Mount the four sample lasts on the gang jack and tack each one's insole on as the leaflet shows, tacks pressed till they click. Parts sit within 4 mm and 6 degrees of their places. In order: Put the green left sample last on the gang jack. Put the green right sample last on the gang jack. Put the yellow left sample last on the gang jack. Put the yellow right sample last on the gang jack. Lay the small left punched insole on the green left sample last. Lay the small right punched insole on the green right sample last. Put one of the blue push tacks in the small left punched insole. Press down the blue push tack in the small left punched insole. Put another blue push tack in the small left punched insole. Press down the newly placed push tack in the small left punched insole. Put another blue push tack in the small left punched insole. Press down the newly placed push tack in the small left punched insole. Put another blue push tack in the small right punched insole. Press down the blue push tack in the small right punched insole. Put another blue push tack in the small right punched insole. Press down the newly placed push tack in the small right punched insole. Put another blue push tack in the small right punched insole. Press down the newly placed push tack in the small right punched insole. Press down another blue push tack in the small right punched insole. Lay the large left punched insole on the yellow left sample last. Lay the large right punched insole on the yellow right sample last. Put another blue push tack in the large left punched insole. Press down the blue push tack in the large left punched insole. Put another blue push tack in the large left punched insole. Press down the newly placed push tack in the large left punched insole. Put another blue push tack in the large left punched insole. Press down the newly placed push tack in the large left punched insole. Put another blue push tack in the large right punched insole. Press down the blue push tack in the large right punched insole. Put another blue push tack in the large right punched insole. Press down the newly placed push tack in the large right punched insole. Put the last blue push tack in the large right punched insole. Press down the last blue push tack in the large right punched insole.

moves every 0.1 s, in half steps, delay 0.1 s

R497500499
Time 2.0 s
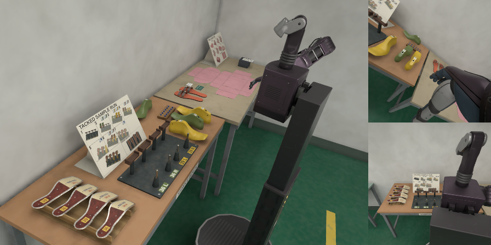C532 R641681660500600500419500559081t513490603i518589604m503590605r489590602l476588586e699590621

B503498503
B511494511
B523488522
B534483533
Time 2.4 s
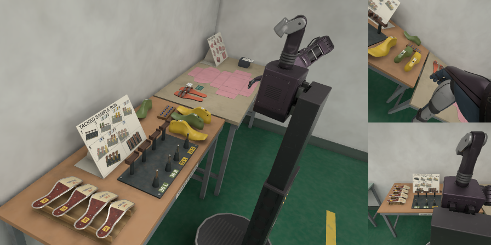C532 R638680662499600501418499557081t513490603i518589604m503590605r489590602l476588586e697590624

B544478543
B551475549
B556473554
B558472556
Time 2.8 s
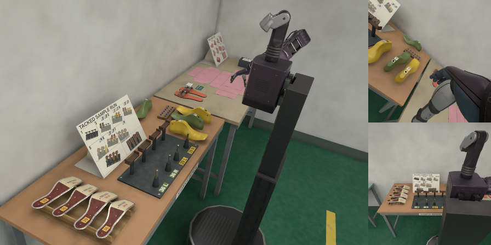C532 R609681682500600500411500546081t513490603i518589604m503590605r489590602l476588586e676590648

R497498495 B557473556
B555474553
B549476547
B541479541
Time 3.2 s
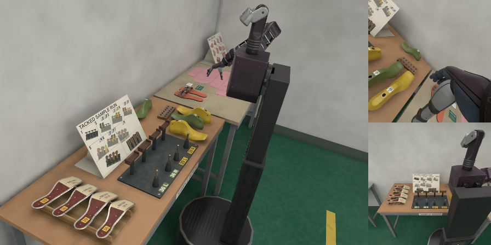C532 R571681699500600500405500531081t513490603i518589604m503590605r489590602l476588586e643590677

B531484531
B520490520
B510495509
hold
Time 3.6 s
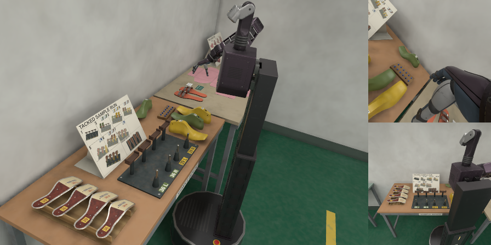C532 R551681706500600500403500523081t513490603i518589604m503590605r489590602l476588586e621590691

hold
hold
hold
hold
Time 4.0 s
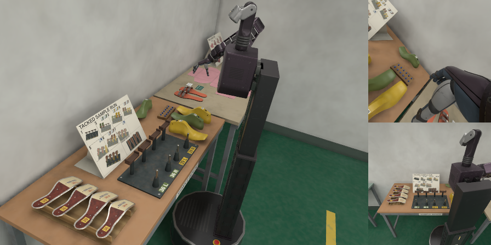C532 R552681705499600500403499523081t513490603i518589604m503590605r489590602l476588586e621590692

hold
hold
hold
hold
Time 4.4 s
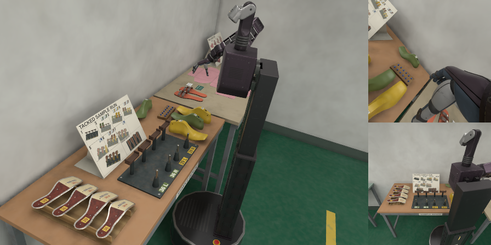C532 R552681705500600500403500523081t513490603i518589604m503590605r489590602l476588586e620590692

hold
hold
R498508498e498506500
R498522496e498520500
R498536496e498536500
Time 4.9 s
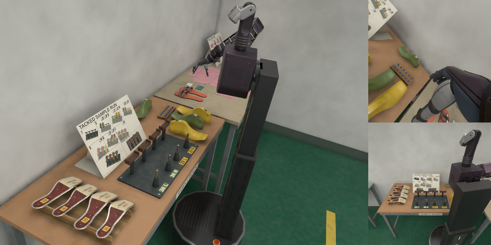C532 R552683705500600500403500523081t513490603i518589604m503590605r489590602l476588586e620592692

R498550498e500550502
R498560498e502562504
R498560498e502562504
R498552496e500552502
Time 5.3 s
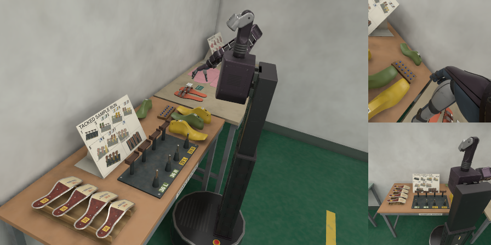C532 R552694706500600500403500523081t513490603i518589604m503590605r489590602l476588586e621604692

R498544496e498544500
R498544496e498544500
R498544498e496542500
R498536498e494532498
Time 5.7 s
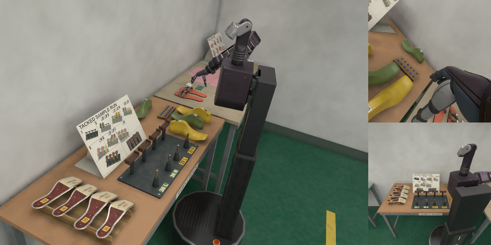C532 R552702705500600500403500523081t513490603i518589604m503590605r489590602l476588586e621611692

R500518498
hold
hold
R498502498
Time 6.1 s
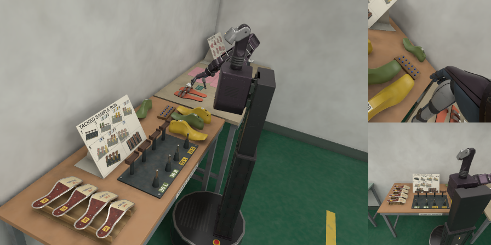C532 R552705705500600500403500523081t513490603i518589604m503590605r489590602l476588586e621615692

hold
hold
hold
R494500496496504502500
R488500496490510504500
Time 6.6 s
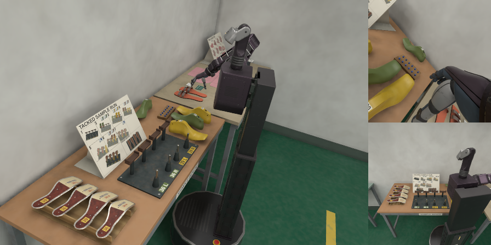C532 R552706705500600500403500523081t513490603i518589604m503590605r489590602l476588586e620615692

R480500494482520508500
R470500491470530513500
R458498489460540517500
R446496491450550521500
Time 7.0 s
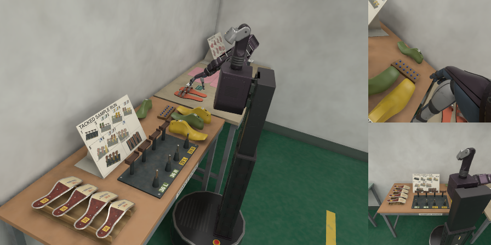C532 R548706704494599488406498535081t513490603i518589604m503590605r489590602l476588586e620617693

R436492493440558525500
R428486499429566529500
R418480504419572531500
R412474512409578532500
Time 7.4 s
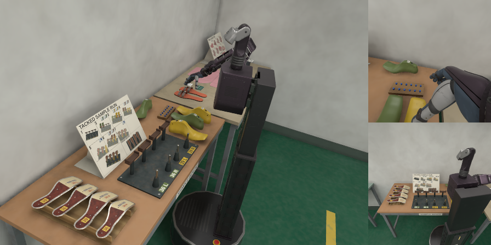C532 R535704702468584457427506568081t513490603i518589604m503590605r489590602l476588586e617623696

R408470524401582534500
R405466538391588538500
R409468548385590538500
R415472558377592540500
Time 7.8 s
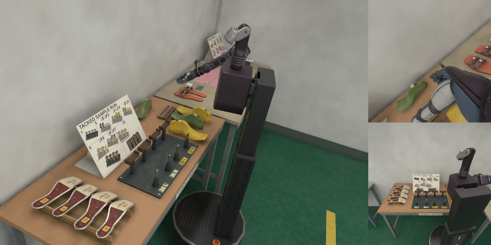C532 R513695708418527449470555578081t513490603i518589604m503590605r489590602l476588586e608634701

R421482567373590542500
R429492571367590544500
R435504569363592543500
R443518563361590543500
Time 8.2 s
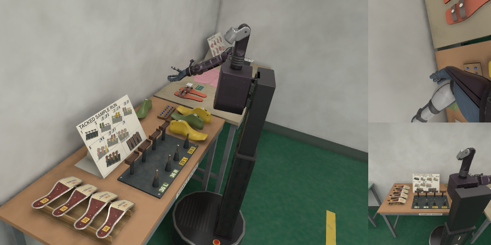C532 R499690722402481499482594528081t513490603i518589604m503590605r489590602l476588586e600641703

R451530549363588543500
R453540533361588543500e436536501
R456548515365584541500e432528499
R456552495371582540500e434522495
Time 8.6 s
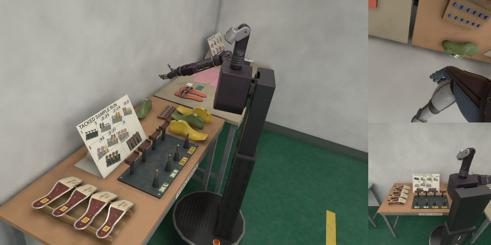C532 R489696735431492572449575459081t513490603i518589604m503590605r489590602l476588586e588650704

R456550477375580538500e434520493
R457546459381578534500e436516491
R457540449389574528500e440514489
R457532439398568524500e446512487
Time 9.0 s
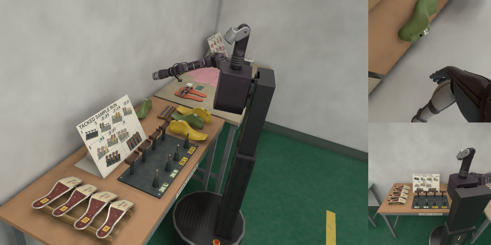C532 R480710731476559577407510464081t513490603i518589604m503590605r489590602l476588586e572654702

R457524435406564520500e448508487
R459516433416558516500e452504487
R463508435426552511500e458502487
R467502439436544509500e466504487
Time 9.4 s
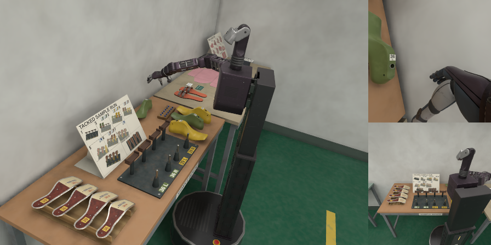C532 R472716717491594533401488508081t513490603i518589604m503590605r489590602l476588586e562656699

R473500449448536507500e470502489
R479500458458530503500e476500492
R483496468468522501500e482496494
R488496478480514502500
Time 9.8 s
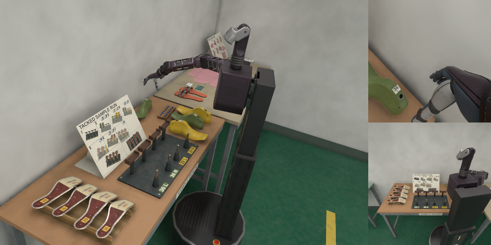C532 R467716707492600503406492534081t513490603i518589604m503590605r489590602l476588586e557656698

R496496488
hold
R502498498500500500500
hold
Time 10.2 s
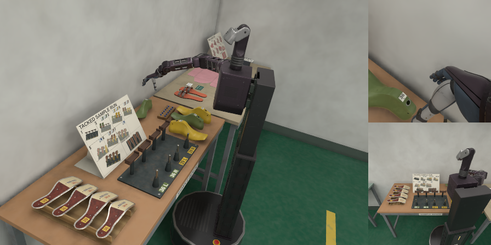C532 R466716704492599494409495541081t513490603i518589604m503590605r489590602l476588586e556656697

hold
hold
hold
R502498494
hold
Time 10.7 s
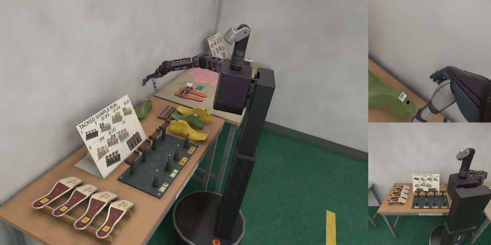C532 R466716704492599494409495541081t513490603i518589604m503590605r489590602l476588586e556656697

hold
R502498498
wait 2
R502532498t500504501i500495501m500495500r500495500l500497502
R502568498
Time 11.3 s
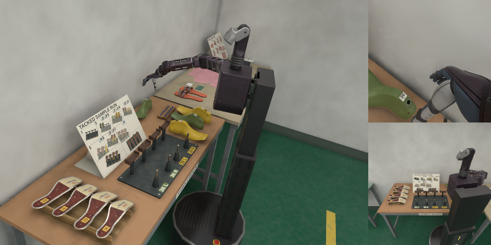C532 R466716704492599494409495541081t513490603i518589604m503589605r489590602l476588586e556656697

R502590498i500495501m500495500r500495500l500497502
R500592498t500505501m500499500l500498501
R500584498t500511502i500496501m500499500
R500576496t500504501i500499500m500499500
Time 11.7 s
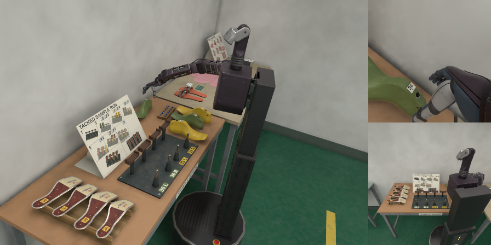C532 R466734704492599494409495541076t513495605i518583606m503584605r490584602l476584588e553663694

R498562496t500498500
R498554496t500495499i500502499
R496550496
R498546494i500501500
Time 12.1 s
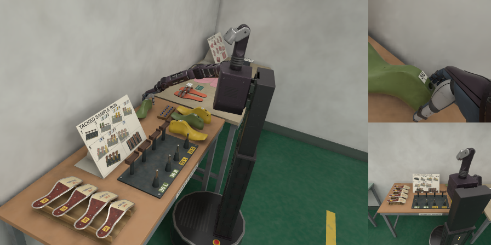C532 R465747704492599494409495541074t513496605i518583605m503584605r490584602l476584588e549671688

R498528496
R500510498
hold
hold
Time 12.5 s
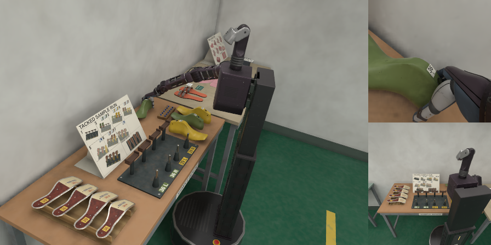C532 R465752704492599494409495541075t513495605i518583605m503584605r490584602l476584588e546675684

hold
Rt500504500i500495500m500495500r500495500l500499501
hold
Rm500495500r500495500l500498501
Rt500503500i500496500m500495500r500495500l500496502
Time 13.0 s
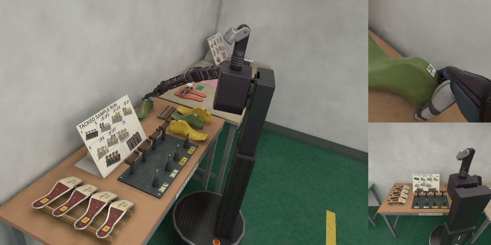C532 R465752704492599494409495541067t513499605i518579606m503579605r490580602l476582589e546675684

Rt500503500i500496500m500495500r500495500l500495502
Rt500503500i500496500m500495500r500495500
Rt500503500i500496500m500495500r500495500l500496501
Rt500503500i500496500m500495500r500495500l500493501
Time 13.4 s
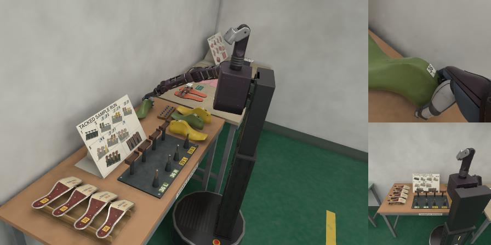C532 R465752704492599494409495541059t513502605i518574606m503574605r490574602l477577591e546675684

Rt500503500i500496500m500495500r500495500l500493501
Rt500503500i500496500m500495500r500495500l500494500
Rt500503500i500496500m500495500r500495500l500495500
Rt500503500i500495500m500495500r500495500l500496500
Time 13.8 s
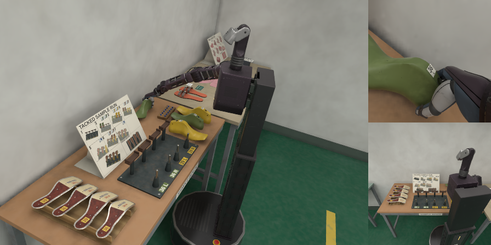C532 R465752704492599494409495541051t513505605i518570606m504568605r490568602l477569592e546675684

R502498496t500503500i500495500m499500500r500495500l500495500
Rt500500499i500495500r500495500l500495500
Rt500505500i500498500m500498500l500497500
Rt501516499i500493499m501495499r500498500
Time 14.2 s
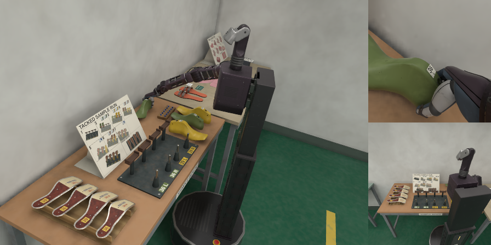C532 R465752704492599494409495541048t513506604i517566606m503567605r490563602l477563592e546675684

Rt501527496i500488498m501492498r500497499
Rt502528495i500487497r500496499
Rt502529494i500484497m500490498l500497500
Rm500489498
R500498498
R500494498m500490498
R500486498
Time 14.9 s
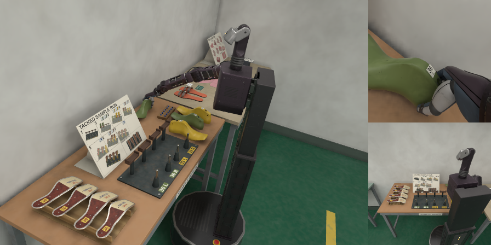C532 R465752703492599494409495541043t513509605i518565605m504565605r489562602l477560592e546675684

R500476498e506480514
R498460492
R494446480500500500500
R493436470
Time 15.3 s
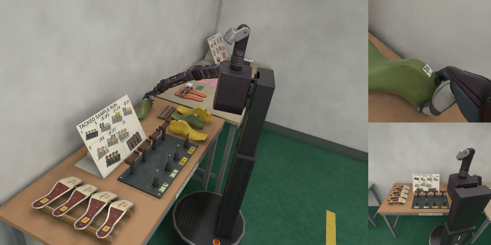C532 R464747703492600494409495541042t513510605i518563605m503564606r489562602l477560592e548670688

R489432468498500498500
R489432468
R489430470498500498500
R489430468
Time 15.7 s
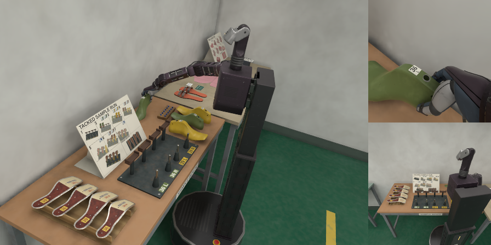C532 R462736698493600494409496541041t513509605i518563605m503564605r489562602l477560592e549666690

R489430468
R489430466496498498500
R489430466
R493426462498494498500e492468506
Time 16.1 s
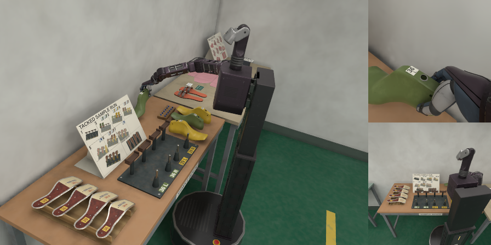C532 R460723692494600494409497541041t514509605i518563606m503563605r489562602l477560592e549661692

R497422456500490498500e498462508
R503418448500482500500e502462510
R511416442502472500500e510464512
R519414438502466500500e516464514
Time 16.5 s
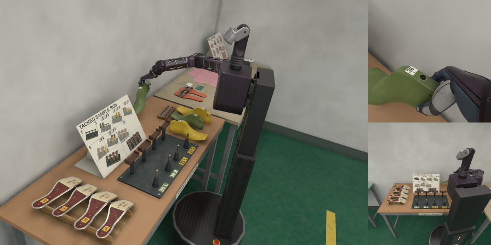C532 R459707682496600495405498532041t514509605i518563606m503563605r489562602l477560592e549652694

R521414436504464500500e510468510
R521416436504464500500e508466508
R521416434504464500500
R521416432504462500500
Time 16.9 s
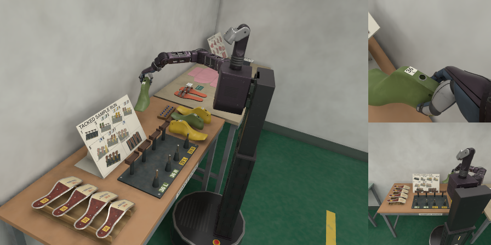C532 R462693672497600498401497511041t514509605i518563606m503563605r489562602l477560592e550647696

R521414432502462500500t499528494m500493499r501496500
R521414432502462500500
R521416434504464502500
R517434448502472502500
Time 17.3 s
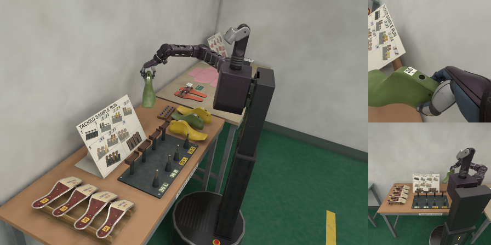C532 R467676659497600501401497485041t513510605i518563606m503563605r490563602l477560592e549641696

R511462470500484500500
R504486488
hold
hold
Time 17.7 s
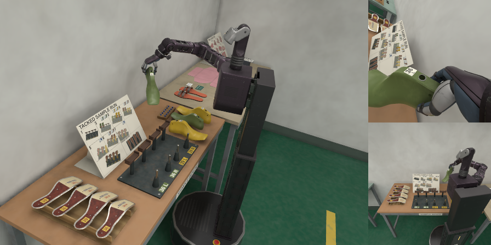C532 R469668653496600502404497472041t513510605i518563606m503564605r490563602l477560592e548638695

hold
B497504502
B491511506
R504494494498500498500 B485520510
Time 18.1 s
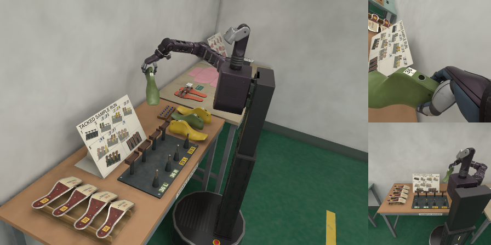C532 R469669653496600502404497472041t513510605i518563606m503564605r490563602l477560592e548638694

B479527514
R504492488498500500500 B474534518
B468541522
R502496498 B464546525
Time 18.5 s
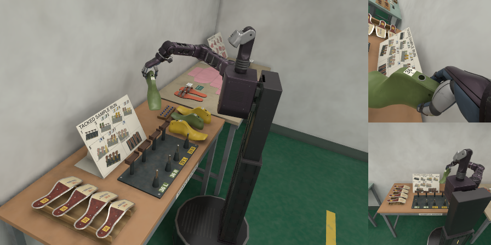C532 R472668635497600501405497468041t513510605i518563606m503564605r490563602l477560592e549637680

B461550526
B459552528
B457554529
B457554529
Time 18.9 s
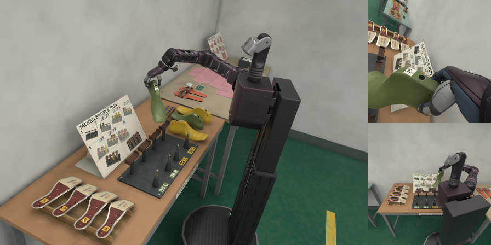C532 R480668601496600501408497461041t513510605i518563606m503564605r490563602l477560592e554638652

B458553528
B460551527
B462548526
B465545524
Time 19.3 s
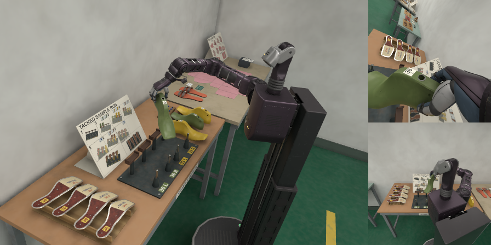C532 R493668561496600501412497453041t513510605i518563606m503564605r490563602l477560592e563638616

B470539521
B475533517
B480525513
B487517509
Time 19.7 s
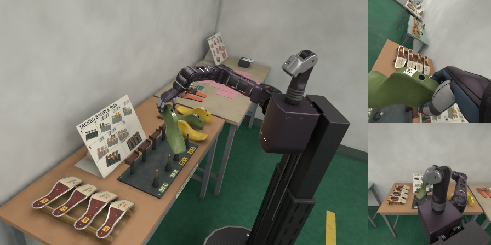C532 R503668539496600500415497448041t513510605i518563606m503564605r490563602l477560592e568638601

B493509505
hold
hold
hold
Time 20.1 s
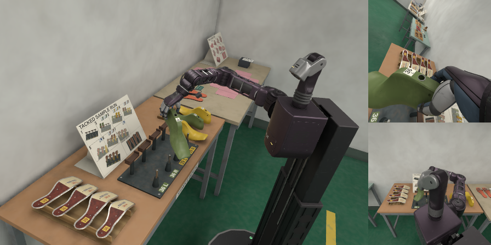C532 R506668532496600500416497446041t513510605i518563606m503564605r490563602l477560592e570638595

hold
Rt501528493i499486496
hold
hold
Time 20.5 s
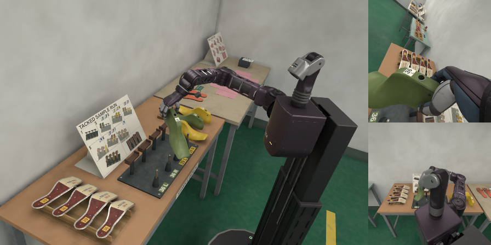C532 R506668532496600500416497446041t513510605i518563606m503564605r490563602l477560592e570638595

hold
R478498495510492507500
R453500489521484515500
R437500487526480519500
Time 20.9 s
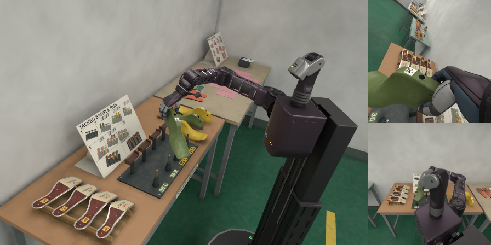C532 R504669533494600502417497445041t513510604i517563605m503564605r490563602l477560592e569638594

R437500487527480521500
R440500490527480521500
R442500492526480523500
R442500492524480524500
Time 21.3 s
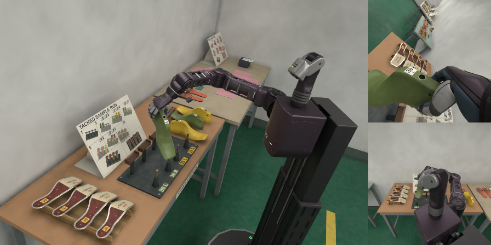C532 R491670531479596519426497433041t514510604i517563605m503564605r490563602l477560592e563637586

R440502490524478524500
R440502490523478526500
R440504490523480526500e484502470
R442504492523480528500t498527494
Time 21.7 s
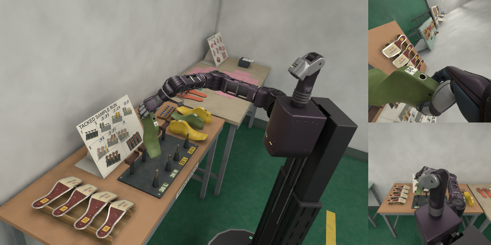C532 R477671530460587530437498423041t514510604i517563605m503564605r490563602l477560592e558639579

R442502492522480530500
R442502492520480529500
R443506495518480529500
R450514491518480531500
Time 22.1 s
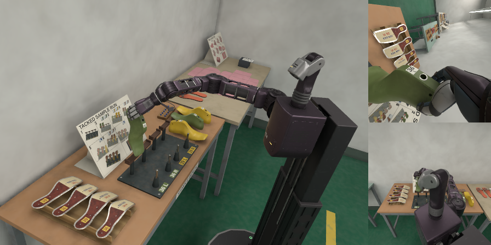C532 R464672529441572535448498415041t515510604i517563605m503564605r490563602l477560592e555640573

R466528487518482531500
R502548482514488523500
R533564475508494515500t496527494m500492498r501495499
R553570473503498509500
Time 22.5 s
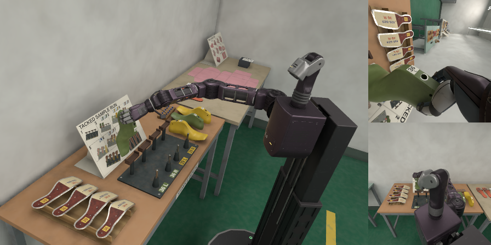C532 R456678527425556534458500409041t515510604i517563605m503564605r490563602l477560592e554647569

R560570470504500508500
R566564470504500508500
R571556468505500510500
R576548465505500510500
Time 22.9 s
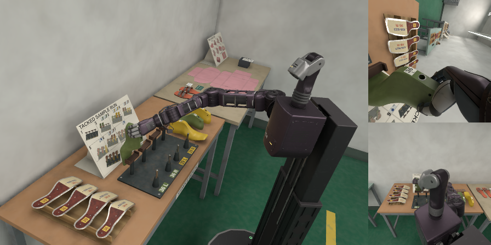C532 R467692522421550535459499409041t513510604i517563605m503564605r490563602l477560592e558660573

R577546461505500510500e525552506
R577548461505500510500e523550499
R574552465507500511500t500528494r500495499
R568560469507502513500
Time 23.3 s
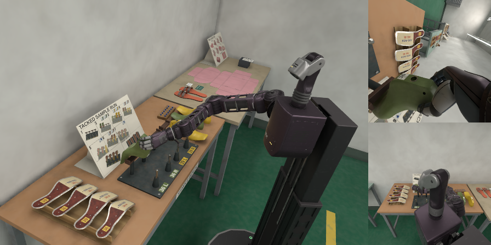C532 R481701515417542536459499409041t512510604i517563605m503563605r490564602l477560592e564672575

R561562473508502515500
R547552477507500513500i501489498m500493499l500498500
R535536484506500508500
R519520491503500505500
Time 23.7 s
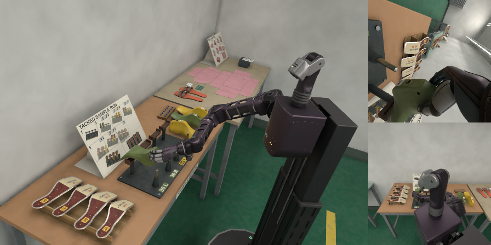C532 R493713510413532538459499409040t512510604i516560605m504564605r490564602l476560592e570683573

R510512495
R505502497
hold
Rm499492499r500495500l502500500
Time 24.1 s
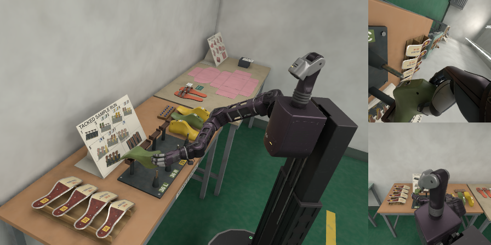C532 R495716509412530538460499408039t513510604i516559605m504564605r490565602l476559592e572686572

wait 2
R506504494503504505500t501535489i501487496m499489497r500493499l501498500
R510510488503504509500t501537488i501486496m499488497
R512514487505502512500t501540486i501483495m499484496r500492499
R511514491505502512500m499484497
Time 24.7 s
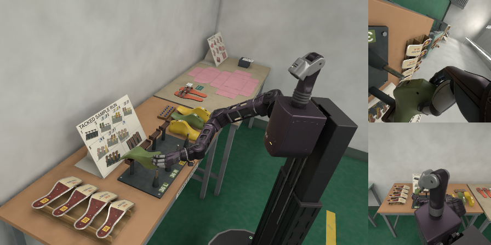C532 R495718508412525540459499409038t513511604i516559604m504564605r490565602l476559592e573689570

R510514495505502510500
R510510495505500510500
R510508495505500510500t501540486l502497499
R508510494505502512500
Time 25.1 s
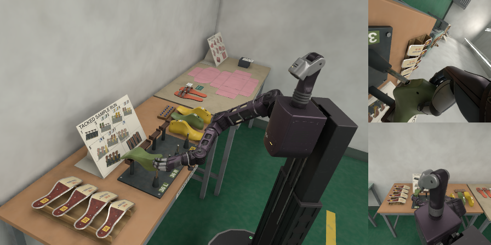C532 R497720508410518540459499409038t513511604i516558604m504564605r490565602l476559592e574691568

R508510494505502512500
R510512495507502513500
R510514495507500513500
R511520493507500513500e505512485
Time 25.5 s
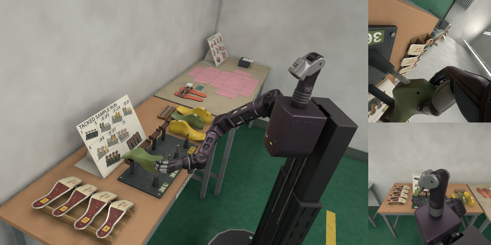C532 R497722507409509541458498409037t513511604i516558604m504564606r490565602l476559592e576694566

R510530495507500513500e506514481
R508536494507500513500e507516477
R508542496505500510500e510518476
R505542497504500508500e508516475
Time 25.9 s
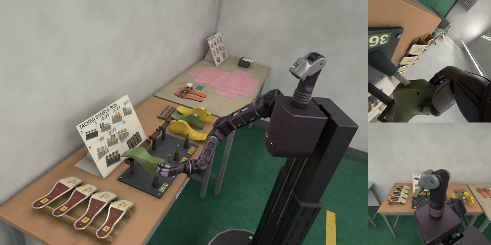C532 R499726506409499541459498409037t512511604i516558604m503564606r490565602l475559592e577696563

R505530497503500505500
R503516499
hold
hold
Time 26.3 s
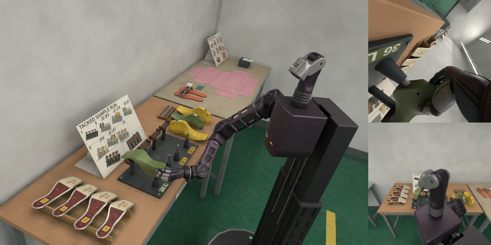C532 R500731506409494541459498409037t511511604i516558604m503564606r490565602l476558591e578698559

hold
R503510499503502499500t501522496i501492498m500492498r500495499l502499500
Rt501500500i500500501m500499500r500499500l501500500
Rt500498500i500502500m500502500r500502500l501502500
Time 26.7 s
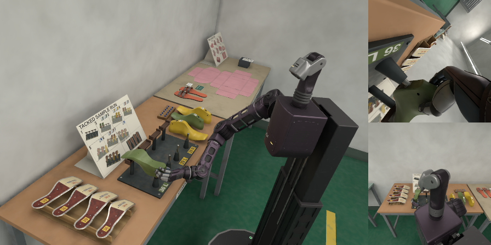C532 R500731506409494541459498409038t510511604i515558604m504564606r490566602l475558592e578698559

Rt501496500i500504500m500504500r500504500l500504500
Rt502492500i501512500m500510500r500509500l502513500
Rt503482499i501524500m500521499r500517499l502523497
Rt504483498i504525499m500515499r500514499l504526493
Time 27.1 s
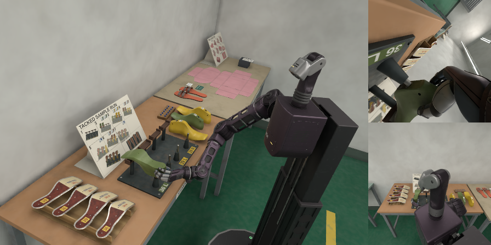C532 R500732506409494542458498409052t511504604i514566605m504571606r490572603l474567592e578699559

Rt501492499i504518498m500508499r500508500l503512496
Rt500501501i502504500l501503499
Rt499504501i500497501m500499500l500497502
R515500492
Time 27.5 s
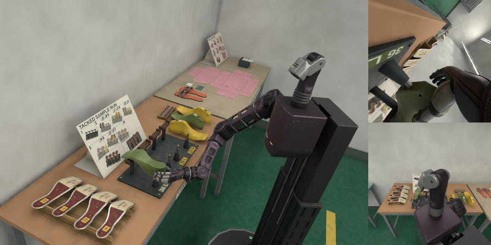C532 R500732506409494542458499409080t512493604i518587604m504584605r490584602l477584588e579699559

R542502480l500499500
R562490469i500499500
R566468468
R554440475
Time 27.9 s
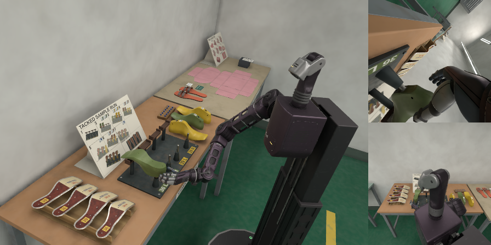C532 R508731502409494541459499409075t512496604i517583605m504583605r490583603l477581589e581701559

R535416484e495488528
R513400493e480476529
R494394500e475470528
R489416503e479474521
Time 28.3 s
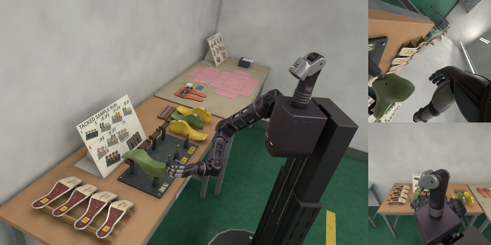C532 R514714500409495541459499409074t512496604i517582605m504583605r490583603l477580590e581699564

R493454502
hold
hold
hold
hold
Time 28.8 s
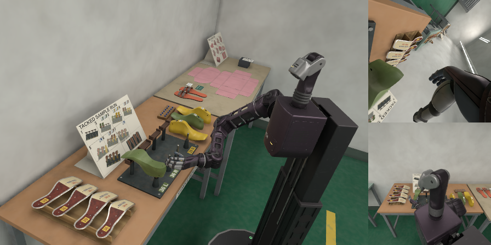C532 R513706501409494542458499409074t512496604i517582605m504583605r490583603l477580590e578695567

hold
R501500498
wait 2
R501500498 E493499
E471496
E439492
E405487
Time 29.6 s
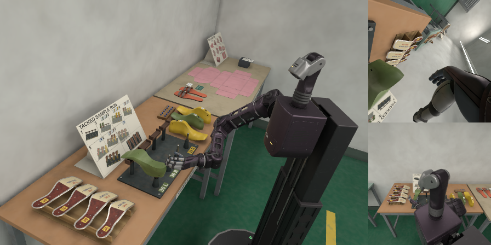C532 R512706501409494542458499409074t512496604i517582605m504583605r490583603l477580590e578695567

E377484
E361482
E359481
E370482
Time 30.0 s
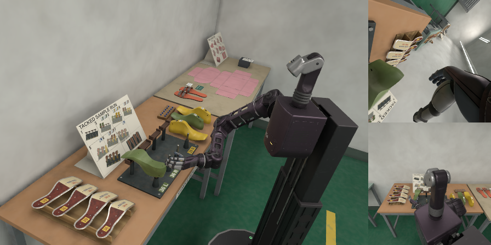C532 R512706501409494542458499409074t512496604i517582605m504583605r490583603l477580590e578695567

R501500497 E395486
E430491
hold
hold
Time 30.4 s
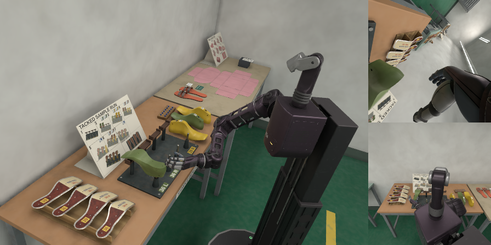C532 R512706501409494542458499409074t512496604i517582605m504583605r490583603l477580590e578695567

hold
hold
hold
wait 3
R497496503497502500500
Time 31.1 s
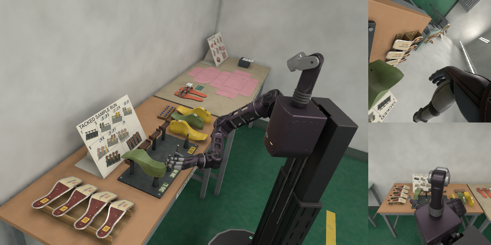C532 R512706501409494542458499409074t512496604i517582605m504583605r490583603l477580590e578696567

R490494509490506498500
R482490519483510496500e506506500
R476486527478514496500e510508499
R470482538471520494500e511510498
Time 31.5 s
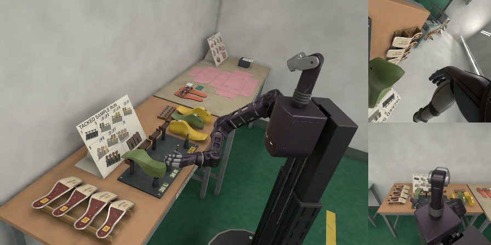C532 R510705504411499546454492412074t512496604i517582605m504583605r490583603l477580590e579696567

R463480549465524494500e511508498
R463482560458528492500e513512499
R461480576452532495500e517512501
R463482590445536496500e520514501
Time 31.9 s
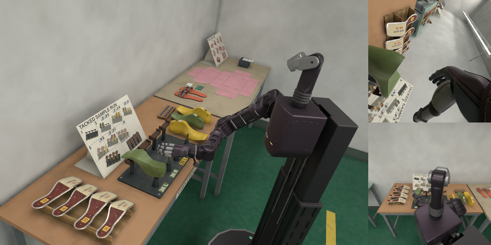C532 R501701517423521560436470429074t512496604i517582605m504583605r490583603l477580590e582698567

R465484604441538497500e521514502
R470488619436542498500e524516503
R476494632436546501500e525516504
R487500644433550504500e528514504
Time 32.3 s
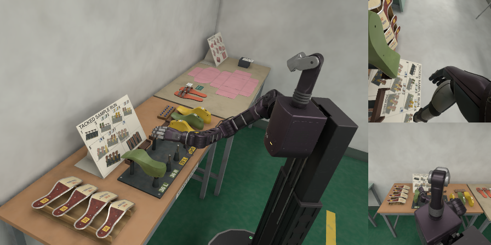C532 R496700537439546564422451461074t512496604i517582605m504583605r490583603l477580590e585700567

R501506653432554508500e531516504
R516512661431556511500e535516506
R531518666433558512500e536516508
R546522671434560516500e538514509
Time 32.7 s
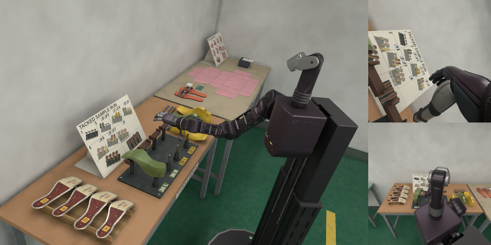C532 R496702568458573554421442518074t512496604i517582605m504583605r490583603l477580590e591703569

R562526670437564519500e541514509
R576528665442564523500e541514509
R590530659446564524500
R601530648452562527500
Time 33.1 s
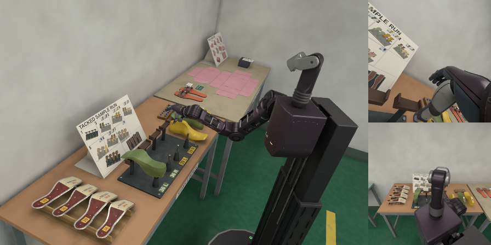C532 R509708602466588534447453571074t512496604i517582605m504583605r490583603l477580590e599706571

R610528637456562529500
R615526625460560528500
R616522611466558525500e538506506
R615520601472554525500e538504509
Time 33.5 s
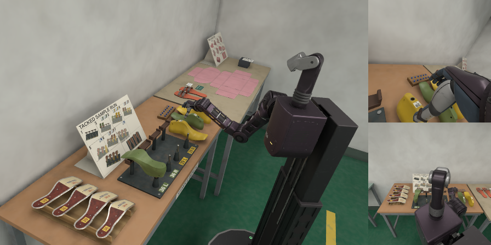C532 R531714629460589520490474596074t512496604i517582605m504583605r490583603l477580590e608708572

R609516585478548523500e534502507
R601514570481544520500e531502504
R592510557485538519500e525502504
R578508545488532516500e521502502
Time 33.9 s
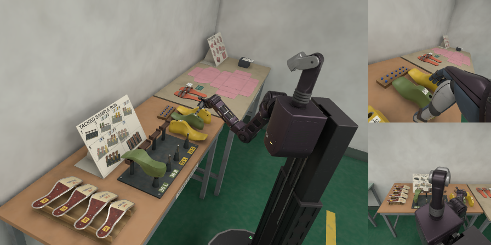C532 R552718646453586520525491596074t512496604i517582605m504583605r490583603l477580590e615709574

R564504532492526512500e518502502
R546502521494520508500
R528500513497512506500
hold
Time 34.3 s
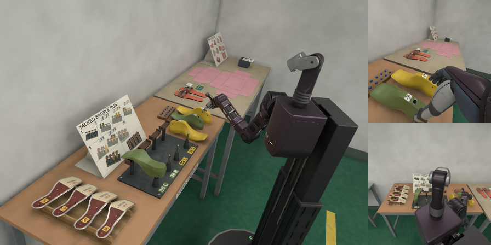C532 R563718653449583523541500591074t512496604i517582605m504583605r490583603l477580590e619710574

R503500500
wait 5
R497498497
hold
R499498499
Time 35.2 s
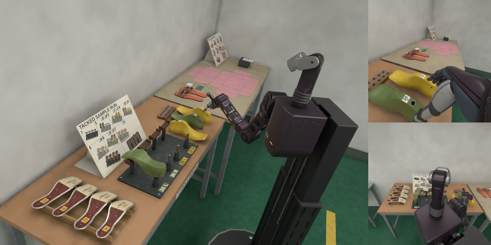C532 R564718653449583523542500591074t512496604i517582605m504583605r490583603l477580590e619710574

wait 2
R499534499
R497568500
R494590500
R493588501e502506487
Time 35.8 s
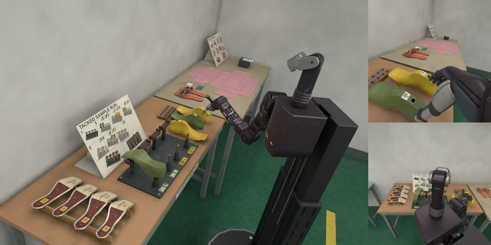C532 R564725654449583523541500591074t512496604i517582605m504583605r490583603l477580590e619711572

R490582501
R487570504
R481558506
R477546507
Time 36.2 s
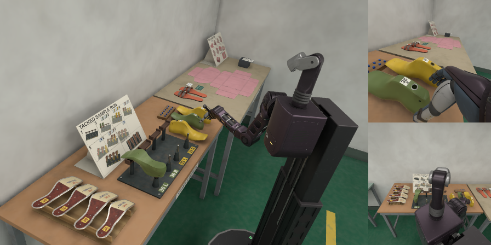C532 R562742655449583523542500591074t512496604i517582605m504583605r490583603l477580590e618711570

R474540510
R474536510
R484524506
hold
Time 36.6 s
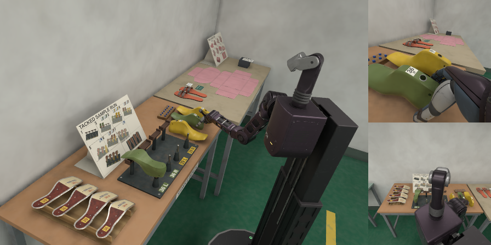C532 R557751657449583523542500591074t512496604i517582605m504583605r490583603l477580590e612710572

hold
hold
hold
Rt500506500i500494500m500495500r500496500l499494502
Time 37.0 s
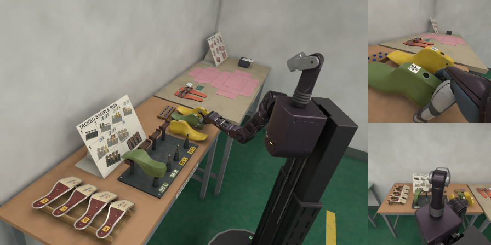C532 R556752657449583523542500591074t512496604i517582605m504583605r490583603l477580590e611710572

hold
Ri500495500m500495500r500496500l500494501
Rt500505500i500495500m500495500r500496500l500497500
Rt500506500i500494500m500495500r500496500l500499499
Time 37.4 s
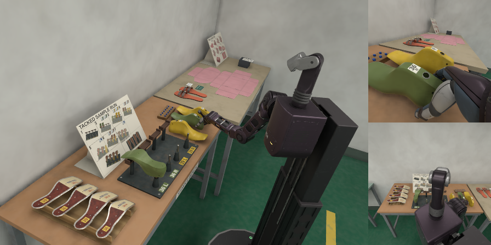C532 R556752657449583523542500591063t512502604i517577605m504578605r490579602l478571593e611710572

Rm500495500r500496500l499501499
Rt500505500i500495500m500495500r500496500l499502498
Rt500505500i500495500m500495500r500496500
Rt500505500i500495500m500495500r500496500
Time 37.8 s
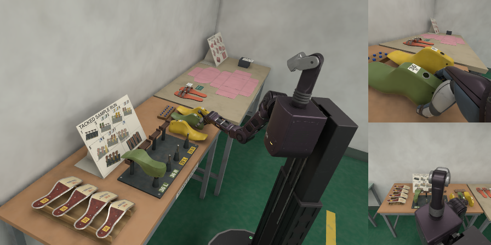C532 R556752657449583523542500591051t512508604i517570605m504572605r490574602l478569593e611710572

Rt500505500i500498500m499500500r500496500l499498499
Ri500498500m500499500r500492500l500496500
Rt501514498i500493499m500496499
Rt502524496i500487499m500493499
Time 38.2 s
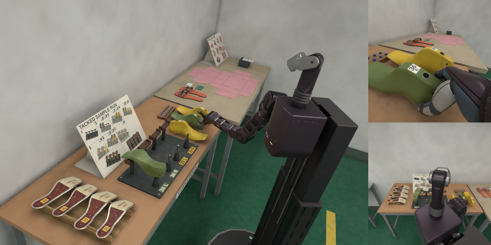C532 R556752657449583523542500591046t512511604i517568605m503570605r490567603l477567592e611710572

Rt502527494i500485498m500492499r500496499
Rt502527494i500484498m500490499l500498500
Rt502527493l500497500
Rm500490498
Rt501527493
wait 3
R499496499
R499490499
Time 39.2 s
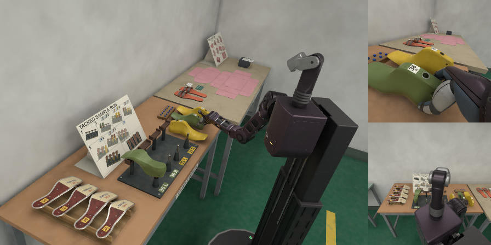C532 R556752657449583523542500591043t513513604i518567605m503569605r489567602l477563592e611710572

R499480499
R499470499
R493456501499496499500
R486442505500492497500
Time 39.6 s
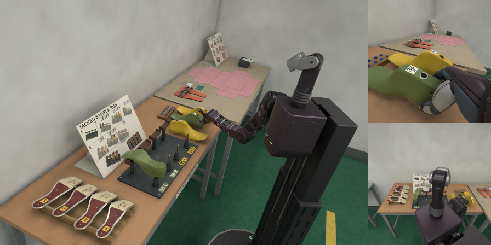C532 R556748657449583523542500591042t512513604i518566606m503569605r489567602l477563592e612710572

R478434509500490497500
R478434509497490497500
R477434510499490499500e493478534
R478436509499490499500e493478534
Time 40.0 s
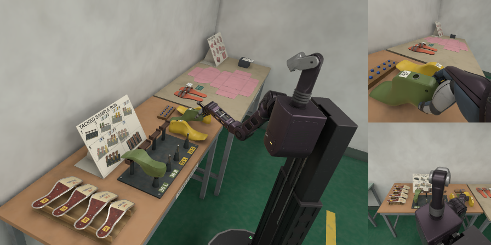C532 R552736659450585519536500593041t512513604i518565606m503569605r489567602l477563592e610707576

R478434509499490499500e490478533
R478434509499490499500
R478434509499490499500
R480434507500490497500
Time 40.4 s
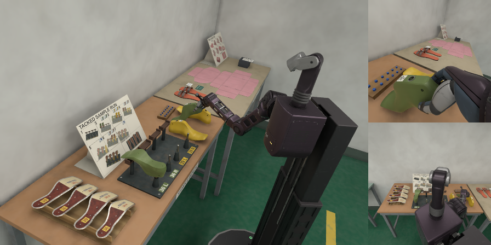C532 R547724661450586515529501596040t513514604i517563606m503568605r489567602l477563592e608703582

R480434507500490497500
R483438508500490497500
R488460505t501525493i499491497m501490498r501495500
R497480500
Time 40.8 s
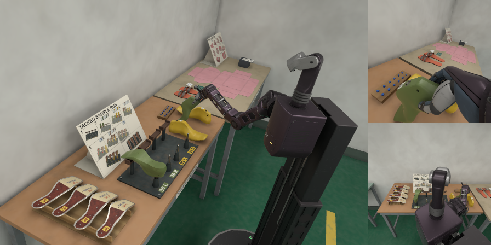C532 R543713663452587511523500597038t513514604i517562605m503568605r489568602l477563592e604698588

hold
hold
hold
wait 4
R493478495497486494500
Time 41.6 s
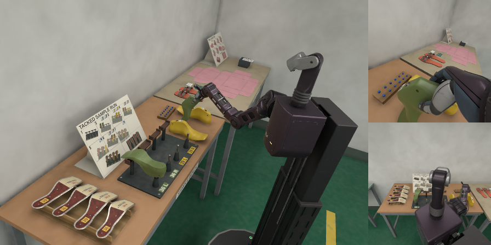C532 R542712663452587511523500597038t512515604i517562605m503569605r490568602l477563592e604697588

R485460495498472489500
R479448495499466484500
R478448493498464483500
R478448493498464483500
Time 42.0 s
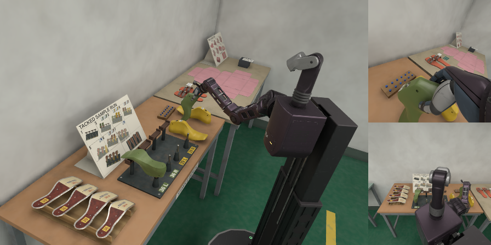C532 R539706662459591502505501600038t512515604i517562605m503569605r490568602l477563592e603693593

R479448495499464484500e495446542
R478448493501464483500e509434551
R479448492501464483500e512428552
R479450492502464485500e503430543
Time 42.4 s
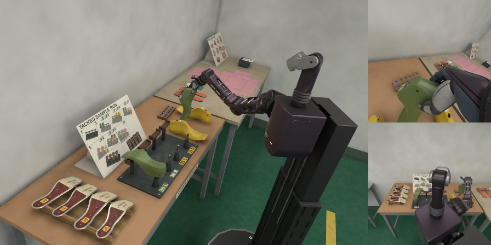C532 R534695661473596491477502597038t512515604i517562605m503569605r490568602l477563592e603678604

R478450490505464485500e494436532
R476450492505464485500e484434528
R478450490504464483500e481436520
R479448492505464485500e478438514
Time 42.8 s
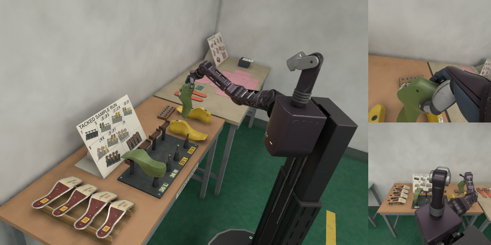C532 R530688660486598489456503590038t512515604i517562605m503569605r490568602l477563592e602669608

R479448489508464485500e478442509
R478448490509464486500e471444504
R479450489511466488500e473448503
R476450489512466486500e470448497
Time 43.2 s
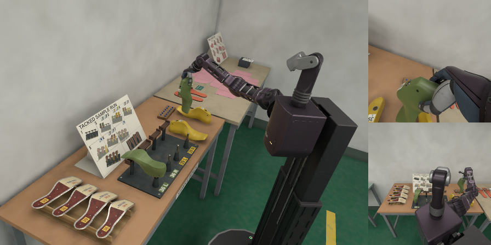C532 R526679658499600493436505576038t513515604i517562605m503569605r490568602l477563592e597657610

R478452488512464486500t499524494i500491499r500494499e468450494
R476456479513464488500e475460493
R475464469515464489500e479472495
R471474453516464491500e486486496
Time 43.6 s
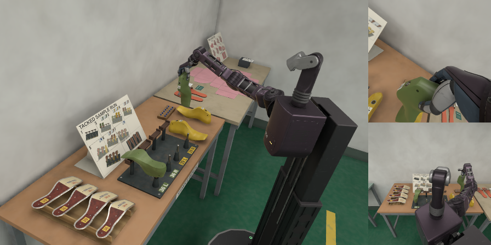C532 R521671656509600503420506559038t512515604i517562605m503569605r490568602l477563592e591648610

R466482439515464492500e490496495
R463492429516464494500e499498499
R463496426517466495500e503496500
R464498427519466497500e499492501
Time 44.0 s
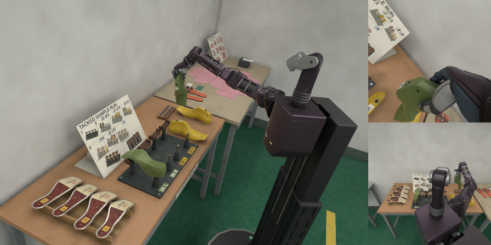C532 R514669645512598516408505538038t512515604i517562605m503569605r489568602l477563592e590647609

R466498426519464497500e497490500
R467498425517464498500
R466496423517464498500
R466498426517464501500
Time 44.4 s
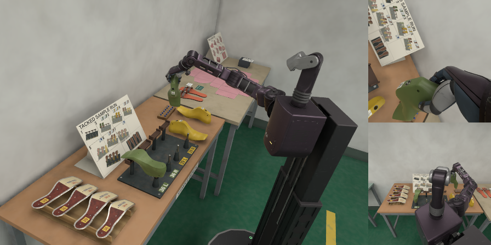C532 R506669631508595531401504515038t512515604i517562605m503569605r489568602l477563592e590645609

R464498427518464502500
R466500426518466502500
R467500428518466502500
R467498428518464505500
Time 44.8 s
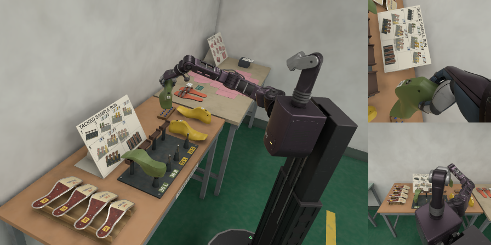C532 R498670617498590543400502491038t513514604i517562605m503569605r489568602l477563592e586647607

R468498429518464505500
R468498426517464507500
R470500428518464508500
R468500429518464511500
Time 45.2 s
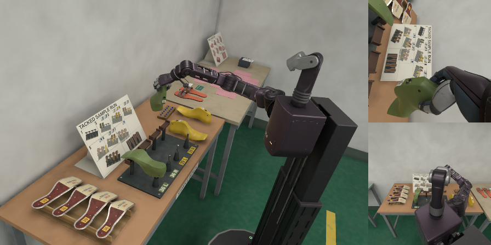C532 R491671603483584551406501466038t513514604i517562605m503568605r489567602l477563592e583650604

R470500430517466509500
R470500430515466511500t498525493i500491498m501491498
R468500429515464511500
R470500430515464514500
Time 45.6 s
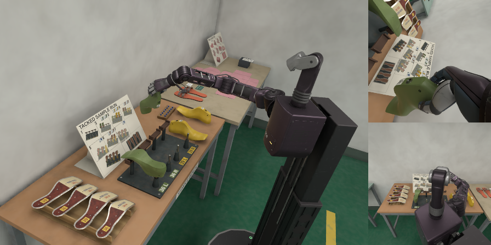C532 R483671590464577554417500444038t513514604i517562605m504568605r489567602l477563592e579652601

R470498430513464515500
R469498433513464515500
R468496432512464516500
R468498432512464516500
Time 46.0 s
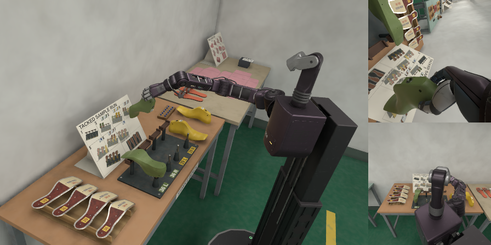C532 R476672576445568549433500425038t513514604i517562605m504569605r489567602l477563592e575655597

R471500432510464518500
R481510434510466518500
R490518439509470516500
R499516460507482510500
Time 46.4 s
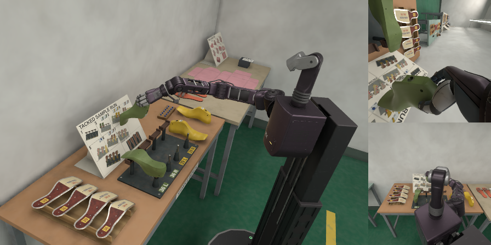C532 R469674563428558537453499412039t513514604i517563605m505568605r489567602l477563592e571657593

hold
R504496496
Rt496525493
hold
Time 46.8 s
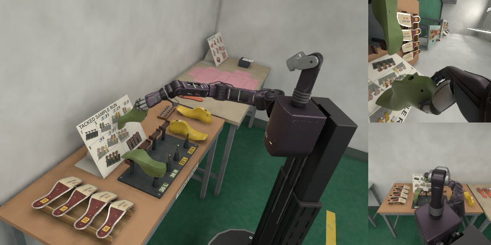C532 R469675560424556534458499409039t513514604i517563605m505568605r489567602l477563592e571659592

hold
hold
R504494499
hold
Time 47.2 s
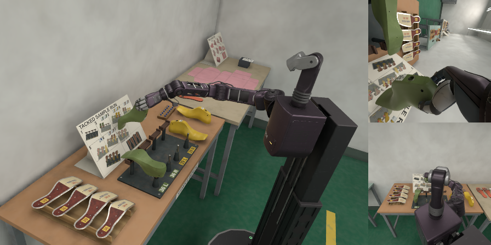C532 R469675560424556535458499409039t513514604i517563605m505568605r489567602l477563592e571659592

R506494497
hold
hold
hold
R523524487503498506500
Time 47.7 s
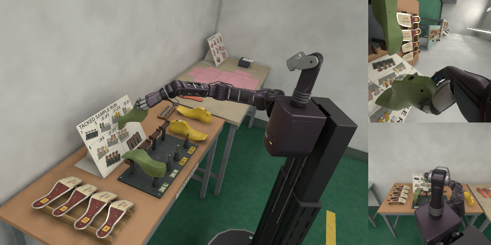C532 R469675560424556534458499409039t513514604i517563605m505568605r489567602l477563592e571659592

R542554478505498509500
R555572472505498509500
R560570470505500509500
R564564469504500510500
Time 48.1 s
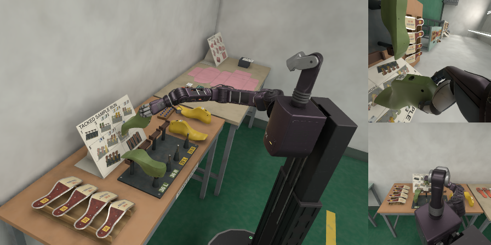C532 R475685557422552535459500409039t513514604i517563605m505568605r489567602l477563592e576665595

R570558464504500510500
R574546463505500512500
R576542461506500513500
R575544464506500513500
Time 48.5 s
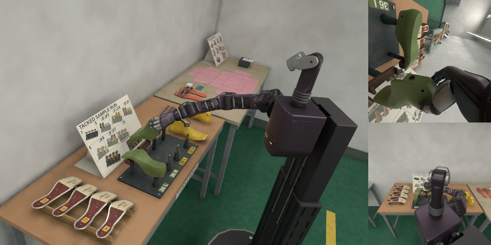C532 R489697550419547536459499409039t513514604i517563605m505568605r489566602l477563592e585676596

R571548465508500515500
R567556469509500516500
R558564472510500518500
R546554477508500515500
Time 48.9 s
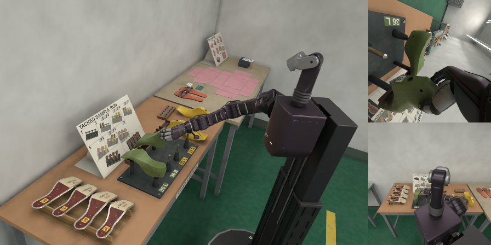C532 R502707544415537538459499409038t513515604i517563605m505568605r489567602l477563592e597687594

R533538483505500509500
R519522491503502506500
R510512496
hold
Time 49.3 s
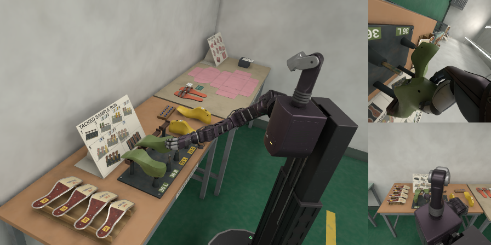C532 R509715541412529539459499409038t512515604i517562605m505568605r489568602l477563592e605696590

R503500497501500499500
hold
hold
hold
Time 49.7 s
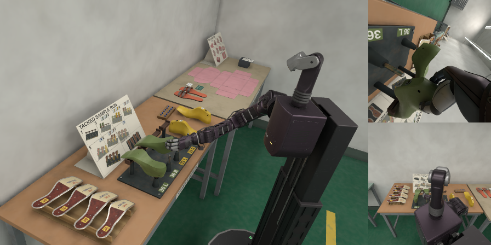C532 R509716541412528539460499409038t511515604i517562605m505568605r489568602l477564592e606696590

R503498497494502503500t500533489i501486497m499488498r501493500l500498500
R503498494490502507500t500535487i501485496
R505502493490502509500t502538485i501482495m499484497
R506508492497500511500r501492499l501497500
R507514493501500513500
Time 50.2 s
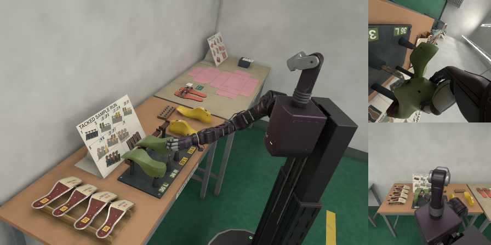C532 R509716540411526538459492409037t511515604i518561605m505568605r490568602l476563592e610700586

R509516495505500512500e524524479
R509514495505500512500
R509510495505500512500
R509508495505500512500
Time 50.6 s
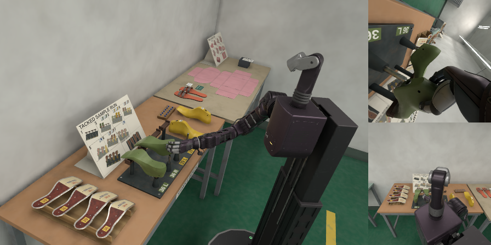C532 R510719540409519538460491409037t512515604i518561605m505568605r490568602l476561592e613704582

R509510495507500510500
R506510495505500512500
R506510495506500513500
R505508493505500514500
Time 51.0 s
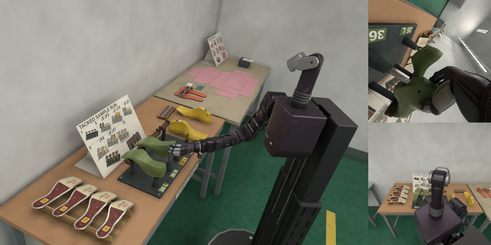C532 R511721539408510538461491408037t512515604i518561605m505568605r490568602l476561592e619709575

R506516495506500513500
R503522497508502515500t503538485i499484496m498484496l503499500
R509538498508502512500e520520323
R513552496507502507500t506538485r500492499l506498499e506504376
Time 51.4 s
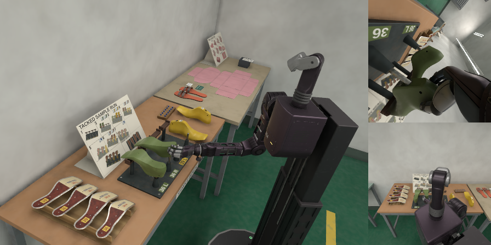C532 R512722539408499538462491408037t509515604i517561605m505568605r490568602l474562592e627717551

R506550500504502507500e495498435
R500530500i501483495l504500500e493498471
R497512500
R497506500500502500500
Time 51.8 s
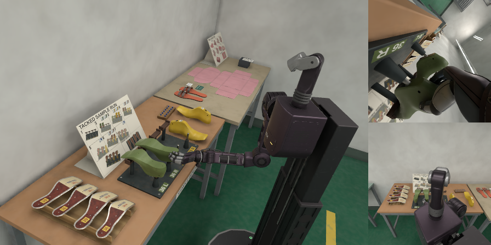C532 R514731538408493538462492408037t511515604i517561605m503568605r490568602l477561591e627717534

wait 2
R497506500t503530491i501488497m500488498r500494500l501501500
Rt501511498i500496499m500496499r500498500l501500500
Rt500499500i500501500m500501500r500501500l500501500
Rt500497500i500503500m500503500r500503500l500503500
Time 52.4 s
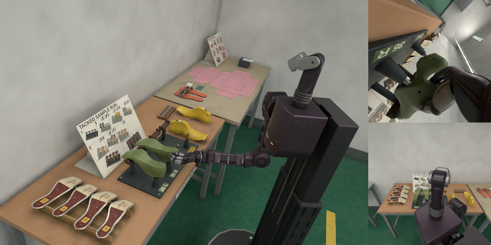C532 R514731538408493538462492408038t511515604i516561605m504568605r489568602l476562592e627717534

Rt501495500i501505500m500505500r500505500l501505500
Rt503482499i501518500m500517500r501515500l502516498
Rt504477499i502521500m500517500r500514500l502521495
Rt505479498m500510500r500509500l502514496
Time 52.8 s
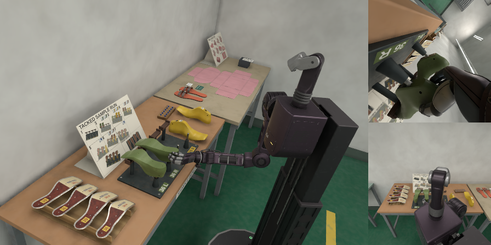C532 R514732538408494539462492408060t510503604i517573605m504579605r490579603l476573592e627717534

Rt502495500i501505500m500499500r500501500l501504498
Rt500504501m500497500r500499500l500501500
R504498496l500499501
R526500487e529500506
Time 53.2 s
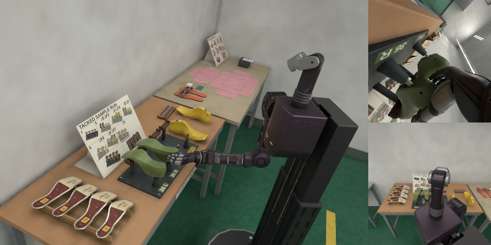C532 R514732538408494539462492408079t513492604i518583605m504583605r490583603l477582589e627717534

R554500476l500501500e558498510
R568482474t500501500e574494522
R564456475500500500500e573490536
R543428485
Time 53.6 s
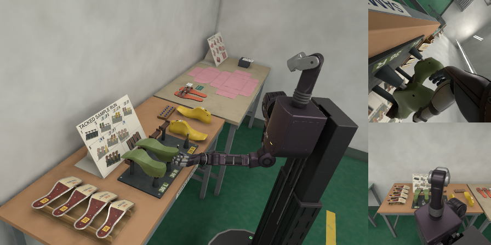C532 R522731535408494539461492408075t513495605i518583605m504583605r490583602l477582589e636717536

R523406496
R503396506
R491402511l500501500
R490436507
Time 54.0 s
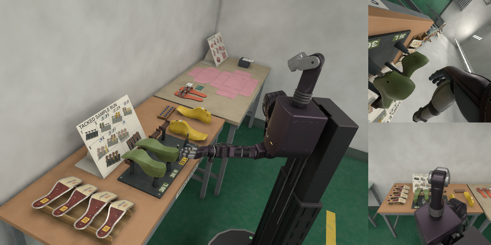C532 R528713534408494539461492408075t513496604i518583605m504583605r490583602l477582589e642714555

hold
R499496496
hold
hold
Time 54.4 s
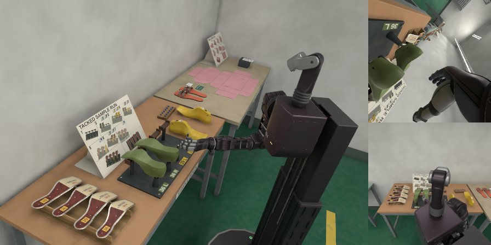C532 R527705535408494539462492408075t513496604i518583605m504583605r490583602l477583588e637712567

hold
hold
R497502500
R497504500
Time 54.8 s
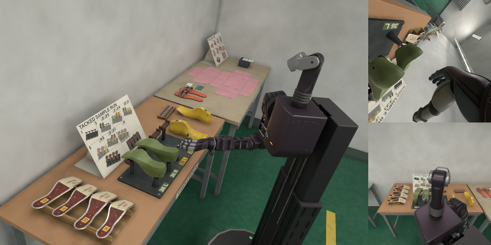C532 R527705535408494539462492408075t513496604i518583605m504583605r490583602l477583588e637712567

hold
hold
hold
R499496499
R499484499e500486503
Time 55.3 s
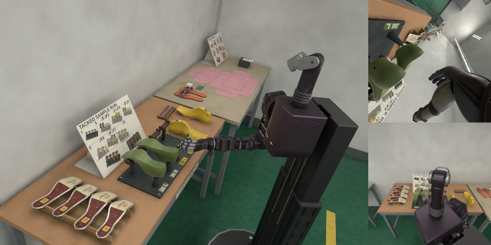C532 R527706536408494539461492408075t513496604i518583605m504583605r490583602l477583588e637712566

R499468499e500468500
R500454497e500454503
R500444497e494450511
R500446497e494452511
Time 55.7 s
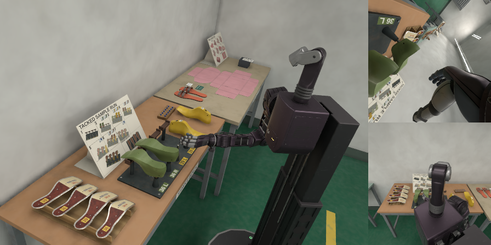C532 R527699536408494539462492408075t513496604i518583605m504583605r490583602l477583588e636707567

R499452499e497454506
R500456497e500456500
R500458497e501458499
R500458497e501458499
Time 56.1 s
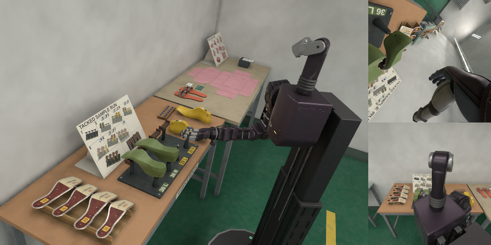C532 R527689536408494539461492408075t513496604i518583605m504583605r490583602l477583588e636697569

R499458499e501456499
R499462499e503458492
R500472497e508464485
Re506482489
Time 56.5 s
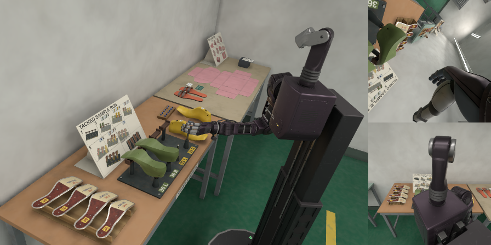C532 R527681536408494539462492408075t513496604i518583605m504583605r490583602l477583588e636689568

hold
R499502499
hold
hold
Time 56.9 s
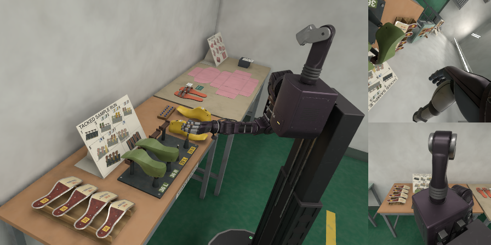C532 R527680536408494539462492408075t513496604i518583605m504583605r490583602l477583588e637686567

hold
B502497498
B506490494
B511481489
B515471483
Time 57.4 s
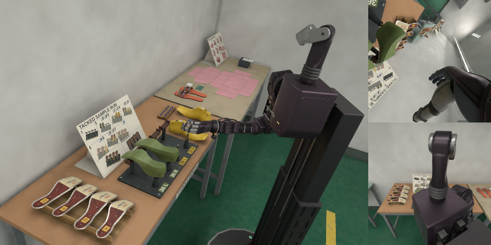C532 R526680537408493540461492408075t513496604i518583605m504583605r490583602l477583588e636686568

B520463478
B524455474
B527450470
B529445468
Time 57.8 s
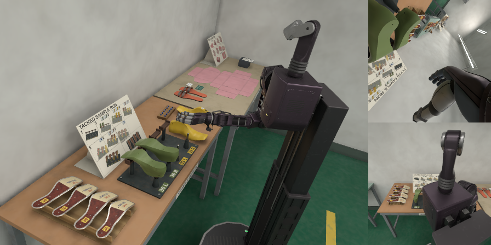C532 R520680560411494545455492411075t513496604i518583605m504583605r490583602l477583588e631686583

B531441466
B531440465
B532439463
B531441465
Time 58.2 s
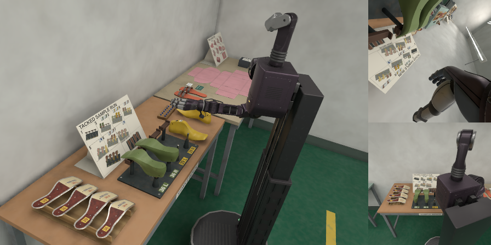C532 R512680596416494554447492416075t513496604i518583605m504583605r490583602l477583588e626686609

B530442466
B528447469
B525453472
B522460476
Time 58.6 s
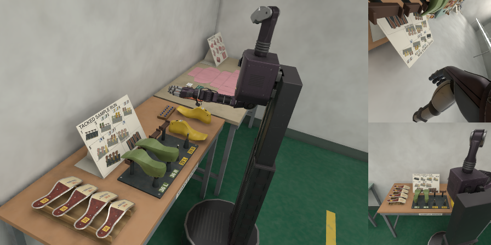C532 R509681634422494562438492422075t513496604i518583605m504583605r490583602l477583588e623686634

B517468481
B513476486
B508486492
hold
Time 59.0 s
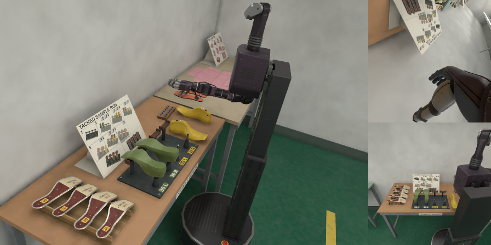C532 R508681656426494567434492426075t513496604i518583605m504583605r490583602l477583588e622686649

hold
hold
hold
hold
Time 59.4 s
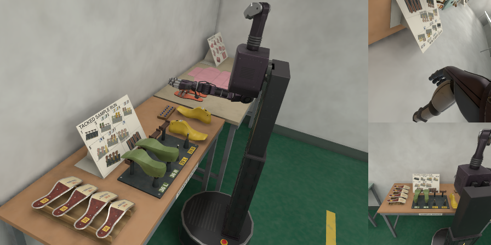C532 R508680657426494567433492426075t513496604i518583605m504583605r490583602l477583588e622686650

hold
hold
hold
E502501
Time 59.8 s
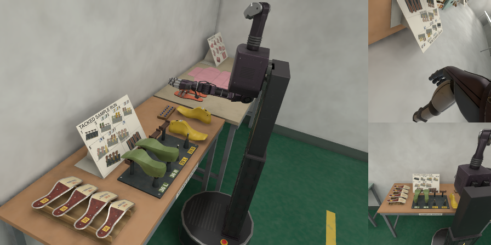C532 R508680658426494567433492426075t513496604i518583605m504583605r490583602l477583588e622686650

E519505
E548514
E583524
E613534
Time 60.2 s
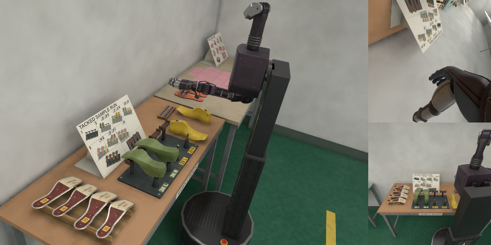C532 R508680657426494567433492426075t513496604i518583605m504583605r490583602l477583588e622686650

E632540
E638541
E629538
E605531
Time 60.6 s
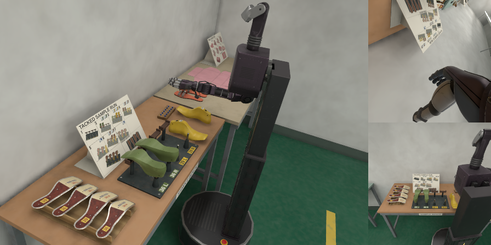C532 R508680657426494567433492426075t513496604i518583605m504583605r490583602l477583588e622686650

E571521
hold
hold
hold
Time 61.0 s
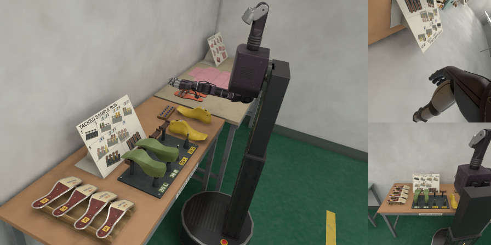C532 R508680657426494567433492426075t513496604i518583605m504583605r490583602l477583588e622686650

hold
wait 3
R498500498
R493502493496498500500
R485504485490494499500
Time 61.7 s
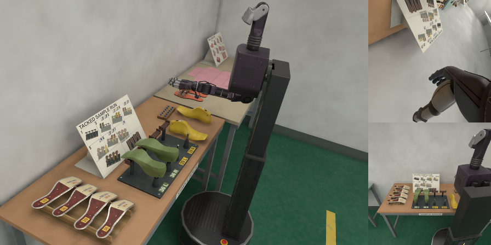C532 R508680657426494567433492426075t513496604i518583605m504583605r490583602l477583588e622686650

R474506476484492498500
R465510467479488494500e466500523
R460514458475484490500e458500528
R455518448471480487500e449496535
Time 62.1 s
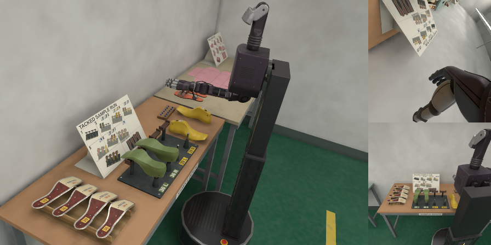C532 R502683651421506561439483423075t513496604i518583605m504583605r490583602l477583588e616687654

R452524440468476481500e442492542
R454530434466474475500e436486546
R459538429467472469500e432480549
R467544429470470461500e429474553
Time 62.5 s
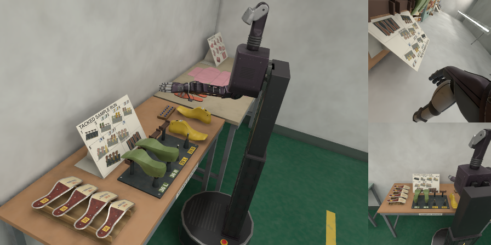C532 R493689638415531543449474418075t513496604i518583605m504583605r490583602l477583588e603685662

R478552432474468454500e427466555
R492558438477470448500e427460557
R505560451481472444500e429452557
R519562468484474439500e433446556
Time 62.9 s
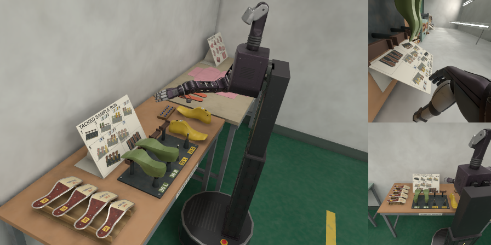C532 R490700626423559522456475413075t513496604i518583605m504583605r490583602l477583588e592680669

R531558485488478439500e439440554
R538552500492482438500e445438551
R545544514494486438500e450436547
R549534526496490440500e458438542
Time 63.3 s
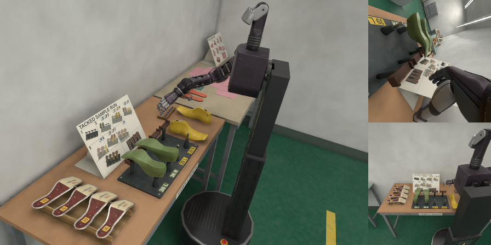C532 R498712623451587508461487409075t513496604i518583605m504583605r490583602l477583588e580670679

R547522532497496444500e465440537
R546512536495500448500e471442533
R542504536496502454500e479448528
R537498535496502460500e484454522
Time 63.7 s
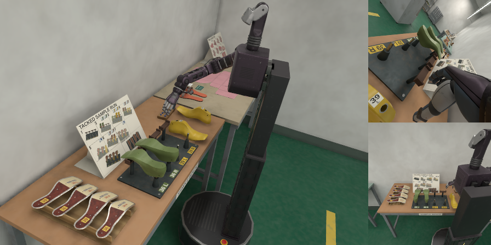C532 R508717630486599505460499408075t513496604i518583605m504583605r490583602l477583588e573658686

R531494529497504466500e488462517
R522492524496504474500e491468515
R516494517496504482500e495480511
R509494509499502490500e499488506
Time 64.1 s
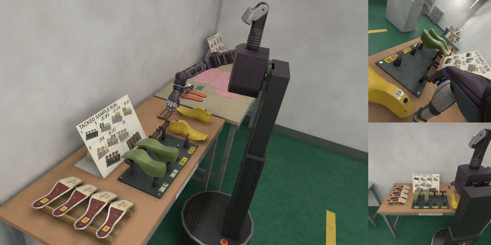C532 R514716636507600502459505409075t513496604i518583605m504583605r490583602l477583588e571650690

hold
R502498498
hold
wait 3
R503498494
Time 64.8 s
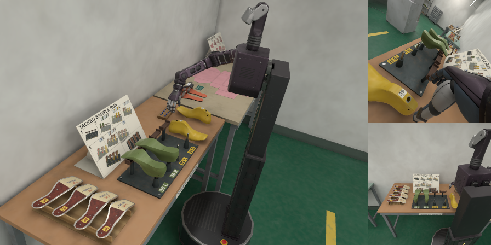C532 R515715637510599502458506409075t513496604i518583605m504583605r490583602l477583588e570648691

hold
hold
hold
R500536500
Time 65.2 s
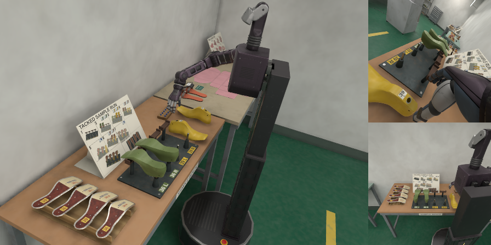C532 R515715636510599502458506409075t513496604i518583605m504583605r490583602l477583588e570648691

R502572500
R502592498
R502590498500500500500
R502584498
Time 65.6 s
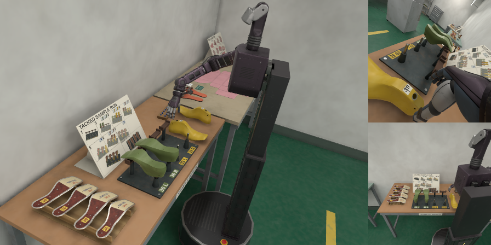C532 R515729637510599502458506409075t513496604i518583605m504583605r490583602l477583588e570654687

R504574498
R506564497
R506556497
R504550500
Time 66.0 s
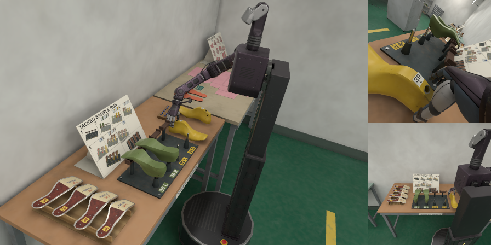C532 R516744637511599502458506409075t513496604i518583605m504583605r490583602l477583588e570662680

R504546500
R504530500
hold
R502500498
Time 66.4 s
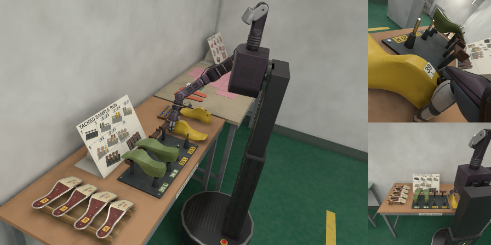C532 R517751637510599502458506409075t513496604i518583605m504583605r490583602l477583588e569667675

hold
hold
Rt500505500i500495500m500495500r500496500l500498501
hold
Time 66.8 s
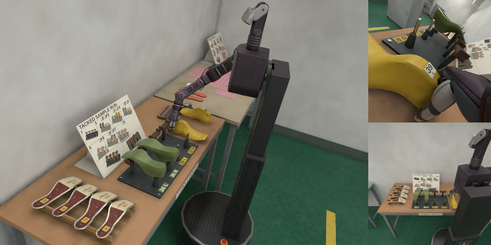C532 R517751637510599502458506409074t513496604i518583605m504583605r490583602l477583588e570667675

Rt500505500i500496500m500495500r500496500l500498501
Rt500504500i500496500m500495500r500496500l500497501
Rt500505500i500496500m500495500r500496500l500497501
Rt500505500i500496500m500495500r500496500l500497501
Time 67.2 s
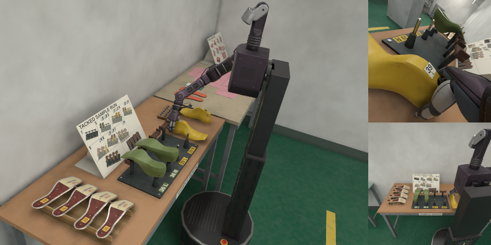C532 R517751637510599502458506409060t513503605i518576605m504575605r490577602l477579590e570667675

Rt500505500i500496500m500495500r500496500l500491502
Rt500504500i500496500m500495500r500496500l500491501
Rt500504500i500496500m500495500r500496500l500492501
Rt500499500i500496500m499500500r500495500l500495500
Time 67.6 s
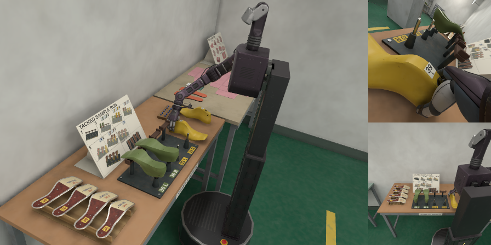C532 R517751637510599502458506409052t513507605i518571605m504571605r490572602l477569592e570667675

Rt500501500i500500499r500494500l500498500
Rt500516499i500493500m500496500
R500500500t502531494i500486498m501491498
Rt503539489i499480498m501488498r500494499
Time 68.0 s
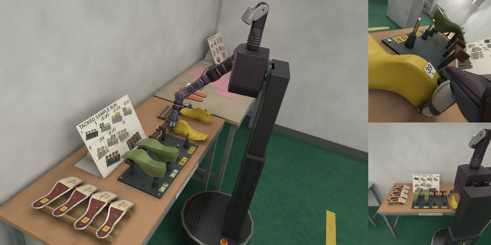C532 R517751637510599502458506409050t513509605i518571605m503571605r490568602l477567592e570667675

Ri499480497
Rt503538488i499477496m500485497r500493499l500498500
R500498496t503537488e494494503
R500496496
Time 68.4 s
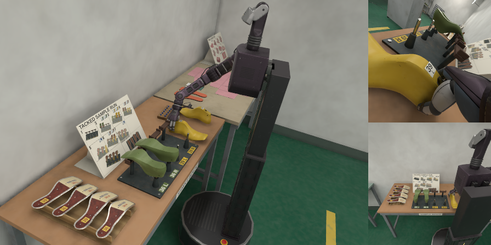C532 R517751637510599501458506409047t513511605i517570605m504571605r489567602l477566592e570667675

R500488498
R500476498
R508462495
R521450488
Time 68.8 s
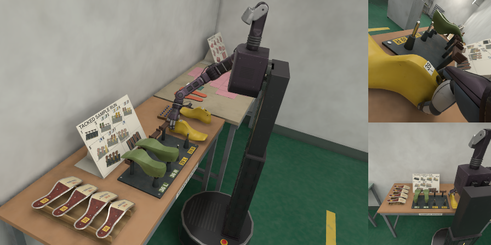C532 R517748637510599502459506409044t513512604i517569605m504570605r489567602l477566592e569665677

R533440483500500500500
R538438480498500500500
R538436480
R538438478
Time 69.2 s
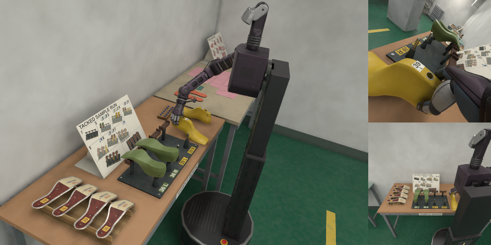C532 R523737634509600502458505409044t515512605i517568605m503569605r489567602l477566592e574660685

R538434478t500537488i500481496m501488498r501493499
R538434478498500496500
R538434480
R538434480496502496500e518470524
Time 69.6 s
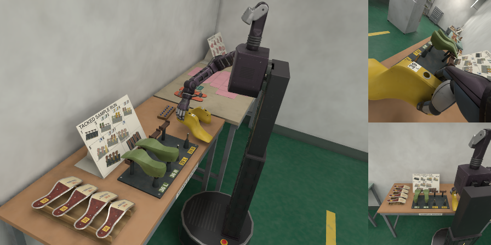C532 R531725631508600501458505409044t515512605i518568605m503569605r489567601l477566592e579654691

R535428483e516466525
R529418485498500496500t499537488r501493500e514464523
R521406490e508460521
R510398495497500494500e502456520
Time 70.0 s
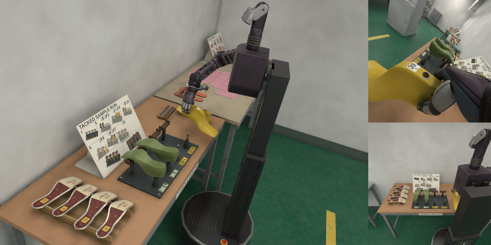C532 R537710628508600500458504410044t514512605i518568605m503569605r489568601l477566592e583648696

R498392500499500492500e492452517
R486388505499498490500e485450515
R483388510499498490500e481448512
R481388510499500490500
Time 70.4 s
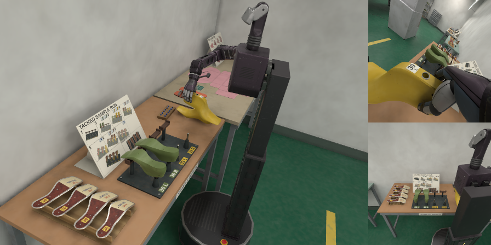C532 R536689629511599500458505409044t512512604i518568605m503569605r489568602l477566592e582639700

R483388510499500490500
R485388507499500490500
R488410505
R492450501
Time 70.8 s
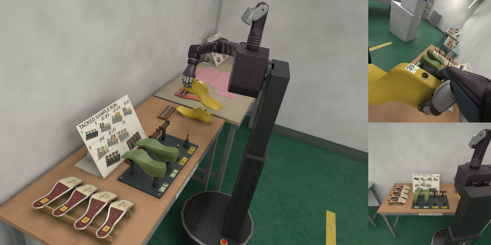C532 R533668631516599500458507409044t512512604i518568605m503569605r489568601l477566592e579629701

R498484498
hold
hold
B497503502
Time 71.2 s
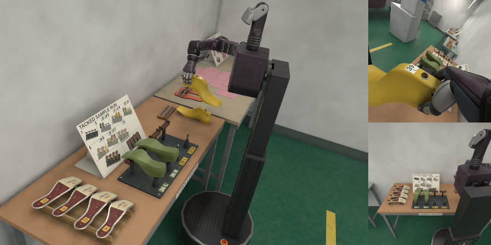C532 R533665632516599500458507409044t512512604i518568605m504569605r489569602l477566592e577627702

B490510509
B479519519
R505492486t503537488r502492500 B468527527
B460534533
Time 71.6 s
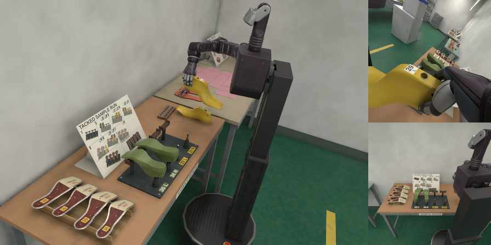C532 R534665623517599500462507408044t511512604i518568605m504569605r489569601l477566592e577627695

R508494490 B456539537
R504496496500500496500 B456539538
B459536536
R498498506 B464531531
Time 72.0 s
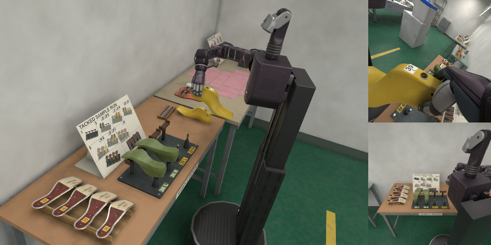C532 R546664592517599503472508404044t512512604i518568605m504569605r490569602l477566592e579627672

R498498506498500496500 B472525525
B483515515
hold
Rt504537488i499480496r500492500
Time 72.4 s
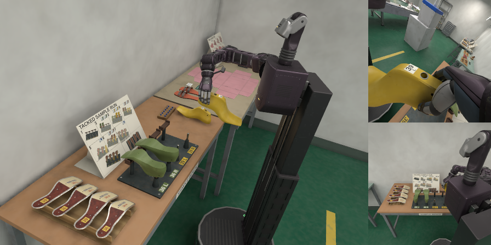C532 R554664577517598504478508403044t512512604i518568605m504569605r490569602l477566592e582627656

hold
hold
R505494493
hold
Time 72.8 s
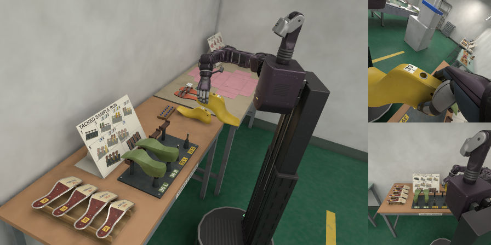C532 R552665579517598503478507403044t513512604i518568606m504569605r489569602l477566592e582627656

hold
hold
hold
hold
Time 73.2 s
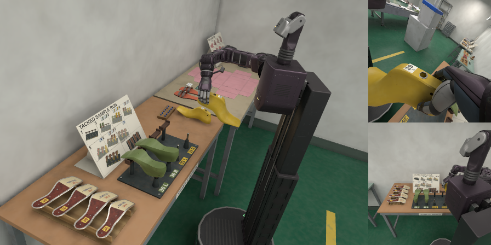C532 R553665578517598504478507403044t514512604i518568606m504568605r489568602l477566592e582627655

hold
R470496499503502512500
R435498503507504527500
R417498504508506535500
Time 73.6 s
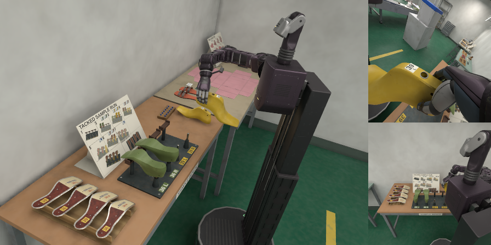C532 R549665578511599504477507403044t514512605i517568605m504568605r489568602l477566592e581627655

R415500504508508535500
R415500504508508537500t501537488m500489498r501493500
R415500504508506537500
R415502504510506537500
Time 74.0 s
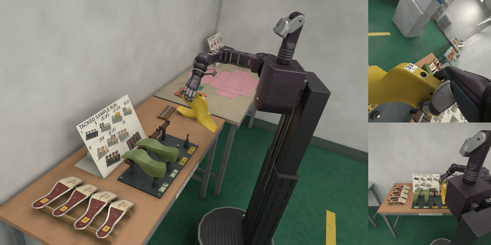C532 R528666580483598510470505405044t515511605i517568606m503568605r489568602l477565592e577628652

R415502504510506537500
R415502504510506537500t499537488
R415500504512504538500
R417500504512504536500e480512480
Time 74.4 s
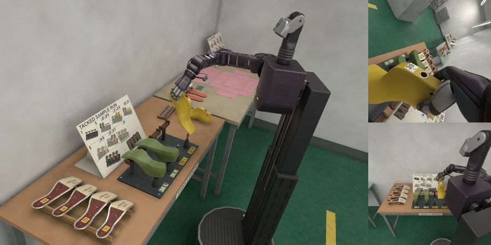C532 R511667582462591517466503406044t515512604i517568605m503568605r490568602l477566592e574631649

R415500502512506538500e480512480
R415502502512506538500e479518475
R415502502514504538500e479524471
R415502502514504538500e479524469
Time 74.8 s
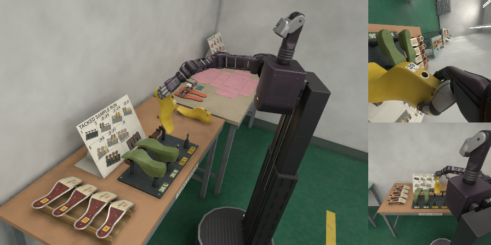C532 R493668583441577525462501408044t514512604i517568605m504568605r490568602l477565592e570634644

R421508501514504536500
R453528492512504532500
R490548483511502527500
R525562477508500519500t498537488r501492499
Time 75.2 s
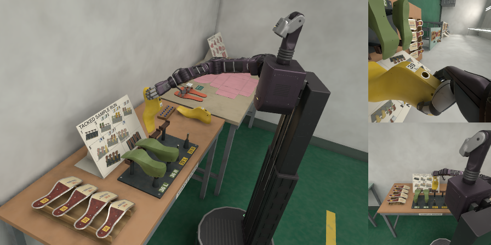C532 R479673583426559533459500409044t514512604i517568605m504568605r490568602l477565592e566640638

R547566473505500513500
R560568473503500506500
R565588475506502503500t506537488r501495499
R565598477506502501500t510537488r501494500l500497500
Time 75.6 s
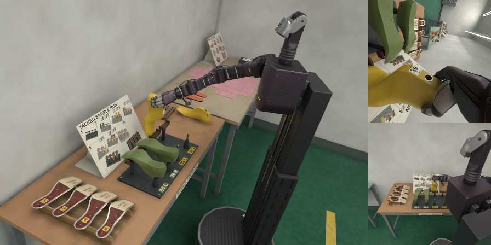C532 R488680577420549534459497409044t501513603i515569605m503569605r489571602l476567592e572652635

R563598475506500501500t516536490l502496500
R561586475506500503500l503495501
R565586475506502501500
R561590479508502501500
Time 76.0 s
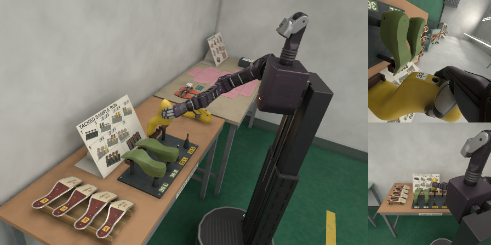C532 R505694569417542536459498409041t501514603i517566605m501569605r489571602l478571591e584668631

R553580478507500507500
R562562469507500513500t504536488m501490498l499498500e558546472
R566560467506500515500t501536488i498480495l500499500e554542470
R554550472505498513500e541532473
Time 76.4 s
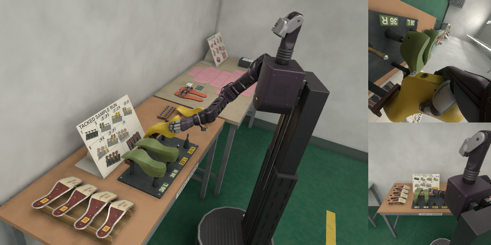C532 R513708567415535539459500409041t510514604i519567606m502567605r489569602l477568592e593676628

R537534480503498506500t499535488m502490498r501495499l501498500e528520481
R520520486502498502500e515510490
R513512489t499534488l501498500e507504495
Rt498534488l501498500e502500500
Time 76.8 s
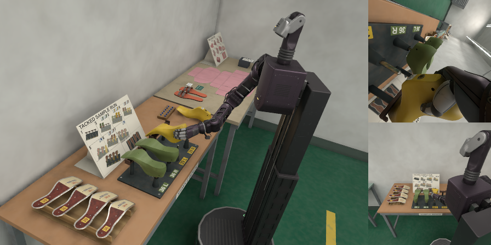C532 R519714564413529540458500409041t507514603i518567606m502567604r490569602l478568591e599681623

hold
Rt498535488i499480495m502491498
hold
hold
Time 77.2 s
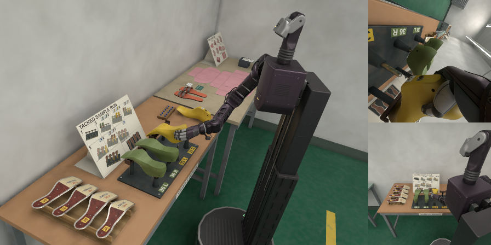C532 R520715564413530540458500409041t504513603i519566605m502566604r490569602l479569591e600681623

R496510500506496503500t498535489m502492499r501495500l501497501
R487522505512496503500
R483528508516496504500
R483528508515496506500i498483496m501493499r501496500l500497501
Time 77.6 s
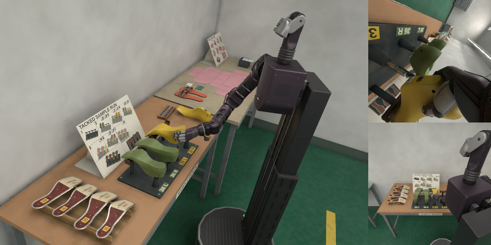C532 R518718565412526540459504409041t503512603i519566605m503566604r490569602l480571591e599681622

R489526505511496507500
R498520500509498509500
R502516498507498511500
R504514496505498511500l501497501
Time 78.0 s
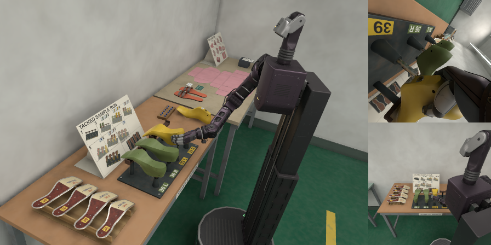C532 R516722566410518541460509409041t503512603i519566605m503566604r491570602l479571591e599682619

R504510496505500511500
R507508495505500511500
R507506495505498511500l501498500
R507506495507498511500
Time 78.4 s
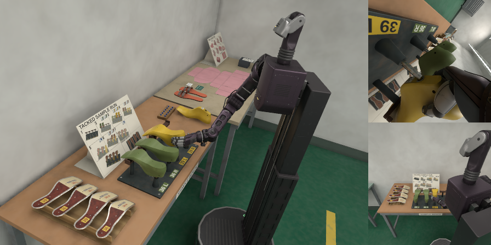C532 R516724566409509541459508409041t503512603i519566605m503566605r491570602l479572591e599684617

R509508495507500511500
R509510495507500513500l502496501
R509512495507498513500
R511512495507498513500
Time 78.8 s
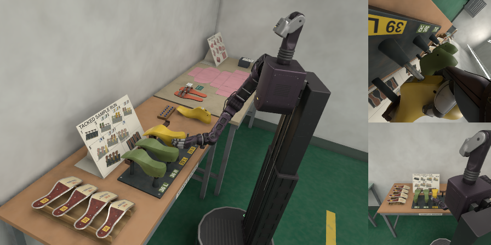C532 R517726565409501542459508409041t503513603i519566605m503567605r491570602l480573591e599685614

R511518495507500513500
R511524495507500513500l502497501
R511534495507500511500
R509536495507500509500
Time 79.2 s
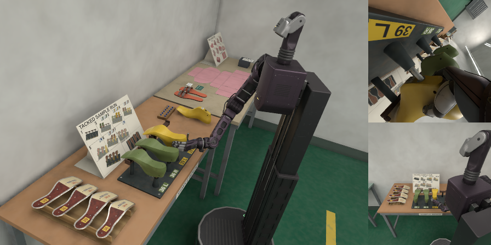C532 R518729565409491541458508409041t502513603i519566605m503566605r491570602l480574591e598686610

R506530497
R504516496502500502500
hold
hold
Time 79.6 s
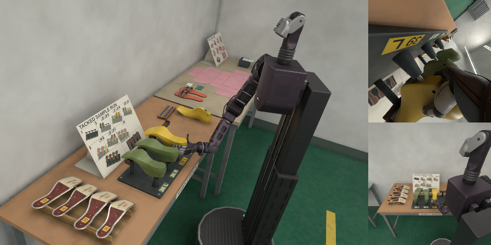C532 R519734565410486541458508410041t502513603i518566605m502566605r491570602l481575591e597687603

Rm502494499l499495501
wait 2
R504506498500500498500t499519497i500491499m501497500r501498500l500498501
Rt501500500i500499500m500499500r501500500l501500500
Rt500498500i500502500m500502500r500502500l501503500
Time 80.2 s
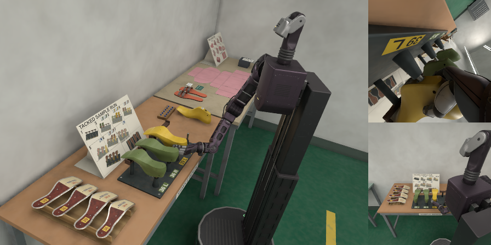C532 R519734565410485541458508410042t501512603i519566605m502566605r491570602l480575591e597687602

Rt500497500i500504500m500505500r500504500
Rt503490500i500511500m501512500r500511500l500506498
Rt508483501i499516500m501519500r500514500l498510495
Rt511484501i499512500m501516500r499509500l497510495
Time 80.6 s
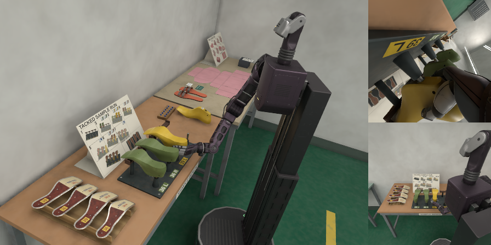C532 R519734565410486541458508410057t503505603i519574606m502574605r491578603l480579590e597687602

Rt508493501m501506500r499502499l497506497
Rt504501501m501499500l498499501
Rm500497500l499496503
Rm500498500l499497502
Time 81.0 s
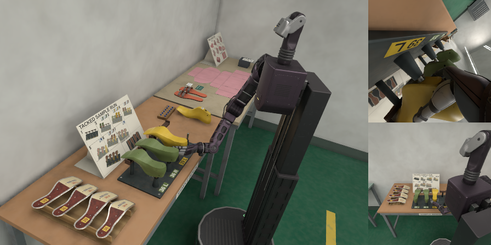C532 R519735565410487541458508410077t512494605i518583606m503584605r490583602l477586587e597687603

Rt501501500l500498501
hold
hold
R515502492
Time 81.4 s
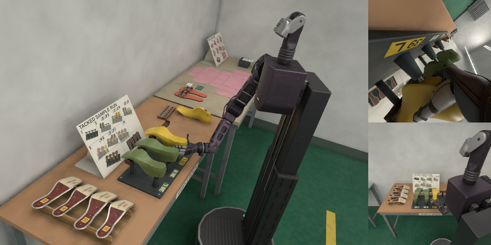C532 R519735565410487541458508410074t513496605i518583606m503583605r490583602l477582589e597687603

R541506479
R560498469
R564474465
R554446468
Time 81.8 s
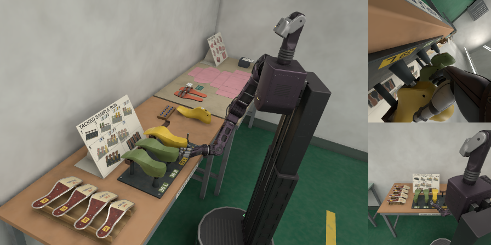C532 R527734561410487541458508410075t513496605i518583606m503583605r490583602l477582589e601688603

R535418474
R514400483e518492550
R495390491
R487412494
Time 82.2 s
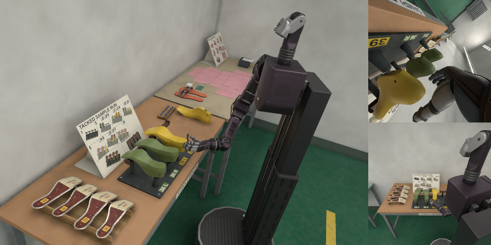C532 R534718556410487541458508410075t513496605i518583606m503583605r490583602l477582589e608688611

R490454497
hold
hold
R500500498
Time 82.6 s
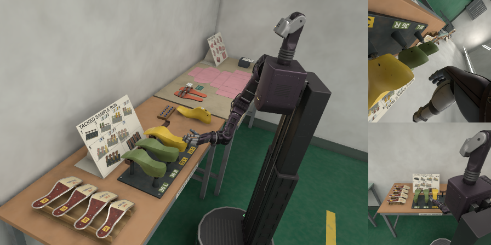C532 R532709556410487541458508410075t513496605i518583606m503583605r490583602l477582589e608687615

B499500501
B492501506
B479502515
B465502525
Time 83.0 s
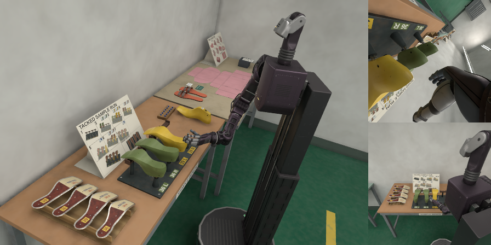C532 R533709555409487540459508409075t513496605i518583606m503583605r490583602l477582589e609687615

B453503533
B446503539
B443503541
B446503539
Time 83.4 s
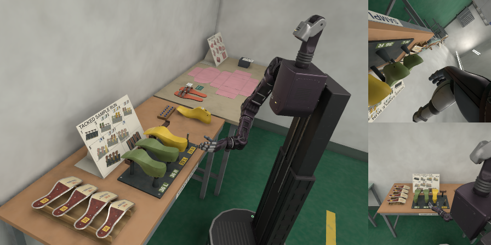C532 R555709541406486530468508405075t513496605i518583606m503583605r490583602l477582589e621687610

B454503533
B465502526
B479501515
hold
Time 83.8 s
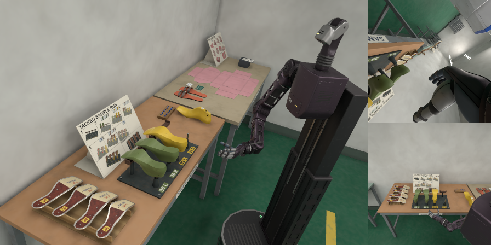C532 R575709532403486522477508403075t513496605i518583606m503583605r490583602l477582589e635687605

hold
hold
hold
hold
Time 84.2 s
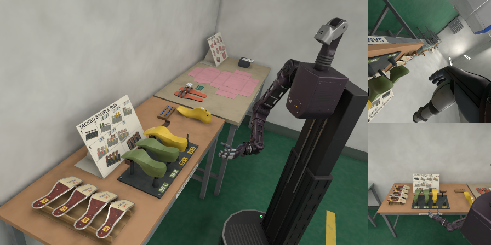C532 R574709532403487521477508403075t513496605i518583606m503583605r490583602l477582589e636687605

hold
hold
hold
hold
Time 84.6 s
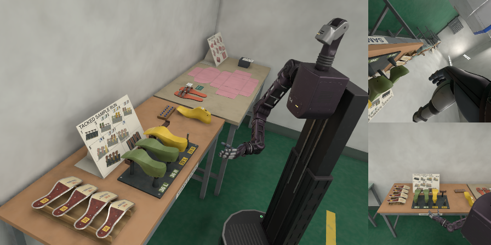C532 R574709532403487521477508403075t513496605i518583606m503583605r490583602l477582589e637687605

R498500499498502499500
R489498507494506498500
R473496516489510494500
R456492530482518492500
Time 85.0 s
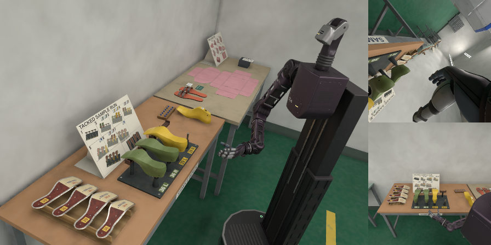C532 R573709533404488524475506403075t513496605i518583606m503583605r490583602l477582589e637687605

R441490544474524489500e501502496
R432488557466532489500e506504494
R424488576458538488500e504502493
R418486593449544489500e500502494
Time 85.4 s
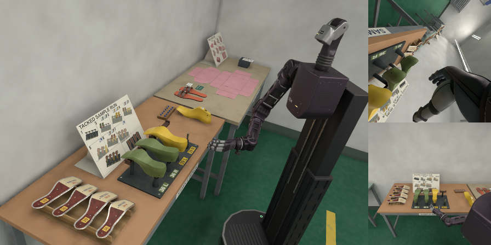C532 R561707544409502542458490410075t513496605i518583606m503583605r490583602l477582589e636687605

R417486609441550489500e502502494
R423488628434554490500e502502494
R433490644427560497500e504502495
R445492657425562502500e504502495
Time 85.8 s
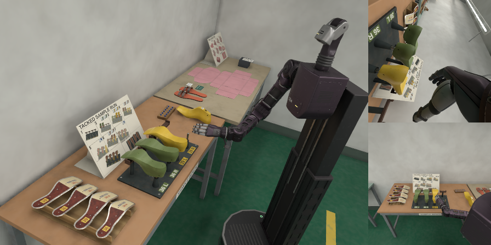C532 R545706568430532564429462441075t513496605i518583606m503583605r490583602l477582589e637687604

R461494666422566507500e506502496
R479500676418570513500e507502498
R497506678417572521500e509504497
R517508676420574526500e509504497
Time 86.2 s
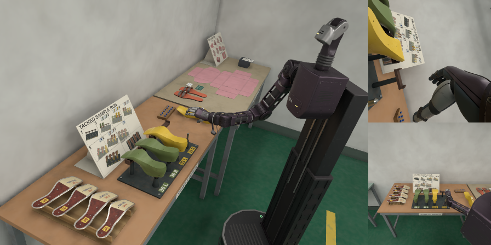C532 R539707606460569560421441514075t513496605i518583606m503583605r490583602l477582589e638688603

R535512672424576532500
R552514665427576535500
R566518657433576537500
R576520644439574538500
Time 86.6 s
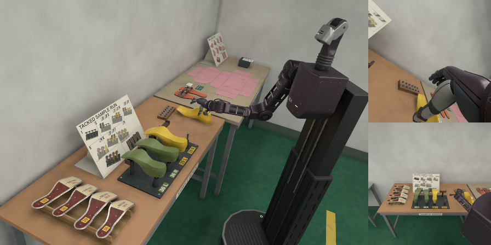C532 R546710635468586540451449571075t513496605i518583606m503583605r490583602l477582589e640688604

R584520627447572539500
R585520611456566538500
R585518594461562535500
R579516579468554532500
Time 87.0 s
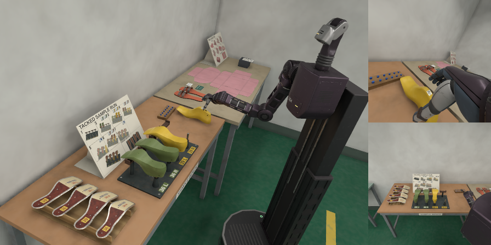C532 R561714660459588525503474597075t513496605i518583606m503583605r490583602l477582589e643689604

R573514565474548527500
R562512548480538523500
R547510535486530516500e509500505
R533506522490522511500
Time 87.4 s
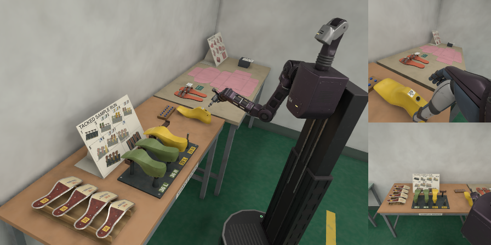C532 R575717673450584522535496594075t513496605i518583606m503583605r490583602l477582589e645689603

R517502512
R506500502499504502500
hold
hold
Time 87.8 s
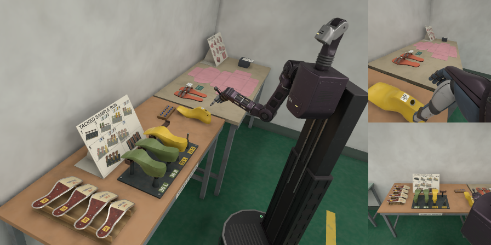C532 R578718675449583524542500591075t513496605i518583606m503583605r490583602l477582589e646689603

hold
hold
hold
R498498499
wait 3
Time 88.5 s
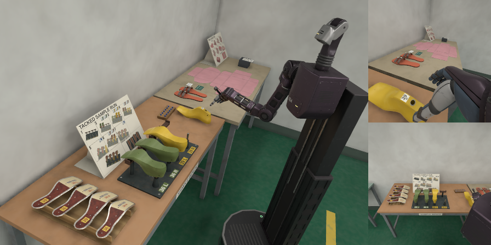C532 R578718675449583524542500591075t513496605i518583606m503583605r490583602l477582589e646689604

R499534497r500501500e503498505
R496570499e502498507
R496590499
R496588501
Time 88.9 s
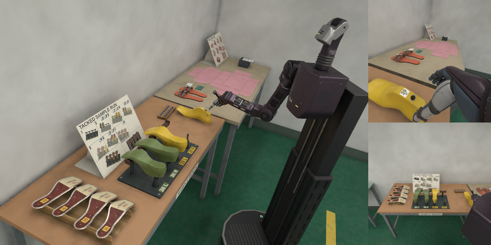C532 R577727676449583524542500591075t513496605i518583606m503583605r490583602l477582589e646689604

R491582501
R487570502
R481556506
R478546509
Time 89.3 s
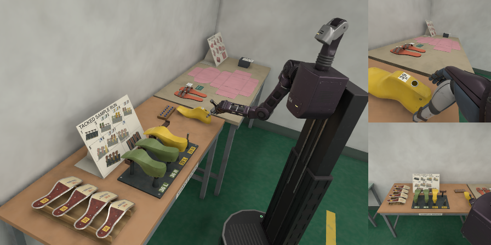C532 R574744677449583524542500591075t513496605i518583606m503583605r490583602l477582589e639687606

R477540511
R478536509
R486522504
R496508501
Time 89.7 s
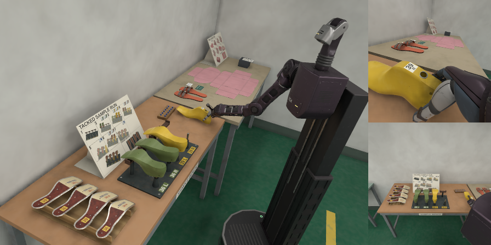C532 R570751679449583524542500591075t513496605i518583606m503583605r490583602l477582589e631684609

hold
hold
hold
hold
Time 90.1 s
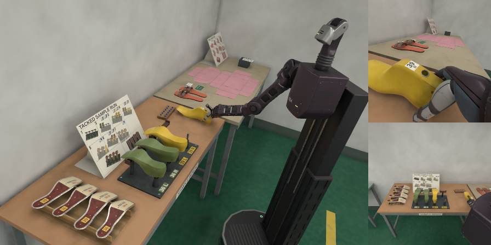C532 R570751679449583524542500591075t513496605i518583606m503583605r490583602l477582589e629683610

Rt500504500i500496500m500495500r500494500l500495502
hold
Ri500496500m500495500r500494500l500495502
Rt500503500i500496500m500495500r500494500l500495501
Rt500504500i500496500m500495500r500494500l500495500
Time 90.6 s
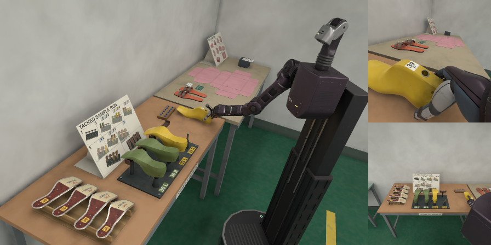C532 R570751679449583524542500591066t513500605i518578606m503578605r490577602l477575592e629683610

Ri500496500m500495500r500494500l500497500
Rt500503500i500496500m500495500r500495500l499500499
Rt500503500i500496500m500495500r500495500l499502498
Rt500503500i500496500m500500499r500495500
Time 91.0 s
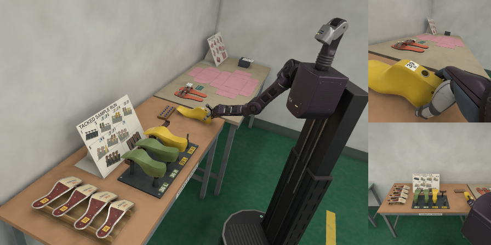C532 R570751679449583524542500591057t513503605i517573606m503573605r490570602l478568593e629683610

Rt500503500i500496500m500501500r500495500
Rt500504500i500496500r499500500l500498499
Ri500496500r500501500l500495500
Rt500499500i500499500l500494500
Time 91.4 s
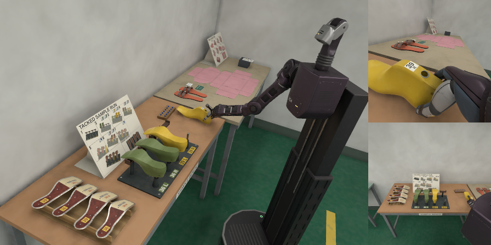C532 R570751679449583524542500591052t513507605i517569606m503573605r489568602l477568591e629683610

Rt500513499i500493499m500496499r500498500l500500501
Rt501528495i500485498m500491499r500496500l500502500
Rt503539489i500479496m500489498r500495500
Rr500494499
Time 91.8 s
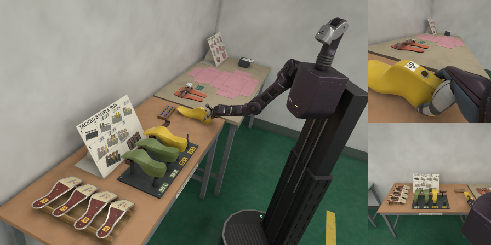C532 R570751679449583524542500591047t513510605i518568605m503571605r489568602l477567592e629683610

Rt503538488i499476495m500487498l500496500
Ri499475494
R500496500
R500490500
R500480500
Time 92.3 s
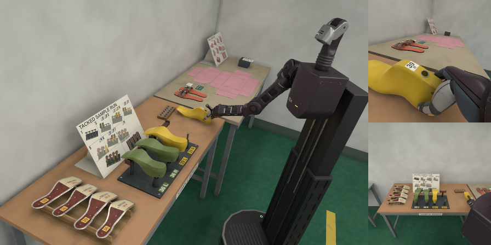C532 R570751679449583524542499591045t513511605i518568605m503570605r489568602l477564592e629683610

R498468499500498500500
R498452499501492498500
R494436500502488494500
R493426502504484493500i499477494m501486497r501493500l500498500
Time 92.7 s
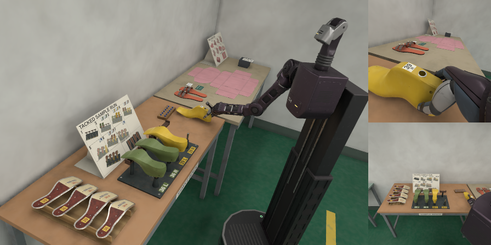C532 R570746679450583523540499591045t513512605i518567605m503570605r489568602l477563592e633685608

R491418501504484493500e527502513
R493418502506484494500e528500518
R493420502506484494500
R495422503506482494500
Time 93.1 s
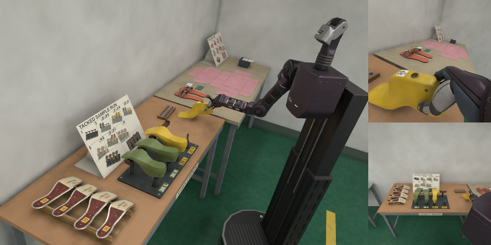C532 R568730680454586520529494595043t514512604i516565605m504569605r489568602l477564592e639685611

R493422502507484492500
R493424502507484492500t500538488i501481496m500490499r501493499
R494430500504486493500
R496452501503490497500
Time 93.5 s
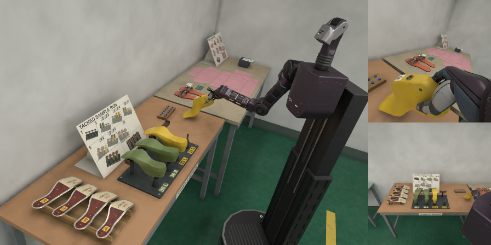C532 R566717680457588518519489598041t514511605i516562605m504567604r489567602l477562592e640685614

Rt501538487i501485496
R501492498502498501500
hold
hold
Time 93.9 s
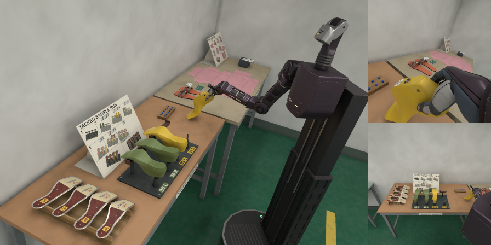C532 R566712681458589517514488598041t513511605i517561605m504567605r490567602l477563592e641684616

R495478496501486498500
R487464496502472494500
R481454494503464492500e516480547
R482454492503462492500
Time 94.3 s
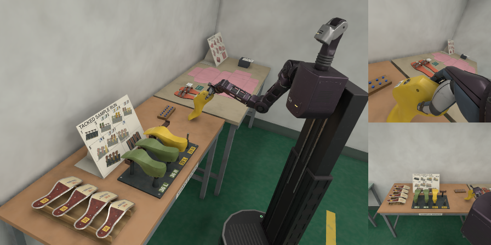C532 R564709680459590514505487599040t513512605i517561605m504568605r490567602l476564592e642683618

R482454492503460492500
R482454492503462492500
R482454492503462492500
R481454494504462493500
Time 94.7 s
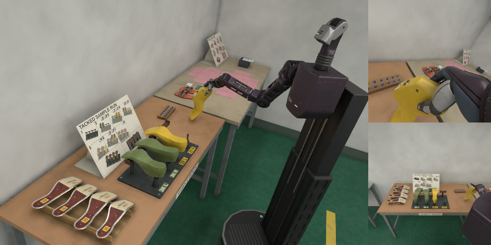C532 R560701679462592505478486596040t513512604i517561605m504568605r490568602l476563592e644678628

R481454494504462493500
R481454494504464493500t501536488l502499500
R481454494506464494500
R481454494506464494500
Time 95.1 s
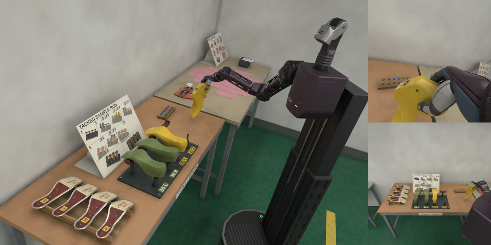C532 R556693678468595498453486587040t513512604i517561605m504568605r490568602l476562592e645671636

R481454494506462494500
R482454492506462496500
R482456492508462496500
R482456492508462496500t500536488m499489498l503498500
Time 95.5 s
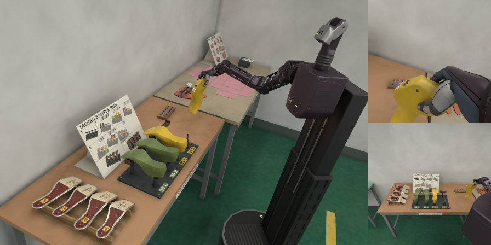C532 R552685677473596495431485571040t513512604i517561605m504568605r490568602l476562592e643663643

R482454492508464496500
R482454492508464496500
R480456489509464497500l503500500
R480456489509462497500
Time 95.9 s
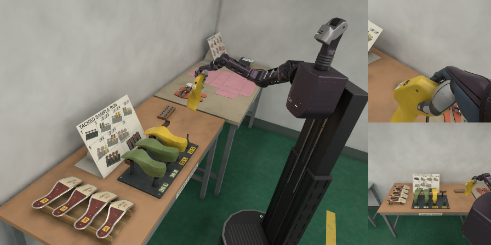C532 R548678675479597494415485550040t513512604i517561605m504568605r490568602l477562592e640655649

R480456489509462499500
R480454491509462499500l503501499
R479458487511464499500
R477462482513464498500
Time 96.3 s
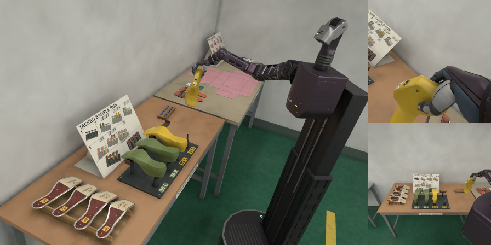C532 R543670674482598495404484525040t513512604i517561605m504568605r490568602l477563592e636647652

R472474470517466499500l503499500
R465482461521468501500
R461492451523470499500
R458494448525472500500
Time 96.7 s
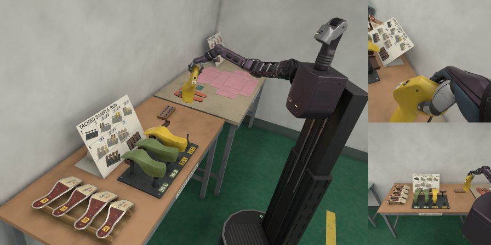C532 R537666669484599502401484499040t513512604i517561605m504568605r490568602l477563592e629643652

R459496446527472501500
R457496446527472503500
R457496446525470502500
R459496446526470504500
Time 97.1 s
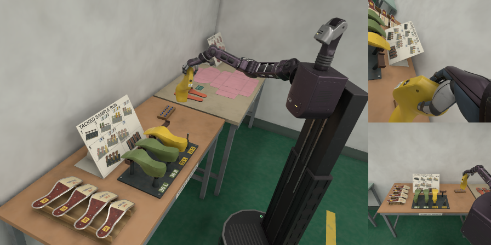C532 R528666660483597516404487477040t513512604i517561605m504568605r490568602l477563592e621643648

R461498447525472506500
R460498444525472508500
R460496444526472511500
R462498445526472511500
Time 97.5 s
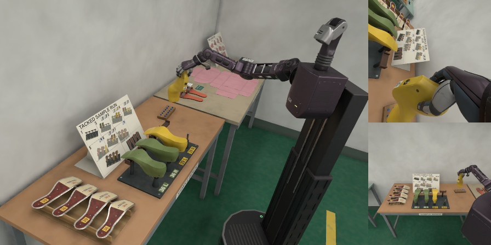C532 R519667650475593528411490456040t514512604i517561605m504568605r490568602l477564592e614644642

R461498445525472513500
R462498445525472513500
R461498447525472515500
R461500447522472516500
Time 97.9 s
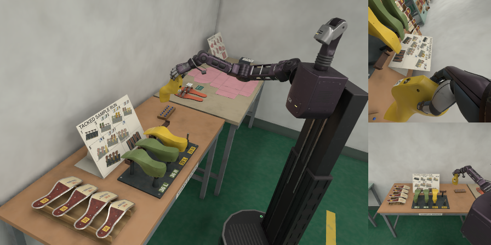C532 R510668640462585537422493438040t514512605i517561605m504568605r490568602l478564592e608646637

R463500447521472518500t498536488m499489497l501499500
R463498447521472520500
R463498447520472522500
R461498447520472522500
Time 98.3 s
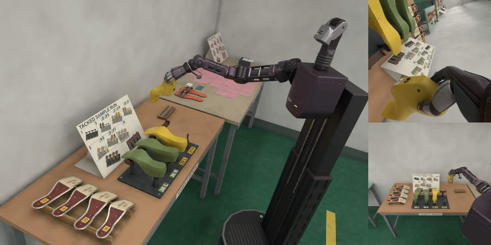C532 R500669629444573540438495421040t514512605i517562605m504568605r490568602l479564592e602648630

R461502445520472522500t497536488r501492499l499499500
R469508447518474521500
R493528451515478520500
R518542458513486517500
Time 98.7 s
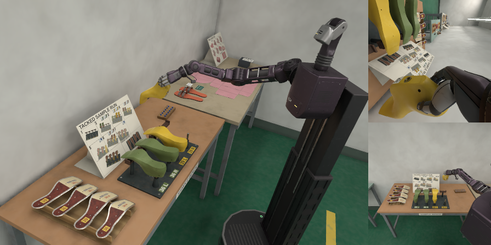C532 R491670618428560536454498411040t514512605i517562605m504568605r490568602l478564592e599650624

R523534474l500498500
R515510488504498506500
R506496496
hold
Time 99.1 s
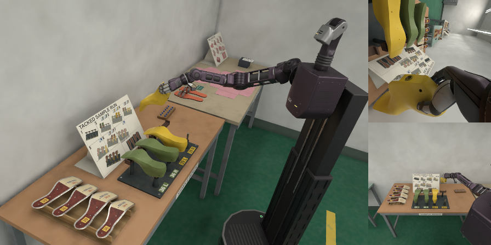C532 R494677614424554535458500409041t515512605i517562605m504568605r490567602l478563592e602654624

hold
Rt496537488i501485497l499499500
hold
R507490498
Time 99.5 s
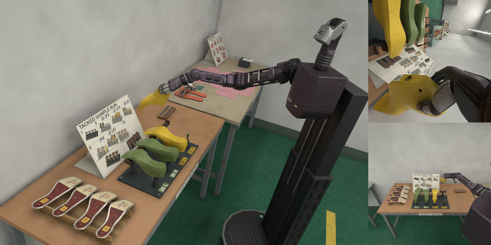C532 R494677614423554535459500409041t515512605i517562605m504568605r490567602l478563592e602654624

R509490499
Rt495537488l501499500
R505494497
hold
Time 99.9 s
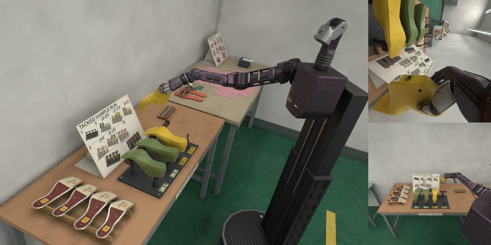C532 R494676614423554535459500409041t515512605i518562605m504568605r490567602l477563592e602654625

hold
R526522485502500507500
R546548475503500509500
R560564472505500510500
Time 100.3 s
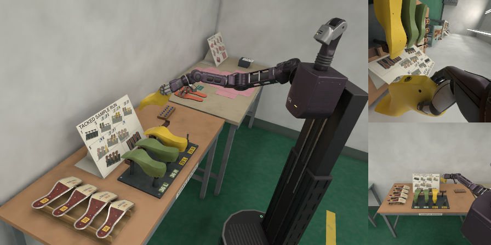C532 R498681612422552535459499409041t514512605i518562605m504568605r490567602l478563592e606658626

R565558471505500510500
R568552468505500510500
R571548465505500510500t495537487l501499500
R573544463506500513500
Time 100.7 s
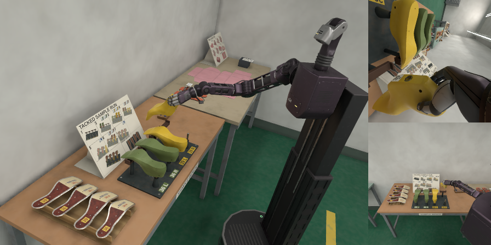C532 R509692607420548536459500409041t514512605i518562605m504568605r490567602l478563592e616666627

R575540464506500513500
R575544466506500513500
R572550469508500515500
R563560470509500518500
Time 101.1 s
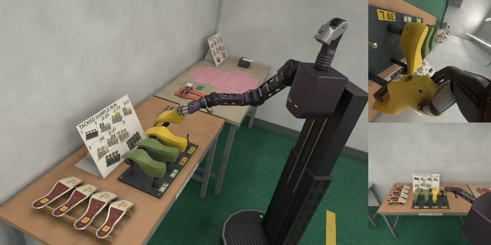C532 R523701601417541538459499409041t514512605i518562605m504569605r490567602l478563592e631677624

R556562472509500518500
R543552479506500513500
R532538486506500508500
R520524492
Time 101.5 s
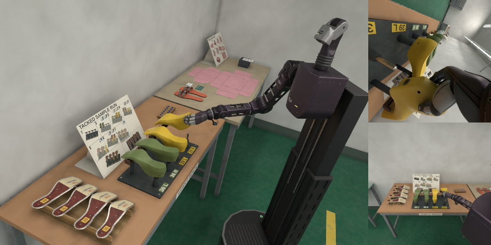C532 R532711597412529538460499408041t511512604i518561605m504569605r490569602l479565592e642684617

R512514496
R507506498501504498500t499536488i500487497m499488497r501492499l499497500
hold
hold
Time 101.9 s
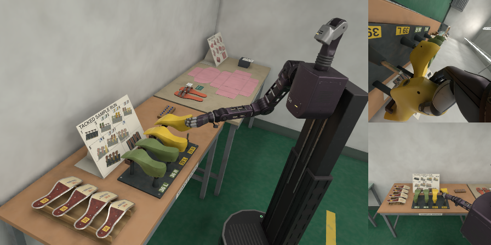C532 R534714596412527538460500408040t511512604i518561605m504569605r490569602l479566591e644685615

Rt501536488
hold
R503500497496502501500
R504504495491502503500
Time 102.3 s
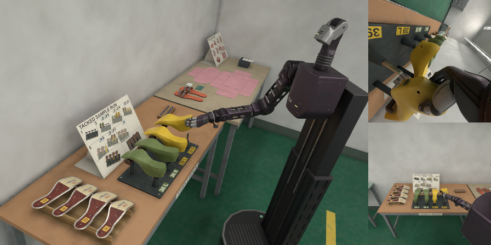C532 R534714596412527538460500408040t511512604i518561605m504569605r491569602l479566591e644685615

R504506493485502506500
R504506493485502508500
R504508495489502509500
R506514496495502509500t502536488r500492499l499496501
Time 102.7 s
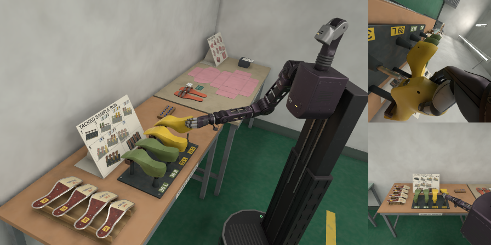C532 R534715595410526536460489409040t511512604i518561605m504569605r491569602l478566591e644685615

R506518494499502510500
R508516494503502511500
R508514496505502510500r500492499l499498500
R509512497505502510500
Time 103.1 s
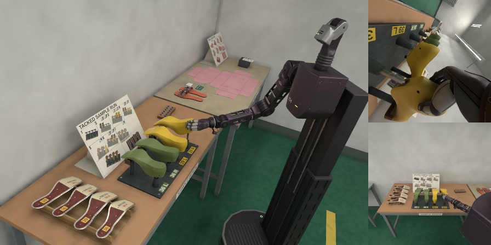C532 R535719594409519536461486409040t512512605i518561605m504569604r490569601l478565592e644686613

R510510495505502510500
R510510495505502510500
R511512493505502510500e496502492
R509512492505502510500e494502492
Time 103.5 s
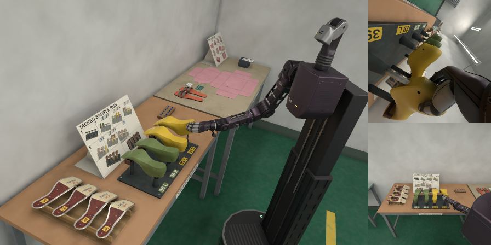C532 R536721594408511537462487408040t511512604i518561605m504569604r490569601l477566592e644687610

R506514494504502512500t504537488m499488498l500497500e492504487
R506514496504502512500e492504480
R508522494506502513500e486504478
R508532494506502513500e481504475
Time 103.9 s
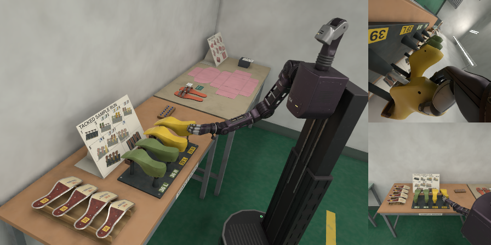C532 R537723594407502537463487408040t511512604i517561605m504569605r490569601l477565592e643687609

R506538494504500512500
R504540495503500509500
R501532496504500508500
R501520498
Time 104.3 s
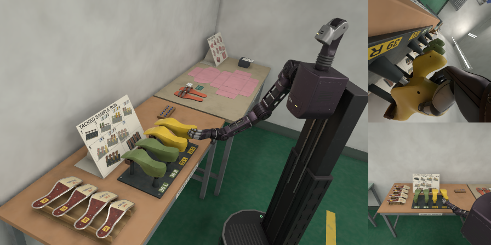C532 R539730593407493536465487407040t512512605i518561605m504569605r490569601l478565592e638688604

R499510497
Rt505537488
hold
hold
R501510498497502497500t503520496i500494499m499494499r500496500l500498500
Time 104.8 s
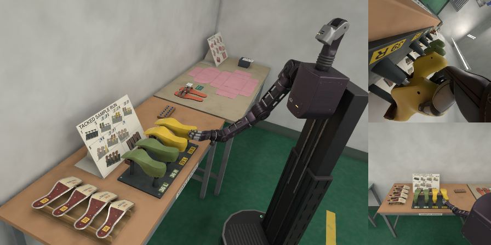C532 R539731593407491536465488407040t511512604i517561605m503569605r490569601l477565592e634687602

Rt499500500i500499500m500499500r500499500l501500500
Rt500498500i500502500m500502500r500502500l500502500
Rt501496500i501504500m500504500r500504500l500504500
Rt503490499i501513500m500511500r500511500l500508500
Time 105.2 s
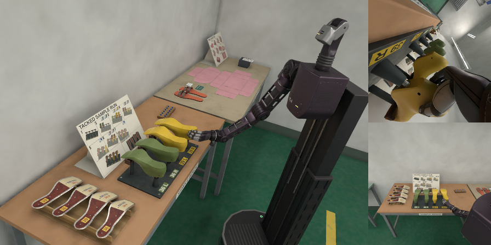C532 R539731593407492537465487407044t508510604i516562605m503570605r489570601l477567592e634687601

Rt506481499i501521499m500518500r500516500l500514497
Rt508481499i501520499m500512500r500509500
Rt505489499i500510499m500503500r500503500l500507498
Rt501501500i500502500
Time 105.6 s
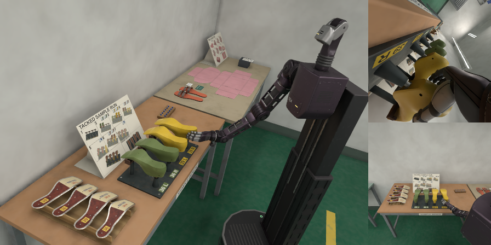C532 R539732593407493537464487408081t514490603i518584605m503585605r489584602l477581589e634687601

Rt499505501i500498501
R515500492t498505501l500501500
R542504482
R561492474
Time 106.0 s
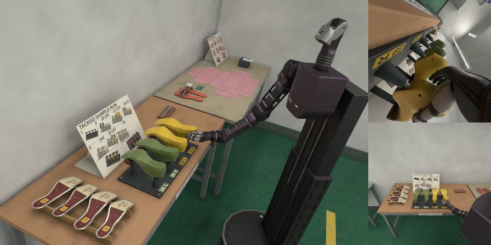C532 R541732592407493537464487408075t513495604i518583605m503583605r489583602l477582589e635688601

R568470474
R556440483
R538414494
R516398503
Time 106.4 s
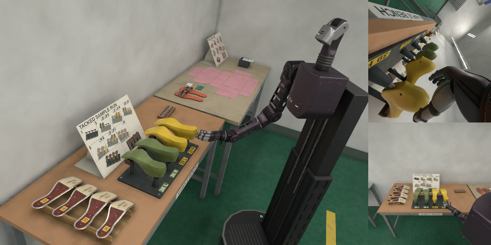C532 R553725588407493537464487408075t512495604i518582606m503583605r489583602l477582589e653690604

R498394512
R492414512
R494454506
hold
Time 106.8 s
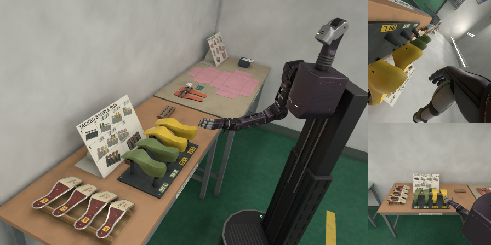C532 R553706591407493537464487408075t512495604i518582606m503583605r489583602l477582589e663687610

hold
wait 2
R499500497
R497502497
R494504498
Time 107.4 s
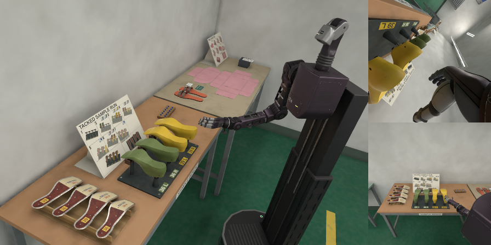C532 R553706591407493537464487408075t512495604i518582606m503583605r489583602l477582589e663687610

R496504499
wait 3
Ri500501500
Rt500498500i501503500m501502500r500488500l500498501
Rt500496499i502505499m501504500r501465490l502477503
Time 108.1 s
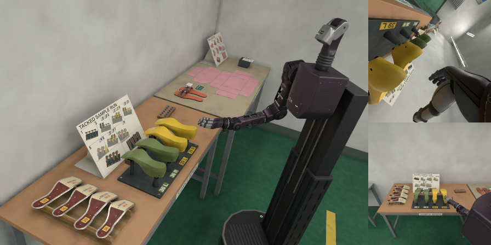C532 R552706591407493537464487408075t512496604i518583606m503583605r489583602l477582589e662687610

Rt500495499i502505499m502506500r502454470l505455489
Rt500496499m501505500r502464457l505454467
Rr502484467l502475461
Rl501495472
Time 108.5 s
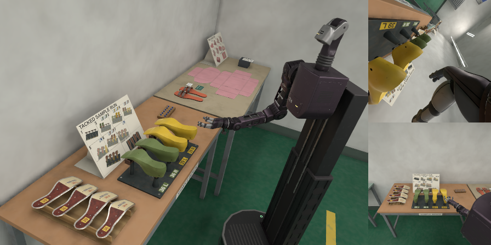C532 R552706591407493537464487408081t512490603i520589604m505589605r491534567l482533570e662687610

Rl500501490
Rr500500496l501500496
B501501500
B504504500
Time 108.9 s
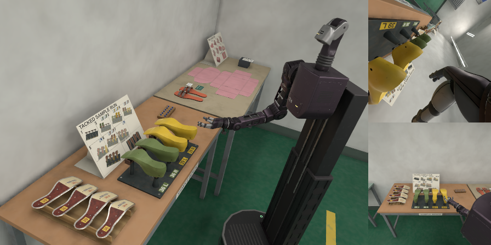C532 R552706591407493537464487408081t512490603i520589604m505589605r492534557l482532551e662687610

B509508500
B513512500
B516516501
B519520501
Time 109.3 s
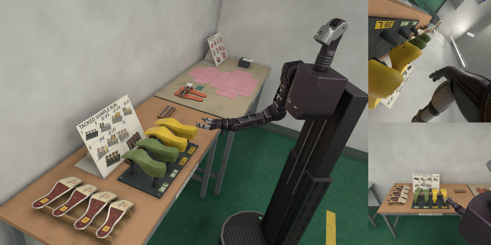C532 R549706586407493537464487408081t512490603i520589604m505589605r492533556l483532551e660687606

B523524501
B527526501
B530529501
B533532501
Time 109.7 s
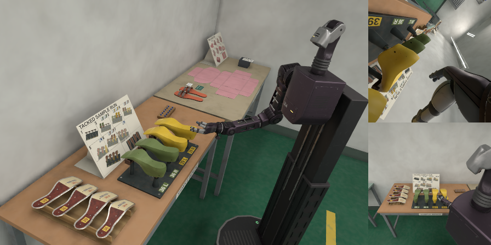C532 R540706574407493537464487408081t512490603i520589604m505589605r492533556l483532551e651687595

B536536501
B539539501
B541541501
B543543501
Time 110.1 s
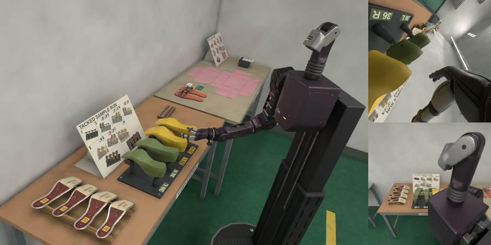C532 R526706556407493536465487407081t512490603i520589604m505589605r492533556l483532551e638687578

B546545501
B549548501
B549549502
B550550502
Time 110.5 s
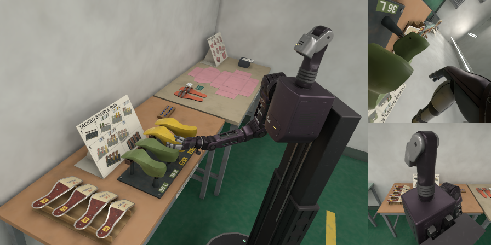C532 R509706533407493536465487407081t512490603i520589604m505589605r492533556l483532551e621687556

B552551502
B553552501
B554553501
B554554502
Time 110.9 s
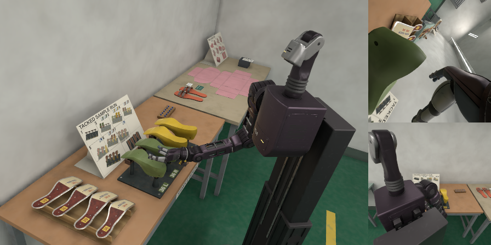C532 R487706504407493536465487407081t512490603i520589604m505589605r492533556l483532551e597687525

B553553502
B553553501
B553553501
B552551502
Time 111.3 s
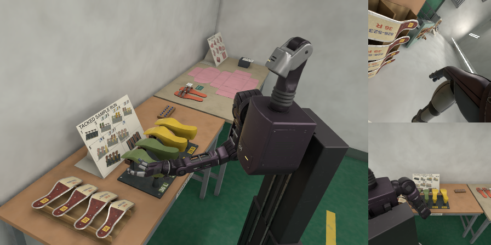C532 R470706480407493535466487407081t512490603i520589604m505589605r492533556l483532551e583687505

B552551502
B550550501
B548548501
B547546502
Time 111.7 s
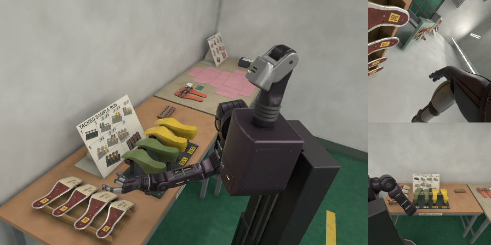C532 R452706455407493535466487407081t512490603i520589604m505589605r492533556l483532551e564687480

B544543502
B542542501
B539539501
B537536501
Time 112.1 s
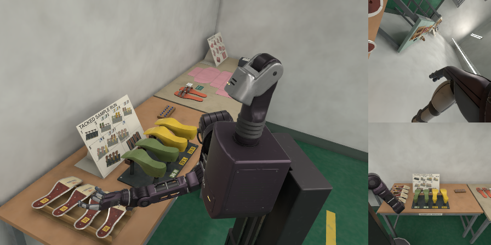C532 R436706433406493535467487407081t512490603i520589604m505589605r492533556l483532551e548687458

B534534501
B531531501
B527527501
B524524501
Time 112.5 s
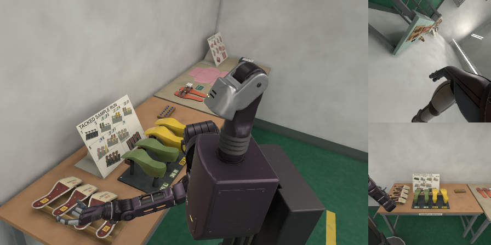C532 R424706416406493534467487407081t512490603i520589604m505589605r492533556l483532551e535687441

B520520500
B517516500
B513513500
B510509501
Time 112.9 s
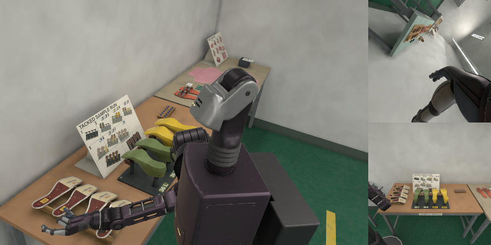C532 R417706406406493534467487407081t512490603i520589604m505589605r492533556l483532551e527687429

B506505500
hold
hold
hold
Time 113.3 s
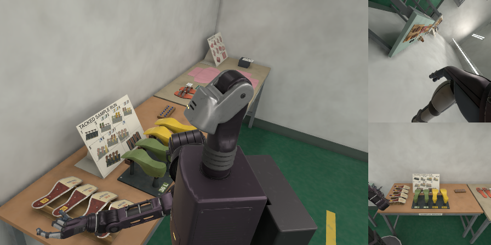C532 R416706405406493534467487407081t512490603i520589604m505589605r492533556l483532551e525687428

hold
hold
hold
hold
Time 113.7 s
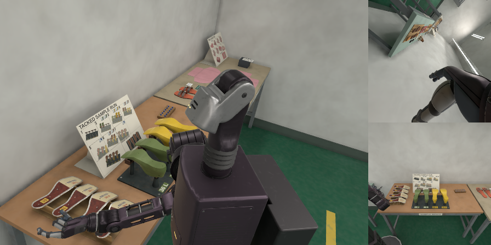C532 R416706405406493534467487407081t512490603i520589604m505589605r492533556l483532551e526687428

hold
E497500
E481497
E454492
E422485
E391479
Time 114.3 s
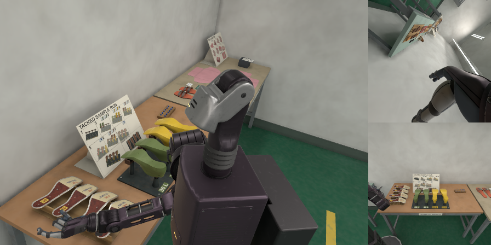C532 R416706405406493534467487407081t512490603i520589604m505589605r492533556l483532551e526687428

E366474
E350472
E344471
E348471
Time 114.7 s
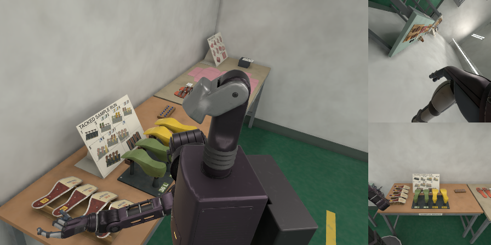C532 R416706405406493534467487407081t512490603i520589604m505589605r492533556l483532551e526687428

E362474
E386478
E417484
hold
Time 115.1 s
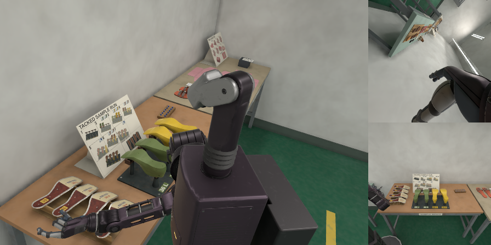C532 R416706405406493534467487407081t512490603i520589604m505589605r492533556l483532551e526687428

hold
hold
hold
hold
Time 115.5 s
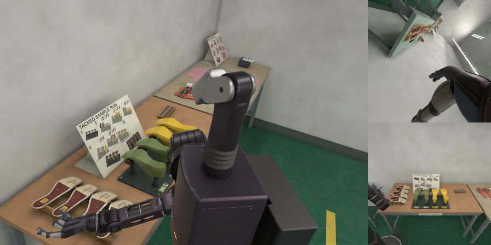C532 R416706405406493534467487407081t512490603i520589604m505589605r492533556l483532551e526687428

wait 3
R497504501498500496500
R491514506492500490500
R484526514484500480500
R476540523477500469500e477496514
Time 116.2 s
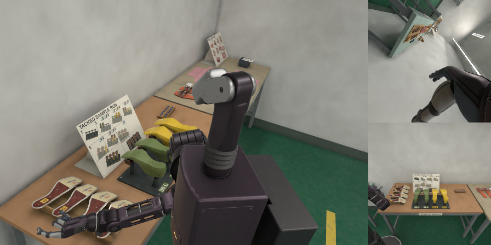C532 R415707406406496534467486407081t512490603i520589604m505589605r492533556l483532551e525687428

R471550534469504459500e472494518
R468558546462510452500e464492523
R469562556453516447500e460488527
R472562570447526441500
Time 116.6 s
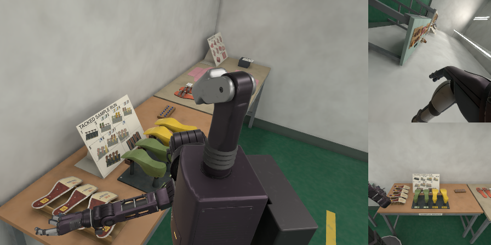C532 R410718412410527534459476412081t512490603i520589604m505589605r492533556l483532551e519686432

R478558583443538440500
R483548591442548442500e453480534
R489538597443558445500e452476536
R494526600444568450500e454472535
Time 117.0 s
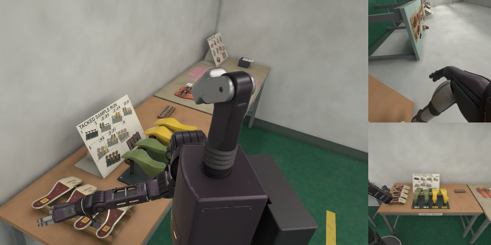C532 R406732431444576532425470441081t512490603i520589604m505589605r492533556l483532551e508682439

R498514600447574457500e457472530
R504504595453576466500e461472528
R507496587459574472500e465474525
R510490577466570479500e470474521
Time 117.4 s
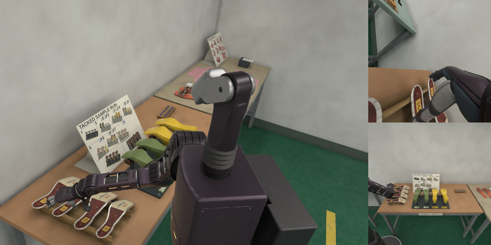C532 R407736448479595521403481488081t512490603i520589604m505589605r492533556l483532551e502677444

R509488565474560486500e477478518
R508488550480550490500e481482514
R506490535488536493500e486488510
R504492517493520496500
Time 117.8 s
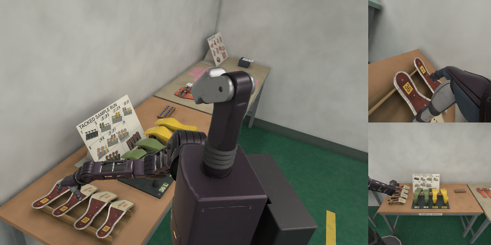C532 R409735462497600506406495533081t512490603i520589604m505589605r492533556l483532551e497673448

R502496504
R502498501500502500500
R501498498
hold
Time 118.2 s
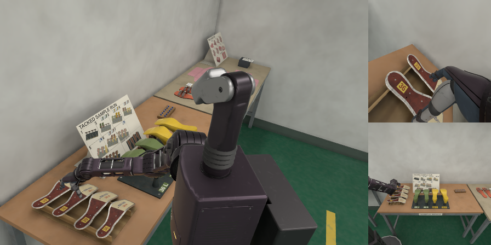C532 R409734464499600503409498542081t512490603i520589604m505589605r492533556l483532551e496672448

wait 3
R501498498
hold
hold
R501532498t500506501i500495501m500495500
R501564498
R500572496498500499500i500495500m500495500
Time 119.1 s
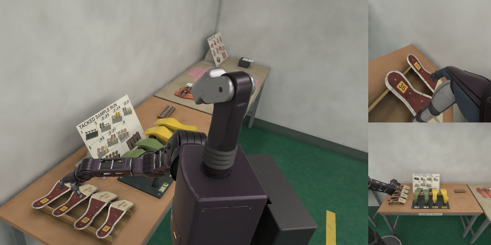C532 R409736464499600503409498542081t512491603i520588605m505588605r492533556l483532551e495673447

R501558498t500506501i500498500m500498500l500501499
R503548499t500501500m500498500
R503542499
R501526498t500498500
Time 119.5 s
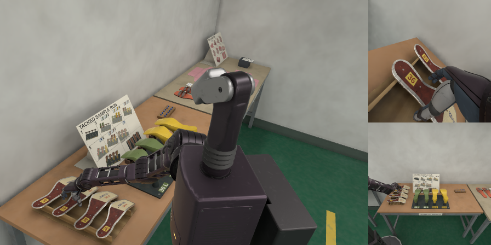C532 R409749464500600502409499542073t513498605i520583605m505584605r492534556l482533550e489674441

hold
hold
hold
hold
Rt500512500i500488500m500488500
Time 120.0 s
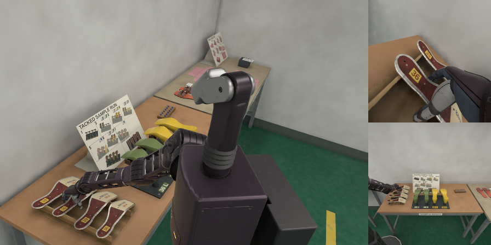C532 R409752465500600502409499542074t513496605i520583605m505583605r492534556l482533550e486674439

hold
Ri500489500m501488500
Rt500509500i500489500m501488500
Rt500511500i500489500m500489500
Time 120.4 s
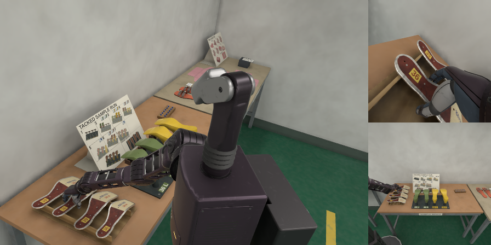C532 R409752465500600502409499542052t513507605i520571605m505571605r492534556l482533550e486674439

Rt500504500i500499500m500499500
Rt501510498i500497499m500498499r500500498l500500499
Rt501516497i499493499m500496498l500500498
Ri499491498r500500497
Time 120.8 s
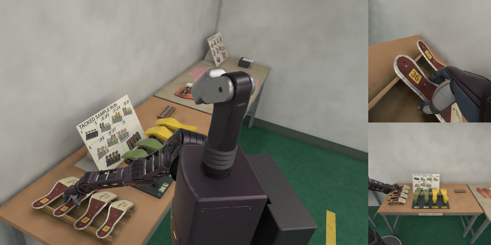C532 R409752465500600502409499542040t513513605i520566606m505565605r492534555l482533550e487674439

Rt501515497i499487498m500492498l500500498
Ri499487498m500493499r500500498l501500498
Rr500500498
R502496497r500500498l500500498
R501492498t501514497i499490498r500500498l500500498
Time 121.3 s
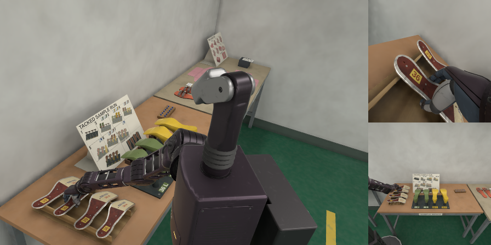C532 R409752465500600502409499542029t512519603i520562605m506559604r492533552l483533546e487674439

R501484498
R501474498r500500498l500501498
R501454498
R501430498
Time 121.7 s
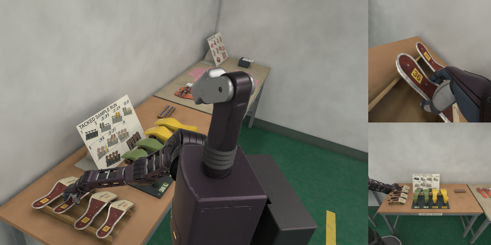C532 R409750464500600502409499542029t512519603i520562604m506559604r492533550l482533544e489674441

R501412498500498500500t502514498r499501499l500501499
R501406498501492498500
R499412497501482498500
R498424496501474498500
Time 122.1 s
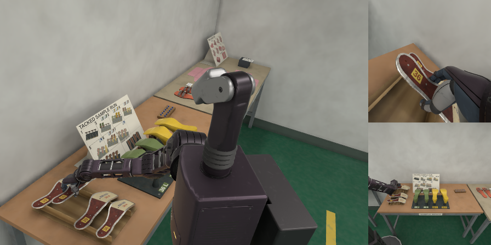C532 R409734465500600503408499540029t512518604i520562604m506559604r492534548l482535543e496672448

R498432496501468498500i499491499r500501499
R498434496501468498500
R499436494501468498500
R499436494500466500500
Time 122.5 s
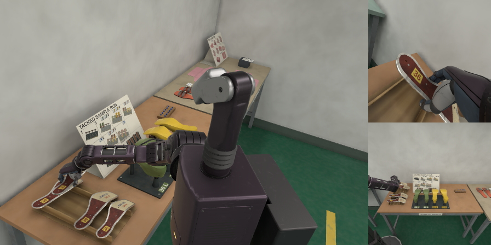C532 R409720464500600504402499521030t512518604i520562605m506559604r491535547l482535543e498664457

R499436494500466500500
R498434496502468501500
R496434495503468499500
R496436495501468498500
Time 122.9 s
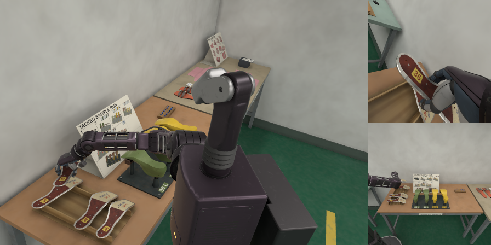C532 R408707463499600505400499498030t512518604i520562605m506559604r491535547l482535543e498655464

R496436495500468500500
R498434496500468500500
R499434494502468501500
R499434494503468499500
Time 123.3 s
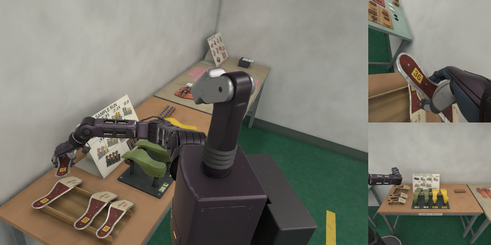C532 R407694463498600505403499476030t512518604i520562605m506559604r491535547l482535543e497647468

R499446494503472499500
R499462497500480500500
R499478497500490500500
hold
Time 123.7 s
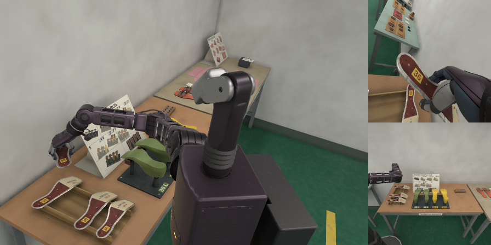C532 R407683462497600506409500458030t512518604i520562605m506559604r491535547l482535543e495642470

hold
hold
hold
B495497501
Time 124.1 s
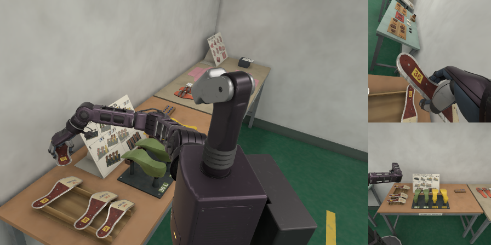C532 R407682462497600506410500457030t512518604i520562605m506559604r491535547l482535543e494642470

B487490503
B478483505
B470477507
B462471508
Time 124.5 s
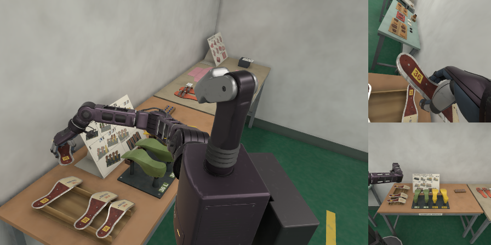C532 R410683465497600506410500456030t512518604i520562605m506559604r491535547l482535543e498642474

B457467510
B452463511
B448461512
B447459512
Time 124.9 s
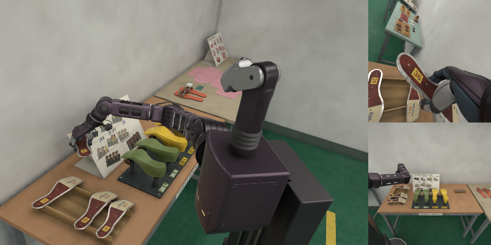C532 R423682479497600506411500454030t512518604i520562605m506559604r491535547l482535543e510642489

B447459512
B448460512
B452464511
B457467510
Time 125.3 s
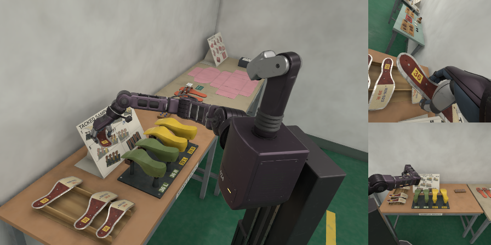C532 R438682496496600506413500450030t512518604i520562605m506559604r491535547l482535543e525642509

Rt502513497m499494498r500501499 B463472509
B471478507
B479484505
B488490503
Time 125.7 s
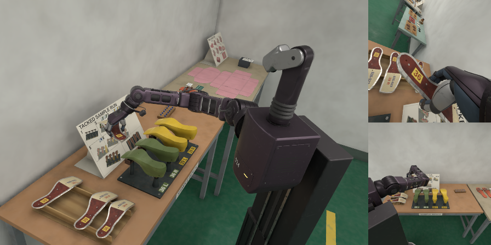C532 R449682508496600506414500448029t513519604i520562605m505558604r492536547l482535543e535642524

hold
hold
hold
hold
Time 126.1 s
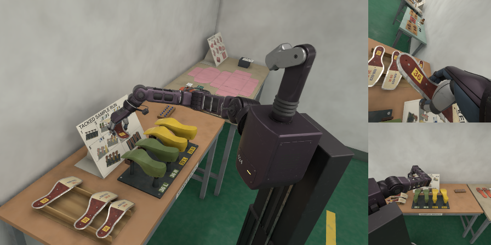C532 R451682510496600506415500448029t513519603i520562605m505558603r492536547l482535543e536642527

hold
hold
hold
hold
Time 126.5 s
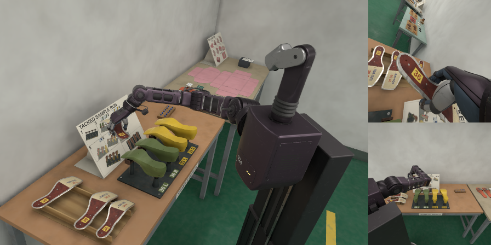C532 R451682510496600506415500448029t513519603i520562605m505558603r492536547l482535543e536642527

R534520502497488500500
R568542508493476499500t500513498
R587554512491470498500
R587552513491468498500
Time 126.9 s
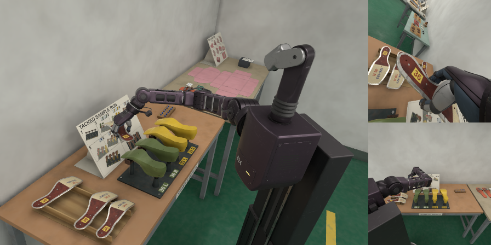C532 R456687511496600503419499441029t513519603i519562605m505558603r492536547l482535543e542642529

R585554508491468498500
R585556506492468497500
R585556506492470497500
R581558508492470497500
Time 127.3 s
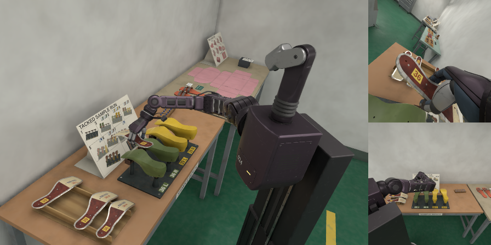C532 R474698513497600496434496425029t512518604i519562605m505558603r492536547l482535543e553646530

R561568507495478496500
R539578503497486498500
R517566498
R504544495
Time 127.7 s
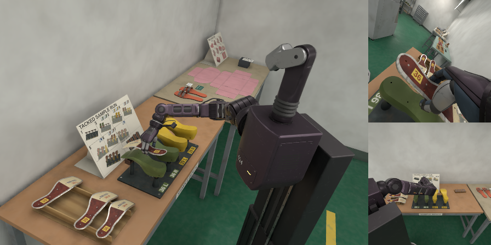C532 R486711515500600492446493416029t512518604i519562605m505558603r492536547l482535543e559653528

R498520496
R500508497
hold
R501500498
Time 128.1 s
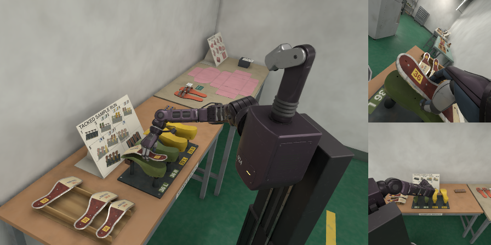C532 R487717514500600492447493416029t512518604i519562605m505558603r492536547l482535543e558657526

hold
hold
R500510497500498497500
R498518496498496496500
R497518498
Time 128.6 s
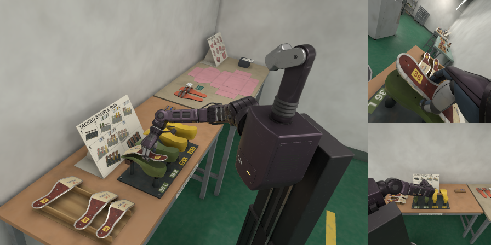C532 R487719515501600492447494415029t512518604i519562605m505558603r492536547l482535543e557658525

R498514499
hold
hold
Rt501510499i500493499m500496499
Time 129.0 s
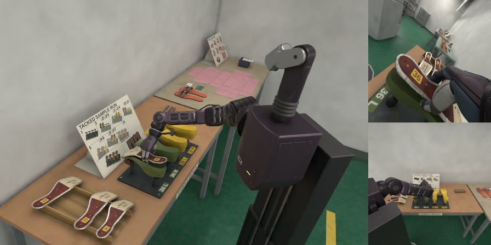C532 R487721515502600491448494415029t512518604i519562605m505558603r492536547l482535543e556658524

R500502497t501503500i500498500m500499500
Rt501499500i500501500m500501500
Rt500497500i500503500m500503500
Rt500495500i500504500m500504500
Rt501486501i500511500m500515501r500500503l500499503
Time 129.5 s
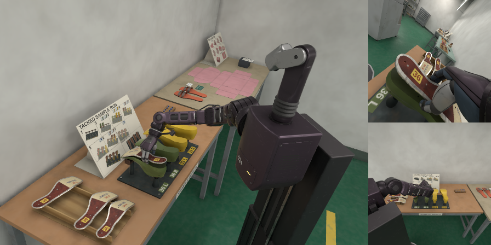C532 R486721514502600491448494415033t512517603i520565605m505560604r492536547l482535543e555658524

R501502498t501483501i500512500m500515501r500499503
Rt501485500i500508500m500510501r500498506l500498505
Rt500496500i500501500r500499504l500499503
Rt500502500r500500503l500500502
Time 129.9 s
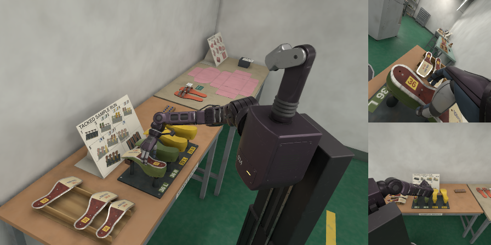C532 R487722515502600491448494415061t513502604i520576605m505575605r492535550l482534546e556659524

Rr500500503l501500501
Rr500500502l501500501
R501502498l500500501
Rr500500501l500500501
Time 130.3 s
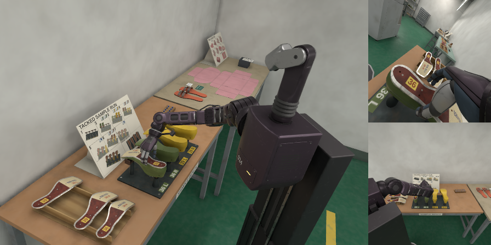C532 R487721514502600491448494415059t513504604i520575605m505575605r492534554l482533548e556659524

R500502497l500500501
R500502497
hold
R501502498
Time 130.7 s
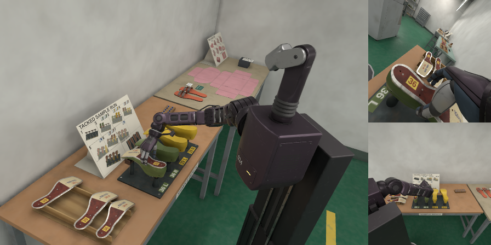C532 R486722514502600491448494415058t513504604i520575605m505575605r492534555l482533549e555659524

R501502498
hold
hold
R500500497
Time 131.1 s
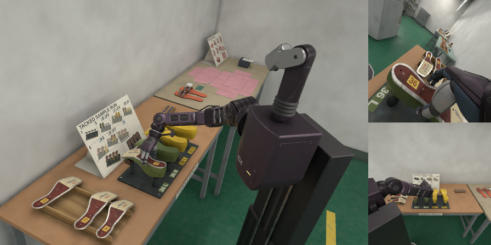C532 R486723515502600491448494415058t513504604i520575605m505575605r492534555l482533549e555659523

hold
hold
Rt500489500i500511500m500511500
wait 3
R500494497
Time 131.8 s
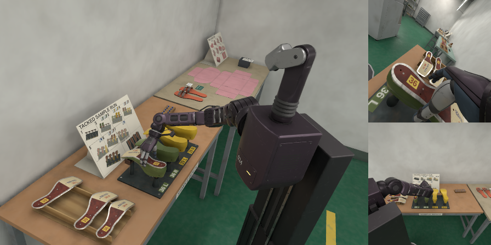C532 R486723515502600491448494415079t512494604i520585605m505585605r492534555l482533549e555659523

R501484496
R501470496
R501460498
R501448498
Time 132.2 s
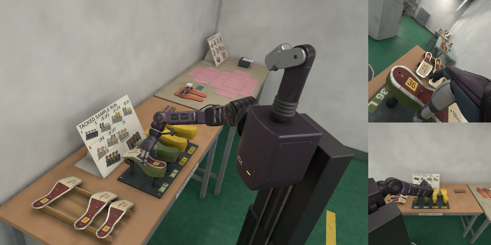C532 R486720514502600491448494415080t513493604i520586605m505585605r492534555l482533549e556658524

R501438498
R501430498
R500428497e509458525
R500438497e504454524
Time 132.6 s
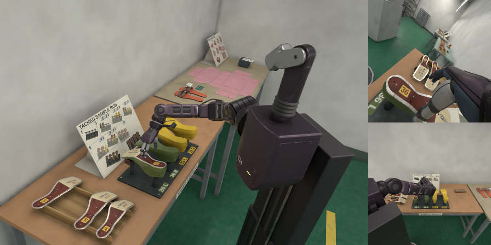C532 R487708515502600491448494415080t513493604i520586605m505585605r492534555l482533549e559652528

R500460497e499462517
R500478497e498478509
hold
hold
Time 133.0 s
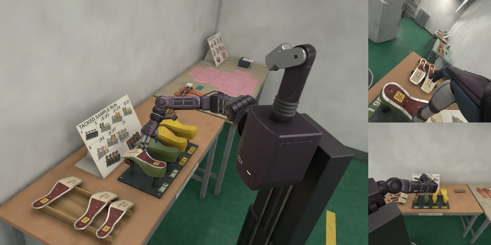C532 R487699514502600491448494415080t513493604i520586605m505585605r492534555l482533549e559645532

hold
B504499501
B515498506
B530495512
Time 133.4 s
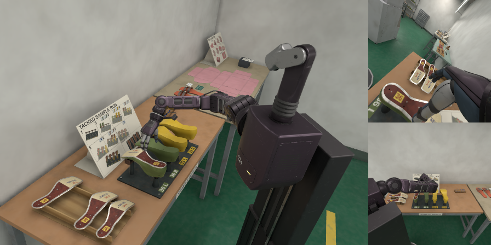C532 R486699514502600491448493415080t513493604i520586605m505585605r492534555l482533549e559645532

B544493517
B553492520
B556492521
B553492521
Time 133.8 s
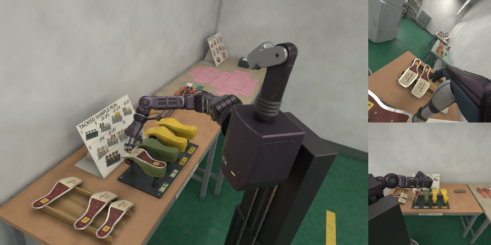C532 R461699506503600491453494412080t513493604i520586605m505585605r492534555l482533549e529645526

B545493518
B532495513
B516498506
hold
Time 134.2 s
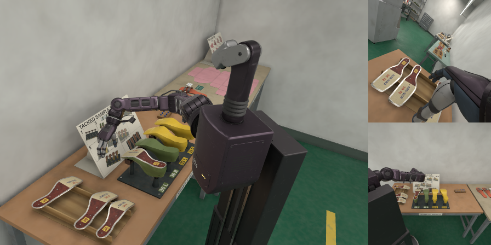C532 R440699497503600492457494410080t513493604i520586605m505585605r492534555l482533549e513645522

hold
hold
hold
hold
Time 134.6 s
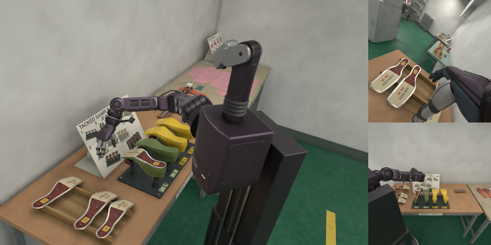C532 R441699497503600491457493410080t513493604i520586605m505585605r492534555l482533549e511645522

hold
hold
hold
hold
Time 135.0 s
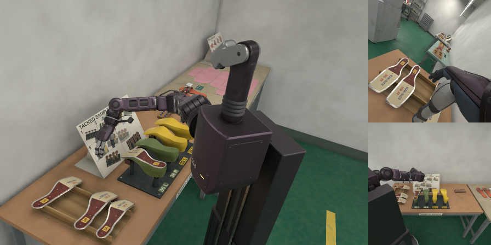C532 R440699497503600491457494410080t513493604i520586605m505585605r492534555l482533549e511645522

R500502494
R503508489499496499500
R505516480497494497500
R508526472497490497500
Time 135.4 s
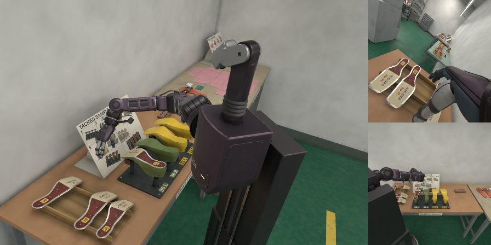C532 R441700496503600491458493410080t513493604i520586605m505585605r492534555l482533549e511645522

R511532460496488499500
R512538450494484497500
R515544442493480496500e480526481
R516548432493476496500e474526478
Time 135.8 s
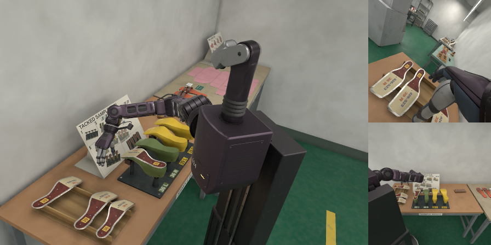C532 R443706489506599489465491407080t513493604i520586605m505585605r492534555l482533549e509649519

R520550422490472496500e471528475
R521550412489468497500e466532469
R524548409490464499500e463530467
R525546405492462500500e460528464
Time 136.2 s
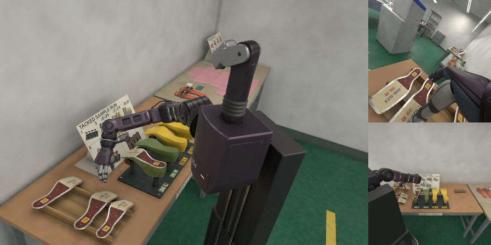C532 R447716474512598484483486402080t513493604i520586605m505586605r492534555l482533549e503654514

R528542402492458500500e456524460
R530538403492456500500e450520457
R531534408493454502500e448514456
R530530415496452504500e447510454
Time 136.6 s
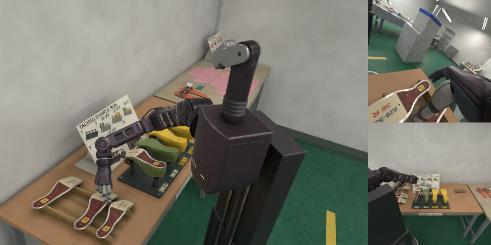C532 R452725455517597483512481403080t513493604i520586605m505585605r492534555l482533550e495659506

R529524425497450506500e447504454
R527522437499450507500e444496454
R523518450502452507500e444490457
R518516464503452508500e447484457
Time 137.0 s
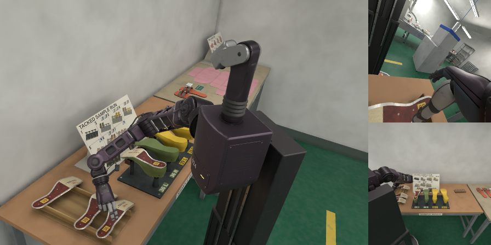C532 R458731440518597486545479413080t513493604i520586605m505586605r492534555l482533550e484660497

R512512476506454508500e448480458
R507510487506456508500e451476461
R500508497509460508500e456474465
R494504506510462510500e461474468
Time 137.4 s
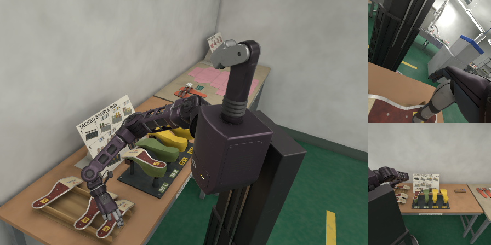C532 R460734435516599495571485431080t513493604i520586605m505586605r492534555l482533550e473657488

R490500513510466510500e466470472
R489500517509470508500e470470476
R488498519510476507500e473474479
R486496517509480506500e479476485
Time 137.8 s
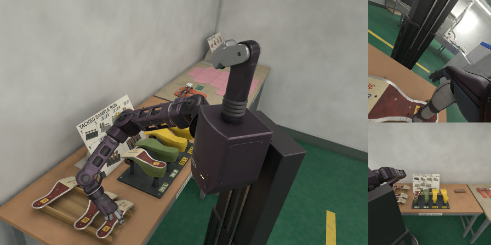C532 R458734438509599504586494450080t513493604i520586605m505586605r492534555l482533550e466651483

R488496516507484504500e484480488
R490496513504488504500e489486492
R494496506504492504500
R499498501
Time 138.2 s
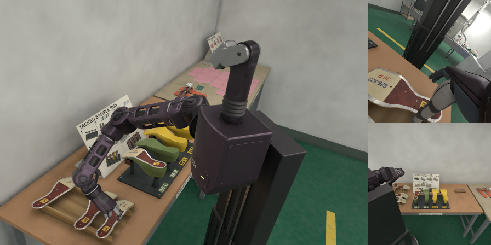C532 R455734441505599510592499460080t513493604i520586605m505586605r492534555l482533550e463647480

hold
hold
hold
R503532503t500503500i500497500m500499500
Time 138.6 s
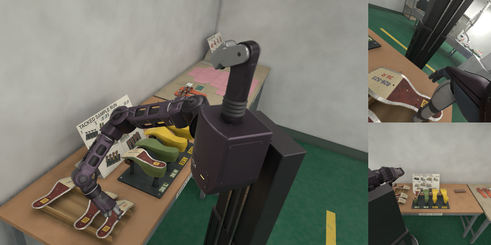C532 R455734442504599511592501462080t513493604i520586605m505586605r492534555l482533550e462647480

R503564506500500497500t500507501i500496501m500497500
R504572507t500504500i500496500m500496500
R504560504t500505501i500497500m500496500
R504548504t500499499i500499499m500498500
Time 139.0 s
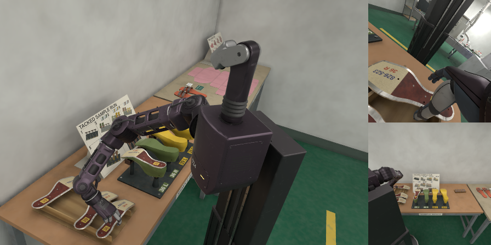C532 R455745443506599511592499462071t513498605i520581606m505582605r492534555l482533550e464654474

R504540504
R503526503t500498499i500501500
R503510500t500499500
hold
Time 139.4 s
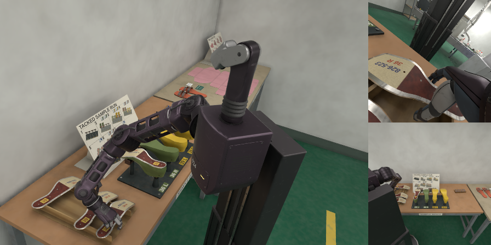C532 R455752444506599511592499462071t513498604i520581605m505581605r492534555l482533550e467660469

hold
hold
Rt500512500i500488500m500488500
hold
Rt500511500i500489500m500488500
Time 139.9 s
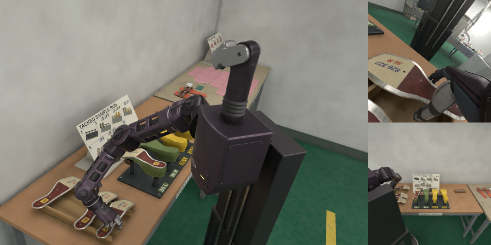C532 R455752444505599511592499462067t513499605i520579606m505579605r492534555l482533549e467660469

Rt500510500i500489500m500489500
Rt500502500i500499500m500499500
Rt500507499i500497499m500497499r500500499l500500499
Rt500500499i500498500m500499500r500499500l500500501
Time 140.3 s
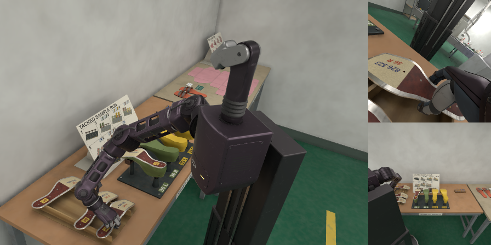C532 R455752444505599511592499462041t513512605i520565606m505565605r492534555l482533550e467660469

Rt500506499i500494499m500495499r500500499l501500500
Rt501510499i500492499m500493499r500500498l501500498
Rt501514498i499492499m500493498
Rr500500498
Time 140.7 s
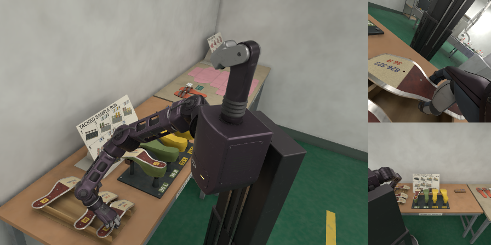C532 R455752444505599511592499462035t513515604i520564605m505562604r492534554l482533549e467660469

Rt501513498i499490499m500495499r500500498l500500498
R501496499i499490499m500495500r500500498
R501492499r500500498l500500498
R501484499r500500498l500500498
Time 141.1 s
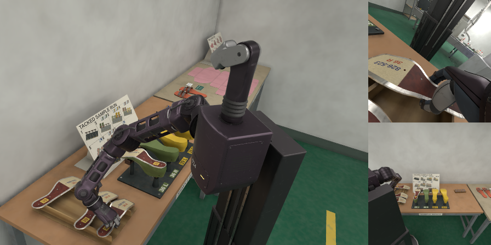C532 R456752444505599511592499462029t513519603i520562605m505558604r492534552l482533546e467660469

R501476499t501510499i499492499m500497499r500500498e489476517
R500462500t501508499m500498499r500500498l500501498
R500450500t501507499i500493499m500499500r500501498
R503440500t501506499i500494499m500500501
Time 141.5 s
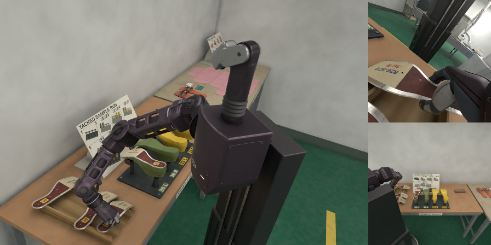C532 R455747444505599511592500462030t513518604i520562605m505557604r492534549l482533544e465656472

R503438500t501505499l500501499
R503444500t501505500r499501499
R501456499m500499499
R501470499t501505500r500501500
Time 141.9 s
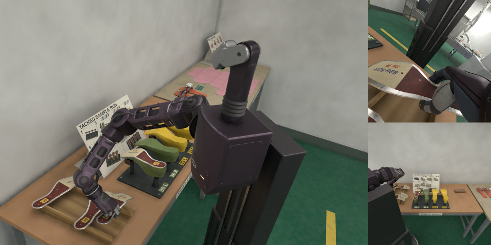C532 R455735444505599511592500462031t513516604i520562605m505558605r492535547l482535543e463647481

Ri499496499m500500499
Rl500500501
Rt501507499i499495500
Rt502508499i499494500m500499500
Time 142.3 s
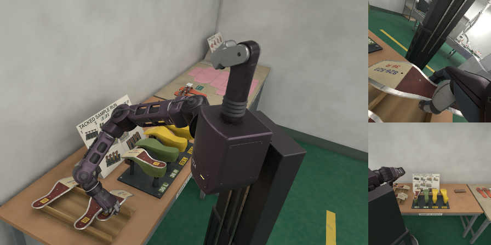C532 R455732444505599511592499462031t513516604i520562605m505558604r492535548l482535543e463646482

R507494501500502500500t502510498i499492499m500498499
R529468514503506500500t501509499m500498500l500500499
R551438527503510500500t501507499i500493499r499501499e518446573
R566422539501512499500
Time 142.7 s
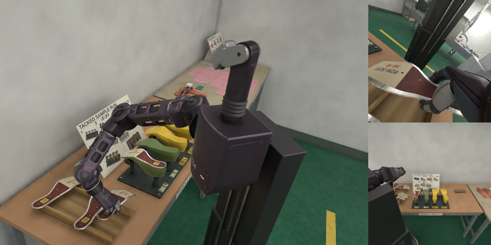C532 R457730445505599511592500460030t513518604i520562605m505557604r492536548l481535544e464644485

R571418541501514499500
R571418541503514497500t501506499i499494499
R570418540503514497500t501505500m499500500
R570420540503514497500
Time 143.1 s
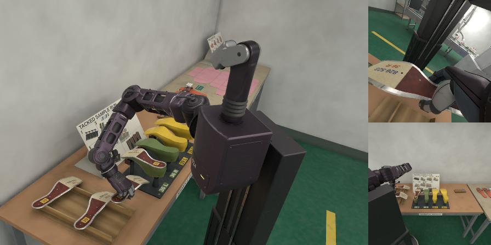C532 R470714453506599512588500452030t513517604i520562605m506557604r491536547l481535543e471632502

R570422540503514497500
R569420541501514496500i500495499
R566424541501510496500
R559440551503498497500
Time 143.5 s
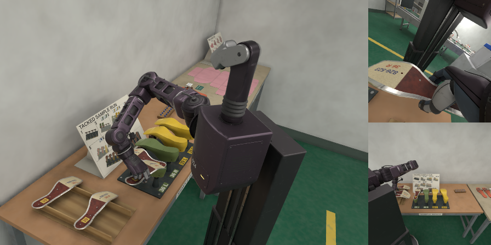C532 R484698462508599512583500444031t513516604i520562605m505558604r491536547l481535543e485622517

R549458559503486497500t501505499i499495500m501500500r500500501l501500501
R531484560501474496500
R516502558501466496500t501506499
R505512552500462497500
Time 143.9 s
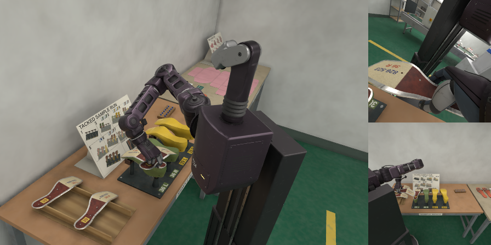C532 R494689473509599514587499450031t513516604i520562605m505558604r491536548l482535543e499616524

R504514548501464499500i499494499m500499500
R505514549501464499500
R507512554501464499500r500500499
R508512555501462499500
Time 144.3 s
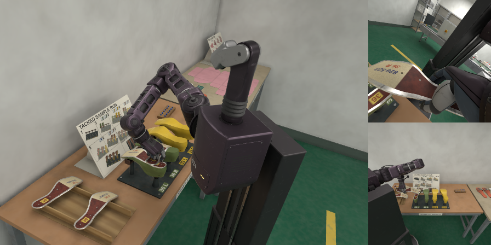C532 R495692484506599515596498473031t513517604i520562605m506558604r491536548l482535544e501615525

R507512554500462500500e496470496
R507512554500462500500e497472497
R507512554501462499500
R508512555501462499500
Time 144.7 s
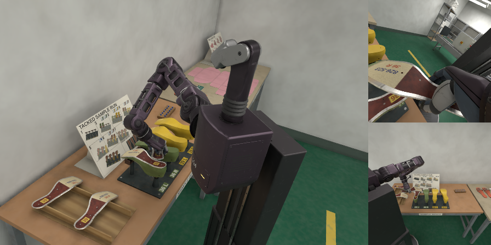C532 R496694496502599516600498499031t513516604i519562605m505557604r491536547l482535544e500609525

R508510555501462499500e500478497
R508510555500462500500e497474494
R509512554500462500500e497478494
R508512555501462499500e494476494
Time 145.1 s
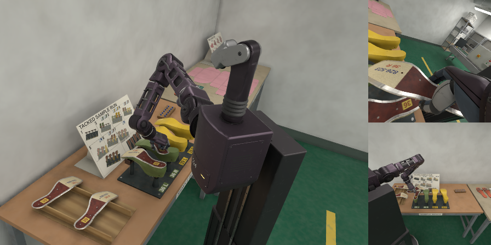C532 R497697507499599516597497526031t513516604i519562605m505557604r491536547l482535544e500605524

R508512555501460499500
R508512555501462499500
R507512554501462499500
R507512556501462499500t500505499i500495499
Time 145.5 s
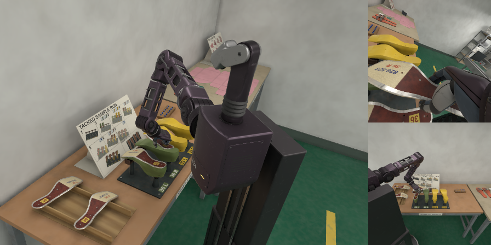C532 R498700519495599515586496551031t513516604i519562605m505557604r491536547l482535544e500601523

R508512555500462500500
R507512554500462500500
R507512554503462500500t500507499i500495499m500499499
R507510556503462500500t501507500l500500499
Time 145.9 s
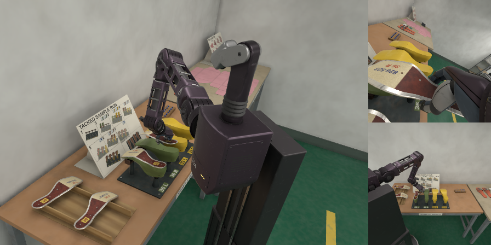C532 R499703530492599513570496572031t513516604i520562605m505557604r491536547l482535544e500599523

R508512555501462499500i500494499
R505530547501468499500t501508499m500498499
R505556532500476500500t501509499
R502560518501486501500t501508499m499499500
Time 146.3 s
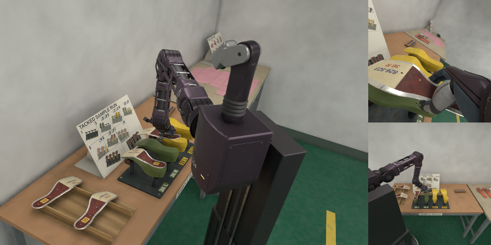C532 R500707541490599512549495587030t513517604i520562605m506557604r491536547l482535543e499600523

R500544506t501507499
R501524499t501506499
R501512496m500499500
hold
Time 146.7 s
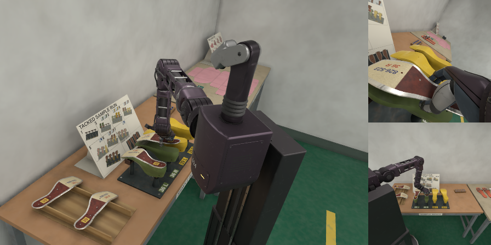C532 R501717544488599512544495590030t513517604i521562605m505557604r491536547l482535543e499610524

Rt501508499
hold
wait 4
R497498497
hold
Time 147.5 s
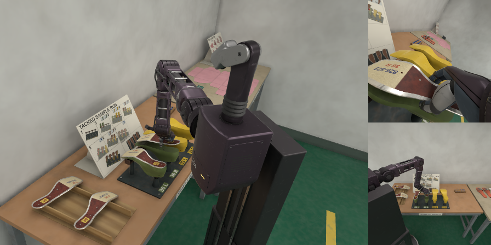C532 R501717544488599512544494590030t513517604i521562605m505557604r491536547l482535543e499610524

hold
hold
R500512497
R501522496501500499500
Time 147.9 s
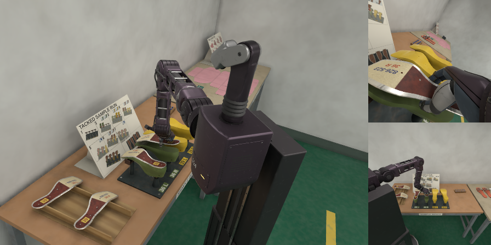C532 R500718544488599512544494590030t513517604i521562605m505557604r491536547l482535543e499611524

R501522496
R500516497
Rt502507499i498494499
hold
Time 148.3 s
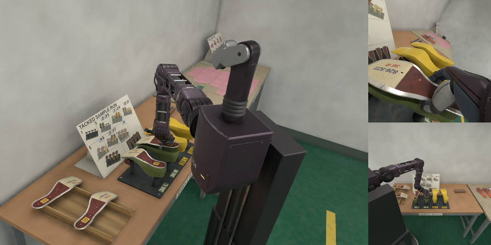C532 R501721544489599512544494590030t513517604i521562605m505557604r491536547l482535543e498614524

hold
Rt501505500i500495500
R499502499t500502500i500498500
Rt500499500i500501500m500501500
Rt500497500i500503500m500504500
Rt500495500i500505500m500506500
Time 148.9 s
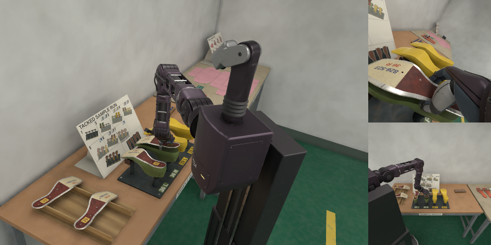C532 R501721544489599512544494590031t513517604i520563605m505557604r491536547l482535543e498615524

Rt500487501i500511500m500515501r500498502l500499503
Rt500485501m500512501r500498505
Ri500506500m500509501r500499504l501498505
Rt500497500i500501500r500500503l500500503
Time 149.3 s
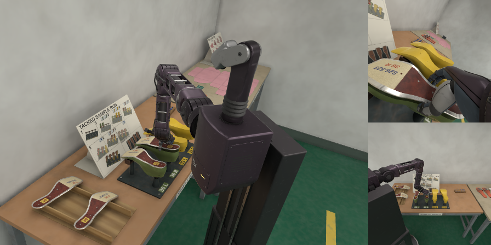C532 R501721544489599512544494590052t512507605i520573605m505570605r491534549l481534545e499615524

Rt500502500i500499500r500500502l500500502
Rl500500501
R500500497r500500502l500500501
hold
R500502497t500501500r500500502l501500501
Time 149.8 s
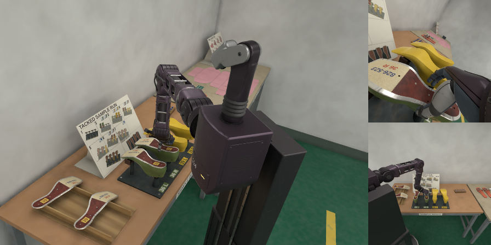C532 R500722544489599512544494590056t513504605i520574605m505573605r491534553l481534548e498615524

hold
R500502497
Rr500500501l500500501
R500502497
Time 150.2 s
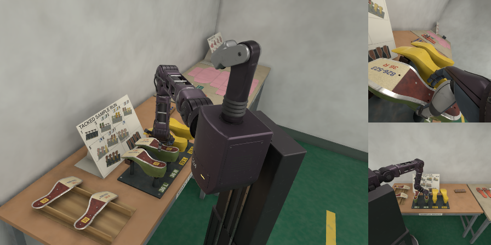C532 R501722544489599512544494590056t513505605i520574605m505573605r491534555l482533549e498616524

R500502497
Rl500499500
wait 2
Rt500489500i500509500m500511500
hold
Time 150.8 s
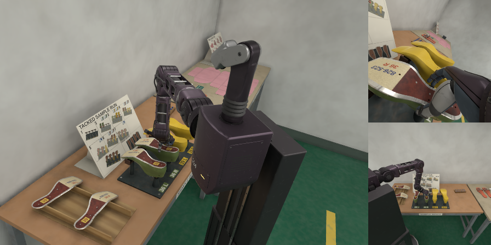C532 R501723544489599512544494590056t513505605i520574605m505573605r491534555l482533550e498616524

Ri500509500
hold
R499494499
R500484497m500501500
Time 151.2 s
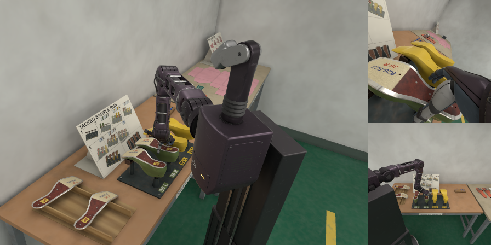C532 R501723544489599512544494590077t513494605i520584605m505583605r491534555l482532550e498616524

R500472497
R500460497
R499448499
R497436497
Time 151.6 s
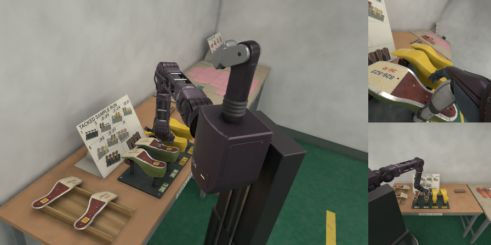C532 R500718544489599512544494590078t513494604i520584605m505584605r491534555l482532550e498611524

R499430496e507432493
R500428497e510428490
R500440497e510440490
R501460499e506460491
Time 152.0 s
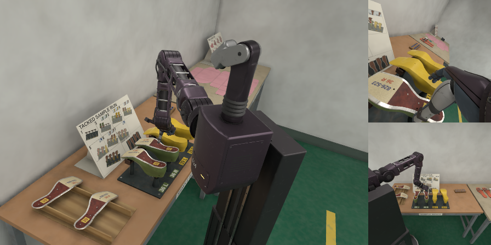C532 R500704544489599512544494590078t513494604i520584605m505584605r491534555l482532550e500598523

R500478497e504480496
hold
hold
hold
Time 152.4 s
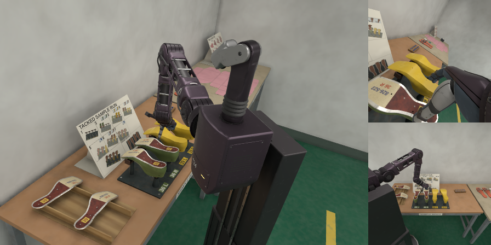C532 R500699544489599512544494590078t513494604i520584605m505584605r491534555l482532550e501592521

Rm500499500
Rt500499500i498502500m499488499
Rt500497499i496503499m499465486
Rt500496499i494504499m500456467
Ri495502499m501467461
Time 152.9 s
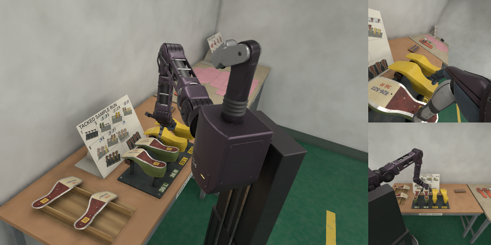C532 R500699544489599512544494590073t513493604i518587605m504570603r491534555l482532550e501592521

Rm501486471
hold
Rm500499495
hold
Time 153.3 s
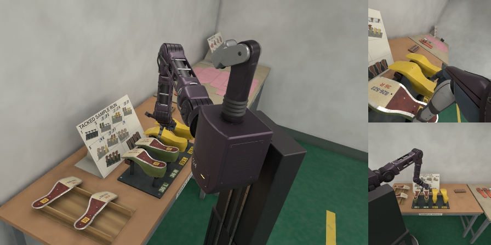C532 R500699544489599512544494590060t512490603i513589604m505537564r491534555l482532550e501592521

B499499500
B496495500
B492490501
B488485502
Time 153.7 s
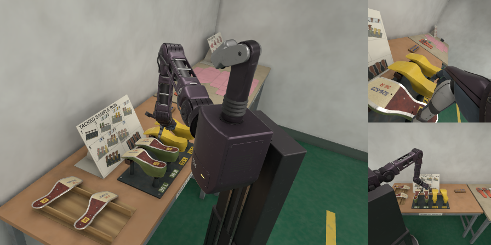C532 R500699544489599513544494590060t512490603i513589604m505537562r491534555l482532550e501592522

B484480502
B480475502
B476470502
B473466502
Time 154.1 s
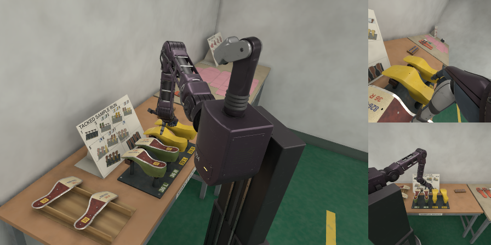C532 R503699554489599512543494590060t512490603i513589604m505537562r491534555l482532550e503592532

B470462503
B467457504
B464453504
B461451504
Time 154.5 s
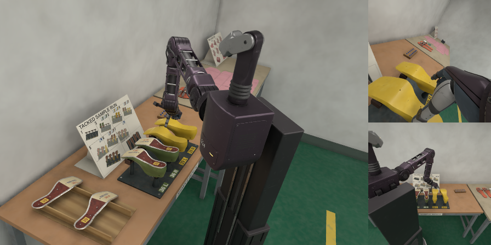C532 R507699573489599512542494590060t512490603i513589604m505537562r491534555l482532550e508592551

B459449504
B458447504
B457445504
B455444504
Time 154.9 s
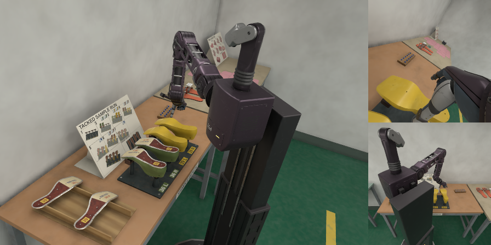C532 R514699600489599512541494591060t512490603i513589604m505537562r491534555l482532550e515592578

B455443505
B455442505
B454441505
B454443504
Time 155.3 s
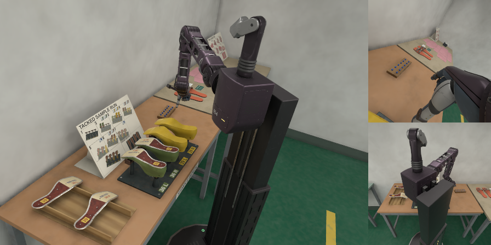C532 R520699629488599512540494591060t512490603i513589604m505537562r491534555l482532550e521592607

B455444504
B457445504
B459447505
B461450504
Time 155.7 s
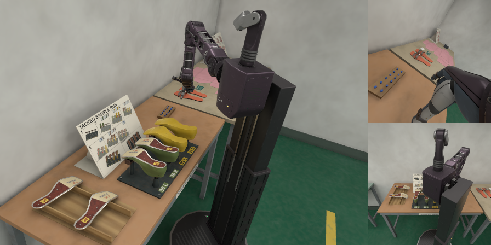C532 R527699659488599512539494592060t512490603i513589604m505537562r491534555l482532550e528592636

B463453504
B465456504
B468460503
B472465502
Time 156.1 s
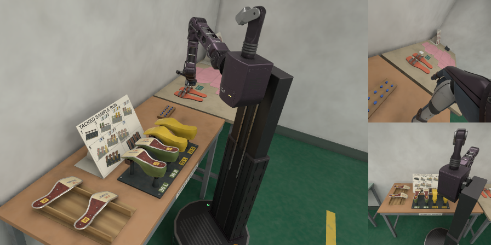C532 R531699683488599511538494592060t512490603i513589604m505537562r491534555l482532550e533592661

B475468502
B478473503
B482477502
B486482501
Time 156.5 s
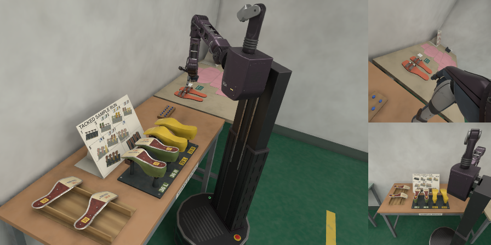C532 R534699701488599511537494593060t512490603i513589604m505537562r491534555l482532550e537592680

B490488501
B495493501
hold
hold
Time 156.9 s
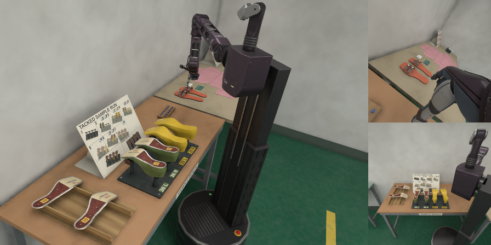C532 R536699707488599511537494593060t512490603i513589604m505537562r491534555l482532550e537592685

hold
hold
hold
E505501
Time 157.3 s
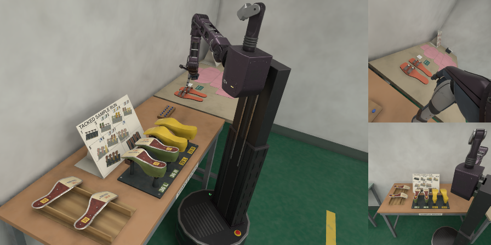C532 R535699707488599512537494593060t512490603i513589604m505537562r491534555l482532550e537592685

E525506
E557513
E590520
E613525
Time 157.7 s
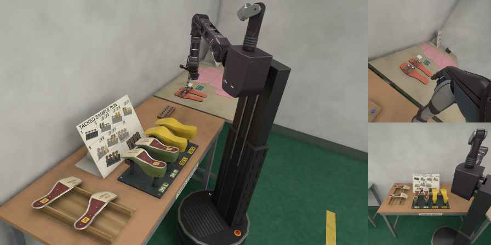C532 R535699707488599511537494593060t512490603i513589604m505537562r491534555l482532550e537592685

E618526
E603522
E572516
hold
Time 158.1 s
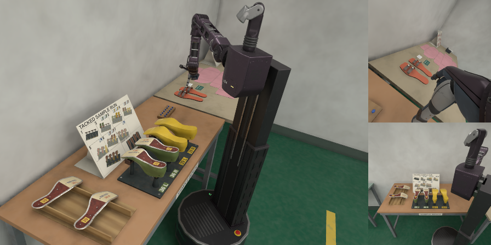C532 R535699707488599511537494593060t512490603i513589604m505537562r491534555l482532550e537592685

hold
hold
hold
hold
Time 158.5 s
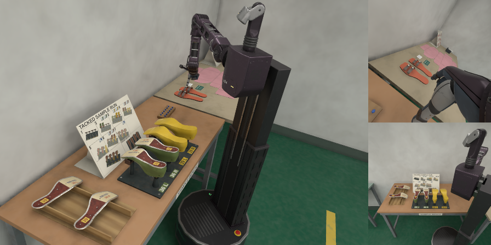C532 R535699707488599511537494593060t512490603i513589604m505537562r491534555l482532550e537592685

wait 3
R498500498500502502500
R494502498500504506500
R490504498500508512500
R484504496500512518500
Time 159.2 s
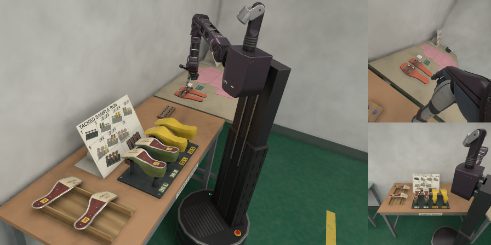C532 R534699707486598512539495592060t512490603i513589604m505537562r491534555l482532550e537592685

R480506496501514522500e494508500
R476508499501518526500e490512498
R474510499501522530500e492514500
R470510499499526534500e496514502
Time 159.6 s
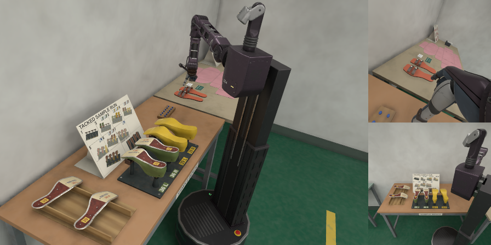C532 R530701707471595514549502587060t512490603i513589604m505537562r491534555l482532550e537594685

R468510497497528538500e498516504
R466512497495532542500e494518502
R464512497495534544500e494520502
R464514497493538546500e494520502
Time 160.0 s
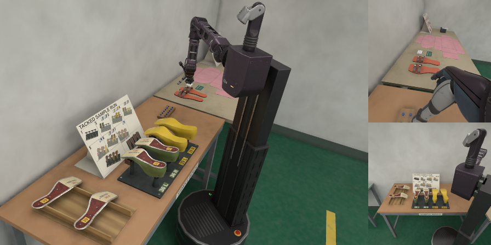C532 R521703707448583521565522573060t512490603i513589604m505537562r491534555l482532550e535598686

R464514495489542550500e498522504
R464514495487544554500e498522504
R466516493483548554500e496526502
R466518493481550554500e492526500
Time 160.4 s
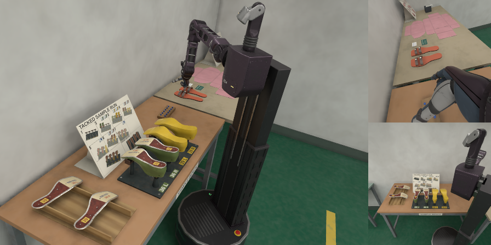C532 R514705707431565532570549552060t512490603i513589604m505537562r491534555l482532550e535601686

R468520491477554557500e496528502
R468520489475556557500e500528504
R470522487471558557500e498528502
R474524487467558555500e496530500
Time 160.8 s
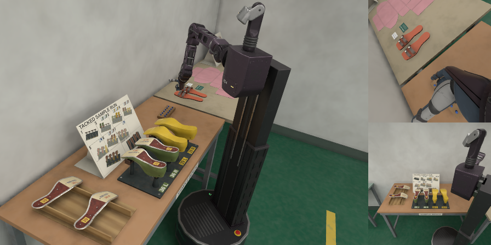C532 R508709706426544551558580516060t512490603i513589604m505537562r491534555l482532550e534607687

R476528485465560553500e496526500
R478530481461560551500
R480530481459560549500
R479532479457562549500
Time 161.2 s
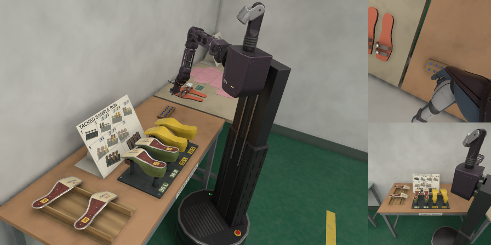C532 R503714704437534570524594476060t512490603i513589604m505537562r491534555l482532550e534612687

R479532475457562545500
R481534472455560543500
R481534470453560541500
R483532470453558537500
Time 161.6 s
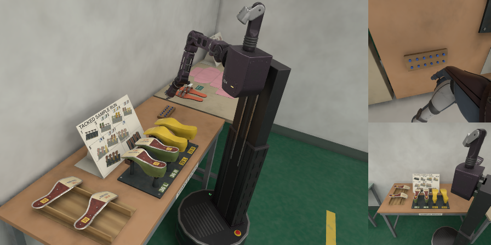C532 R500722700459541581478582448060t512490603i513589604m505537562r491534555l482532550e534618687

R483530468453558533500
R483528466453556531500
R483528466453554529500
R485526468453550527500
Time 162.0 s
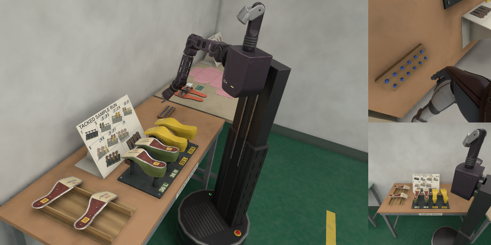C532 R497729693481563575436550442060t512490603i513589604m505537562r491534555l482532550e534625686

R487522468455548523500
R487520470457546521500e508522500
R487518470460542519500
R489516474462540517500
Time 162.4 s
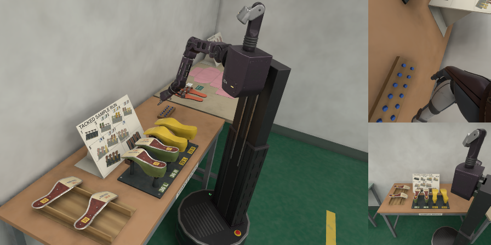C532 R495734687491580560415526453060t512490603i513589604m505537562r491534555l482532550e534628686

R487512474466536515500
R489512478468532513500
R490510480472528511500
R492508482476524509500
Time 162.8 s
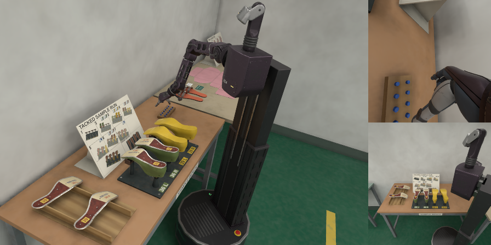C532 R492737682496591541405508471060t512490603i513589604m505537562r491534555l482532550e535631685

R494506486480520506500
R496504488482516504500
R496502490486514504500
R496500492492510504500
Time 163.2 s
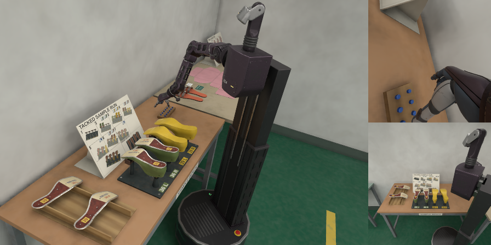C532 R491739679497596529401501484060t512490603i513589604m505537562r491534555l482532550e536633685

R498500494496504502500
hold
R502500498500500500500
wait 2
R500520498t500502501i499498501
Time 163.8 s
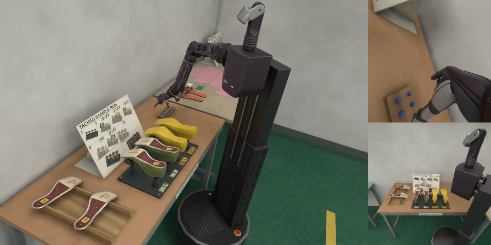C532 R491739678496597526401500487060t512490603i513589604m505537562r491534555l482532550e536634685

R500540498t500508500i499491499
R500554496t500511496i500489496
R500550498t500511494i500486489
R500534498i501489488
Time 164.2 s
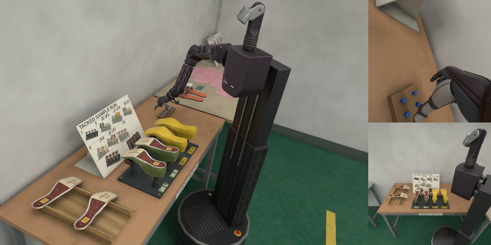C532 R491746679496597526401500487050t512495603i512579604m505537562r491534555l482532550e538641683

R500516498i501490491
R500506498i501490496
Rt499496491i501490499
Rt499501488i501489500
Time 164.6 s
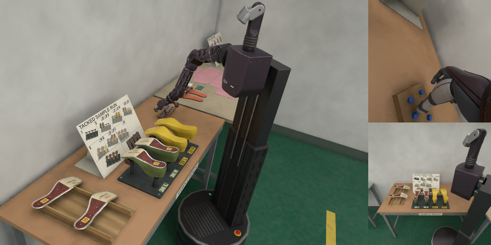C532 R491751679496597526401500487031t513507605i514566592m505537562r491534555l482532550e539646682

R500500498t500509491i500495500
Rt500510494i500496500
Rt501509497
Rt501511499
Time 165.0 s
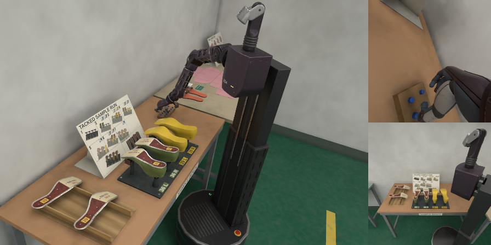C532 R491751679496597526401500487022t513512592i514556592m505536562r491534555l482532550e539647682

Rt500503499i500497499
Rt501507497i502490495m500500498r500500498l501501499
Rt501502500i500499500m500500501r500499500l501500500
R502500498t501503500i500502501m500500501
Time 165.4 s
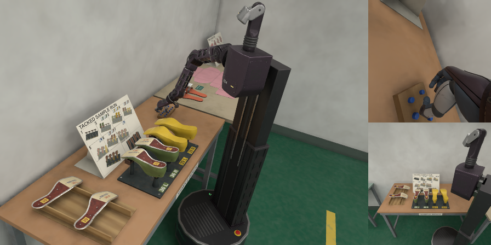C532 R491751679496597526401500487012t514520590i515552590m505536562r491534555l482533550e539647682

R500510498i499503502r500500501
R500520498t500501500i499503501e498520488
R500524498
R500522498
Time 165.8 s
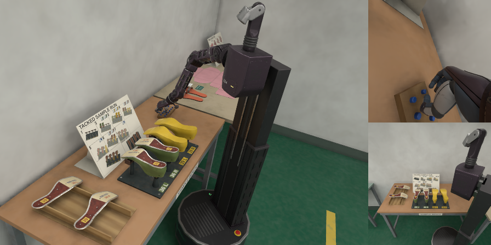C532 R491753679496597526401500487009t515523590i515553591m505536562r491534555l482533550e539649681

R502514498
R500506496
hold
hold
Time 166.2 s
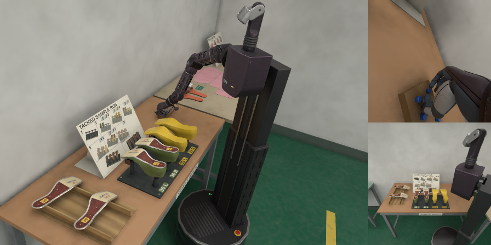C532 R491756679496596526401499487009t515524590i515555591m505536562r491534555l482533550e540652679

Rt500504500i500496500
Rt500505500
Ri500496500
R502500498i500496501
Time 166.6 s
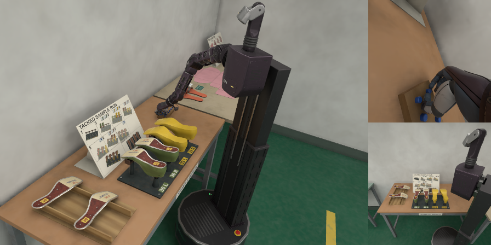C532 R490756679496597526401499487004t515527590i515552591m505536562r491534555l482533550e540652679

Ri500496501
Rt500501500i500496501
Rt500496500
R502500498t500500499i500498499m500500499
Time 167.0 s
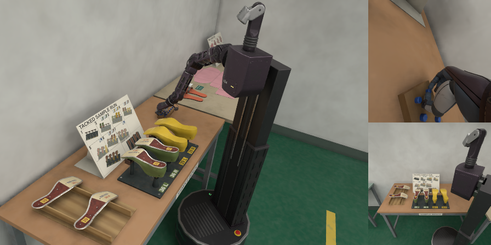C532 R490756679496597526401499487002t514528590i515549592m505536562r491534555l482533550e540652679

R502498498t501503498i501497498m500500497r500500497l500500498
R502492498
R500484498m500500497
R500478498t500502500i500498500m500500497r500500498l501500498
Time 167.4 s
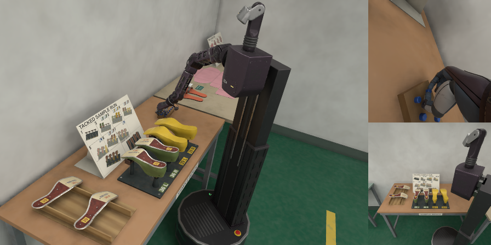C532 R491755679496597526401500487001t515529589i516548591m505536560r491534553l482533548e540651679

R502476498r500500498
R502476498r500501498l500501499
R500480498
R500486498
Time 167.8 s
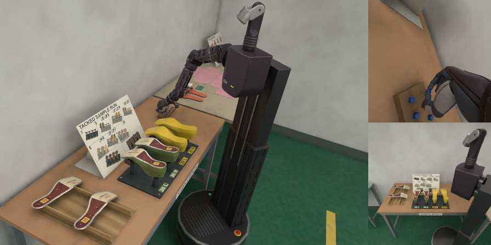C532 R491751678496596526401499487001t515528590i515548592m505536557r492534551l482533546e539647681

hold
hold
hold
R495464472500494500500
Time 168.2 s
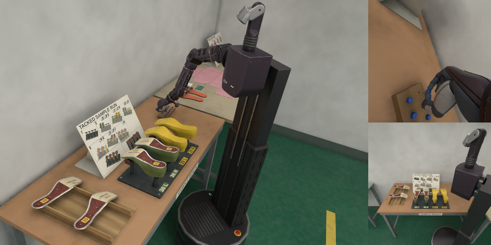C532 R491749679496597526401500487001t515528590i515548592m505536557r492535551l482534546e538645682

R493430442500488500500
R490414422500482500500
R490422414500480500500
R488424410500480500500t500503499i500497498
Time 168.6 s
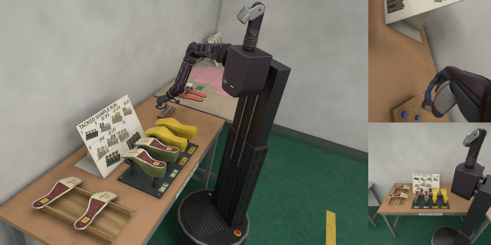C532 R489737668494596526402499479001t515528590i515548592m505536557r492535551l482534546e536636684

R488426408500480500500l500500499
R488426410500478500500t500504499i501496498m500501499r500501499
R488428408498478498500m500501498r500501498l500501498
R490434404498478498500i501496498
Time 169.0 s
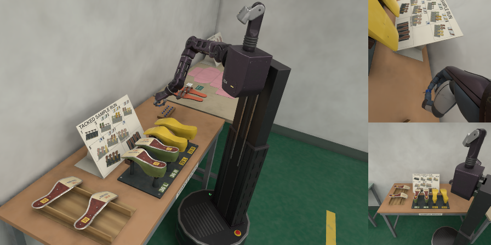C532 R487722650490596525406499465001t514529590i516547591m505537557r492535550l482534546e533627685

R490440400498478500500m500500498
R489454394500476500500
R485468390500476500500t501502499i500498499m500500501
R485482386498474500500r500500501l501500501
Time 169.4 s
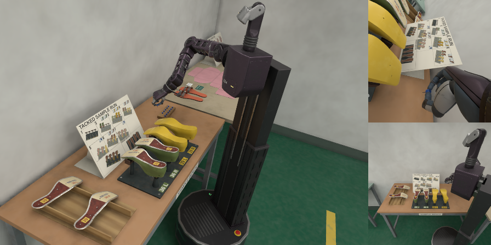C532 R485711629487597523413500450001t514529590i516547591m505537554r492535549l482534544e531628684

R485490384498474500500m500500502
R485496386498474500500
R485500386498474500500e465564443
R487500384498474500500
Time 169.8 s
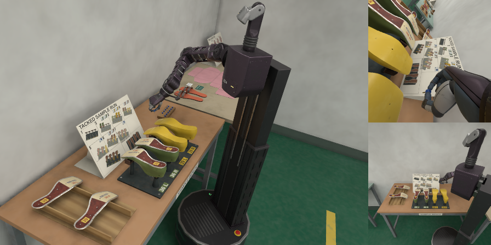C532 R482709607483597519423499436001t515529590i515548591m505537556r492535550l482534545e526642676

R487498384498474500500
R489500384498474500500
R487502382498474500500
R485502382498474500500
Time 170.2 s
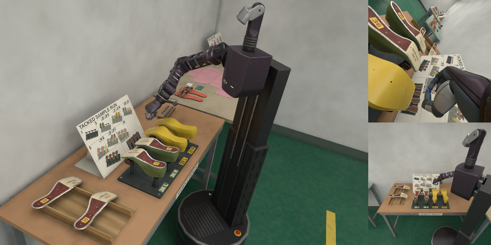C532 R479709583481597514436499423001t515529590i515548591m505537556r492535550l482534545e519654662

R485500384498474500500
R485498386498474500500t500503499i500497499
R487498386498472500500t500504499
R487498386498474502500i501496498m500500499e470500407
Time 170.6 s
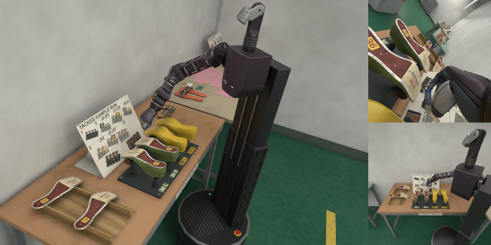C532 R476710560479597510452499412001t515529590i515548592m505537556r492535550l482534545e512660643

R487500386498474502500t501504498r500500499l500500499
R487500386498474500500i501495497m500500498
R487500388498474500500i501495498
R488500400498478500500r500500499
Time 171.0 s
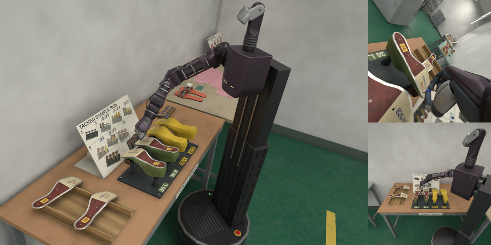C532 R473710537478597505469498405000t515529590i516547591m505537555r492535549l482534545e507660624

R492502422498482500500
R497512452498488500500
R500524480
R502524496t500504499i500496498
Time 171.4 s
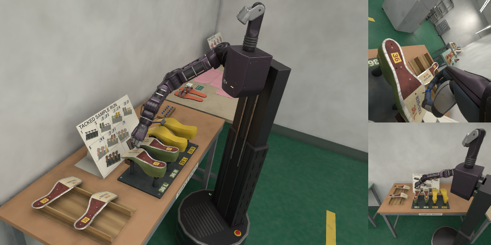C532 R471712523478597502480497402000t515529590i516547592m505537554r492535549l482534544e506657608

R502516500t500503500i500498499m500500501
R502508500t500503499m500500502r500500501l500500501
R504504498
Rr500499502l500499501
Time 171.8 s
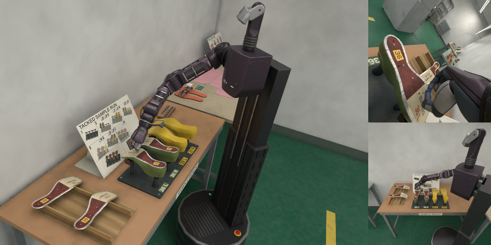C532 R471715523477597502480497402001t514529591i516547592m505537556r492535549l482534545e507659606

R502500500
hold
hold
hold
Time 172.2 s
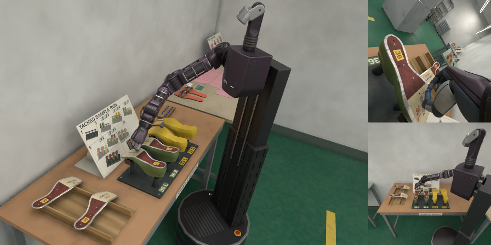C532 R471715523477597502480497402001t514529590i516548592m505537556r492534551l482533545e507659606

hold
hold
R504498500
R506498500
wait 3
R506504500
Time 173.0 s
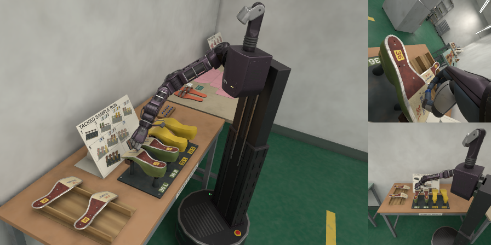C532 R471715523477597502479497402001t514529590i516548592m505537556r492534551l482533545e507659606

R508506502
R506506500
R502504498
R500506496
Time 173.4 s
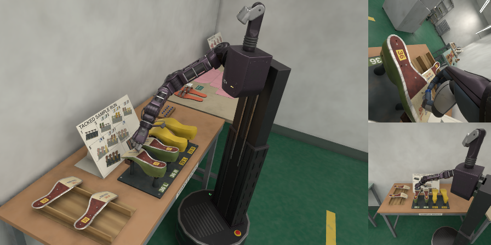C532 R472717524477597502479497402001t514529590i516548592m505537556r492534551l482533545e507660606

R500504496
R502504498
hold
hold
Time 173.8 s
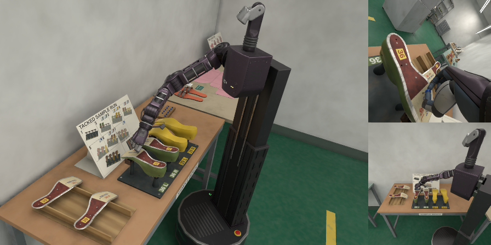C532 R472717523477597502480497402001t514529590i516548592m505537556r492534551l482533545e508660606

R502500498
hold
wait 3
R500500500
R500502500
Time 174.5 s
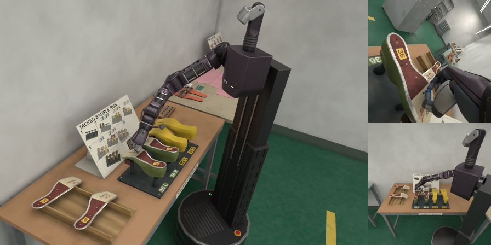C532 R471718523477597502480497402001t514529590i516548592m505537556r492534551l482533545e508660606

R500504498
R502504498
R502504500
hold
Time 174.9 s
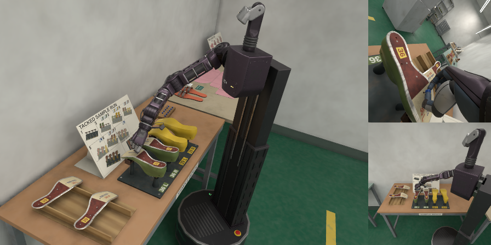C532 R471719523477597502479497402001t514529590i516548592m505537556r492534551l482533545e508660605

hold
hold
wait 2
R504504498
R504506498
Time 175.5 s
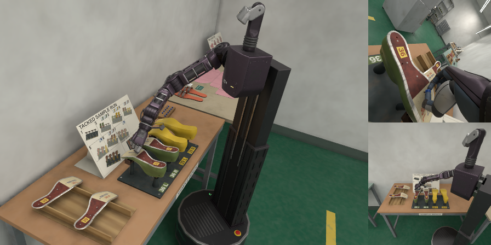C532 R471719523477597502480497402001t514529590i516548592m505537556r492534551l482533545e508660605

R504506498
hold
hold
hold
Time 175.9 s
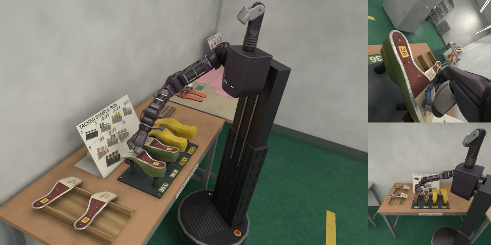C532 R471720523477597502480497402001t514529590i516548592m505537556r492534551l482533545e508660605

Rt500501500i500498499
Rt500501500i500499500
Rt500498500i500502500
Rt500496500i500505500
Rt500494500i499508500m500500502r500500501l500500501
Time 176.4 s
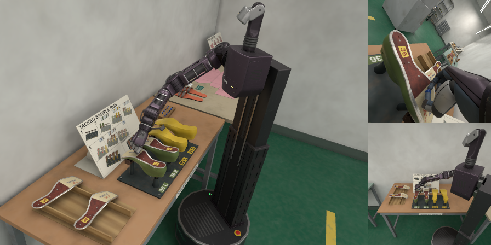C532 R471720523477597502480497402003t514528591i515549592m505537556r492534551l482533545e508660605

Rt500494500i499506500m500500504r500500502l500499502
Rt500498500m500500504l501499502
Rt500501500m500500504r500500502l501499502
Rr500500502
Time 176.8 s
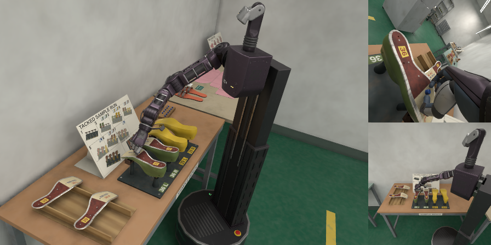C532 R471720523477597502480497402011t514522591i515555592m505537560r492534552l482533547e508660605

R502494500l500500501
R504488500r500500502l500500501
R504482502l500500501
R504482510
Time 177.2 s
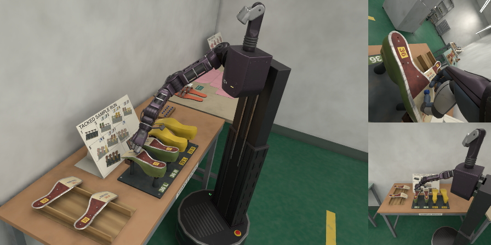C532 R471719523477597502480497402010t514524591i515555592m505537562r492534554l482532549e508660605

R507488522l500500501
R507498524
R506508514
R504514502
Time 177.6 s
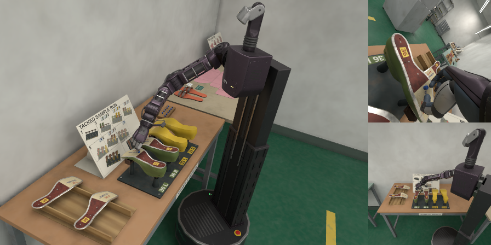C532 R472717527477597502479497402009t514524591i515555592m505537562r492534555l482532550e507660610

R504516498
R504514498
hold
R504510500
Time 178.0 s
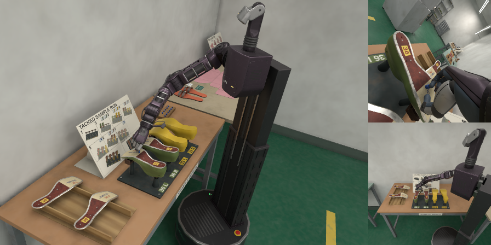C532 R472719527477597501479496402009t514524591i515554590m505537562r492534555l482532550e508661610

hold
R504502500
R504490500i499502503
R504480500
R502474498
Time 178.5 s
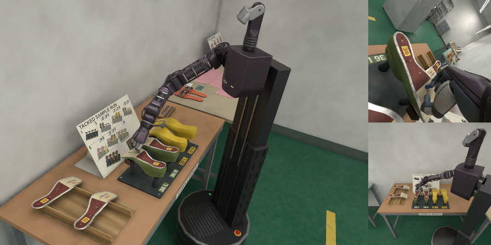C532 R472718527477597502479497402009t514524591i514555592m505537562r492534555l482532550e508661610

R502478500i500499499
R502486500
R502492500
R502496498
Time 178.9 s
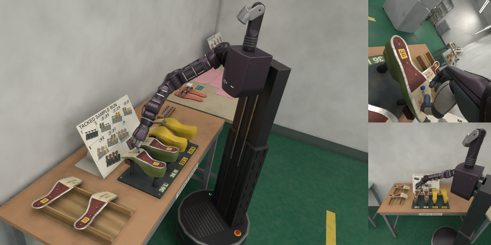C532 R472714527477597502480497402009t514524591i514555592m505537562r492534555l482532550e507659611

hold
hold
R509482536504510504500
R516468574508520506500
R520474600506524504500e502500596
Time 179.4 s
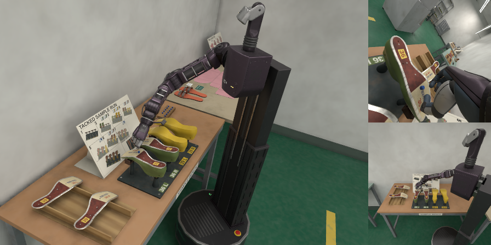C532 R472713529477597503478498403009t514524591i514555592m505537562r492534555l482532550e506659613

R523488605502526502500
R523498607500526500500
R523500607500526500500
R523500607502526500500
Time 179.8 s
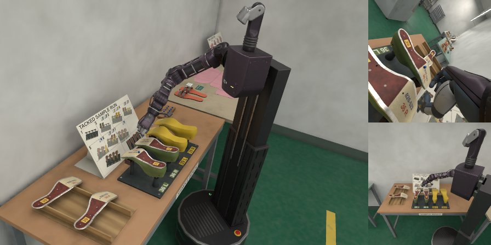C532 R476709550476597509461499408009t514524591i514555592m505537562r492534555l482532550e508660633

R523500607502526500500
R523500607502526500500
R523500607500526500500
R521498606500526500500
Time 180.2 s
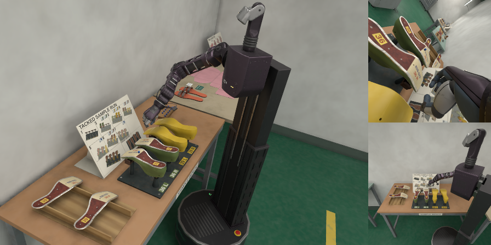C532 R480709572478597514445499416009t514524591i514555592m505537562r492534555l482532550e515658651

R521500606502526498500e532456579
R521500606502526498500e532448573
R521500608502526500500e534442571
R521500608500526500500
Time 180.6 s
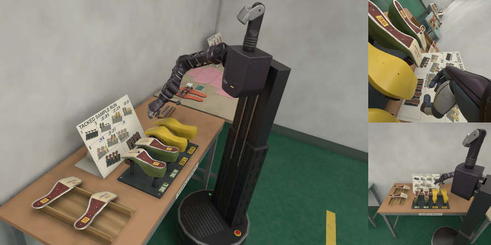C532 R484709594481597518431500428009t514524591i514555592m505537562r492534555l482532550e522650668

R523500607500526500500
R523502607500526500500
R523506603502526500500
R521516606502526500500
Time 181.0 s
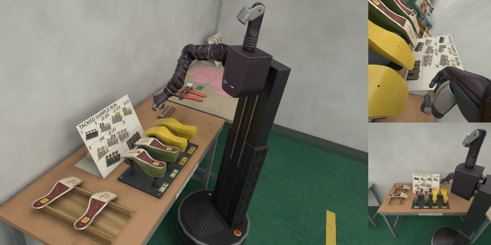C532 R488709616484597520419499441009t514524591i514555592m505537562r492534555l482532550e529637680

R519526602502524500500
R518540598500524500500
R518552590500522498500
R518562586500522498500
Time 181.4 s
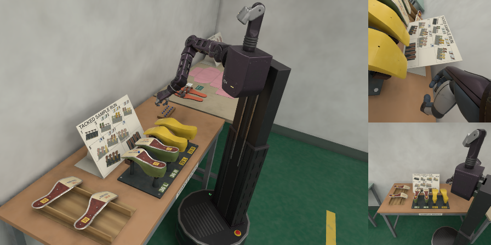C532 R491714637488597523410499456009t514524591i514555592m505537562r492534555l482532550e532625685

R516568582502520500500
R516572580502520500500
R516572578500520500500
R516570580500520500500
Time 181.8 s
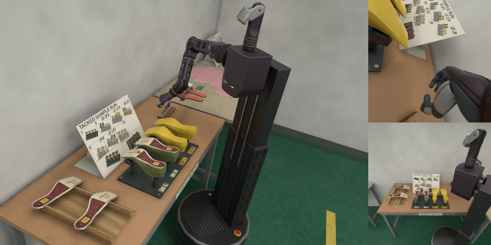C532 R495728655492597524405500469009t514524591i514555592m505537562r492534555l482532550e534628685

R516568578502520500500
R514562568502518500500
R511554556502514500500
R507544536500510500500
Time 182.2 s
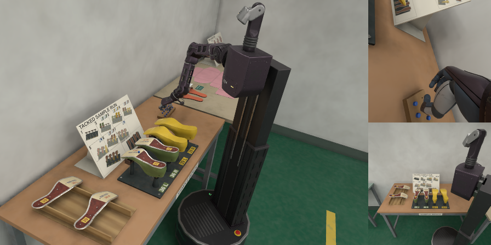C532 R498742670496597525402500483009t514524591i514555592m505537562r492534555l482532550e537637685

R504532520
R502524508
R502516500
R500508498
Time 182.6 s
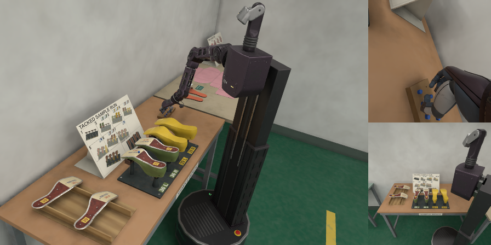C532 R499750676497597525401500487009t514524591i514555592m505537562r492534555l482532550e540644683

R500504498
hold
hold
hold
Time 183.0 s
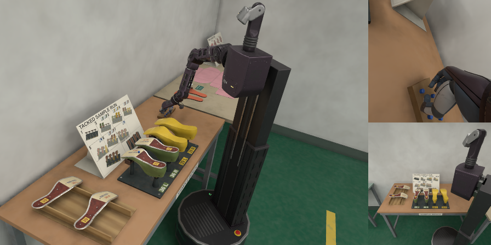C532 R499751676497597525401500487009t514524591i514555592m505537562r492534555l482532550e540645683

hold
hold
R498498496
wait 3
R498510498
R498522498
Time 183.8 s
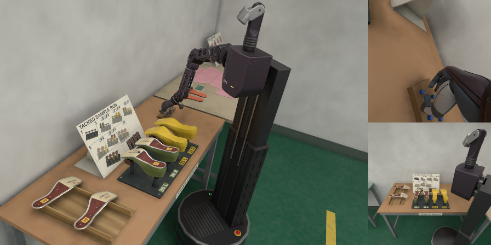C532 R498751676497597525401500487009t514524591i514555592m505537562r492534555l482532550e540645683

R500526498e502528486
R500522498e502524488
R500514498e500516492
hold
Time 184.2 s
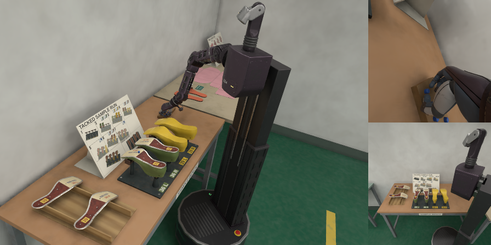C532 R498755676497597525401500487009t514524591i514555592m505537562r492534555l482532550e540649681

hold
R502502498502500500500
hold
Ri500500501
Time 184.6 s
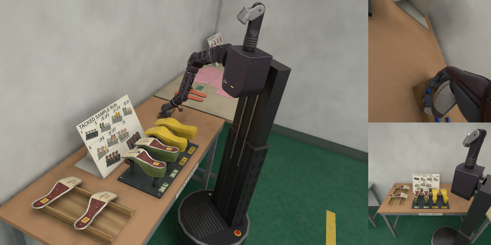C532 R498756676496597526401500487009t514524590i515555591m505537562r492534555l482532550e540650680

hold
Rt500504500i500496501
hold
Ri500495500
Rt500502500i500495500
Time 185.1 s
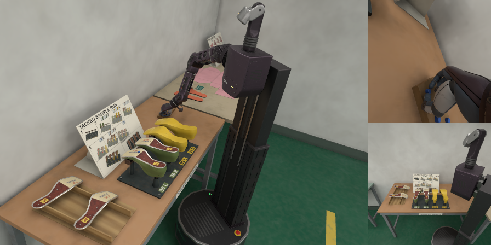C532 R498756676496596526401499487004t514528590i515552591m505537562r492534555l482532550e540650680

R502500498
R502498498t500497500i500496501
R502494498500500500500t500498500i500499500
R502488498t501502499i501498499m500500499r500500499l500501499
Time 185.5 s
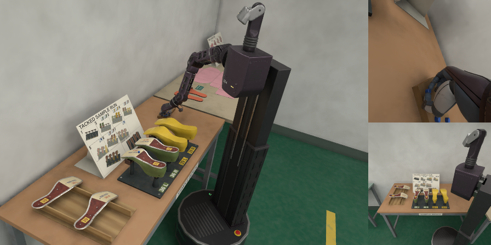C532 R498756676496597526401500487003t514527591i515548592m505537562r492534555l482532550e540650680

R500482498t501504498i501498498m500500497r500500497l501500498
R500476498i500497499
R500476498t500502499m500500497l501500498
R500478498t500501500m500500498r500500498
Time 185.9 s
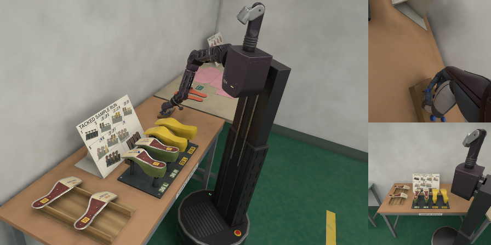C532 R498752676496597526401500487001t515528590i516547591m505537559r492534553l483532548e540647682

R500482498t500502500
Rl500501499
hold
hold
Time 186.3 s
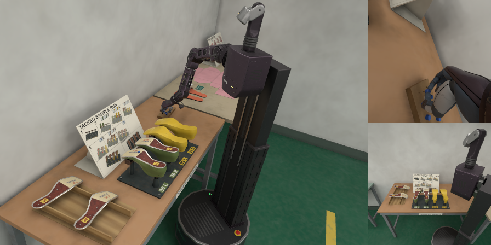C532 R498749676496597526401500487002t514528590i515547591m505537558r492534551l483533547e539643683

R501464472500494500500
R501430446500490500500
R500414428500486500500
R500418422500484500500
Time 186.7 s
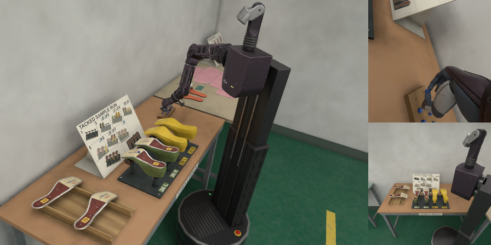C532 R498741670495597526401500483001t514528590i515547591m505537558r492534551l482534546e537638684

R500420420500482500500t500503499i500497499
R500420420500484500500t500504499m500500499r500501499l500500499
R500420420500484500500i501496498m500500498
R500422416500484500500t501505499i501495498r500501498
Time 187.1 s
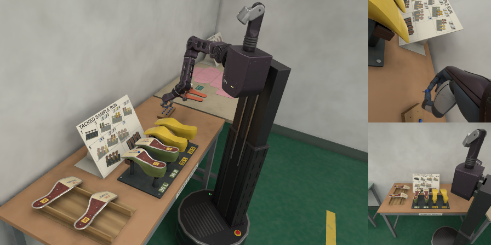C532 R499725654492596525404499472001t514528590i515547592m505537557r492535551l482534546e534627686

R502432412500482498500m500500498l500501499
R502444404500480498500
R501462396500478498500i501495497r499500499l500501499
R501476390500478500500t500503498i500497498
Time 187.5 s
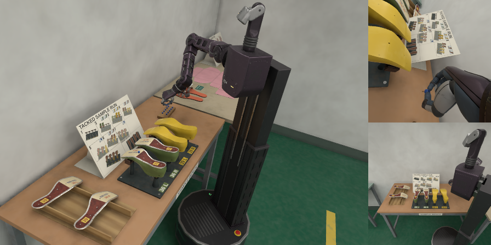C532 R499712636490596524409500460000t514529591i516547592m505537555r492535549l482534545e532623685

R501488388500478500500m500500501r500500501
R501494386502476498500l500499501
R501498386502476498500m500500502e479588451
R501498386502476498500
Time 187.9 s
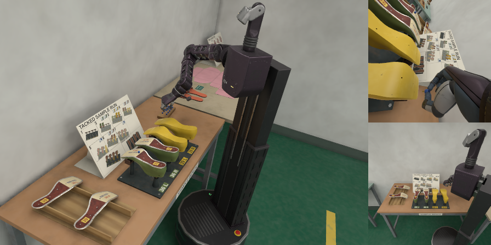C532 R499709611487596523417502444001t514529590i515547592m506537556r492535550l482534545e530644678

R501500386502478500500
R503502386502478498500
R505500388502476498500
R503498390500476498500
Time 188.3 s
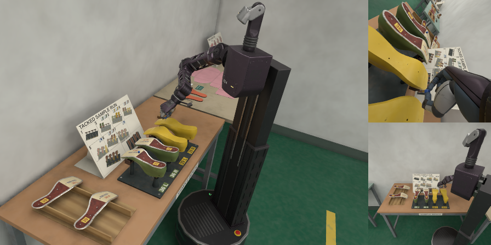C532 R500710591484596523426504433001t514529590i515547592m506537557r492535550l482534545e526656667

R505498390500478498500
R503500388500478500500
R503500388502476500500e472528407
R503500388502476498500e472518405
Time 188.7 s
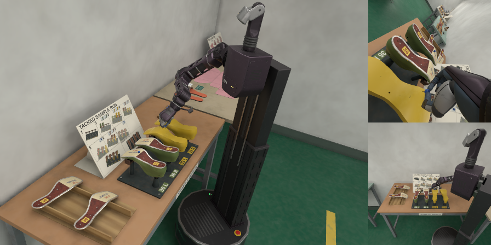C532 R500710566481596520439505421001t514529590i515547592m506537557r492535550l482534545e520668643

R503498388502476498500e476514403
R503500388500478498500i501496498r500499501e482510402
R503500388500478498500r500499500
R501498388500478498500t501504499m500500499
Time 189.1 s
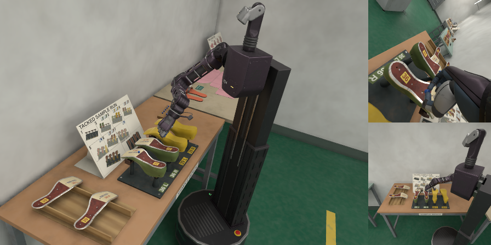C532 R501710546480596519451507413001t514529590i516547592m506537557r492535550l482534545e516670628

R501498388500476500500i501495497r500501499l500501499
R503498388500476500500m500500498r500501498
R505500388502476498500e490470402
R503500392502478498500e488458404
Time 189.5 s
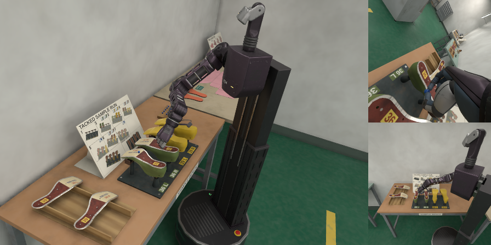C532 R501710524478596517466509406000t514529591i516546592m506537555r492535549l482535544e515669608

R502502406500480500500e498464416
R502508422498484500500e510478432
R503518454498490500500
R504526482
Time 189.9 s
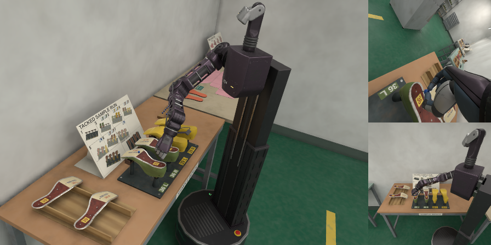C532 R501711506477596515478510403000t514529591i516546591m506537555r492535548l482535544e515662590

R502526498
R502520502t500503499i500497499
Ri500498499m500500501r500500501
R502504500l501499501
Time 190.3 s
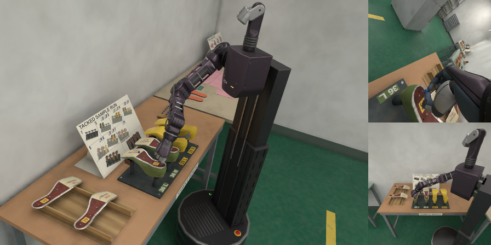C532 R501715505477596514479509403000t514529591i516546591m506537555r492535548l482535544e517663588

Rm500500502r500499502
hold
R502500500
hold
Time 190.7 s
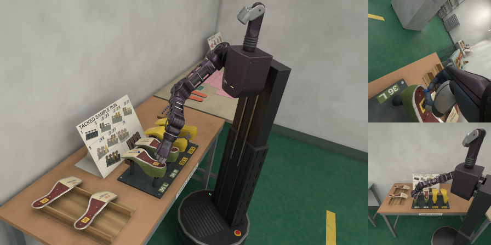C532 R501716505477596514479509403000t514529591i516546591m506537556r492535550l482534545e517663588

hold
hold
hold
R504500502
hold
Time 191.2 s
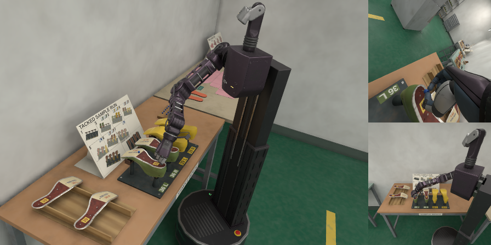C532 R501716505477596514479509403000t514529591i516546591m506537557r492534550l482534545e517663588

hold
hold
R502500498510500498500
R502500498518500494500
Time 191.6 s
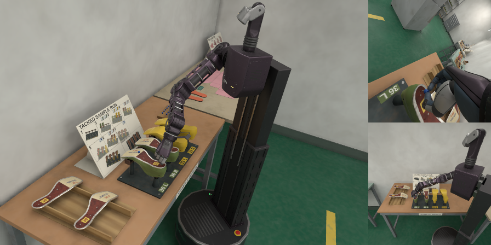C532 R502716505477596514479510403000t514529591i516546591m506537557r492534550l482534545e517663588

R504500496522500493500
R504502498522500493500e499472462
R506502498522500493500e497466460
R504500498520500494500e499464460
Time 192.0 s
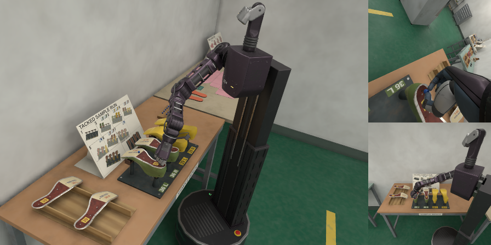C532 R502716505481594529480525405000t514529591i516546591m506537557r492534550l482534545e517660582

R502502498514500498500
R500502496e500484484
R498504498e496488492
R498506500e496490496
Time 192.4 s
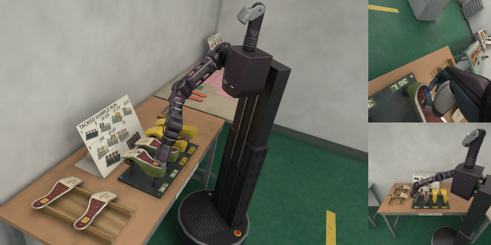C532 R502717505482592536480533408000t514529591i516546591m506537557r492534550l482534545e518654576

R500506500e498492496
R502506500e498494498
R502506500t502504498
hold
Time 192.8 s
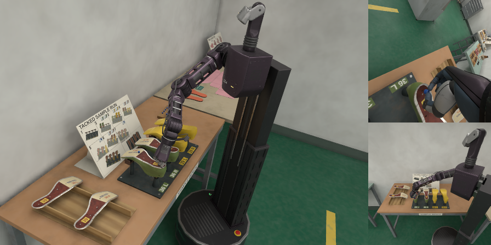C532 R502717505482592536480533408000t513529590i516546591m506537557r492534550l482534545e517652575

Rt503505498i501497499m500500499r499501499
Ri501496499l500501499
Rm500500498r500501498
hold
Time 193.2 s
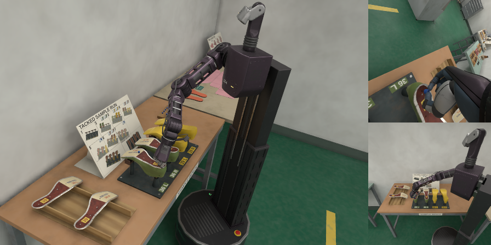C532 R501717505482592536480533408000t514529590i516546591m506537556r491535550l482534545e517652575

Ri500496498
hold
hold
Rt501504499i501498499
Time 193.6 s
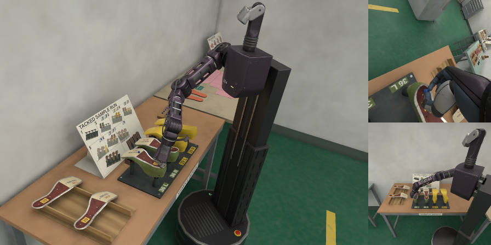C532 R502718505483592536480533408000t515529590i516546592m506537555r492536549l482535544e517652575

R502498500t500503499i500498499m500500501r500500501
R502494500m500500502l500499501
R502488500r500499502
R502488500
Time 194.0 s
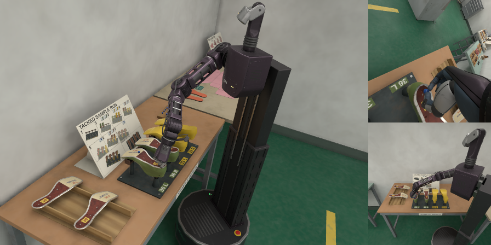C532 R502717505483592536480533408000t515529591i516546592m506537556r492535549l482534545e517652575

R502490500
R502492500
hold
hold
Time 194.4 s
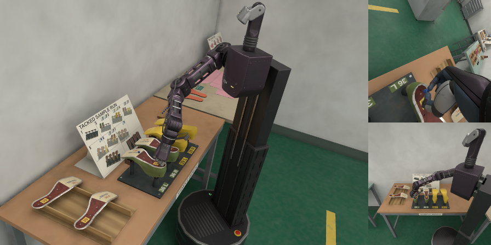C532 R501715505483592536480533408000t515529591i516546592m506537556r492535551l482534545e516651576

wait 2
R504502502496500494500
R504502504492500490500
R502504504488500488500
R502504504488500490500
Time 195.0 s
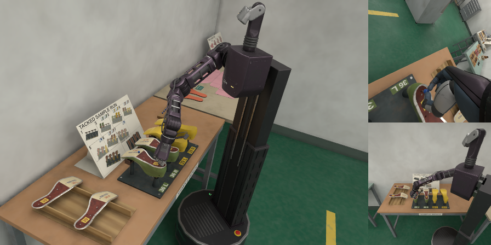C532 R502716505487594532482529406000t515529591i516546592m506537556r492535551l482534545e515653578

R502504502
R500504500
R498504498
R500504498
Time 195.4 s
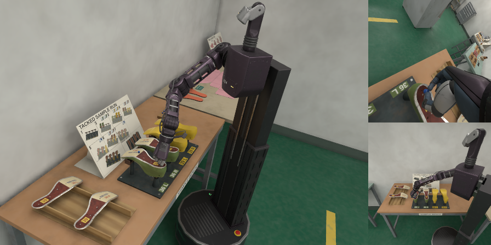C532 R502717505490595529483527405000t515529591i516546592m506537556r492535551l482534545e514654580

R500504498
R502504500
R502504500
Rt501503499i501497498
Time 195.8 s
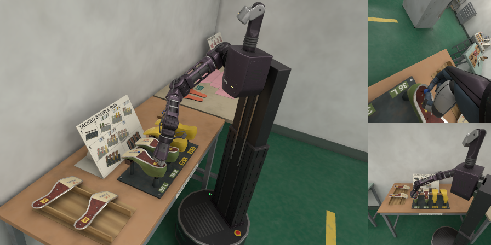C532 R501717505490595529483527405000t514529590i516546592m506537556r492535551l482534545e515654579

Rt501504499i501496498r500500499
Rm500500499
Rr499501498l500501499
Rm500501498
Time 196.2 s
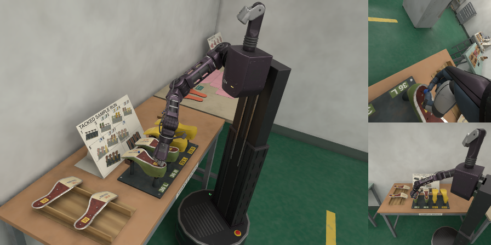C532 R501717505490595529483527405000t514529590i516546591m506537556r492535550l482534545e515654579

Rt502505498
hold
hold
R502498500
R502492502
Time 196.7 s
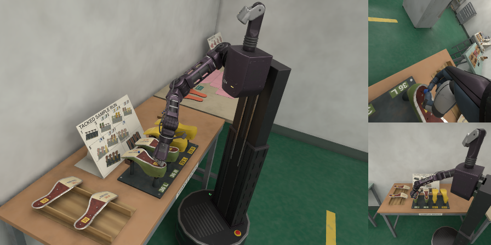C532 R501717505490595529483527405000t514529590i516546592m506538554r491535549l482535544e515654579

R502490502
R502490500
R502492500
hold
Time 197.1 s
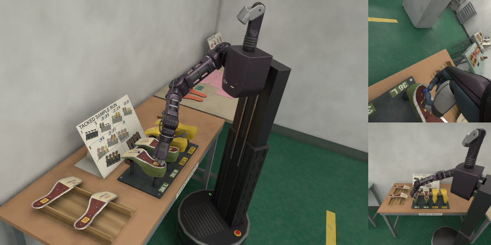C532 R501716505490595529483527405000t515529590i516546592m506538554r491535549l482535544e514653580

hold
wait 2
R506502500
R508506502
R506508502
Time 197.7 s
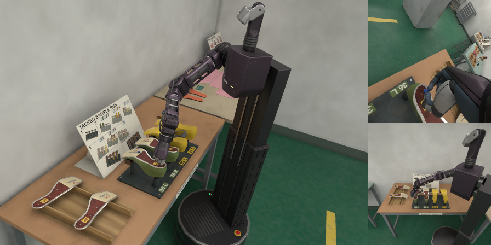C532 R502716505490595529483527405000t515529590i516546592m506538554r491535549l482535544e514653580

R500506500
R498506498
hold
R500504500
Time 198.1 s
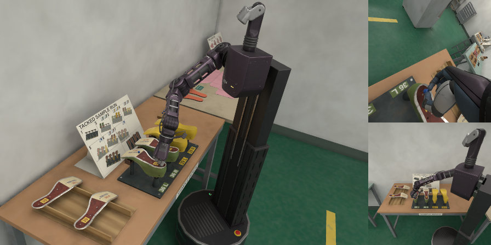C532 R501717505490595529483527405000t515529590i516546592m506538554r491535549l482535544e514654580

R502504500
R502504500
hold
hold
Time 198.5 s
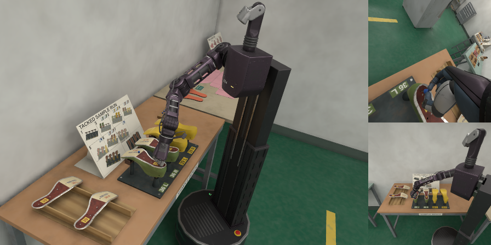C532 R501717505490595529483527405000t514529590i516546592m506538554r491535549l482535544e515654579

hold
hold
R502498500
R504492500
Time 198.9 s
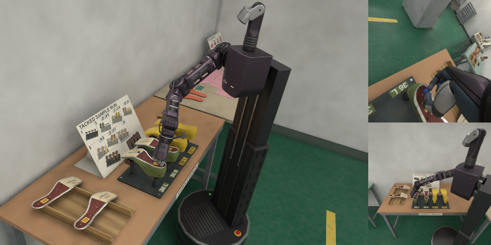C532 R501717505490595529483527405000t514529590i516546592m506538554r491535549l482535544e515654579

R502490500
R502490500
R502492500
Rt501504499i501495497
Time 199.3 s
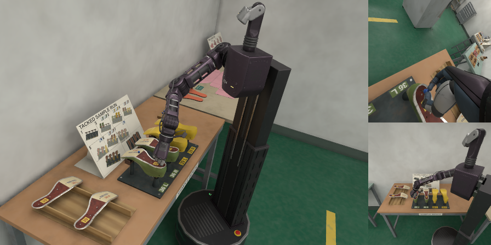C532 R502716505490595529483527405000t515529590i516546592m506538554r491535549l482535544e514653580

hold
hold
hold
R502502500
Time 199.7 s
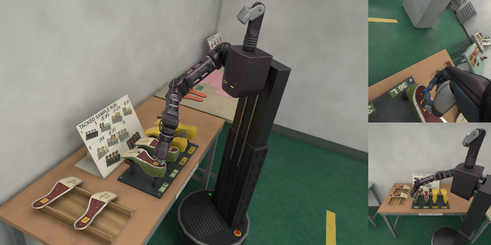C532 R501715505490595529483527405001t515529591i516546591m506538554r491535549l482535544e514653580

R504506500
R502508500
R500506498
R500506498
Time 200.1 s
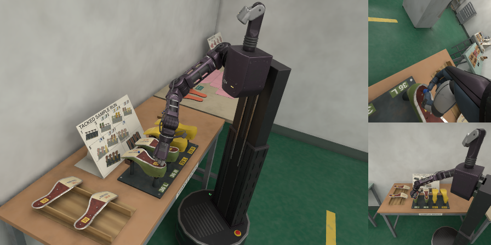C532 R501717505490595529483527405001t515529591i516546591m506538554r491535549l482535544e514653580

R500506498
hold
R502504500
hold
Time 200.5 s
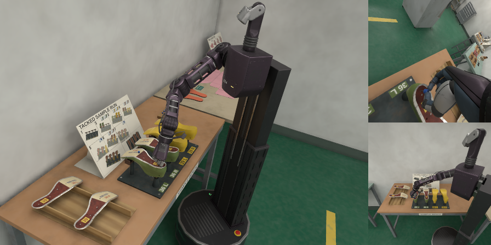C532 R501717505490595529483527405001t515529591i516546591m506538554r491535549l482535544e515654579

hold
hold
hold
hold
R504498502
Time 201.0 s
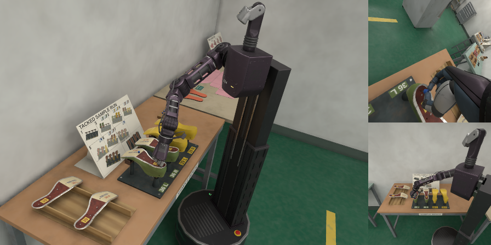C532 R501717505490595529483527405001t515528591i516546591m506538554r491535549l482535544e515654579

R504492502
R502490500
R500490500
hold
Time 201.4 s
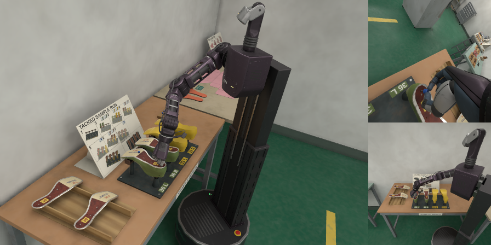C532 R501716505490595529483527405001t515528591i516546591m506538554r491535549l482535544e514653579

R502496500
hold
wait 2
R506502502
R508504502
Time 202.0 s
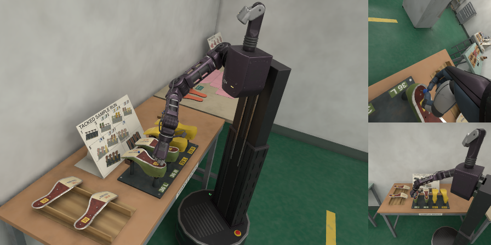C532 R501716505490595529483527405001t515528591i516546591m506538554r491535549l482535544e514653579

R506506502
R502506498
R500506498t500505497i500497498
R500504498
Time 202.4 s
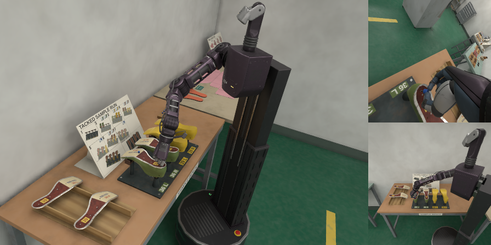C532 R502717505490595529483527405001t515528591i516546591m506538554r491535549l482535544e515654580

R500504500
hold
hold
hold
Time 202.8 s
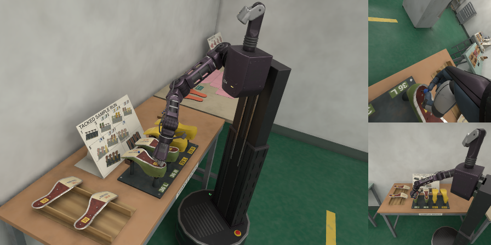C532 R501717505490595529483527405001t514529590i516546591m506538554r491535549l482535544e515654579

hold
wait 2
R502496500
R502492500
R502488500
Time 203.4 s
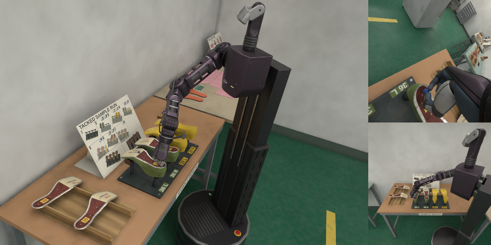C532 R501717505490595529483527405001t514529590i516546591m506538554r491535549l482535544e515654579

R502488500
hold
hold
R502498500
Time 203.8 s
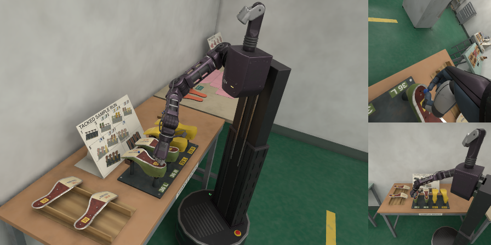C532 R501715505490595529483527405001t514529590i516546591m506538554r491535549l482535544e514653580

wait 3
R504504502
R506508504
R506508502
R502506500
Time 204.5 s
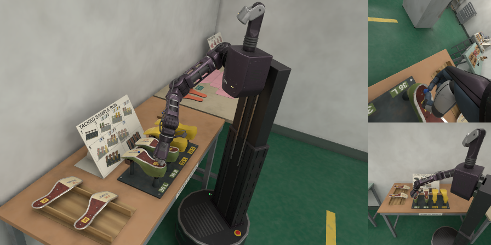C532 R502716506490595529483527405001t514529590i516546591m506538554r491535549l482535544e514654580

R500506498
R500506498
R502504500
R502504500
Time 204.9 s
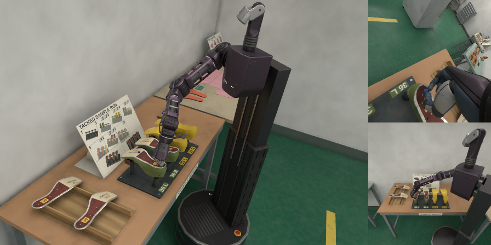C532 R501717505490595529483527405000t514529590i516546591m506538554r491535549l482535544e515654579

hold
hold
hold
hold
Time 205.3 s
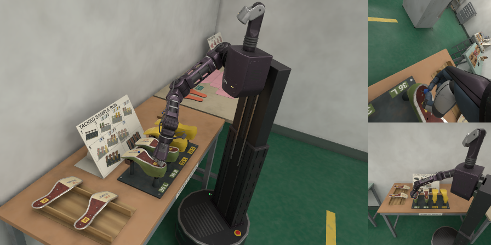C532 R501718505490595529483527405000t514529590i516546591m506538554r491535549l482535544e515654579

hold
R502496500
R502492500
R502490500
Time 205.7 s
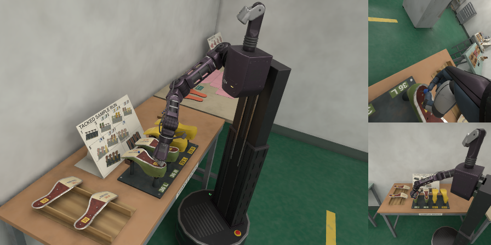C532 R501717505490595529483527405000t514529590i516546591m506538554r491535549l482535544e515654579

R502490502
R502492500
hold
hold
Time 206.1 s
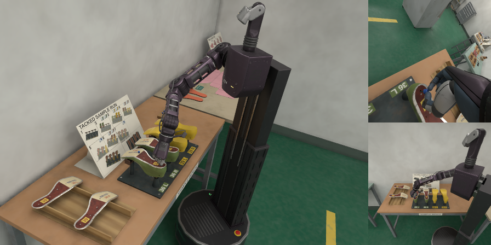C532 R501716505490595529483527405000t514529590i516546591m506538554r491535549l482535544e514653580

hold
hold
R502498502492500508500e488500514
R504496502486500516500
R504496504483500520500
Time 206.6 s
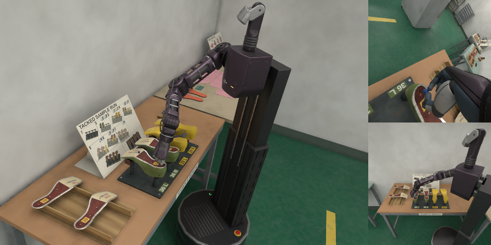C532 R501715505487596526482523404000t514529590i516546591m506538554r491535549l482535544e514653581

R506496504483500520500
R504498504483500520500
R506498502484500520500
R506498502485500522500
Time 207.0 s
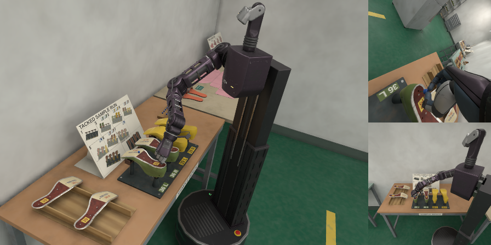C532 R501715506473595514479509403000t514529590i516546591m506538554r491535549l482535544e512656587

R506498500484500520500
R504500500488500514500
hold
R502500500
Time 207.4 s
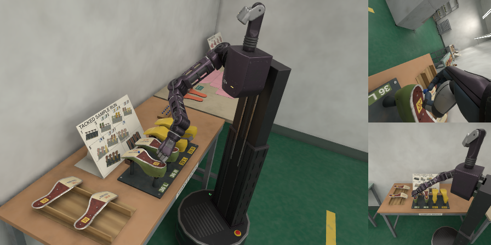C532 R501714505462592506479497402000t514529590i516546591m506538554r491535549l482535544e512660591

hold
hold
R504504502
R506506502
R504508500
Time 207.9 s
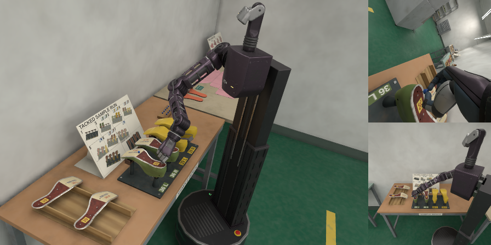C532 R502715506462592506479497402000t514529590i516546591m506538554r491535549l482535544e513660591

R502506498
R500506498
R500506498
hold
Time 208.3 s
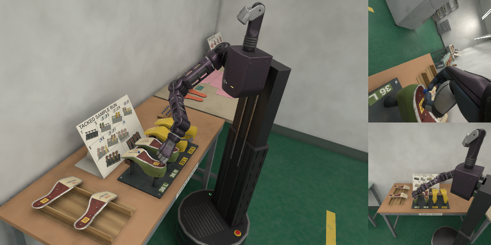C532 R501717505462592506479497402000t514529590i516546591m506538554r491535549l482535544e513661591

R502502500
R502502500
hold
hold
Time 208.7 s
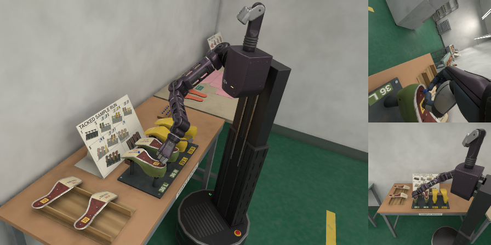C532 R501717505462592506479497402000t514529590i516546591m506538554r491535549l482535544e514661591

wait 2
R504498498
hold
R502502496
R502504498
R502506500
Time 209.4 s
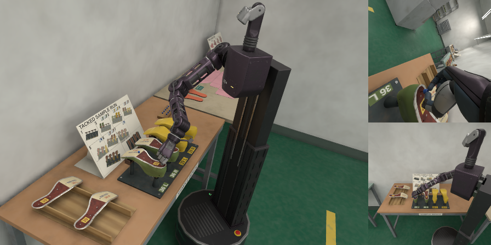C532 R501717505462592506479497402000t514529590i516546591m506538554r491535549l482535544e514661590

R502504500t502504499i501496498
hold
hold
R502500500
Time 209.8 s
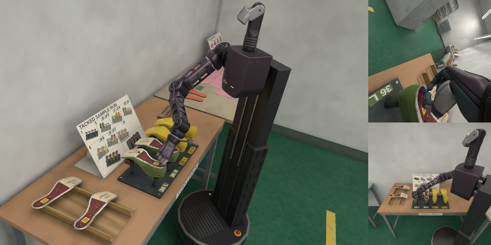C532 R502718505462592506479497402000t515529591i516546591m506538554r491535549l482535544e514661590

Rt500503499i500497499
Rt500502499m500499501r500500501
Ri500498499m500499502l501499501
hold
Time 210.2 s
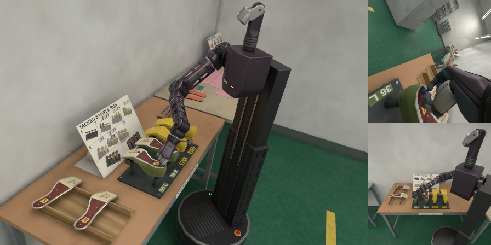C532 R502718505462592506479497402000t515529591i516546591m506538555r491535549l482535544e514661590

Rr500499501
hold
R502502500
R502504500
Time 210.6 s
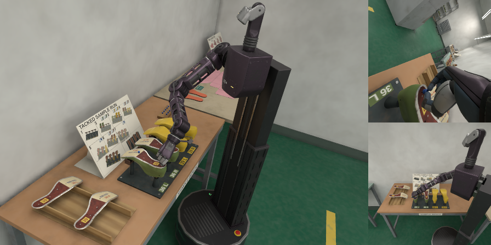C532 R502718505462592506479497402000t515529591i516546591m506537556r491535550l482534545e514661590

R502504500
hold
hold
hold
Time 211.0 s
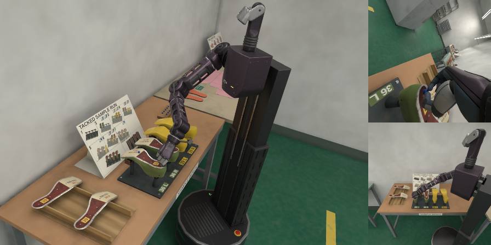C532 R501719505462592506479497402000t515529591i516546591m506537556r491534550l482534545e514662590

Rt500501499i500499499
Rt500501500i500499500
R502500500t500498500i500502500
Rt500495500i499505500
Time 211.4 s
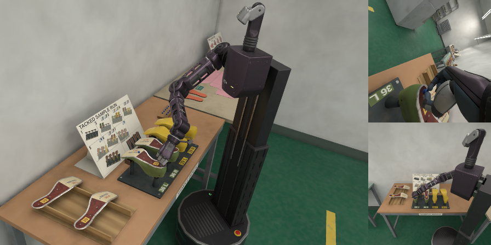C532 R501719505462592506479497402000t515529591i516546591m506537556r491534550l482534545e514662590

Rt500493500i499509500m500500502r500500501l500500501
Rt500496500r500500502
Rt499499500m500500504r500501503l500500501
Rm500500504l500500501
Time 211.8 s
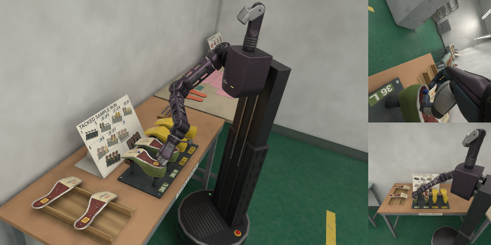C532 R501719505462592506479497402010t515523591i515554591m506537558r491534551l482533546e514662590

R502498498r500500502l500500501
R502494498l500500501
R502490500m500500501l500500501
R502490502r500500501l500500501
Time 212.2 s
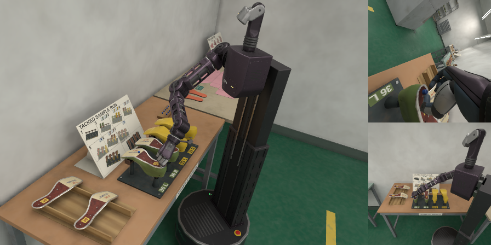C532 R502718505462592506479497402010t514524591i515555591m506537562r491535554l482533547e514662590

R504492510l500500501
R508494520l501500501
R509500524r500499501l501500501
R504508514
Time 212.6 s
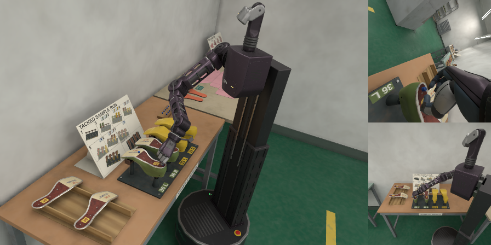C532 R502717508462592505479497402010t514524591i515555591m506537562r491535555l482533549e513662592

R504514504l500500501
R502516498
R502514498
R504512500
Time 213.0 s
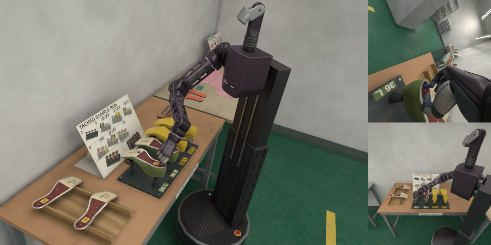C532 R502719509462592505479497402009t514524591i515554590m506537562r491534555l482533549e514663594

Ri499501502
Ri499502503
R502500500
R502488500i499502504e490488500
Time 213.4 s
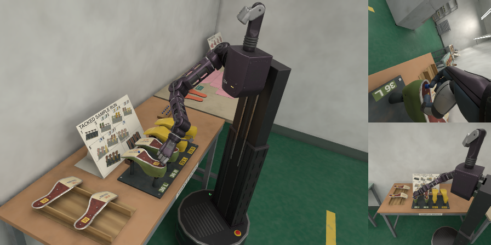C532 R502719509462592505479497402009t514524591i515554590m506537562r491534555l482533550e514663594

R502480500
R502474500i500501501
R502480500i500499499
R502486500i500499498
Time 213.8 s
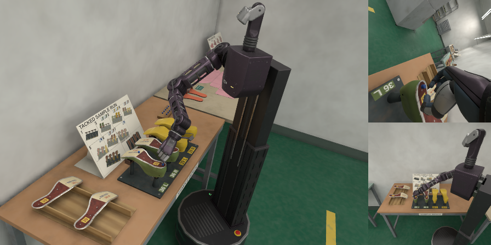C532 R502715509462592505479497402010t514524591i514556593m506537562r491534555l482533550e512661594

hold
hold
hold
R504466498
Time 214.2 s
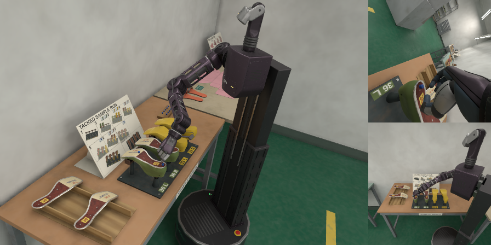C532 R502714509462592506479497402010t514524591i514555592m506537562r491534555l482533550e511660594

R504434498
R502416500
R502424500
R502450500
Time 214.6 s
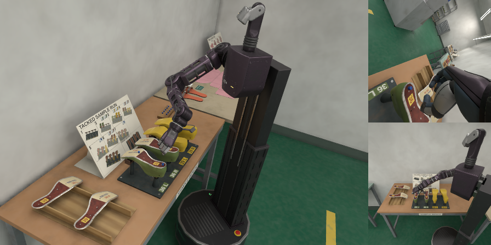C532 R503702509462592505479497402010t514524591i514555592m506537562r491534555l482533550e508657595

hold
hold
hold
R500538518500504488500e500512518
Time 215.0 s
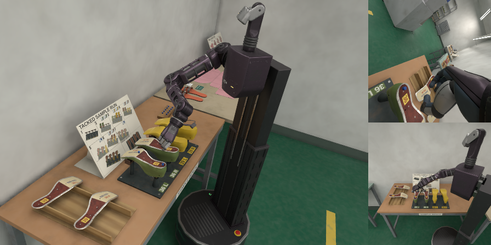C532 R502698509462592506479497402010t514524591i514555592m506537562r491534555l482533550e507654595

R499572542497510476500e505528542
R498568574497516478500e502532572
R496536596498520488500e498524588
R497512612500522496500e496514598
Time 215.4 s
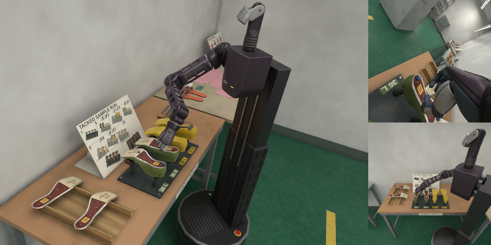C532 R502708519474596507471499404010t514524591i514555592m506537562r491534555l482533550e507658602

R495504616500524498500e499508602
R497500614502524500500e504502600
R497500614502522500500e508498600
R495500614502522500500e512492600
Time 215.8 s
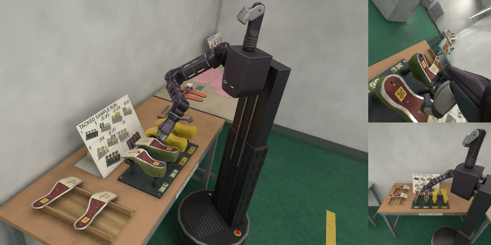C532 R501709542477597511456499410010t514524591i514555592m506537562r491534555l482533550e507660622

R495502612500524500500e516486598
R497502612502524500500
R497500612502522500500
R497500610502522500500
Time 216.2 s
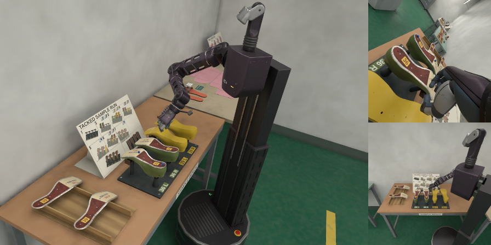C532 R499710566479597514443500418010t514524591i514555592m506537562r491534555l482533550e510658643

R495500610500524502500
R497500610500524500500
R497500612502522500500
R497500612502522500500
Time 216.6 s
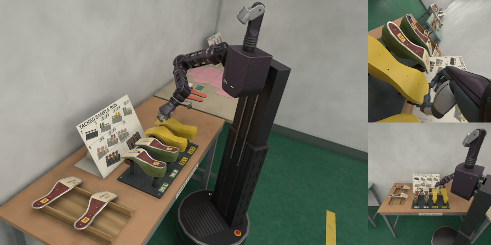C532 R498710588481597517430499428010t514524591i514555592m506537562r491534555l482533550e516651661

R497500612502524500500
R495500612500524500500
R493500614500522500500
R493502612500522500500
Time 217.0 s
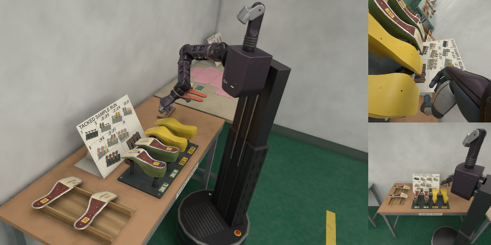C532 R497710612484597520420499440010t514524591i514555592m506537562r491534555l482533550e524638676

R493508612502524500500
R495518608502522500500
R495530608500522500500
R497544604500520500500
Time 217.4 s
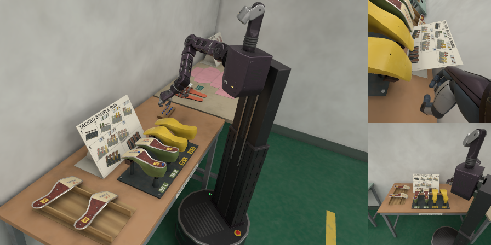C532 R496712634488597523412500453010t514524591i514555592m506537562r491534555l482533550e531625684

R498556598500520500500
R498564594502520500500
R496566590502520500500
R496566588502518500500
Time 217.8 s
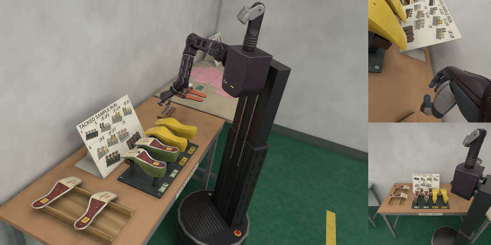C532 R495724655491597524406500466010t514524591i514555592m506537562r491534555l482533550e532623685

R496566588500518500500
R496566590500518500500
R496564588500518500500e496546486
R496558578502516500500
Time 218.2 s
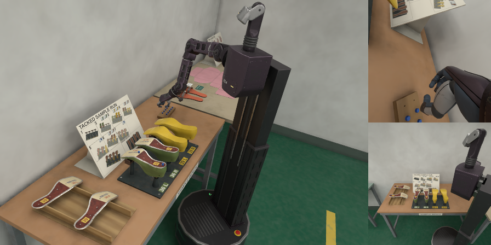C532 R494738673494597525402500478010t514524591i514555592m506537562r491534555l482533550e533630684

R495550560502514502500
R499540540502510500500
R500530520
R500522506
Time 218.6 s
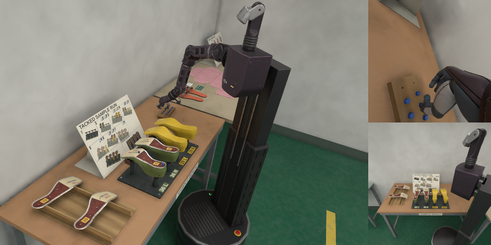C532 R493747685497597525401500487010t514524591i514555592m506537562r491534555l482533550e533639681

R500518500
R500510498
hold
R500500496
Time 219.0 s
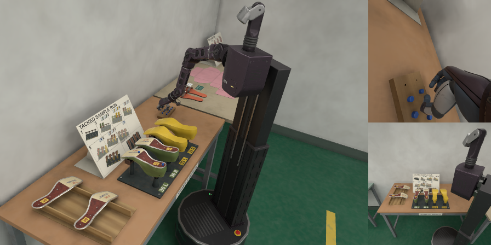C532 R493751686497597526401500487010t514524591i514555592m506537562r491534555l482533550e533643680

hold
hold
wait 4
R498498496
hold
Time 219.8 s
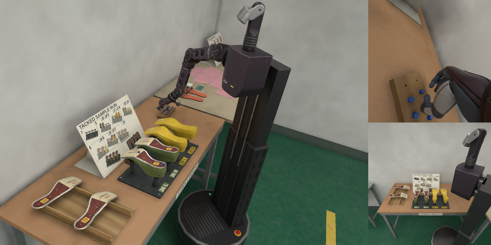C532 R493751685497597526401500487010t514524591i514555592m506537562r491534555l482533550e533643680

hold
hold
R502510498
R502522498
R502526498
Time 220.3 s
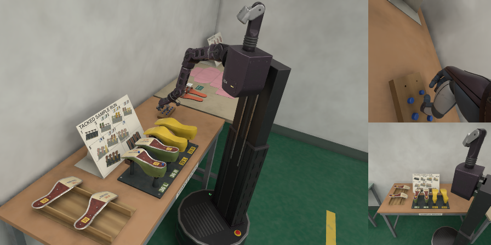C532 R493751685496597526401500487010t514524591i514555592m506537562r491534555l482533550e533644680

R500522498
R500514498
hold
hold
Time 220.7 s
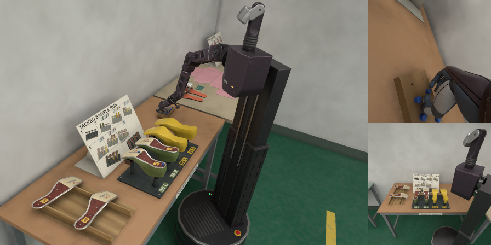C532 R493756685496597526401500487009t514524591i515555591m506537562r491534555l482533550e534649677

Rt500504500i500496501
hold
Rt500504500i500495501
Ri500495500
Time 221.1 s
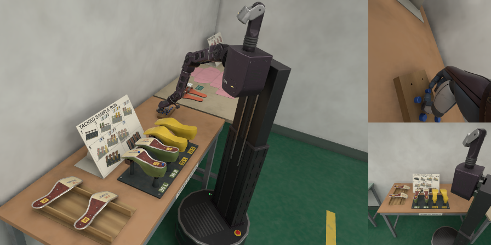C532 R493756685496597526401500487005t514527591i515552592m506537562r491534555l482533550e534649677

Rt500502500i500495500
R502500496i500495500
R502496496t500498499i500499500
R502492498t501501498i501498498m500500499r500500499l501500499
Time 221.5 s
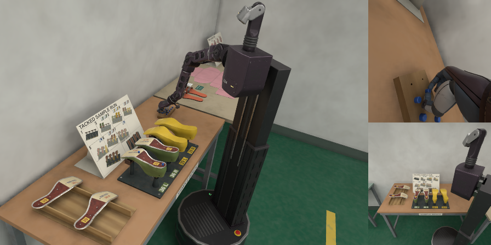C532 R493756685496597526401500487002t514528591i515548592m506537562r491534555l482533550e534649677

R500486498t501503498i501497498m500500497r500500497l501500498
R500478500t501505498i501496498
R500474498t500502500i500498500m500500497l500500498
R500476498m500500497r500500498l500500498
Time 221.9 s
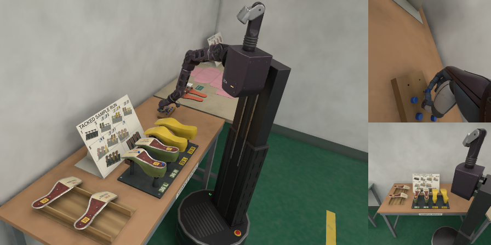C532 R493752685497597526401500487001t515528590i516547591m506537559r492534553l482533547e533645679

R500480498
R500488496t500503499i500497499r500501498
hold
R500498498
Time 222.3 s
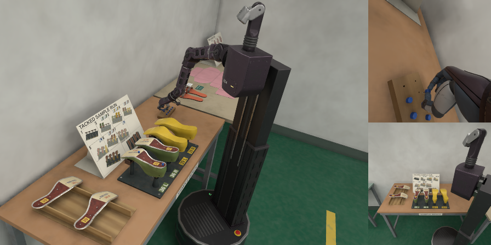C532 R493750685497597526401500487001t514528590i515547592m506537557r492534551l482533546e533642680

R500498498
R500498498
R500480484500498500500
R499448458500492500500
R498426434500488500500
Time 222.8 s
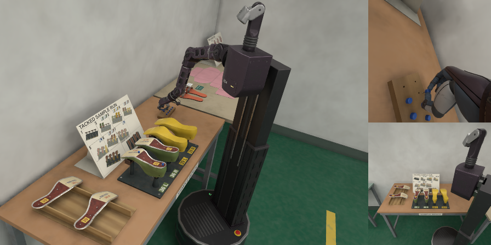C532 R493749684496597526401500486001t514528590i515547592m506537557r492534551l482533546e533641681

R500426420500484500500
R498430412500482500500
R496432408500480500500i501496498
R496432410498480500500t501504499l500501499
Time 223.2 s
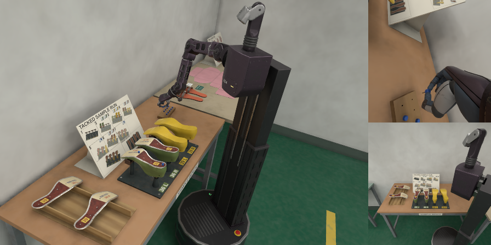C532 R493734670494596526403500477001t514528590i515547592m506537557r492534551l482533546e532629684

R496432410498480500500i501495498m500500499r500501499
R498434408500480500500t501505499m500501498r500501498
R500436408500480500500l500500499
R498442404500480500500
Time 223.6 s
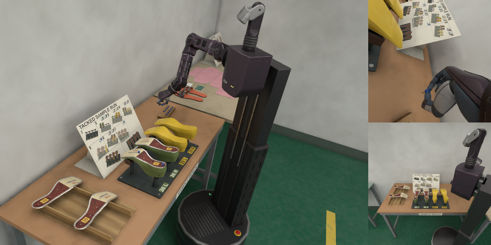C532 R492721652490596524407500463001t515528591i516546592m506537556r492535550l482534545e532622685

R496452400498480500500t501504498
R497466394498478498500i500496498
R497478392498478498500t500503499i500497498m500500501
R497488390498478498500r500500501l501500501
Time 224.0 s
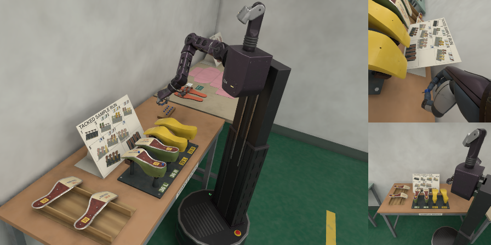C532 R492711632487597522413500450001t515528591i515546592m506538555r492535549l482534544e530624684

R497496388498476498500m500499501e461556459
R497500386498476498500e459558453
R495498384498476500500e457558445
R497500388498478500500
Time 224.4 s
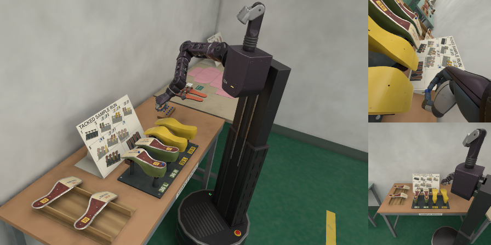C532 R491709610485597519422500437001t514528591i515547592m506537556r492535550l482534545e523635676

R497498386498476500500
R499500388498476498500
R499500390498478498500
R499502390498478498500
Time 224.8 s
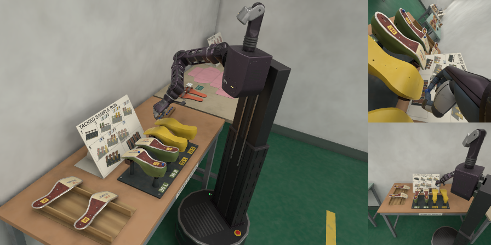C532 R490709587483597515434500425001t514528591i515547592m506537556r492535550l482534545e515646663

R499500388498476498500
R497498388498476498500e466520415
R497498388498478500500t501504498i501496498e468512413
R499498388496478500500
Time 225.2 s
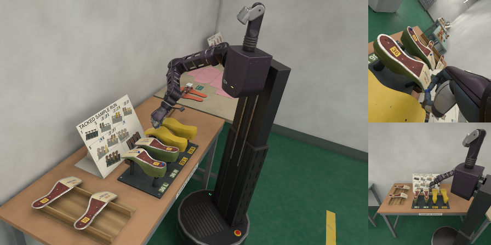C532 R490710565483598512447500415001t514528591i515547592m506537556r492535550l482534545e508653646

R499498390496476498500t501505498i501495497m500501499r500500499l500500499
R499498390498476498500
R499498392498476500500
R499498390498478500500m500500499r500500499
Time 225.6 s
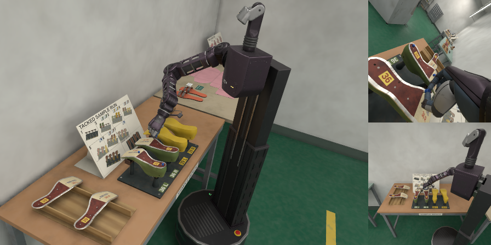C532 R489710543482598507461500408001t515528591i516546592m506537555r492535549l482534545e504655627

R499498388496478498500
R500504402498480498500
R500518426498484500500e506494430
R501528454498490500500
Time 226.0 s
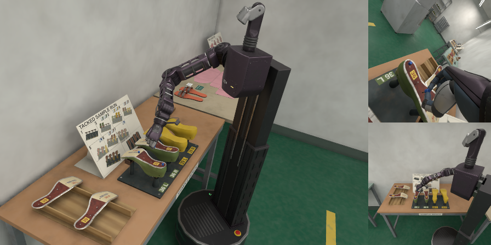C532 R489710521483598503476499403001t515528591i516546591m506537554r492535549l482534544e503654608

R502536480
R502532496
R502524500
R502514500
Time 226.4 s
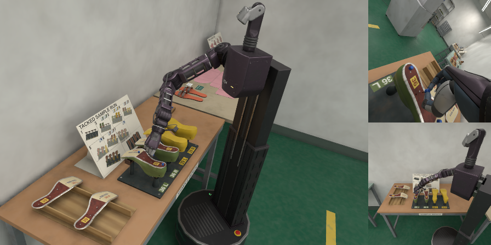C532 R489716515483598502480498402001t515529591i516546591m506537554r492535548l482534544e505655601

hold
R502502498
hold
hold
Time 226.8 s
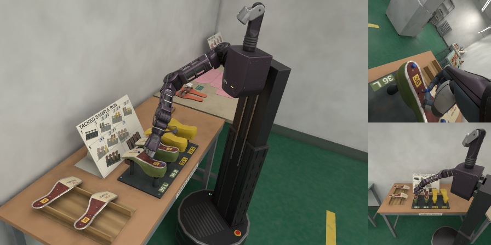C532 R489718515483598502480498402001t515529591i516546591m506537554r492535548l482534544e506656601

R504500500
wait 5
R504500500
hold
hold
hold
R506504502
R508508504
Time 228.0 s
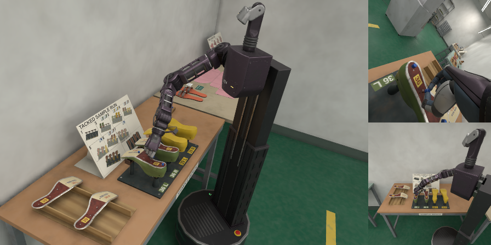C532 R489719515482598502480498402001t515529591i516546591m506537554r492535548l482534544e506656601

R506508502
R502506500
R500504498
R502504498
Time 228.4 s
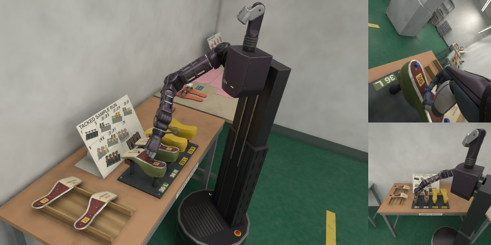C532 R489720516482598502480498402001t515529591i516546591m506537554r492535548l482534544e507657601

R502506498
R502506498
hold
hold
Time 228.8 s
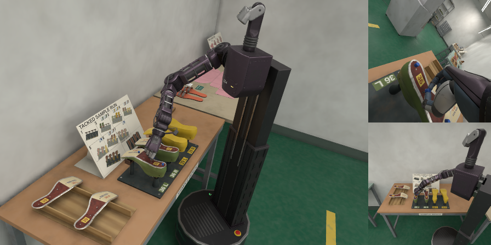C532 R489720515482598501480498402000t515529590i516546591m506537554r492535548l482534544e507657601

hold
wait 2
R500500500
R500494500
R502492498
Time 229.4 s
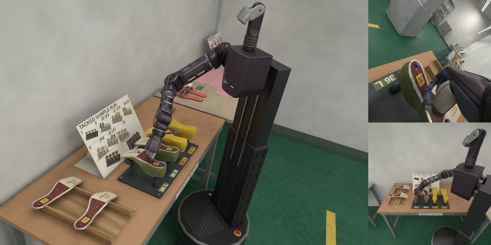C532 R489720515483598502480498402000t515529590i516546591m506537554r492535548l482534544e507657601

R502490498
hold
hold
R504498498
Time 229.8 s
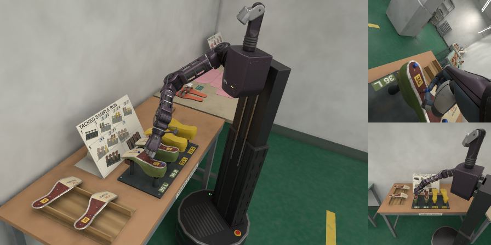C532 R489719515482598502480498402001t515529591i516546591m506537554r492535548l482534544e506657601

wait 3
R504502500
R504504502
R502506500
R500506498
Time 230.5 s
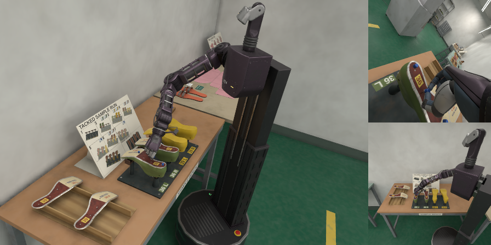C532 R490719515483598502480498402001t515529591i516546591m506537554r492535548l482534544e507657601

R500506498
R500504498
R502504498
hold
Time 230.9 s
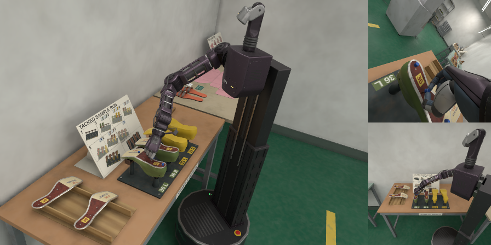C532 R489721515483598502480498402001t515529591i516546591m506537554r492535548l482534544e507657601

R502502500
hold
hold
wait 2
R502502500
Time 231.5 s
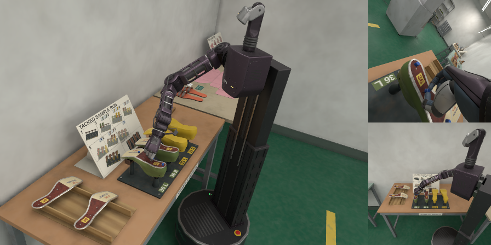C532 R489721515483598502480498402001t515529591i516546591m506537554r492535548l482534544e507658601

R502504500
R502504500
R502504500
hold
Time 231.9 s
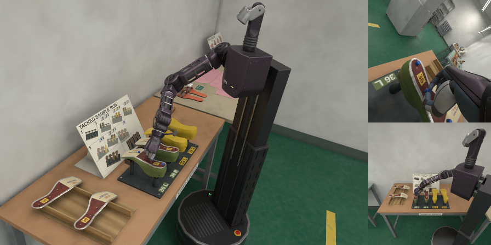C532 R489722515482598502480498402001t515529591i516546591m506537554r492535548l482534544e507658600

hold
hold
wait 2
R502502498
R502504498
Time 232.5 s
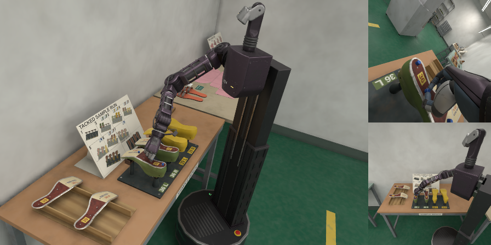C532 R489722515483598502480498402001t515529591i516546591m506537554r492535548l482534544e508658600

R504504498
hold
hold
hold
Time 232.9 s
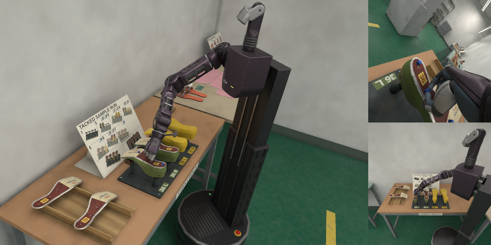C532 R489723515482598502480498402001t515529591i516546591m506537554r492535548l482534544e508658600

Rt500502499i500498499
Rt501500500i500499500
Rt500498500i500502500
Rt500496500i500504499
Rt499494500i499508499m500500502r500500502l500500501
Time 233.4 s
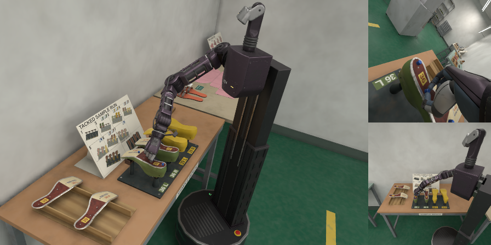C532 R489723515483598502480498402002t515527591i515547592m506537554r492535548l482534544e508658600

Ri499507500m500499505r500499504l500499503
Rt500499500m500499506
Rr500500503l500500503
R502498500m499500503r500500502l500500502
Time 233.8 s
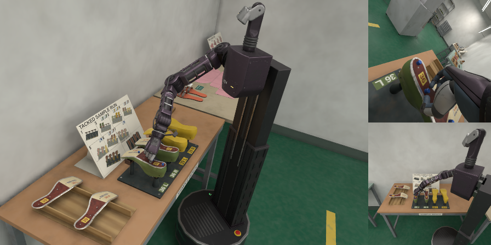C532 R489723515483598502480498402011t514522591i515555591m506536559r492534552l482533547e508658600

R502494500
R502488500m500500502r500500502l500500501
R504482502l500500501
R506482510r500500501
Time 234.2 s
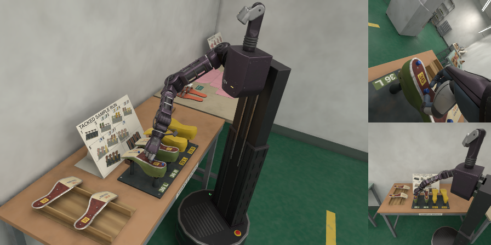C532 R489722515482598502480498402010t515524591i515555591m505536562r492534554l482533549e508658600

R510488520r500499501
R511498522l501499501
R506508512
R504514504
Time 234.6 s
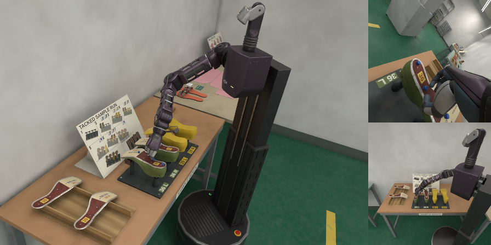C532 R490720519482598502480498402010t515524591i515555591m506536562r492534555l482533550e506658605

R502516498
R502512498
R502510500
Ri500501502
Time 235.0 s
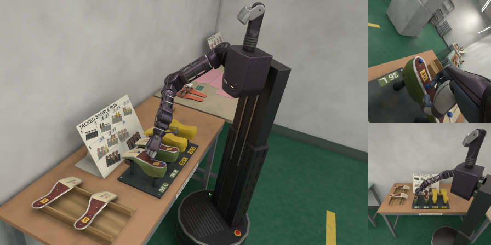C532 R490722519482598501480498402009t515524591i515554590m506536562r492534556l482532550e507659605

hold
R504500500i500501503
R504488500i499502504
R504480500
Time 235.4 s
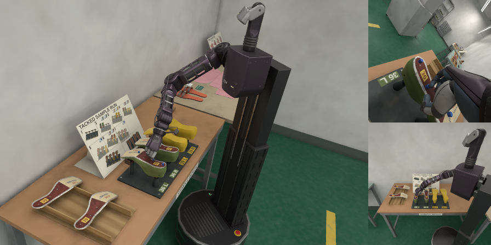C532 R490721519482598501480498402009t515524591i515554591m506536562r492534556l482532550e507659605

R502476498e488484504
R502480500i500499499
R502486498
hold
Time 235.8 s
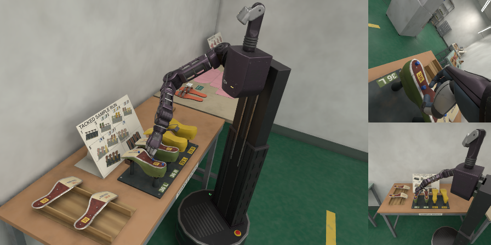C532 R490718519482598502480498402010t515524591i514555593m506536562r492534556l482532550e505657606

R502496498i500500499
Ri500500499
hold
hold
R505472530504506510500
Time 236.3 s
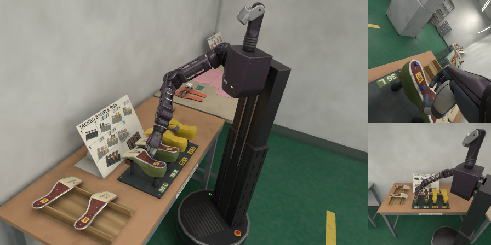C532 R490717519483598502480498402010t515524591i514555592m506536562r492534556l482532550e505656606

R508448562506514516500
R508454592506520514500
R511480606504524506500
R511496614502524502500
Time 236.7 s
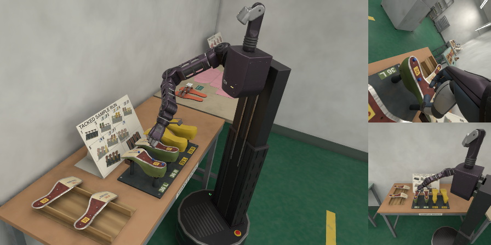C532 R491710529476597506472499404010t515524591i514555592m506536562r492534556l482532550e503655615

R511500612500524500500
R509500612500526500500e516492596
R511500610502526500500
R511498610502524500500
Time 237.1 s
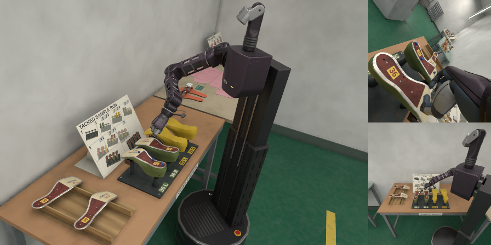C532 R492709552476597510456499410010t515524591i514555592m506536562r492534556l482532550e506656635

R511500610502524500500
R511500612500524500500
R511500610500524500500
R511500612502526500500
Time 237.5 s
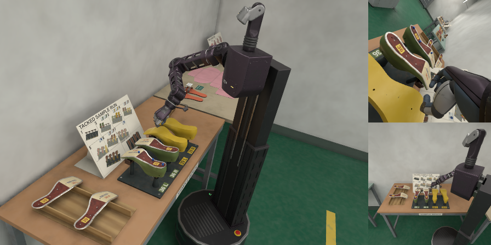C532 R494709575478597514442499419010t515524591i514555592m506536562r492534556l482532550e512652654

R509500610502526500500
R509502610502524500500
R509502608500524500500
R509500610500524500500
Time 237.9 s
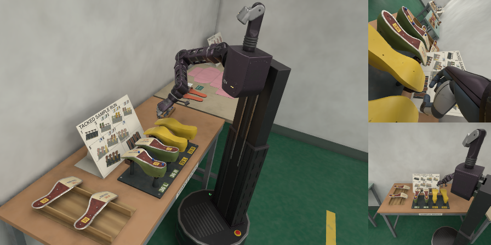C532 R495709598481597518429499430010t515524591i514555592m506536562r492534556l482532550e520644670

R509500608500524500500
R507502610502524500500
R507506608502524498500
R509518608502524498500
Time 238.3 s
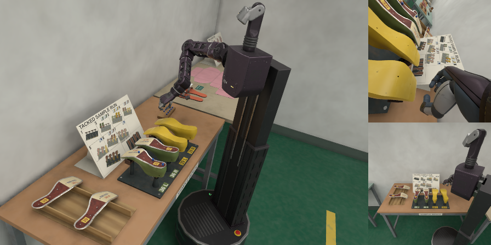C532 R497710620484597521418499443010t515524591i514555592m506536562r492534556l482532550e528630681

R509530606500524500500
R506544600500524500500
R506554594500522500500
R506562590502520500500
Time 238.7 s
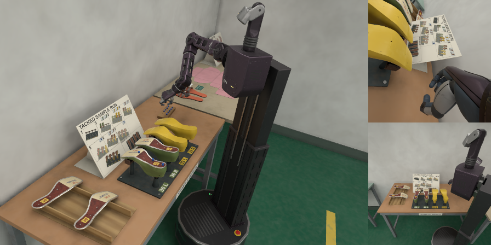C532 R498715642489597523410499457010t515524591i514555592m506536562r492534556l482532550e532621686

R508566586502520500500
R508568586502520500500
R508568586500520500500
R506570588500520500500
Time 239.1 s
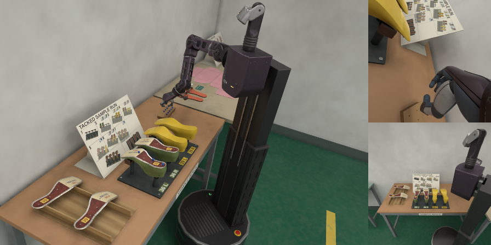C532 R499728660492597525405500470010t515524591i514555592m506536562r492534556l482532550e533625685

R506568586500518500500e498548488
R506562574502516500500
R503552556502514500500
R503542538502510500500
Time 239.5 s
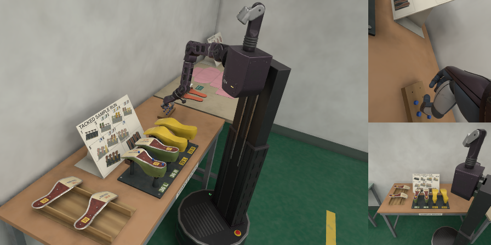C532 R500742677495597525402500482010t515524591i514555592m506536562r492534556l482532550e533634683

R502532520
R500522506
R500514500500502500500
R500508498
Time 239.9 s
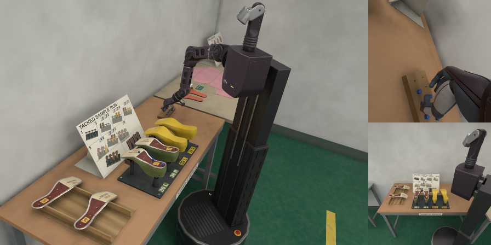C532 R501749683496597526401500487010t515524591i514555592m506536562r492534556l482532550e534641682

R500504498
R500502498
hold
hold
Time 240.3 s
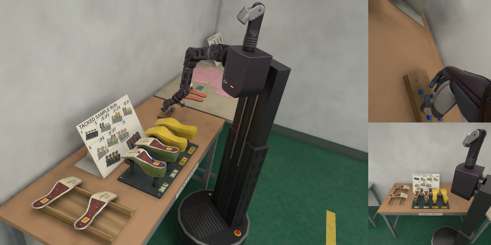C532 R501751683497597525401500487010t515524591i514555592m506536562r492534556l482532550e534642681

hold
hold
R500498496
R498498496
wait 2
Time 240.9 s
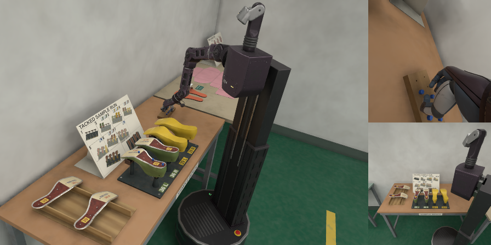C532 R501751683497597525401500487010t515524591i514555592m506536562r492534556l482532550e534642681

hold
R500510496
R502522496
R502528496500498500500
R500522498
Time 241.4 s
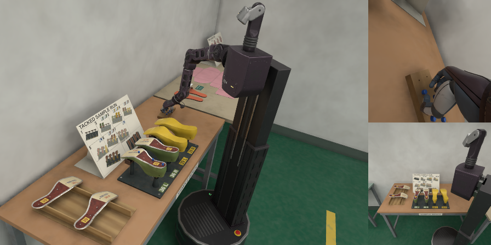C532 R501754683497597525401500487010t515524591i514555592m506536562r492534556l482532550e534646679

R500514498
hold
hold
Rt500505500i501496501
hold
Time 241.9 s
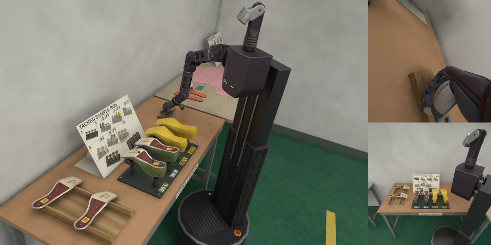C532 R500756683496597525401500487009t515524590i515555591m506536562r492534556l482532550e534647679

Ri501496501
Ri500495500
Ri500495500
R502500496t500499500
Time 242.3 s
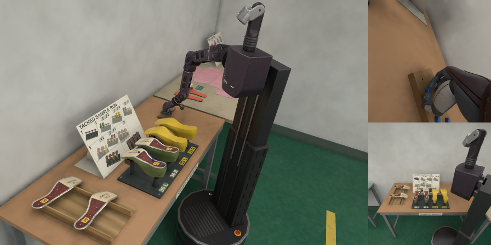C532 R500756683496597525401500487003t515528591i515551591m506536562r492534556l482532550e534647679

R500496496i500500501
R500492496t500502498i500498499m500500498r500500499l500501499
R500486498t500504498m500500497r500500497l500500498
R500478498t500505498i501495498
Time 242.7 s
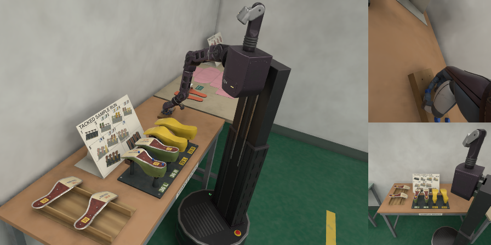C532 R500755682497597525401500487002t515527590i515548592m506536562r492533555l482533550e534647679

R500474498m500500497l500500498
R500476498m500500497r500500498l501500498
R500478498r500500498
Rm500500497r500500498l500500498
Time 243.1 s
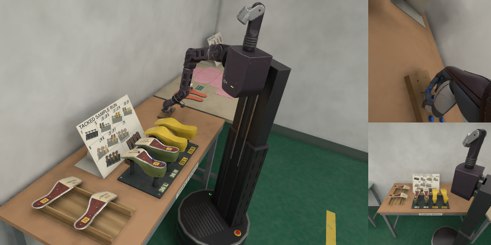C532 R500751683496597526401500487000t514529590i516547591m506536558r492533553l482533547e534643681

Rr500500498l500500498
hold
Rm500501498r500501498l500501499
hold
R498480482500496500500
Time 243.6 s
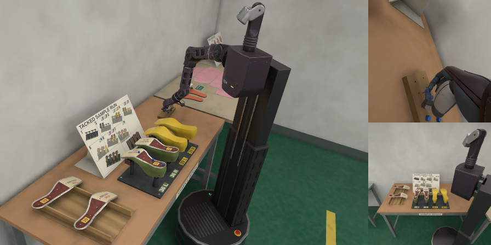C532 R500750682496597525401500486000t514529590i516547591m506537555r492533550l482533545e534641681

R495446456500488500500
R490422432502480500500t501504499r499501499l500501499
R488420414500476500500
R488424406500474500500
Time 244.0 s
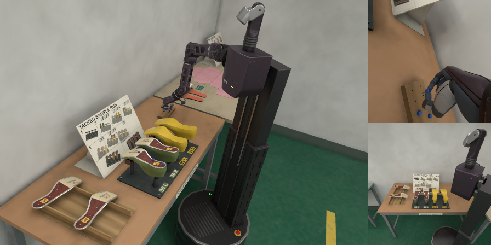C532 R499741675495597526402500480001t514529590i516547591m506537554r492534549l482534544e533633684

R488428404500472500500
R488430404500472500500
R488432404498472500500
R486430404498472500500
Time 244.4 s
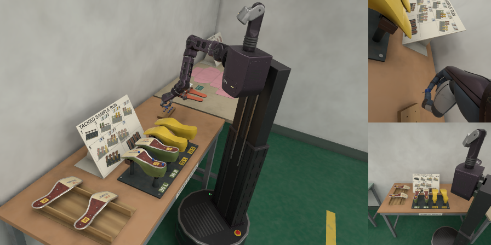C532 R497726657490596525408500462000t515529590i516547592m506537554r491535548l482535544e533624685

R486434402498472500500
R485442398498470500500
R485456392498468500500
R483472390496468498500
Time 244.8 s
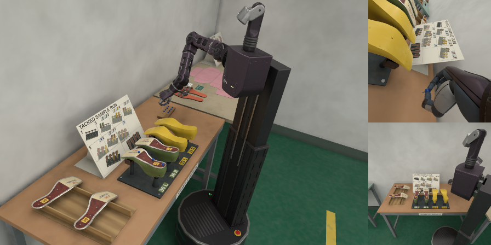C532 R494713637485597521417500444000t515529590i516547592m506537554r491535548l482535544e532621686

R483486384496466498500
R485496384496466498500e463554465
R485498384494466498500e457552455
R483500386494468498500
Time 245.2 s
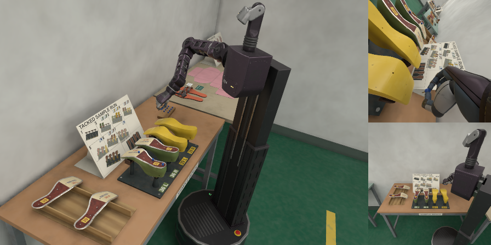C532 R491710615483597515432499427000t515529590i516547592m506537554r491535548l482535544e527630681

R483502384494466498500
R483500382494466500500
R483498384496466500500
R485496384496468498500
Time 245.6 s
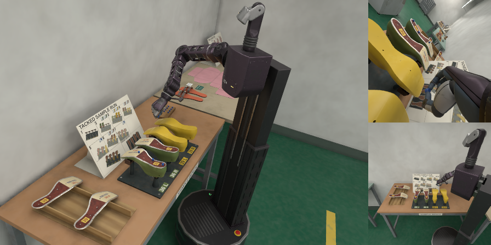C532 R488710592481598507451497413000t515529590i516547592m506537554r491535548l482535544e517640669

R485496384494468498500
R485496382494466498500e448510413
R485498384494466498500e450500409
R487500394496468498500
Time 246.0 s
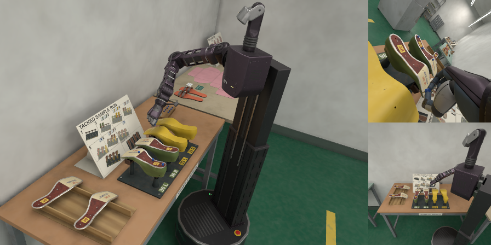C532 R484710565482598499475494403000t515529590i516547592m506537554r491535548l482535544e505645648

R490502410496474498500
R492508438496482500500
R497518468
R502524490
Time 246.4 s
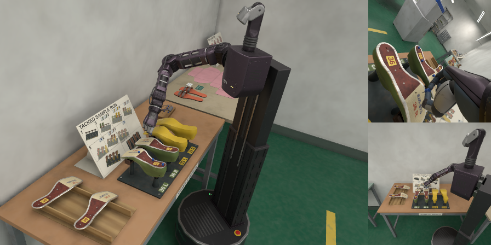C532 R482711549483598493491492401000t515529590i516547592m506537554r491535548l482535544e500645635

R504522498500498500500
R504514500
R502506498500500500500
R502502498
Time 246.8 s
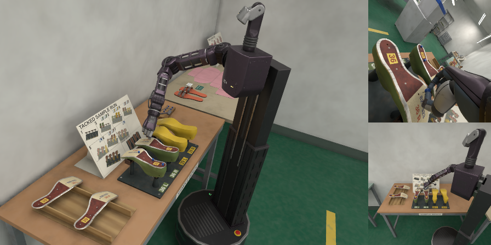C532 R482715549483598493492492401000t515529590i516547592m506537554r491535548l482535544e500646634

hold
hold
R502500500
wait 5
R504500500
hold
hold
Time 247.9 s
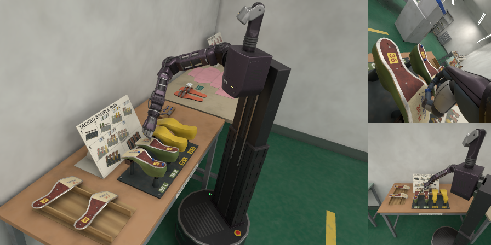C532 R482715549484598493491492401000t515529590i516547592m506537554r491535548l482535544e501646634

R504498500
hold
hold
R502504502
R504508504
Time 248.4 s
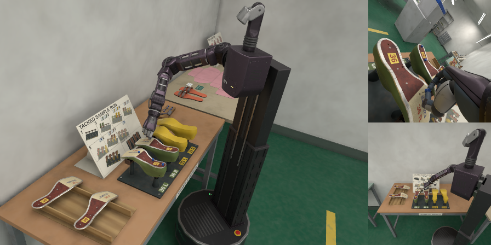C532 R482715549484598493491492401000t515529590i516547592m506537554r491535548l482535544e501647635

R502508502
R502506498
R500504496
R500504496
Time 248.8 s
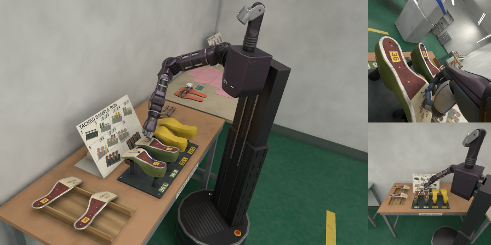C532 R482717549484598493491492401000t515529590i516547592m506537554r491535548l482535544e501647635

R500504496
hold
hold
hold
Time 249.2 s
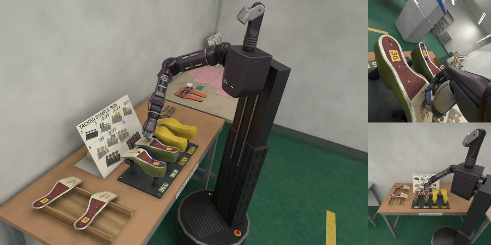C532 R482718549484598493491492401000t515529590i516547592m506537554r491535548l482535544e501648634

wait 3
R502502500
R502506500
R502506498
R502504498
hold
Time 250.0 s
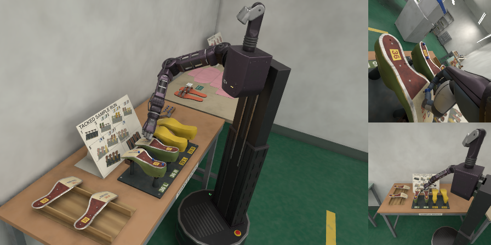C532 R482719549484598493491492401000t515529590i516547592m506537554r491535548l482535544e501648633

hold
hold
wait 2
R502504498
R502506498
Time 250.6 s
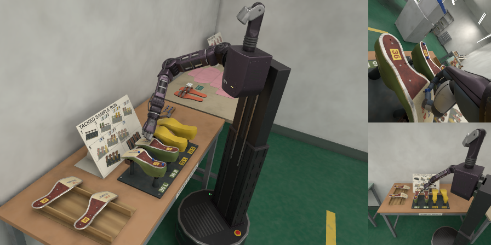C532 R482719549484598493491492401000t515529590i516547592m506537554r491535548l482535544e501648633

R504506498
hold
hold
R502500500
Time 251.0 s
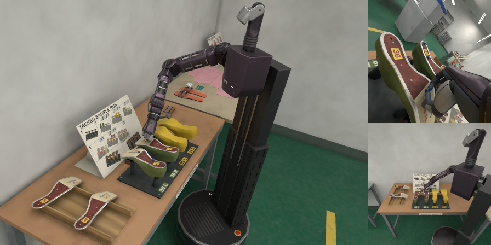C532 R482720549484598493491492401000t515529590i516547591m506537554r491535548l482535544e502649633

hold
hold
Rt501502499i500498499
Rt500499500i500499500
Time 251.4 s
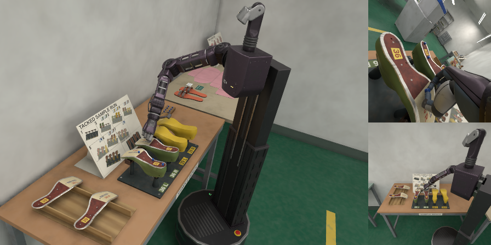C532 R482720549484598493491492401000t515529590i516547591m506537554r491535548l482535544e502649633

Rt500498500i500502500
Rt500496500i500504500
Rt499494501i499508500m500500502r500500502l500500501
Rt499496500m500499505r500498503l500500502
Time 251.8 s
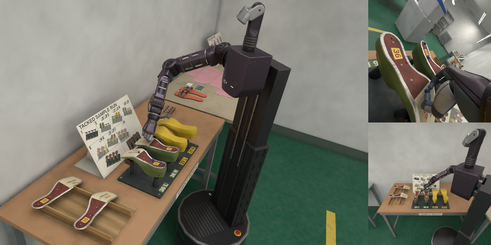C532 R482720549484598493491492401005t515526590i515550592m506537554r491535548l482535544e502649633

Rt499499500i499504500m500499506r500499505l500500503
Rm500500505l501498504
R502498498t500501500m499500504r500500503
R502494498l500499502
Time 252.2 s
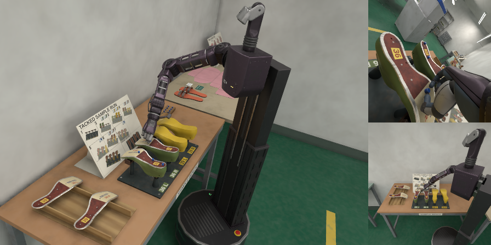C532 R482720549484598493491492401009t514524591i514555592m506537560r491534553l482534548e502649633

R502488500r500500502l500500502
R502482502m500500501
R504484508
R508488518
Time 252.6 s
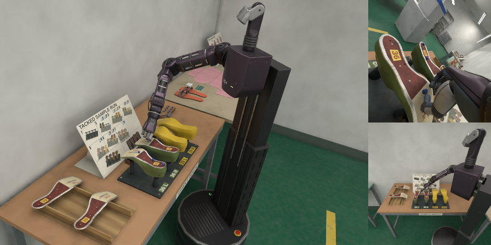C532 R482718549484598493491491401009t514524591i514555592m505536562r491534555l482533550e501648634

R509498522
R506508514
R504514504
R504516498
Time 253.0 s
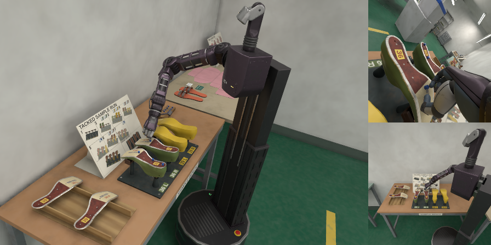C532 R483718553483598493491491401009t514524591i514555592m505536562r491534555l482533550e502647637

R502514498
R502512500
hold
hold
R504500500i499501503
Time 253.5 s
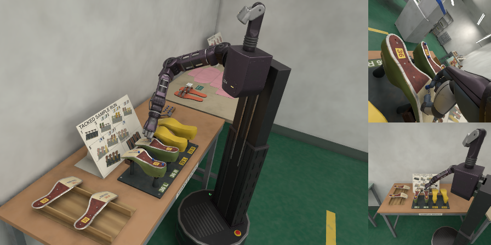C532 R483719552483598492491491401009t514524591i515554590m505536562r491534555l482533550e502648637

R504490500i499502503
R502480500i499502503
R502474498
R502478500i500499499
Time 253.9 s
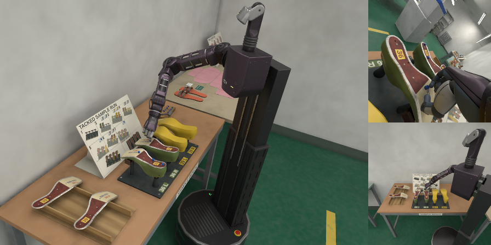C532 R483717552484598493491491401009t514524591i514556593m505536562r491534555l482533550e502647638

R502486500
R502492498
hold
hold
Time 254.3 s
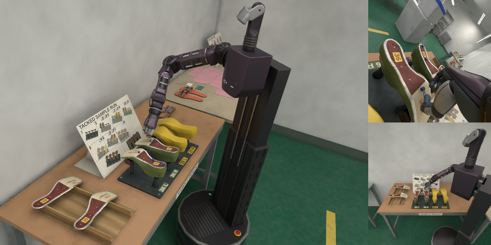C532 R483714552484598493491492401009t514524591i514555592m505536562r491534555l482533550e501646638

hold
R504484520510506510500
R507470544518516518500
R510472574516524516500
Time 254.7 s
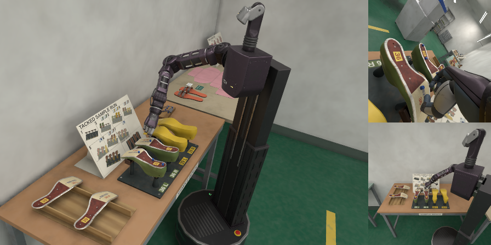C532 R483712555480598498489495401009t514524591i514555592m505536562r491534555l482533550e502646639

R514486596508528508500
R515496610502530502500e538482589
R513500612500532502500
R513502612500532500500
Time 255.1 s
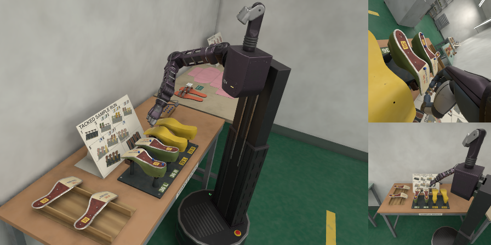C532 R485709575475597507470499405009t514524591i514555592m505536562r491534555l482533550e508644654

R513502610502532500500
R513500610502532500500
R511498610502530500500
R511498610500530500500
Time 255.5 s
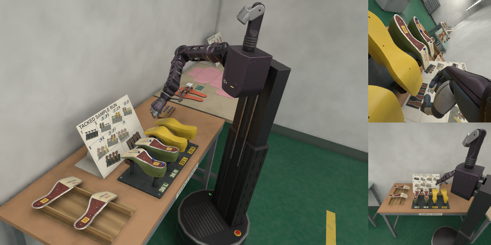C532 R487710597477597513449499414009t514524591i514555592m505536562r491534555l482533550e517639670

R511498608500530500500
R511500610500532500500
R513502610500530500500
R513504612502532500500
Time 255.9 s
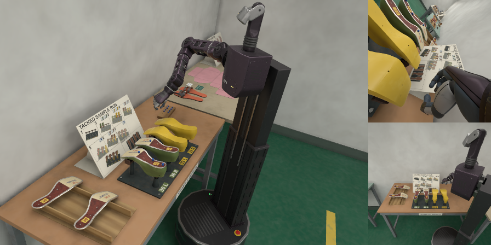C532 R489709620480597517432499426009t514524591i514555592m505536562r491534555l482533550e527628681

R513510610502532500500
R511520606500530500500
R509532602500528498500
R508546598502528498500
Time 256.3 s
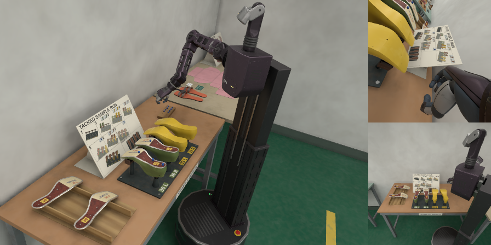C532 R491712642484597521418499442009t514524591i514555592m505536562r491534555l482533550e533618686

R510558594502528500500
R510566592500528500500
R508566590500526500500
R506566590500526500500
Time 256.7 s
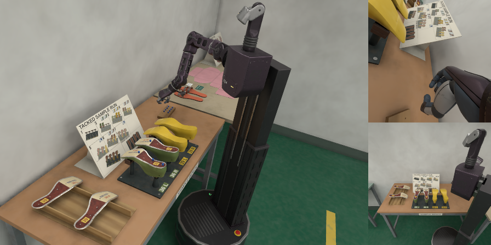C532 R493724662489597523409500459009t514524591i514555592m505536562r491534555l482533550e533620686

R508566588502526500500
R510566588502526500500
R510564586502524500500
R510558576500522502500e496556482
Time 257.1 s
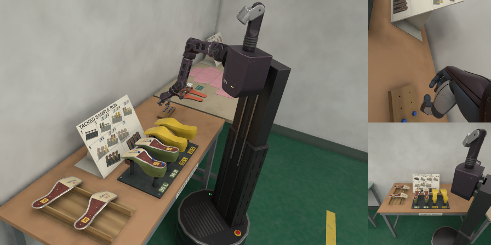C532 R494738680494597525403500475009t514524591i514555592m505536562r491534555l482533550e533629685

R507552560500518502500
R501540536502512500500
R500532520502508500500
R500522506
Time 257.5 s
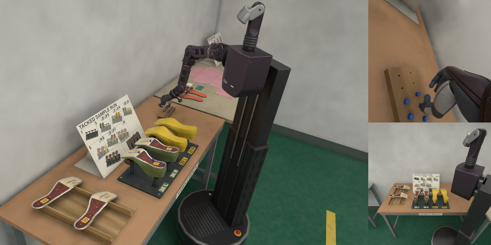C532 R495748691496597525401500485009t514524591i514555592m505536562r491534555l482533550e532639681

R500516500
R500508498
R500504498
hold
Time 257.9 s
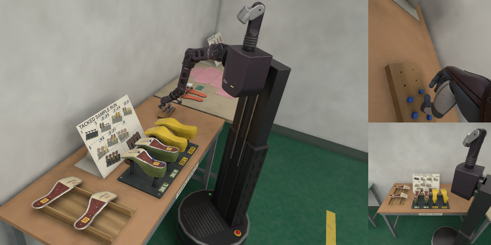C532 R495751692496597526401499487009t514524591i514555592m505536562r491534555l482533550e533643680

R500500496
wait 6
R500498496
hold
hold
hold
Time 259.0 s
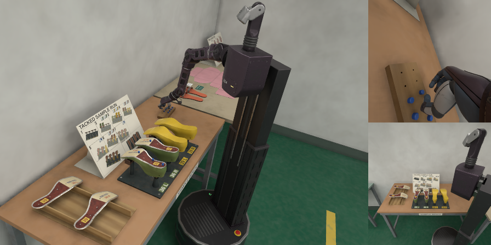C532 R495751692496597526401499487009t514524591i514555592m505536562r491534555l482533550e533643680

R500510498
R500520498
R500526496
R500522496
R502514496
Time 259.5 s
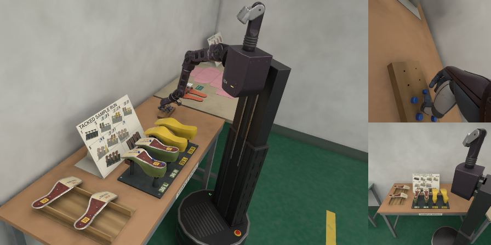C532 R495754692496597526401499487009t514524591i514555592m505536562r491534555l482533550e533647678

hold
hold
Rt501504500i501495500
hold
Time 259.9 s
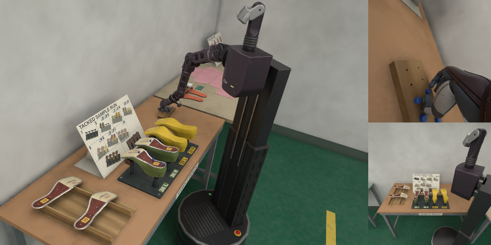C532 R495756692496597526401499487009t514524591i514555591m505536562r491534555l482533550e533649677

hold
Rt500502500i500496501
Ri500496501
Rt500501500i500496501
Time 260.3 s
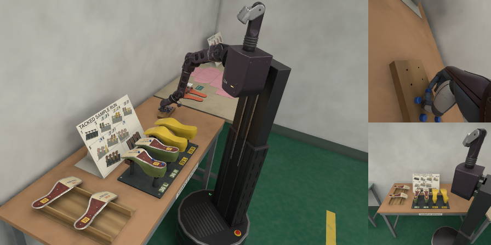C532 R495756692496597526401499487002t515528591i515550591m505536562r491534555l482533550e533649677

R502498498t500499500i500499500
R502492498t500502498i500498498m500500499r500500499l500500499
R502486498t501503498i501497498m500500497r500500497l500500498
R500478496t501505498i501496498l501500498
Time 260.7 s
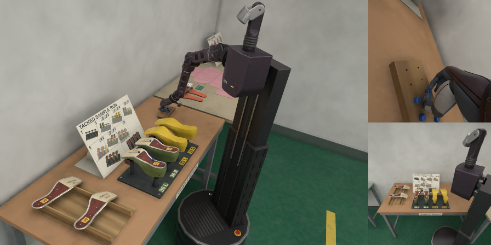C532 R495755692496597526401499487002t515528590i515548591m505536562r491534555l482533550e533648677

R500474496t500503499m500500497l501500498
R500476496t500502500i500498500m500500497r500500498l501500498
R500480498
R500486498r500501498
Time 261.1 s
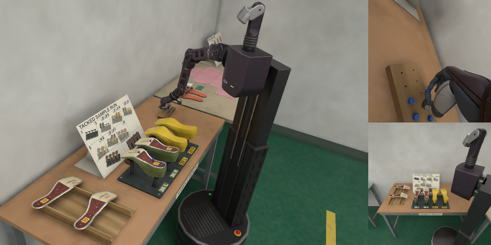C532 R495751692496597526401499487001t515529590i516548592m505536558r491534552l482533547e533644680

Rt500502499l500501499
hold
hold
R505466468500492500500
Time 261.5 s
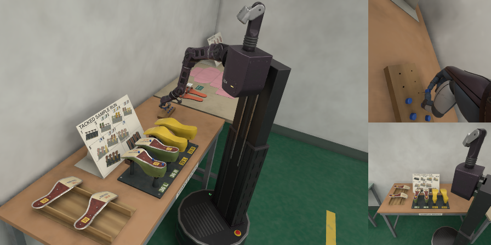C532 R495750692496597526401499487001t515528590i515548592m505536557r492535550l482534546e533642680

R509432440500486500500
R512420418500480500500
R512428408500476500500
R512434402500474500500t501503499i501497499
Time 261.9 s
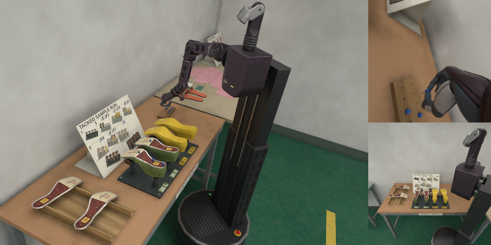C532 R497738680493596525403499477001t515528590i515548592m505536557r492535550l482534546e533631684

R512436402500474500500t501504499i501496498
R514438402498474498500m500501499r500501499l500500499
R514436400498474498500t500505498i500495497m500501498
R512436400500474500500r500501498
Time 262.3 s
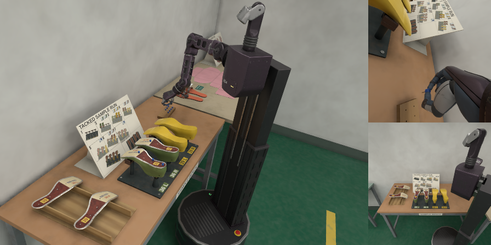C532 R500725661489597524408500460001t515529591i516547592m505537557r492535550l482534545e534622686

R512438400500474500500i501496498m500500498l500500499
R512446400498474500500i501496498
R511452394498474500500
R511466392498474500500
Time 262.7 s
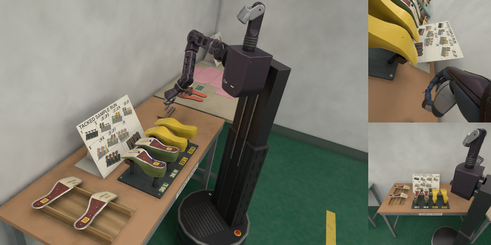C532 R502714641485597521417500444000t514529590i516547591m505537554r492536549l482534544e534618687

R515478388498472500500t501503499i500497499
R515490384498470500500m500500501r500500501l501500501
R515496384498470500500m500500502
R515500384496470500500r500499502e463566461
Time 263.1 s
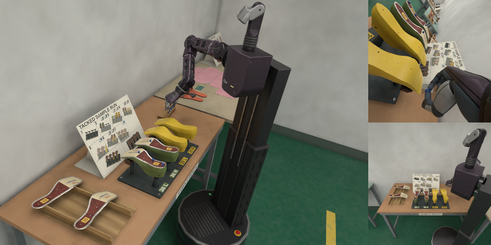C532 R505710619481597517429499429001t515529590i515547592m505537555r492536549l482534545e530626684

R513500386496472500500m500500502l500500501
R515500384498472498500
R517500384498472498500
R517498386498470500500
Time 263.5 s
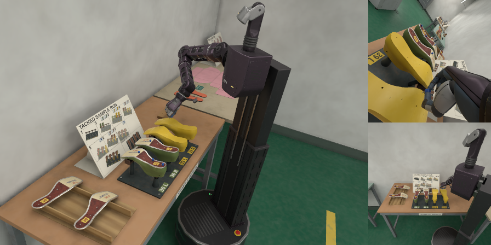C532 R508710596479597512445498417001t515529591i515547592m505537557r492535550l482534546e523640674

R515498388496470500500
R515498388496470500500e460542419
R515500384496472500500e460538411
R515500386498472500500e464532407
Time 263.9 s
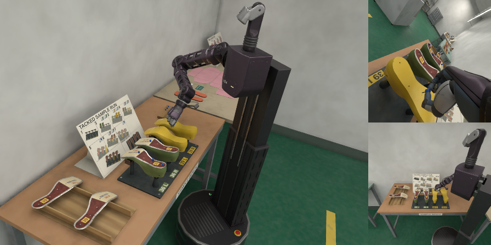C532 R511709573477597505463496407001t515529591i515547592m505537557r492535551l482534546e515651659

R515498386498472500500e468526405
R517498386496470500500i501496498e472518405
R515498388496472500500
R512502404498476500500m500500499r500500499l500500499
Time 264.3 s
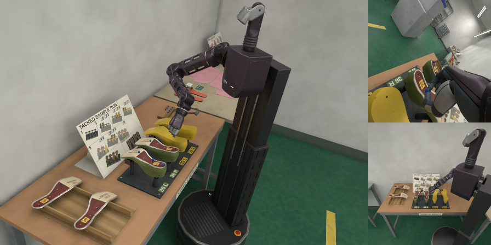C532 R514710547477597498485495401001t515529591i516547592m505537557r492535551l482534546e507658634

R510508424498480500500t501504498i501495497
R507518456498488500500m500500498r500501498
R506526482
R504526498t500504499i500496498
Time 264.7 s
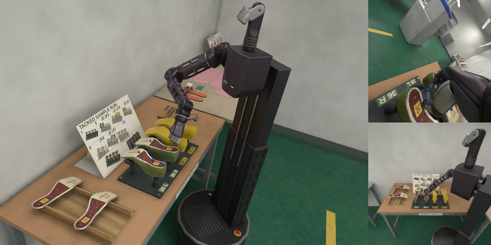C532 R516712536477597496494494400001t515529590i516547591m505537555r492535549l482534545e506659625

R504518500t500503500i500497499
R502510500t500503499m500500501r500500501
Rm500500502l501500501
Rr500499502
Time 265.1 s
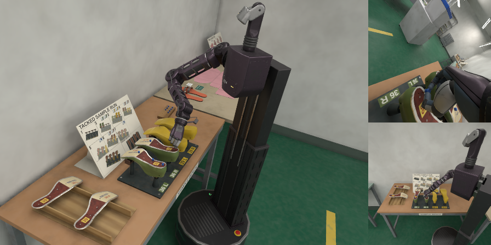C532 R516715536477597495494494400001t515529591i515547592m505537555r492535549l482534545e508661625

R500500500
hold
hold
R502500498
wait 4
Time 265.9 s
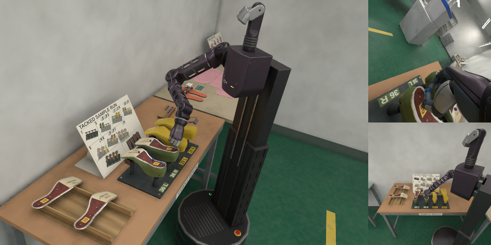C532 R516716537477597495494494400001t515529591i515547592m505537557r492535551l482534546e508661625

R504500500
hold
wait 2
R506504502
R508508504
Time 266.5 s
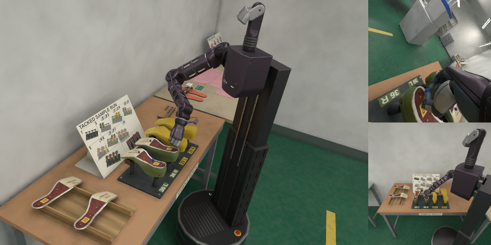C532 R516716537477597495494494400001t515529591i515547592m505537557r492535551l482534546e508661625

R506510502
R502506498
R500506496
R498506496
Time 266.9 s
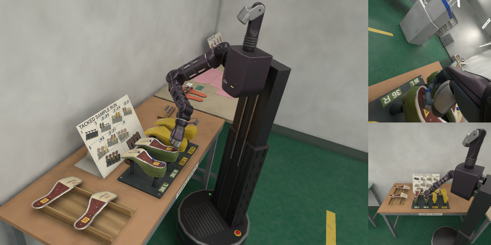C532 R517717537477597495494494400001t515529591i515547592m505537557r492535551l482534546e509662625

R500506498
hold
hold
R502500498
hold
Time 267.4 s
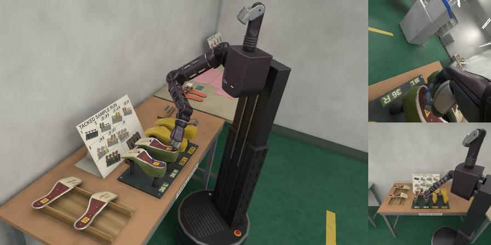C532 R516718537477597495494494400001t515529591i515547592m505537557r492535551l482534546e509662625

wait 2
R500500498
hold
R500502498
R500504498
R502506500
R502506500
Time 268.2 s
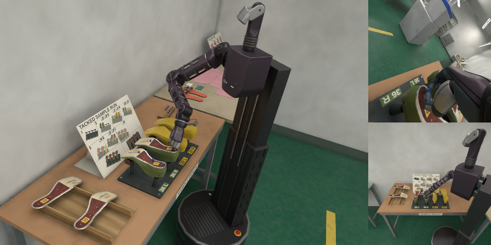C532 R516719537477597495494494400001t515529591i515547592m505537557r492535551l482534546e509662625

hold
hold
Ri501496498
Rr500500499
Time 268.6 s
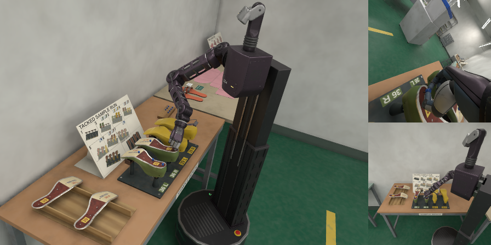C532 R516719537477597495494493400000t515529590i515547592m505537557r492535551l482534546e509663625

Rt501504499m500500499l500500499
Rm500500498r500501498
hold
Rl500501499
hold
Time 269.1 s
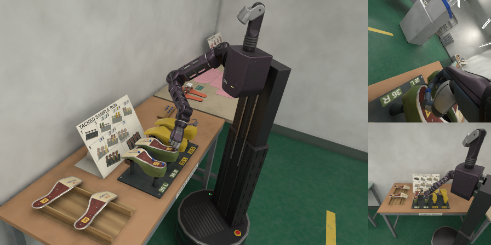C532 R516719537477597495494493400000t515529590i516547591m505537555r492535549l482534545e509663625

R502502500
R502498500
hold
R500500500
R500502500t501503499i500497498
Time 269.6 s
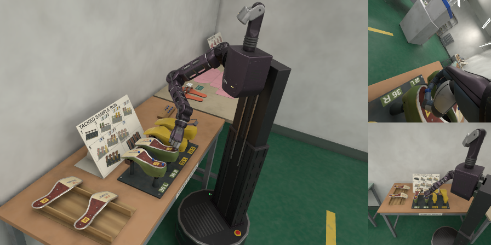C532 R516719537477597495494494400001t515529591i516547591m505537555r492536549l482535544e509662625

R502504500i500497499m500500501r500500501l500499501
hold
Rm500500502r500499501
Rr500499501l500500501
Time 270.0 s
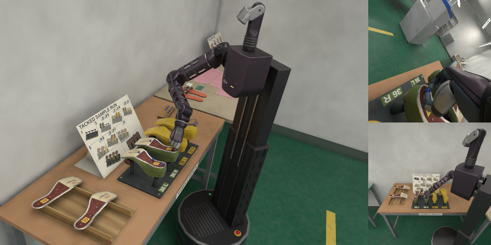C532 R516719537477597495494494400001t515529591i515547592m505537555r492535549l482534545e509663625

hold
hold
hold
R502504498
hold
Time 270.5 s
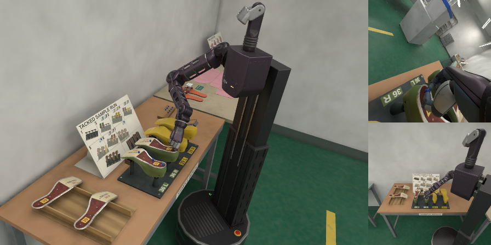C532 R516720537477597495494494400001t515529591i515547592m505537557r492534550l482534546e509663625

R502504498
hold
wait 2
Rt500501499i500498499
Rt500501500i500499500
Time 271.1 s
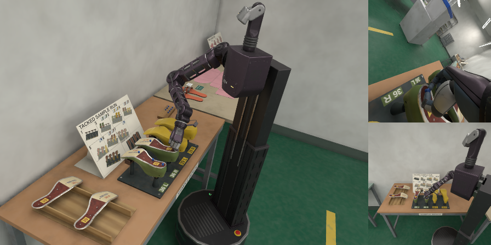C532 R516720537477597495494494400001t515528591i515547592m505537557r492534550l482534546e509663625

Rt500498500i500502500
Rt500496500i499505500
Rt500493500i499508499m500500501r500500501l500500501
Rt499495500m500500502r500499502l500499502
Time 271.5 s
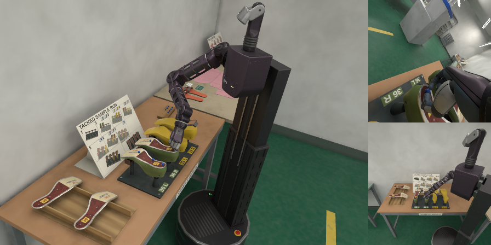C532 R516720537477597495494494400005t515526591i515550592m505537557r492534550l482534546e509663625

Rt500499500i500503500m500500504r500499504l501499502
Rm500500504l501499502
R502498500m500500503l501499502
R502494500t500501500m500500502r500500501
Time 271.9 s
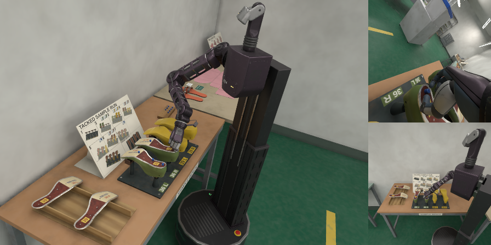C532 R516720537477597495494494400010t515523591i515555592m505537561r492533554l482533548e509663625

R502490500r500500501
R502484500l500500501
R502486508
R504490518
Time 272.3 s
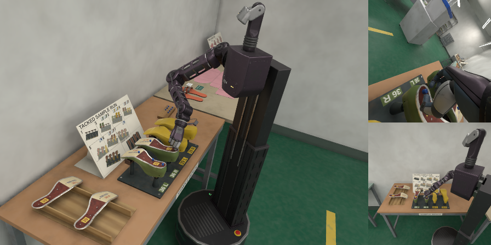C532 R516718537477597495494494400009t515524591i515555592m505537562r492533555l482532550e509662626

R507500522e496492520
R506508512
R502514502
R502516498
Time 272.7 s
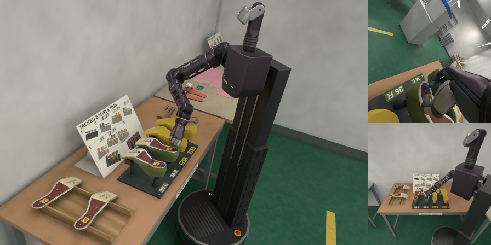C532 R517718541477597495494493400009t515524591i515555592m505537562r492533555l482532550e508661629

R502514500
R502514502
Ri499502502
R502508500
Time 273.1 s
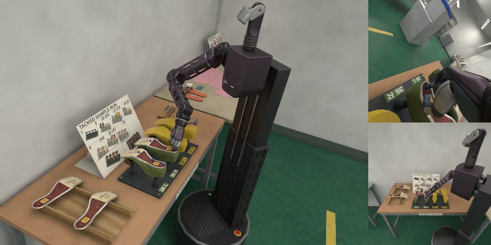C532 R517719540477597494494493400009t515524591i515553589m505537562r492533555l482532550e509662629

R502500500
R502490500i499503504
R502480500
R500476498
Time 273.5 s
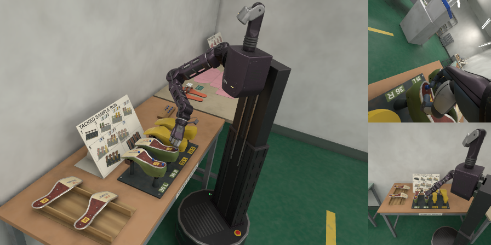C532 R517718541477597495494493400010t515524591i514556593m505537562r492533555l482532550e509662629

R502478500i500499499
R502486500
hold
Ri500499499
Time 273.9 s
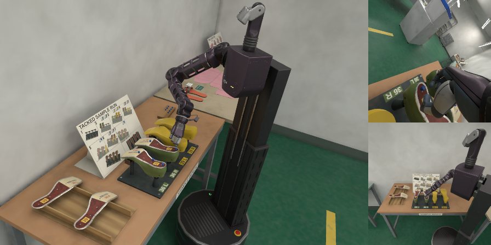C532 R517715541477597495494494400010t515524591i514556592m505537562r492533555l482532550e508660629

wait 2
R499480530506510504500
R496466564512520506500
R494470592512526506500
R495486604506528502500e516482582
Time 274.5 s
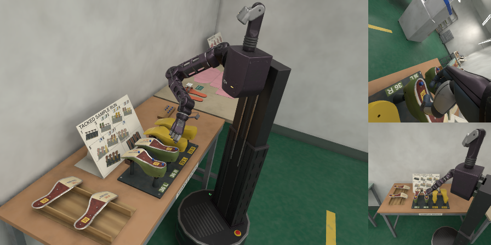C532 R516710549475597502486498401009t515524591i514555592m505537562r492533555l482532550e508658637

R493498606502530500500e524480591
R493502606502530500500e530476593
R493502606502528500500e534470593
R495500606500528500500e538462591
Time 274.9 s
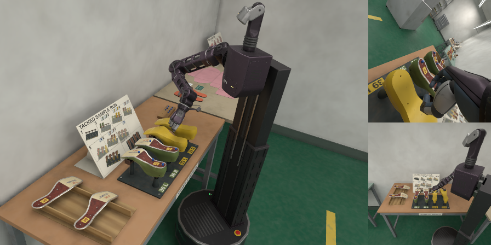C532 R514710568475597507468499405009t515524591i514555592m505537562r492533555l482532550e512655650

R495500604500528500500e540456585
R495500604502528500500e540450579
R493500606502528500500e542442573
R491500604502530500500e542438567
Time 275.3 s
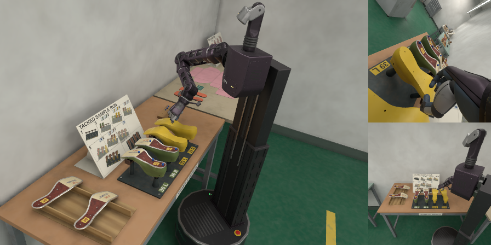C532 R512710590477597512451499413009t515524591i514555592m505537562r492533555l482532550e519646668

R491500606500530500500e542430561
R491500604500528500500
R491500606502528500500
R491502604502528500500
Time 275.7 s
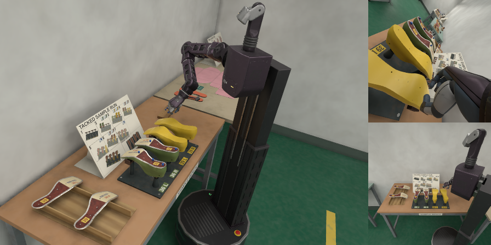C532 R510710611480597516434499425009t515524591i514555592m505537562r492533555l482532550e527633680

R491510604500528500500
R489518604500528500500
R490528600502528500500
R492538596502526500500
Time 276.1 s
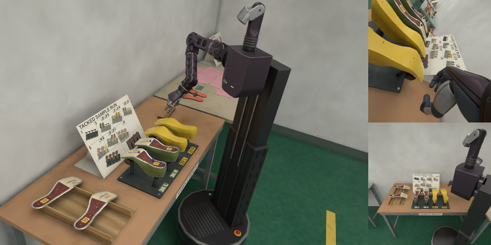C532 R508712636485597520419499441009t515524591i514555592m505537562r492533555l482532550e534619687

R492550594500526500500
R492558590500526500500
R492560586502524500500
R492560584502524500500
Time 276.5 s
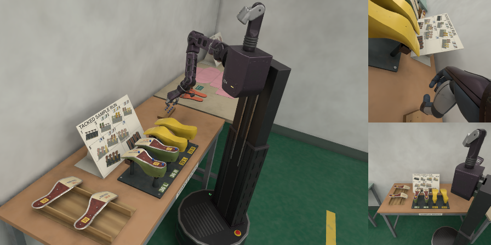C532 R506721653488597522411500454009t515524591i514555592m505537562r492533555l482532550e534619687

R492558584502524500500
R492560584500524500500
R492560586500524502500
R494560586502524500500
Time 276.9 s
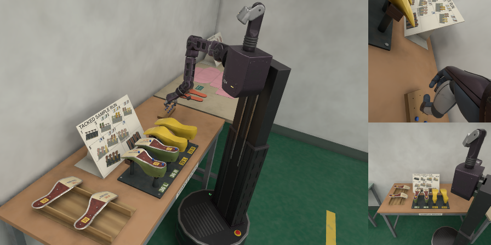C532 R505733670492597524405500470009t515524591i514555592m505537562r492533555l482532550e534626686

R494554574502520500500
R495550560502516500500
R497540538502512500500
R498532520e496536484
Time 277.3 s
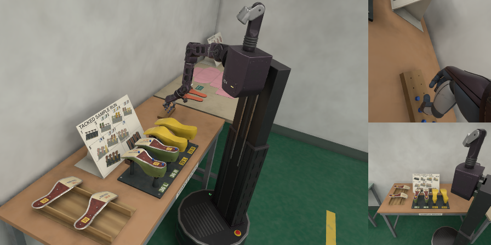C532 R503745686496597525401500483009t515524591i514555592m505537562r492533555l482532550e534636683

R500524508
R498516500
R500510498
R500504498
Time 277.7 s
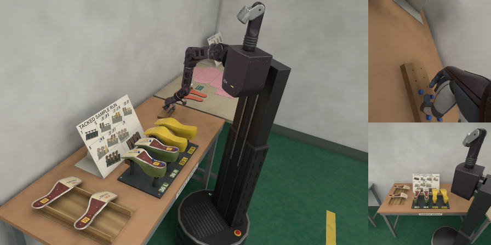C532 R503750689496597526401500486009t515524591i514555592m505537562r492533555l482532550e533641681

hold
hold
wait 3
R498498496
hold
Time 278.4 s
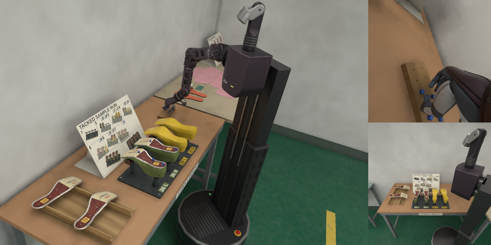C532 R503751689496597526401500486009t515524591i514555592m505537562r492533555l482532550e534642681

hold
hold
R500510498
R500522498
R500526498
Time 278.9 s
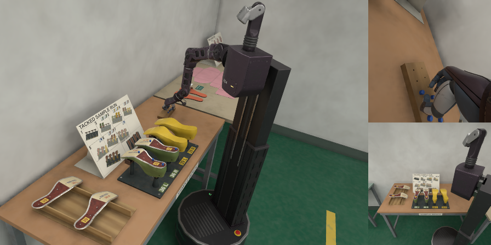C532 R503752689496597526401500486009t515524591i514555592m505537562r492533555l482532550e533643680

R500522498
R500514498
hold
R500502498500502500500
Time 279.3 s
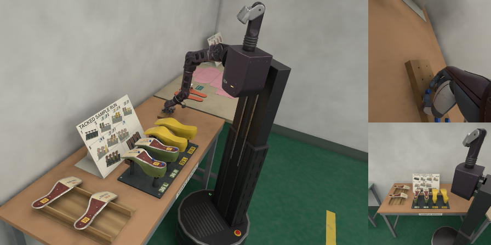C532 R503756689496597526401500486009t515524591i515555591m505537562r492533555l482532550e534647678

hold
hold
Rt500504500i501496501
hold
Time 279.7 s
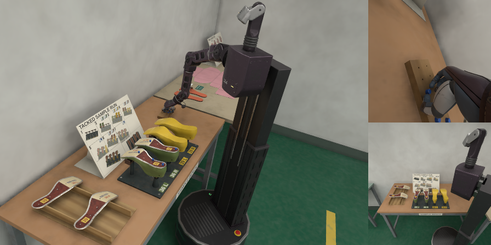C532 R503756689496597526401500487009t515524590i515554591m505537562r492533555l482532550e534647678

Ri501496501
Rt500502500i500495501
Rt500499500
Rt500497500i500496501
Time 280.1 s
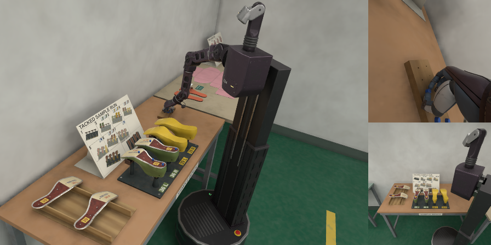C532 R502756689496597526401500487003t515528591i515549591m505537562r492533555l482532550e534647678

R504498498i501495500
R504492498
R502486498i501495500
R500478498t500503499i500499499
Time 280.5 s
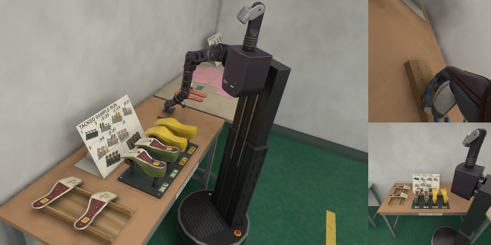C532 R503755689497597526401500487004t515524591i516545592m505537562r492533555l482532550e534647679

R500474496t500506498i500498498m500500497r500500498l500500498
R500474498
R500480498i501496498r500500497l501500498
R500488498t501504499m500500497l501500498
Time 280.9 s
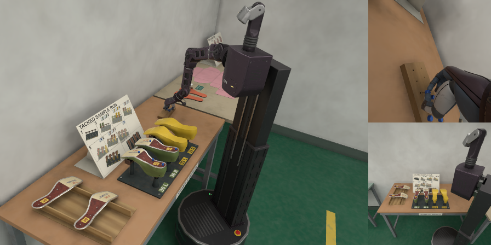C532 R503751689496596526401500487002t514527590i516545592m505537560r492533554l482532548e534642681

Ri501495497r500500498
Rm500500497r500500498l500500498
R500498498m500500497r500500498
hold
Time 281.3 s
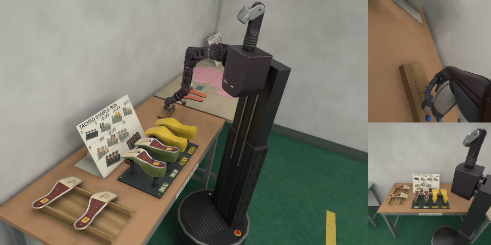C532 R503750689496597526401500487002t515527590i516545592m505537557r492533551l483533546e534641681

R500480482500496500500
R501448456500488500500r499501499l500501499
R500428430500482500500
R500426412500478500500
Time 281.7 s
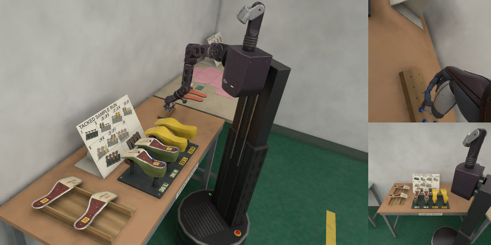C532 R503741682495596526402500480002t515527590i516545592m505537555r492534550l482533545e533633684

R498432406500476500500
R498436404498476500500m500501499r500501499l500501499
R496438404498476500500
R498440404498474500500
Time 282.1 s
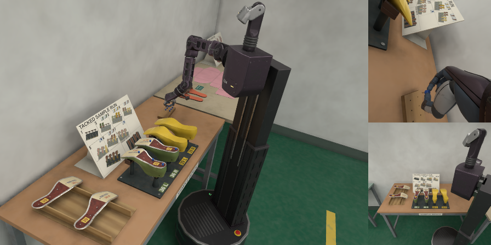C532 R503730666491597525406500467002t515527590i516545592m505537554r491534549l482534544e533625686

R496440404500474500500
R498438406500476500500
R498442402500476500500
R498448400500474500500
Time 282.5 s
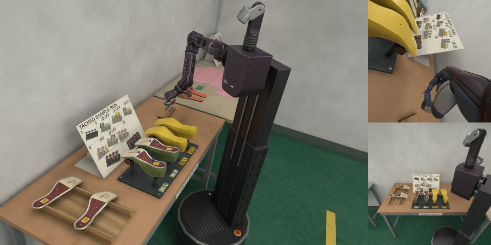C532 R502718647487596523413500451002t515527590i516545592m505538554r492535549l482534544e534620686

R495458394500472500500
R497470390500472502500
R499484388500470502500
R499494388500470502500
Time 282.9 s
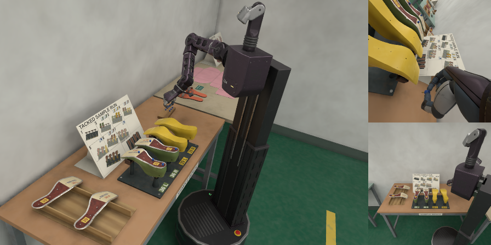C532 R502710626482596520424500435002t515527590i516545591m505538554r492535549l482534544e531623685

R499498388500470502500e461564457
R499500386500472502500
R499498384500472502500
R499498386502472502500
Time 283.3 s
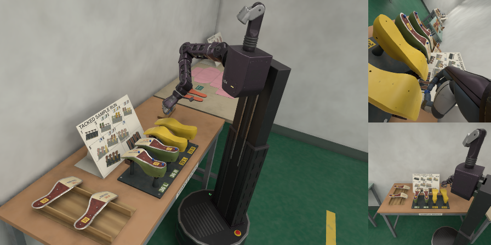C532 R501710604477596517438499421002t515527590i516545591m505538554r492535549l482534544e524636677

R499498388502470502500
R499500388500470502500e456544425
R499500388500470502500e456536421
R497500388500470502500e458530415
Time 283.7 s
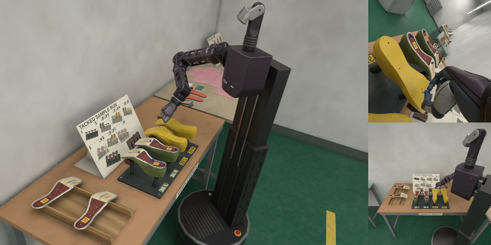C532 R501710581473595512456499410002t515527590i516545591m505538554r492535549l482534544e515647663

R497500388500472502500e462524413
R499498388500472504500
R499498388500470504500
R499498388502470502500
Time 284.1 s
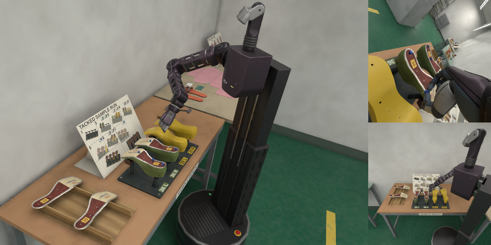C532 R500710558469595507475499403002t515527590i516545591m505538554r492535549l482534544e507652645

R500504402500474502500
R502516424500480502500
R503530454500488500500
R504534480
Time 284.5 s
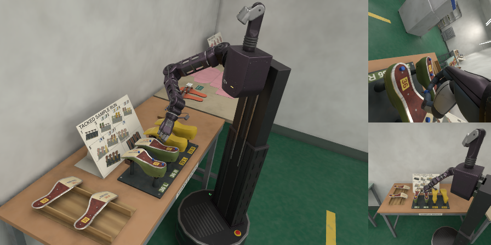C532 R500712540467594503491500400002t515527590i516545591m505538554r492535549l482534544e504654628

R504530496
R504522500t500503499i500497498m500499501r500501500
R502514500i500497499m500499502r500500501l500500501
R502506500
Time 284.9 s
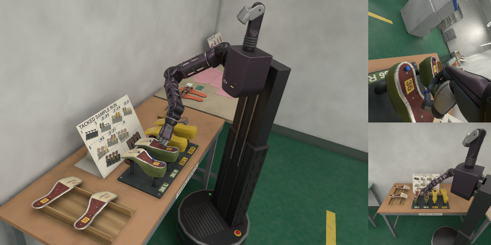C532 R500718539468595502492500400002t515527590i516545591m505537554r492535549l482534544e505657625

Rm500500502l500499502
R502500500t500502499r500500501
hold
hold
hold
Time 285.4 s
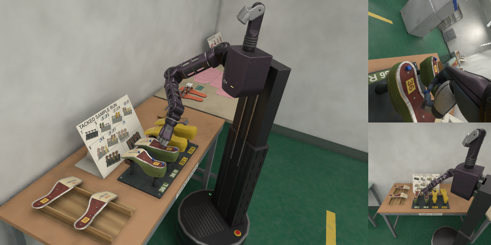C532 R500718539468595502492500400002t514527590i516545592m505537556r492535550l482534546e505658625

hold
R502500500
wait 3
R506504500
R508506502
R506506502
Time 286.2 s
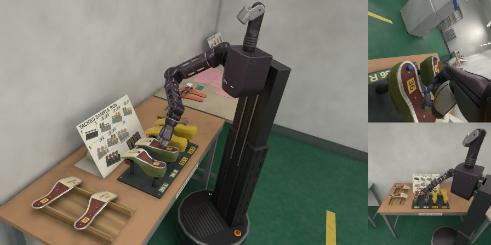C532 R501719540468595502492500400002t514526590i516545592m505537556r492535550l482534546e506658625

R502506500
R500506498
R500506496
R500504496
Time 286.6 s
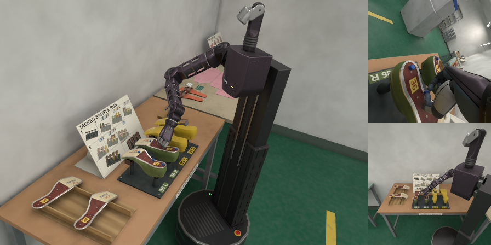C532 R501720540468595502492500400002t514526590i516545592m505537556r492535550l482534546e506659625

hold
R502502498
hold
hold
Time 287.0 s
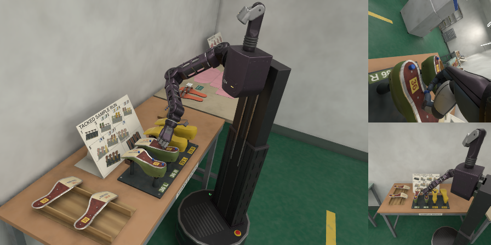C532 R501720540468595502492500400002t514527590i516545592m505537556r492535550l482534546e506659625

hold
hold
R500502500t501503499i501496497
Rt501504499r500500499l501501499
R500504500i501495497m500500499
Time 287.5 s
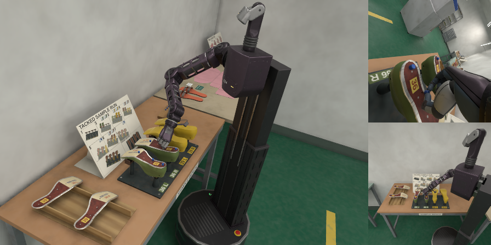C532 R501720540468595502492500400002t514527590i516544592m505537556r492535550l482534546e506659625

R500506500m500500498r500501498l500501498e498498500
R500508500e498498500
R500510500
hold
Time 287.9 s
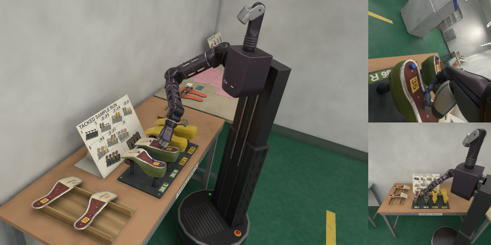C532 R500721540467595502492499400002t514527590i516545591m506537555r492536549l482535544e506659625

hold
hold
hold
hold
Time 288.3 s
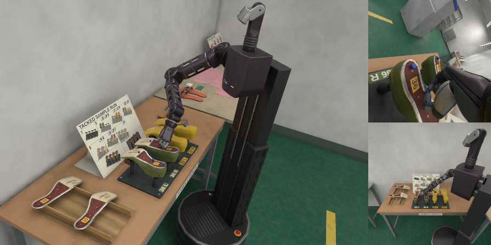C532 R501721540468595502492499400001t514527590i516545591m506537555r492536548l482535544e506659625

R500504500
R500500500
R500502500
R502504498
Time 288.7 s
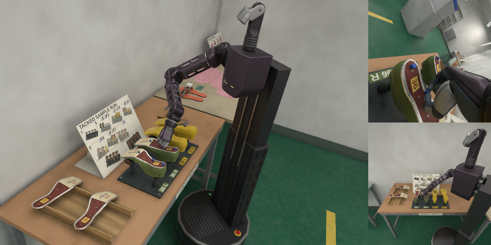C532 R501721540468595502492500400001t514527590i516544591m506537555r492536548l482535544e506658625

R502506498
R502508500
hold
R500508500
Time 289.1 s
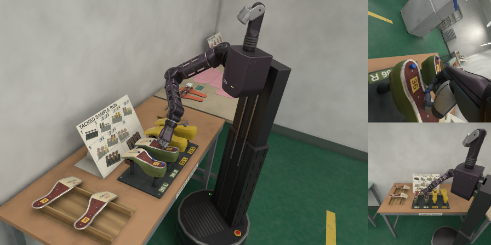C532 R501721540468595502492499400001t514527590i516544591m506537554r492536548l482535544e506659625

hold
hold
hold
R500504500
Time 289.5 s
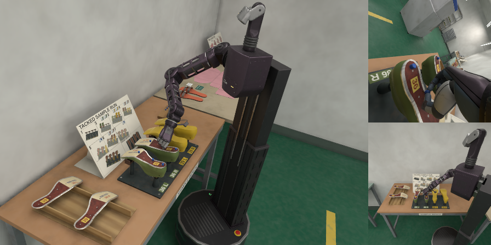C532 R501721540468595502492499400001t514527590i516544591m506537554r492536548l482535544e506659625

R500500500
R500500502
R500500502
R500502502
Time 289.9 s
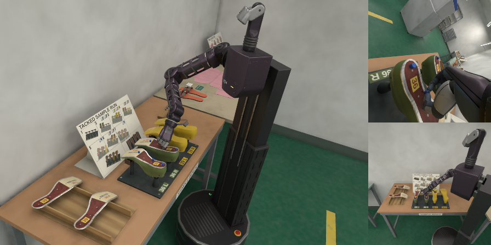C532 R500721540468595502492500400001t514526590i516544591m506537554r492536548l482535544e506658625

R500504500
R500506500i501497498
R502508500i501496498
hold
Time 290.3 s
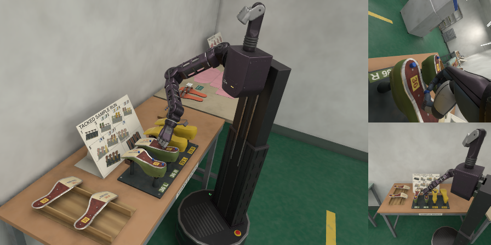C532 R500721540468595502492499400002t514526590i516544591m506537554r492536548l482535544e506658626

hold
R500506498t501505498i500497499
hold
hold
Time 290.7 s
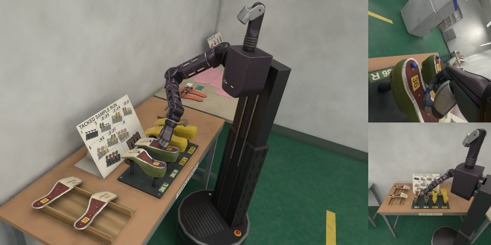C532 R500721540468595502492499400002t514526591i516544590m506537554r492536548l482535544e506659626

hold
R502508498
R502510500
hold
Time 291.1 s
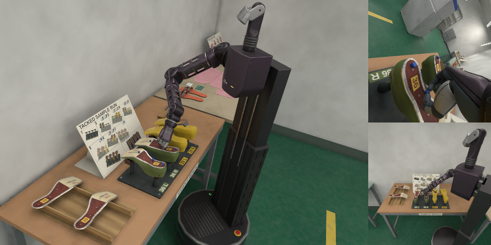C532 R500721540468595502492499400002t514526590i516544590m506537554r492536548l482535544e506659625

R500510500
hold
R500508498
hold
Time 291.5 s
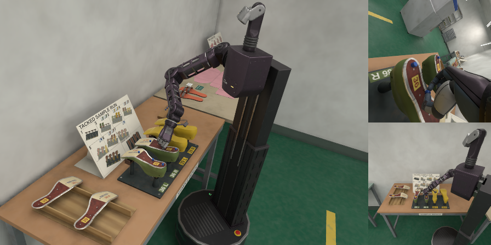C532 R500721540468595502492499400002t514526590i516545591m506537554r492536548l482535544e506659626

hold
hold
R502498498
R502494496
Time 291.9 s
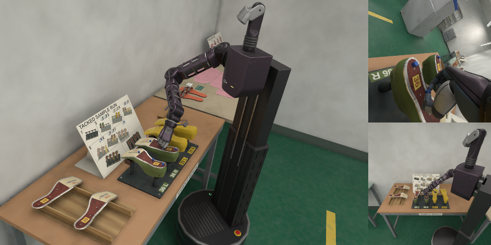C532 R500722541468595502492500400002t514527590i516546592m506537554r492536548l482535544e506659625

R500494494500500502500
R500496490t501502500i501496498
R502500492m500500501r500499501l501500501
R502504496m500500502l501499501
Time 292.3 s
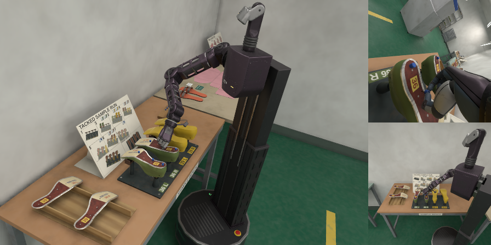C532 R500721539467594502492500400001t514527590i516545592m506537554r492536548l482535544e506659625

R502508498r500499502l501499502
R502508498
hold
Rt501503500i501496498
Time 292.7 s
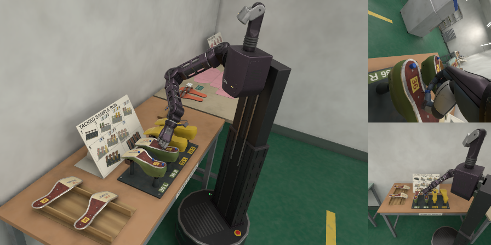C532 R500721539467594502492499400002t514527590i516545592m506537556r492535550l482534546e506659625

Ri501495497r500501499l500500499
Rt501504500m500500499
Rm500500498r500501498
Rl500501499
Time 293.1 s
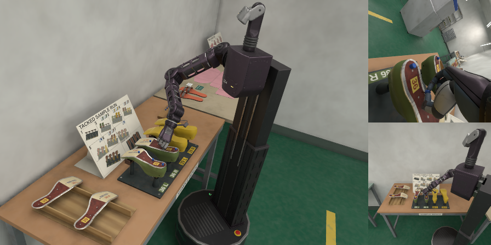C532 R500721539467594502492499400002t514527590i516545592m506537556r492535550l482534545e506659625

hold
hold
R502502500
R502498500
R504498500
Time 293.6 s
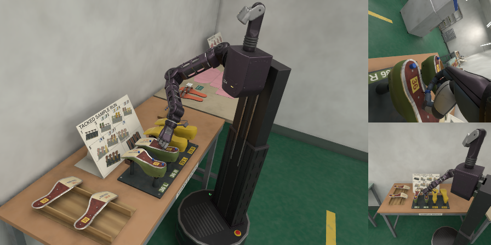C532 R500721539467594502492499400002t514527590i516545592m506537554r492536549l482535544e506659625

R506500500
R506504500
R504506500
R502506500
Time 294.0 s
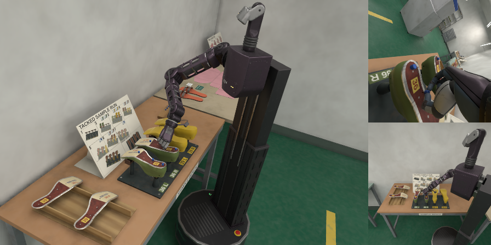C532 R501721539467594502492500400001t514527590i516545591m506537554r492536549l482535544e506659625

R500508500
hold
hold
hold
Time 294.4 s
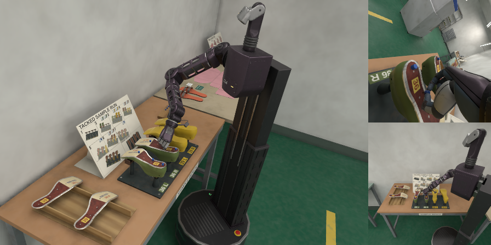C532 R501721540467594502492499400002t514526591i517544591m506537554r492536549l482535544e507659625

hold
hold
R500502498
R500498500
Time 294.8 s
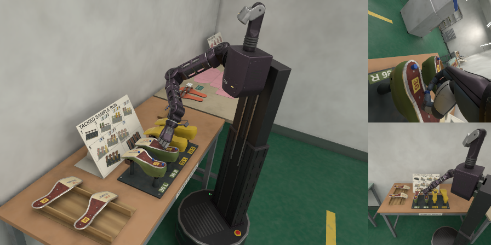C532 R501721540467594502492499400002t514526591i517544591m506537554r492536549l482535544e507659625

R498498500
R496500500
R496504500
R498506500
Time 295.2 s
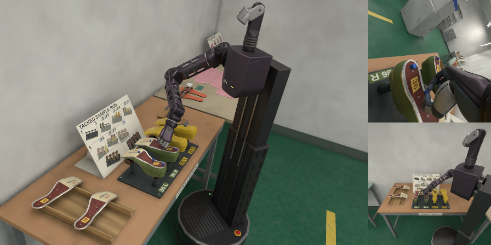C532 R501720540467594502492500400002t514526591i517544591m506537554r492536549l482535544e506659625

R500506500t502505498i500496498
R502508500
hold
hold
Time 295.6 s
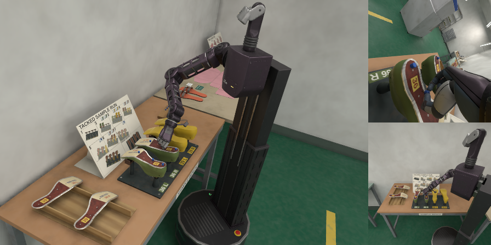C532 R500721540467594502492499400002t515526591i516544591m506537554r492536549l482535544e506659625

hold
hold
hold
R500502500
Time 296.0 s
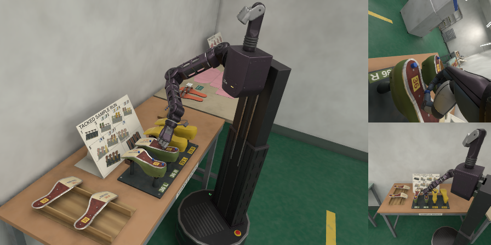C532 R501721540467594502492499400002t515526590i516544591m506537554r492536549l482535544e506659625

R500498498
R498498496
R498498492
R500502494t500503499i500498499
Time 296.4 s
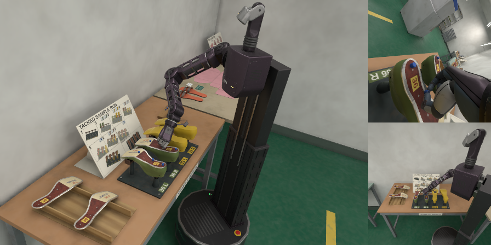C532 R500721540467594502492500400001t515527590i516544591m506537554r492536549l482535544e506659625

R502504496t500504499i500497499m500500501
R502506498t501504499
R502508498i501496498
Rm500501499
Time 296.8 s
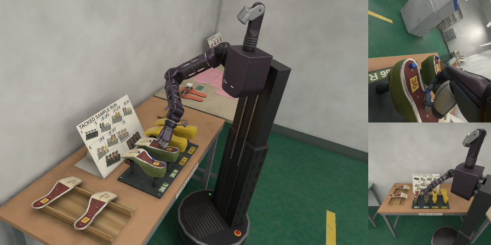C532 R500721539467594502492499400001t514527590i516545592m506537555r492536549l482535544e506659625

hold
hold
hold
hold
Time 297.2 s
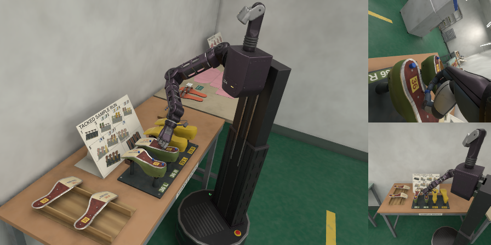C532 R500721539467594502492499400002t514527590i516545592m506538554r492536549l482535544e506659625

R502502500
R502498500
R502498500
R502500502
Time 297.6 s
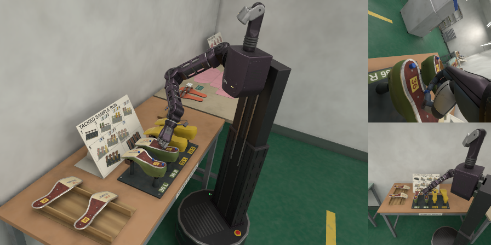C532 R500721539467594502492500400002t515527590i516545592m506538554r492536549l482535544e506659625

R504500502t501503499i500497498m500500501
R506502502m500499502r500499501
R504504502l500499501
Rt501502500r500499502
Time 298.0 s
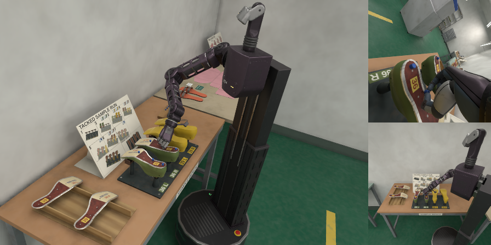C532 R501721540467594502492500400002t515527590i516545592m506537555r492535549l482535544e506659625

R502506500m500500501
R502508498t500503499
Rt500504499
Rr500501499
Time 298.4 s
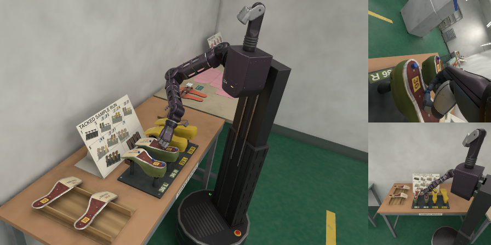C532 R501721540467594502492499400002t515526590i516545591m506537556r492534551l482534545e507659625

Rt501505498i501496498m500500499l500501499
Rr500501498
R500504500m500501498
hold
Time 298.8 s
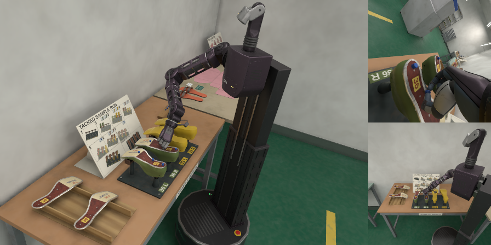C532 R501721540467594502492499400002t514527590i516545591m506537556r492536549l482535544e507660625

hold
hold
R500500498
R500496498
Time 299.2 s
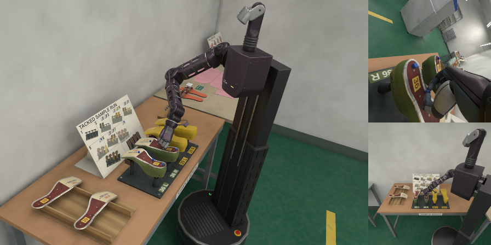C532 R501721540467594502492499400002t515527590i516545591m506538554r492536549l482535544e507659626

R496496498e492490498
R494498496t501503500
R496502496t500502500i500497498m500499501
R500504498m500499502r500499501l501499501
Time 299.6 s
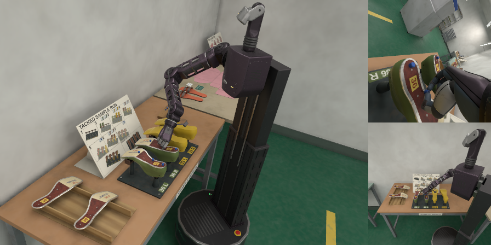C532 R500721540467594502492499400002t515527590i516545591m506538554r492536549l482535544e506658625

R502506500i500497499
R500508500t501503500r500499502
hold
Rt502504499i501496498
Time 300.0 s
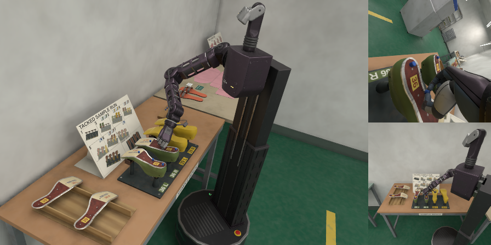C532 R500721540467594502492499400002t514526590i516545592m506537556r492534550l482534545e506658625

Rr500501499
Rm500500499
Ri501495498l500501499
Rt501505499r499500499
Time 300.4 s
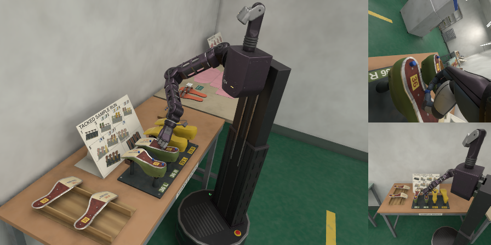C532 R500721540467594502492499400002t514526590i516545591m506537556r492535550l482534545e506658625

Rm500501499
Ri500496498r500500499
hold
R504504498
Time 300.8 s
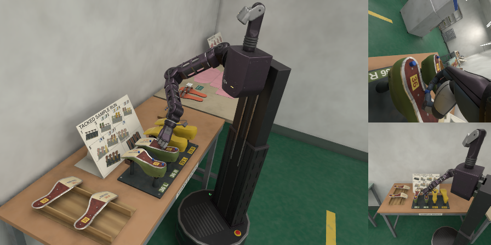C532 R500721540467594502492499400002t514526590i516545592m506538555r492535549l482535544e506658625

R504502498
R504500498
R504502498
R506502496
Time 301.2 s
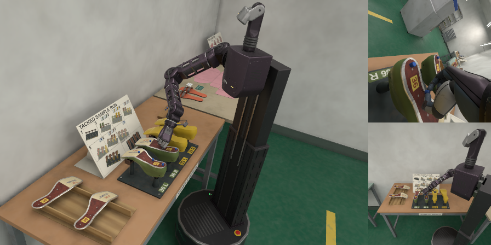C532 R500721540467594502492499400002t514527590i516545592m506538555r492535549l482535544e506658625

hold
R506502496
hold
hold
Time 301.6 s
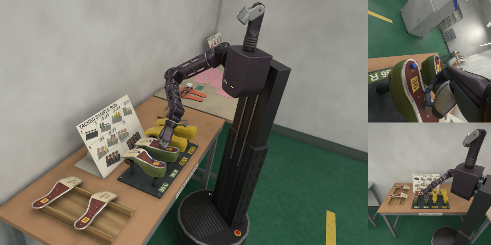C532 R501721539467594502492500400002t514527590i516545592m506538555r492535549l482535544e506659625

R502502498
hold
hold
R502502498506500498500
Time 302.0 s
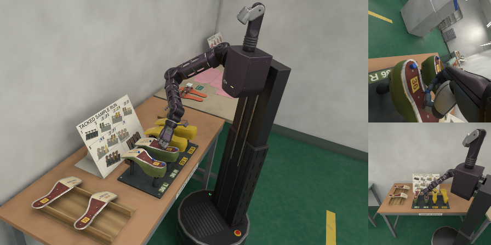C532 R501721539467594502492500400002t514527590i516545592m506538555r492535549l482535544e506659624

R502500498514500498500
R502500496518500498500
R502502496518500498500t502503499
R502502496518500498500t502502500i501497498
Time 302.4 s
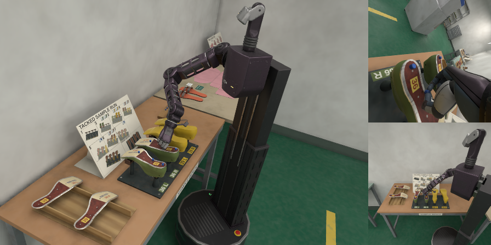C532 R501721539468594511492508401002t514527590i516545592m506538555r492535549l482535544e505657621

R502502496516500498500m500499501r500500501l500500501
R500500498510500498500m500499502
Rr500500502l500499501
R502504500
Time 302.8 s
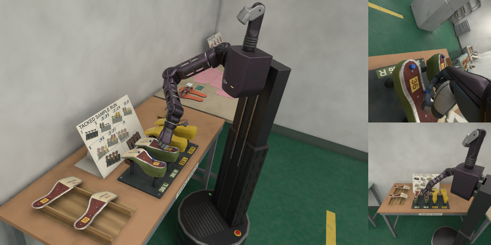C532 R501721539470594519493517402002t515526591i516545592m506537556r492535550l482534545e503655617

R502506500t501504499i501496498
R502508500m500500499r500500499
R502508500502500500500t501505498i500496497l500501499
R502508500m500501498r500500498
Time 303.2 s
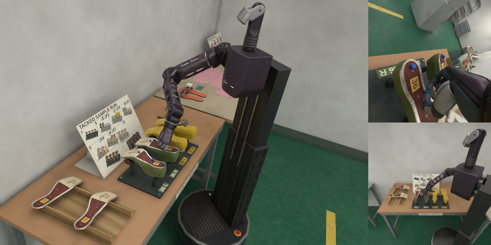C532 R501721539470594518493517402002t515526591i517545591m506537556r492535550l482534545e503655617

Ri500496498
hold
hold
hold
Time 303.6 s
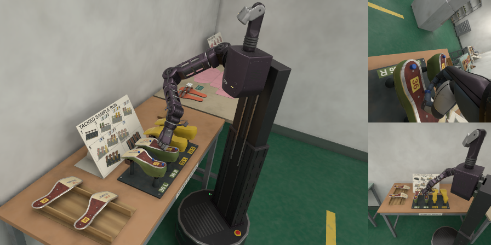C532 R501721539470593519493518402002t515527590i516545591m506538554r492535549l482535544e503655616

R500502500
R500498500
R500494500
R500490500
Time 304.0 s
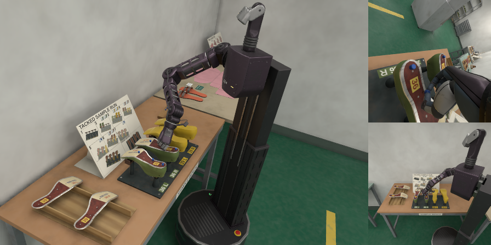C532 R501721539470593519493518402002t515527590i516545592m506538554r492535549l482535544e503655616

R502488498t501503500
R502488498t500502500i501496498m500500501
R502490498m500499502r500500501l501500501
Rl501499501
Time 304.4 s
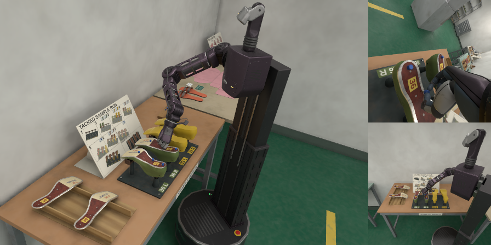C532 R501719539470593519493518402002t515526591i516545592m506538555r492535549l482535544e503654617

Ri500497498r500500502
hold
hold
R504502498
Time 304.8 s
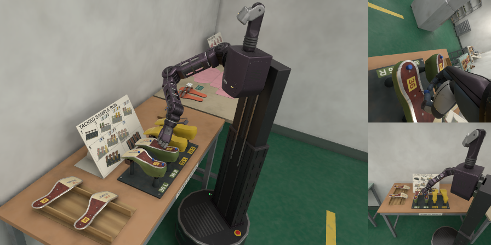C532 R500718539470593519493518402002t515526591i516545592m506537556r492535551l482534545e503654617

R504506498
R502506500
R500506498
R500504498
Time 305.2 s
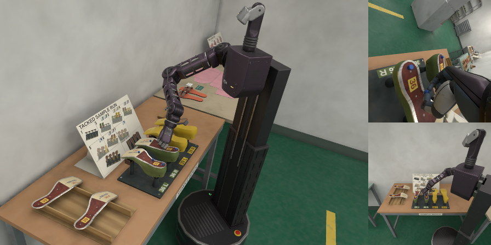C532 R501719539470593519493518402002t515526591i516545592m506537556r492535551l482534545e503654617

R500504496
hold
R502502498
hold
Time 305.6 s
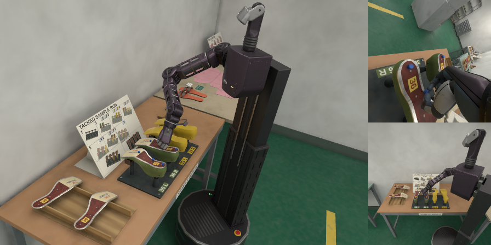C532 R500720539470593519493518402002t515526591i516544592m506537556r492535551l482534545e503655616

R504500502
hold
hold
hold
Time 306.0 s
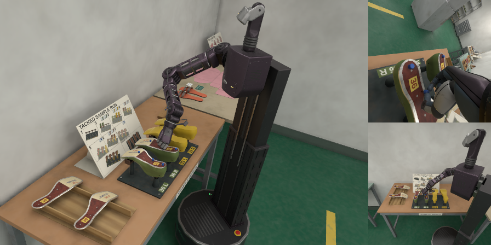C532 R500720540470593519493518402002t515526591i516544591m506537556r492535551l482534545e503655617

R504500500
R504500502
hold
hold
hold
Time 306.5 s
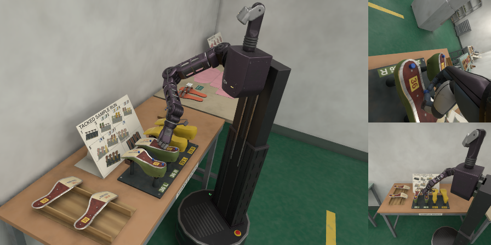C532 R501720540470593519493518402002t515526591i516544591m506537556r492535551l482534545e503655617

hold
R502502498
R502504500
R504506500
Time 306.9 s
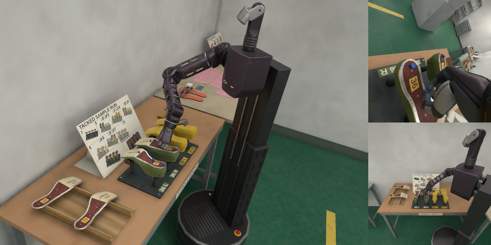C532 R501721540470593519493518402002t515526591i516544591m506537556r492535551l482534545e503655617

R504506500
hold
hold
hold
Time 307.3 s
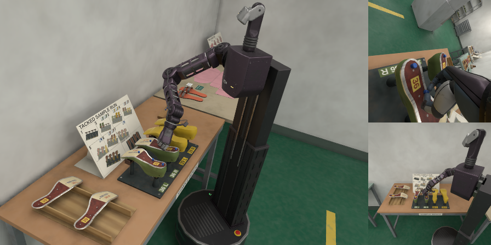C532 R501722540470593519493518402002t515526591i516544591m506537556r492535551l482534545e504656617

hold
R502502498
R500504496t499503499m500500501l500500501
R500504498
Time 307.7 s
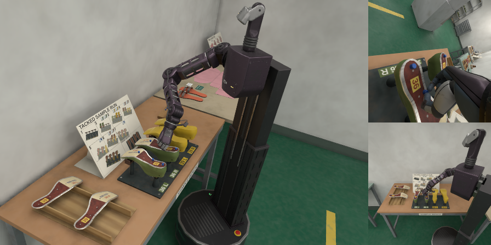C532 R501722540470593519493518402001t515527591i516544591m506537556r492535551l482534546e504656617

R502504498
hold
hold
Rt501504498i501497499l500500499
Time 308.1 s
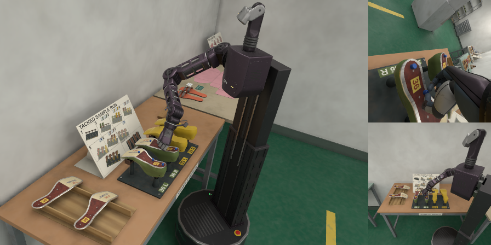C532 R501722540470593519493518402001t513527591i516544591m506537557r492535551l482534546e504656617

Rt501505498m500500499r500500499
Ri500496499
Rt500503499i500498499
Rt499500500i499500500m500500501r500500501l500500501
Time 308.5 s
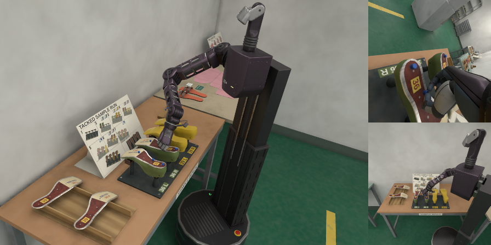C532 R501722540470593519493518402001t514527591i516544591m506537556r492535550l482534545e504656617

Rt500498500i500502500m500500501r500500501
Rt500495500i500505500
Rt500493500i499511500m500500502r500500501l500500501
Rt501497500m500500503r500500502l500500501
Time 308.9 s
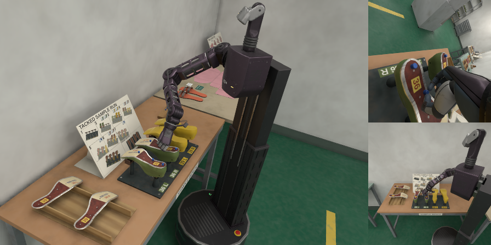C532 R501723540470593519493518402005t513524591i516547591m506537557r492535551l482534546e504656617

Rt501501500m500500504l500500501
Rl500500501
R502496498m499500502r499500502l500500501
R502492498r500499503l501499503
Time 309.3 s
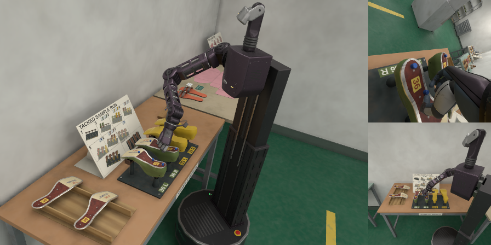C532 R501723540470593519493518402010t514523591i515555591m506536561r492535553l482534548e504656617

R502488500
R502482504m500500501r500499501l500500501
R502482512
R505488522e493486522
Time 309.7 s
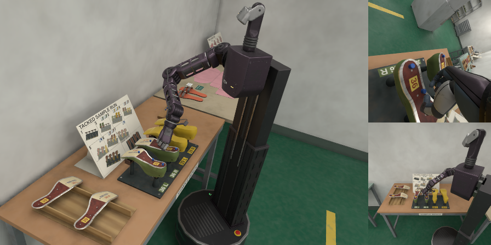C532 R501720540470593519493518402010t514524591i515555591m505536562r492534555l482533550e503655617

R505498524
R502508514
R502516504i500499501
R502516498
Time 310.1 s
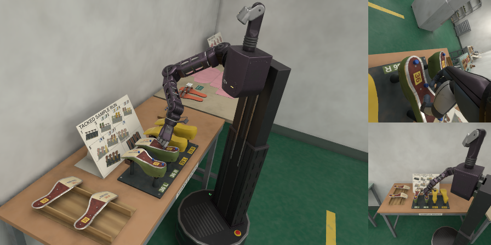C532 R501720544470593519493518402010t514524591i515555591m505536562r492534555l482533550e502654621

R502512498
R504512502
Ri499502502
Ri499503502
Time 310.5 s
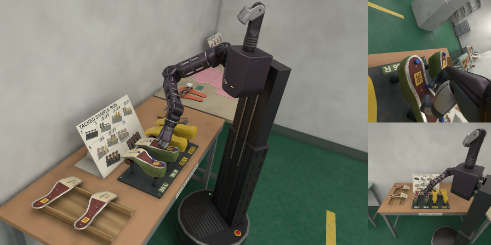C532 R501721544470594518493517402009t514524591i515553590m505536562r492534555l482533550e503654621

R502502502
R502490504i499503503
R502480502
R502474500
R502478498i500499499
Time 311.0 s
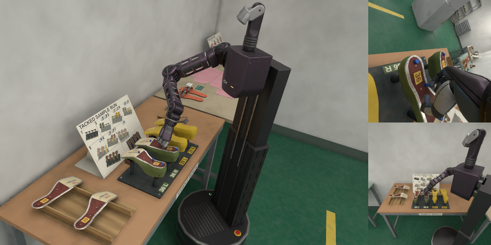C532 R501719544470594519493518402010t514524591i514556593m505536562r492534555l482533550e502654621

R502486498
hold
hold
R502498498
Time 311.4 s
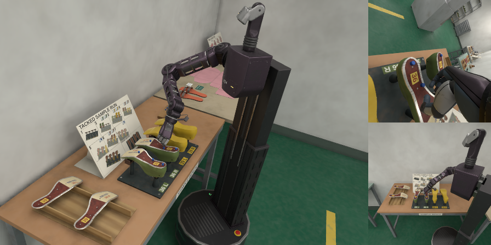C532 R501716544470593519493518402010t514524591i514555592m505536562r492534555l482533550e502652622

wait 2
R524492493
R546486489
R560488487
R560498487
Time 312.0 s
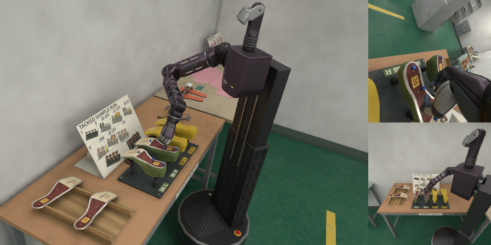C532 R505715543470593519493518402010t514524591i514555592m505536562r492534555l482533550e502653621

R554508489
R546516491
R528518493
R512518498
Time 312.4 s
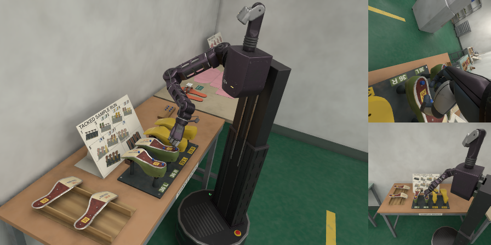C532 R515716541470593519493518402010t514524591i514555592m505536562r492534555l482533550e505657617

R502518498
R502516498
R502514500
hold
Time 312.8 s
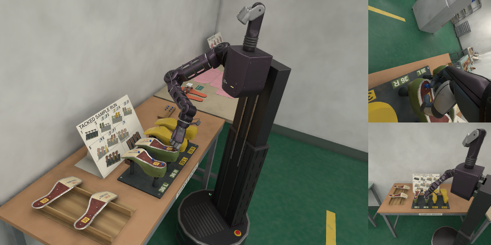C532 R516718541470593519492517402009t514524591i515553590m505536562r492534555l482533550e506659616

Ri499503503
R502506502
R502494502i499504504e494492500
R502482502i499505504e490486498
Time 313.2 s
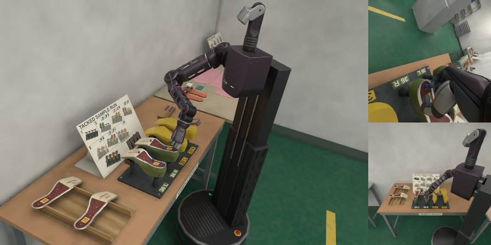C532 R516718541470594518492517402008t514524591i515553590m505536562r492534555l482533550e506659617

R502476500i499504503
R502476498i500500499
R504484498i500498499
R502490500i500498498
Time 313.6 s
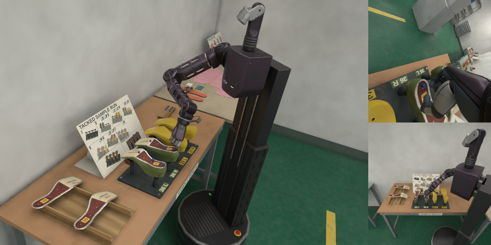C532 R517714541470593519493518402010t514524591i514557593m505536562r492534555l482533550e504657616

hold
hold
R502500498
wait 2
R496466488
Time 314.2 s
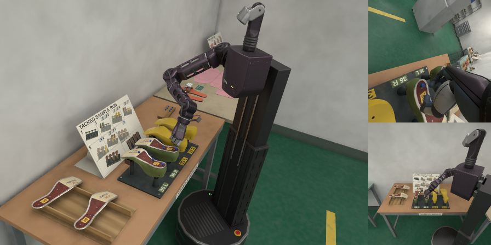C532 R516714541470593519493518402010t514524591i514555592m505536562r492534555l482533550e504657616

R487432478e478460481
R477418461e465434463
R471428453e467426455
R477456465e479446469
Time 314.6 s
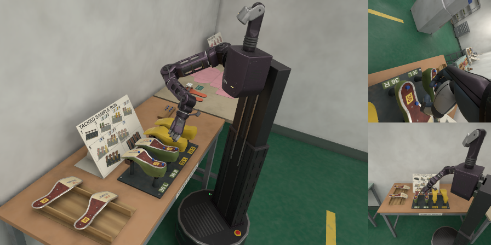C532 R513701536470593519493518402010t514524591i514555592m505536562r492534555l482533550e500649612

hold
R500498498
hold
hold
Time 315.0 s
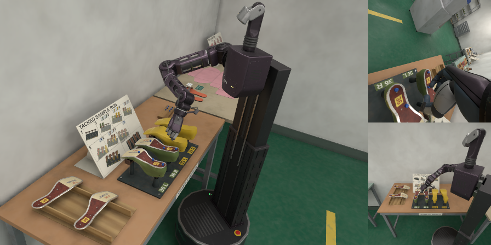C532 R511698533470593519493518402010t514524591i514555592m505536562r492534555l482533550e498643608

Rt500500501i500501502
Rt500495507i499508509m500501510
Rt500482513i501520513m499511528
Rt499472512i504528510m499537540
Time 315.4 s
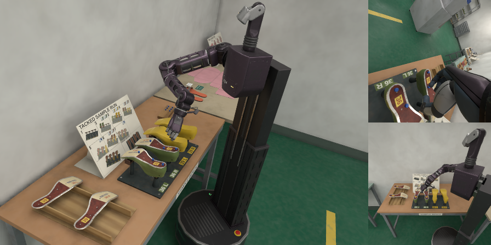C532 R511698533470593519493518402015t514521595i514560598m505536568r492534555l482533550e498643608

Rt500472506i504523504m500549532
Rt499483500i505511500m501538515
Rt499491499i503505500m501522502
Ri502503499m501510499
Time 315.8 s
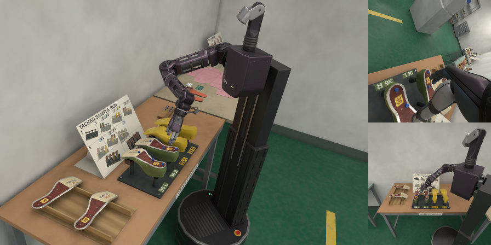C532 R511698533470593519493518402080t514492604i519586605m505582606r492534555l482533550e498643608

hold
Ri500501500
Rm500501500 B501501500
B504504499
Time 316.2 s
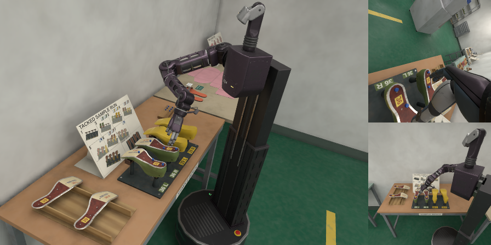C532 R511698533470593519493518402081t513489603i520590604m505590605r492534555l482533550e498643608

B509509498
B514515497
B520520496
B526526495
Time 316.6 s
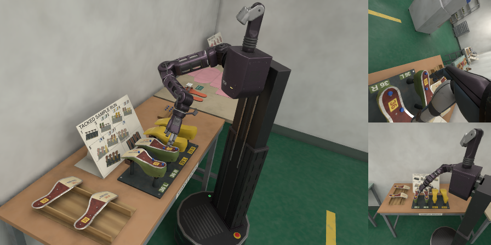C532 R509697528470593519492518402081t513489603i520589604m505590605r492534555l482533550e496643604

B531531495
B535536494
B539539492
B542543491
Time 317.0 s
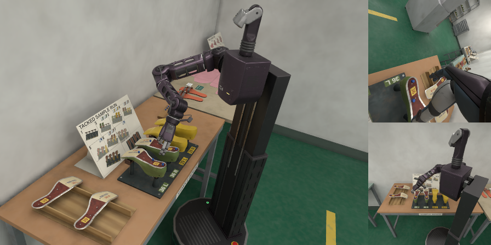C532 R501698511470593520490518402081t513489603i520589604m505590605r492534555l482533550e491643588

B546546491
B548548491
B549550491
B550551491
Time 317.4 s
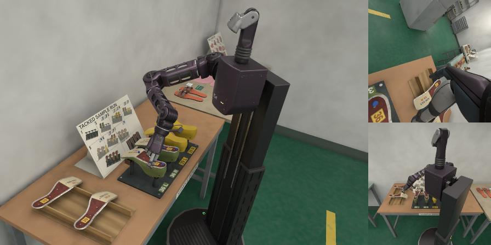C532 R490697487471593521488518402081t513489603i520589604m505590605r492534555l482533550e482643565

B550551491
B550551490
B550550490
B548548491
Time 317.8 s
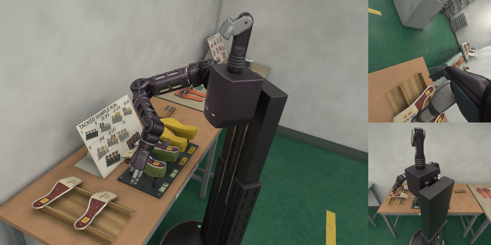C532 R477698461472593522485518403081t513489603i520589604m505590605r492534555l482533550e471643540

B545545491
B542542492
B539539493
B535535493
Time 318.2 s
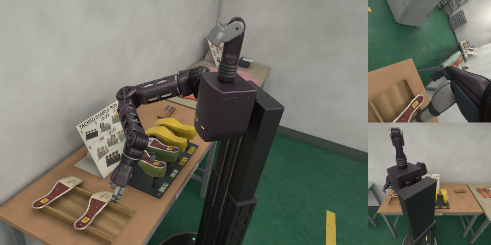C532 R464698438472593522482518403081t513489603i520589604m505590605r492534555l482533550e461643517

B530531494
B525526495
B520521496
B515515497
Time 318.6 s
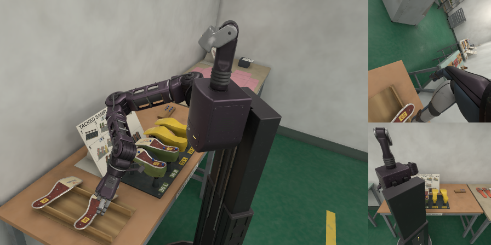C532 R456698424473593523481518404081t513489603i520589604m505590605r492534555l482533550e453643502

B509509499
hold
hold
B500500500
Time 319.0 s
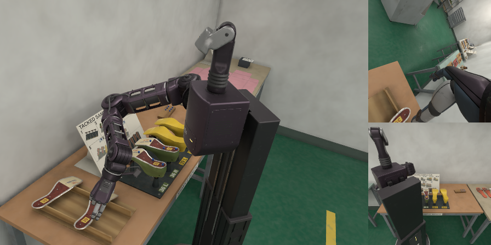C532 R454698420473593523480518404081t513489603i520589604m505590605r492534555l482533550e451643497

R502504500
R499518496e500518500
R501534496e500536500
R502548498e500548500
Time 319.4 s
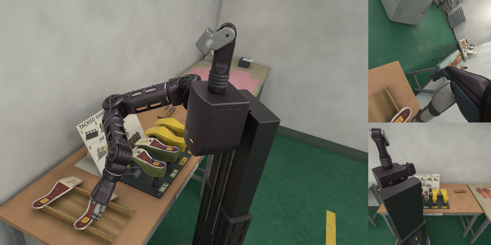C532 R454700420473593523480518404081t513489603i520589604m505590605r492534555l482533550e451644497

R502556500e502552500
R502556500e502552500
R504550497e502548500
R504540497e500542500
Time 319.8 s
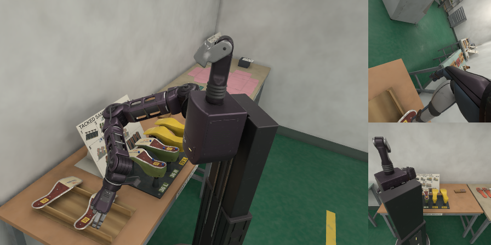C532 R454711420473593523480518404081t513489603i520589604m505590605r492534555l482533550e451654497

R504540497e500542500
R502536500e498540500
R502524500e496530501
hold
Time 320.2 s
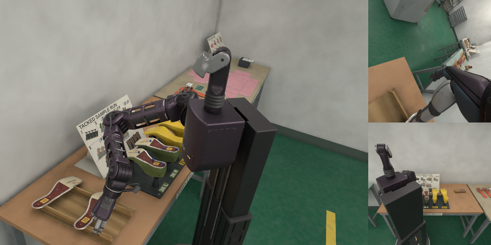C532 R454719420473593523480518404081t513489603i520589604m505590605r492534555l482533550e451663497

hold
hold
hold
hold
hold
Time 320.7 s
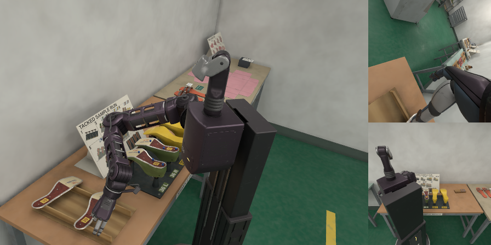C532 R454719420473593523480518404081t513489603i520589604m505590605r492534555l482533550e451664497

R492504501500508498500
R469514511499524496500e499496506
R435528524499550492500e498494510
R399540544497576490500e498494516
R370550564490598489500e497492523
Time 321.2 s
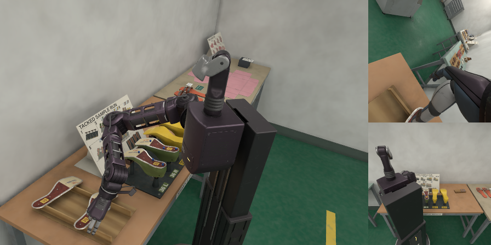C532 R448722423480594527465518408081t513489603i520589604m505590605r492534555l482533550e451664498

R350550590487614494500e498488527
R337544614482624501500e498490529
R338532634479626509500e499490531
R348520644478620517500e498490529
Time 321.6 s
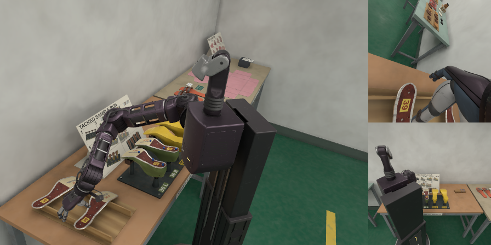C532 R420732439506597524412516455081t513489603i520589604m505590605r492534555l482533550e450662502

R368506643479608521500e497490523
R396498627483590523500e501492518
R428492598487564520500e500494516
R462494556492536513500
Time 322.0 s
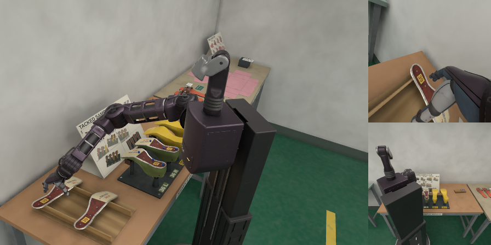C532 R390735469504600503405502532081t513489603i520589604m505590605r492534555l482533550e450660508

R485494524497516507500
hold
hold
hold
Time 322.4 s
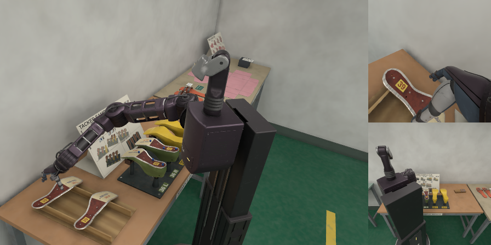C532 R386734474500600500409500542081t513489603i520589604m505590605r492534555l482533550e450660509

R502534498t500505501i500496501m500495500
R502566500t500510503i500498501m500496501
R504574499t500504501i500497500m500496500
R502558498i500498500m500498500
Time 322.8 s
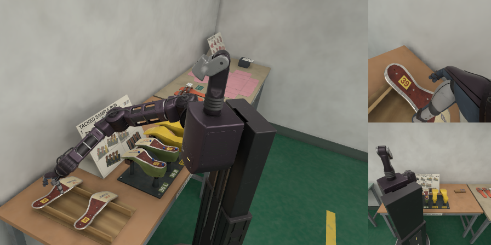C532 R386742474500600501409500542079t513495605i520587605m505586605r492534555l482533550e451664506

R502550498
R502544498
R504526499
hold
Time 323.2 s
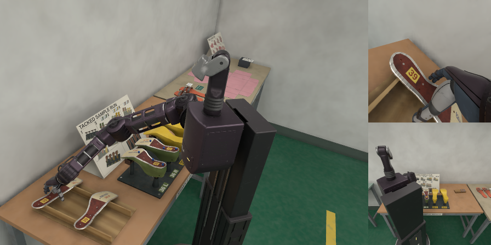C532 R386752474500600500409500542078t513494604i520584605m505585605r492534555l482533550e454671499

hold
R502498500
hold
Rt500513500i500487500m500488500
hold
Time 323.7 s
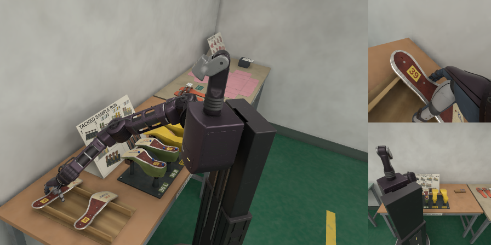C532 R386753474500600500409500542078t513494604i520584605m505585605r492534555l482533550e454672498

Rt500512500i500489500m500488500
Rt500511500i500489500m500488500
Rt500503500i500498500m500499500
Rt500509500i500496500m500497500r500500499
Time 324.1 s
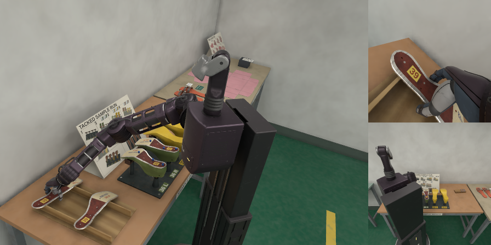C532 R386753474500600500409500542049t513509605i520570605m505570605r492534555l482533550e454672498

Rt500515498i500493499m500495499r500500497l501500498
Rt501519497i500490499m500491498
Rt501515497i499490499
Rt502516497i499486498m500493499r500500498l500500498
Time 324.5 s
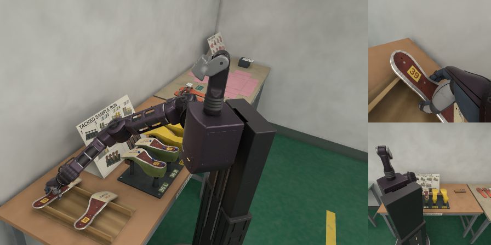C532 R386753474500600500409500542038t512516604i520568605m505564604r492534553l482533548e454672498

Rr500500498
Rr500500498l500500498
R502496498r500500498l500501498
R502490498
R502482498r500500498l500501498
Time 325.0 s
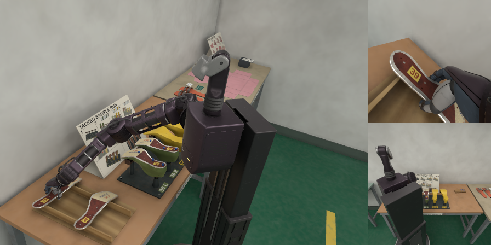C532 R386752474500600500409500542035t513517604i520566605m505562604r492534550l482534545e454672499

R500474500
R502456500e485468524
R502432500r500501499l500501499e481452537
R506414499500498500500e481446547
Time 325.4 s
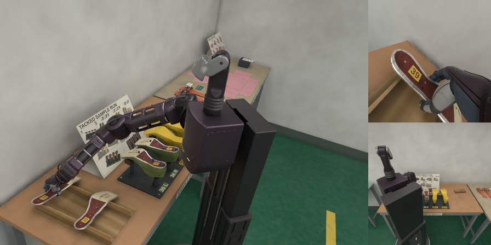C532 R386748474500600500409499542035t513517604i520566605m505563604r492534549l482534544e453668502

R510410502502494500500e488444554
R521414505502486498500e493446560
R536420509502478498500t502515497r500501499e501446571
R544426510502472498500
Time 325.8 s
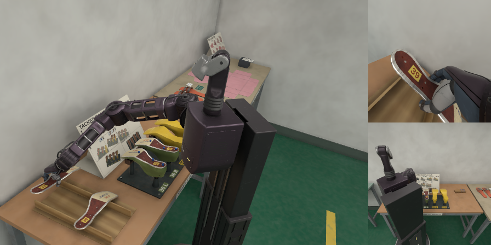C532 R388731474499600501408499538035t513517604i520566605m505562604r492535548l482535543e450657512

R546426511504468497500
R546428509504468497500
R548428509504468497500
R548428509504468497500
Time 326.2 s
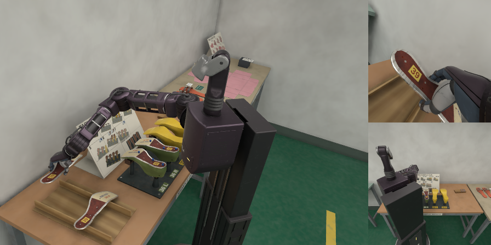C532 R396716477500600503402499519035t513517604i520565605m505562604r492535547l482535543e452648526

R546428509504468499500
R546430509504468499500e526458551
R546430509504468497500
R540438508504474497500
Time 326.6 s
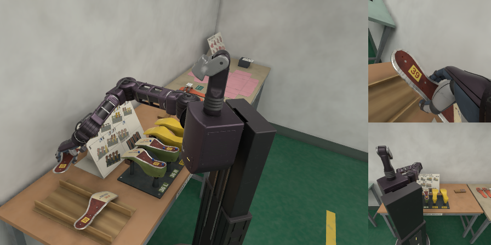C532 R405702479499600505400499497034t513517604i520565605m505562604r492535547l482535543e457640538

R529456506502482500500
R518476501502488500500
hold
R502496498
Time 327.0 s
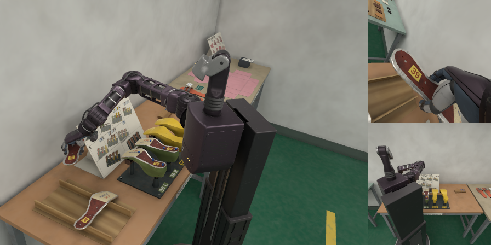C532 R411693481498600507401500483034t513517604i520565605m505562604r492535547l482535543e461636544

hold
hold
B499500499
B491500494
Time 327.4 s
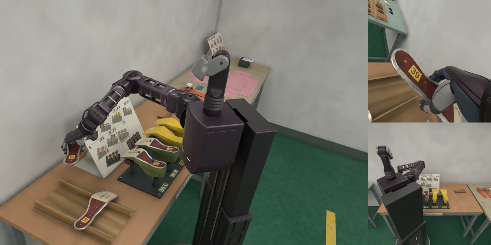C532 R411693481499600507402500482034t513517604i520565605m505562604r492535547l482535543e461636544

B476500484
B461500474
B452500467
B451500467
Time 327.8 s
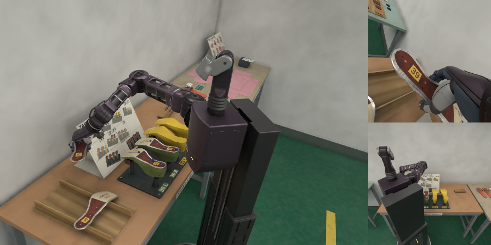C532 R419693489500600507401501486034t513517604i520565605m505562604r492535547l482535543e473636551

Rt503515497i498488499r499501500 B458500472
B472499481
B489500492
hold
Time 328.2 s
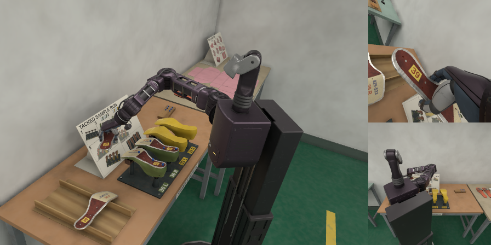C532 R442692507499600507400499495034t514517604i519566605m505562604r491536547l482535543e498636563

hold
hold
Rt500515498
hold
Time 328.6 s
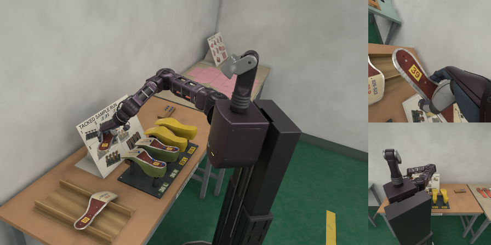C532 R440693506500600507400500495034t515517604i519566605m505562604r491536547l481535543e498636562

hold
hold
hold
hold
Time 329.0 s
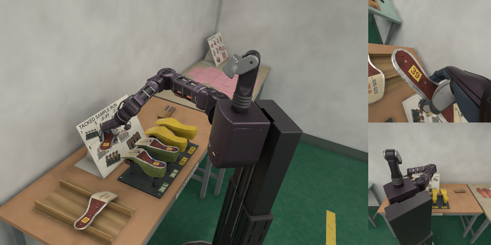C532 R440693506500600507400500495035t513516604i519565605m505562604r491536547l481535543e498636563

hold
R535504527498488501500
R568510557496474501500
R588512577496466501500
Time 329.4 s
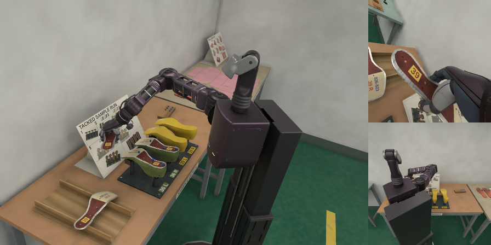C532 R444694509499600506401500490035t513516604i519565605m505562604r491536547l481535543e500636565

R588510577496466501500
R585512573496466499500
R582514570494466500500
R581514571493466498500
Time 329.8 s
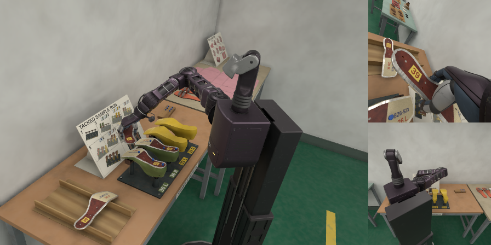C532 R461696525498600503406499467035t513516604i519565605m505562604r491536547l481535543e524638580

R582514574495466497500
R584514576495468497500e622498511
R584512574496468499500e613500503
R583512572496466499500e601498496
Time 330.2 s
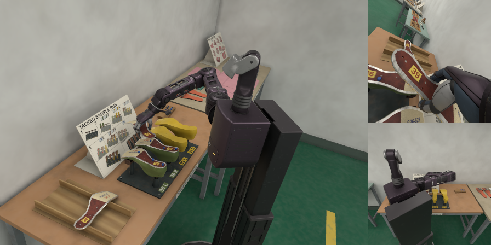C532 R478699540498600498416498446035t513516604i519565605m505562604r491536547l481535543e549637586

R581514572497466497500e589500491
R579514573497466497500e575512487
R580514575495466495500e566520485
R581514572495466495500e554524485
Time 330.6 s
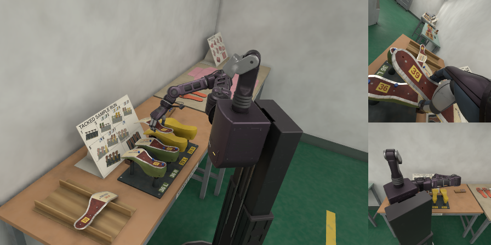C532 R494702556500600496431497428035t513516604i519565605m505562604r491536547l481535543e569638584

R580518569495466495500e542522486
R563540555497472497500e521520492
R544562537497482497500
R522560519499490498500
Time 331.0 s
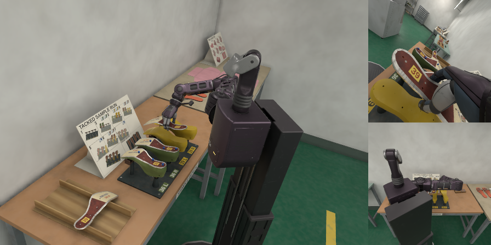C532 R508708568502600493446495416035t513516604i519565605m505562604r491536547l481535543e578642582

R505540505
R499520498
R499510496
Rt500516497i500489499
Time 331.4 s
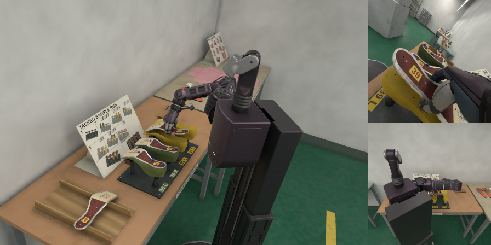C532 R510716570503600492449495414035t513516604i519565605m505562604r491536547l481535543e576645582

hold
hold
hold
hold
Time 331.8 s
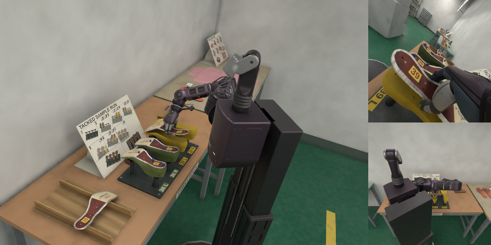C532 R510716570503600493449495414035t512516604i520565605m506562604r491536547l481535543e576645582

R497498497
hold
Rt503516497m499495498
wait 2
R499514496501502502500
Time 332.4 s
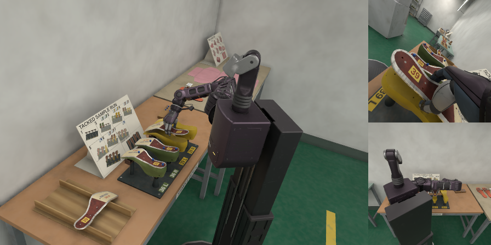C532 R510716570503600493449495414035t513516604i520566605m505562604r491536547l481535543e576645582

R499526496501504504500
R499528496
R499518498
R499508498
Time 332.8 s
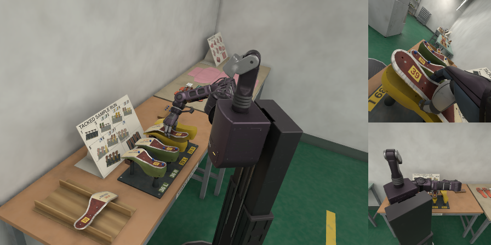C532 R510720570501600493448495415035t513516604i520566605m505562604r491536547l481535543e576647582

hold
hold
Rt501508499i499494500m500498500
R499504496t501500500i500499500m500499500
Rt500498500i500502500m500502500
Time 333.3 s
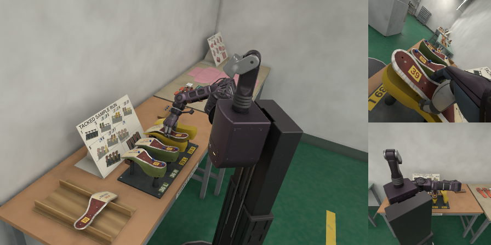C532 R510721570501600493447495415035t514517604i520566605m505562604r491536547l481535543e576647582

Rt500496500i500504500m500504500
Rt500489501i500509500m500512501r500500501l500500501
Rt499485501i500511500m500515501r500500503l501498504
Rt499482501m500515501r500498505l500499503
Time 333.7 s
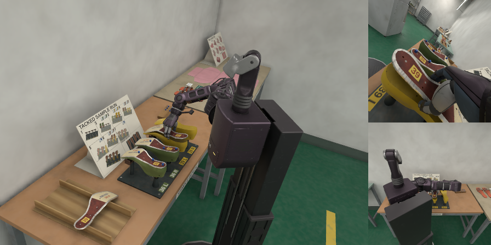C532 R510721570501600493447495415041t514515603i520572605m505566604r491536547l481535543e575647582

Rt499490500i500502500m500506500r500499503l501498504
Rt500499500i500498500m500500501r500499504l500500502
Rt500503500m500498500r500499504
Rl500500501
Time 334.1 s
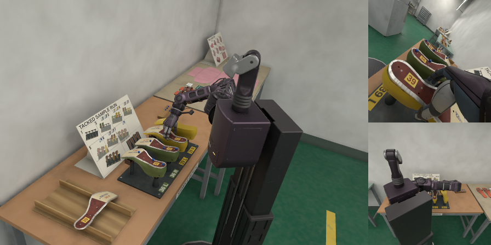C532 R510721570501600493448495415067t512499604i520578605m505579605r491535552l482533547e575647582

Rm500499500l500500501
hold
Rl500500501
R499500498
R499502498
Rl501500501
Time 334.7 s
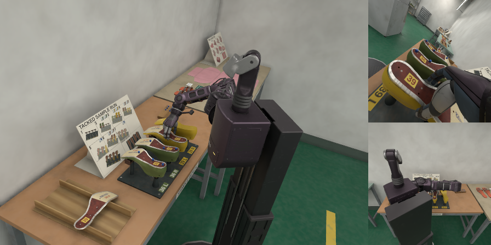C532 R510721570501600493448495415063t513502605i520577605m505577605r491534555l481534549e575647582

R498502499
R497502497
R499504496l500499500
hold
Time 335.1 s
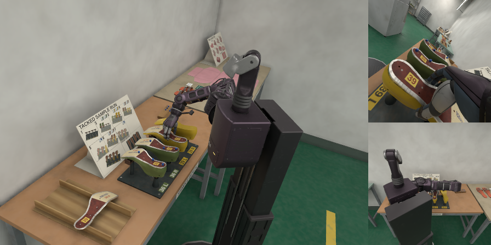C532 R510722570501600493448495415063t513502605i520577605m505577605r491534555l482534550e575648582

hold
hold
Rt500490499i500510499m500511500
hold
hold
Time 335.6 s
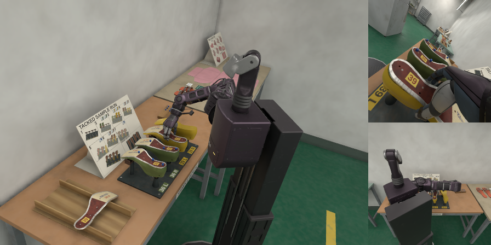C532 R510722570501600493448495415072t513497604i520582605m505582606r491534555l482533550e575648582

Ri500503500
hold
Rt500499500
hold
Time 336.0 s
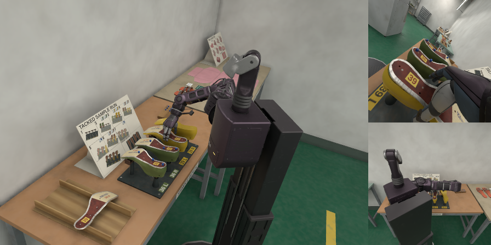C532 R510722570501600493448495415081t513491604i520588605m505588605r491534555l482533550e575648582

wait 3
R498494499
R498484499
R499472498
R499460498
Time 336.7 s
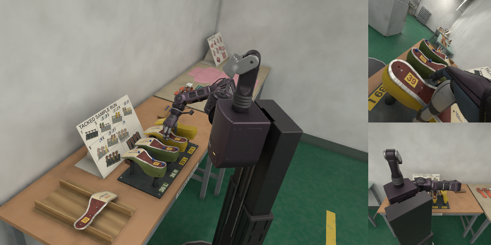C532 R510721570501600493447495415081t513491604i520588605m505588605r491534555l482533550e575647582

R498448499
R499438498
R499432498
R499430496
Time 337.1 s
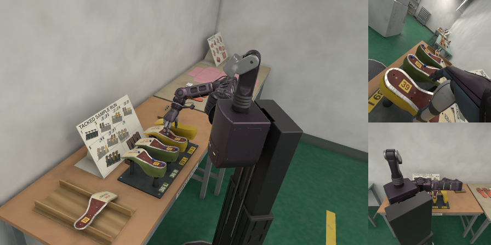C532 R510711570501600493448495415081t513491604i520588605m505588605r491534555l482533550e578643581

R497440497
R497460497
R499478496
hold
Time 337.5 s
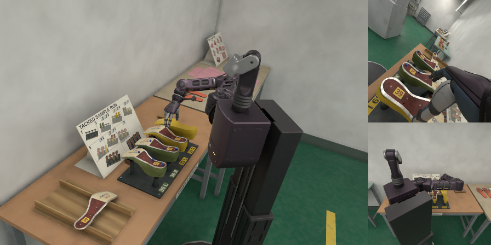C532 R510699570501600493448495415081t513491604i520588605m505588605r491534555l482533550e581640581

hold
hold
B501500501
B508503505
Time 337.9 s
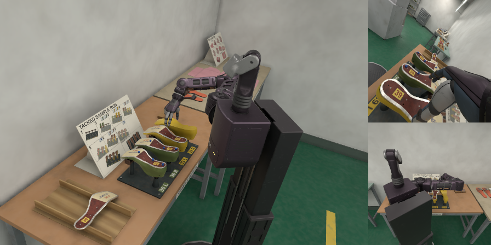C532 R510698570501600493448495415081t513491604i520588605m505588605r491534555l482533550e581639581

B521507514
R492500494 B536512524
B547516532
B552518535
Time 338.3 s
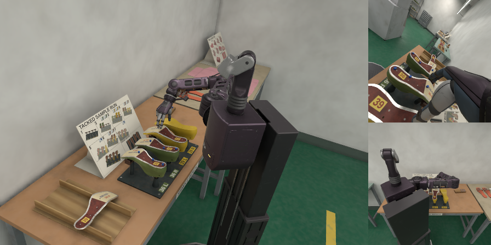C532 R496698561501600493452494413081t513491604i520587605m505588605r491534555l482533550e569639577

B552518535
B546516531
B535512524
B522507515
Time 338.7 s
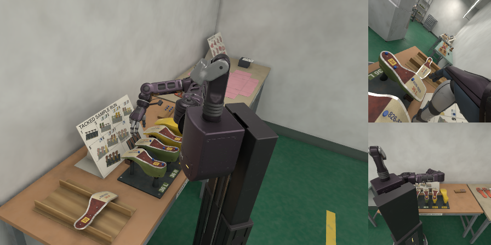C532 R467699540503600494461495408081t513491604i520587605m505588605r491534555l482533550e540639563

hold
hold
hold
hold
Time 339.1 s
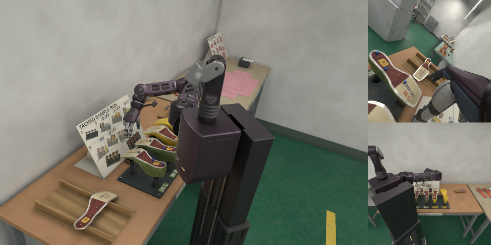C532 R464699537502600493462495408081t513491604i520587605m505588605r491534555l482533550e532639559

hold
hold
hold
hold
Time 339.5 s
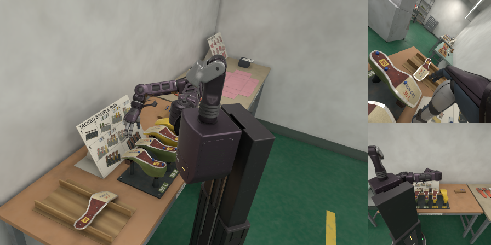C532 R464698537502600493462495408081t513491604i520587605m505588605r491534555l482533550e532639559

E499499
E486498
E458494
E424490
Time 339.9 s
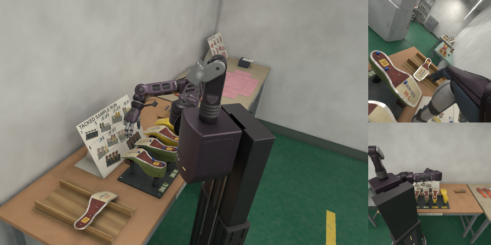C532 R464698537502600493462495408081t513491604i520587605m505588605r491534555l482533550e532639559

E396485
E384484
E391485
E417488
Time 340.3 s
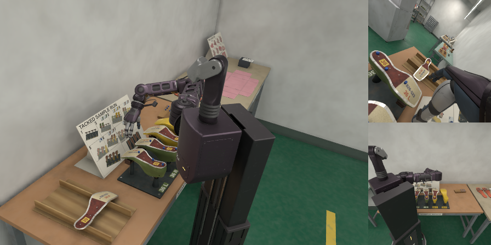C532 R464698537502600493462495408081t513491604i520587605m505588605r491534555l482533550e532639559

hold
hold
hold
hold
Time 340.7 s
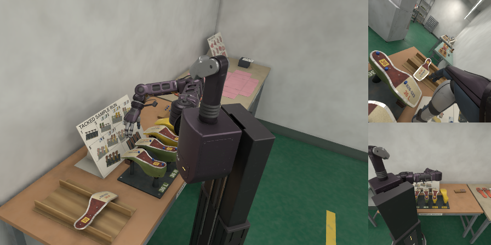C532 R464698537502600493462495408081t513491604i520587605m505588605r491534555l482533550e532639559

hold
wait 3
R494500494500498500500
R489504492500494500500
R480508486501488499500
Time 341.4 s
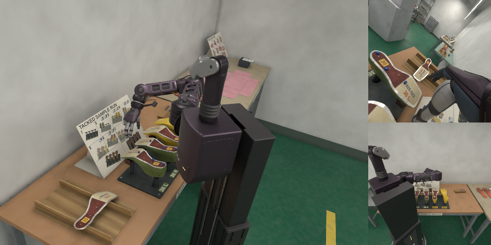C532 R463699536502600493463495407081t513491604i520587605m505588605r491534555l482533550e532639559

R470512479501482499500
R460514472501478499500e434496507
R455518466501474496500e418492506
R449522458501468496500e402490502
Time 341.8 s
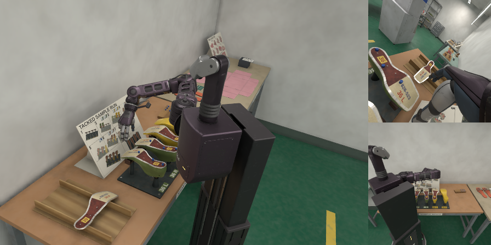C532 R457701533504600494475495403081t513491604i520587605m505588605r491534555l482533550e523640560

R445528448501464496500
R442530439503460497500
R442532431503458497500
R442536422503454497500
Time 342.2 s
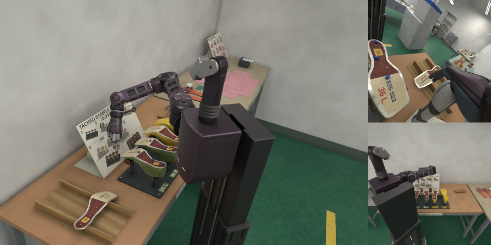C532 R446707522509600497501497400081t513491604i520587605m505588605r491534555l482533550e502639559

R444538414503452497500
R450542405503450497500
R457542398504450499500e378506421
R464542394503450500500e386508410
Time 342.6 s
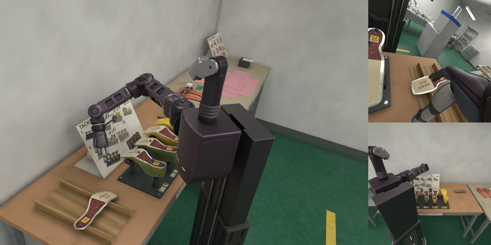C532 R436715505512599502534498406081t513491604i520587605m505588605r491534555l482533550e476640549

R470540391503450500500e395510399
R478540391503452500500e412514396
R487538391501454501500e422514389
R494534395499456501500e437516393
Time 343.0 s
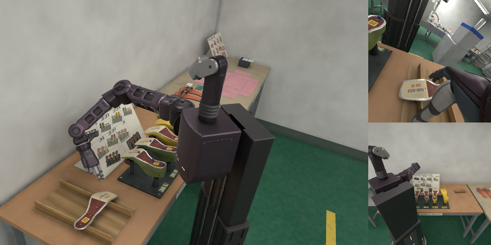C532 R430724484510599508564499423081t513491604i520587605m505588605r491534555l482533550e454642529

R500530398499458501500e450516394
R504528405500460503500e463518401
R509524414499466504500e471514410
R512520425497470503500e481512422
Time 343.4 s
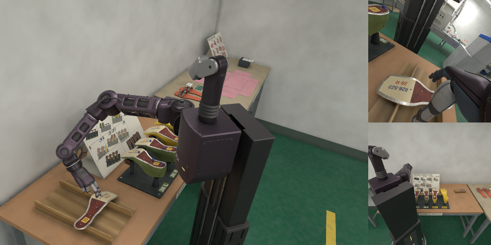C532 R430731462507599510585500447081t513491604i520587605m505588605r491534555l482533550e442646503

R512516436497476503500e487510434
R511512452499480501500e493508448
R510508465499486501500e494506460
R507502479499492501500
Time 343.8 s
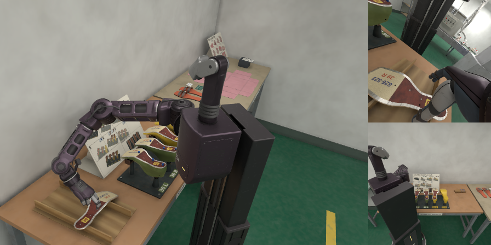C532 R431734453505599510591500459081t513491604i520587605m505588605r491534555l482533550e441648493

hold
hold
hold
hold
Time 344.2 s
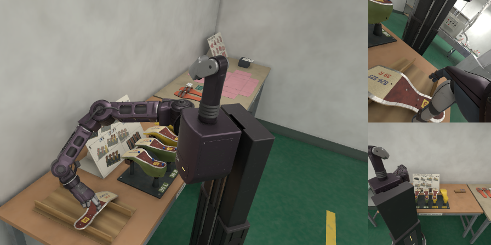C532 R432734451504600509592500461081t513491604i520587605m505588605r491534555l482533550e440648490

hold
R506500500
hold
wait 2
R503532503t500504501i500496501m500496500e507534501
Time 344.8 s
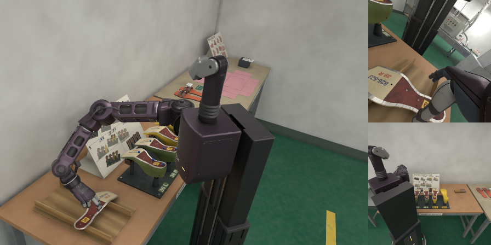C532 R432734451504600509592500461081t513491604i520587605m505588605r491534555l482533550e440648491

R506564506t500508502i500497501m500498500e513566496
R507574507t500504501i500496500m500496500e516574490
R504560504t500507501i500498500e515556487
R504550504t500499500
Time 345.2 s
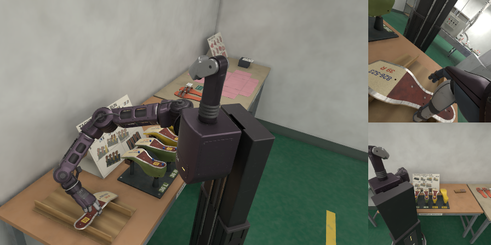C532 R433744452504599509592500461076t513496605i520584606m505585605r491534555l482533550e442657490

R506542503
R503526503t500497499
hold
hold
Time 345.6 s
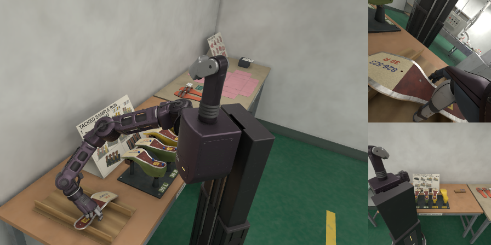C532 R433752453504599509592500461075t513496605i520583606m505583605r491534555l482533550e445665487

hold
hold
Rt500512500i500489500m500488500
Rt500513500
Rt500512500i500490500m500488500
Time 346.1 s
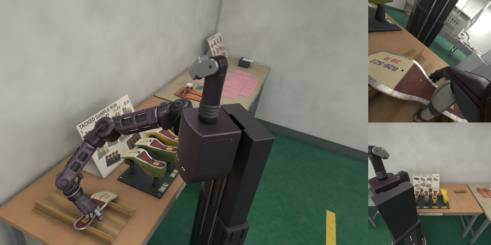C532 R433752453504600509592500461071t513498605i520581606m505581605r491534555l482533550e445665487

Rt500511500i500490500m500489500
Rt500503500i500499500m500498500
Rt500508499i500497499m500497499r500500499l501500499
Rt501512498i499495499m500496498r500500497l501500498
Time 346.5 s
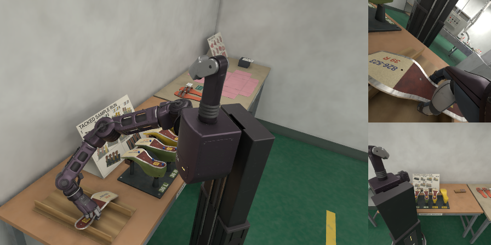C532 R433752453504600509592500461044t513511605i520569606m505567605r491534555l482533550e445665487

Rt501514498i499493499m500494498
Rt501513498i499491499m500493499l501500498
Rt501512498i499490499m500494499r500500498l501500498
R503496497t501512498i499490499m500494500r500500498
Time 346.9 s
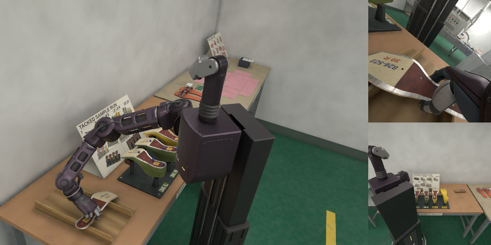C532 R433752453504600509592500461036t513517604i520568605m505564604r491533553l482533548e445665487

R503492497r500500498l500500498
R501484499r500500498l500500498
R501476499
R501456499r500501498l500501498
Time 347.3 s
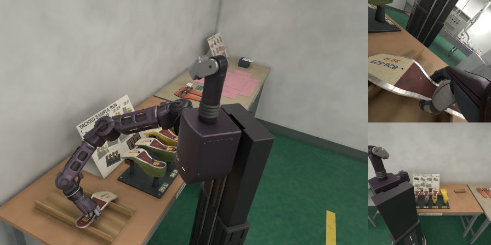C532 R433751453504600509592500461034t513518604i520566605m505562604r492533551l482533545e445664488

R501432499e483444526
R504414496500498500500t500510499i500493500r500501498
R510408493501492499500t500509499m500497499l500501499
R520412486501486499500r500501499
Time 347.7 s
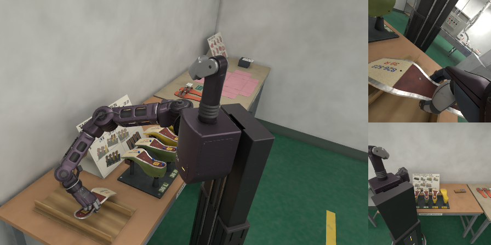C532 R433739453503600509592500462034t513518604i520566605m505561604r492534549l482534544e442654493

R531416477503478497500t501509499m500498500
R538418473504472499500r500501499l500501500e491444489
R541420470504468499500r500501499e493444482
R541420470504468499500t501509499e493446479
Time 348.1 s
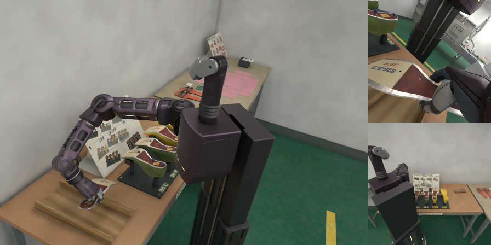C532 R438722449502599511597500475035t512517604i520566605m505562605r492535548l482535543e440642494

R542420469503468497500t501508499i500494499e497448475
R542422469503470497500m500498499e498444467
R542422469504470499500t502508499e503434463
R542422469504470499500i499494500e505436460
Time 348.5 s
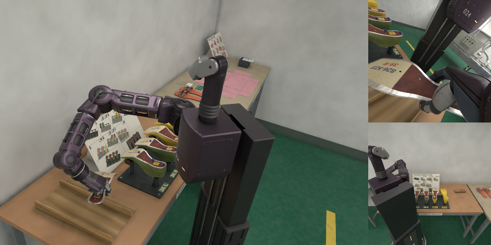C532 R447704443500599513600500499035t512517604i520566605m505561604r492536547l481535543e440627487

R544422470503470500500e510434459
R544422470503468500500e515428450
R545420472503468500500t501510499i499492500m500498500e527410442
R538432476504474499500e531418446
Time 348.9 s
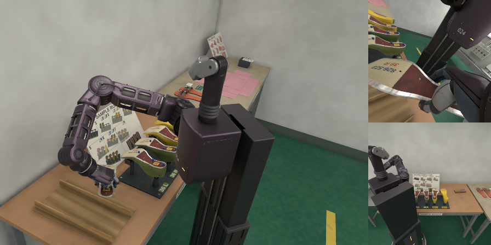C532 R454690438497599515598500518035t513516604i520567605m505561604r492536547l481535543e441617481

R528452483503482500500e527440462
R516474490503490500500e517466477
R507488496e508486489
Ri500493499e501498496
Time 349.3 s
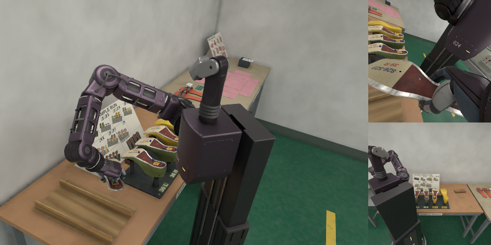C532 R459680434495599516595500532035t513517604i520567606m505561604r492536547l481535543e447604472

hold
Rt501509498
Rt501508499
hold
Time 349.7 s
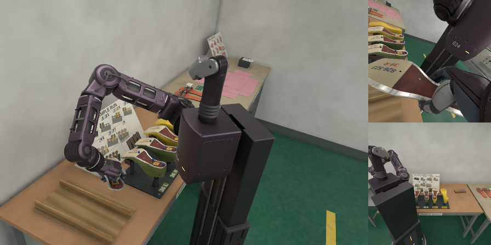C532 R459680434495599516595499532035t513517604i520567605m505561604r492536547l481535543e447604472

R503500497
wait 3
B499499500
B495495499
R504498499 B490489499
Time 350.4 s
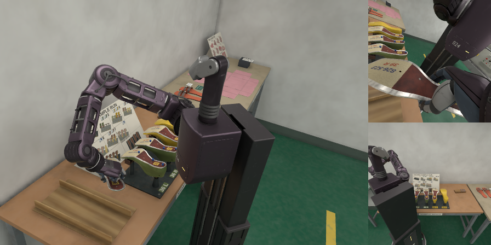C532 R459680434495599516595499532035t513516604i520566605m505561604r492536547l481535543e447604472

B484483498
B479477497
B473471496
B469467496
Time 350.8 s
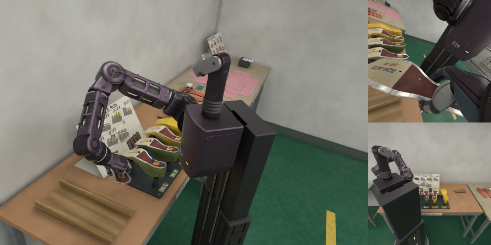C532 R464680445495598517595499532035t513516604i520566605m505561604r492536547l481535543e450604481

B465463495
B462459495
B458455494
B455452494
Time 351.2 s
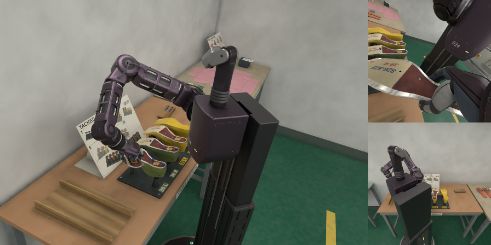C532 R472680467495598517595499530035t513516604i520566605m505561604r492536547l481535543e459604502

B453450493
B452448493
B451447493
B451448494
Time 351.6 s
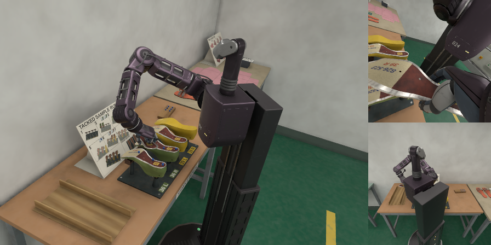C532 R484680496496599517596500528035t513516604i520566605m505561604r492536547l481535543e471604531

B451448494
B452449493
B454451493
B456454494
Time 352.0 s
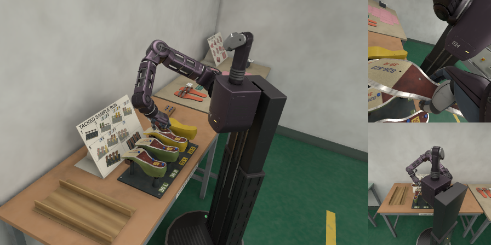C532 R497680526496599517596500526035t513516604i520566605m505561604r492536547l481535543e485604561

B459456495
B462459495
B466463495
B470468496
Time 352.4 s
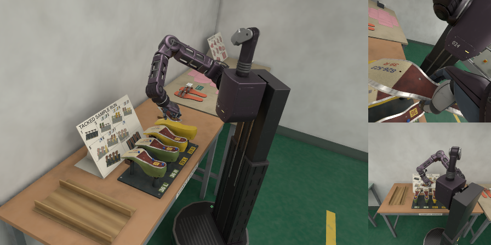C532 R508680550496599517597500525035t513516604i520566605m505561604r492536547l481535543e496604586

B474473496
B480479497
B485484498
B491490499
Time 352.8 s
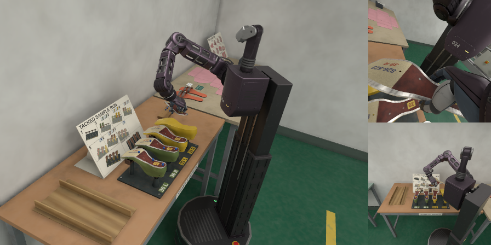C532 R514680564496599517597500524035t513516604i520566605m505561604r492536547l481535543e504604601

B496495499
hold
hold
hold
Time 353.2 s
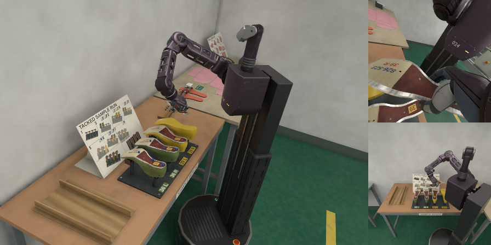C532 R515680566496599517597500524035t513516604i520566605m505561604r492536547l481535543e506604605

hold
hold
R509514518500484500500
R513528537501470498500
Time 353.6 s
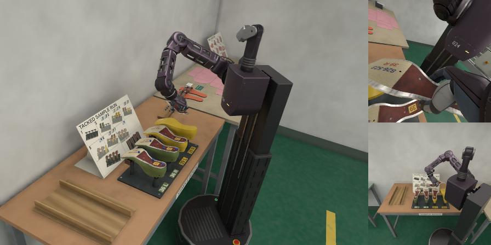C532 R515680567496599517597500524035t513516604i520566605m505561604r492536547l481535543e506604605

R517538548501460498500e495510509
R517536548501460498500e496508507
R519536549501460498500e496510505
R519536547503460497500e495512506
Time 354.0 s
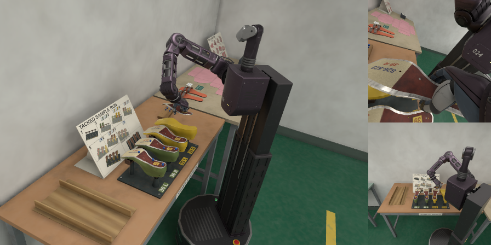C532 R518687577493599516587498549035t513516604i520566605m505561604r492536547l481535543e505606607

R519538547501460498500e495512503
R519538547501462498500e496512499
R519538547501462498500
R519536547503460497500
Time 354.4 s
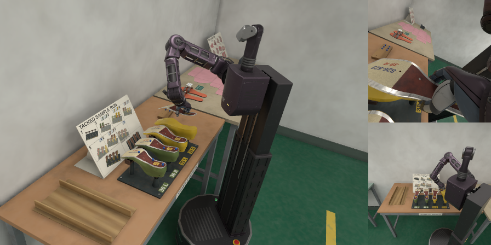C532 R521695586491599514571497571035t513516604i520566605m505561604r492536547l481535543e504608608

R519536547503460497500
R519540547501462498500
R515556538503470500500e491536480
R512572526503478500500
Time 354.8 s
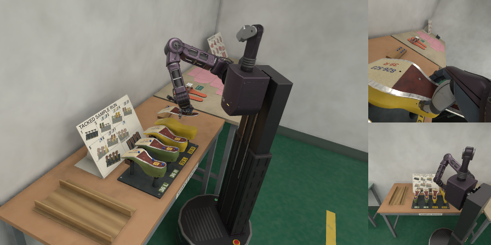C532 R524704596489599512549495587035t513516604i520566605m505561604r492536547l481535543e502612608

R505562512
R503540503500496500500
R503520500
R501510498
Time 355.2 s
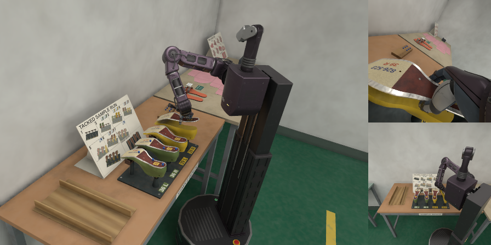C532 R525715599488599512542494590035t513516604i520566605m505561604r492536547l481535543e500622604

hold
R501500498
hold
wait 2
R503512497500500503500
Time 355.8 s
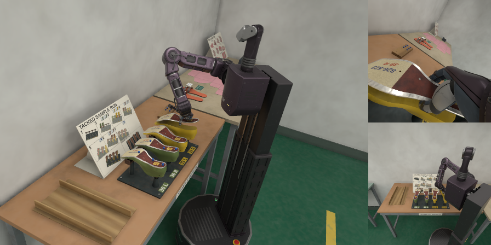C532 R525716599488599512542494590035t513516604i520566605m505561604r492536547l481535543e500623604

R501524496501500506500
R500526497
R500516497
R501508498502500501500
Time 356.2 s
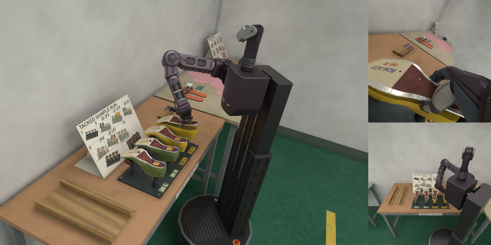C532 R524720599486598512543495590035t513516604i520566605m505561604r492536547l481535543e500626602

Rt502508499i499494500m499498499
hold
hold
Rt501504500i500497500m500499500
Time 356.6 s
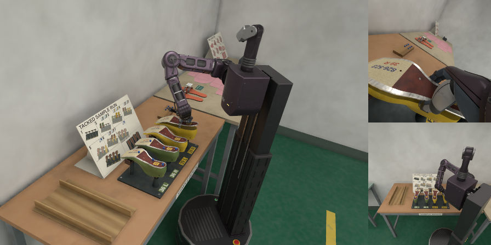C532 R524721599485598513543495590035t514516604i520567605m505561604r492536547l481535543e500627601

Rt499500500i500499500m501500500
Rt500498500i500502500m501502500
Rt500496500i500504500m500504500
Rt500489500i500510500m500513501r500500501l500500501
Rt499487500i500510500m500512501r500499505l501498504
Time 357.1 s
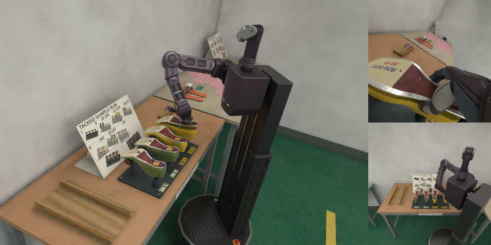C532 R524721599485598513543495590040t513514604i520569605m505563604r492536547l481535543e500627601

Rt499490500i500506500m500511501r500499504l500499503
Rt500497500i500499500m500504500l501498504
Rm500501500r500498503l500499503
Rl500499503
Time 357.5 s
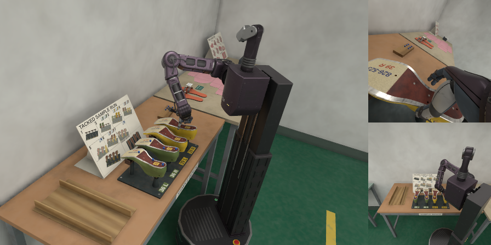C532 R524721599485598513543495590062t513502604i520578606m505576605r492535551l482534546e500627601

Rt500501500r500499503
R501500498
R501502498l501500501
Rr500501501
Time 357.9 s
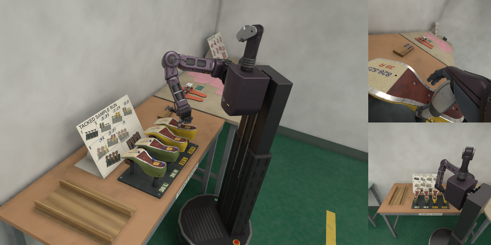C532 R524721599485598513543495590060t513503604i520576606m505576605r492533554l482533549e500627601

R503502497
R503502497
R503504497
R501504498
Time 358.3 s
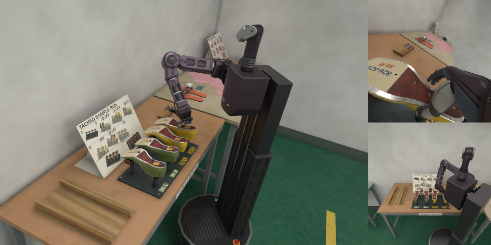C532 R524721598486598513543495590060t513503604i520576606m505576605r492534555l482533550e500628601

hold
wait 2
Rt500489500i500510500m500511500
hold
Rm500509500
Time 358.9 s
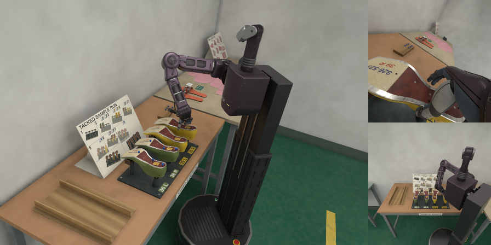C532 R524722599485598513543495590064t513501605i520578606m505577605r492534555l482533550e500628601

hold
R501494498
R503484500
R503472500
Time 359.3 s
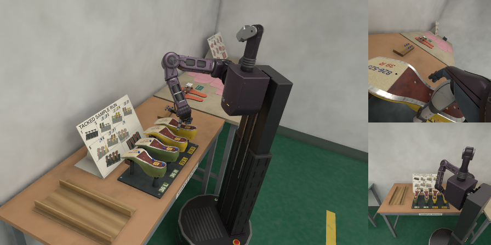C532 R524722599485598513543495590081t513492604i520586606m505586605r492534555l482533550e500628601

R503460500
R503450500
R504438498
R503432497
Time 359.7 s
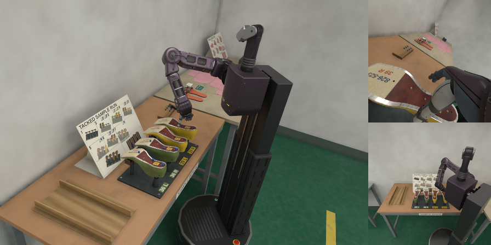C532 R524713599485598513542495590081t513492604i520586606m505586605r492534555l482533550e501619605

R503428497e516436518
R501440498e519438508
R501458498e518450497
R503478497e511470493
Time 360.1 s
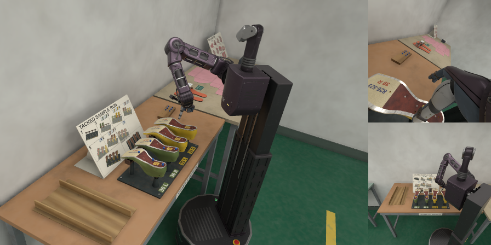C532 R524701599485598512542495590081t513492604i520586606m505586605r492534555l482533550e503610607

hold
hold
hold
R501500498
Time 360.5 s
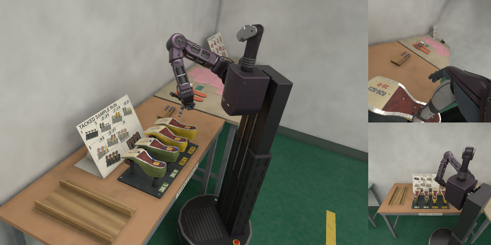C532 R524698599485598513543495590081t513492604i520586606m505586605r492534555l482533550e505606606

hold
R501500498
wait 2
Ri499501500m500499500
Ri498501499m499488499
Rt500498500i495502499m498467488
Rt500497499i494503498m499455470
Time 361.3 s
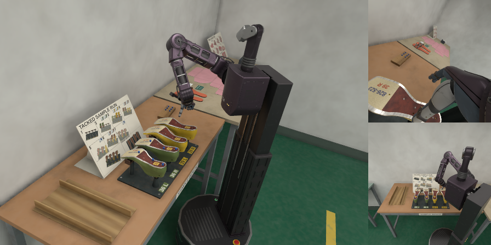C532 R524698599485598513543495590080t513492604i519585606m505583605r492534555l482533550e505606606

Rm501464461
Ri497504498m501483469
hold
hold
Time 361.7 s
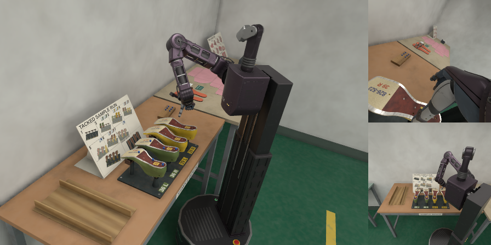C532 R524698599485598513543495590059t513490603i513585605m505537568r492534555l482533550e505606606

hold
hold
B500500498
B500498490
B499496478
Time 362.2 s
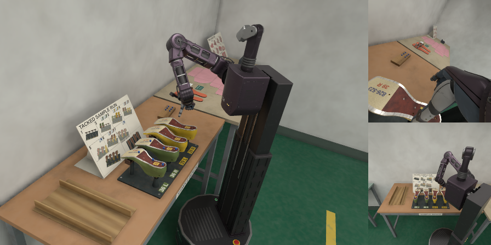C532 R524698599486598513543495590059t513489603i513585605m505537563r492534555l482533550e505606606

B498494464
B498493452
B498491441
B497489433
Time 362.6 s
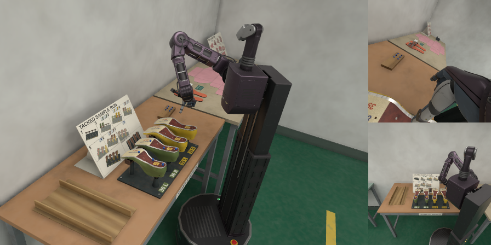C532 R528698611487598514553495585059t513489603i513585605m505537563r492534555l482533550e508606618

B496488428
B496488425
B496489424
B497489426
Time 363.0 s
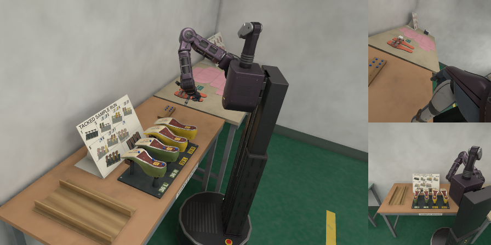C532 R537698632491598517570495571059t513489603i513585605m505537563r492534555l482533550e519606643

B497489430
B497490436
B497491445
B498493456
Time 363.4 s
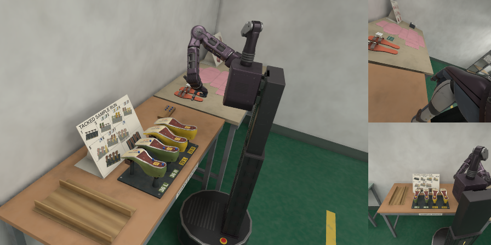C532 R550698649494598518583495555059t513489603i513585605m505537563r492534555l482533550e535606664

B499495469
B499497482
hold
hold
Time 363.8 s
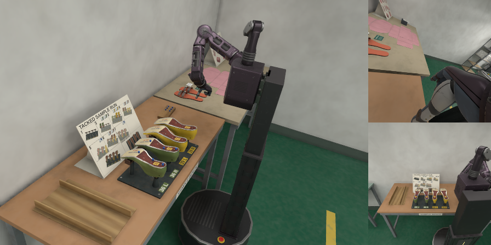C532 R556698655496598519587495548059t513489603i513585605m505537563r492534555l482533550e545606673

hold
hold
hold
hold
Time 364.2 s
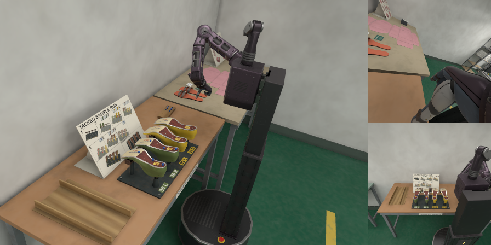C532 R556698655496598519587495549059t513489603i513585605m505537563r492534555l482533550e545606673

hold
E506501
E525504
E555508
E588512
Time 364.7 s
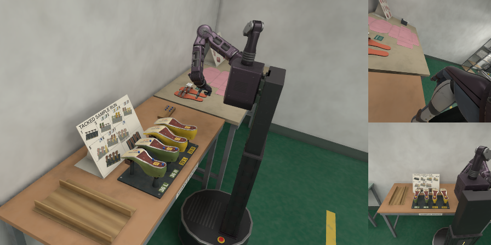C532 R556698655496598519587495549059t513489603i513585605m505537563r492534555l482533550e545606673

E617515
E639518
E652519
E654520
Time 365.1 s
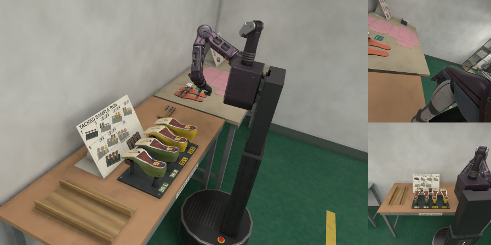C532 R556698655496598519587495549059t513489603i513585605m505537563r492534555l482533550e545606673

E647519
E629517
E602513
E568509
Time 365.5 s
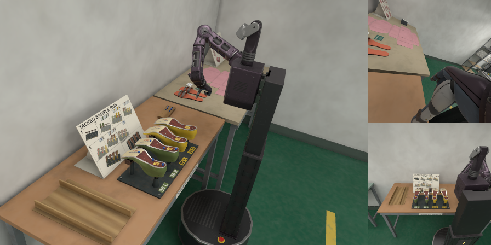C532 R556698655496598519587495549059t513489603i513585605m505537563r492534555l482533550e545606673

hold
hold
hold
hold
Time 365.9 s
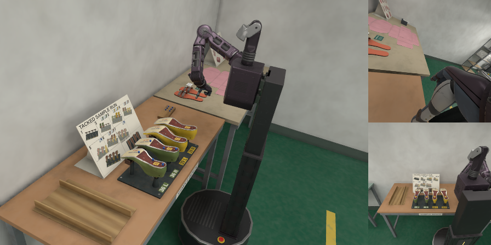C532 R556698655496598519587495549059t513489603i513585605m505537563r492534555l482533550e545606673

hold
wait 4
R499500496500502502500
R493506493499506506500
R480514489498512514500e499512508
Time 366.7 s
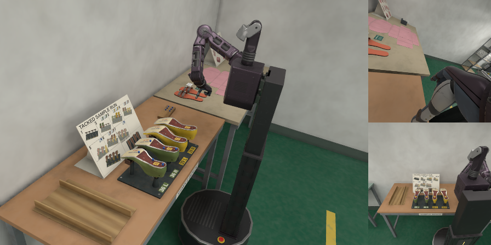C532 R556699655494598519588496547059t513489603i513585605m505537563r492534555l482533550e545606673

R467522483498520523500e500522514
R454530477497532533500e502530522
R443536473494544539500e502538526
R431540473491554546500e505544530
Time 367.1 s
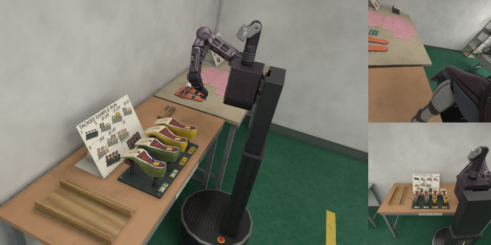C532 R548703652481596519594512532059t513489603i513585605m505537563r492534555l482533550e545610675

R423542472490564548500e507550533
R415542473488578551500e512558539
R407542478484588551500e517562540
R403540489480598552500e523568541
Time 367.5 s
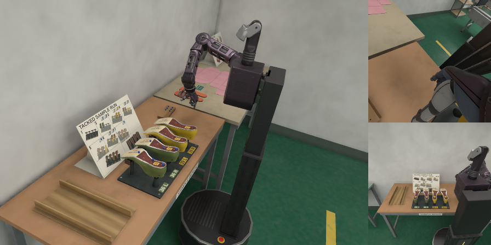C532 R532712647461588527589543485059t513489603i513585605m505537563r492534555l482533550e546620681

R403540501477606548500e527566540
R407538515472612543500e533568541
R410538531470616539500
R417538548469616535500
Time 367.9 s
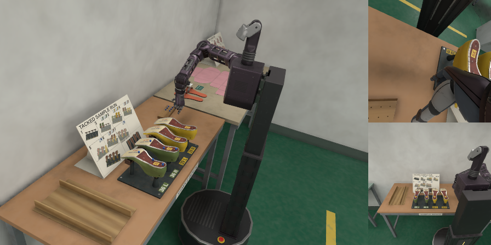C532 R513720649461582543538557427059t513489603i513585605m505537563r492534555l482533550e550633689

R427536564467614534500
R439536577467610532500
R452536589466604528500
R465536597468598525500
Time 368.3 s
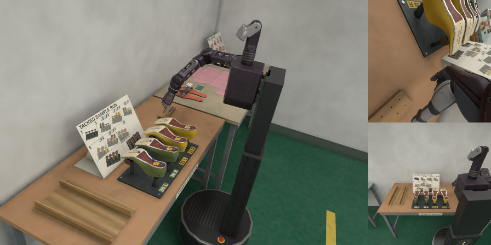C532 R498728664483587546454535419059t513489603i513585605m505537563r492534555l482533550e561648696

R478534601469590523500
R490530599473580523500e552540520
R499526593477570520500e547530517
R506522586481558517500e541524514
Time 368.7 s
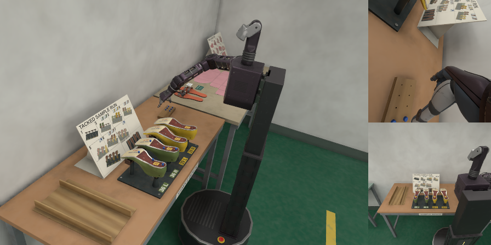C532 R495734682494593536415514449059t513489603i513585605m505537563r492534555l482533550e569655700

R510518575484548515500e536520510
R512514559488538512500e530514507
R511510543491528509500
R508506527495518505500
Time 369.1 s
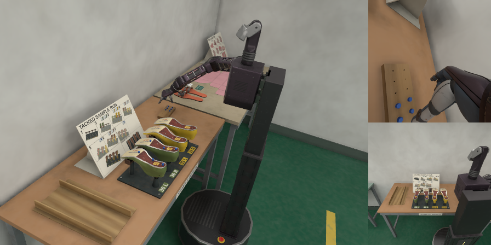C532 R497738696496596527403502478059t513489603i513585605m505537563r492534555l482533550e575659702

R504502512
hold
hold
hold
hold
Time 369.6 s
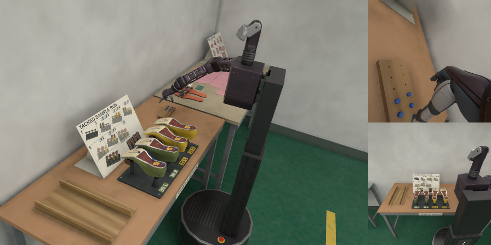C532 R497739698496597526401500483059t513489603i513585605m505537563r492534555l482533550e577660702

R502520498t500507501i500495499
R502542498t500513497i500488491
R502554498t500516490
R500550498t500513487i500490487
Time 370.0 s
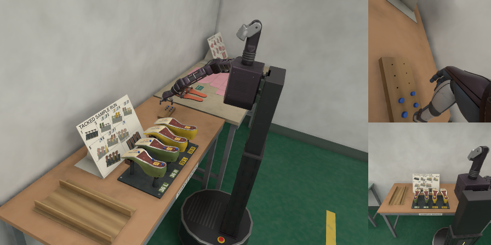C532 R497744698496597526402500483045t513499603i513575602m505537563r492534555l482533550e576663701

R499536496500500502500t500510489i501490492
R500518498t501511495i501489496
Rt501511498i501490499
R502500498t501512499i501492500
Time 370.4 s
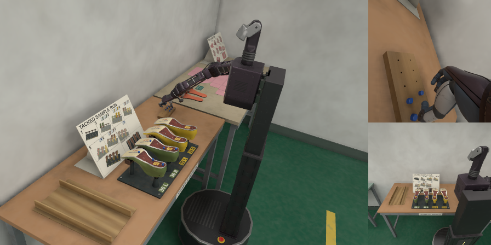C532 R497751698495597526402499483021t514515591i514562592m505537563r492534555l482533550e575668698

R502500498
Rt500503500i500499500
Rt500498499i501495498m500500499l500500499
Rt500497500i500497500l500500501
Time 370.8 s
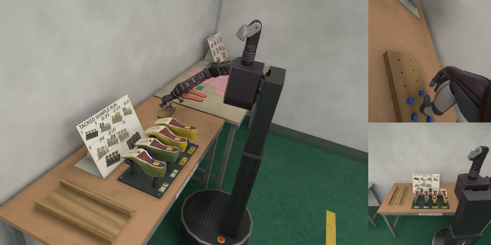C532 R497751698495597526401499483012t514523591i514558591m505537563r492534555l482533550e575668698

Rt500501500l500500501
Ri499500501l500500501
Rt500508498i501492497m500500499r500500499l500500499
R502498498t500502500i500500501m500500501r500500501
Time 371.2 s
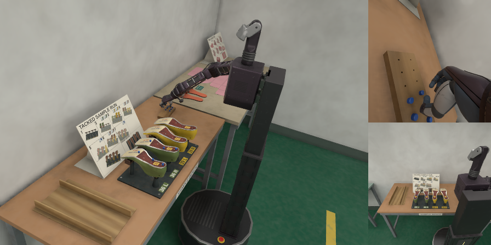C532 R497751698495597526402499483011t514523590i514555592m505537562r492534555l482533551e575668698

Ri500501500
Rr500500501
R502498498l500500501
hold
hold
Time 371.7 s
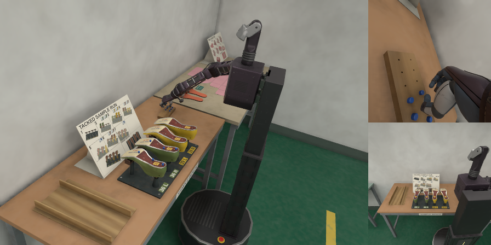C532 R497751698495597526401499483009t514524590i515555591m505537563r492534556l482533550e575668698

R502510498
R504522497
R504526497
R502520498
R500514498
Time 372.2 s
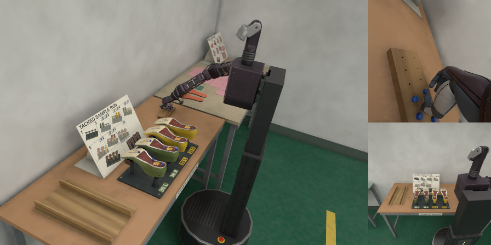C532 R498755698495597526402499483009t514524590i515555591m505537563r492534556l482533550e575670696

hold
hold
Ri500501501
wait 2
Rt501505500i500496501
hold
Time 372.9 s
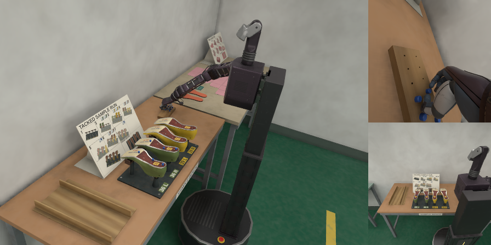C532 R498756698495597526402499483009t514524590i515554591m505537563r492534556l482533550e574671695

Ri500496501
Rt500502500i501496500
Rt500496500i501496500
R504500497i500496500
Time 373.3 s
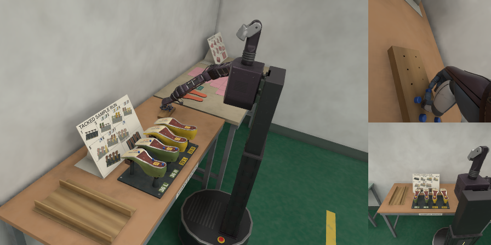C532 R497756698495597526402499483003t515529590i515551591m505537563r492534556l482533550e574671695

R502494498t500499500i499500500
R502488498t500504499i500499499m500500498r500500498l500500498
R502480498t500505499i500498499m500500497l501500498
R502476498t500505499r500500497
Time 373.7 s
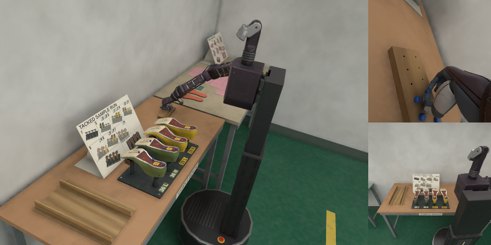C532 R498755698495597526402499483003t515527590i515548591m505537562r492534556l482533550e574671696

R502476498t500503501i500497502m500500501r500500501l500500501
R500476498t500503501i500497501
R500482498t499503501i500496501
R500490498t500504500
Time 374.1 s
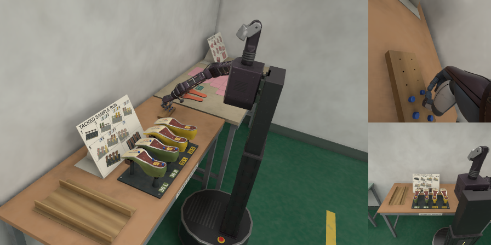C532 R498751698495597526401499483000t515532590i516545592m505537561r492534555l482533550e576668698

Rt500504500m500500501
R502498498t500501499i500498498
Rt500504498i501495497m500500499r500500498l500500499
R502500498m500500498l501500498
R502502498t500501499i500499499
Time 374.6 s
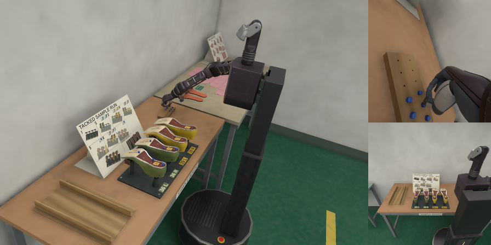C532 R498750698495597526401499483000t514534590i516543592m505536561r492534555l482533550e576667699

R500504498t500494500i499506500m500500501r500500501l501500500
R500504498t500490501i498511500l500500501
R500504498i498511500m500500502
R502502498t500494500i499507500l500500501
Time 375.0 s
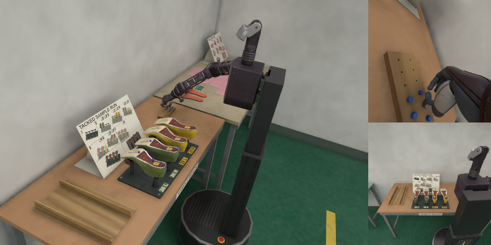C532 R498751698495597526401499483003t514528591i515550592m505536562r492534555l482533549e576668698

hold
hold
hold
R502510498
R502522498
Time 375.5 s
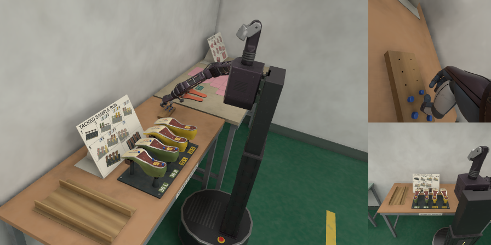C532 R498751699495597526401499483009t514524590i514555592m505536562r492534555l482533550e576668698

R502526498
R500522498
R500514498
hold
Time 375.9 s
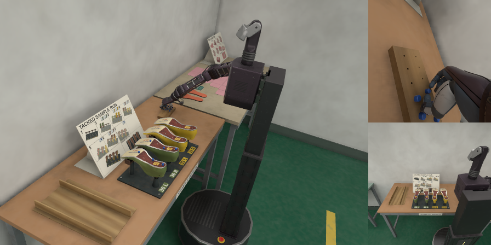C532 R498756698495597526402499483009t514524590i515555591m505536562r492534555l482533550e575671696

hold
Rt500505500i500496501
hold
R502502498
Ri500495500
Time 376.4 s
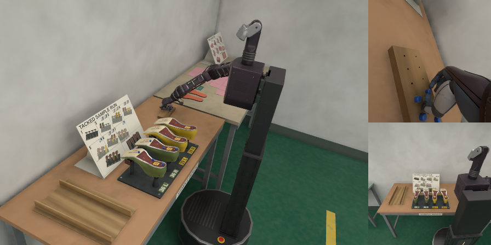C532 R498756698495597526402499483005t514527590i515552591m505536562r492534555l482533550e574671695

Ri500495500
R504500497t500501500
R504498497t500499500i500499500
R504492499t501502499i501498499m500500499r500500499l500500499
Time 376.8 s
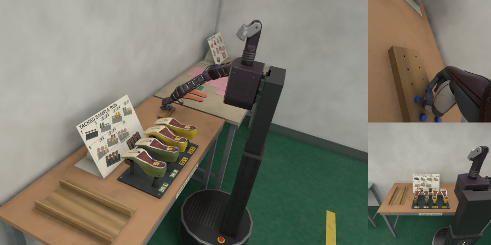C532 R498756698495597526402499483001t514528591i515548592m505536562r492534555l482533550e574671695

R502484500t501503498i501497498m500500497r500500497l500500498
R500478498t501504498e500480512
R501474496t500502499i500498499m500500497l500500498e502478514
R502476498m500500497r500500498
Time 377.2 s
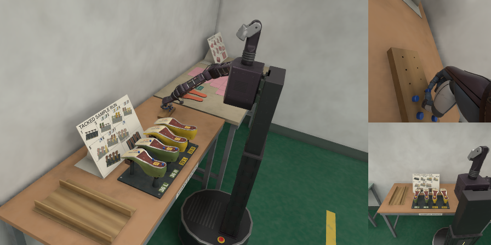C532 R498754698495597526402499483001t515529590i516548591m505536560r492534553l482533548e575670697

R502478498l500501498
Rr499501499
R500494498
hold
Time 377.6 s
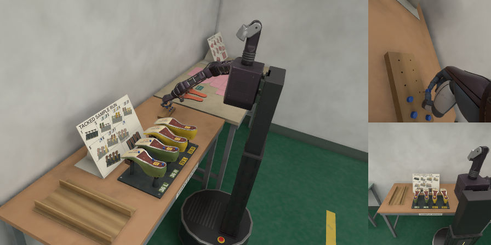C532 R498750698495596526401499483001t514529590i516548591m505536557r492534551l482534546e576667699

hold
hold
R499466472500494500500
R499434443500486500500
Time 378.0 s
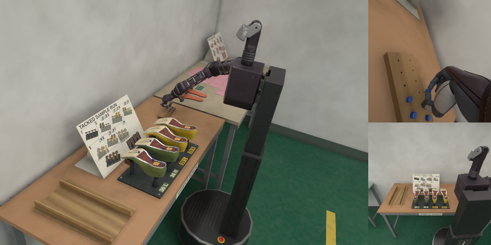C532 R498749698495597526402500483001t514529590i516548591m505536557r491535551l482534546e576667699

R499422419500480500500
R499432409500478500500
R497440403500476500500t500503499
R495444404500476498500i500497499r500500499
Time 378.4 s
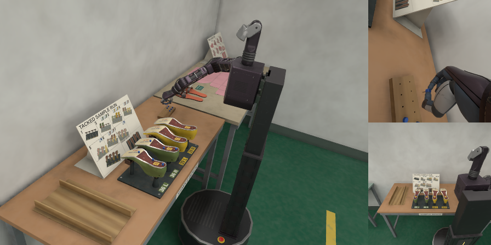C532 R498735682491596525405499469001t514529590i516548591m505536557r491535551l482534546e577661702

R494444402500476498500m500501499l500500499
R496442401500476500500t501504499i501496499m500501498r500501498e471474495
R499442403500476500500t501503499i501497499
R499442403500476500500
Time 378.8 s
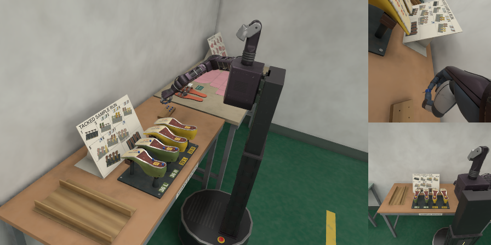C532 R497724663487596523411499454001t514529590i516548592m505537556r491535550l482534545e573657701

R498446401500476498500t501502499i500498499m500500501r500500501
R498450401500476498500l501500501
R498458397498474500500t500502499
R497468395498474500500e446486466
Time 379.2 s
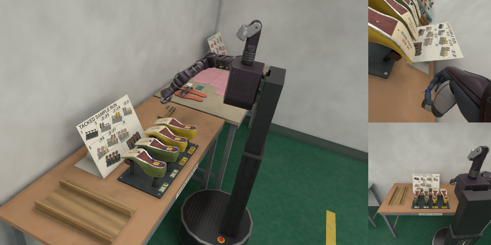C532 R496713644484597521420500440001t515529590i515548592m505537556r491535550l482534545e565653698

R495478391500472498500
R496488389500472498500
R496494387498472498500
R496496389498474498500
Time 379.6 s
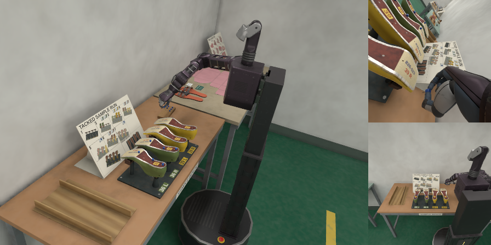C532 R495710622481597517433500426001t515529590i515548592m505537556r491535550l482534546e553651689

R496498385498474498500
R496498387498472500500
R498498387498472500500e449494423
R497498391498474500500e455494424
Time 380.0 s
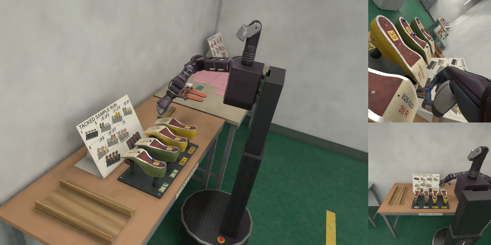C532 R494709600479597512449500414001t515529590i515548592m505537556r491535550l482534546e542653676

R497498403500476500500
R497500419500480500500
R500510447500486500500
R502522473
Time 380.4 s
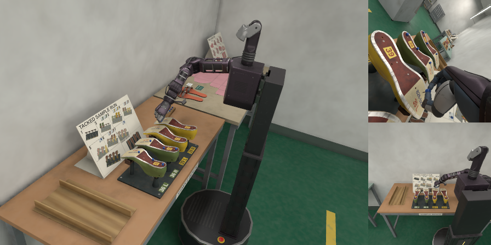C532 R494710580478597509463500407001t515529590i515548592m505537556r491535550l482534546e534652659

R503524491498498500500
R502516498
R502510500
hold
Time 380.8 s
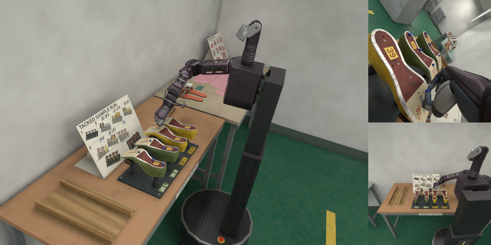C532 R494714580478597508464499407001t515529590i515548592m505537556r491535550l482534546e534655658

hold
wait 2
R504506499
R506510499
R504510497
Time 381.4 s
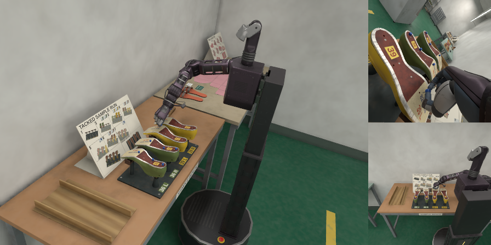C532 R494714580478597508464499407001t515529590i515548592m505537556r491535550l482534546e534655658

R500508498
R499506496
R499506496
R500504498
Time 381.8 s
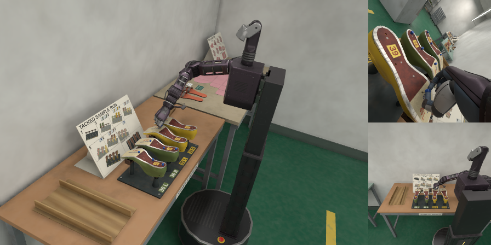C532 R494716580478597507464499407001t515529590i515548592m505537556r491535550l482534546e535656658

hold
hold
R502500498
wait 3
R501500496
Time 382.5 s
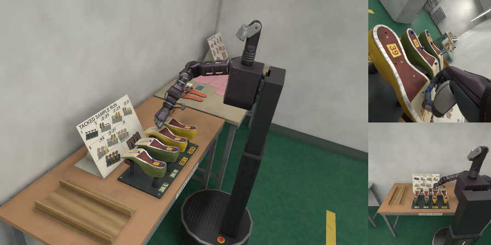C532 R494717579478597508464499407001t515529590i515548592m505537556r491535550l482534546e535657658

hold
R499502496
R499504496
R502506498
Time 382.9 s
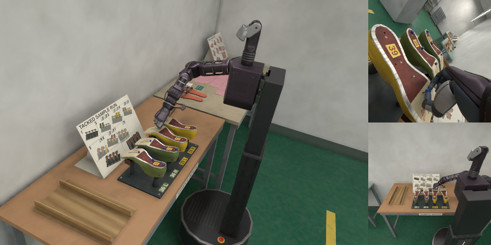C532 R494717579478597508464499407001t515529590i515548592m505537556r491535550l482534546e535657657

hold
R502502500
hold
hold
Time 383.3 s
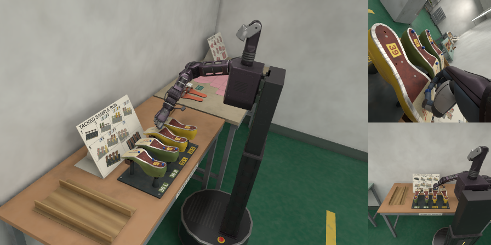C532 R494718579478597507464499407001t515529590i515548592m505537556r491535550l482534546e535658657

R500500498
hold
hold
hold
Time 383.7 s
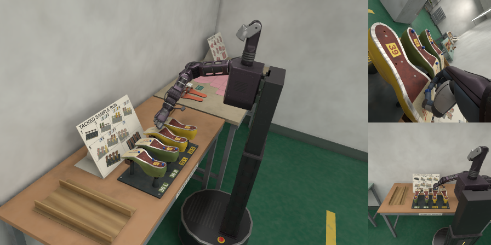C532 R494718579478597507464499407001t515529590i515548592m505537556r491535550l482534546e535658657

R502502498
R502506498
R502506498
R502504500
hold
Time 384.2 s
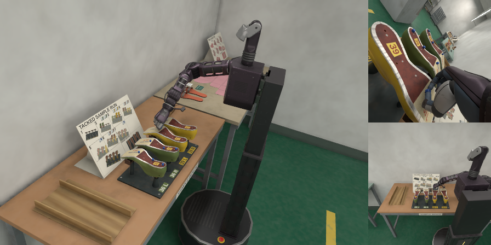C532 R494719579478597508464499407001t514529590i515548592m505537556r491535550l482534546e535658657

hold
hold
Rt500501500
Rt500500499i500499500
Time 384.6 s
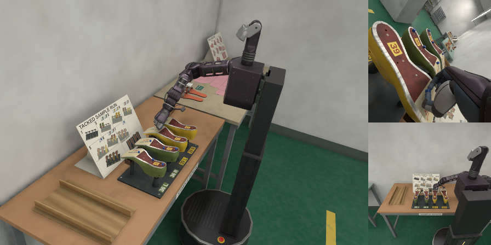C532 R494719579478597507464499407001t514529590i515548592m505537556r491535550l482534546e535658657

Rt500498500i500502500
Rt500496500i499505500
R500500498t500495501i499506500
Rt500496500
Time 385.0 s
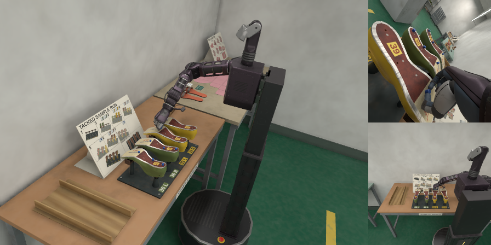C532 R494719579478597507464499407006t514526590i515551592m505537556r491535550l482534546e535658657

Rt500499500i500503500m500499502r500500502l500500501
Rm500499504l500499502
R502498498m500500504l500499503
R502494498m500500504r500500502
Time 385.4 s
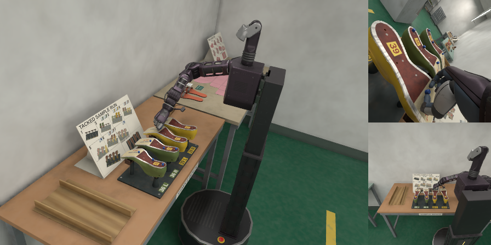C532 R494719579478597507464499407009t514524590i515555592m505536559r491535552l482533547e535658657

R502488500
R502482502l500500501
R506482509r500500501
R511488518
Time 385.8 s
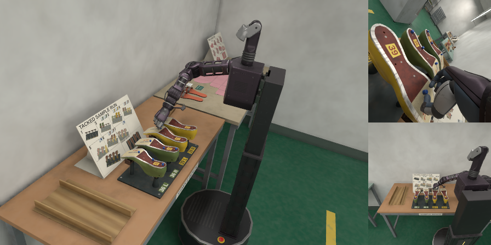C532 R494717579478597508464499407009t514524590i515555592m505536562r491535554l482533549e535657657

R511498520r500499501l501500501
R506508513
R502514502
R502516498r500499501
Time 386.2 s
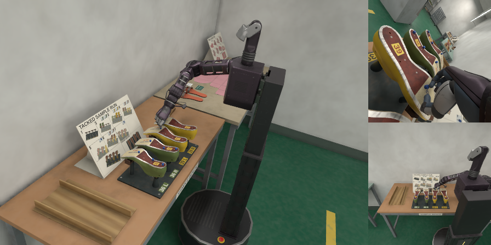C532 R495717583478597507464499407009t514524590i515555592m505536562r491534555l482533550e536657661

R502514498
hold
Ri499502502
hold
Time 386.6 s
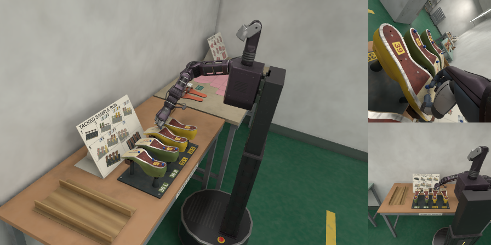C532 R495718582478597507464498407009t514524590i515554590m505536562r492534556l482533550e536658661

R502500500i499502503
R502488500
R502478498i499502503e494478501
R502474498
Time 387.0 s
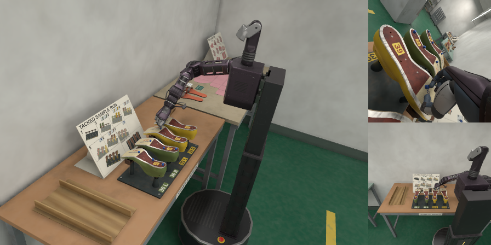C532 R495716583478597507464499407009t514524590i514555593m505537562r492534556l482533550e536657661

R502480498i500500499
R502488498i500499498
R500494498
hold
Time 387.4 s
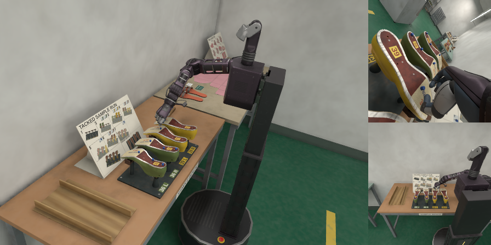C532 R495713583478597507464499407009t514524590i514555592m505537562r492534556l482533550e535654662

hold
hold
R506486539503512504500
R511476581503522506500
R514478609503528504500
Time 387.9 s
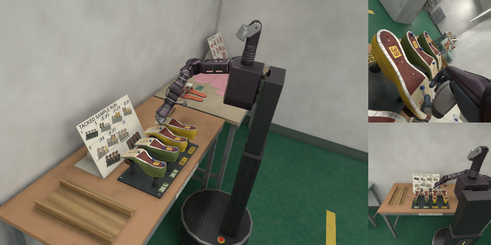C532 R496711587477597510459500409009t514524590i514555591m505537562r492534556l482533550e538653668

R512492612502528502500
R512500610502530500500
R509502608500530500500e558496574
R511500608500530500500e559492567
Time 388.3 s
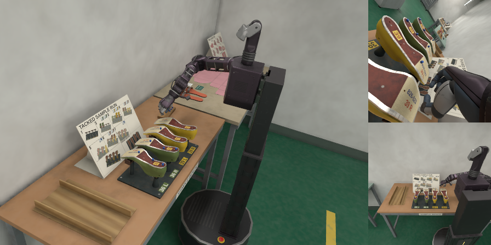C532 R498710610478597515442499419009t514524590i514555591m505537562r492534556l482533550e549653684

R512502612500530500500e565494564
R512508612502530500500e566496558
R510516610502530500500
R509528606502528500500
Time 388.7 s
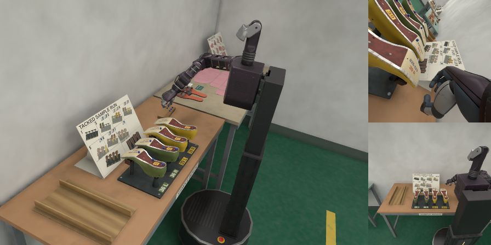C532 R500710630481597518428499431009t514524590i514555591m505537562r492534556l482533550e559652694

R510540602500528500500
R510552598500526500500
R509560596500526500500
R509562594502526500500
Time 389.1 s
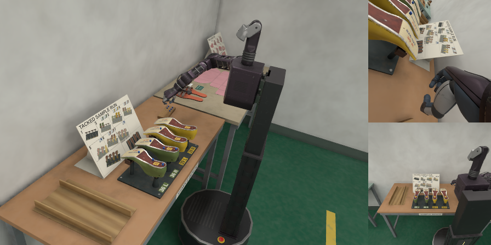C532 R501718652485597521416499446009t514524590i514555591m505537562r492534556l482533550e571655701

R509560594502526500500e536516510
R509560594502526500500
R509558594500524500500
R511560593500524500500
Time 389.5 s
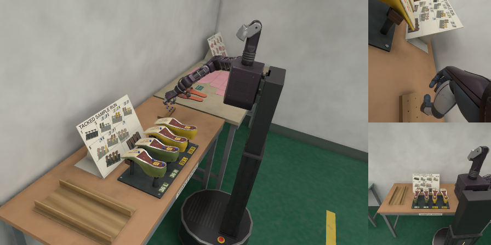C532 R503730671490597524408500462009t514524590i514555591m505537562r492534556l482533550e579659704

R511560591500524500500
R509556580502522500500
R506548562502518502500
R504540538502512502500
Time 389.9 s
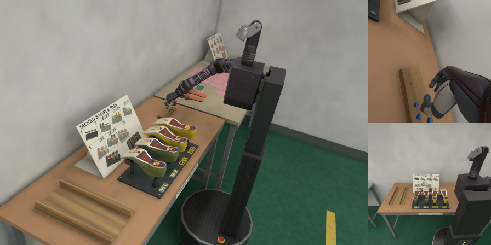C532 R505742690494597525403500477009t514524590i514555591m505537562r492534556l482533550e583663703

R503532520500506500500
R501522508500502500500
R502516502
R500510498
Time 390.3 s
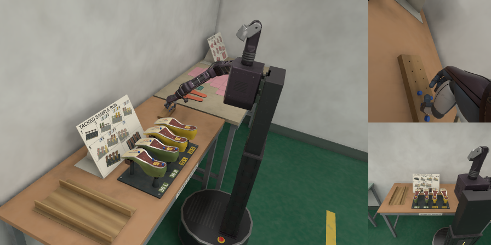C532 R505749696495597525402500483009t514524590i514555591m505537562r492534556l482533550e582667701

hold
hold
hold
R502512498
R504524497
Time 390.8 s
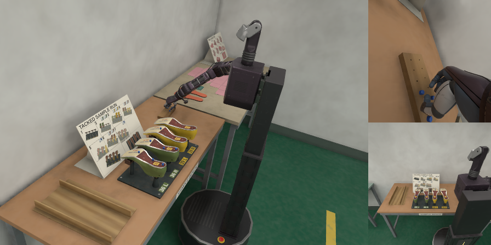C532 R505751696495597525402500483009t514524590i514555591m505537562r492534556l482533550e582668701

R502528498
R500522498
R500512498
R502504498
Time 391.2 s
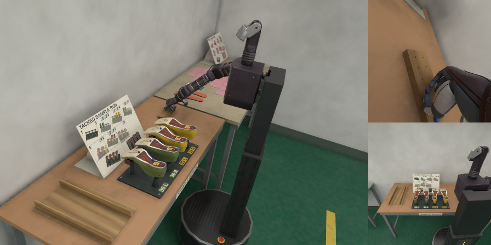C532 R505756696495597525402500483009t514524590i514555591m505537562r492534556l482533550e581671699

Ri500500501
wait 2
Rt500504500i500496501
hold
Rt500504500i500495500
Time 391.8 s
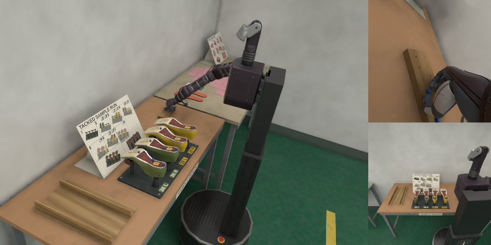C532 R505756696495597525402499483007t514526590i515554591m505537562r492534556l482533550e581671699

Ri500495500
Ri500495500
R502500498t500497500i500496501
R502496498t500498500i500499500
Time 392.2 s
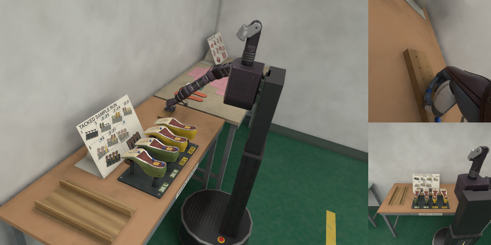C532 R505756696495597525402499483002t514528590i515549591m505537562r492534556l482533550e581671699

R504490499t501502498i501498498m500500499r500500498l500500499
R502482500t501504498i501498498m500500497l500500498
R502476498r500500497
R501474496t500502500i500498500m500500497l500500498e502480510
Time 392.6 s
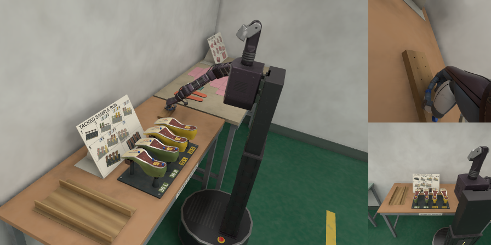C532 R506754696495597525401500483002t515528589i516547590m505537560r492534554l482533549e582670700

R500476498m500500498r500500498l500500498e500480510
R500482500m500500498r500501498
Rl500501499
R500496498
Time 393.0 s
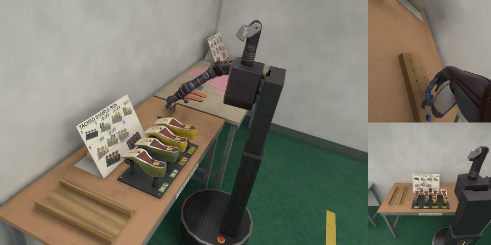C532 R506750696495597526402500483002t515528590i516547591m505537558r492534551l482533547e582667701

hold
hold
R505466471500492500500
R509434444500482500500
R514426421500474500500
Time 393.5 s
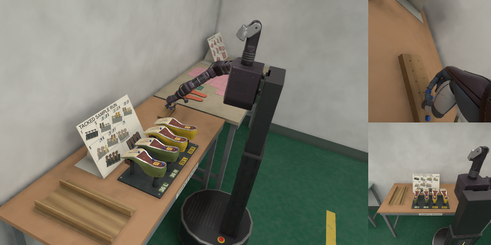C532 R506748694495597525402500481002t515528590i516547591m505537557r492534551l482534546e583666702

R516442408500470500500
R517450402500470500500
R515450402500468500500t500503499i500497499l500500499
R515450402500468498500t500504499i500496499m500500499r500500499e484476503
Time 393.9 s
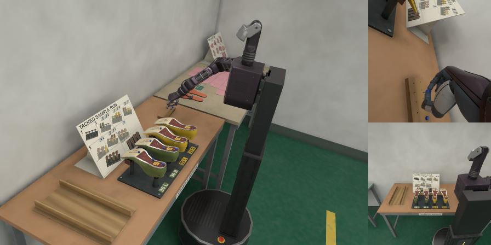C532 R508735677490596524407499463002t515528590i516547591m505537557r492534551l482534546e585660705

R515450404500468498500i501496498r500501498e478478500
R515452404500468500500t501505499i501496498m500501498l501501499e475480498
R515454404500468500500i501495498l501501498
R515452404500470500500t501504499i501496498r500500499
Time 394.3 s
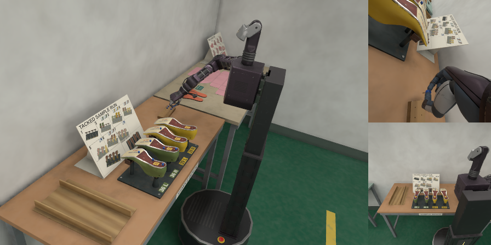C532 R511725658485596522418500443001t514528590i516547592m505537556r492535550l482534545e581656705

R515450404500470498500t500503499i500496498
R514452400500468498500t500502499i500497498m500500501r500500501l500500501
R516458396500466500500l500499502
R515466394500466500500m500499502e439490471
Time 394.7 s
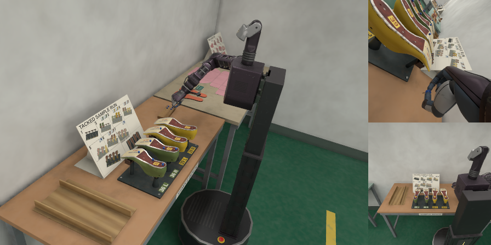C532 R514715639481596518432500427001t514529591i515547592m505538555r492535549l482535544e573654702

R515474394500466500500e431490461
R515484394500466498500
R517492392500466498500
R517496392502466500500
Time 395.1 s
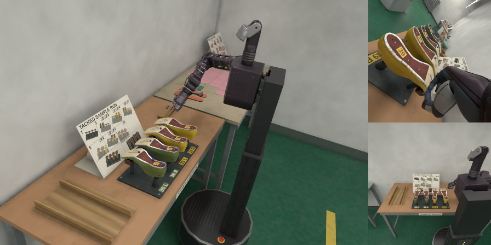C532 R518710618477596513451500413001t514528591i515547592m506536557r492535550l482534546e559652694

R517498390502466500500
R517500390502464500500
R517500390502464500500
R519498392502464500500e441492412
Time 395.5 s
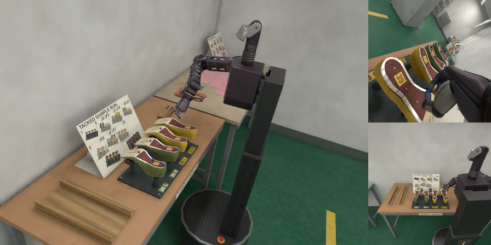C532 R521710597475596509473502404001t514528591i515547592m506536557r492535550l482534546e545654680

R519498392502466500500e447488407
R517498392502466500500
R517498394500466500500
R515500406500470500500t501503499e476510417
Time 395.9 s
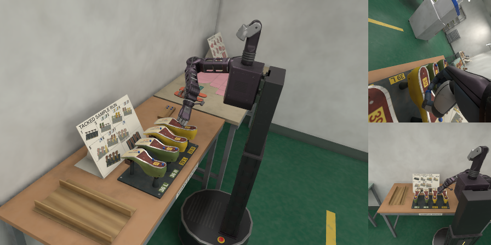C532 R524710575474596504497504400001t514528591i515547592m506536557r492535550l482534546e535652661

R514504423500474500500t501504499i501496498e491534433
R508514450500484500500m500501499l500500499e505552459
R504524477t501505498i501495497m500501498r500500499l500501499e514554484
R501524496500498500500e516546497
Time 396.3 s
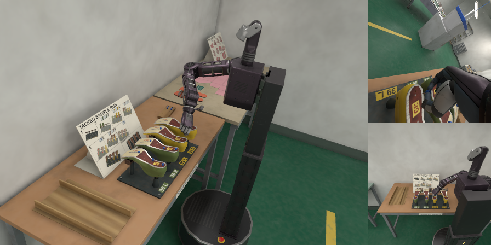C532 R527711559474596500515505401001t515528591i516547592m506537557r492535550l482534546e532657647

R502518502t500503499i500496498e512534502
R500510500m500500501e511526502
R500506500i501497498r500500501l500499501e509522503
Re509520503
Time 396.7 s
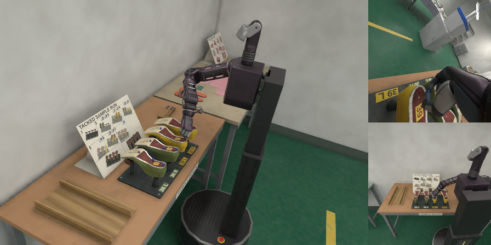C532 R527715559474596500516505401001t514529591i515547592m506537555r492535549l482535545e535664647

hold
R502500498
hold
hold
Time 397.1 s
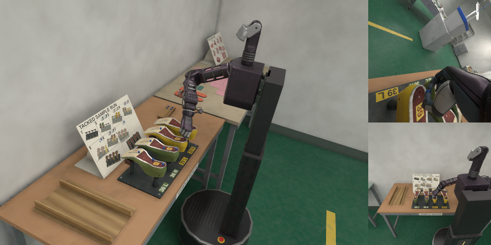C532 R527715559474596500516505401001t514529591i516547592m506537556r492535550l482533546e536667647

hold
hold
R504504501e509516503
R506508501e512526502
R506508499e512526500
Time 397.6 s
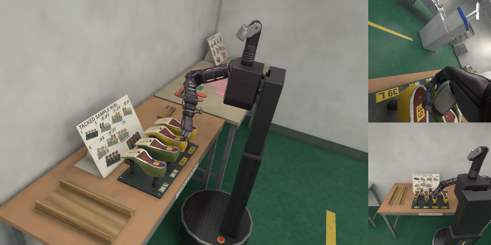C532 R528715559474597500516505401001t514529591i516547592m506537556r492535550l482533546e536668647

R502506498e510520498
R497506496e510518496
R497506496e512520496
Re512520496
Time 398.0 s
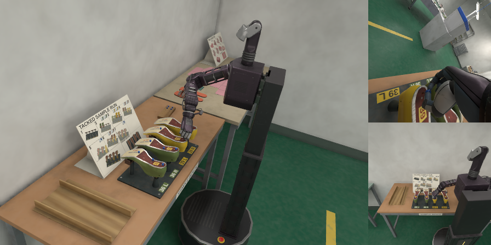C532 R528717559474596500516505401001t514529591i516547592m506537556r492535550l482533546e538672647

R500504498
Re510516498
hold
hold
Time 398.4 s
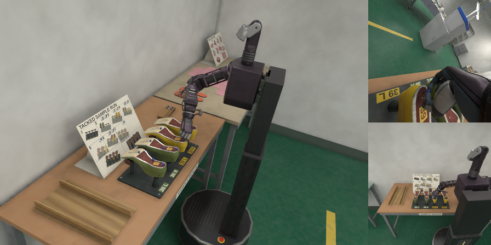C532 R527717558474597500516505401001t514529591i516547592m506537556r492535550l482533546e540676646

hold
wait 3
R502502500
hold
hold
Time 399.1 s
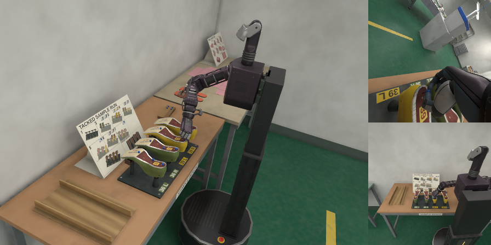C532 R527718558474596500516505401001t514529591i516547592m506537556r492535550l482533546e541677646

hold
R500500500
R500500502
R500502502
R502504500
R502506498
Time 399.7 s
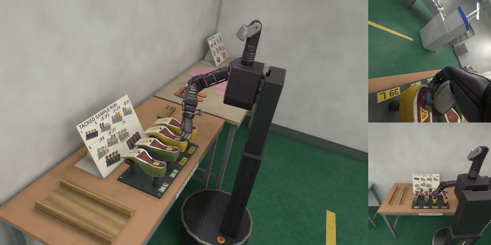C532 R527718559474596500516505401001t514529591i516547592m506537556r492535550l482533546e541677647

hold
hold
R500502500
hold
hold
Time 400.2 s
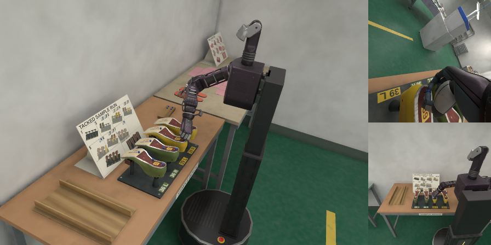C532 R527719559474596500516505401001t514529591i516547592m506537556r492535550l482533546e541677647

hold
R502502498
Rt502503499m500499501
R502502498
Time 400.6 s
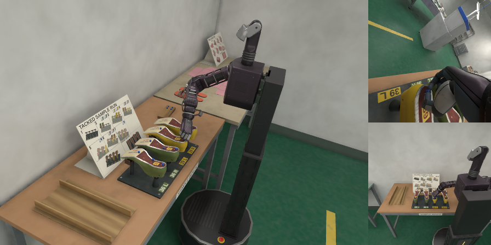C532 R527719559474596500516505401001t514529591i516547592m506537556r492535550l482533546e541677647

R500502498
hold
hold
hold
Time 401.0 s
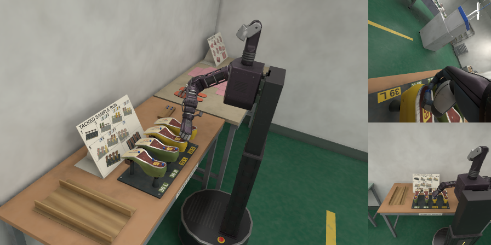C532 R527719559474596500516505401001t516528591i516547591m506536557r492535550l482533546e541677646

Rt500501499i500498499
Rt499500500i500499500
Rt500498500i500502500
Rt500496500i500505500
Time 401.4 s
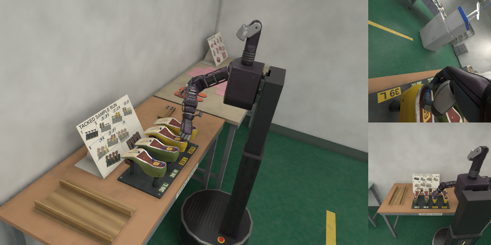C532 R527719559474596500516505401001t516528591i516547591m506536557r492535550l482533546e541677646

Rt500494501i499508500m500500501r500500501l500500501
Rt499494501m500500503r500499503l501499502
Rt499499500m500500504r500498503l501499502
R502500500m500500504r500498503l501499502
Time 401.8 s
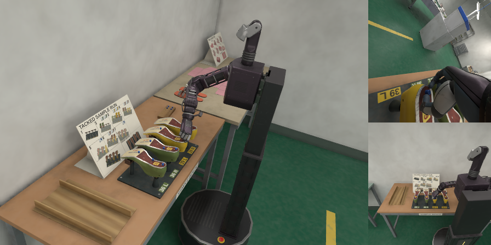C532 R527719559474596500516505401010t515522591i515554592m506536558r492535551l482533547e541677646

R502498500r500500502
R500494500t500501499r500500502l500500501
R500488500l500500501
R500482502
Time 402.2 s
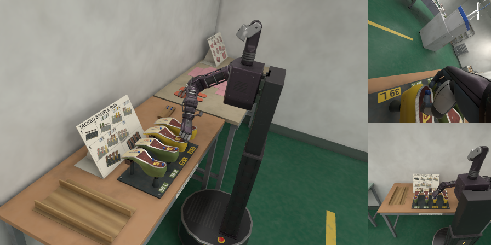C532 R527719559474596500516505401010t514523591i515555592m506536562r492534554l482532549e541677647

R500482510l500500501
R496488523
R496498523
R498510514
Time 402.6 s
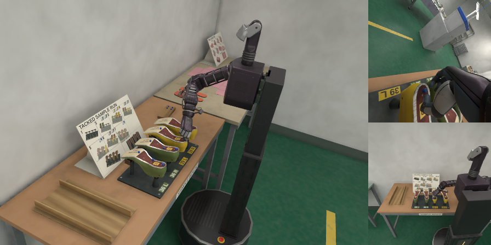C532 R527716562474596500516505401009t515524590i515555592m506536562r492533555l482532550e541675650

R500516502
R500516498
R500514498
hold
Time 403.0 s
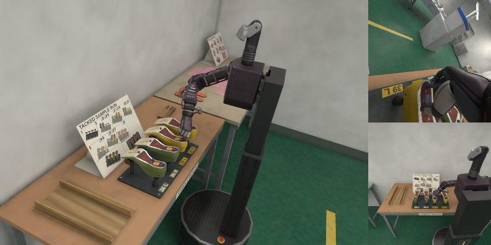C532 R527718563474596500516504401009t515524590i515554590m506536562r492533555l482532550e542676650

R500510500i499502502
Ri499502503
R500502500i499503503
R500488500
R500480500i499503503
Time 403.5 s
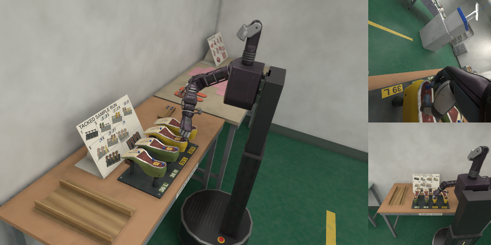C532 R527718563474596500516504401009t515524590i515554591m506536562r492533555l482532550e541676651

R500476498
R500480498i500499499
R502486498
hold
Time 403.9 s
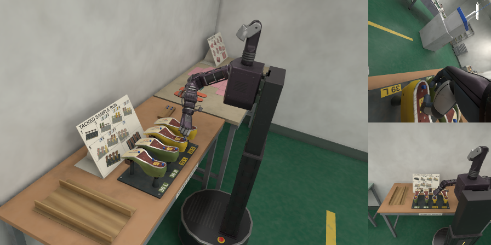C532 R526714563474596500516504401010t515524590i514556593m506536562r492533555l482532550e540674651

hold
R500500500
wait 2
R494486537494512499500
R486476577490524500500
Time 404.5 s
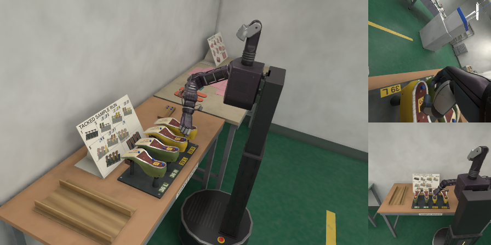C532 R527713563474596500516505401010t515523590i514555592m506536562r492533555l482532550e540674651

R482480604492530499500
R483492608496532501500
R481498606500534500500
R478498605502534500500
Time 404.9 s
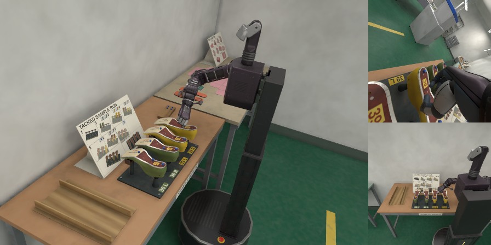C532 R523710581474597500498499400010t515524590i514555592m506536562r492533555l482532550e547674668

R480500604502534500500
R481502606502536500500
R481502606500536500500
R481500606500534500500
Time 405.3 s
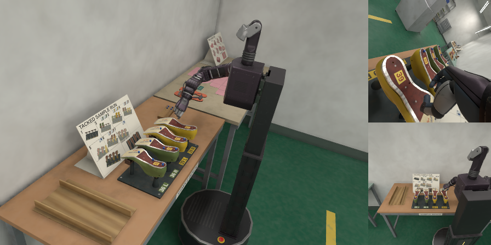C532 R519710603475597506474499404010t515524590i514555592m506536562r492533555l482532550e559672684

R480500602500534500500
R480502602502534500500
R480510601502534500500
R480520602502534500500
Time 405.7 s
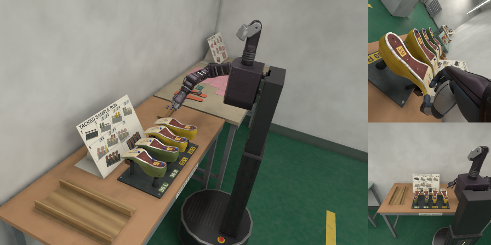C532 R514710627477597513449499414010t515524590i514555592m506536562r492533555l482532550e574668697

R482532600500532500500
R482538600500532500500
R481544598502532500500
R481548596502532500500
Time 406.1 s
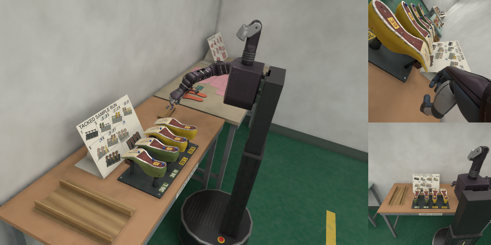C532 R511715645481597516433499426010t515524590i514555592m506536562r492533555l482532550e582667701

R483550596502532502500
R485548596500532502500
R485548596500532500500
R483548596502530500500
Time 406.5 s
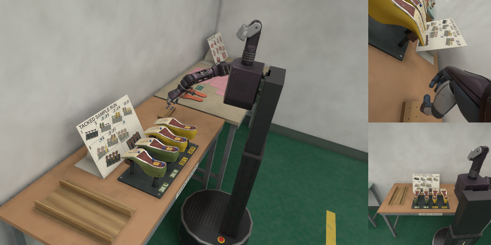C532 R507725665485597521418499443010t515524590i514555592m506536562r492533555l482532550e588668703

R481548596502530500500
R481548596502530502500
R481548596500532502500
R483546594500532502500
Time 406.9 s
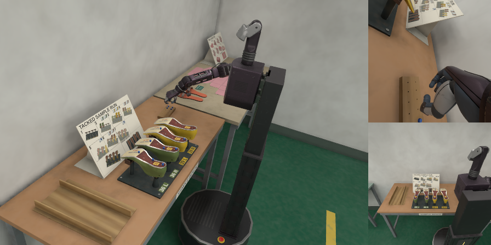C532 R504735685490597523408500461010t515524590i514555592m506536562r492533555l482532550e589670702

R484546579502528500500
R488544561502520500500
R492540538502512500500
R495532519502508502500
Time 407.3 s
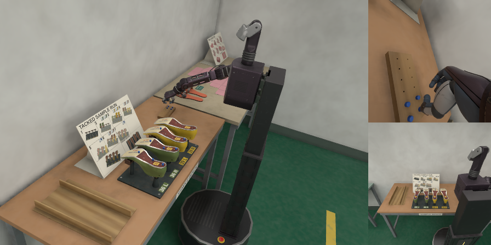C532 R501745702495597525402500480010t515524590i514555592m506536562r492533555l482532550e585674699

R499524506
R500516500
R502510498500500500500
hold
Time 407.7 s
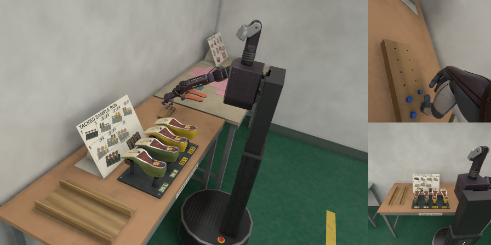C532 R500750705495596526401499483010t515524590i514555592m506536562r492533555l482532550e583676696

hold
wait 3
R499498496
hold
hold
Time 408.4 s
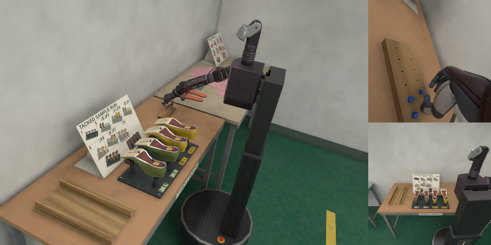C532 R500751705495597525401500483010t515524590i514555592m506536562r492533555l482532550e583676696

hold
R501510496
R501522496
R501526496
R500522498
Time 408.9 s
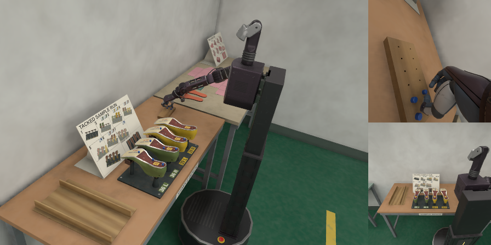C532 R500754705495597525401500483010t515524590i514555592m506536562r492533555l482532550e582677695

R500512500
R500506498
R502502498
hold
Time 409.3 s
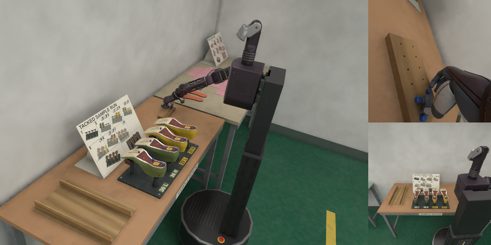C532 R500756705495597525401499483009t515524590i515555591m506536562r492533555l482532550e581679694

hold
Rt500505500i500496501
hold
hold
Ri501495500
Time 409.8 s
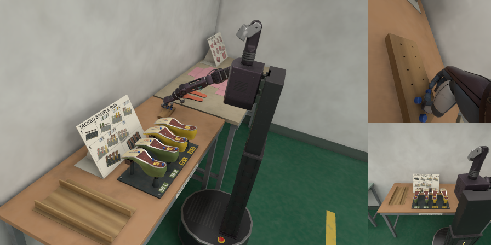C532 R500756705495597525401499483004t515527590i515552591m506536562r492533555l482532550e581679694

hold
R504500499t500496500i501495500
R502494498t500498500i500500501
R502488498t501502499i500499499m500500499r500500499
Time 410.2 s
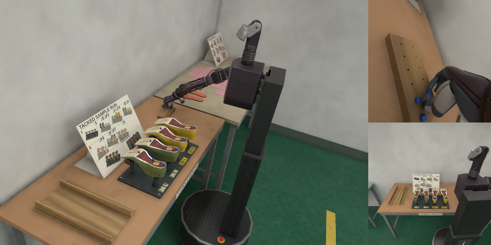C532 R500756705495597525401499483003t514526590i516548591m506536562r492533555l482532550e581679694

R502482498i500499499m500500497r500500498l501501498
R502476498t500503499i500498499r500500497l501500498
R500474498m500500497
R500476498l500500498
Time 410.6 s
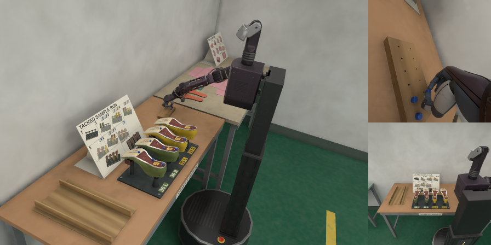C532 R500752705495597526401499483002t515528590i516548591m506536559r492533553l483533548e582678695

R500482498t500502500m500500498r500501498
Ri500498499
Rl500501499
hold
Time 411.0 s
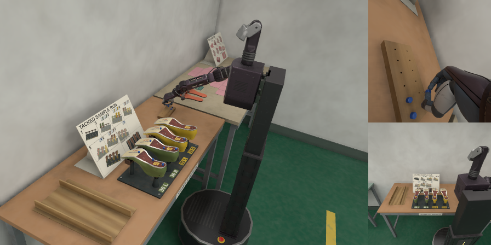C532 R500750705495597526401500483001t515528590i515548591m506536557r492534551l482533546e583676697

hold
R503466471500492500500e511482516
R505436442500484500500
R507428420500478500500
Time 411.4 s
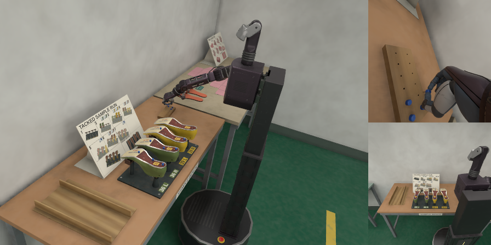C532 R500746702494597525402499480001t515528590i515548591m506536557r492534551l482534546e584675698

R507438408500474500500
R508446401500472500500t500503499i500497499
R510448401500472498500
R512450401500472498500t501504499i501496499m500501499r500501499l500500499
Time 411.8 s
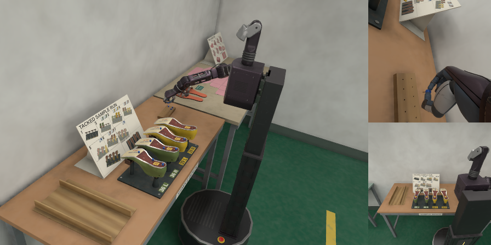C532 R502732682489596524408499461001t514528590i515547591m506536557r492534551l482534546e588670701

R512450399500472500500t501504498i501496498m500501498
R512450399498472500500r499501498l500501499
R510450401498472498500t500505498m500500498l500501499
R508448401500472498500i500496498
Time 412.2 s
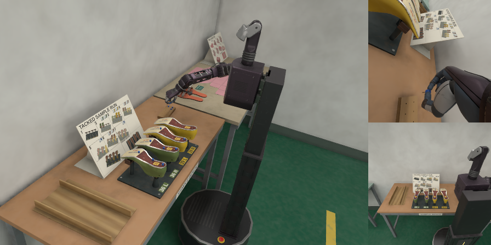C532 R504724665485596522416499446001t515529590i516547591m506537555r492535549l482534545e586670701

R508450401500472500500e462490492
R508454401500472500500t500503499
R510458399500472500500m500500501
R512466397500470498500i501497499
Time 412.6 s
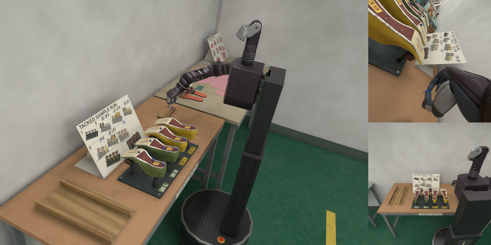C532 R506714645481596519428500431000t514529590i515547592m506537554r491535549l482535544e579668700

R511474393500470498500t501502499m500500502r500500501l500499501
R511484393502470498500r500499501
R511492391502470500500
R511498391500470500500
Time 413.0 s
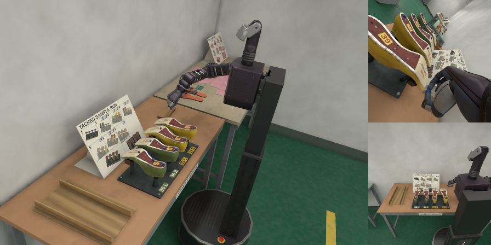C532 R508710624479597515444501417001t515529590i516547592m506537556r491535550l482534545e568670693

R511500391500470500500
R511500393502470498500
R511500393502468498500
R511500393500468498500
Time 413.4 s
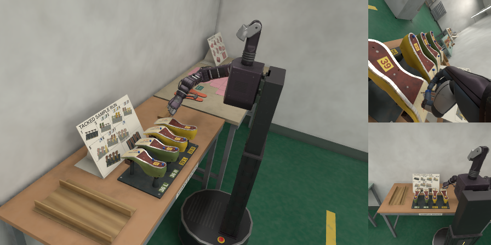C532 R510710603477597512462502407001t515529590i516547592m506537556r491535550l481534545e556673681

R511500393500470500500
R511500391500470500500
R511502393502470500500
R510512409502476500500
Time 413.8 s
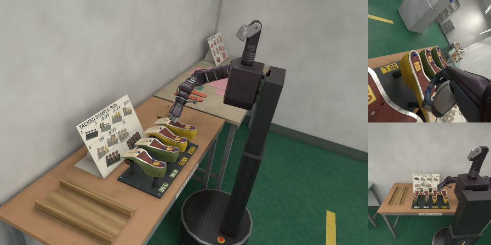C532 R512710581475597507483503401001t515529590i516547592m506537556r491535550l481534545e546674666

R508522434500482500500
R504530463
R502530488498496500500t500504499i500496498
R500526500t500503499i500497498
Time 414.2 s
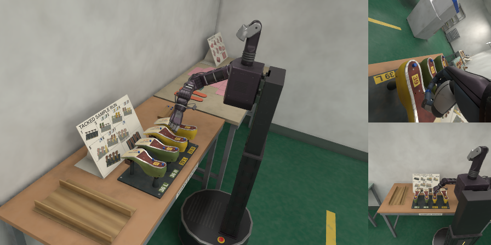C532 R513714569475597505494503400001t515529590i516547592m506537556r491535550l481534545e542675654

R500518502r500500501
R500510500m500500501l501500501
hold
hold
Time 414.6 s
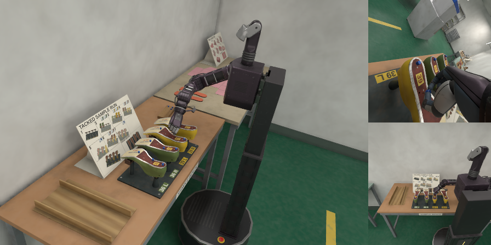C532 R513718570475597504494503400001t515529590i515547592m506537557r491535551l482534546e543677654

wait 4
R500502500
hold
hold
hold
R504504499
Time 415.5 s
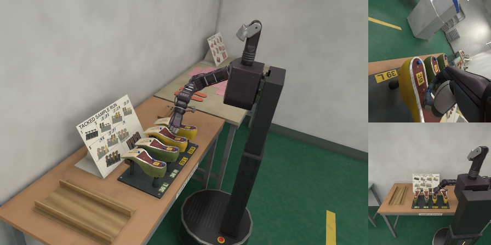C532 R513718570475597504494503400001t515529590i515547592m506537557r491535551l482534546e543677654

R506508499
R506508499
R502508498
R499506496
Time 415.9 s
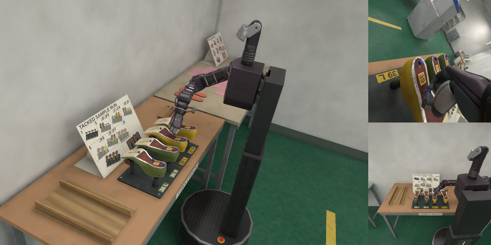C532 R514720570475597504494503400001t515529590i515547592m506537557r491535551l482534546e544678654

R499506496
hold
R502504498
hold
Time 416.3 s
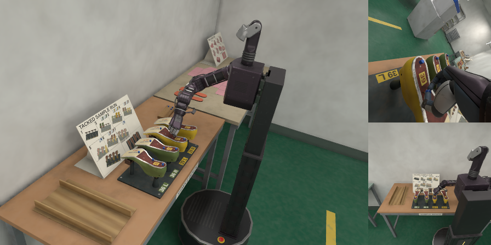C532 R514720570475597504494503400001t515529590i516547592m506537557r491535551l482534546e544679654

hold
hold
hold
R500500500
hold
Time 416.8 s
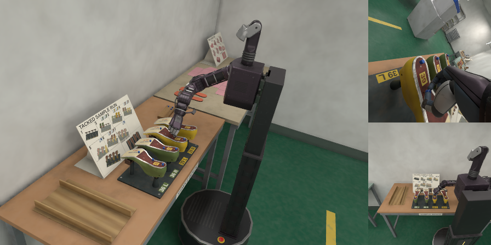C532 R514721570475597504494503400001t515529590i516547592m506537557r491535551l482534546e544679654

hold
hold
R502502498
R502504498
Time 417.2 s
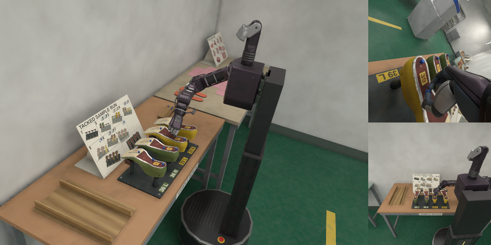C532 R514721570475597504494503400001t515529590i516547592m506537557r491535551l482534546e544679654

R502504498
R500504500
hold
hold
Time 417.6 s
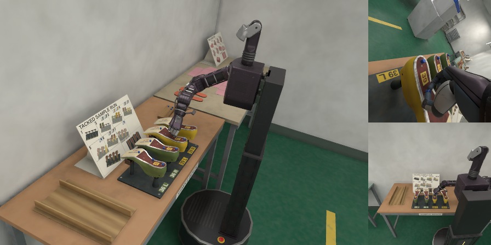C532 R514722570475597504494503400001t515529590i516547592m506537557r491535551l482534546e544679654

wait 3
R502502498
R502504498
hold
R500502498
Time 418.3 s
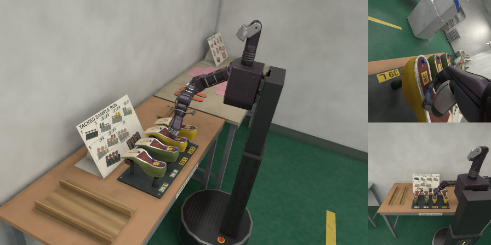C532 R514722570475597504494503400001t515529590i516547591m506537557r491535551l482534546e545680654

hold
hold
Rt500502500
Rt500501500i500499500
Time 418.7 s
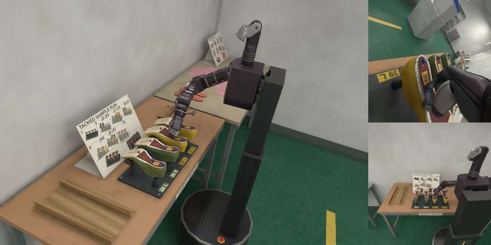C532 R514722570475597504494503400001t515529590i516547591m506537557r491535551l482534546e545680654

Rt500499500i500501500
Rt500497500i500503500
Rt500495500i499505500
Rt500494501i499507500m500500502r500500502l500500501
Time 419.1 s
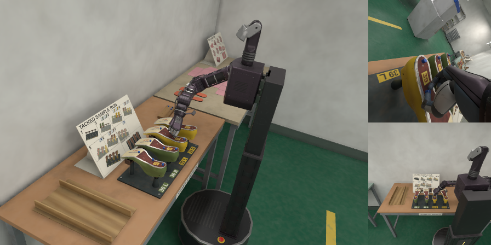C532 R514722570475597504494503400003t515527591i516548591m506537557r491535551l482534546e545680654

Rt500497500m500499504
Rt500500499l500500501
Rt500502499m500500503r500500502l500500501
R500496500l500500501e494490501
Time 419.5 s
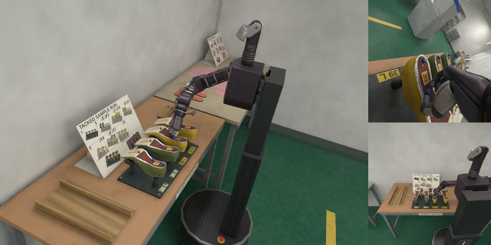C532 R514722570475597504494503400010t515523591i515555592m506536561r491535553l482534547e545680654

R500490500l500500501
R500484500r500500501l500500501
R503482504l500500501
R503486516
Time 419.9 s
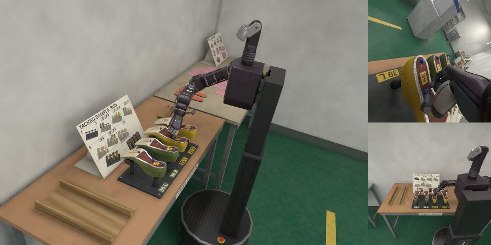C532 R514721570475597504494503400009t515524590i515555592m506537562r491534554l482534548e544678654

R502492524r500499501
R501502520l501500501
R499512508
R500518500
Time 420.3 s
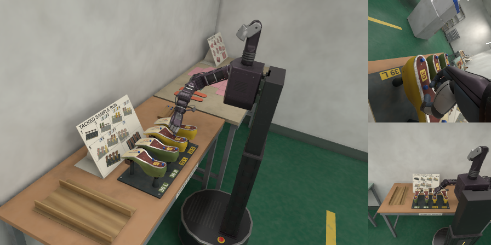C532 R514719574475597504494503400009t515524590i515555592m506537562r491534555l482534549e544677658

R500516498l500499501
R502512500502500500500
R502510500
Ri500502502
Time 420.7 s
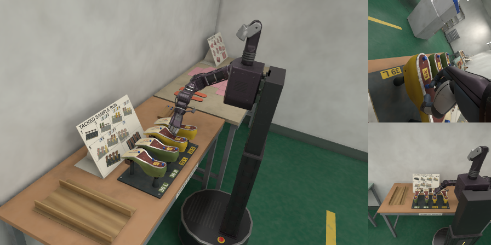C532 R514721574475597504494502400008t515524590i515554590m506537562r491534556l482533550e545678658

R502506500
R502496502i499502503
R502484502
R502476500i499502503
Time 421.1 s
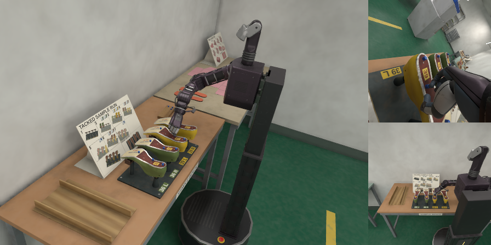C532 R514721574475597504494503400009t515524590i515554591m506537562r491533556l482533551e545678658

R500476498i500500501
R502482498i500499499
R500490498
hold
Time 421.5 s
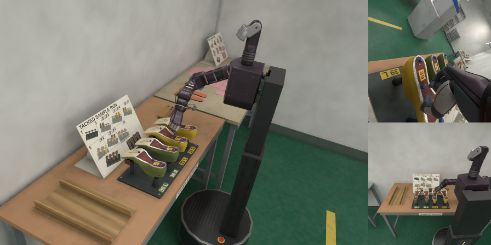C532 R514716574475597505494503400009t515524590i514556593m506537562r491533556l482533551e544676658

hold
hold
R499476531496508501500
R498454565492518503500
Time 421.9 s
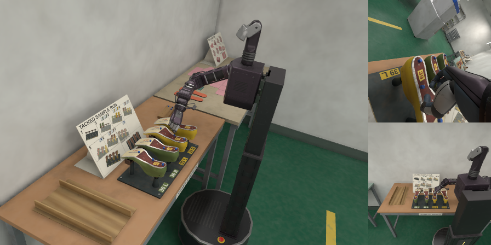C532 R514716574475597504494503400009t515524590i514555592m506537562r491533556l482533551e543675658

R497460594494526503500
R498484604498530500500
R497498606500532500500
R497500606500532500500
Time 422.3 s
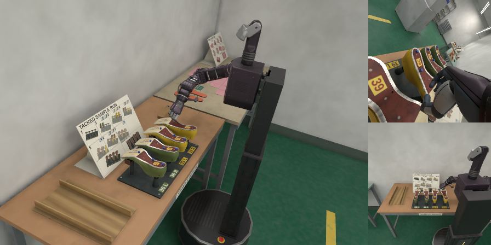C532 R513709593475597506476499403009t515524590i514555592m506537562r491533556l482533551e550673673

R495500606502534500500
R495500604502534500500
R495500604500532500500
R495502604500532500500
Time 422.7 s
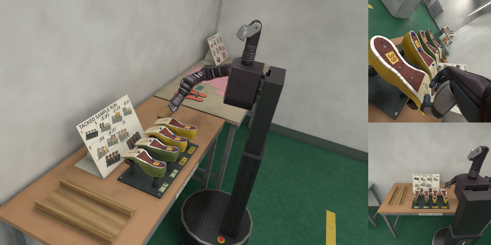C532 R512709615476597511454499411009t515524590i514555592m506537562r491533556l482533551e562672687

R497508604502532500500
R497514604502532500500
R498524602502532500500
R498532598500532500500
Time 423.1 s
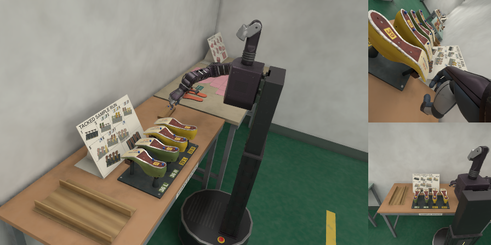C532 R511711637480597516435499424009t515524590i514555592m506537562r491533556l482533551e575669697

R495540596500530500500
R495546594502530500500
R495552594502528500500
R497554594500528500500e534498511
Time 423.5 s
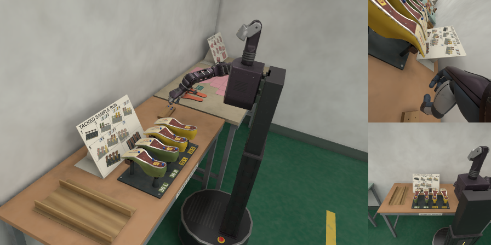C532 R510721659485597521419500441009t515524590i514555592m506537562r491533556l482533551e588669702

R497554594500530500500e528498508
R497552592502530500500
R497552592502528502500
R497554592502528502500
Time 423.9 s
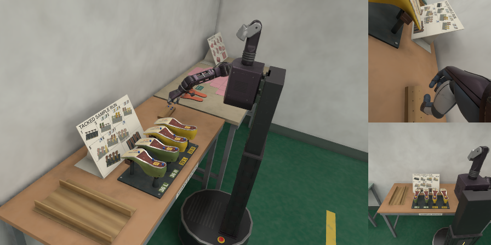C532 R509731676489597523410500456009t515524590i514555592m506537562r491533556l482533551e592668703

R497554592500528500500
R496552590500528500500
R496548578502526502500
R498544561502520502500
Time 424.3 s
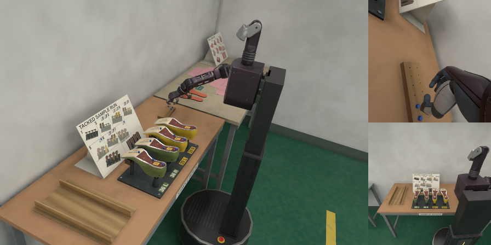C532 R508742695493597524403500474009t515524590i514555592m506537562r491533556l482533551e593671702

R498538539502512500500
R497530521500508500500
R499522506
R500516498
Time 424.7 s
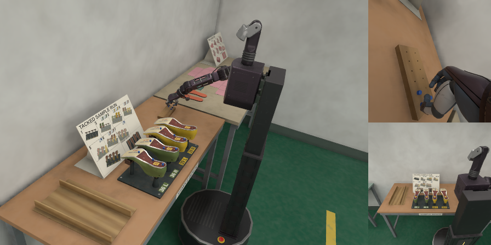C532 R508749702495597525401500483009t515524590i514555592m506537562r491533556l482533551e591674700

R500510498
hold
hold
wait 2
R502510498
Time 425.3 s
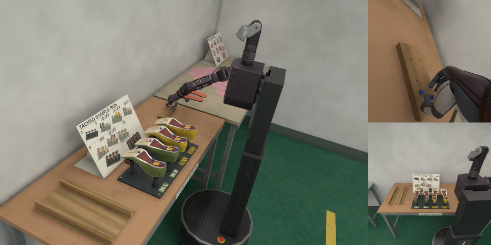C532 R507751703495597525401500483009t515524590i514555592m506537562r491533556l482533551e590676699

R502522498
R502528498
R500522498
R500512498
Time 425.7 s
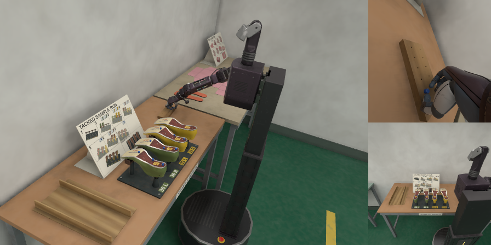C532 R508755703495597525401500483009t515524590i514555592m506537562r491533556l482533551e589677698

R500506498
hold
hold
Rt500504501i500496501
hold
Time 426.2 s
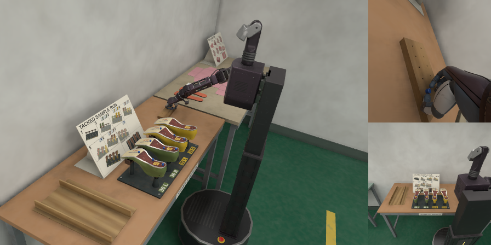C532 R507756703495597525401499483009t515524590i515554591m506537562r491533556l482533551e588678697

hold
Rt500502500i500495501
hold
R502502500t500502500i500495501
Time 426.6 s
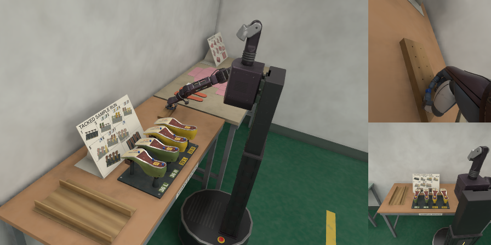C532 R507756702495597525401499483003t514528591i515550591m506537562r491533556l482533551e588678697

R502500500t500499500i500499500
R504494499t501502498i501498498m500500499r500500499l501500499
R504488499t501503498i501497498m500500497r500500497l501500498
R502478498t501505497i501496498
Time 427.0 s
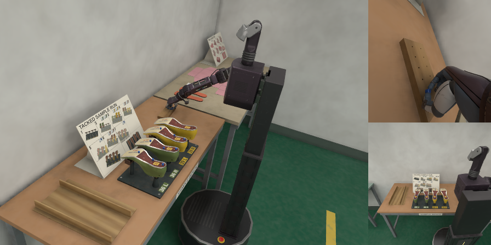C532 R507756703495597525401500483002t514528591i515548592m506537562r491533555l482533550e589678697

R500474498t500504498m500500497l501500498
R500474498m500500497r500500498l501500498
R500478498r500500498
Rm500500497r500500498l500500498
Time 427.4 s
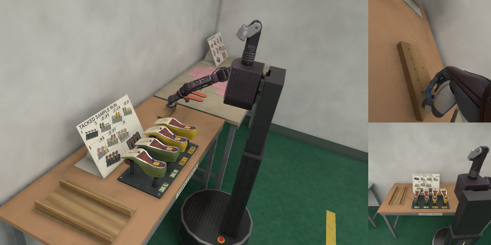C532 R508751703495597525401500483001t515529590i516547591m506537558r492533553l483533548e590676699

R500494498r500500498l500500498
hold
hold
hold
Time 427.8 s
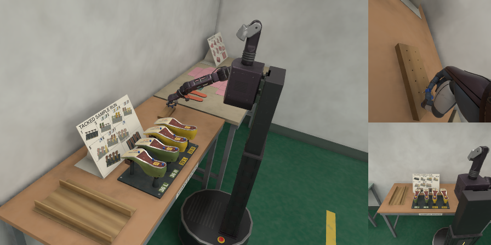C532 R507750703495597525401500483001t514529590i516547591m506537555r492533550l482533545e590675699

R499466470500490500500t501503499m500501499r500501499l500501499
R496436440500480500500
R496426415502472500500
R499436405500468500500
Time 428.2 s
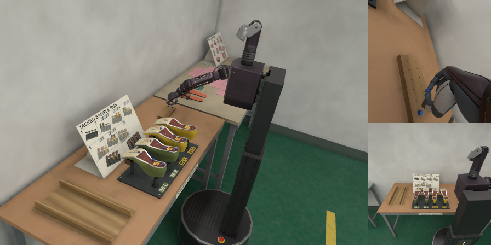C532 R507742695493597525403499475001t515529590i516547591m506538554r492534549l482534545e592673701

R498444399500466500500i500496499r500501499l500501499e491478509
R496446399500466500500
R496444397500466498500
R496444397500466498500
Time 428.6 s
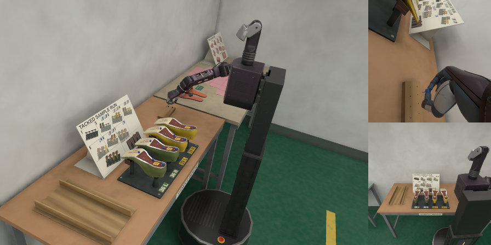C532 R506729673487596523413500451001t515529590i515547592m506538554r492535548l482535544e589668703

R498442399498466500500
R498444399498466500500
R498444399500466500500
R498446397500464498500
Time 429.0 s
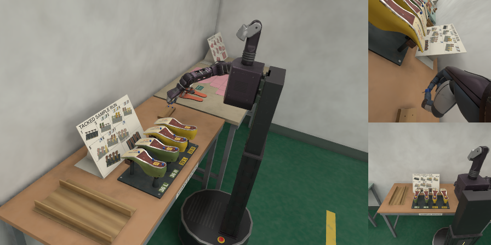C532 R506719656482596519425499434001t515529590i515547592m506538554r492535548l482535544e585667702

R497452395498464498500
R497462393496464499500
R496478389494464499500
R494490388494462499500e435504460
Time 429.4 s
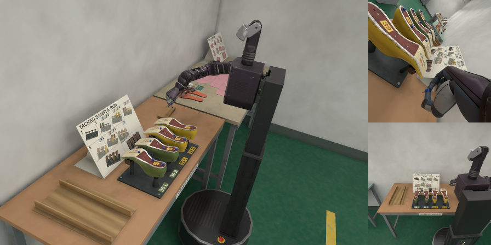C532 R505710632478597512446498416001t515529590i515547592m506538554r492535548l482535544e570667696

R494496388492462499500
R495498391492462499500
R499500403492468499500i501496497r500501500
R499500419494474499500
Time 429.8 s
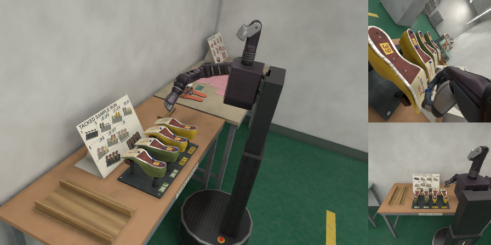C532 R504710613477597502467495406001t515529590i515547592m506538554r492535548l482535544e561668689

R500512449496484501500
R500522474498490500500
R501524492
R502516498498500500500
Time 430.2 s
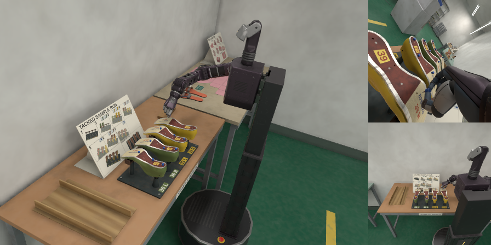C532 R504713604478597498478492403001t515529590i516547591m506538554r492536548l482535544e555670682

R502510498
hold
hold
R500500498
hold
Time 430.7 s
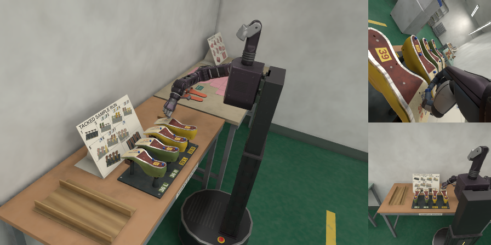C532 R504715604477597497477492403001t515529590i516547591m506538554r492536548l482535544e556672681

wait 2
R502504498
R502506500
R502508500
R500506498
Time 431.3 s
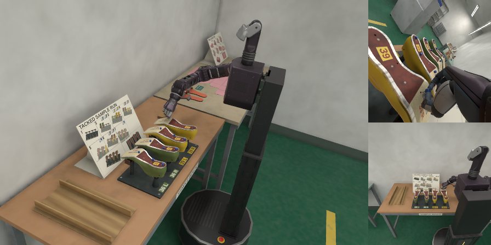C532 R504715604477597497477492403001t515529590i516547591m506538554r492536548l482535544e556672682

R499506496
R497504494
R499504496
R499504496
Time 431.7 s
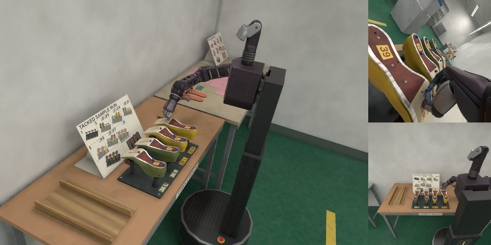C532 R504717604477597497477492403001t515529590i516547591m506538554r492536548l482535544e556672681

hold
hold
R502500498
hold
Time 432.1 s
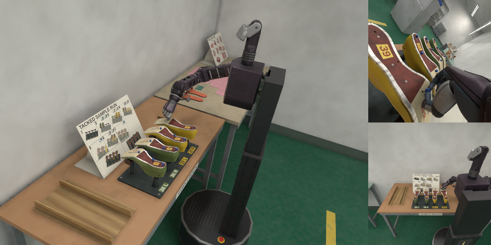C532 R504717604477597497477492403001t515529590i516547591m506538554r492536548l482535544e556673681

hold
hold
R502500500
R504500501
R505500503
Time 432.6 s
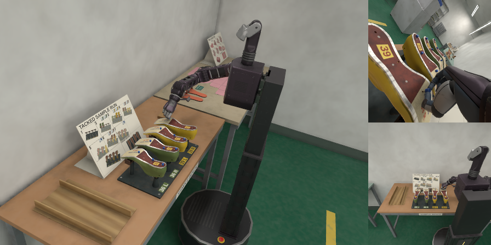C532 R504717604477597497477492403001t515529590i516547591m506538554r492536548l482535544e556673681

R505500503
R502502502
R502504498
R502506498
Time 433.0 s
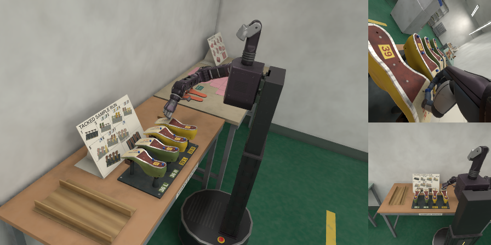C532 R505717605477597497477492403001t515529590i516547591m506538554r492536548l482535544e557673682

R502506498
hold
hold
hold
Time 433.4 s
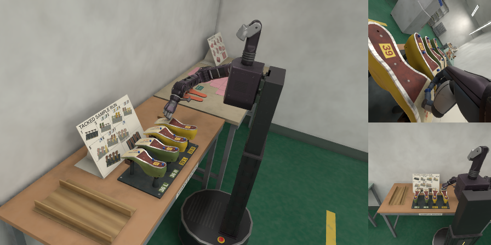C532 R505718605477597497477492403001t515529590i516547591m506538554r492536548l482535544e557673682

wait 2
R499502496
R499506496
hold
R502502498
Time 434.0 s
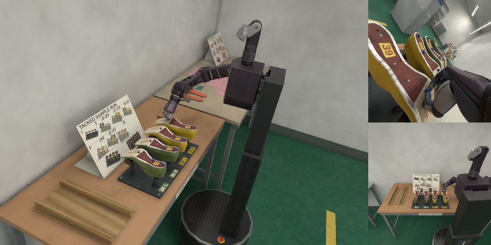C532 R504719605477597497477492403001t515529590i516547591m506538554r492536548l482535544e557674681

hold
hold
hold
Rt500502500i501498499
Rt500499500i500499500
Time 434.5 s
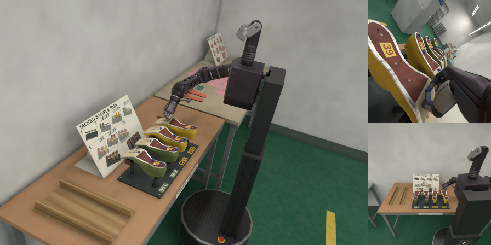C532 R505719605477597497477492403001t515529590i516547591m506538554r492536548l482535544e557674681

Rt500498500i500502500
Rt500496501i499504500
Rt500496500i499505500
Rt500497500
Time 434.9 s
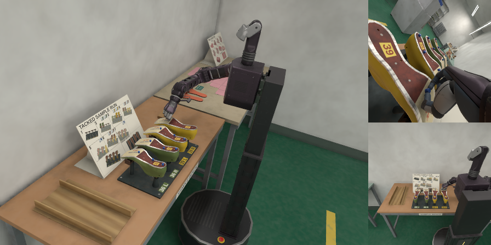C532 R505719605477597497477492403004t515527590i516549591m506538554r492536548l482535544e557674681

Ri500504500m500499504r500498502l500499503
Ri500503500m500499506r500498503
R502498498m500499506r500499502
R502494498m499500504r500500502l501498503
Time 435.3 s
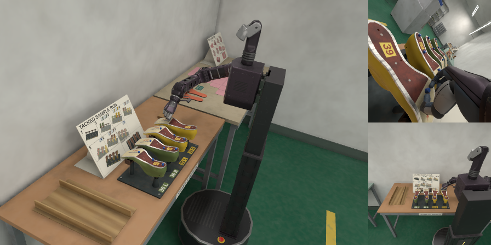C532 R505719605477597497477492403009t515524590i515554591m506537557r492534550l482534546e557674681

R500488498m499500503r500500502l501499503
R500484500
R505484507m500500501r500500502
R509490517l500500501
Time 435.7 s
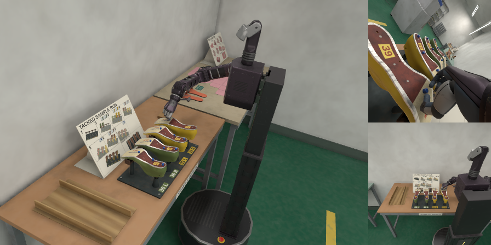C532 R505717605477597497477492403009t515524590i515555591m505537562r492534553l482532549e557673682

R509498519r500500502
R506508511
R502514502
R499516496
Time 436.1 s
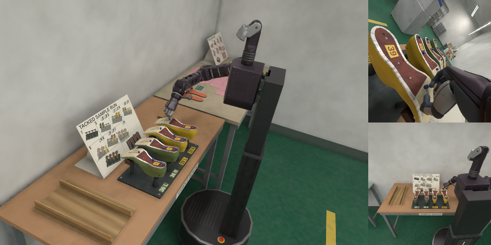C532 R506717608477597497477491403009t515524590i515555591m505537562r492534555l482532550e559672685

R501514496
R502512498i499501502
hold
Ri499502503
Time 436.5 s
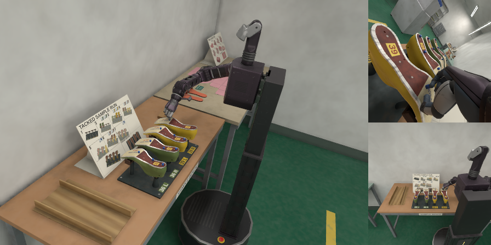C532 R506718608477597496477491403009t515524590i515554589m505537562r492534555l482532550e559673684

R502502498i499502504
R502490498i499503504
R502480498i499503504
R500476498
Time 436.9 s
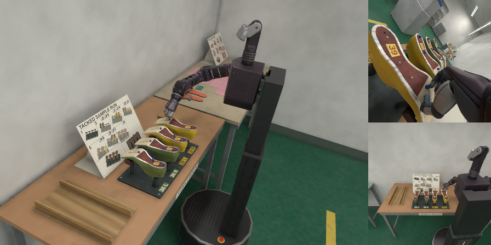C532 R506717608477597497477491403010t515524590i514555593m505537562r492534555l482532550e559672685

R502480498i500499499
R502486498
R500492498
Ri500499499
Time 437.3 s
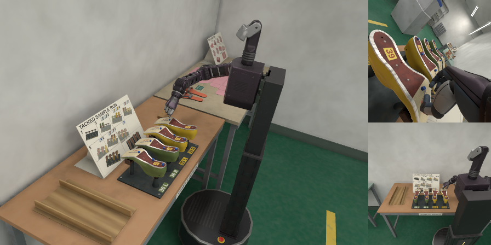C532 R506714608477597497477492403010t515524590i514556593m505537562r492534555l482532550e559671685

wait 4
R501500496
hold
hold
hold
R499488520511510502500
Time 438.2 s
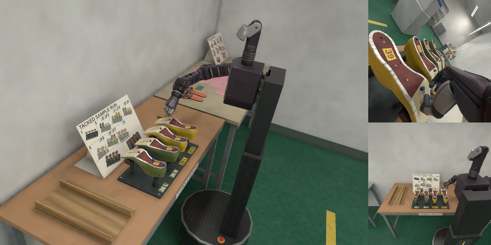C532 R506713608477597497477492403010t515524590i514555592m505537562r492534555l482532550e559671685

R500476549519520505500
R498478575515528504500
R499488591506532501500
R498498602502534500500
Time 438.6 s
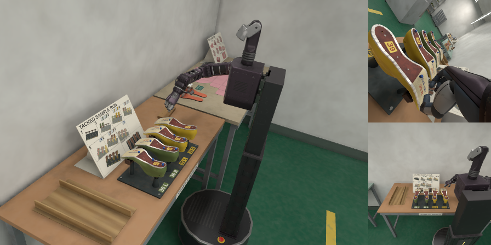C532 R506710619476597508464499407010t515524590i514555592m505537562r492534555l482532550e561668689

R498504604502534500500
R496518602502534500500e557486539
R496530598502532500500
R497540596500532500500
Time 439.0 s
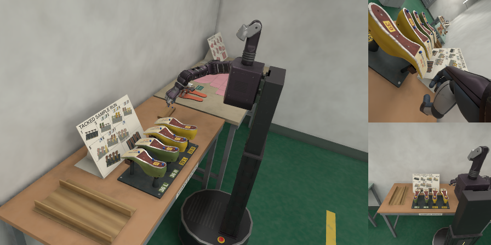C532 R505712641479597514443500418010t515524590i514555592m505537562r492534555l482532550e573665698

R499544593500530502500
R499546593500530502500
R499544593502530500500
R499544591502532500500
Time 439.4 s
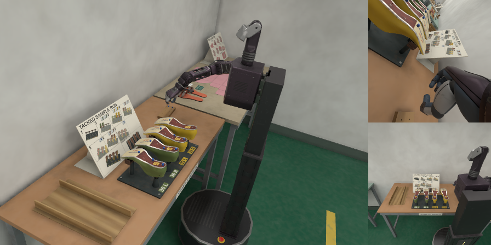C532 R504721660482597518427499432010t515524590i514555592m505537562r492534555l482532550e583665702

R499546591502532500500
R497546594500532500500
R495544592500530500500
R495544592502530502500
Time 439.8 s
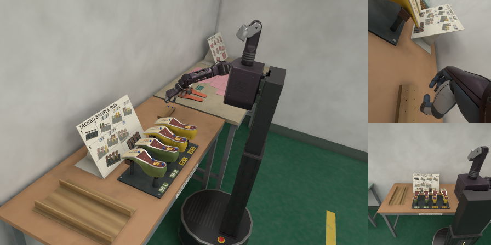C532 R504730680487597522413500450010t515524590i514555592m505537562r492534555l482532550e588667703

R497544594502530502500
R497544594502530500500
R496544590500530500500
R497544580500528500500
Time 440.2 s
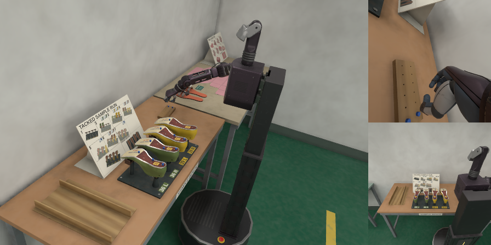C532 R503739699492597524405500469010t515524590i514555592m505537562r492534555l482532550e589669702

R498542563502522502500
R498538539502514502500
R497532519502508500500
R499522506
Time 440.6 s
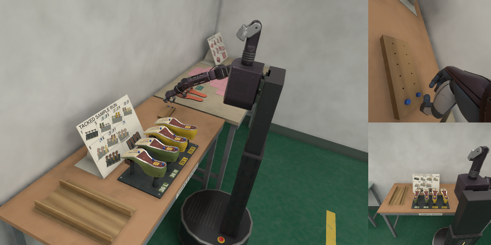C532 R502749711495597525402500483010t515524590i514555592m505537562r492534555l482532550e584673699

R500516500
R502510498
hold
hold
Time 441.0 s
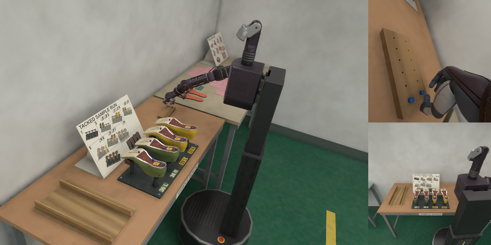C532 R502751711496597526401500483010t515524590i514555592m505537562r492534555l482532550e583675698

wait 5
R500510498
R500520498
R502526498e486506490
R502522498
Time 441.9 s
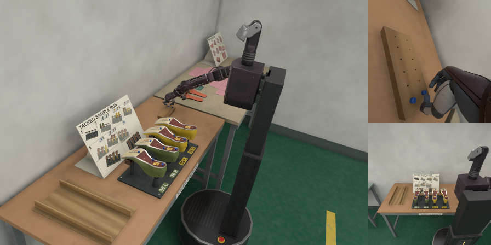C532 R502753711496597526401500483010t515524590i514555592m505537562r492534555l482532550e582676697

R502512498
R501504496
hold
R502502498
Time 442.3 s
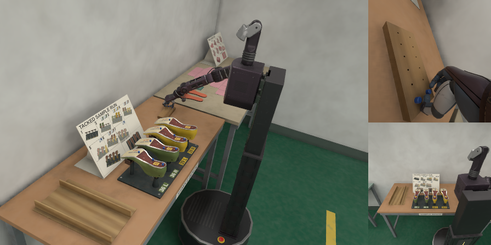C532 R502756711495597526401500483010t515524590i515555591m505537562r492534555l482532550e581676696

hold
hold
Rt500505500i501496501
hold
Ri501495500
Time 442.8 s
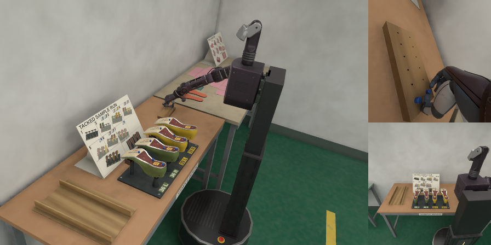C532 R502756711495597526401500483009t515524590i515554591m505537562r492534555l482532550e581676695

Ri500495500
Ri500495500
R504500497t499499500i500496501
R504498497t500498500i500499500
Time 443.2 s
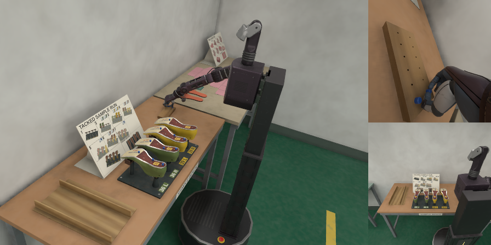C532 R502756711495597526401500483002t515528590i515549591m505537562r492534555l482532550e581676695

R504492497t500502498i500498498m500500498r500500499l500501499
R502486500m500500497r500500497l501500498
R502478498t500504499i500496499
R502474498t500502500i500498500m500500497l500500498
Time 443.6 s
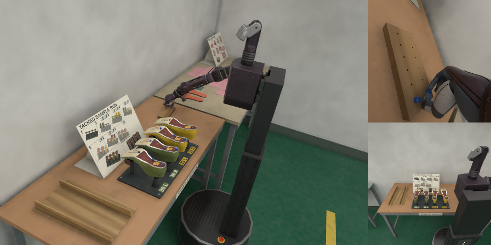C532 R502755711496597526401500483002t515528590i516547590m505537561r492534554l482533549e581676696

R502474498r500501498
R500478498m500500498
R499486496t500503499i500498499l500501499
hold
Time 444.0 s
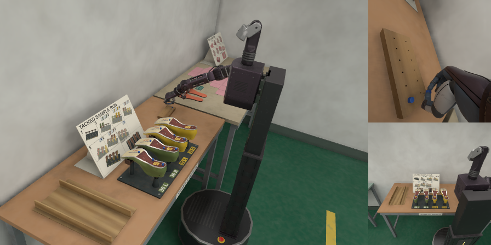C532 R502750711495597526401500483002t514528590i516547591m505537558r492535551l482533547e583674698

hold
hold
R510466472500488500500
R517436445500478500500
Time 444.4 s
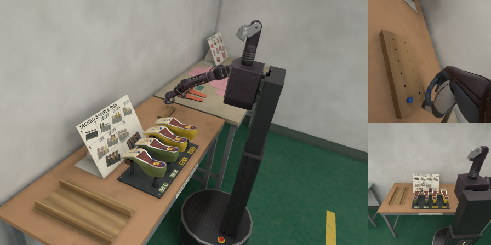C532 R502750711496597526401500483001t514528590i516547591m505537557r492535551l482534546e584673698

R526434425500468500500
R531452414500464500500
R530460408500462500500t501503499i501497499
R529464406498462500500l500500499
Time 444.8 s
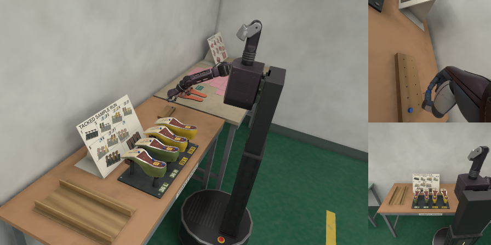C532 R507738696489596525408500461001t514528590i516547591m505537557r492535551l482534546e593667704

R531464406498462498500t501504499i501496499m500500499r499500499
R531464406500462498500m500501498r499500498
R531464406500462500500t500505498i500496498l500501499
R529464406498462500500i500495497r500501498l500501499
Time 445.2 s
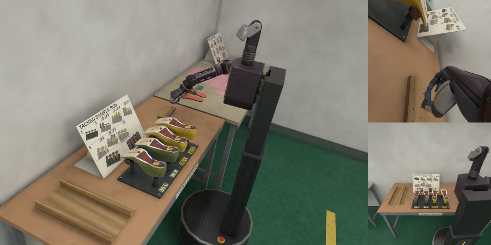C532 R512731681484596522419500442001t515528590i516546592m505537556r491535550l482534545e595664706

R530464408498462498500t501505498m500500499
R530466408500462498500
R530466408500460498500e484490503
R528464408500462500500e478492500
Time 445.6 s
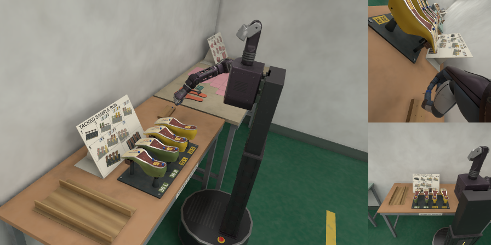C532 R518724663480596517436500423001t515528590i516546592m505537555r491536548l482535544e595663706

R528464410498462500500e473494496
R528466408498462500500
R528466410500462498500t500504498i501496498
R528466408500462498500
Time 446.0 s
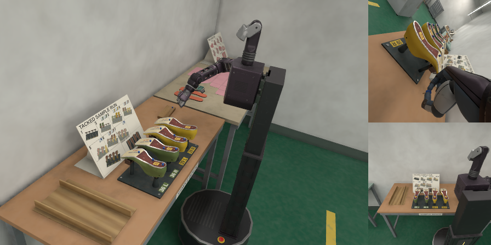C532 R524717645475596510459499409001t515528590i516546592m505537555r491536548l482535544e590662706

R528470410500462498500t500503499m500500501r500500501
R530476410500462498500i500497498r500499501l501499501
R528482412500464498500m500500502r500499502
R528488408498462498500
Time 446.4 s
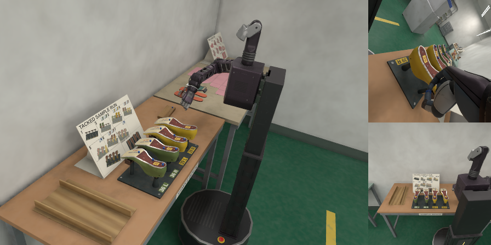C532 R530711627474597504484500401001t515528591i516546592m505537555r492535549l482535545e580663702

R528494410497462496500l500500501
R530498410497462496500
R530498412497464496500
R528500412497464496500
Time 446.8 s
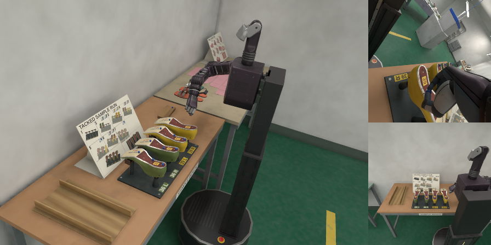C532 R536710609476597496510499401001t515528591i516546592m505537556r492535550l482534546e567667694

R526502421499468496500
R520504434499474496500
R513514457500484498500
R507524481498492500500
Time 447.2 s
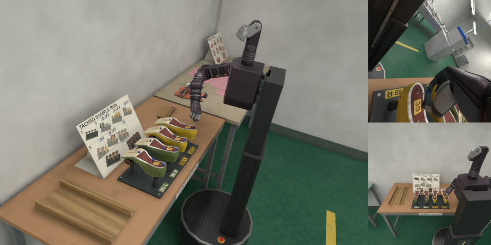C532 R541710594480598491532497405001t515528591i516546592m505537556r492535550l482534546e556671682

R503524493
R502518500
R502510498
R500506498
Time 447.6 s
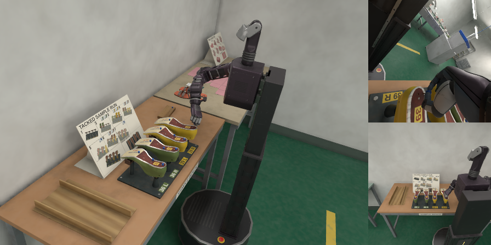C532 R542714591480597489536497407001t515528591i516546592m505537556r492535550l482534546e556673680

hold
hold
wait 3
R500502498
hold
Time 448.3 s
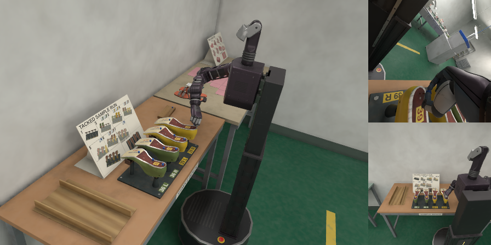C532 R542715591480597489535497407001t515528591i516546592m505537556r492535550l482534546e556674680

hold
R502500498
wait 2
R502504500
R502506502
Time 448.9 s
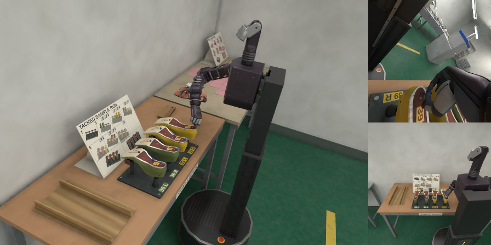C532 R542715591480597489535497407001t515528591i516546592m505537556r492535550l482534546e556674680

R502508500
R501506496
R499506494
R499506494
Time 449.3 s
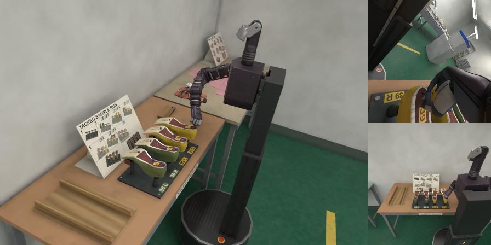C532 R542717591480597489535497407001t515528591i516546592m505537556r492535550l482534546e557674681

hold
R500504498
hold
hold
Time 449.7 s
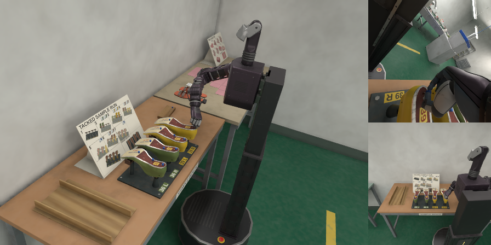C532 R542718591480597489535497407001t515528591i516546592m505537556r492535550l482534546e557675680

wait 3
R502500498
R504502497
R504504497
R502504498
R500506498
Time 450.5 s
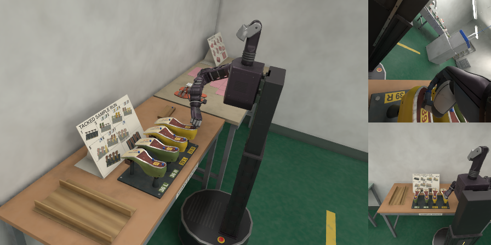C532 R543718591480597489535497407001t515528591i516546592m505537556r492535550l482534546e557675680

hold
hold
hold
hold
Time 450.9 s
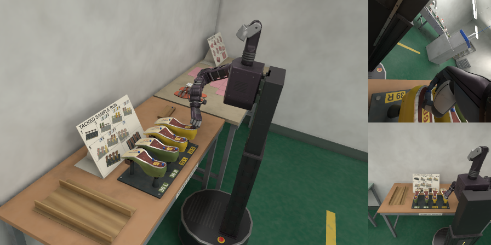C532 R543719591480597489535497407001t515528591i516546592m505537556r492535550l482534546e558676680

hold
hold
R500502498
R500504498
R500504498
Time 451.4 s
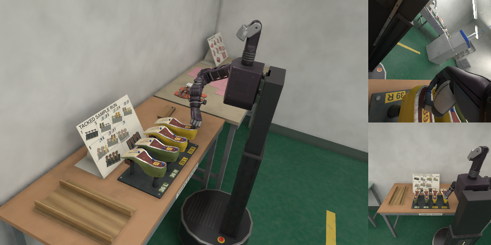C532 R543719591480597489535497407001t515528591i516546592m505537556r492535550l482534546e558676680

hold
hold
R501502496t500502499i500498499
Rt500501500i500499500
Rt500499500i500501500
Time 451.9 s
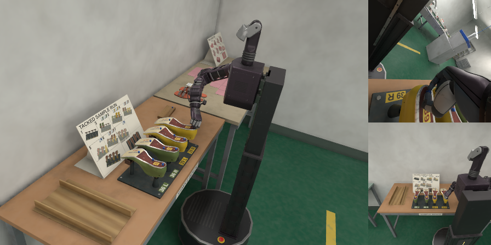C532 R543720591480597489535497407001t515528591i516546591m505537556r492535550l482534546e558676680

R500500498t500497500i499503500
Rt500495500i499505500
Rt500494501i499508500m500499502r500500502l500500501
Rt500497500i499506500m500499503
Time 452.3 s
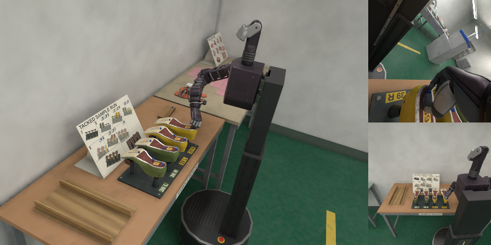C532 R543720591480597489535497407005t515525591i515549592m505537557r492535550l482534546e558676680

Rt500501500m500500504l500500501
Rm500500504r500500502l500500501
R500496498l500500501
R500490498r500500502l500500501
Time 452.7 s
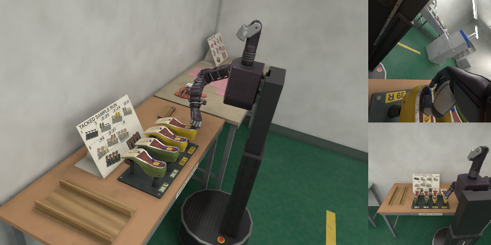C532 R542720591480597489535497407010t514524591i514555592m505537561r492535552l482534547e558676680

R500484500l500500501
R498482502
R494486513r500499501
R489494522l501500501
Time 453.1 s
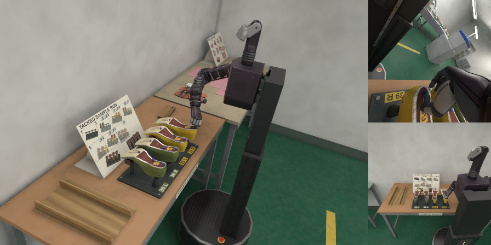C532 R542717592480597489535497407009t514524591i514555592m505536562r492535554l481534548e557675681

R491504518
R497512507
R500516498l500499501
R501516496
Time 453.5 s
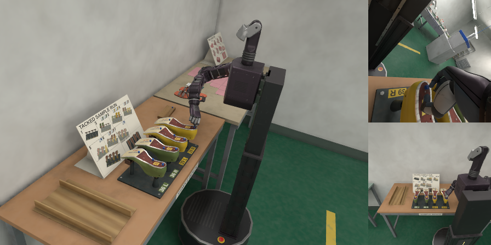C532 R541717595480597489535496407009t514524591i514555592m505536562r492534555l482534549e558673683

R502512498
R502510500
R500508500i499502503
R500506498
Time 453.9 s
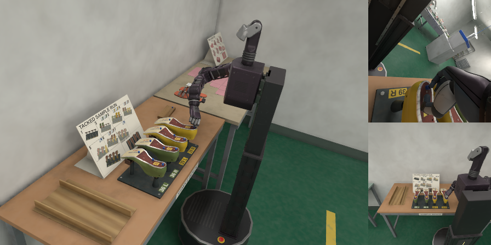C532 R541718595480597488535496407008t514524591i515553589m505536562r492534555l482533550e559674683

R500494498i499503504
R500484500
R500478498502500500500i499503503
R500476498i500500499
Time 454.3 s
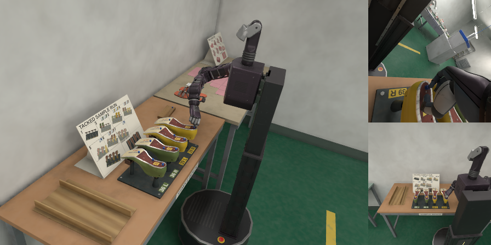C532 R541717595481597489535496407009t514524591i514556593m505537562r492534555l482533550e558673683

R499482496
R502490498i500498498
R502496498
hold
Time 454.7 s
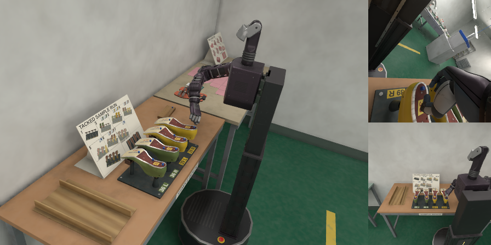C532 R541714595481598489535497407009t514524591i514555592m505537562r492534555l482533550e557671683

hold
R490486528501514506500
R483474557504528510500e539472552
R478478578503536508500e555468564
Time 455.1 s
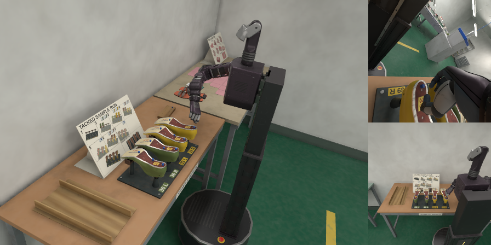C532 R539712599478597491530498405009t515524591i514555592m505537562r492534555l482533550e559671685

R477490585501538504500
R476500587500540502500
R477502585500540500500
R475506585502540500500
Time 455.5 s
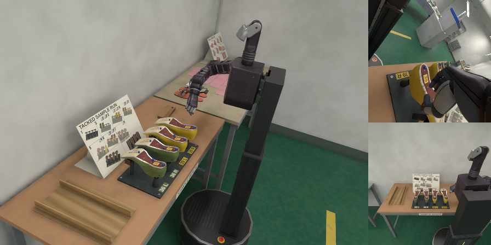C532 R535710616474596498503499400009t515524591i514555592m505537562r492534555l482533550e571665697

R478512587502540500500
R478522587500540500500
R476528587500540500500
R476534587500540500500
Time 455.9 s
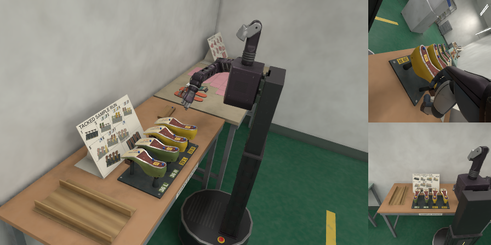C532 R530713634475597505476499403009t515524591i514555592m505537562r492534555l482533550e585662704

R478536587502538500500
R479538586502538500500
R477538585502540502500
R478538587500540502500
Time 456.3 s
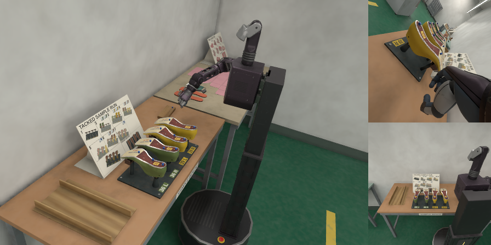C532 R525720653478597512450500413009t515524591i514555592m505537562r492534555l482533550e594661707

R478538587500540500500
R476538587500540500500
R476538587502540500500
R476538587502540500500
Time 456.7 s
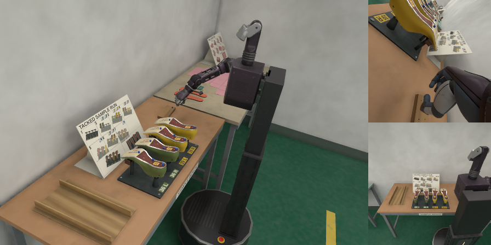C532 R520728670482597518428499430009t515524591i514555592m505537562r492534555l482533550e599662707

R476538587502540502500
R475538585502540502500
R475538585500540500500
R475538585500540500500
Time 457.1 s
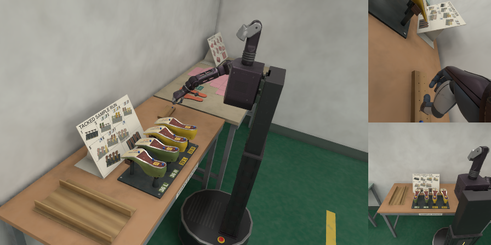C532 R516736688487597522412500453009t515524591i514555592m505537562r492534555l482533550e599665706

R477538583502538500500
R479538570502534500500
R483540555502528502500
R488538536502518502500
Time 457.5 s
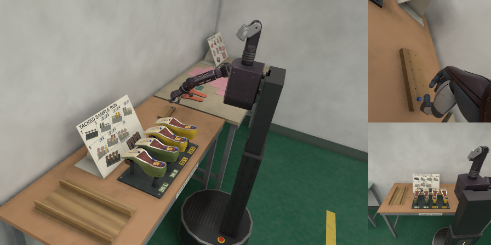C532 R511744705494597525403500476009t515524591i514555592m505537562r492534555l482533550e595669704

R493532519502510500500
R497522505
R498516498
R500508498
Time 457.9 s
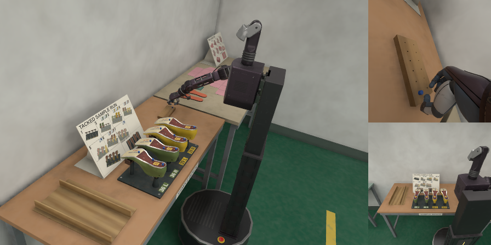C532 R510750709496597526402500483009t515524591i514555592m505537562r492534555l482533550e592673701

R500504498
hold
hold
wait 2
R500512498
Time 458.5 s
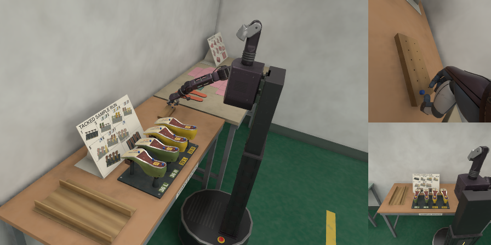C532 R510751709496597526402500483009t515524591i514555592m505537562r492534555l482533550e591674700

R500522498
R502528498
R502522498e489504494
R502514498
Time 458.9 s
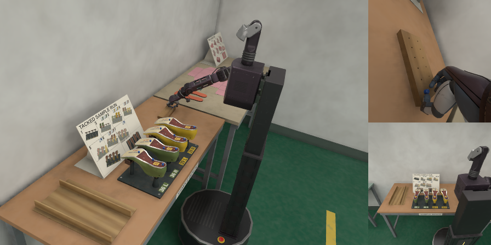C532 R510755709496597526402500483009t515524591i514555592m505537562r492534555l482533550e590676699

hold
R502504498500500500500
hold
Ri500501501
Rt500499500
hold
Rt500504500i500496501
hold
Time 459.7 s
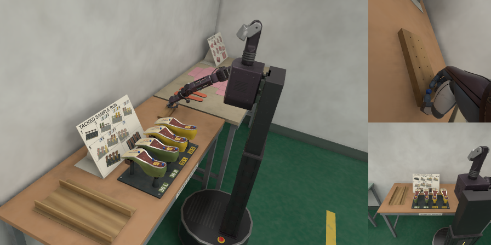C532 R510756709495597525401499483009t514524590i515554591m505537562r492534555l482533550e589676698

hold
Rt500502500i500495500
Rt500502500
R504502499t500497500i500496501
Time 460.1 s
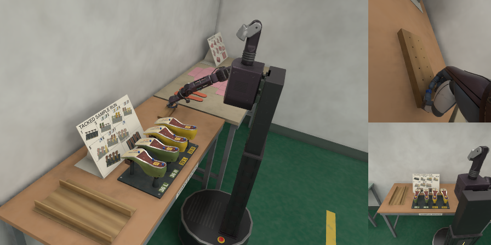C532 R509756709495597525402499483003t514528590i515551591m505537562r492534555l482533550e589676698

R504496499
R502490500t500501499i500499499
R502484498t501505498i501497498m500500497r500500498l501500498
R500476498t501506498
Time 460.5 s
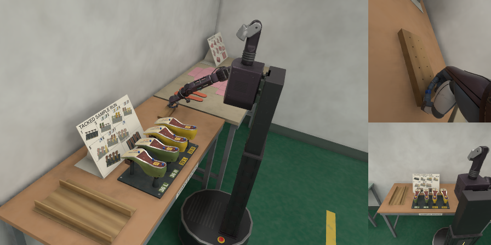C532 R510755709495597525401500483004t514526590i515548592m505537562r492534555l482533550e589675699

R502474498t500503499i500498499r500500497
R502476498t500501500m500500497l500500498
R502484498r500500498
R500492498r500501498
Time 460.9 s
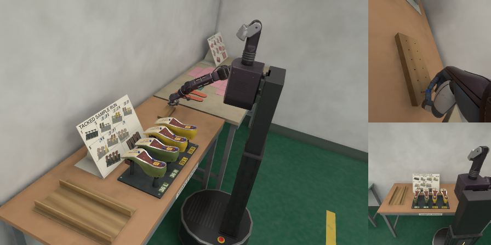C532 R510751709495597526402500483001t514528590i515548591m505537559r492534553l482533548e591673701

R500496498t500502500l500501499
hold
hold
R505466469500490500500
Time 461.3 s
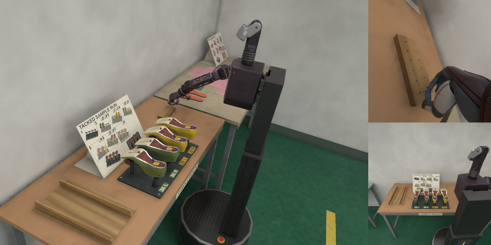C532 R510750709495597526402500483001t514528590i515547591m505537557r492534551l482534546e591673701

R509436440500478500500
R511430415500468500500
R513444403500464500500
R513454395500462500500t501503499
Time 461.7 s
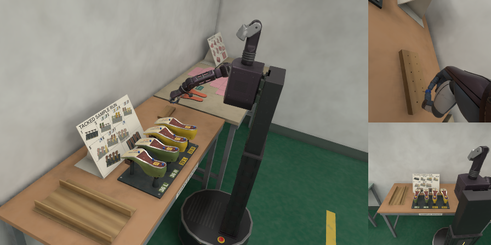C532 R511739697491597525405500468001t514528590i515547591m505537557r492534551l482534546e596667704

R514456396500462500500i501497499
R513456395498460500500t501504498i501496499m500500499r500501499l500500499
R513456395498460498500m500501498
R513456395500460498500t500504498r500501498l500501498
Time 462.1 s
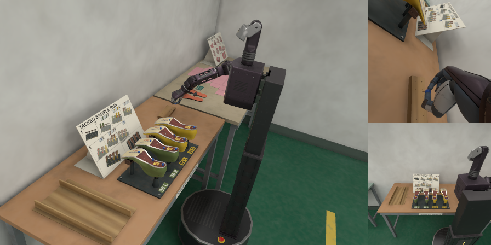C532 R514732679485596522415499447001t515529590i516547591m505537557r492535550l482534546e597665705

R511456395500460498500i500496498
R511456393500462500500m500500499
R511458395500462500500
R514458396500462500500e456496493
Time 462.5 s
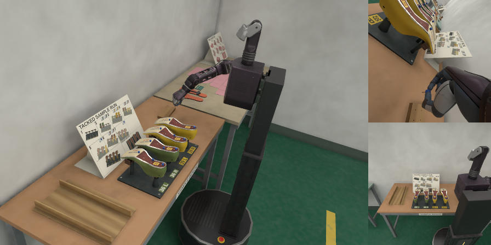C532 R516723659480596518433500426001t514529590i515547592m505538555r492536549l482535544e592665705

R514456396500460498500
R513458395500460498500t501503499
R514462396500462500500m500500501
R514470396500462502500t500502500i500497499r500500501l501499501
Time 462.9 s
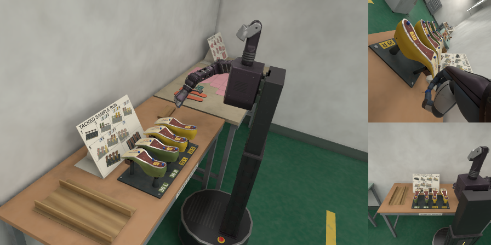C532 R519714638477596512455500411001t514529590i515547592m505537554r492536549l482535544e582665702

R514480396502462502500m500500502r500499501
R514490398505462503500r500499502
R514494398507462505500l500500501
R514496398507462505500
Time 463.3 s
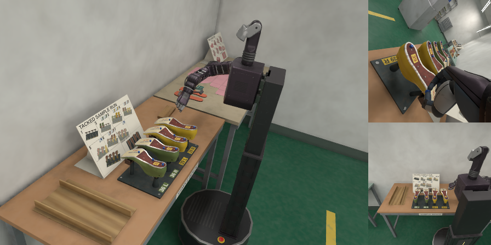C532 R522710618472596507480501402001t514529591i515547592m506537556r492535550l482534545e569667695

R512500401507464505500
R511512417507470503500
R509522440505478503500
R505530469
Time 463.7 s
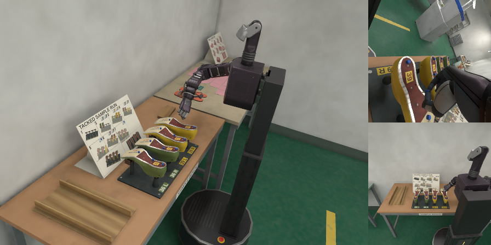C532 R524710599468595505504506400001t514529591i515547592m506537556r492535551l482534546e555670682

R502532489
R502528498
R502518498500500500500
R500510498
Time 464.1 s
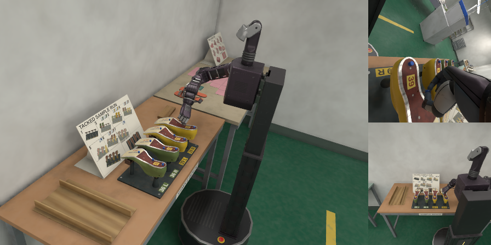C532 R525717595467594504509507401001t514529591i515547592m506537556r492535551l482534546e554674679

R500506498
hold
hold
hold
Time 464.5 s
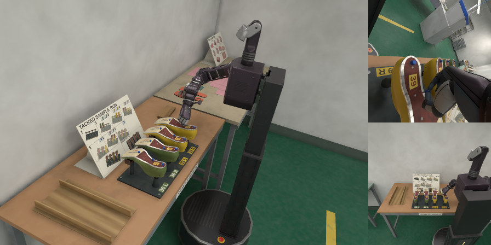C532 R525718595467594504509507401001t514529591i515547592m506537556r492535551l482534546e555674679

R504502497
R504506497
R504508497
R500508498
R499506496
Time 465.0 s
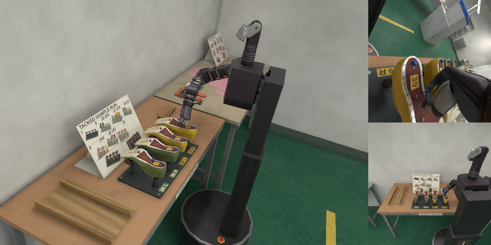C532 R525719595467594504509507401001t514529591i515547592m506537556r492535551l482534546e555675679

R499506494
R499504496
R500504498
R500502498
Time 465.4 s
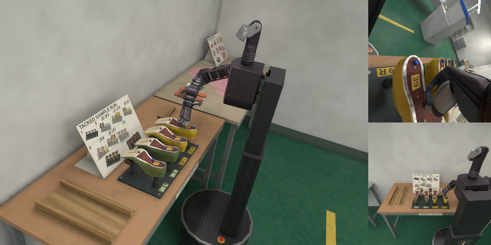C532 R525720595467594504509507401001t514529591i515547592m506537556r492535551l482534546e555676678

hold
hold
hold
hold
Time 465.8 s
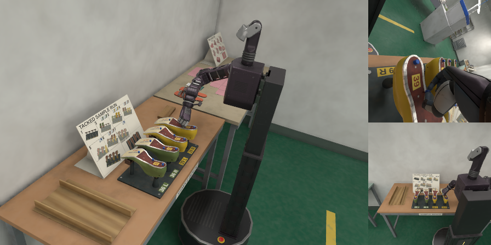C532 R525721595467594504509507401001t514529591i515547592m506537556r492535551l482534546e556676678

hold
R502500498
R502502498
R502504500
R500504498
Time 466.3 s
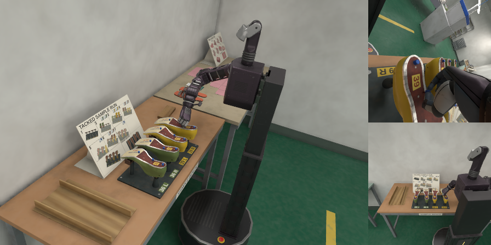C532 R525721595467594504509507401001t514529591i515547592m506537556r492535551l482534546e556676678

R500504498
hold
hold
hold
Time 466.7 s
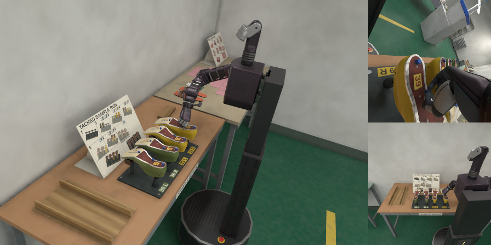C532 R525721595467594504509507401001t514529591i515547592m506537556r492535551l482534546e556676678

hold
hold
R500502498
R500504498
hold
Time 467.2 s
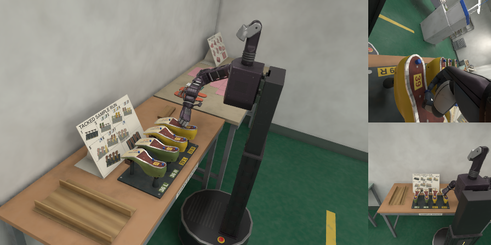C532 R525722595467594504509507401001t514528591i515547592m506537556r492535551l482534546e556676678

R499504496
hold
hold
hold
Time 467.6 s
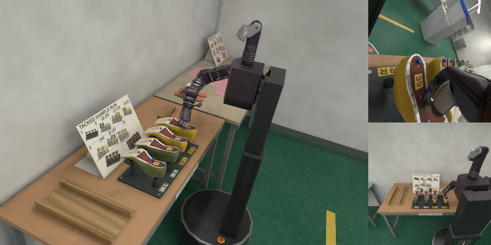C532 R525722595467594504509507401001t514529591i515547592m506537556r492535551l482534546e556676678

Rt500501499i500499499
Rt500500501i500499500
Rt500498500i500502500
Rt500496500i499505500
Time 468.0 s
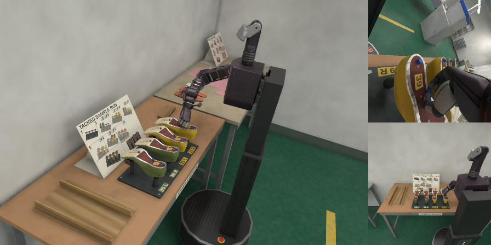C532 R525722595467594504509507401002t514528591i515547592m506537556r492535551l482534546e556676678

Rt500493501i499509500m500500501r500500501l500500501
R500500498t500494501i499507500m500500502r500499502
Rt500499500m500499504r500499504l500500502
Ri500501500m500499504r500499503
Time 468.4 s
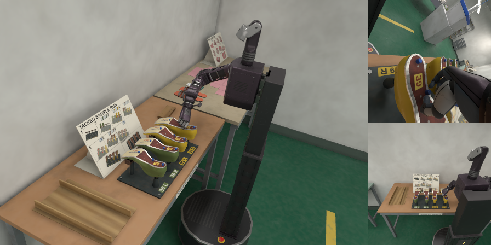C532 R525722595467594504509507401012t514521592i514555592m505537558r492534552l482534547e556676678

R502498498m500500504
R502494498m500500502r500500501l500500501
R500488498l500500501
R500482500r500500501
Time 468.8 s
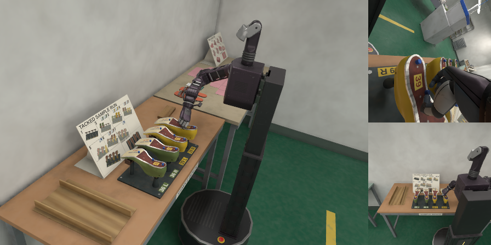C532 R525721595467594504509507401010t514523591i515555592m505537562r492533555l482534548e556676678

R499482508l501499502
R498488523
R498498525
R498508514
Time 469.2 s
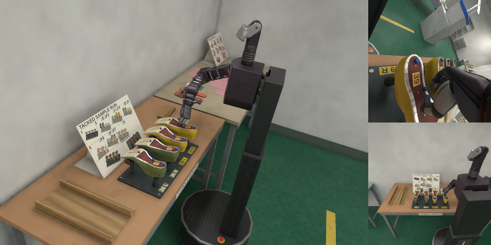C532 R525719598467594504509507401010t514524591i515555592m505536562r492533555l483533550e556674680

R500516502
R499518496
R501514496
R502512498i500501501
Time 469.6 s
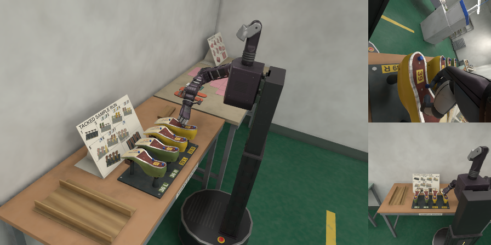C532 R524721599467594503509507401009t514524591i515554590m506536562r492533555l483533550e558674681

hold
Ri499502503
R500502502
R500490502i499503504
R500480500
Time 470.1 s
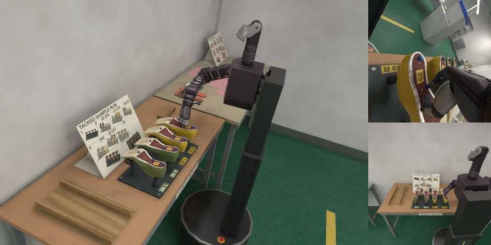C532 R524721599467594503509506401009t514524591i515554590m506536562r492533555l483533550e558674682

R500476498
R501480496i500499499
R501486496
hold
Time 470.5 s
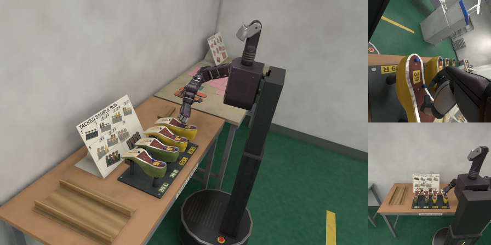C532 R524717599467594504509507401010t514523591i514556593m506536562r492533555l483533550e557672682

R500498498i500499499
hold
hold
hold
R500460498t499490500i498512500
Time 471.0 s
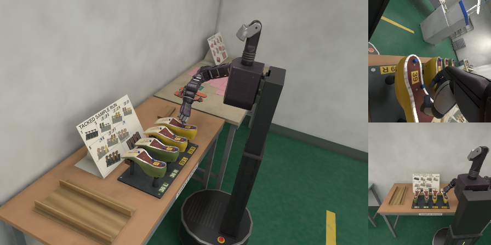C532 R524716599467594504509507401010t514523591i514555592m506536562r492533555l483533550e556672682

R500420498t499484505i498522508
R500398498t499479512i498528513e469436507
R499400496t499477512i500521511
R499400496t501481507
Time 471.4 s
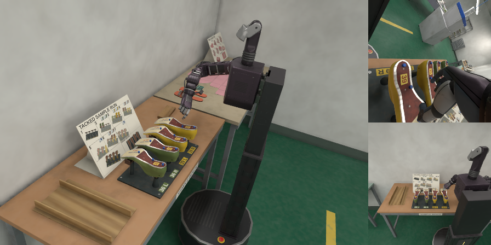C532 R524698599467594504509507401046t513502602i512584604m506536562r492533555l483533550e551661683

R501406496t500489501i501505499
R501440496t500495499
R501476496
Ri500501500
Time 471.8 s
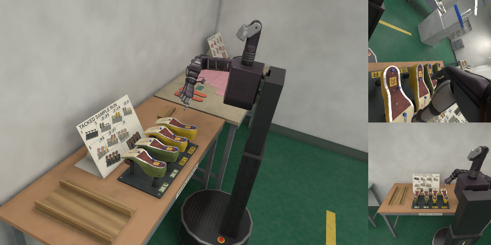C532 R524686599467594504509507401059t513491603i513588604m506536562r492533555l483533550e548654683

R500500498
hold
hold
hold
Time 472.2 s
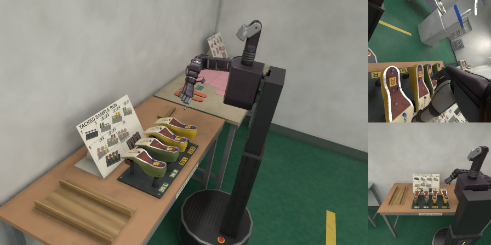C532 R524685599467594504509507401060t513490603i513589604m506536562r492533555l483533550e548653683

hold
hold
hold
hold
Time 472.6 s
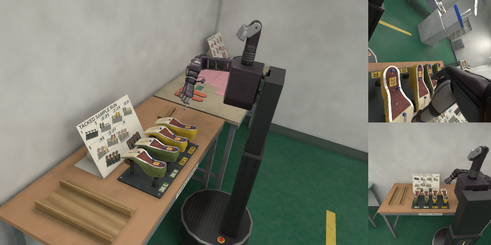C532 R524685599467594504509507401060t513490603i513589604m506536562r492533555l483533550e548653683

hold
hold
hold
hold
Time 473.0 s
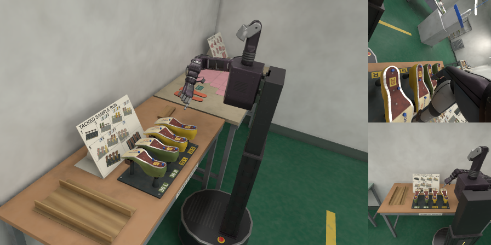C532 R524685599467594504509507401060t513490603i513589604m506536562r492533555l483533550e548653683

done
